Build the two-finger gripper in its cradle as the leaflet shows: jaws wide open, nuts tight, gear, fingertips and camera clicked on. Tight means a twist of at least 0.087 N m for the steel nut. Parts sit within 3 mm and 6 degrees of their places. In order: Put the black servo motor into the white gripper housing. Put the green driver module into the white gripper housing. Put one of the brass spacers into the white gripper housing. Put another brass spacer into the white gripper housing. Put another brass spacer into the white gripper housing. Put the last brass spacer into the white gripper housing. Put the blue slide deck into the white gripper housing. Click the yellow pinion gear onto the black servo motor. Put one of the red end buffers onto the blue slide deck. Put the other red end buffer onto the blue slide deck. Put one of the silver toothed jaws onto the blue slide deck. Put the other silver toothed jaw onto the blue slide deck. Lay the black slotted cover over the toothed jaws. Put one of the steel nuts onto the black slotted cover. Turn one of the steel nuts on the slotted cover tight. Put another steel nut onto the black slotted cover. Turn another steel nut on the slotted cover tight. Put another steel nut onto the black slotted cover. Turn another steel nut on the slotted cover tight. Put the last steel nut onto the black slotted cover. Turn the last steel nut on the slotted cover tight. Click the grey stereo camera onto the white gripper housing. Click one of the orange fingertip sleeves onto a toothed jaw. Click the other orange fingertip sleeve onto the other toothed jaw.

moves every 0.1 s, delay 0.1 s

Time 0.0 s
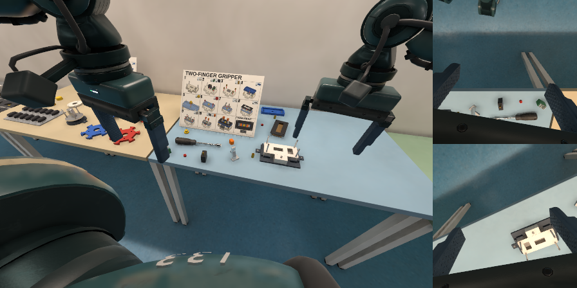C540 R559556320500600500411500546110e605516262 L463548306500600500411500546110e391495285

hold
B500501497
B502503489
B504505477
B506507465
B507510455
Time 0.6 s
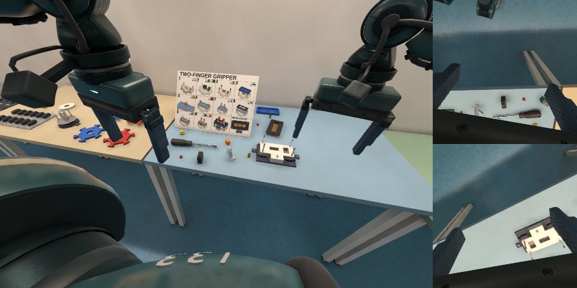C540 R564558318501600500412500548110e608519260 L467550307500600500412500548110e395497288

B508512446
B510514438
B511515430
B512516426
B513517422
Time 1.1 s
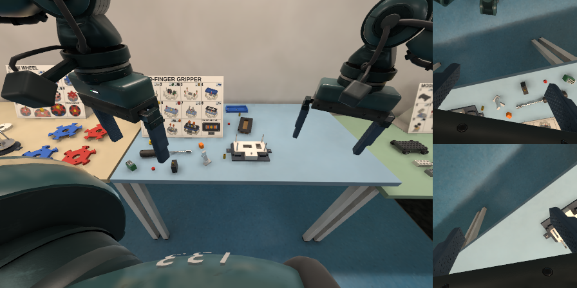C541 R567562313501600500414500551110e609522253 L470553305500600500414500551110e397501289

B514517420
B514517419
B513517421
B512516423
B511515429
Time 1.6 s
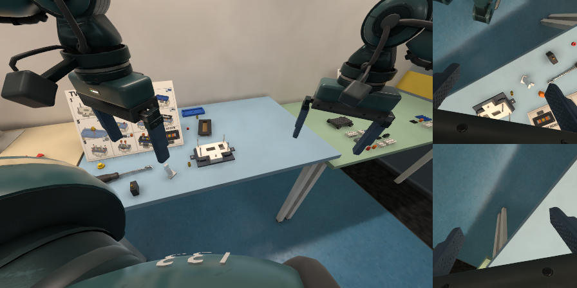C541 R564562317500600500414500550110e607523257 L467554308500600500413500550110e394501291

B511514436
B509513444
B508510452
B506508463
B504506474
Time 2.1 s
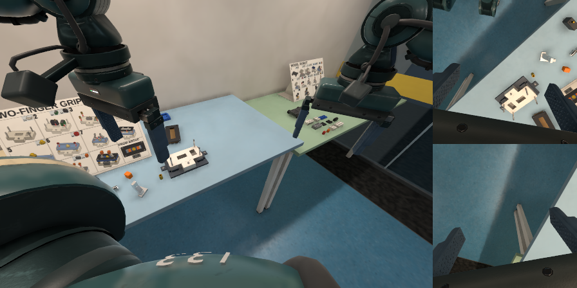C541 R563559320500600500413500549110e606520260 L465551309500600500413500549110e393498292

B502503486
hold
hold
hold
hold
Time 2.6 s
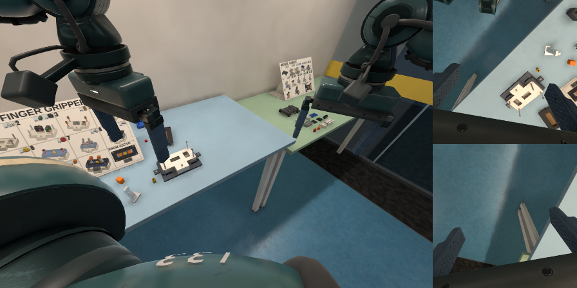C541 R558559317500600500412500547110e603519259 L461551304500600500411500546110e389498284

L494501503501499500500
L488502507501497500496
L478503512502495500500
L471503517503493501497
L466504520504492501500e481539497
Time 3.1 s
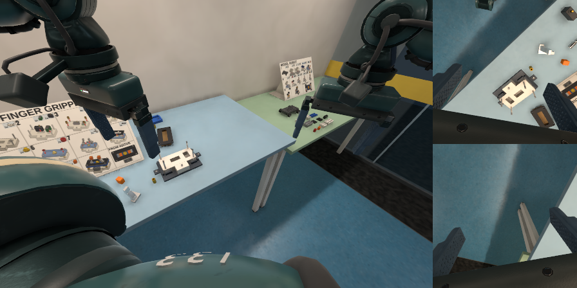C541 R558559317500600500412500547110e603519259 L453552308500600503409499540103e383510285

L464504521505492501496e484526484
L462504521505491502500e487507467
L460504521505491502497e492497460
L459504521505491501500e494498462
L458503522505491501497e496500468
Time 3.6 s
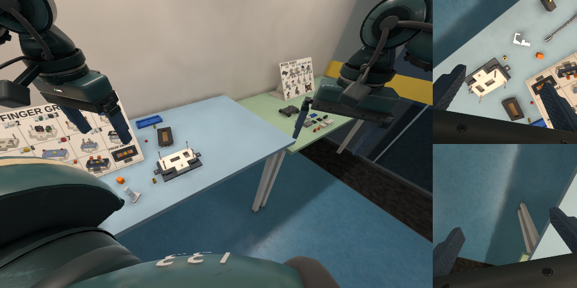C541 R558560317500600500412500547110e603520259 L434554320498599511403495526096e376516270

L458503522505490501500e498500474
L459504522505491502497e499500479
L459504522505491502500e500499483
L459503522504491501496
L460502523505491501500
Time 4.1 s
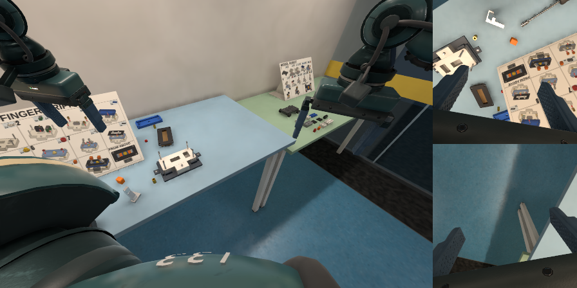C541 R558559317500600500412500547110e603520259 L412556331494598517401493509086e375517260

L460503523505490501497
L460504523505490501500
L460503522505491502497
L460504522505491502500
L461504522505491501496
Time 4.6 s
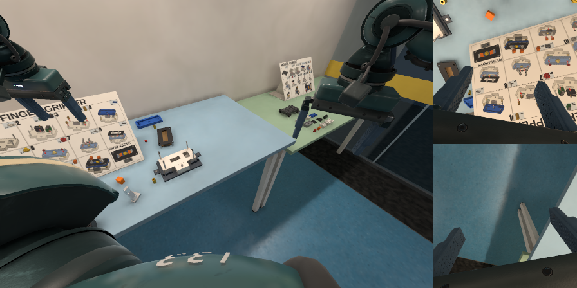C541 R558559317500600500412500547110e603520259 L389559344489596525401491490076e375517259

L461505521505491501500
L461505521505491501497
L461505520504491501500
L462505520504491501500
L466504518504492501500
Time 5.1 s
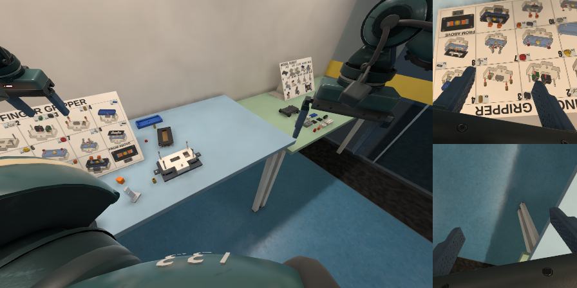C541 R558559317500600500412500547110e603520259 L371561354484594529404492475073e375518263

L472502515504494501497
L479500511503495501500
L485500507502497501500
L493500504
hold
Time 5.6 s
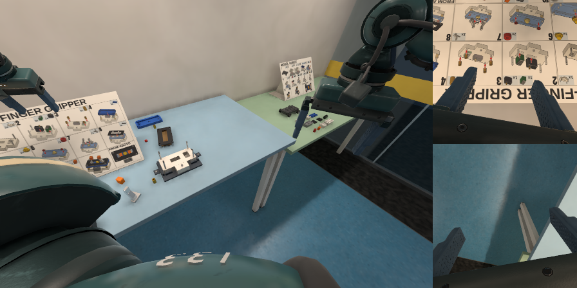C541 R558559317501600500412500547110e603520259 L361562359481593532406492467070e375519267

hold
hold
L501504498
L502510496500499500500
L504517494e498504492
L506523491
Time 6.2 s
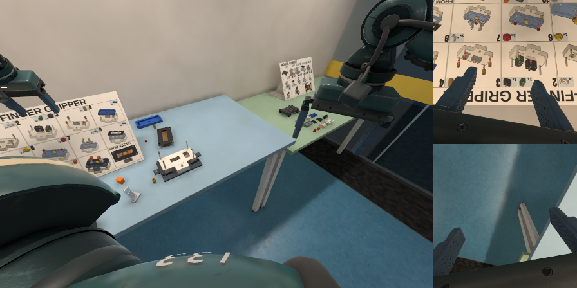C541 R558559317501600500412500547110e603519259 L361564358480593532406492467070e375520265

L507528489
L507529488
L507526488
L506521490501500500500
L504515493
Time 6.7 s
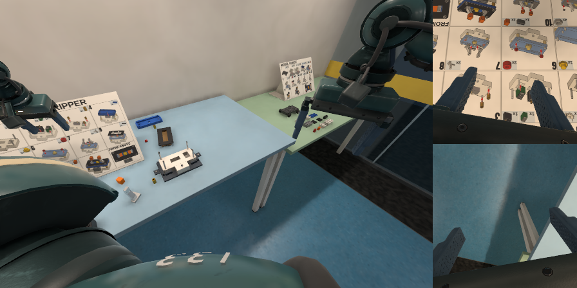C541 R558560317501600500412500547110e603520259 L365578352480593532406492466070e374520259

L503510495
hold
L500501499
hold
hold
L501505499
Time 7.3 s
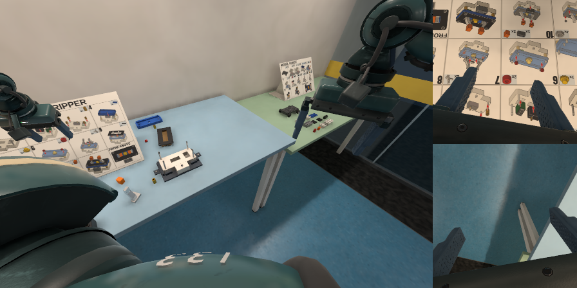C541 R558560317501600500412500547110e603520259 L366582350480592533406492466070e374520258

L503510497
L505516493
L507521489499500500500
L509525487e500503495
L510527487
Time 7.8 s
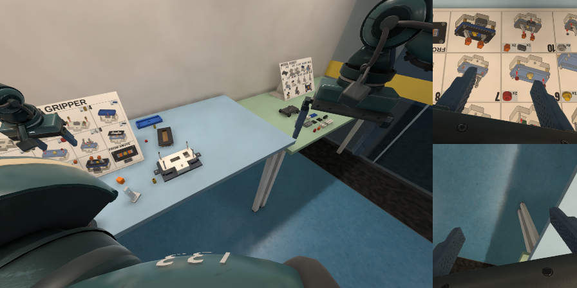C541 R558560317501600500412500547110e603520259 L369591346480593532406491467070e375520257

L508524489
L506521490
L504516492
L502510495
L501505497
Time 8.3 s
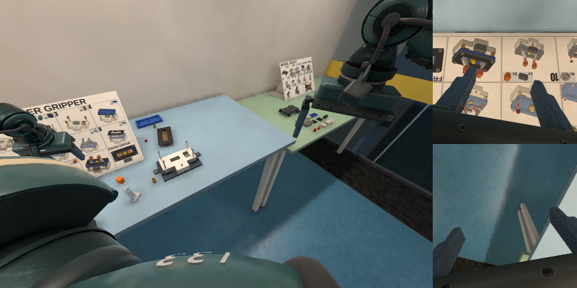C541 R558559317501600500412500547110e603519259 L372600342480593532406492466070e375520256

hold
hold
L501500499499499499500
L502500497499496498500
L504500494499492497500
L506499491499488496500
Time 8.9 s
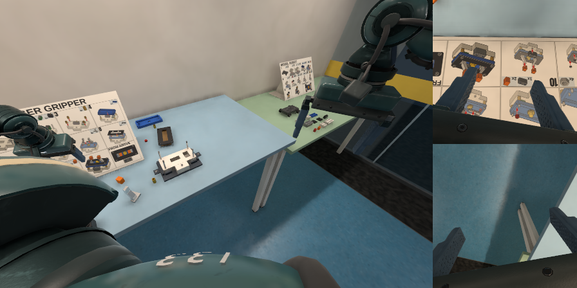C541 R558559317501600500412500547110e603519259 L372601341481593530407493463070e375519256

L507499489499486495500
L507499489498486494500
L507500488498486494500e500502496
L508500488498485495500e500502495
L508500488498485495500
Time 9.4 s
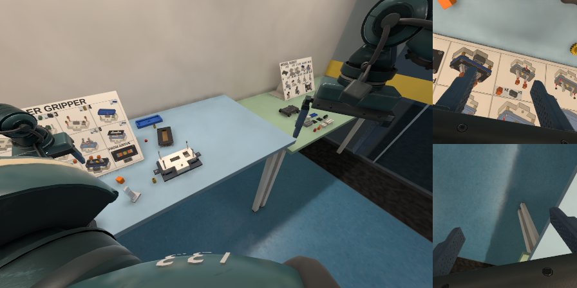C541 R558559317501600500412500547110e603519259 L376601335483596523419500441070e375519253

L508500488498485494500
L508499489499485494500
L508499489498485495500
L508499489498485495500
L508500490498485494500
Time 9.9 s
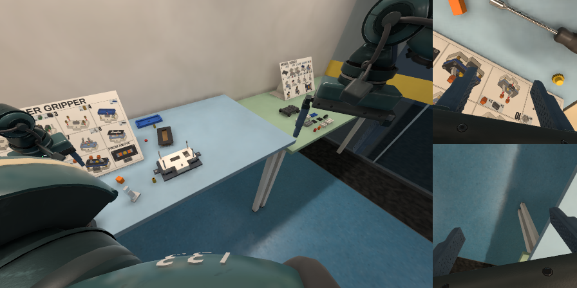C541 R565557317501600500412500547110e610518259 L387598328487598516439505421070e382516251

L508500489499485494500
L508500489499486495500
L507500490498488496500e500501494
L506499492498489496500
L504499495499492497500
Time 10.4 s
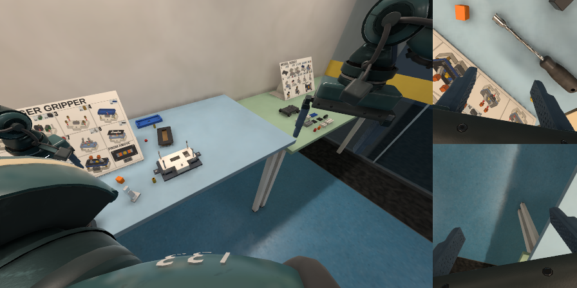C541 R565557317501600500412500547110e610518259 L391598323493599511461507408070e383516249

L502500497500495498500
hold
L501500499
hold
L500500500
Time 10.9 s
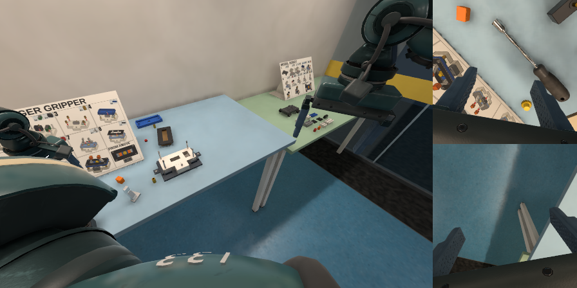C541 R565557317501600500411500547110e610518259 L392598321495599510468508406070e383515248

hold
L501501498499498499500
L503501496499495499500
L506502493499492499500
L508504490499489499503
L508505488499487499500
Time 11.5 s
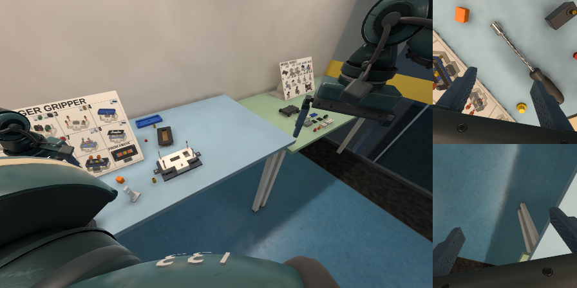C541 R565557317501600500412500547110e610518259 L394599319495600508476507403071e383515247

L508505487499486499495
L509504487499485498500
L509504487499485498494
L509504487499486499500e501500494
L509505486499486499500
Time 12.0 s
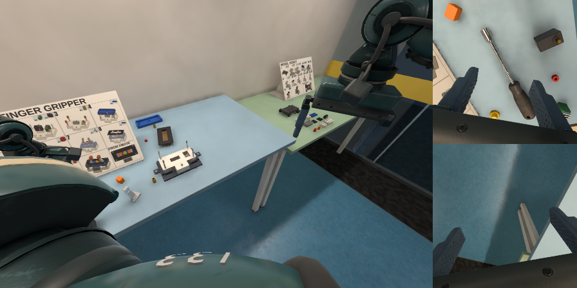C541 R565557317501600500412500547110e610518259 L398601312496600505502505400067e384513244

L510505487499485498500
L510504488499485498500
L509504488499486498500
L509505487499486498503
L509505487498486499500
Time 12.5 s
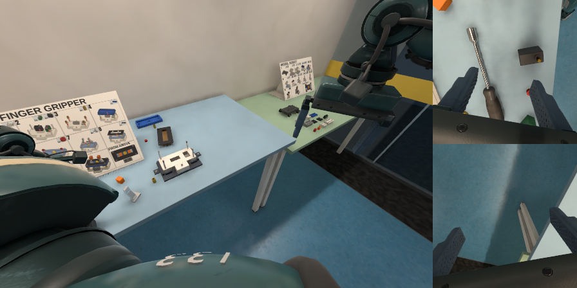C541 R558559317501600500412500547110e603519259 L397605306498600503529503404067e379513242

L509505488498486499500
L508504489499487499495
L507503490500489499494
L505503493500493499500e500502496
L504502496499495499500e499504498
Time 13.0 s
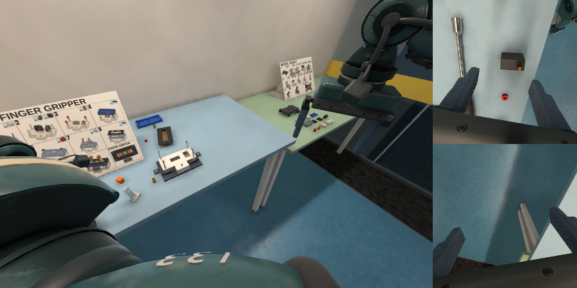C541 R558559317501600500412500547110e603519259 L401608300499600501550501413064e379512240

L502501499e499502500
hold
hold
L500504499500499500503
L501508499500497500495
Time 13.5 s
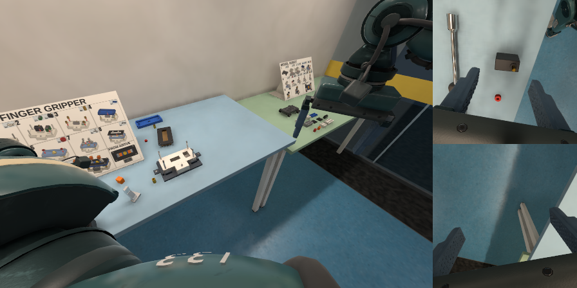C541 R558559317501600500412500547110e603519259 L402608299500600500553500415064e379513240

L502513499500494500500
L502516499501492500489
L501520498501494500500
L501521499500496500500
L501519500
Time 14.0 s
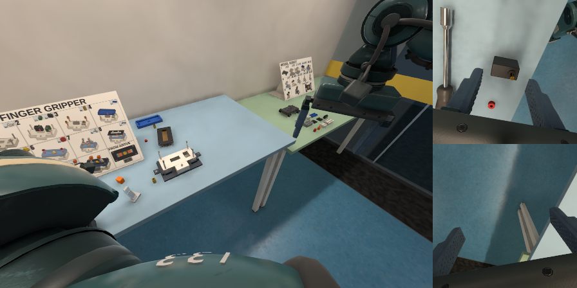C541 R558559317501600500412500547110e603519259 L403617299500600501561500421056e377516246

L500516500
L500511500
L500507500500500500503
L500504500
hold
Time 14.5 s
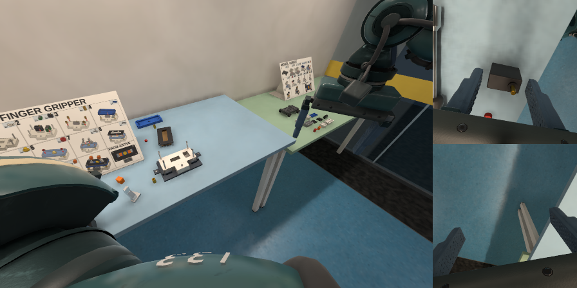C541 R558559317501600500412500547110e603519259 L403623299500600500562500421059e376518250

L500500500500500500495
hold
hold
hold
hold
L500500500500500500460
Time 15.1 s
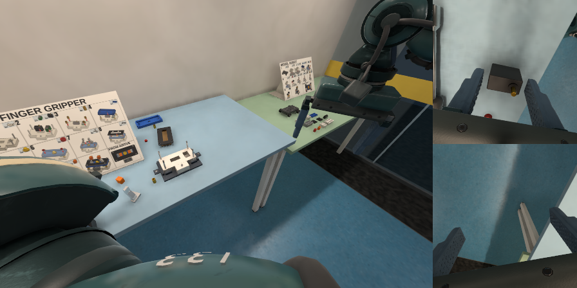C541 R558559317501600500412500547110e603519259 L403623299500600500562500421054e375518250

L500500500500500500460
L500500500500500500460
L500500500500500500490
L500500500500500500490
L500500500500500500490
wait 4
L500494500e501500493
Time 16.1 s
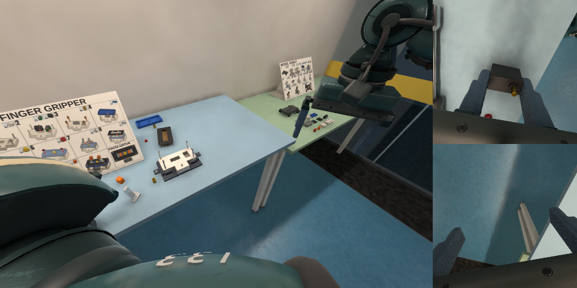C541 R558559317501600500412500547110e603519259 L403623299500600500562500421039e375518250

L501486501500499500500
L501475502500498500500
L502468503500496500500
L505467505500494500500
L508471509500492500500
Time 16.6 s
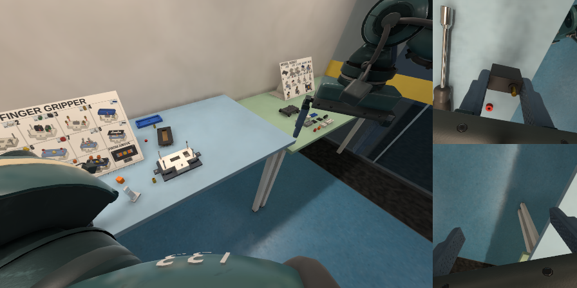C541 R565557317501600500412500547110e610518259 L410610300500600500565500424039e385512243

L512479515500489500500e497503507
L515487521500486500500e493508519
L518491525500484500500e492510528
L519493525500484500500e493510531
L520493525500484500500e494511532
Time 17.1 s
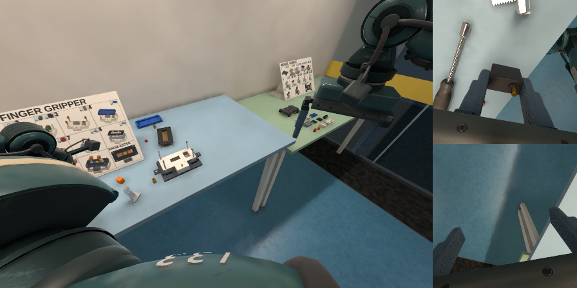C541 R558559317501600500412500547110e603519259 L411603309500600500581500441039e376517253

L519493525500484500500e495512532
L519492525500484500500
L519491524501484500500
L520492524501484500500
L520494525500484500500
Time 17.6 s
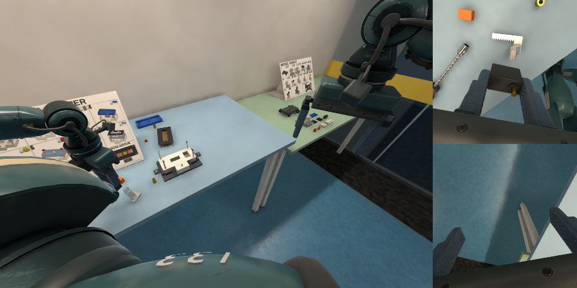C541 R558559317501600500412500547110e603519259 L421599322500600500595501468039e374524269

L520497526500484500500
L520499527500484500500
L520500527500485500500
L521501526500485500500
L522501526501484500500
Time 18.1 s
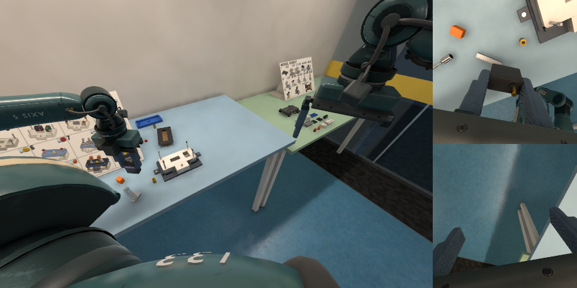C541 R558559317501600500412500547110e603519259 L432598336500600499600500496039e378533288

L522501527501484500500
L521501527500484500500
L520501527500484500500
L520501527500484500500
L520501528501484500500
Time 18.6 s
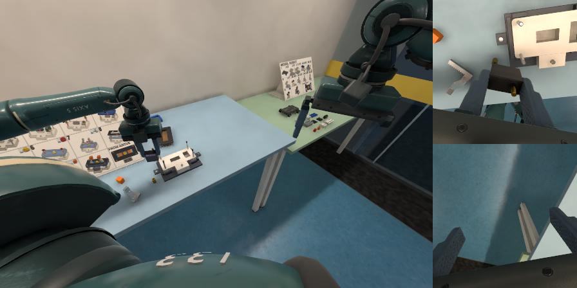C541 R558559317501600500412500547110e603519259 L443598351500600499597500525039e386545304

L521501528501484500500e522514526
L522501526500485500500
L519502522500488500500
L514505516501491500500
L507508509501495500500
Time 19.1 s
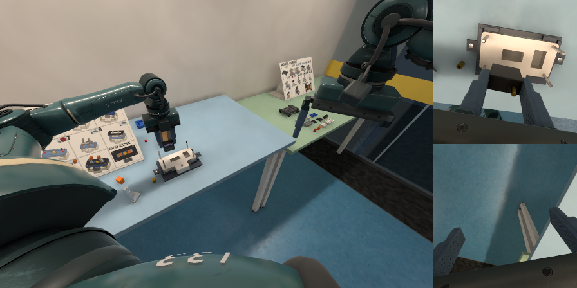C541 R558559317501600500412500547110e603519259 L454600365500600500586501551039e397551316

L502510504500498500500
hold
L500502500
hold
hold
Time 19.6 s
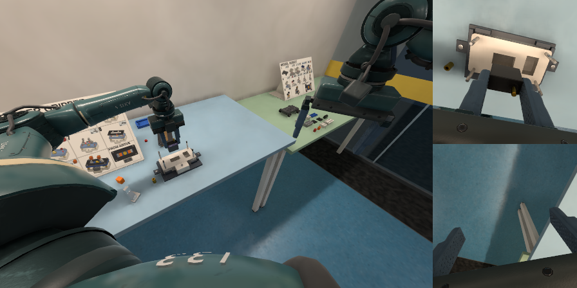C541 R558559317501600500412500547110e603519259 L455603365500600500585501552039e398552317

L499502500
L499505500
L499510499
L500513498
L500516498
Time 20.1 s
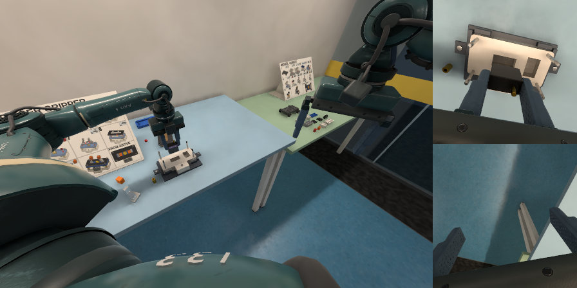C541 R558559317501600500412500547110e603519259 L455606365500600500585501552039e398553316

L500516499
L500515499
L500513500501499500500
L499509500
L499506499
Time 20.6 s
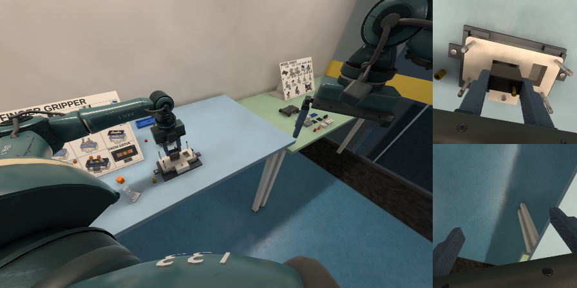C541 R558559317501600500412500547110e603519259 L455614365500600500585500553039e397555316

hold
hold
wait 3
L501501501
hold
hold
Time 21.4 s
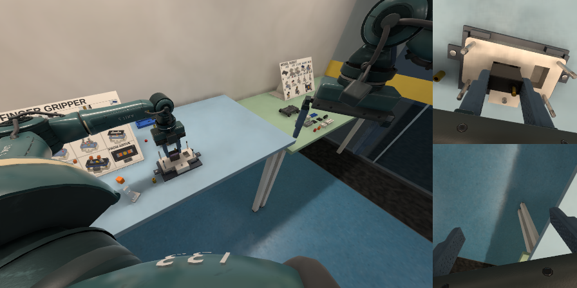C541 R558559317501600500412500547110e603519259 L455615365500600500585500553039e398555316

L500501500
L500502500
L500503500
hold
L500502500
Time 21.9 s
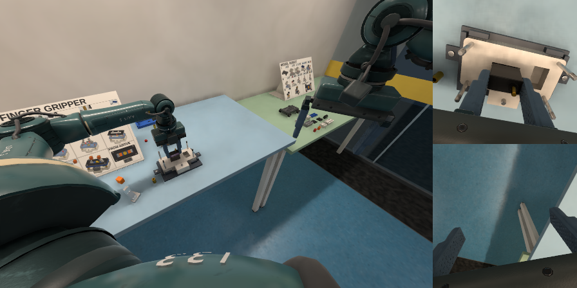C541 R558559317501600500412500547110e603519259 L455616365500600500585500553039e398555316

hold
L500502500
hold
hold
hold
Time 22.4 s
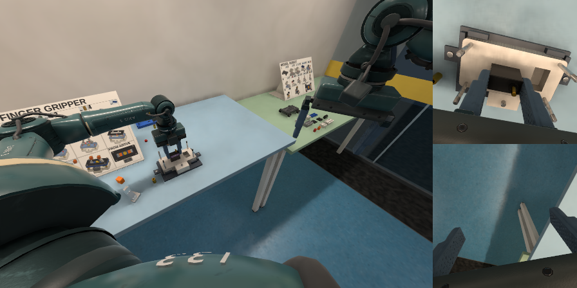C541 R558559317501600500412500547110e603519259 L455616365500600500585500553039e398556316

L500501499
L500502499
L500504500
L500504500
L500505500
L500504500
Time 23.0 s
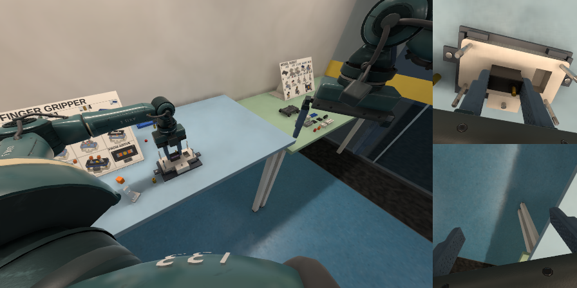C541 R558559317501600500412500547110e603519259 L455618365500600500585500553039e398556316

L500504500
L500504501
L500504500
hold
L501501500
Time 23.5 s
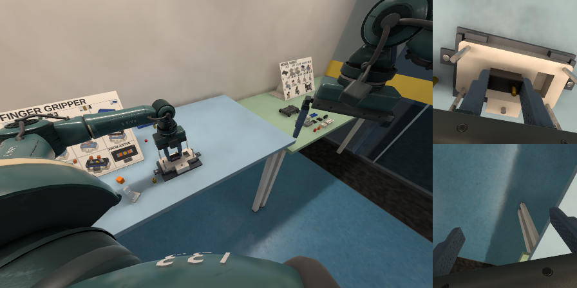C541 R558559317501600500412500547110e603519259 L455620365500600500585500553039e398557316

L501501500
L500502500
L500503500
hold
L500500500
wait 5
L500500500500500500515
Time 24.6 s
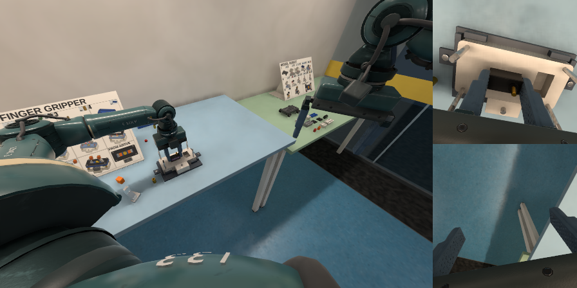C541 R558559317501600500412500547110e603519259 L455620365500600500585500553039e398557316

L500500500500500500509
hold
hold
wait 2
L500494500
L500486500
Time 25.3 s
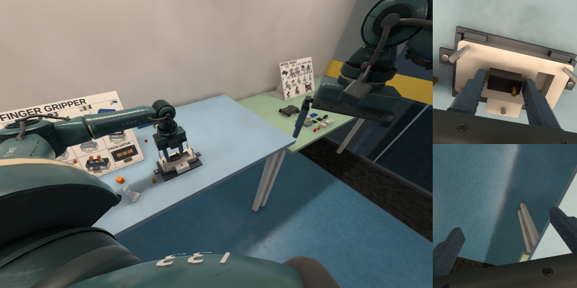C541 R558559317501600500412500547110e603519259 L455620365500600500585500553048e398557316

L499475500500501500500
L497469498
L489470491499498500500
L481477483499495499500
L474486476500493500500
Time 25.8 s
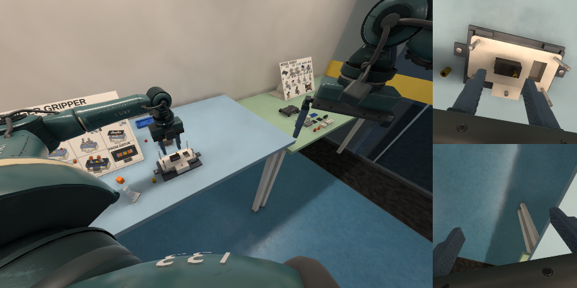C541 R558559317500600500412500547110e603519259 L452607362500600500584500554048e393551312

L469490471500492500500
L468493469499492500500
L469493468499492500500
L468494469500492500500
L466494469500492500500
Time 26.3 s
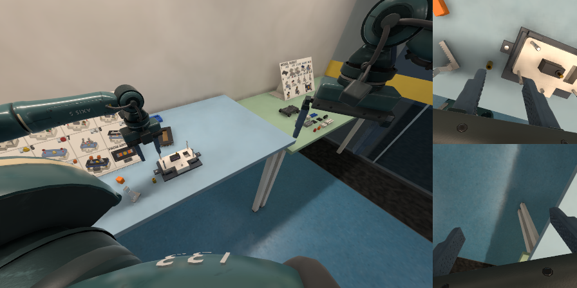C541 R558559317500600500412500547110e603519259 L436602347500600500576500565048e380537294

L466495469499492500500
L467496469499491500500e490474457
L467498469500490500500
L468500468500490500503
L469502468500490500500
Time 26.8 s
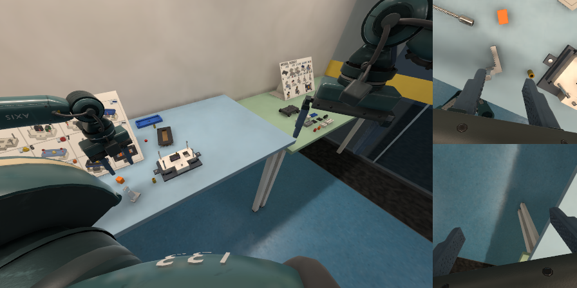C541 R558559317500600500412500547110e603519259 L418600331500600500564500577048e375521270

L469502467499490500496
L468502468499490500500e504485458
L468503470500490500497e506489460
L468503470500490500500e508489460
L467502468500490500500e511489462
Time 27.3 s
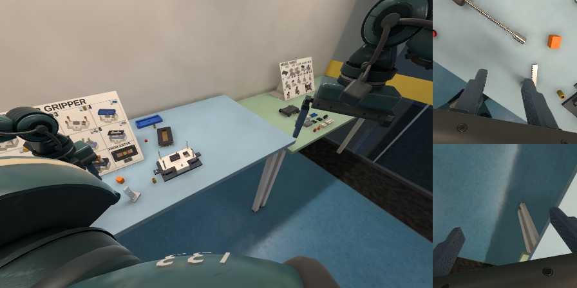C541 R558559317500600500412500547110e603519259 L401602314500600500548500588046e378513248

L467501468500489500500e512491463
L469501470500490500500e512493467
L479501479499493500500e509495480
L490501490e505495493
L495501496499499501500e503495499
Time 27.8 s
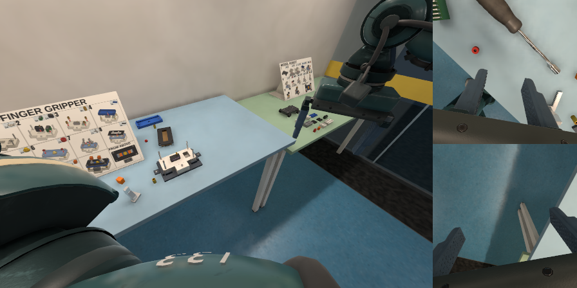C541 R558560317501600500412500547110e603520259 L387602300501600500534500594046e383510234

L498500495499499500500e506483506
L501501493499500497500e515459525
L501501495499500497500e524442546
L494501498500498501500e531444559
L490501500501497503500e525463547
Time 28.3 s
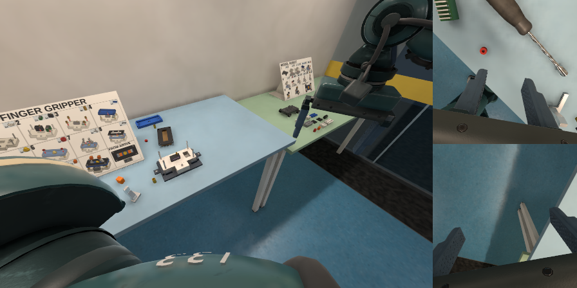C541 R558559317501600500412500547110e603519259 L386603298503600498533500594046e392489251

Le513484523
hold
hold
hold
hold
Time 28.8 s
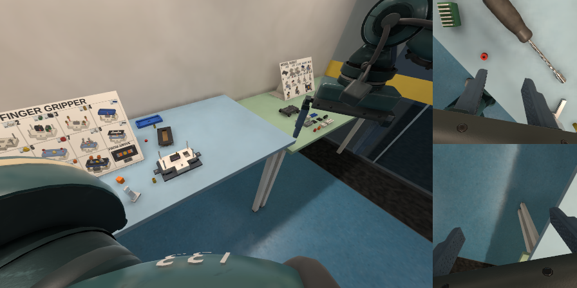C541 R558559317501600500412500547110e603519259 L384603298501600500531500595046e395485257

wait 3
L499500500
L496502496500498500500
L489507489500495498500e497502500
L480513480500491497500e495504501
L472516472501488498500e494506501
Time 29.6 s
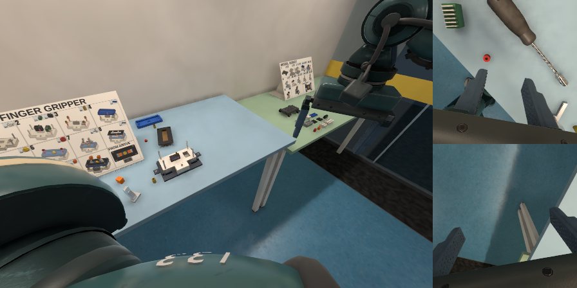C541 R558559317500600500412500547110e603519259 L381605294503600500526500597046e394486257

L468516467501487500500e494507501
L466514464500487502500e494506501
L471511467499490503500e495505502
L479506476499493503500e497503502
L489502488
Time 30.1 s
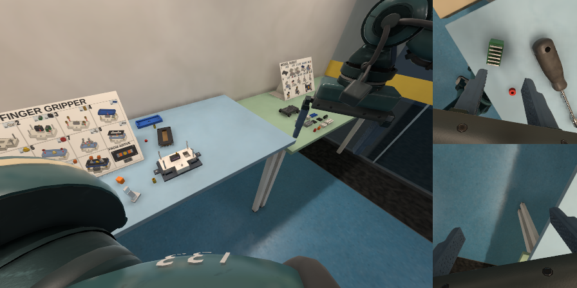C541 R558559317500600500412500547110e603519259 L365612278501600501505499600046e391490257

L497500497499499501500
L500500500
hold
L501500500500500500503
L500502500
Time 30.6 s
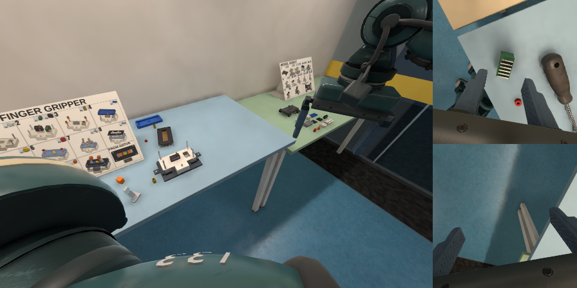C541 R558559317501600500412500547110e603519259 L363612276500600500503500600046e391490257

L500504500500500500493
L500509500
L500512501500501500489
L500515501
L501516500
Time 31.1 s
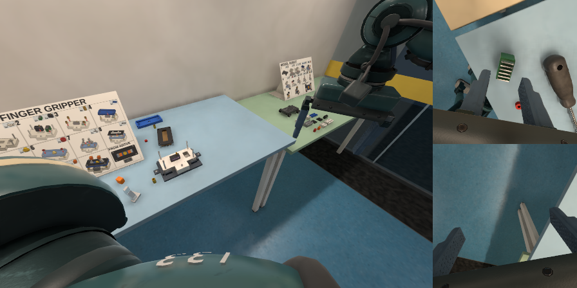C541 R558559317501600500412500547110e603519259 L363616276500600500504500600038e388493259

L501516499
L499513500500500500497
L499510500500500500507
L499507500
L500505500
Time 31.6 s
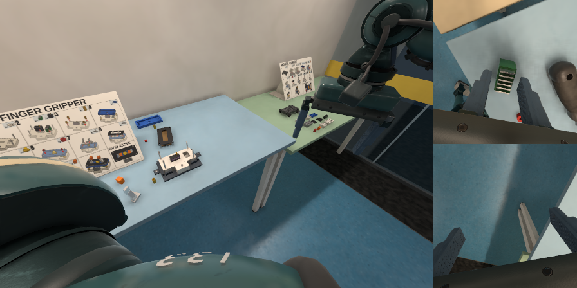C541 R558559317501600500412500547110e603519259 L363623276500600500504500600035e385498262

hold
hold
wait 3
L500500500500500500466
hold
hold
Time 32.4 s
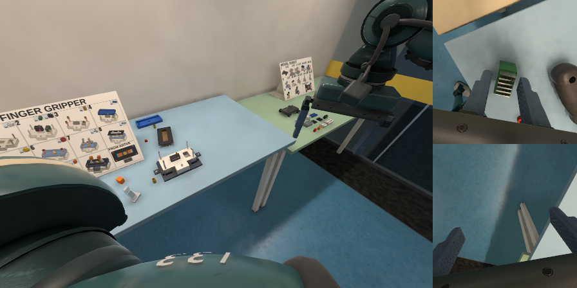C541 R558559317501600500412500547110e603519259 L363624276500600500504500600025e384498262

hold
hold
hold
L500494500
L500487499
L501478500
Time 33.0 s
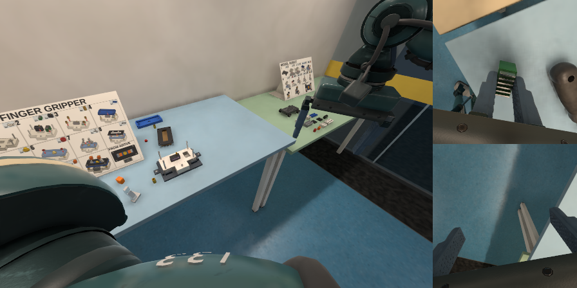C541 R558559317501600500412500547110e603519259 L363622276500600500504500600021e386496261

L502473502
L504474508500502500500
L508479515500504500500
L511485524500505500500
L514490529500506500500
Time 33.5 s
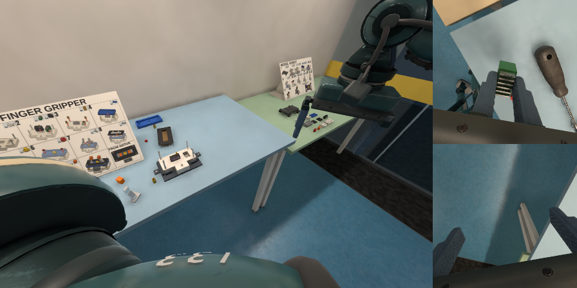C541 R558559317501600500412500547110e603519259 L366610282500600500509500600021e393487262

L515493531500507500500
L515494531500508500500e506496514
L515494533500508500500e505497514
L515493534501507500500e506497515
L515493535501507499500
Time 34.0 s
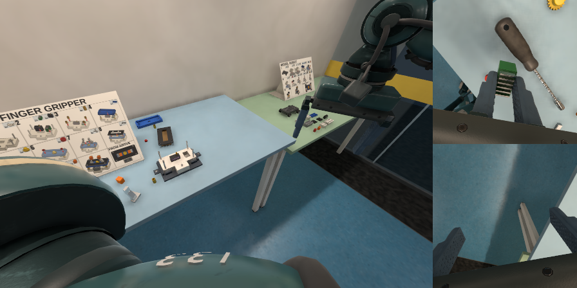C541 R558559317501600500412500547110e603519259 L374606299499600500522500598021e397485271

L515493535500508499500
L515493535500508500500
L515493535500507500500
L515494534501507500500
L517494533501507500500
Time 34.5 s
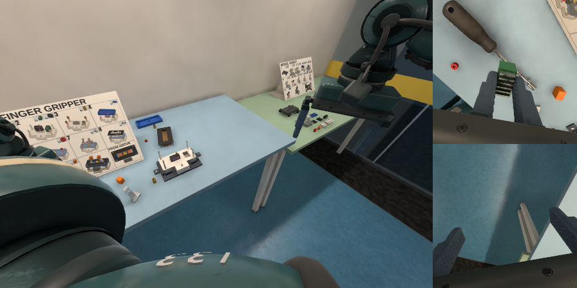C541 R558559317501600500412500547110e603519259 L383603317500600500535500594021e400484280

L520495531500507500500
L522497530500507500500
L525498527500507500500
L526498525501508499500
L527498524501508499500
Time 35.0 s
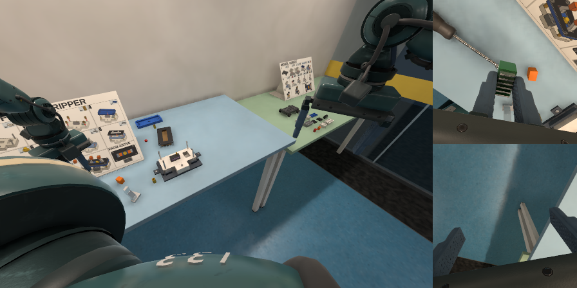C541 R558559317501600500412500547110e603519259 L395601332500600500548500588021e404485289

L528499524500507500500
L529500525500507500500e507505517
L528501525500507500500e500508513
L526501525500507500500e500509513
L526500525500508500500e500510514
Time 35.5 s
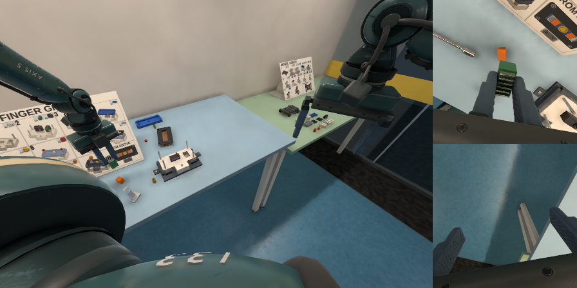C541 R558559317501600500412500547110e603519259 L409601345499600500559501581021e407488297

L527500526501508499500e499511514
L528500526501507499500e502511516
L528500523500507500500
L530500520500507500500
L533500516500507500500e507509515
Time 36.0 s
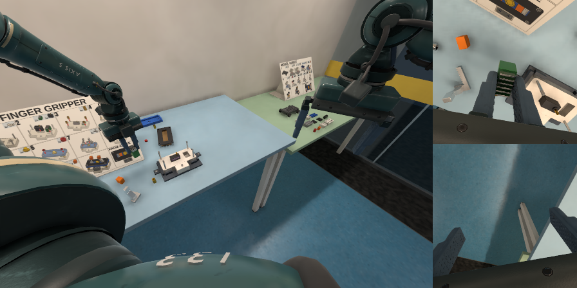C541 R558559317501600500412500547110e603519259 L425601358499600500569501572021e411493306

L534500514500506499500e505510513
L534501512500506499500e504511513
L535500511501506500500e508509513
L535500510501506500500e511507513
L535500509500507500500e511509514
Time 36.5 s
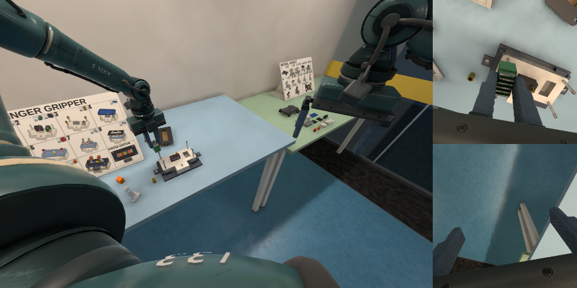C541 R558559317501600500412500547110e603519259 L443601364499600500577500564021e415498314

L535500511500507500500e511511515
L535500512500506499500e511513515
L534502512500506499500e513513515
L532505510500506500500e513515515
L525513508500504500500e513514515
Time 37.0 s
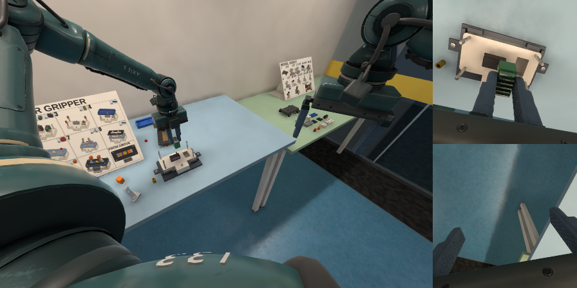C541 R558559317501600500412500547110e603519259 L461602370499600500584501554021e422504322

L516520505501502499500e513513512
L508524503e510512510
L503524501
L500519501500500500500
L499513500
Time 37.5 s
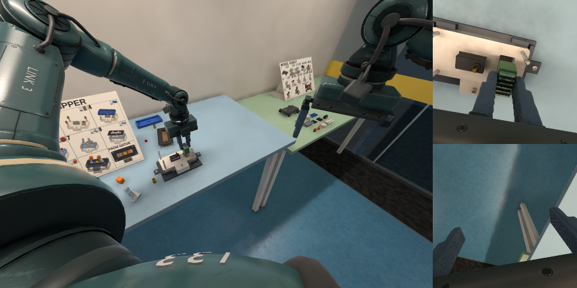C541 R558559317501600500412500547110e603519259 L465613372500600500585500553021e427511327

L500506500
hold
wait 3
L500501500
L500502500
L500503500
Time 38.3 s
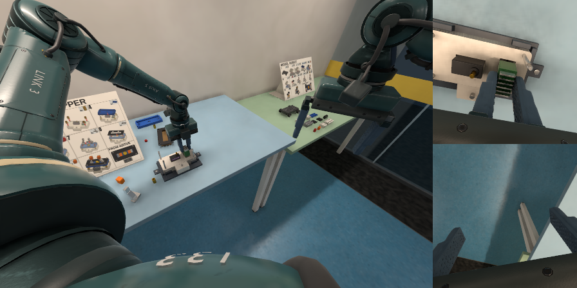C541 R558559317501600500412500547110e603519259 L465615372500600500585500553021e427512328

L501503500
L501502499
L500501499
L500501500
L500503500
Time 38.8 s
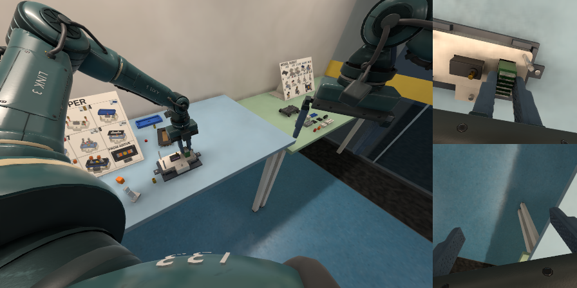C541 R558559317501600500412500547110e603519259 L465616371500600500585500553021e428512328

L500504500
L500506499
L500505499
L500504500
L500504499
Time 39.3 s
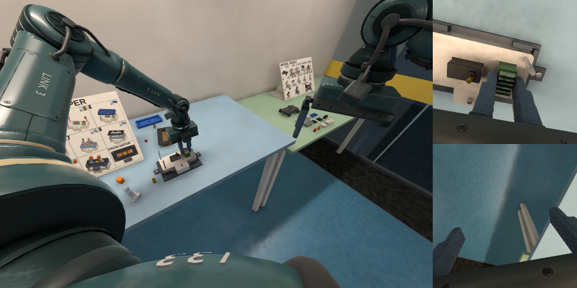C541 R558559317501600500412500547110e603519259 L465619371500600500585500553021e429513329

L501504500
L500503499
L500502499
L500502499
hold
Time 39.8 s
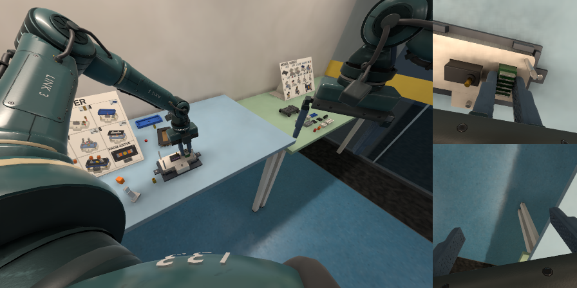C541 R558559317501600500412500547110e603519259 L465620371500600501585500553021e429514329

L501502500
hold
L500502499
L500502499
L500502499
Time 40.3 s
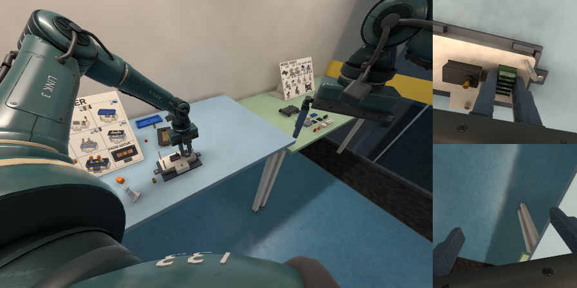C541 R558559317501600500412500547110e603519259 L465621371500600501585500553021e429515330

hold
hold
L500502500500500500515
L500502500500500500506
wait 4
L500500500
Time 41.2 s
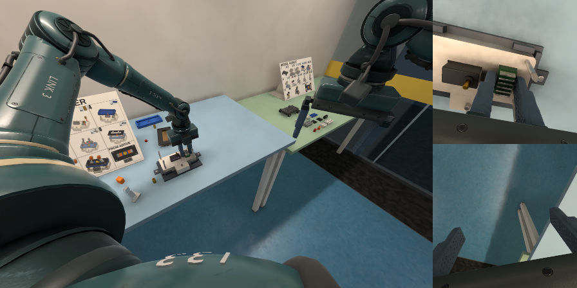C541 R558559317501600500412500547110e603519259 L466622372500600500585500553027e430515330

hold
hold
hold
L500495500
L500489500
L500481500
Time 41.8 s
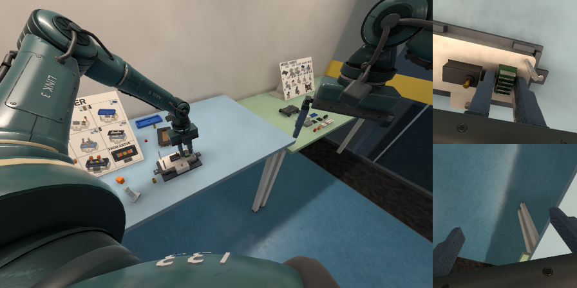C541 R558559317501600500412500547110e603519259 L466620371500600500585500553027e429514329

L499475499
L498473497
L496475494499500500500
L490481489
L485489483
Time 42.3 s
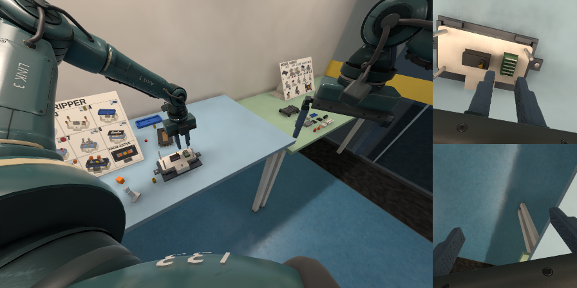C541 R558559317500600500412500547110e603519259 L463607369500600500585500553027e423506324

L481496478
L480500477e475496485
L479501476e475497484
L478500476
L478499476
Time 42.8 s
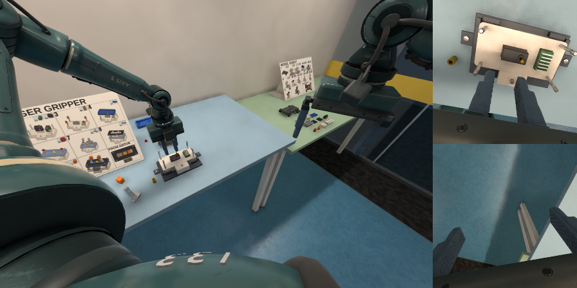C541 R558559317500600500412500547110e603519259 L453606357500600500585500553027e411503315

L478499476
L478500475
L479501476
L481504479
L484508482
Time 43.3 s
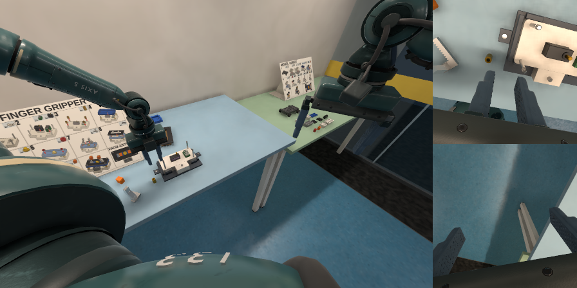C541 R558559317500600500412500547110e603519259 L442606344500600500585500552027e401501305

L489517488
L494525494
L497531498
L499531500
L499528501
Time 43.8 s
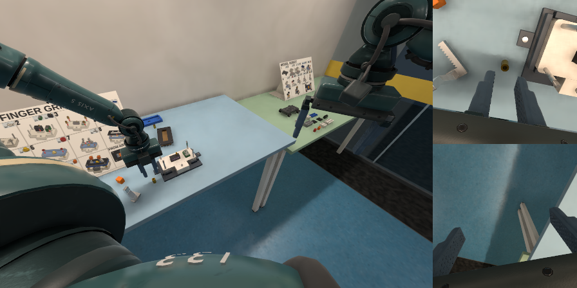C541 R558559317501600500412500547110e603519259 L438621341500600500585501552027e401506310

L500523500
L501517500
L500511500
L500505500
hold
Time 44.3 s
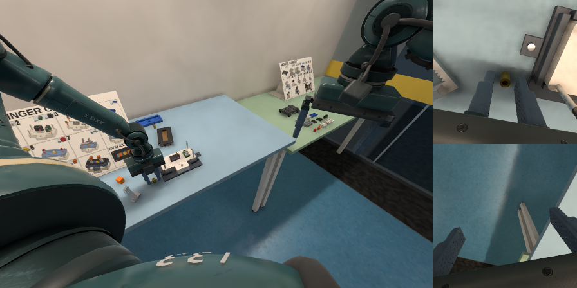C541 R558559317501600500412500547110e603519259 L438627341500600500585500553027e403512314

L500500500
hold
L500500500500500499473
hold
L500500500500500500500
hold
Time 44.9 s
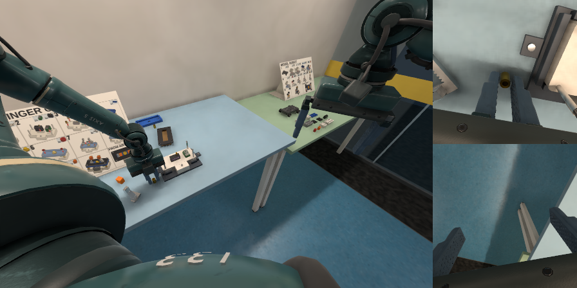C541 R558559317501600500412500547110e603519259 L438627341501600500585500553012e402512314

hold
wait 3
L500496500
L500490500
L499481500
L499475499
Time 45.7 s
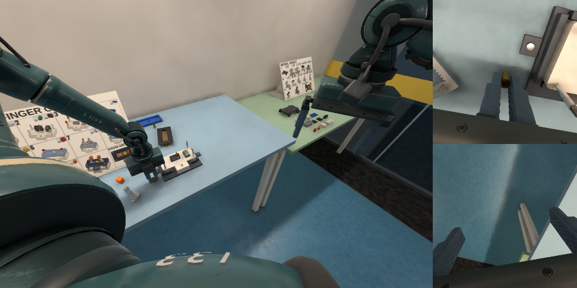C541 R558559317501600500412500547110e603519259 L438625341500600500585500552011e401509311

L499470500
L500469500
L501470500
L502471501
L505478506
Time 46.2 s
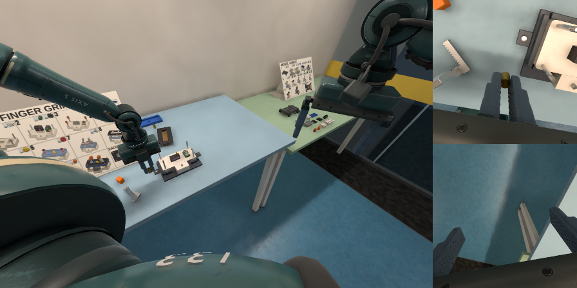C541 R558559317500600500412500547110e603519259 L438609341500600500585500552011e399500303

L510486512
L515494519
L518499522
L516503518
L512505513
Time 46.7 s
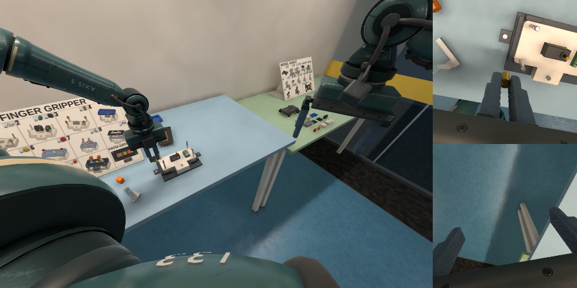C541 R558559317501600500412500547110e603519259 L445604349500600499585500553011e404502309

L506506507
L502507503
L500505501
hold
hold
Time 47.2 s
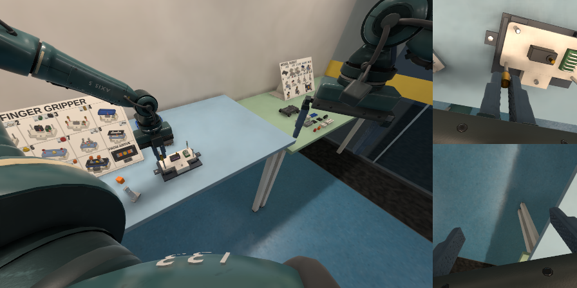C541 R558559317501600500412500547110e603519259 L447607352500600500585500553011e406503311

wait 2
L501500500
L502501501
hold
L501502500
L501502500
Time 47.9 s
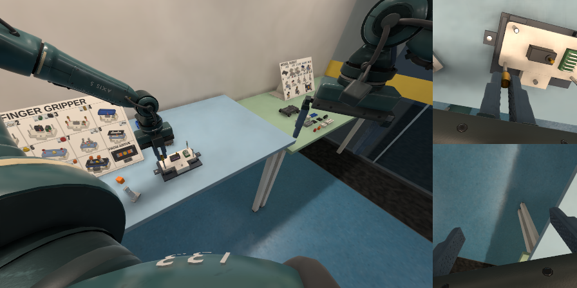C541 R558559317501600500412500547110e603519259 L448607352500600500585500553011e406503312

L501502500
L501502501
L500503500
L500503500
L500504499
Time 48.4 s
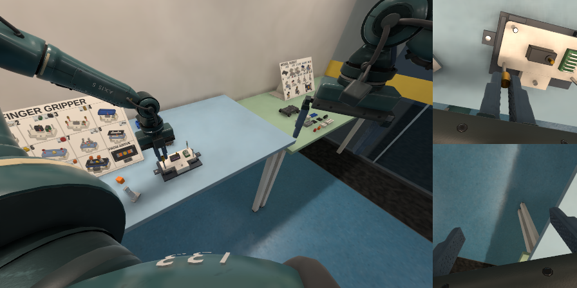C541 R558559317501600500412500547110e603519259 L448608352500600500585500552011e407504313

L500500500
hold
hold
hold
hold
hold
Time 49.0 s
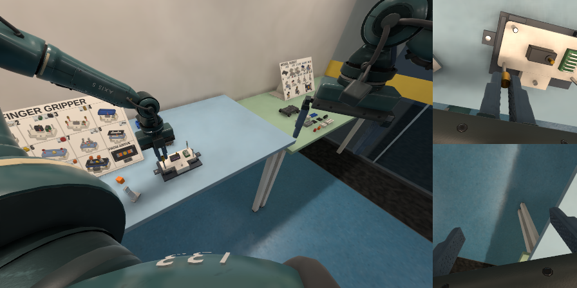C541 R558559317501600500412500547110e603519259 L448608352500600500585500553011e407504312

L499500499
L499499499
L499499499
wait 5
L500501500
hold
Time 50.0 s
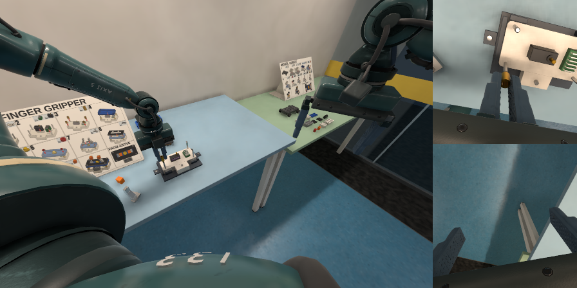C541 R558559317501600500412500547110e603519259 L448608351500600500585500553011e406504312

L500501501
L500502501
L500502500
L500502500
L499502500
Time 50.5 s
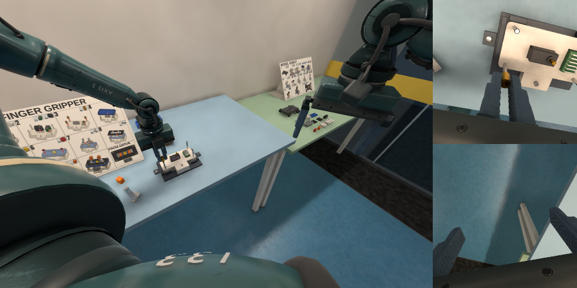C541 R558559317501600500412500547110e603519259 L448609352500600500585500552011e406504313

L499502500
L499502500
L500503499
L500504499
L500505500
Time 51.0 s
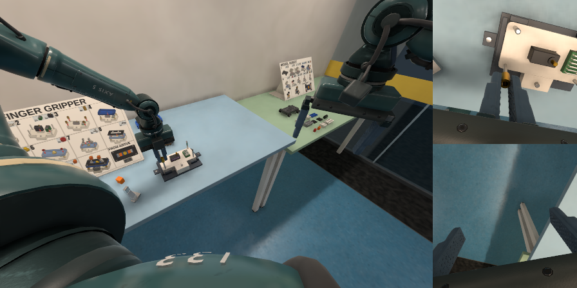C541 R558559317501600500412500547110e603519259 L448610352500600500585500553011e407505313

L500506500
L500500500
hold
hold
hold
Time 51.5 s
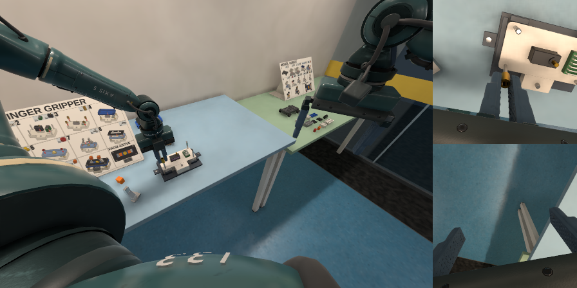C541 R558559317501600500412500547110e603519259 L448611352500600500585500552011e407505313

hold
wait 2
L500501500
L500502500
L500502500
L500502500
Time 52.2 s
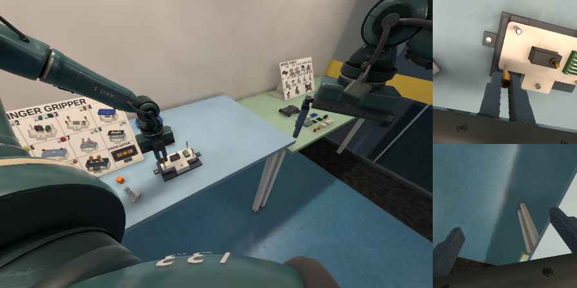C541 R558559317501600500412500547110e603519259 L448611352500600500585500553011e407505314

L500503500
L500504500
L500504500
L500503500
L500503500
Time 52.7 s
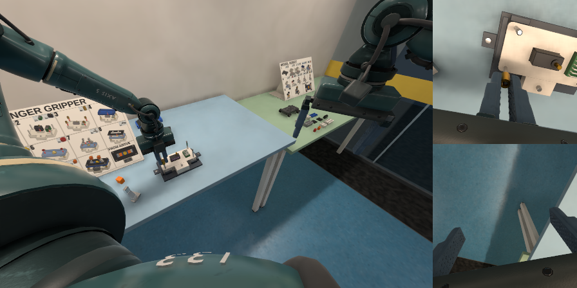C541 R558559317501600500412500547110e603519259 L448613351500600500585500553011e407506314

L500503500
L500504500
L500504500
L500503500
L500503500
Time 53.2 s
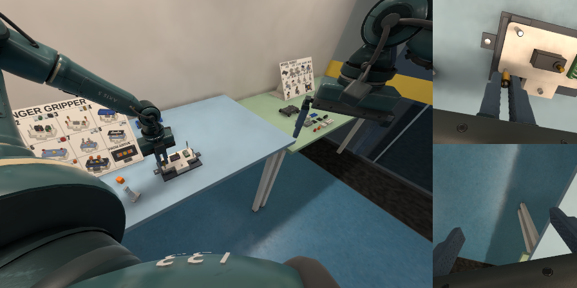C541 R558559317501600500412500547110e603519259 L448615351500600500585500552011e408506315

L500503500
L500504500
L500504500
L500503500
L500503500
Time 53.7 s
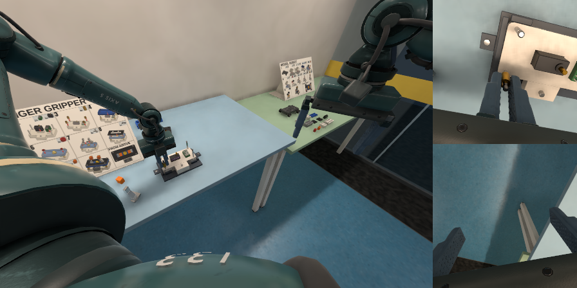C541 R558559317501600500412500547110e603519259 L448617351500600500585500553011e409507316

L500503500
L500504500
L500504500
hold
L500502500
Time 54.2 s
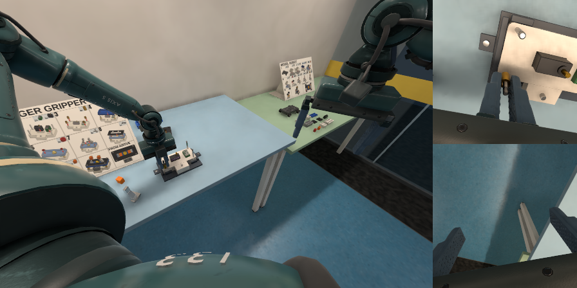C541 R558559317501600500412500547110e603519259 L448618351500600500585500553011e409508317

hold
L500502500
L500502500
hold
L500501500
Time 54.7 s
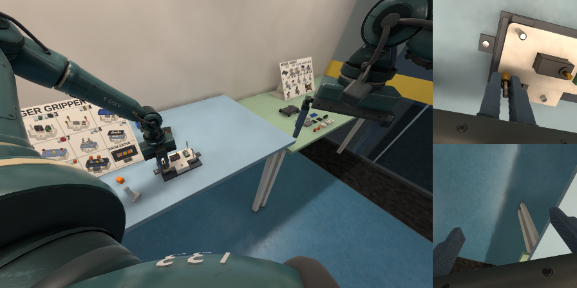C541 R558559317501600500412500547110e603519259 L448619352500600500585500553011e409509318

L500502500
hold
hold
L500500500
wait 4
L500500500500500500515
L500500500500500500509
hold
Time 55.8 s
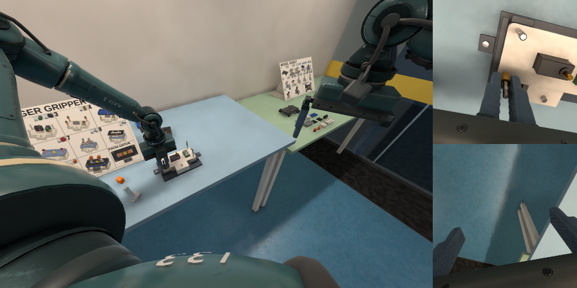C541 R558559317501600500412500547110e603519259 L448619352500600500585500553016e410509318

hold
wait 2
L500496500
L500491500500500500505
L500484500
L499478500
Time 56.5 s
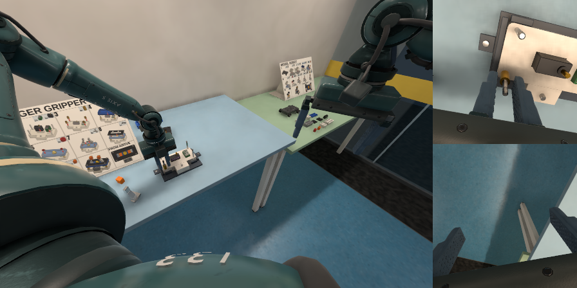C541 R558559317501600500412500547110e603519259 L448617351500600500585500552025e408507316

L499473500500500501500
L500472500
L500474500
L500478500
L500484500
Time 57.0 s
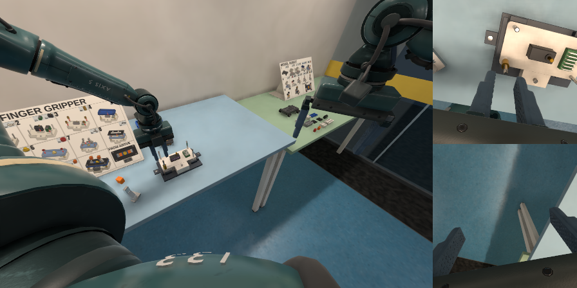C541 R558559317500600500412500547110e603519259 L447603352499600500585500552025e405501309

L501490500
hold
L500499501
hold
L500500500
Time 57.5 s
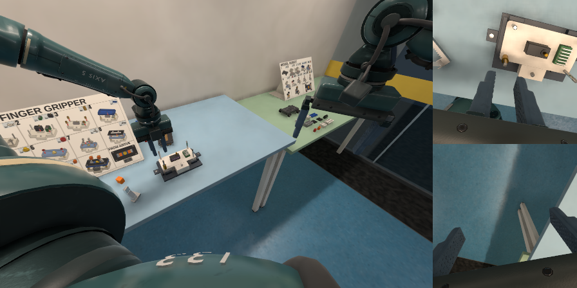C541 R558559317501600500412500547110e603519259 L448600352499600500585501552025e405500308

hold
R500495500e500495500 L500495500e499495500
R500487500e500487500 L500487500e499487500
R500479500e500479500 L500479500e499480499
R500475500e499476500 L500474500e499477498
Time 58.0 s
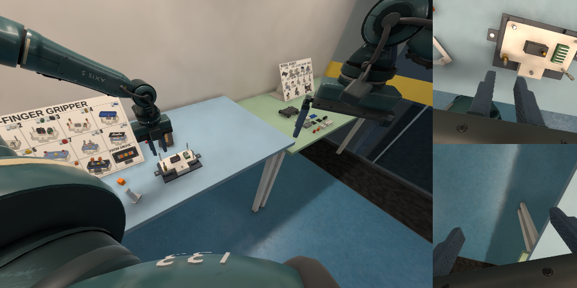C541 R561555318501600500412500547110e606516260 L450596353499600500585501552025e407497309

R500474500e499476500 L500474500e499477498
R500477500e500478500 L500477500e500478499
R500484500e501482500 L500484500e501481502
R500492500e501489500 Le501488503
R500499500
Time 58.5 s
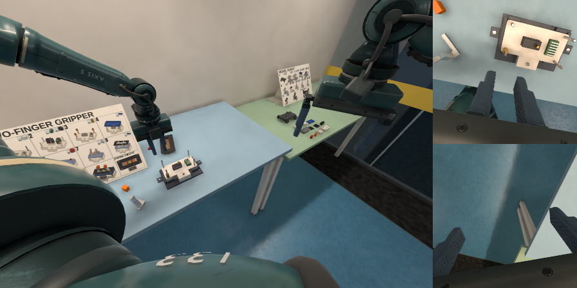C541 R562557319501600500411500546110e607517261 L451598353499600500585501553025e409498310

hold
hold
hold
hold
B497503496
B492509489
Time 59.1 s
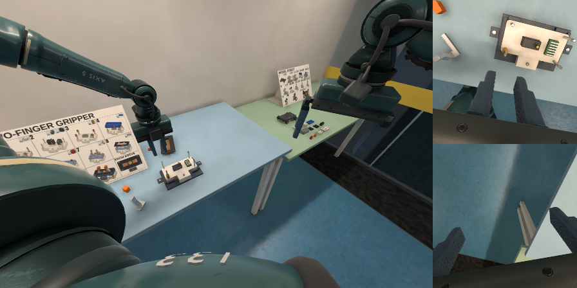C541 R559558319500600500412500548110e603518260 L449599355499600500586501551025e405499312

B486516481
B480522474
B476528468
B473532464
B471535460
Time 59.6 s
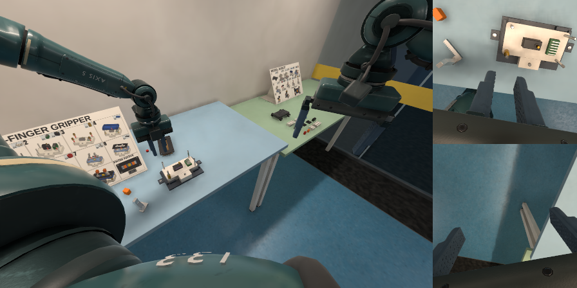C540 R557556316500600500413500549110e599517255 L447597353499600500586501551025e402498312

B469537458
B468537457
B469536458
B471533461
B474531464
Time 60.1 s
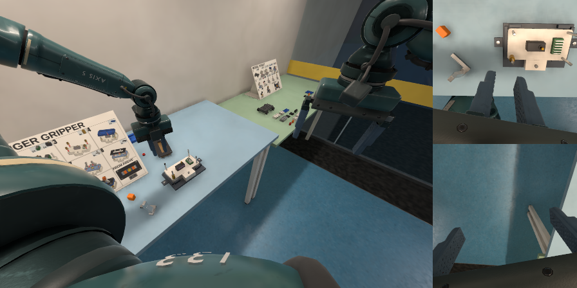C541 R558558314501600500413500549110e600518253 L448598352499600500587501550025e403499311

B478526469
B483520476
B487514483
B493508491
hold
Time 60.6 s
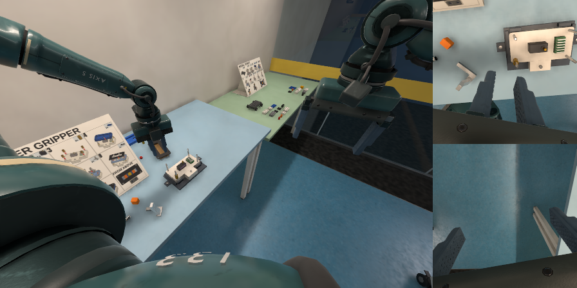C541 R560558318501600500412500547110e604518259 L449598354499600500586501552025e406499311

B500500499
B499501499
B498502498
B497503497
B497504495
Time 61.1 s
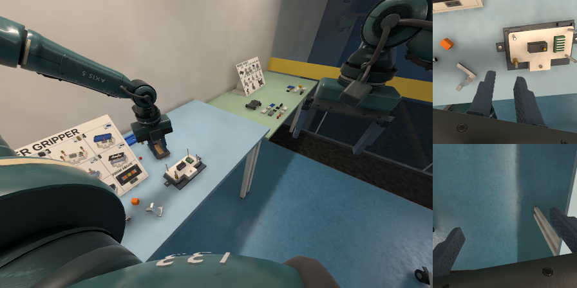C541 R560558319501600500412500547110e604518260 L449598354499600500585501552025e406499310

B496504494
B495505494
B495505494
B495506493
B494506493
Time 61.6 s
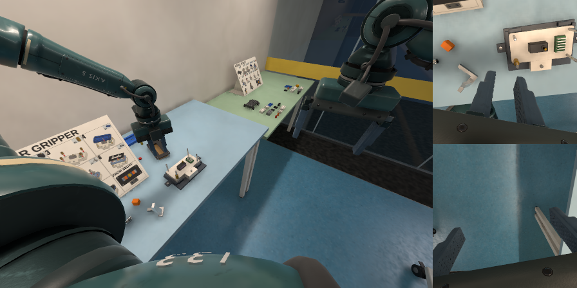C541 R561556316501600500411500546110e607516258 L451597350499600500585501553025e408497307

B494507492
B494507492
B493508491
B493508491
B493508490
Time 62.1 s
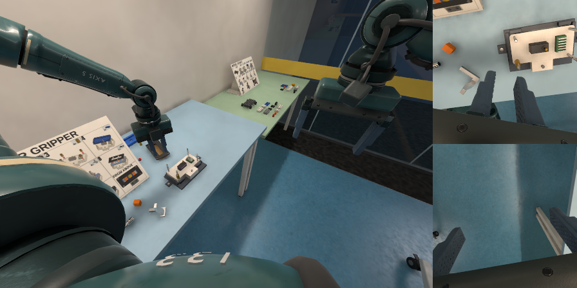C541 R559560317500600500412500547110e603520258 L449601353499600500586501552025e405501310

B493508490
B492508490
B492508490
B493508490
B493508491
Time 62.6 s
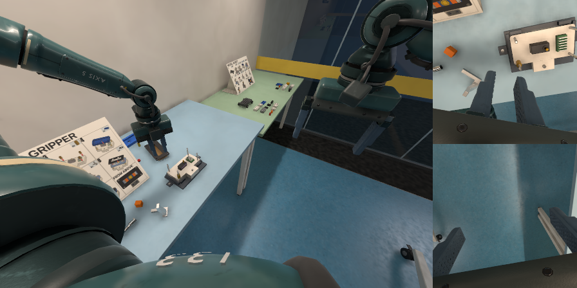C541 R557561316501600500412500548110e601521258 L447602353499600500586501551025e403502310

B493508491
B493508491
B493508491
B493507491
B494507492
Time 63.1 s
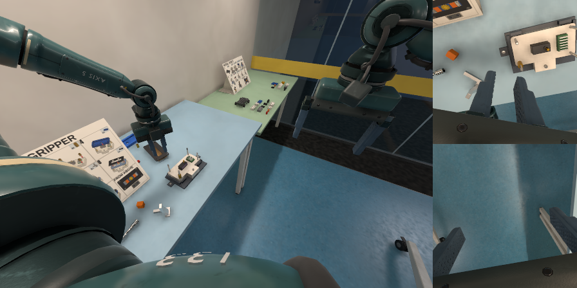C540 R560559317501600500412500548110e605519259 L450599353499600500586501552025e407500311

B495506493
B495506493
B495505494
B496505494
B496504495
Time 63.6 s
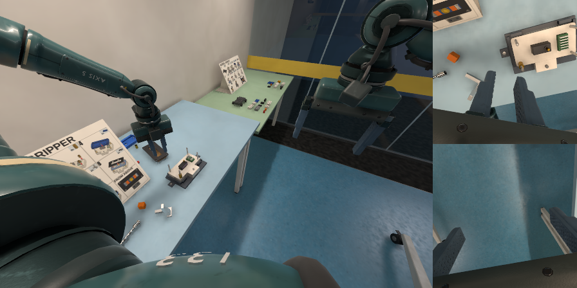C540 R560558317501600500411500546110e606518260 L449598352499600500585501553025e407499308

B497503496
B498502497
B498502498
hold
hold
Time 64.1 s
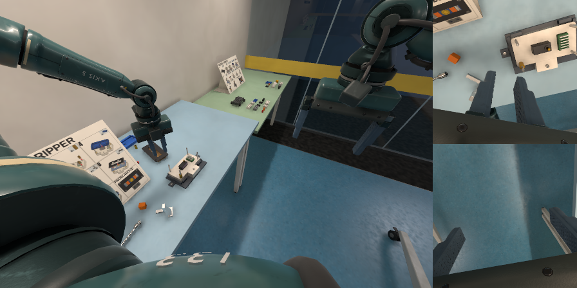C540 R561558318500600500411500546110e606518261 L449598352499600500585501553025e407499308

hold
hold
hold
hold
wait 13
B502500504
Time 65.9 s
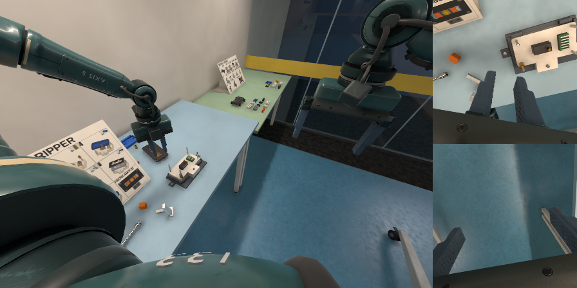C540 R561558318501600500411500546110e606518261 L450598352499600500585501553025e407499308

B510501516
B521504534
B532506550
B538507560
B539507563
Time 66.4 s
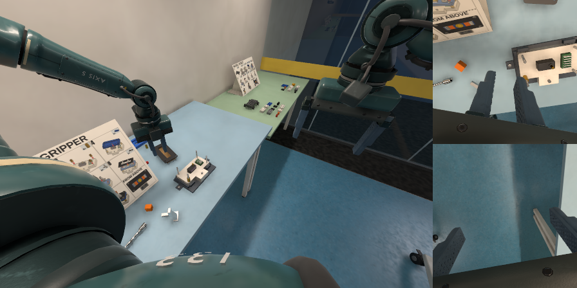C541 R558559326500600500410500543110e605519270 L445599356499600500583501556025e405500311

B536507558
B529505546
B518503530
hold
hold
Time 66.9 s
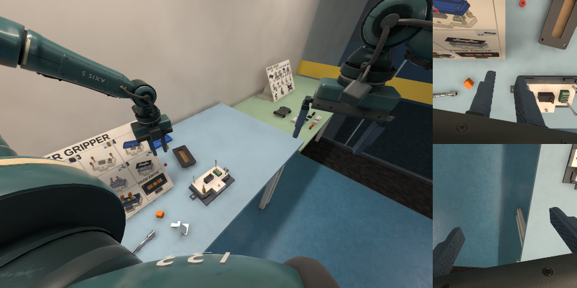C540 R560556321501600500411501546110e606516262 L449597354500600500585501553025e407497310

hold
hold
hold
hold
hold
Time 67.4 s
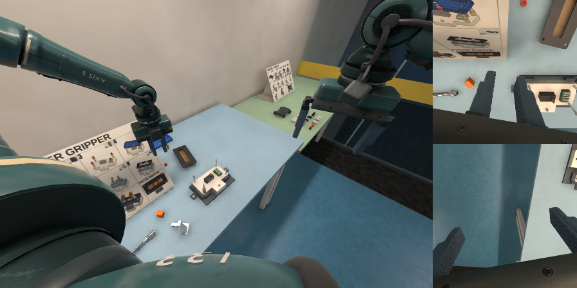C540 R561556320501600500411500546110e606516262 L450597354499600500585501553025e407497311

hold
hold
L498494500500502500500
L496486499500504500500
L494476499500507500500
L492469498500509500500
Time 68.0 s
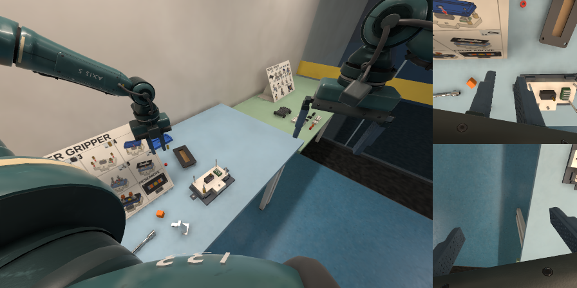C540 R561556320501600500411500546110e606516262 L449592354499600500587501550025e405496307

L489462498500511500500
L488460497499512500500
L485462497499513500500
L483469498500513500500
L478477499500514501500
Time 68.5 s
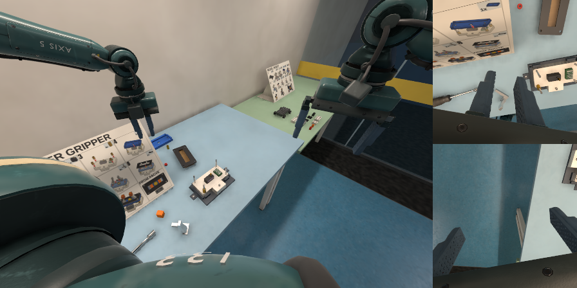C541 R559555313500600500412500547110e604515255 L441572347500600500596500529025e396493290

L474485499500515502500
L470492500501515502500
L467496501501515502500
L465497501501515503500
L465498501501515503500
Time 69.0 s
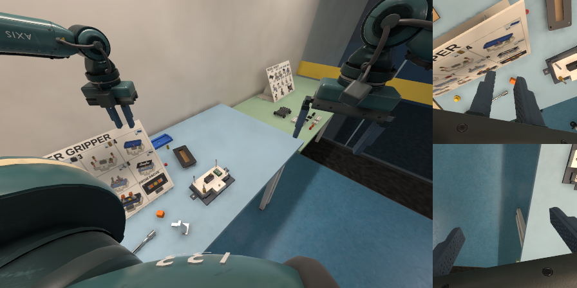C541 R559555313500600500412500547110e604515255 L426565346498600502600502502025e389496281

L466499501501515502500
L466499501501516502500
L465498501501516503500
L465498501501515503500
L465499501501515502500
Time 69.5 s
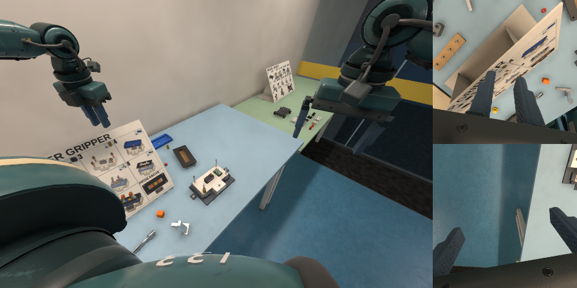C541 R559555313500600500412500547110e604515255 L407565347494600505596507474025e385499274

L466501500500516502500
L465502500499516502500
L465503500499515501500
L465504500499515501500
L465505499499516501500
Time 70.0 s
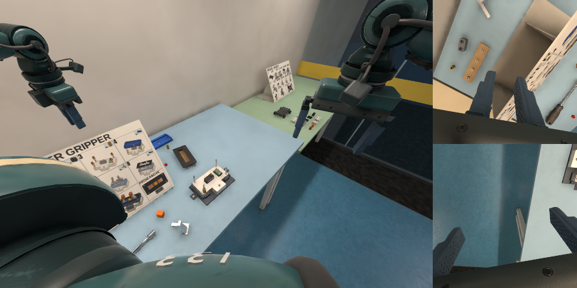C541 R559555313500600500412500547110e604515255 L389566347494600506585508449025e382502270

L465506498499516502500
L467506498499515502500
L470505498499514501500
L475504499499512501500
L482502499500508501500
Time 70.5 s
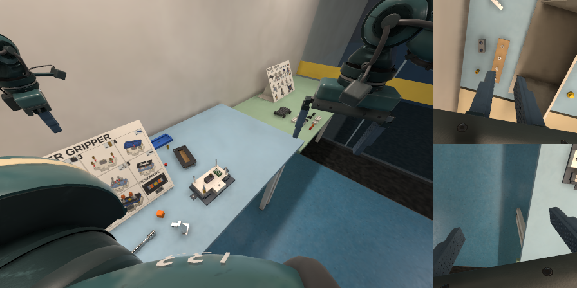C541 R559555313500600500412500547110e604515255 L372568346494600506568509427025e380505269

L488501499500505501500
hold
L498500500500501500500
hold
L500500500
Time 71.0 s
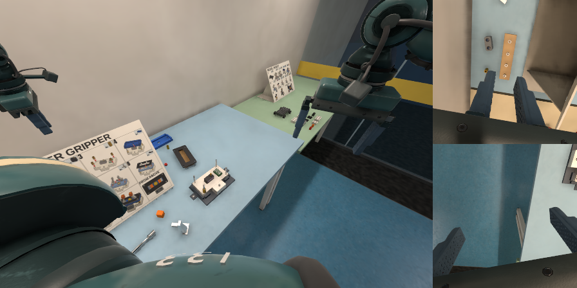C541 R559555313501600500412500547110e604515255 L367569346494600506563509423025e380506268

L500501500
L498503499500502501500
L495505498499505501500
L490508496498508502500
L486511496498511503500
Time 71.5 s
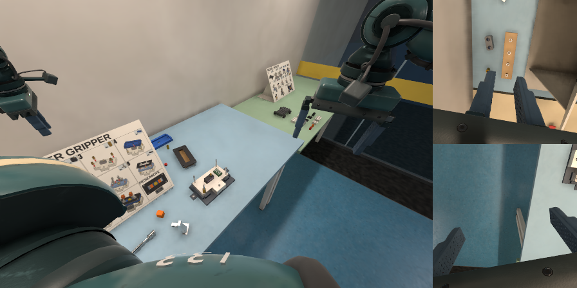C541 R559555313501600500412500547110e604515255 L365571345492600505557509419025e379507268

L484513496498514504500
L482514495498516504500
L482515495498516504500
L482515495498515504500
L482515495498515504500
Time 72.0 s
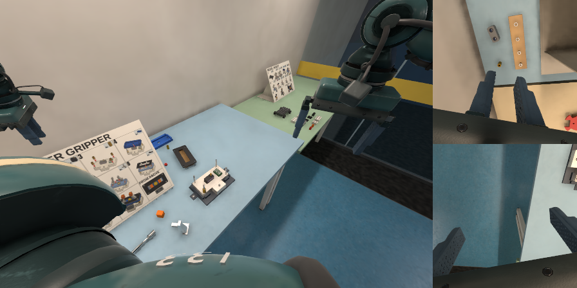C541 R559555313500600500412500547110e604515255 L356578342487599505533509406025e378509268

L482514495498516504500
L482514496498516504500
L482515496498515504500
L484518496498514504500
L485522497498513504500
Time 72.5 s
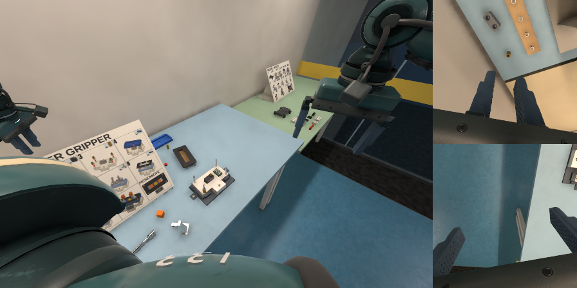C541 R559555313500600500412500547110e604515255 L346587340481598505504506400025e378512268

L486526497498511504500
L487529497498510503500
L489530497499509502500
L490532498499508502500
L489533498499507502500
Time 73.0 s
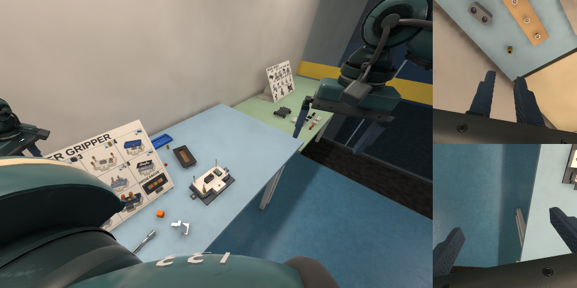C541 R559555313500600500412500547110e604515255 L340602339477597506486503401025e377517272

L489534499498508502500
L491530499499507502500
L493525498499506502500
L495517498499504502500
L497512499500503501500
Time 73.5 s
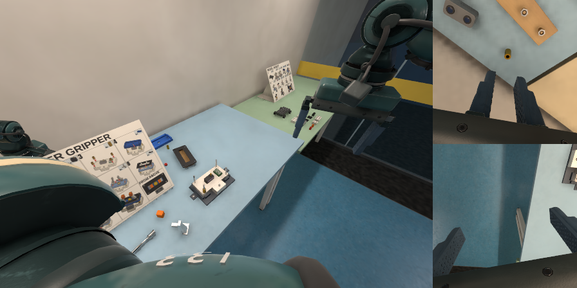C541 R559555313500600500412500547110e604515255 L336617338475597507475500403025e377523277

L498505499
hold
L500500500
hold
hold
L500503500
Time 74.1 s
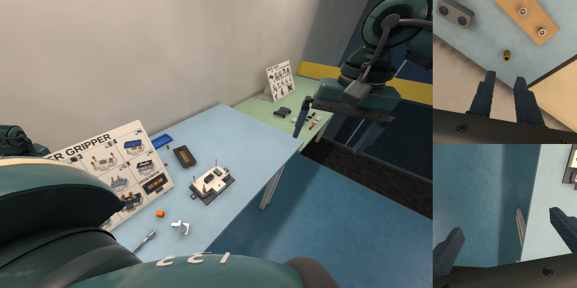C541 R559555313501600500412500547110e604515255 L335618338475597507473501404025e377523278

L499506500
L498510500
L498514500
L497517500499500500500
L497517500
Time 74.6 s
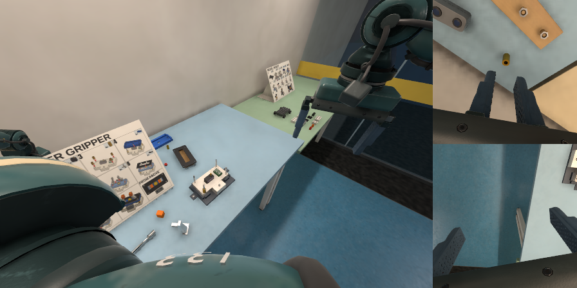C541 R559555313501600500412500547110e604515255 L334624338475597507473500404025e377527281

L496517500
L496518500
L497519500
L497518500
L497516500
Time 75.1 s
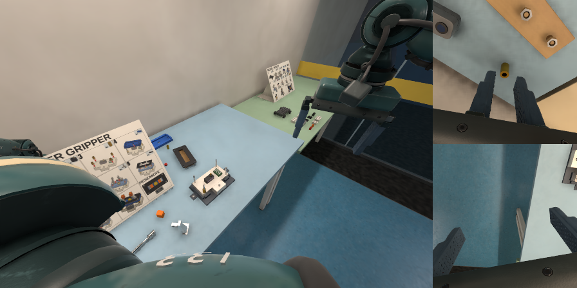C541 R559555313501600500412500547110e604515255 L332633338475597507473500404025e379533286

L498513500
L499510499
L499506500
hold
L500501500
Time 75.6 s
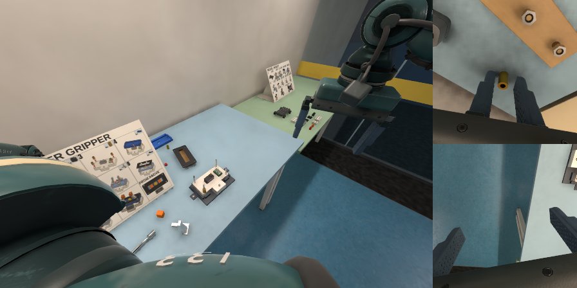C541 R559555313501600500412500547110e604515255 L331638338475597507473500404025e380536289

hold
hold
L500500501500500500494
hold
hold
L500500501
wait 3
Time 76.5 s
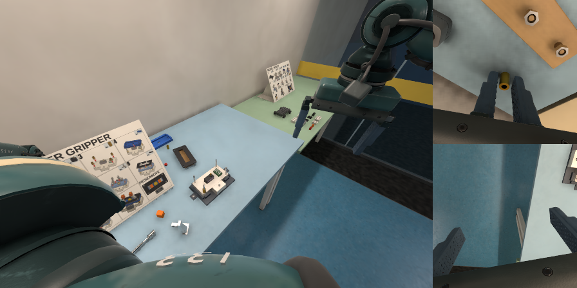C541 R559555313501600500412500547110e604515255 L331638338475597507473500404019e380536289

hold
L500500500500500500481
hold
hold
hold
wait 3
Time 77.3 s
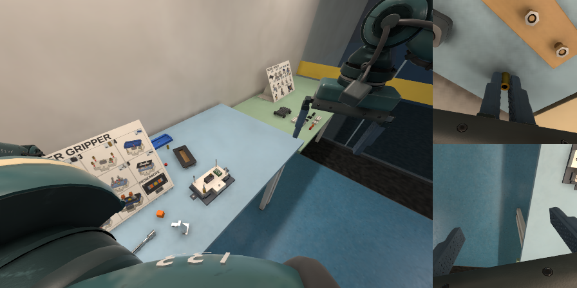C541 R559555313501600500412500547110e604515255 L331638338475597507473500404011e380536289

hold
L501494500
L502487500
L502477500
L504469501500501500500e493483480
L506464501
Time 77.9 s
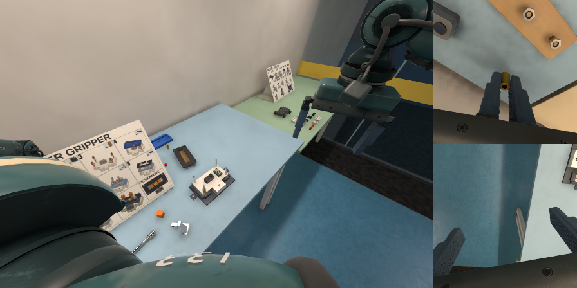C541 R559555313501600500412500547110e604515255 L333629338475597507473500404012e378530284

L509463501
L510462501
L511461502
L512462501
L513461501
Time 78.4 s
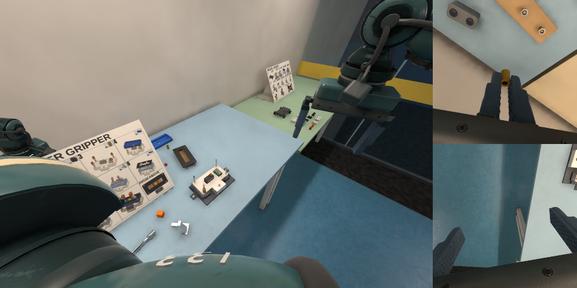C541 R559555313501600500412500547110e604515255 L338609339475596507473500404011e376520274

L512462501
L512461502e500487485
L513462502e501489486
L515463502
L519466503500501501500
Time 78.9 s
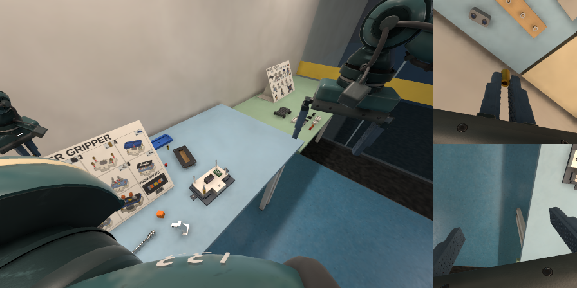C541 R559555313501600500412500547110e604515255 L345589340475596507473500404011e377513267

L522466504501503501500
L524468505501504502500
L525468507500503502500
L526470508500503501500
L526473507501503501500
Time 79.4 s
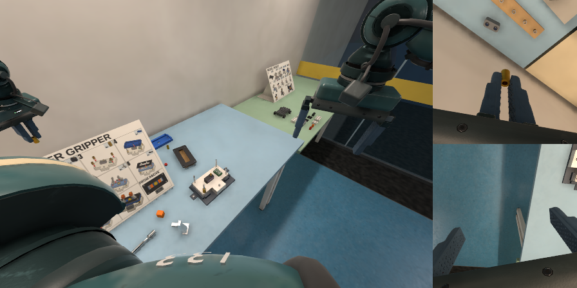C541 R559555313501600500412500547110e604515255 L358571343472596510467500406011e379506264

L529478505501503501500
L533483505500503501500
L537489504500503500500e501499504
L540495504500503500500
L540498504500503500500
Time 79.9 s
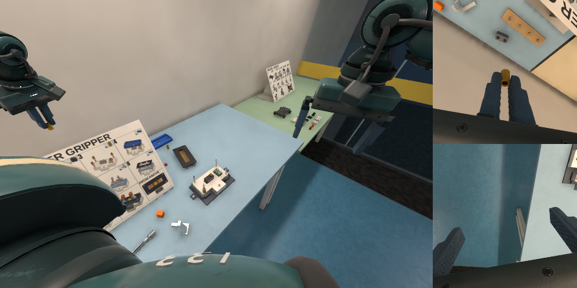C541 R559554313501600500412500547110e604515255 L378563345471595512462500408011e380503265

L540500504500503500500
L540499504500503499500
L540498504500502499500
L536498503500502500500
L529499502500502500500
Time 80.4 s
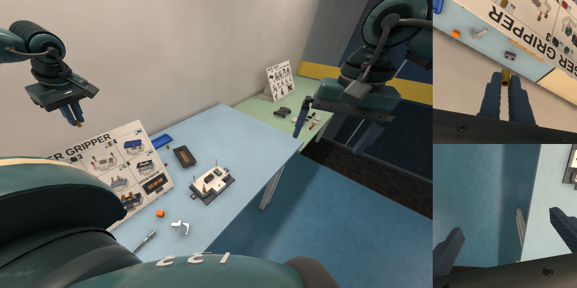C541 R559554313501600500412500547110e604515255 L396562347471595513458500409011e381504272

L521499502
L514499501500501499500
L507500501
L502500501
hold
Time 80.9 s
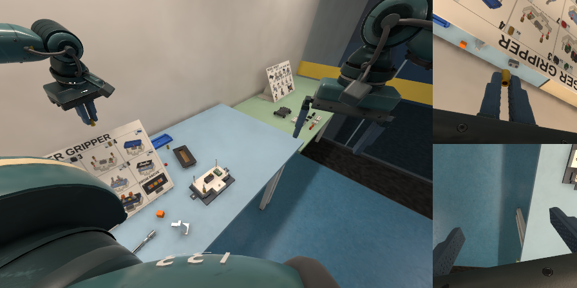C541 R559554313501600500412500547110e604515255 L403562348472595514456500410011e382505275

hold
B500500499
B501500490
B503499474
B506498456
B508498443
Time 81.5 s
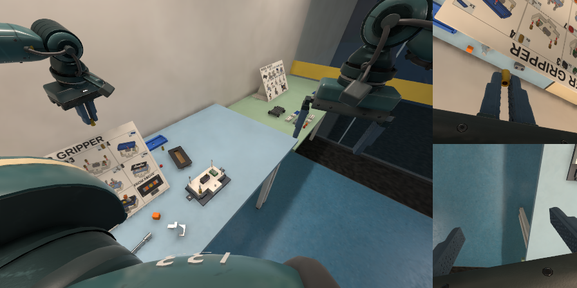C540 R565556318501600500413501549110e608516259 L410563358473595515454501411011e387507286

B509497435
B509497434
B508498440
B506498450
B504499466
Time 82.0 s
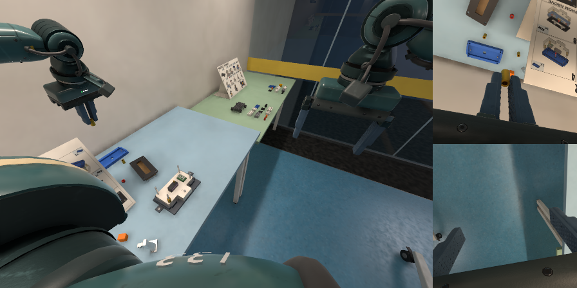C541 R566557315500600500413500550110e609517255 L411564355473595515453500412011e387508284

B502499484
hold
hold
hold
hold
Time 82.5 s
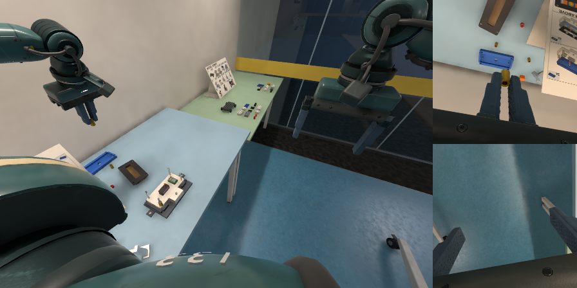C541 R561558319501600500412500547110e606518261 L405565354472595514456500410011e384508281

hold
L503504498
L506509495
L512515491
L516519489500501499500
L519523487499501499500
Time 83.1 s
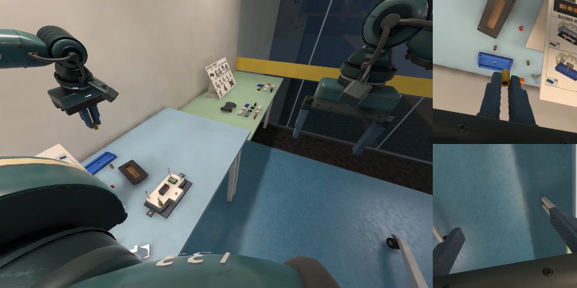C541 R561558319501600500412500547110e606518261 L409570351472595514456500410011e384509281

L520525486
L521528485499500499500
L521527485500501498500
L521528484499501498500
L521527485
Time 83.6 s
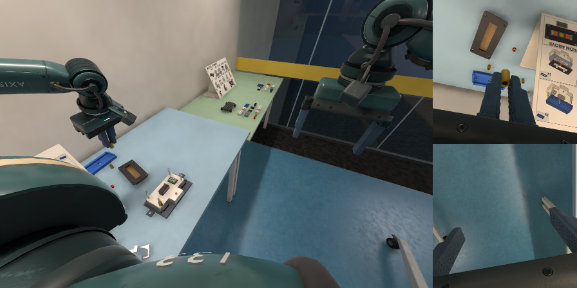C541 R561558319501600500412500547110e606518261 L419583343474596514455501411011e383512284

L521527485
L520526485500501499500
L521526485
L520527485499500499500
L520529486499500499500
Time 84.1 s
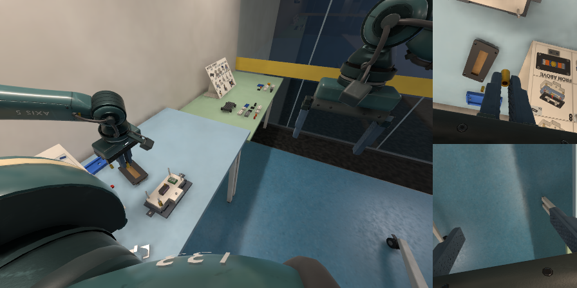C541 R561558319501600500412500547110e606518261 L430597335476596513454501411011e384520293

L517530487499501499500
L512530491500501499500
L508531494
L504529497
L501525499
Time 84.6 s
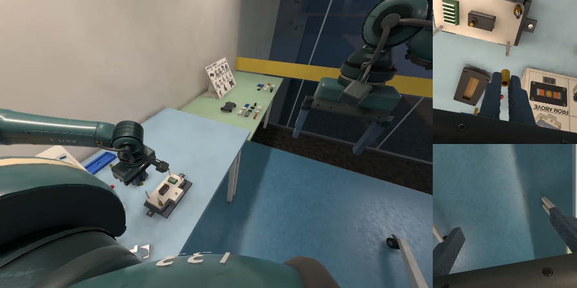C541 R561558319501600500412500547110e606518261 L437614330477597512454500411011e385534300

L499519500
L500512500
L500506500
hold
hold
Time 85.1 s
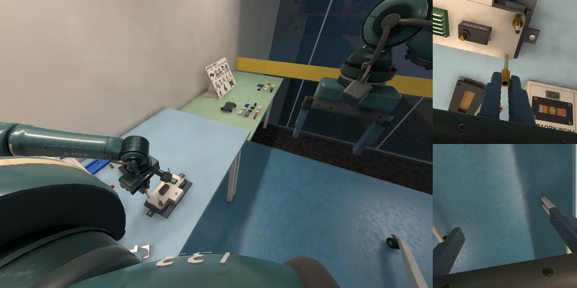C541 R561558319501600500412500547110e606518261 L437621330477597512454500411011e385538301

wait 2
L499500501
hold
L499501501
L499502500
L499502500
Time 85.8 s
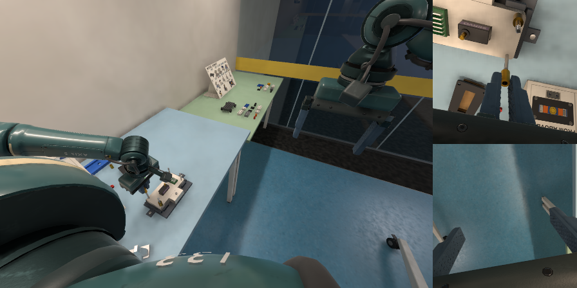C541 R561558319501600500412500547110e606518261 L437621331477597512454500411011e385537300

hold
hold
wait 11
L500501501
hold
L500502500
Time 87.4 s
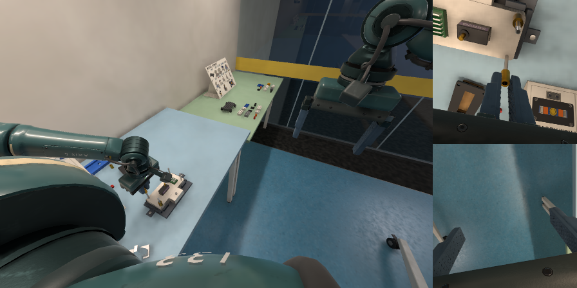C541 R558561314501600500412500547110e603522256 L433625326477597512454500411011e381542296

L500503500
L500503500
L500502500
L500502500
L500503500
L500504500
L500506500
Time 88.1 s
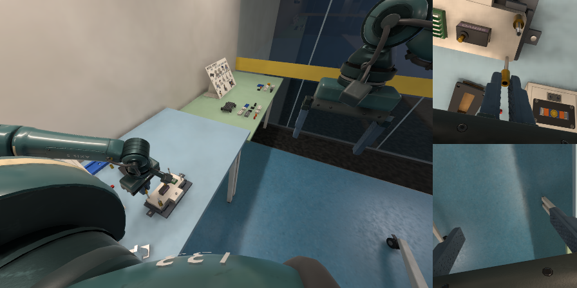C541 R558561314500600500412500547110e603522256 L433626326477597513453500411011e382543296

L500507500
L500500500
L500500500
L500500501500500500500
hold
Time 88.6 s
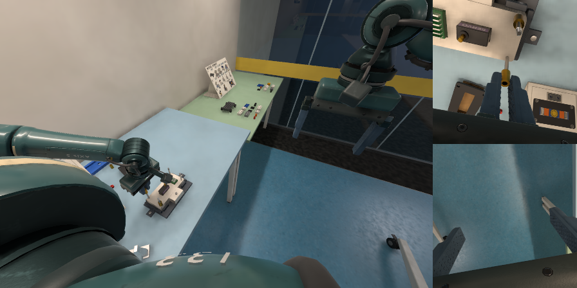C541 R561558319501600500412500547110e606518261 L437623331477597512454500411011e385539301

hold
L500500500
L500500499
hold
L500501499
L500502500
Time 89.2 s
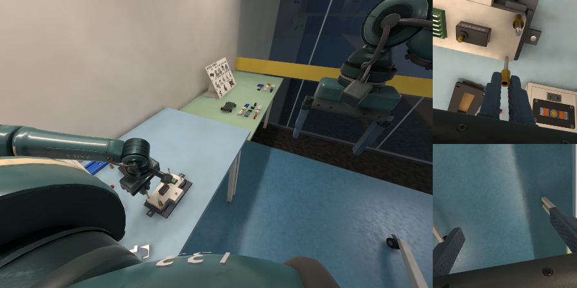C541 R561558319501600500412500547110e606518261 L437623330477596513454500411011e385539301

L500502500
L500502500
L500502500
L500503500
L500503500
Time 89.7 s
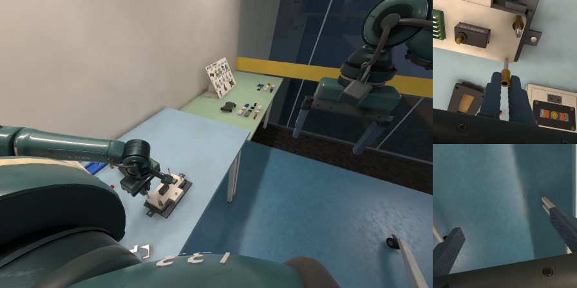C541 R561558319501600500412500547110e606518261 L437624330477596512454500411011e385540301

L500503500
L500503500
L500504500
L500504500
L500504500
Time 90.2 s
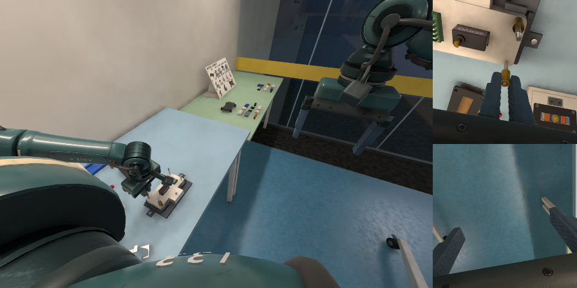C541 R561558319501600500412500547110e606518261 L437626330477597512454500411011e385541301

L500503500
L500503500
L500504500
L500504500
L500503500
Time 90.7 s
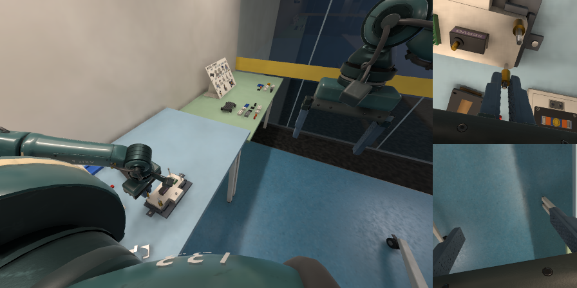C541 R561558319501600500412500547110e606518261 L437628331477596512454500411011e386543301

L500503500
L500504500
L500504500
L500503500
L500503500
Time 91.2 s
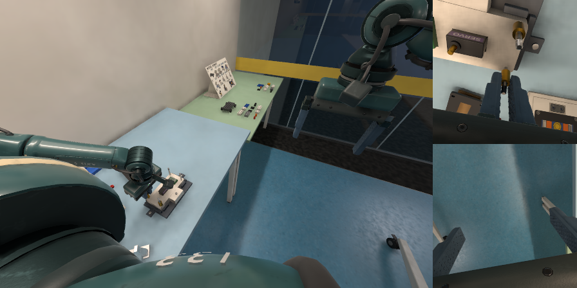C541 R561558319501600500412500547110e606518261 L437630330477596512454500411011e386544302

L500503500
L500503500
L500503500
hold
L500502500
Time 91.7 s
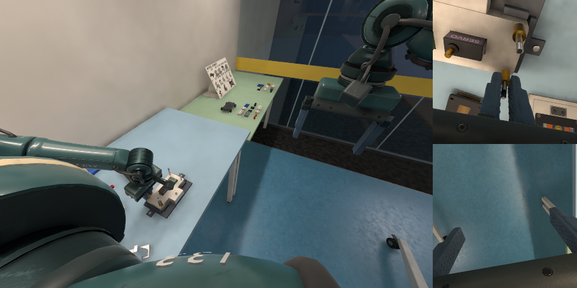C541 R561558319501600500412500547110e606518261 L437631330477596512454500411011e386545302

hold
L500502500
hold
L500502500
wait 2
L500500500
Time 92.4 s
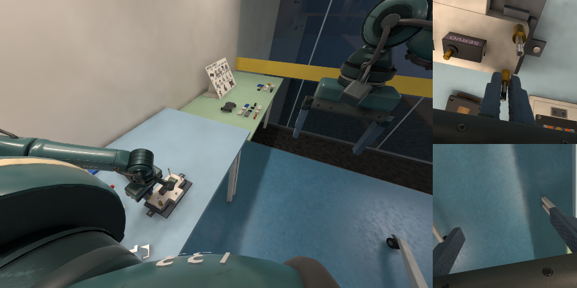C541 R558561314501600500412500547110e603522256 L433636326477596513454500411011e382550297

hold
hold
hold
L500500500500500500514
L500500500500500500509
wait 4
L500495500
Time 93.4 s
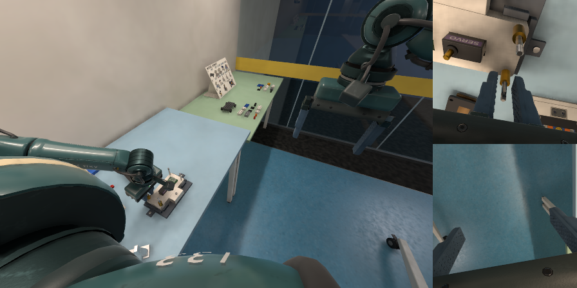C541 R561558319501600500412500547110e606518261 L437632330477597512454500411020e386546302

L500488500500500500505
L499478501
L497471503500499500500
L493473507500495499500
L490480513500491497500
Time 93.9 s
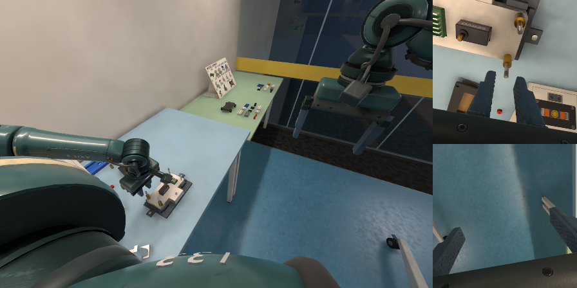C541 R561558319501600500412500547110e606518261 L435620333477597512458501409025e385536300

L485488518501487496500
L482495522501485496503
L481497524501484496500
L482498524501484496496
L482498525501484496500
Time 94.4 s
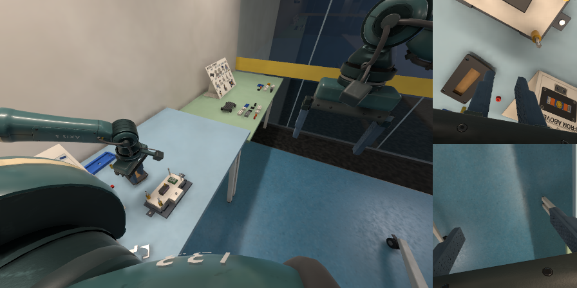C541 R561558319501600500412500547110e606518261 L427617343482598508481504402026e384529298

L481498526501484496500
L482498525501484496500
L481499524502484496500
L481499524502484496500
L481499524501484497500
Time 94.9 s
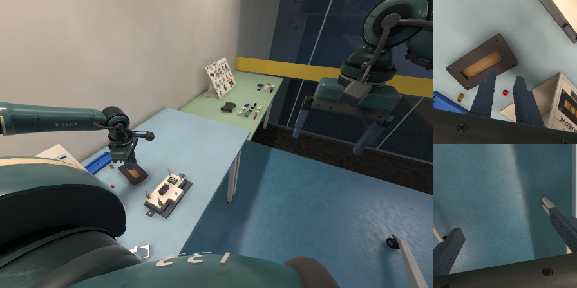C541 R561558319501600500412500547110e606518261 L417616356487599505512507401024e384530298

L482498524501484497504
L481498522501485496500
L478498519501484496500
L474499515501484497500
L470500511501484498500
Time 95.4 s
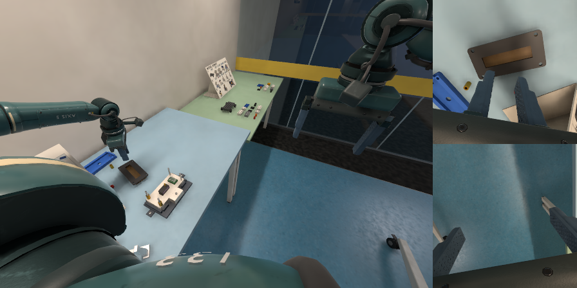C541 R561558319501600500412500547110e606518261 L406615367493600503540506409028e385535300

L466501509500484498500
L464502507500484498500
L464503506500484498503
L464503506500484498500
L464502506500483498500
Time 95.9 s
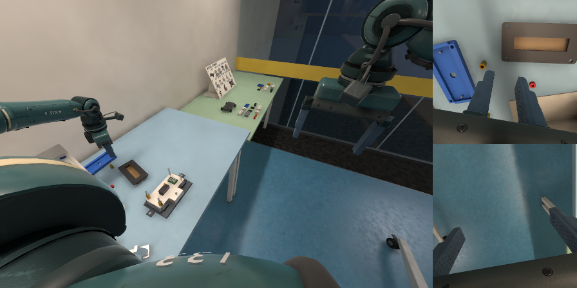C541 R561558319500600500412500547110e606518261 L387616371496600501566504425031e385536300

L464502506500483498495
L465502505500484498500
L467504498499486498500
L470506489499489499500
L474509478500492500500
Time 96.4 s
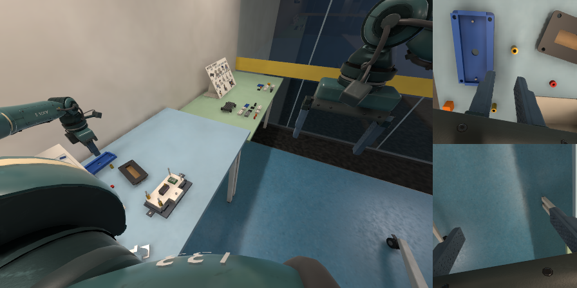C541 R561558319500600500412500547110e606518261 L370618371500600500584500445026e385541301

L477511470500495500500
L479511465500496500500
L480511464500496500500
L482510467500497500500
L485509473500498500500
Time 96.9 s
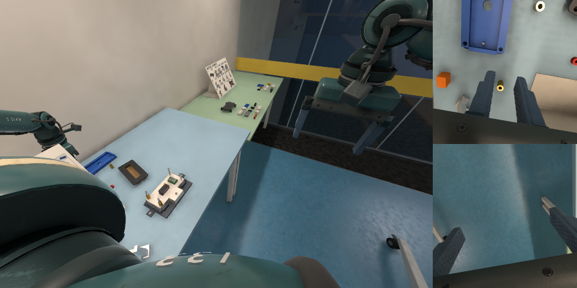C541 R561558319500600500412500547110e606518261 L358624354500600500588500452026e384528297

L490506481500498500500
L493504487
L496502494
hold
hold
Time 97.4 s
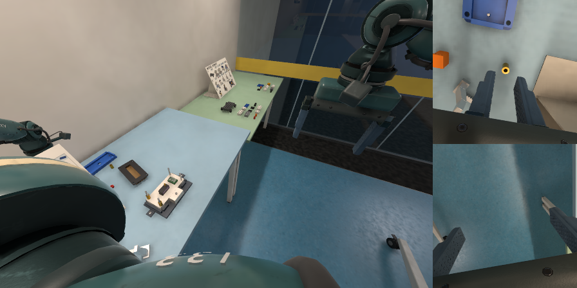C541 R561558319501600500412500547110e606518261 L355626348500600500589500454026e384526296

hold
L500502499
L500505498
L500510498
L500514498
L500516498
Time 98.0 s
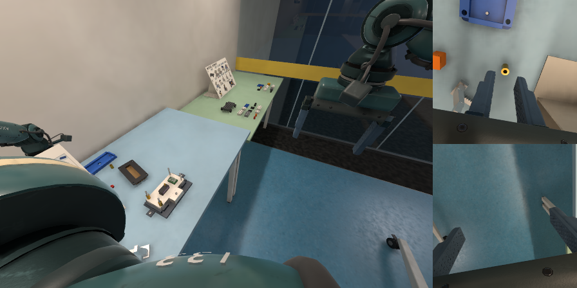C541 R561558319501600500412500547110e606518261 L355630347500600500589500454026e384528296

L499517497
L499518497500499501500
L500518497
L500514499
L500512500
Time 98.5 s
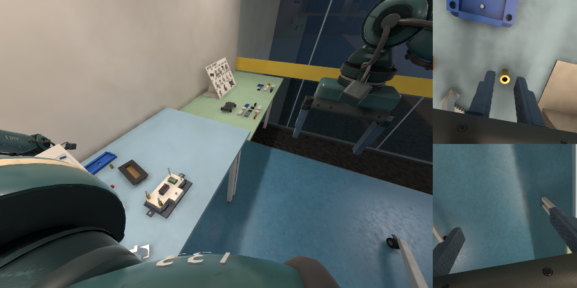C541 R561558319501600500412500547110e606518261 L355639346499600500589500454026e384534298

L500509500
L500506500
L500502500
hold
hold
hold
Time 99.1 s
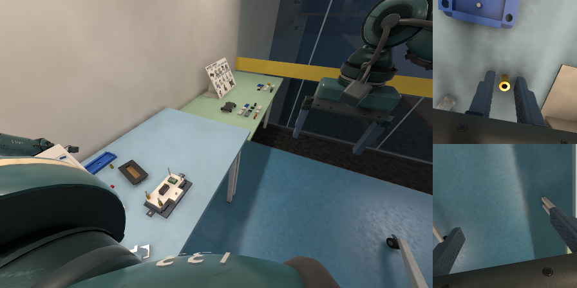C541 R561558319501600500412500547110e606518261 L355642346499600500589501454026e384536298

L500500500500500500474
hold
hold
hold
hold
hold
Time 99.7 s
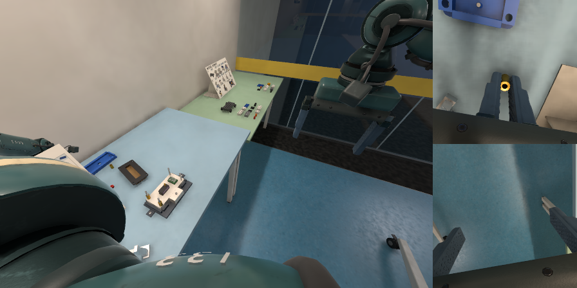C541 R561558319501600500412500547110e606518261 L355642346499600500589501454011e384536298

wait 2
L500494500
L500486500
L500475501
L502468502500501499500
L505466508500500499500
L509471515
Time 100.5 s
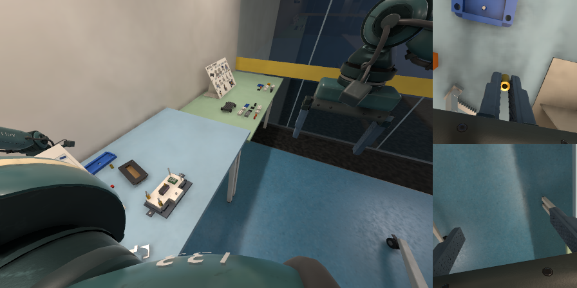C541 R561558319501600500412500547110e606518261 L356629347500600500589500454011e384526296

L513478525499498500500
L517483533500497500500
L520487536500496500500
L520488536500496500500
L520488534500497500500
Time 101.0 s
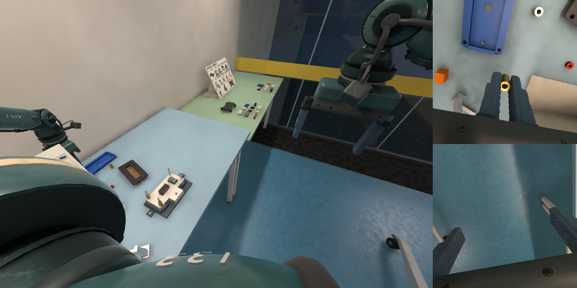C541 R561558319501600500412500547110e606518261 L364620362500600500591500458011e385531299

L523489531500497500500
L528491523501494500500
L534493514501492500500
L540495505500491500500
L543497500500491500500
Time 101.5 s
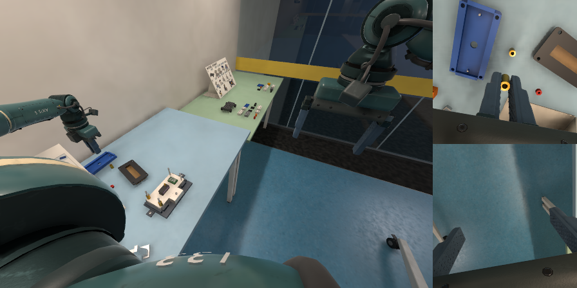C541 R561558319501600500412500547110e606518261 L379615373500600500595500468011e386540301

L544498498500491500500
L544499498500491499500
L545498499500491499500
L543498498500491500500
L542498496500490500500
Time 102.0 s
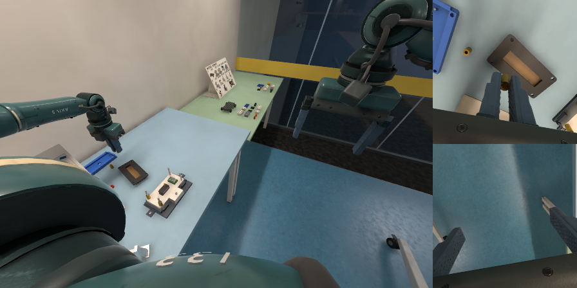C541 R561558319501600500412500547110e606518261 L402614373500600500599500484011e386541302

L542498492500490499500
L541498488500489499500
L541499486500489500500
L541500485500488500500
L540500486499488500500e505513506
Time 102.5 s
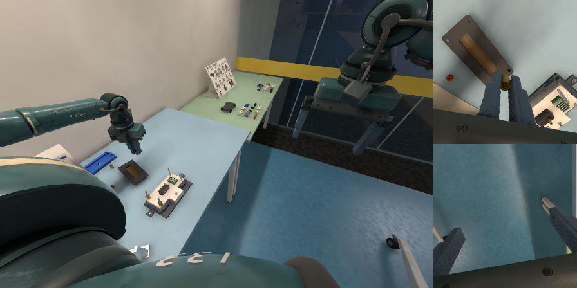C541 R561558319501600500412500547110e606518261 L424613367500600500600500503011e387545303

L541500487499488499500e507517508
L540500488500489499500
L539502486500489500500
L537502486500489500500
L528507490500492500500
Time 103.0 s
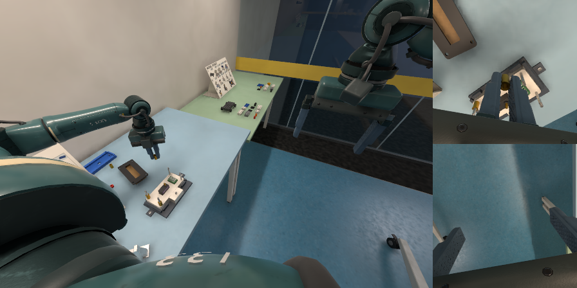C540 R558559317501600500412500547110e603519259 L442614358500600500597500524011e389556306

L517512494499496500500
L508514497
L502513499
hold
hold
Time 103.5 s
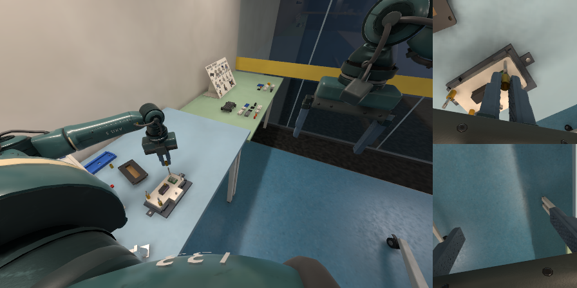C540 R558559317501600500412500547110e603519259 L449620356500600499596500530011e391561307

L500500500
hold
L500501500
L500502500
L500504499
L500505499
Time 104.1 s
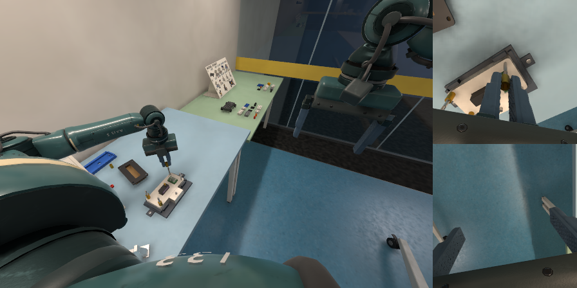C540 R558559317501600500412500547110e603519259 L449621356500600499596500529011e391561307

L501504500
L501503501
L501502501501499500500
L500502501
L500503500500500500500
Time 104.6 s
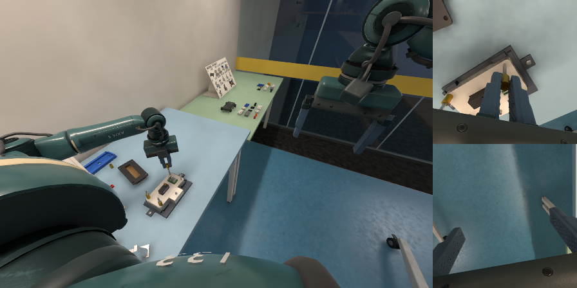C540 R558559317501600500412500547110e603519259 L449623356500600500595500530011e391562307

L500503500
L500503500
L500502500
L500502500
L500503500
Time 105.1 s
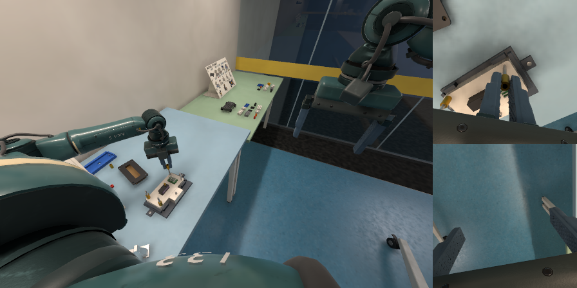C540 R558559317501600500412500547110e603519259 L449624356500600500595500530011e392563307

L500503500
hold
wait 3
L500501499
hold
L500502500
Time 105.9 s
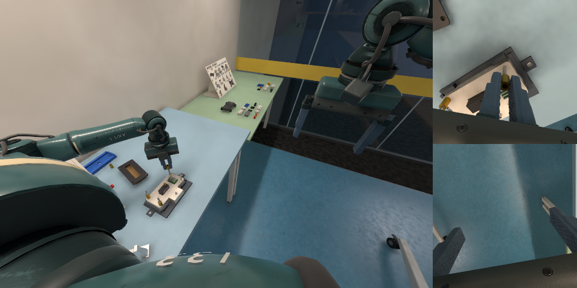C540 R558559317501600500412500547110e603519259 L449625356500600500595500530011e392563307

L500502500
L500503500
L500503500
hold
L500502500
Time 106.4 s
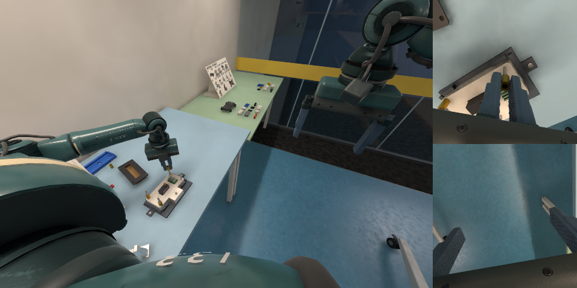C540 R558559317501600500412500547110e603519259 L449626356500600500595500530011e392564307

L500503500
L500504500
L500504500
L500503500
L500503500
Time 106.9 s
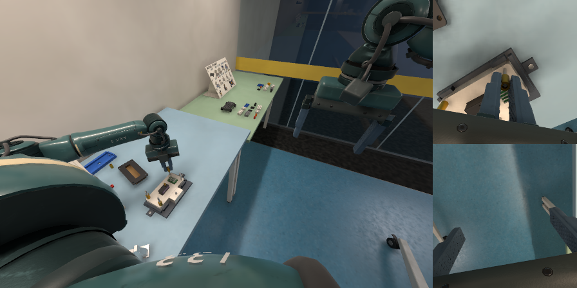C540 R558559317501600500412500547110e603519259 L449628356500600500595500530011e392564307

L500503500
L500504500
L500504500
L500504500
L500503500
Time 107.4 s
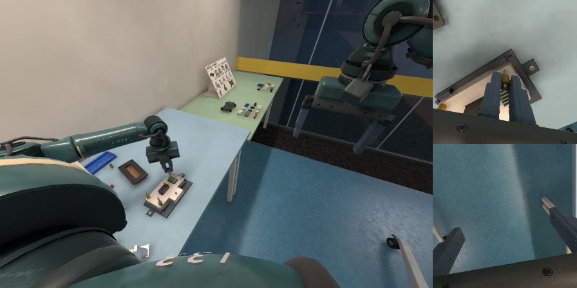C540 R558559317501600500412500547110e603519259 L449630356500600500595500530011e392565307

L500503500
L500503500
L500504500
L500504500
L500503500
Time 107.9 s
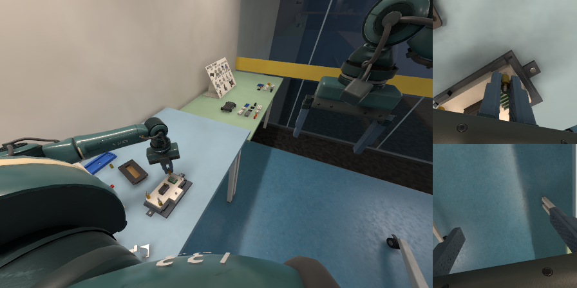C540 R558559317501600500412500547110e603519259 L449632356500600500595500530011e393566306

L500503500
L500504500
L500503500
L500502500
L500502500
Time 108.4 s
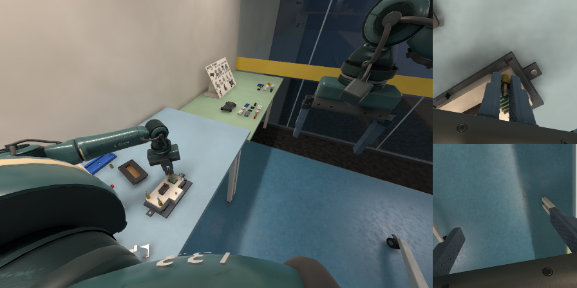C540 R558559317501600500412500547110e603519259 L449633356500600500595500530011e393566306

L500502500
L500502500
L500502500
hold
L500501500
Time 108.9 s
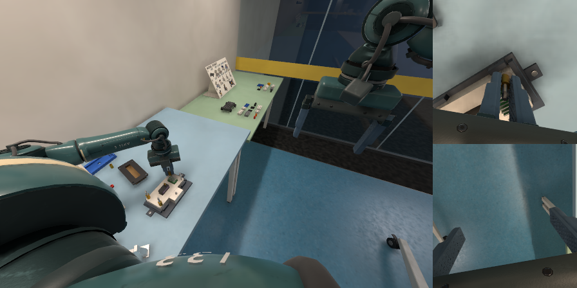C540 R558559317501600500412500547110e603519259 L449634356500600500595500530011e393567306

L500502500
hold
hold
L500500500
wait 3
L500500500500500500514
L500500500500500500509
hold
hold
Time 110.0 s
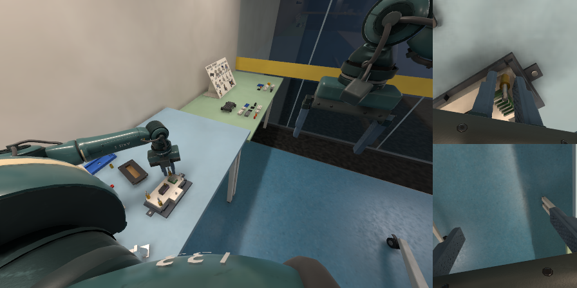C540 R558559317501600500412500547110e603519259 L449634356500600500595500530025e393567306

hold
hold
hold
hold
L500494500
L500486500500500500504
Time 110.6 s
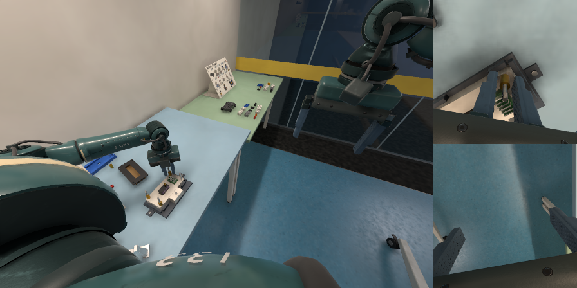C540 R558559317501600500412500547110e603519259 L449633356500600500595500530021e393566306

L500477500
L500472499
L500474500
L500482500
L500492500
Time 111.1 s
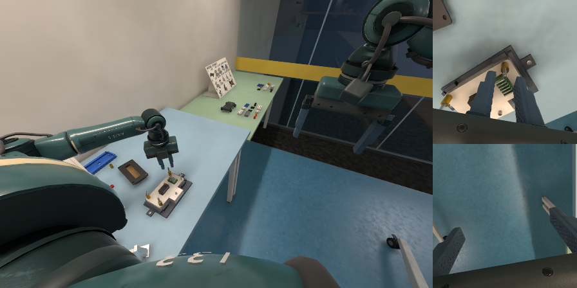C540 R558559317501600500412500547110e603519259 L449622355500600500595500530024e391562307

L500497500500500500505
hold
L500500500500500500497
hold
hold
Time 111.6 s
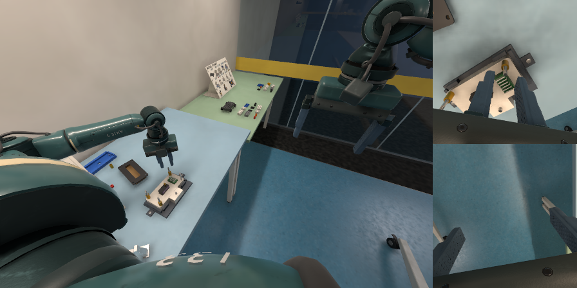C540 R558559317501600500412500547110e603519259 L449621355500600500595500530026e391561307

B501500500
B510500500
B525500501
B540501502
B549501503
B549501503
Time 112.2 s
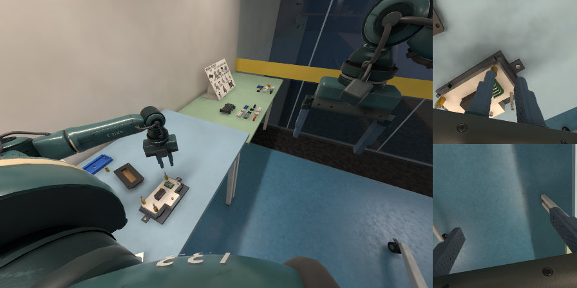C541 R567554323501600500411500545110e614515269 L457617360500600500595500531026e401557313

B540500502
B525500501
hold
hold
hold
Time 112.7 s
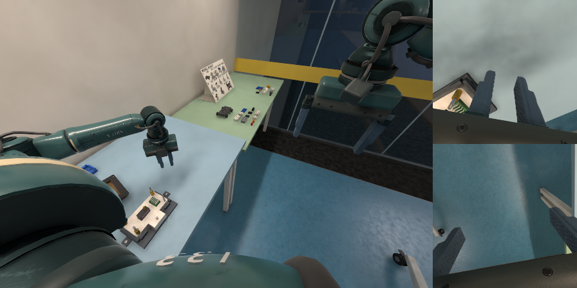C541 R561558312500600500411500545110e607518254 L451620349500600500595500532026e394560299

hold
hold
hold
hold
hold
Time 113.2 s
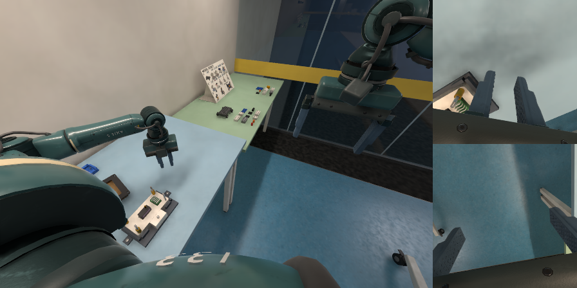C542 R562562319501600500412500548110e607523260 L453625359500600500596500529026e395565311

hold
L495500500500502500500
L488499500500505500500
L478499500500509500500
L470499500500512500500
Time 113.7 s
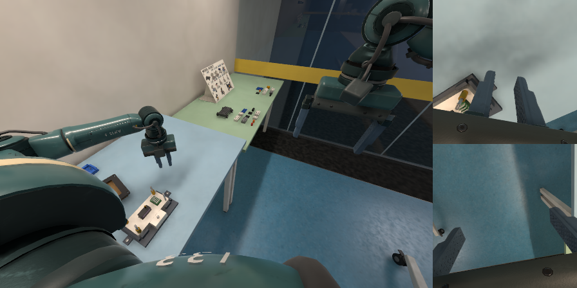C542 R562562319501600500412500548110e607523260 L450625359500600500597500524026e392561309

L466498499500515500500
L463498498500516500500
L462498499500516500500
L463498500500516500500
L463497499500516500500
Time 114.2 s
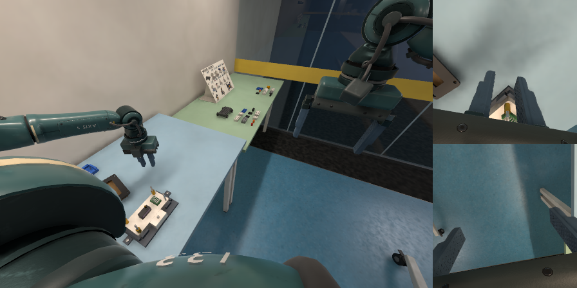C542 R562562319500600500412500548110e607523260 L429624359500600500600500494026e386543303

L463498498500516500500
L463497499500516500500
L462497499500517500500
L462497499500517500500
L464499499500516500500
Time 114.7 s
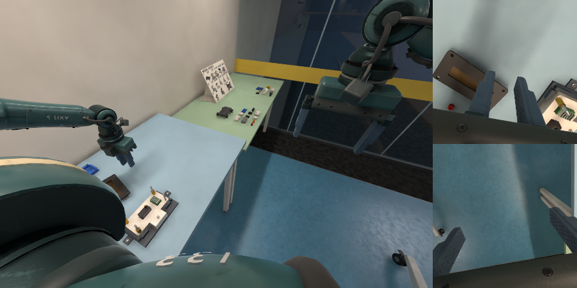C542 R562562319500600500412500548110e607523260 L411622358500600500594500467026e385529298

L468501499500516501500
L470503499500517501500
L474504498500517500500
L477506497500516500500
L478507497500516500500
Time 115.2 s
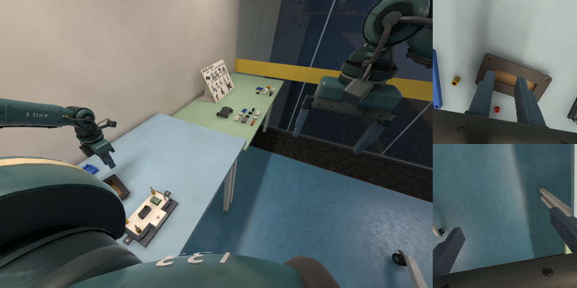C542 R562562319500600500412500548110e607523260 L395624357500600500581500441026e385526296

L477507498500516500500
L477507497500517500500
L477507497500517500500
L477508498500516500500
L477508498500516500500
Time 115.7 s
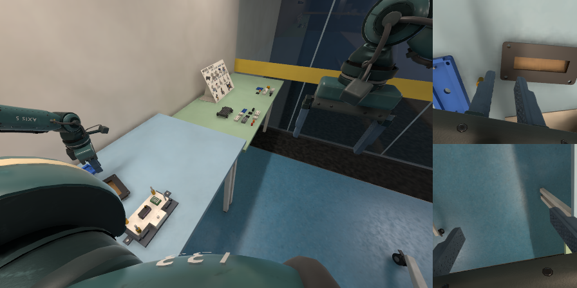C542 R562562319500600500412500548110e607523260 L383627356500600500559500420026e384528296

L478508498500516501500
L479507498500516501500
L481506498500514500500
L484505498500512500500
L488503498500509500500
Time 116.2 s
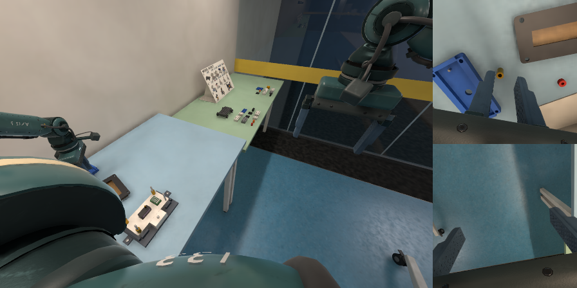C542 R562562319500600500412500548110e607523260 L372631355500600500535500406026e384532296

L492502499500506500500
L496501500
hold
L500500500
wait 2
L499503500
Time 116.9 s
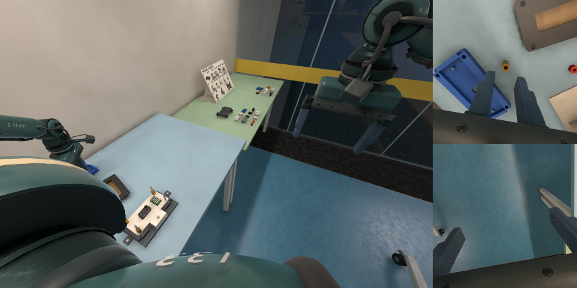C542 R562562319501600500412500548110e607523260 L369632355500600500528500404026e384533296

L499507499
L500512499
L499515500
L499518499
L500520498
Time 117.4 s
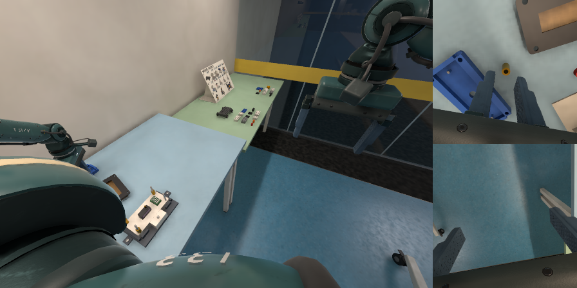C542 R562562319501600500412500548110e607523260 L369638355500600500528500404026e384537298

L500519499
L499515500
L500511500
L500507500
L500504500
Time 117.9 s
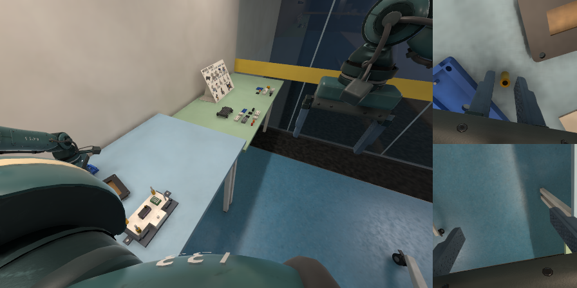C542 R562562319501600500412500548110e607523260 L369646354500600500528500404026e385541300

hold
hold
hold
L500500500500500500474
hold
hold
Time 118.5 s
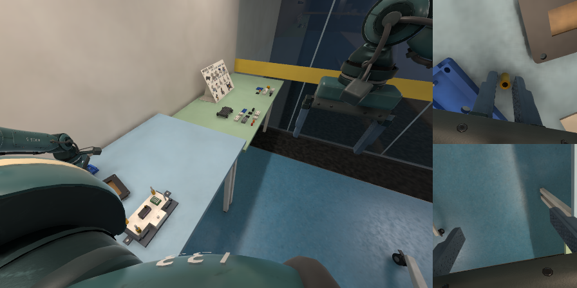C542 R562562319501600500412500548110e607523260 L369646354500600500528500404012e385542300

hold
hold
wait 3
L500493500
L500486500
L500476500
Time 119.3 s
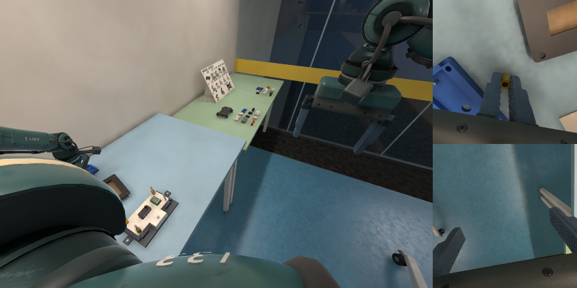C542 R562562319501600500412500548110e607523260 L369643354500600500528500404011e384540299

L501468500
L505465500
L511467499
L522475497500500500500
L531482497
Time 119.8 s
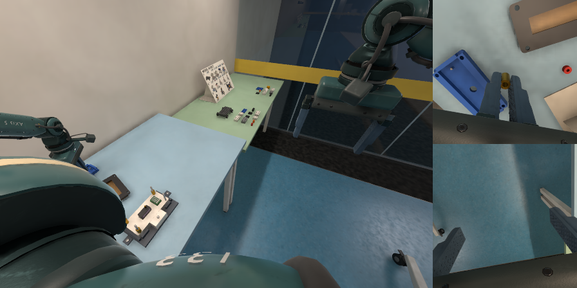C542 R562562319501600500412500548110e607523260 L374627354500600500528500404011e384527294

L537487497e501486493
L539488497e501489494
L539488497
L539489496
L540490495
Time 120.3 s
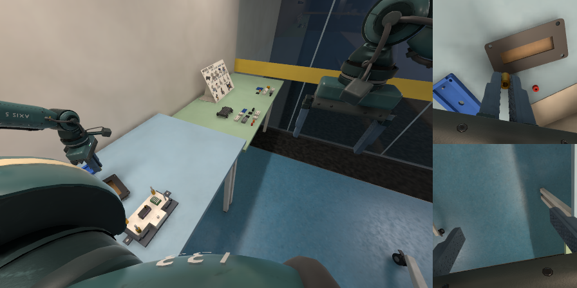C542 R562562319501600500412500548110e607523260 L394621352499600501528501404011e385521292

L540492493
L539494490
L539496487
L540498484
L541499483
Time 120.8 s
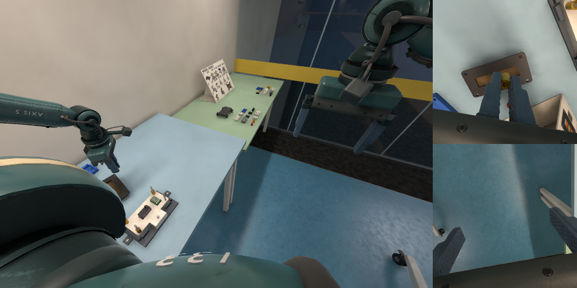C542 R562562319501600500412500548110e607523260 L415618345499600500528501404011e386518293

L539500484
L538501484
L538500485
L537499484
L539499484
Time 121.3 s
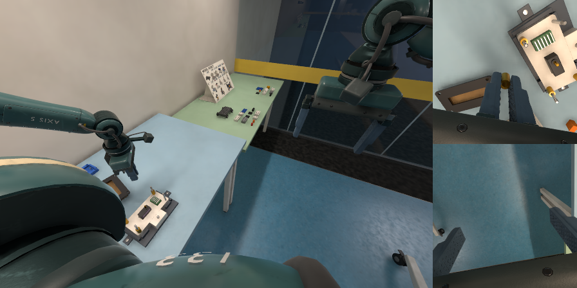C542 R562562319501600500412500548110e607523260 L435617337499600500528501404011e387522296

L539500484
L538502485
L534504487
L524509491
L515514494
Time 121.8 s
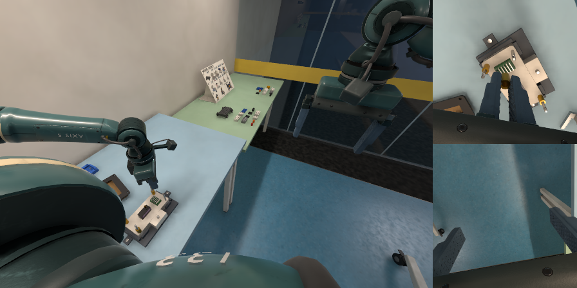C542 R562562319501600500412500548110e607523260 L453619329500600500528501404011e386541303

L508515497
L503512499
L500507500
hold
hold
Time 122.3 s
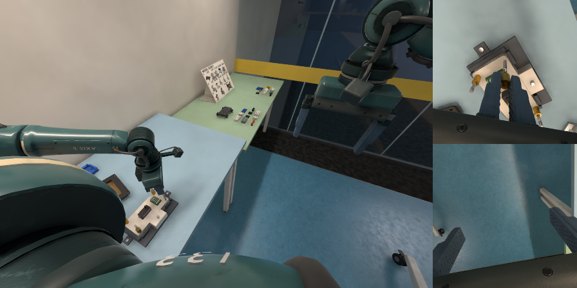C542 R562562319501600500412500548110e607523260 L454624329500600500528500404011e387548304

hold
L500501501
L501502501
L501503500
L501503500
L500504500
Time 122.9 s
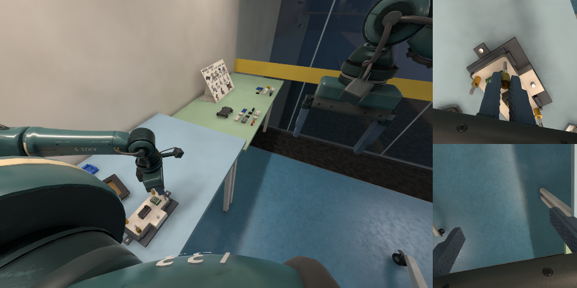C542 R562562319501600500412500548110e607523260 L455625329500600500528500404011e387550304

L500503500
L500503500
L500503500
L500503500
L500502500
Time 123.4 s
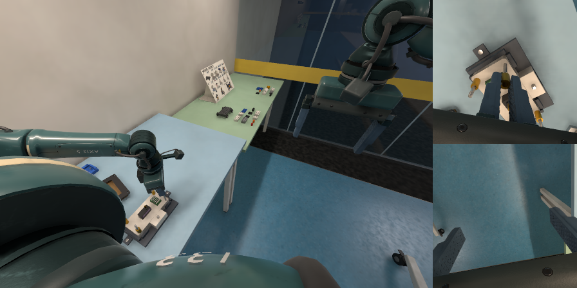C542 R562562319501600500412500548110e607523260 L455627329500600500528500404011e387551304

L500502500
L500503500
L500503500
L500503500
hold
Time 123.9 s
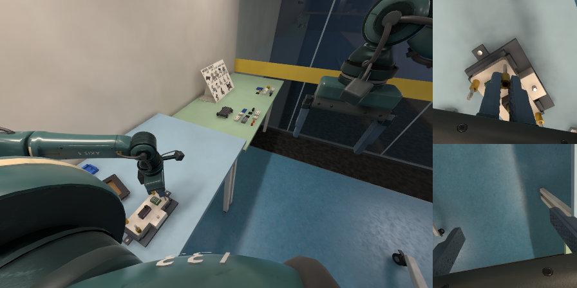C542 R562562319501600500412500548110e607523260 L455628329500600500528500404011e387552304

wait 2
L500500500
L499501500
hold
L499502500
L500502500
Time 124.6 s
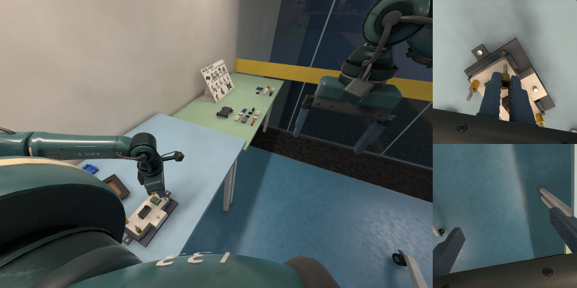C542 R562562319501600500412500548110e607523260 L454629329500600500528501404011e387552304

L500503500
hold
L500505500
L500506500
L500500500
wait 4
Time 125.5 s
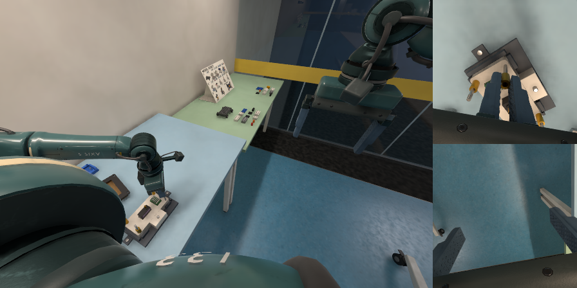C542 R562562319501600500412500548110e607523260 L454629329500600500528500404011e387552304

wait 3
L500501500
hold
L500502500
L500503500
L500504500
L500505500
L500500500
L500497501
hold
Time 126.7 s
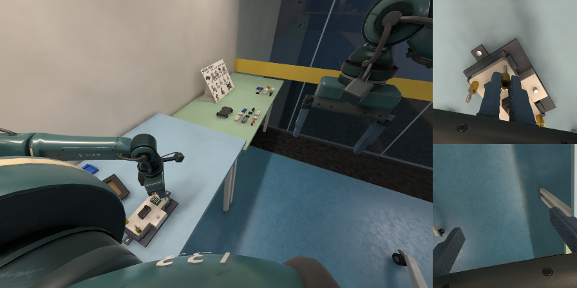C542 R562562319501600500412500548110e607523260 L455629329500600500528500404011e387552304

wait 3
L500501500
L500502500
L500503500
L500504500
L500504500
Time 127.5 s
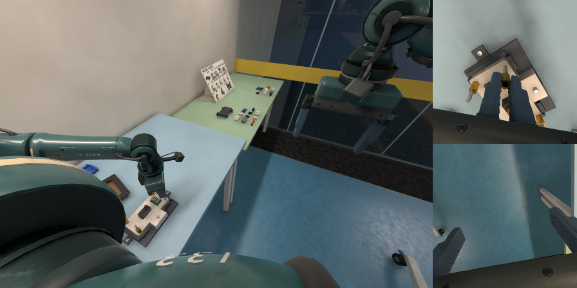C542 R562562319501600500412500548110e607523260 L455630329500600500528500404011e387553304

L500503500
L500503500
L500503500
L500504500
L500504500
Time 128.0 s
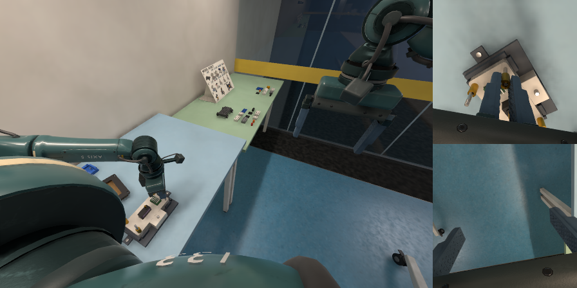C542 R562562319501600500412500548110e607523260 L455632329500600500528500404011e387554304

L500503500
L500503500
L500503500
L499503500
L499503500
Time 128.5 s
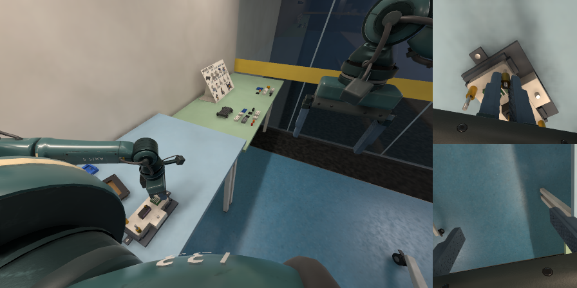C542 R562562319501600500412500548110e607523260 L455633329500600500528500404011e388556304

L500504500
L500504500
L500503500
L500503500
L500503500
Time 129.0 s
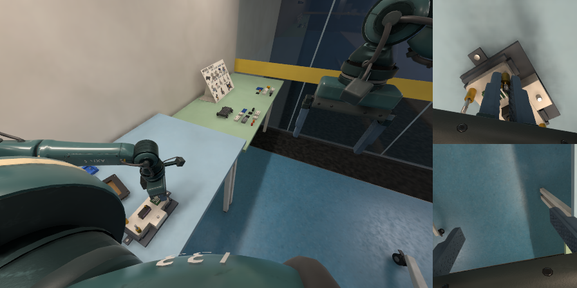C542 R562562319501600500412500548110e607523260 L454635329500600500528500404011e388557304

L500503500
L500503500
L500503500
L500503500
L500503500
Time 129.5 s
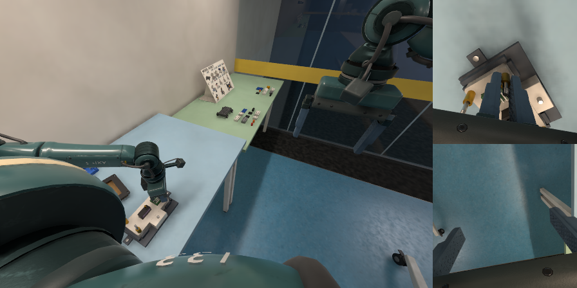C542 R562562319501600500412500548110e607523260 L454637329500600500528500404011e388558304

L500503500
L500503500
L500504500
L500504500
hold
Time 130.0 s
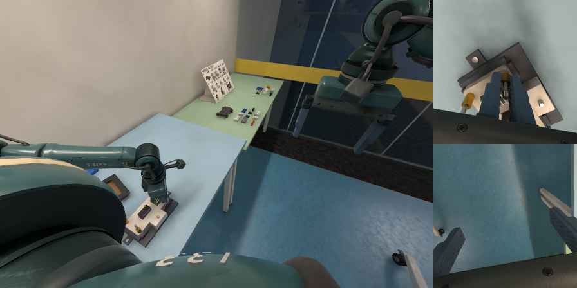C542 R562562319501600500412500548110e607523260 L454638329500600500528501404011e388559304

hold
L500503500
hold
L501503501
L501503500
L500503499
L499503499
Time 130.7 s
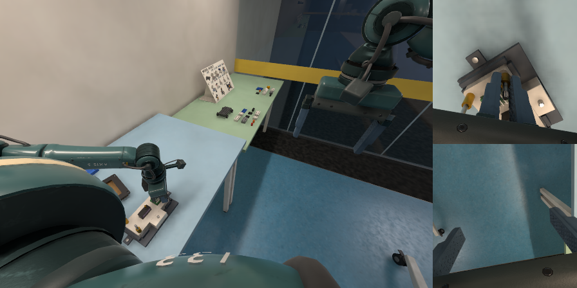C541 R562562319501600500412500548110e607523261 L455638329500600501528501404011e388559304

hold
L498503499
L498503500
hold
L498503501
L499503501
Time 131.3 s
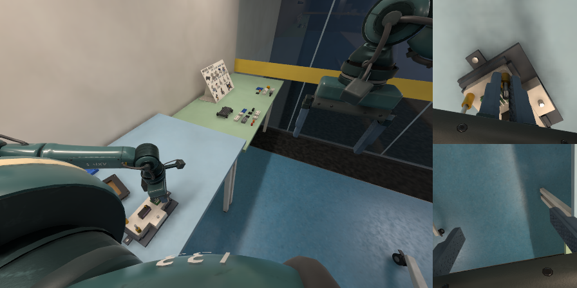C542 R562562319500600500412500548110e607523261 L454638329500600500528500404011e388558304

hold
L500504501
hold
L501503500
hold
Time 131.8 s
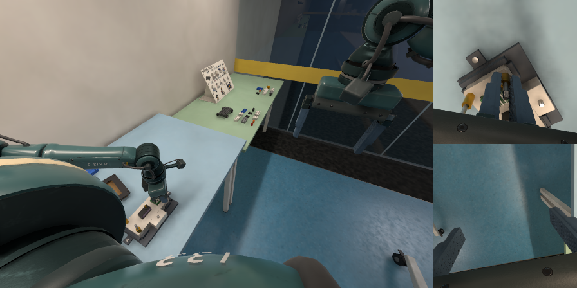C541 R562562319501600500412500548110e607523261 L454638329500600500528500404011e388559304

L501503499
L501503498
hold
L500503497
L499503496
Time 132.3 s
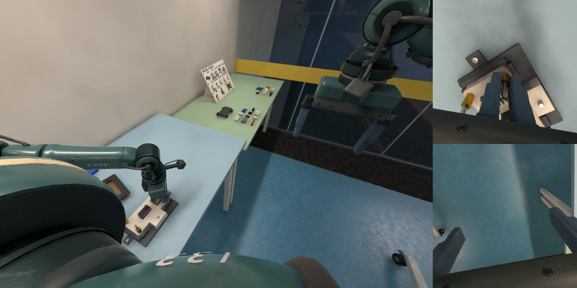C542 R562562319501600500412500548110e607523261 L455638329500600501528501404011e388559304

L498503497
hold
L497503497
L496504498
L495504499
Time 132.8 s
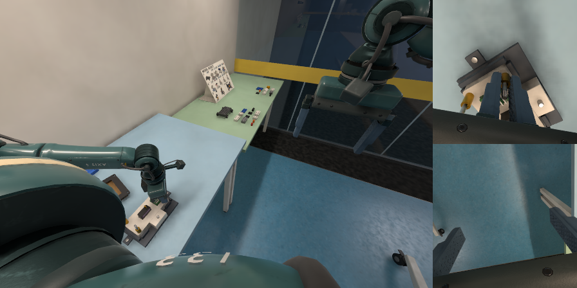C542 R562562319500600500412500548110e607523260 L454638329501600501528501404011e388558304

hold
L496504500
hold
L496504501
L496504502
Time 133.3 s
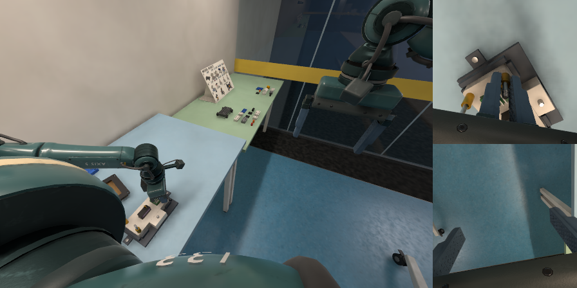C542 R562562319500600500412500548110e606523261 L454638329501600501528500404011e387558304

L497504503
L498503503
hold
L499503503
L500503503
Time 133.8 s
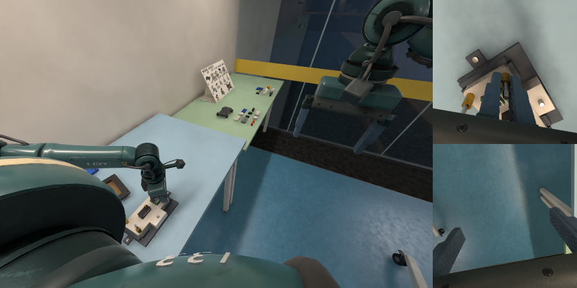C541 R562562319500600500412500548110e607523261 L454638329500600500528500404011e388559304

L501503503
L501503501
hold
L501503499
L502503498
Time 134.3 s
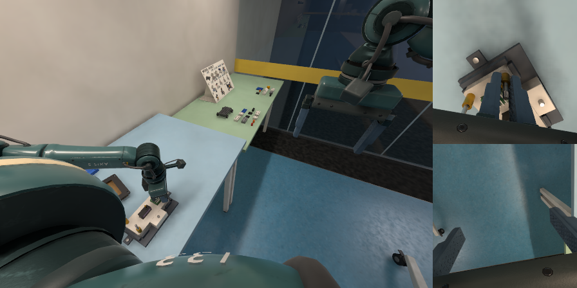C542 R562562319501600500412500548110e607523261 L455638330499600500528500404011e388559304

L501503497
L500503497
L498503496
hold
L497503498
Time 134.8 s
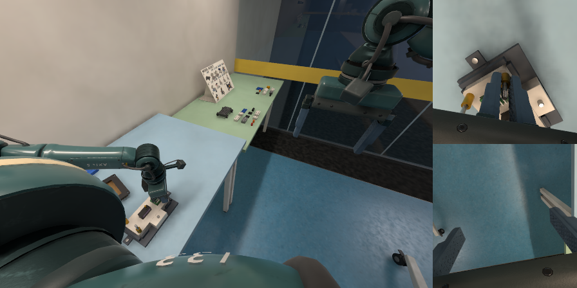C542 R562562319500600500412500548110e607523260 L455638329500600501528501404011e388558304

hold
L497504499
L497504500
hold
hold
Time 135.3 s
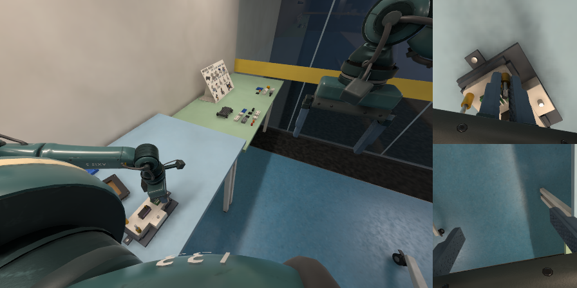C542 R562562319500600500412500548110e607523261 L454638329501600501528500404011e388558304

L497503500500501501500
L497503501500502501500
hold
L497504501500498501500
L497504501500496501500
L498503501
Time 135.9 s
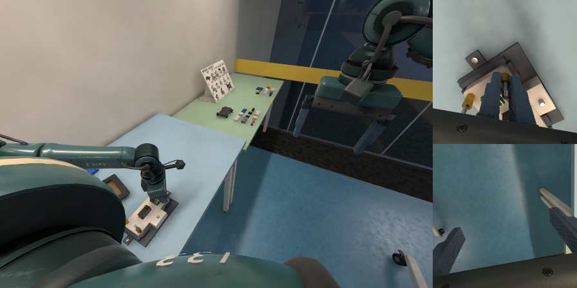C542 R562562319500600500412500548110e607523261 L454638329500600501528501404011e388558304

L498503501500501500500
L498504501500503500500
L498503500
L498503500500499501500
L498504501500497501500
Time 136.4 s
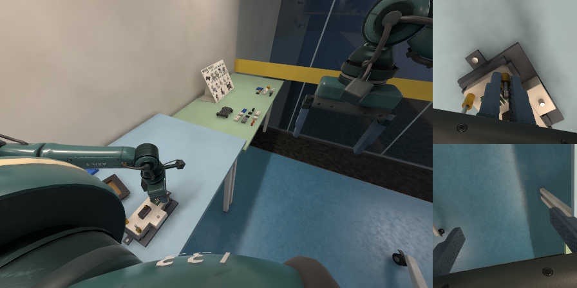C541 R562562319500600500412500548110e607523261 L454638329500600501527501404011e388558304

L498503500500497501500
L498503500500500500500
L498503501500503500500
L497504501500503501500
L498504501500500501500
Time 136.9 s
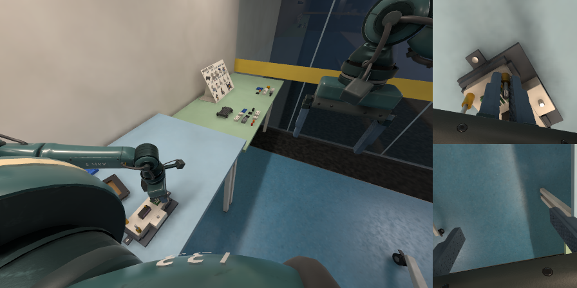C542 R562562319500600500412500548110e607523261 L454638329500600501527500404011e388558304

L498503501500497501500
L498503501500496500500
L498503502500499500500
L499503502500502501500
L499504501500503501500
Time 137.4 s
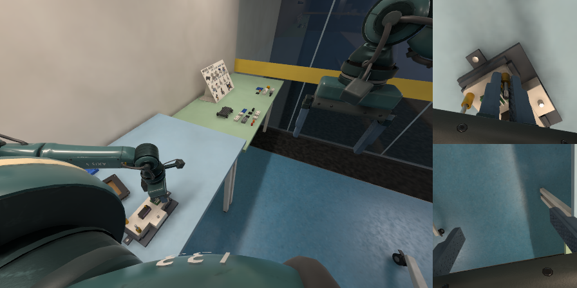C542 R562562319500600500412500548110e607523261 L454638329500600500529500404011e388559304

hold
L500503500500498500500
L500503500500496500500
L500503500500498500500
L500503499500502500500
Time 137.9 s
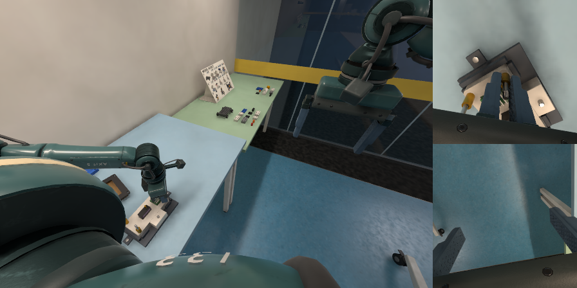C542 R562562319501600500412500548110e607523261 L454638329500600500530500405011e388559304

L500503498500504500500
hold
L499503498499499500500
L499503498499496500500
L498504498
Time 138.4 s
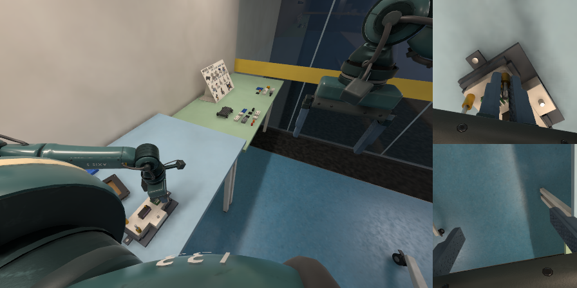C542 R562562319501600500412500548110e607523260 L454638329500600501528501404011e388558304

L498504499500501501500
L498503500500503501500
L498503500499503500500
L497504500499500500500
L498504501500497501500
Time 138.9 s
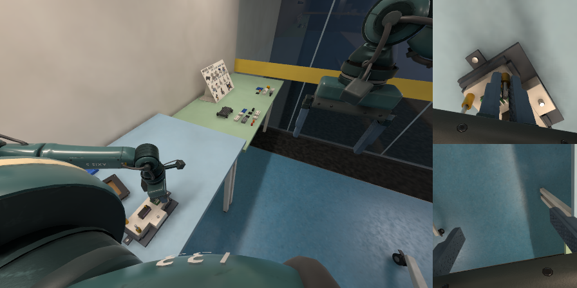C542 R562562319501600500412500548110e607523261 L454638329501600500527500404011e388558304

L499503502500496501500
L499503502500499501500
L499503501500503500500
L500503501500504500500
L501503501500501500500
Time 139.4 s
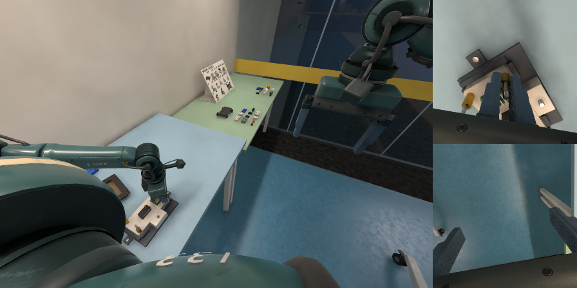C541 R562562319500600500412500548110e607523261 L454638329500600500527500404011e388559304

L501503501500497500500
L502503500500496500500
L502503499
L501503499500502500500
L501503498500504500500
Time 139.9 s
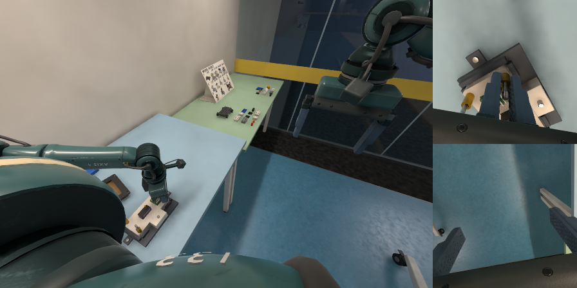C541 R562562319501600500412500548110e607523261 L455638329499600500530501405011e388560304

hold
L500503497500499500500
L499503497499496500500
L498503497499497500500
L498503497499501500500
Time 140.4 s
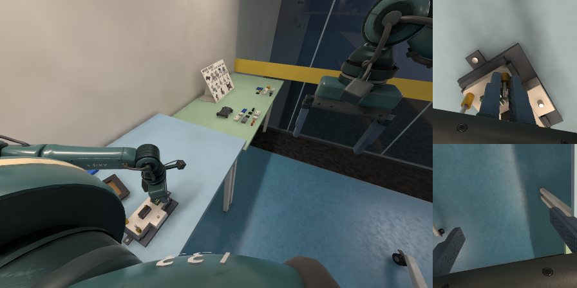C542 R562562319501600500412500548110e607523260 L455638329500600501530501405011e388559304

L497504497499504500500
L496503498
L496504498499499501500
L496504498499497501500
L495504499500497501500
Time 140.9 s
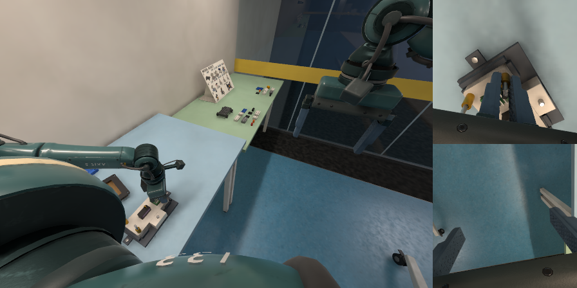C542 R562562319500600500412500548110e607523260 L454638329500600501528501404011e388558303

L495504499499500501500
L496504500499503501500
hold
L495504501500500501500
L496504502500497501500
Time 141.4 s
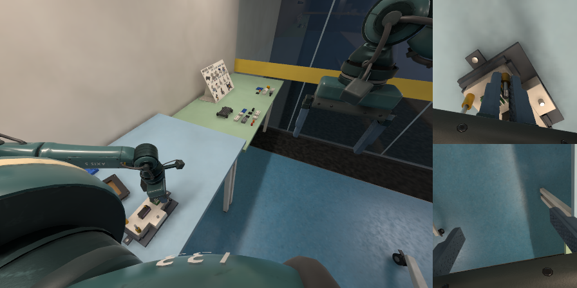C542 R562562319500600500412500548110e606523261 L454638329501600501527500404011e387557304

L497504502500496502500
L497504502500499502500
L497503502500503501500
L498503502
L499503502
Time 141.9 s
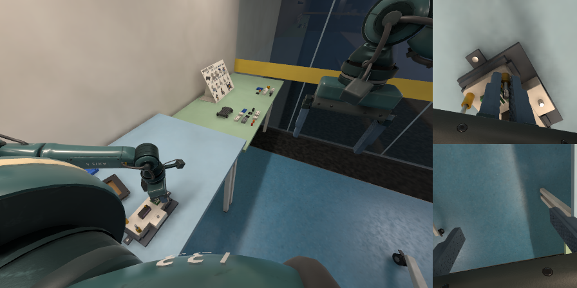C541 R562562319500600500412500548110e607523261 L454638329500600500527500404011e388558304

L499503501500498501500
L498503501501496500500
L499503502501498500500
L500503501500502501500
L499503501500503501500
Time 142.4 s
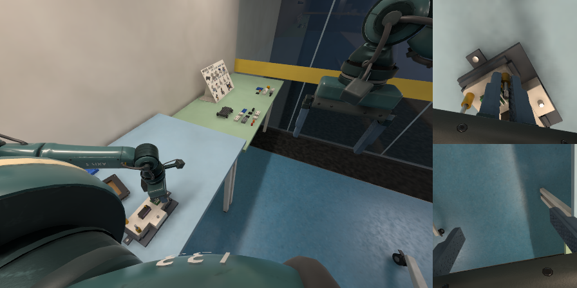C542 R562562319500600500412500548110e607523261 L454638329500600500529500404011e388559304

L499503501500502500500
L500503501500499500500
L500503500500496500500
L499504500
L499503500500501500500
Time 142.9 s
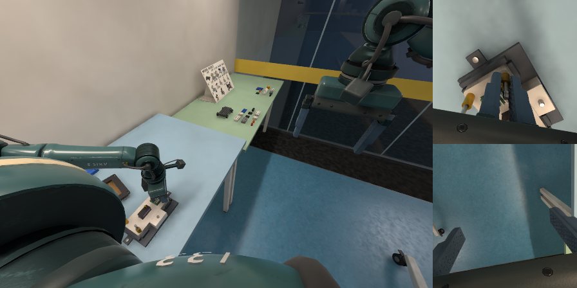C541 R562562319501600500412500548110e607523261 L454638329500600500530500405011e388559304

L500503501500504500500
L500503500
L499503500500499500500
L500503500500496500500
hold
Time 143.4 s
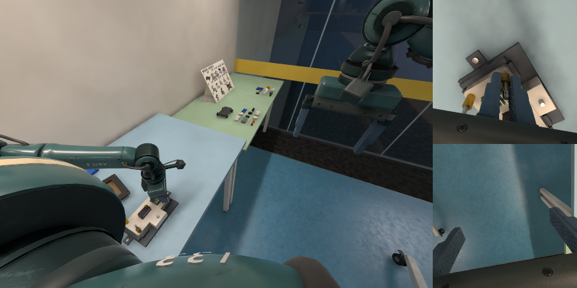C542 R562562319501600500412500548110e607523261 L454638329500600501528500404011e388558304

L500503501500500500500
L500503500500503500500
L501503500500503500500
L501503500500501500500
L501504499500498500500
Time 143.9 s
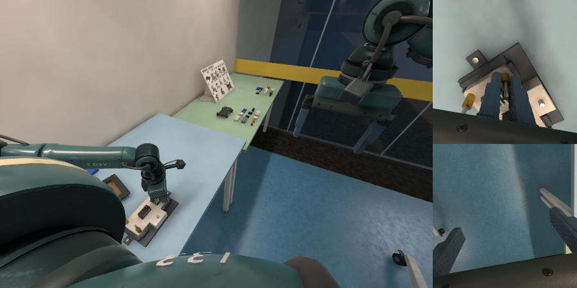C542 R562562319501600500412500548110e607523261 L454638329500600501527501404011e388559304

L501503499500496500500
L501503499499498500500
L500503498499502500500
L500503498500504500500
hold
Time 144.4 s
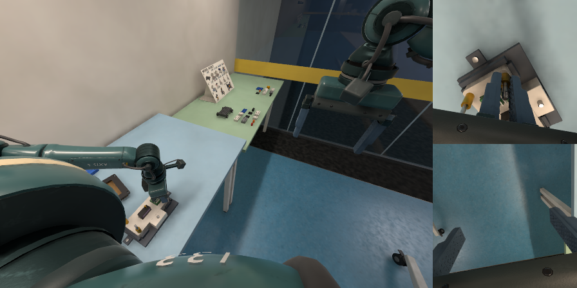C542 R562562319501600500412500548110e607523261 L455638329500600501528501404011e388559304

L499503499499499500500
L498503498499496500500
L498504499
L498503500500501500500
L498503500499504500500
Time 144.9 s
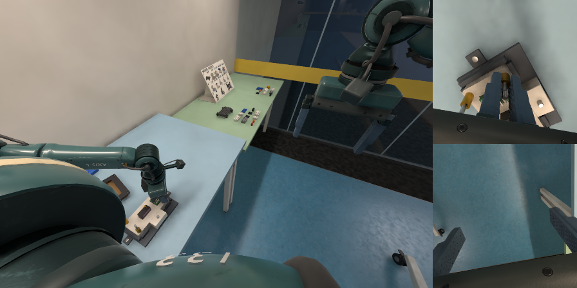C542 R562562319500600500412500548110e607523261 L454638329500600501530501405011e388558304

L499504501
L499504501500499501500
L499503502500496500500
L500503502500497500500
L501503502500500500500
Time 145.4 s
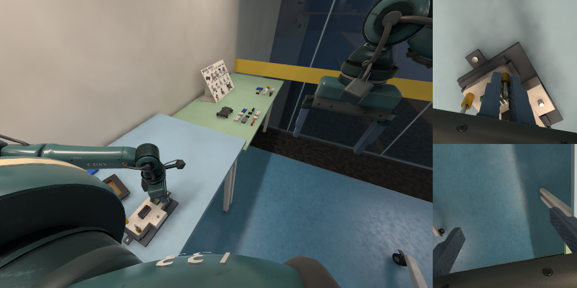C541 R562562319501600500412500548110e607523261 L454638329500600500530500405011e388559304

L501503501501503500500
L501503500501503500500
L502503500500501500500
L502503500500498500500
L501503499500497499500
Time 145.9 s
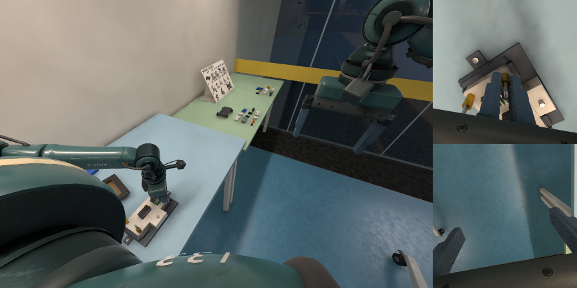C542 R562562319501600500412500548110e607523261 L455638329499600501528501404011e388560304

L500503498500499500500
L500503497499502500500
L499503497499504500500
L498503498
hold
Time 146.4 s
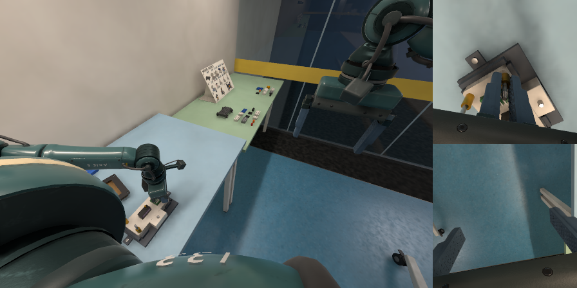C542 R562562319501600500412500548110e607523260 L455638329500600501526501404011e388559304

hold
L500500500500500500500
hold
hold
hold
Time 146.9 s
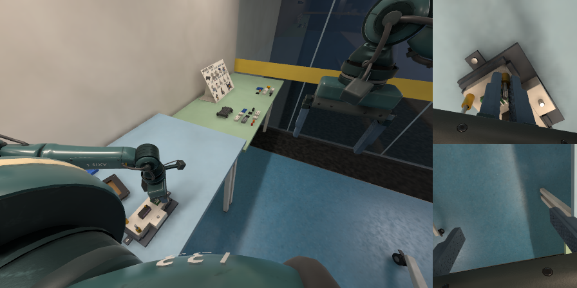C542 R562562319501600500412500548110e607523260 L455638329500600501526501404011e388559304

L500500500500500500515
L500500500500500500509
hold
hold
hold
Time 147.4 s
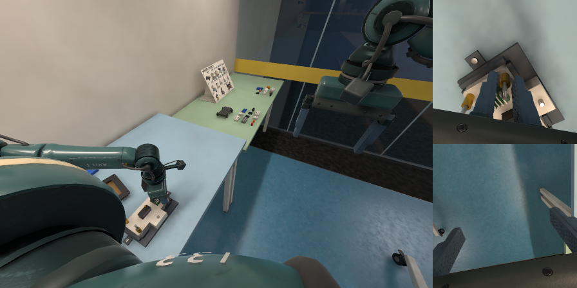C542 R562562319501600500412500548110e607523260 L455638329500600501526501404020e388559304

hold
L499496499500499500500
L499490498499497500503
L499479499
L499470500499498500505
L493470503500497500500
L486475506500495500511
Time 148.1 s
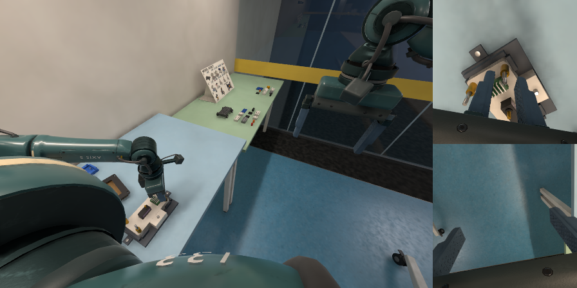C542 R562562319501600500412500548110e607523260 L454628329500600500530500405027e387548304

L476484510499492500500
L469490514499490500512
L464495517500489500500
L462496518500489500511
L461497518500489500500
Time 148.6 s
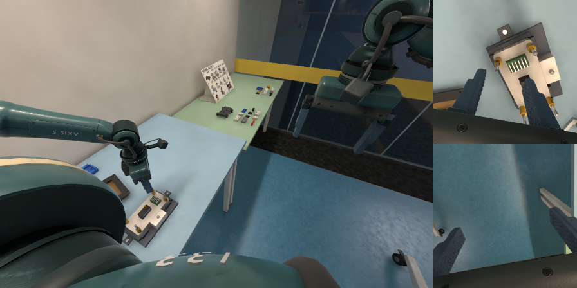C542 R562562319501600500412500548110e607523260 L439622335500600499545500411053e387525299

L462497518500489500511
L462497518500489500500
L462497518500489501511
L461497517500489501500
L463498516500489500508
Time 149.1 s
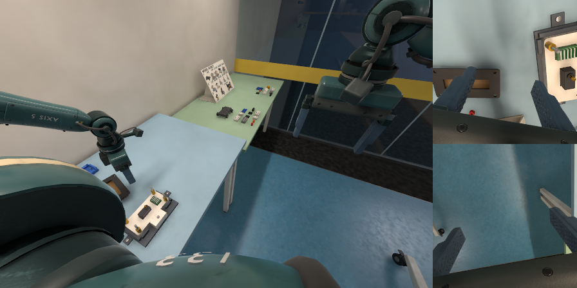C542 R562562319500600500412500548110e607523260 L419620345500600499562499422078e387518296

L468498514500490500500
L474498512500492501503
L481498509500494501500
L487499506500496500500
L493500503
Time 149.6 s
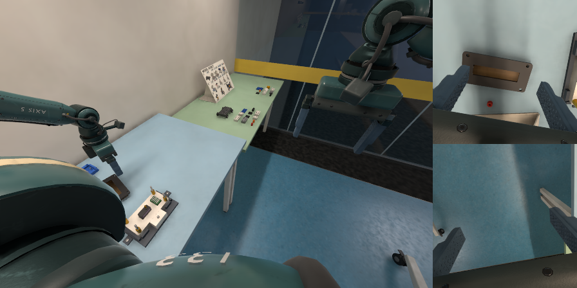C542 R562562319500600500412500548110e607523260 L405619352500600499573499432088e387519295

hold
hold
hold
L500500500
L497500501501499500500
L491501502501498500500e497504497
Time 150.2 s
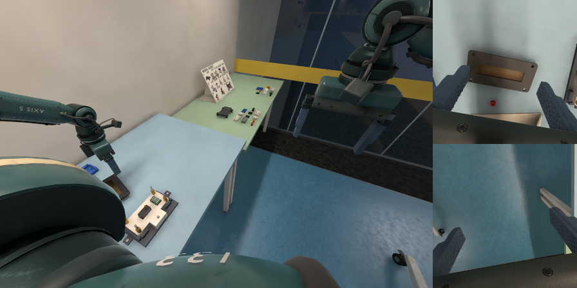C542 R562562319501600500412500548110e607523260 L404619353500600500574500433088e387519295

L485503503500496500500e495508496
L480505503500495499500e495510496
L475507503500494499500e494512495
L470508503500494499500e493514495
L467510503500493499500e493516496
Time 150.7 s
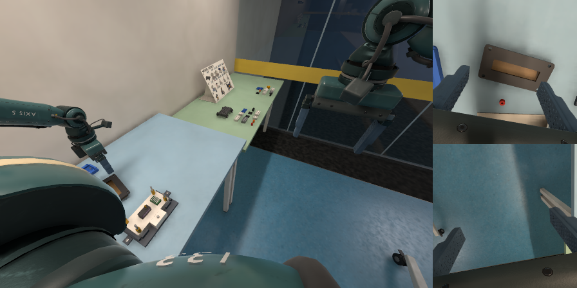C542 R562562319500600500412500548110e607523260 L392621354502600500580498440088e384525292

L466513502500493499500e494518496
L466515501500493499500e495520498
L465516500500494499500e496521499
L466515500499494499500e497522501
L469515500499495499500e499521504
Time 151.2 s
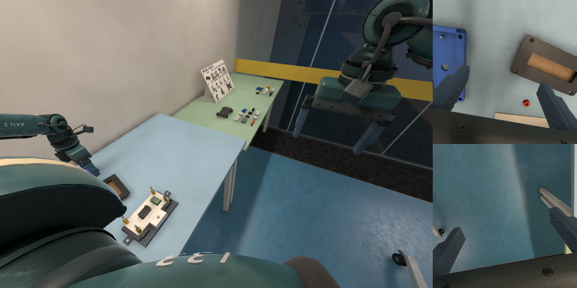C542 R562563319500600500412500548110e607523260 L374630355504600499587496450088e381536292

L471514502499496500500e501518506
L472512501499497501500e501518507
L475508504500498501500e502515508
L477506504500499502500e504511509
Re500500501 L479502505500499502500e504510510
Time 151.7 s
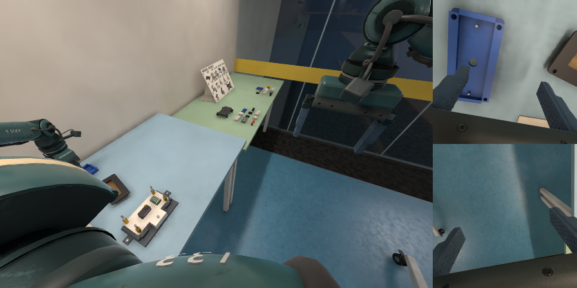C542 R562562319501600500412500548110e607523260 L360634357504600499589496455088e383544296

L482500506500499502500e504508509
L484497508501500502500
L486497505501500502500
L489496505501500502500
L492497503
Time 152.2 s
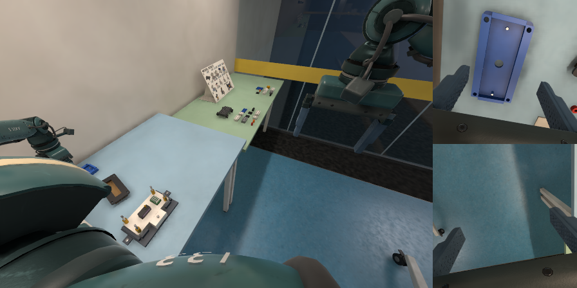C542 R562562319501600500412500548110e607523260 L352633360501600500589499455088e385547300

L496498503
hold
L500500500
hold
hold
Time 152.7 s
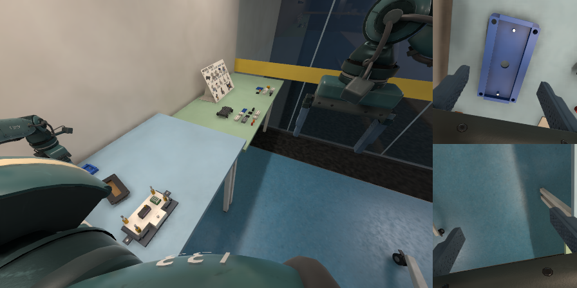C542 R562562319501600500412500548110e607523261 L351633360500600500589500455088e385547301

L500502500
L500505500
L500509500
L500512500501500501503
L500515500
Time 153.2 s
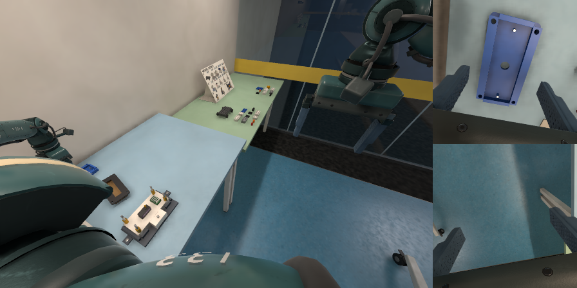C542 R562562319501600500412500548110e607523261 L351636360500600500589500455091e386548303

L500516500500500500495
L499516501500500500500
L499516501
L499514500
L500512500
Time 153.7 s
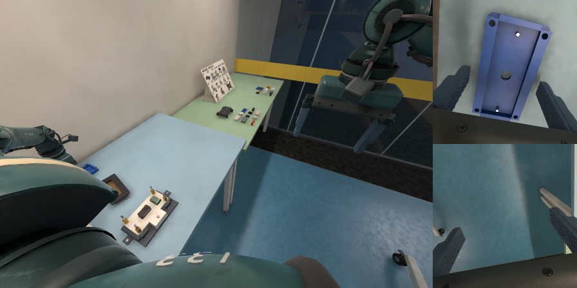C542 R562562319501600500412500548110e607523260 L351644360499600500589501455086e390553307

L500509500
L500505500500501500503
L501502500
L500501500500500500500
L500500500500499500496
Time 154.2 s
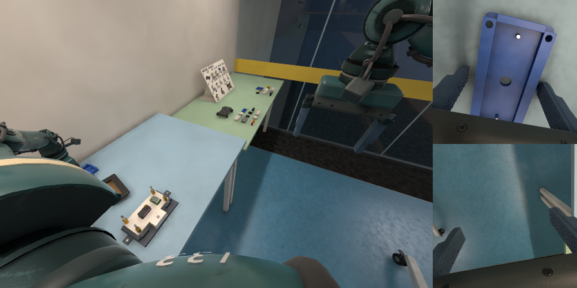C542 R562562319501600500412500548110e607523261 L351647360500600500589501455089e391555309

L500500500500500500500
hold
hold
hold
L500500500500500500460
L500500500500500500460
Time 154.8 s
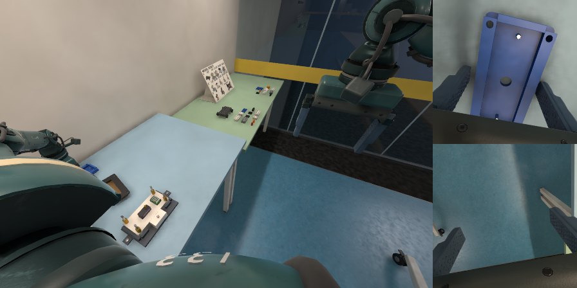C542 R562562319501600500412500548110e607523261 L351647360500600500589501455081e391555309

L500500500500500500460
L500500500500500500490
L500500500500500500490
L500500500500500500490
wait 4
L501494500
L502488500
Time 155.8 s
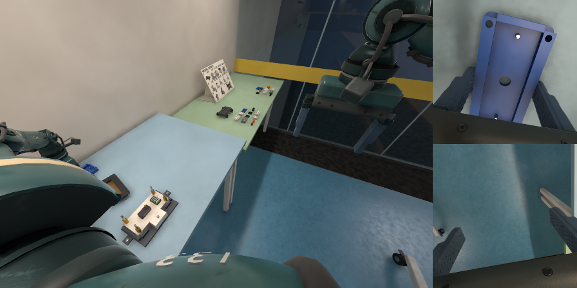C542 R562562319501600500412500548110e607523261 L351646360500600500589501455072e390554308

L503478500
L505471500
L509469500500499500500
L515472499
L521478498
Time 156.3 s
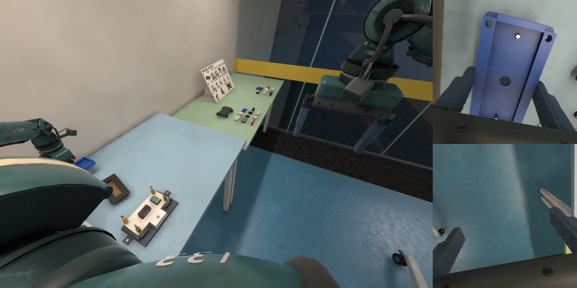C542 R562562319501600500412500548110e607523261 L355633360499600501590501455072e384546298

L526482497
L532488497500501499500
L537492497
L538494496500501500500e495498487
L537493495500501500500
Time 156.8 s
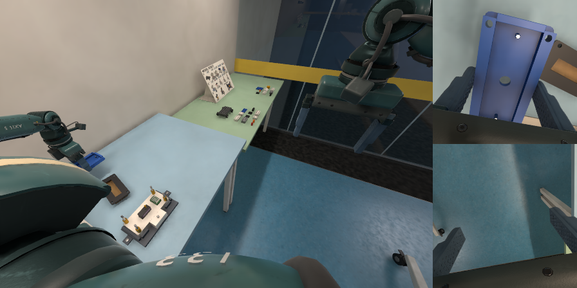C542 R562562319501600500412500548110e607523261 L372626358499600501589501454072e380542289

L537493494
L537493494499501499500
L537493494
L537493494500501500500
L537495491
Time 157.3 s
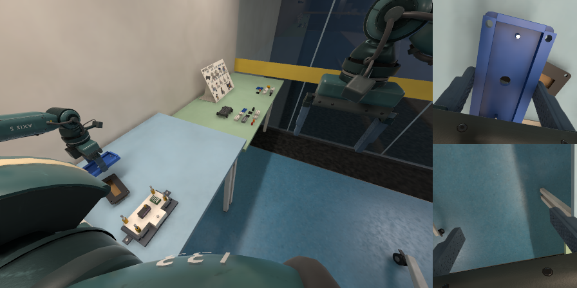C542 R562561319501600500412500548110e607523261 L392622355499600501588501453072e379540286

L535496488
L533497484e498501494
L530499480
L529500477
L528502475
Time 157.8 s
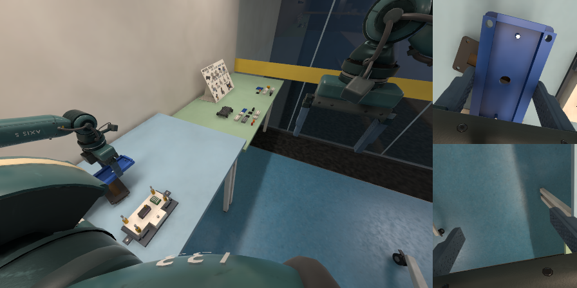C542 R562562319501600500412500548110e607523261 L408622346499600501588501453072e378539283

L529501474
L529501474
L528501474
L528501474e499501497
L525501477
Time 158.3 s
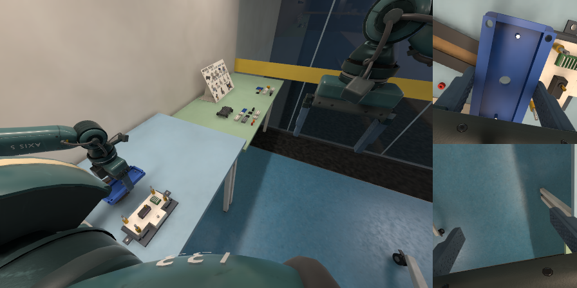C542 R562562319501600500412500548110e607523261 L423622332499600501588501453072e377538280

L522500481
L515501486
L510501491
L505500495
hold
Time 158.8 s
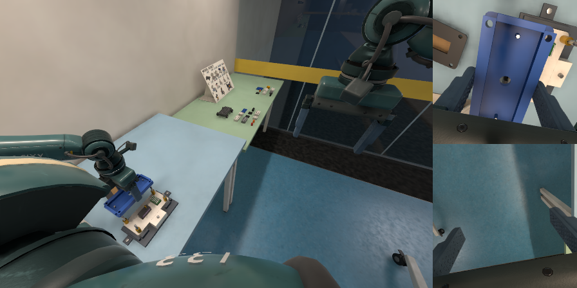C542 R562562319501600500412500548110e607523261 L430623325499600501588501453072e377538281

hold
hold
L502501499
L504501497
L507501495
L510501494
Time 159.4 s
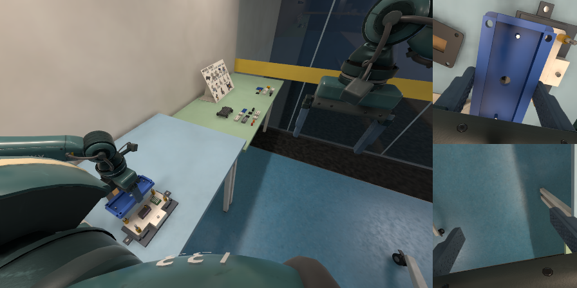C542 R562562319501600500412500548110e607523261 L432624324499600501588501453072e378538281

L513501493
L514501493500501500500
L514502493
L513502494
L511503495
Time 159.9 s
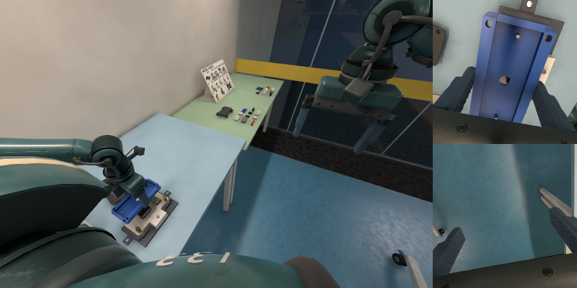C542 R562562319501600500412500548110e607523261 L439625320499600501588501452072e379540286

L507505496
L504505497
L502504498
L502502499
L501501500
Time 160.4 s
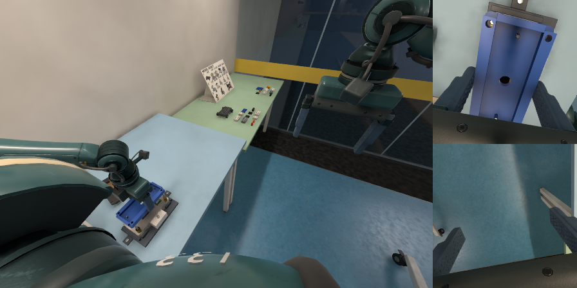C542 R562562319501600500412500548110e607523261 L441627319499600501588501452072e380541289

hold
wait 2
L500500500501500501500
hold
L500501500
L499501500
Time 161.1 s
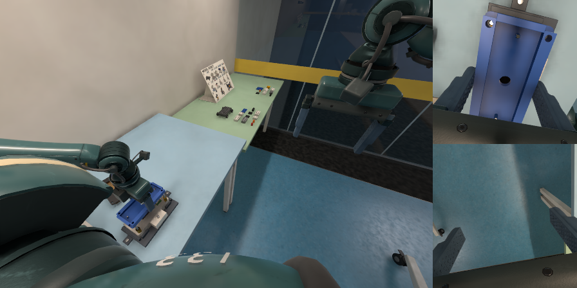C542 R562562319501600500412500548110e607523261 L441627319498600501588502452072e380541289

L499502500
L500502500
L500502500
L500502500
L500502500
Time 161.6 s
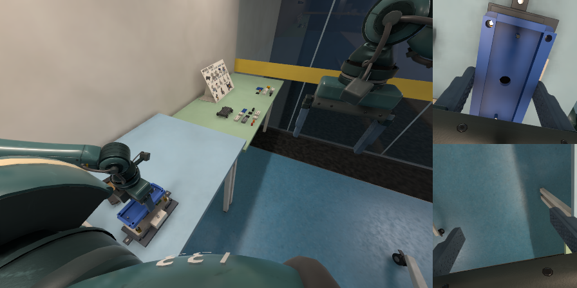C542 R562562319501600500412500548110e607523261 L441628319499600501588502452072e380541290

L500502500
L500502500
L500502500
L500502500
L500502500
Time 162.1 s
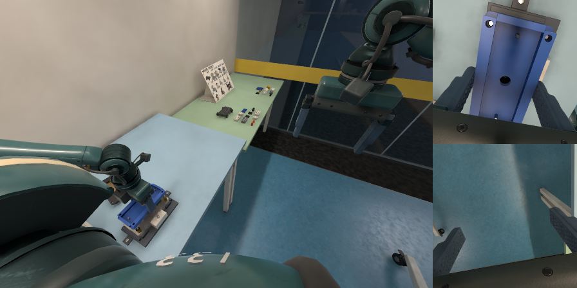C542 R562562319501600500412500548110e607523261 L441629319498600501588502452072e380541290

L500502500
L500502500
L500502500
L500502500
L500502500
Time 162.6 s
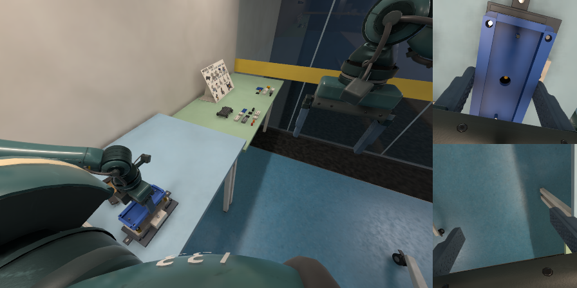C542 R562562319501600500412500548110e607523261 L441631319499600501588502452072e380542291

L500502500
L500502500
L500502500
L500502500
L500502500
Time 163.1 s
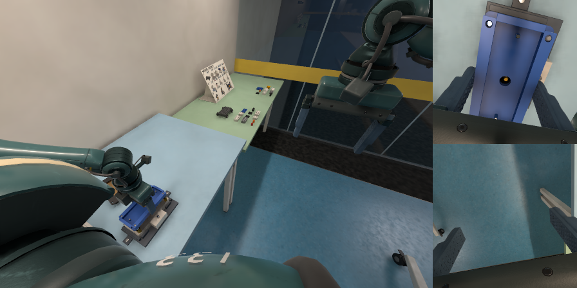C542 R562562319501600500412500548110e607523261 L441632319498600501588502452072e381542292

L500502500
L500502500
L500502500
L499502500
L499502500
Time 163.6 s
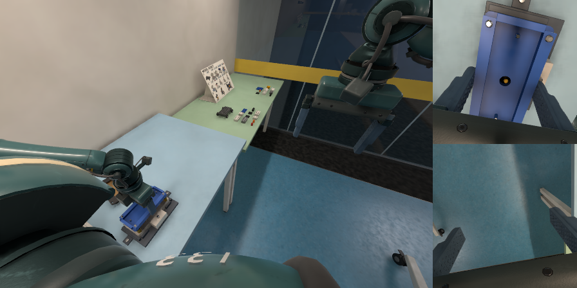C542 R562562319501600500412500548110e607523261 L441633319498600501588502452072e381542292

L500502500
L500502500
hold
L500501500
L500502500
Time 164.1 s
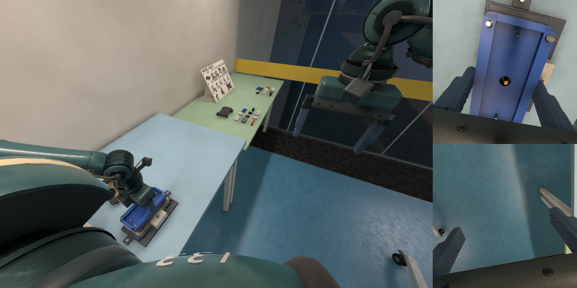C542 R562562319501600500412500548110e607523260 L441634319498600501588502452072e381542293

hold
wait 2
L499503500
hold
hold
L500504500
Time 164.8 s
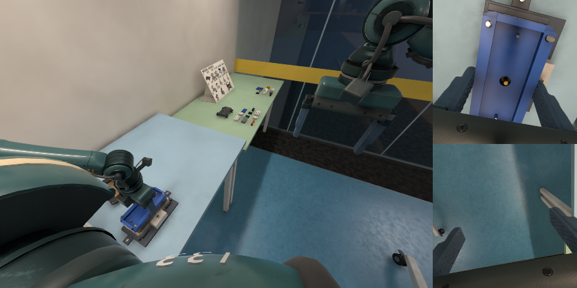C542 R562562319501600500412500548110e607523261 L441634319499600501588501452072e381542293

hold
L500500500500500500500
hold
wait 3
L500500500500500500516
hold
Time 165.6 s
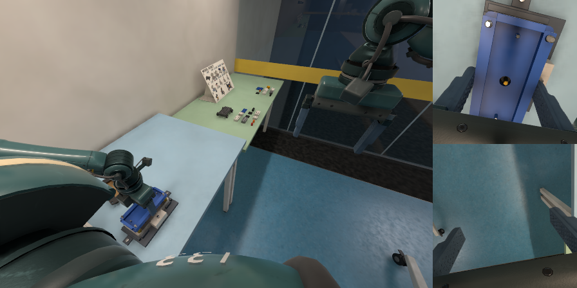C542 R562562319501600500412500548110e607523261 L441634319499600501588501452072e381542293

hold
hold
hold
hold
L500495500
L500490500
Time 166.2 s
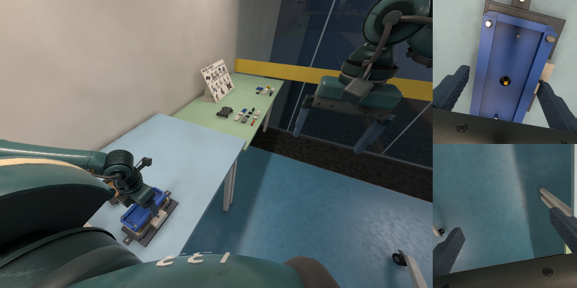C542 R562562319501600500412500548110e607523261 L441633319499600501588501452088e381542292

L500483500
L500479500499500499500
L500482500
L500488501
L501494501
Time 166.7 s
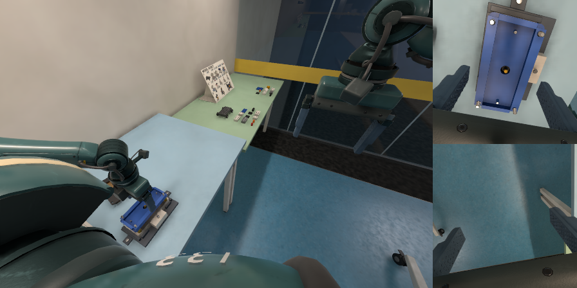C542 R562562319501600500412500548110e607523261 L441625319500600500588500452088e379540288

hold
hold
hold
B501499503
B502495511
B505489523
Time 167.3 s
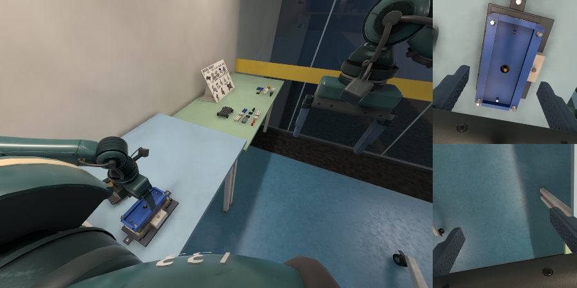C542 R562562320501600500412500547110e607523262 L441624319500600500588500453088e379540287

B508483535
B512478547
L500500500 B514473557
B516470565
B518467572
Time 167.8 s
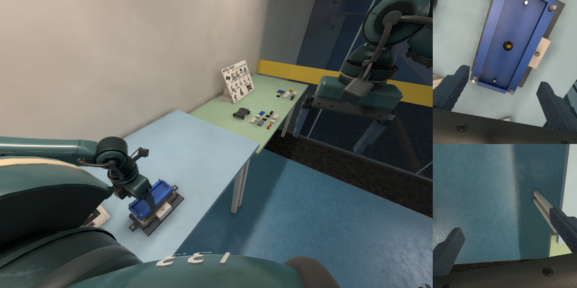C541 R559558321501600500409501542110e607519265 L438620314500600500591500458088e378535278

B519466576
B520465578
B520465578
B520465576
B518467572
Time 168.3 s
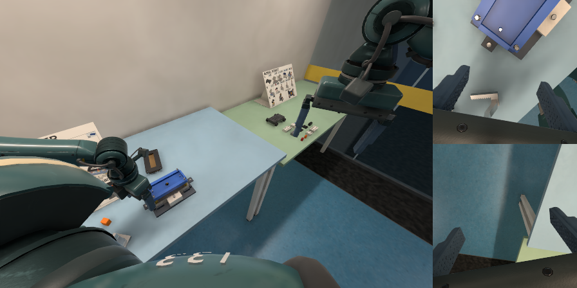C541 R560556325501600500409500542110e608517270 L439618317500600500591500458088e380534282

B517469567
B514473559
B512478549
B509483537
B506488526
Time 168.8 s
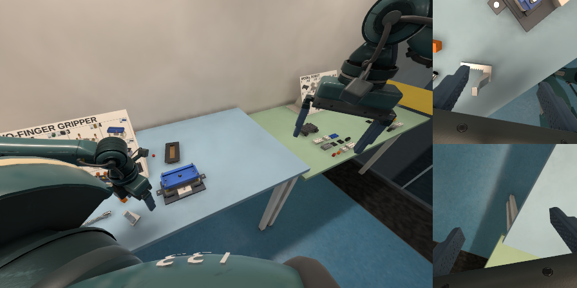C541 R562560319501600500410500544110e608520262 L441622315500600500590500455088e380537281

B503494513
hold
hold
hold
hold
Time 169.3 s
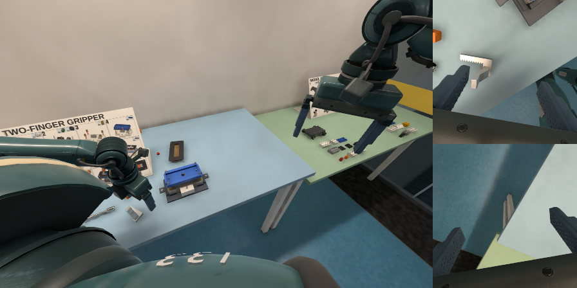C541 R560558318501600500412500547110e605519260 L439620318500600500588500452088e378535287

L499500500500500500503
L494500500500502500500
L486500500500503500491
L476500501500506500500
L467500501500509500485
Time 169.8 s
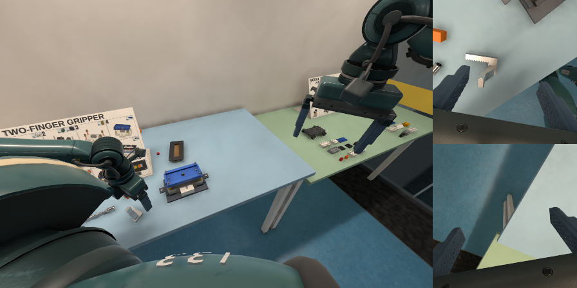C541 R561558318500600500412500547110e605519260 L432620318500600500585500447075e376533281

L461500501500510500500
L457500500500511500493
L456501501500511500500e498488471
L458501501500511500492e499492476
L457501502500511500500e500492479
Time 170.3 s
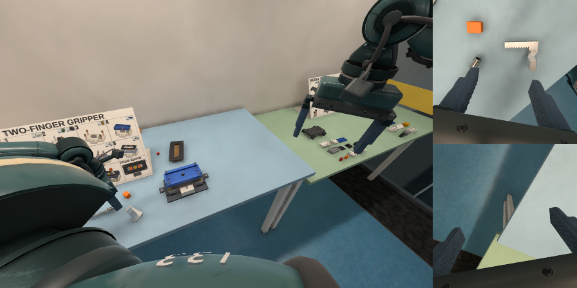C541 R560558318500600500412500547110e605518260 L412620319500600500574500433057e375526267

L455501501500512501493e501492482
L454501502500512501500e501495485
L455501502500511500495
L456503501500509500500
L456505500500508500495
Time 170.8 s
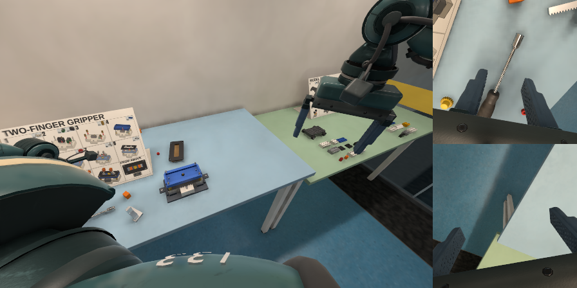C541 R561558318500600500412500547110e605519260 L388621320500600500559500420045e375524260

L456508499500507500500
L456509499501507500495e499508497
L456509499500507501500e498511498
L457508498500507501495
L460509498500507500500
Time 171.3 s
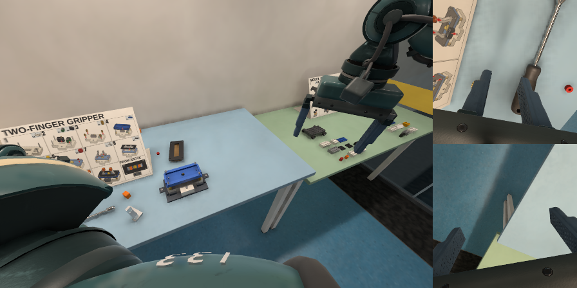C541 R560557318500600500412500547110e605518260 L365625319500600500549500413030e374527259

L463512498500506500500
L472516500500504501500
L481519502
L489518502
L494514501
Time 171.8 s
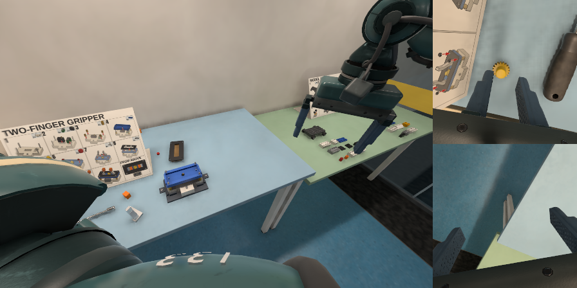C541 R561558319501600500412500547110e605519260 L352634320500600500543500410030e374533264

L498507500
hold
hold
L500503500500500500503
L500506500500500500495
L500510500
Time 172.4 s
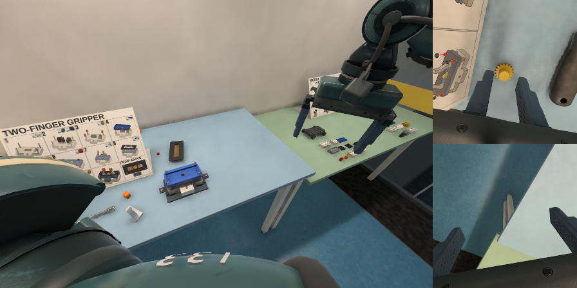C541 R561558318501600500412500547110e605519260 L351636320500600500543500410033e374535266

L499511499501500500491
L499510499e500506500
L500507499500500499500e500506500
Le500503500
hold
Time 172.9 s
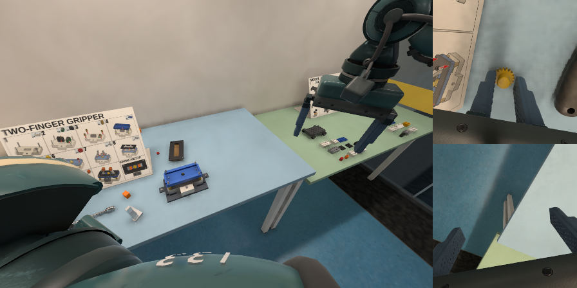C541 R561557318501600500412500547110e605518260 L351640319500600500543500410024e374537267

hold
hold
L500500501500500500503
L500500502
L500501502500500500495
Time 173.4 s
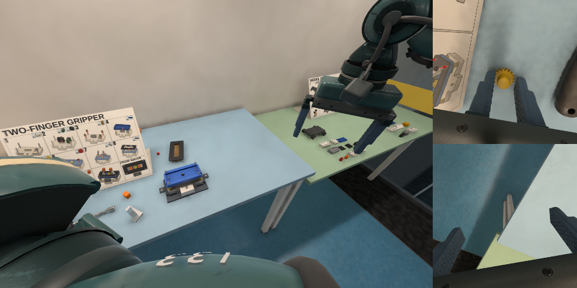C541 R561558318501600500412500547110e605519260 L351641319500600500543500410027e374537267

hold
L500500500
hold
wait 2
L500500500500500500478
hold
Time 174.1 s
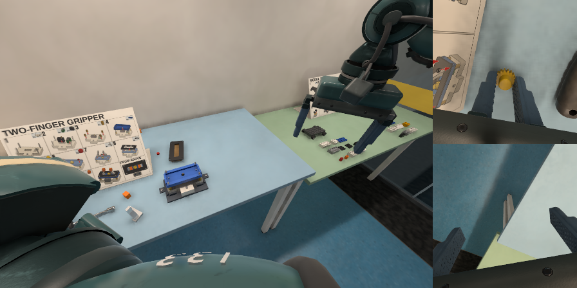C541 R561558318501600500412500547110e605519260 L351641320500600500543500410022e374537268

hold
hold
hold
hold
L501493499
L502485498
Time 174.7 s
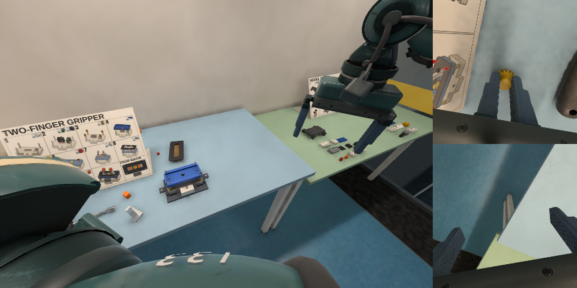C541 R561558318501600500412500547110e605519260 L351641320500600500543500410014e374537267

L504475496500501501500
L508469496
L517470499e502484483
L527476503e502487488
L535486508e502490497
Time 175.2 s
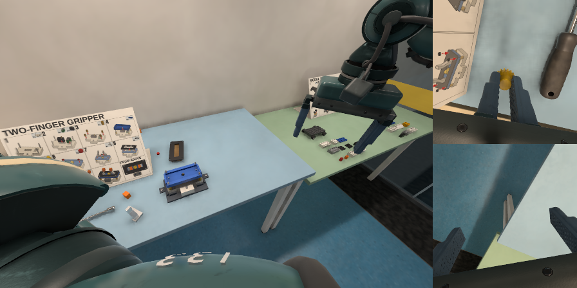C541 R561558318501600500412500547110e605519260 L356627319499600501543501409014e374529259

L540493512499501500500e501493505
L543495514
L544495514500501499500
L544496513
L544496513500501499500
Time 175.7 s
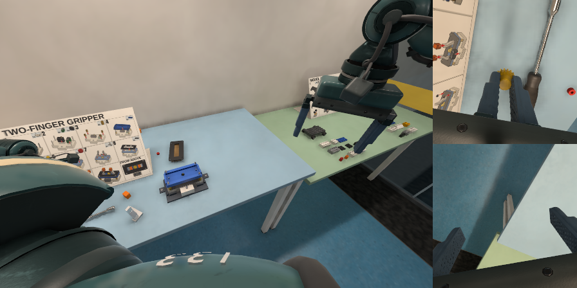C541 R561558318501600500412500547110e605518260 L378623325499600500541500409014e375526264

L544496513
L544496513500501500500e500507516
L544495514
L544495515500501500500
L544495514500501499500
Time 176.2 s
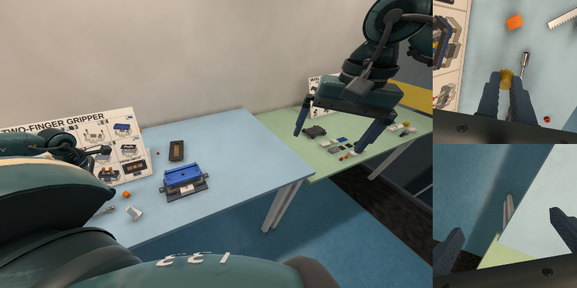C541 R561557318501600500412500547110e605518260 L401620332499600500540500408014e375528274

L543495513500501499500
L544494513
L544494514500501500500
L544495514
L544495514501501500500
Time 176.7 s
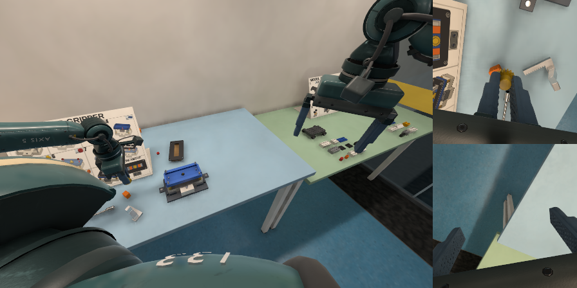C541 R561557319501600500412500547110e605518260 L425617339500600500538500408014e379535289

L545495514
L544496514500501499500
L543497514
L544499513500501500500e523514536
L543504513e526513535
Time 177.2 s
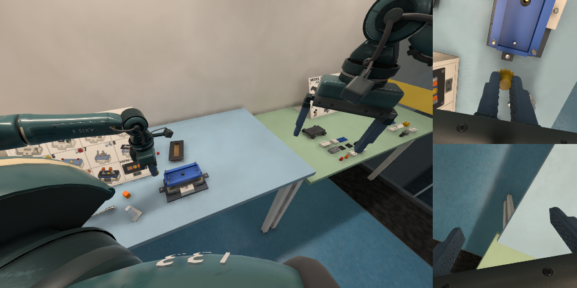C541 R560557319501600500412500547110e605518260 L450615346500600500537500407014e388544307

L541508513
L533512511
L524513509
L513513506
L504512503
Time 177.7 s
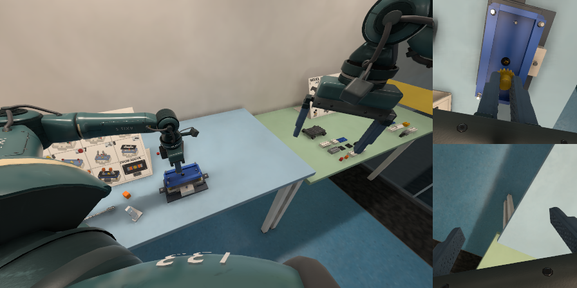C541 R560558318501600500412500547110e605518260 L465621351500600500537500407014e400550319

L500507501
hold
L500500499
hold
L500500500
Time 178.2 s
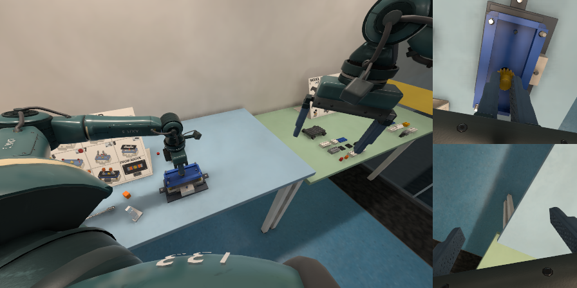C541 R561558318501600500412500547110e605518260 L466623352500600500537500407014e400551319

L501501501
L502502501
L502502501
L502502501
hold
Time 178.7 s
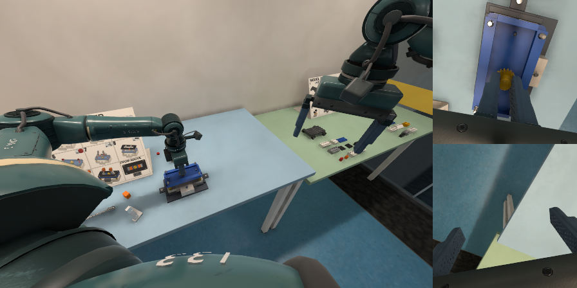C541 R561558318501600500412500547110e605518260 L467624352500600500537500407014e401551320

hold
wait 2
L499501500
hold
L500502500
L500502500
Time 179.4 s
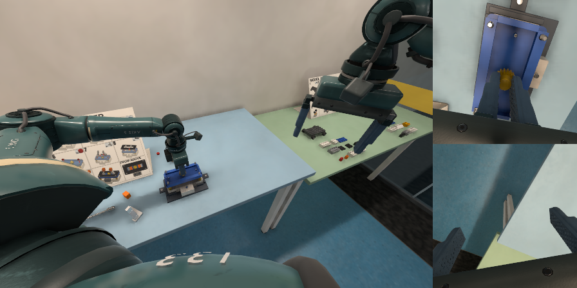C541 R561558318501600500412500547110e605518260 L467625352500600500537500407014e401551320

L500502500
L500502500
L500502500
hold
L500502500
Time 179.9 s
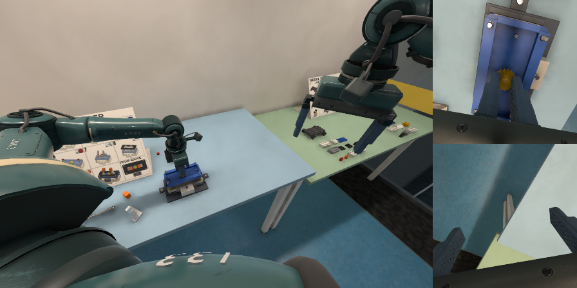C541 R561558318501600500412500547110e605518260 L467626352500600500537500407014e401552320

hold
L500502500
hold
L500502500
hold
L500503500
L500503500
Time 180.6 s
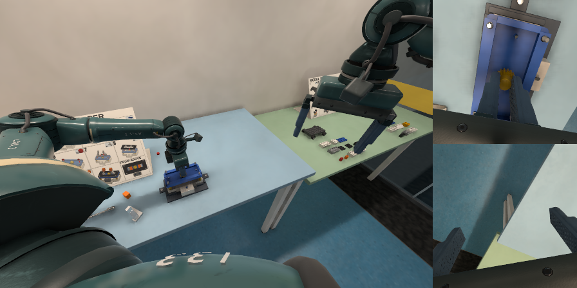C541 R561558318501600500412500547110e605518260 L467627352500600500537500407014e401552320

L500504500
hold
hold
L500503500
L500501501500500500514
L500501501500500500510
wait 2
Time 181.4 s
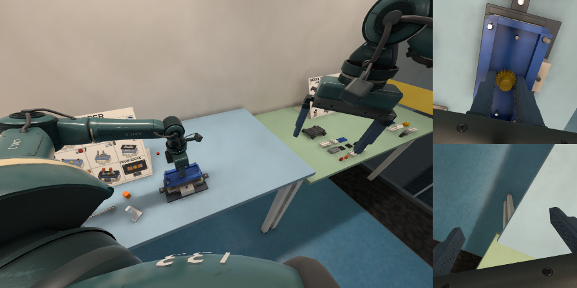C541 R561558318501600500412500547110e605518260 L467627352500600500537500407024e401552320

hold
hold
L500495500
L499489499500500500503
L499483499
L500481499
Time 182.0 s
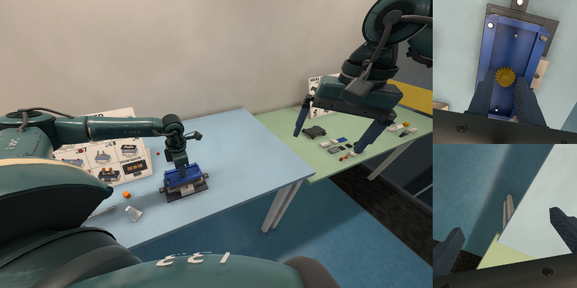C541 R561558318501600500412500547110e605518260 L466623352500600501537501407027e401551320

L500484499
L500489499
L500495500
L500498500
hold
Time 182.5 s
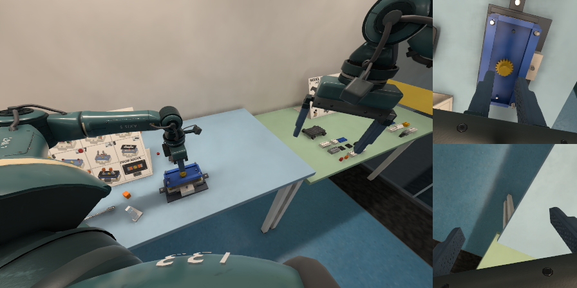C541 R561558319501600500412500547110e605518260 L466618352500600501537500407027e400549319

hold
L495501497
L488502493
L479502486
L471502481
L466502477
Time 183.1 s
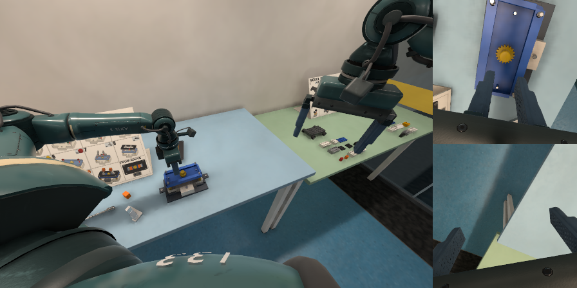C541 R560558318500600500412500547110e605518260 L458618347500600501537501407027e393547313

L465501476
L464501476499500500500
L463501477
L462501477
L462500477
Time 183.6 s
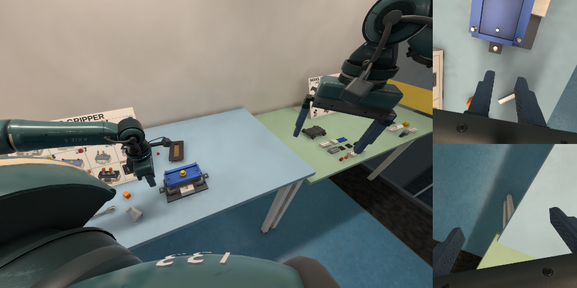C541 R561558318500600500412500547110e605519260 L439619335500600500537500407027e381538295

L463501476e486481460
L464502476e489482460
L465503476e493482463
L465504475e495481464
L466506473e498481465
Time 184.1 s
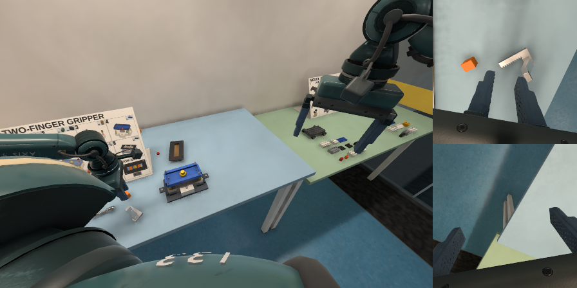C541 R560557319500600500412500547110e605518260 L420620322500600500537500407027e375527274

L466508472e500482467
L468510472e502484471
L468510472e503485473
L468511470e504486475
L468511470e505487477
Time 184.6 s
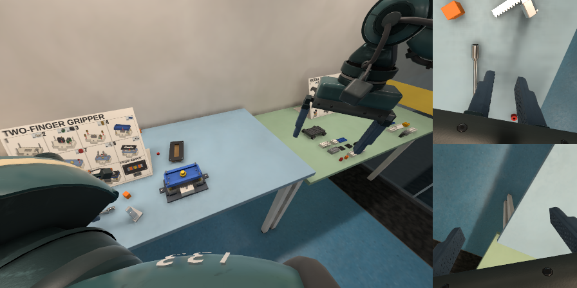C541 R560558318500600500412500547110e605518260 L402625307500600500537500407027e376519258

L468511470e506489479
L468511472e505492482
L469512472e504494485
L471514473500500500503e503497488
L477515477e501502494
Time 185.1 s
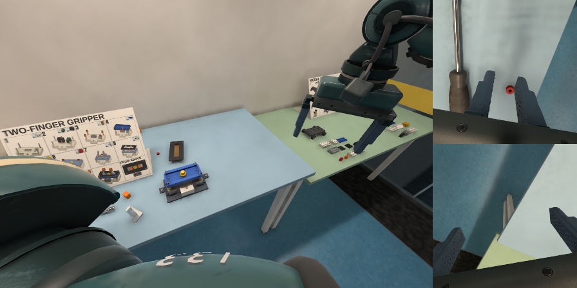C541 R561558318501600500412500547110e605519260 L386632292500600500537500407028e379515249

L485515484499500500496e498505499
L492515491
L497512496
L499507498
hold
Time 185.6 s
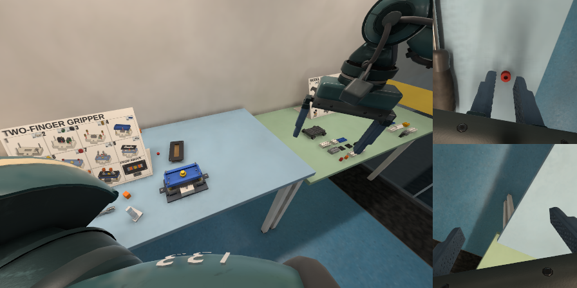C541 R561558318501600500412500547110e605519260 L381638287501600499537499407024e378518250

hold
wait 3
L500502500
L501504500501500501503
L501507500
L502509500501499500494
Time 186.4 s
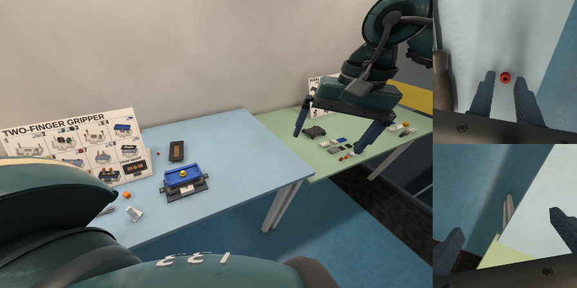C541 R561558319501600500412500547110e605519260 L382640287500600500537500407027e377519251

L501508500
L500506499
hold
hold
hold
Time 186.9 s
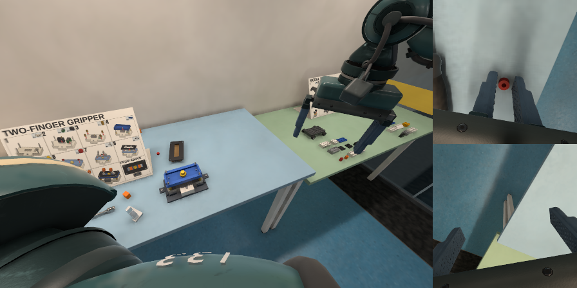C541 R561558318501600500412500547110e605519260 L382643287500600501537501407021e376521252

L500500500500500501479
hold
L500500500500500500500
L500500500
hold
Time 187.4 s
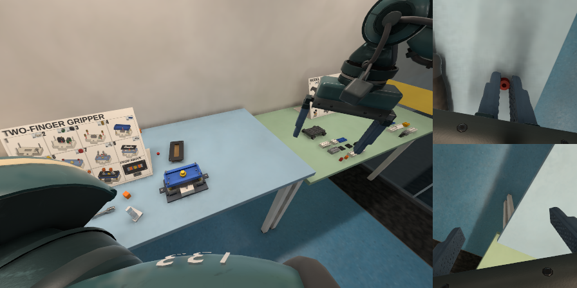C541 R561558318501600500412500547110e605519260 L382643287499600501537501407013e376521252

hold
L500493500
L501486501
L501475502
L502468504499501499500e510472498
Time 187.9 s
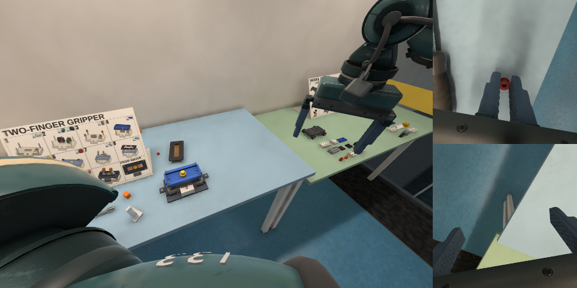C541 R561558318501600500412500547110e605519260 L382637287499600501537501407013e378517250

L507469509e510474502
L514475516
L522483523
L528490528
L532495530e493509518
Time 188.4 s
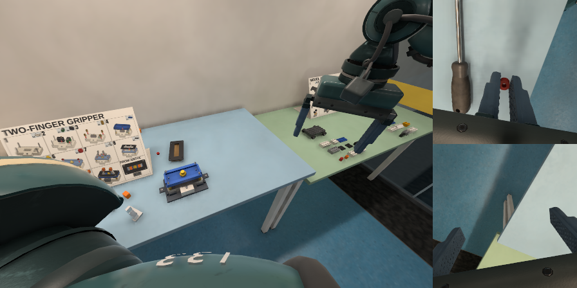C541 R561557318501600500412500547110e605518260 L391625296500600500537500407013e380509254

L532495530e493512519
L532493530501499500500e493513520
L532492529e494514522
L532492530e495516524
L532493530e496518527
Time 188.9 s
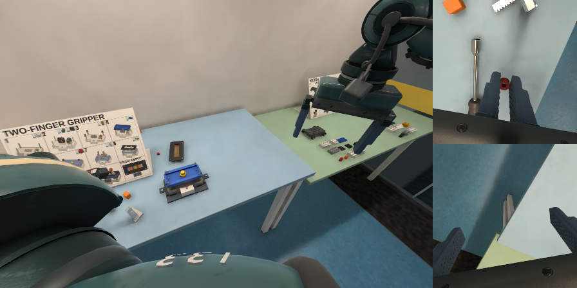C541 R561558318501600500412500547110e605519260 L408622312500600500537500407013e377517265

L533494530e497520530
L533496528e499521532
L534498527
L534500526
L535500526
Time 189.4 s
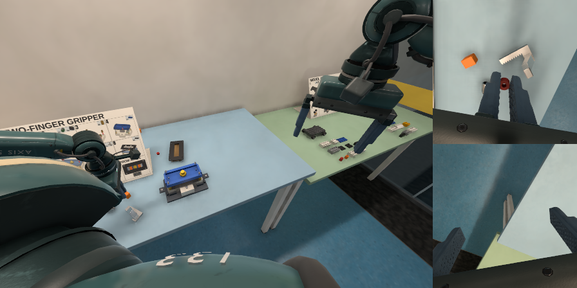C541 R561557318501600500412500547110e605518260 L426619327500600500537500407013e377528282

L536500526
L536500527
L537500527
L536501527
L534501526
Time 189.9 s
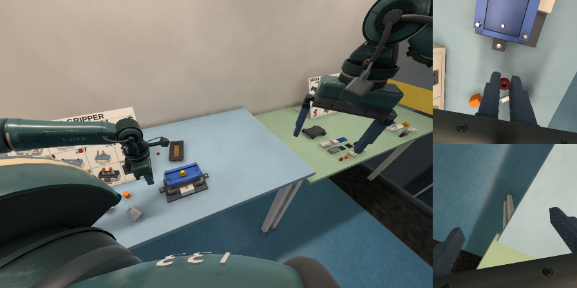C541 R561557318501600500412500547110e605518260 L445619340500600500537500407013e385541302

L528503521
L521506515501500500500
L512508508
L504509503
L500507500
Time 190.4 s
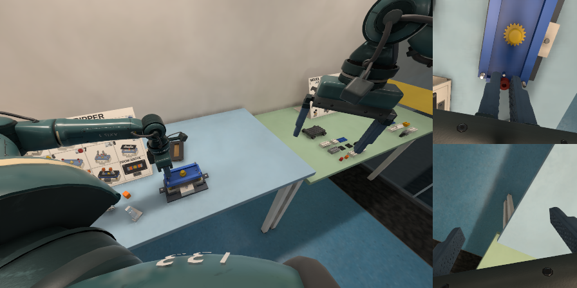C541 R561557318501600500412500547110e605518260 L454622347500600501537501407013e391549311

L500503500
hold
hold
L500502500
L500504501
L500505501
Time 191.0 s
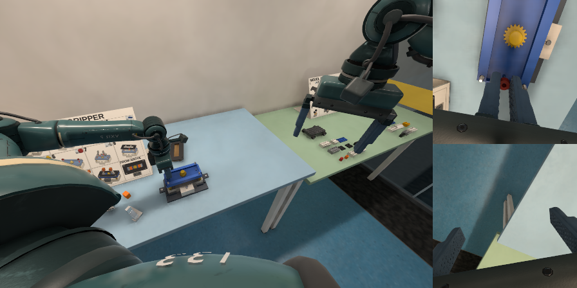C541 R561557318501600500412500547110e605518260 L454624347500600501537501407013e392549311

L500504501
hold
L500501500
hold
hold
hold
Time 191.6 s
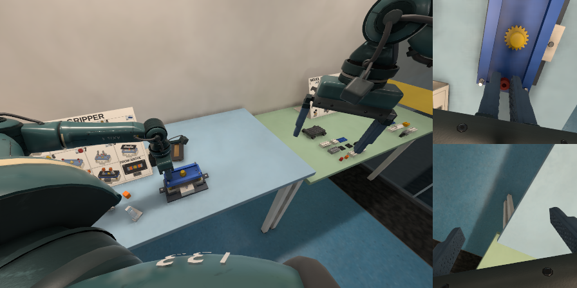C541 R561557318501600500412500547110e605518260 L454625348500600501537501407013e392550311

hold
L500501499
hold
L500502499
hold
L500502500
hold
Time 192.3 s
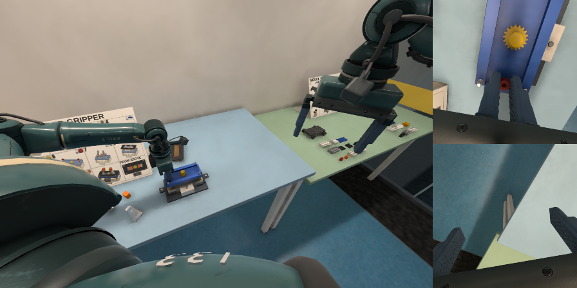C541 R561557318501600500412500547110e605518260 L454626347500600501537501407013e392550311

L500502500
L500502500
L500502500
L500502500
hold
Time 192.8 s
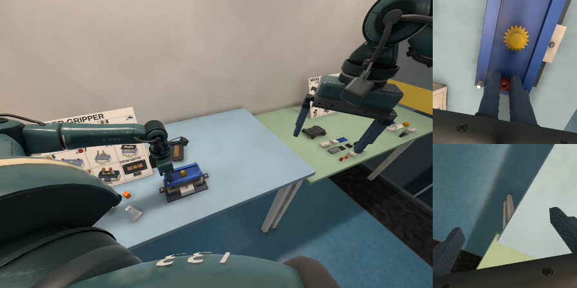C541 R561557318501600500412500547110e605518260 L454627347500600501537501407013e392550311

L500502500
hold
L500502500
hold
hold
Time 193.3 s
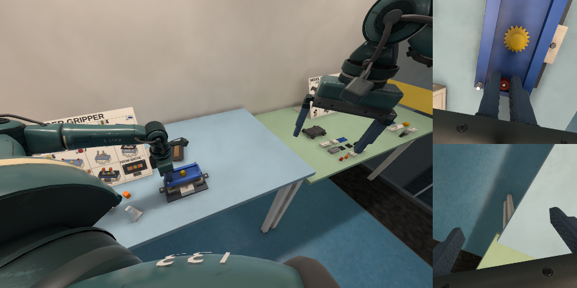C541 R561557318501600500412500547110e605518260 L454628347500600501537501407013e392550311

hold
L500500500500500500514
L500500500500500500507
hold
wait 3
L500494500
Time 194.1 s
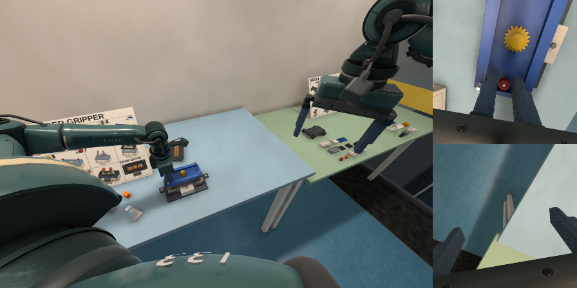C541 R561557318501600500412500547110e605518260 L454628347500600501537501407020e392550311

L501488500
L500481503499501501500
L499478507
L496483518498500502500
L492491529498500504500
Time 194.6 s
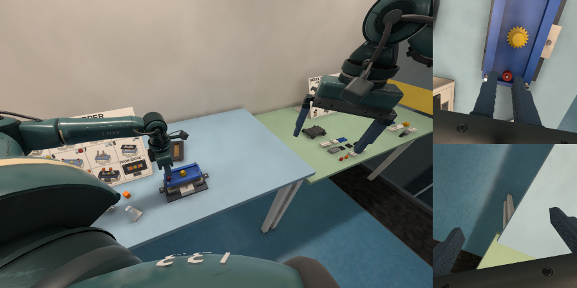C541 R561557318501600500412500547110e605518260 L454619351498600499537500407020e393549312

L491497536498500505500
L490499538498500505500
L490499539498500505500
L489500538498500505500
L486504537499500506500
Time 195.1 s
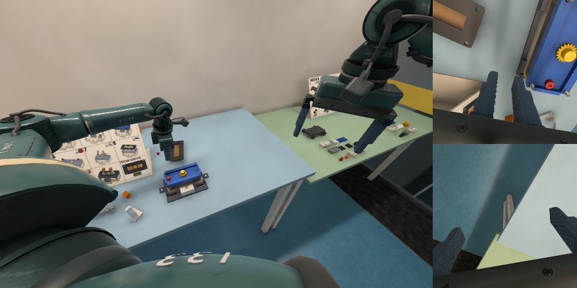C541 R561557318501600500412500547110e605518260 L449618371489599495537499407020e402554321

L481509534499500506500
L478512531499500505500
L475513529499500504500
L475514528499500504500
L475515527499500505500
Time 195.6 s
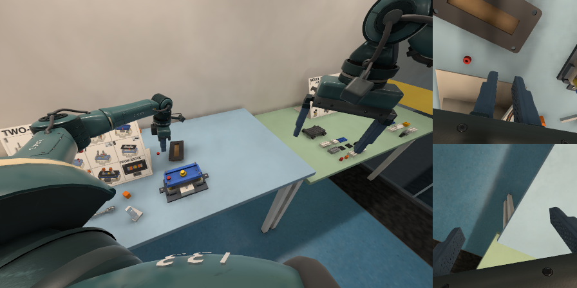C541 R560557318501600500412500547110e605518260 L437624387481598491537499407020e412557327

L476517525499500505500
L476520522500500504503
L481523515500501503500
L486523508
L491519503
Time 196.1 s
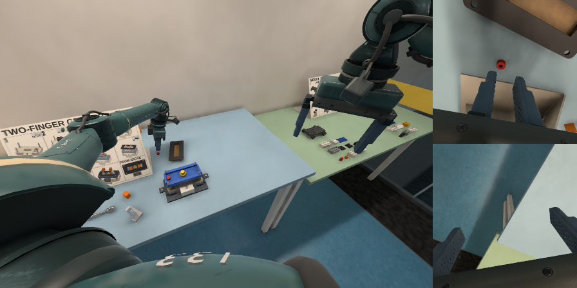C541 R561557318501600500412500547110e605518260 L427634396476596490537499407023e425562332

L494512501
L497506500
L499502501501500500504
hold
L500500500
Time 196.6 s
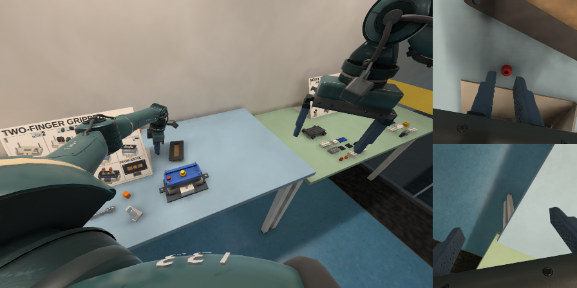C541 R561557318501600500412500547110e605518260 L425638397475596491537500407027e426563331

L500500499500500500497
hold
L500500500
hold
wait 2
L500502500
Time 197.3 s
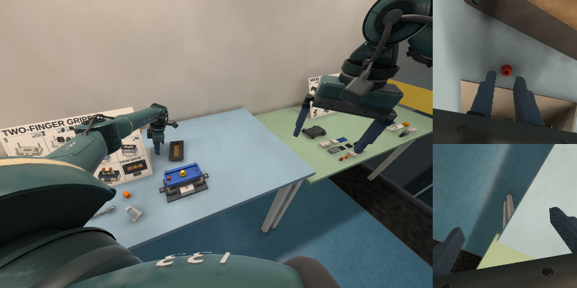C541 R561557318501600500412500547110e605518260 L425638397475596491537500407024e425563331

L500504500500500500503
L500506500
L500506500500500500497
L500506500
L499506500500500499500
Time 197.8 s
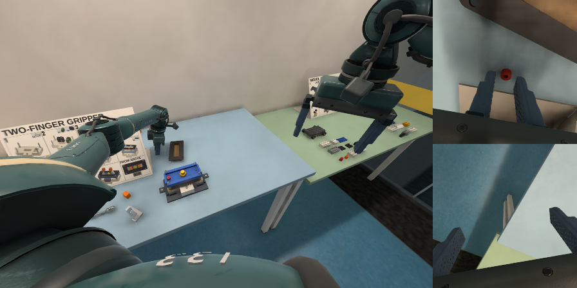C541 R561557318501600500412500547110e605518260 L425641397476596491537500407021e427564332

L499505500
L500503500
hold
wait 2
L500500500500500500479
hold
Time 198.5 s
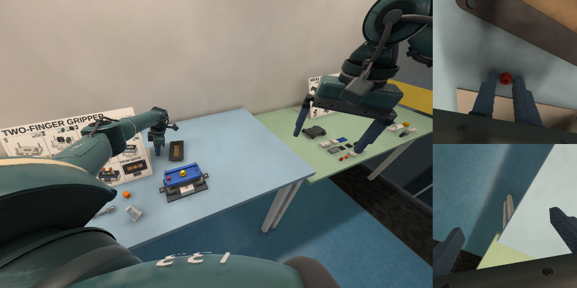C541 R561557318501600500412500547110e605518260 L425642397476597491537500407021e428565332

hold
hold
hold
hold
L501494500
L503487500
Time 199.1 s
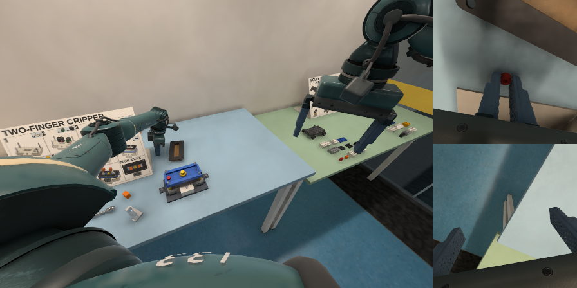C541 R561557319501600500412500547110e605518260 L425641397476597491537500407013e427565332

L504478500
L506472500
L511470497
L517473493499500501500
L525479488
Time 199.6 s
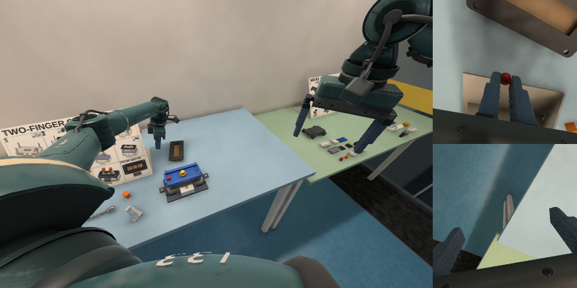C541 R561557318501600500412500547110e605518260 L430628395476597491537500407013e421559331

L531486484
L533489481
L534490480
L534490480
L534491480500500499500
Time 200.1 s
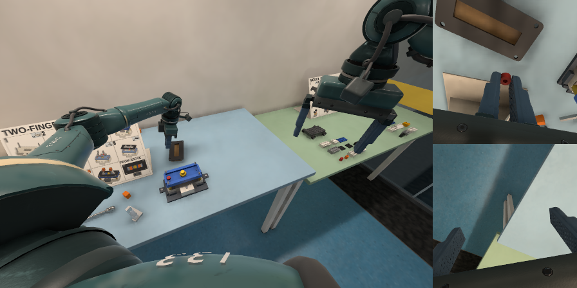C541 R561557318501600500412500547110e605518260 L447621386475596490537500407013e419557330

L533491480
L530492479
L530494476
L529496473e503499501
L528497472e503499501
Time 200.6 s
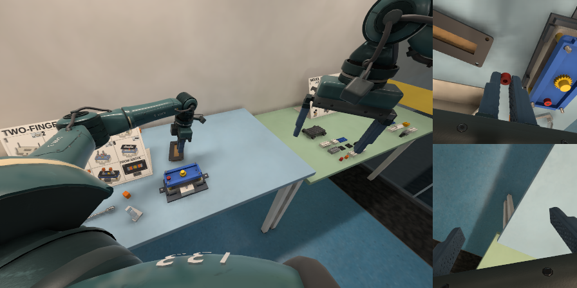C541 R561557318501600500412500547110e605518260 L464617373476597491537500407013e420558330

L527497472
L527499472
L526501473
L521505478
L514510484
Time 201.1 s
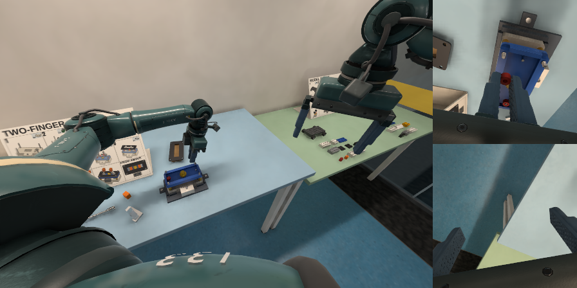C541 R561558318501600500412500547110e605519260 L477618359476597491536500407013e423560331

L507512492
L503511497
L501507499
hold
hold
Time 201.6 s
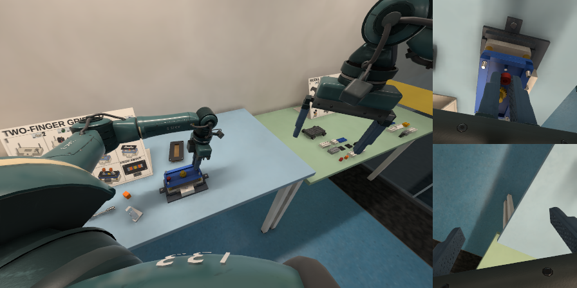C541 R561558318501600500412500547110e605519260 L479622357476597490537500407013e424562331

hold
L500503501
L500506501
L500508500
L500507500
hold
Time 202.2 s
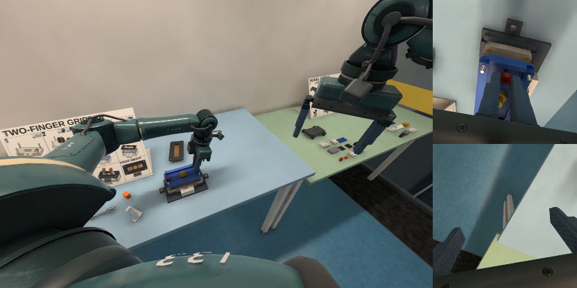C541 R561558318501600500412500547110e605519260 L479625357476597490536500407013e424563331

hold
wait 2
L499501500
hold
L499502500
L500502500
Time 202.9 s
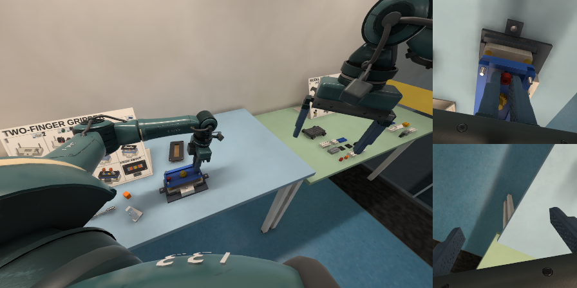C541 R561558318501600500412500547110e605519260 L479626357476597491536500407013e424563331

L500502500
L500502500
L500502500
L500502500
L500502500
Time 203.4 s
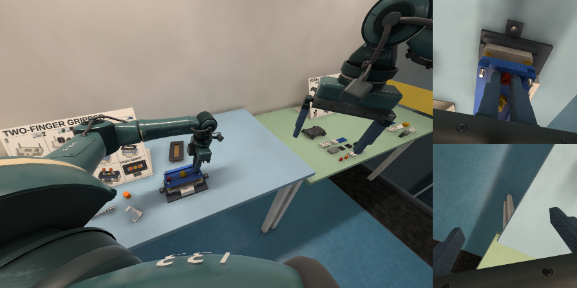C541 R561558319501600500412500547110e605519260 L479627357476597490537500407013e424564331

L500502500
L500502500
L500502500
hold
L501502500
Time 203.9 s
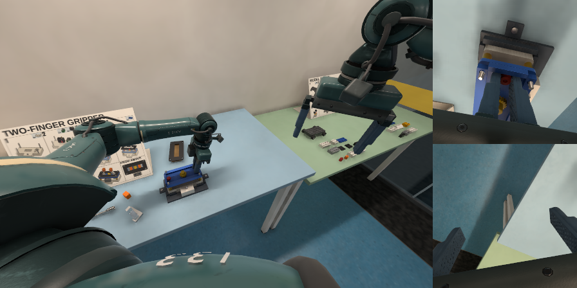C541 R561558318501600500412500547110e605519260 L479628357476597490537500407013e425564331

hold
L500501500
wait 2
L500501500500500500514
L500501500500500500507
hold
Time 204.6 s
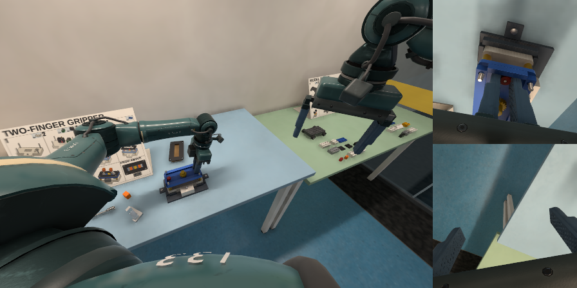C541 R561558318501600500412500547110e605519260 L479628357476597490537500407020e425564331

hold
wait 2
L500494500
L501488500
L500480499500499500500
L496478497500498500500
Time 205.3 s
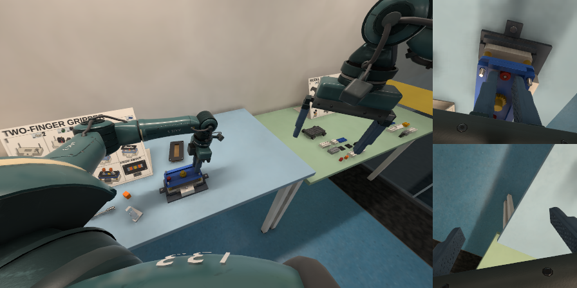C541 R561558318501600500412500547110e605519260 L479624357476597490537500407020e424563331

L487483491501494498500
L479491484502490496500
L472496480503488495500
L470498479503488495500
L470499479503488496500
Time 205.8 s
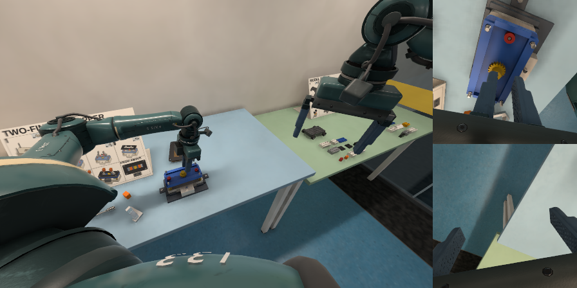C541 R560558318500600500412500547110e605519260 L468618349484598491552501414020e408558324

L470499480503487496500
L470498479502487495500
L470498478502488495504
L471500478502488496500
L472503477502488497500
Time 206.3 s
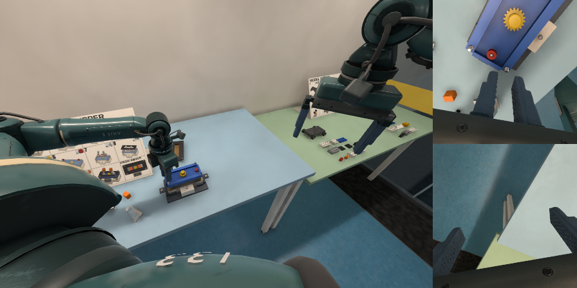C541 R561558318500600500412500547110e605519260 L452618338494600494570500429020e389547309

L471503476502488498500
L470503475502488499503
L471503475502488499500
L472502475502488498500
L472503475502488498500e489472464
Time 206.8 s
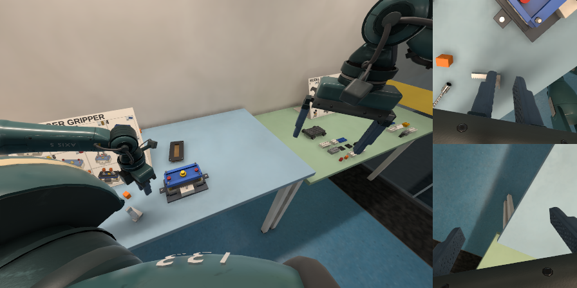C541 R561558319500600500412500547110e605519260 L437619325498600497584500446023e380532291

L473504476502489499500
L479508481502492499500
L485512486501495499504
L492513492
L496511497500499500500
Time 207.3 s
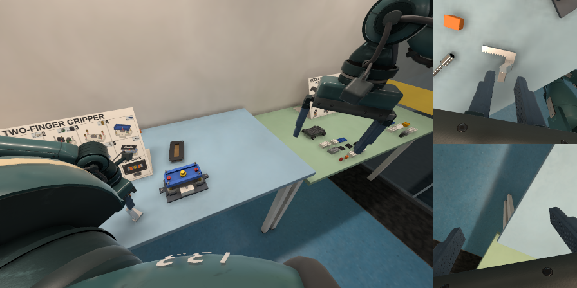C541 R561558319501600500412500547110e605519260 L427624316501600500590499457027e378523281

L498506499500500500497
hold
hold
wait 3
L500502500500500500503
L500504500
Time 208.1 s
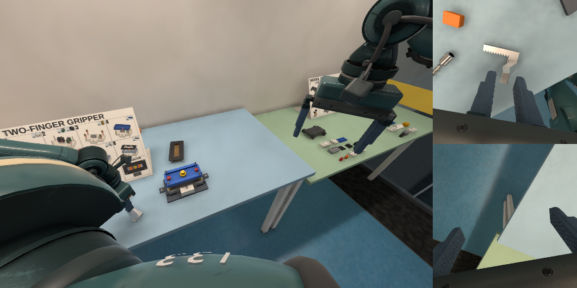C541 R561558318501600500412500547110e605519260 L426625316501600500590499457024e378524282

L500505499500500501492
L500506500
L500506500
L500505500
L500505500
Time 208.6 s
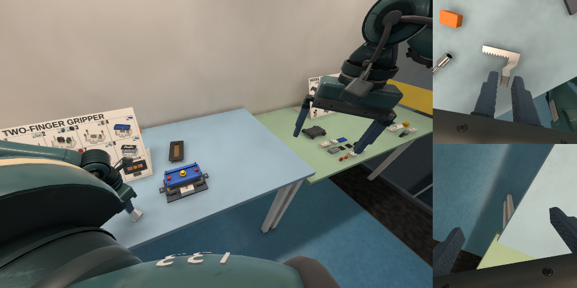C541 R561558318501600500412500547110e605519260 L426628316500600500590500457019e378525284

L500505501
L500505501
L500503500
hold
hold
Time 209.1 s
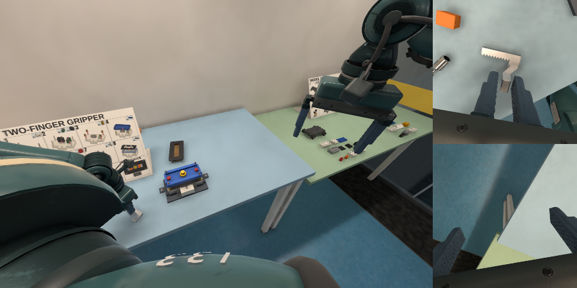C541 R561558318501600500412500547110e605519260 L426630316500600500590500457019e378526285

L500500500500500500481
hold
hold
hold
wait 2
L501496500
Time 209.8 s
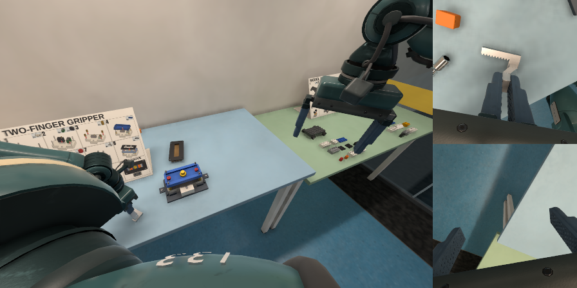C541 R561558318501600500412500547110e605519260 L426630316500600500590500457009e378526285

L501490501
L501481502
L502473502
L505472505500499500500
L508474509500496500500
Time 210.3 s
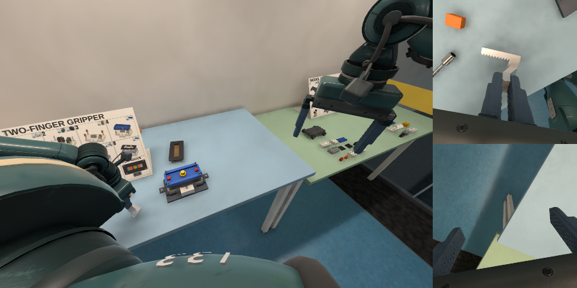C541 R561558318501600500412500547110e605519260 L428620317500600500591500458009e378522280

L513480516500492500500
L518485521500489500500
L521486524500487500500
L521486524500486500500
L522486524500486500500
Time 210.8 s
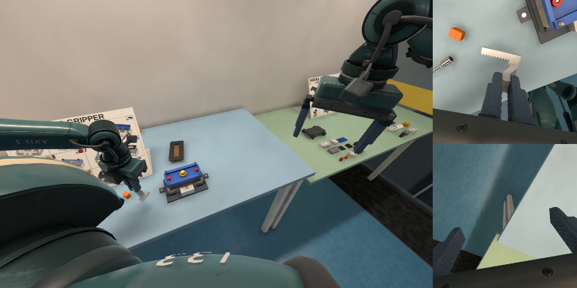C541 R561558318501600500412500547110e605518260 L437611328500600500597500477009e379529288

L522487523500486500500
L523489522500486500500
L524491521500487500500
L526495520500488500500
L528499519500488500500
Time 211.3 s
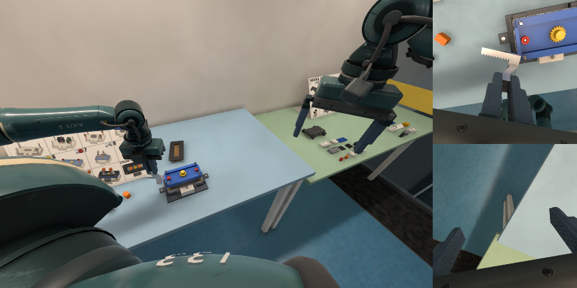C541 R561558318501600500412500547110e605518260 L449606339500600499600500501009e385541302

L528501519501487500500
L529501519500487500500
L528501520500487500500e524517526
L528501520500488500500e525514525
L528501518501488500500
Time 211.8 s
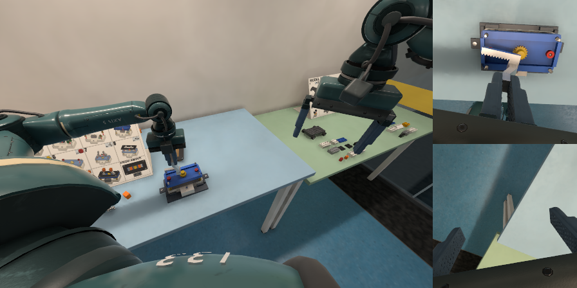C541 R561558318501600500412500547110e605519260 L464606350500600499597501524009e397551316

L526504516501488500500
L519508512500491500500
L511511507500495500500
L504512503
L501510501
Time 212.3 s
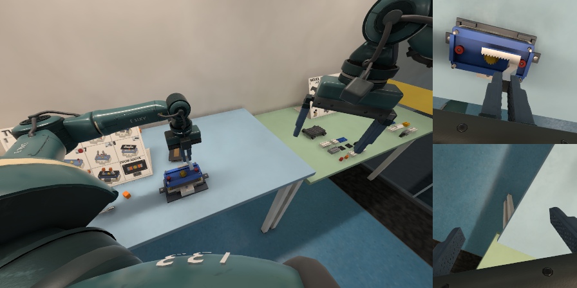C541 R560558318501600500412500547110e605518260 L473610355500600499593501537009e405556322

L499506500
hold
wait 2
L500501500
L500502500
L500503500
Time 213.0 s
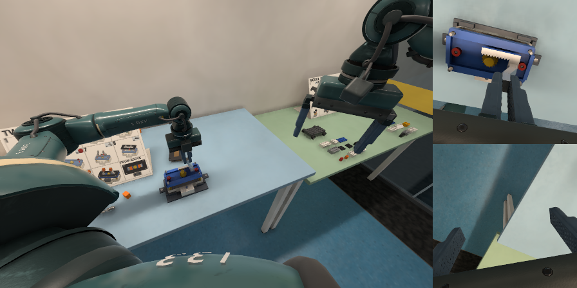C541 R561558318501600500412500547110e605518260 L473612355500600500593501537009e405557322

L501503500500501500500
L501502500
L500501500
hold
hold
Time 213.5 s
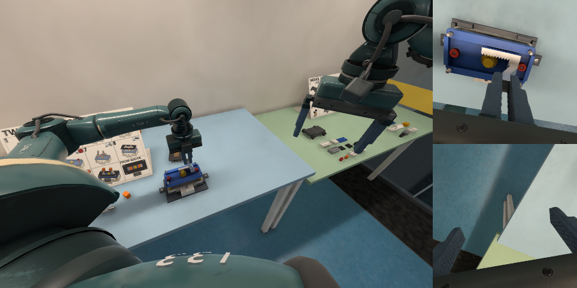C541 R560558318501600500412500547110e605518260 L473613355500600499593501536009e405557322

hold
L499500500
hold
L499501500
L500502500
L500502500500499500500
hold
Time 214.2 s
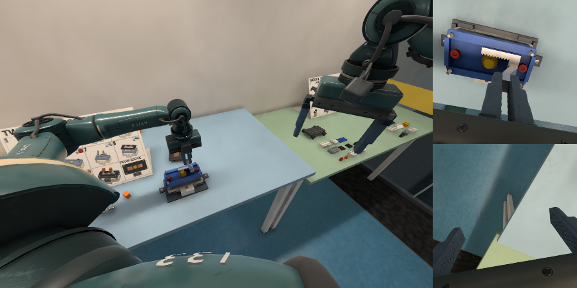C541 R561558318501600500412500547110e605518260 L473614355500600499593501537009e405557322

L500501500
L500502500
hold
L500501500
L500501500
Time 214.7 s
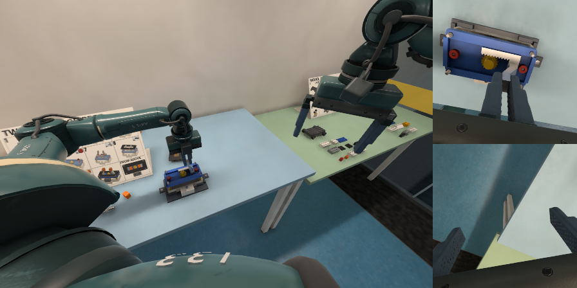C541 R561558318501600500412500547110e605518260 L473615355500600499593501537009e405557322

L500502500
hold
L500501500
L500501500
L500502500
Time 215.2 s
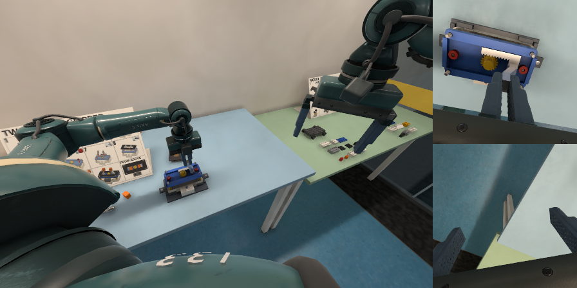C541 R561558318501600500412500547110e605518260 L473615355500600499593501537009e405558322

hold
L500501500
L500500500
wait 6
L500500501
hold
hold
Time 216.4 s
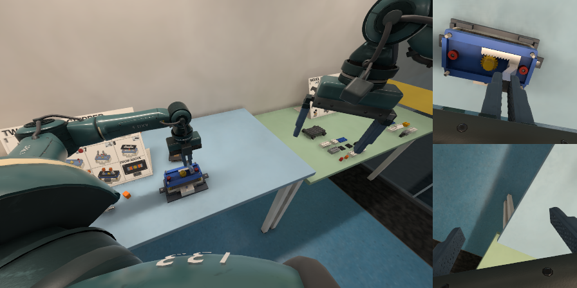C541 R561558318501600500412500547110e605518260 L473616355500600499593501537009e405558322

hold
L501500500500500500514
L501500500500500500511
L500500500
hold
hold
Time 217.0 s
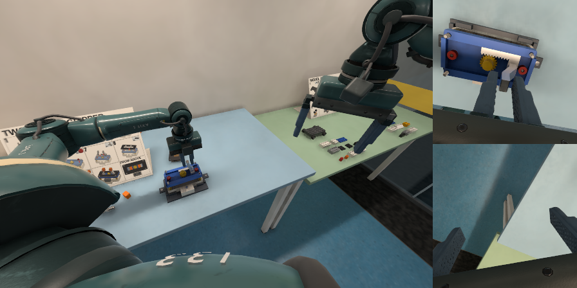C541 R561558318501600500412500547110e605518260 L473616355500600499593501537020e405558322

hold
L500496500
L500491500500500500503
L500485500
L500482499
L500484499
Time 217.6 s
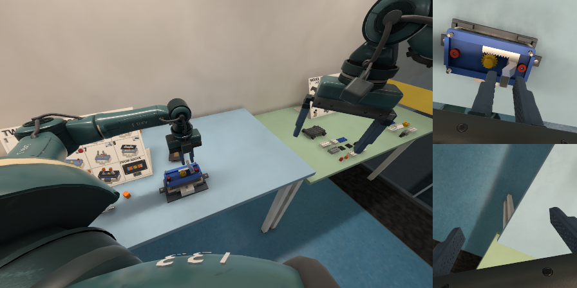C541 R561558318501600500412500547110e605518260 L473611355500600500593500537023e405556322

L500489500
L500495500
L500498500500500500504
hold
L500500500500500500497
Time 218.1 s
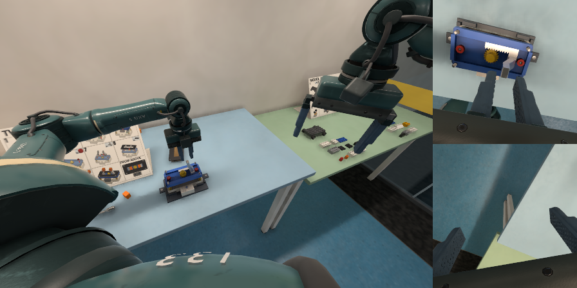C541 R561558318501600500412500547110e605518260 L473607355500600500593500537027e405555322

hold
hold
hold
B498503496
B494507488
B490513478
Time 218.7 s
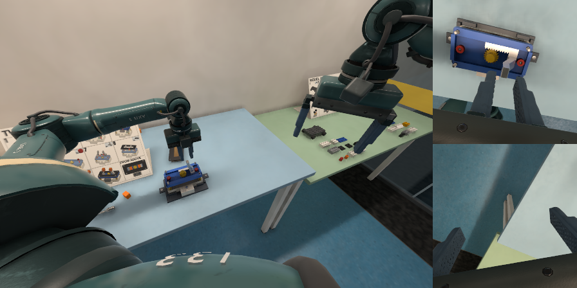C541 R561558318500600500412500548110e604518258 L473607355500600500593501537024e405555323

B486518470
B483523462
B479527455
B477531449
B475534443
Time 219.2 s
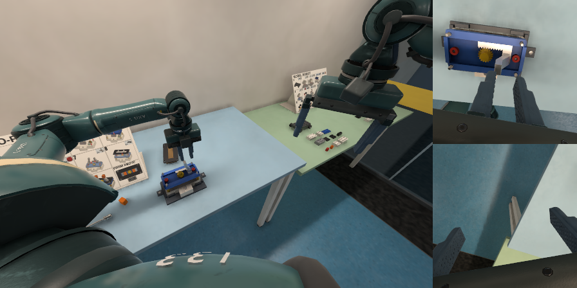C540 R561557317500600500413500549110e603518255 L474607355500600499594501535024e406555325

B473537439
B472539437
B472539436
B471539435
B471539435
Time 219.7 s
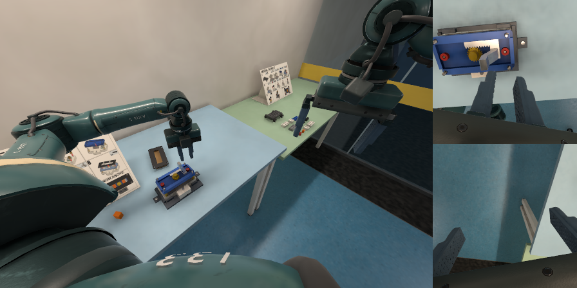C541 R557555311500600500414500550110e598516248 L471605351500600500594501534024e402553323

B473538438
B475536441
B477532447
B479528453
B481525458
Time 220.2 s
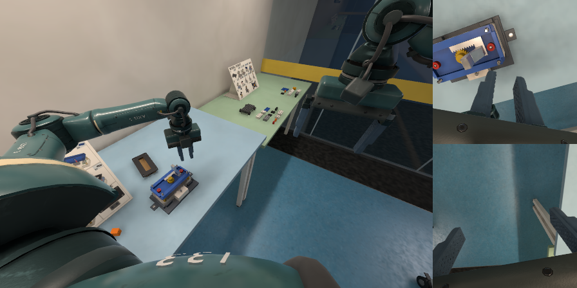C541 R561558315501600500413500550110e603519254 L475607354500600499594501534024e406556325

B484520466
B488515475
B492510484
B496505492
hold
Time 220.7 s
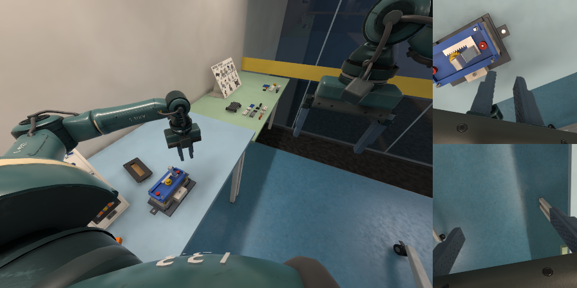C540 R558558316501600500412500547110e603519258 L471608353500600500593500537024e403556321

hold
L496500502500498500500
L491500503500495500500
L484499505500491500500
L479499507500488500500
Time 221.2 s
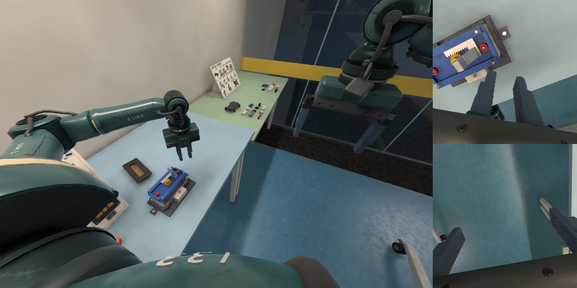C540 R558558317501600500412500547110e603519259 L468608354500600500591500542024e400555318

L474499509500485500500
L472499509500484500500
L472499509500484500500
L472499509500484500500
L472499509500484500500
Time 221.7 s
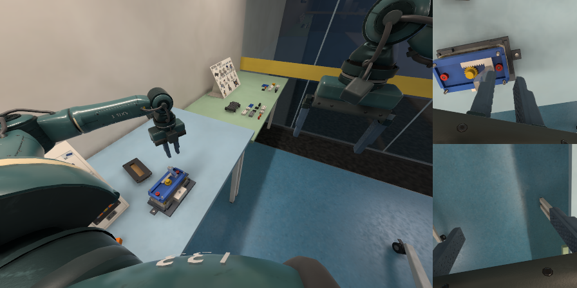C541 R557555318501600500412500547110e602516260 L453604360500600499576500565024e392548315

L471499509500484500500
L471499509500484500500
L472499510500484500500
L472499510500484501500
L472499510500484501500
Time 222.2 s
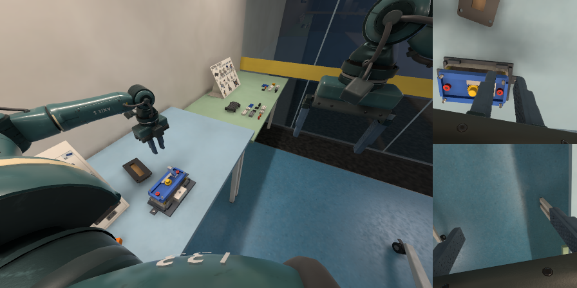C541 R557555318500600500412500547110e602516260 L438604366500600499554500584024e387544310

L472500509500484500500
L472500509501484500500
L472500509501484500500
L473499508500484500500
L470500508500485501500
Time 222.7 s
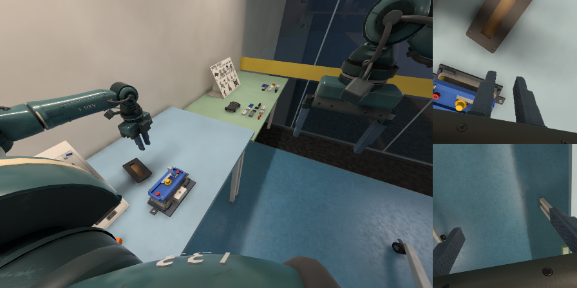C541 R557555318501600500412500547110e602516260 L423604371500600500527500596024e384541306

L465502507500486503500
L462503505500488504500
L460504504500489504500
L459504503500489504500
L459505503499489505500
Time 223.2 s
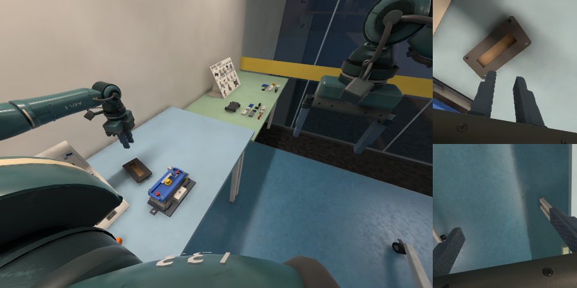C541 R557555318501600500412500547110e602516260 L404605374495600499504501600024e382539303

L459505503500489505500
L460505503500489505500
L459504502500489505500
L459504502500490504500
L459504500500490504500
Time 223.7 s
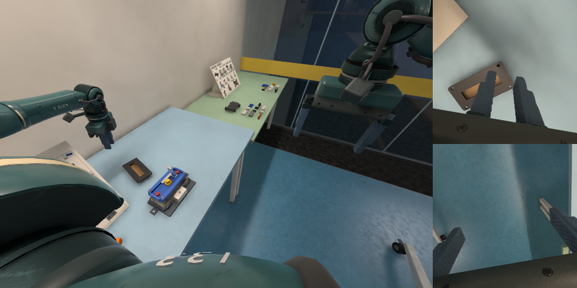C541 R557555318500600500412500547110e602516260 L382607375487599497483501599024e382540303

L462504496499490504500
L464504488499491504500
L466504481499492504500
L468503476500493503500
L470504473499493502500
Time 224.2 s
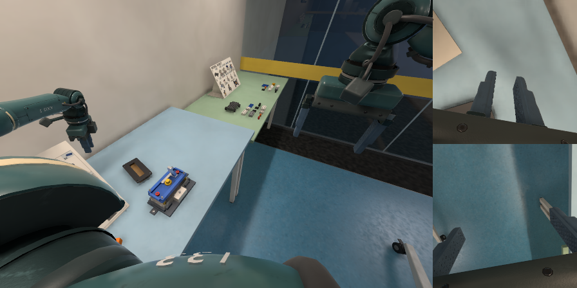C541 R557555318500600500412500547110e602516259 L363609370482598493467501594024e380537300

L471505471499493502500
L471505472499493502500e493490486
L470504472499493502500
L471505473499493502500
L471507473499493503500
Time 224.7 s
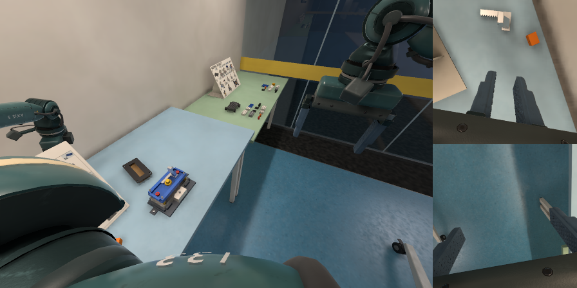C541 R557555318500600500412500547110e602516260 L347612355480597489455501589024e377531293

L473509476499494502500
L480514481499496501500
L486517486
L492516491
L495512495
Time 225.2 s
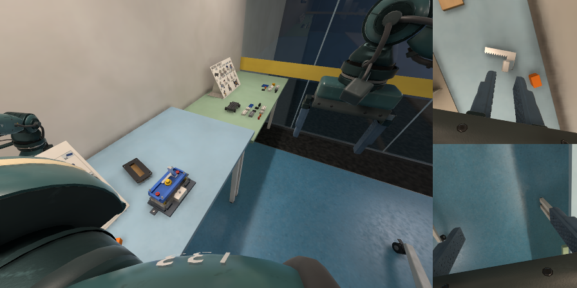C541 R557555318501600500412500547110e602516260 L336619345478597486449501586024e377531292

L498506498
hold
hold
L500500500
L500502501
L500503501500499500497
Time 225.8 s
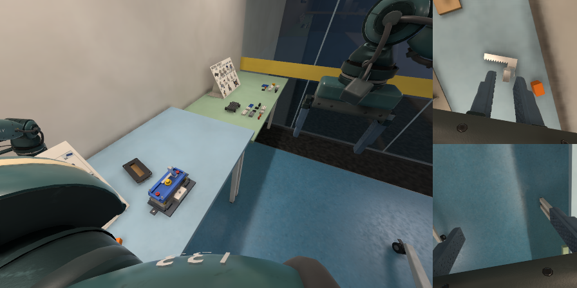C541 R557555318501600500412500547110e602516260 L335621344478597486449501586024e377531293

L499505501500498500500
L499506500500498500507
L499506500501498500505
L499506500
L499506500500499500500
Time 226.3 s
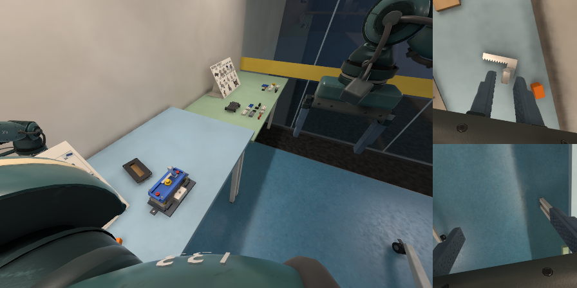C541 R557555318501600500412500547110e602516260 L334624344478597486446500584020e377533294

L499506500
L498506500
L499506500
L500505500
L499504499
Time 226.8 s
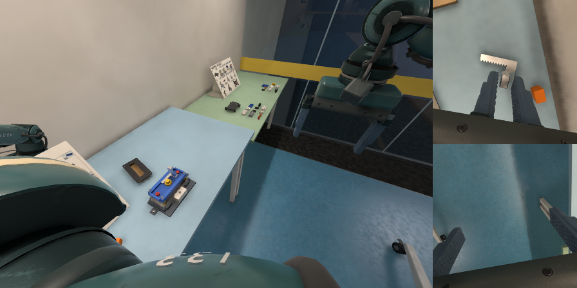C541 R557555318501600500412500547110e602516260 L334627344479597486446500584019e378535296

L499503499
hold
hold
L500500500500500500481
hold
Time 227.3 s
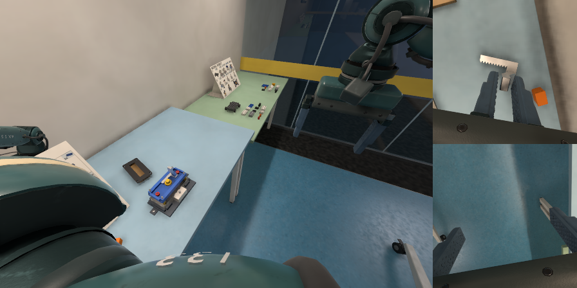C541 R557555318501600500412500547110e602516260 L334628344478597486446500584017e378536296

hold
hold
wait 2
L501495501
L502488502
L504479503500499500500
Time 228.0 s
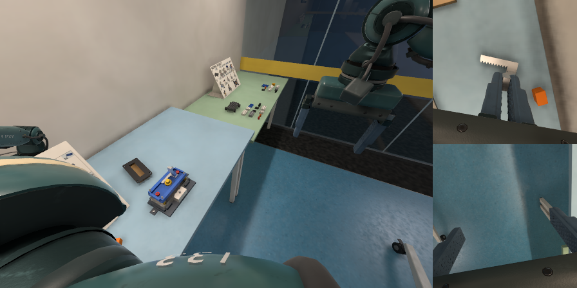C541 R557555318501600500412500547110e602516260 L334627344479597486446500584009e378534295

L505474504
L508473507500502500500
L511476510500506500500
L515482515500510500500
L517489519500514500500
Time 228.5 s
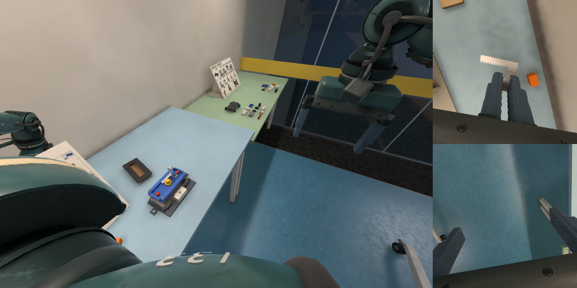C541 R557555318501600500412500547110e602516260 L338614348478597487450500587009e376529292

L518492521500516500500
L518493521500517500500
L519492520500517500500
L520493521500517500500
L520493522500517500500
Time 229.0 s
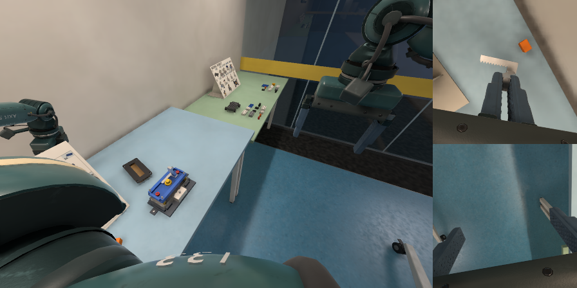C541 R557555318501600500412500547110e602516260 L348610359475597494477500597009e377530293

L519494522500516500500
L518494522500516500500
L518494522500516500500
L518494522500516500500
L519494522501517500500
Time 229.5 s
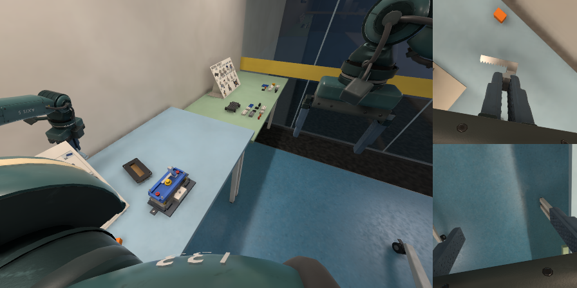C541 R557555318501600500412500547110e602516260 L358606370474597502507500600009e379534297

L518494520500517500500
L518494518500516500500
L517495512500516500500
L515496506500516500500
L513496502500517500500
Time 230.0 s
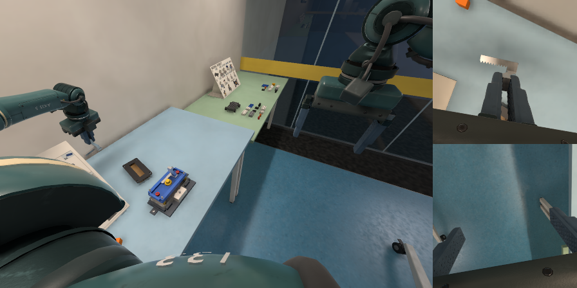C541 R557555318501600500412500547110e602516260 L368604379476597509537500593009e380536299

L512497500500517499500
L512498499500516499500
L512499499500516500500
L512499499500516500500e497498493
L512499499500516500500
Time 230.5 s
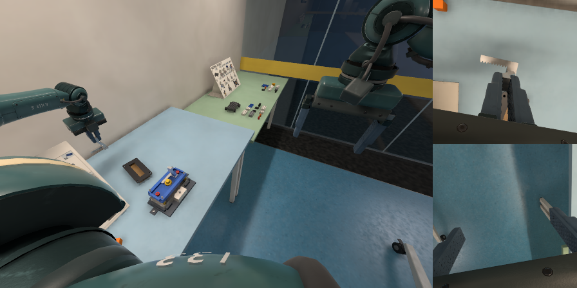C541 R557555318501600500412500547110e602516260 L374602379480597516563500577009e378533296

L512498499500517500500
L513498499500517500500
L513499498500516499500
L513499498500516499500
L513499499500516500500
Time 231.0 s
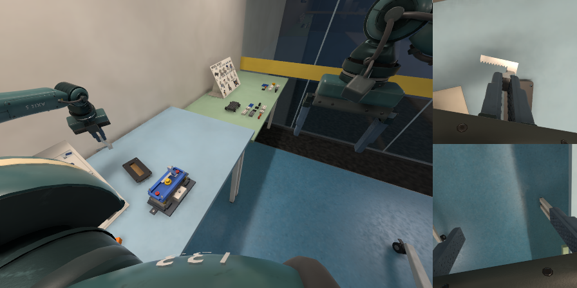C541 R557554318501600500412500548110e601516260 L381601378486597521583500555009e377530293

L513499499500517500500
L513498499500517500500
L513498498500516500500
L513498499500516500500
L513499499500516500500
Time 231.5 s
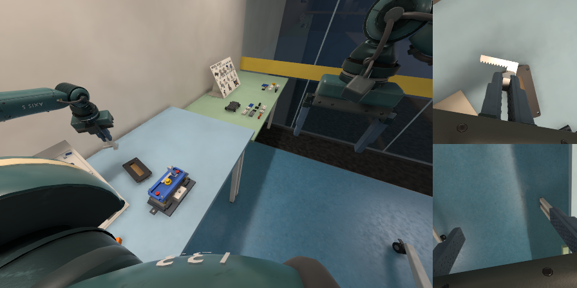C541 R557555318501600500412500547110e601516260 L388600377493597525596500527009e377529292

L513498499500516500500
L513498498500517500500
L512498497500517500500
L511499496500515499500
L507500497500509499500
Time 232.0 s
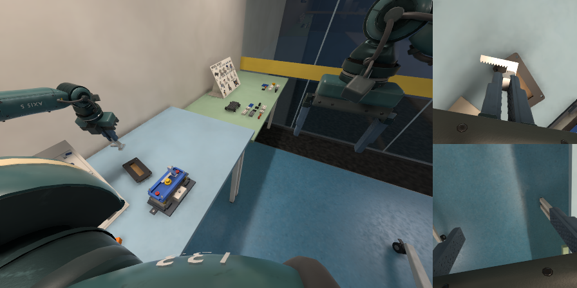C541 R557555318501600500412500547110e601516260 L395599376500597526600500497009e376528291

hold
L500500500500501500500
hold
hold
L504499497500506500500e500493499
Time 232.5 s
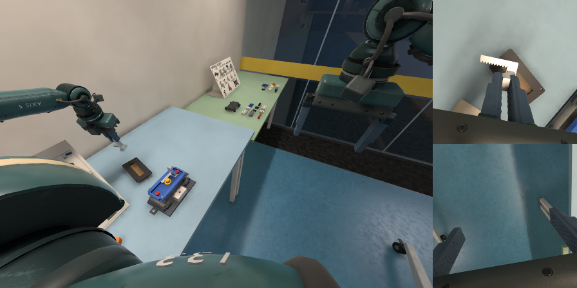C541 R557555318501600500412500547110e601516260 L396599375503597526600500491009e376528291

L509499494500513500500
L511499492500516500500
L511500492500517500500
L511499494500517500500
L511499493500517500500
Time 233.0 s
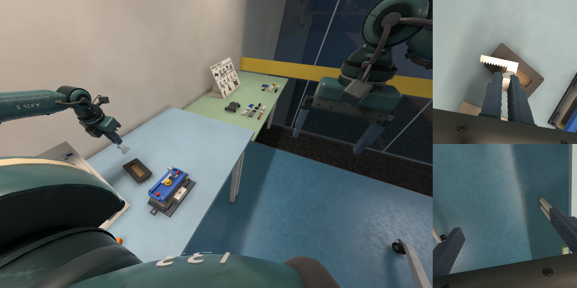C541 R557556318501600500412500547110e602516260 L400600372509597524595500467009e376526289

L511498493500516500500
L510498493500516500500
L511499493500517500500
L510500493500516500500
L510499493500516500500
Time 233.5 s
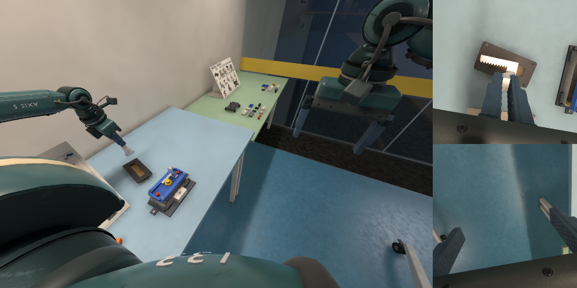C541 R557556318501600500412500547110e602516260 L406600368515597521580500440009e376526288

L510499493500516500500
L511499493500517500500
L511499492500517499500
L510499493500516499500
L510499492500516500500
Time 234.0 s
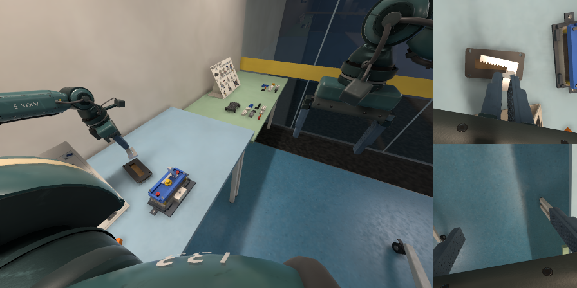C541 R557556318501600500412500547110e602516260 L411599364521596516559500419009e375526288

L510499492500517500500
L510499491500517500500
L512499490499516500500
L513499488499516500500
L513499487500516500500
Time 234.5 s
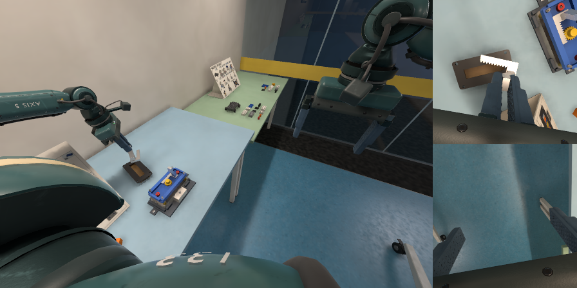C541 R557556318501600500412500547110e602516260 L417599359525597508532500405009e376526288

L513499486500517500500
L514499486500517500500
L514500486500516500500
L513499486500516500500
L512498486500516500500
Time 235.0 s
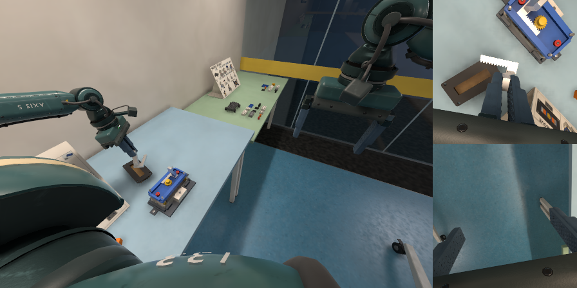C541 R557556318501600500412500547110e602516260 L424598352526597500502500400009e376526288

L513498487500516500500e499505501
L513500486500517500500
L513500487500517499500
L512501485499516500500
L513500486499516500500
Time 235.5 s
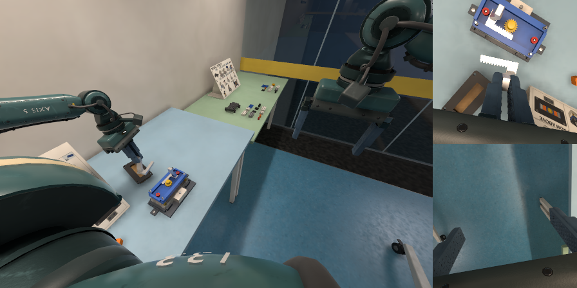C541 R562558317501600500412500547110e607518259 L435600343525597493472500404009e381530286

L514501487500516500500
L518504488500512500500
L522507488500508500500
L526511488
L527515490
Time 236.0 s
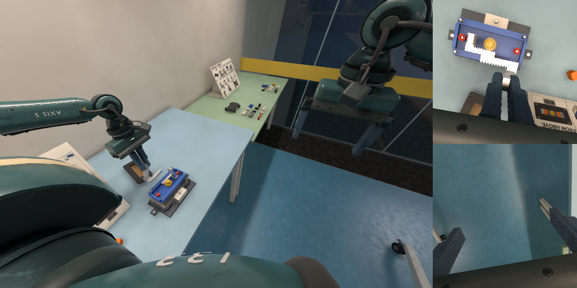C541 R562558317501600500412500547110e607518259 L446603335522597488452500412009e382532291

L521518493
L513518497
L506514500
L502510501
L500506501
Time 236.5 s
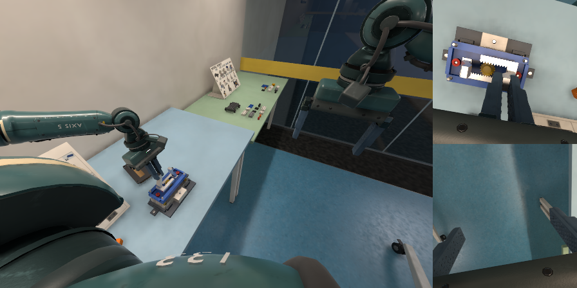C541 R562558317501600500412500547110e607518258 L453611333523597487452500412009e384536296

hold
hold
hold
L499501500
L499503500
L498504501500501500500
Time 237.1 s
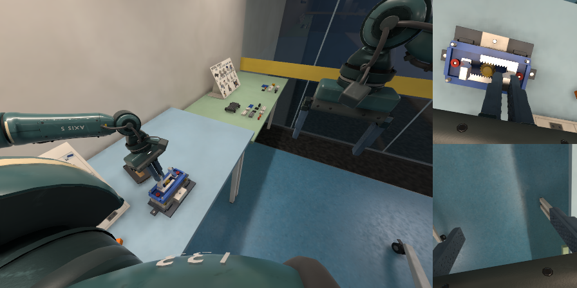C541 R562558317501600500412500547110e607518259 L452612334523597488452500412009e384537296

L499503501
hold
hold
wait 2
L500501499
hold
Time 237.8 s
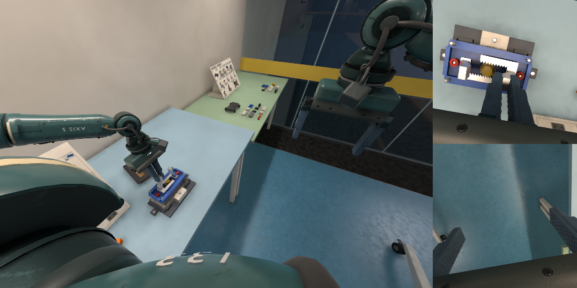C541 R562558317501600500412500547110e607518259 L452613334523597487451500413009e384537296

L500502500
hold
L500502500
hold
L500501499
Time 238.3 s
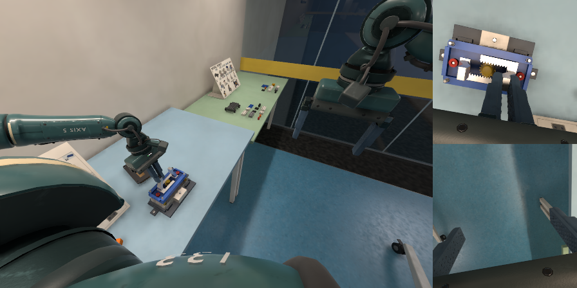C541 R562558317501600500412500547110e607518258 L452614334523597487451500413009e385537296

L500501500
L500502500
L500502500
hold
L500501500
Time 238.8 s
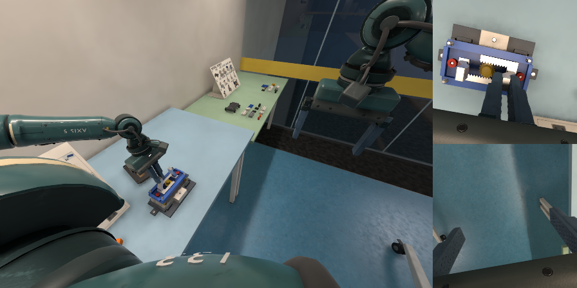C541 R562558317501600500412500547110e607518258 L452615334523597487451500413009e385537296

L500502500
hold
L500501500
L500501500
L500502500
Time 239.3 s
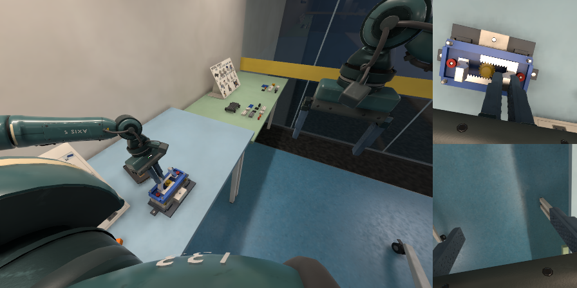C541 R562558317501600500412500547110e607518258 L452616334523597487451500413009e385537296

hold
L500501500
L500502500
hold
L500500500
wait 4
L500500500500500500514
L500500500500500500511
hold
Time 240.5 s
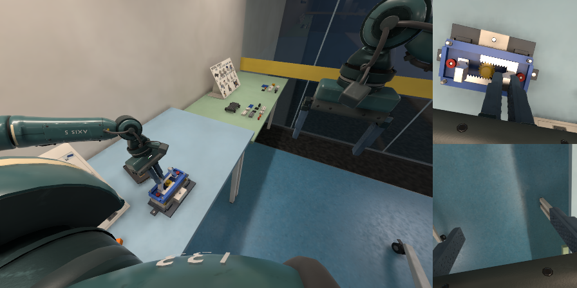C541 R562558317501600500412500547110e607518259 L452616334523597487451500413016e385537297

hold
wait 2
L499495501
L498488502500500500506
L496481503
L492478506500500500517
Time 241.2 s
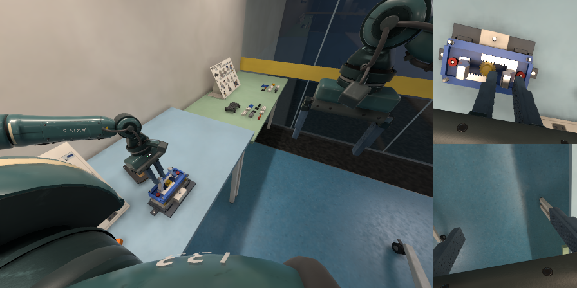C541 R562558317501600500412500547110e607518258 L452613334523597487451500413026e384536295

L484486513501502502500
L478498520503504504525
L473507525504505506500
L470511526504505506526
L469512526503505506500
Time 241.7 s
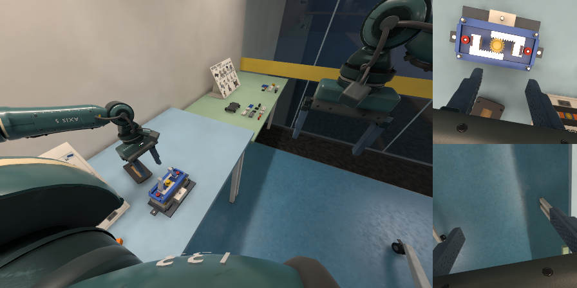C541 R562558317501600500412500547110e607518259 L441610344516598491447501415064e384536295

L471512525503505506514
L471514523504505506500
L470518521504505505504
L470521520504505504500
L471522520504505504503
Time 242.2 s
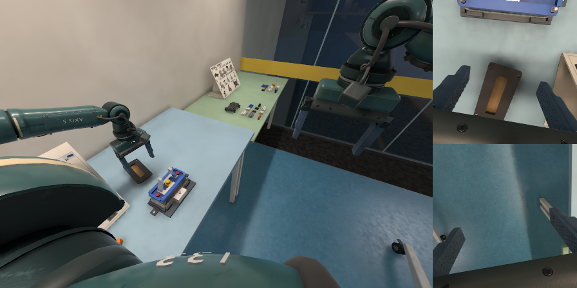C541 R562558317501600500412500547110e607518258 L425617356506600495439500421087e385539298

L473523519504505504500
L476523517503505504500
L482523513502503503500
L488522510
L493518506
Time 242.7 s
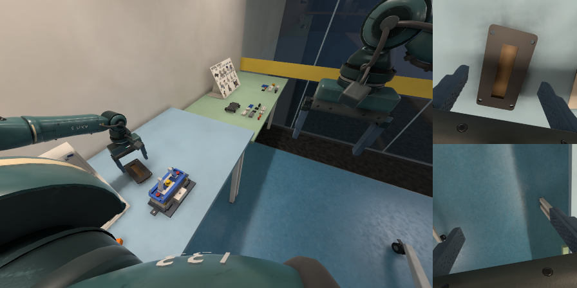C541 R562558317501600500412500547110e607518259 L413630365500600500433500426090e388544302

L497513503
L499507501
hold
hold
hold
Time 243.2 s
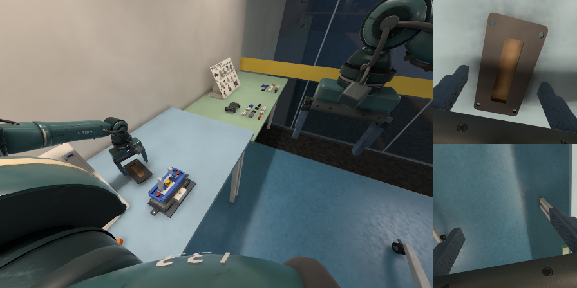C541 R562558317501600500412500547110e607518258 L412634366500600500433500426090e389546303

L500500500
L501502499
L502503498500500500497
L503504497500501500507
L503504496
L503504496500500500497
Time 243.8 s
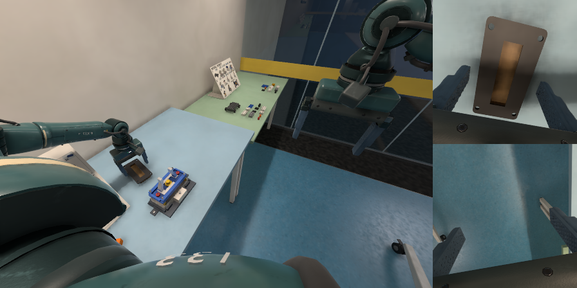C541 R562558317501600500412500547110e607518259 L413636365500600500433500426087e389546303

L502504497
L502505498
L503505498
L502505498
L501506499
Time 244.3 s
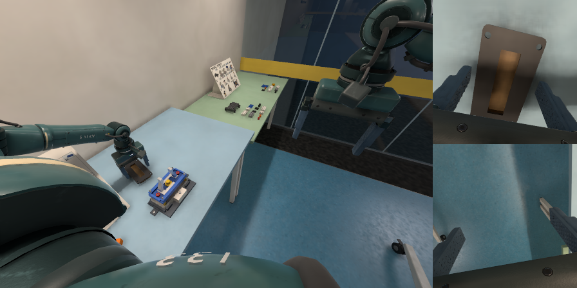C541 R562558317501600500412500547110e607518258 L414638363500600500433500426084e389546303

L500505499500500500496
L500504500
hold
hold
hold
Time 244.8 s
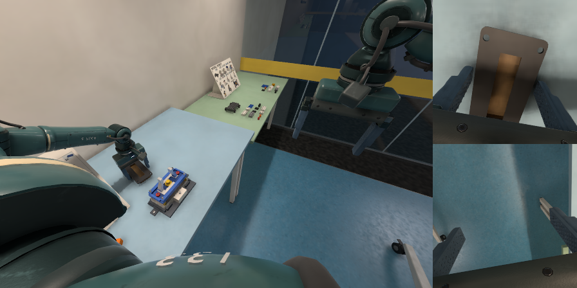C541 R562558317501600500412500547110e607518259 L414640363500600500433500426080e389547303

hold
hold
L500500500500500500460
L500500500500500500460
L500500500500500500460
L500500500500500500460
L500500500500500500490
L500500500500500500490
L500500500500500500490
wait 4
L500495500
L500489500
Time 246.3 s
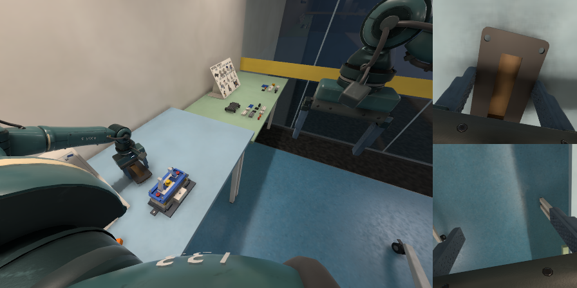C541 R562558317501600500412500547110e607518259 L414640363500600500433500426071e389547303

L501481500
L502476499
L503476500499495500500
L505481500499490500500
L507486501500486500500
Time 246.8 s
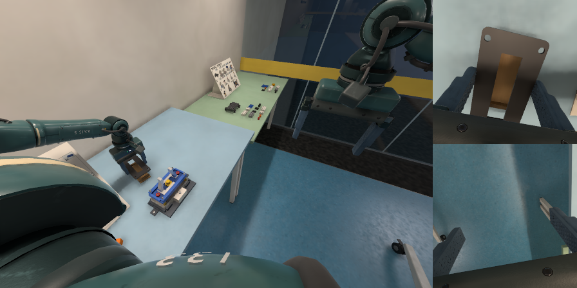C541 R562558317501600500412500547110e607518259 L415630363500600500437500423071e387543301

L509489501500484500500
L509489500500484500500
L510489500500484500500
L509490500500484500500
L509490500500483500500
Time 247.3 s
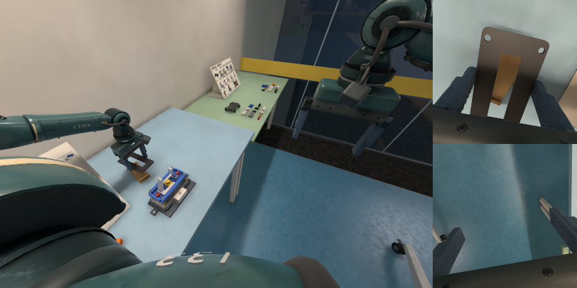C541 R562558317501600500412500547110e607518258 L420624363500600500461500408071e387542301

L509489500500483500500
L510488500500483500500
L509489500500484500500
L509490500500484500500
L508491500500484500500
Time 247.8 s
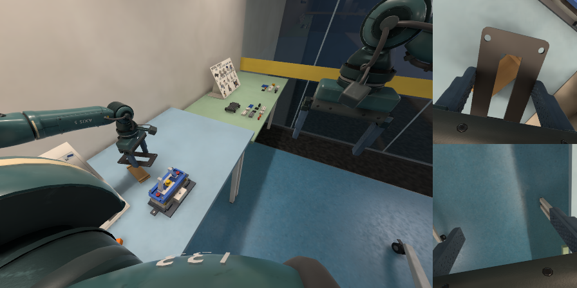C541 R562558317501600500412500547110e607518259 L424618363500600500491500400071e388542301

L508492499500484500500
L509493497500483500500
L510495495500483500500
L510495493500484500500
L510495492500484500500
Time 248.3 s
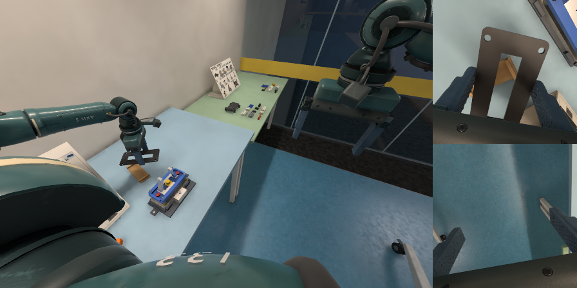C541 R562558317501600500412500547110e607518258 L429614361500600500522500402071e388542302

L509495492500483500500
L509496493499483500500
L510497492499484499500
L510497492500484499500
L509497492500484500500
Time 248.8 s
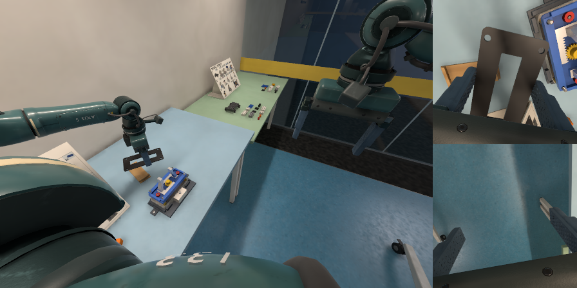C541 R562558317501600500412500547110e607518259 L435612357500600499550499413071e387541301

L509497493500484500500
L509497493500484500500
L509497492500483500500
L510496492500483500500
L510496492500484500500
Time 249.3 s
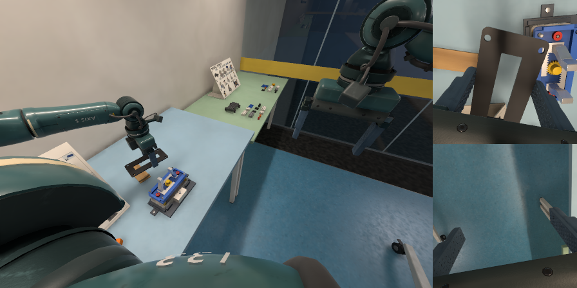C541 R562558317501600500412500547110e607518258 L440610353500600500574500433071e387541301

L509497493500486500500
L508498494500488500500
L505499496499491500500
L504499497499494500500
L502499499500497500500
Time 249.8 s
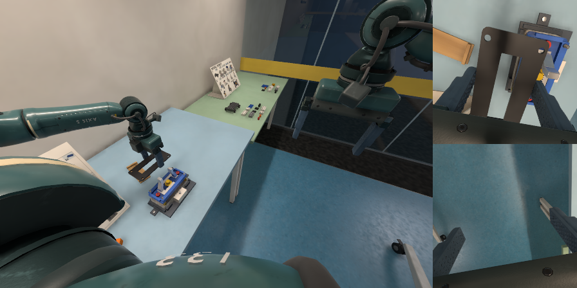C541 R562558317501600500412500547110e607518259 L443609350500600499587499450071e388542301

hold
hold
hold
L502500498
L505501497
L509501495
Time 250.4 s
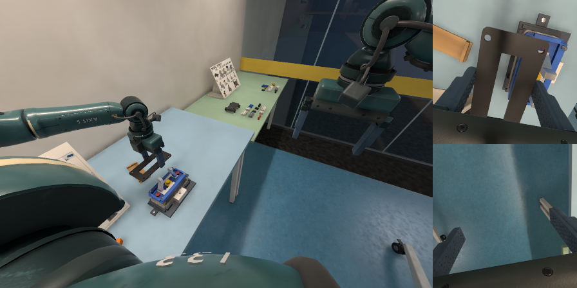C541 R562558317501600500412500547110e607518258 L444609350500600500588500452071e388542302

L512501494
L514501492500500501500
L516501492
L517501492
L516501492e505503507
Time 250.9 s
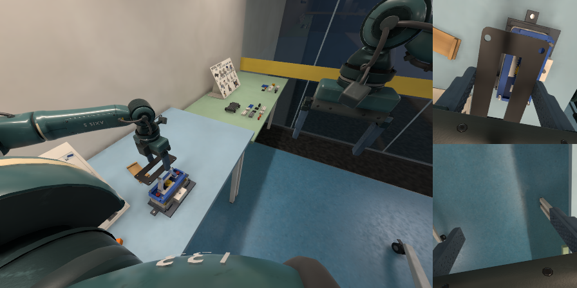C541 R562558317501600500412500547110e607518259 L451610346499600500587501452071e390545305

L514502493
L511504494
L506506496500499500500
L503505498
L501503499
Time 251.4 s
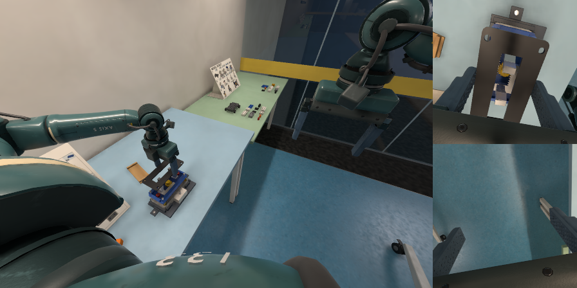C541 R562558317501600500412500547110e607518259 L457612343499600500588501452071e392547307

hold
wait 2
L500501500
L500503499
L501505499
L501505499
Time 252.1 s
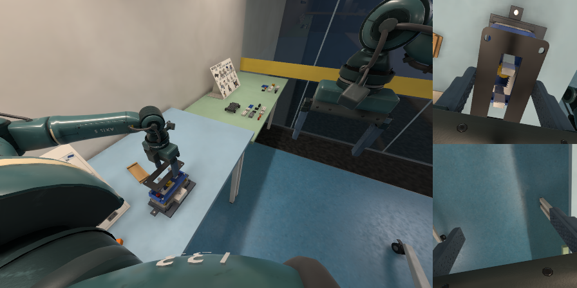C541 R562558317501600500412500547110e607518259 L457613343499600500588501452071e392547307

L500505500
L499506500
L500506500
L500506500
L500506500
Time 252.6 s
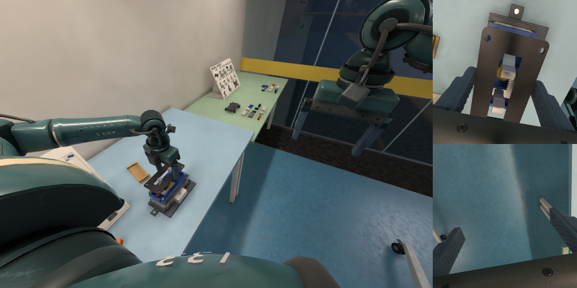C541 R562558317501600500412500547110e607518259 L457616343499600500588501452071e392548307

L500506500
L500506500
L500506500
L500506499
L500506499
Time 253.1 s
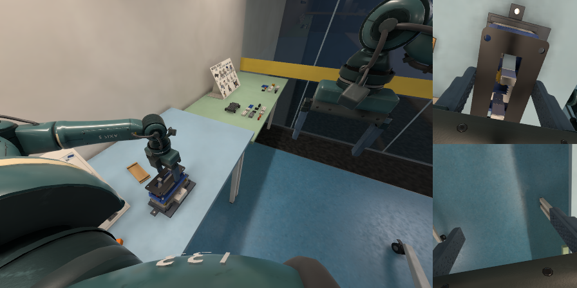C541 R562558317501600500412500547110e607518258 L457620343499600500588501452071e393549307

L500506500
L500505500
L500505500
L500506500
L500506500
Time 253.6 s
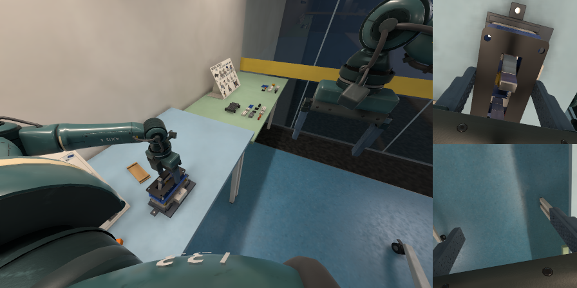C541 R562558317501600500412500547110e607518258 L457623342499600500588501452071e393550308

L500504500
L500502500
hold
hold
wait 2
L501501500500501500500
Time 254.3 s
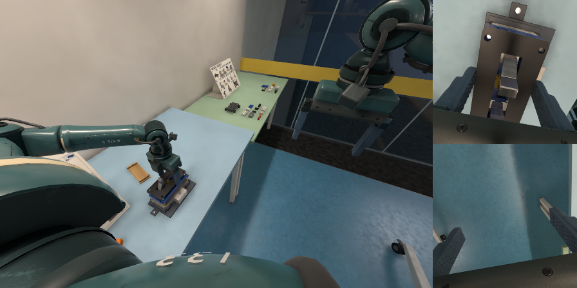C541 R562558317501600500412500547110e607518258 L457624342499600500588501452071e393551308

L501502500
hold
L500501500
L500502500
hold
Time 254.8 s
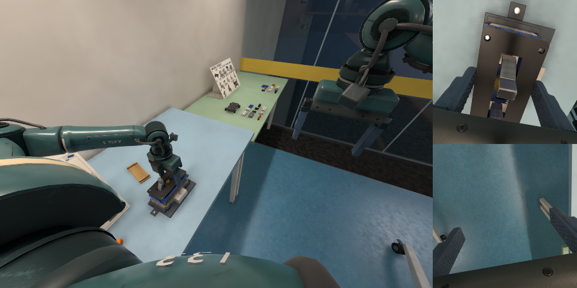C541 R562558317501600500412500547110e607518258 L457625342499600500587501452071e393551308

L500501500
L500501500
L500502500
L500502500
hold
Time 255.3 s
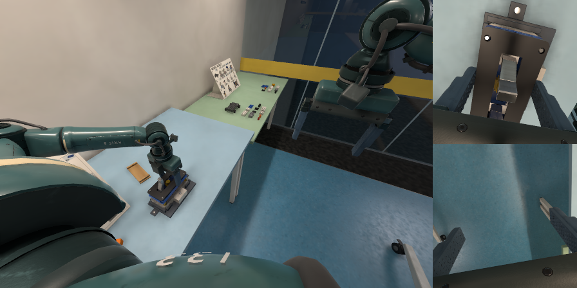C541 R562558317501600500412500547110e607518259 L457626342499600500587501452071e394551308

L500501500
L500502500
hold
L500501500
L500501500
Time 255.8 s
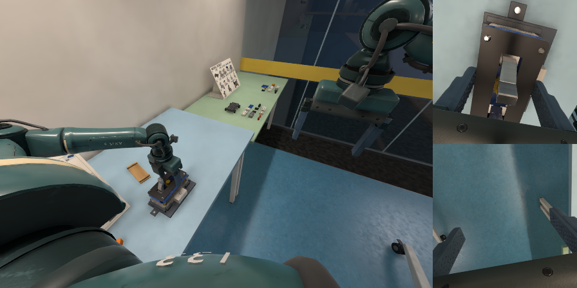C541 R562558317501600500412500547110e607518258 L457627342499600500587501452071e394552308

L500502500
L500502500
L500502500
hold
hold
L500500500500500500500
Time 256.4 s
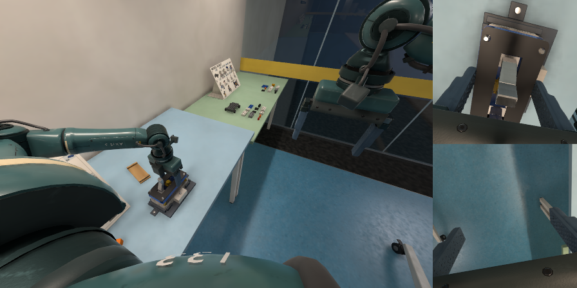C541 R562558317501600500412500547110e607518259 L457627343499600501587501452071e394552308

hold
hold
hold
L500500500500500500514
L500500500500500500513
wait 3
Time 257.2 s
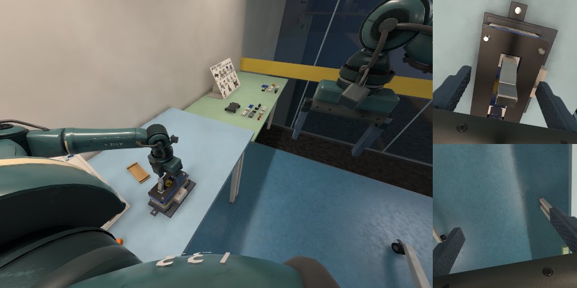C541 R562558317501600500412500547110e607518258 L457627342499600501588501452084e394552308

hold
L499497501
L499493501
L500486501500500499500
L500480500
L500476500
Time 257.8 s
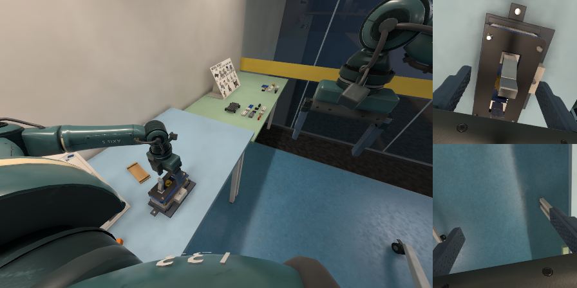C541 R562558317501600500412500547110e607518258 L457622343500600501588500452084e393550307

L500475500
L500477500499500500500
L500481500
L500486500
L500491500
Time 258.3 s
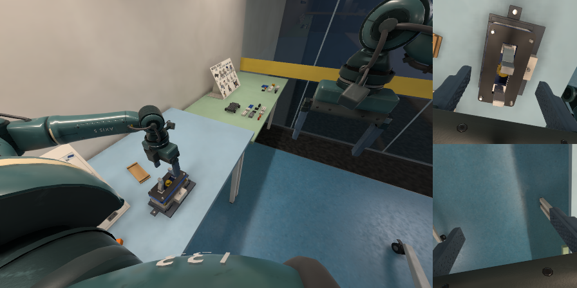C541 R562558317501600500412500547110e607518259 L457611343500600500587500452084e392547307

L500496500
hold
hold
B500500501
B497500511
B492500529
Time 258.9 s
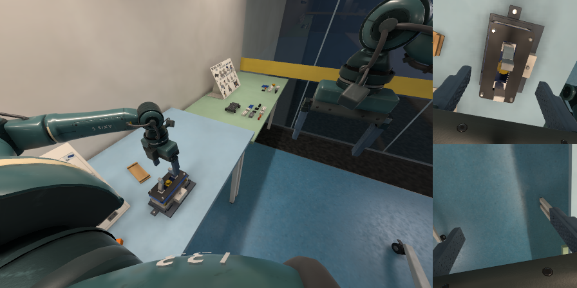C541 R561558317500600500411500546110e607518259 L456610342500600500588500452084e391547305

B488500544
B487500548
B489500541
B494500523
L501500500
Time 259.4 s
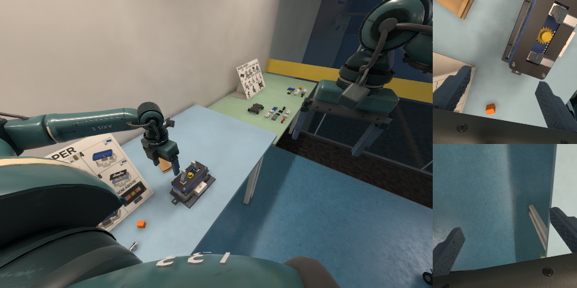C541 R557560318501600500411501545110e603520261 L451612341500600500589500454084e387549304

L501500500500500500500
hold
hold
L497500505500499500495
L495501512500499500484
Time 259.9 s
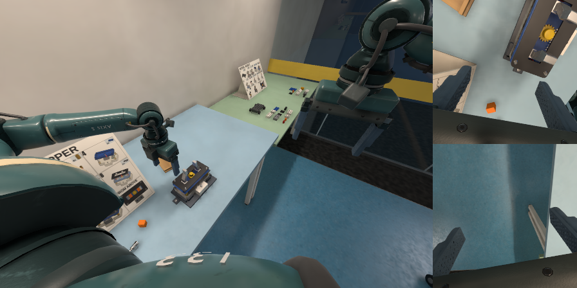C540 R563561315501600500411500546110e609521258 L457613340500600500588500453079e392550302

L492500522500498500500
L488500530500497500484
L485500535500497500500
L484501537500497500481
L485500538501496500500
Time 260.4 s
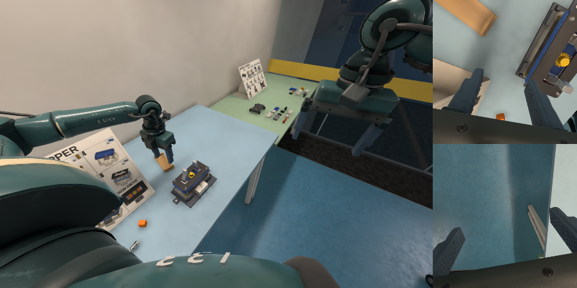C540 R563561315501600500411500546110e609521258 L451613355500600499591499458045e395552305

L485500538501496500485
L482500536501496501500
L479501532500496501500
L474503527500496500500
L469505524501497500500
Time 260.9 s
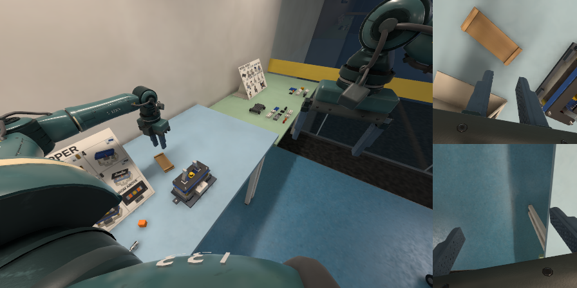C541 R558560317501600500411500546110e604520260 L435613376500600499593500464030e395554313

L465507521501497500500
L464507519500496500500
L463507519500496500500
L464507518501497501500
L464508518501497501500
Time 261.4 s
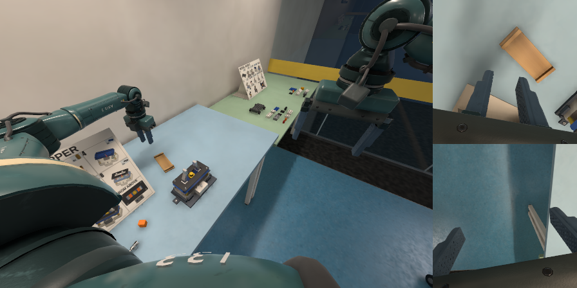C540 R563561315501600500411500546110e609521258 L421617383500600500595500470030e401556311

L465507519501496500500
L465506516500496500500
L465506510500497501503
L466506498501497501500
L468505485501497501495
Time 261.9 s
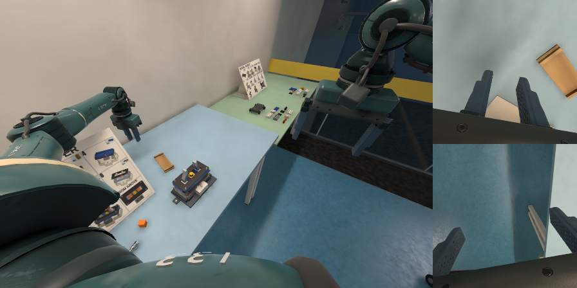C541 R558560317500600500411500546110e604520260 L398620392500600500597500476033e400556317

L471504475500497500500
L472504471500497500493
L473505470500497500500
L472506470500497500500
L473505471500497500500
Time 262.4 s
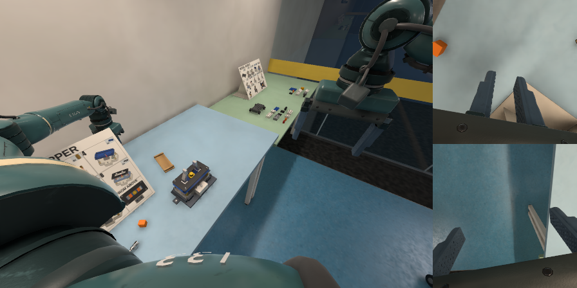C540 R563561315500600500411500546110e609521258 L386624373499600500598501482025e392551301

L473505470500497500497
L474505469500498499507
L473505469500498499500
L474506468
L476507467
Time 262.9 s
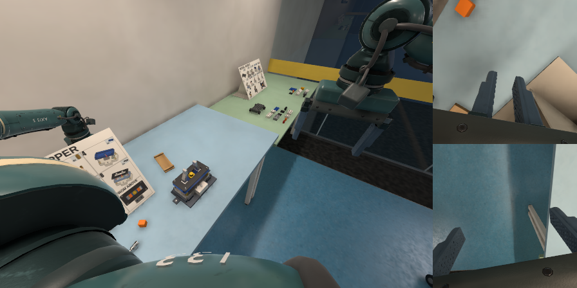C540 R563561315500600500411500546110e609521258 L374627358500600501599500486022e385538292

L476508466
L476508466e495486487
L477508467
L477507467
L476509466
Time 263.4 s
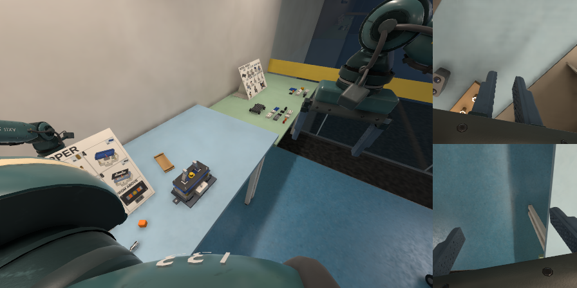C540 R563562315501600500411500546110e609521258 L361631340500600500599500486022e383530285

L478511468
L481513473
L484513480
L490512486
L494509491
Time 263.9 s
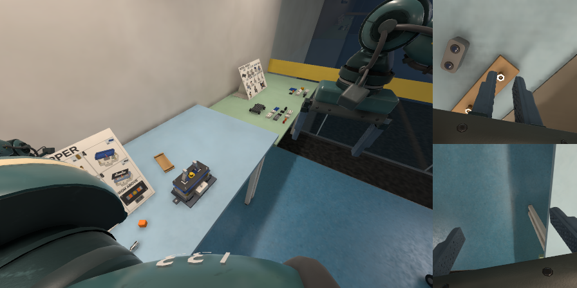C540 R563562315500600500411500546110e609521258 L352638327500600500599500486022e383530283

L497505496
hold
hold
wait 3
L501500500
hold
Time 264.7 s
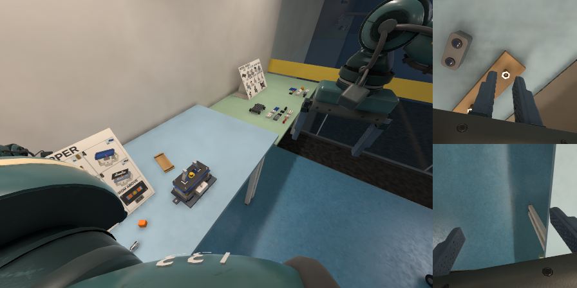C540 R563562315501600500411500546110e609521258 L352639326500600500599500486022e383530283

hold
hold
L500501501500499500503
L500503501
L501505501500498500493
L500505500500497501500
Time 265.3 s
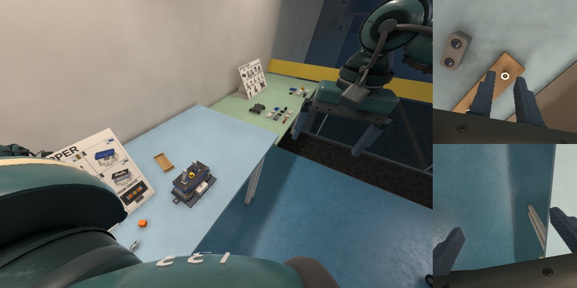C540 R563562315501600500411500546110e609521258 L352640326500600500599500487025e383531284

L500505500499497501500
L500505500499497500500
L500506500500498500500
L500505500500498500500
hold
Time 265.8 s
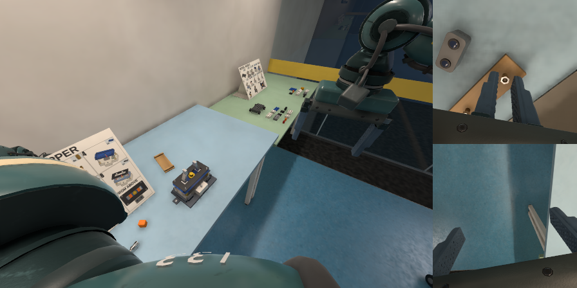C540 R563562315501600500411500546110e609521258 L352642326500600500600500491018e383533285

hold
L500500500
hold
L500500500500500500496
L500501500
L500501499
hold
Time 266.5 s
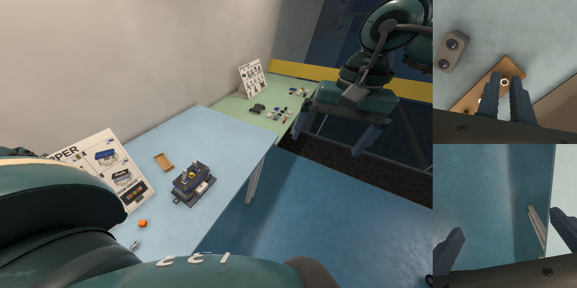C540 R563562315501600500411500546110e609521258 L352643326500600499600500492014e383533285

hold
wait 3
L500500500500500500486
hold
hold
hold
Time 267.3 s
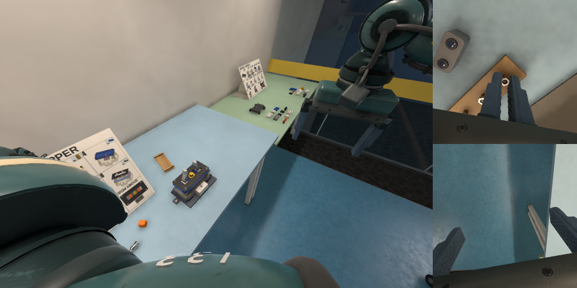C540 R563562315501600500411500546110e609521258 L352643326500600499600500492009e383533285

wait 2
L500494500
L500488502
L504482507
L510479514
L515479523501500500500
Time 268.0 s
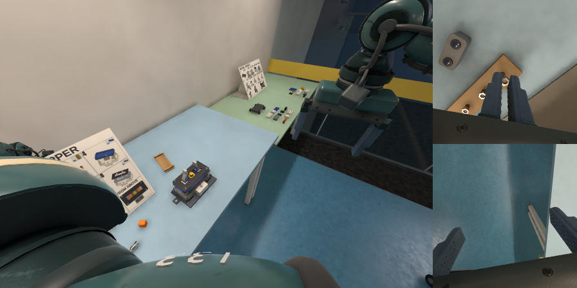C540 R563562315501600500411500546110e609521258 L354636329500600500600500492009e383529284

L519481529
L522483532
L523486532
L524491534
L524495534
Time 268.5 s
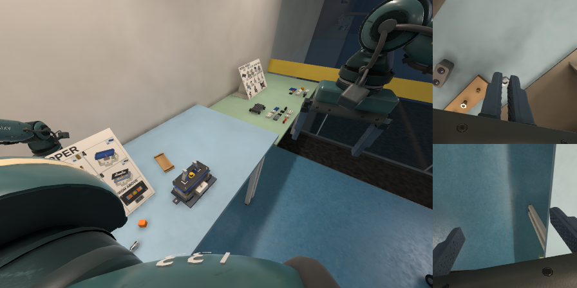C540 R563562315501600500411500546110e609521258 L365628346500600500600500492009e384530287

L524497533
L524496532500501500500
L525495532
L526495533500502500500
L527495532500503500500
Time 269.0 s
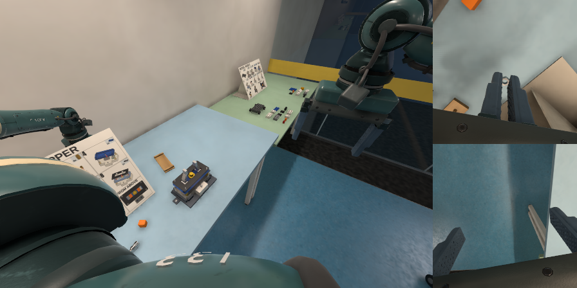C540 R563562315501600500411500546110e609521258 L378626363500600500600500491009e387542294

L527496531500504500500
L527496531501505500500
L527496531501505500500
L528495530500505500500
L529495530500505500500
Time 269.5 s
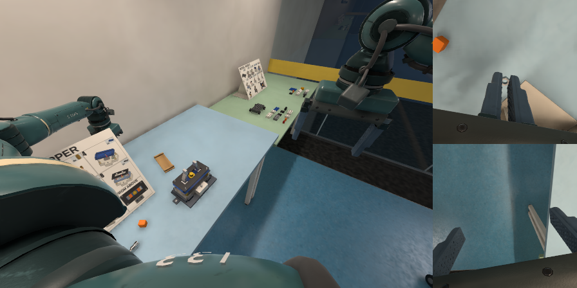C540 R563562315501600500411500546110e609521258 L392623380500600500598500482009e396556306

L528496531500505501500
L528496529500505501500
L531495517500505500500
L534494504501506500500
L536494493501506500500
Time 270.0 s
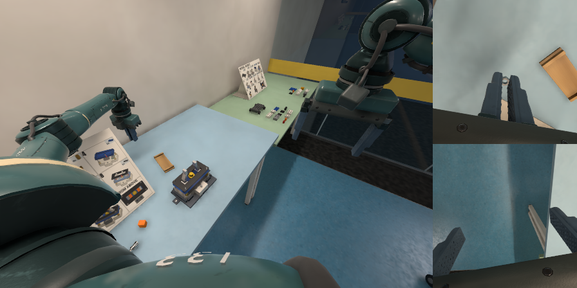C541 R558561317501600500411500546110e604520259 L404619394500600500596501472009e402558318

L538495488500505500500
L540495486499505500500e492496495
L541495486499506499500e496496498
L541494486500506499500
L541493486500505499500
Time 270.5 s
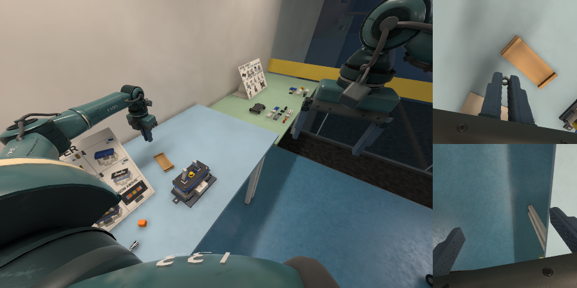C541 R558560317501600500411500546110e604519260 L425616387500600501593501463009e399557316

L539494486500505500500
L539493487500506500500
L539495486499506500500
L540497484499506500500
L540501483500506499500
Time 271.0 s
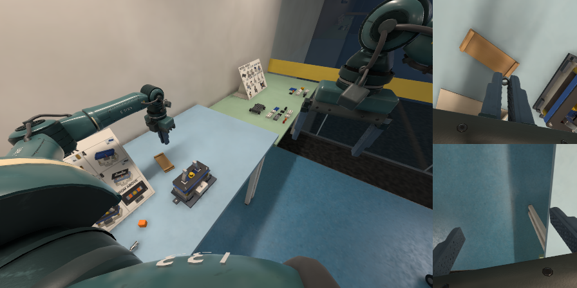C540 R563562315501600500411500546110e609521258 L450615376499600500589501454009e407560315

L540503483500507499500
L539504483500507500500
L538504484500507500500
L536505485500506500500
L534507486499506500500
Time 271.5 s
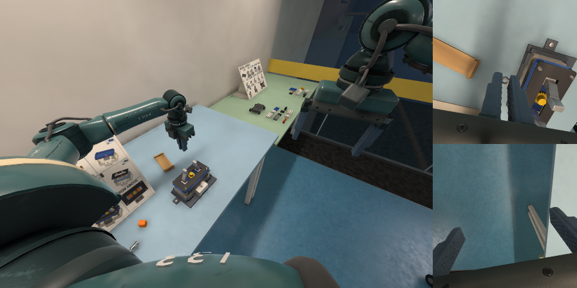C540 R563562315501600500411500546110e609521258 L471617368500600501582501443009e414564319

L526512488
L518517490
L510516493
L506512496
L503507498
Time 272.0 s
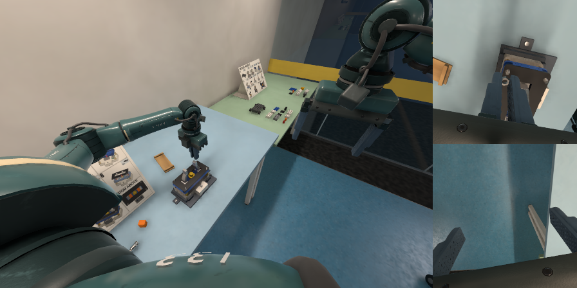C540 R563562315501600500411500546110e609521258 L480624363500600500581500441009e419569320

hold
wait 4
L499499500
hold
hold
L500500500500501500500
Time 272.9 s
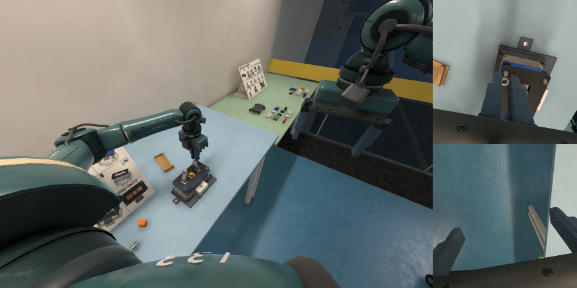C540 R563562315501600500411500546110e609521258 L480624363500600500581500441009e418569320

hold
L500501500
L500503500
L500505500
L501506500
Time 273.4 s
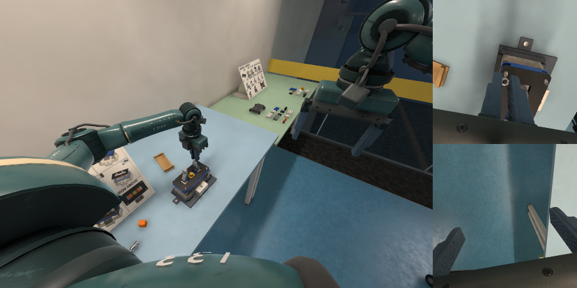C540 R563562315501600500411500546110e609521258 L480625363500600500580500440009e419569320

L501506500
hold
hold
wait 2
L500501499
hold
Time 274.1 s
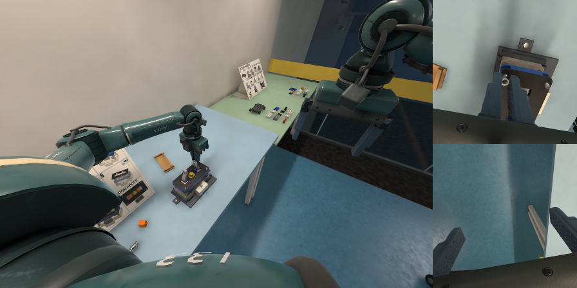C540 R563562315501600500411500546110e609521258 L480627363500600500580500440009e419570320

L500501500
L500501500
L500502500
hold
L500501500
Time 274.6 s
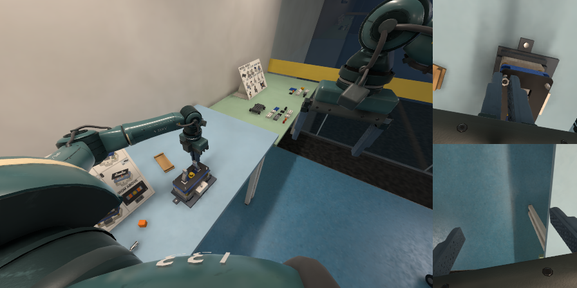C540 R563562315501600500411500546110e609521258 L480627363500600500580500440009e419570319

L500501500
hold
L500501500
hold
L500501500
L501501500
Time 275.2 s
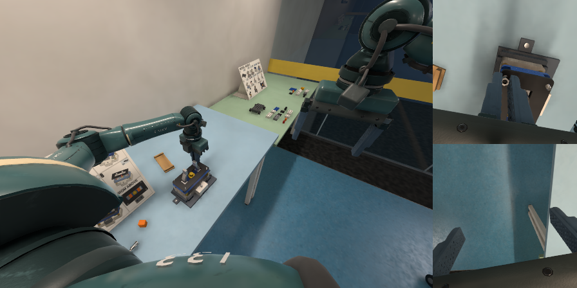C540 R563562315501600500411500546110e609521258 L480628363500600500580500440009e419570319

hold
L500501500
hold
hold
L500501500
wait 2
L500502499
hold
L500500500
hold
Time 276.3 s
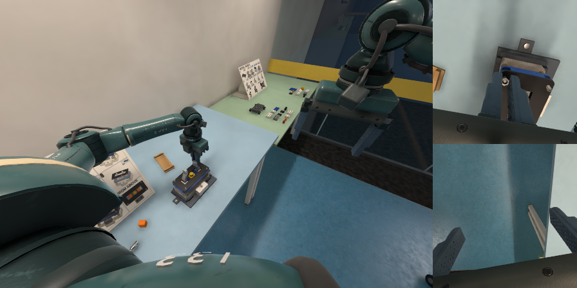C540 R563562315501600500411500546110e609521258 L480628363500600500580500440009e419570319

hold
hold
hold
hold
L500500500500500500506
hold
L500500499
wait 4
L500500500
hold
hold
hold
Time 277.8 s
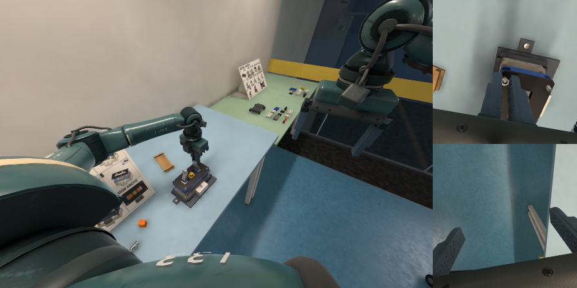C540 R563562315501600500411500546110e609521258 L480628363500600500580500440010e419570319

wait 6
L500500500500503500500
L500500500500509500500
L500500500500514500500
L500500500500515500500
L500500500500515500500
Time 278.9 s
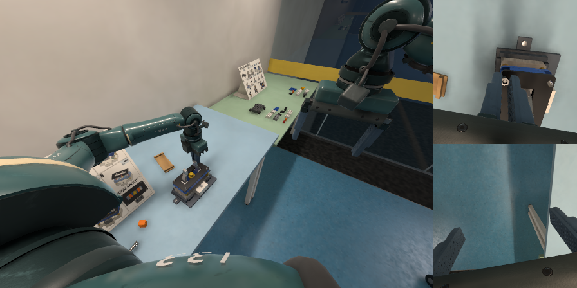C540 R563562315501600500411500546110e609521258 L480628363500600500569500428010e419570319

L500500500500516500500
L501500500500516500500
L501500500500516500500
L501500500500516500500
L500500500500516500500
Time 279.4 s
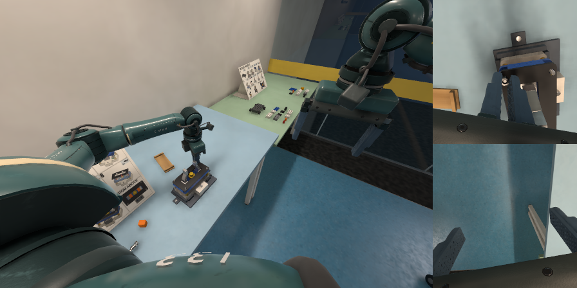C540 R563562315501600500411500546110e609521258 L480628363500600500545500411010e419569320

L500500500500516500500
L500500500500516500500
L500500500500515500500
L500500500500515500500
L500500500500516500500
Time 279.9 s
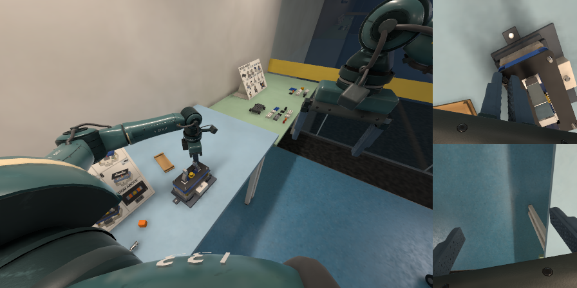C540 R563562315501600500411500546110e609521258 L480628363499600500518500402010e419568320

L500500500500516500500
L500500500500516500500
L500500500500516500500
L500500499500512500500
L500500499500506500500
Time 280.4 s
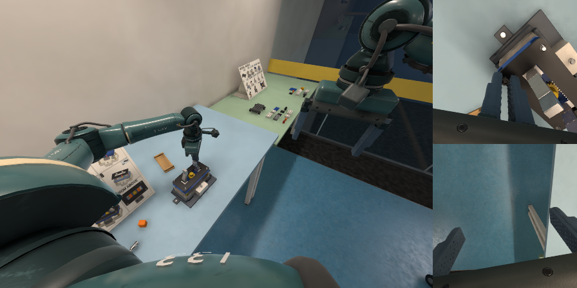C540 R563562315501600500411500546110e609521258 L480628363500600501490501400010e419568320

hold
hold
L500500500500507500500
L500500500500520500500
L500500500500530500500
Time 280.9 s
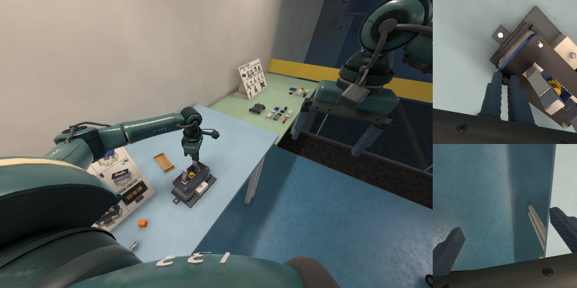C541 R558560317501600500411500546110e604520260 L475627366500600501475501403010e414566323

L500500499499534500500
L500500499499535500500
L500500499500535500500
L500500499500535500500
L501500499500535500500
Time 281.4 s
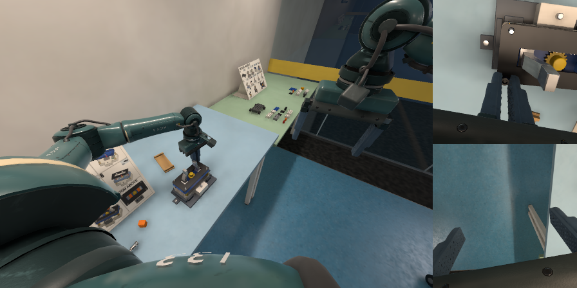C541 R558560317501600500411500546110e604520260 L475627366500600501423501436010e413565324

L501500500500535500500
L501500500500535500500
L500500500500535500500
L500500499500535500500
L500500499500535500500
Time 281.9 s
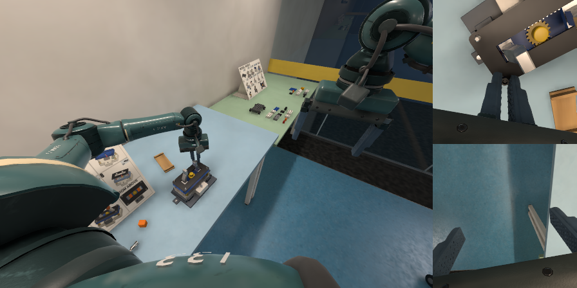C540 R563562315501600500411500546110e609521258 L480629363500600501400500495010e418565321

L500500500500535501500
L500500500500535501500
L500500500500529500500
L500500500499515500500
hold
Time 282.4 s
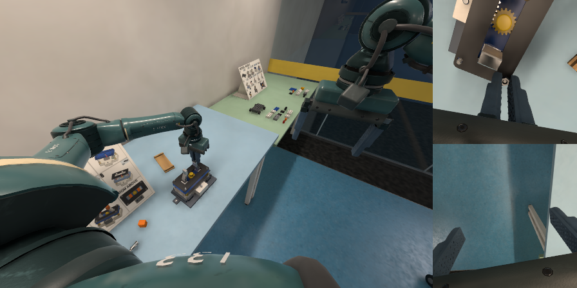C540 R563562315501600500411500546110e609521258 L480629363500600500411500545010e418564321

L500500500500500500500
hold
hold
L500500500500500500514
L500500500500500500508
hold
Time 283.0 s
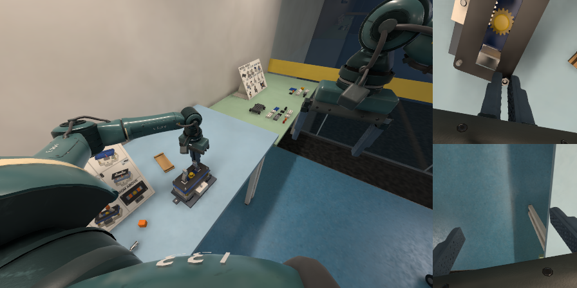C540 R563562315501600500411500546110e609521258 L480629363500600500411500545018e418564321

hold
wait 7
L500500500500494500500
L500500500500482500500
L500500500500472500500
L500500500500469500500
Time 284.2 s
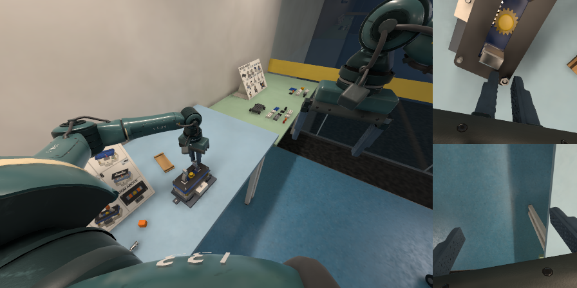C540 R563562315501600500411500546110e609521258 L480628363500600500404500529018e418564321

L500500500500469500500
L500500500500469500500
L500500500500468500500
L500500500500468500500
L500500499500468500500
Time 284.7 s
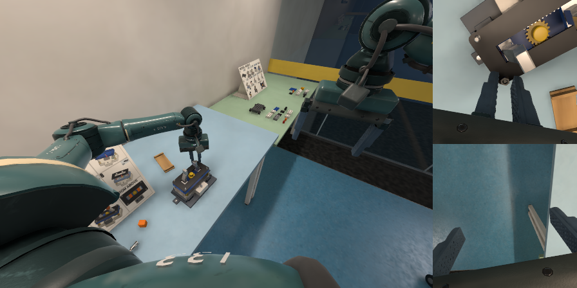C540 R563562315501600500411500546110e609521258 L480628363500600500404500472018e418566321

L500500499500468500500
L500500500500469500500
L500500501500468500500
L500500500500468500500
L500500500500469500500
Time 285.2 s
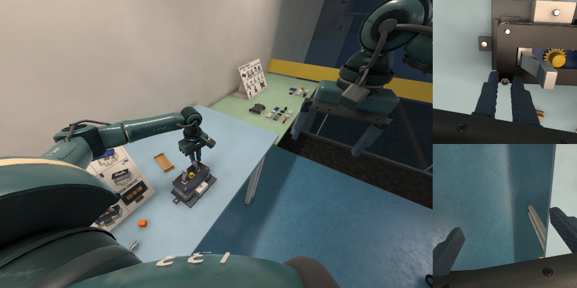C540 R563562315501600500411500546110e609521258 L480628363500600500440500420018e419567321

L500500500500468500500
L500501500500468500500
L500500500501468500500
L500500500501468500500
L500500500500469500500
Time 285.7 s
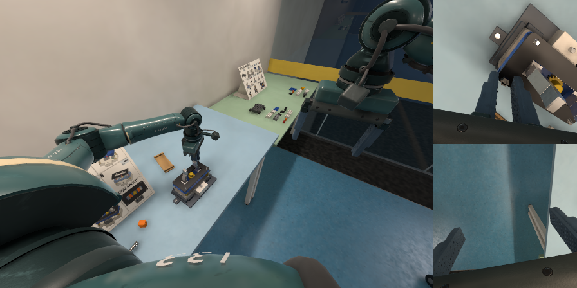C540 R563562315501600500411500546110e609521258 L480628363500600501488501401018e419568320

L500500500500468499500
L500500500500468500500
L500500500500468500500
L500500500500469500500
L500500500500468500500
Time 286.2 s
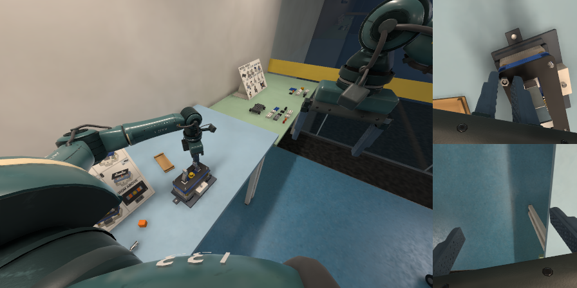C540 R563562315501600500411500546110e609521258 L480629363500600500545500411018e419570319

L500500500500468500500
L500500500500468500500
L500500500500469500500
L500500500500474500500
L500500500500486500500
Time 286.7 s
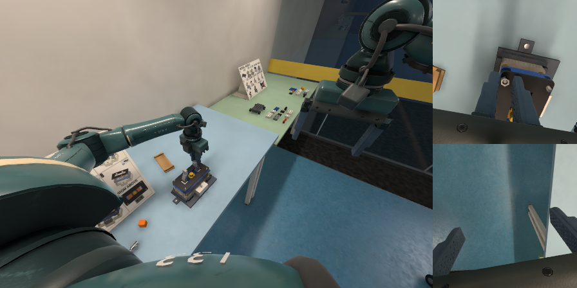C540 R563562315501600500411500546110e609521258 L480629363500600500588500452018e419571319

hold
hold
hold
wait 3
L500500500500500500496
hold
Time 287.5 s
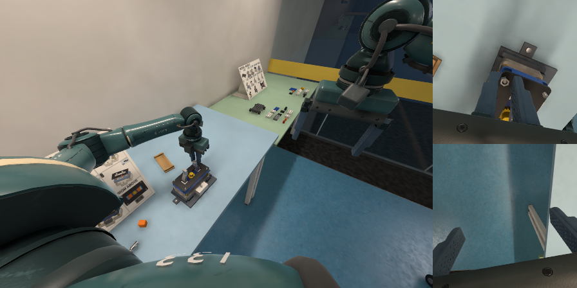C540 R563562315501600500411500546110e609521258 L480628363500600500589500455016e419571319

L500500500500500500496
L500500500500500500496
hold
L500500500500500500497
hold
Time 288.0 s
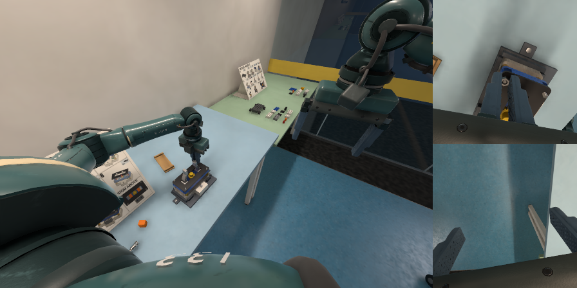C540 R563562315501600500411500546110e609521258 L480628363500600500590500455010e419571319

hold
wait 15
L500500500500508500500
L500500500500523500500
L500500500500535500500
L500500500500540500500
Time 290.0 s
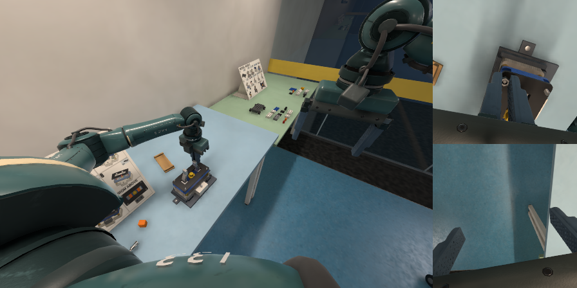C540 R563562315501600500411500546110e609521258 L480628363500600500578500437009e419571319

L500500500500541500500
L500500500500541500500
L500500500500541500500
L500500500500541500500
L500500500500540500500
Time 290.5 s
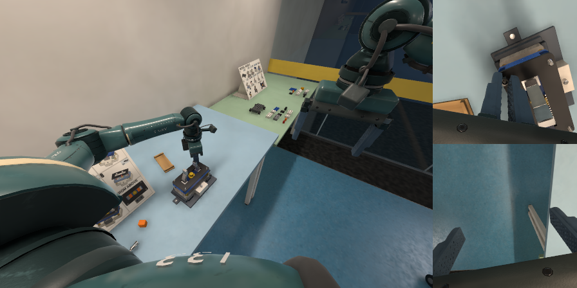C540 R563562315501600500411500546110e609521258 L480628363500600500514500401009e419569320

L500500500500541500500
L500500500500541500500
L500500500500541500500
L500500500500541500500
L500500500500541500500
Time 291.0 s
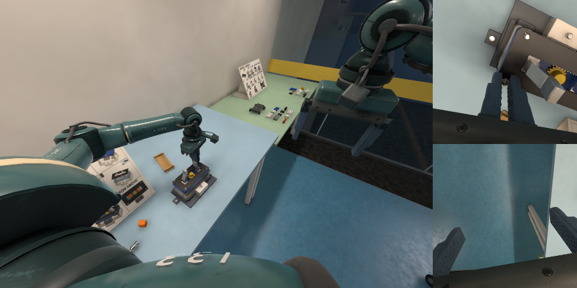C540 R563562315501600500411500546110e609521258 L480629363500600500443500418009e418567320

L500500500500541500500
L500500500500541500500
L500500500500541500500
L500500500500540500500
L500500500500541500500
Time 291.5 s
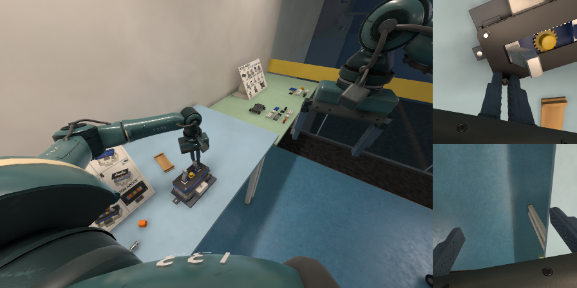C540 R563562315501600500411500546110e609521258 L480629363500600500402500478009e418565321

L500500500500541500500
L500500500500541500500
L500500500500534500500
L500500500500518500500
hold
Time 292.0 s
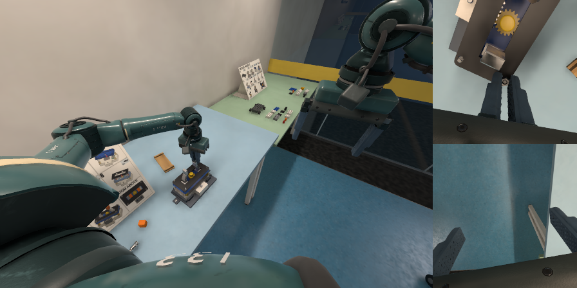C540 R563562315501600500411500546110e609521258 L480629363500600500410500544009e418564321

hold
L500500500500500500508
hold
hold
hold
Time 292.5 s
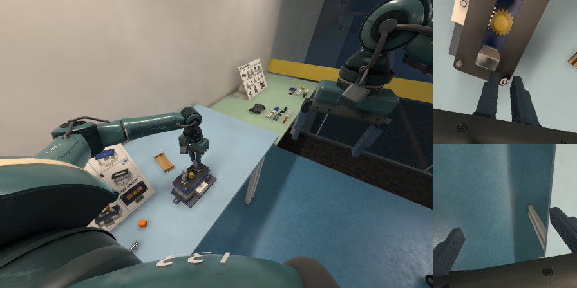C540 R563562315501600500411500546110e609521258 L480629363500600500411500545017e418564321

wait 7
L500500500500494500500
L500500500500482500500
L500500500500472500500
L500500500500469500500
L500500500500469500500
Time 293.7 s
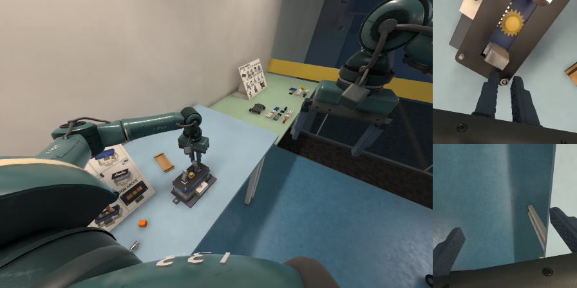C540 R563562315501600500411500546110e609521258 L480629363500600500402500517017e418565321

L501500500500469500500
L500500500500468500500
L500500500500468500500
L500500501500468500500
L500500500500469500500
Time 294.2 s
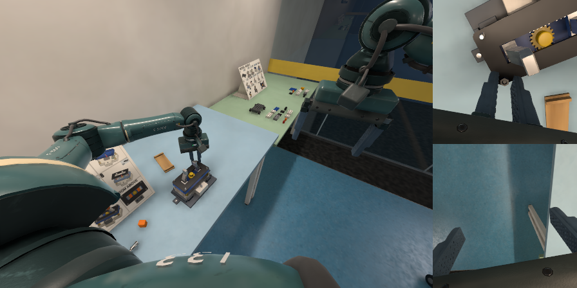C540 R563562315501600500411500546110e609521258 L480629363500600500408500461017e418566321

L500500500500468500500
L500500500500468500500
L500500500500468500500
L500500500500469500500
L500500500501469500500
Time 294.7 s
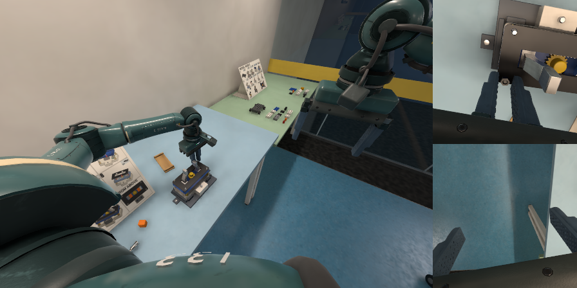C540 R563562315501600500411500546110e609521258 L480629363500600500445500417017e418568320

L500500500501469500500
L499500500500468500500
L500500500500468500500
L500500500500468500500
L500500500500469500500
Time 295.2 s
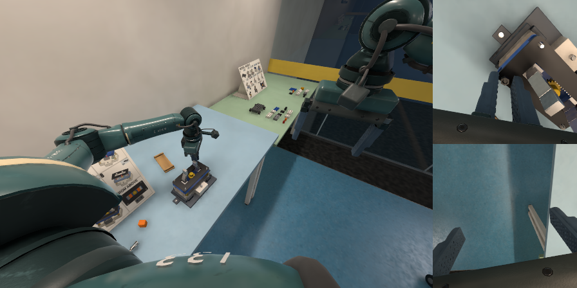C540 R563562315501600500411500546110e609521258 L480629363500600501499501400017e419569320

L500500500500468500500
L500500500500468500500
L500500500500469500500
L500500500500468500500
L500500500500468500500
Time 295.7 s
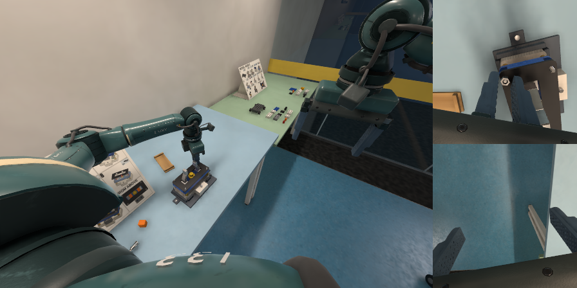C540 R563562315501600500411500546110e609521258 L480629363500600500554501416017e419570319

L500500500500468500500
L500500500500468500500
L500500500500474500500
L500500500501486500500
hold
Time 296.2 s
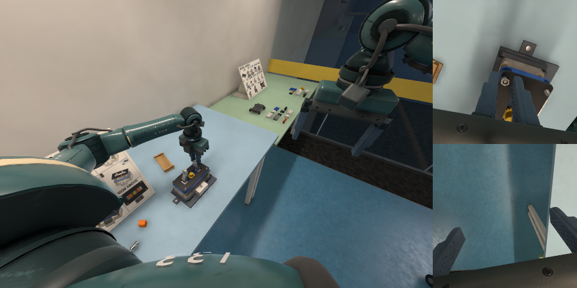C540 R563562315501600500411500546110e609521258 L480629363500600500589500454017e419572319

L500500500500500500500
hold
hold
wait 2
L500500500500500500496
hold
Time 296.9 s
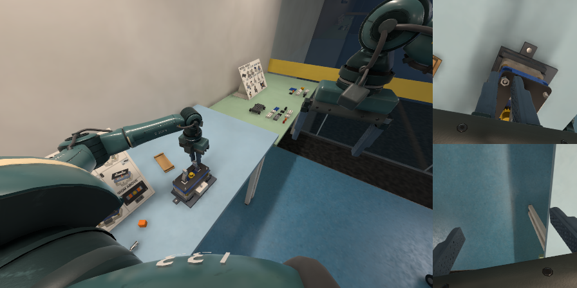C540 R563562315501600500411500546110e609521258 L480629363500600501589501455013e419572319

L500500500500500500496
hold
L500500500500500500497
hold
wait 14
L500500500500508500500
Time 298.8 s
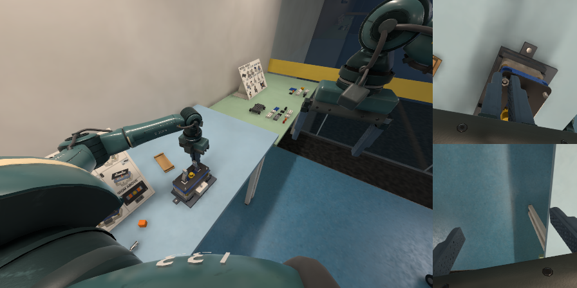C540 R563562315501600500411500546110e609521258 L480629363500600501589501455009e419572319

L500500500500523500500
L500500500500536500500
L500500500500540500500
L500500500500540500500
L500500500500540500500
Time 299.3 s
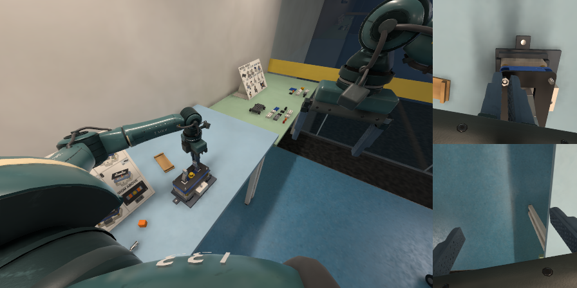C540 R563562315501600500411500546110e609521258 L480629363500600501556501417009e419570319

L500500500500541500500
L500500500500541500500
L500500500500541500500
L500500500500541500500
L500500500500541500500
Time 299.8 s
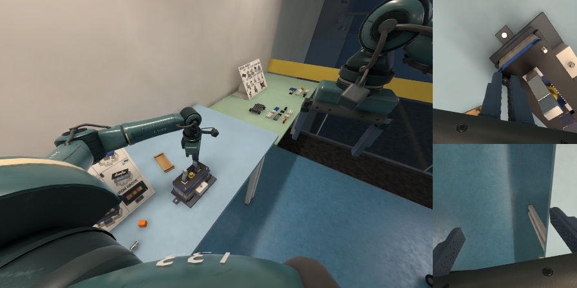C540 R563562315501600500411500546110e609521258 L480629363500600501484501401009e418568320

L500500500500540500500
L500500500500533500500
L500500500500518500500
hold
hold
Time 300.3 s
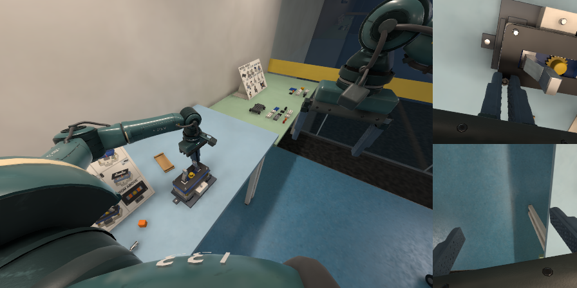C540 R563562315501600500411500546110e609521258 L480629363501600500436501423009e418567320

L500500500500499500508
hold
hold
hold
hold
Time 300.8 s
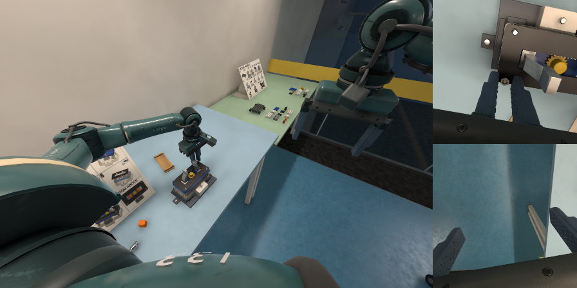C540 R563562315501600500411500546110e609521258 L480629363501600500437501422017e418567320

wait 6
L500500500500500500496
hold
L500500500500500500496
L500500500500500500496
L500500500500500500497
hold
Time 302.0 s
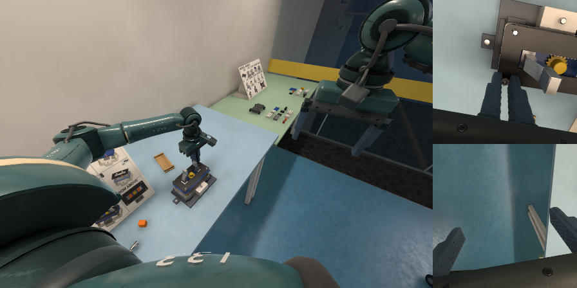C540 R563562315501600500411500546110e609521258 L480629363501600500437501422010e418567320

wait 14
L500500500500503500500
L500500500500509500500
L500500500500514500500
L500500500500516500500
L500500500500516500500
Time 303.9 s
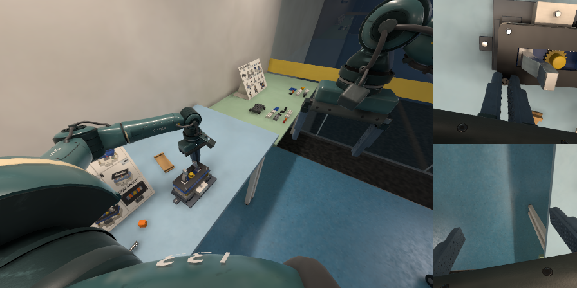C540 R563562315501600500411500546110e609521258 L480629363501600500424501435010e418567320

L500500500500516500500
L500500500500516500500
L500500500500516500500
L500500500501516500500
L500500500501516500500
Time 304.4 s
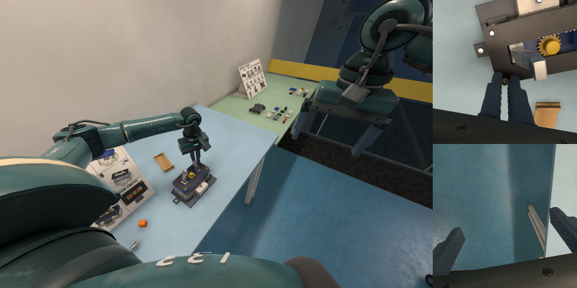C540 R563562315501600500411500546110e609521258 L480629363501600500409501460010e418566320

L500500500500515500500
L500500500500515500500
L500500500500516500500
L500500500500516500500
L500500500500515500500
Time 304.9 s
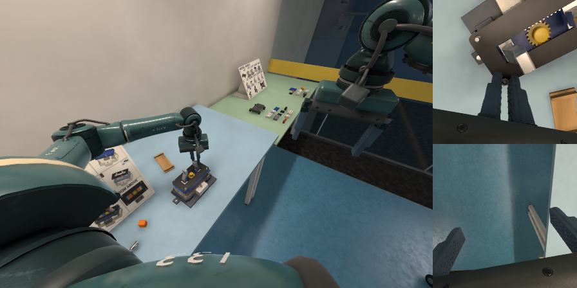C540 R563562315501600500411500546110e609521258 L480629363501600500401501487010e418566321

L500500500500515500500
L500500500500516501500
L500500500500516501500
L500500500500513500500
hold
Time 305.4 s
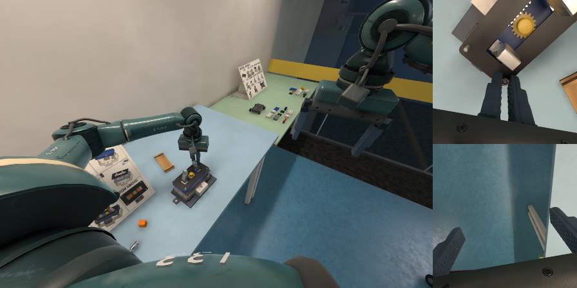C540 R563562315501600500411500546110e609521258 L480629363500600500401500514010e418565321

L500500500500502500500
hold
hold
L500500500500500500508
hold
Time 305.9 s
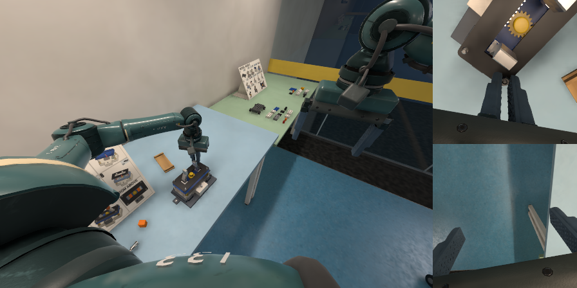C540 R563562315501600500411500546110e609521258 L480629363500600500401500516013e418565321

hold
hold
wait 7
L500500500500494500500
L500500500500482500500
L500500500500472500500
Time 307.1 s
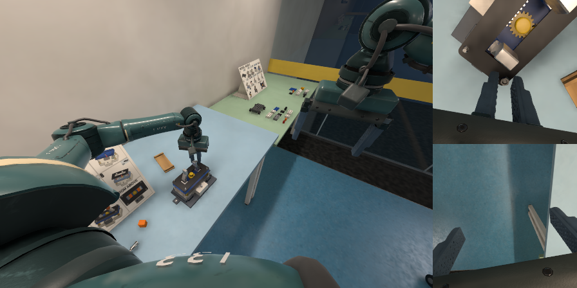C540 R563562315501600500411500546110e609521258 L480629363500600500400500505018e418565321

L500500500500468500500
L500500500500468500500
L500500500500469500500
L500500500500469500500
L501500500500468499500
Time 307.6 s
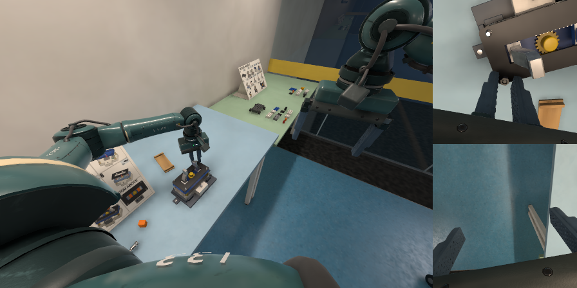C540 R563562315501600500411500546110e609521258 L480629363500600500414500450018e418567320

L501500500500468499500
L500500500500468500500
L500500500500469500500
L500500500500468500500
L499500500500468500500
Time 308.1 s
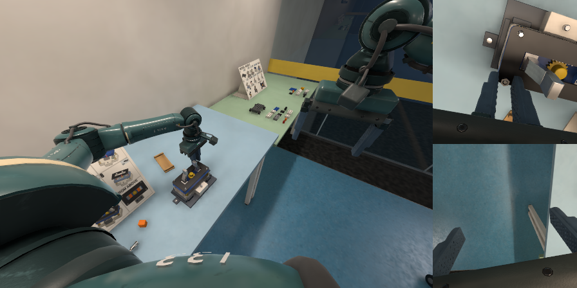C540 R563562315501600500411500546110e609521258 L480629363501600501456501410018e418568320

L499500499500468500500
L500500500500468500500
L500500500500468500500
L500500500500468500500
L500500500500469500500
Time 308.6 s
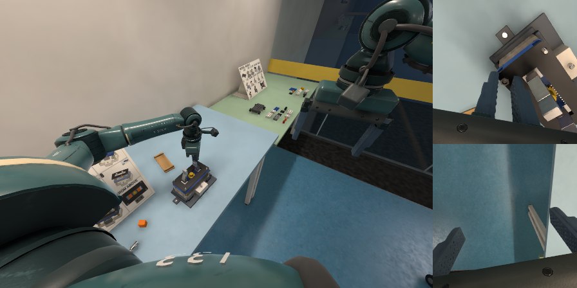C540 R563562315501600500411500546110e609521258 L480629363500600501513501401018e418569319

L500500500500469500500
L499500500500469500500
L500500500500468500500
L500500500500468499500
L500500500500468499500
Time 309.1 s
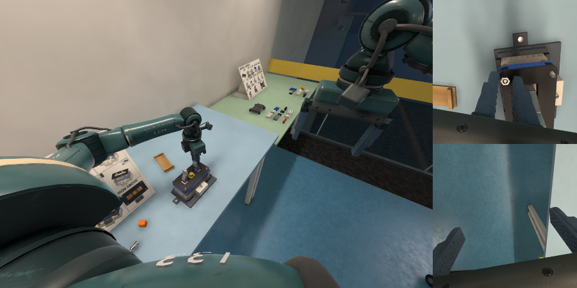C540 R563562315501600500411500546110e609521258 L480629363501600501569500428018e419571319

L500500500500469500500
L501500500500469500500
L500500500499468500500
L500500500499468500500
L500500500500474500500
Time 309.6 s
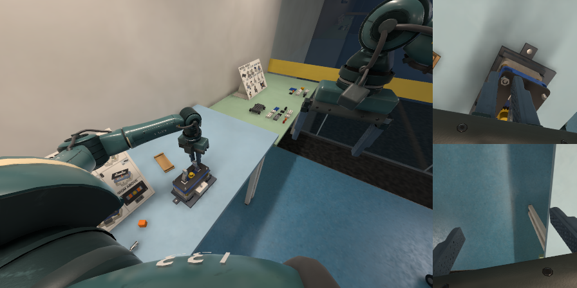C540 R563562315501600500411500546110e609521258 L480629363500600500596500472018e419573318

L500501500500486500500
hold
hold
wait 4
L500500500500500500496
hold
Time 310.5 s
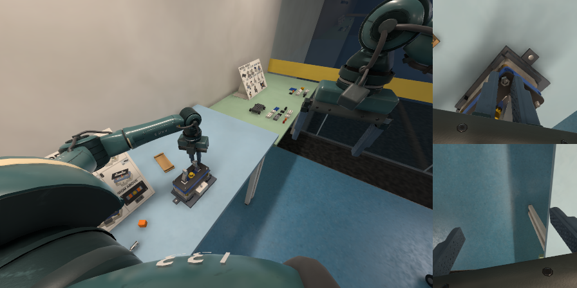C540 R563562315501600500411500546110e609521258 L480629363500600500599500484018e419573318

L500500500500500500496
L500500500500500500496
L500500500500500500497
hold
hold
L500500500500500500497
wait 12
L500500500500508500500
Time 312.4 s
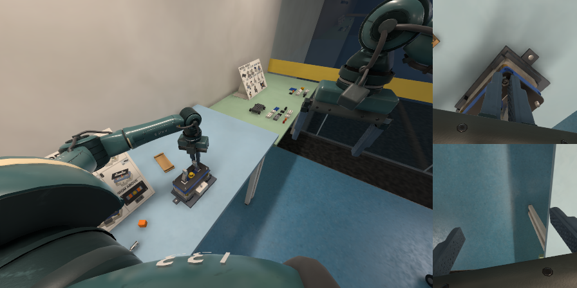C540 R563562315501600500411500546110e609521258 L480629363500600500599500484009e419573318

L500500500500523500500
L500500500500534500500
L500500500501539500500
L500500500501540500500
L500500500500540500500
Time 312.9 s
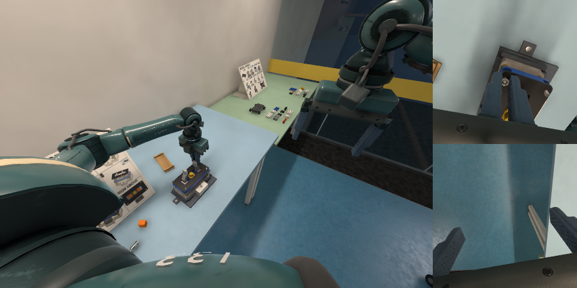C540 R563562315501600500411500546110e609521258 L480629363501600501579500438009e419571319

L500500500500540500500
L500500500500539500500
L500500500500540500500
L500500500500540500500
L500500500500540500500
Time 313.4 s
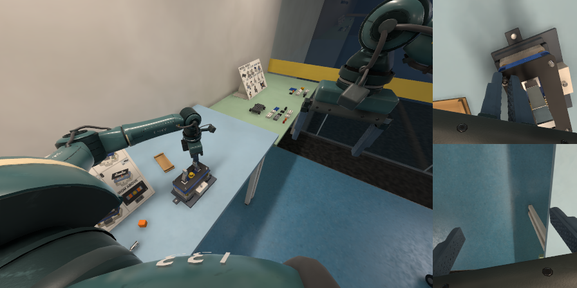C540 R563562315501600500411500546110e609521258 L480629363501600500518500402009e418569319

L500500500500540500500
L500500500501540500500
L500500500501540500500
L500500500500540500500
L500500500500540501500
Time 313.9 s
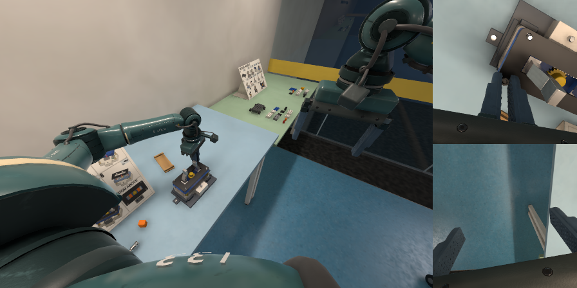C540 R563562315501600500411500546110e609521258 L480629363501600501448501415009e418568320

L500500500500540501500
L500500500500540500500
L500500500500540500500
L500500500500539500500
L500500500500540500500
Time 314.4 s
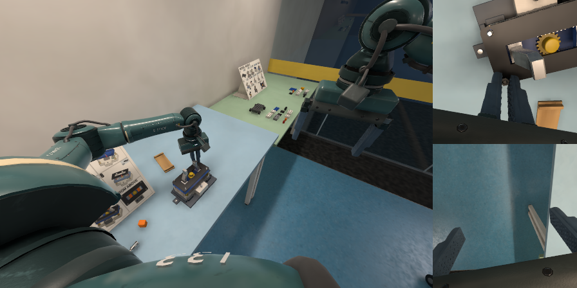C540 R563562315501600500411500546110e609521258 L480629363500600500404501471009e418566321

L500500500500540500500
L500500500500540500500
L500500500500539500500
L500500500500533500500
L500500500500518500500
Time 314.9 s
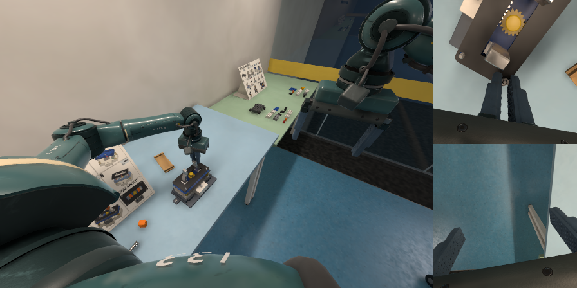C540 R563562315501600500411500546110e609521258 L480629363501600500409501541009e418565321

hold
hold
L500500500500500500508
hold
hold
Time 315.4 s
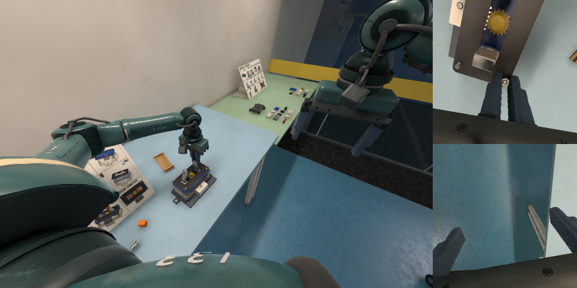C540 R563562315501600500411500546110e609521258 L480629363501600500413501550015e418565321

hold
hold
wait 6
L500500500500494500500
L500500500500482500500
L500500500500472500500
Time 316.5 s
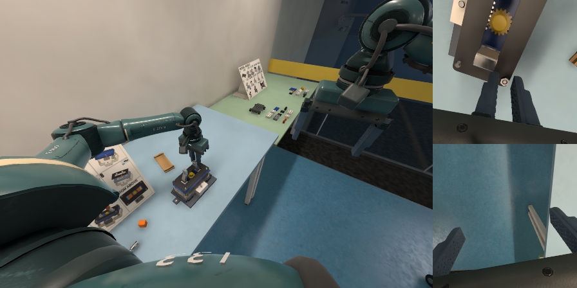C540 R563562315501600500411500546110e609521258 L480629363501600500408501539017e418565321

L500500500500469500500
L500500500500468500500
L500500499500468500500
L500500499500468500500
L500500500500468500500
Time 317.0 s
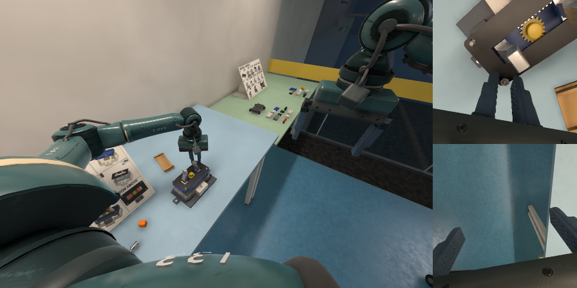C540 R563562315501600500411500546110e609521258 L480629363501600500402501482017e418566320

L500500501500468500500
L500500500500469500500
L500500500500469499500
L500500500500469499500
L500500500500468500500
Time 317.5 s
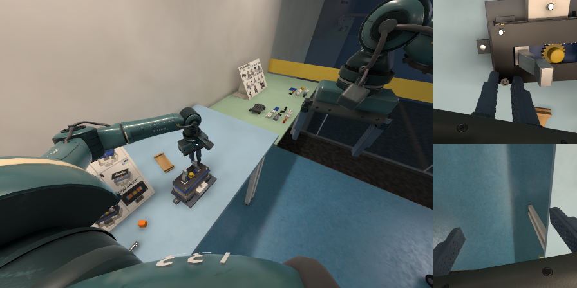C540 R563562315501600500411500546110e609521258 L480629363501600501427501431017e418567320

L501500500500468500500
L500500500500469500500
L499501500499469500500
L500501500499468500500
L500500500500468500500
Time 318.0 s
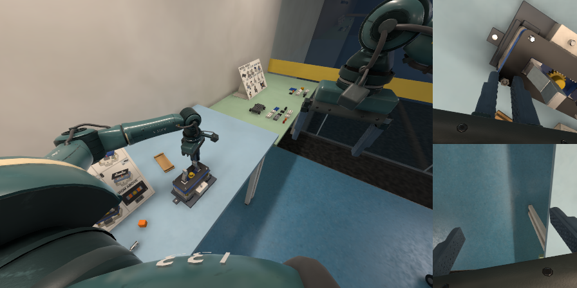C540 R563562315501600500411500546110e609521258 L480629363501600500477500403017e418569320

L500499500500468500500
L500500500500468500500
L500500501500468500500
L500500500500468500500
L500500500500468500500
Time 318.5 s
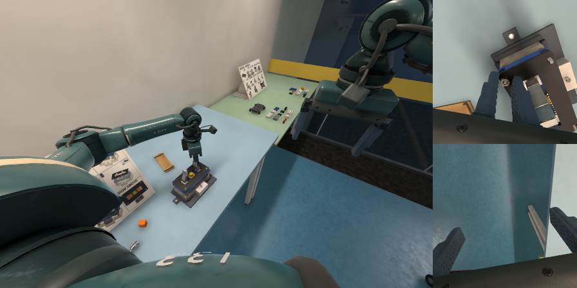C540 R563562315501600500411500546110e609521258 L480629363500600501540500408017e419570319

L500500500500469500500
L500500500500469500500
L500500499500468500500
L500500499500468500500
L500500500500474500500
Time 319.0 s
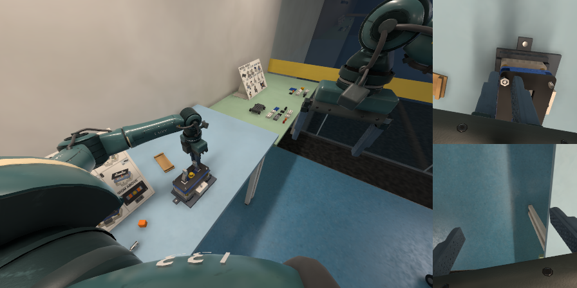C540 R563562315501600500411500546110e609521258 L480629363500600501580500440017e419572318

L500500500500486500500
hold
L500500500
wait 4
L500500500500500500496
hold
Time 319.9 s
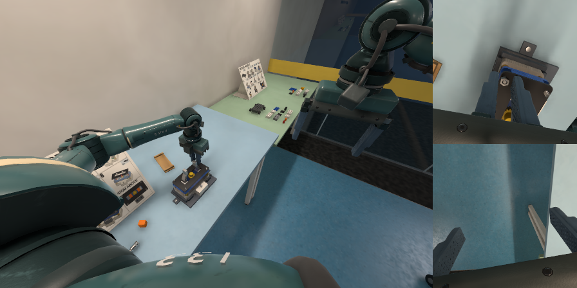C540 R563562315501600500411500546110e609521258 L480629363500600501587500450017e419572318

L500500500500500500496
hold
L500500500500500500497
hold
hold
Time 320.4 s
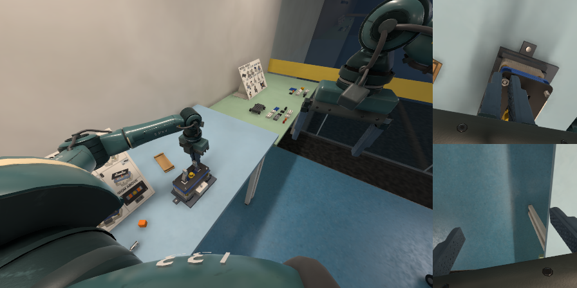C540 R563562315501600500411500546110e609521258 L480629363500600501587500451009e419572318

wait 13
L500500500500508500500
L500500500500523500500
L500500500500535500500
L500500500500540500500
L500500500500541500500
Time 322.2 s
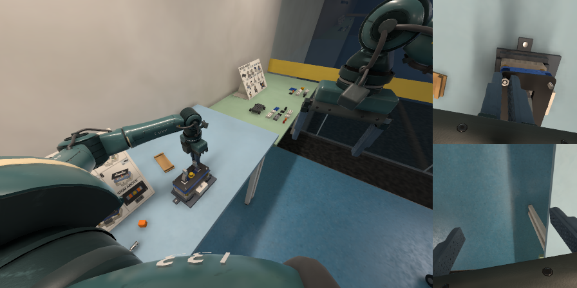C540 R563562315501600500411500546110e609521258 L480629363500600501563500423009e419571319

L500500500500541500500
L500500500500541500500
L500500500500541500500
L500500500501541500500
L500500500501541500500
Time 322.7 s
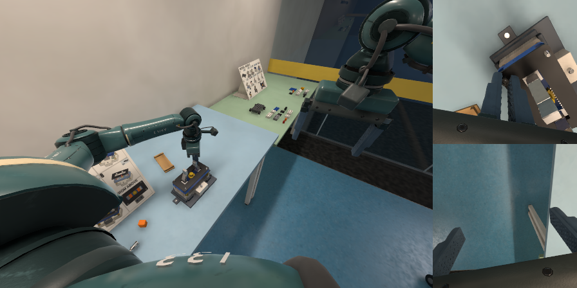C540 R563562315501600500411500546110e609521258 L480629363501600501494501400009e418569319

L500500500500541500500
L500500500500540500500
L500500500500540500500
L500500500500541500500
L500500500500541500500
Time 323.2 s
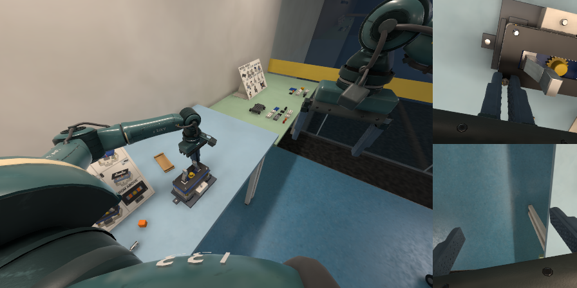C540 R563562315501600500411500546110e609521258 L480629363501600500428501431009e418567320

L500500500500541500500
L500500500501541500500
L500500500501540500500
L500500500500540501500
L500500500500541501500
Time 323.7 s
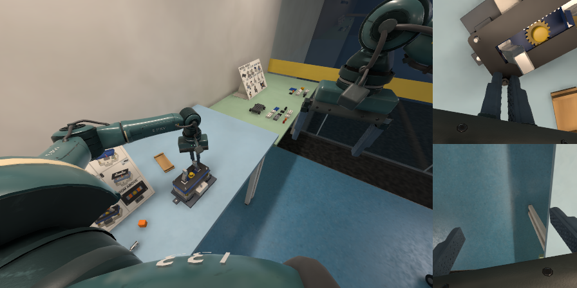C540 R563562315501600500411500546110e609521258 L480629363501600500400501498009e418566321

L500500500500542500500
L500500500500534500500
L500500500500517500500
L500500500500505500500
hold
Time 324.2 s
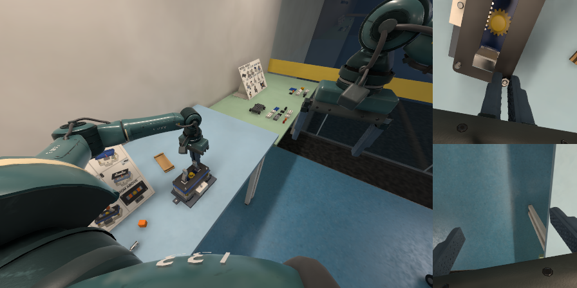C540 R563562315501600500411500546110e609521258 L480629363501600500413501549009e418565321

hold
L500500500500500500508
hold
hold
hold
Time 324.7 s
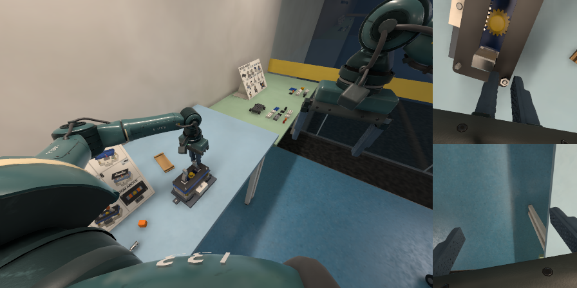C540 R563562315501600500411500546110e609521258 L480629363501600500413501550017e418565321

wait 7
L500500500500494500500
L500500500500482500500
L500500500500472500500
L500500500500469500500
L500500500500468500500
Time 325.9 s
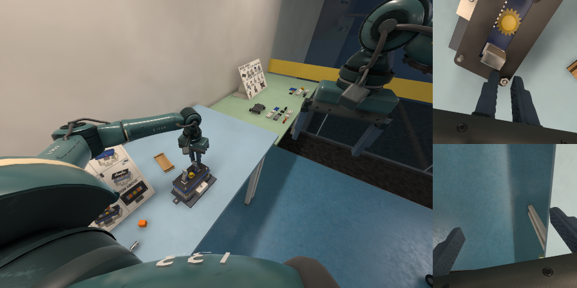C540 R563562315501600500411500546110e609521258 L480629363501600500403501523017e418566321

L500500500500468500500
L500500500500468500500
L501500499500469500500
L501500499500468500500
L500500500500469499500
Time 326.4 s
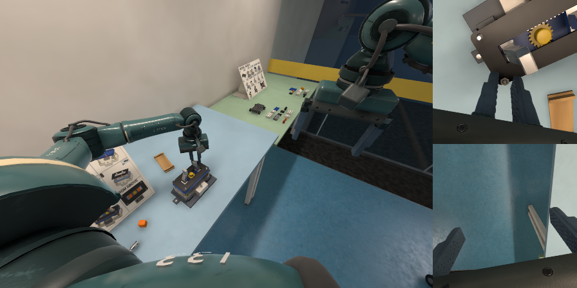C540 R563562315501600500411500546110e609521258 L480629363501600500408501461017e418567320

L499500501500468499500
L499501501500468500500
L500500500500468500500
L500500500500469500500
L500500500499468500500
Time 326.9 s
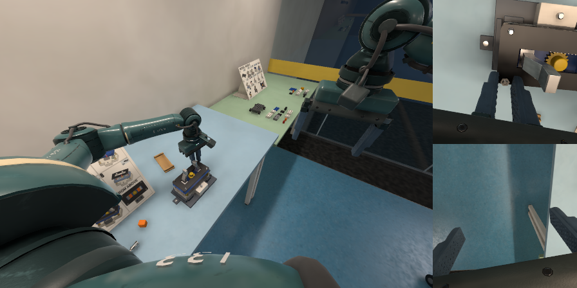C540 R563562315501600500411500546110e609521258 L480629363501600501440502420017e418568320

L500501500499468500500
L500500500500468500500
L500499500500469500500
L500500499500469500500
L499501500500469500500
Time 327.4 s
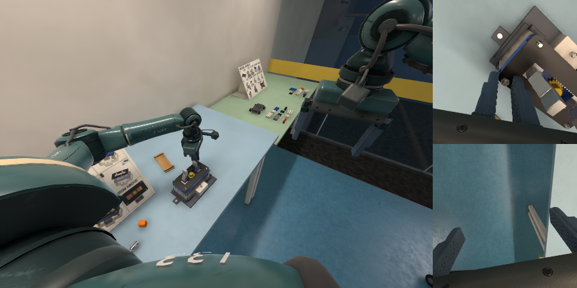C540 R563562315501600500411500546110e609521258 L480629363501600501494501400017e418570319

L500500500500468500500
L500499500500468500500
L500500500500468500500
L500500500500469500500
L500500500500469500500
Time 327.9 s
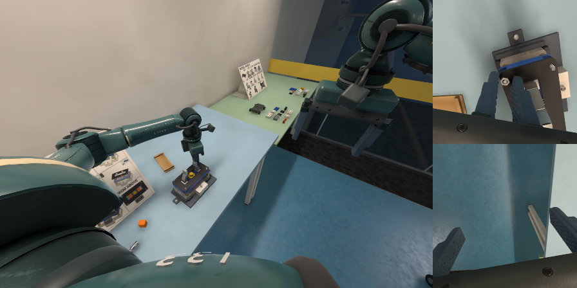C540 R563562315501600500411500546110e609521258 L480629363500600501550501413017e419571319

L500500500500468500500
L500500500500468500500
L500500500500475500500
L500500500500486500500
hold
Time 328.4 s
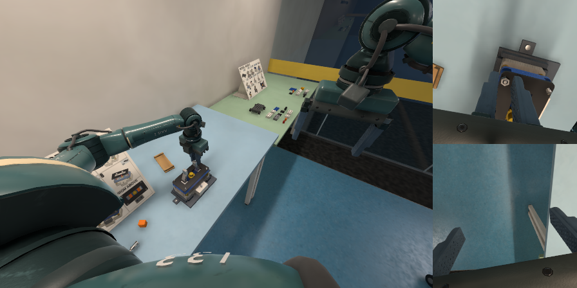C540 R563562315501600500411500546110e609521258 L480629363500600501586500449017e419572318

hold
hold
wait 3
L500500501500500500496
hold
L501500500500500500496
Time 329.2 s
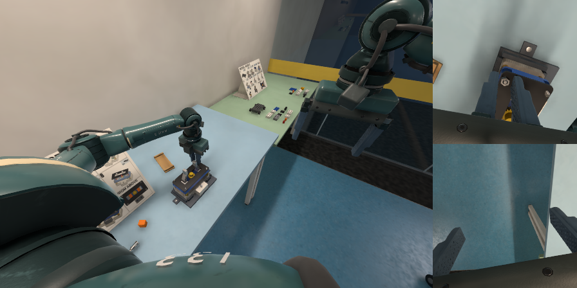C540 R563562315501600500411500546110e609521258 L480629363500600501587501451013e419572318

hold
L500500500500500500497
hold
hold
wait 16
L500500500500508500500
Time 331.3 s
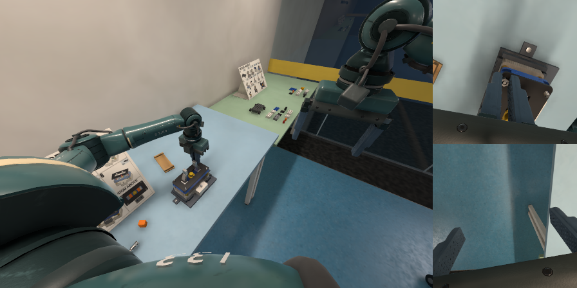C540 R563562315501600500411500546110e609521258 L480629363500600501587501451009e419573318

L500500500500524500500
L500500500500536500500
L500500500500540500500
L501500500500541500500
L501500500500541500500
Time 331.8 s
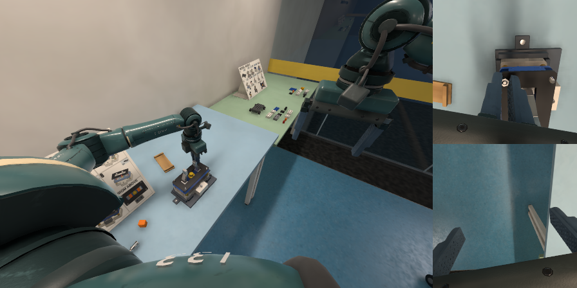C540 R563562315501600500411500546110e609521258 L480629363500600501551500414009e419571319

L501500500501541500500
L501500500501541500500
L500500500500541500500
L500500500500540500500
L500500500500541500500
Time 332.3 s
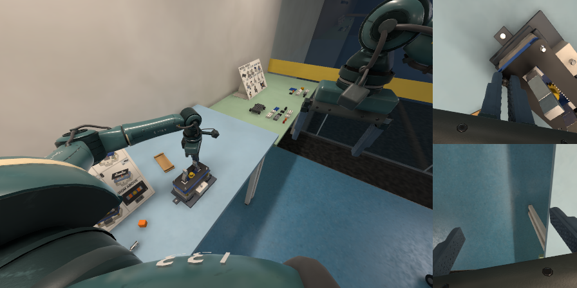C540 R563562315501600500411500546110e609521258 L480629363501600501479501402009e418569320

L500500500500541500500
L500500500500541500500
L500500500501541500500
L500500500501541500500
L500500500500541500500
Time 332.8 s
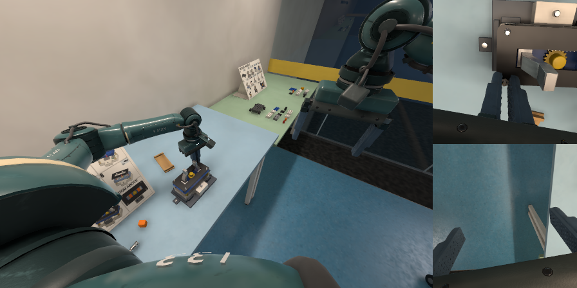C540 R563562315501600500411500546110e609521258 L480629363501600501418501443009e418567320

L500500500500541500500
L500500499500541500500
L500500499500541500500
L500500499500541500500
L500500500500541500500
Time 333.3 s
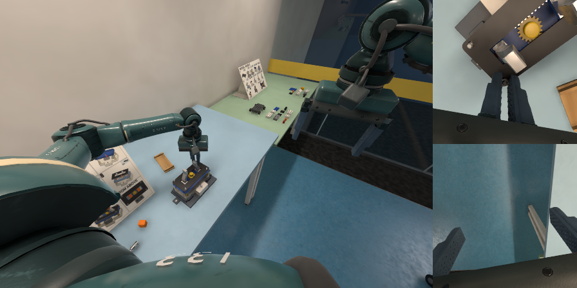C540 R563562315501600500411500546110e609521258 L480629363501600500401501514009e418566321

L500500500500533500500
L500500500500517500500
L500500500500505500500
hold
hold
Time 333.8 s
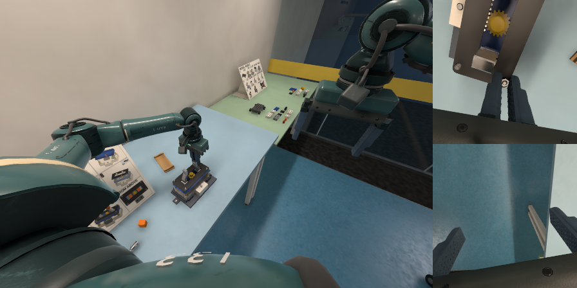C540 R563562315501600500411500546110e609521258 L480629363501600499413501550009e418565321

L500500500500500500508
hold
hold
hold
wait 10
L500500500500494500500
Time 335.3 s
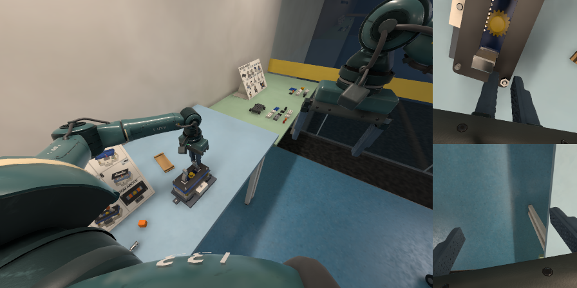C540 R563562315501600500411500546110e609521258 L480629363501600499413501550017e418565321

L500500500500482500500
L500500500500472500500
L500500500500468500500
L500500500500469500500
L500500500500468500500
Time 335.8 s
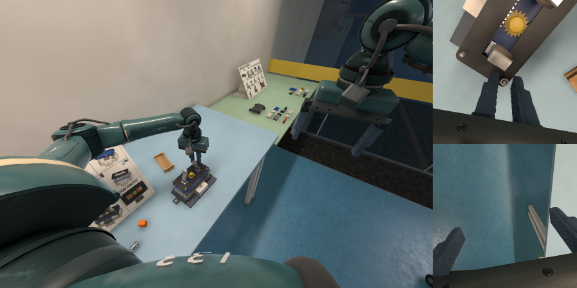C540 R563562315501600500411500546110e609521258 L480629363501600500400501506017e418566321

L500500500500468500500
L500500500500468500500
L500500500500469500500
L500500500500469499500
L500500501500468499500
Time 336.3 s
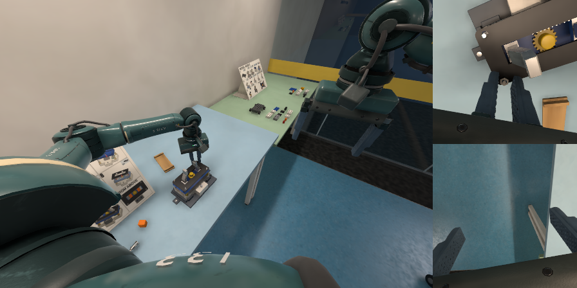C540 R563562315501600500411500546110e609521258 L480629363501600501410501456017e418567320

L500500501500468500500
L500500500500468500500
L500500500500468500500
L500500500499468500500
L500501500499469500500
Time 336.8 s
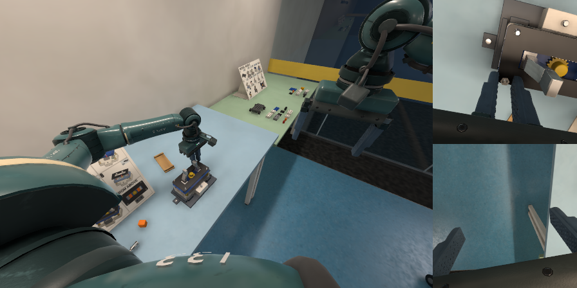C541 R558560317501600500411500546110e604520260 L475628366501600501449502414017e413567323

L499500500500469500500
L499500500500468500500
L500500500500468500500
L500500500500468500500
L500500500500469500500
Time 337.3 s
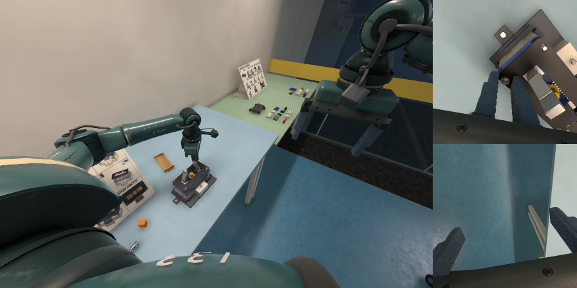C540 R563562315501600500411500546110e609521258 L480629363501600501506501400017e418570319

L500500500500469500500
L501500500500468500500
L501500500500468500500
L500500500500469500500
L500500500500469500500
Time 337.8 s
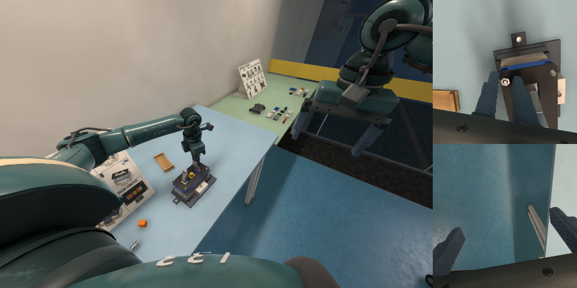C540 R563562315501600500411500546110e609521258 L480629363500600501560501420017e419572319

L500500500500468500500
L500500500500474500500
L500500500500487500500
L500500500500496500500
hold
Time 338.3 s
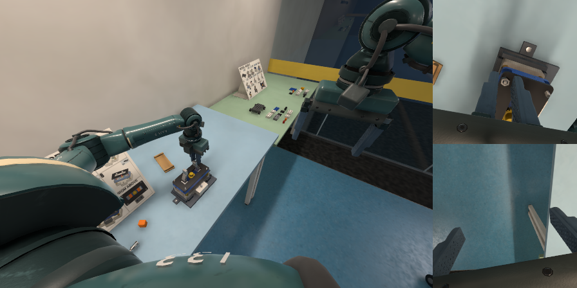C540 R563562315501600500411500546110e609521258 L480629363500600501587501450017e419573318

hold
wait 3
L500500500500500500496
hold
L500500500500500500496
L500500500500500500496
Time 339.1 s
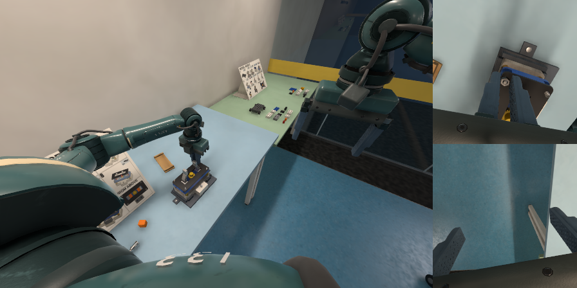C540 R563562315501600500411500546110e609521258 L480629363500600501587501451012e419573318

hold
L500500500500500500497
hold
hold
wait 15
L500500500500508500500
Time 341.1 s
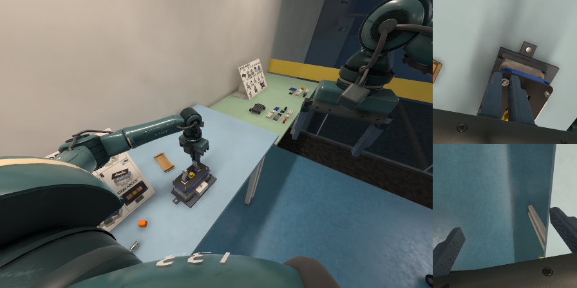C540 R563562315501600500411500546110e609521258 L480629363500600501587501451009e419573318

L500500500500524500500
L500500500500536500500
L500500500500540500500
L500500500500540500500
L500500500501541500500
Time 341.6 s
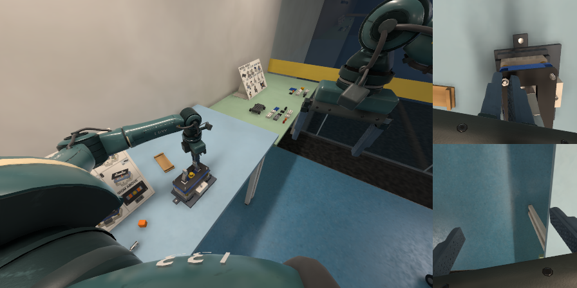C540 R563562315501600500411500546110e609521258 L480629363500600501545501411009e419571319

L500500500501542500500
L500500500500541500500
L500500500500540500500
L500500500500541500500
L500500500500541500500
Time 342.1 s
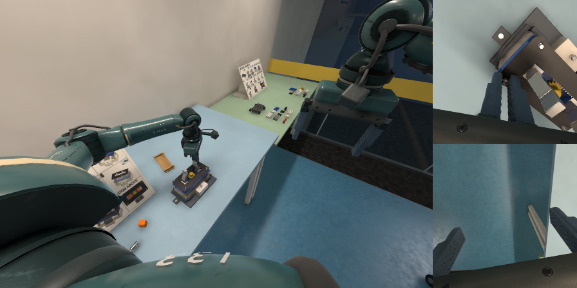C540 R563562315501600500411500546110e609521258 L480629363501600501472501404009e418569319

L500500500500541500500
L500500500501541500500
L500500500501541500500
L500500500500542500500
L500500500500541500500
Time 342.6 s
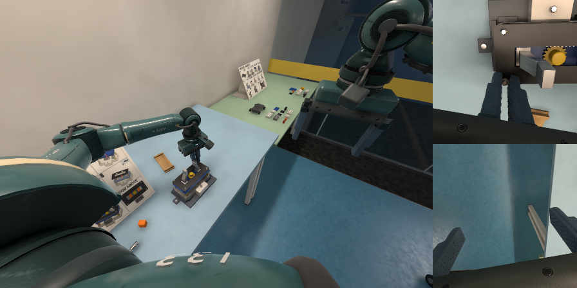C540 R563562315501600500411500546110e609521258 L480629363502600500414502449009e418567320

L500500500500541500500
L500500500501541500500
L500500500501541500500
L500500500500542501500
L500500500500541501500
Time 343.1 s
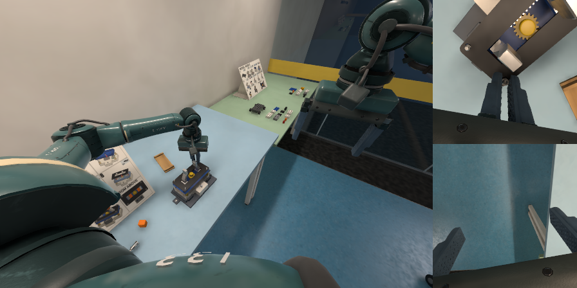C540 R563562315501600500411500546110e609521258 L480629363501600500402501521009e418566321

L500500500500533500500
L500500500500518500500
hold
hold
L500500500500500500508
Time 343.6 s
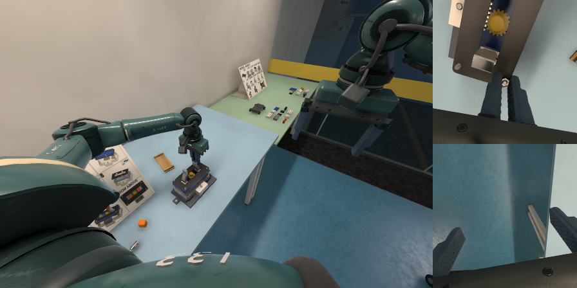C540 R563562315501600500411500546110e609521258 L480629363501600499413501550009e418565321

hold
hold
hold
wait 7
L500500500500494500500
L500500500500482500500
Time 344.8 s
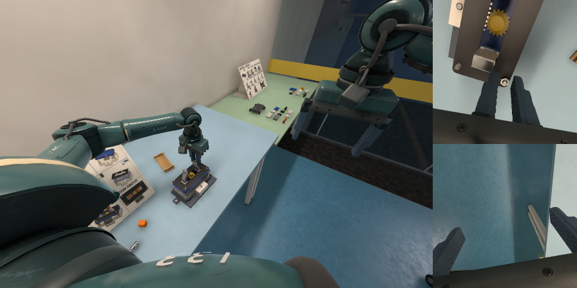C540 R563562315501600500411500546110e609521258 L480629363501600499413501549017e418565321

L500500500500472500500
L500500500500469500500
L500500500500469500500
L500500500500469500500
L501500500500468500500
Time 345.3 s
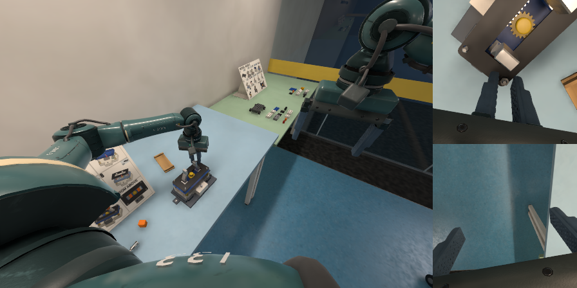C540 R563562315501600500411500546110e609521258 L480629363501600500400501501017e418566321

L501500500500468500500
L500500500500468499500
L500500500500468499500
L500500500500469500500
L500500500500469500500
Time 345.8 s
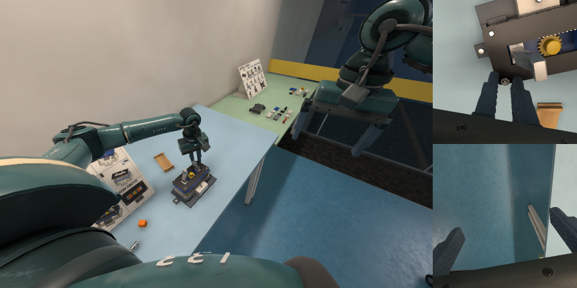C540 R563562315501600500411500546110e609521258 L480629363502600500416502445017e418568320

L500500500500468500500
L500500500500468500500
L500500500499469500500
L500500500499468500500
L500500500500468500500
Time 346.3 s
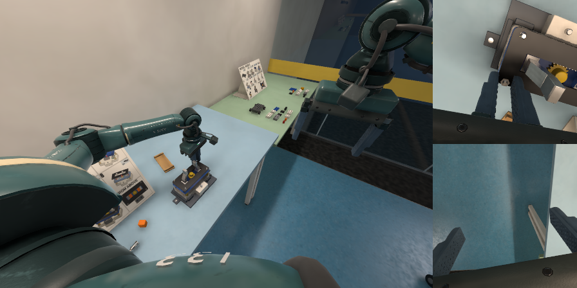C540 R563562315501600500411500546110e609521258 L480629363501600500460501408017e418569320

L500500500500468500500
L500500500500469500500
L500500500500468500500
L500500499500468500500
L500500500500468500500
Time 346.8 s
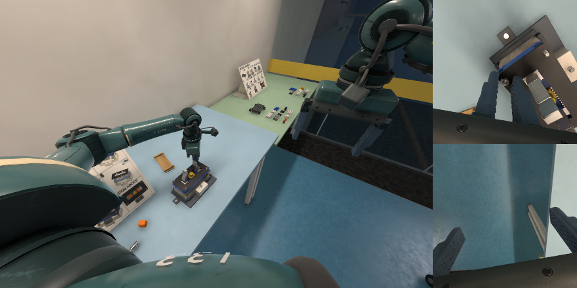C540 R563562315501600500411500546110e609521258 L480629363501600501517501401017e418570319

L500500500500469500500
L500501500500469500500
L500501500500468500500
L499500501500468500500
L499499501500469500500
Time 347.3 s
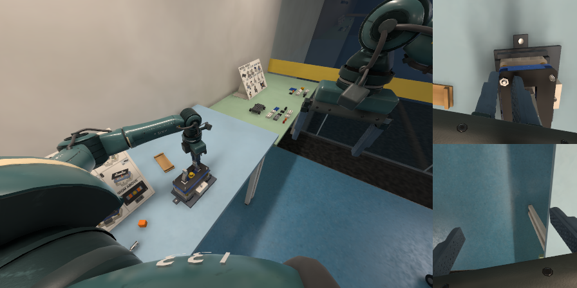C540 R563562315501600500411500546110e609521258 L480629363500600501569501427017e419572318

L500500500500475500500
L500500499500486500500
hold
hold
hold
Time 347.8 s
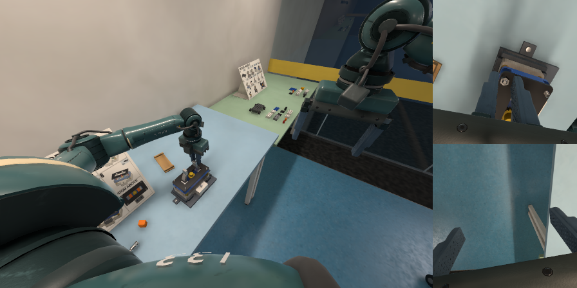C540 R563562315501600500411500546110e609521258 L480629363500600501587500450017e419573318

L500500501
hold
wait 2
L500500500500500500496
hold
L500500500500500500496
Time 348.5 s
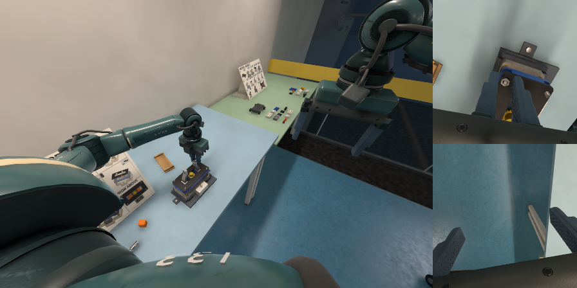C540 R563562315501600500411500546110e609521258 L480629363500600501587501450013e419573318

hold
L500500500500500500497
hold
hold
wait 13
L500500500500508500500
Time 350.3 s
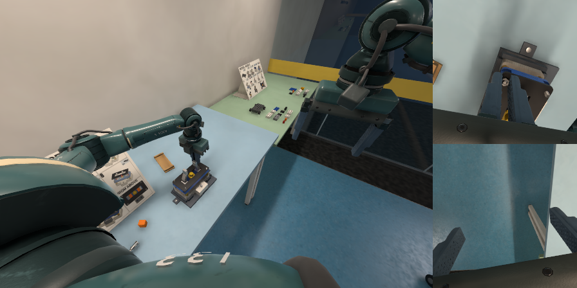C540 R563562315501600500411500546110e609521258 L480629363500600501587501450009e419573318

L500500500500523500500
L500500500500536500500
L500500500500540500500
L500500500500541500500
L500500500501541500500
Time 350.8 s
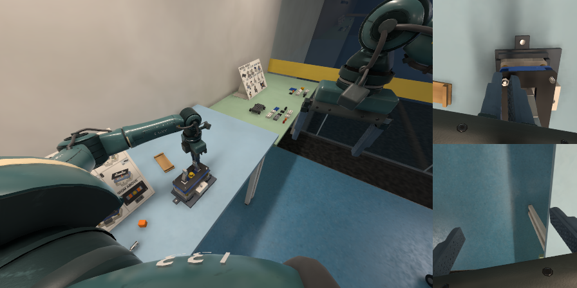C540 R563562315501600500411500546110e609521258 L480629363501600501544500410009e419571319

L500500500501541500500
L500500500500541500500
L500500500500541500500
L500500500500541500500
L500500500500541500500
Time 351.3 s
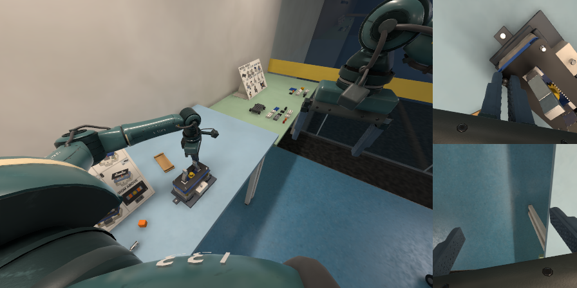C540 R563562315501600500411500546110e609521258 L480629363502600501479501402009e418569319

L500500500500541500500
L500500500501541500500
L500500500501540500500
L500500500500541500500
L500500500500541501500
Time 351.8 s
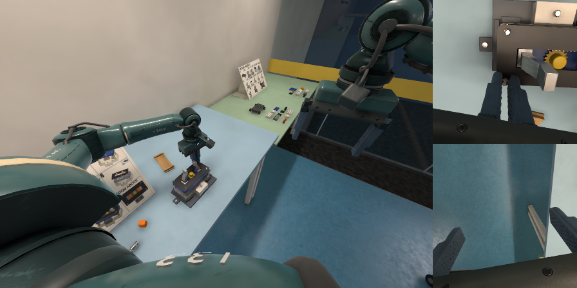C540 R563562315501600500411500546110e609521258 L480629363502600500418501443009e418567320

L500500500500542500500
L500500500500542500500
L500500500500541500500
L500500500501541500500
L500500500501541500500
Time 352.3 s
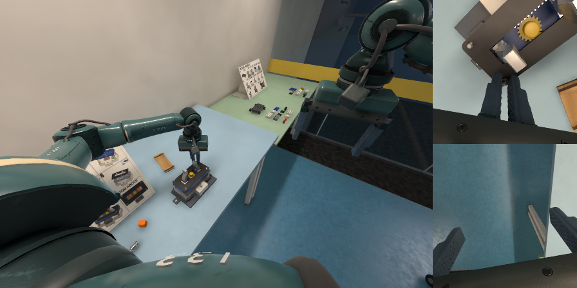C540 R563562315501600500411500546110e609521258 L480629363501600499401501514009e418566321

L500500500500534500500
L500500500500518500500
hold
hold
L500500500500500500508
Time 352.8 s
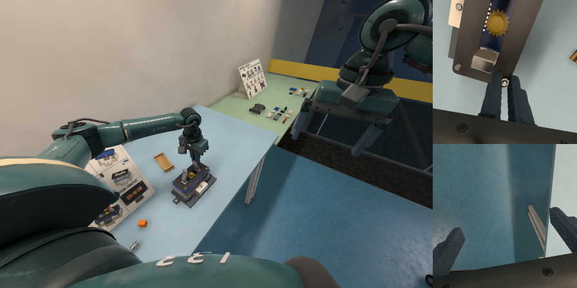C540 R563562315501600500411500546110e609521258 L480629363501600500414501550009e418565321

hold
hold
hold
hold
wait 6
L500500500500494500500
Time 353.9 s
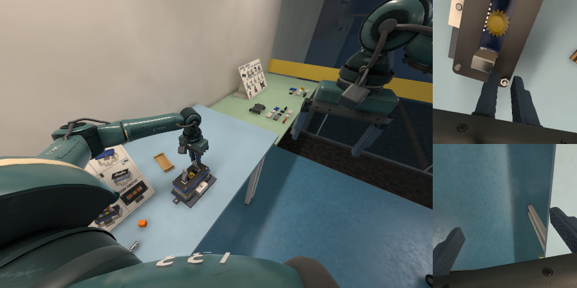C540 R563562315501600500411500546110e609521258 L480629363501600499414501550017e418565321

L500500500500482500500
L500500500500472500500
L500500500500469500500
L500500500500468500500
L501500500500469500500
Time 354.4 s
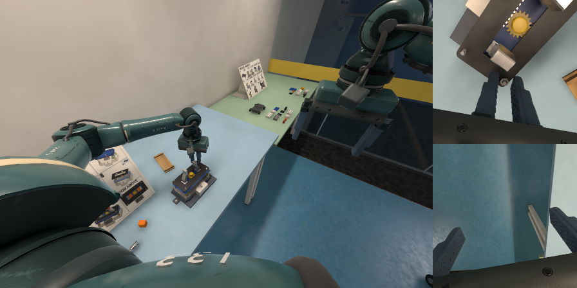C540 R563562315501600500411500546110e609521258 L479629363501600500400501507017e418566320

L501500500500469500500
L500500500500468500500
L500500500500468499500
L500500500500468499500
L499500500500468500500
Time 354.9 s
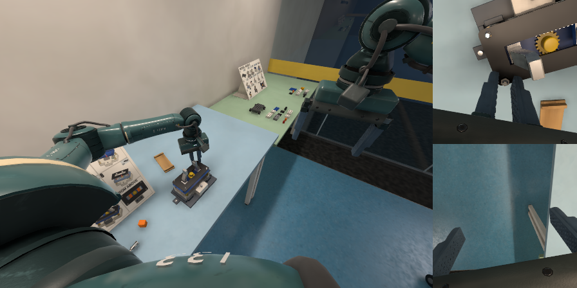C540 R563562315501600500411500546110e609521258 L480629363502600501413502450017e418567320

L500500500500469500500
L500500501500468500500
L500500501499468500500
L500500500499468500500
L500500500500468500500
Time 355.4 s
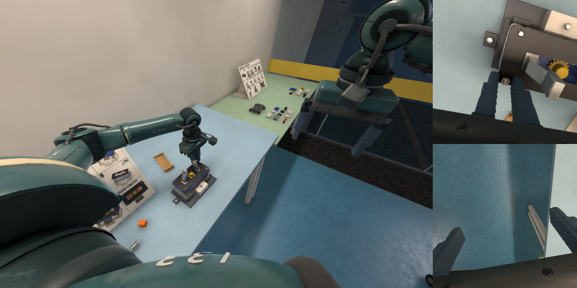C540 R563562315501600500411500546110e609521258 L480629363501600500454501411017e418569320

L500500500500468500500
L500500500500469500500
L500500500500468500500
L500500500500469500500
L500500500500469500500
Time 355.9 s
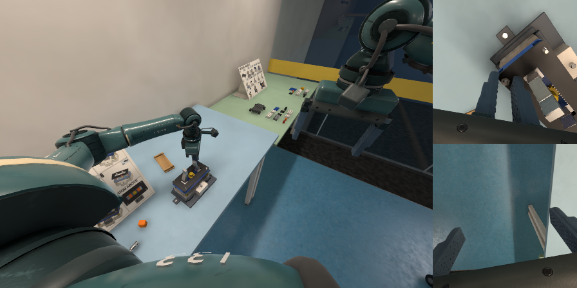C540 R563562315501600500411500546110e609521258 L480629363501600501511501401017e419570319

L500500499500468500500
L500500499500468500500
L500500500500468500500
L500501500500469500500
L500500500500468500500
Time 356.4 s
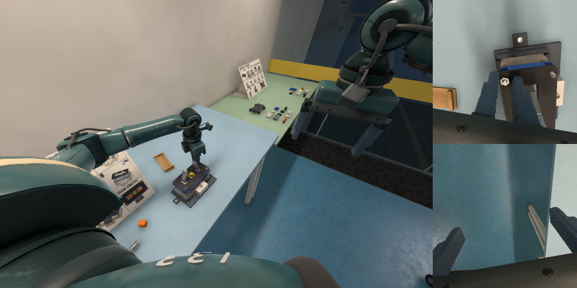C540 R563562315501600500411500546110e609521258 L480629363500600501564501423017e419572319

L500500500500468500500
L500500500500474500500
L500500500500486500500
hold
hold
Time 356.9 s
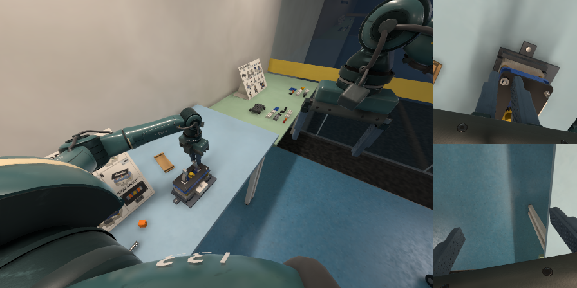C540 R563562315501600500411500546110e609521258 L480629363500600501587501450017e419573318

hold
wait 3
L499500500500500500496
hold
L500500500500500500496
L500500500500500500496
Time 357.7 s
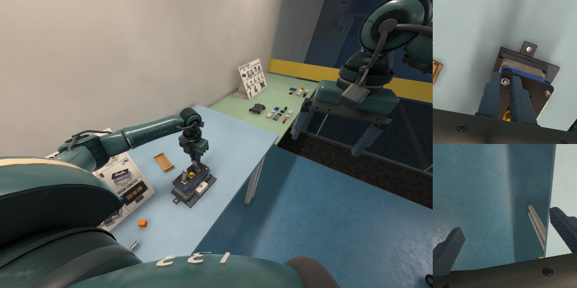C540 R563562315501600500411500546110e609521258 L480629363500600501586501450012e419573318

hold
L500500500500500500497
hold
hold
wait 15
L500500500500508500500
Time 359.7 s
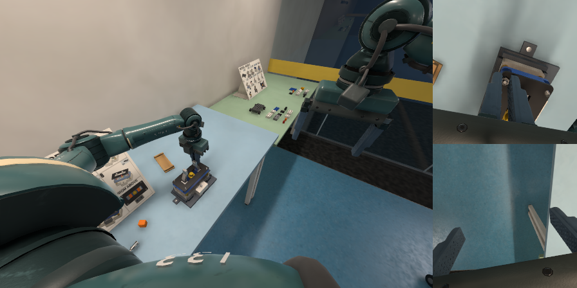C540 R563562315501600500411500546110e609521258 L480629363500600501586501450009e419573318

L500500501500523500500
L500500501500536500500
L500500501500540500500
L500500500500541500500
L500500500501541500500
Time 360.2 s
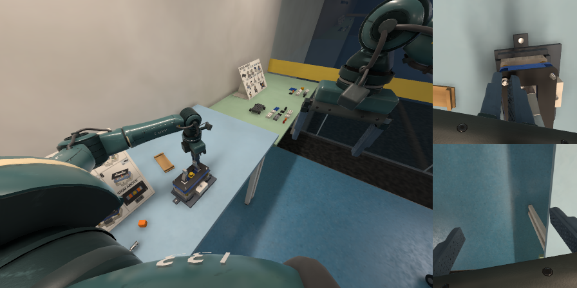C540 R563562315501600500411500546110e609521258 L480629363501600501544500410010e419571319

L500500500501537500506
L500500500500526500500
L500500500500518500500
L500500500500514500500
L500500500500513500500
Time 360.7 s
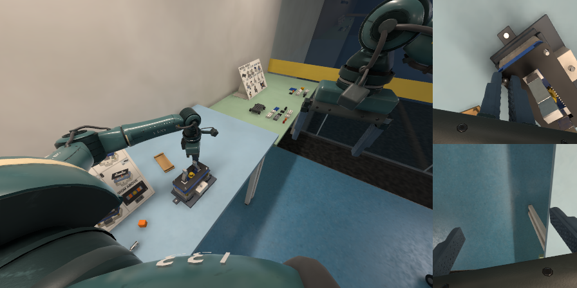C540 R563562315501600500411500546110e609521258 L480629363501600501499501400011e418570319

L500500500500513500500
L500500500500513500500
L500500500500514500500
L500500500500513500500
L500500500500518500500
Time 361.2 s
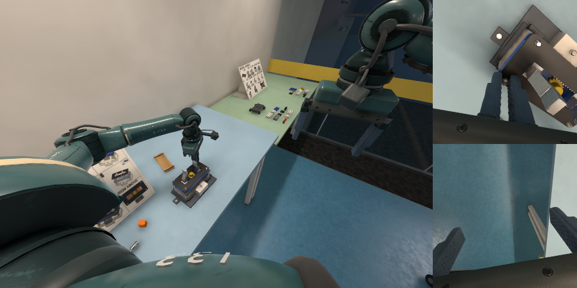C540 R563562315501600500411500546110e609521258 L480629363501600501475501403010e418569319

L500500500500529500500
L500500500501537500506
L500500500501540500500
L500500500500541500500
L500501500500542501500
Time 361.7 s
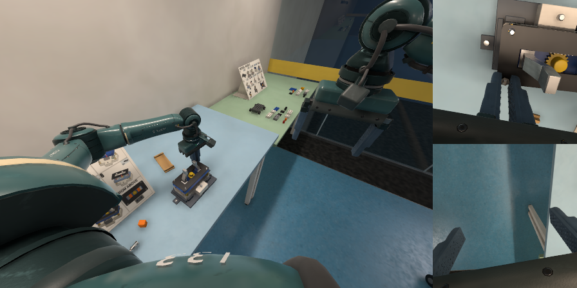C540 R563562315501600500411500546110e609521258 L480629363502600500422502437011e418568320

L500501500500537500500
L500500499500526500500
L500500500500517500500
L500500500500514500500
L500500500500513500500
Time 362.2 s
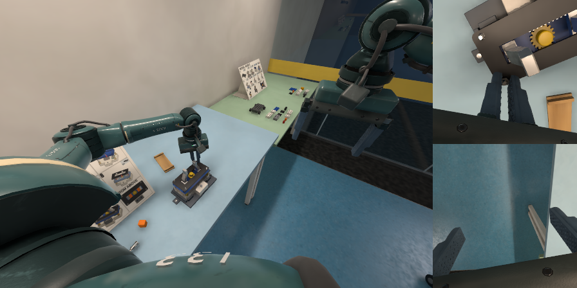C541 R558560317501600500411500546110e604520260 L475628366501600500402501479010e413565323

L500500500500513500500
L500500500500513500500
L500500500500513500500
L500500500500514500500
L500500500500514500500
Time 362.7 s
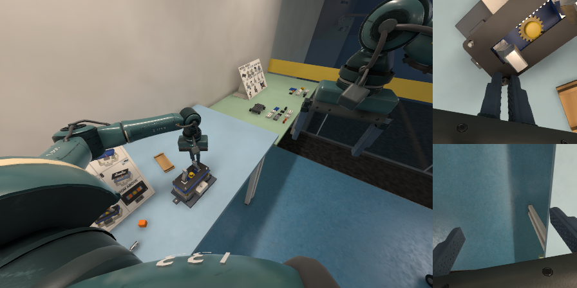C540 R563562315501600500411500546110e609521258 L480629363501600500400501502010e418566321

L500500500500514500500
L500500500500514500500
L500500500500514500500
L500500500500514500500
L500500500500513500500
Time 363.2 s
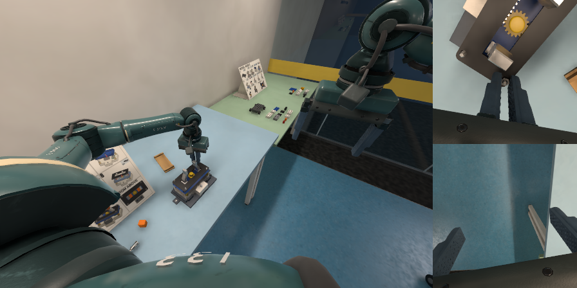C540 R563562315501600500411500546110e609521258 L480629363501600499404501528011e418566321

L500500500500513500500
L500500500500514500500
L500500500500514500500
L500501500500511500500
hold
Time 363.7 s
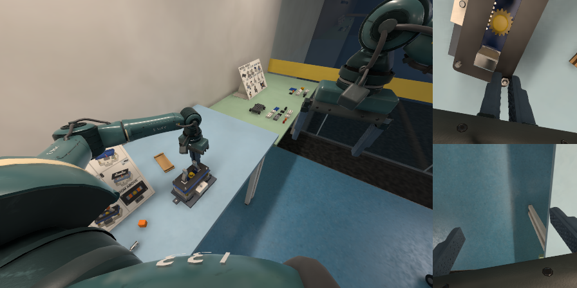C540 R563562315501600500411500546110e609521258 L480629363501600499413501549011e418565321

hold
L500500500500500500514
L500500500500500500507
hold
L500500500
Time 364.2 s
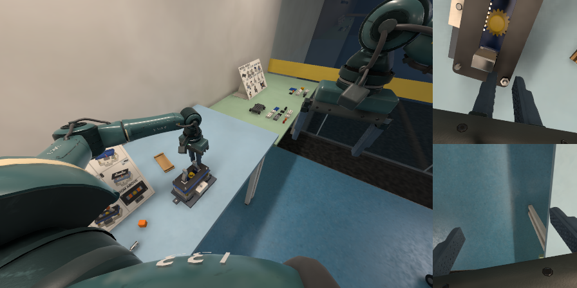C540 R563562315501600500411500546110e609521258 L480629363501600499414501550025e418565321

L500500500500500500496
hold
L500500500500500500497
hold
hold
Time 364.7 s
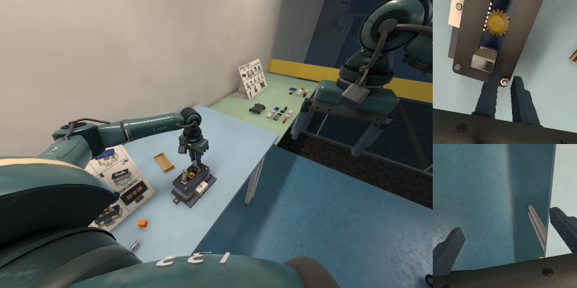C540 R563562315501600500411500546110e609521258 L480629363501600499414501550017e418565321

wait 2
L500500500500483500500
L500500500500466500500
L500501500500458500500
L500501500500458501500
L500500500500457501500
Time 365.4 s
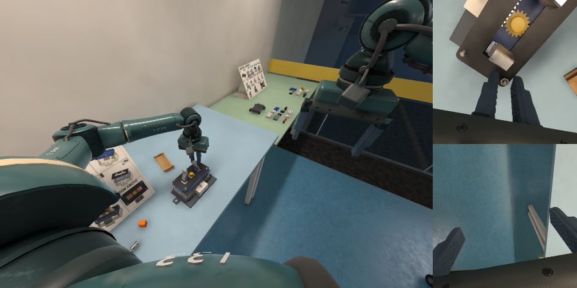C540 R563562315501600500411500546110e609521258 L479629363501600500400501506017e418566321

L501499500500457500500
L500500500500457500500
L500500500499458500500
L500500500499457500500
L501500500500458500500
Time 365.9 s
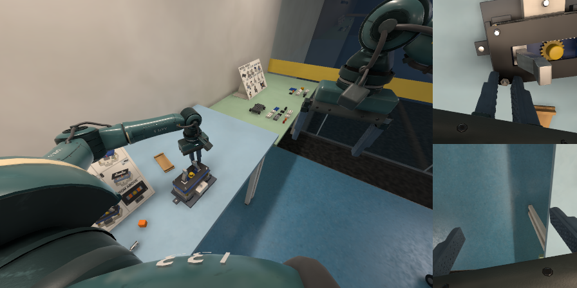C540 R563562315501600500411500546110e609521258 L480629363501600499425500434017e419568320

L500500500500458501500
L500500500500458501500
L500500500500458500500
L500500499500458500500
L499500500500457500500
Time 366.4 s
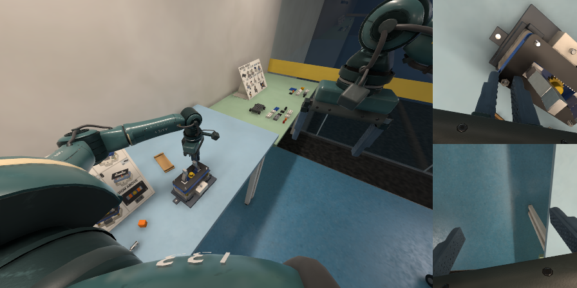C540 R563562315501600500411500546110e609521258 L480629363500600499492499400017e419570319

L500500500500457500500
L500500500499458501500
L501500500499461501500
L500500500500475500500
hold
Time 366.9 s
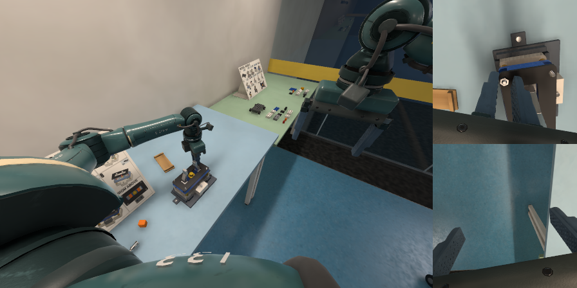C540 R563562315501600500411500546110e609521258 L480629363500600499562499421017e420572319

L499500500500499500500
hold
L501500500500500500483
hold
L500500500
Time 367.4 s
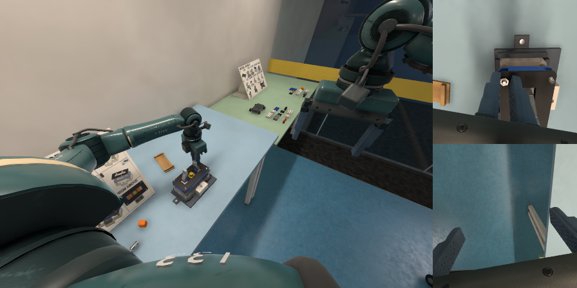C540 R563562315501600500411500546110e609521258 L480629363500600499564499423010e419572319

hold
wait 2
L500500500500503500500
L500500500500506500500
L500500500500507500500
L500500500500507500500
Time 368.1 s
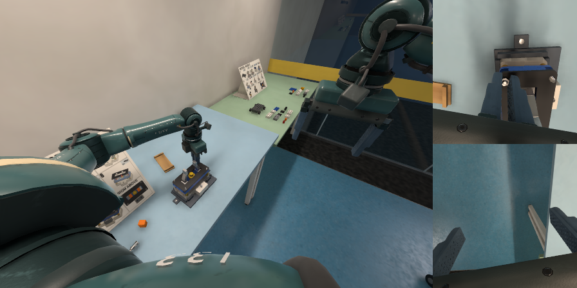C540 R563562315501600500411500546110e609521258 L480629363500600499560499420009e419572319

L500500500500508500500
L500500500500499500500
hold
hold
hold
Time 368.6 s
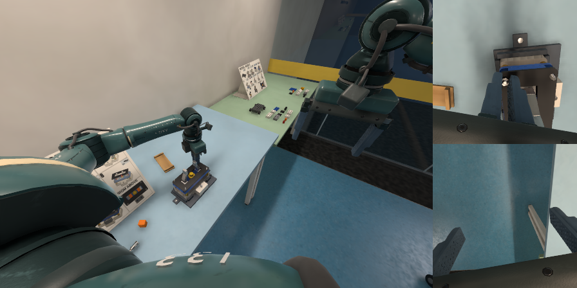C540 R563562315501600500411500546110e609521258 L480629363500600499558499418009e419572319

hold
L500500500500501500500
L500500500500502500500
L500500500500502500500
L500500500500503500500
L500500500500503500500
L500500500500503500500
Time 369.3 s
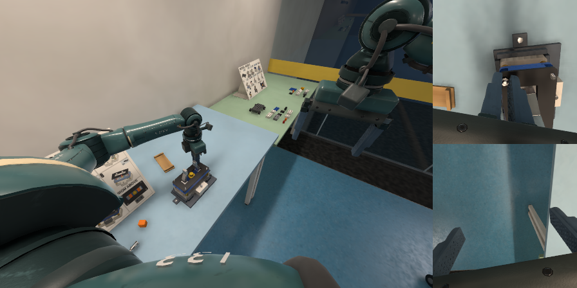C540 R563562315501600500411500546110e609521258 L480629363500600499555500417009e419572319

hold
hold
L500500500500501500500
L500500500500502500500
hold
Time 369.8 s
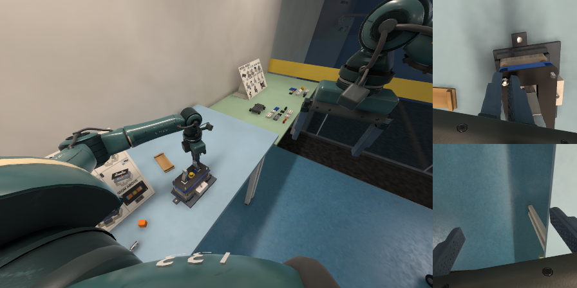C540 R563562315501600500411500546110e609521258 L480629363500600499554500416009e419571319

hold
hold
L500500500500501500500
L500500500500502499500
hold
hold
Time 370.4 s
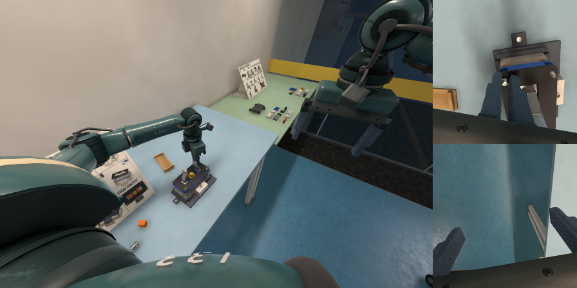C540 R563562315501600500411500546110e609521258 L480629363500600500552499414009e419571319

L500500500500501500500
L500500500500502500500
L500500500500503500500
hold
hold
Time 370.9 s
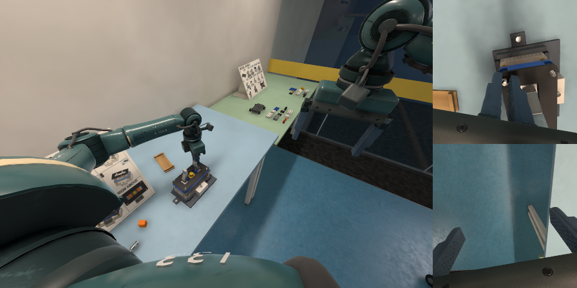C540 R563562315501600500411500546110e609521258 L480629363501600499550499413009e419571319

hold
hold
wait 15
L500500500500502500500
L500500500500504500500
L500500500500505500500
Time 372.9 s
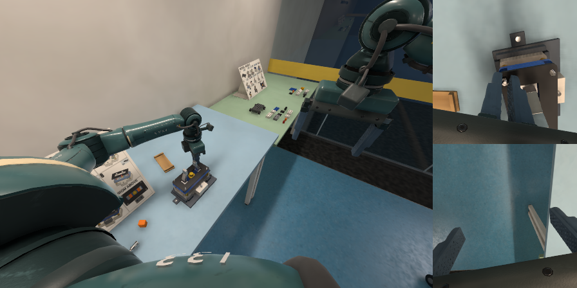C540 R563562315501600500411500546110e609521258 L480629363501600499548499412009e419571319

L500500500500506500500
hold
L500500500500503500500
hold
L500500500500503500500
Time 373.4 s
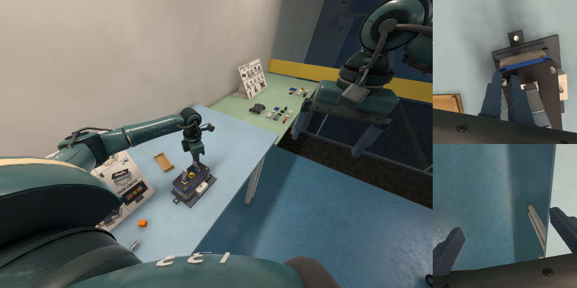C540 R563562315501600500411500546110e609521258 L480629363501600499542499409009e419571319

hold
L500500500500502500500
L500500500500502500500
L500500500500503500500
hold
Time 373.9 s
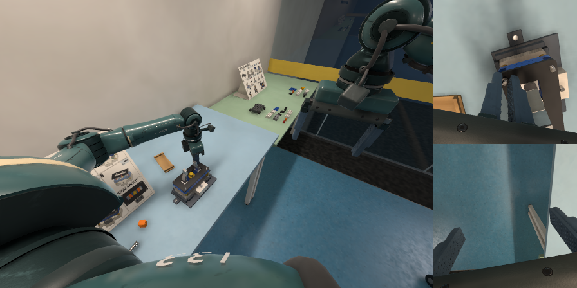C540 R563562315501600500411500546110e609521258 L480629363501600499540499408009e419571319

L500500500500502500500
L500500500500502500500
L500500500500503500500
L500500500500504500500
L500500500500505500500
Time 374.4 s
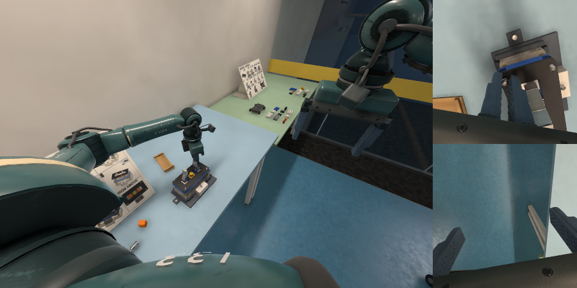C540 R563562315501600500411500546110e609521258 L480629363500600499537499407009e419571319

hold
hold
hold
hold
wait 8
L500500500500500500514
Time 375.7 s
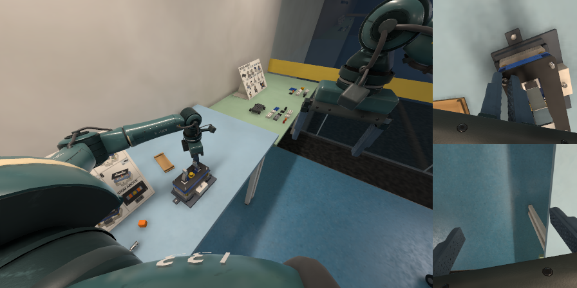C540 R563562315501600500411500546110e609521258 L480629363500600500534499406009e419571319

L500500500500500500510
hold
hold
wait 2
L500494500
L499487501
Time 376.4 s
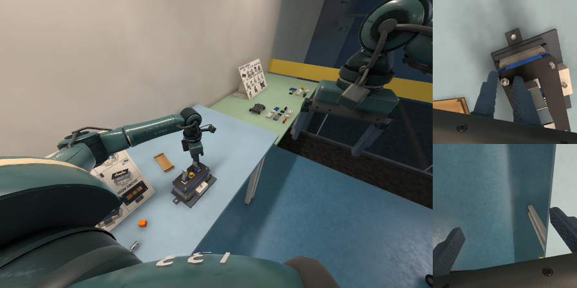C540 R563562315501600500411500546110e609521258 L480629363500600499534499406019e419571319

L494480505500498500500
L486477509500496501500
L477480513500494501500
L470485515500492500500
L465490516500491500500
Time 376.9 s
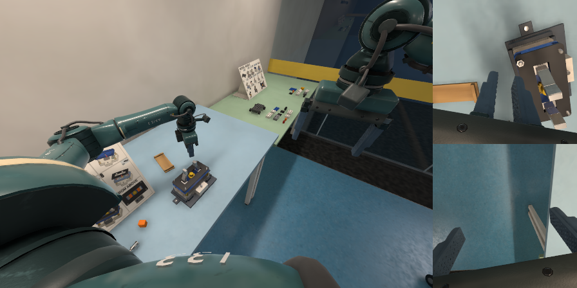C540 R563562315500600500411500546110e609521258 L471619368500600500541500409019e415566319

L463493516500491500500
L462494516500491500500
L462494516500491500500
L462496516500492500500
L462499516501493500500
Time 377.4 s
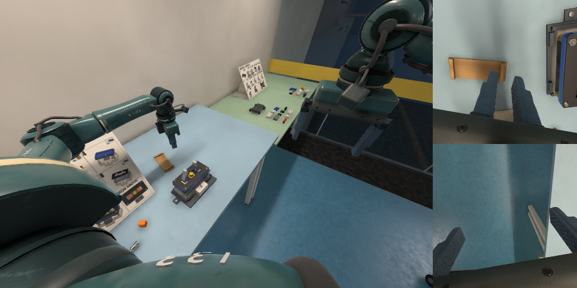C540 R563562315500600500411500546110e609521258 L451615376500600500555499417019e408561315

L461503514500493500500
L460504513500493501500
L459505513500493501500
L459505512500493500500
L459506513501493500500
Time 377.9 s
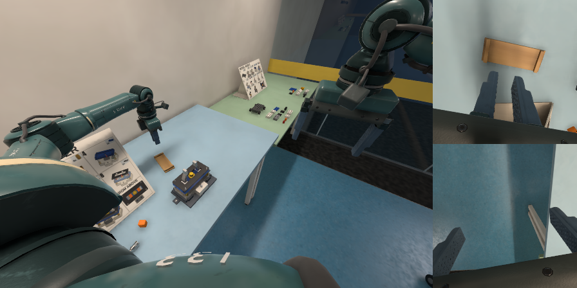C540 R563562315500600500411500546110e609521258 L430617383500600499566499425019e404559313

L460506514501493500500
L462506514500494500500
L462505514500494500500
L462505512500493501500
L463505507500494501500
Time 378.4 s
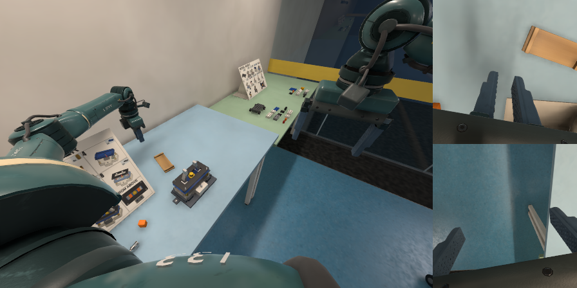C540 R563562315501600500411500546110e609521258 L409620390500600499574499433019e407559315

L466505494501496501500
L469505481501497500504
L470506473
L472506470500498500500
L473505469
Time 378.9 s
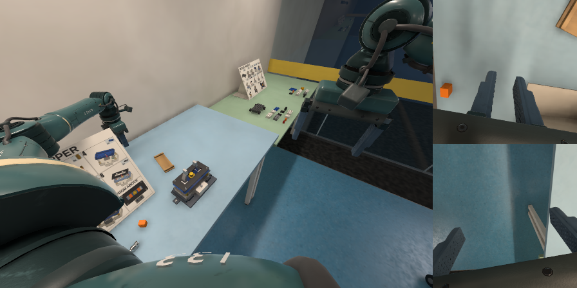C540 R563562315500600500411500546110e609521258 L393624380500600500578500437023e397556306

L474504468500498500500
L473504468
L472504468500498500500
L473504469499498500503
L473504468
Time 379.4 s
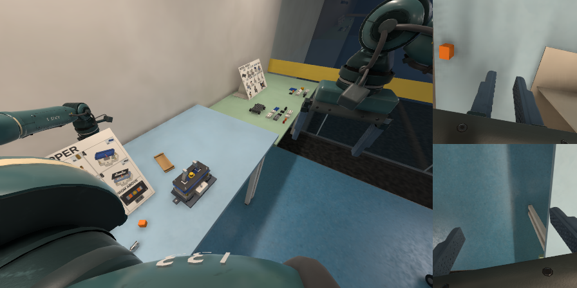C540 R563562315500600500411500546110e609521258 L379626363499600500580500440026e387542294

L474506468500500499495
L474507466
L475506465500500500500
L476505465
L476506465
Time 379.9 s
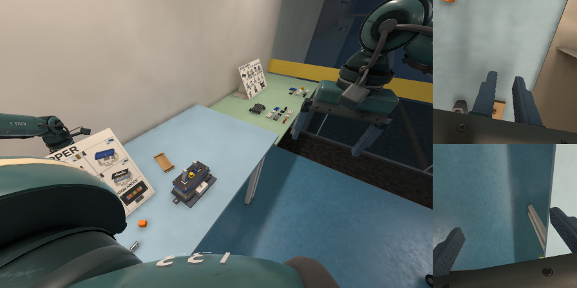C540 R563562315500600500411500546110e609521258 L365629345500600500580500440021e385529288

L476506465
L476505465
L476505466
L477506468
L477508470
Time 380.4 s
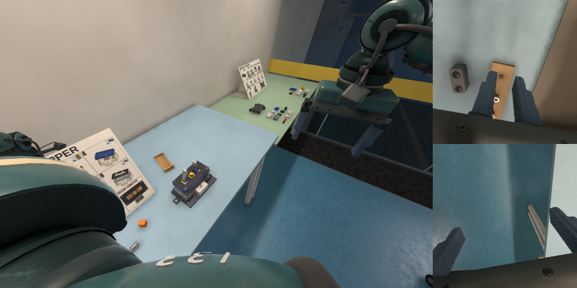C540 R563562315500600500411500546110e609521258 L353632327500600500580500440021e384525283

L481512476
L486516482
L490515487
L493510492
L497505496
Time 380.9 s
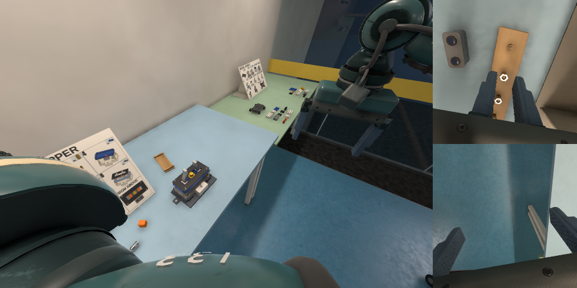C540 R563562315500600500411500546110e609521258 L346638318500600500580500440021e383529282

hold
hold
hold
L500500500500499500500
L500501500500497500500
L500502500500494500500
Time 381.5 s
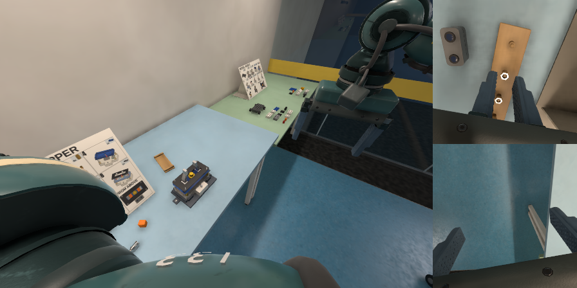C540 R563562315501600500411500546110e609521258 L346639318500600500581500442021e383529283

L500503500500491500500
L500503500500488500503
L500503500500487500500
L500503500500486500495
L500504500500486500500
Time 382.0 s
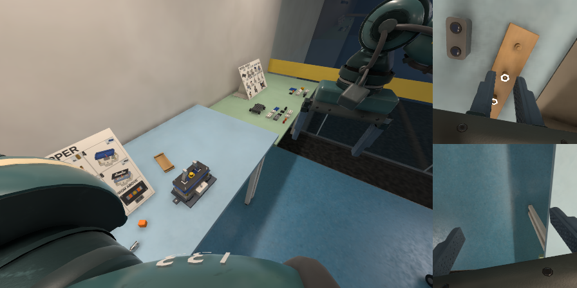C540 R563562315501600500411500546110e609521258 L346641318500600500592500460024e383530284

L500504500500486500494
L500504500500486500500
L500503500500487501500
L500503500500489501500
L500502500500492500500
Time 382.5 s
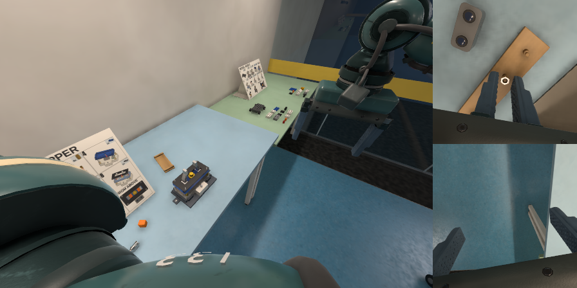C540 R563562315501600500411500546110e609521258 L346643318499600500599501483018e383531285

L500502500500494500500
L500501500
L500500500500499500500
L500500500
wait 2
L500500501500500500496
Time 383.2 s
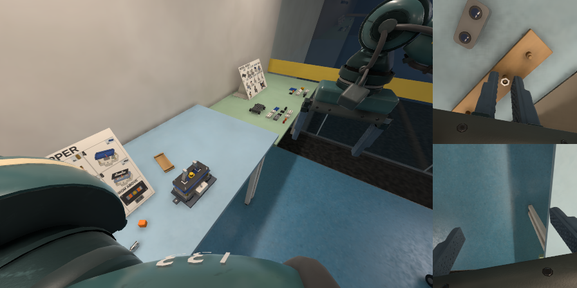C540 R563562315501600500411500546110e609521258 L346643318499600500599501489018e383531286

hold
hold
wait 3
L500500500500500500486
hold
hold
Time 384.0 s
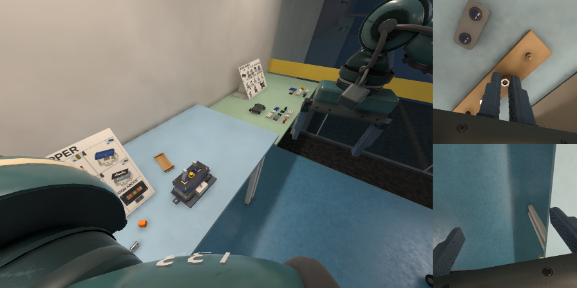C540 R563562315501600500411500546110e609521258 L346643318499600500599501489010e383531286

hold
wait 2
L500494500
L501487501e498491492
L504480506500500499500
L508478512
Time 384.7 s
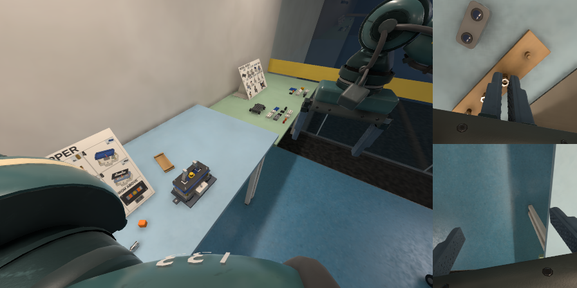C540 R563562315501600500411500546110e609521258 L346639318499600500599501489009e383528283

L513480520
L518483528
L521485532
L522487532
L523491532
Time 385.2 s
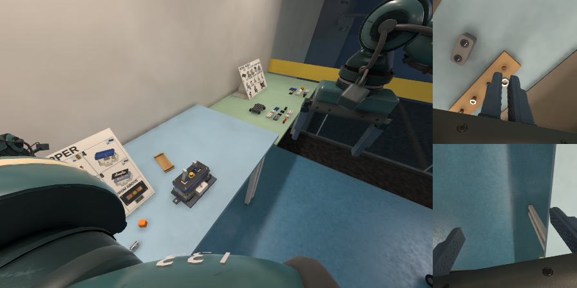C540 R563562315501600500411500546110e609521258 L354630331500600500599500489009e385524285

L525495532
L526497533
L525497532
L525497532
L525497532
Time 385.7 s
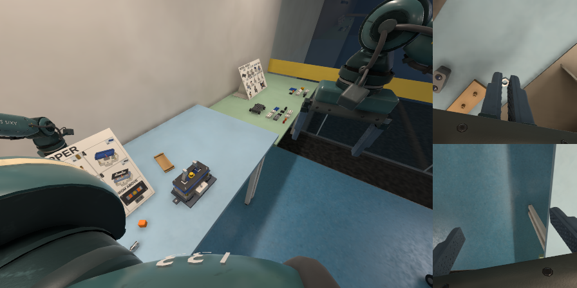C540 R563562315501600500411500546110e609521258 L367627348500600500599500489009e386530290

L525498532
L526498532
L527497532500501500500
L527495532
L527495532500501500500
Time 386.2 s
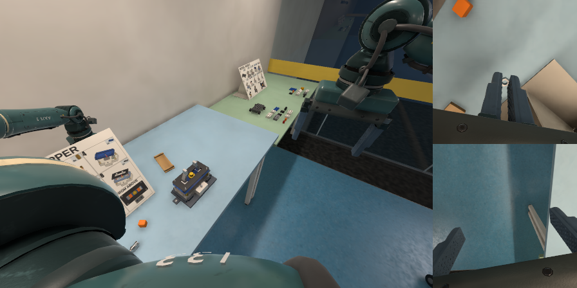C540 R563562315501600500411500546110e609521258 L381625366500600499599500488009e388547296

L526495531
L526495531501502500500
L527495531
L527496531
L528496529500501501500
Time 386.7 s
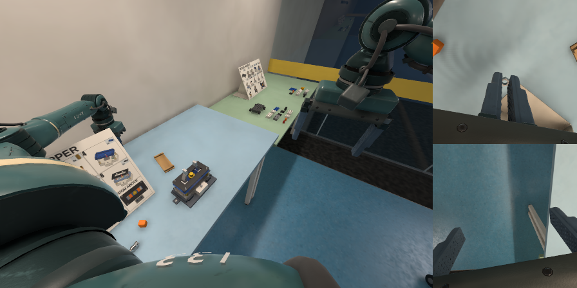C540 R563562315501600500411500546110e609521258 L395622382501600500599499486009e401561309

L530495522500502501500
L531494513
L533494499500501500500
L536493487500502499500
L536493480
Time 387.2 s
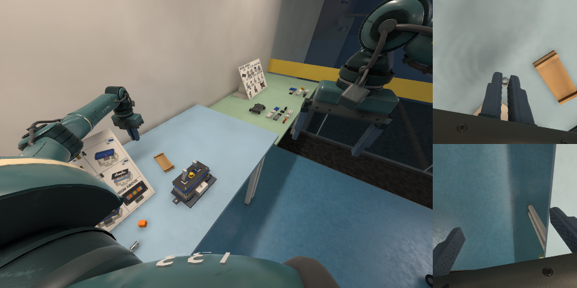C541 R558560317501600500411500546110e604520260 L407619392500600500599500483009e401561316

L536493479
L536493480499501500500
L536493481499502500500
L537493481
L536492480500502499500
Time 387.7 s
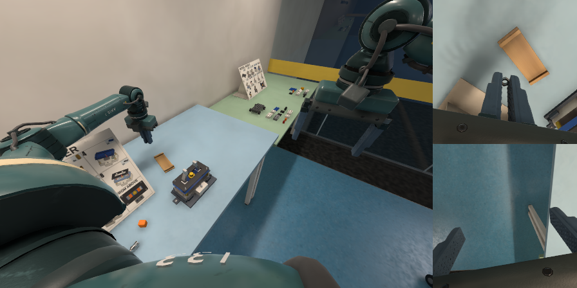C540 R563562315501600500411500546110e609521258 L430616379500600500598500481009e401562309

L535493478
L532495476
L526498471499501500500
L518500466499502500500
L514501462
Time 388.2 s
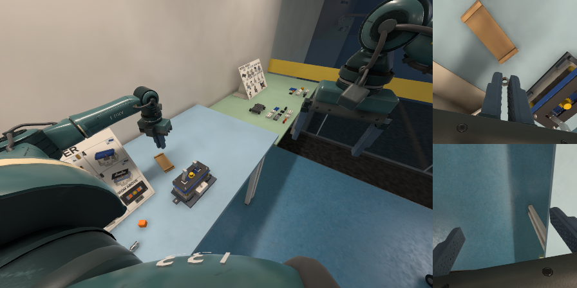C540 R563562315501600500411500546110e609521258 L447613366500600500598500479009e398561307

L513501461500502499500
L513501461
L514502461499502500500
L515502463
L517502465
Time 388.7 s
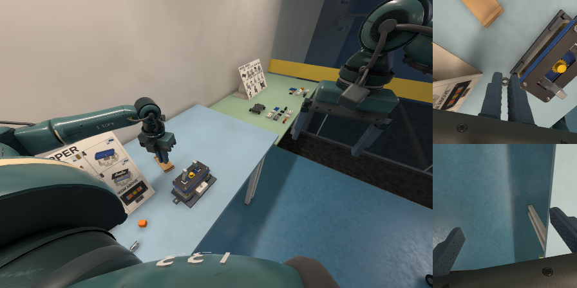C540 R563562315501600500411500546110e609521258 L455614343500600500597500475009e393555301

L523504469
L529505474
L532506478500501500500
L530507482
L522513489
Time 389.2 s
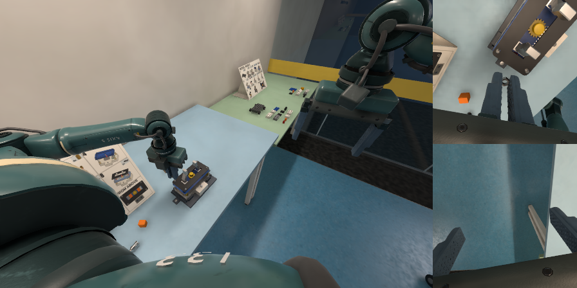C540 R563562315501600500411500546110e609521258 L468616331500600500597500475009e398564305

L514518498
L507518502
L504513503
L501506501
hold
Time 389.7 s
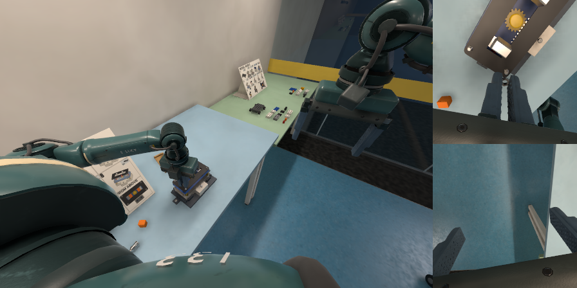C541 R558560317501600500411500546110e604520260 L469623332500600500597500474009e397569309

hold
L500500501
hold
L501503500
L501505500
L502507500
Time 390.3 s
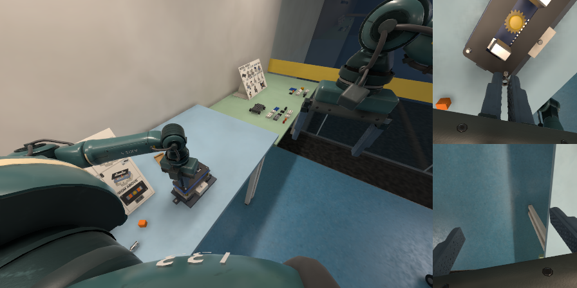C540 R563562315501600500411500546110e609521258 L474625330500600500597500475009e402571306

L502506500
L501504500
hold
hold
hold
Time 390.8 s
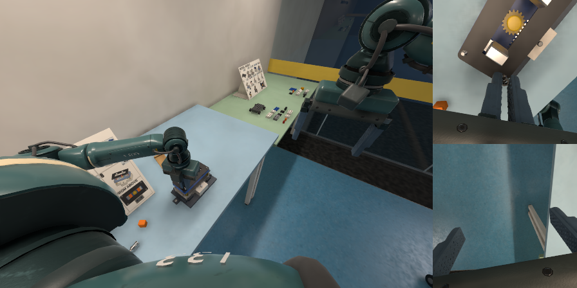C540 R563562315501600500411500546110e609521258 L474627330500600500597500475009e403571306

hold
L500501500
hold
L500502500
hold
L500502500
hold
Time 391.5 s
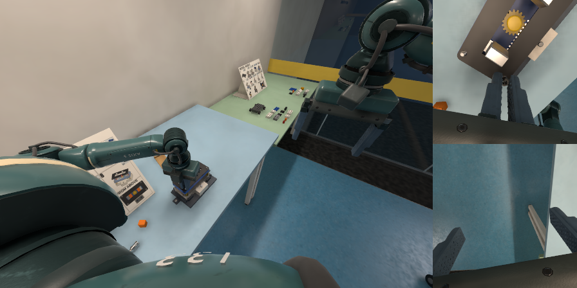C540 R563562315501600500411500546110e609521258 L474627330500600500597500475009e403572306

hold
hold
L500501499
hold
L500501500
L500501500
L500502500
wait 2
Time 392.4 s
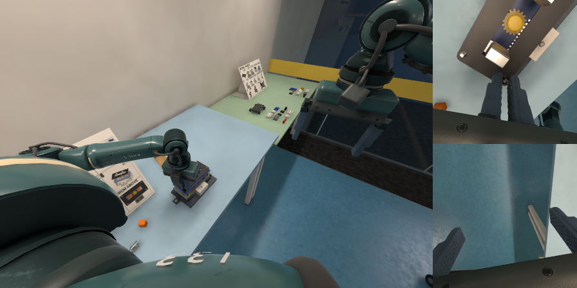C540 R563562315501600500411500546110e609521258 L474628330500600500597500475009e403572306

L500500500
hold
hold
hold
hold
hold
L500500500500500500504
L501500500
hold
hold
hold
hold
hold
L500500500
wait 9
L500500500500502500500
L500500500500508500500
L500500500500513500500
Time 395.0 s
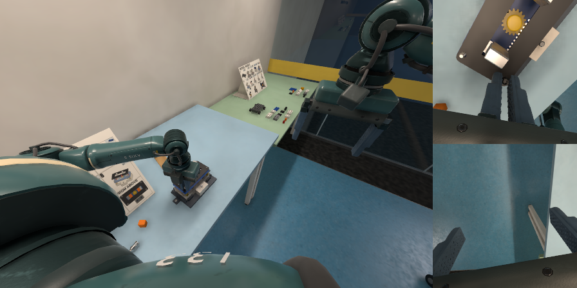C540 R563562315501600500411500546110e609521258 L474628330500600500595500470009e403572306

L500500500500516500500
L500500500500516500500
L500500500500516500500
L500500500500516500500
L500500500500516500500
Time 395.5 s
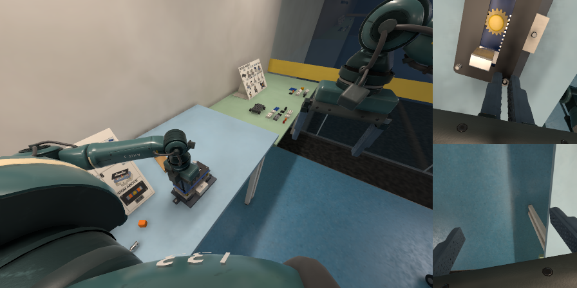C540 R563562315501600500411500546110e609521258 L474628330500600500583500444009e403571306

L500500500500516500500
L500500500500515500500
L500500500500515500500
L500500500500516500500
L500500500500516500500
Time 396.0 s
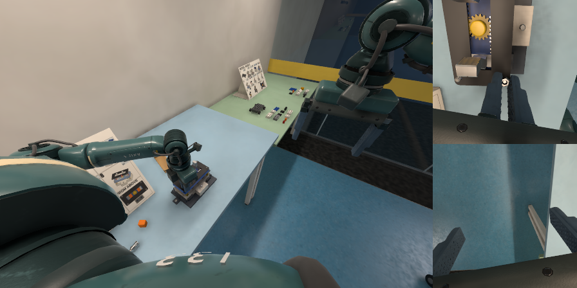C540 R563562315501600500411500546110e609521258 L474628330500600500563500422009e403570307

L500500500500516500500
L500500500500515500500
L500500500500515500500
L500500500500516500500
L500500500500516500500
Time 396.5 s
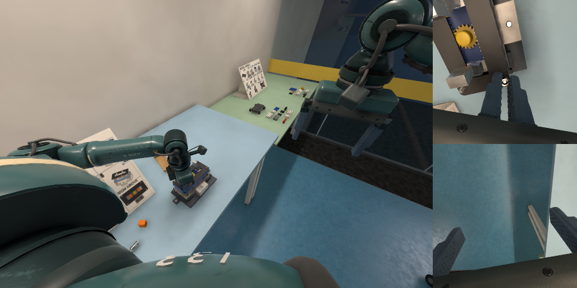C540 R563562315501600500411500546110e609521258 L474628329500600500538500408009e402569307

L500500500500513500500
L500500500500507500500
hold
hold
L500500500500506500500
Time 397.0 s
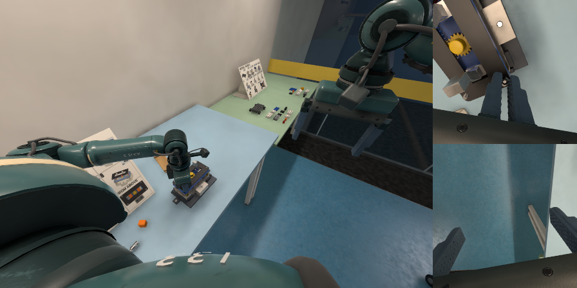C540 R563562315501600500411500546110e609521258 L474628329500600500527500404009e402569307

L500500500500521500500
L500500500500534500500
L500500500500539500500
L500500500500539499500
L500500500500539499500
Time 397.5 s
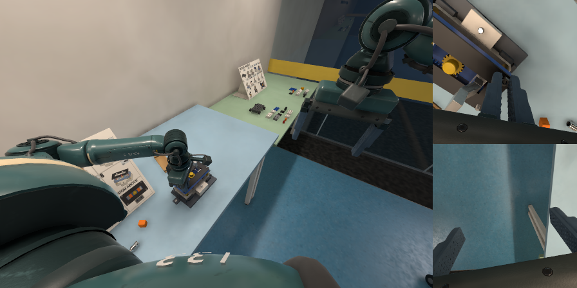C540 R563562315501600500411500546110e609521258 L474628329500600500471500404009e402568308

L500500500500540500500
L500500500500540500500
L500500500500540500500
L500500500500539500500
L500500500500540500500
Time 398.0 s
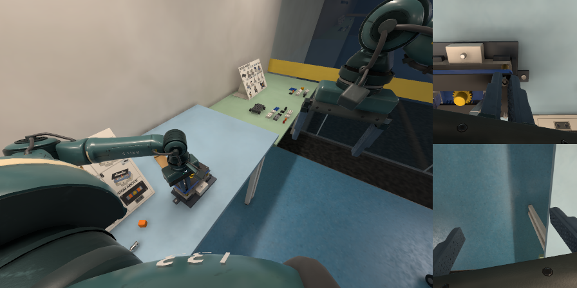C540 R563562315501600500411500546110e609521258 L474629330501600500415500448009e402566308

L500500500500540500500
L500500500500540500500
L500500500500540500500
L500500500500539500500
L500500500500540499500
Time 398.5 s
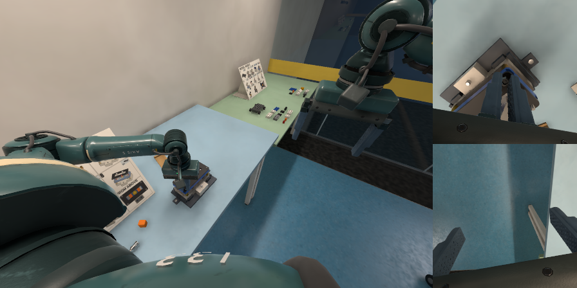C540 R563562315501600500411500546110e609521258 L474629330500600499402500517009e402565309

L500500500500540499500
L500500500501540500500
L500500500501534500500
L500500500500519500500
hold
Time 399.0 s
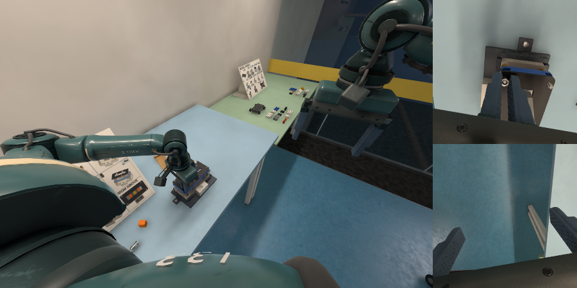C540 R563562315501600500411500546110e609521258 L474629330501600500429501570009e402564309

hold
L500500500500500500514
L500500500500500500507
hold
hold
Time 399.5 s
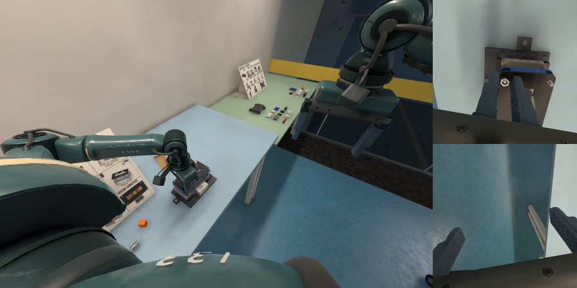C540 R563562315501600500411500546110e609521258 L474629330500600500429501570016e402564309

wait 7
L500500500500495500500
L500500500500483500500
L500500500500473500500
L500500500500469500500
L500500500500468500500
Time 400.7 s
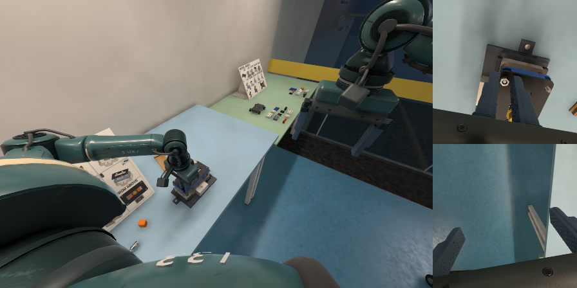C540 R563562315501600500411500546110e609521258 L474629330501600500413501549016e402565309

L500500500500468500500
L501500500500469500500
L501500500500469500500
L500500500500468500500
L500500500500468500500
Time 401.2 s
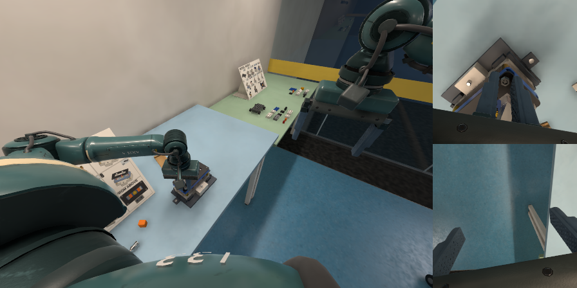C540 R563562315501600500411500546110e609521258 L474629330501600500400501493016e402566308

L500500500499469500500
L500500500499468500500
L500500500500468500500
L500500500500468500500
L500500500500469500500
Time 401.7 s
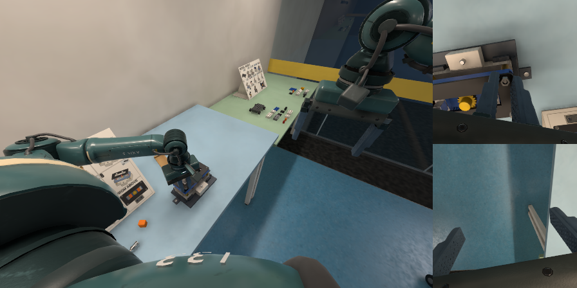C540 R563562315501600500411500546110e609521258 L474629330501600500421500439016e402567308

L500500500500468500500
L500500500500468500500
L500500500500468500500
L500500500500469500500
L500500500500469500500
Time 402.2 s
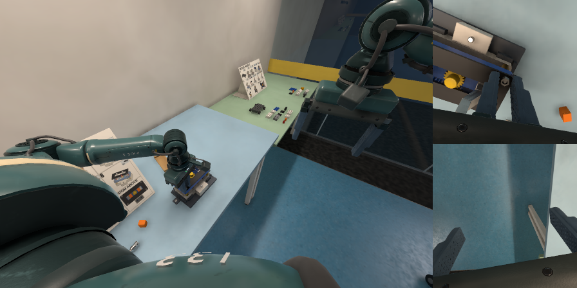C540 R563562315501600500411500546110e609521258 L474628330501600500468500405016e402568307

L500500500500468500500
L500500500500468500500
L500500500500468501500
L500500500500468501500
L500500500500468500500
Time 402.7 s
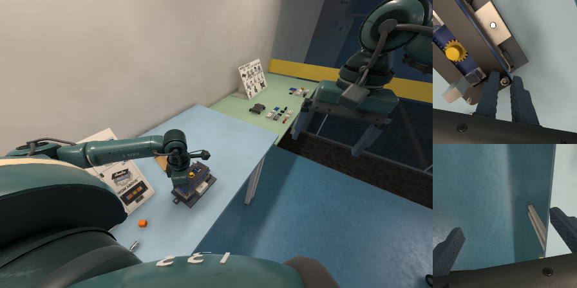C540 R563562315501600500411500546110e609521258 L474628329500600500525500403016e403570307

L500500500500468500500
L500500500500469500500
L500500500500474500500
L500500499500485500500
hold
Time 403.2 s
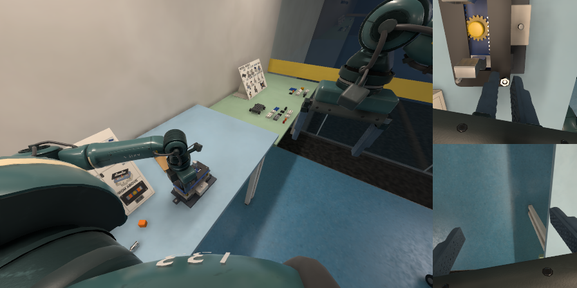C540 R563562315501600500411500546110e609521258 L474629330500600500570500428016e402571306

L500500500
hold
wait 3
L500500500500500500493
hold
hold
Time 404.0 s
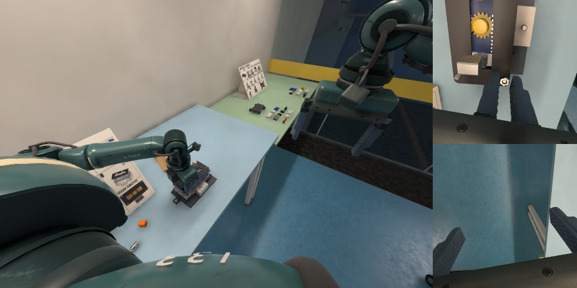C540 R563562315501600500411500546110e609521258 L474629329500600500571500429010e402571306

L500500500500500500497
hold
L500500500500500500497
L500500500500500500497
L500500500500500500497
L500500500500500500497
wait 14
L500500500500506500500
L500500500500521500500
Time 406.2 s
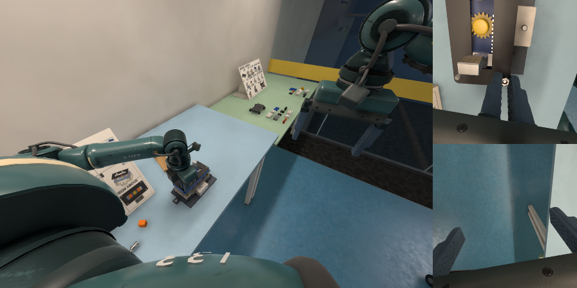C540 R563562315501600500411500546110e609521258 L474629329500600500569500427009e402571306

L500500500500535500500
L500500500500540500500
L500500500500541500500
L500500500500541500500
L500500500500542500500
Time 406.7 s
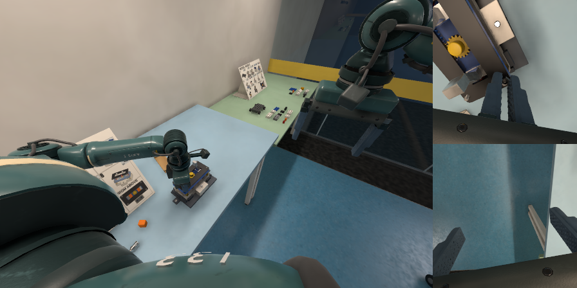C540 R563562315501600500411500546110e609521258 L474629329500600500506500400009e402569307

L500500500500540500500
L500500500500540500500
L500500500500541500500
L500500500500541500500
L500500500500541500500
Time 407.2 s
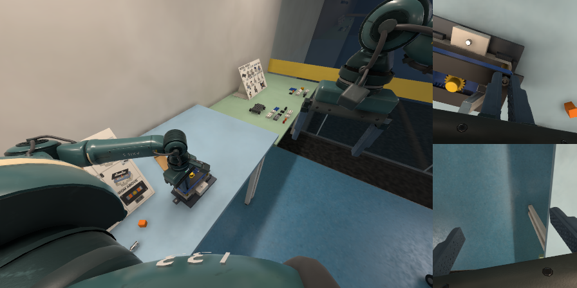C540 R563562315501600500411500546110e609521258 L474629330500600500436500423009e402568308

L500500500500540500500
L500500500500541500500
L500500500500541500500
L500500500500541500500
L500500500500541500500
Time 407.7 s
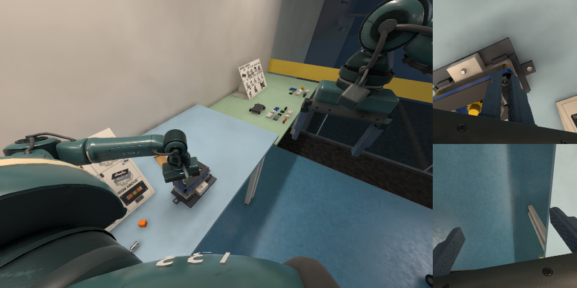C540 R563562315501600500411500546110e609521258 L474629330500600500401500486009e402566308

L500500500500542500500
L500500500500541500500
L500500500500541500500
L500500500500540500500
L500500500500534500500
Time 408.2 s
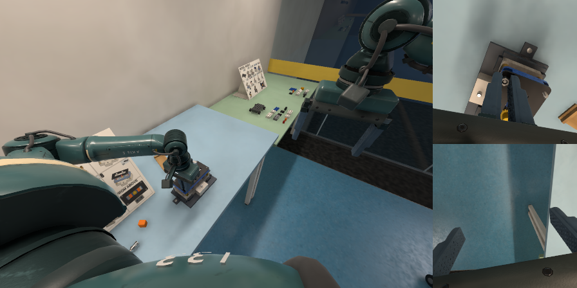C540 R563562315501600500411500546110e609521258 L474629330500600500418500557009e402565309

L500500500500519500500
hold
L500500500500501500500
hold
hold
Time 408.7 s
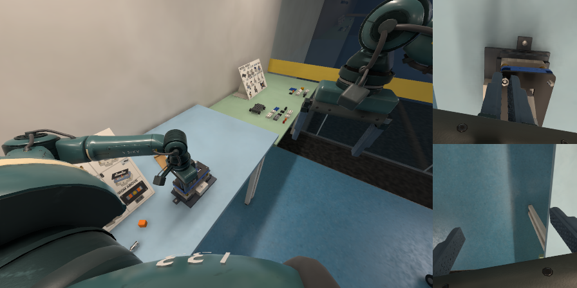C540 R563562315501600500411500546110e609521258 L474629330500600500429500571009e402565309

L500500500500500500508
hold
hold
hold
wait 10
L500500500500495500500
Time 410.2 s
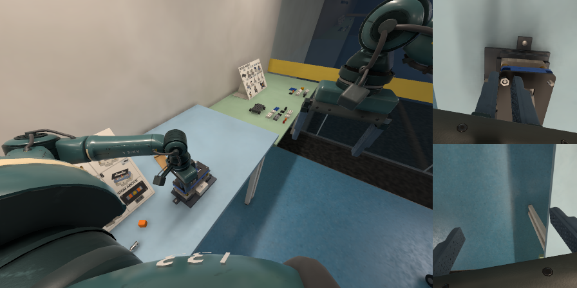C540 R563562315501600500411500546110e609521258 L474629330500600500429500571017e402565309

L500500500500483500500
L500500500500473500500
L500500500500469500500
L500500500500468500500
L500500500500469500500
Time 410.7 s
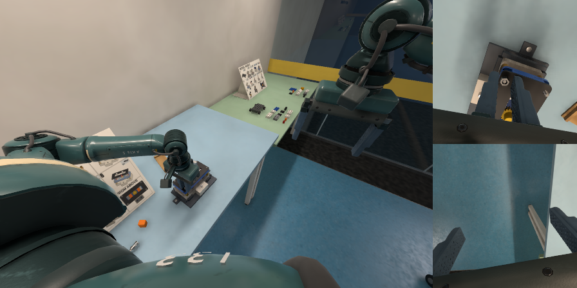C540 R563562315501600500411500546110e609521258 L474629330500600500408500538017e402565309

L500500500500469500500
L500500500500468500500
L500500500500468500500
L501500500500469500500
L500500500500469500500
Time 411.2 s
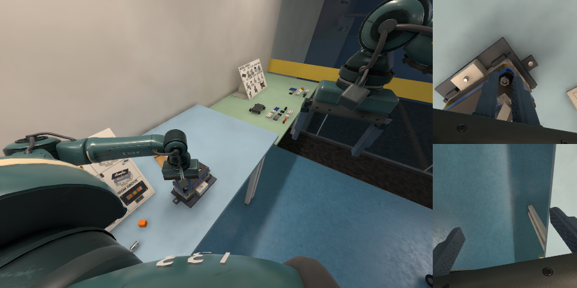C540 R563562315501600500411500546110e609521258 L474629330500600500402500481017e402567308

L500500500499468500500
L500500500500468500500
L500500499500469500500
L500500499500468500500
L500500500500468500500
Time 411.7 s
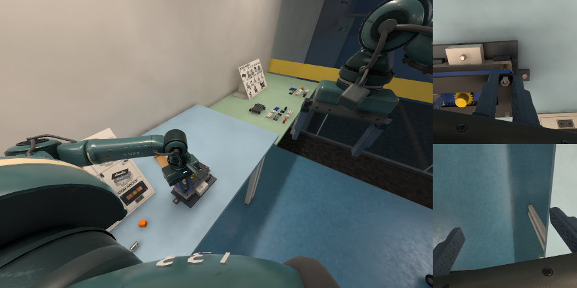C540 R563562315501600500411500546110e609521258 L474629329500600500428500430017e402568308

L500500500500469500500
L500500500500468500500
L500500500500468500500
L500500500500469500500
L500500500500469500500
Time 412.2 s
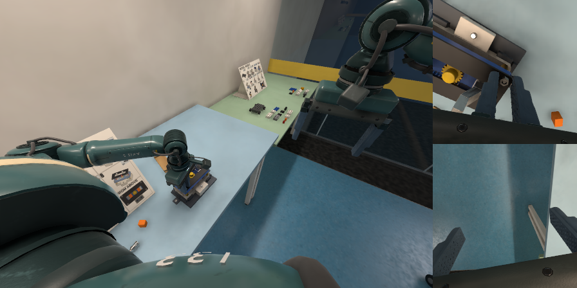C540 R563562315501600500411500546110e609521258 L474629329501600500479500402017e402569307

L500500500500468500500
L500500500500468500500
L500500500500469500500
L500500500500469500500
L500500500500468500500
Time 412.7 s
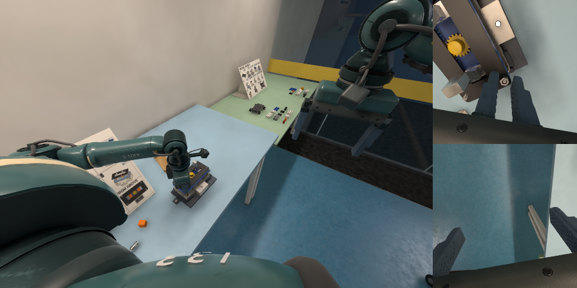C540 R563562315501600500411500546110e609521258 L474629329501600500535500406017e402571306

L500500500499468500500
L500500500499473500500
L500500500500485500500
hold
hold
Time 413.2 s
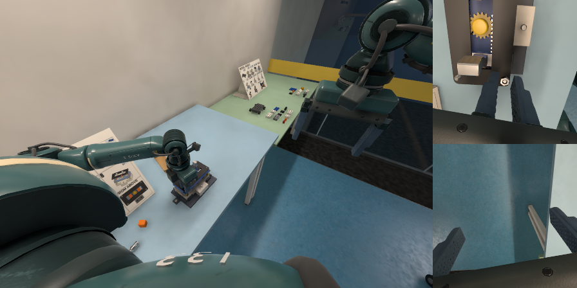C540 R563562315501600500411500546110e609521258 L474629329501600500571499429017e402572305

hold
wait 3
L500500500500500500493
hold
hold
L500500500500500500496
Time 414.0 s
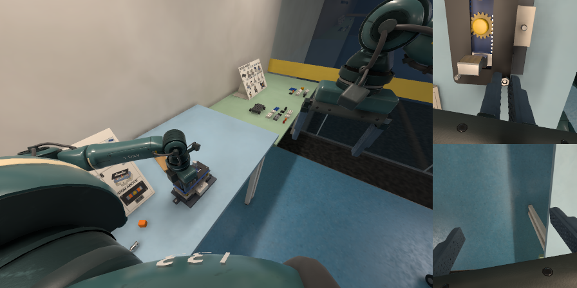C540 R563562315501600500411500546110e609521258 L474629329501600500571499429010e402572305

hold
hold
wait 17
L500500500500506500500
L500500500500521500500
L500500500500534500500
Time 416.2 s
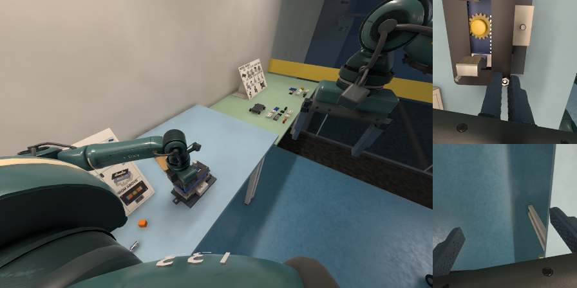C540 R563562315501600500411500546110e609521258 L474629329501600500561499420009e402571306

L501500500500540500500
L501500500500541500500
L500500500500541500500
L500500500500541500500
L500500500500541500500
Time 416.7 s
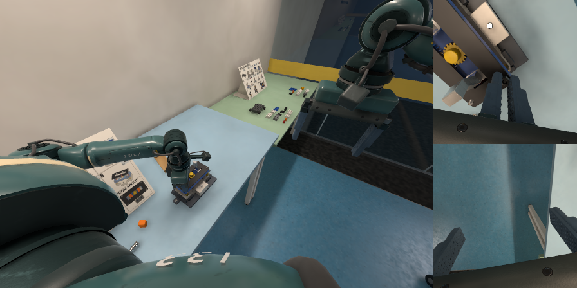C540 R563562315501600500411500546110e609521258 L474629329500600500491500400009e402570307

L500500500500541499500
L501500500500541499500
L501500500500541500500
L501500500500541500500
L500500500500541500500
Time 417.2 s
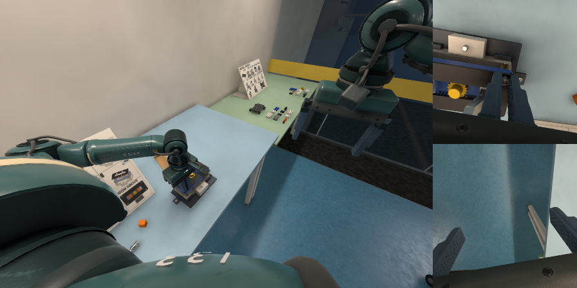C540 R563562315501600500411500546110e609521258 L474629330500600499426500433009e402568308

L500500500500541500500
L500500500500541500500
L500500500500541500500
L500500500500540500500
L500500500500541500500
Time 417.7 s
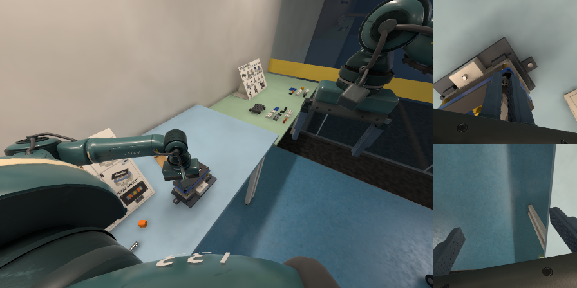C540 R563562315501600500411500546110e609521258 L474629330500600500400500502009e402566308

L500500500500541500500
L500500500500541500500
L500500500500541499500
L500500500500535499500
L500500500500520500500
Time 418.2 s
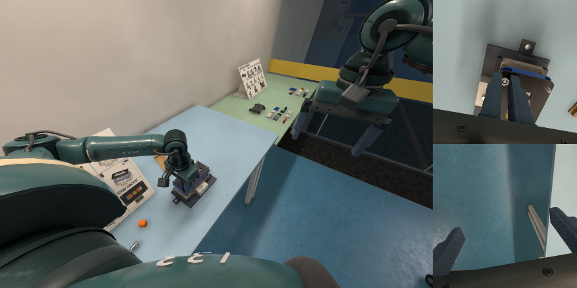C540 R563562315501600500411500546110e609521258 L474629330501600500425501567009e402565309

hold
hold
L500500500500500500508
hold
hold
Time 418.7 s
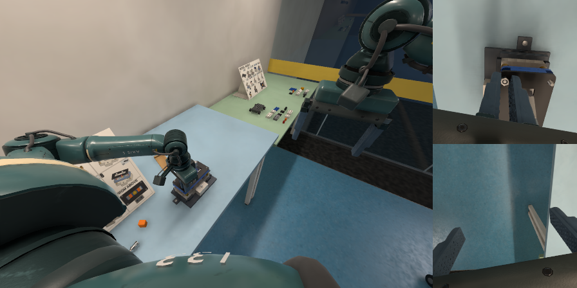C540 R563562315501600500411500546110e609521258 L474629330500600500429500571017e402565309

hold
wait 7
L500500500500495500500
L500500500500483500500
L500500500500473500500
L500500500500469500500
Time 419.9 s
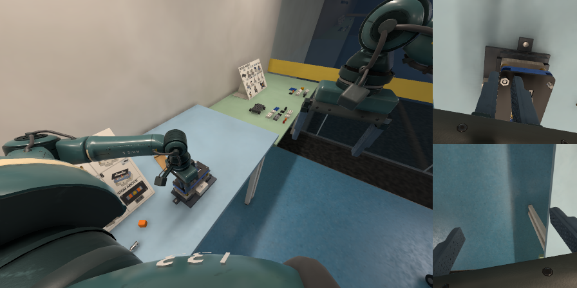C540 R563562315501600500411500546110e609521258 L474629330500600500419500559017e402565309

L500500500500469500500
L500500499500469500500
L500500499500468500500
L500500500500468500500
L500500500500468500500
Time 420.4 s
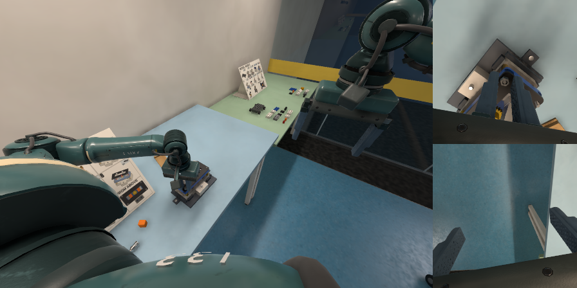C540 R563562315501600500411500546110e609521258 L474629330500600500400500505017e402566308

L500500500500468500500
L500500500499469500500
L500500501499469500500
L500500500500468500500
L500500500500468500500
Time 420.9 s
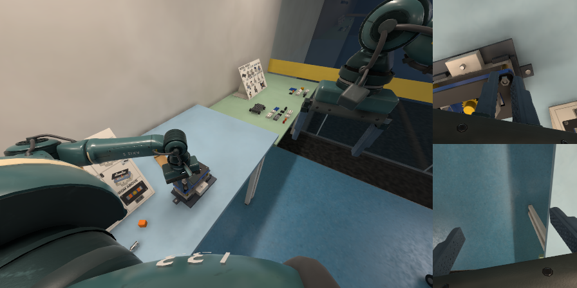C540 R563562315501600500411500546110e609521258 L474629330500600499417500444017e402568308

L500500500500468500500
L500500500500468500500
L500500499500469500500
L500500500500469500500
L501500500500468500500
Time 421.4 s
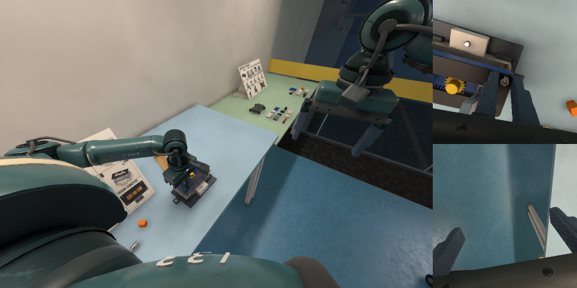C540 R563562315501600500411500546110e609521258 L474629329501600500456500410017e402569307

L500500500500468501500
L500500500500468501500
L500500500500468500500
L500500500500469500500
L500500500500469500500
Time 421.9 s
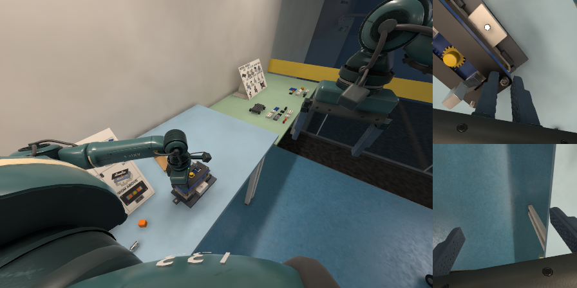C540 R563562315501600500411500546110e609521258 L474629329500600500513500401017e402571306

L500500500500468500500
L500500500500468500500
L500500500500468500500
L500500500500473500500
L500500500500485500500
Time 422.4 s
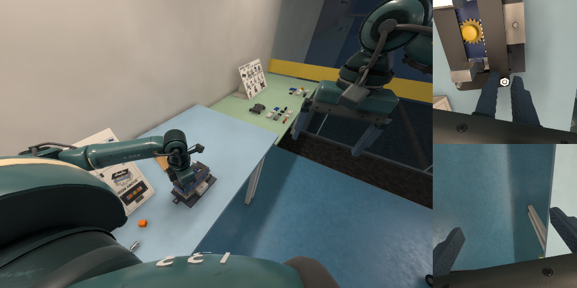C540 R563562315501600500411500546110e609521258 L474629329500600500565500424017e403572305

L500500500
hold
hold
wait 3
L500500500500500500493
hold
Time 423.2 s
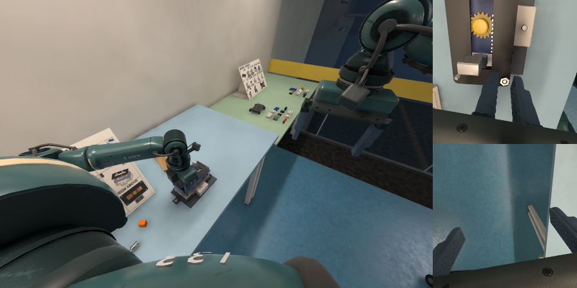C540 R563562315501600500411500546110e609521258 L474629329500600500571500429015e402573305

hold
L500500500500500500496
hold
hold
L500500500500500500504
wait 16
L500500500500507500500
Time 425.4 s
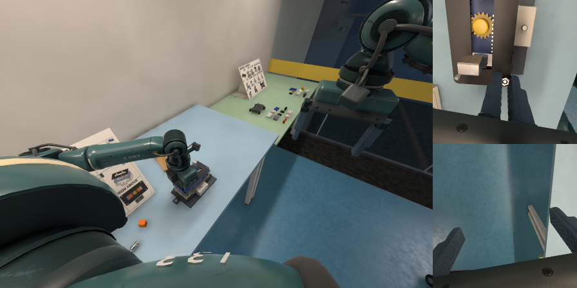C540 R563562315501600500411500546110e609521258 L474629329500600500571500429009e402573305

L500500500500522500500
L500500500500535500500
L500500500500540500500
L500500500500540500500
L500500500500541500500
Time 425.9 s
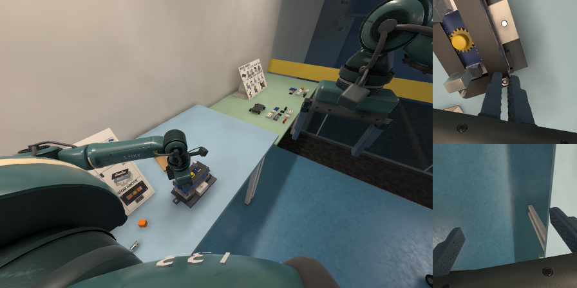C540 R563562315501600500411500546110e609521258 L474629329500600500521500402009e402571306

L500500500500541500500
L500500500500541500500
L500500500500541500500
L500500500500541500500
L500500500500541500500
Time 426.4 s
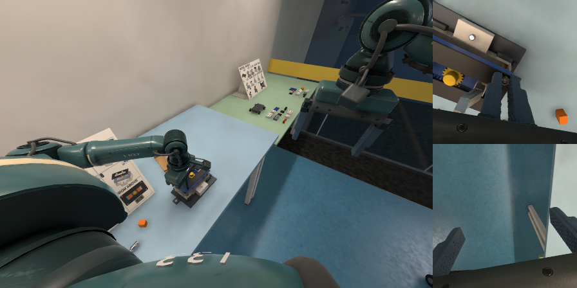C540 R563562315501600500411500546110e609521258 L474629330500600500449500414009e402569307

L500500500500541500500
L500500500500541500500
L500500500500541500500
L500500500500541500500
L500500500500541500500
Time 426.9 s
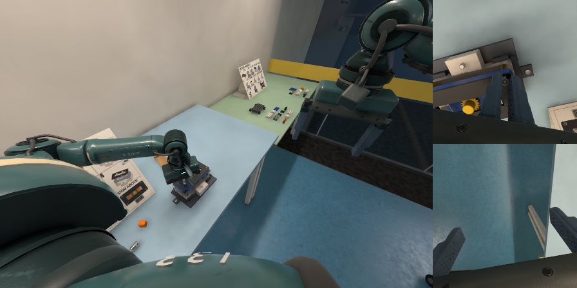C540 R563562315501600500411500546110e609521258 L474629330500600500402500479009e402567308

L500500500500541500500
L500500500500541500500
L500500500500541500500
L500500500500541500500
L500500500500541500500
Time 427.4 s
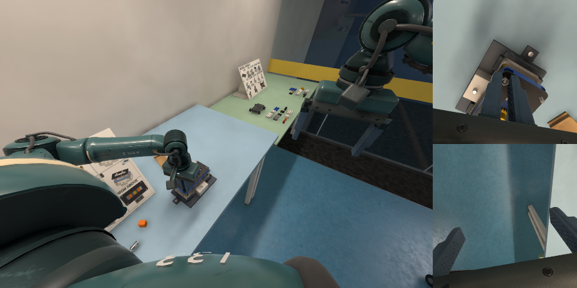C540 R563562315501600500411500546110e609521258 L474629330500600500411500545009e402566309

L500500500500534500500
L500500500500520500500
hold
hold
L500500500500500500514
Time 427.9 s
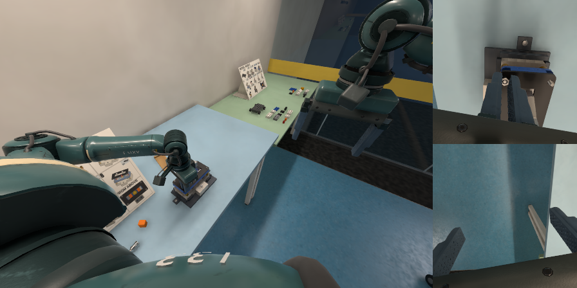C540 R563562315501600500411500546110e609521258 L474629330500600500429500571009e402565309

L500500500500500500507
hold
hold
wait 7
L500500500500495500500
L500500500500483500500
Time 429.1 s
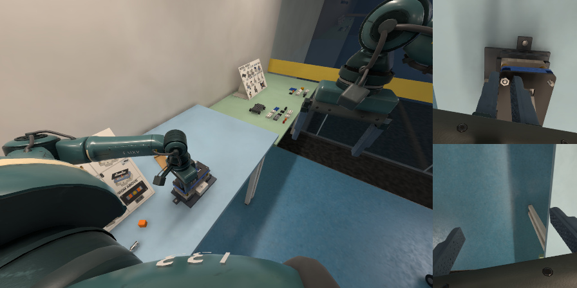C540 R563562315501600500411500546110e609521258 L474629330500600500429500570016e402565309

L500500500500473500500
L500500500500469500500
L500500500500469500500
L500500500500468500500
L500500500500468500500
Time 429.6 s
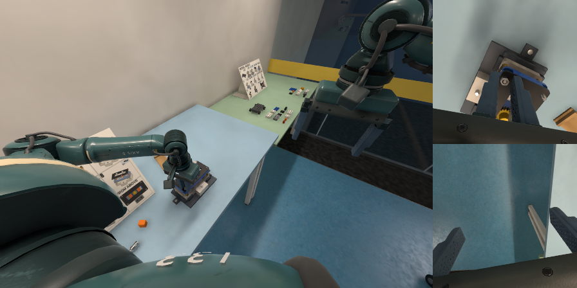C540 R563562315501600500411500546110e609521258 L474629330500600500404500528016e402566308

L500500500500468500500
L500500499500469500500
L500500499500469500500
L500500500500468500500
L500500501500468500500
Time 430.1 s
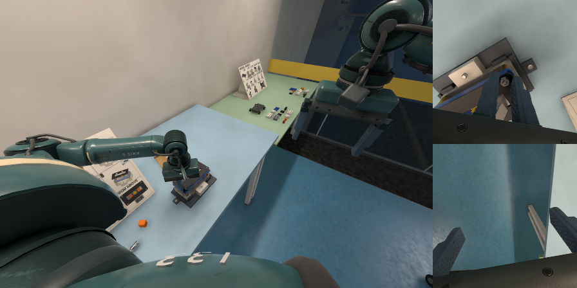C540 R563562315501600500411500546110e609521258 L474629330500600500404500471016e402568308

L500500500499468500500
L500500500500469500500
L500500500500469500500
L500500500500468500500
L500500500500468500500
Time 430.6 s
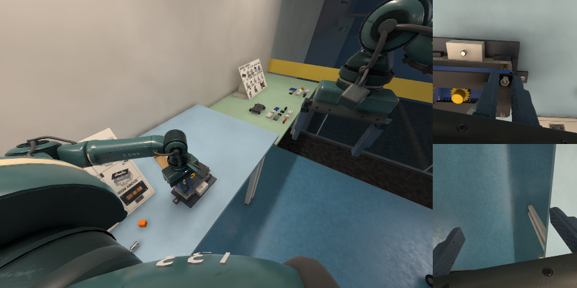C540 R563562315501600500411500546110e609521258 L474629329500600500436500423016e402569307

L500500500500468500500
L500500500500469500500
L500500500500469500500
L500500500500468500500
L500500500500468500500
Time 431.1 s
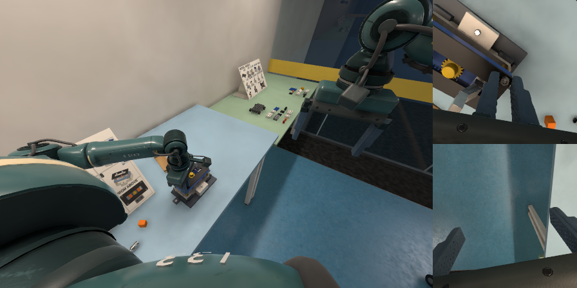C540 R563562315501600500411500546110e609521258 L474629329500600500490500401016e402570306

L500500500500469500500
L500500500500468500500
L500500500500469500500
L500500500499468500500
L500500500499468500500
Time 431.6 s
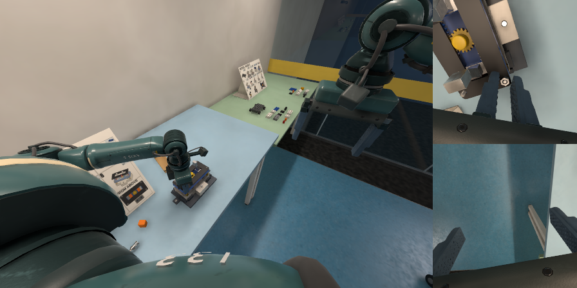C540 R563562315501600500411500546110e609521258 L474629330501600500545500411016e402572305

L500500500500473500500
L500500500500485500500
hold
hold
hold
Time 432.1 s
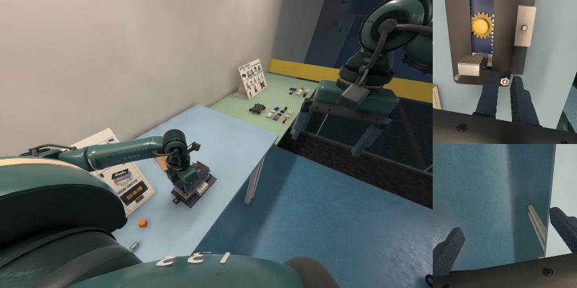C540 R563562315501600500411500546110e609521258 L474629330501600499571499429016e402573305

L501500500
hold
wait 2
L500500500500500500493
hold
hold
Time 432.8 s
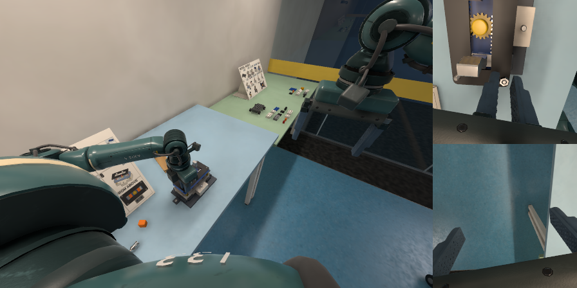C540 R563562315501600500411500546110e609521258 L474629330501600499571499429010e403573305

L500500500500500500497
hold
L500500500500500500497
L500500500500500500497
L500500500500500500497
hold
hold
L500500500500500500497
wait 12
L500500500500506500500
L500500500500522500500
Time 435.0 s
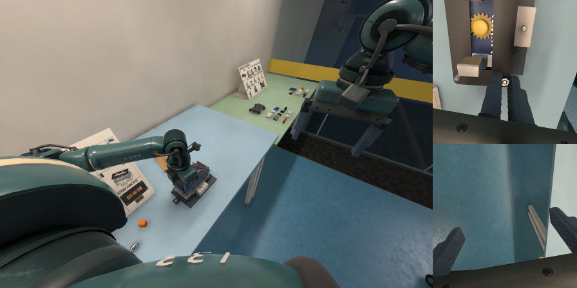C540 R563562315501600500411500546110e609521258 L474629330500600499570499429009e403573305

L500500499500535500500
L500500499500540500500
L500500499500541500500
L500500500500541500500
L500500500500540500500
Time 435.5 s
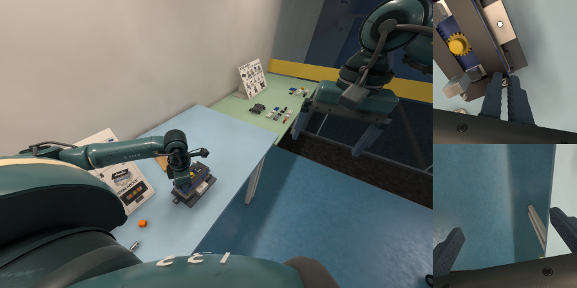C541 R558560317501600500411500546110e604520260 L469628332500600500512500401009e398570310

L500500500500541500504
L500500500500541500500
L500500500500541500500
L500500500500540500500
L500500500500541500500
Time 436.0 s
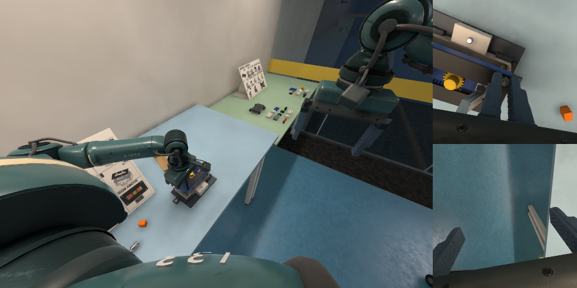C540 R563562315501600500411500546110e609521258 L474629329500600500442500418009e403569307

L500500500500541500500
L500500500500541499500
L500500500500541499500
L500500500500541500500
L500500500500541500500
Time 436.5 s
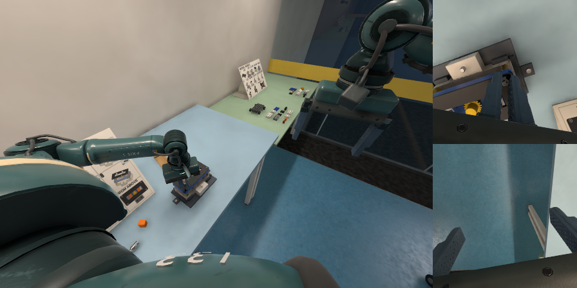C540 R563562315501600500411500546110e609521258 L474629330501600500402500480009e402567308

L500500500500541500500
L500500500500541500500
L500500500500540500500
L500500500500540500500
L500500500500535500500
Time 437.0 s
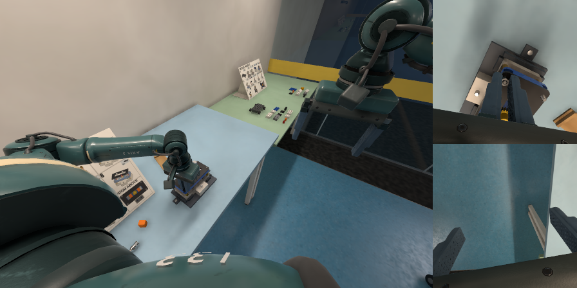C540 R563562315501600500411500546110e609521258 L474629330500600500418500558009e402566309

L500500500500520500500
hold
hold
L500500500500500500514
L500500500500500500507
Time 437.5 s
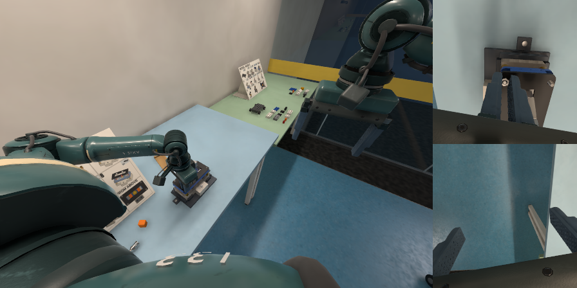C540 R563562315501600500411500546110e609521258 L474629330500600500430500571009e402565309

hold
hold
hold
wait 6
L500500500500495500500
L500500500500483500500
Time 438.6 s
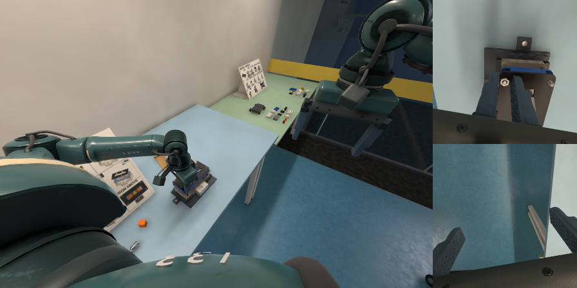C540 R563562315501600500411500546110e609521258 L474629330500600500428500569016e402565309

L500500500500473500500
L500500500500469500500
L500500500500468500500
L500500500500469500500
L500500500500468500500
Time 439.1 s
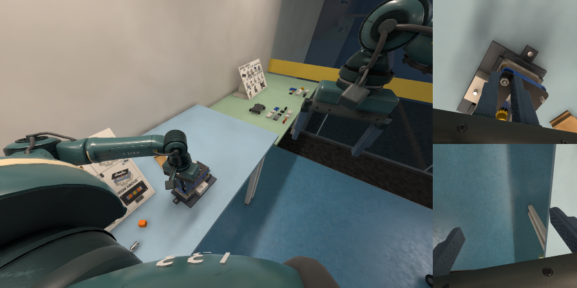C540 R563562315501600500411500546110e609521258 L474629330500600500403500523016e402566308

L500500500500468500500
L500500500500469500500
L500500500500468500500
L500500501500468500500
L500500500500469500500
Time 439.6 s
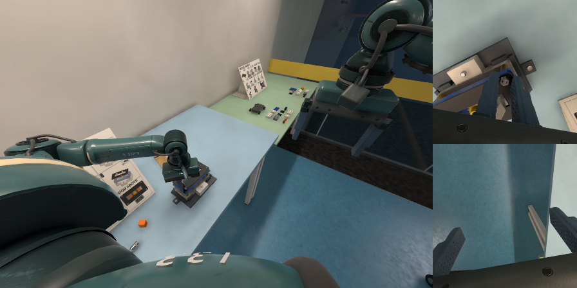C540 R563562315501600500411500546110e609521258 L473629330500600500406500465016e402568308

L500500500499469500500
L500500500500468500500
L500500500500468500500
L501500500500468500500
L501500500500468500500
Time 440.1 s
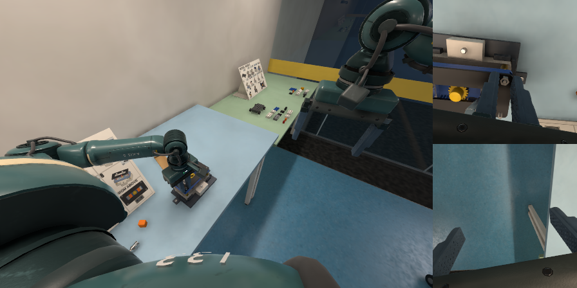C540 R563562315501600500411500546110e609521258 L474629330501600499446500416016e402569307

L500500500500469500500
L500500500500469500500
L500500500500469500500
L500500500500468500500
L500500500500468500500
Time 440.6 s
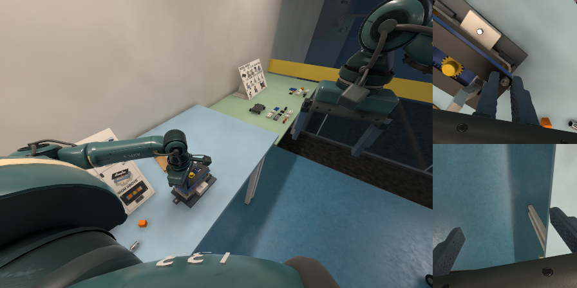C540 R563562315501600500411500546110e609521258 L474629329501600500495500400016e402571306

L500500500500469500500
L500500500500469500500
L500500500500468500500
L500500500499468500500
L500500500499469500500
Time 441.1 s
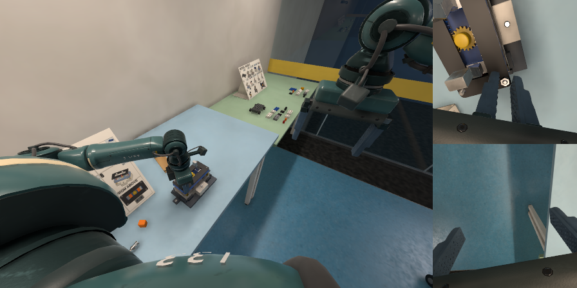C540 R563562315501600500411500546110e609521258 L474629330501600500551499414016e402572305

L500500500500474500500
L500500500500485501500
hold
hold
hold
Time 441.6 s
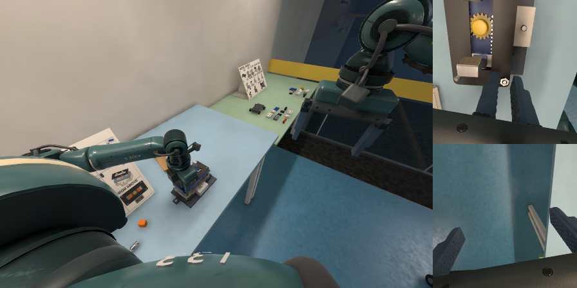C540 R563562315501600500411500546110e609521258 L474629330500600499570499429016e403573305

L500500499
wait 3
L500500500500500500493
hold
hold
L500500500500500500504
hold
hold
L500500500500500499496
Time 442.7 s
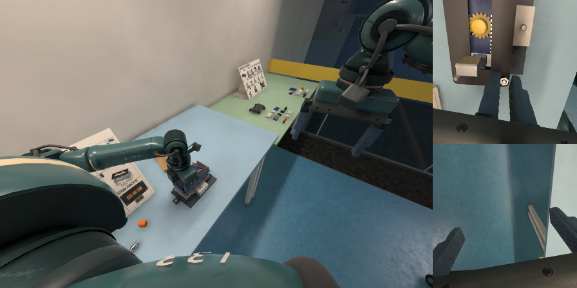C540 R563562315501600500411500546110e609521258 L474629329500600499570499429011e403573305

hold
hold
hold
L500500500500500500497
L500500500500500500497
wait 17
L500500500500506500500
L500500500500521500500
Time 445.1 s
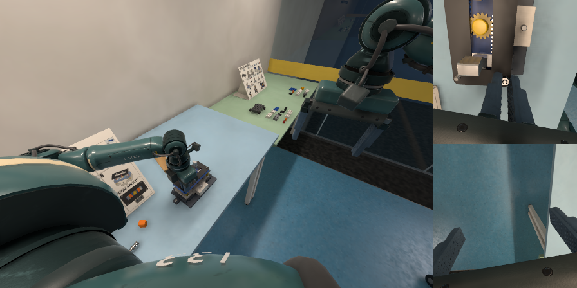C540 R563562315501600500411500546110e609521258 L474629329501600500570499428009e402573305

L500500500500535500500
L500500500500541500500
L500500500500540500500
L500500500500541500500
L500500500500541500500
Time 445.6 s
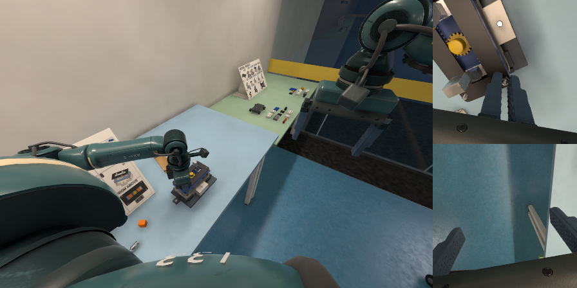C540 R563562315501600500411500546110e609521258 L474629329500600499513499401009e402571306

L500500500500541500500
L500500500500541500500
L501500500500541499500
L501500500500541499500
L500500500500542500500
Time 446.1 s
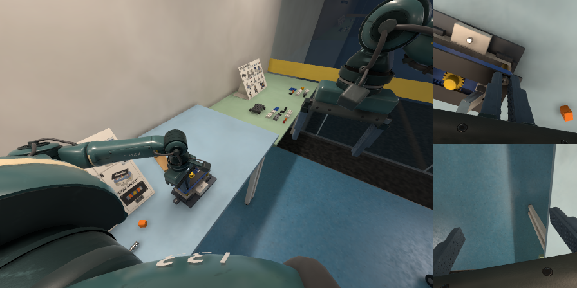C540 R563562315501600500411500546110e609521258 L474629330501600499442500418009e402569307

L500500500500541500500
L500500500500541500500
L501500500500541500500
L501500500500541500500
L501500500500541500500
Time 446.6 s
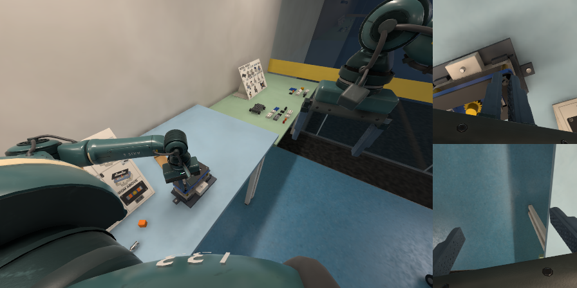C540 R563562315501600500411500546110e609521258 L474629330500600499402500480009e403567308

L500500500500541499500
L500500500500540499500
L500500500500540500500
L500500500500541500500
L500500500500535500500
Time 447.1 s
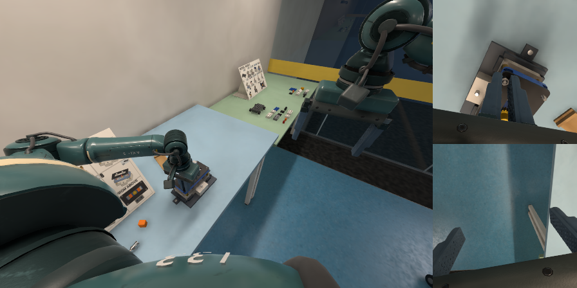C540 R563562315501600500411500546110e609521258 L474629330500600499419500558009e402566309

L500500500500519500500
hold
hold
L500500500500500500508
hold
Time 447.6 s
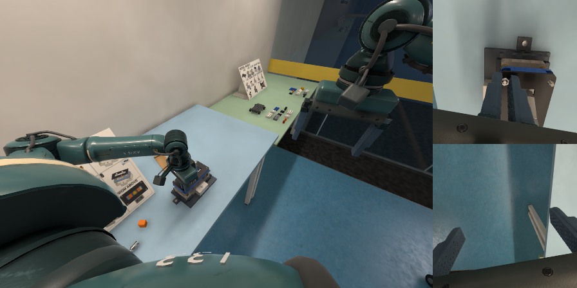C540 R563562315501600500411500546110e609521258 L474629330500600499430500571009e402566309

hold
hold
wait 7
L500500500500495500500
L500500500500483500500
L500500500500473500500
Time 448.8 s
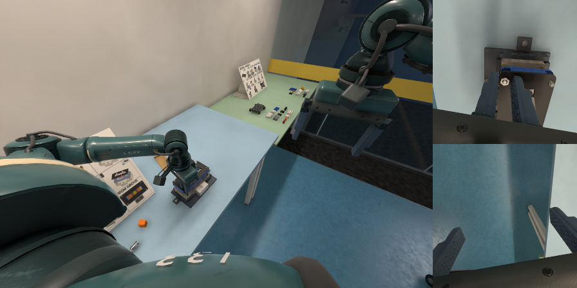C540 R563562315501600500411500546110e609521258 L474629330500600499426500567017e402566309

L500500500500469500500
L500500500500468500500
L500500500500468500500
L500500500500468500500
L500500500500469500500
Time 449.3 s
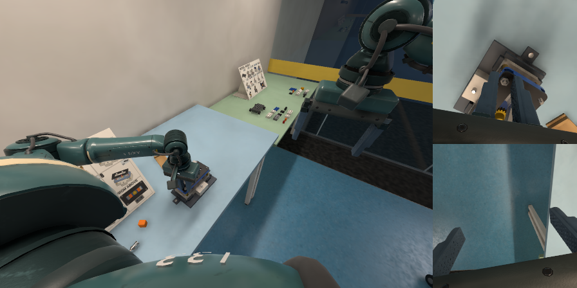C540 R563562315501600500411500546110e609521258 L474629330500600499401500517017e402567308

L500500500500469500500
L500500500500469500500
L500500499499468500500
L500500499499468500500
L500500500500468500500
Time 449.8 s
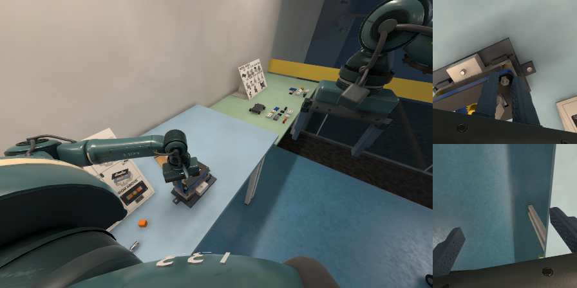C540 R563562315501600500411500546110e609521258 L474629329501600499408500460017e402568308

L500500500500468500500
L500500500500468500500
L501500500500468500500
L501500500500469500500
L500500500500469500500
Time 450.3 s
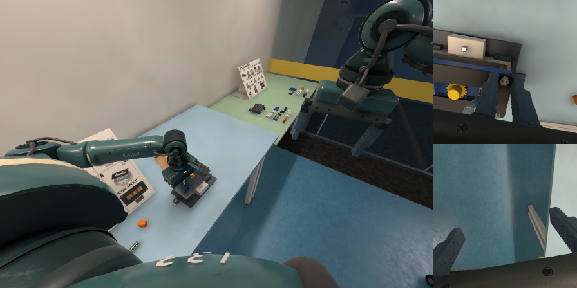C540 R563562315501600500411500546110e609521258 L474629329501600499446500416017e402569307

L500500500500469500500
L500500500500468500500
L500500500500468501500
L500500500500468501500
L500500501500469500500
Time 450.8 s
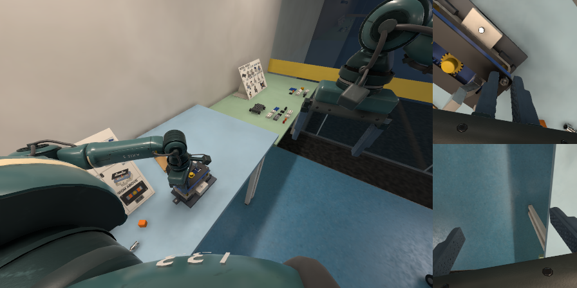C540 R563562315501600500411500546110e609521258 L474629329501600500506500400017e402571306

L500500500500468500500
L500500500500468500500
L500500500500469500500
L499500500500469500500
L499500500500473500500
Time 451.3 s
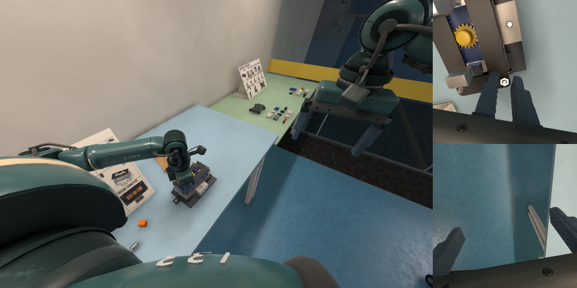C540 R563562315501600500411500546110e609521258 L474629329501600500555500416017e402573305

L500500500500484500500
hold
hold
hold
hold
hold
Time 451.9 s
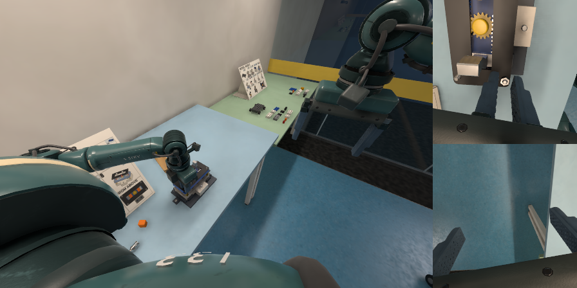C540 R563562315501600500411500546110e609521258 L474629329501600500570500429017e402573305

hold
L500500500500500500493
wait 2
L500500500500500500497
hold
L500500500500500500497
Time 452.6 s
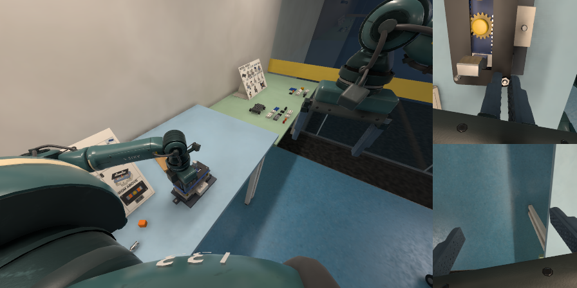C540 R563562315501600500411500546110e609521258 L474629329501600500570500429009e402573305

L500500500500500500497
L500500500500500500497
L500500500500500500497
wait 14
L500500500500506500500
L500500500500522500500
L500500500500535500500
L500500500500540500500
L500500500500540500500
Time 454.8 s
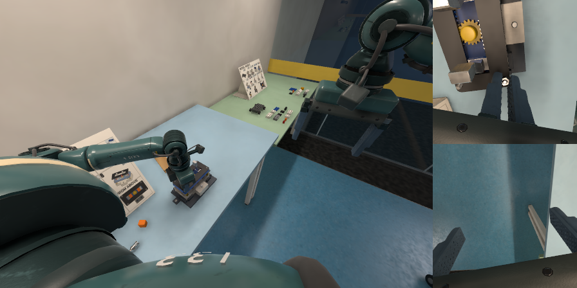C540 R563562315501600500411500546110e609521258 L474629329501600500541500409009e402572306

L500500500500541500500
L500500500500541500500
L500500500500541500500
L500500500500541499500
L500500500500541499500
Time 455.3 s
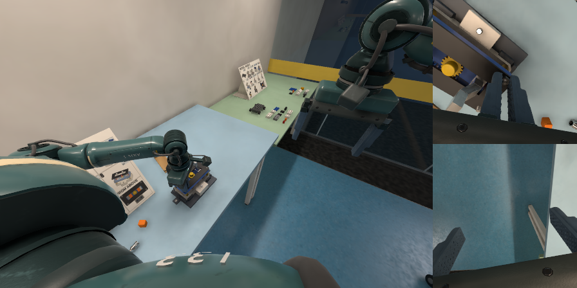C540 R563562315501600500411500546110e609521258 L474629329501600500469500405009e402570307

L500500500500541500500
L501500500500540500500
L501500500500541500500
L501500500500541500500
L500500500500541500500
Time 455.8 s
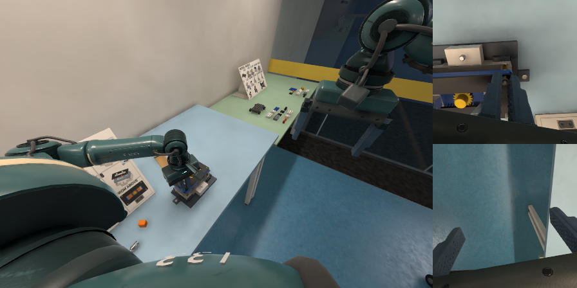C540 R563562315501600500411500546110e609521258 L474629330500600499412500452009e402568308

L500500500500541500500
L500500500500541500500
L500500500500541499500
L500500500500540499500
L500500500500541500500
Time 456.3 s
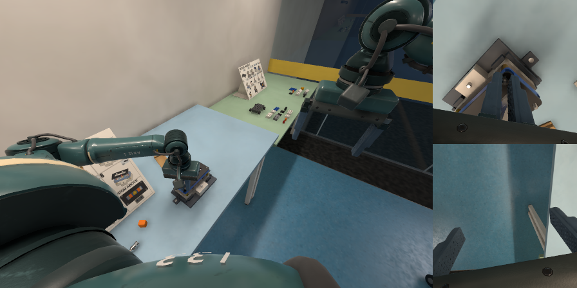C540 R563562315501600500411500546110e609521258 L474629330500600499403501525009e402566308

L500500500500541500500
L500500500500535500500
L500500500500519500500
hold
hold
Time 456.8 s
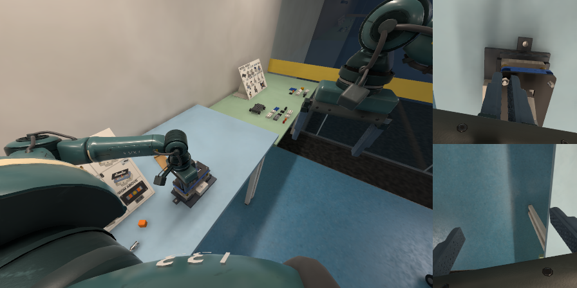C540 R563562315501600500411500546110e609521258 L474629330500600499430501571009e402566309

L500500500500500500508
hold
hold
hold
hold
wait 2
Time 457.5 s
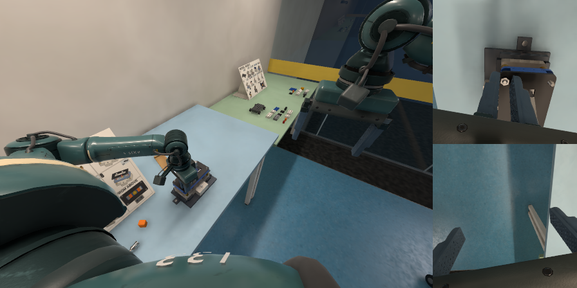C540 R563562315501600500411500546110e609521258 L474629330500600499430501571017e402566309

hold
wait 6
L500500500500500500493
hold
L500500500500500500496
hold
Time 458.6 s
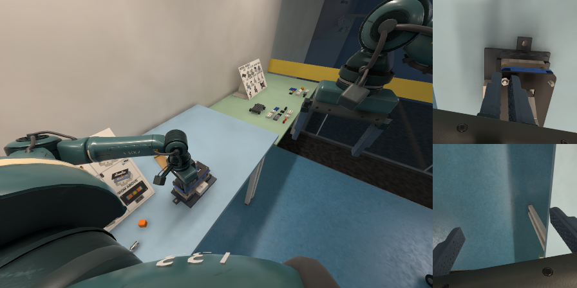C540 R563562315501600500411500546110e609521258 L474629330500600499430501571010e402566309

L500500500500500500497
L500500500500500500497
L500500500500500500497
L500500500500500500497
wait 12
L500500500500500500507
hold
hold
hold
hold
hold
hold
hold
hold
hold
hold
L500500500500495500500
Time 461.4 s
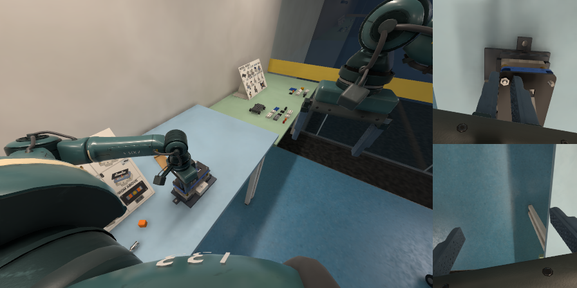C540 R563562315501600500411500546110e609521258 L474629330500600499430501571016e402566309

L500500500500483500500
L500500500500473500500
L500500500500469500500
L500500500500468500500
L500500500500468500500
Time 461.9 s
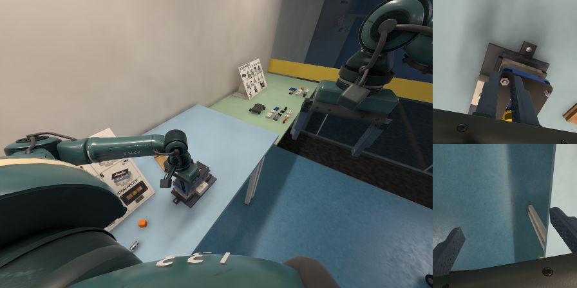C540 R563562315501600500411500546110e609521258 L474629330500600499408501539016e402567308

L500500500500469500500
L500500500500468501500
L500500500500468501500
L500500500500468500500
L501500500500469500500
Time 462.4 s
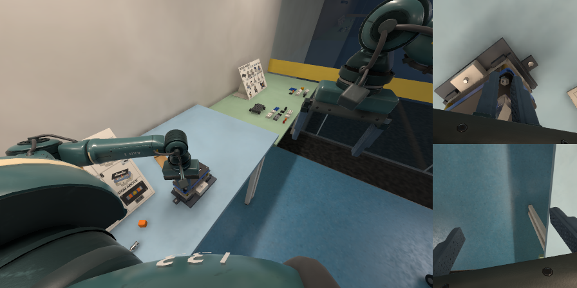C540 R563562315501600500411500546110e609521258 L474629330500600499402500482016e402568308

L500500499500469500500
L500500500500468500500
L500500500501468500500
L501500500500468500500
L500500500500468500500
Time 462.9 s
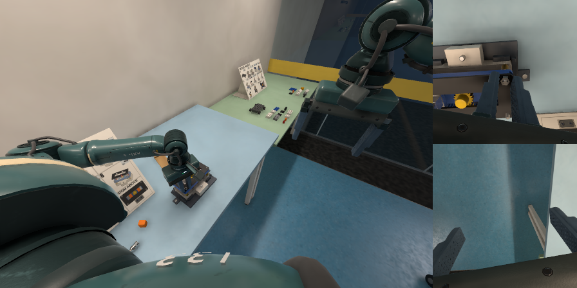C540 R563562315501600500411500546110e609521258 L474629329500600500428500431016e402569307

L500500501500468500500
L500500500500468501500
L500500500500469501500
L499500500500469500500
L499500500500468500500
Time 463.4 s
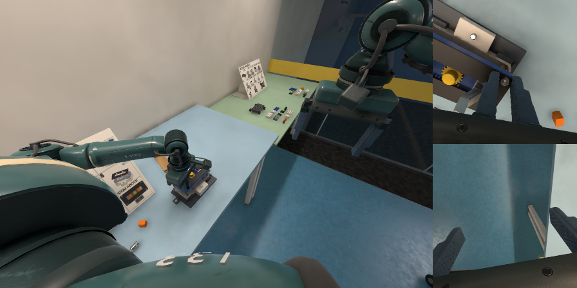C540 R563562315501600500411500546110e609521258 L474629330500600500477499403016e403571307

L500500500500468500500
L500500500501468500500
L500500500501469500500
L500500499500468500500
L501500500500468500500
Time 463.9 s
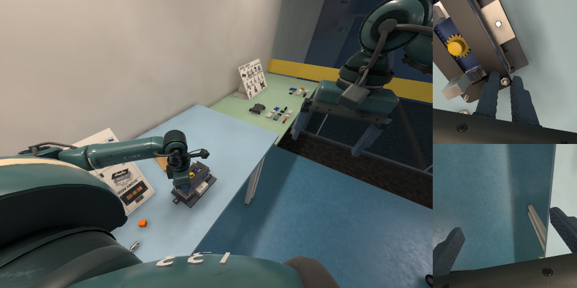C541 R558560317501600500411500546110e604520260 L469628332500600500534500406016e398571309

L501500500500469501500
L500500500500474500500
L499500500500485500500
hold
hold
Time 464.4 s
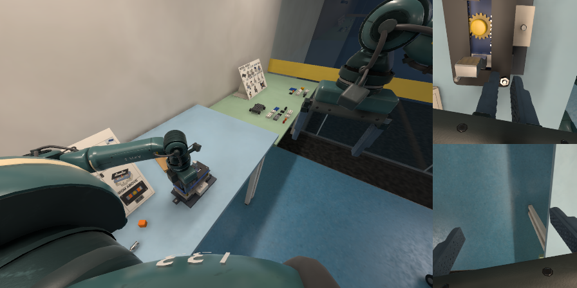C541 R558560317501600500411500546110e604520260 L469628332500600500570500429016e398573308

hold
hold
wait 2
L500500500500500500494
hold
L500500500500500500496
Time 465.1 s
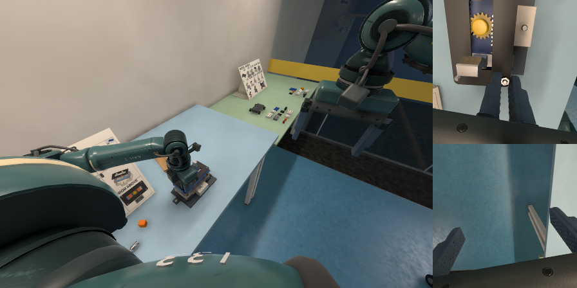C540 R563562315501600500411500546110e609521258 L474629330500600500570500429010e403574305

hold
L500500500500500500497
L500500500500500500497
L500500500500500500497
L500500500500500500497
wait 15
L500500500500503500500
L500500500500509500500
L500500500500513500500
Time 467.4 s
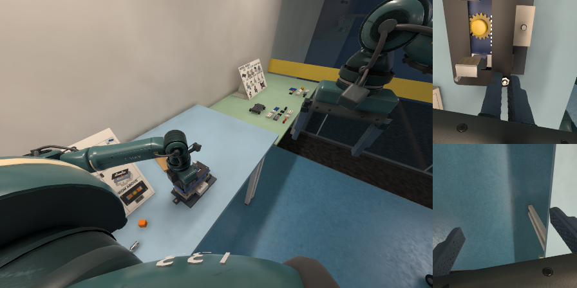C540 R563562315501600500411500546110e609521258 L474629330500600500566500425009e403574305

L500500500500515500500
L500500500500516500500
L500500500500516500500
L500500500500516500500
L500500500500516500500
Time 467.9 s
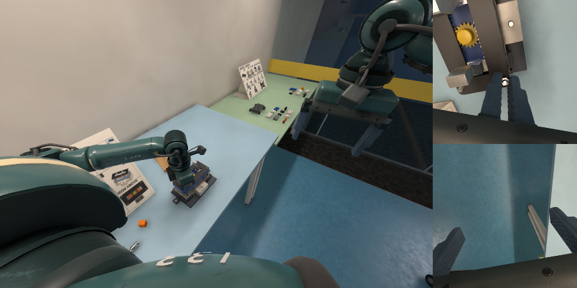C540 R563562315501600500411500546110e609521258 L474629329500600500542500409009e403572306

L500500500500516500500
L500500500500515500500
L500500500500515500500
L500500500500516500500
L500500500500516500500
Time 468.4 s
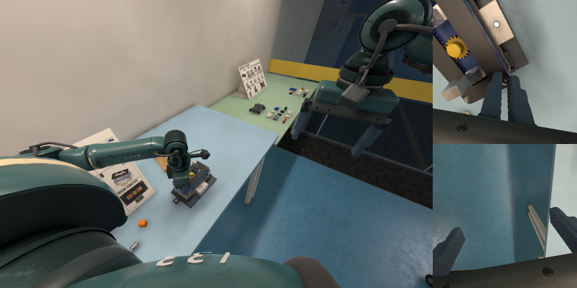C540 R563562315501600500411500546110e609521258 L474629329500600500514500401009e403572306

L500500500500516500500
L500500500499515500500
L500500500499515500500
L500500500500516500500
L500500500500516500500
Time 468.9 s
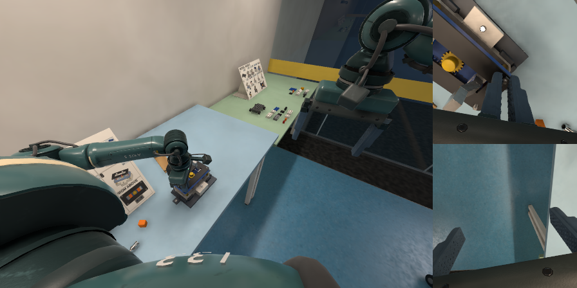C540 R563562315501600500411500546110e609521258 L474629329500600500485500401009e403571306

L500500500500513500500
L500500500500507500500
hold
hold
L500500500500506500500
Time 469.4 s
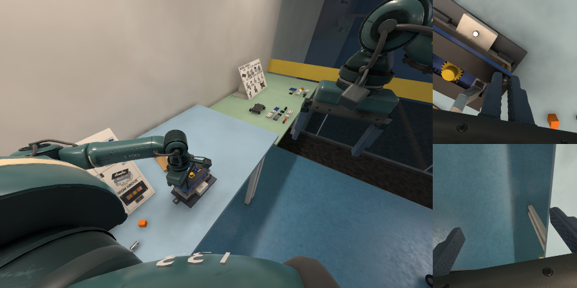C540 R563562315501600500411500546110e609521258 L474629329500600500473500404009e403570307

L500500500500520500500
L500500500500532499500
L500500500500537499500
L500500500500538500500
L500500500500539500500
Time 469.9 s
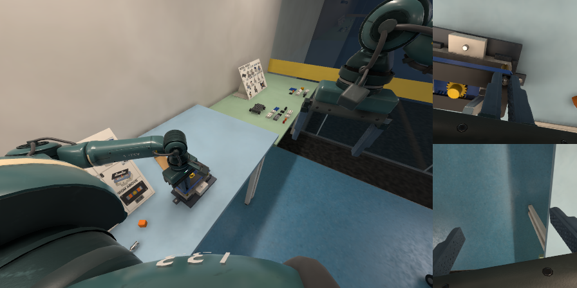C540 R563562315501600500411500546110e609521258 L474629330500600500428500430009e402569307

L500500500500539500500
L500500500500538500500
L500500500500538500500
L500500500500538500500
L500500500500538500500
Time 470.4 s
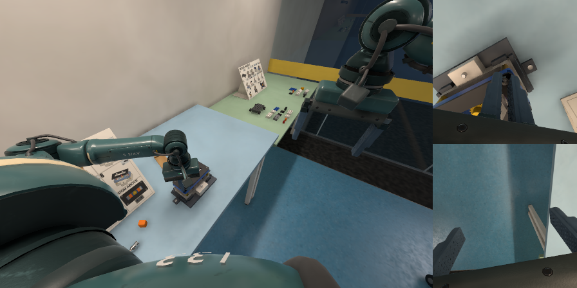C540 R563562315501600500411500546110e609521258 L474629330500600500400500494009e402567308

L500500500499538500500
L500500500499539500500
L500500500500538500500
L500500500500538500500
L500500500500533500500
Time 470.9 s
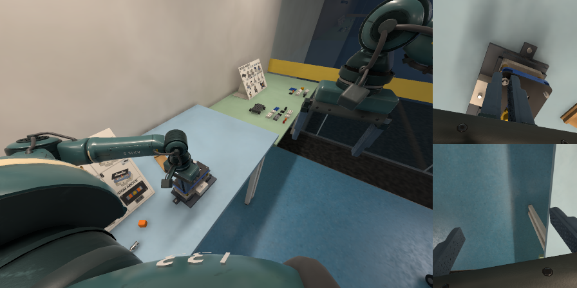C540 R563562315501600500411500546110e609521258 L474629330500600499419500559010e403566309

L500500501500518500504
L500500500500489500500
hold
hold
hold
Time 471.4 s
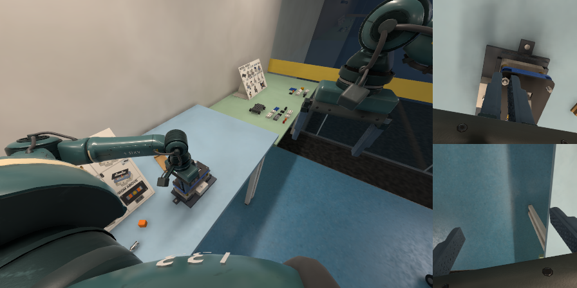C540 R563562315501600500411500546110e609521258 L474629330500600499420500560009e403566309

hold
L500500500500500500514
L500500500500500500507
hold
hold
hold
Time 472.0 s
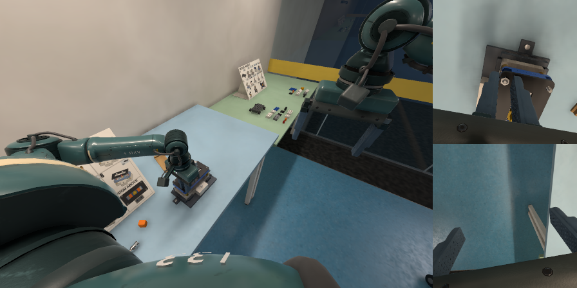C540 R563562315501600500411500546110e609521258 L474629330500600499420500560016e403566309

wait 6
L500500500500493500500
L500500500500481500500
L500500500500472500500
L500500500500468500500
L500500500500468500500
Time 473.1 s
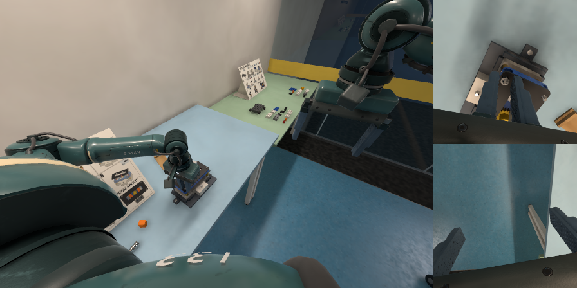C540 R563562315501600500411500546110e609521258 L474629330500600499402500522016e402567308

L500500499500468500500
L500500499500469501500
L500500500500469501500
L501500501500468500500
L501500500500475500500
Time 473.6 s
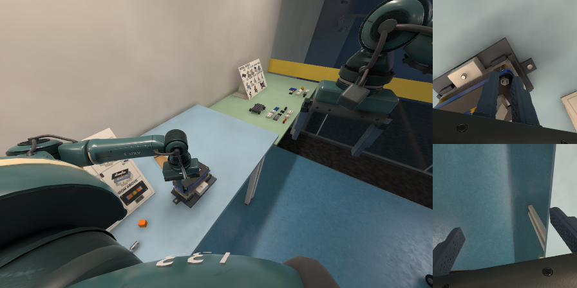C540 R563562315501600500411500546110e609521258 L474629330500600499405500470016e403568308

L500500499500488500500
hold
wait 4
L500500501
hold
hold
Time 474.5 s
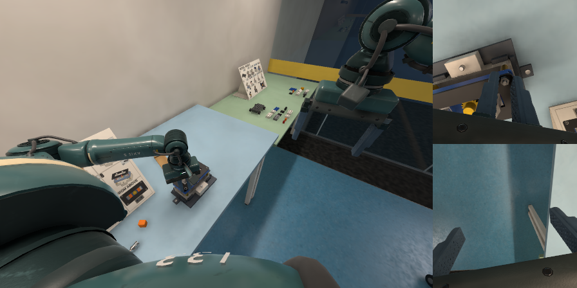C540 R563562315501600500411500546110e609521258 L474629330500600499408499460016e403568308

hold
L500500500500500500493
hold
L500500500500500500496
L500500500500500500497
hold
L500500500500500500497
L500500500500500500497
L500500500500500500497
L500500500500500500497
L500500500500500500497
hold
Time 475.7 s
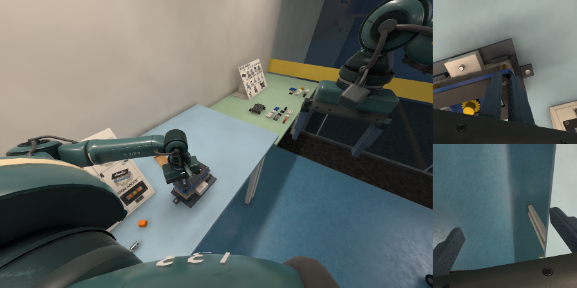C540 R563562315501600500411500546110e609521258 L474629330500600499408500460009e403568308

hold
L500500500500500500497
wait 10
L500500500500503500500
L500500500500507500500
L500500500500510500500
L500500500500510500504
L500500500500507500500
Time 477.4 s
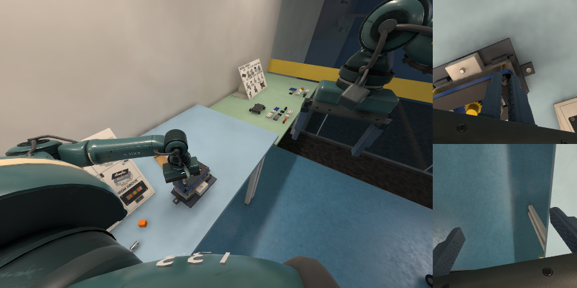C540 R563562315501600500411500546110e609521258 L474629330500600499404500471010e403568308

L500500500500505500500
L500500499500504500500
L500500499500504500500
L500500499500504500500
L500500500500504500500
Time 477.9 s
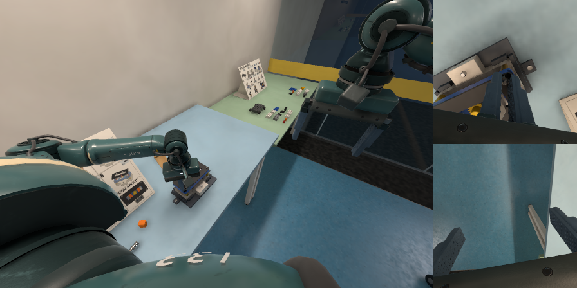C541 R558560317501600500411500546110e604520260 L469628333500600499402500479010e398567311

L500500500500504500500
L500500500500504500500
L500500500500505500500
L500500500500508500500
L500500500500511500500
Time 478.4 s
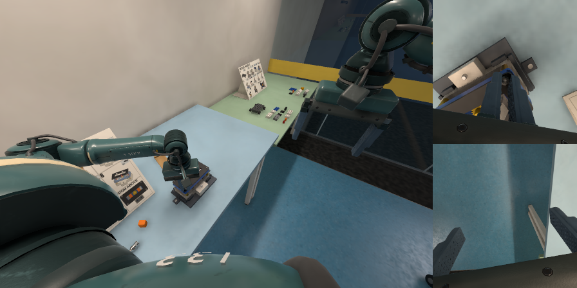C540 R563562315501600500411500546110e609521258 L474629330500600499401500488010e402568308

L500500500500512500500
L500500500500511500504
L500500500500511500500
L500500500500511500500
L500500500500511500500
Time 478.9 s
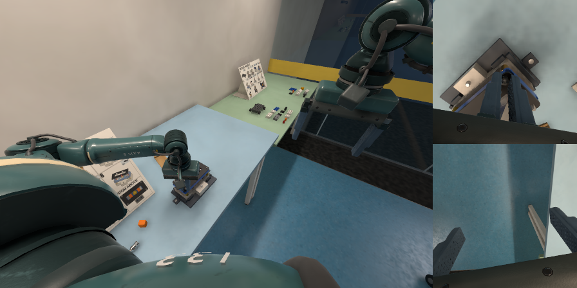C540 R563562315501600500411500546110e609521258 L474629330500600499400500508011e402567308

L500500500500511500500
L500500500499511500500
L500500499499511500500
L500500499500511500500
L500500499500511500500
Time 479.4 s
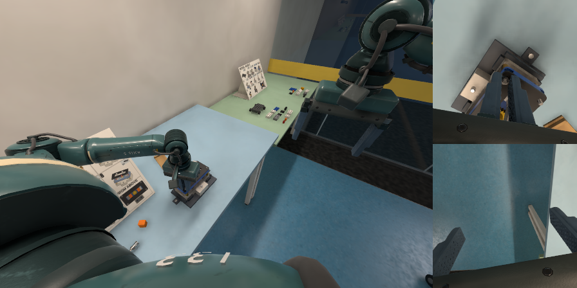C541 R558560317501600500411500546110e604520260 L469628333500600499404500529010e398566312

L500500500500511500500
L500500500500511500500
L500500500500511500500
L500500500500511500500
L500500499500510500500
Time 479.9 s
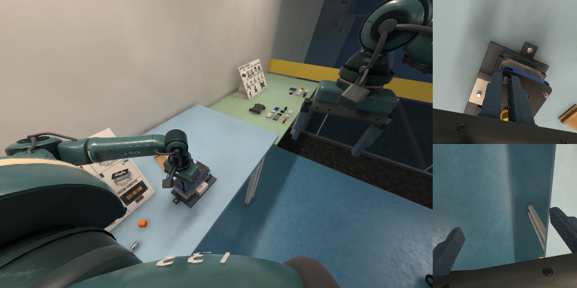C541 R558560317501600500411500546110e604520260 L469628333500600499412500548010e398565312

L500500499500508500504
hold
hold
hold
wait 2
L500500500499509500500
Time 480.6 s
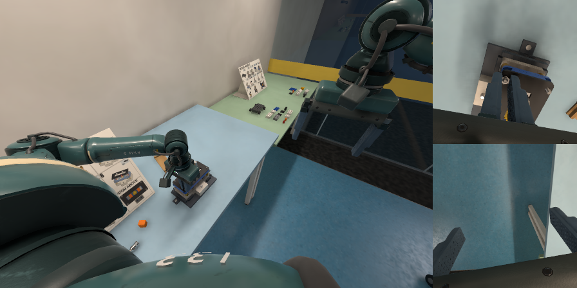C541 R558560317501600500411500546110e604520260 L469628333500600500416500554009e398565312

L500500500499524500500
L500500500500536500500
L500500500500532500500
L501500501500517500500
L501500501500506500504
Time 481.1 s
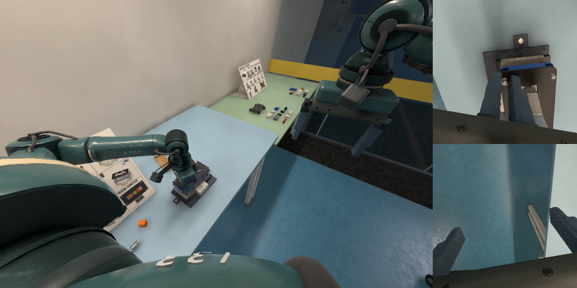C540 R563562315501600500411500546110e609521258 L474629330499600498447501585010e403566309

L500500501501502499500
L500500500
L500500500500501500500
L500500500500502500500
L500500500500502500500
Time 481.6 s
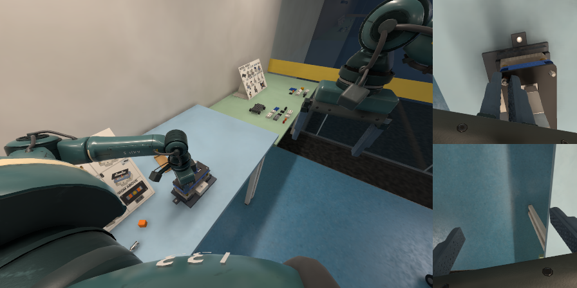C540 R563562315501600500411500546110e609521258 L474629330499600499450501587010e403565309

L500500500500502500500
L500500500500502500500
L500500500500502500500
hold
L500500500500502500500
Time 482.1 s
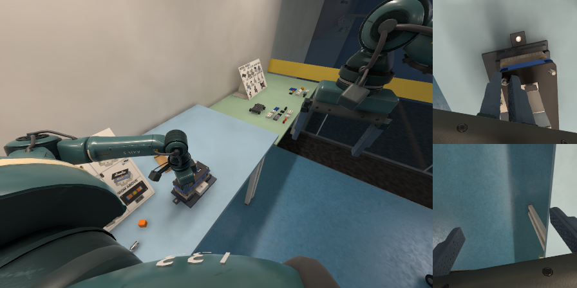C540 R563562315501600500411500546110e609521258 L474629330499600499453500588010e403565309

hold
L500500500500502500500
L500500500500502500500
L500500500500502500500
L500500500500502500500
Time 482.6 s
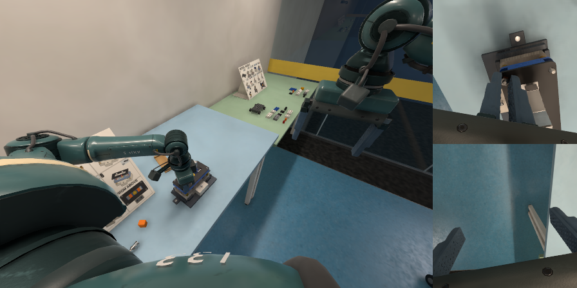C540 R563562315501600500411500546110e609521258 L474629330499600499456500590010e403565309

hold
L500500500500502500500
hold
L500500500500502500500
L500500500500502500500
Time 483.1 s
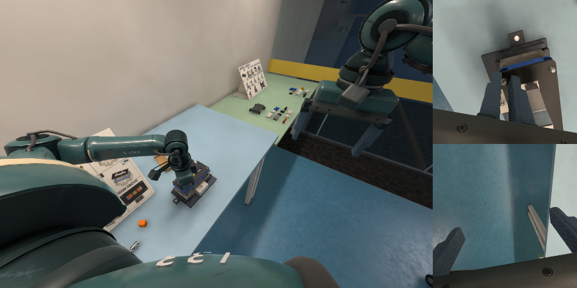C540 R563562315501600500411500546110e609521258 L474629330499600499458500591010e403565309

L500500500500502500500
L500500500500502500500
hold
L500500500500502500500
hold
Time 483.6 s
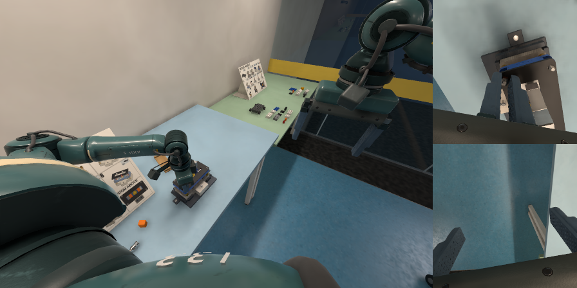C540 R563562315501600500411500546110e609521258 L474629330499600499461500592010e403565309

L500500500500502500500
hold
L500500500500502500500
L500500500500502500500
L500500500500502500500
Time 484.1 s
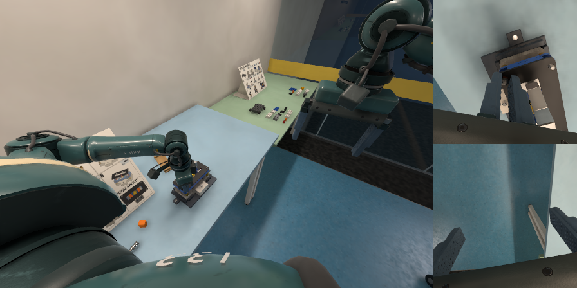C540 R563562315501600500411500546110e609521258 L474629330499600499464500593010e403565309

hold
L500500500500502500500
hold
L500500500500502500500
L500500500500502500500
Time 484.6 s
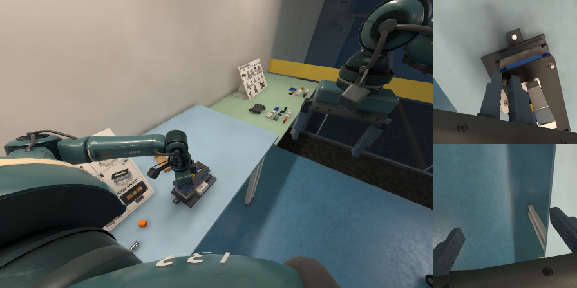C540 R563562315501600500411500546110e609521258 L474629330499600499467500594010e403565309

hold
L500500500500502500500
hold
L500500500499502500500
hold
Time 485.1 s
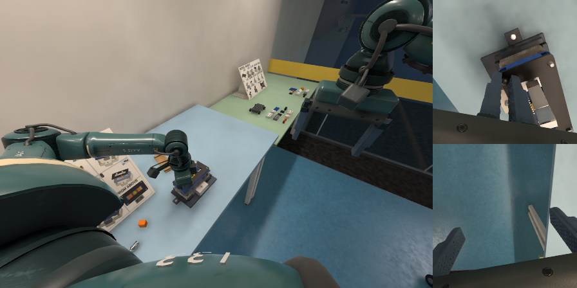C540 R563562315501600500411500546110e609521258 L474629330499600499470501595010e403560312

L500500500500502500500
hold
L501500500500502500500
hold
L501500500500502500500
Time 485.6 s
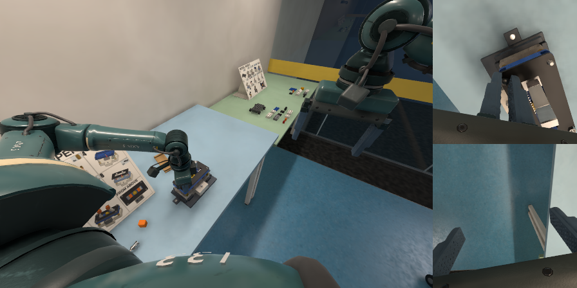C540 R563562315501600500411500546110e609521258 L474629330499600499473500596010e404555314

L500500500500502499500
L500500500500502499500
hold
L500500500500502500500
hold
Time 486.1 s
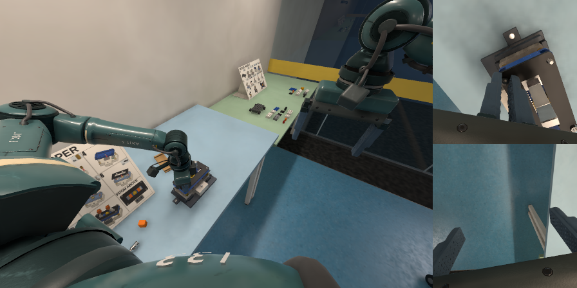C540 R563562315501600500411500546110e609521258 L474629330499600500476500597010e405548316

L500500500499502500500
L500500500499502500500
L500500500500502500500
L500500500500502500500
hold
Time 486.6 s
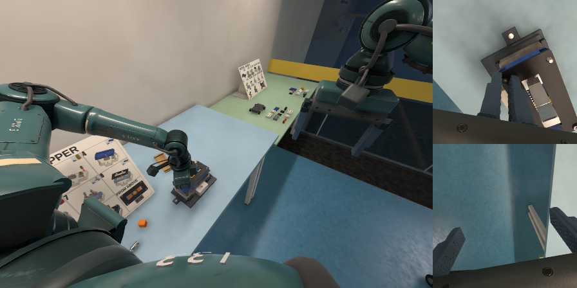C540 R563562315501600500411500546110e609521258 L474629330499600500479500598010e408539319

L500500500500502500500
L500500499
L500499499
L500499498500501500500
hold
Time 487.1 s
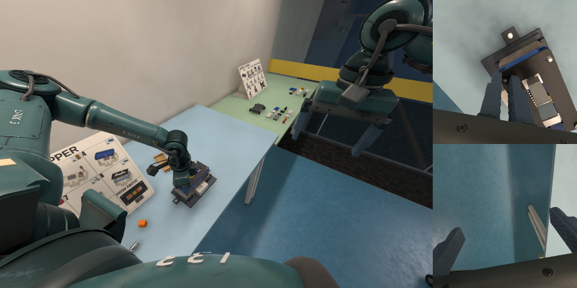C541 R558560317501600500411500546110e604520260 L469628333499600500482500598010e406534323

hold
L501499499
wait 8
L500500500500500500514
L500500500500500500507
hold
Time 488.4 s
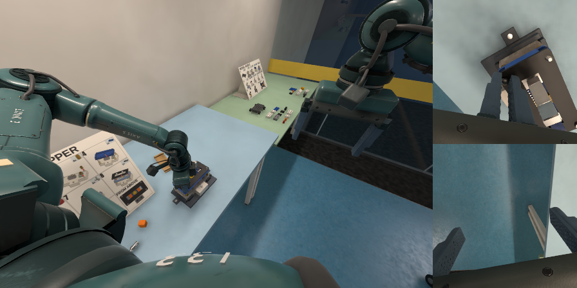C541 R558560317501600500411500546110e604520259 L469628333499600500482500598019e406534323

L500500500
hold
hold
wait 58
L501500499500501500500e512482505
Le515477506
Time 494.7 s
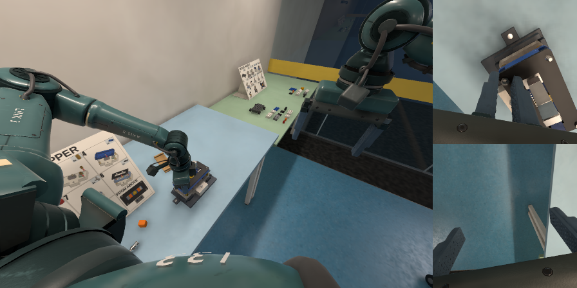C540 R563562315501600500411500546110e609521258 L474629330499600500482500598017e412532321

L500498500
hold
L499500500
hold
hold
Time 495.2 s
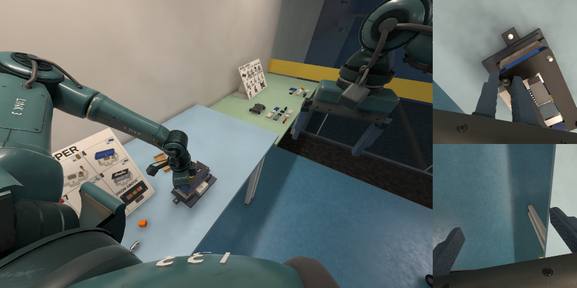C540 R563561315501600500411500546110e609521258 L474629330499600500483500598017e414529321

hold
L500500500500500500493
hold
L500500499500500500496
hold
L500500499500500500497
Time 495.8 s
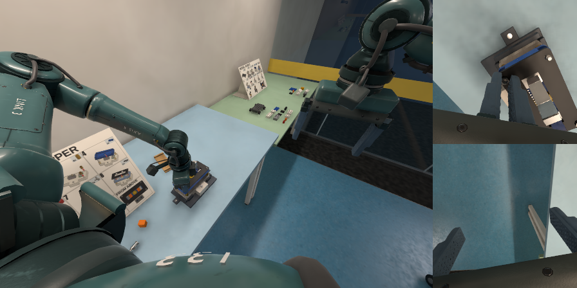C541 R558560317501600500411500546110e604520260 L469628333499600500483499599010e410528324

L500500499500500500497
L500500499500500500497
L500500499500500500497
L500500499500500500497
L500500499500500500497
L500500500499500500497
L500500500499500500497
L500500500500500500497
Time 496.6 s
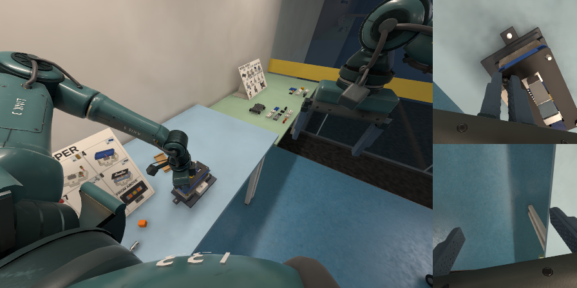C541 R558560317501600500411500546110e604520260 L469628333499600500484500599010e410528325

L500500500500500500497
L500500500500499500497
L500500500500499500497
hold
hold
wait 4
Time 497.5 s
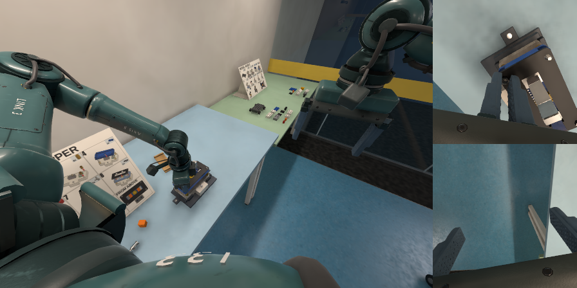C540 R563561315501600500411500546110e609521258 L474629330499600500483499599010e414529321

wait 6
L500500500500500500497
L500500500500500500497
L500500500500500500497
L500500500500500500497
L500500500500500500497
L500500500500500500497
L500500500500500500497
L500500500500500500497
L500500500500500500497
L500500500500500500497
L500500500500500500497
L500500500500499500497
L500500500500499500497
hold
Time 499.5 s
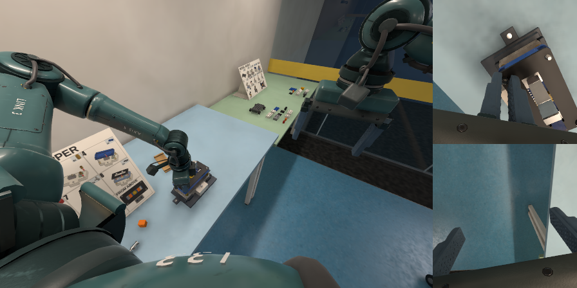C540 R563561315501600500411500546110e609521258 L474629330499600500483500599010e414529321

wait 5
L500500500500500500515
L500500500500500500508
hold
hold
hold
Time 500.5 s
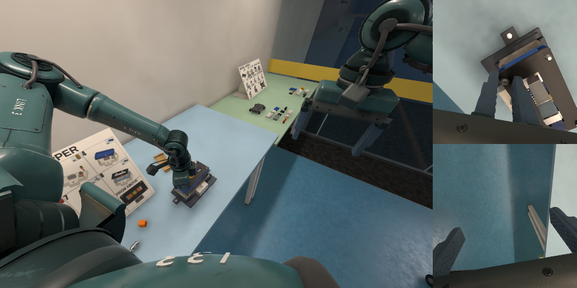C540 R563561315501600500411500546110e609521258 L474629330499600500483500599018e414529321

hold
L500500500500481500500e492513497
L500500500500462500500e484526494
L499501500500454500500e482530492
L499500500501453500500e487525493
L500500500501454500500e492516495
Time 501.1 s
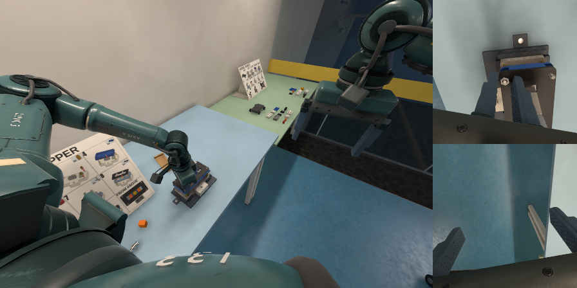C540 R563562315501600500411500546110e609522258 L473629330499600500424499565018e408540319

L501500500501453500500
L501500500500454499500
L500500500500454499500
L499500500500453500500
L500500500501453500500e500500500
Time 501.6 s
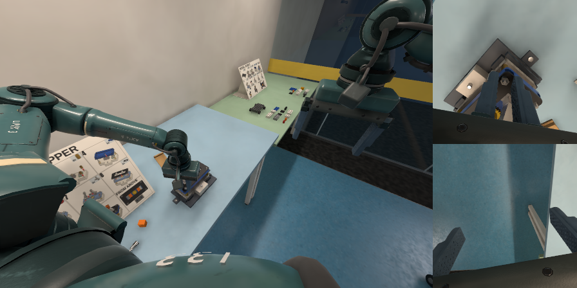C540 R563561315501600500411500546110e609521258 L473628330499600500400499495018e407542317

L500501500501453500500
L500501500501453500500
L500500500500454500500
L500500500500453499500
L500501500501453499500e500500500
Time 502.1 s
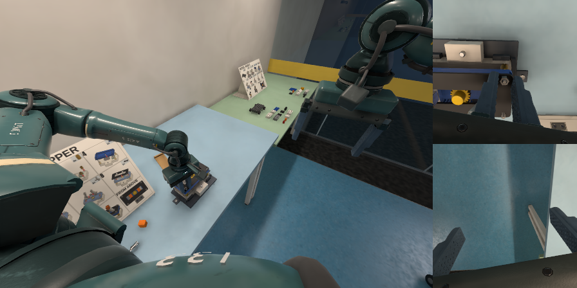C540 R563562315501600500411500546110e609522258 L474629329499600500438500421018e406544317

L500501500501453500500
L501500500500454500500
L500501500500456500500
L500500500500472500500
L500500500
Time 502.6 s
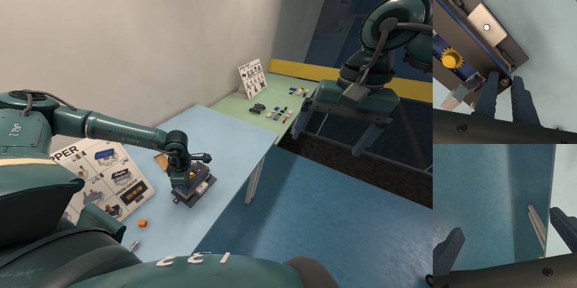C540 R563561315501600500411500546110e609521258 L474629329499600500508500400018e406545317

hold
hold
L500500500501505500482
L500500500500509500500
L500500500500507500500
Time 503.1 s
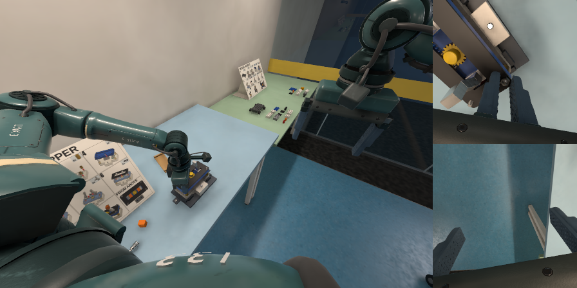C540 R563561315501600500411500546110e609521258 L474629329499600501503501400010e406545317

hold
hold
hold
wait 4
L500500500500505500500
L500500500500510500500
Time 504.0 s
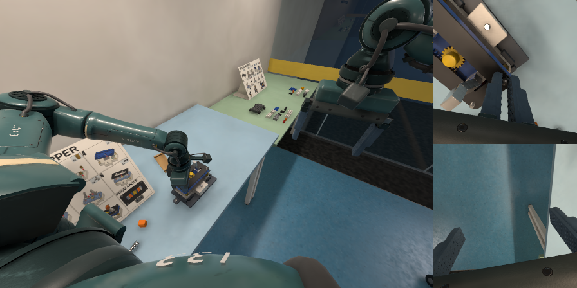C540 R563561315501600500411500546110e609521258 L474629329499600501498501400009e406545317

L500500500500512500500
L500500500500511500500
L500500500500500500500
hold
L500500500500497500500
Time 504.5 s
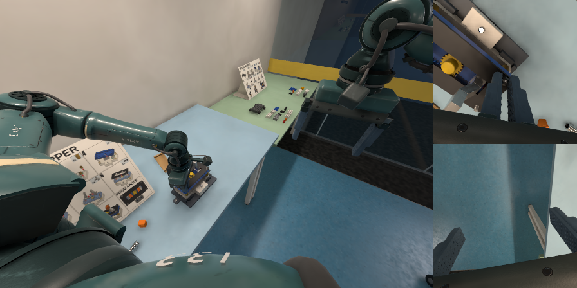C540 R563561315501600500411500546110e609521258 L474629329499600501490500401009e406545317

hold
hold
L500500500500502500500
L500500500500504500500
L500500500500505500500
L500500500500505500500
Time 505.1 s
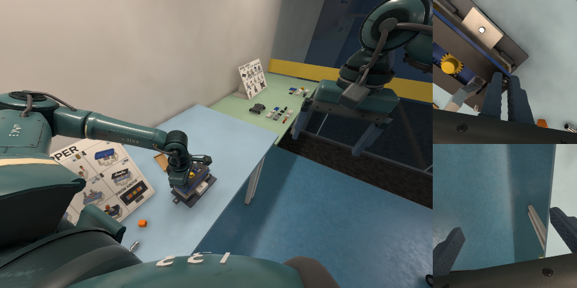C540 R563561315501600500411500546110e609521258 L474629329499600500487500401009e406545317

L500500500500504500500
L500500500500503500500
hold
L500500500500502500500
L500500500500502500500
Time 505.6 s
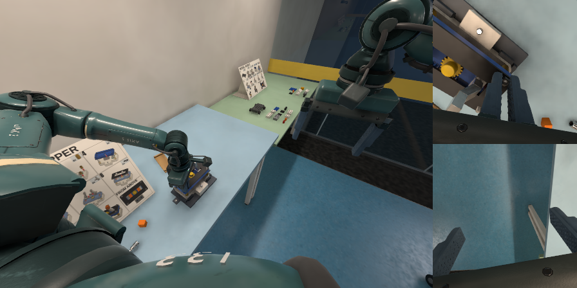C540 R563561315501600500411500546110e609521258 L474629329499600500483500402009e406545317

L500500500500503500500
hold
L500500500500502500500
L500500500500502500500
L500500500500502500500
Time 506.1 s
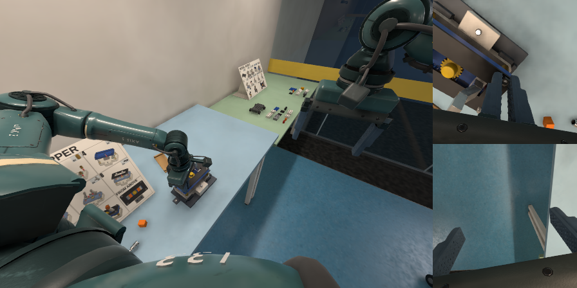C540 R563561315501600500411500546110e609521258 L474629329499600500480500402009e406545317

L500500500500502500500
L500500500500503500500
hold
L500501500500502500500
L500501500500502500500
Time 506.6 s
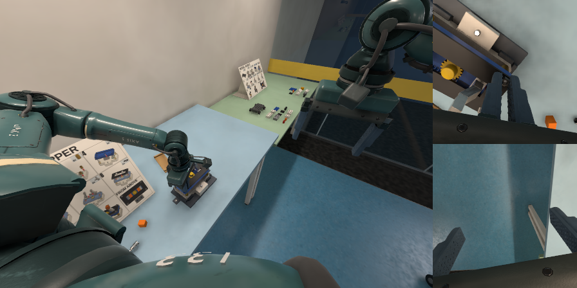C540 R563561315501600500411500546110e609521258 L474629329499600500477500403009e406545317

L500501500500503500500
hold
L500501500500502500500
L500500500500502500500
L500500500500503500500
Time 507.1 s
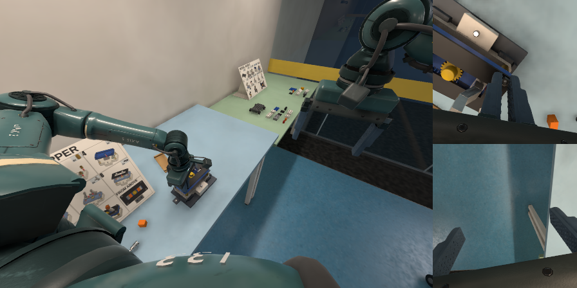C540 R563561315501600500411500546110e609521258 L474629329499600500474500403009e406545317

hold
L500500500500502500500
L500500500500502500500
L500500500500503500500
L500500500500504500500
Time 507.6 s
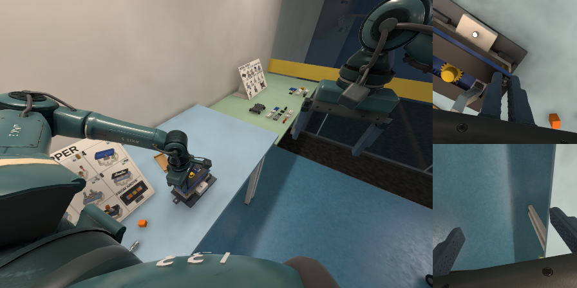C540 R563561315501600500411500546110e609521258 L474629329499600500471500404009e406545317

L500500499500505500500
L500500499500504500500
L500500499500503500500
L500500499500502500500
L500500499500502500500
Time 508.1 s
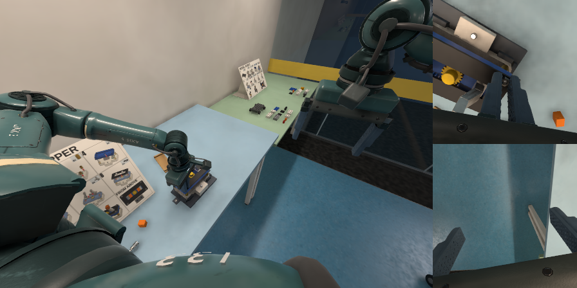C541 R558560317501600500411500546110e604520260 L469628332499600501466500406010e401544320

L500500499500503500500
hold
L500500499500503500500
L500500500500505500500
L500500499500506500500
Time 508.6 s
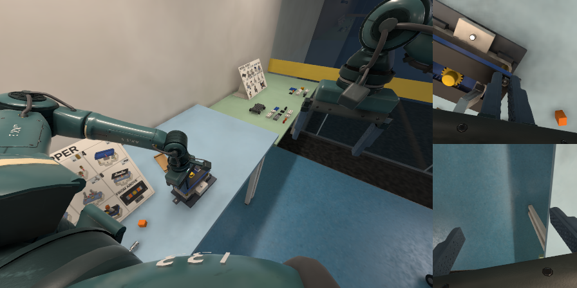C541 R558560317501600500411500546110e604520260 L469628332499600501462501408010e401544320

L500500499500505500500
L500500499500505500500
L500500499499506500500
L500500499499506500500
L500500499500505500500
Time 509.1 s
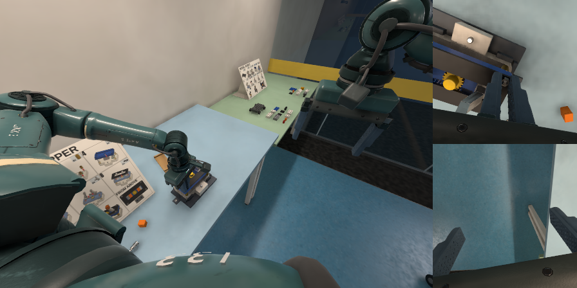C541 R558560317501600500411500546110e604520260 L469628332499600500453500412010e401544320

hold
hold
L500500499500505500500
L500500500500508500500
L500500500500510500500
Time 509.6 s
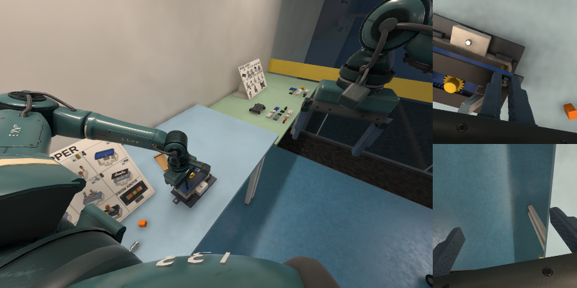C541 R558560317501600500411500546110e604520260 L469628332499600501447501415010e401544320

L500500500500510500500
L500500500500510500500
L500500500500509500500
L500500500500506500500
hold
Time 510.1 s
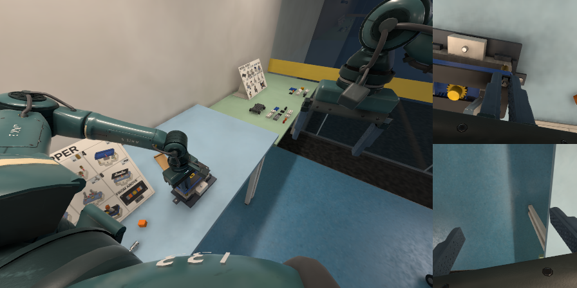C540 R563561315501600500411500546110e609521258 L474629329500600501435500424010e406545317

hold
L500500500500500500515
L500500500500500500506
hold
hold
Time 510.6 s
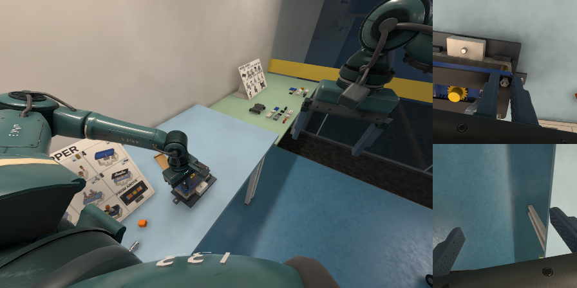C540 R563561315501600500411500546110e609521258 L474629329499600501434500425016e406545317

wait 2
L500500500500511500500e502495502
L500500500500522500500e502495502
L500499500500527500500
L500500500500526501500
L500500500500516501500
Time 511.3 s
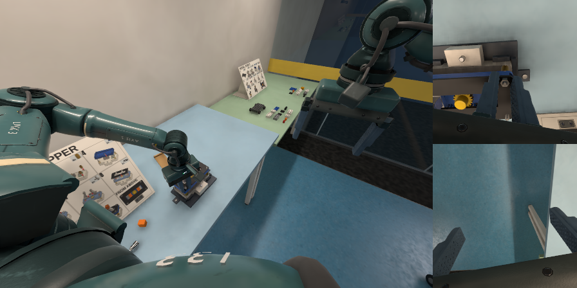C540 R563561315501600500411500546110e609521258 L473628329500600501414500448016e407543317

hold
L500500500500501500500
hold
hold
L500500500500506500497
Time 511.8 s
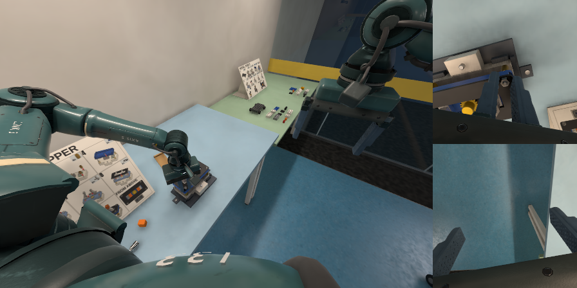C540 R563561315501600500411500546110e609521258 L474628330499600501410499457016e407543318

L499500501499510500507
L499501501499508500500
hold
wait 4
L500500500500500500487
hold
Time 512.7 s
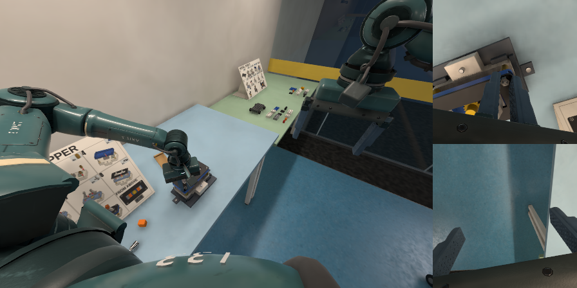C540 R563561315501600500411500546110e609521258 L473629330499600500406499467013e407543318

hold
hold
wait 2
L500499500500503500500
L501499500500506500500
L501499499500507500500
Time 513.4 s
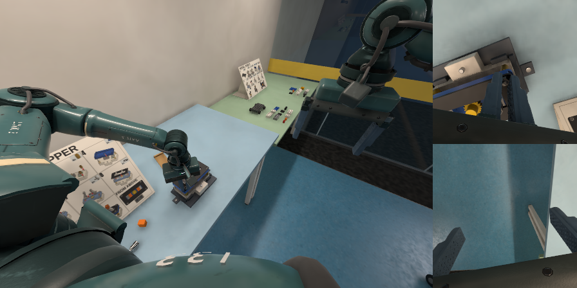C540 R563561315501600500411500546110e609521258 L473629330499600500405499469009e407543317

L501499499500507500500
L501499500500506500500
L500500500500500500500
hold
hold
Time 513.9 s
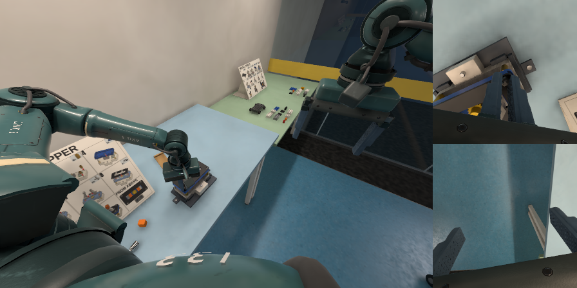C540 R563561315501600500411500546110e609521258 L473629330499600500403499475009e407543317

hold
hold
L500500500500502500500
L500500500500505500500
L500500500500506500500
L500500500500507500500
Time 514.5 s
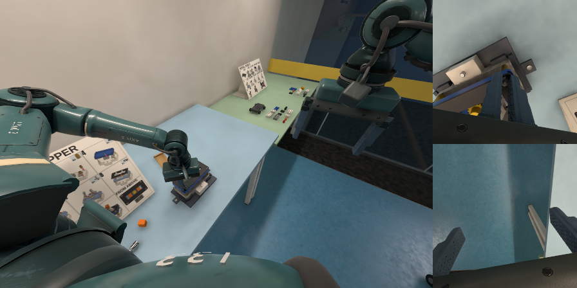C540 R563561315501600500411500546110e609521258 L473629330499600500402499479009e407543317

hold
hold
hold
hold
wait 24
L500500500500500500514
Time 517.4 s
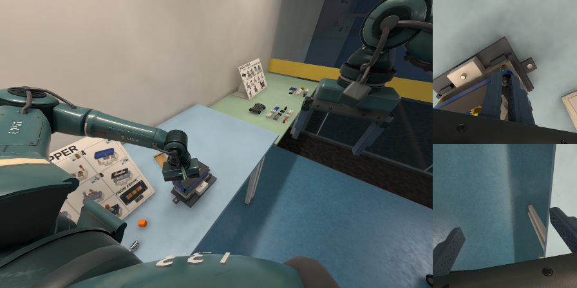C540 R563561315501600500411500546110e609521258 L473629330499600501402499482010e407543317

L500500500500500500510
hold
hold
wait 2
L500495499
L500490499
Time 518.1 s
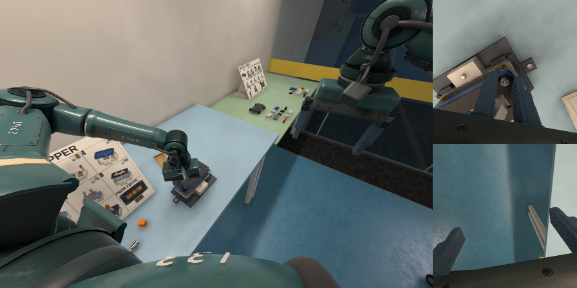C540 R563561315501600500411500546110e609521258 L473628330499600500402499482020e406543317

L500485499500498499500
L499484499499495499500
L498485500500491499500
L498487499500488500500
L498489498500487500500
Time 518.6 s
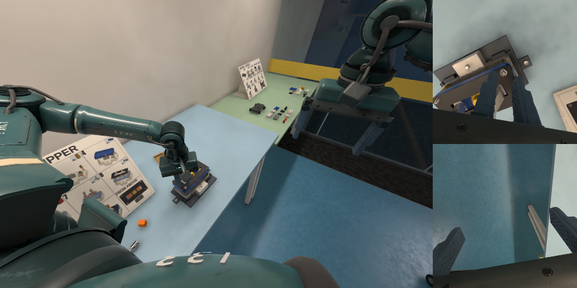C540 R563561315501600500411500546110e609521258 L473620329500600500404500471020e403541315

L498489499500487500500
L498489499500487500500
L498490499500487500500
L498492499499488500500
L498493500499490500500
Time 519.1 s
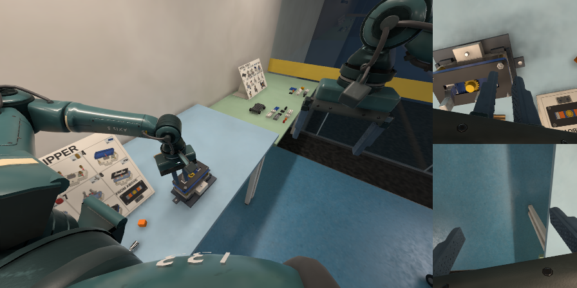C540 R563561315501600500411500546110e609521258 L472615328500600500414500449020e401541313

L498495500500493500500
L499496500500495500500
hold
hold
hold
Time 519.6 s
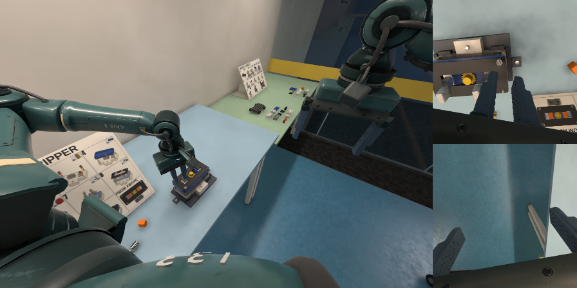C540 R563561315501600500411500546110e609521258 L471613329500600500418500443020e400540312

hold
Le500505500
Re500500500 Le499510499
Le499511499
Re500498500 Le498511498
Le498513497
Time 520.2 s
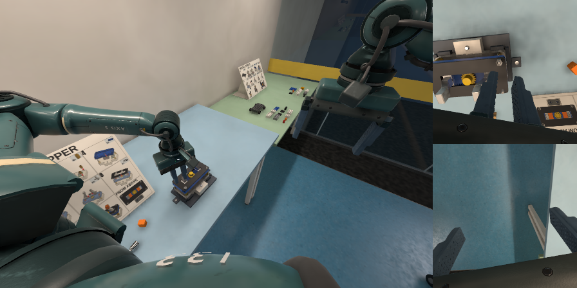C540 R563561315501600500411500546110e609521258 L471613328500600500418500443020e400544311

Le500512498
Le499511498
Le499511498
Le500511498
Le500511498
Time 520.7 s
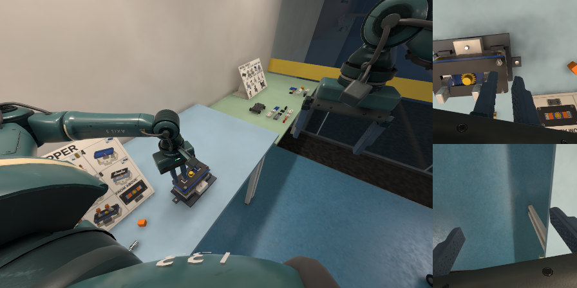C540 R563560315501600500411500546110e609520257 L471613329500600500418500443020e399550310

Le501512498
hold
hold
hold
L497500502501498500500
L494500505501495500500
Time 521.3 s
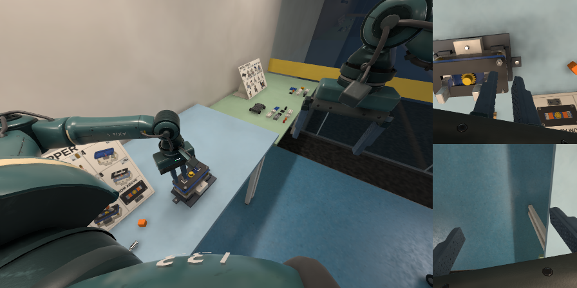C540 R563561315501600500411500546110e609521258 L471613329500600500418500443020e399553309

L489500508500491500500
L485499511500487500500
L482498514500485501500
L482498515500484500500
L481498516500484500500
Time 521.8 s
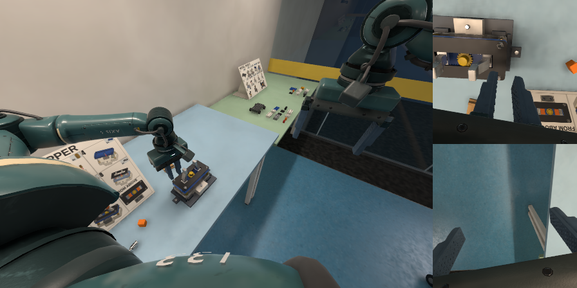C540 R563561315501600500411500546110e609521257 L464613334500600500432500427020e395550305

L482499516500484500500
L483499518500484501500
L485500521500484500500
L488500524500484500500
L490499525501483500500
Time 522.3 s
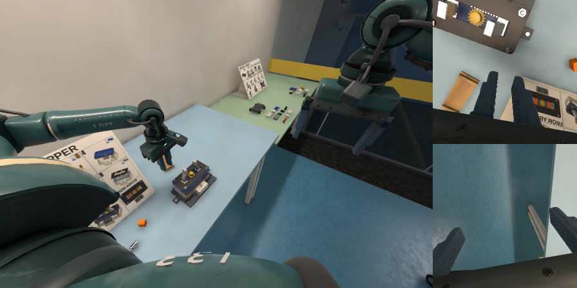C540 R563561315501600500411500546110e609521258 L455612344500600500456500410020e393549303

L491499525501483500500
L491499524500484500500
L491500524500484500500
L491500525500484501500
L490501526500484501500
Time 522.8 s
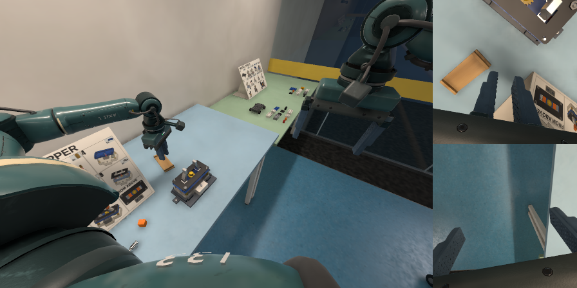C540 R563561315501600500411500546110e609521258 L450612357500600500485500401020e396551307

L490501526500484500500
L489501526501484500500
L489501525501484500500
L486502521501484500500
L482502518500483500500
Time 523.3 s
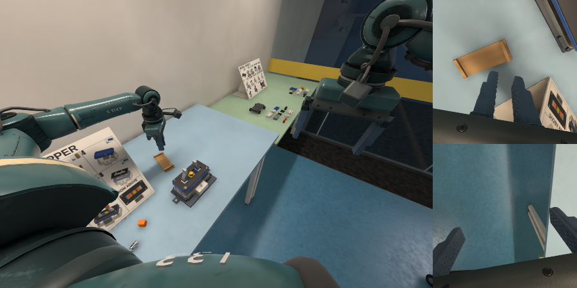C540 R563561315501600500411500546110e609521257 L445612370500600500515500401020e400553310

L479503514500484500500
L477504513501484500500
L476505512501484501500
L476505511500483501500
L477505511500483500500
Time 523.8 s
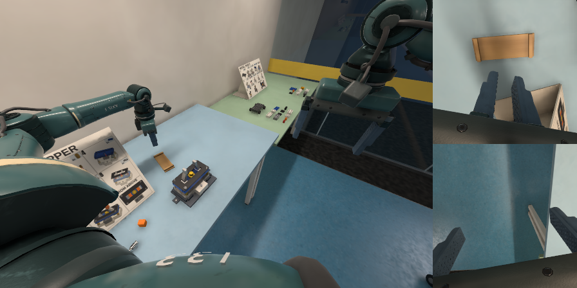C540 R563561315501600500411500546110e609521258 L433614377499600500544500410020e400553310

L477505511500484500500
L477504512500484500500
L477504512500484500500
L477504512501484500500
L479504511501485501500
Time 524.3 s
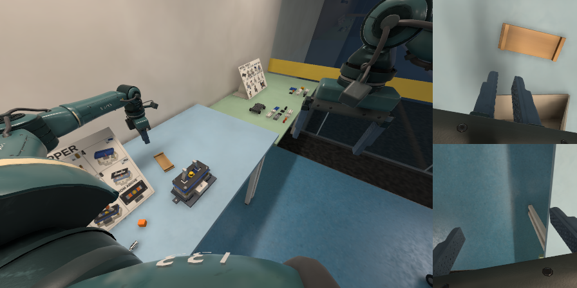C540 R563561315501600500411500546110e609521258 L421617383500600499568500427020e401554312

L487503506500491501500
L496501502500497500500
hold
hold
L490502505500493500500
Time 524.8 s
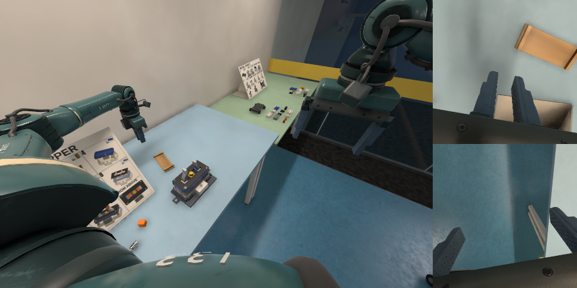C541 R558559317501600500411500546110e604519259 L412617388500600500576500435020e397553316

L481503510500486500500
L477504513500484500500
L478505512500485500500
L477505504500485500500
L476504494500487501500
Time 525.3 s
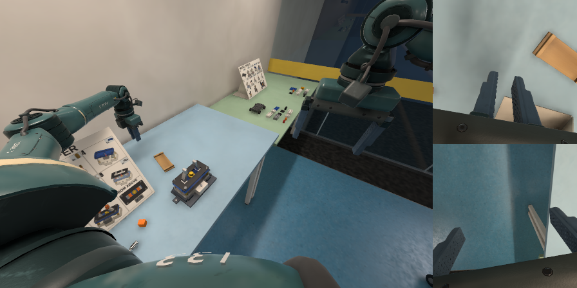C540 R563561315501600500411500546110e609521257 L406620390500600499589500455020e407556316

L474505482500490501500
L473505473500491500504
L472505469501492500500
L473504470500492500500
L473504470500492500500
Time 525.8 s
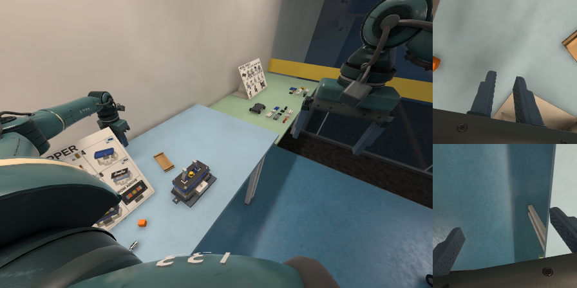C540 R563561315500600500411500546110e609521257 L392622378499600500596501472024e394551304

L473505471500492500500
L472505470500492500500
L472504470500492499503
L473504469500494499500
L475505468500497500495
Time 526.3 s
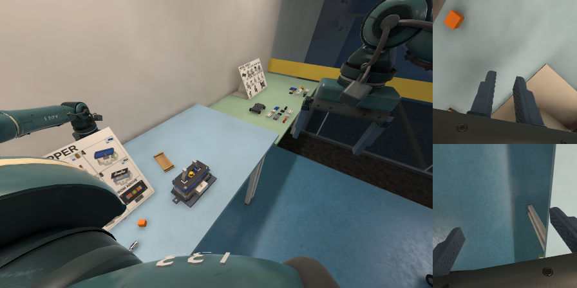C540 R563561315500600500411500546110e609521258 L378625363500600500599500487027e386541293

L476505467
L476504467
L477504467
L477504467
L477504467
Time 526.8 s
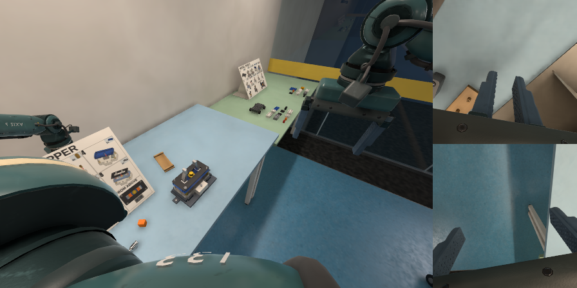C540 R563561315500600500411500546110e609521258 L366627345500600500599500488022e383530284

L477504467
L476504466
L475504466e496495486
L476504467e496498486
L476504468e496499488
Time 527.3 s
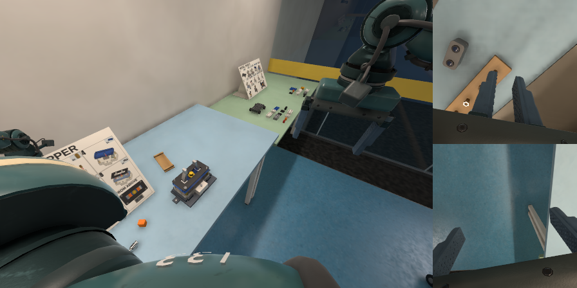C540 R563561315500600500411500546110e609521257 L353629327500600500599500488022e382525277

L476505467
L476507469
L481512474
L485514481
L491513488
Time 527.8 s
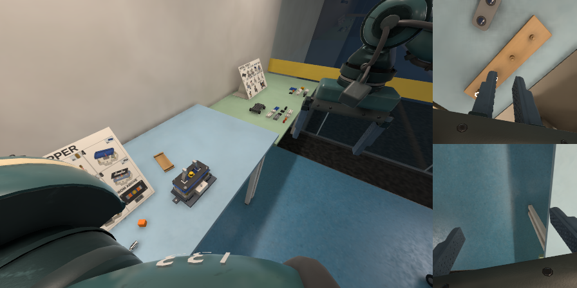C540 R563561315500600500411500546110e609521258 L342634312500600500599500488022e380528273

L494510493
hold
L499502499
hold
hold
hold
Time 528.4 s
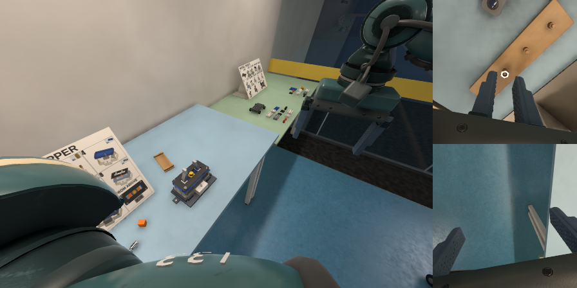C540 R563561315501600500411500546110e609521258 L340637309500600500599500488022e380530274

L501502500
L501505500500500500497
L500507500500500500507
L500506500
L500505500
L501505501
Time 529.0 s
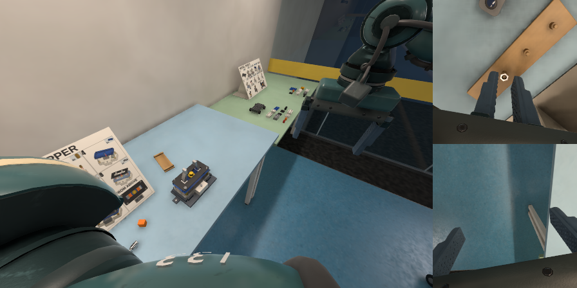C540 R563561315501600500411500546110e609521257 L340640309500600500599500488019e380531275

L500506501
L500506501500499500503
hold
L500501500500500500496
hold
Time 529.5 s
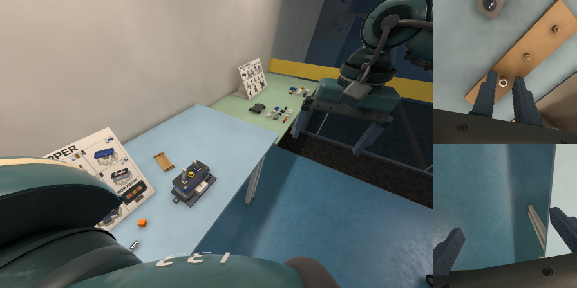C540 R563561315501600500411500546110e609521257 L340642309500600500599500489022e380533276

hold
hold
hold
L499499500500500500497
hold
L499499500
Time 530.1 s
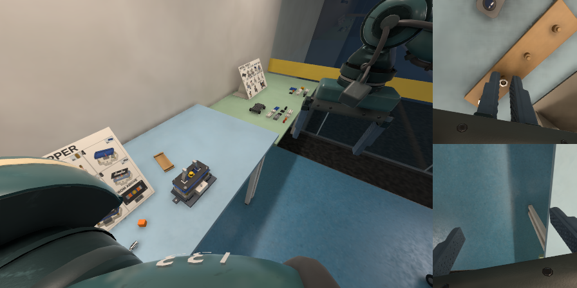C540 R563561315501600500411500546110e609521258 L340642309500600500599500489015e380533276

hold
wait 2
L500500499500500500486
hold
L500500500
hold
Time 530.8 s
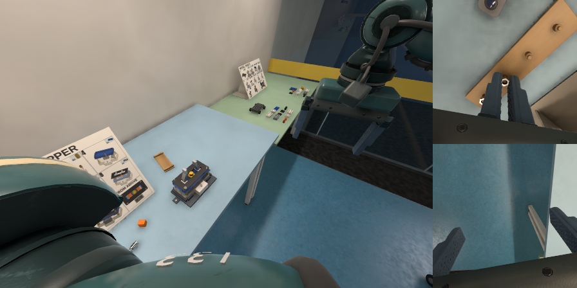C540 R563561315501600500411500546110e609521258 L340642309500600500599500489009e380533276

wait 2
L500495500
L501488501
L505482506
L510480514500500499500
L515480522
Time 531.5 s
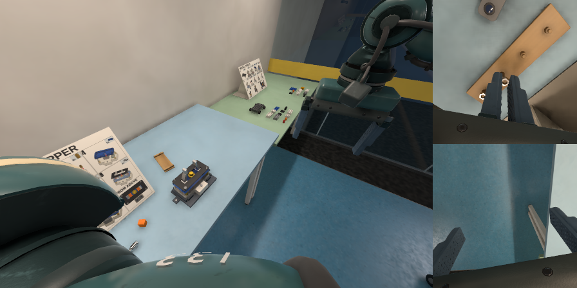C540 R563561315501600500411500546110e609521258 L342635312500600500599500489009e380528274

L519482528
L521484531
L521486532
L522491532
L523496532e501506509
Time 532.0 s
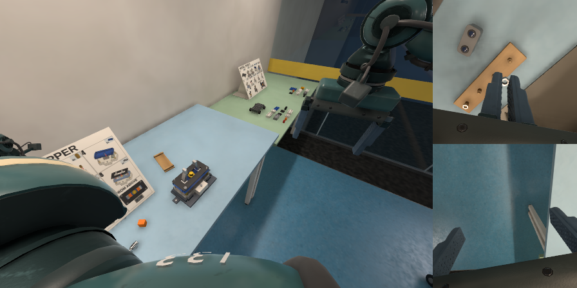C540 R563561315501600500411500546110e609521258 L352627328500600500599500489009e382525278

L524498532
L524498533
L525499532
L525499532
L526499533
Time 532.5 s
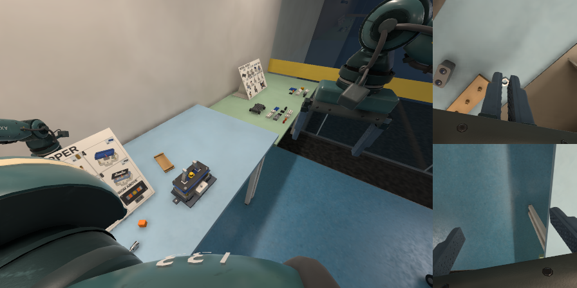C540 R563561315501600500411500546110e609521258 L365627345500600500599500489009e383532285

L525499533
L524499533
L525498533
L525497532
L526496532501501500500
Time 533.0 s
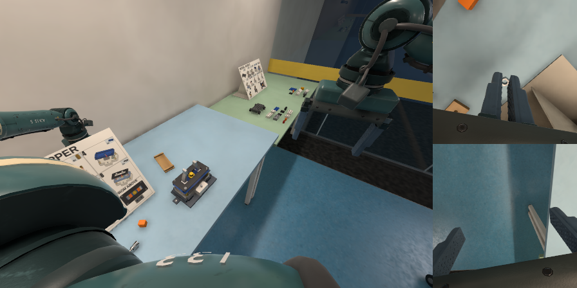C540 R563561315501600500411500546110e609521258 L378626363501600500599499489009e387543294

L526496532
L528495533500501500500
L529495532500502500500
L528495530
L526495529
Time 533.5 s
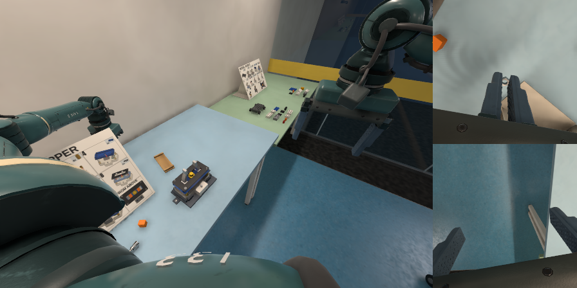C540 R563561315501600500411500546110e609521257 L392624380501600500599499486009e396554306

L526495528500501501500
L528495527500502501500
L529494522
L533494510500501500500
L535494498500501500500
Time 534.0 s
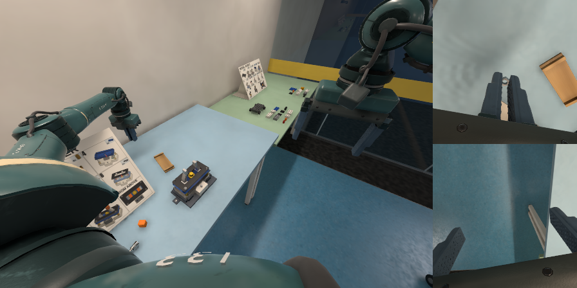C541 R558560317501600500411500546110e604520259 L403619394500600500599500484009e403556320

L538495490500502500500
L537495488
L538496488500501499500
L538495489500501499500
L538495488500502499500
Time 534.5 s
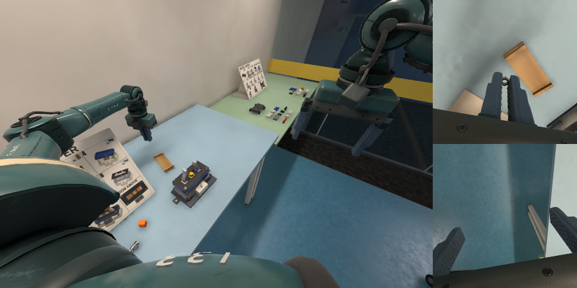C540 R563561315501600500411500546110e609521258 L427618386500600500598500482009e405557314

L539494488
L539495488499501500500
L541495489499501500500
L540497489500502500500
L539498489
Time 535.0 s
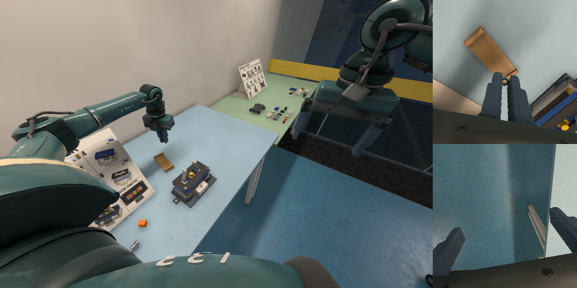C540 R563561315501600500411500546110e609521258 L448615380500600500598500479009e408559316

L539500487500501500500
L538502486500502500500
L539503486
L538503487499501499500
L538503487499501500500
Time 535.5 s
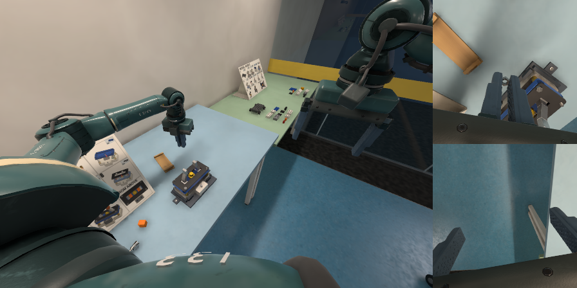C540 R563561315501600500411500546110e609521258 L469616373500600500597500477009e415562320

L538503486500502500500
L536504483
L532505480
L528505475
L524505472
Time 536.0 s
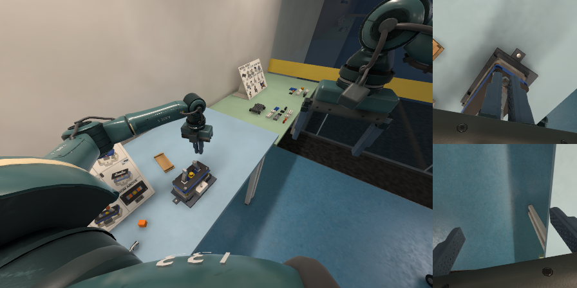C540 R563561315501600500411500546110e609521258 L487618364500600500597500475009e423567323

L517508476
L510511482
L504513489e499502500
L501511495
L499505499
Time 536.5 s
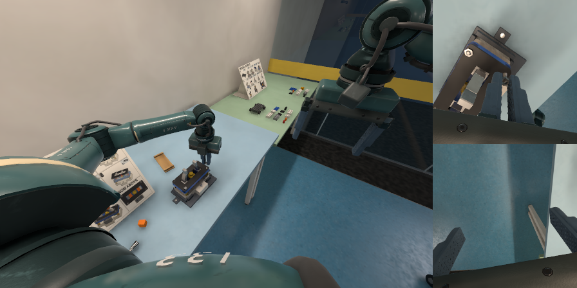C540 R563561315501600500411500546110e609521258 L492623355500600500597500475009e424568323

L499502499
hold
hold
L500502500
L500505499
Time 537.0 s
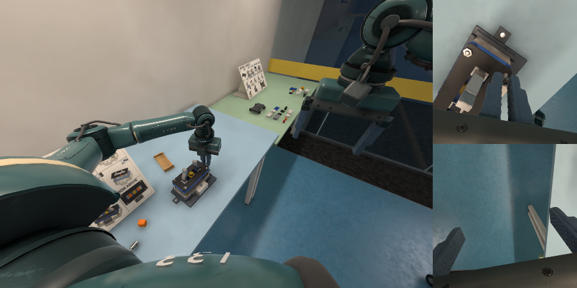C540 R563561315501600500411500546110e609521258 L492624355500600500597500475009e424568323

L500506498
L501505498
hold
hold
L500500500
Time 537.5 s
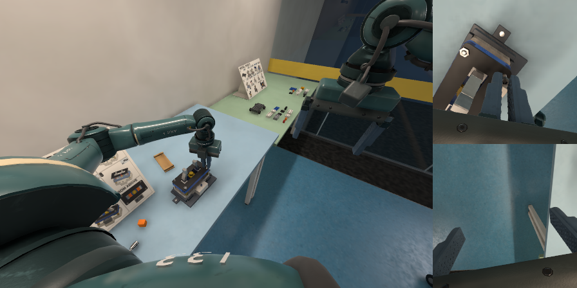C540 R563561315501600500411500546110e609521258 L492626354500600500597500475009e424569322

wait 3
L499501500
hold
L499502499
hold
L500501500
hold
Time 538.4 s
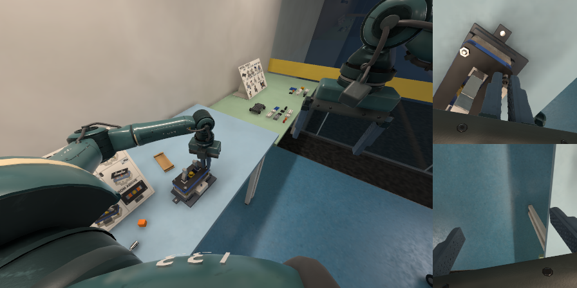C540 R563561315501600500411500546110e609521258 L492626354500600500597500475009e423569322

L501501500
hold
L500501499
L500501500
L500502500
hold
L500502499
L500500500
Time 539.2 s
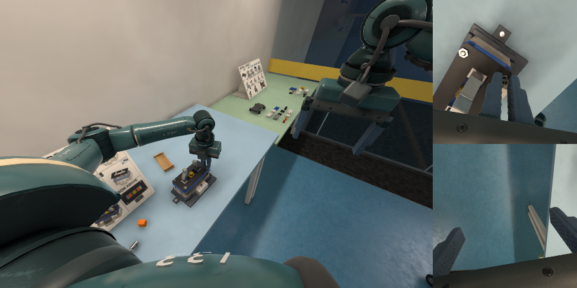C540 R563561315501600500411500546110e609521258 L492627354500600500597500475009e424569322

hold
hold
L500498499
hold
hold
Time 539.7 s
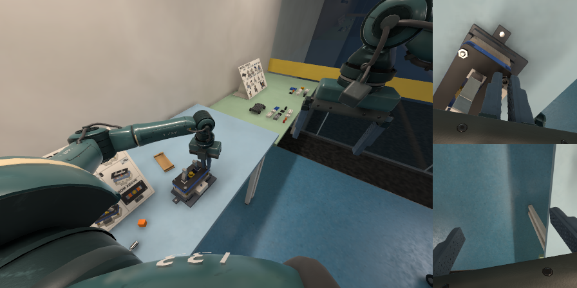C541 R558559317501600500411500546110e604519259 L488626357500600500597500475009e419568325

hold
L499500499
hold
L499501500
hold
L500502501
hold
L500500500
hold
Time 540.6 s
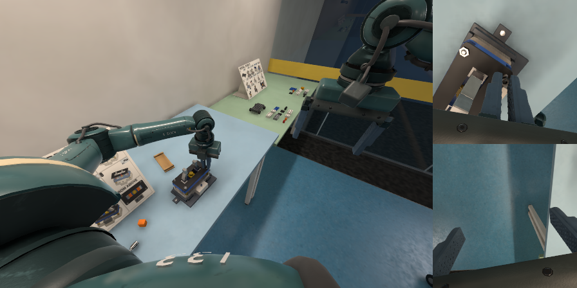C540 R563561315501600500411500546110e609521258 L492627354500600500597500475009e423569322

hold
hold
hold
hold
L501500501
hold
L500500501
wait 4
L500501500
hold
L500501500
hold
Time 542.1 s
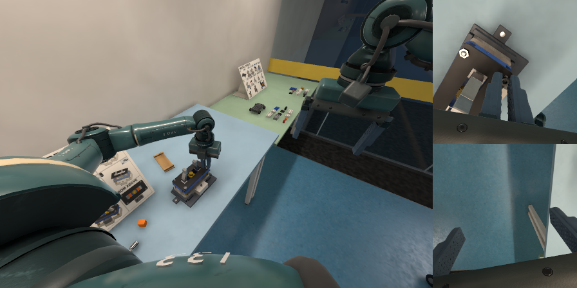C540 R563561315501600500411500546110e609521258 L492627354500600500597500475009e424569322

L500501500
hold
L500501500
hold
hold
hold
L500501500
hold
hold
L500501500
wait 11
L500502500
hold
hold
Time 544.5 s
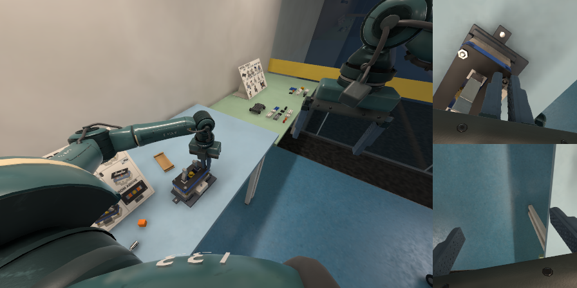C540 R563561315501600500411500546110e609521258 L492627354500600500597500475009e424570322

L500502500500500500504
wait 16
L500502500500504500500
L500502500500510500500
L500502500500514500500
L500502500500516500500
L499502500500516500500
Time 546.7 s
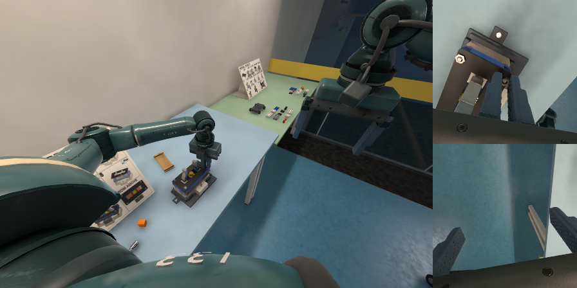C540 R563561315501600500411500546110e609521258 L492627354500600500591500459009e424569322

L499502500500516500500
L499502500500516500500
L500502500500517500500
L499502500500517500500
L499502500499516500500
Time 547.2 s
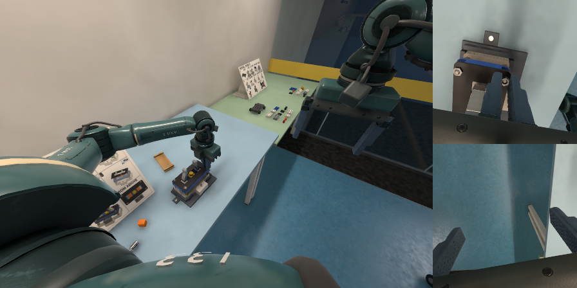C540 R563561315501600500411500546110e609521258 L492627354501600500575500434009e423568323

L499502500500516501500
L499502500500516501500
L499502500500516500500
L499502500500516500500
L499502500500516500500
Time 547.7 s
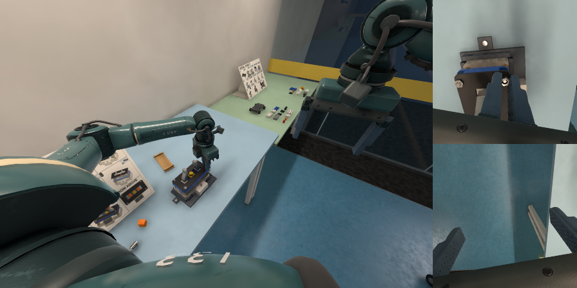C540 R563561315501600500411500546110e609521258 L492627354500600500553500415009e423568323

L499502500500516500500
L499502500500516500500
L499502500500516500500
L499502500500513501500
L499502500500507501500
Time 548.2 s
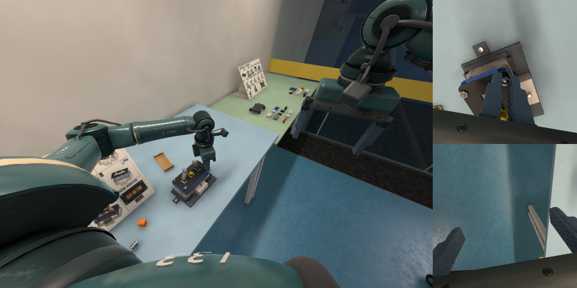C540 R563561315501600500411500546110e609521258 L492627354500600500527500404009e423567323

hold
hold
L499502500500503500500
L500502499500516500500
L500502499500531500500
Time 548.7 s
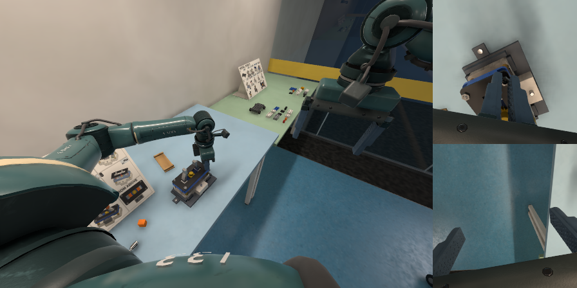C540 R563561315501600500411500546110e609521258 L492627354500600501518500402009e423567323

L500502499499539500500
L500502499499540500500
L500502499500540500500
L500502499500541500500
L500502499500541500500
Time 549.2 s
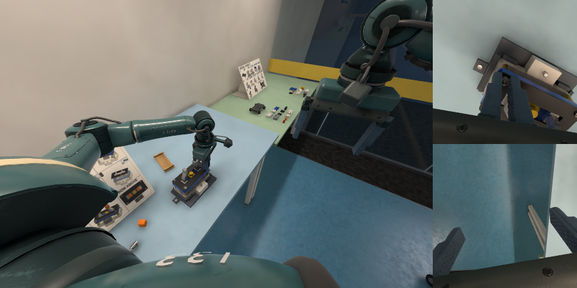C540 R563561315501600500411500546110e609521258 L492627354501600500449500414009e423565324

L500502499500540500500
L500502499500541500500
L500502499500541500500
L500501500500540500500
L500501500500540500500
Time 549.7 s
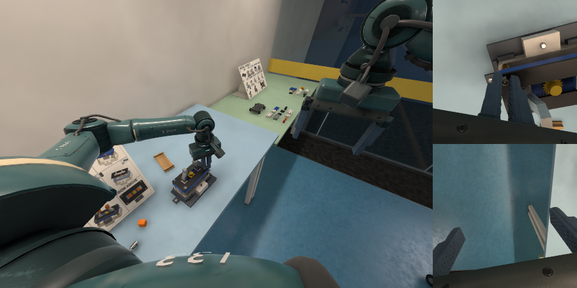C540 R563561315501600500411500546110e609521258 L491627354501600500405501469009e423564324

L500501500500540500500
L500501500500541500500
L500501500500540500500
L500501500500540500500
L500501500500540500500
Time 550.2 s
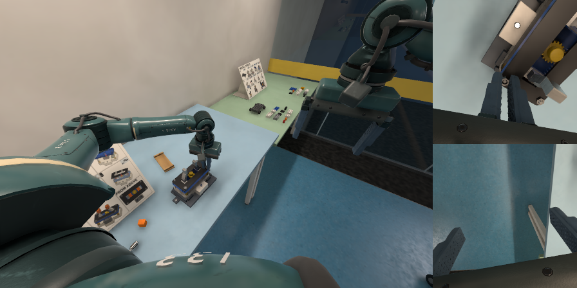C540 R563561315501600500411500546110e609521258 L492627355501600500409501541009e423562324

L500501500500537500500
L500501500500524500500
hold
hold
hold
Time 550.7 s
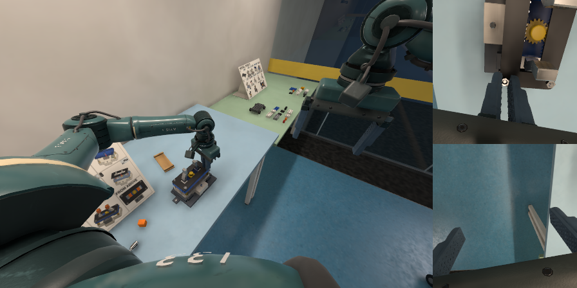C540 R563561315501600500411500546110e609521258 L492627355501600500429501570009e423562325

L500500500500500500515
L500500500500500500507
hold
hold
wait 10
L500500500500493500500
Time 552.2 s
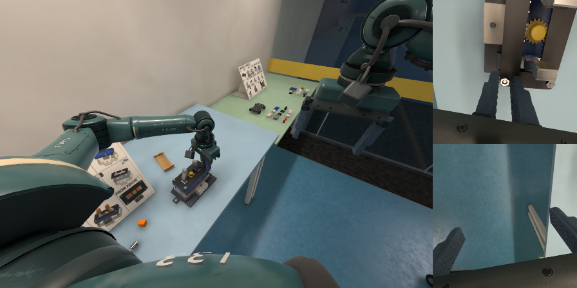C540 R563561315501600500411500546110e609521258 L492627355501600500429501570016e423562325

L500500500500481500500
L500500500500472500500
L500500500500468500500
L500500500500468500500
L500500500500468500500
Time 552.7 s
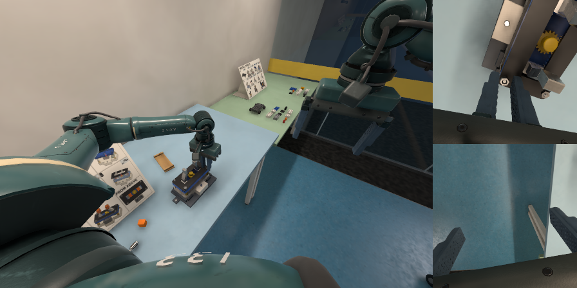C540 R563561315501600500411500546110e609521258 L491627355501600500407501536016e423563324

L501501500500468500500
L501501500500469500500
L500500500500468500500
L500499500500468500500
L500500500499468500500
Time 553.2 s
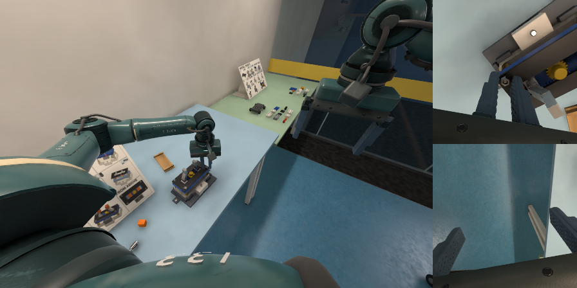C540 R563561315501600500411500546110e609521258 L491627354500600500402501478016e423564324

L500500500500468500500
L500500500500469500500
L500500500500469500500
L500501500500468500500
L500500500500468500500
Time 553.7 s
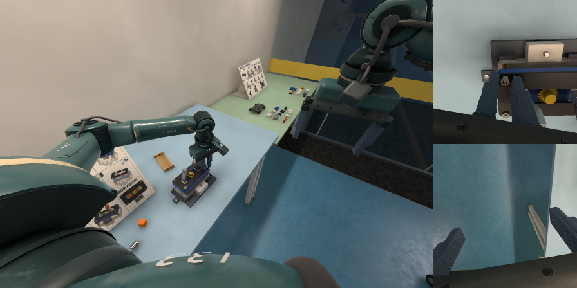C540 R563561315501600500411500546110e609521258 L492627354500600500430500429016e424566323

L500500499500468500500
L500500499500469500500
L500500500500468500500
L500500501500468500500
L500500500500468500500
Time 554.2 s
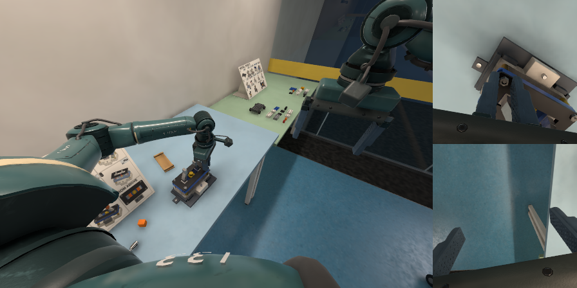C540 R563561315501600500411500546110e609521258 L492627354500600500481500402016e424567323

L500500500500469500500
L500500500500469500500
L500500500500468500500
L500500500500468500500
L500500500500468500500
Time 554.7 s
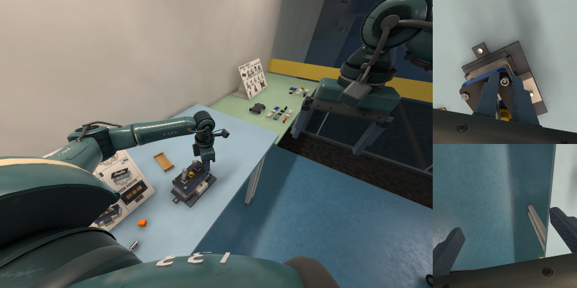C540 R563561315501600500411500546110e609521258 L492628354500600500538500408016e424569322

L500500500500469500500
L500500500500475500500
hold
L500500500500497500500
hold
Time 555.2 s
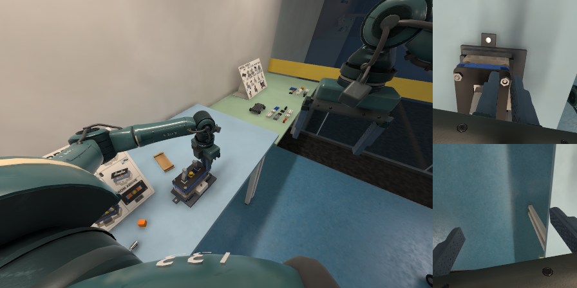C540 R563561315501600500411500546110e609521258 L492627354500600500571500430016e424570322

hold
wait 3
L500500500500500500493
hold
L500500500500500500495
L500500500500500500497
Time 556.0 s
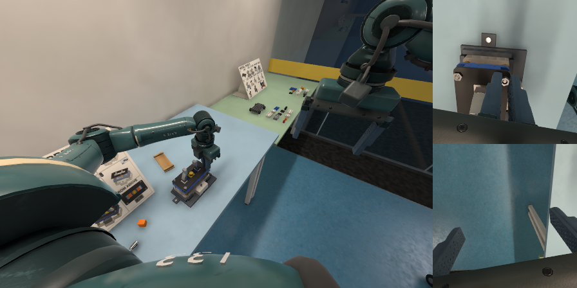C540 R563561315501600500411500546110e609521258 L492627354500600500571500430010e424570322

hold
L500500500500500500497
L500500500500500500497
L500500500500500500497
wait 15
L500500500500509500500
L500500500500525500500
L500500500500536500500
L500500500500540500500
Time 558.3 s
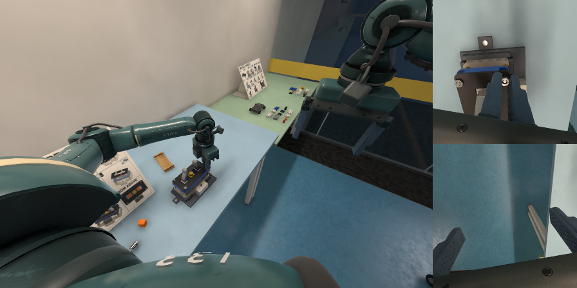C540 R563561315501600500411500546110e609521257 L492627354500600500547500412009e424569322

L500500500500541500500
L500500500500541500500
L500500500500541500500
L500500500500541500500
L500500500500541500500
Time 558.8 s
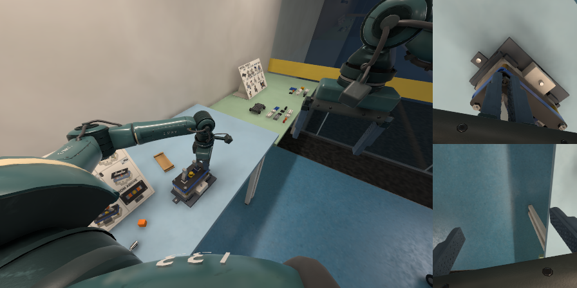C540 R563561315501600500411500546110e609521258 L492628354500600500474500403009e424567323

L500500500500541500500
L500500500500541500500
L500500500500540500500
L500500500500541500500
L500500500500541500500
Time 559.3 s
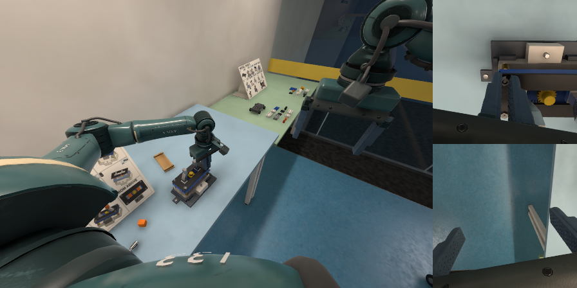C540 R563561315501600500411500546110e609521258 L491628354500600500415500447009e423565324

L500500500500541500500
L500500500500541500500
L500500500500541500500
L500500500500541500500
L500500500500541500500
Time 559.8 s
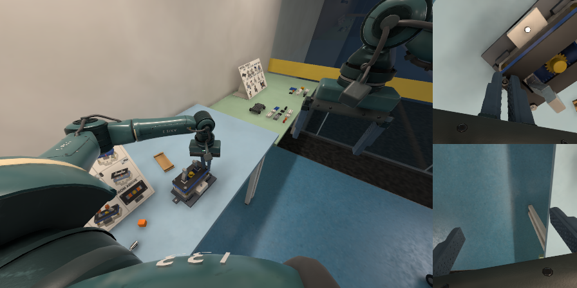C540 R563561315501600500411500546110e609521258 L491628354500600500402500519009e423564324

L500500500500541500500
L500500500500540500500
L500500500500532499500
L500500500500516499500
hold
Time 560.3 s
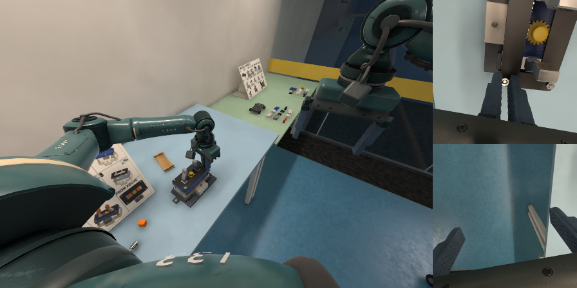C540 R563561315501600500411500546110e609521258 L492628355501600500429501570009e423563324

hold
L500500500500500500508
hold
hold
hold
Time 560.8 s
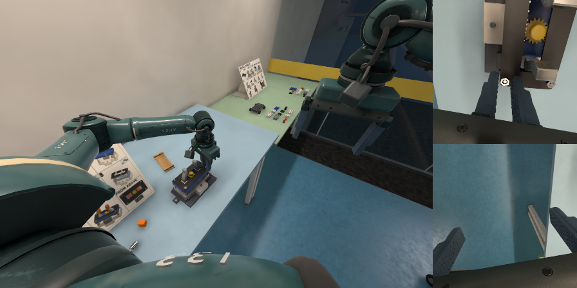C540 R563561315501600500411500546110e609521258 L492628355501600500429501571017e423563324

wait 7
L500500500500493500500
L500500500500481500500
L500500500500472500500
L500500500500468500500
L501500500500468500500
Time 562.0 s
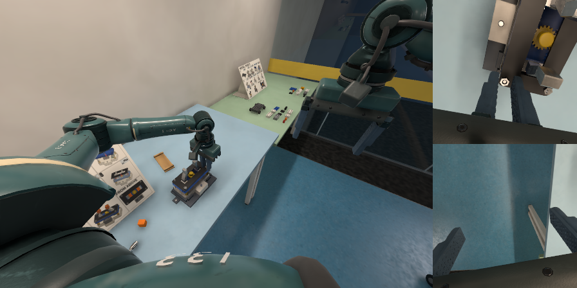C540 R563561315501600500411500546110e609521258 L491628355501600500412501547017e423563324

L501500500500468500500
L500500500500469500500
L499500500500468500500
L500500500500468500500
L500500500500468500500
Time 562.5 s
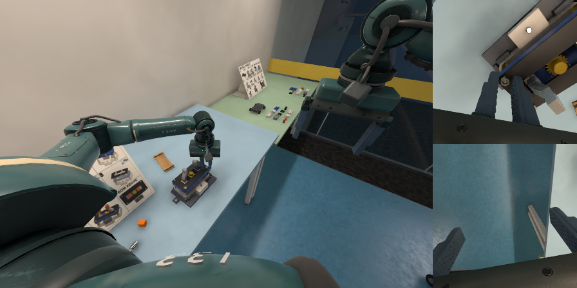C540 R563561315501600500411500546110e609521258 L491628354501600501400501490017e423565324

L500500500500468500500
L500500500500468500500
L500500500500468500500
L500500500500469500500
L500500500500469500500
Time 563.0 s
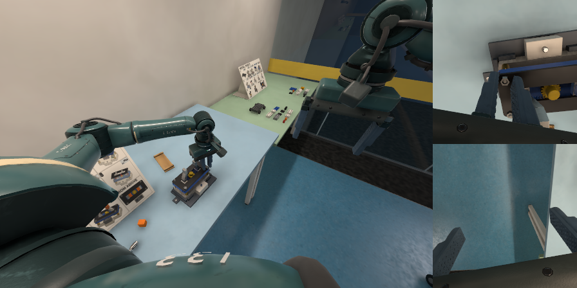C540 R563561315501600500411500546110e609521258 L491628354500600501422501437017e423566323

L500500500500469500500
L500500500499468500500
L500500500499468500500
L500500500500468500500
L500500500500468500500
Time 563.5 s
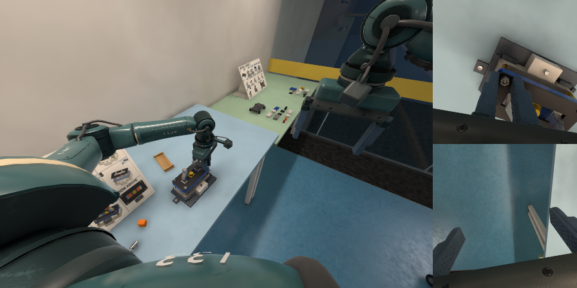C540 R563561315501600500411500546110e609521258 L492628354500600500469500405017e424568323

L500500500500468500500
L500500500500469500500
L500500500500469500500
L500500499500469500500
L500500499500469500500
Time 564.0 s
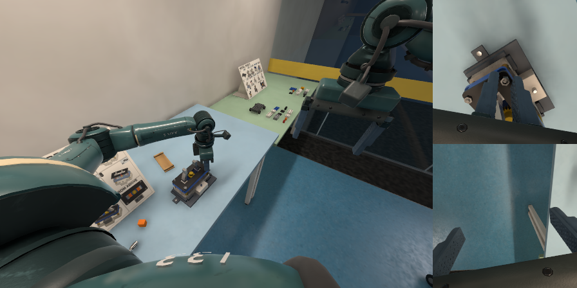C540 R563561315501600500411500546110e609521258 L492628354500600500527500404017e424570322

L500500500500468500500
L500500500500468501500
L500500500500475501500
L500500500500488500500
hold
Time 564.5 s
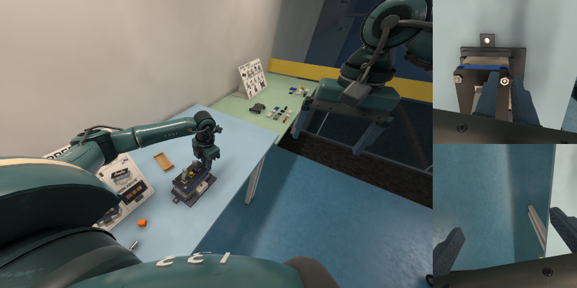C540 R563561315501600500411500546110e609521258 L492627354499600500571500429017e424571322

hold
hold
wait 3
L500500501500500500493
hold
hold
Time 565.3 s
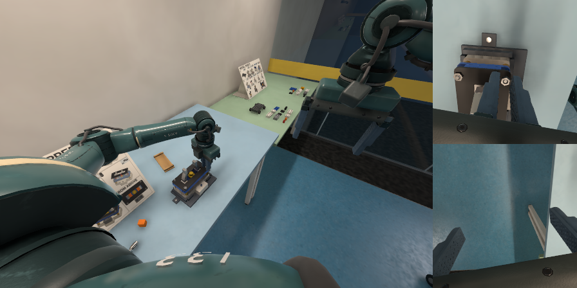C540 R563561315501600500411500546110e609521258 L492628354500600500571500429010e424571322

L500500500500500500496
hold
hold
L500500500500500500504
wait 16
L500500500500509500500
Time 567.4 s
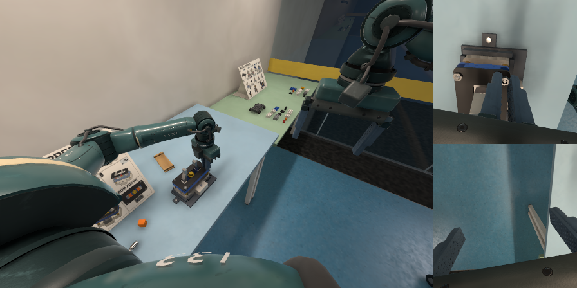C540 R563561315501600500411500546110e609521258 L492627354500600500571500429009e424571322

L500500500500525500500
L500500500500536500500
L501500500500540500500
L501500500500541500500
L501500500500541500500
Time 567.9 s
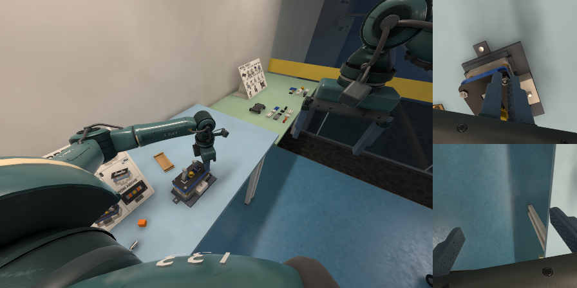C540 R563561315501600500411500546110e609521258 L492628354499600500518500402009e424569322

L501500500500541499500
L501500500500541499500
L500500500500541500500
L500500500500541500500
L500500500500541500500
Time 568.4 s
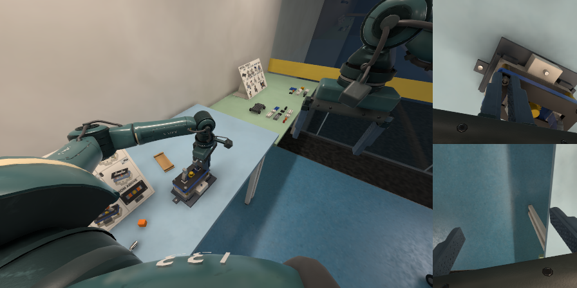C540 R563561315501600500411500546110e609521258 L492628354500600500447500415009e424567323

L500500500500541500500
L500500500500541500500
L500500500500541499500
L500500500500540499500
L500500499500540500500
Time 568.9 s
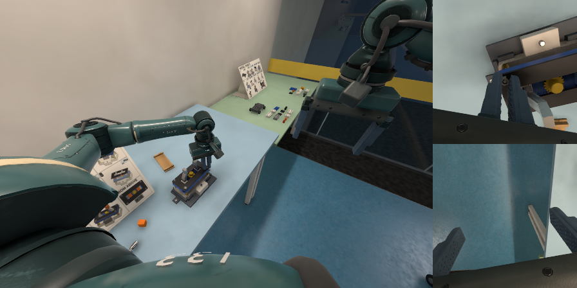C540 R563561315501600500411500546110e609521258 L491628354501600500403501474009e423566323

L500500499500541500500
L500500499500541500500
L500500500500541500500
L500500500500542500500
L500500500500541500500
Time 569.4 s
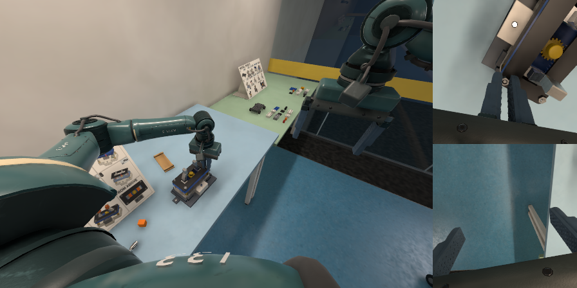C541 R558559317501600500411500546110e604520259 L487626357501600500412501548009e419563327

L500500499500532500500
L500500499500516500500
hold
hold
L500500500500500500514
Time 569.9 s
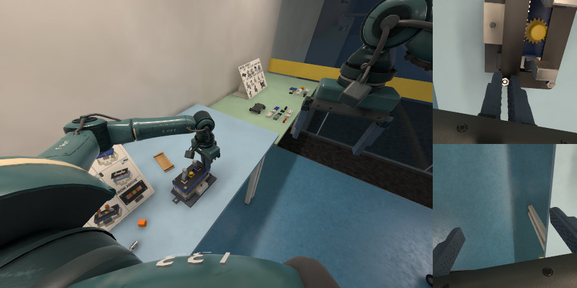C541 R558559317501600500411500546110e604520259 L487626357501600500430501571009e419562327

L500500500500500500507
hold
hold
hold
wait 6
L500500500500493500500
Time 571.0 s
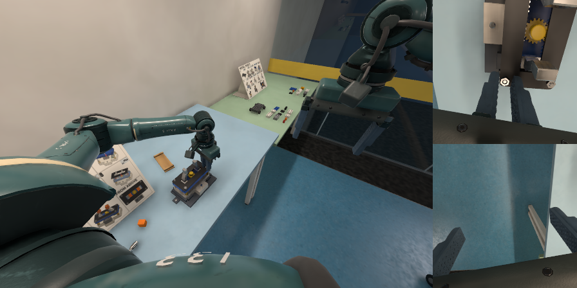C540 R563561315501600500411500546110e609521258 L492628355501600500430501571016e423563324

L500500500500481500500
L500500500500472500500
L500500500500469500500
L500500500500468500500
L500500500500468500500
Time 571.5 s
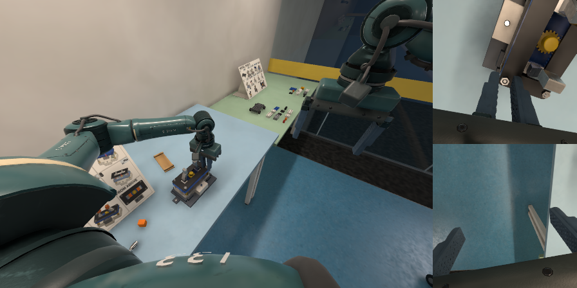C540 R563561315501600500411500546110e609521258 L492628355501600500407501536016e423565324

L500500500500469500500
L499500500500468500500
L499500500500468500500
L500500500500469500500
L501500500499469500500
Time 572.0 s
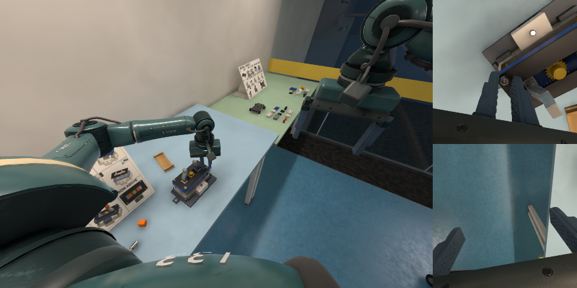C540 R563561315501600500411500546110e609521258 L491628354501600501402501479016e423566323

L500500500499468500500
L500500500500468500500
L500500500500468500500
L500500500500469500500
L500500500500469500500
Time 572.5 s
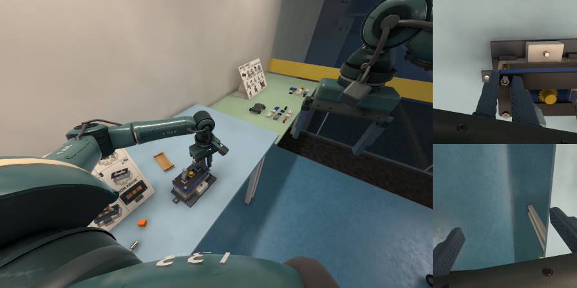C540 R563561315501600500411500546110e609521258 L492628354501600500430500429016e424568323

L500500500500468500500
L500500500500468500500
L500500500500468501500
L500500500500468500500
L500500500500469500500
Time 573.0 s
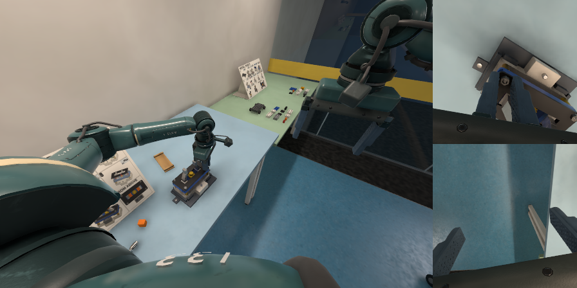C540 R563561315501600500411500546110e609521258 L492627354500600500480500402016e424569322

L499500500500469500500
L500500500500468500500
L500501500500468500500
L500500499500469500500
L500500500500468500500
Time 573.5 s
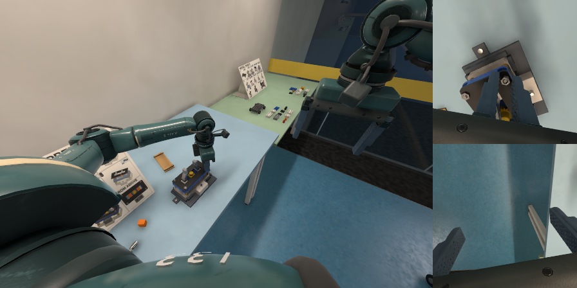C540 R563561315501600500411500546110e609521258 L492628354500600500538500407016e424571322

L500500500500469500500
L500500500500476500500
L500500500500488500500
hold
L500500500
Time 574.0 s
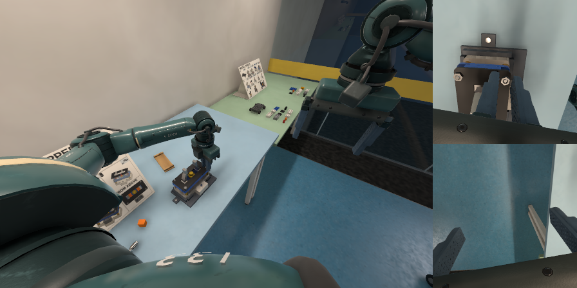C540 R563561315501600500411500546110e609521257 L492628354500600500571500429016e424572321

hold
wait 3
L500500500500500500493
hold
L500500500500500500495
L500500500500500500497
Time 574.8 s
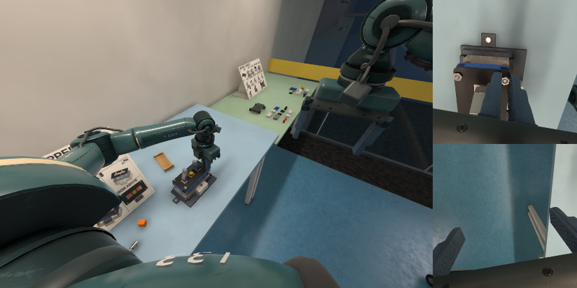C540 R563561315501600500411500546110e609521258 L492628354500600500570500429009e424572321

hold
L500500500500500500497
L500500500500500500497
L500500500500500500497
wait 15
L500500500500509500500
L500500501500525500500
L500500501500536500500
L500500501500540500500
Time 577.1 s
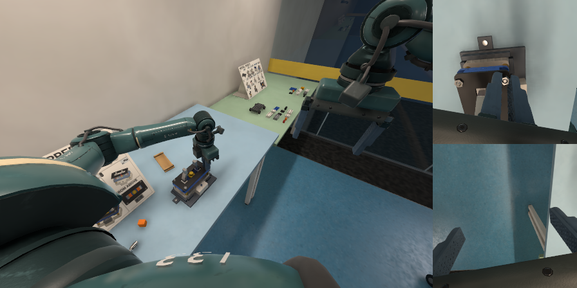C540 R563561315501600500411500546110e609521258 L492628354500600500545500411009e424571322

L500500500500540500500
L500500500500541500500
L500500500500541500500
L500500500500541500500
L500500500500541500500
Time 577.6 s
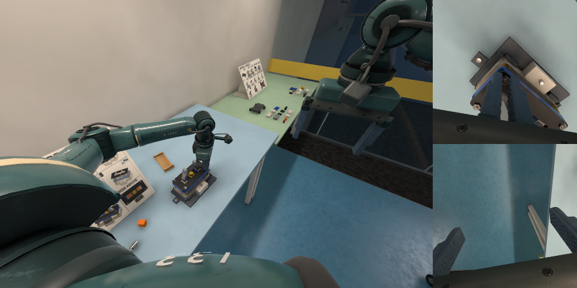C540 R563561315501600500411500546110e609521257 L492628354500600500473500404009e424569322

L500500500500541500500
L500500500500541499500
L500500500500540499500
L500500500500541500500
L500500500500541500500
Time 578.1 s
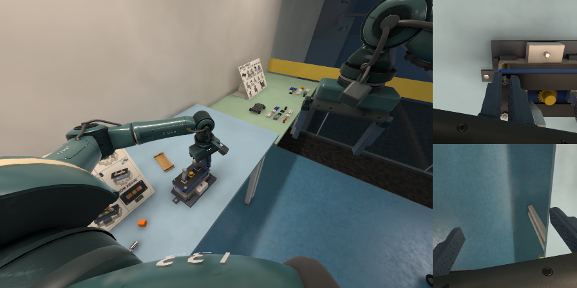C540 R563561315501600500411500546110e609521257 L491628354501600500415501448009e423567323

L500500500500541500497
L500500500500541500500
L500500500500541500500
L501500500500541500500
L501500500501541500500
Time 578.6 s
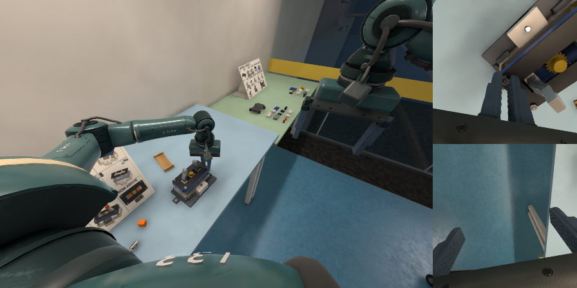C540 R563561315501600500411500546110e609521258 L492628355501600500402501519009e424565324

L501500500501541500500
L500500500500541500500
L500500500500532500500
L500500500500516500500
hold
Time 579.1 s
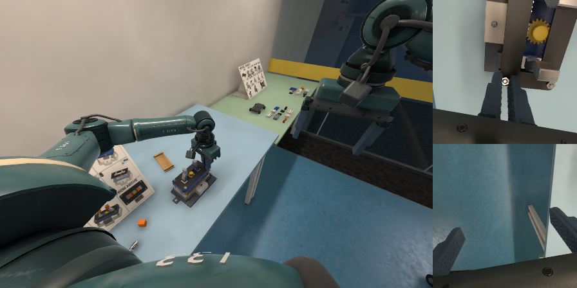C540 R563561315501600500411500546110e609521258 L492628355501600500429501571009e423564324

hold
L500500500500500500514
L500500500500500500508
hold
hold
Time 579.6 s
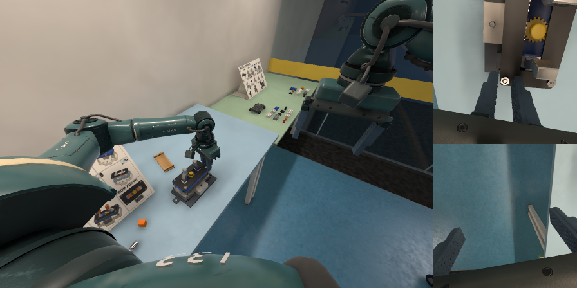C540 R563561315501600500411500546110e609521258 L492628355501600500430501571017e423564324

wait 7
L500500500500493500500
L500500500500481500500
L500500500500472500500
L500500500500468500500
L500500500500468500500
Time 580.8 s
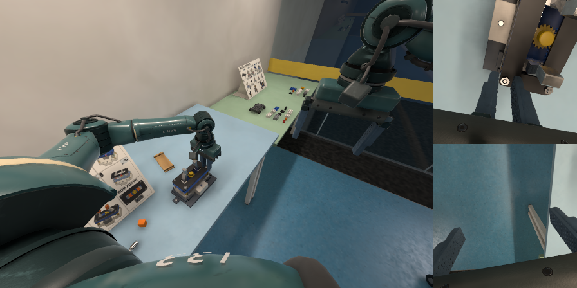C540 R563561315501600500411500546110e609521258 L492628355501600500412501547017e423565324

L500500500500468500500
L500500499500468500500
L500500499500469500500
L500500500500469500500
L500500500500468500500
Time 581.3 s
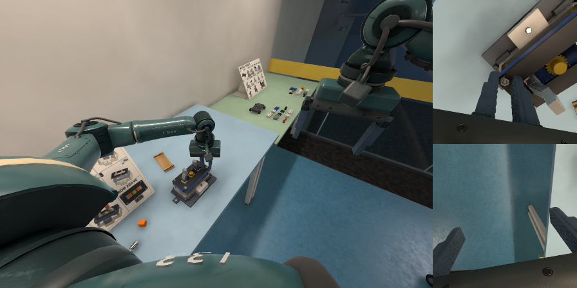C540 R563561315501600500411500546110e609521258 L492628354501600500400501491017e423566323

L500500500500468500500
L500500500500469500500
L500500501500469500500
L500500501500468500500
L500500500500468500500
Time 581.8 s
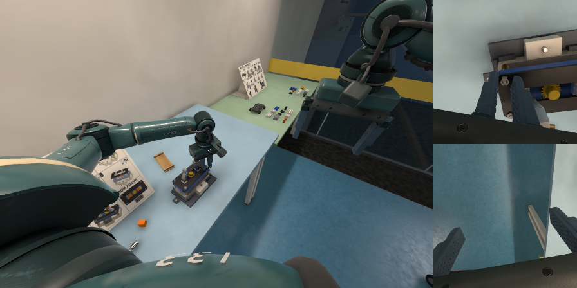C540 R563561315501600500411500546110e609521258 L492628354500600501421501438017e424568323

L500500500500468500500
L500500500499468500500
L500500500499468500500
L500500500500468500500
L500500500500469500500
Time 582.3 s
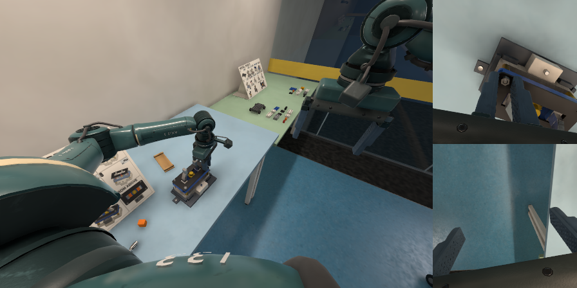C540 R563561315501600500411500546110e609521258 L492628354500600500469500405017e424569322

L500500500500469500500
L500500500500469500500
L500500499500469500500
L500500499500468500500
L500500499500468500500
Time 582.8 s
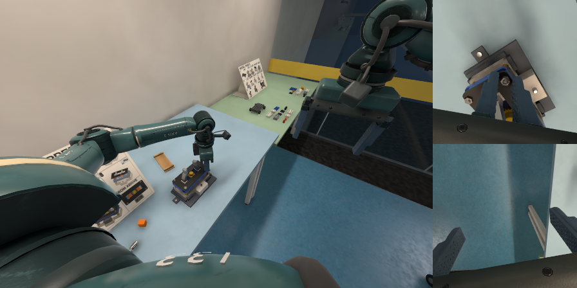C540 R563561315501600500411500546110e609521258 L492628354500600500532500405017e424571322

L500500500500468501500
L500500501500468501500
L500500501500475500500
L500500500500488500500
hold
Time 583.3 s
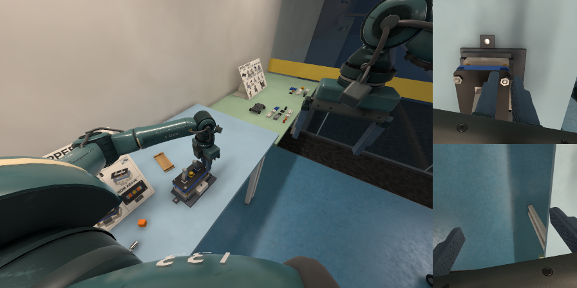C540 R563561315501600500411500546110e609521258 L492628354500600500570500429017e425573321

hold
hold
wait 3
L500500500500500500493
hold
L500500500500500500493
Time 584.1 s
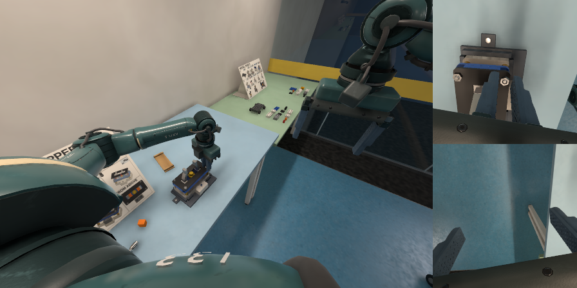C540 R563561315501600500411500546110e609521258 L492628354500600500571500429010e425573321

L500500500500500500497
hold
L500500500500500500497
L500500500500500500497
L500500500500500500497
L500500500500500500497
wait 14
L500500500500509500500
L500500499500525500500
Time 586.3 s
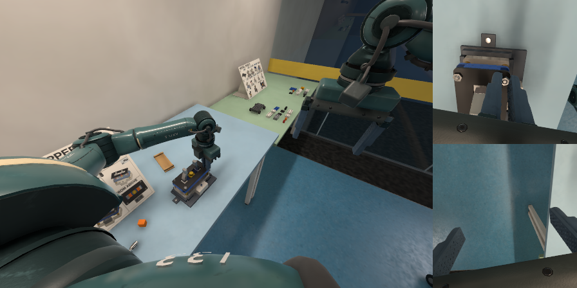C540 R563561315501600500411500546110e609521258 L492628354500600500567500426009e425573321

L500500499500537500500
L500500499500541500500
L500500500500541500500
L500500500500541500500
L499500500500541500500
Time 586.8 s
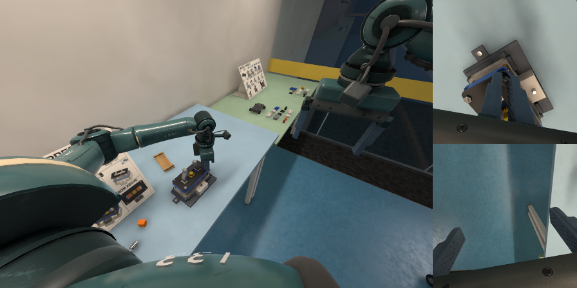C541 R558559317501600500411500546110e604520259 L487626357500600500502500400009e420569325

L499500500500541500500
L499500500500540500500
L500500500500541500500
L500500500500541500500
L500500500500541500500
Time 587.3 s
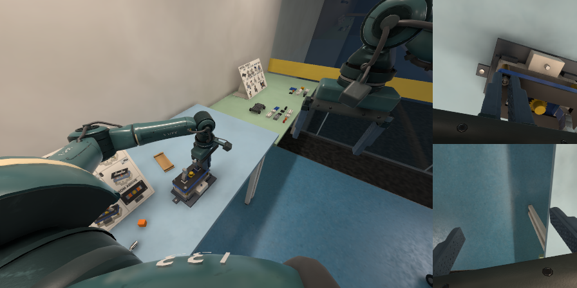C540 R563561315501600500411500546110e609521258 L492628354500600501434501425009e424568323

L500500500500540500500
L500500500500541500500
L500500500500541500500
L500500500500541500500
L500500500500541500500
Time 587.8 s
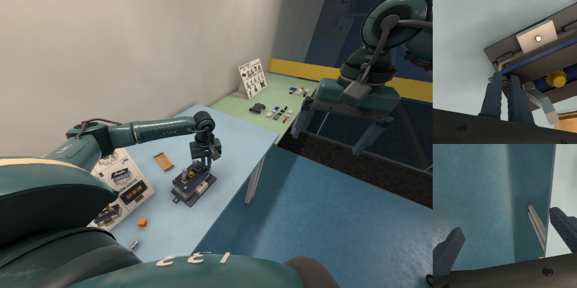C540 R563561315501600500411500546110e609521258 L492628354501600500401501490009e423566323

L500500500500541500500
L500500500500540500500
L500500500500541500500
L500500500500541500500
L500500500500532500497
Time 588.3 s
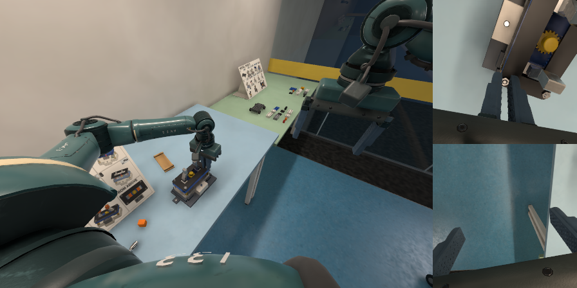C540 R563561315501600500411500546110e609521258 L492628355501600500420501560009e423564324

L500500500500516500500
hold
hold
L500500500500500500500
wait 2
L500500500500500500515
L500500500500500500508
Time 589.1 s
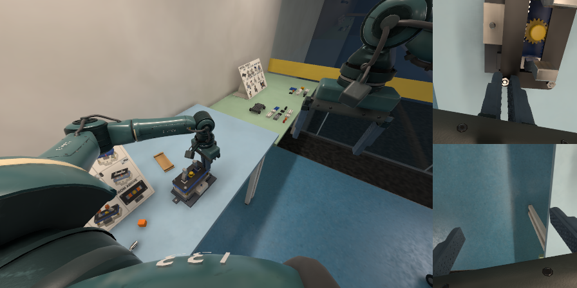C540 R563561315501600500411500546110e609521258 L492628355501600500430501571011e423564324

hold
hold
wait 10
L500500500500493500500
L500500500500481500500
L500500500500472500500
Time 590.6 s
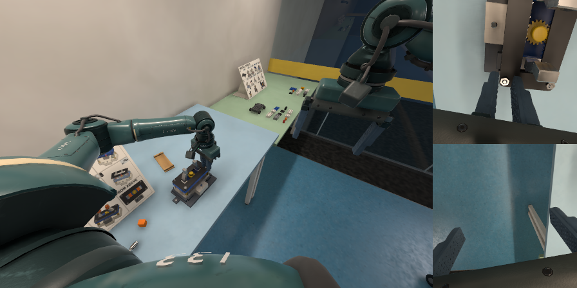C540 R563561315501600500411500546110e609521258 L492628355501600500421501562017e423564324

L500500500500468500500
L500500500500468500500
L501500500500469500500
L501500500500468500500
L500500500500468500500
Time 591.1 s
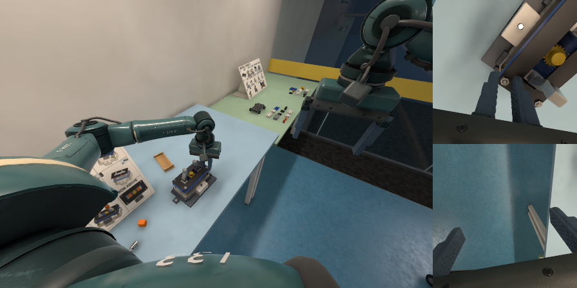C540 R563561315501600500411500546110e609521258 L492628354501600500400501508017e424566323

L499500500500469500500
L500500500500469500500
L500500501500468500500
L500500501500468500500
L500500500500468500500
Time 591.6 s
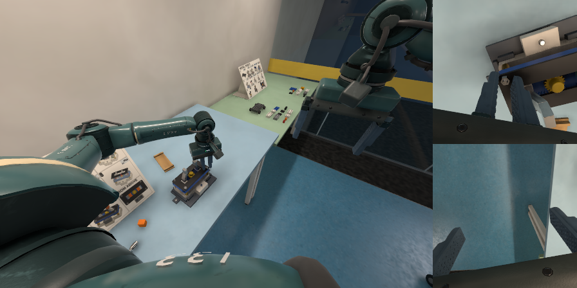C540 R563561315501600500411500546110e609521258 L492628354500600501412501452017e424567323

L500500500500468500500
L500500500500469500500
L499500500499468500500
L500500499500469500500
L500500499500468500500
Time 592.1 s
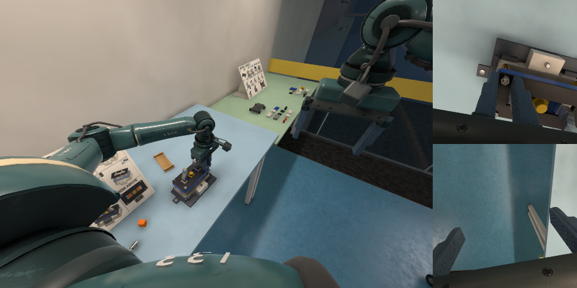C540 R563561315501600500411500546110e609521258 L492628354500600500453500412017e424569322

L500500500500468500500
L500500501500468500500
L501500500500469500500
L501500500500468500500
L500500500500468500500
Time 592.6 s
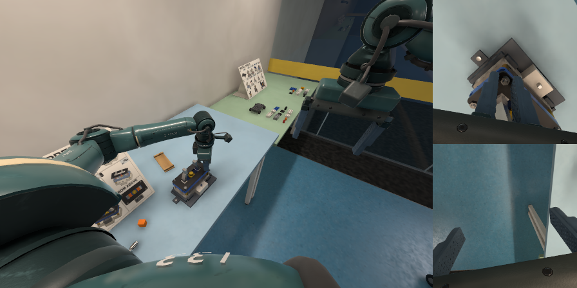C540 R563561315501600500411500546110e609521257 L492628354500600500509500400017e424571322

L500500500500468500500
L500500500500469500500
L500500500500469500500
L499500500500468500500
L499500500500475500500
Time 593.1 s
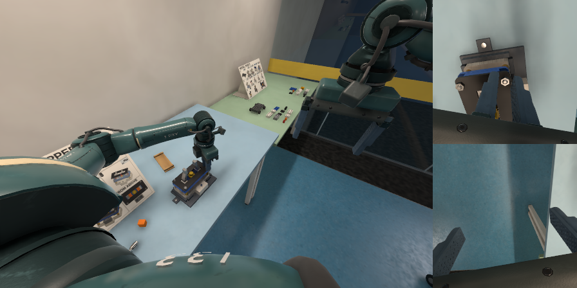C540 R563561315501600500411500546110e609521258 L492628354500600500562500422017e424573321

L500500500500488500500
hold
hold
hold
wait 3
L500500500500500500493
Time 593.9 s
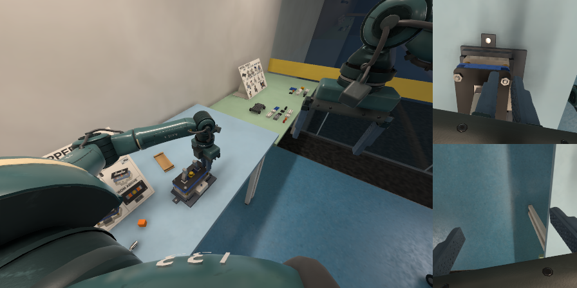C540 R563561315501600500411500546110e609521258 L492628354500600500570500429017e424573321

hold
L500500500500500500496
hold
L500500500500500500497
L500500500500500500497
L500500500500500500497
L500500500500500500497
hold
hold
L500500500500500500497
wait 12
L500500500500509500500
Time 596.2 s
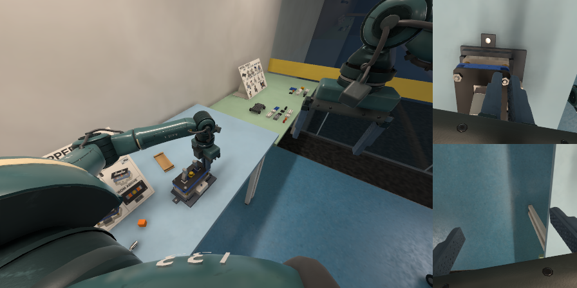C540 R563561315501600500411500546110e609521258 L492628354500600500570500429009e425573321

L500500500500525500500
L500500500500536500500
L500500500500540500500
L500500500500541500500
L500500500500542500500
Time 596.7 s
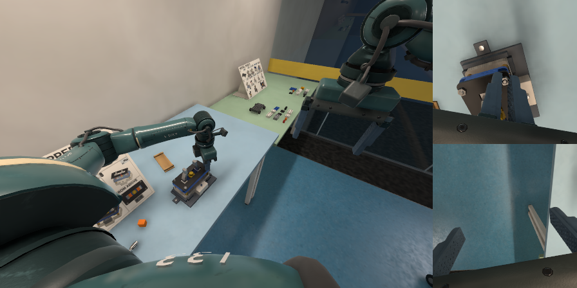C540 R563561315501600500411500546110e609521258 L492628354500600500525500403009e424571322

L500500500500541500500
L500500500500540500500
L500500500500541500500
L500500500500541500500
L500500500500541500500
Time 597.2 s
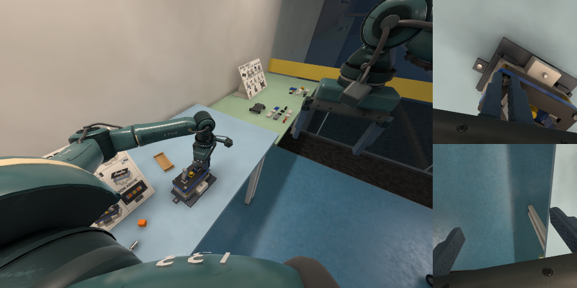C540 R563561315501600500411500546110e609521258 L492628354500600500446500416009e424569322

L500500500500541500500
L500500500500540500500
L500500500500541500500
L500500500500541499500
L500500500500541499500
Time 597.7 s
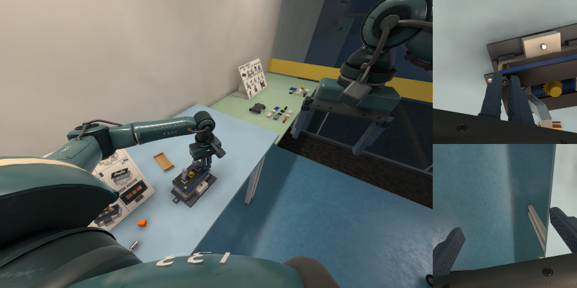C540 R563561315501600500411500546110e609521258 L492628354500600500405500468009e424567323

L500500500500541500500
L500500500500541500500
L501500500500541500500
L501500500500541500500
L501500500501541500500
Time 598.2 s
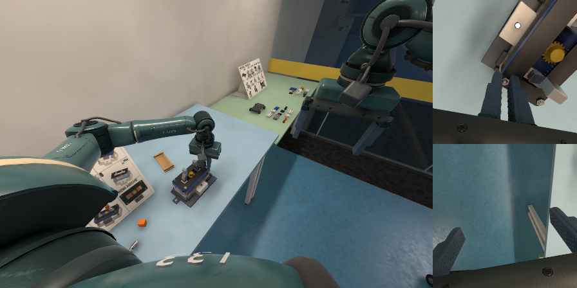C540 R563561315501600500411500546110e609521258 L492628355501600499409501541009e424565324

L500500500501532500500
L500500500500516500500
hold
hold
L500500500500500500508
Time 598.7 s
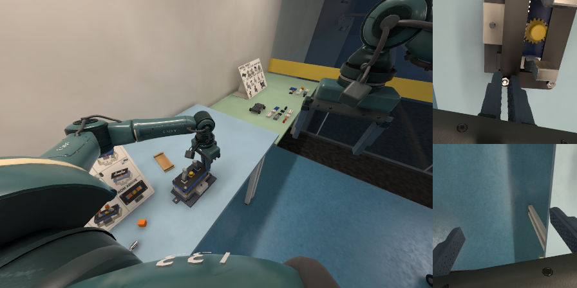C540 R563561315501600500411500546110e609521258 L492628355501600500430501571009e423564324

hold
hold
hold
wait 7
L500500500500493500500
L500500500500481500500
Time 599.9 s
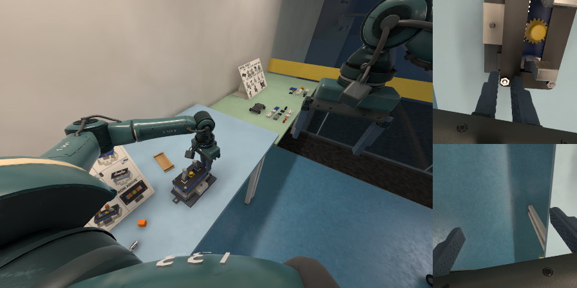C540 R563561315501600500411500546110e609521258 L492628355501600500429501570017e423564324

L500500500500472500500
L500500500500468500500
L500500500500468500500
L500500500500468500500
L501500500500468500500
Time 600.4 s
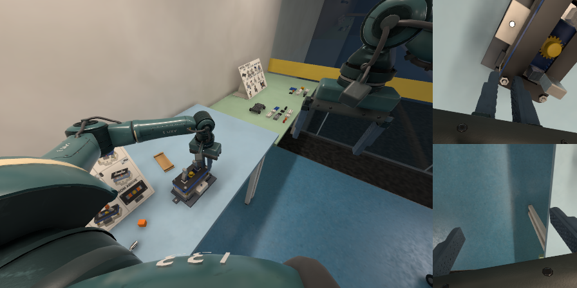C540 R563561315501600500411500546110e609521258 L491628355501600500403500526017e423566323

L501500500500468500500
L500500500500468500500
L499500500500469500500
L500500500500468500500
L500500500500469500500
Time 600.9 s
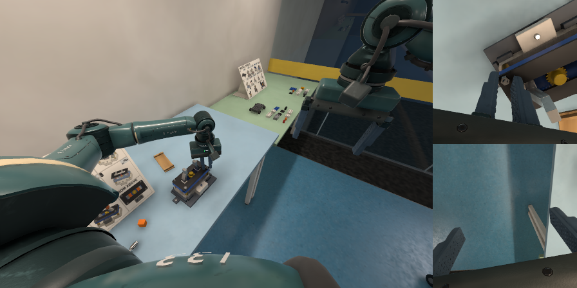C540 R563561315501600500411500546110e609521258 L491628354500600500405500468017e424567323

L500500500500468500500
L500500500500468500500
L500500499499468500500
L500500499499469500500
L500500500500468500500
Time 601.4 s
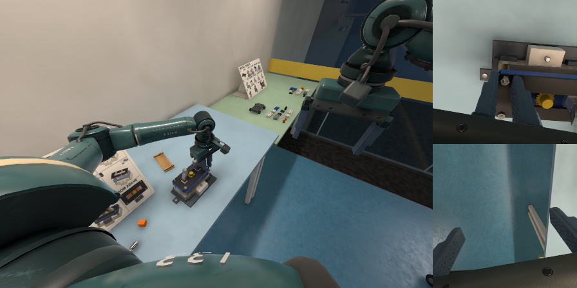C540 R563561315501600500411500546110e609521258 L492628354500600500438500421017e424569322

L500500500500469500500
L500500500500469500500
L500500500500468500500
L500501500500468500500
L500500500500468500500
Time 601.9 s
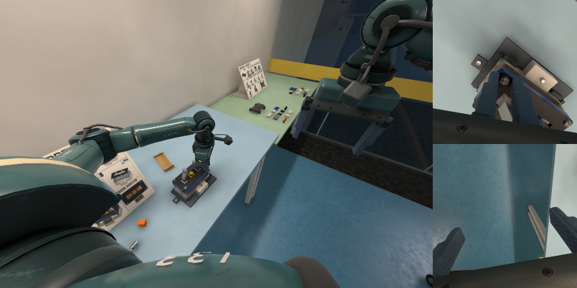C540 R563561315501600500411500546110e609521258 L492628354500600500492500400017e424571322

L500500501500469500500
L500500500500469500500
L500500500500468501500
L500500500500468501500
L500500500500468500500
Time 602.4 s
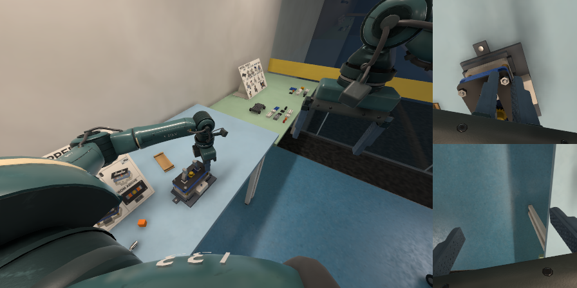C540 R563561315501600500411500546110e609521258 L492628354500600500548500412017e425573321

L500500500500476500500
L500500500500488500500
hold
hold
hold
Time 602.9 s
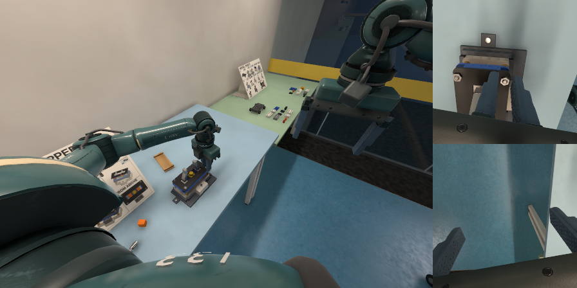C540 R563561315501600500411500546110e609521258 L492628354500600500571500429017e425574321

hold
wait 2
L500500500500500500493
hold
L500500500500500500496
L500500500500500500497
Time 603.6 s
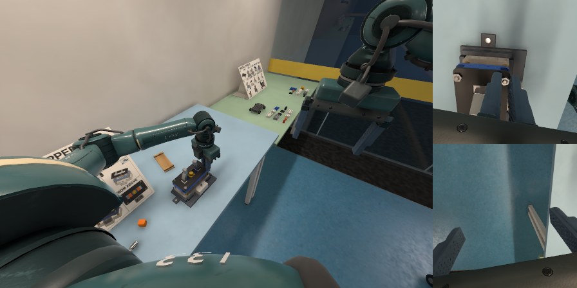C540 R563561315501600500411500546110e609521258 L492628354500600500571500429010e425573321

hold
L500500500500500500497
L500500500500500500497
L500500500500500500497
L500500500500500500497
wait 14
L500500500500509500500
L500500500500525500500
L500500500500537500500
L500500500500540500500
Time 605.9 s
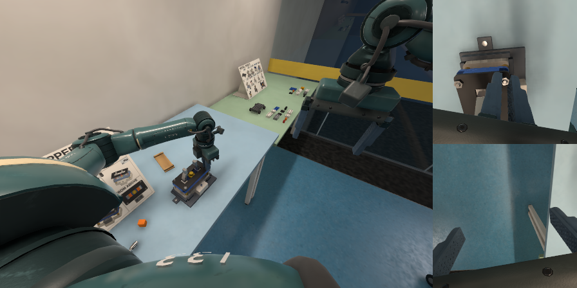C540 R563561315501600500411500546110e609521258 L492628354500600500545500411009e424572321

L500500500500540500500
L500500500500541500500
L500500500500542500500
L500500500500542500500
L500500500500540500500
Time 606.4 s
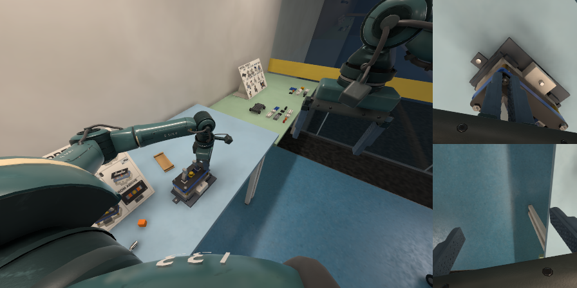C540 R563561315501600500411500546110e609521258 L492628354500600500473500404009e424570322

L500500500500541499500
L500500500500541499500
L500500500500541500500
L500500500500541500500
L500500500500541500500
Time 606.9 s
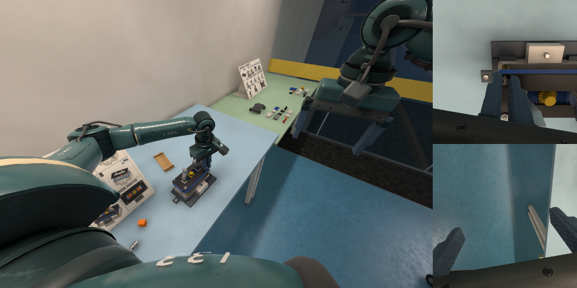C540 R563561315501600500411500546110e609521257 L492628354501600500415500448009e424568323

L500500500500541500500
L500500500500541500500
L500500500500541500500
L500500500500541500500
L500500500500541500500
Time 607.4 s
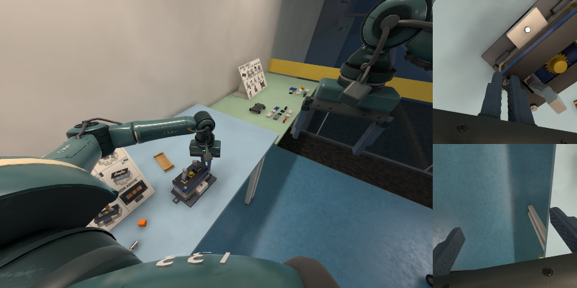C540 R563561315501600500411500546110e609521258 L492628355500600500402500520009e424566323

L500500500500540500500
L500500500500541500500
L500500500500532499500
L500500500500517499500
hold
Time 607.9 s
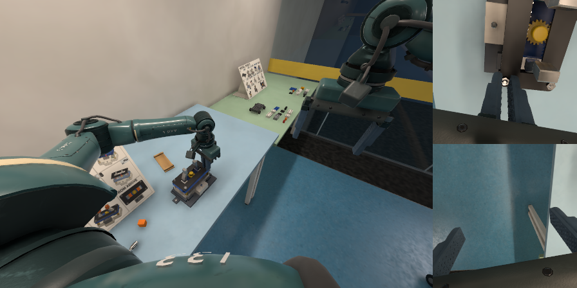C540 R563561315501600500411500546110e609521258 L492628355501600499429501571009e423565324

hold
L500500500500499501508
hold
L500500500500500500500
hold
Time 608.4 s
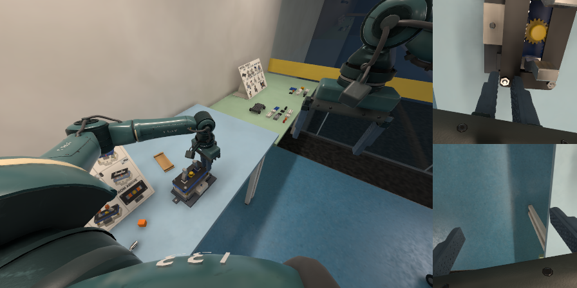C540 R563561315501600500411500546110e609521258 L492628355500600499429501571017e424565324

hold
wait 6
L500500500500479500500
L500500500500457500500
L500500500500448500500
L500500500500447501500
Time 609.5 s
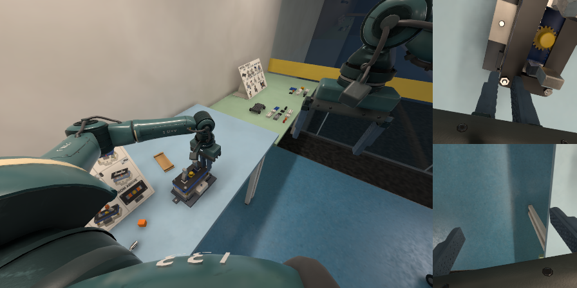C540 R563561315501600500411500546110e609521258 L492628355501600500408501539017e423566323

L500500500500447501500
L499501500500447500500
L499501500500448500500
L499500500500448500500
L500500500500447500500
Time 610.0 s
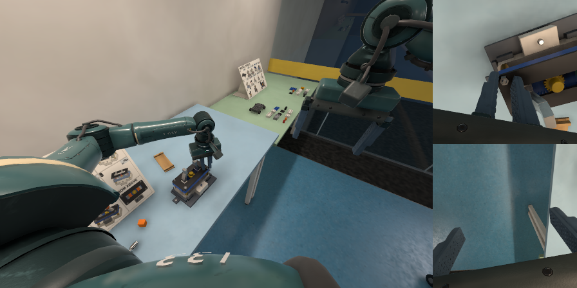C540 R563561315501600500411500546110e609521258 L491628354500600500421500439017e424568323

L500500500500447500500
L500500500500447500500
L501500500500448500500
L501500500499448500500
L501500500499448500500
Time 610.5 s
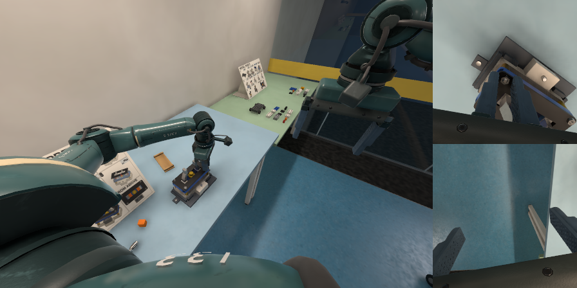C540 R563561315501600500411500546110e609521258 L492628354500600500494500400017e424571322

L500501500500447501500
L500501500500448501500
L500500500500448500500
L500500500500447500500
L500500499500447500500
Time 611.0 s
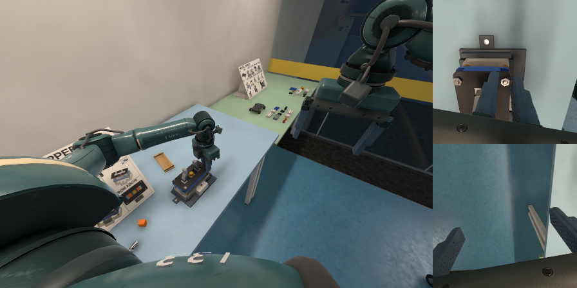C540 R563561315501600500411500546110e609521258 L492628354500600499584499446017e425574320

L500500499500448500500
L501500500500448501500
L501501500499451501500
L500500500500469500500
L499500500500488500500
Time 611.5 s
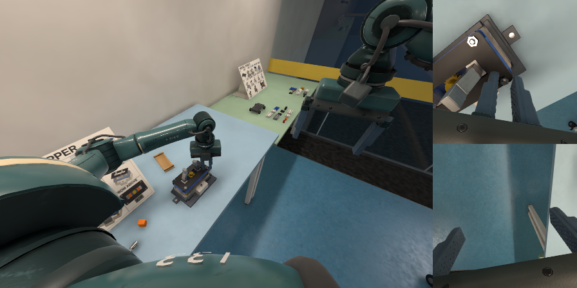C540 R563561315501600500411500546110e609521258 L492628354500600499597500524017e426578319

L500500500500498500500
hold
L500500500500501500483
L499500500500503500500
L499500500500505500500
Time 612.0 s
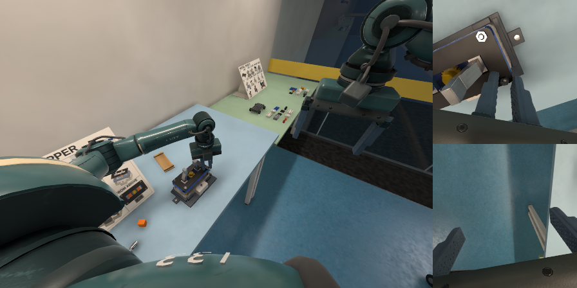C540 R563561315501600500411500546110e609521257 L492628354501600499596500528011e425578319

L500500500500504500500
hold
hold
hold
hold
L500500500500508500500
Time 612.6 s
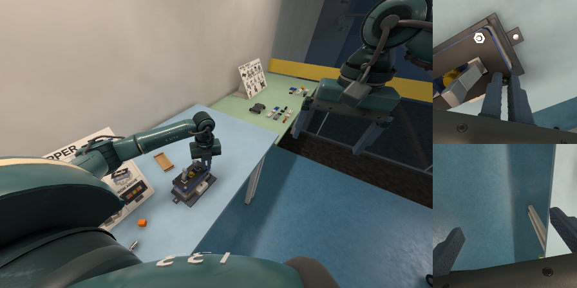C540 R563561315501600500411500546110e609521258 L492628354501600499597500523009e425578319

L500500500500516500500
L500500500500519500500
L500500500500519500500
L500500500500519500500
L500500500500519500500
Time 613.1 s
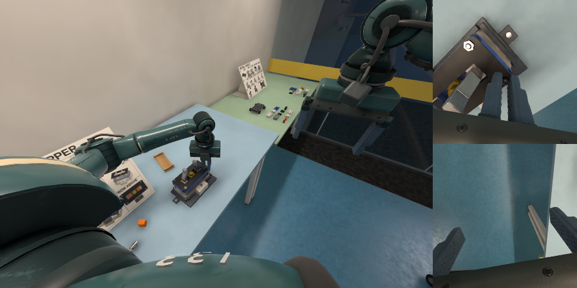C540 R563561315501600500411500546110e609521258 L492628354500600499600500492009e425576320

L500500500500519500500
L500500500500519500500
L500500500500519499500
L500500500500519499500
L500500500500518500500
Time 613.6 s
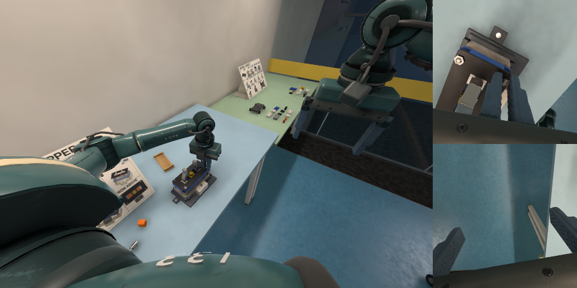C540 R563561315501600500411500546110e609521258 L492628354501600499591499458009e425575320

L500500500500518500500
L500500500500519500500
L500500500501519500500
L500500500501519500500
L500500500500519500500
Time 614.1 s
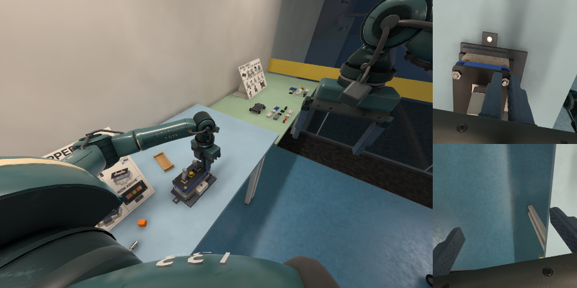C540 R563561315501600500411500546110e609521258 L492628354500600500571500429009e425574321

L500499500500519500500
L500499500500519499500
L500499500500518499500
L500499500500518500500
L500499500500519500500
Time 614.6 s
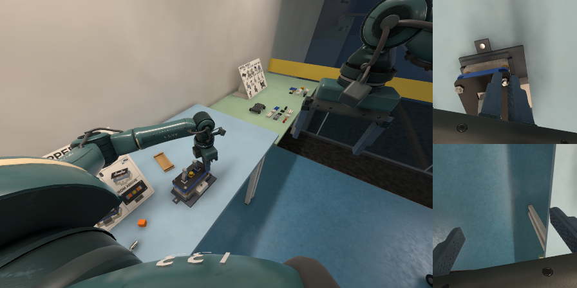C541 R558559317501600500411500546110e604520259 L487627357500600500542499409009e420571324

L500499500500519500500
L500499500500519500500
L500499500500519500500
L500499500500519500500
L500499500500519500500
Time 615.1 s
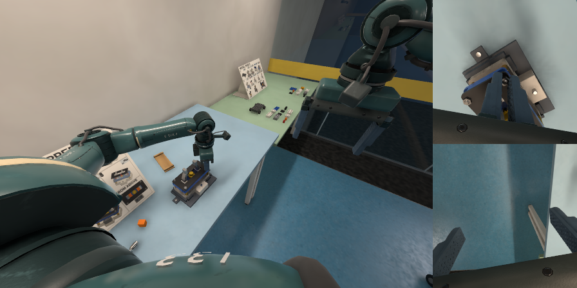C541 R558559317501600500411500546110e604520259 L487627357500600499508499400009e420570325

L500499500500519500500
L500499500500518500500
L500499500500519499500
L500499500500519499500
L500499500500519500500
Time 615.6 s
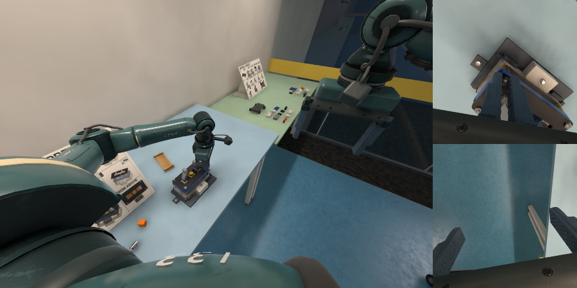C541 R558559317501600500411500546110e604520259 L487627357501600499474499404009e419569325

L500500500500519500500
L501499500500519500500
L501499500500518500500
L501499500500518500500
L500499500500519500500
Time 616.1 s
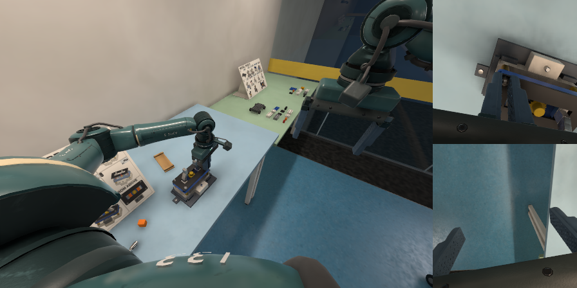C540 R563561315501600500411500546110e609521257 L492628354500600499443499418009e424569322

L500499500500519500500
L500499500500519499500
L500499500500519499500
L500499500501519500500
L500499500501519500500
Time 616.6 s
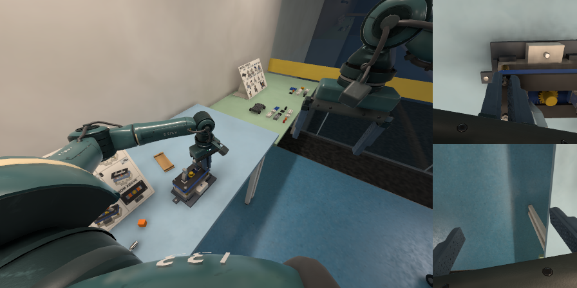C541 R558559317501600500411500546110e604520259 L487627357501600499418500443009e419567326

L500499500500519500500
L500499500500519500500
L500499500500519500500
L500499500500519500500
L500500500500518500500
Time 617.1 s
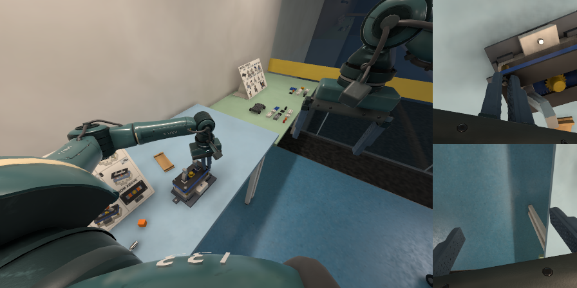C541 R558559317501600500411500546110e604520259 L487627357500600499403500474009e419566326

L500500500500514500500
L500500500500509500500
L500500500500497500500
hold
hold
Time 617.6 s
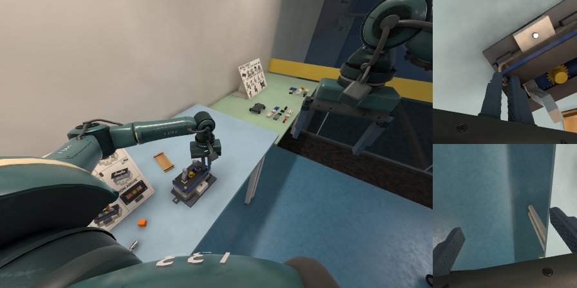C540 R563561315501600500411500546110e609521258 L492628354500600499402500482009e424567323

hold
hold
L500500500500502500500
L500500500500504500500
L500500500500505500500
L500500500500505500500
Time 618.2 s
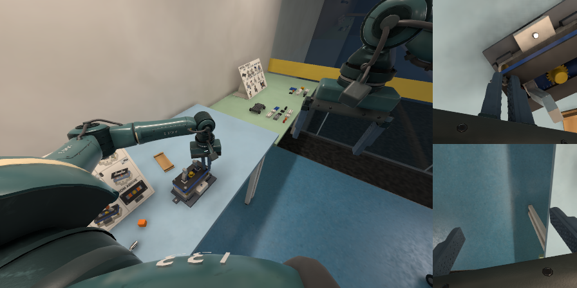C540 R563561315501600500411500546110e609521258 L492628354500600499401500486009e424567323

L500500500500505500500
L500500500500505500500
L500500500500504500500
L500500500500503500500
L500500500500502500500
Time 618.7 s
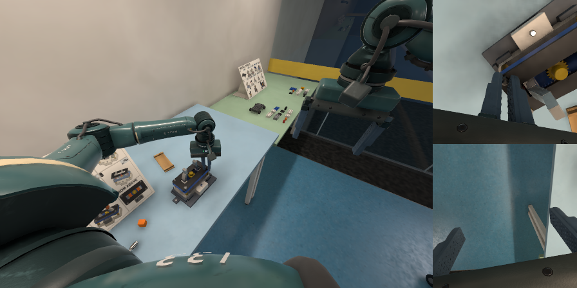C540 R563561315501600500411500546110e609521258 L492628354500600499400500492009e424567323

L500500500500502500500
L500500500500503500500
hold
L500500500500502500500
L500500500500502500500
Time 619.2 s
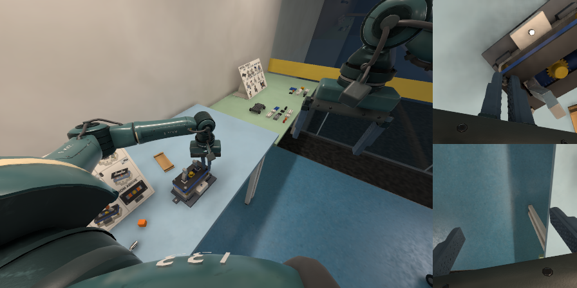C540 R563561315501600500411500546110e609521258 L492628354500600499400500495009e424567323

L500500500500502500500
L500500500500503500500
hold
L500500500500502500500
hold
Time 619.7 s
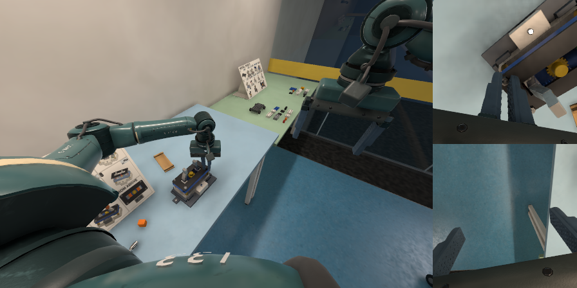C540 R563561315501600500411500546110e609521258 L492628355500600499400500498009e424567323

hold
L500500500500504500500
L500500500500508500500
L500500500500509500500
L500499500500509500500
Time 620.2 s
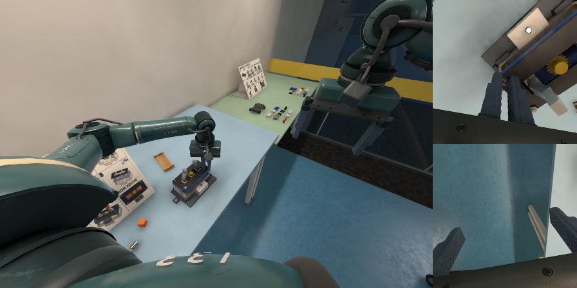C540 R563561315501600500411500546110e609521258 L492628355500600499400500506009e424567323

hold
hold
hold
L500499500500501500515
L500499500500501500509
hold
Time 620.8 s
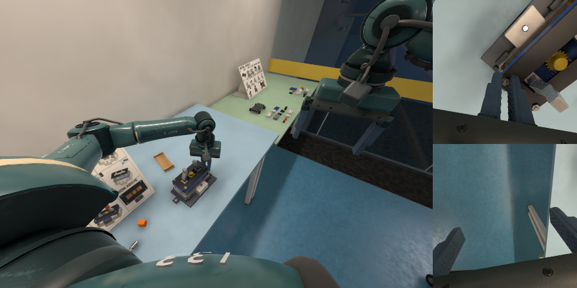C541 R558559317501600500411500546110e604519259 L487627357500600499401500512017e419565327

hold
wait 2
L500495500
L500489500501499500500
L501484502501496500500
L501483503501492500500
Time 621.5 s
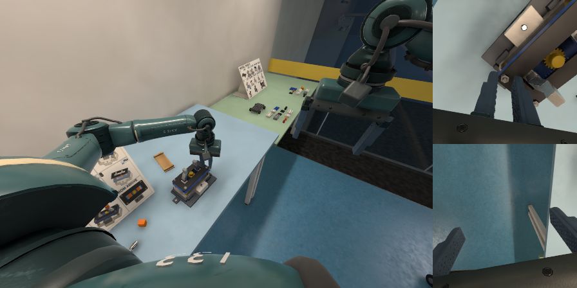C540 R563561315501600500411500546110e609521257 L492625355500600500401500510019e424565324

L501484505500488500500
L501487506500485500500
L501489506500483500500
L500490506500483500500
L496493509500483500500
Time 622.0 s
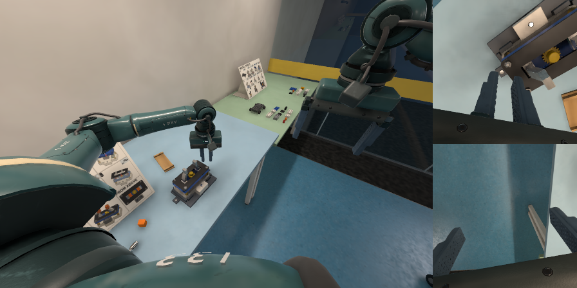C540 R563561315501600500411500546110e609521258 L492618357500600500401500485019e425563325

L491496512500484500500
L487498514500484500500
L485498514500483500500
L485498514500483500500
L486499514500484500500
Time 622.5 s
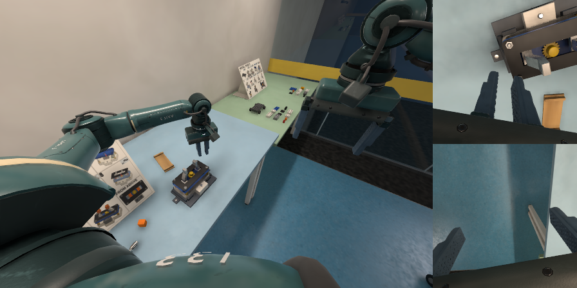C540 R563561315501600500411500546110e609521257 L486616364500600500410500456019e423562324

L485499514500484500500
L484498513500484500500
L482498512501484500500
L479499510501483500500
L477500509500483500500
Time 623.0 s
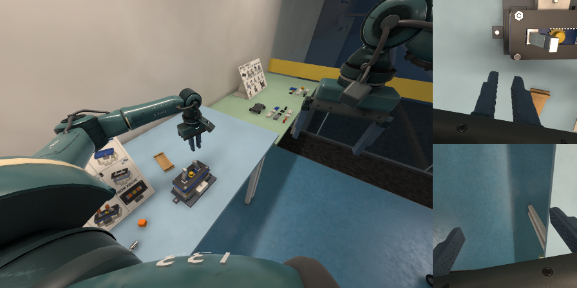C540 R563561315501600500411500546110e609521257 L478615370500600501427501431019e419561323

L478499508500484500500
L477499508500484500500
L477498508500483500500
L476498508500483500500
L476498508500483500500
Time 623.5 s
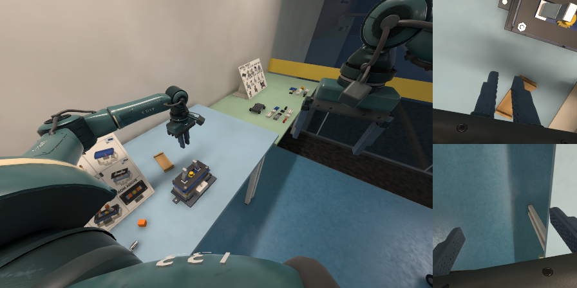C540 R563561315500600500411500546110e609521258 L465614375500600500452500412019e413559320

L476499507500484500500
L477500507500484500500
L477500507500483500500
L478500507500484500500
L477500507500483500500
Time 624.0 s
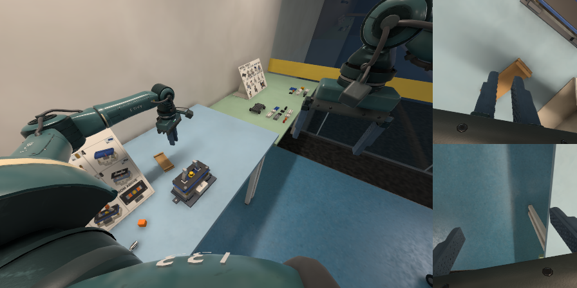C540 R563561315501600500411500546110e609521258 L453614378500600500480500402019e409558317

L478501506500483500500
L478502506500483501500
L479502506500484501500
L479502507500484500500
L479503507500484500500
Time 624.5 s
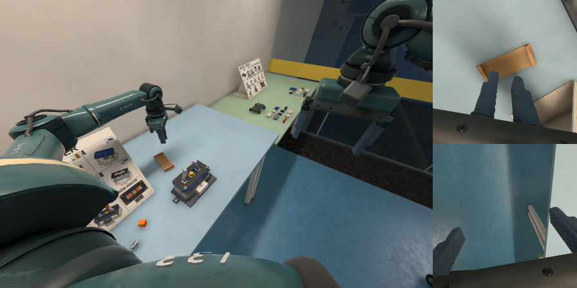C540 R563561315501600500411500546110e609521258 L442615381500600500511500401019e406557315

L480503506501484500500
L480503505501483500500
L479503505500483500500
L479503506500484500500
L479503507500484500500
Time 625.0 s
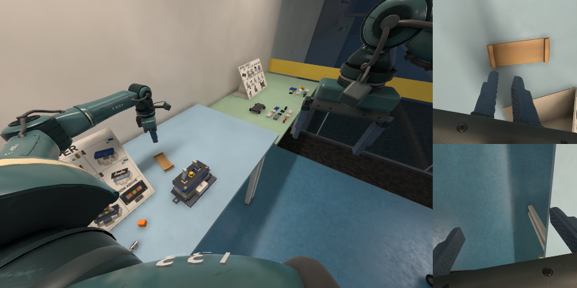C540 R563561315501600500411500546110e609521258 L431616384500600500540500408019e405557314

L480502506500484500500
L487501504500490500500
hold
hold
hold
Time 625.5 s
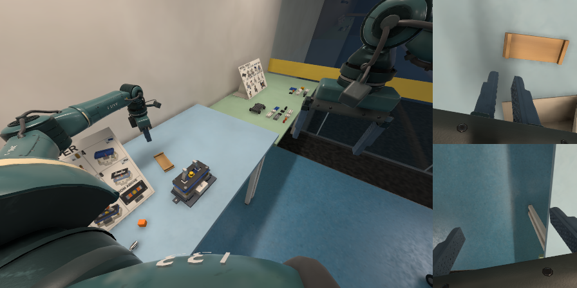C540 R563561315501600500411500546110e609521258 L424617386500600500556500417019e405557314

hold
L491502502500493500500
L483503505500486500500
L479504506500483500500
L479503507500483500500
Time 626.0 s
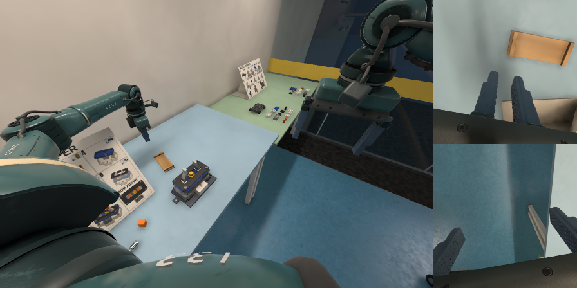C540 R563561315501600500411500546110e609521258 L419618388500600500566500425019e405557314

L479503507500484500500
L479502506500484501500
L478503506500483501500
L478504505500484500500
L477504499500485500500
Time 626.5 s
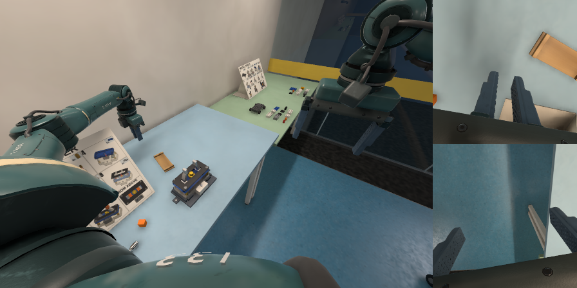C540 R563561315501600500411500546110e609521258 L408619391500600500586500448019e408557317

L475503491501487500504
L472504480501488501500
L472504472500490500500
L472504470500491500500
L473504471500491500500
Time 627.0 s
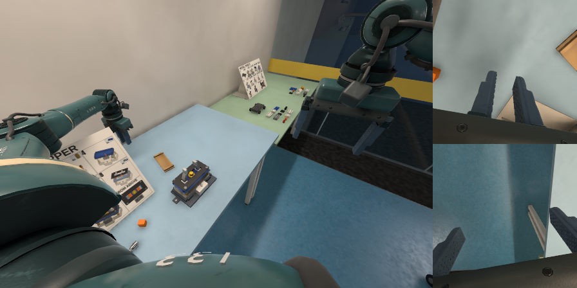C540 R563561315500600500411500546110e609521257 L395622382499600500595501468023e397554307

L472506470499491500500
L472506470499491500500
L473505470500491500500
L473505469500492500500
L473504467500494499500
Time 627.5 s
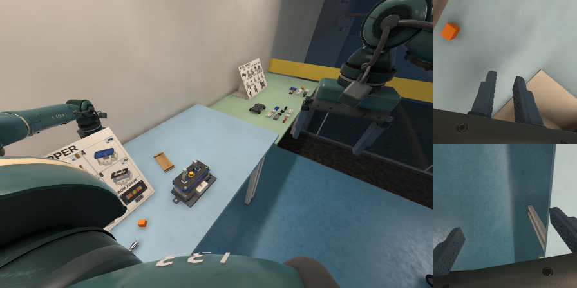C540 R563561315500600500411500546110e609521258 L380624366499600500599501484023e387543295

L474504467500497499500
L475503466500498500500
L475504466
L474504465e495483484
L475504465
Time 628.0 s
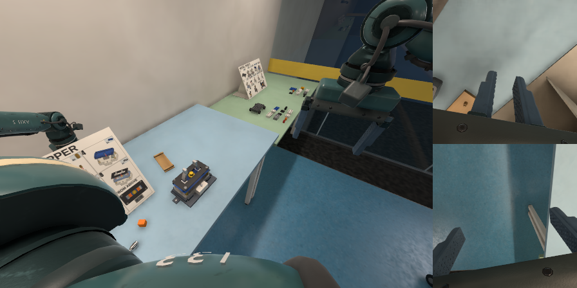C540 R563561315500600500411500546110e609521257 L367627349499600500599501489023e384531286

L475504466
L475504466
L475504466
L476504466
L476503466
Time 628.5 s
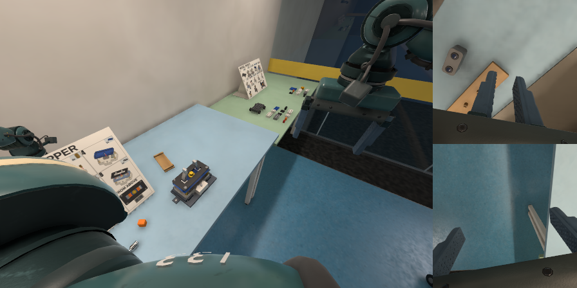C540 R563560315500600500411500546110e609521257 L354629330499600500599501489023e382525279

L476503465
L477503466
L477504467
L477506469
L477508470
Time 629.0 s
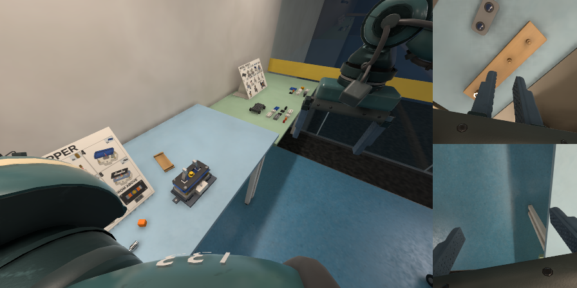C540 R563560315500600500411500546110e609521258 L342631312500600500599500489023e381525273

L481511475
L486514481
L490513487
L493509492
L496505496
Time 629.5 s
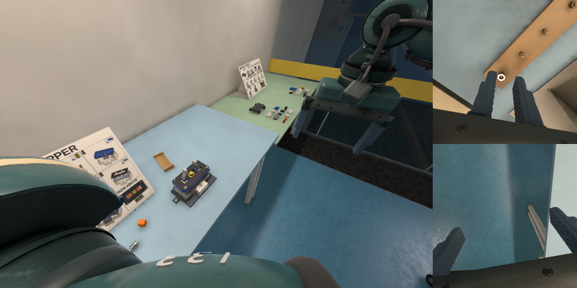C540 R563560315500600500411500546110e609521258 L334637302500600500599500489023e379530272

hold
hold
hold
L500501500500501500503
L500503499
L501505499500500500492
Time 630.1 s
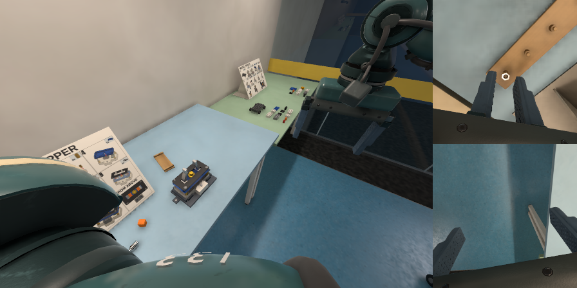C540 R563560315501600500411500546110e609521258 L333638301499600500599501488026e379531272

L501506500
L501507500
L500506500
L500506500
L500505500
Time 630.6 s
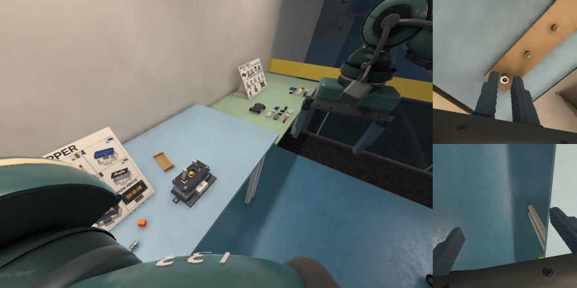C540 R563560315501600500411500546110e609521258 L333641301499600500599501489018e379533273

L501504500
Le498503497
hold
hold
hold
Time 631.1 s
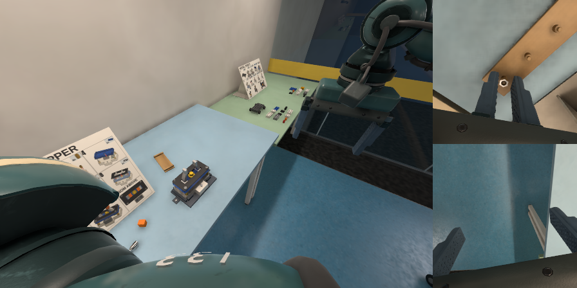C541 R558560317501600500411500546110e604520259 L329641304500600500599500488018e374533276

L500500500500501500500
L500499500500501500496
L499499500
L499499500
L500499501
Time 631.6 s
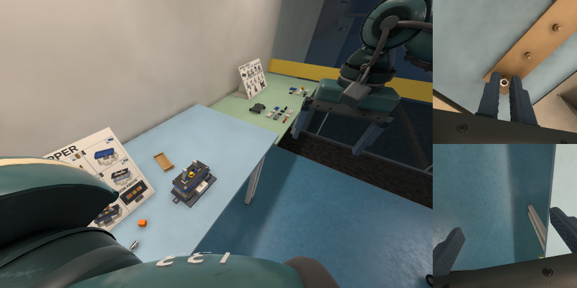C540 R563561315501600500411500546110e609521258 L333642301500600500599500488014e379535273

hold
hold
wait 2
L500500500500500500486
hold
hold
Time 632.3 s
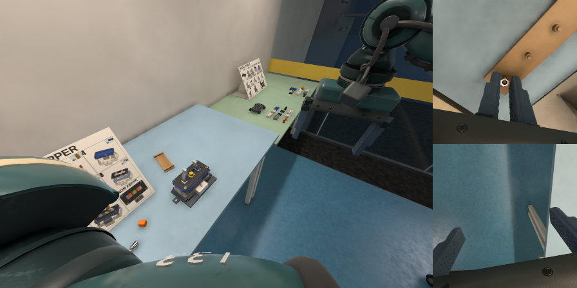C540 R563561315501600500411500546110e609521258 L333642301499600500599500488010e379534273

hold
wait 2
L500494500500499499500
L500488501
L504482506
L509478513
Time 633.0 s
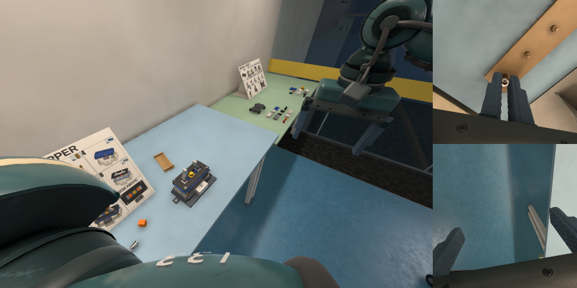C540 R563561315501600500411500546110e609521257 L334639301500600500599500489009e379531271

L515478522
L518481527
L521485530
L522488531
L523492534
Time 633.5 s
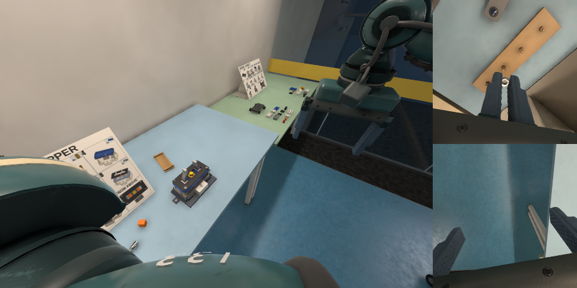C540 R563561315501600500411500546110e609521258 L342629314500600500599500489009e381524274

L523497535
L524499534
L525499533
L525498533
L525499533
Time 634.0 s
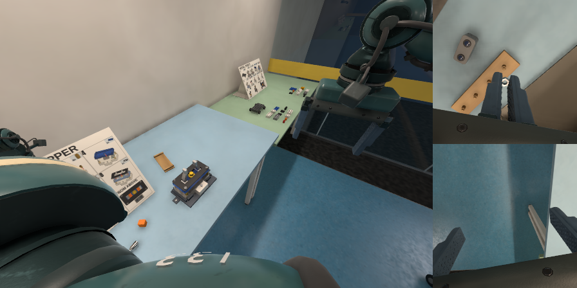C540 R563561315501600500411500546110e609521257 L356627334500600500599500489009e383526281

L525499534
L525499534
L526498534
L526498533
L525498532
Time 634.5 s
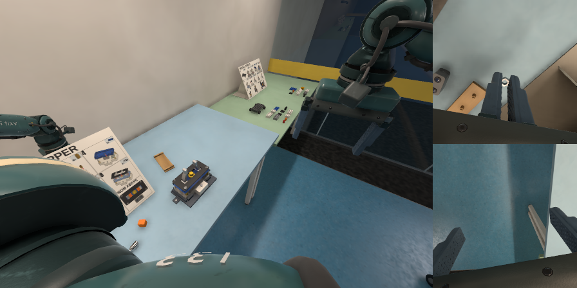C540 R563561315501600500411500546110e609521258 L368626350500600500599500489009e385533289

L526498532
L526497532
L526497530
L528496531501501500500
L529495532
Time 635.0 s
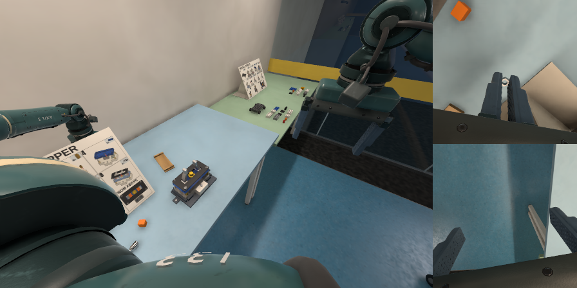C540 R563561315501600500411500546110e609521258 L381625367501600500599499489009e389546297

L529494531500501500500
L529495531500501500500
L528495531500502501500
L527495531
L527495528
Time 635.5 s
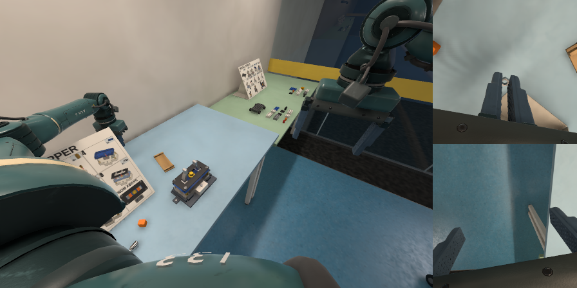C540 R563561315501600500411500546110e609521258 L396622383500600500599500486009e401558310

L528495522500501500500
L530495507501502500500
L533495491e488495492
L534495482500501500500
L535495480499502499500
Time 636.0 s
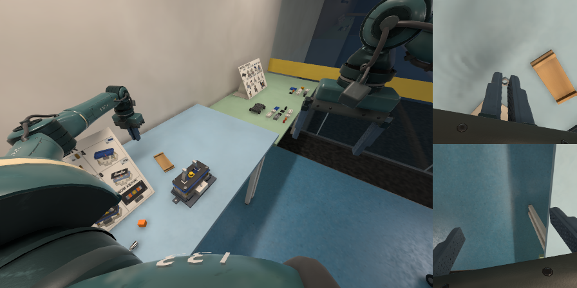C541 R558560317501600500411500546110e604519259 L408618391499600501599501483009e398556315

L536495481
L535494481
L536494481500501500500
L536494481500502500500
L536495481
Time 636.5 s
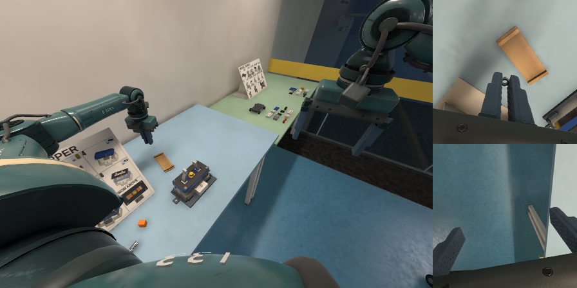C541 R558560317501600500411500546110e604520259 L427615381500600501598501481009e395556313

L535496480499502499500
L531498474
L525499468
L520501464500501500500
L519502462500502500500
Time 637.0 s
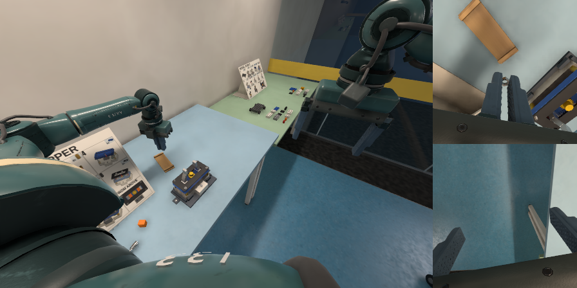C541 R558560317501600500411500546110e604520259 L444614365500600501598500478009e392554310

L518503463499502500500
L518504463499502500500
L518505464
L517506466500501499500
L514511474
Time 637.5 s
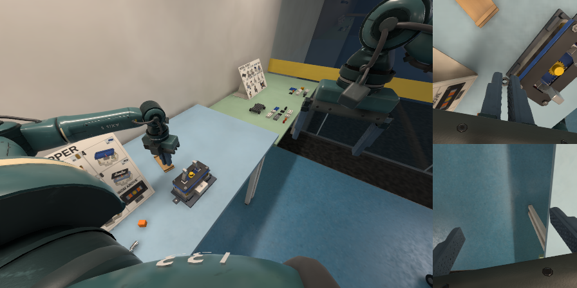C540 R563561315501600500411500546110e609521258 L457617345500600500597500476009e394554304

L511517483
L509517491
L506512496
L503505499
hold
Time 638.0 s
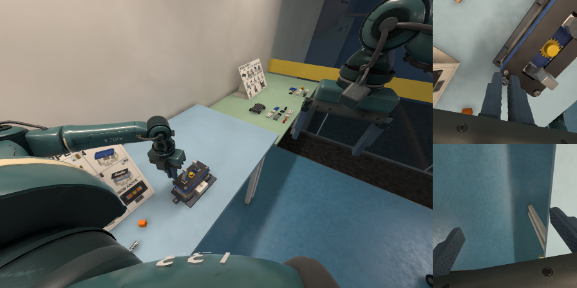C541 R558560317501600500411500546110e604520259 L458622341500600500597500475009e391556308

hold
L500503500
L500506501
L500507501
L500506501
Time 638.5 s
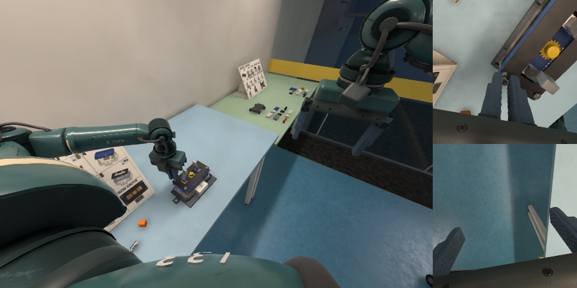C540 R563561315501600500411500546110e609521258 L462626339500600500597500476009e396558305

L500504500
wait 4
L500500501
hold
L501501501
hold
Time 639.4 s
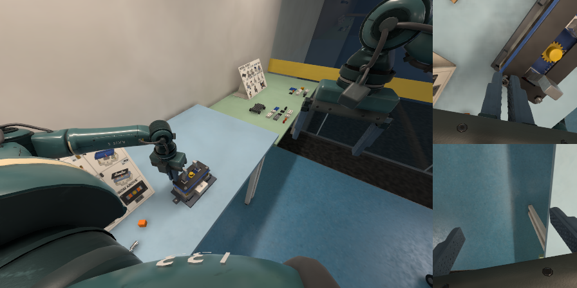C540 R563561315501600500411500546110e609521258 L462627339500600500597500476009e396558305

L500501500
hold
hold
L500501500
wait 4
L500501500
hold
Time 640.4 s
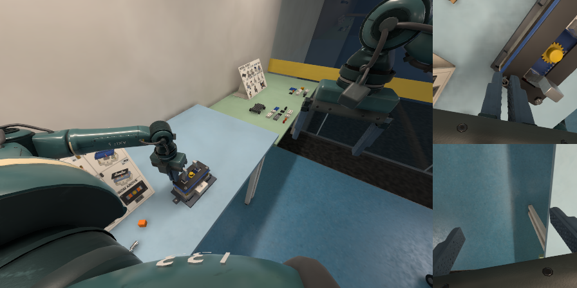C540 R563561315501600500411500546110e609521258 L462627339500600500597500476009e396558305

hold
hold
L500501500
hold
hold
hold
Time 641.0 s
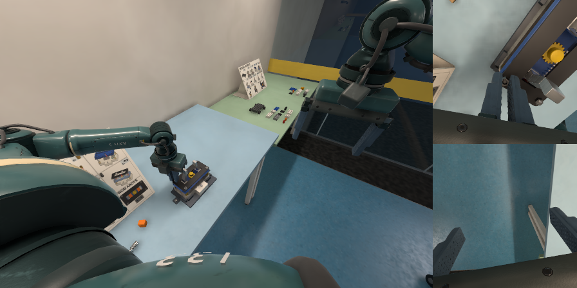C540 R563561315501600500411500546110e609521258 L462628339500600500597500476009e396558305

hold
L500501500
hold
hold
hold
hold
hold
L500501500499500500504
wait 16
L500501500500504500500
L500501500500510500500
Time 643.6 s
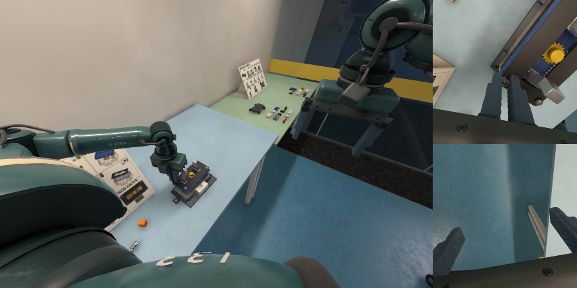C540 R563561315501600500411500546110e609521258 L462628339500600500597500474009e396559305

L500501500500514500500
L500501500500516500500
L500501500500516500500
L500501500500516500500
L500501500500516500500
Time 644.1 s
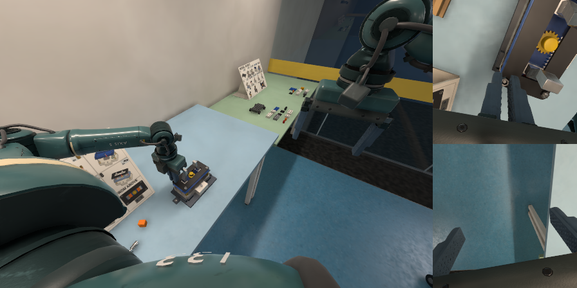C540 R563561315501600500411500546110e609521258 L462628339500600500586500449009e396559305

L500501500500516500500
L500501501500516500500
L500501501500516500500
L500501501501516500500
L500501500501516500500
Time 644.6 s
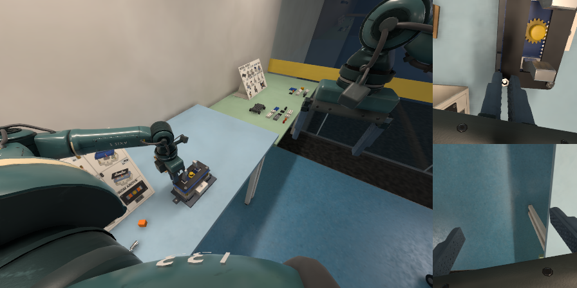C540 R563561315501600500411500546110e609521258 L462628339500600500567500426009e396559305

L500501500500516500500
L500501500500516500500
L500501501500515500500
L500501501500515500500
L500501501500516500500
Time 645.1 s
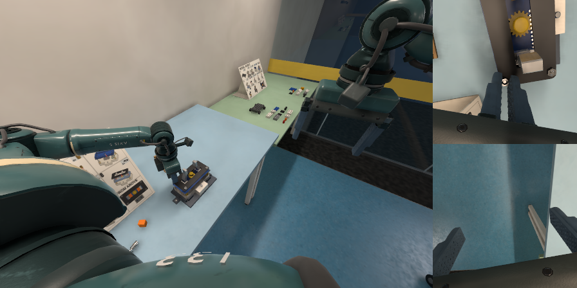C540 R563561315501600500411500546110e609521258 L462628339500600500543500410009e396558305

L500501500500516500500
L500501500500512500500
L500501500500506500500
hold
hold
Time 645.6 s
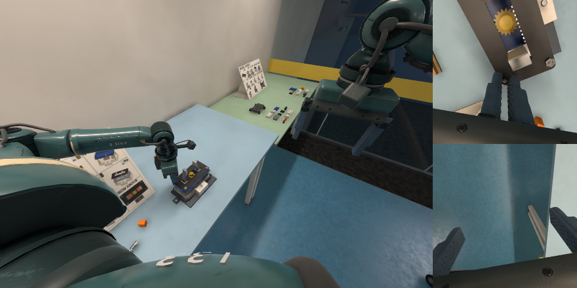C540 R563561315501600500411500546110e609521258 L462628339500600500527500404009e396558305

L500501500500508500500
L500501500500522500500
L500501500500533500500
L500501500500536499500
L500501500500537499500
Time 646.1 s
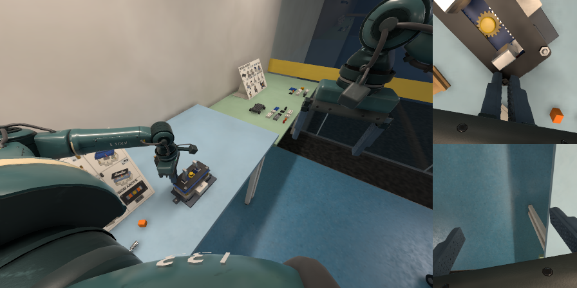C540 R563561315501600500411500546110e609521258 L462628338500600500487500401009e396558305

L500501500500538500500
L500501500500537500500
L500501500500537500500
L500501500500537500500
L500501500500537500500
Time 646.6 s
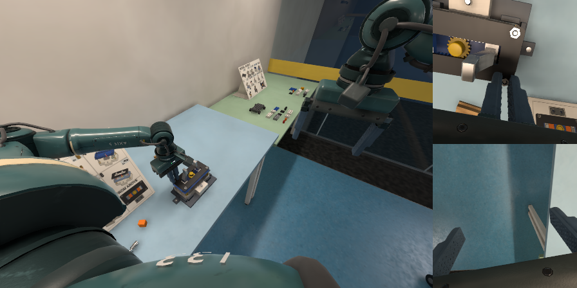C540 R563561315501600500411500546110e609521258 L462628339500600500427500431009e396558305

L499501500500537500500
L499501500500537500500
L499501500500537500500
L500501500500537500500
L500501500500537500500
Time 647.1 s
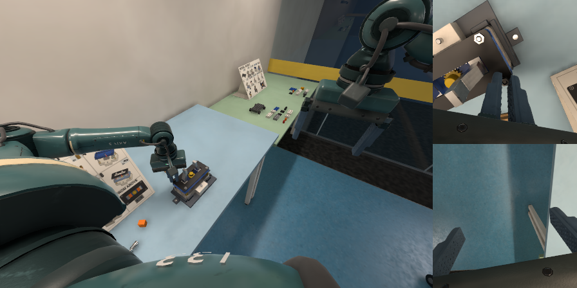C540 R563561315501600500411500546110e609521258 L461628339500600500400500493009e396557305

L500501500500537500500
L499501500500537500500
L499501500500537500500
L500501500500529500500
L500501500500515500500
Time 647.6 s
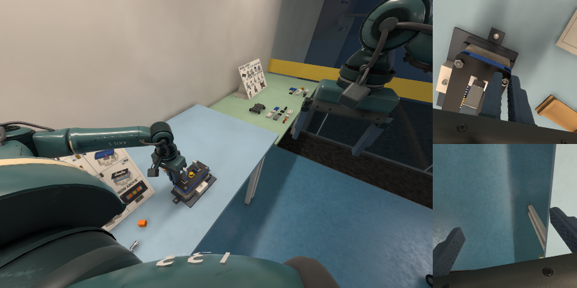C540 R563561315501600500411500546110e609521258 L461628339500600500415500553009e396557305

hold
hold
L500500500500500500514
L500500500500500500507
hold
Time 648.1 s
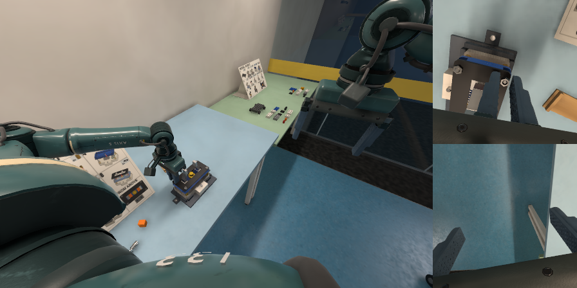C540 R563561315501600500411500546110e609521258 L462628339500600500418500557017e396557305

hold
hold
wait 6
L500500500500493500500
L500500500500481500500
L500500500500472500500
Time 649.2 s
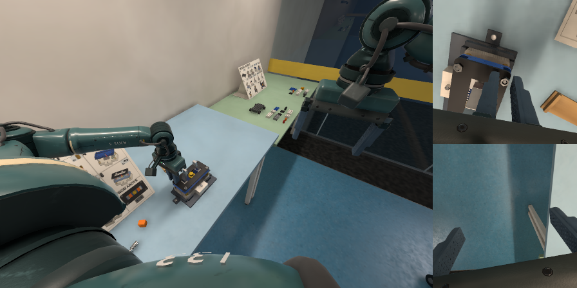C540 R563561315501600500411500546110e609521258 L461628339500600500411500546016e396557305

L500500500500468500500
L500500500500468500500
L500500500500468500500
L501500501500468500500
L501500501500468500500
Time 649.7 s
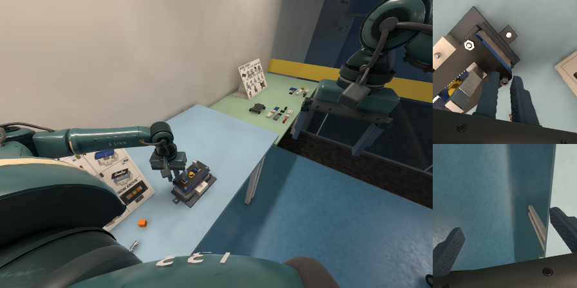C540 R563561315501600500411500546110e609521258 L462628339500600500401500489016e396558305

L500500500500469500500
L500500500500469500500
L500500500500468500500
L500500500500468500500
L500500500500469500500
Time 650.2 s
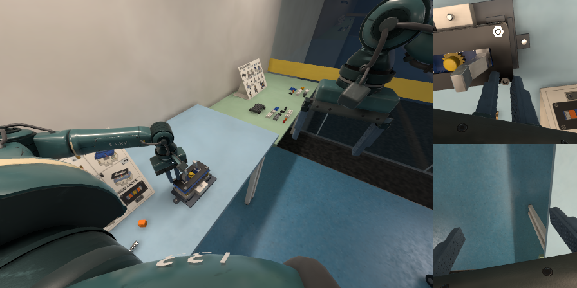C540 R563561315501600500411500546110e609521258 L462628339500600500423500436016e396558305

L501500500500469500500
L501501500500468500500
L500500500500468500500
L499500500500468500500
L499500499500468500500
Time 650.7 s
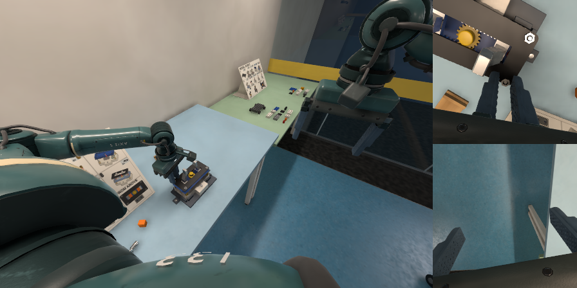C540 R563561315501600500411500546110e609521258 L462628339500600500470500405016e396559305

L500500499500468500500
L500500500500469500500
L500500500500469500500
L500500500500469500500
L500500500500468500500
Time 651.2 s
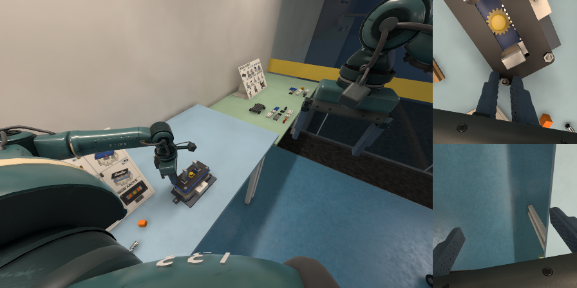C540 R563561315501600500411500546110e609521258 L462628338500600500527500404016e396560304

L500500500500468500500
L500500501500468500500
L500500501500469500500
L500500500500469500500
L500500500500475500500
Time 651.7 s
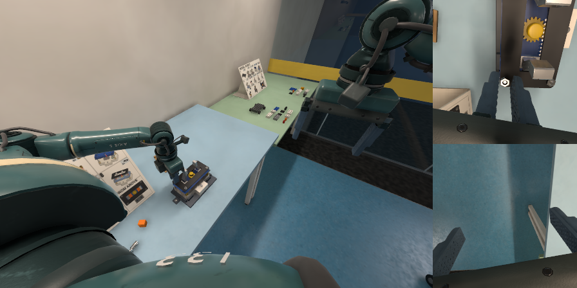C540 R563561315501600500411500546110e609521258 L462628339500600500576500435016e396560304

L500500500500487500500
hold
hold
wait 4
L500500500500500500493
hold
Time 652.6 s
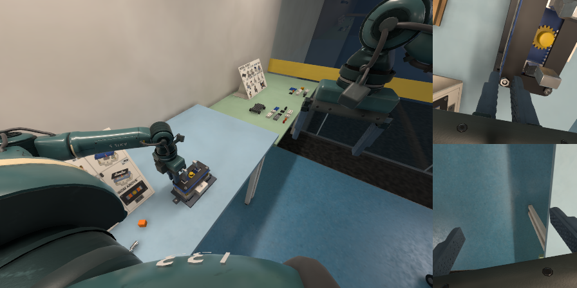C540 R563561315501600500411500546110e609521258 L462628339500600500583500444015e396560304

hold
L500500500500500500497
hold
L500500500500500500497
L500500500500500500497
L500500500500500500497
hold
L500500500500500500497
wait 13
L500500500500509500500
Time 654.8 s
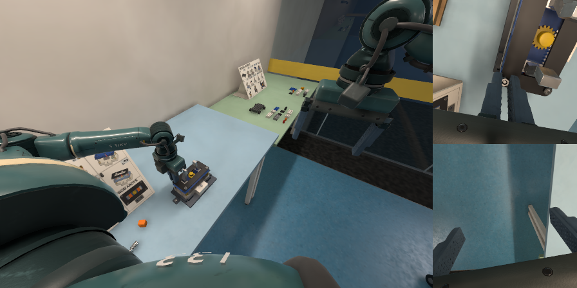C540 R563561315501600500411500546110e609521258 L462628339500600500583500444009e396560304

L500500500500525500500
L500500499500536500500
L500500499500540500500
L500500499500541500500
L500500500500541500500
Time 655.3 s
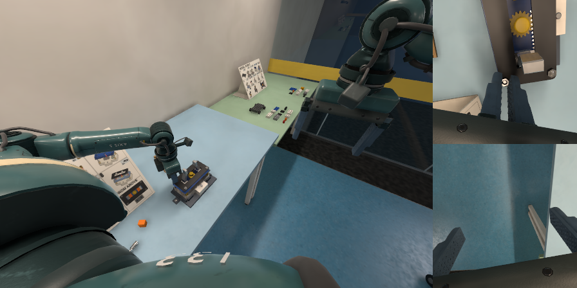C541 R558560317501600500411500546110e604520259 L457627341500600500535500406009e391559308

L500500500500541500500
L500500500500541500500
L500500500500541500500
L500500500500541500500
L500500500500541500500
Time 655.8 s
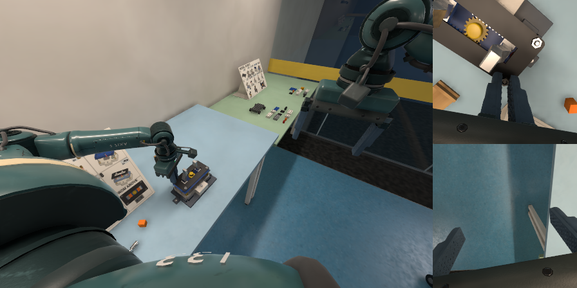C540 R563561315501600500411500546110e609521258 L462628338500600500462500407009e396560305

L500500500500541500500
L500500500500541500500
L500500500500541500500
L500500500500541500500
L500500500500541500500
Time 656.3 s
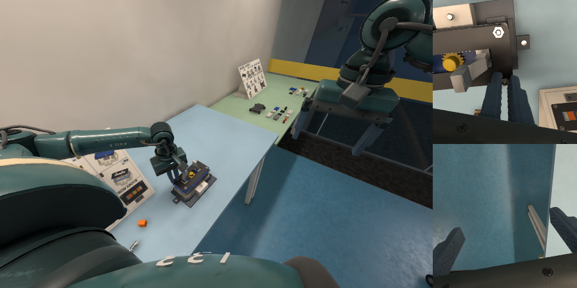C540 R563561315501600500411500546110e609521258 L462628339500600500410500457009e396559305

L499500500500541500500
L499500500500541500500
L500500500500541500500
L500500500500541500500
L500500500500540500500
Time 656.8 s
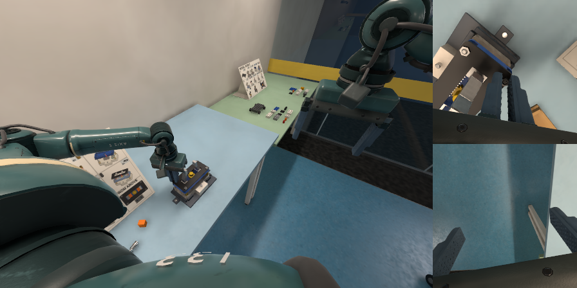C541 R558560317501600500411500546110e604520260 L457627342500600500405500531009e391557308

L500500500500531500500
L500500500500516500500
hold
hold
L500500500500500500507
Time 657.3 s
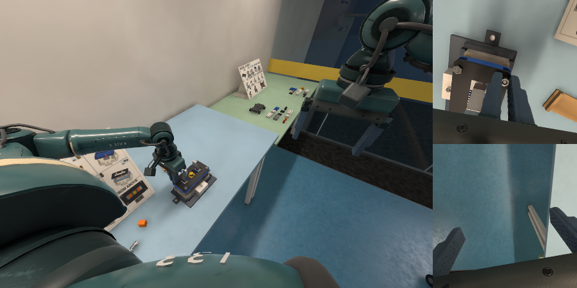C540 R563561315501600500411500546110e609521258 L462628339500600500418500557009e396558305

hold
hold
hold
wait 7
L500500500500493500500
L500500500500481500500
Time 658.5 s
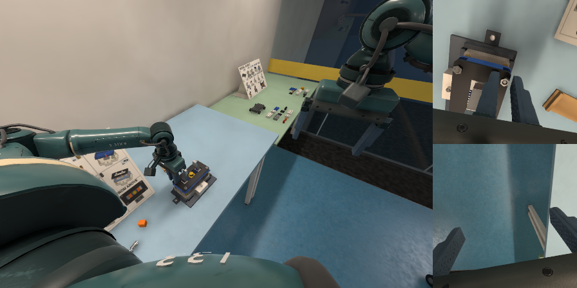C540 R563561315501600500411500546110e609521258 L461628339500600500414500550016e396558305

L500500500500472500500
L500500500500469500500
L500500500500468500500
L501500500500468500500
L501500500500468500500
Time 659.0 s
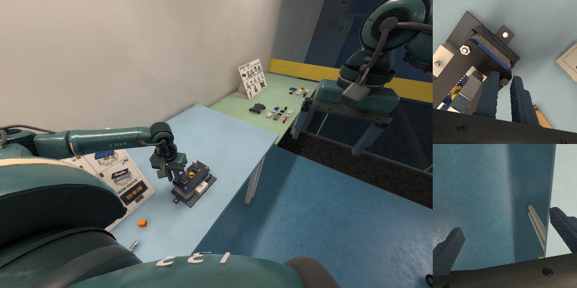C540 R563561315501600500411500546110e609521258 L462628339500600500400500502016e396559305

L500500501500468500500
L499500501500468500500
L499500500500468500500
L500500500500469500500
L500500500500469500500
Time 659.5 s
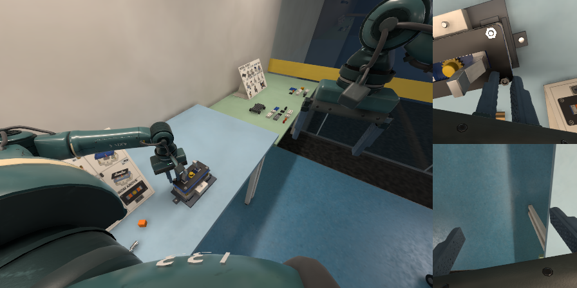C540 R563561315501600500411500546110e609521258 L462628339500600500416500446016e396560305

L500500500500469500500
L500500500500468500500
L500500500500468500500
L500500500500468500500
L500500500500468500500
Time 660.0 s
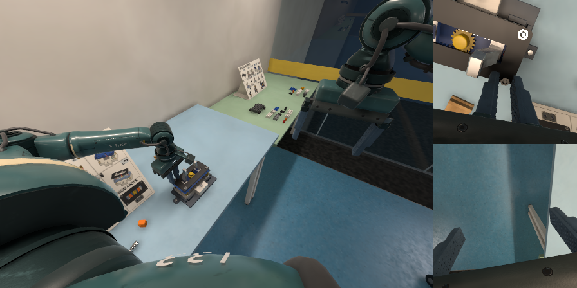C540 R563561315501600500411500546110e609521258 L462628339500600500465500407016e396560304

L500500499500468500500
L500500500500468500500
L500500500500469500500
L500500500500469500500
L500500500500468500500
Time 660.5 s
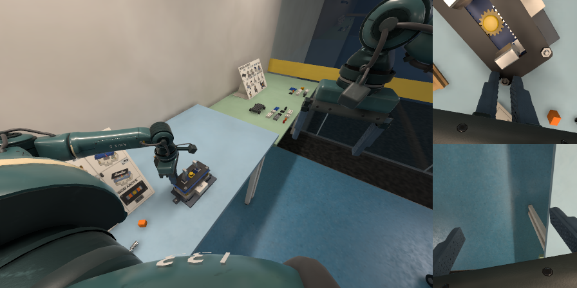C540 R563561315501600500411500546110e609521258 L462628338500600500516500401016e396561304

L500500501500468500500
L501500501500468500500
L501500500500469500500
L500500500500468500500
L499500500500468500500
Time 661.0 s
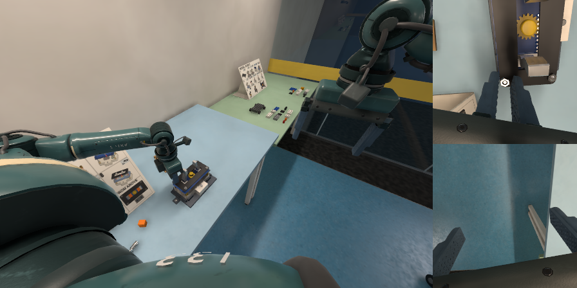C540 R563561315501600500411500546110e609521258 L462628339500600500567500426016e396562304

L500500500500475500500
L500500499500488500500
hold
hold
L501500500500500500500
hold
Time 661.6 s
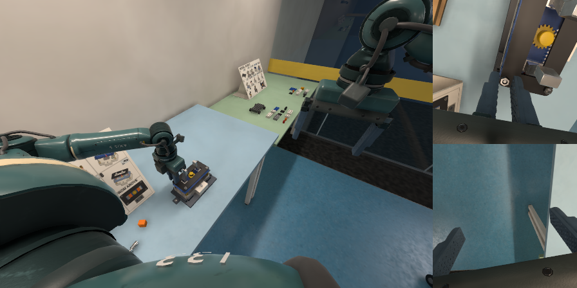C540 R563561315501600500411500546110e609521258 L462628338500600500582500443016e396562304

hold
hold
L500500500500500500494
hold
L500500500500500500496
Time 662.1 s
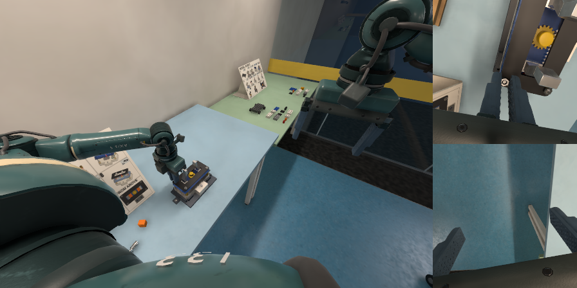C540 R563561315501600500411500546110e609521258 L462628339500600500583500444010e396562304

hold
L500500500500500500497
L500500500500500500497
L500500500500500500497
L500500500500500500497
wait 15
L500500500500509500500
L500500500500525500500
L500500499500537500500
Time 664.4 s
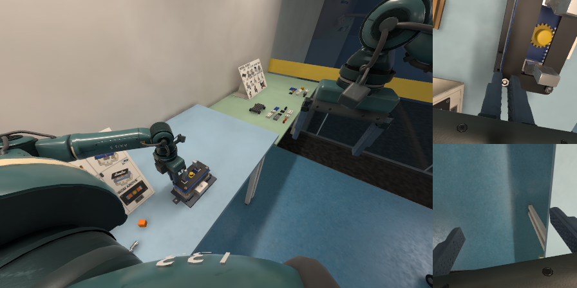C540 R563561315501600500411500546110e609521258 L462628339500600500572500431009e396562304

L500500499500541500500
L500500499500541500500
L500500500500541500500
L500500500500541500500
L500500500500541500500
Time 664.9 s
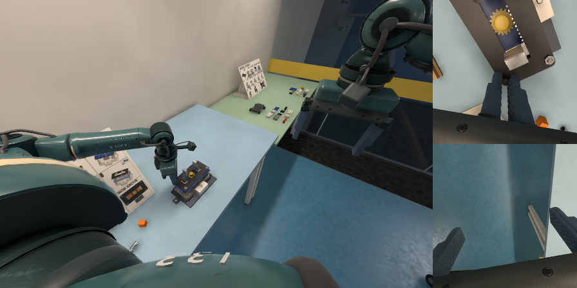C541 R558560317501600500411500546110e604520259 L457627341500600500498500400009e391560307

L499500500500541500500
L499500500500541500500
L499500500500541500500
L499500500500541500500
L500500500500541500500
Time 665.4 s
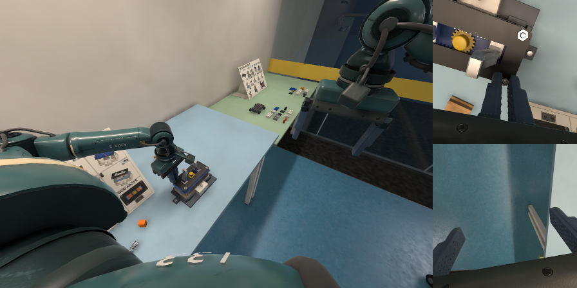C541 R558560317501600500411500546110e604520260 L457627341501600500436500423009e391559307

L500500500500540500500
L500500500500541500500
L499500500500541500500
L499500500500541500500
L499500500500541500500
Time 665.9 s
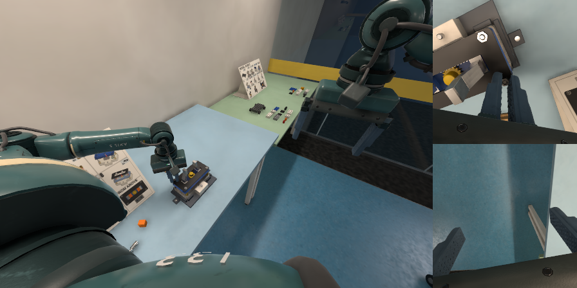C540 R563561315501600500411500546110e609521258 L462628338501600499401500486009e396560304

L500500500500541500500
L500500500501541500500
L500500500501541500500
L500500500500532500500
L500500500500516500500
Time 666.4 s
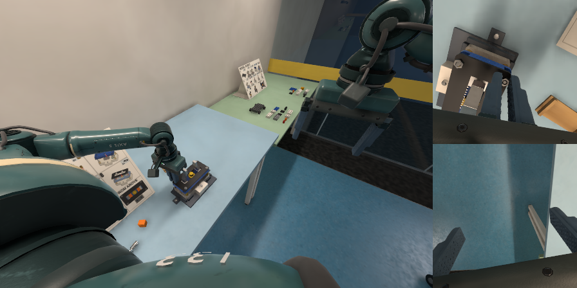C540 R563561315501600500411500546110e609521258 L462628339500600500415500553009e396559305

hold
hold
L500500500500500500507
hold
hold
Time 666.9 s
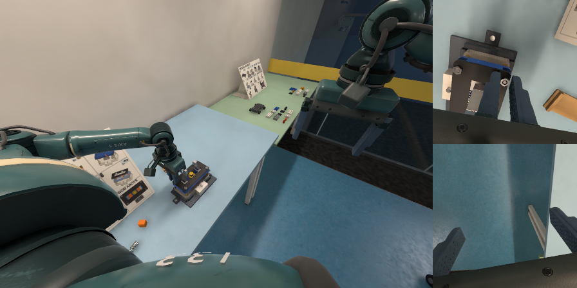C540 R563561315501600500411500546110e609521258 L462628339500600500418500557016e396559305

hold
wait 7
L500500500500493500500
L500500500500481500500
L500500500500472500500
L500500500500468500500
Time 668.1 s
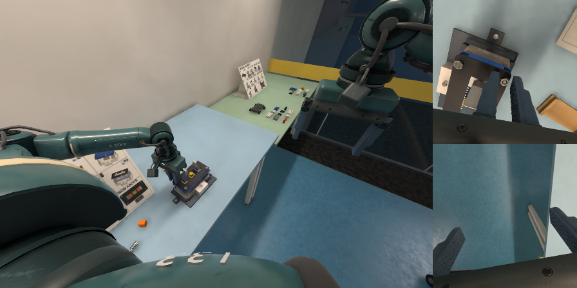C540 R563561315501600500411500546110e609521258 L462628339500600500407500536016e396559304

L500500500500468500500
L500500500500469500500
L500500500500469500500
L500500500500468500500
L500500500500468500500
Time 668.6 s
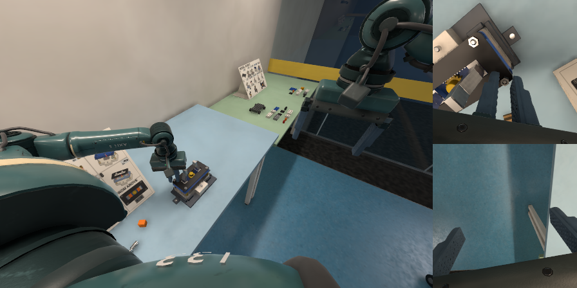C540 R563561315501600500411500546110e609521258 L462628339500600500402500479016e396560304

L500500500500468500500
L500500501500469500500
L500500501500469500500
L500500500500468500500
L500500500500468500500
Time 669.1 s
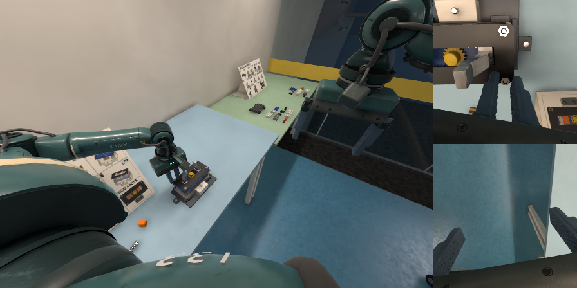C540 R563561315501600500411500546110e609521258 L462628339500600500430500428016e396561304

L501500500500468500500
L500500500500468500500
L500500500500469500500
L500500499500469500500
L500500499500468500500
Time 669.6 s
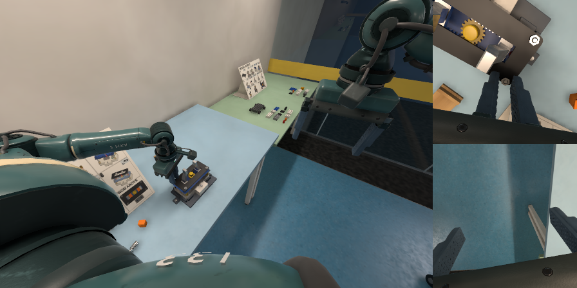C540 R563561315501600500411500546110e609521258 L462628338500600500481500402016e396562304

L500500500500468500500
L500500500500469500500
L500500500500468500500
L500500500500468500500
L500500500500469500500
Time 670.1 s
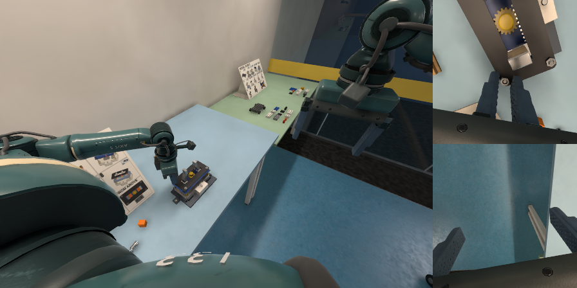C540 R563561315501600500411500546110e609521258 L462628338500600500538500408016e396563303

L500500500500468500500
L500500500500468500500
L500500500500469500500
L500500501500475500500
L500500501500487500500
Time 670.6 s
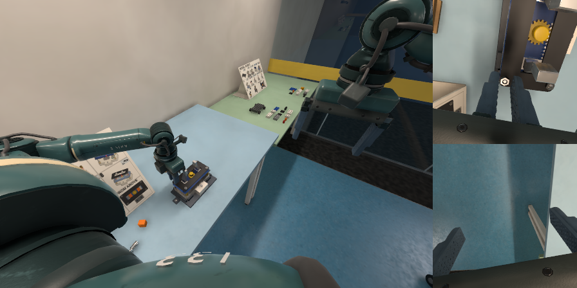C540 R563561315501600500411500546110e609521258 L462628338500600500580500441016e396563303

hold
hold
hold
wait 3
L500500500500500500494
hold
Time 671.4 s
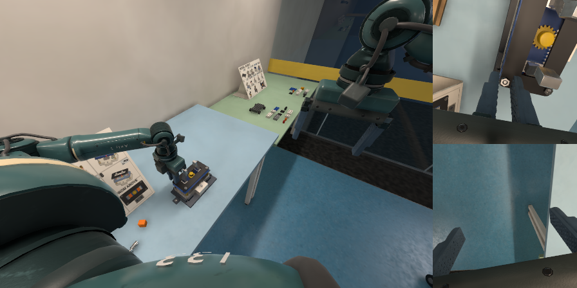C540 R563561315501600500411500546110e609521258 L462628339500600500582500443011e396563303

L500500500500500500496
hold
L500500500500500500497
L500500500500500500497
L500500500500500500497
hold
L500500500500500500497
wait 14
L500500500500509500500
L500500500500525500500
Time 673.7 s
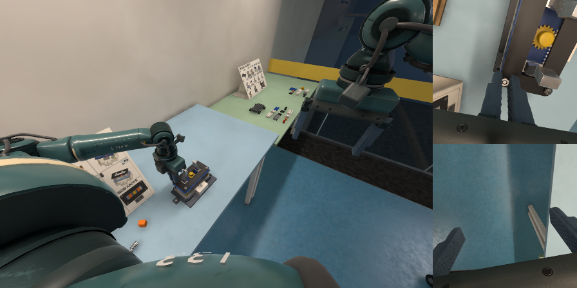C540 R563561315501600500411500546110e609521258 L462628339500600500580500440009e396563303

L500500500500537500500
L500500500500541499500
L500500500500541499500
L500500500500541500500
L500500500500541500500
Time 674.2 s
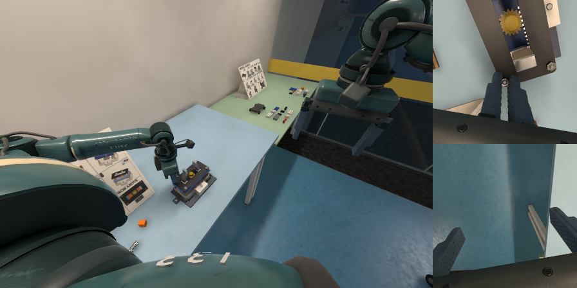C540 R563561315501600500411500546110e609521258 L462628338500600500521500402009e396562304

L500500500500541500500
L500500500500541500500
L500500500500541500500
L500500500500541500500
L500500500500541500500
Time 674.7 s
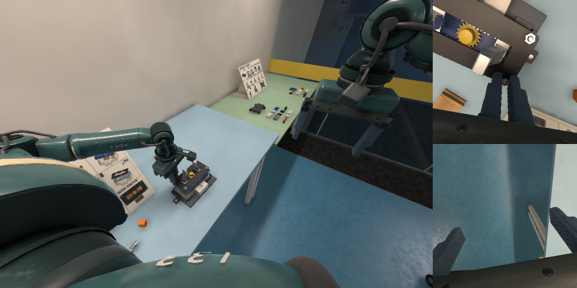C540 R563561315501600500411500546110e609521258 L462628338500600500448500414009e396562304

L500500500500540500500
L500500500500541500500
L500500500500541500500
L500500500500541500500
L500500500500541500500
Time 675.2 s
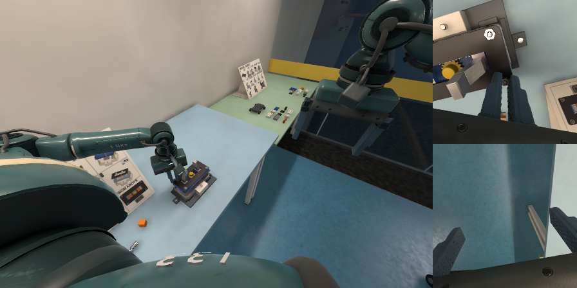C540 R563561315501600500411500546110e609521258 L462628338500600500404500472009e396561304

L500500500500541499500
L500500500500541499500
L500500500500541500500
L500500500501541500500
L500500500500532500500
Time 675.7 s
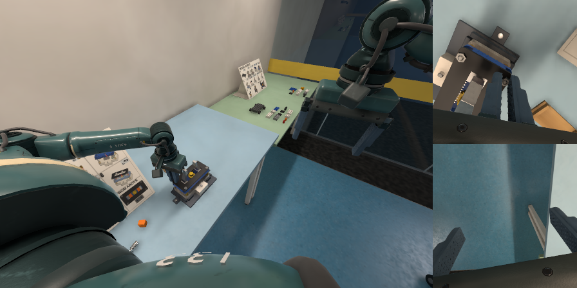C540 R563561315501600500411500546110e609521258 L462628339501600500411501545009e396560304

L500500500500516500500
hold
hold
L500500500500500500507
hold
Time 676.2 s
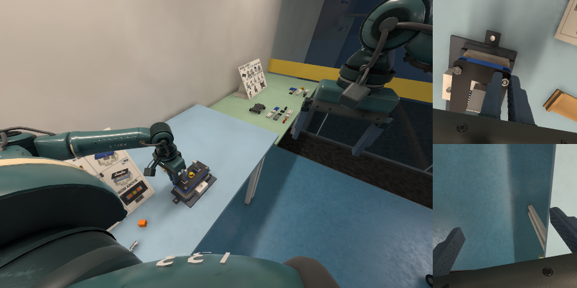C540 R563561315501600500411500546110e609521258 L462628339500600500418501557013e396560304

hold
hold
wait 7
L500500500500493500500
L500500500500481500500
L500500500500471500500
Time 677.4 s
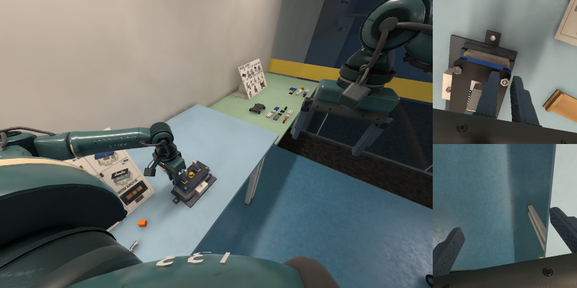C540 R563561315501600500411500546110e609521258 L462628339501600500414501551016e396560304

L500500500500468500500
L500500500500468500500
L500500500500469500500
L501500500500469500500
L501500500500469500500
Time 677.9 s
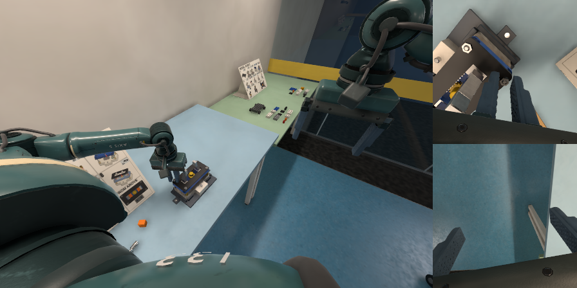C540 R563561315501600500411500546110e609521258 L461628339500600500400500497016e396561304

L500500500500468500500
L500500500500468500500
L500500500500468500500
L500500500500468500500
L500500501500469500500
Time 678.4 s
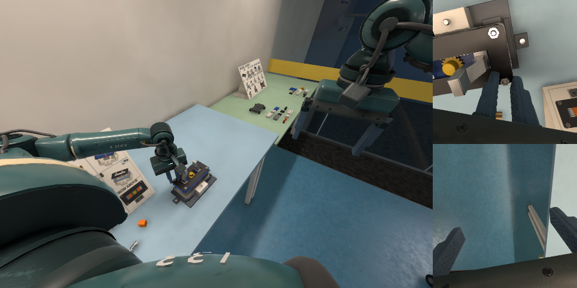C540 R563561315501600500411500546110e609521258 L462628338500600500418500442016e396561304

L500500500500468500500
L500500500500468500500
L500500500500469500500
L500500500500469500500
L500500500500468500500
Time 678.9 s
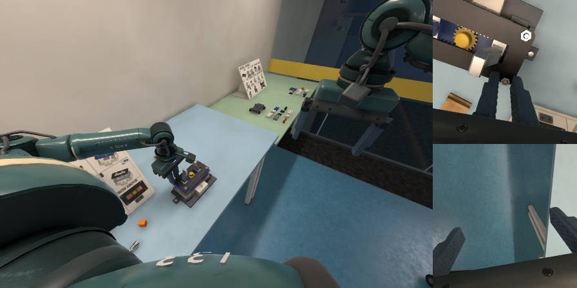C540 R563561315501600500411500546110e609521258 L462628339500600500464500407016e396562304

L500500500500468500500
L500500500500469500500
L500500500500469500500
L500500500500468500500
L500500500500468500500
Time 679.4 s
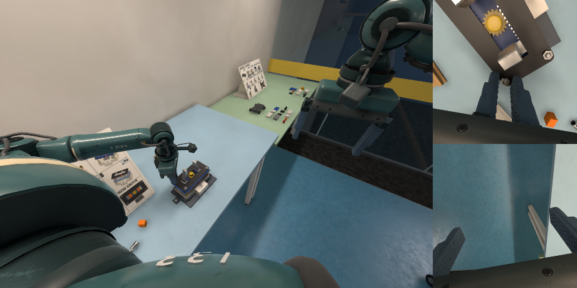C540 R563561315501600500411500546110e609521258 L462628338500600500521500402016e396563303

L500500500500468500500
L500500500500468500500
L500500500500468500500
L500500500500469500500
L500500500500475500500
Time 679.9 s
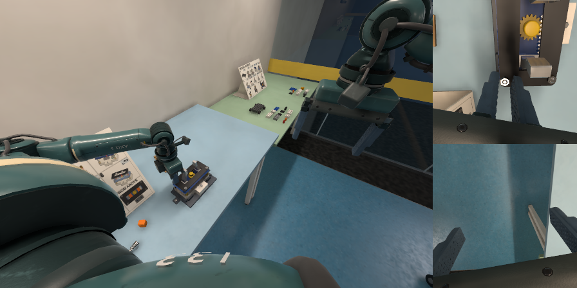C540 R563561315501600500411500546110e609521258 L462628338500600500571500430016e396564303

hold
L500500499500497500500
hold
L500500500
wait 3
L500500500500500500494
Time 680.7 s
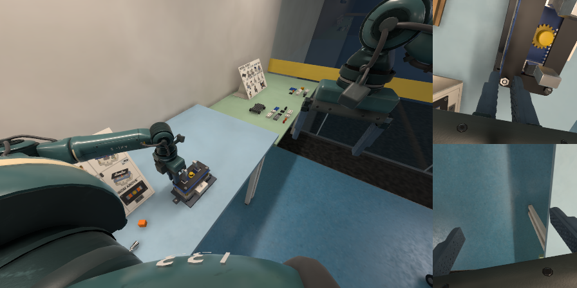C540 R563561315501600500411500546110e609521258 L462628338500600500582500443016e396564303

hold
L500500500500500500495
hold
L500500500500500500497
L500500500500500500497
L500500500500500500497
L500500500500500500497
L500500500500500500497
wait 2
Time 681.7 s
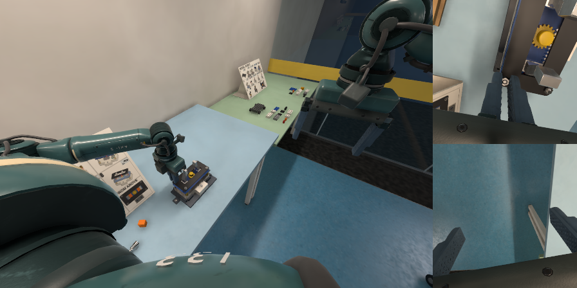C540 R563561315501600500411500546110e609521258 L462628338500600500582500443009e396564303

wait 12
L500500500500509500500
L500500500500525500500
L500500500500536500500
L500500500500540500500
L500500500500541500500
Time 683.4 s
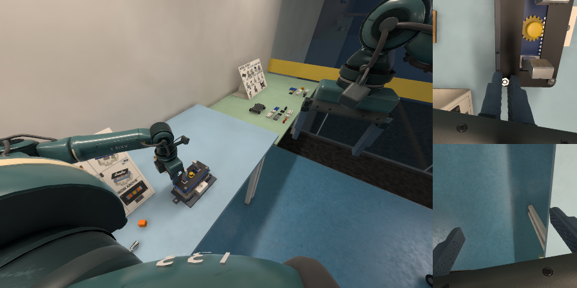C540 R563561315501600500411500546110e609521258 L462628338500600500555500416009e396564303

L500500500500541500500
L500500500500541500500
L500500500500541499500
L500500500500541499500
L500500500500541500500
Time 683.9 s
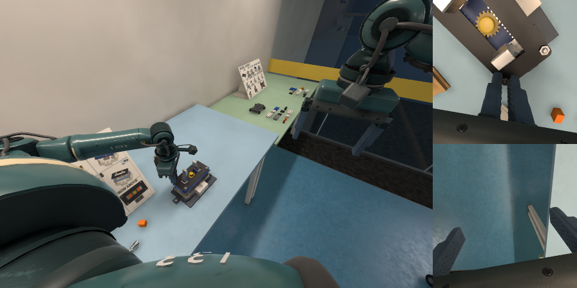C540 R563561315501600500411500546110e609521258 L462628338501600500483500401009e396562303

L500500500500541500500
L500500500500541500500
L500500500500541500500
L500500500501541500500
L500500500500541500500
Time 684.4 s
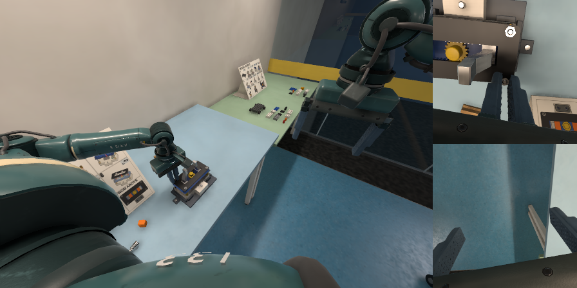C540 R563561315501600500411500546110e609521258 L462628338500600500421500439009e396562304

L500500500500541500500
L500500500500540500500
L500500500500541500500
L500500500500541500500
L500500500500541500500
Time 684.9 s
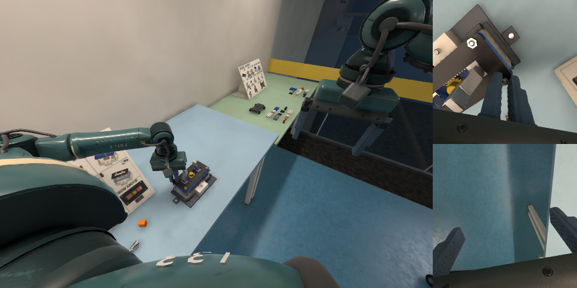C540 R563561315501600500411500546110e609521258 L462628339500600500400500509009e396561304

L500500500500541500500
L500500500500532500500
L500500500500516500500
hold
hold
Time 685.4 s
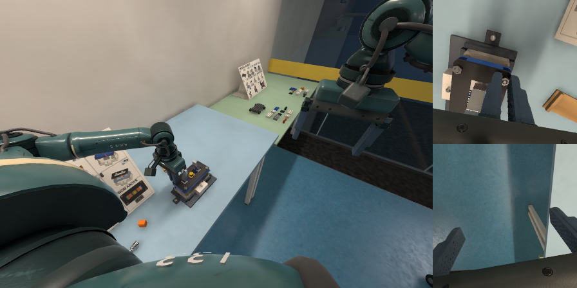C540 R563561315501600500411500546110e609521258 L462628339500600500418500557009e396561304

L500500500500500500507
hold
hold
hold
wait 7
L500500500500493500500
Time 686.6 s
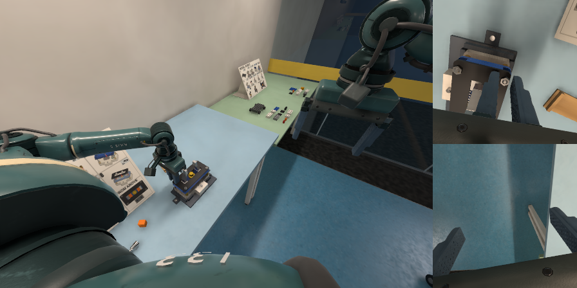C540 R563561315501600500411500546110e609521258 L462628339500600500418500557016e396561304

L500500500500481500500
L500500500500471500500
L500500500500468500500
L500500500500468500500
L500500500500469500500
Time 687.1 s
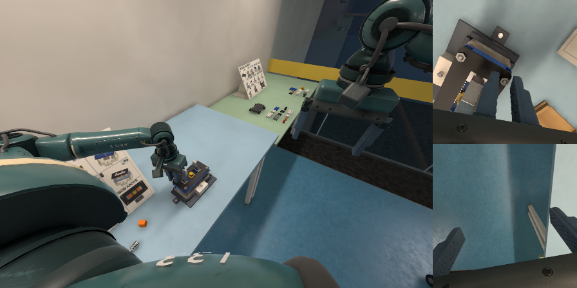C540 R563561315501600500411500546110e609521258 L462628339500600500402500519016e396561304

L500500500500468500500
L500500500500468500500
L500500500500469500500
L501500500500469500500
L501500500500469500500
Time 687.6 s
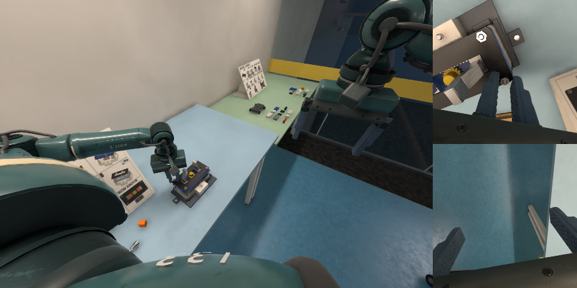C540 R563561315501600500411500546110e609521258 L462628339500600500407500463016e396562304

L500500500500468500500
L500500499500468500500
L500500499500468500500
L500500500500468500500
L500500500500469500500
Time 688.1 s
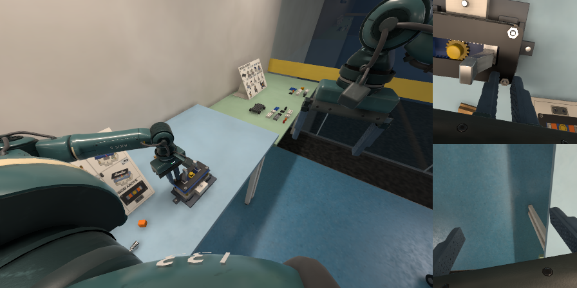C540 R563561315501600500411500546110e609521258 L462628338500600500443500418016e396563303

L500500500500468500500
L500500500500468500500
L500500500500468500500
L500500500500469500500
L500500500500469500500
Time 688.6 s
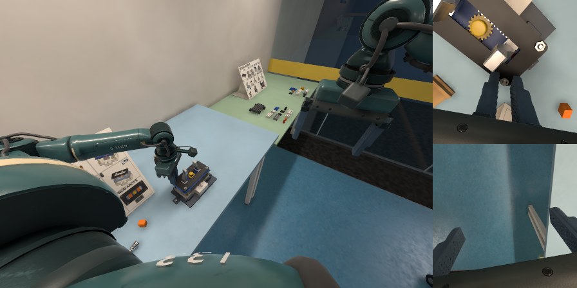C540 R563561315501600500411500546110e609521258 L462628338500600500498500400016e396563303

L500500500500468500500
L499500500500468500500
L499500500500469500500
L500500501500469500500
L501500501500468500500
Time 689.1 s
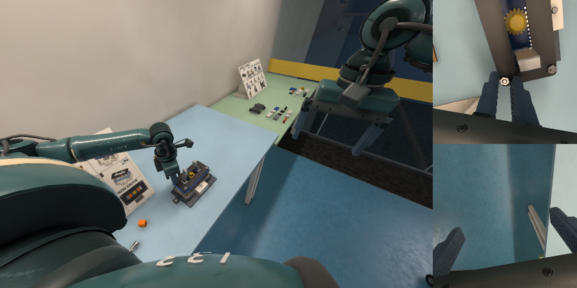C540 R563561315501600500411500546110e609521258 L462628338500600500553500415016e396564303

L500500500500468500500
L500500500500476500500
L500500500500488500500
hold
hold
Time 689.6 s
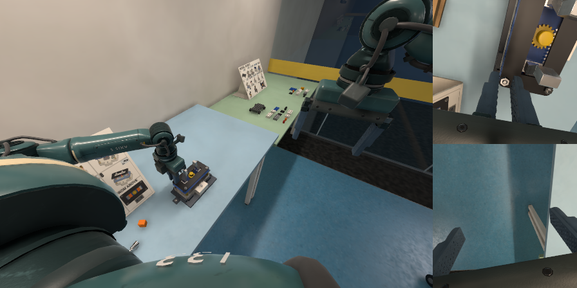C540 R563561315501600500411500546110e609521258 L462628338500600500582500443016e396565302

hold
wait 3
L500500500500500500494
hold
L500500500500500500495
L500500500500500500497
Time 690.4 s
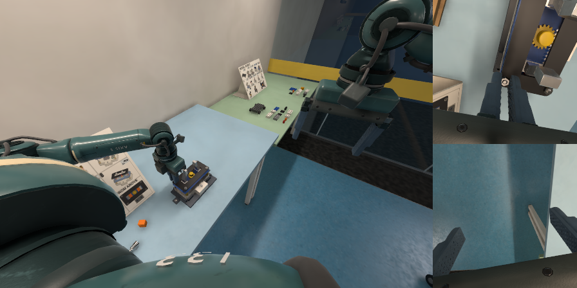C540 R563561315501600500411500546110e609521258 L462628338500600500582500443010e396565302

hold
L500500500500500500497
L500500500500500500497
L500500500500500500497
L500500500500500500497
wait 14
L500500500500509500500
L500500500500525500500
L500500500500537500500
L500500500500540500500
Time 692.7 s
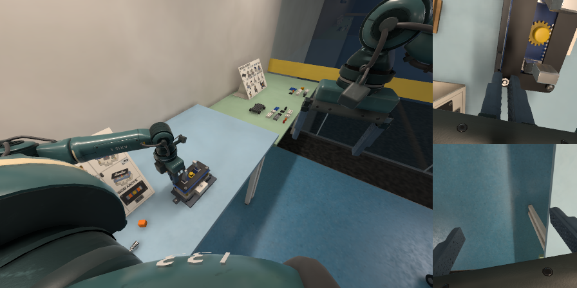C540 R563561315501600500411500546110e609521258 L462628338500600500566500425009e396564303

L500500500500541500500
L500500500500541500500
L500500500500541500500
L500500500500541499500
L500500500500541499500
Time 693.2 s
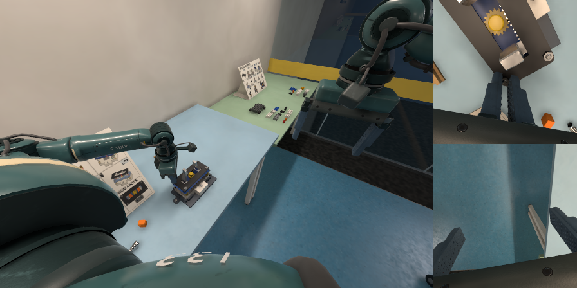C540 R563561315501600500411500546110e609521258 L462628338500600500498500400009e396563303

L500500500500541500500
L500500500500541500500
L500500500500541500500
L500500500500541500500
L500500500500541500500
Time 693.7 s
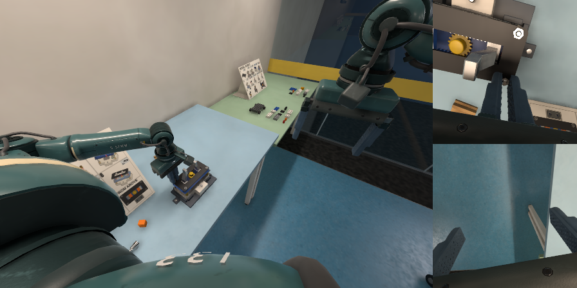C540 R563561315501600500411500546110e609521258 L462628338501600499431500428009e396562304

L500500500500541500500
L500500500500540500500
L500500500500541500500
L500500500500541500500
L500500500500541500500
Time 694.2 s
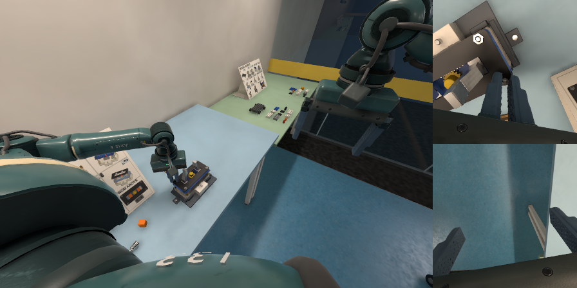C540 R563561315501600500411500546110e609521258 L462629339500600499400500495009e396562304

L500500500500541500500
L500500500500541500500
L500500500500532500500
L500500500500516500500
hold
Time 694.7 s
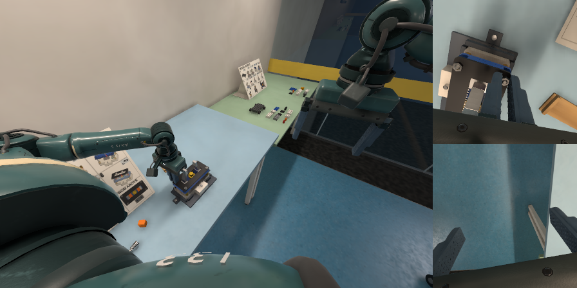C540 R563561315501600500411500546110e609521258 L462629339500600499417500556009e397561304

hold
L500500500500500500507
hold
hold
hold
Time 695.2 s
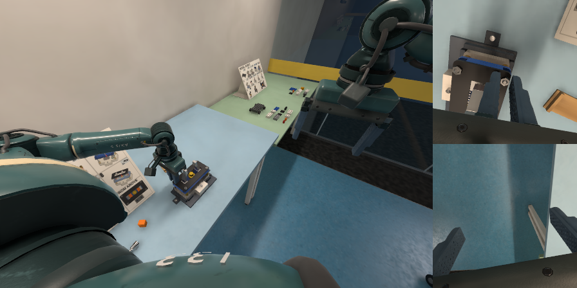C540 R563561315501600500411500546110e609521258 L462629339500600499418500557016e397561304

hold
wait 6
L500500500500493500500
L500500500500481500500
L500500500500472500500
L500500500500468500500
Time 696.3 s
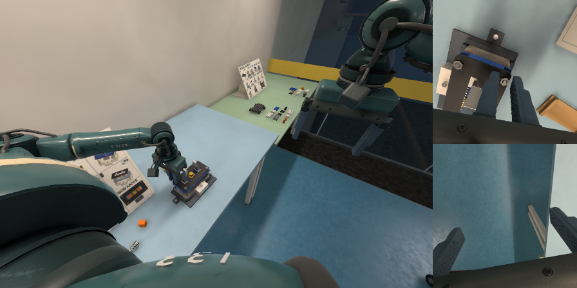C540 R563561315501600500411500546110e609521258 L462629339500600499407500537016e396561304

L500500500500468500500
L500500500500468500500
L500500500500469500500
L500500500500468500500
L500500500500468500500
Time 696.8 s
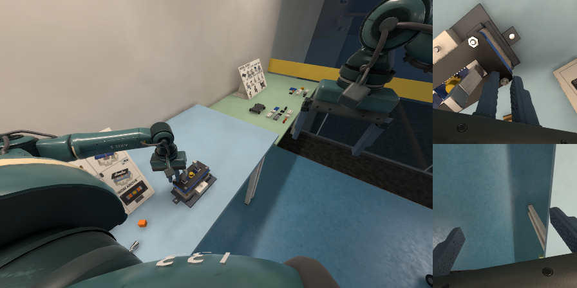C540 R563561315501600500411500546110e609521258 L462629339500600499402500479016e396562304

L500500500500469500500
L501500500500468500500
L501500500500468500500
L500500500500469500500
L500500500500469500500
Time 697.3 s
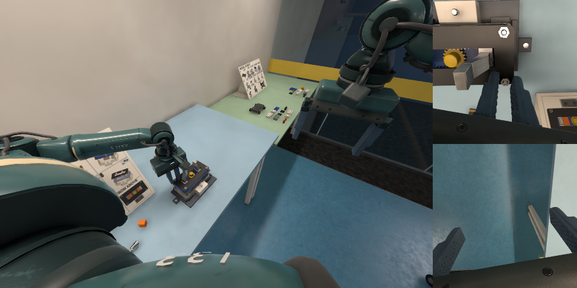C540 R563561315501600500411500546110e609521258 L462629338501600499430500429016e396563303

L500500500500468500500
L500500500500469500500
L499500500500468500500
L500500500500468500500
L500500500500468500500
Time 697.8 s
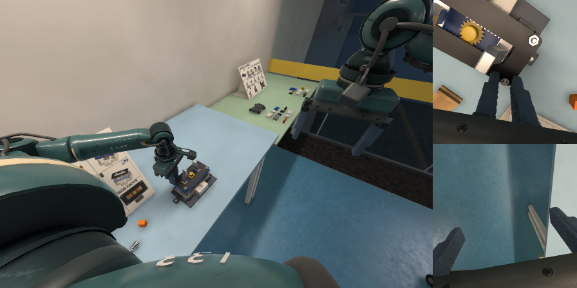C540 R563561315501600500411500546110e609521258 L462629338501600500481500402016e396563303

L500500499500469500500
L500500500500469500500
L500500500500468500500
L500500500500468500500
L500500500500468500500
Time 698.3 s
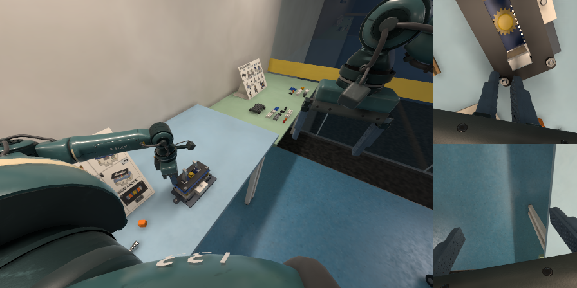C540 R563561315501600500411500546110e609521258 L462629338501600500538500407016e396564302

L500500500500468500500
L500500500500468500500
L500500500500469500500
L500500500500475500500
L500500500500488500500
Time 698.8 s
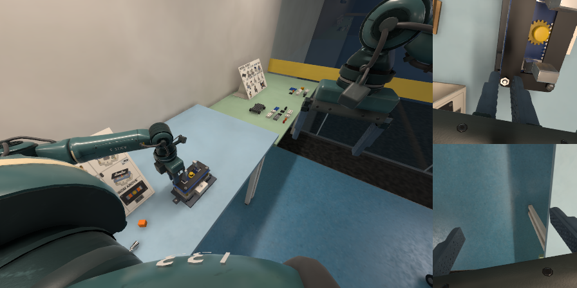C540 R563561315501600500411500546110e609521258 L462629338501600501581500441016e396565302

hold
L500500501500500500500
hold
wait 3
L500500500500500500494
hold
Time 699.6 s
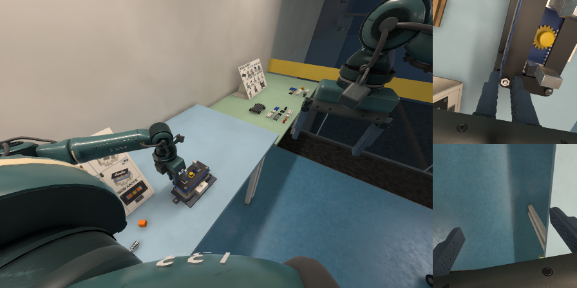C540 R563561315501600500411500546110e609521258 L462628339501600501582500443011e396565302

L500500500500500500496
hold
L500500500500500500497
L500500500500500500497
L500500500500500500497
L500500500500500500497
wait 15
L500500500500509500500
L500500500500525500500
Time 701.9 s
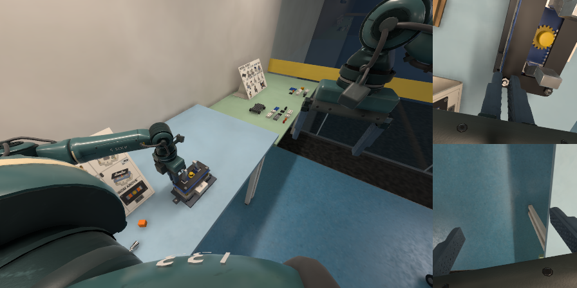C540 R563561315501600500411500546110e609521258 L462628339501600501579500439009e396565302

L500500500500537500500
L500500500500540500500
L500500500500541500500
L500500500500541500500
L500500500500541500500
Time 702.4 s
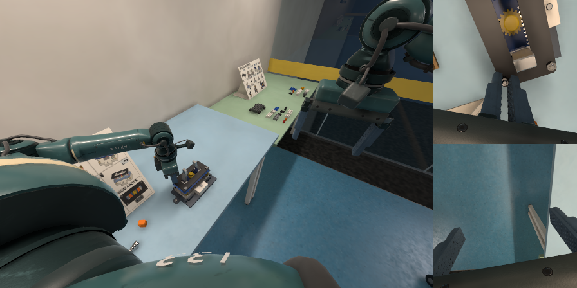C540 R563561315501600500411500546110e609521258 L462629338501600500521500402009e396564303

L500500500500541500500
L500500500500540499500
L500500500500541499500
L500500500500541500500
L500500500500541500500
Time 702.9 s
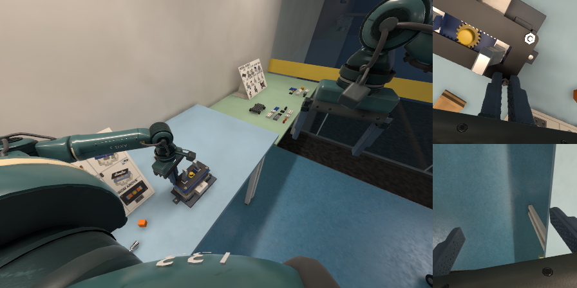C540 R563561315501600500411500546110e609521258 L462629338501600499448500414009e396563303

L500500500500541500500
L500500500501540500500
L500500500501540500500
L500500500500541500500
L500500500500542500500
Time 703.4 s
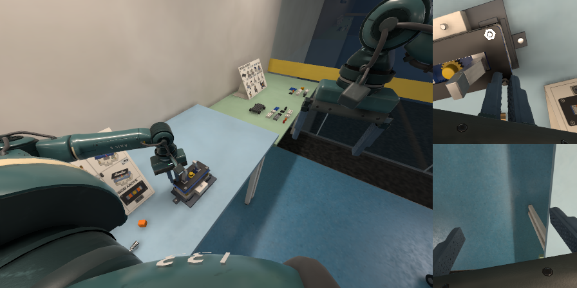C540 R563561315501600500411500546110e609521258 L462629338500600499404500473009e396562304

L500500500500540500500
L500500500500541500500
L500500500500541500500
L500500500500541500500
L500500500500532500500
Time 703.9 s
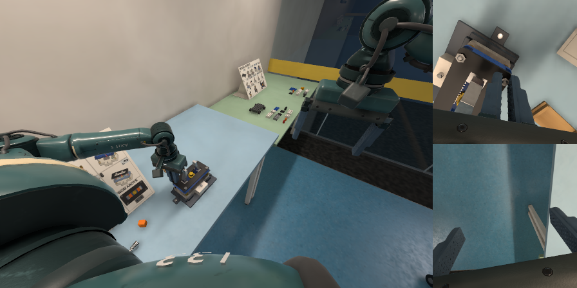C540 R563561315501600500411500546110e609521258 L461629339500600499411500545009e397562304

L500500500500516500500
hold
hold
L501500500500500500507
hold
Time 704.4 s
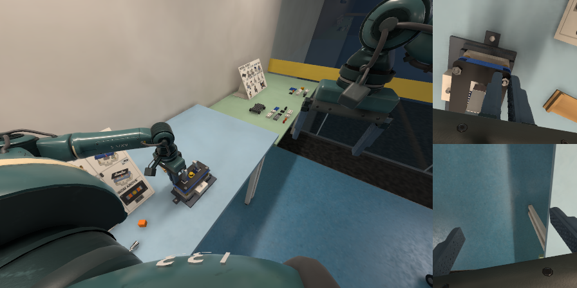C540 R563561315501600500411500546110e609521258 L462629339500600499418500557015e397562304

L500500500
hold
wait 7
L500500500500479500500
L500500500500458500500
L500501500500448500500
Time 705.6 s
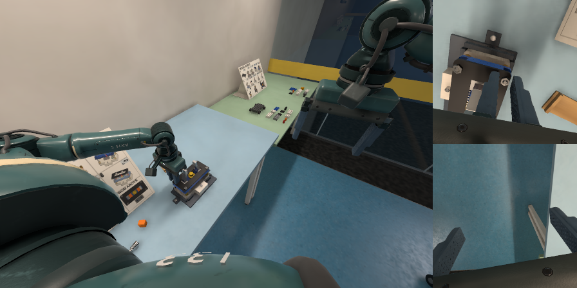C540 R563561315501600500411500546110e609521258 L462629339500600499408500540016e397562304

L500501500501447501500
L500500500501448501500
L500500500500448500500
L500500500500447500500
L500500500500448500500
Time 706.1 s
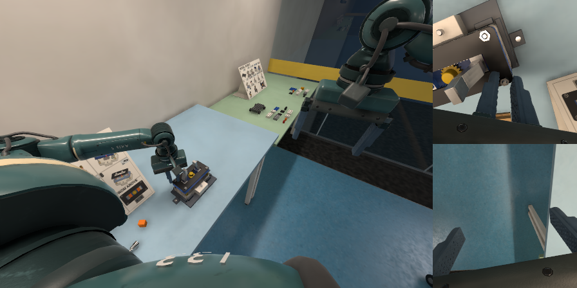C540 R563561315501600500411500546110e609521258 L461629338500600499414499448016e397563304

L500500500501449500500
L500500500500448501500
L501500500500447501500
L500500500500447500500
L500501500501448500500
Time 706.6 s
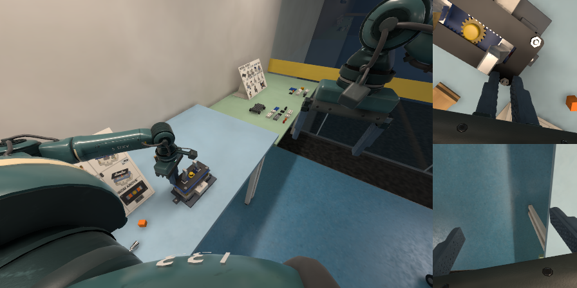C540 R563561315501600500411500546110e609521258 L462629338499600499492499400016e397565303

L500500500501448501500
L501500500500448501500
L501500500500448500500
L500500500500447500500
L499500499500448501500
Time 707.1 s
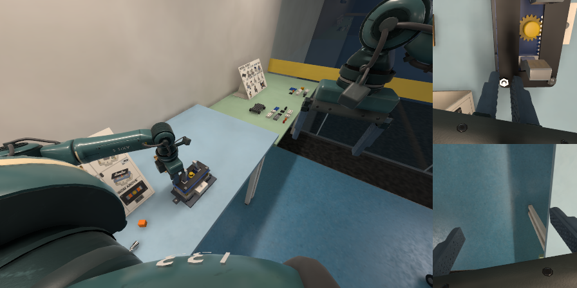C540 R563561315501600500411500546110e609521258 L462629338499600499577500436016e397567302

L499500500500448501500
L500500500501448501500
L500500500501447501500
L500500500500452500500
L500500500500469500500
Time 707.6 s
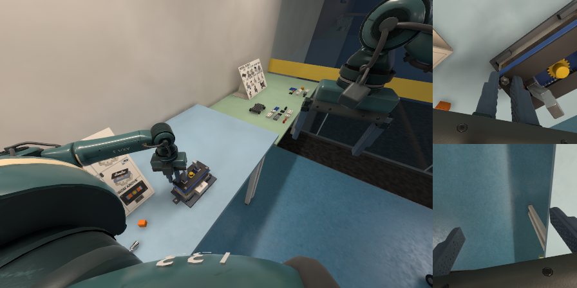C540 R563561315501600500411500546110e609521258 L462629338499600499597501525016e397569301

hold
hold
hold
L500500500500500500484
hold
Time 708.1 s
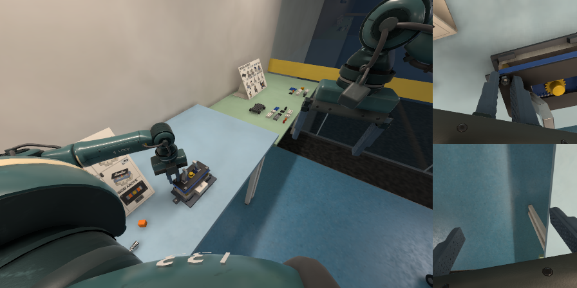C540 R563561315501600500411500546110e609521258 L462629338499600499591501542013e397569301

hold
hold
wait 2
L500500500500508500500
L500500500500516500500
L500500500500519500500
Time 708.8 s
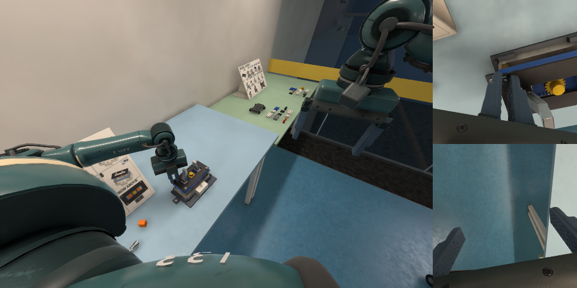C540 R563561315501600500411500546110e609521258 L462629338499600499593501536009e397569301

L500500501500519500500
L500500501500519500500
L500500501500518500500
L500500501500518499500
L500500501500519499500
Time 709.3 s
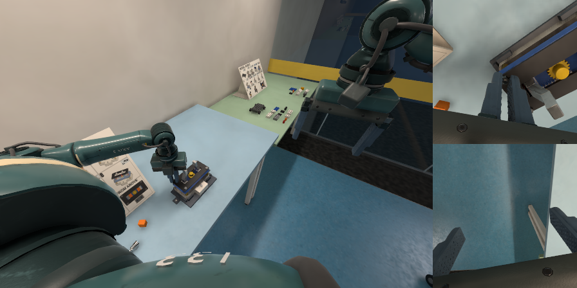C540 R563561315501600500411500546110e609521258 L462629338499600499600501502009e397568302

L500500500500519500500
L500500500500519500500
L500500500500519500500
L500500500500518500500
L500500500500518499500
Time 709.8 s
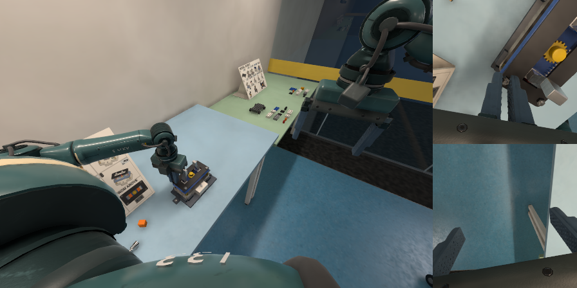C540 R563561315501600500411500546110e609521258 L462629338499600499595501468009e397567302

L500500500500519499500
L501500500500519500500
L501500501500519500500
L501500500500519500500
L500500500500519499500
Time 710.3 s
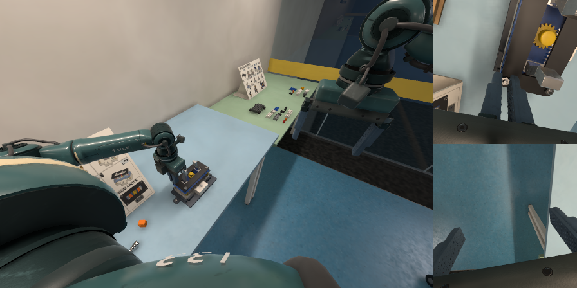C540 R563561315501600500411500546110e609521258 L462629338499600499578500437009e397566302

L500500500500519499500
L500500500500518500500
L500500500500518500500
L500500500500519500500
L500500500500519500500
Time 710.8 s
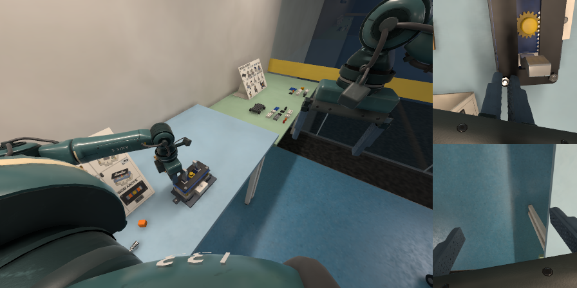C540 R563561315501600500411500546110e609521258 L462629338499600499552500415009e397565303

L500500500500518500500
L501500500500518500500
L501499500500519500500
L501499500499519499500
L500499500499519499500
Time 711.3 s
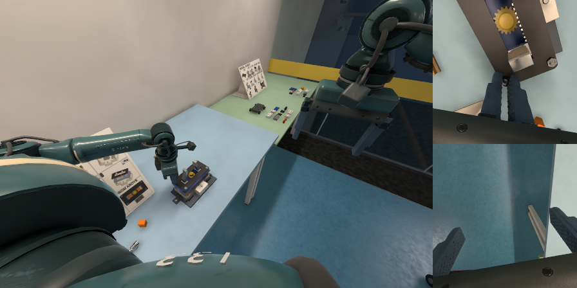C540 R563561315501600500411500546110e609521258 L462629338499600499520500402009e397565303

L500499500500518500500
L500499500500518500500
L501500500500519500500
L501500500500519500500
L500500500500519499500
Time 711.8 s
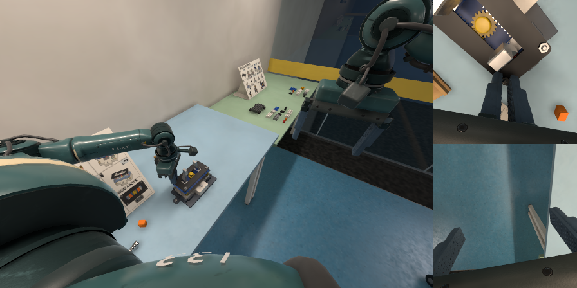C541 R558560317501600500411500546110e604520259 L457628341499600499485499401009e392563306

L500499500500518499500
L500500500500519500500
L500500500500519500500
L500500500500519500500
L500500500499518500500
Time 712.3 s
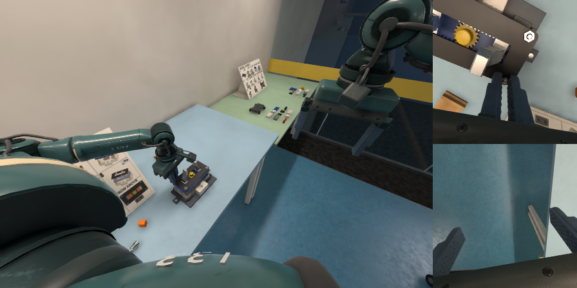C540 R563561315501600500411500546110e609521258 L462629338500600500453499412009e397564303

L500500500499518500500
L500500500500518500500
L500500499500519500500
L500500499500519500500
L500499499500519500500
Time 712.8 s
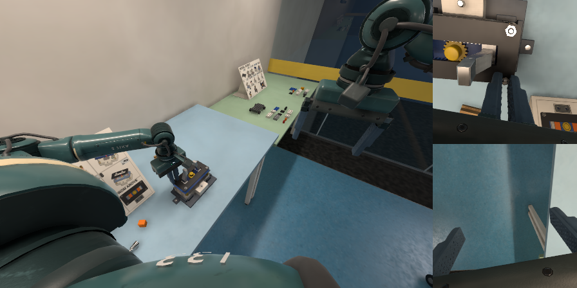C540 R563561315501600500411500546110e609521258 L462629339500600499426499433009e397563304

L500499499499519500500
L501499499499519500500
L501499500500518500500
L501499500500514500500
L500500500500500500500
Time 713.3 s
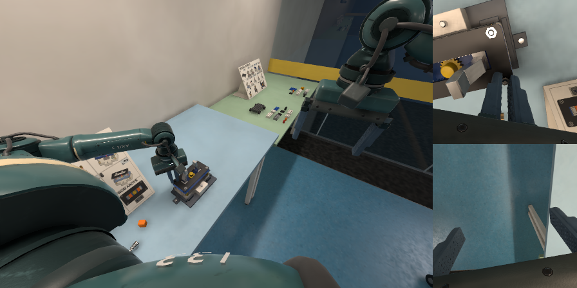C541 R558560317501600500411500546110e604520259 L457628341499600499408499461009e392562307

hold
hold
hold
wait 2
L500500500500502500500
L500500500500504500500
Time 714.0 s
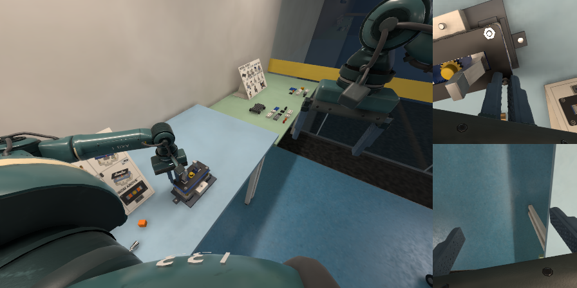C540 R563561315501600500411500546110e609521258 L462629339499600499409499458009e397563304

L500500500500505500500
L500500500500505500500
L500500500500505500500
L500500500500505500500
L500500500500504500500
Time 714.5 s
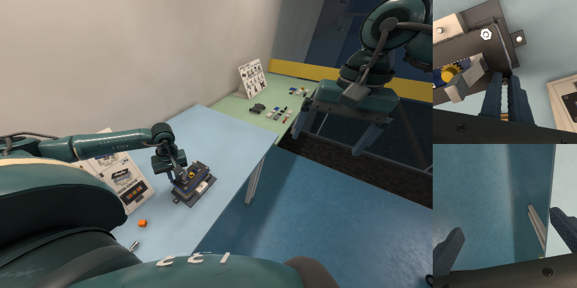C540 R563561315501600500411500546110e609521258 L462629339499600499406499466009e397563304

L500500500500503500500
L500500500500503500500
hold
L500500500500502500500
L500500500500502500500
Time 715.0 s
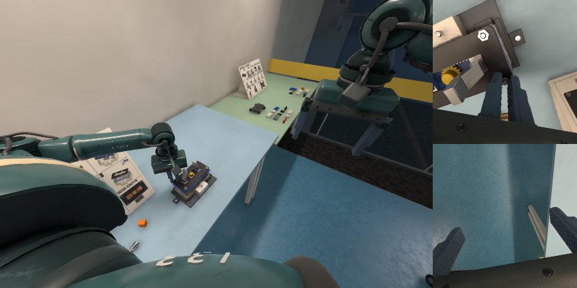C540 R563561315501600500411500546110e609521258 L462629339500600499405499469009e397563304

L500500500500502500500
L500500500500503500500
hold
L500500500500502500500
L501500500500502500500
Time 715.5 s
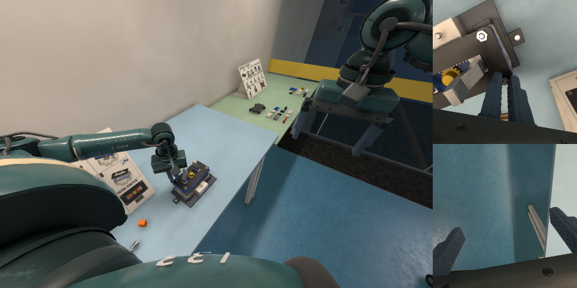C540 R563561315501600500411500546110e609521258 L462629339500600500404500472009e397563304

hold
L501500500499502500500
hold
L500500500500501500500
hold
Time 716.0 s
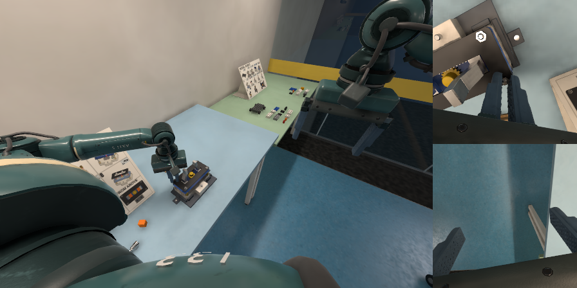C540 R563561315501600500411500546110e609521258 L462629339500600499404499474009e397563304

hold
L501500499500503500500
L501500499500506500500
L501500499500508500500
L501500499500508500500
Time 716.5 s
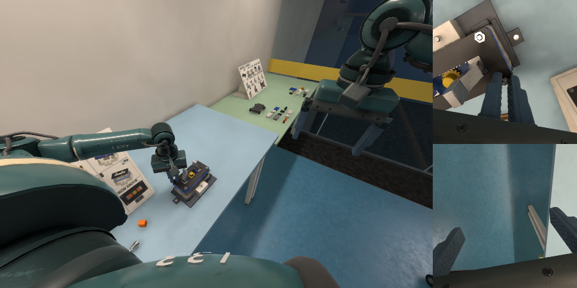C540 R563561315501600500411500546110e609521258 L462629339500600500402500478010e397563304

hold
hold
L501500500499501500515
L501500500499501500509
L500500500
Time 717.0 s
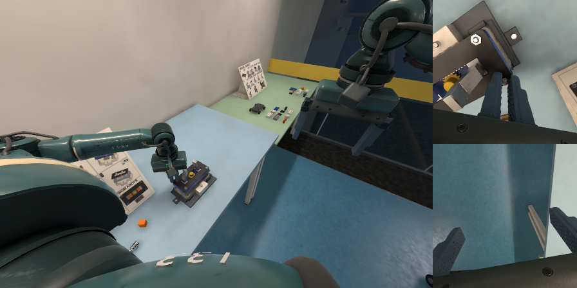C540 R563561315501600500411500546110e609521257 L462629339500600499401499484018e397563304

hold
hold
hold
L499494500501500500500
L498486501
L495478506501497499500
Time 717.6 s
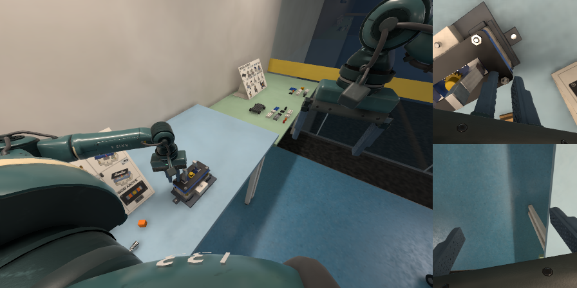C541 R558560317501600500411500546110e604520259 L457625342500600500401500485019e391560307

L491475511500493499500
L485477519500490500500
L482482527501488501500
L482487535501486501500
L485492538501486500500
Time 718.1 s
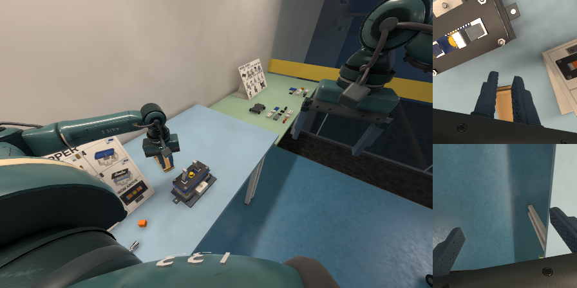C540 R563561315501600500411500546110e609521258 L453615352500600501407500464019e395557304

L485495539501486500500
L484496539501486501500
L483496539501486501500
L483497537502487501500
L477499533502488501500
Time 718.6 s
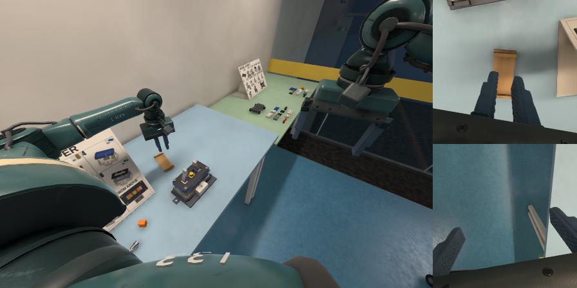C540 R563561315501600500411500546110e609521258 L445613370499600502417500444019e401561309

L470501528502490501500
L466502524501491501500
L465503523501491501500
L466503524502491501500
L465503524502491502500
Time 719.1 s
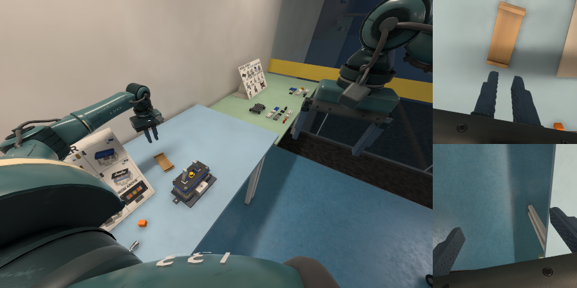C540 R563561315501600500411500546110e609521258 L428615384497600503429500430019e404562312

L465502523501491502500
L466502523501491501500
L466502523501491501500
L465503523502491502504
L468502520502492502500
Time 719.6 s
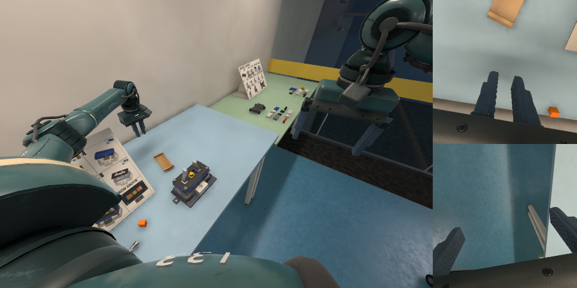C540 R563561315501600500411500546110e609521258 L410616396494600504441500419023e412561318

L471502517501493501497
L473502507501494501506
L470503491501495501500
L467505478501496502516
L467505473501496501500
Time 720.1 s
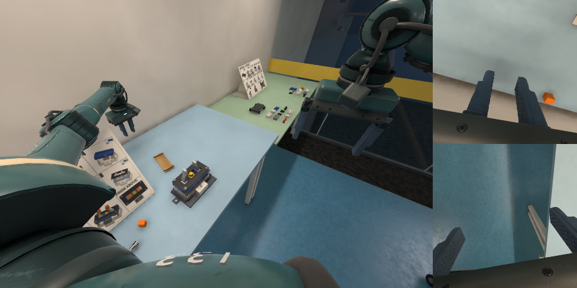C541 R558560317500600500411500546110e603520259 L389616398492600505450500414036e406558322

L469505473500496500509
L469503472500496500500
L469503470500496500509
L469503470500496501500
L470503471500496500506
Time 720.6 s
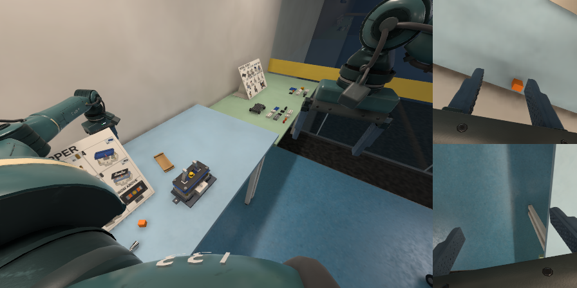C541 R558560317500600500411500546110e604520259 L373618383491599505456500410054e390554307

L471503472500496500500
L471504472
L472506470500499500500
L473508469
L473509469
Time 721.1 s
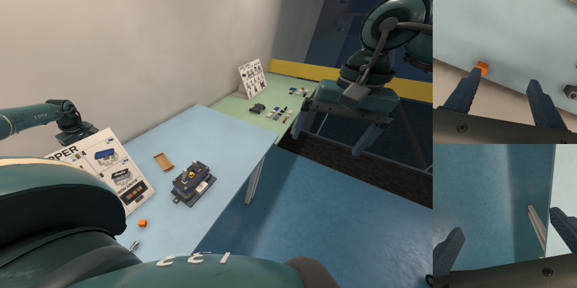C540 R563561315500600500411500546110e609521258 L362623364490599505460500408060e387540294

L474509469
L474508469
L473508469
L472508470
L472509470
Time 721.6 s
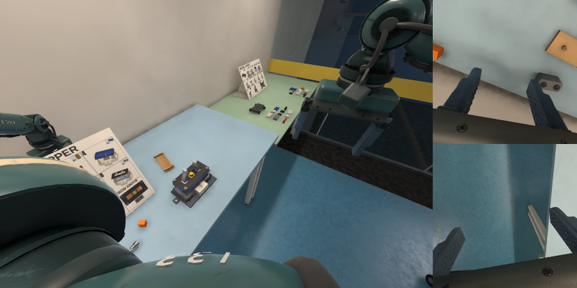C540 R563561315500600500411500546110e609521258 L348627348490599505460500408060e386532291

L473511470
L476512473
L480514478
L485514483
L490511489
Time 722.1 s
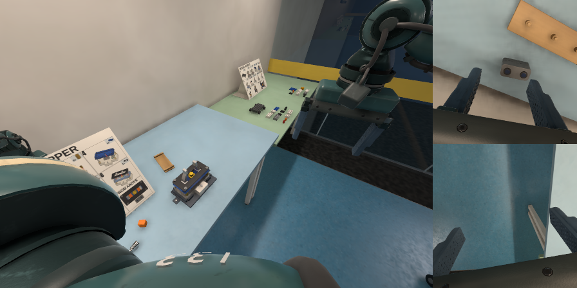C540 R563561315500600500411500546110e609521258 L337634335491599505460501408060e385534290

L493506494
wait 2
L500500500
hold
L500501499
L500503499
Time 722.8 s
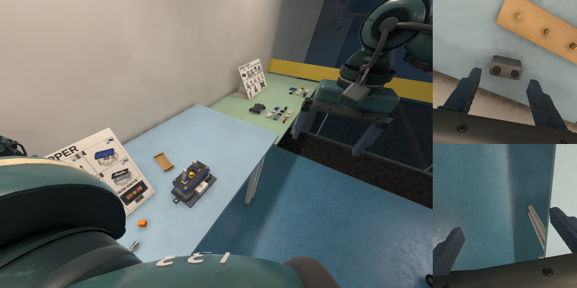C540 R563561315501600500411500546110e609521258 L335635333490599504460500408060e385536290

L500504500500500500503
L500505500
L499506500500500500496
L499507500
L500507500500500500496
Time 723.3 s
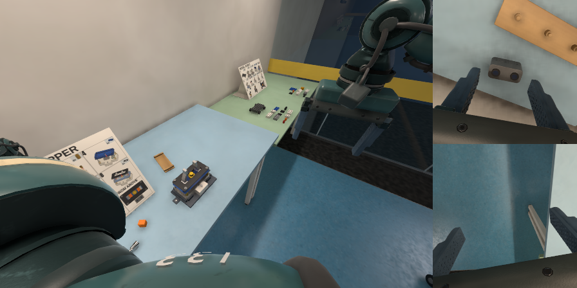C540 R563561315501600500411500546110e609521258 L335638333490599504460500408058e385538291

L500506500
L500506500
L500506500
L500506500
L499505500
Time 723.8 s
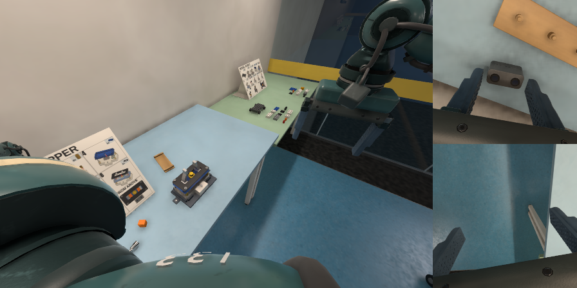C540 R563561315501600500411500546110e609521258 L335641333490599504460500408055e385541291

L499506500
L500506500
L500506500500500500503
L500504500
L500503499500500500497
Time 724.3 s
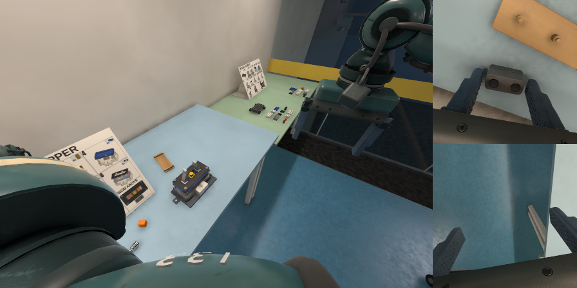C540 R563561315501600500411500546110e609521258 L334644333490599505460500408058e386544292

hold
L500501500
hold
hold
hold
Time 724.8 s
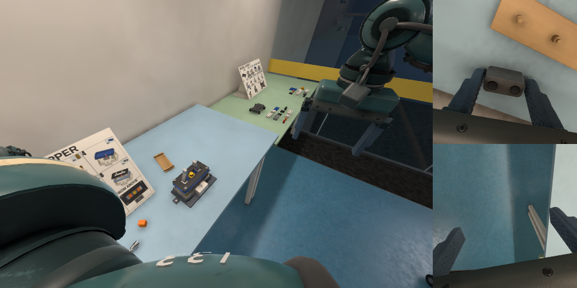C540 R563561315501600500411500546110e609521258 L334645333490599504460500408054e386544292

hold
L500500500500500500496
L501500500
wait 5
L500500500500500500460
L500500500500500500460
L500500500500500500460
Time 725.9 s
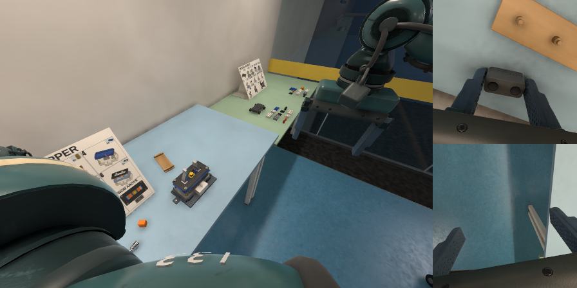C540 R563561315501600500411500546110e609521258 L335645333490599505460500408046e386544292

L500500500500500500490
L500500500500500500490
L500500500500500500490
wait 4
L500494500
L501487500
L504479503
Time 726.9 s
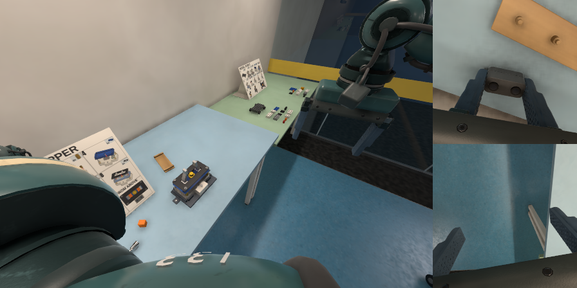C540 R563561315501600500411500546110e609521257 L335641333490599504460500408045e385542291

L509475507
L516476514
L523479521
L526481524
L526481525
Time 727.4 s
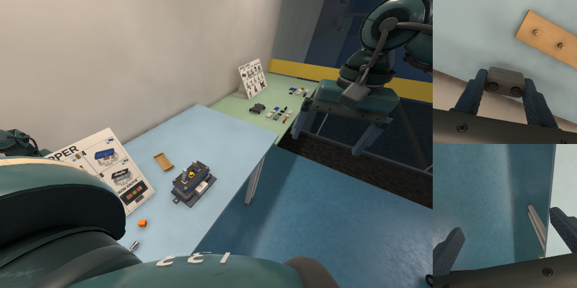C540 R563561315501600500411500546110e609521258 L344631341490599504460500408045e385531290

L526484527
L525488529
L525492531
L525492533
L525493533
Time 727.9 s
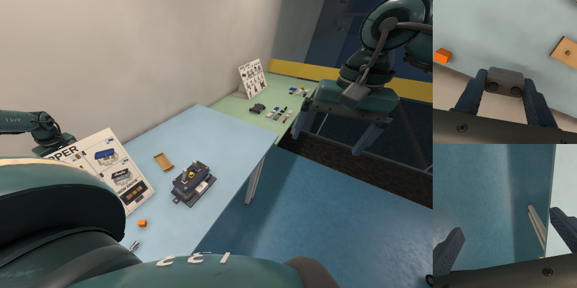C540 R563561315501600500411500546110e609521258 L357624356490599504460500408045e386534292

L526493533
L525492532
L525492530500500500500
L527494529500501500500
L530497529500503500500
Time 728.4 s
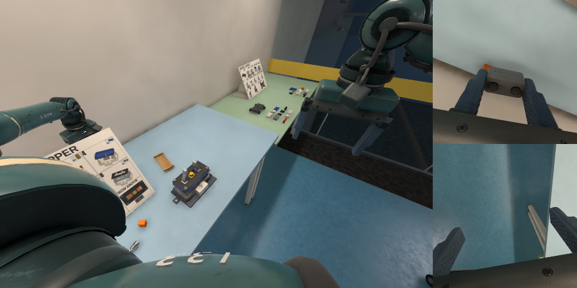C540 R563561315501600500411500546110e609521258 L371620373491600504460500408045e390551299

L530497528500504501500
L530496528500504501500
L530496528500504500500
L531497528500504500500
L530496527501504500500
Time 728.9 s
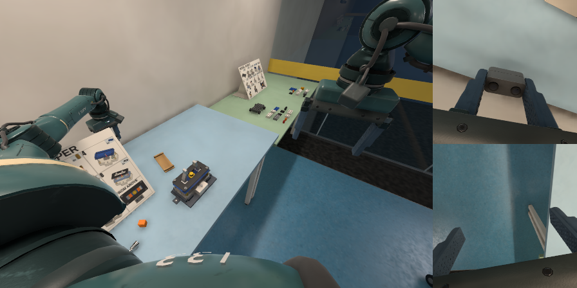C540 R563561315501600500411500546110e609521258 L386619388491600504454500411045e403560312

L530496527501504500500
L530496525500504501500
L533497524500504501500
L535498512500503500500
L536499498500503500500
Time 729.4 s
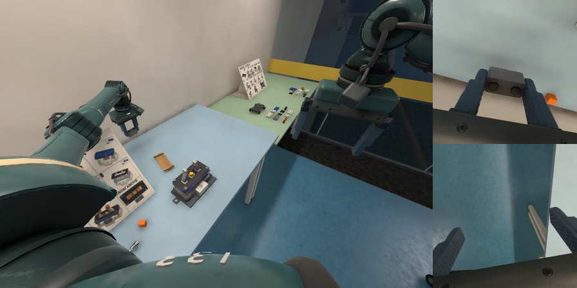C540 R563561315501600500411500546110e609521257 L404617400491599505448500415045e418560323

L537499488
L538499485500502499500
L539500484500502499500
L538500484500502499500
L538499484
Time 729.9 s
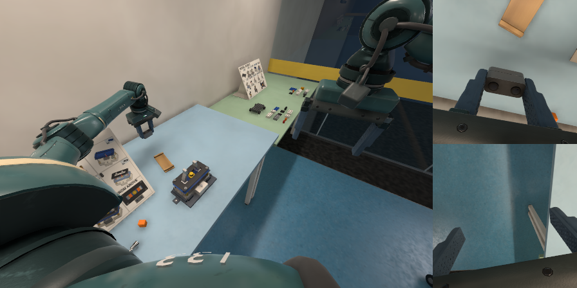C540 R563561315500600500411500546110e609521258 L424616393491599506444500417045e411565317

L537498485499502500500
L539499485499502500500
L539500486500502500500
L537499486500502499500
L538499485
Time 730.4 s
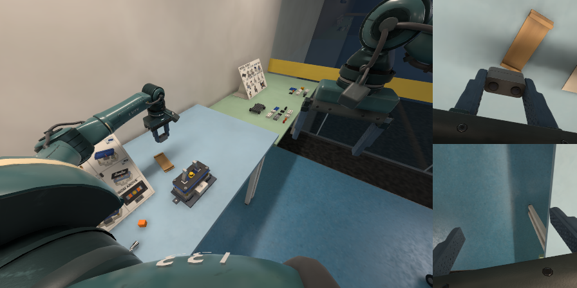C541 R558560317501600500411500546110e604520260 L439615389491599507441500419045e408566320

L539501487499501500500
L540503490500501500500
L541505492e521512507
L541506492e524513507
L540507492
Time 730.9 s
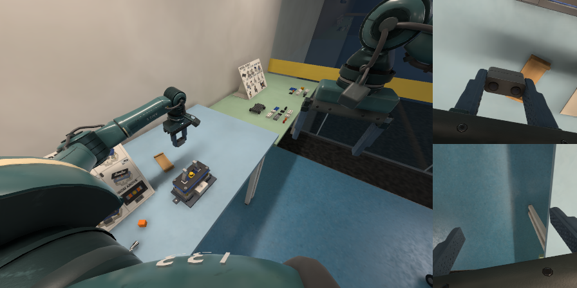C540 R563561315501600500411500546110e609521258 L465618380492599506441500419045e422572320

L540506492
L540506491
L540506490
L537505486
L534504480
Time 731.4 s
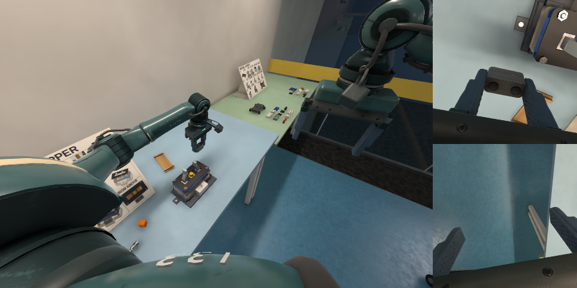C540 R563561315501600500411500546110e609521258 L486621375492599506441500419045e434576323

L531505474
L528506470
L524506470
L519505470e503504499
L506506467
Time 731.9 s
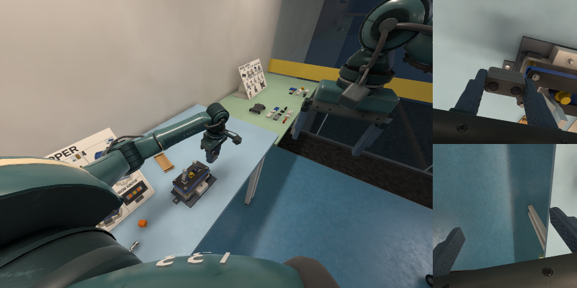C540 R563561315500600500411500546110e609521258 L500624359492599507441501420045e439581322

L492505465e479500494
L482506464e470496493
L478506465
L478504471
L479502479
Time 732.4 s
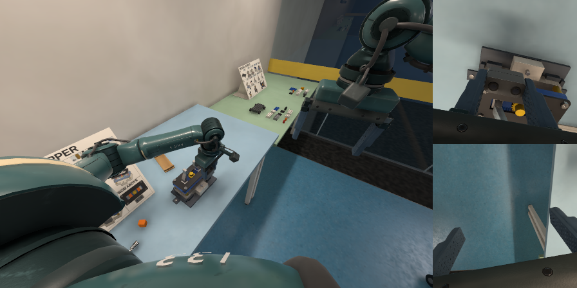C540 R563561315500600500411500546110e609521258 L492626342492599507440501420045e425580318

L484501487
L489502491
L495501496
L498500499
hold
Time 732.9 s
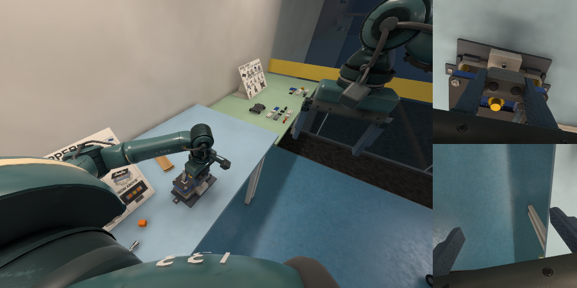C540 R563561315501600500411500546110e609521258 L487627338492599506441500420045e419578315

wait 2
L500502501
L500505502
L500506502
L500506502
L500506501
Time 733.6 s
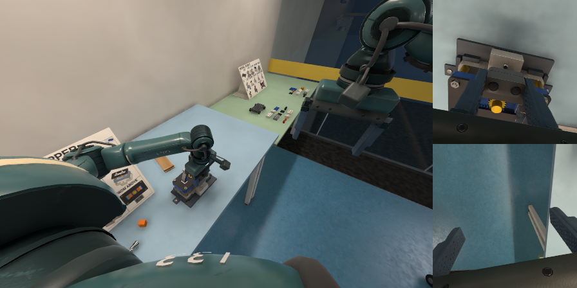C540 R563561315501600500411500546110e609521258 L487629339492599506441500419045e420579315

L500506501
L500505501
L500505501
L500505501
L500506500
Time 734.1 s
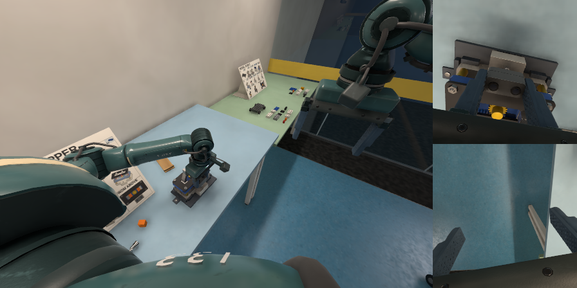C540 R563561315501600500411500546110e609521258 L487632339492599506441500420045e420580315

L500506500
L500506500
L500506500
hold
hold
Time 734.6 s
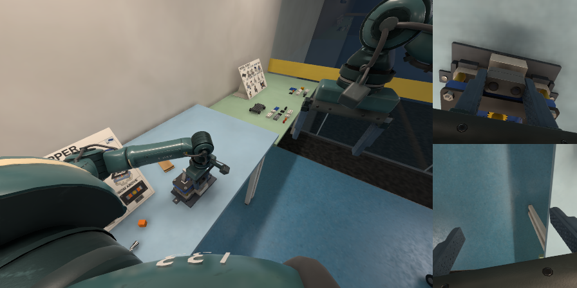C540 R563561315501600500411500546110e609521258 L487635339492599506441500420045e420581314

L500500500
hold
hold
L500501499
L500501498
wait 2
L500500500
hold
L500501500
hold
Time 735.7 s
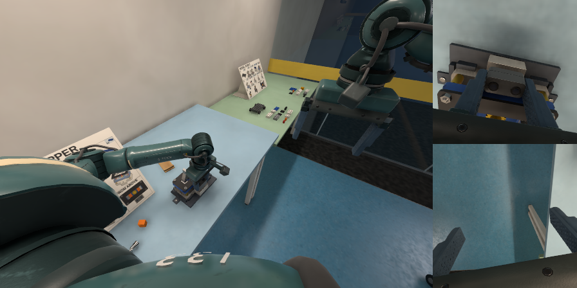C540 R563561315501600500411500546110e609521258 L487635339492599506441500420045e420581314

L500501500
L500501500
hold
L500501500
hold
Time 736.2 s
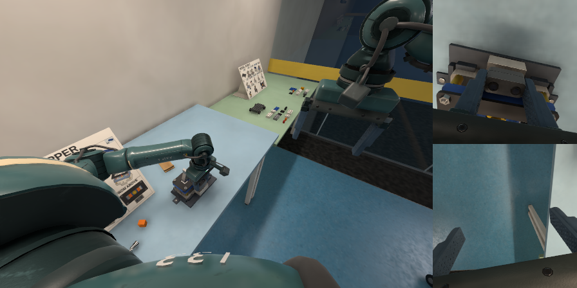C540 R563561315501600500411500546110e609521258 L487636339492599506441500420045e420581314

L500501500
L500501500
L500501500
L500501500
hold
L500501500
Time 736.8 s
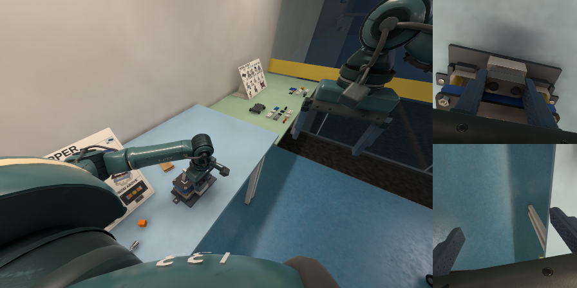C540 R563561315501600500411500546110e609521258 L487637339492599507441500420045e420581314

hold
L500501500
hold
L500502500
hold
L500502500
L500502500500500500500
hold
L500503500
hold
L500504500
hold
hold
L500505500
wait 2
L500504500
L500503500
hold
L500502501
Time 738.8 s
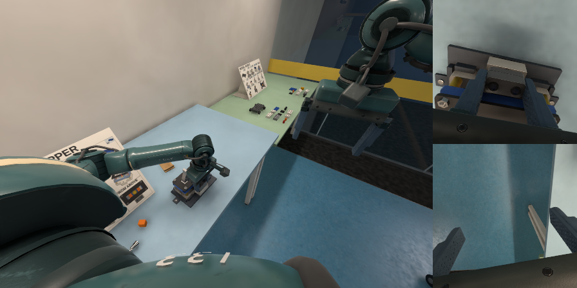C540 R563561315501600500411500546110e609521258 L487637339491599506441500420045e420581314

hold
hold
hold
hold
hold
hold
hold
L500500500
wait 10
L499499500
hold
hold
L500499501
hold
hold
hold
hold
L500499500
hold
hold
L500499500500500500514
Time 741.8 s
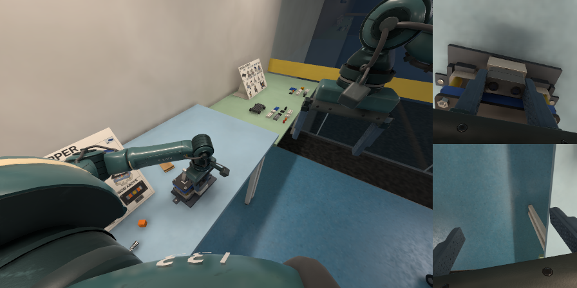C541 R558560317501600500411500546110e604520259 L482636342492599506440500420045e415580317

L500499500500500500511
hold
hold
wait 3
L500496499
L500491499
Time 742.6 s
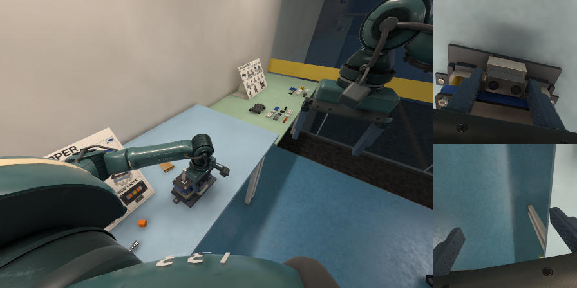C540 R563561315501600500411500546110e609521258 L487636339492599506441500420056e420581314

L501483500500501499500
L502477501499501498500
L504472501497500496500
L506470501495500494500
L506470502494500494500
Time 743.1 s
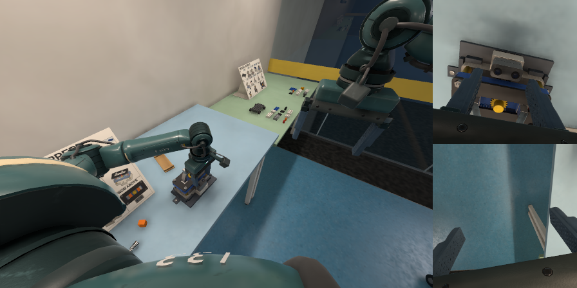C540 R563561315501600500411500546110e609521258 L488624339497600503440501420056e419577316

L504471504495500494500
L502475506496500495500
L500479508497500497500
L499486508498500498500
L499491506
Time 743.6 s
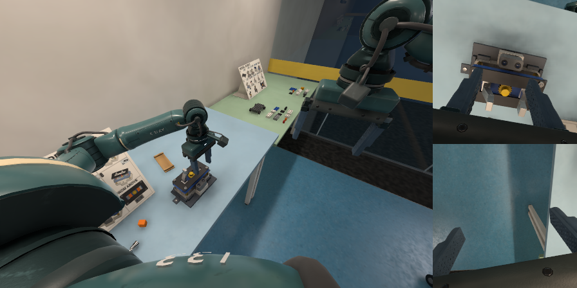C540 R563561315501600500411500546110e609521258 L489611342505600496440500420056e419573318

L499496503
hold
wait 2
B504499500
B516497500
B532495500
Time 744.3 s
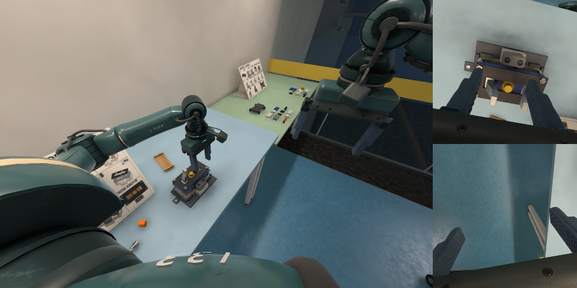C540 R563561315501600500411500546110e610521259 L489610344505600496440500420056e420572320

L502501502 B546493500
B551491500
B550491501
B540493501
B524496500
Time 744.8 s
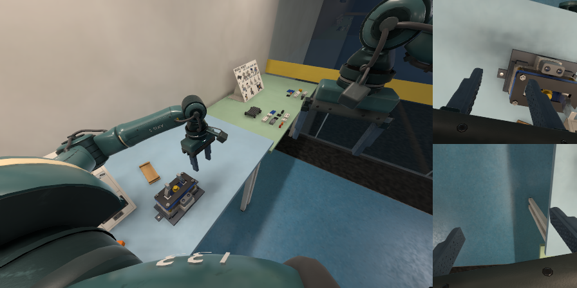C541 R564557321500600500411500546110e611517264 L491606349505600496439500420056e421568326

hold
hold
hold
hold
hold
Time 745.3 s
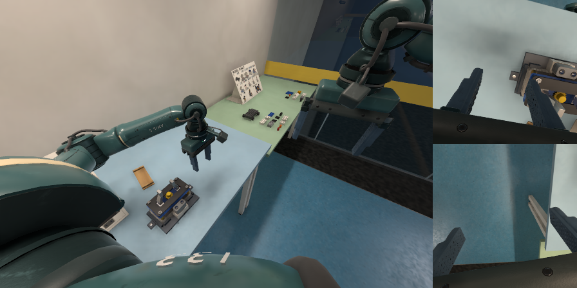C541 R562560319501600500411500546110e608520261 L489610347505600496439500421056e418572323

hold
hold
hold
hold
L494500502
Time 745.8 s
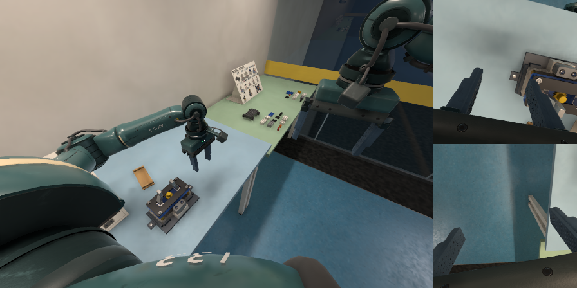C541 R562561319501600500411500546110e608520261 L489610347505600496439500420056e418572323

L487500504501500501500
L478500508502500502500
L470500511502500503500
L464501513502500503500
L461501514502500503500
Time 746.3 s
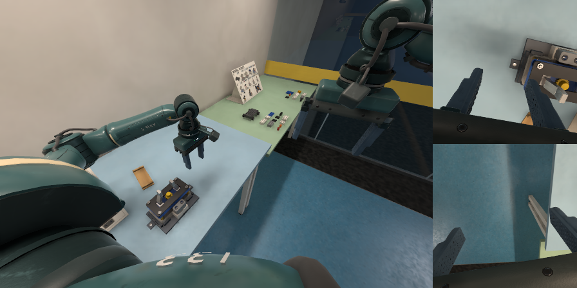C541 R562561319500600500411500546110e608520261 L478610351502600498439500420056e409567319

L460501515502500503500
L460500515503500503500
L460501516503500504500
L461501515503500504500
L462501515503500503500
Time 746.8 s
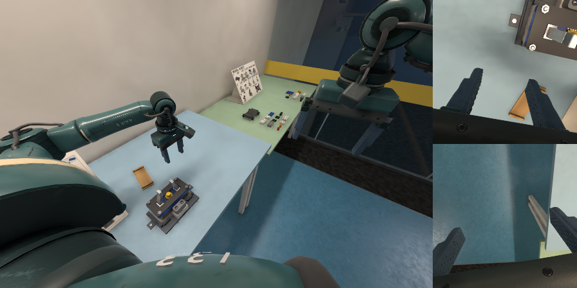C541 R562561319500600500411500546110e608520261 L457610359496600503439500421056e398559313

L461501514502499503500
L461501514502499504500
L460501513503500504497
L459503513503500504500
L459505512503500503497
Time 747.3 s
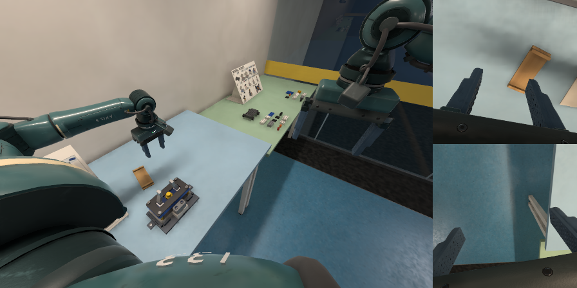C541 R562561319500600500411500546110e608520261 L436611366490599508440500420053e391551306

L460507513503500503500
L460507513502500503496
L462507513502499504500
L461506513503499504497
L461506513503500503500
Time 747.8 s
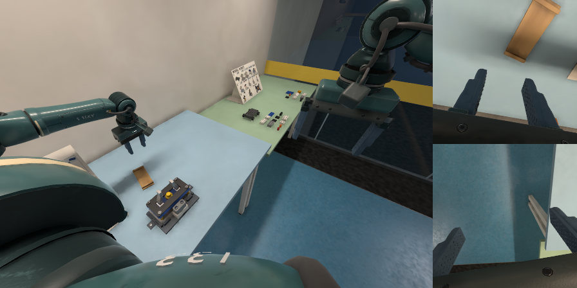C541 R562561319500600500411500546110e608520261 L415615373484598512440500420044e388545302

L460506513503500503497
L461506513502499504500
L461505513502499504497
L461505513503500503500
L461506511503500503500
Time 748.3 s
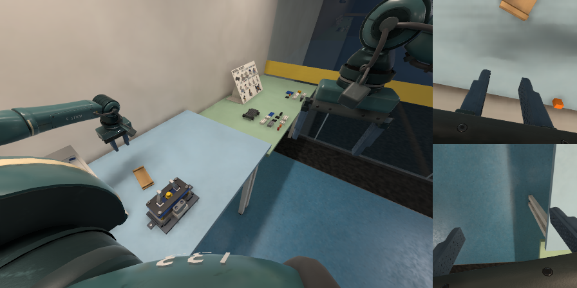C541 R562561319500600500411500546110e608520261 L394618380478596516441500419038e387545302

L461507507502499503500
L461508502502499503500
L463509493
L464510484501500501503
L464511480
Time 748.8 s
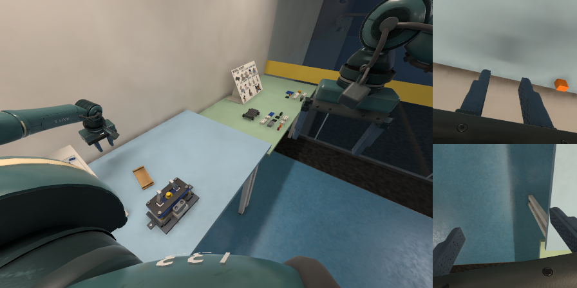C541 R562561319500600500411500546110e608520261 L374622380474595519442500419038e386541300

L466511480500500500497
L465512480
L466513481
L467513481
L468514481
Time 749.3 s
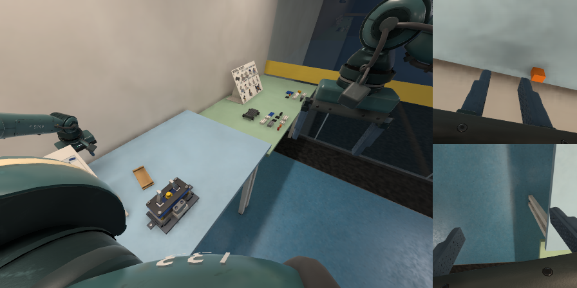C541 R562561319500600500411500546110e608520261 L356628370474595519441500419036e385537297

L474514484
L481516486
L488513489
L492508493
L496504496
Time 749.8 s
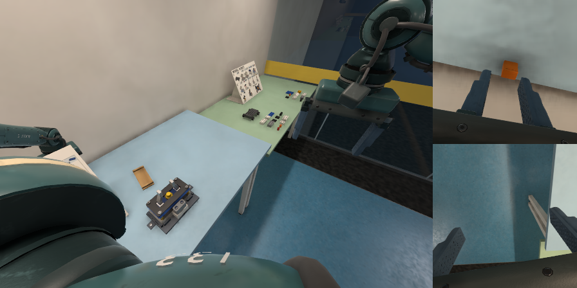C541 R562561319501600500411500546110e608520261 L345635363474595519441500419036e385539298

hold
hold
hold
L500500501
L499502501
L499504501500500500503
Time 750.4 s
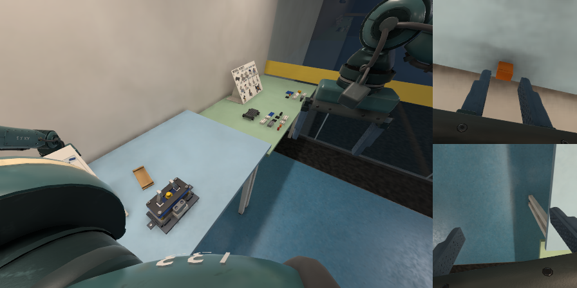C541 R562561319501600500411500546110e608520261 L344636362474595519442500419036e385539298

L499505501
L498505501500501500500
L498506501500501500493
L498506501
L498506502
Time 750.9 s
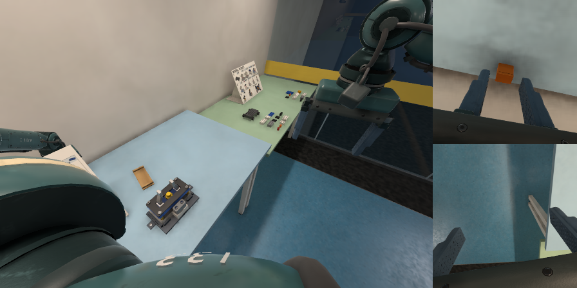C541 R562561319501600500411500546110e608520261 L343639363475595519441500419034e385543299

L498505502
L499506502
L499505502
L499506502
L498506501
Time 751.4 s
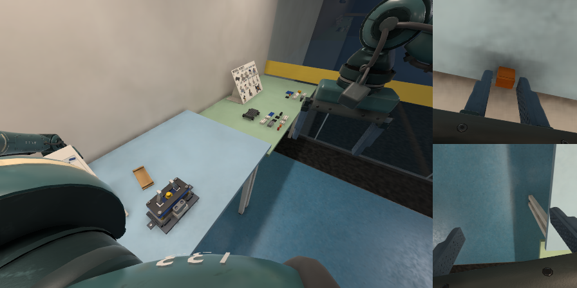C541 R562561319501600500411500546110e608520261 L342642364474595519441500419032e386547300

L498505501
L498504500
L500503500
hold
hold
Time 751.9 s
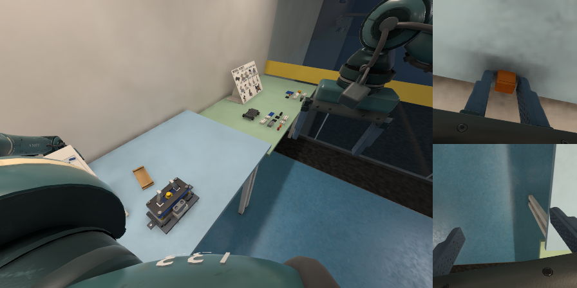C541 R562561319501600500411500546110e608520261 L342644364474595519441500419032e387549300

L500500500500500500468
hold
hold
hold
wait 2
L501494500
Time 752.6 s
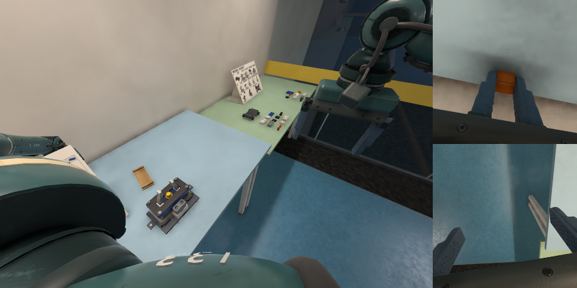C541 R562561319501600500411500546110e608520261 L342644364474595519441500419022e387549300

L502487499
L506479499
L511474500
L519472507
L525474514
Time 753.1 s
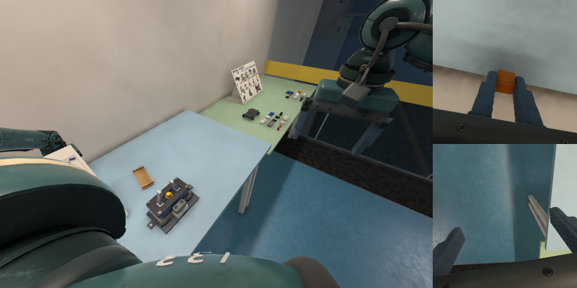C541 R562561319501600500411500546110e608520261 L345635364474595519441500419022e385538298

L530478518500499500500
L532482518500497500500
L533486518499495499500
L534488519500495499500
L534489520500495500500
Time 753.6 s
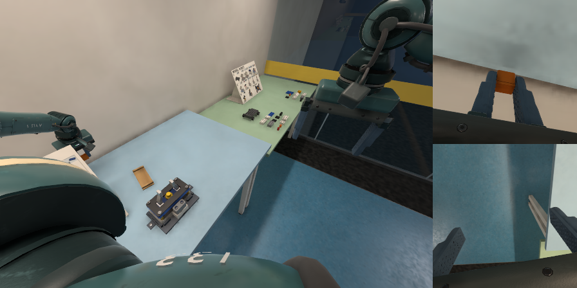C541 R562561319501600500411500546110e608520261 L362624373474595517445500416022e385538298

L533490520500495500500
L534490521500494500500
L533490518500494500500
L533491508500491500500
L534491496500488500500
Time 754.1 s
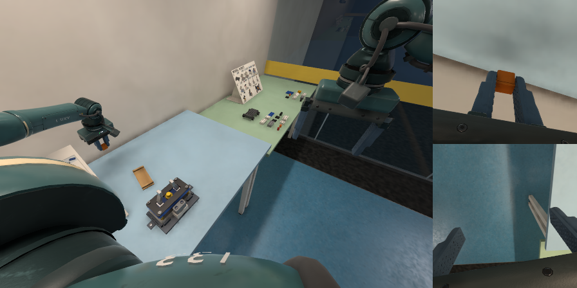C541 R562561319501600500411500546110e608520261 L379619383472595514454500411022e388548303

L534493486500486500500
L534495479500485500500
L533496477500484500500
L534495478500483500500
L534494479499483499500
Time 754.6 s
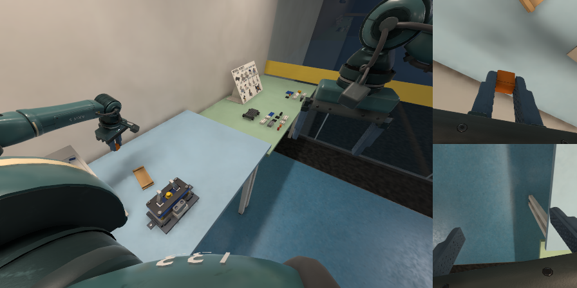C541 R562561319501600500411500546110e608520261 L397615374469595507479500402022e388546303

L534495478499483499500
L534496478500483500500
L534496478500483500500
L535496478500484499500
L535496478499484499500
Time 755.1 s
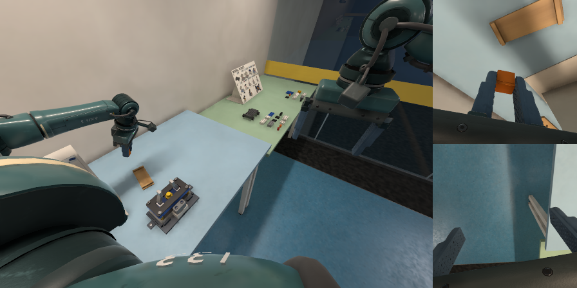C541 R562561319501600500411500546110e608520261 L415613363468595497510501401022e389550305

L531495478499483500500e506507507
L527496478500483500500
L523497477500483500500
L520498475499483500500
L517498475499484500500
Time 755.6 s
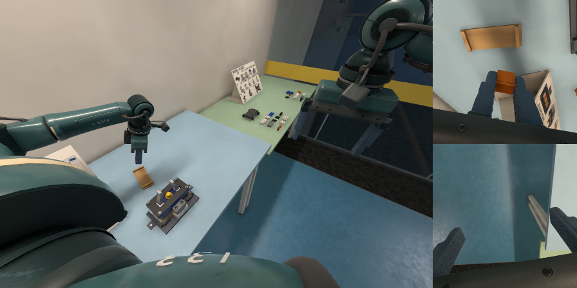C541 R562561319501600500411500546110e608521261 L430611351471595488540500408022e391552307

L517499476500484500500
L518498475500483500500
L518498476500483500500
L518498476500483500500
L519498476499484499500
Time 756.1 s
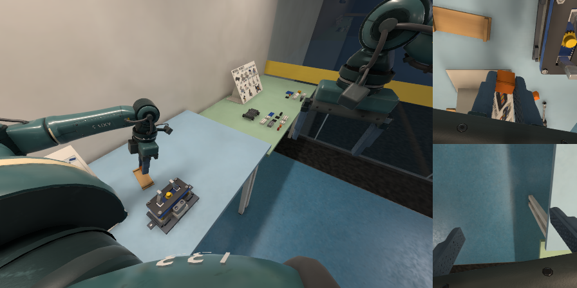C541 R562561319501600500411500546110e608521261 L440610338475595480565501424022e391553306

L521498475499485499500
L522498476500487500500
L522500478500492500500
L521502482
L517502487
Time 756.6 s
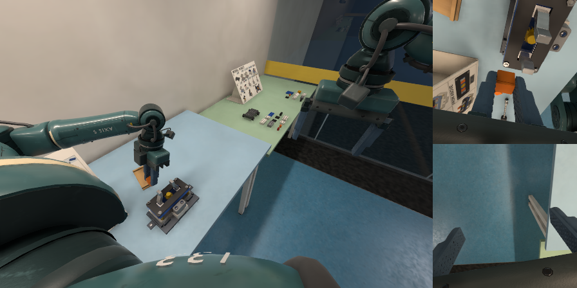C541 R562561319501600500411500546110e608521261 L451609325481595475580500440022e393557308

L511501493
L505501497
hold
L500500500
hold
L500500500
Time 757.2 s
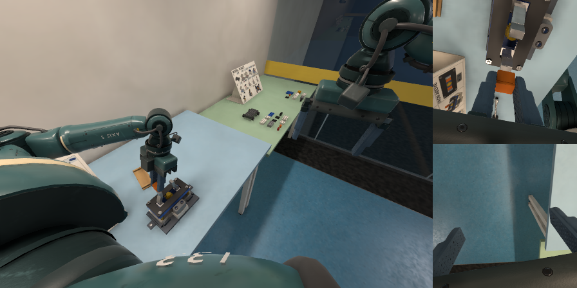C541 R562561319501600500411500546110e608521261 L455610323481595475580500440022e395559309

L500503500
L500506499500499500500
L500507499
L500507499
hold
hold
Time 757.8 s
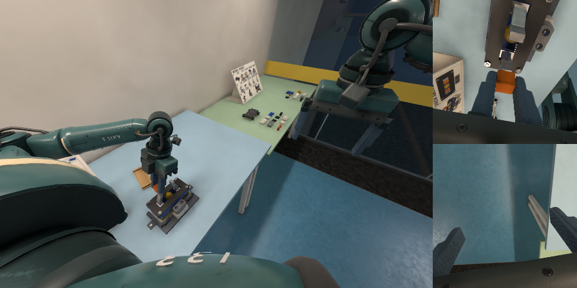C541 R562561319501600500411500546110e608521261 L455613322481595474580500440022e395560309

hold
L499500501
hold
L499501501
hold
hold
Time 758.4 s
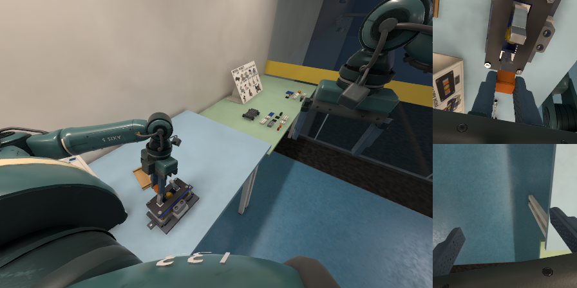C541 R562561319501600500411500546110e608521261 L455613323481595475580500440022e395560309

hold
hold
L500500499
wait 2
L500501500
hold
L500501500
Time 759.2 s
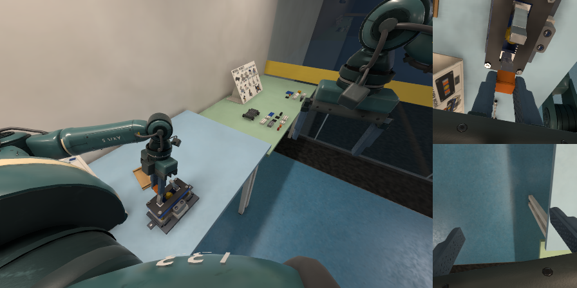C541 R562561319501600500411500546110e608521261 L455613322481595475580500440022e395560309

L500501500
hold
L500501500
L500501500
L500501500
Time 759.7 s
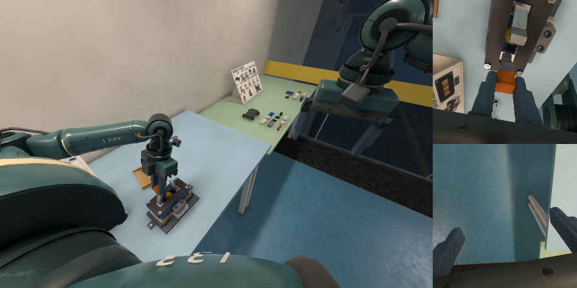C541 R562561319501600500411500546110e608521261 L455614322481595475580500440022e395560309

L500501500
L500501500
L500502500
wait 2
L500501500
hold
L500501500
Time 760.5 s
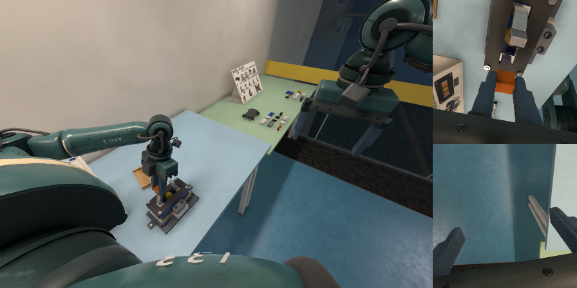C541 R562561319501600500411500546110e608521261 L455615322481595475580500440022e395560309

L500501500
L500501500
L500501500
L500501500
L500501500
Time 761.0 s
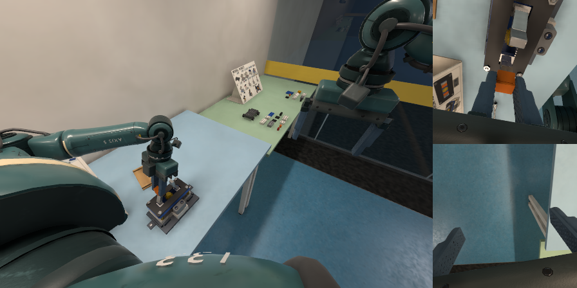C541 R562561319501600500411500546110e608521261 L455615322481595475580500440022e395560309

L500501500
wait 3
L500501500
hold
L500502500
hold
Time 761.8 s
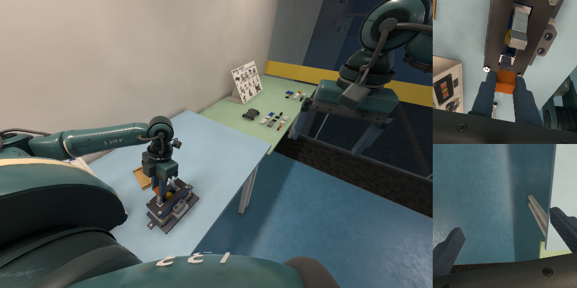C541 R562561319501600500411500546110e608521261 L455616322481595475580500440022e395560309

L500502499
L500502499
L500502500
L500502500
hold
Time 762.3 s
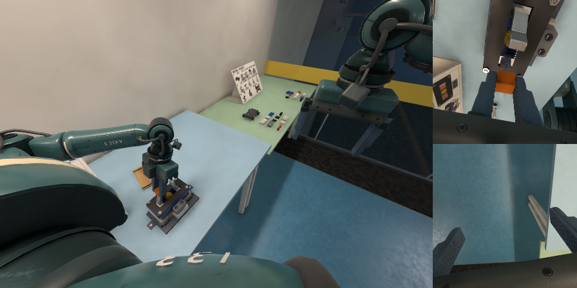C541 R562561319501600500411500546110e608521261 L455617322481595475580500440022e395561309

L500501500
hold
L500501500
hold
L500501500
L500501500
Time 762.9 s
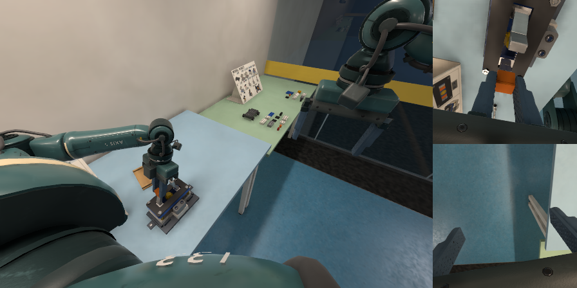C541 R562561319501600500411500546110e608521261 L455617322481595475580500440022e395561309

L500501500
L500501500
L500501500
hold
L500502500
hold
L500502500
L500502500
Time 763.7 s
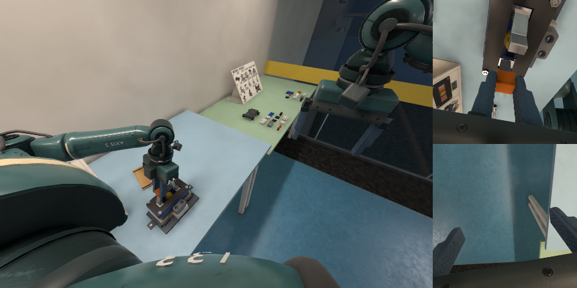C541 R562561319501600500411500546110e608521261 L455618322481595474580500440022e395561309

hold
L500503500
hold
hold
L500504500
hold
L500505500
hold
L500500501500500500500
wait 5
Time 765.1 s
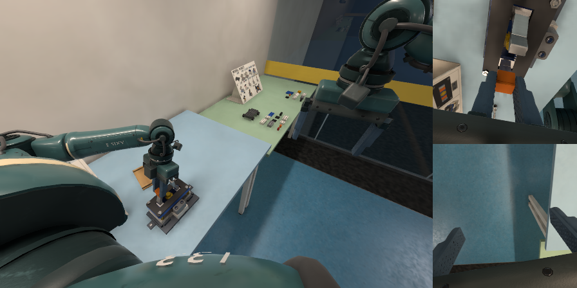C541 R562561319501600500411500546110e608521261 L455618323481595474580500440022e395561309

hold
hold
hold
hold
L500499500
hold
L500499500
L500500500
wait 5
L500500500500500500515
L500500500500500500512
hold
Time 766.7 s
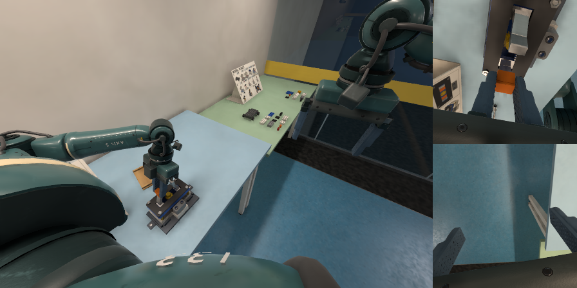C541 R562561319501600500411500546110e608521261 L455618323481595474580500440031e395561309

hold
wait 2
L501495501501500499500
L501490501502500499500
L501485502503500498500
L501482502504501497500
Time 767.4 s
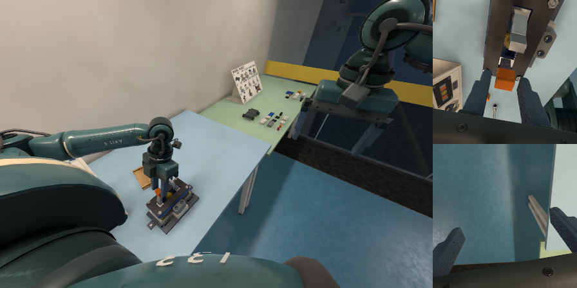C541 R562561319501600500411500546110e608521261 L455615323482595476580500440034e394559308

L501484502504501497500
L501489501
L501495501
L500498500500500500500
hold
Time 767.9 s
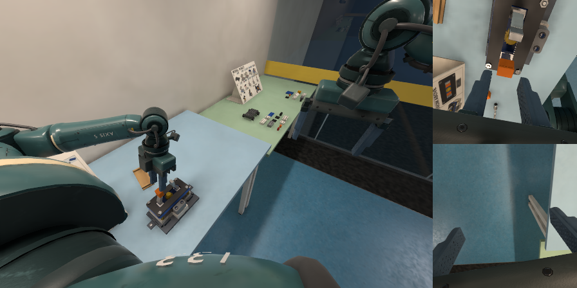C541 R562561319501600500411500546110e608521261 L455609324485597481580500439034e393556308

hold
hold
hold
B496501500
B484503500
L500500499 B468505500
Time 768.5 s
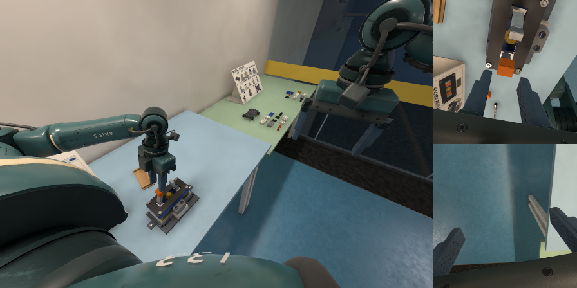C541 R562561318500600500411500546110e606521259 L455609323485597480580500439034e391556306

B455508500
B450509500
B453508500
B463506500
B478504500
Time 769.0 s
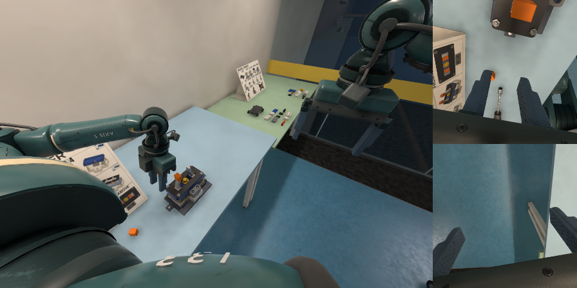C540 R556559312501600500412500548110e601519253 L449607319485597481578500438034e387555304

hold
hold
hold
hold
hold
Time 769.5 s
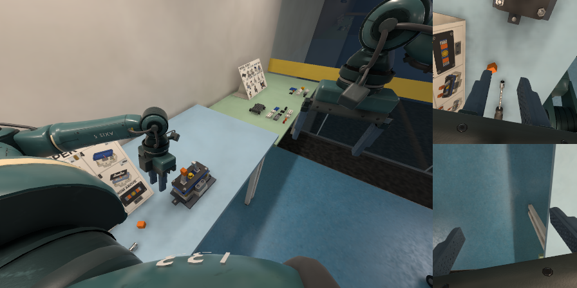C541 R558560317500600500411500546110e604520259 L452608322485597480580500440034e389555306

hold
hold
L499503498501498500500
L497505496501496499500
L494509494502492499500
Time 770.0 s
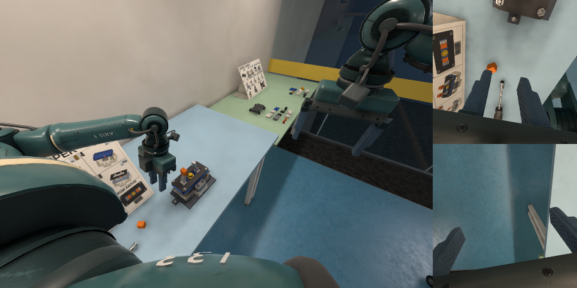C541 R558560317501600500411500546110e604520259 L451609321486597481581500441034e388554305

L491513494503489499500
L490515492504487499500
L489514490505487498500
L489515490505486498500
L488516491505486498500
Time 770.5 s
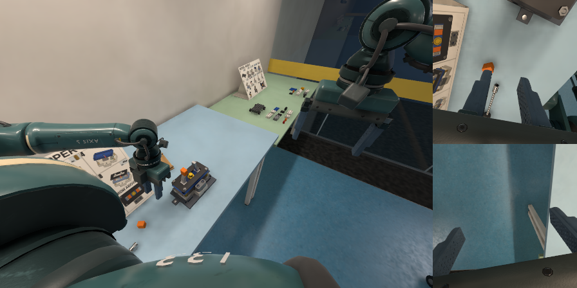C541 R558560317500600500411500546110e604520259 L446616317492599485591502459034e382541298

L489516491504486498500
L489516491504486498500
L489517491505487498500
L488517491505487499500
L487518490503487499500
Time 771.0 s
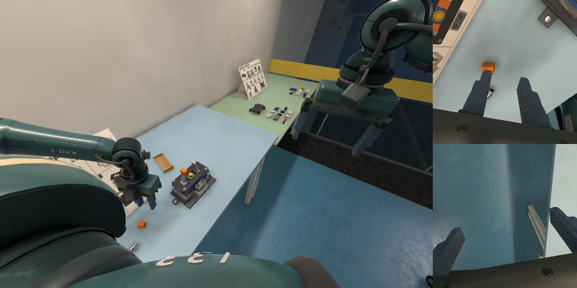C541 R558560317501600500411500546110e604520260 L440625312498600492599501484034e381530294

L487519490502488499500
L487518491501491500500
L489517491500493500500
L492513493500495500500
L495509495
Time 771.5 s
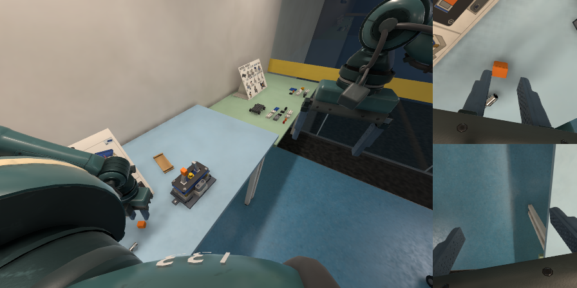C541 R558560317501600500411500546110e604520260 L434634307500600494600500502034e381528294

L497504497500499500500
hold
hold
hold
L500501500
L500502500
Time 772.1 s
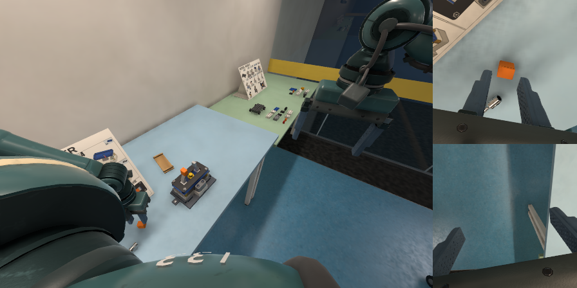C541 R558560317501600500411500546110e604520260 L433636306500600494600500503034e381529294

L500504500500500500503
L500505500
L500506500500500500496
L500506500500500500495
L500506500
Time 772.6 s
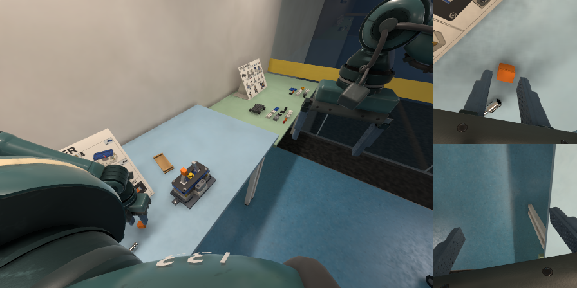C541 R558560317501600500411500546110e604520260 L433639306500600494600500503032e381531295

L500506500
L500506501
L500506500
L500506500
L500506500501500500503
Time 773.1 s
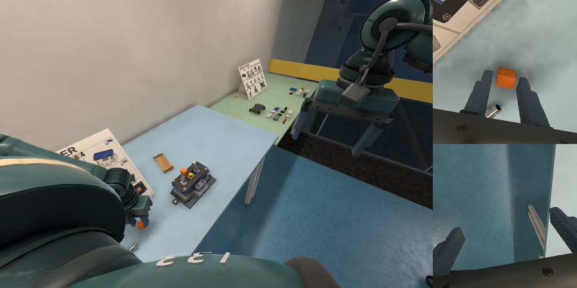C541 R558560317501600500411500546110e604520260 L433642307500600494600500503032e381534296

L500505500
L500504500500499500497
L500503501
L500502500500500500500
hold
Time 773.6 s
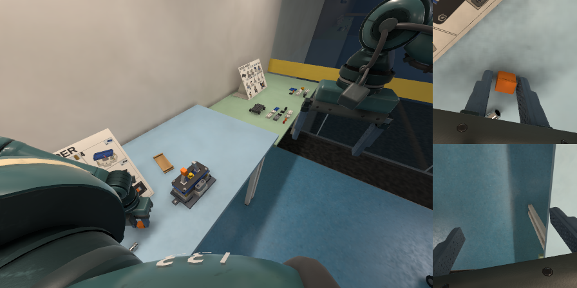C541 R558560317501600500411500546110e604520260 L433644307500600495600500504032e381536296

hold
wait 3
L500500501500500500468
hold
hold
hold
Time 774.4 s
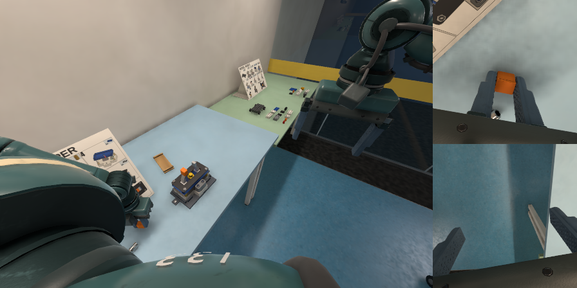C541 R558560317501600500411500546110e604520260 L433644307500600495600500504023e381536296

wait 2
L500495499
L501488499
L502480501
L502474504500501500500
L506474512500504500500
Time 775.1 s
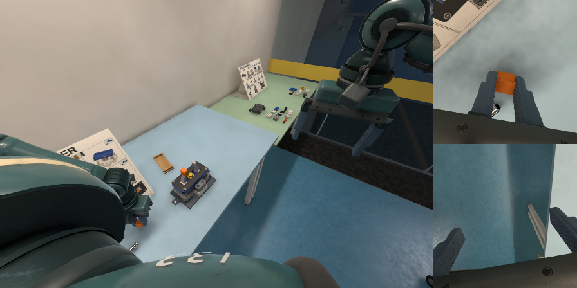C541 R558560317501600500411500546110e604520260 L434636307500600495600500503022e381529294

L511477520500508500500
L513479525499509500500
L514478526499509500500
L514477526500509500500
L514478526500509500500
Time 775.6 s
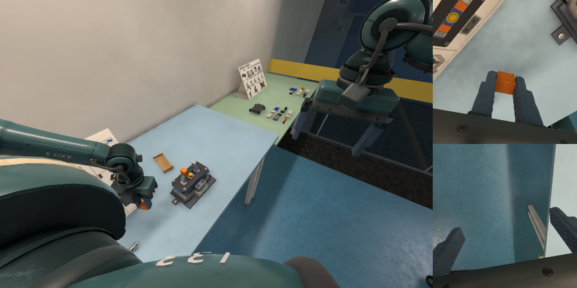C541 R558560317501600500411500546110e604520259 L439625318499600494599500490022e381532295

L515480528500509500500
L516482530500509500500
L516486530500509500500
L517489531500510500500
L518490531501511500500
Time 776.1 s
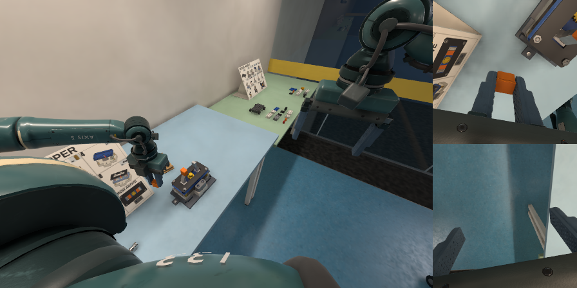C541 R558560317501600500411500546110e604520260 L447616333499600494596500473022e384548301

L518490531501511500500
L517490530501510500500
L518491529500510500500
L523492525500511500500
L528494521501512500500
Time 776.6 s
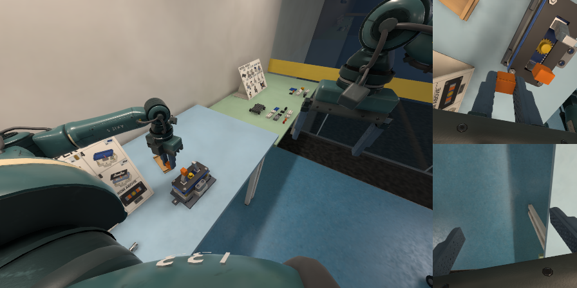C541 R558560317501600500411500546110e604520260 L457611349498600495589500455022e397564312

L531495517501512500500
L531496512501511500500e529506520
L528499504501507500500e521499516
L522501498501503500500e514499510
L516502494
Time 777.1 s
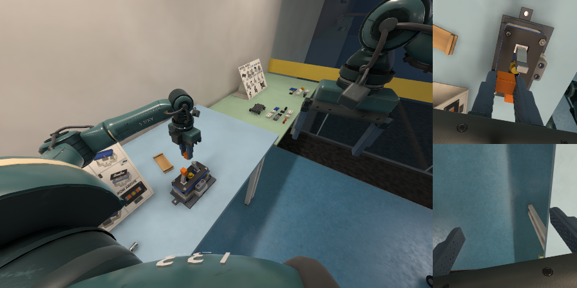C541 R558560317501600500411500546110e604520259 L472609355497600496580501440022e410568321

L511501494
L506501497
L502500499
hold
hold
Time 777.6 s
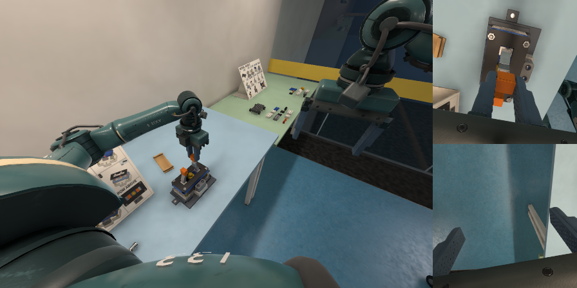C541 R558560317501600500411500546110e604520260 L476609353497600497580501439022e412568322

L499503500
L499506500
L498508500
L498508500500499500500
hold
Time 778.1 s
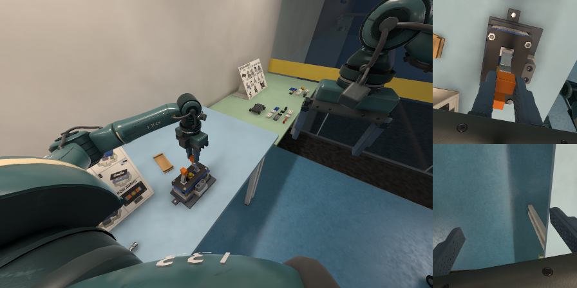C541 R558560317501600500411500546110e604520260 L476612353497600496580500440022e411569321

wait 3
L500500501
L500501501
hold
hold
L500501500
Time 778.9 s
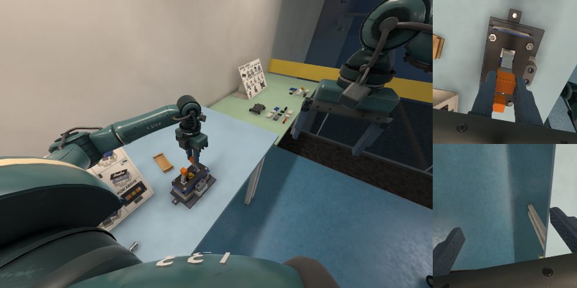C541 R558560317501600500411500546110e604520260 L475613353497600497580500440022e411569321

hold
L500502500
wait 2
L500501500
hold
L500502500
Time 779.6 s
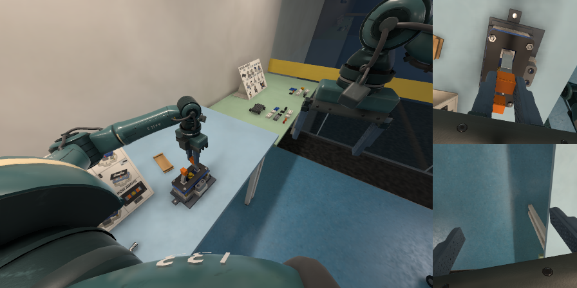C541 R558560317501600500411500546110e604520260 L475613353497600496580500440022e411569321

hold
L500502500
hold
hold
L500501500
hold
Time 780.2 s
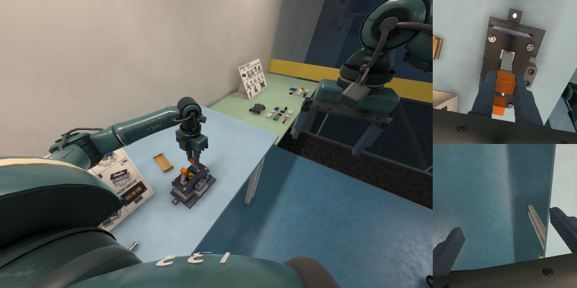C541 R558560317501600500411500546110e604520259 L476614353497600496580500440022e411570321

L500501500
hold
L500501500
hold
L500501500
hold
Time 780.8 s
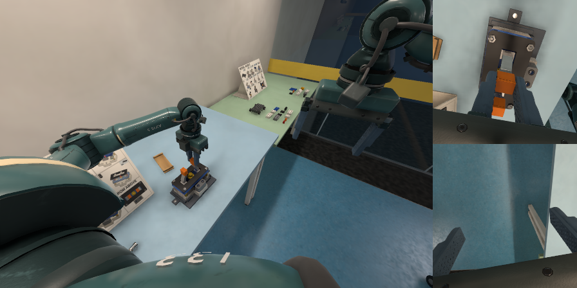C541 R558560317501600500411500546110e604520260 L475615353497600496580500440022e411570321

L500501500
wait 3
L500501500
hold
L500502500
hold
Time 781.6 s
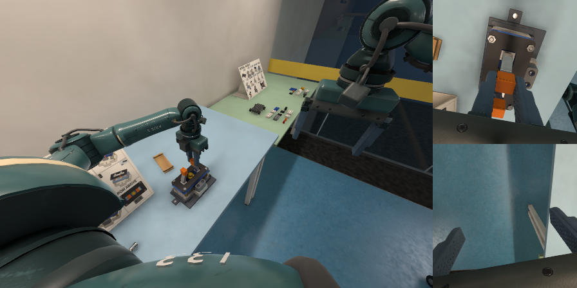C541 R558560317501600500411500546110e604520260 L475615353497600497580500440022e411570320

L500502500
L500502500
L500502499
L500502499
hold
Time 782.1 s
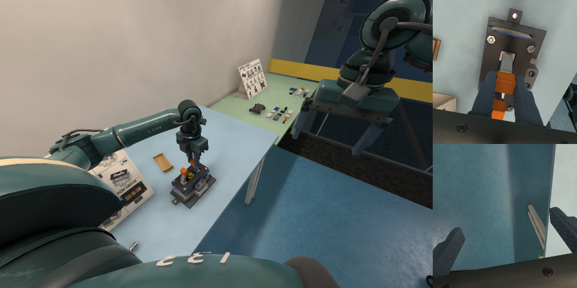C541 R558560317501600500411500546110e604520260 L476616353497600497580500440022e411570320

L500501500
L500501500
hold
L500501500
hold
L500501500
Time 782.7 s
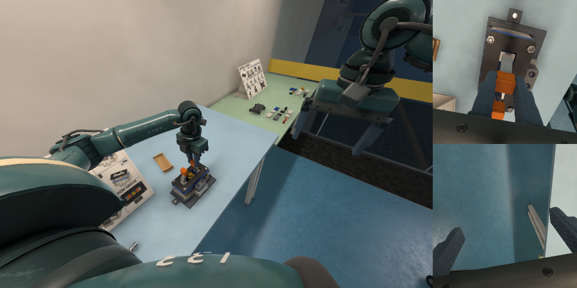C541 R558560317501600500411500546110e604520260 L476617353497600496580500440022e411570320

L500501500
L500501500
L500501500
L500502500
hold
L500502500
L500502500
hold
L500503500
hold
hold
L500504500
hold
L500505500
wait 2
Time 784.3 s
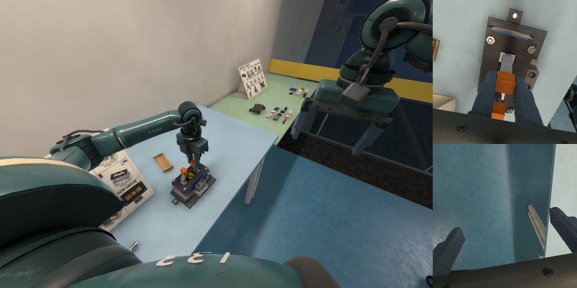C541 R558560317501600500411500546110e604520260 L476617354497600497580501440022e411571320

L500506500
hold
hold
L500501501
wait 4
L500500500
hold
hold
hold
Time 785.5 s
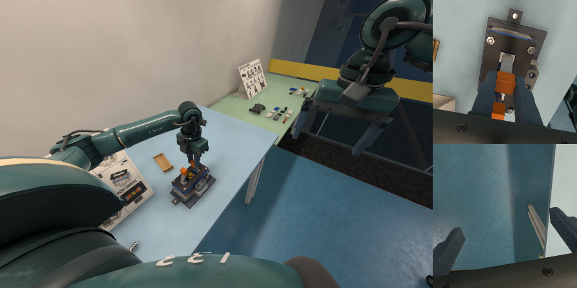C541 R558560317501600500411500546110e604520260 L476617353497600496580500440022e411571320

hold
L499499500
hold
L500499500
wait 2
L501498500
hold
L500500500
hold
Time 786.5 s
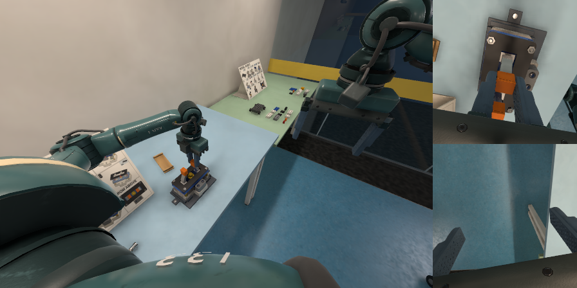C541 R558560317501600500411500546110e604520259 L476617353497600497580500440022e411570320

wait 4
L500500500
L501499500
L501497500
L500496500
L500496500
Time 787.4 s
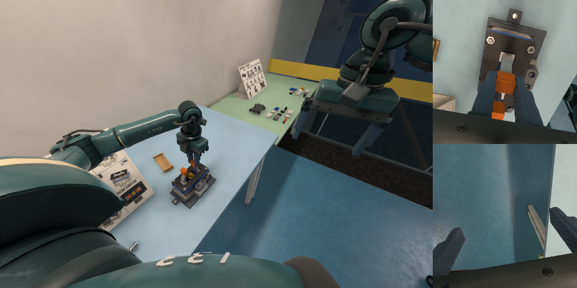C541 R558560317501600500411500546110e604520260 L476616353497600496580500440022e411570320

L500496500
L500496500
L500496500
L500497500
L500498500
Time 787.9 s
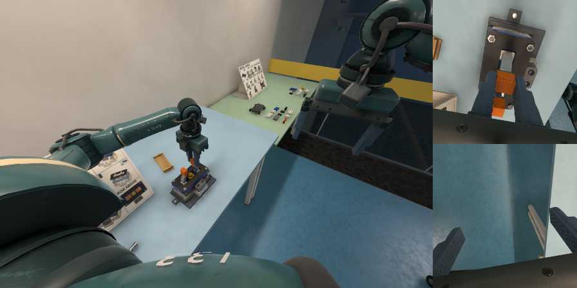C541 R558560317501600500411500546110e604520260 L476614353497600497580500440022e411570321

hold
hold
hold
L500501500
L500502500
L500503500
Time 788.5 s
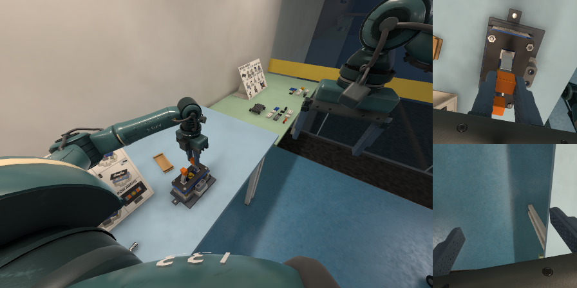C541 R558560317501600500411500546110e604520260 L476614353497600497580500440022e411570321

L500503500
L500503500
L500503500
L500503500
L500503500
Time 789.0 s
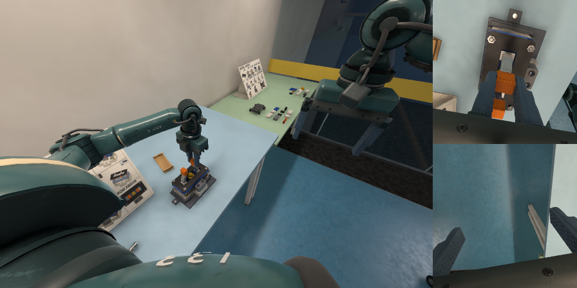C541 R558560317501600500411500546110e604520260 L476616353497600497580500440022e411570320

L500503500
hold
L500501500
hold
L500501500
L500501500
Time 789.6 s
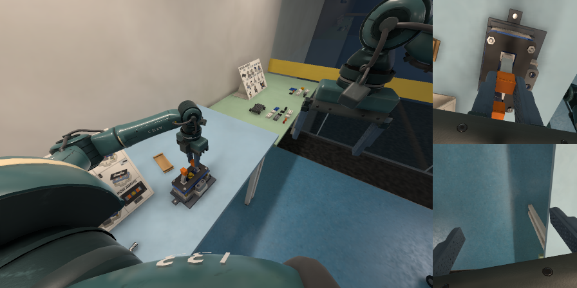C541 R558560317501600500411500546110e604520260 L476617353497600496580500440022e411570320

L500501500
L500501500
L500501500
hold
L500502500
hold
L500502500
L500502500
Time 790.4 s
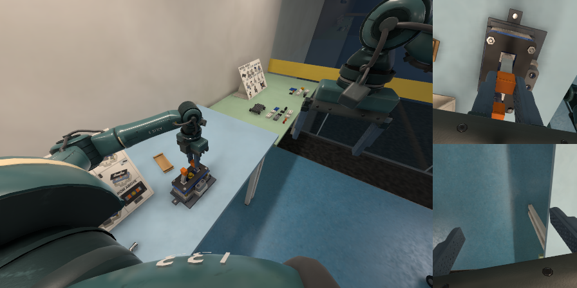C541 R558560317501600500411500546110e604520260 L476617353497600497580501440022e411571320

hold
L500503500
hold
hold
L500504500
hold
L500505500
hold
hold
L500506500
hold
L500507500
hold
hold
L500508500
hold
hold
L500501501
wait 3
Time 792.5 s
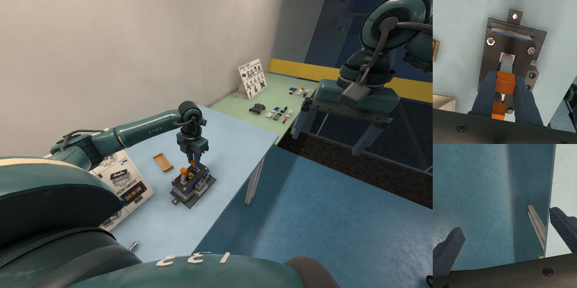C541 R558560317501600500411500546110e604520259 L476617354497600496580500440022e411571320

hold
L500500500
hold
hold
hold
hold
hold
hold
hold
hold
hold
hold
hold
L500499501
hold
hold
L500500500
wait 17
L500499500
hold
hold
hold
hold
hold
hold
hold
hold
hold
hold
hold
L500500500500500500515
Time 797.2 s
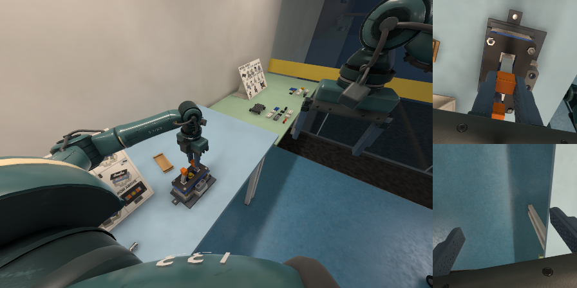C541 R558560317501600500411500546110e604520259 L476617354497600496580500440022e412571320

L500500500500500500512
hold
hold
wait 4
L500497499
L500492499500500500504
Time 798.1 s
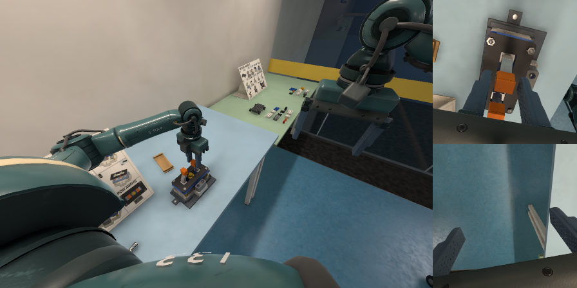C541 R558560317501600500411500546110e604520260 L476617354497600496580500440034e412570320

L500485500
L500480500500500500506
L501477502e502489506
L502477504500500500522e502484508
L504477507e503482509
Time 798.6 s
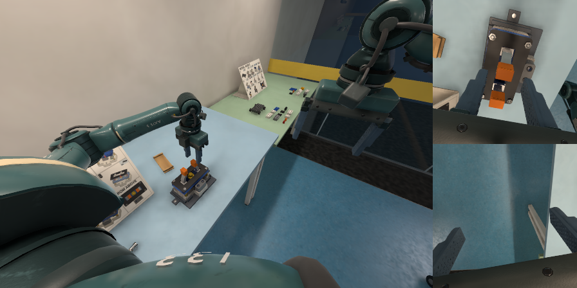C541 R558560317501600500411500546110e604520260 L476608354497600497580500440049e412566323

L505477509501500499536e505484508
L506477510502500499500e506487507
L506478509502500499533e505487507
L505481508501500499500e504485506
L504484508501500499521e503485505
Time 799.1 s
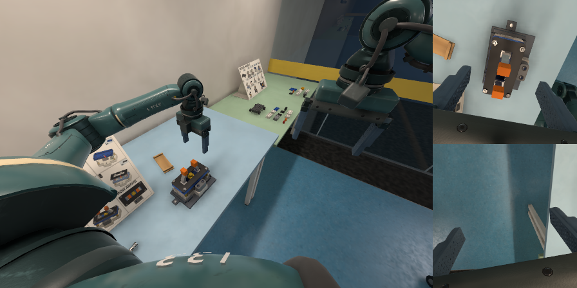C541 R558560317501600500411500546110e604520260 L479596359498600499580501440094e414558327

L504489506e502490503
L502494504
L501497502
hold
hold
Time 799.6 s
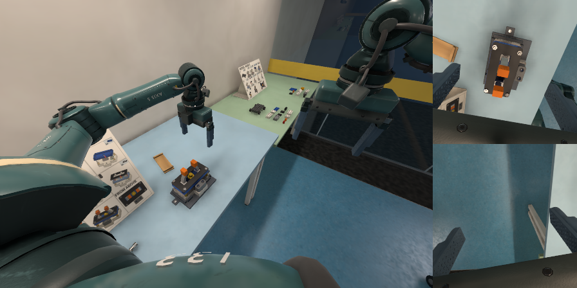C541 R558560317501600500411500546110e604520260 L480592361499600499580500440110e416555328

hold
hold
hold
hold
hold
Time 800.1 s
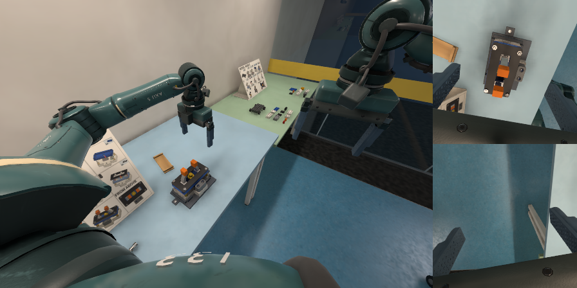C541 R558560317501600500411500546110e604520260 L480592361499600500580501440110e416555328

hold
hold
hold
hold
hold
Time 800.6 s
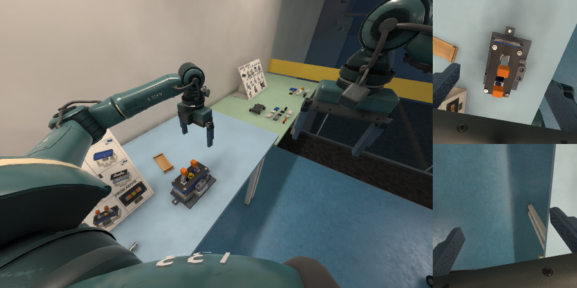C541 R558560317501600500411500546110e604520260 L480592361499600500580501440110e416555328

done
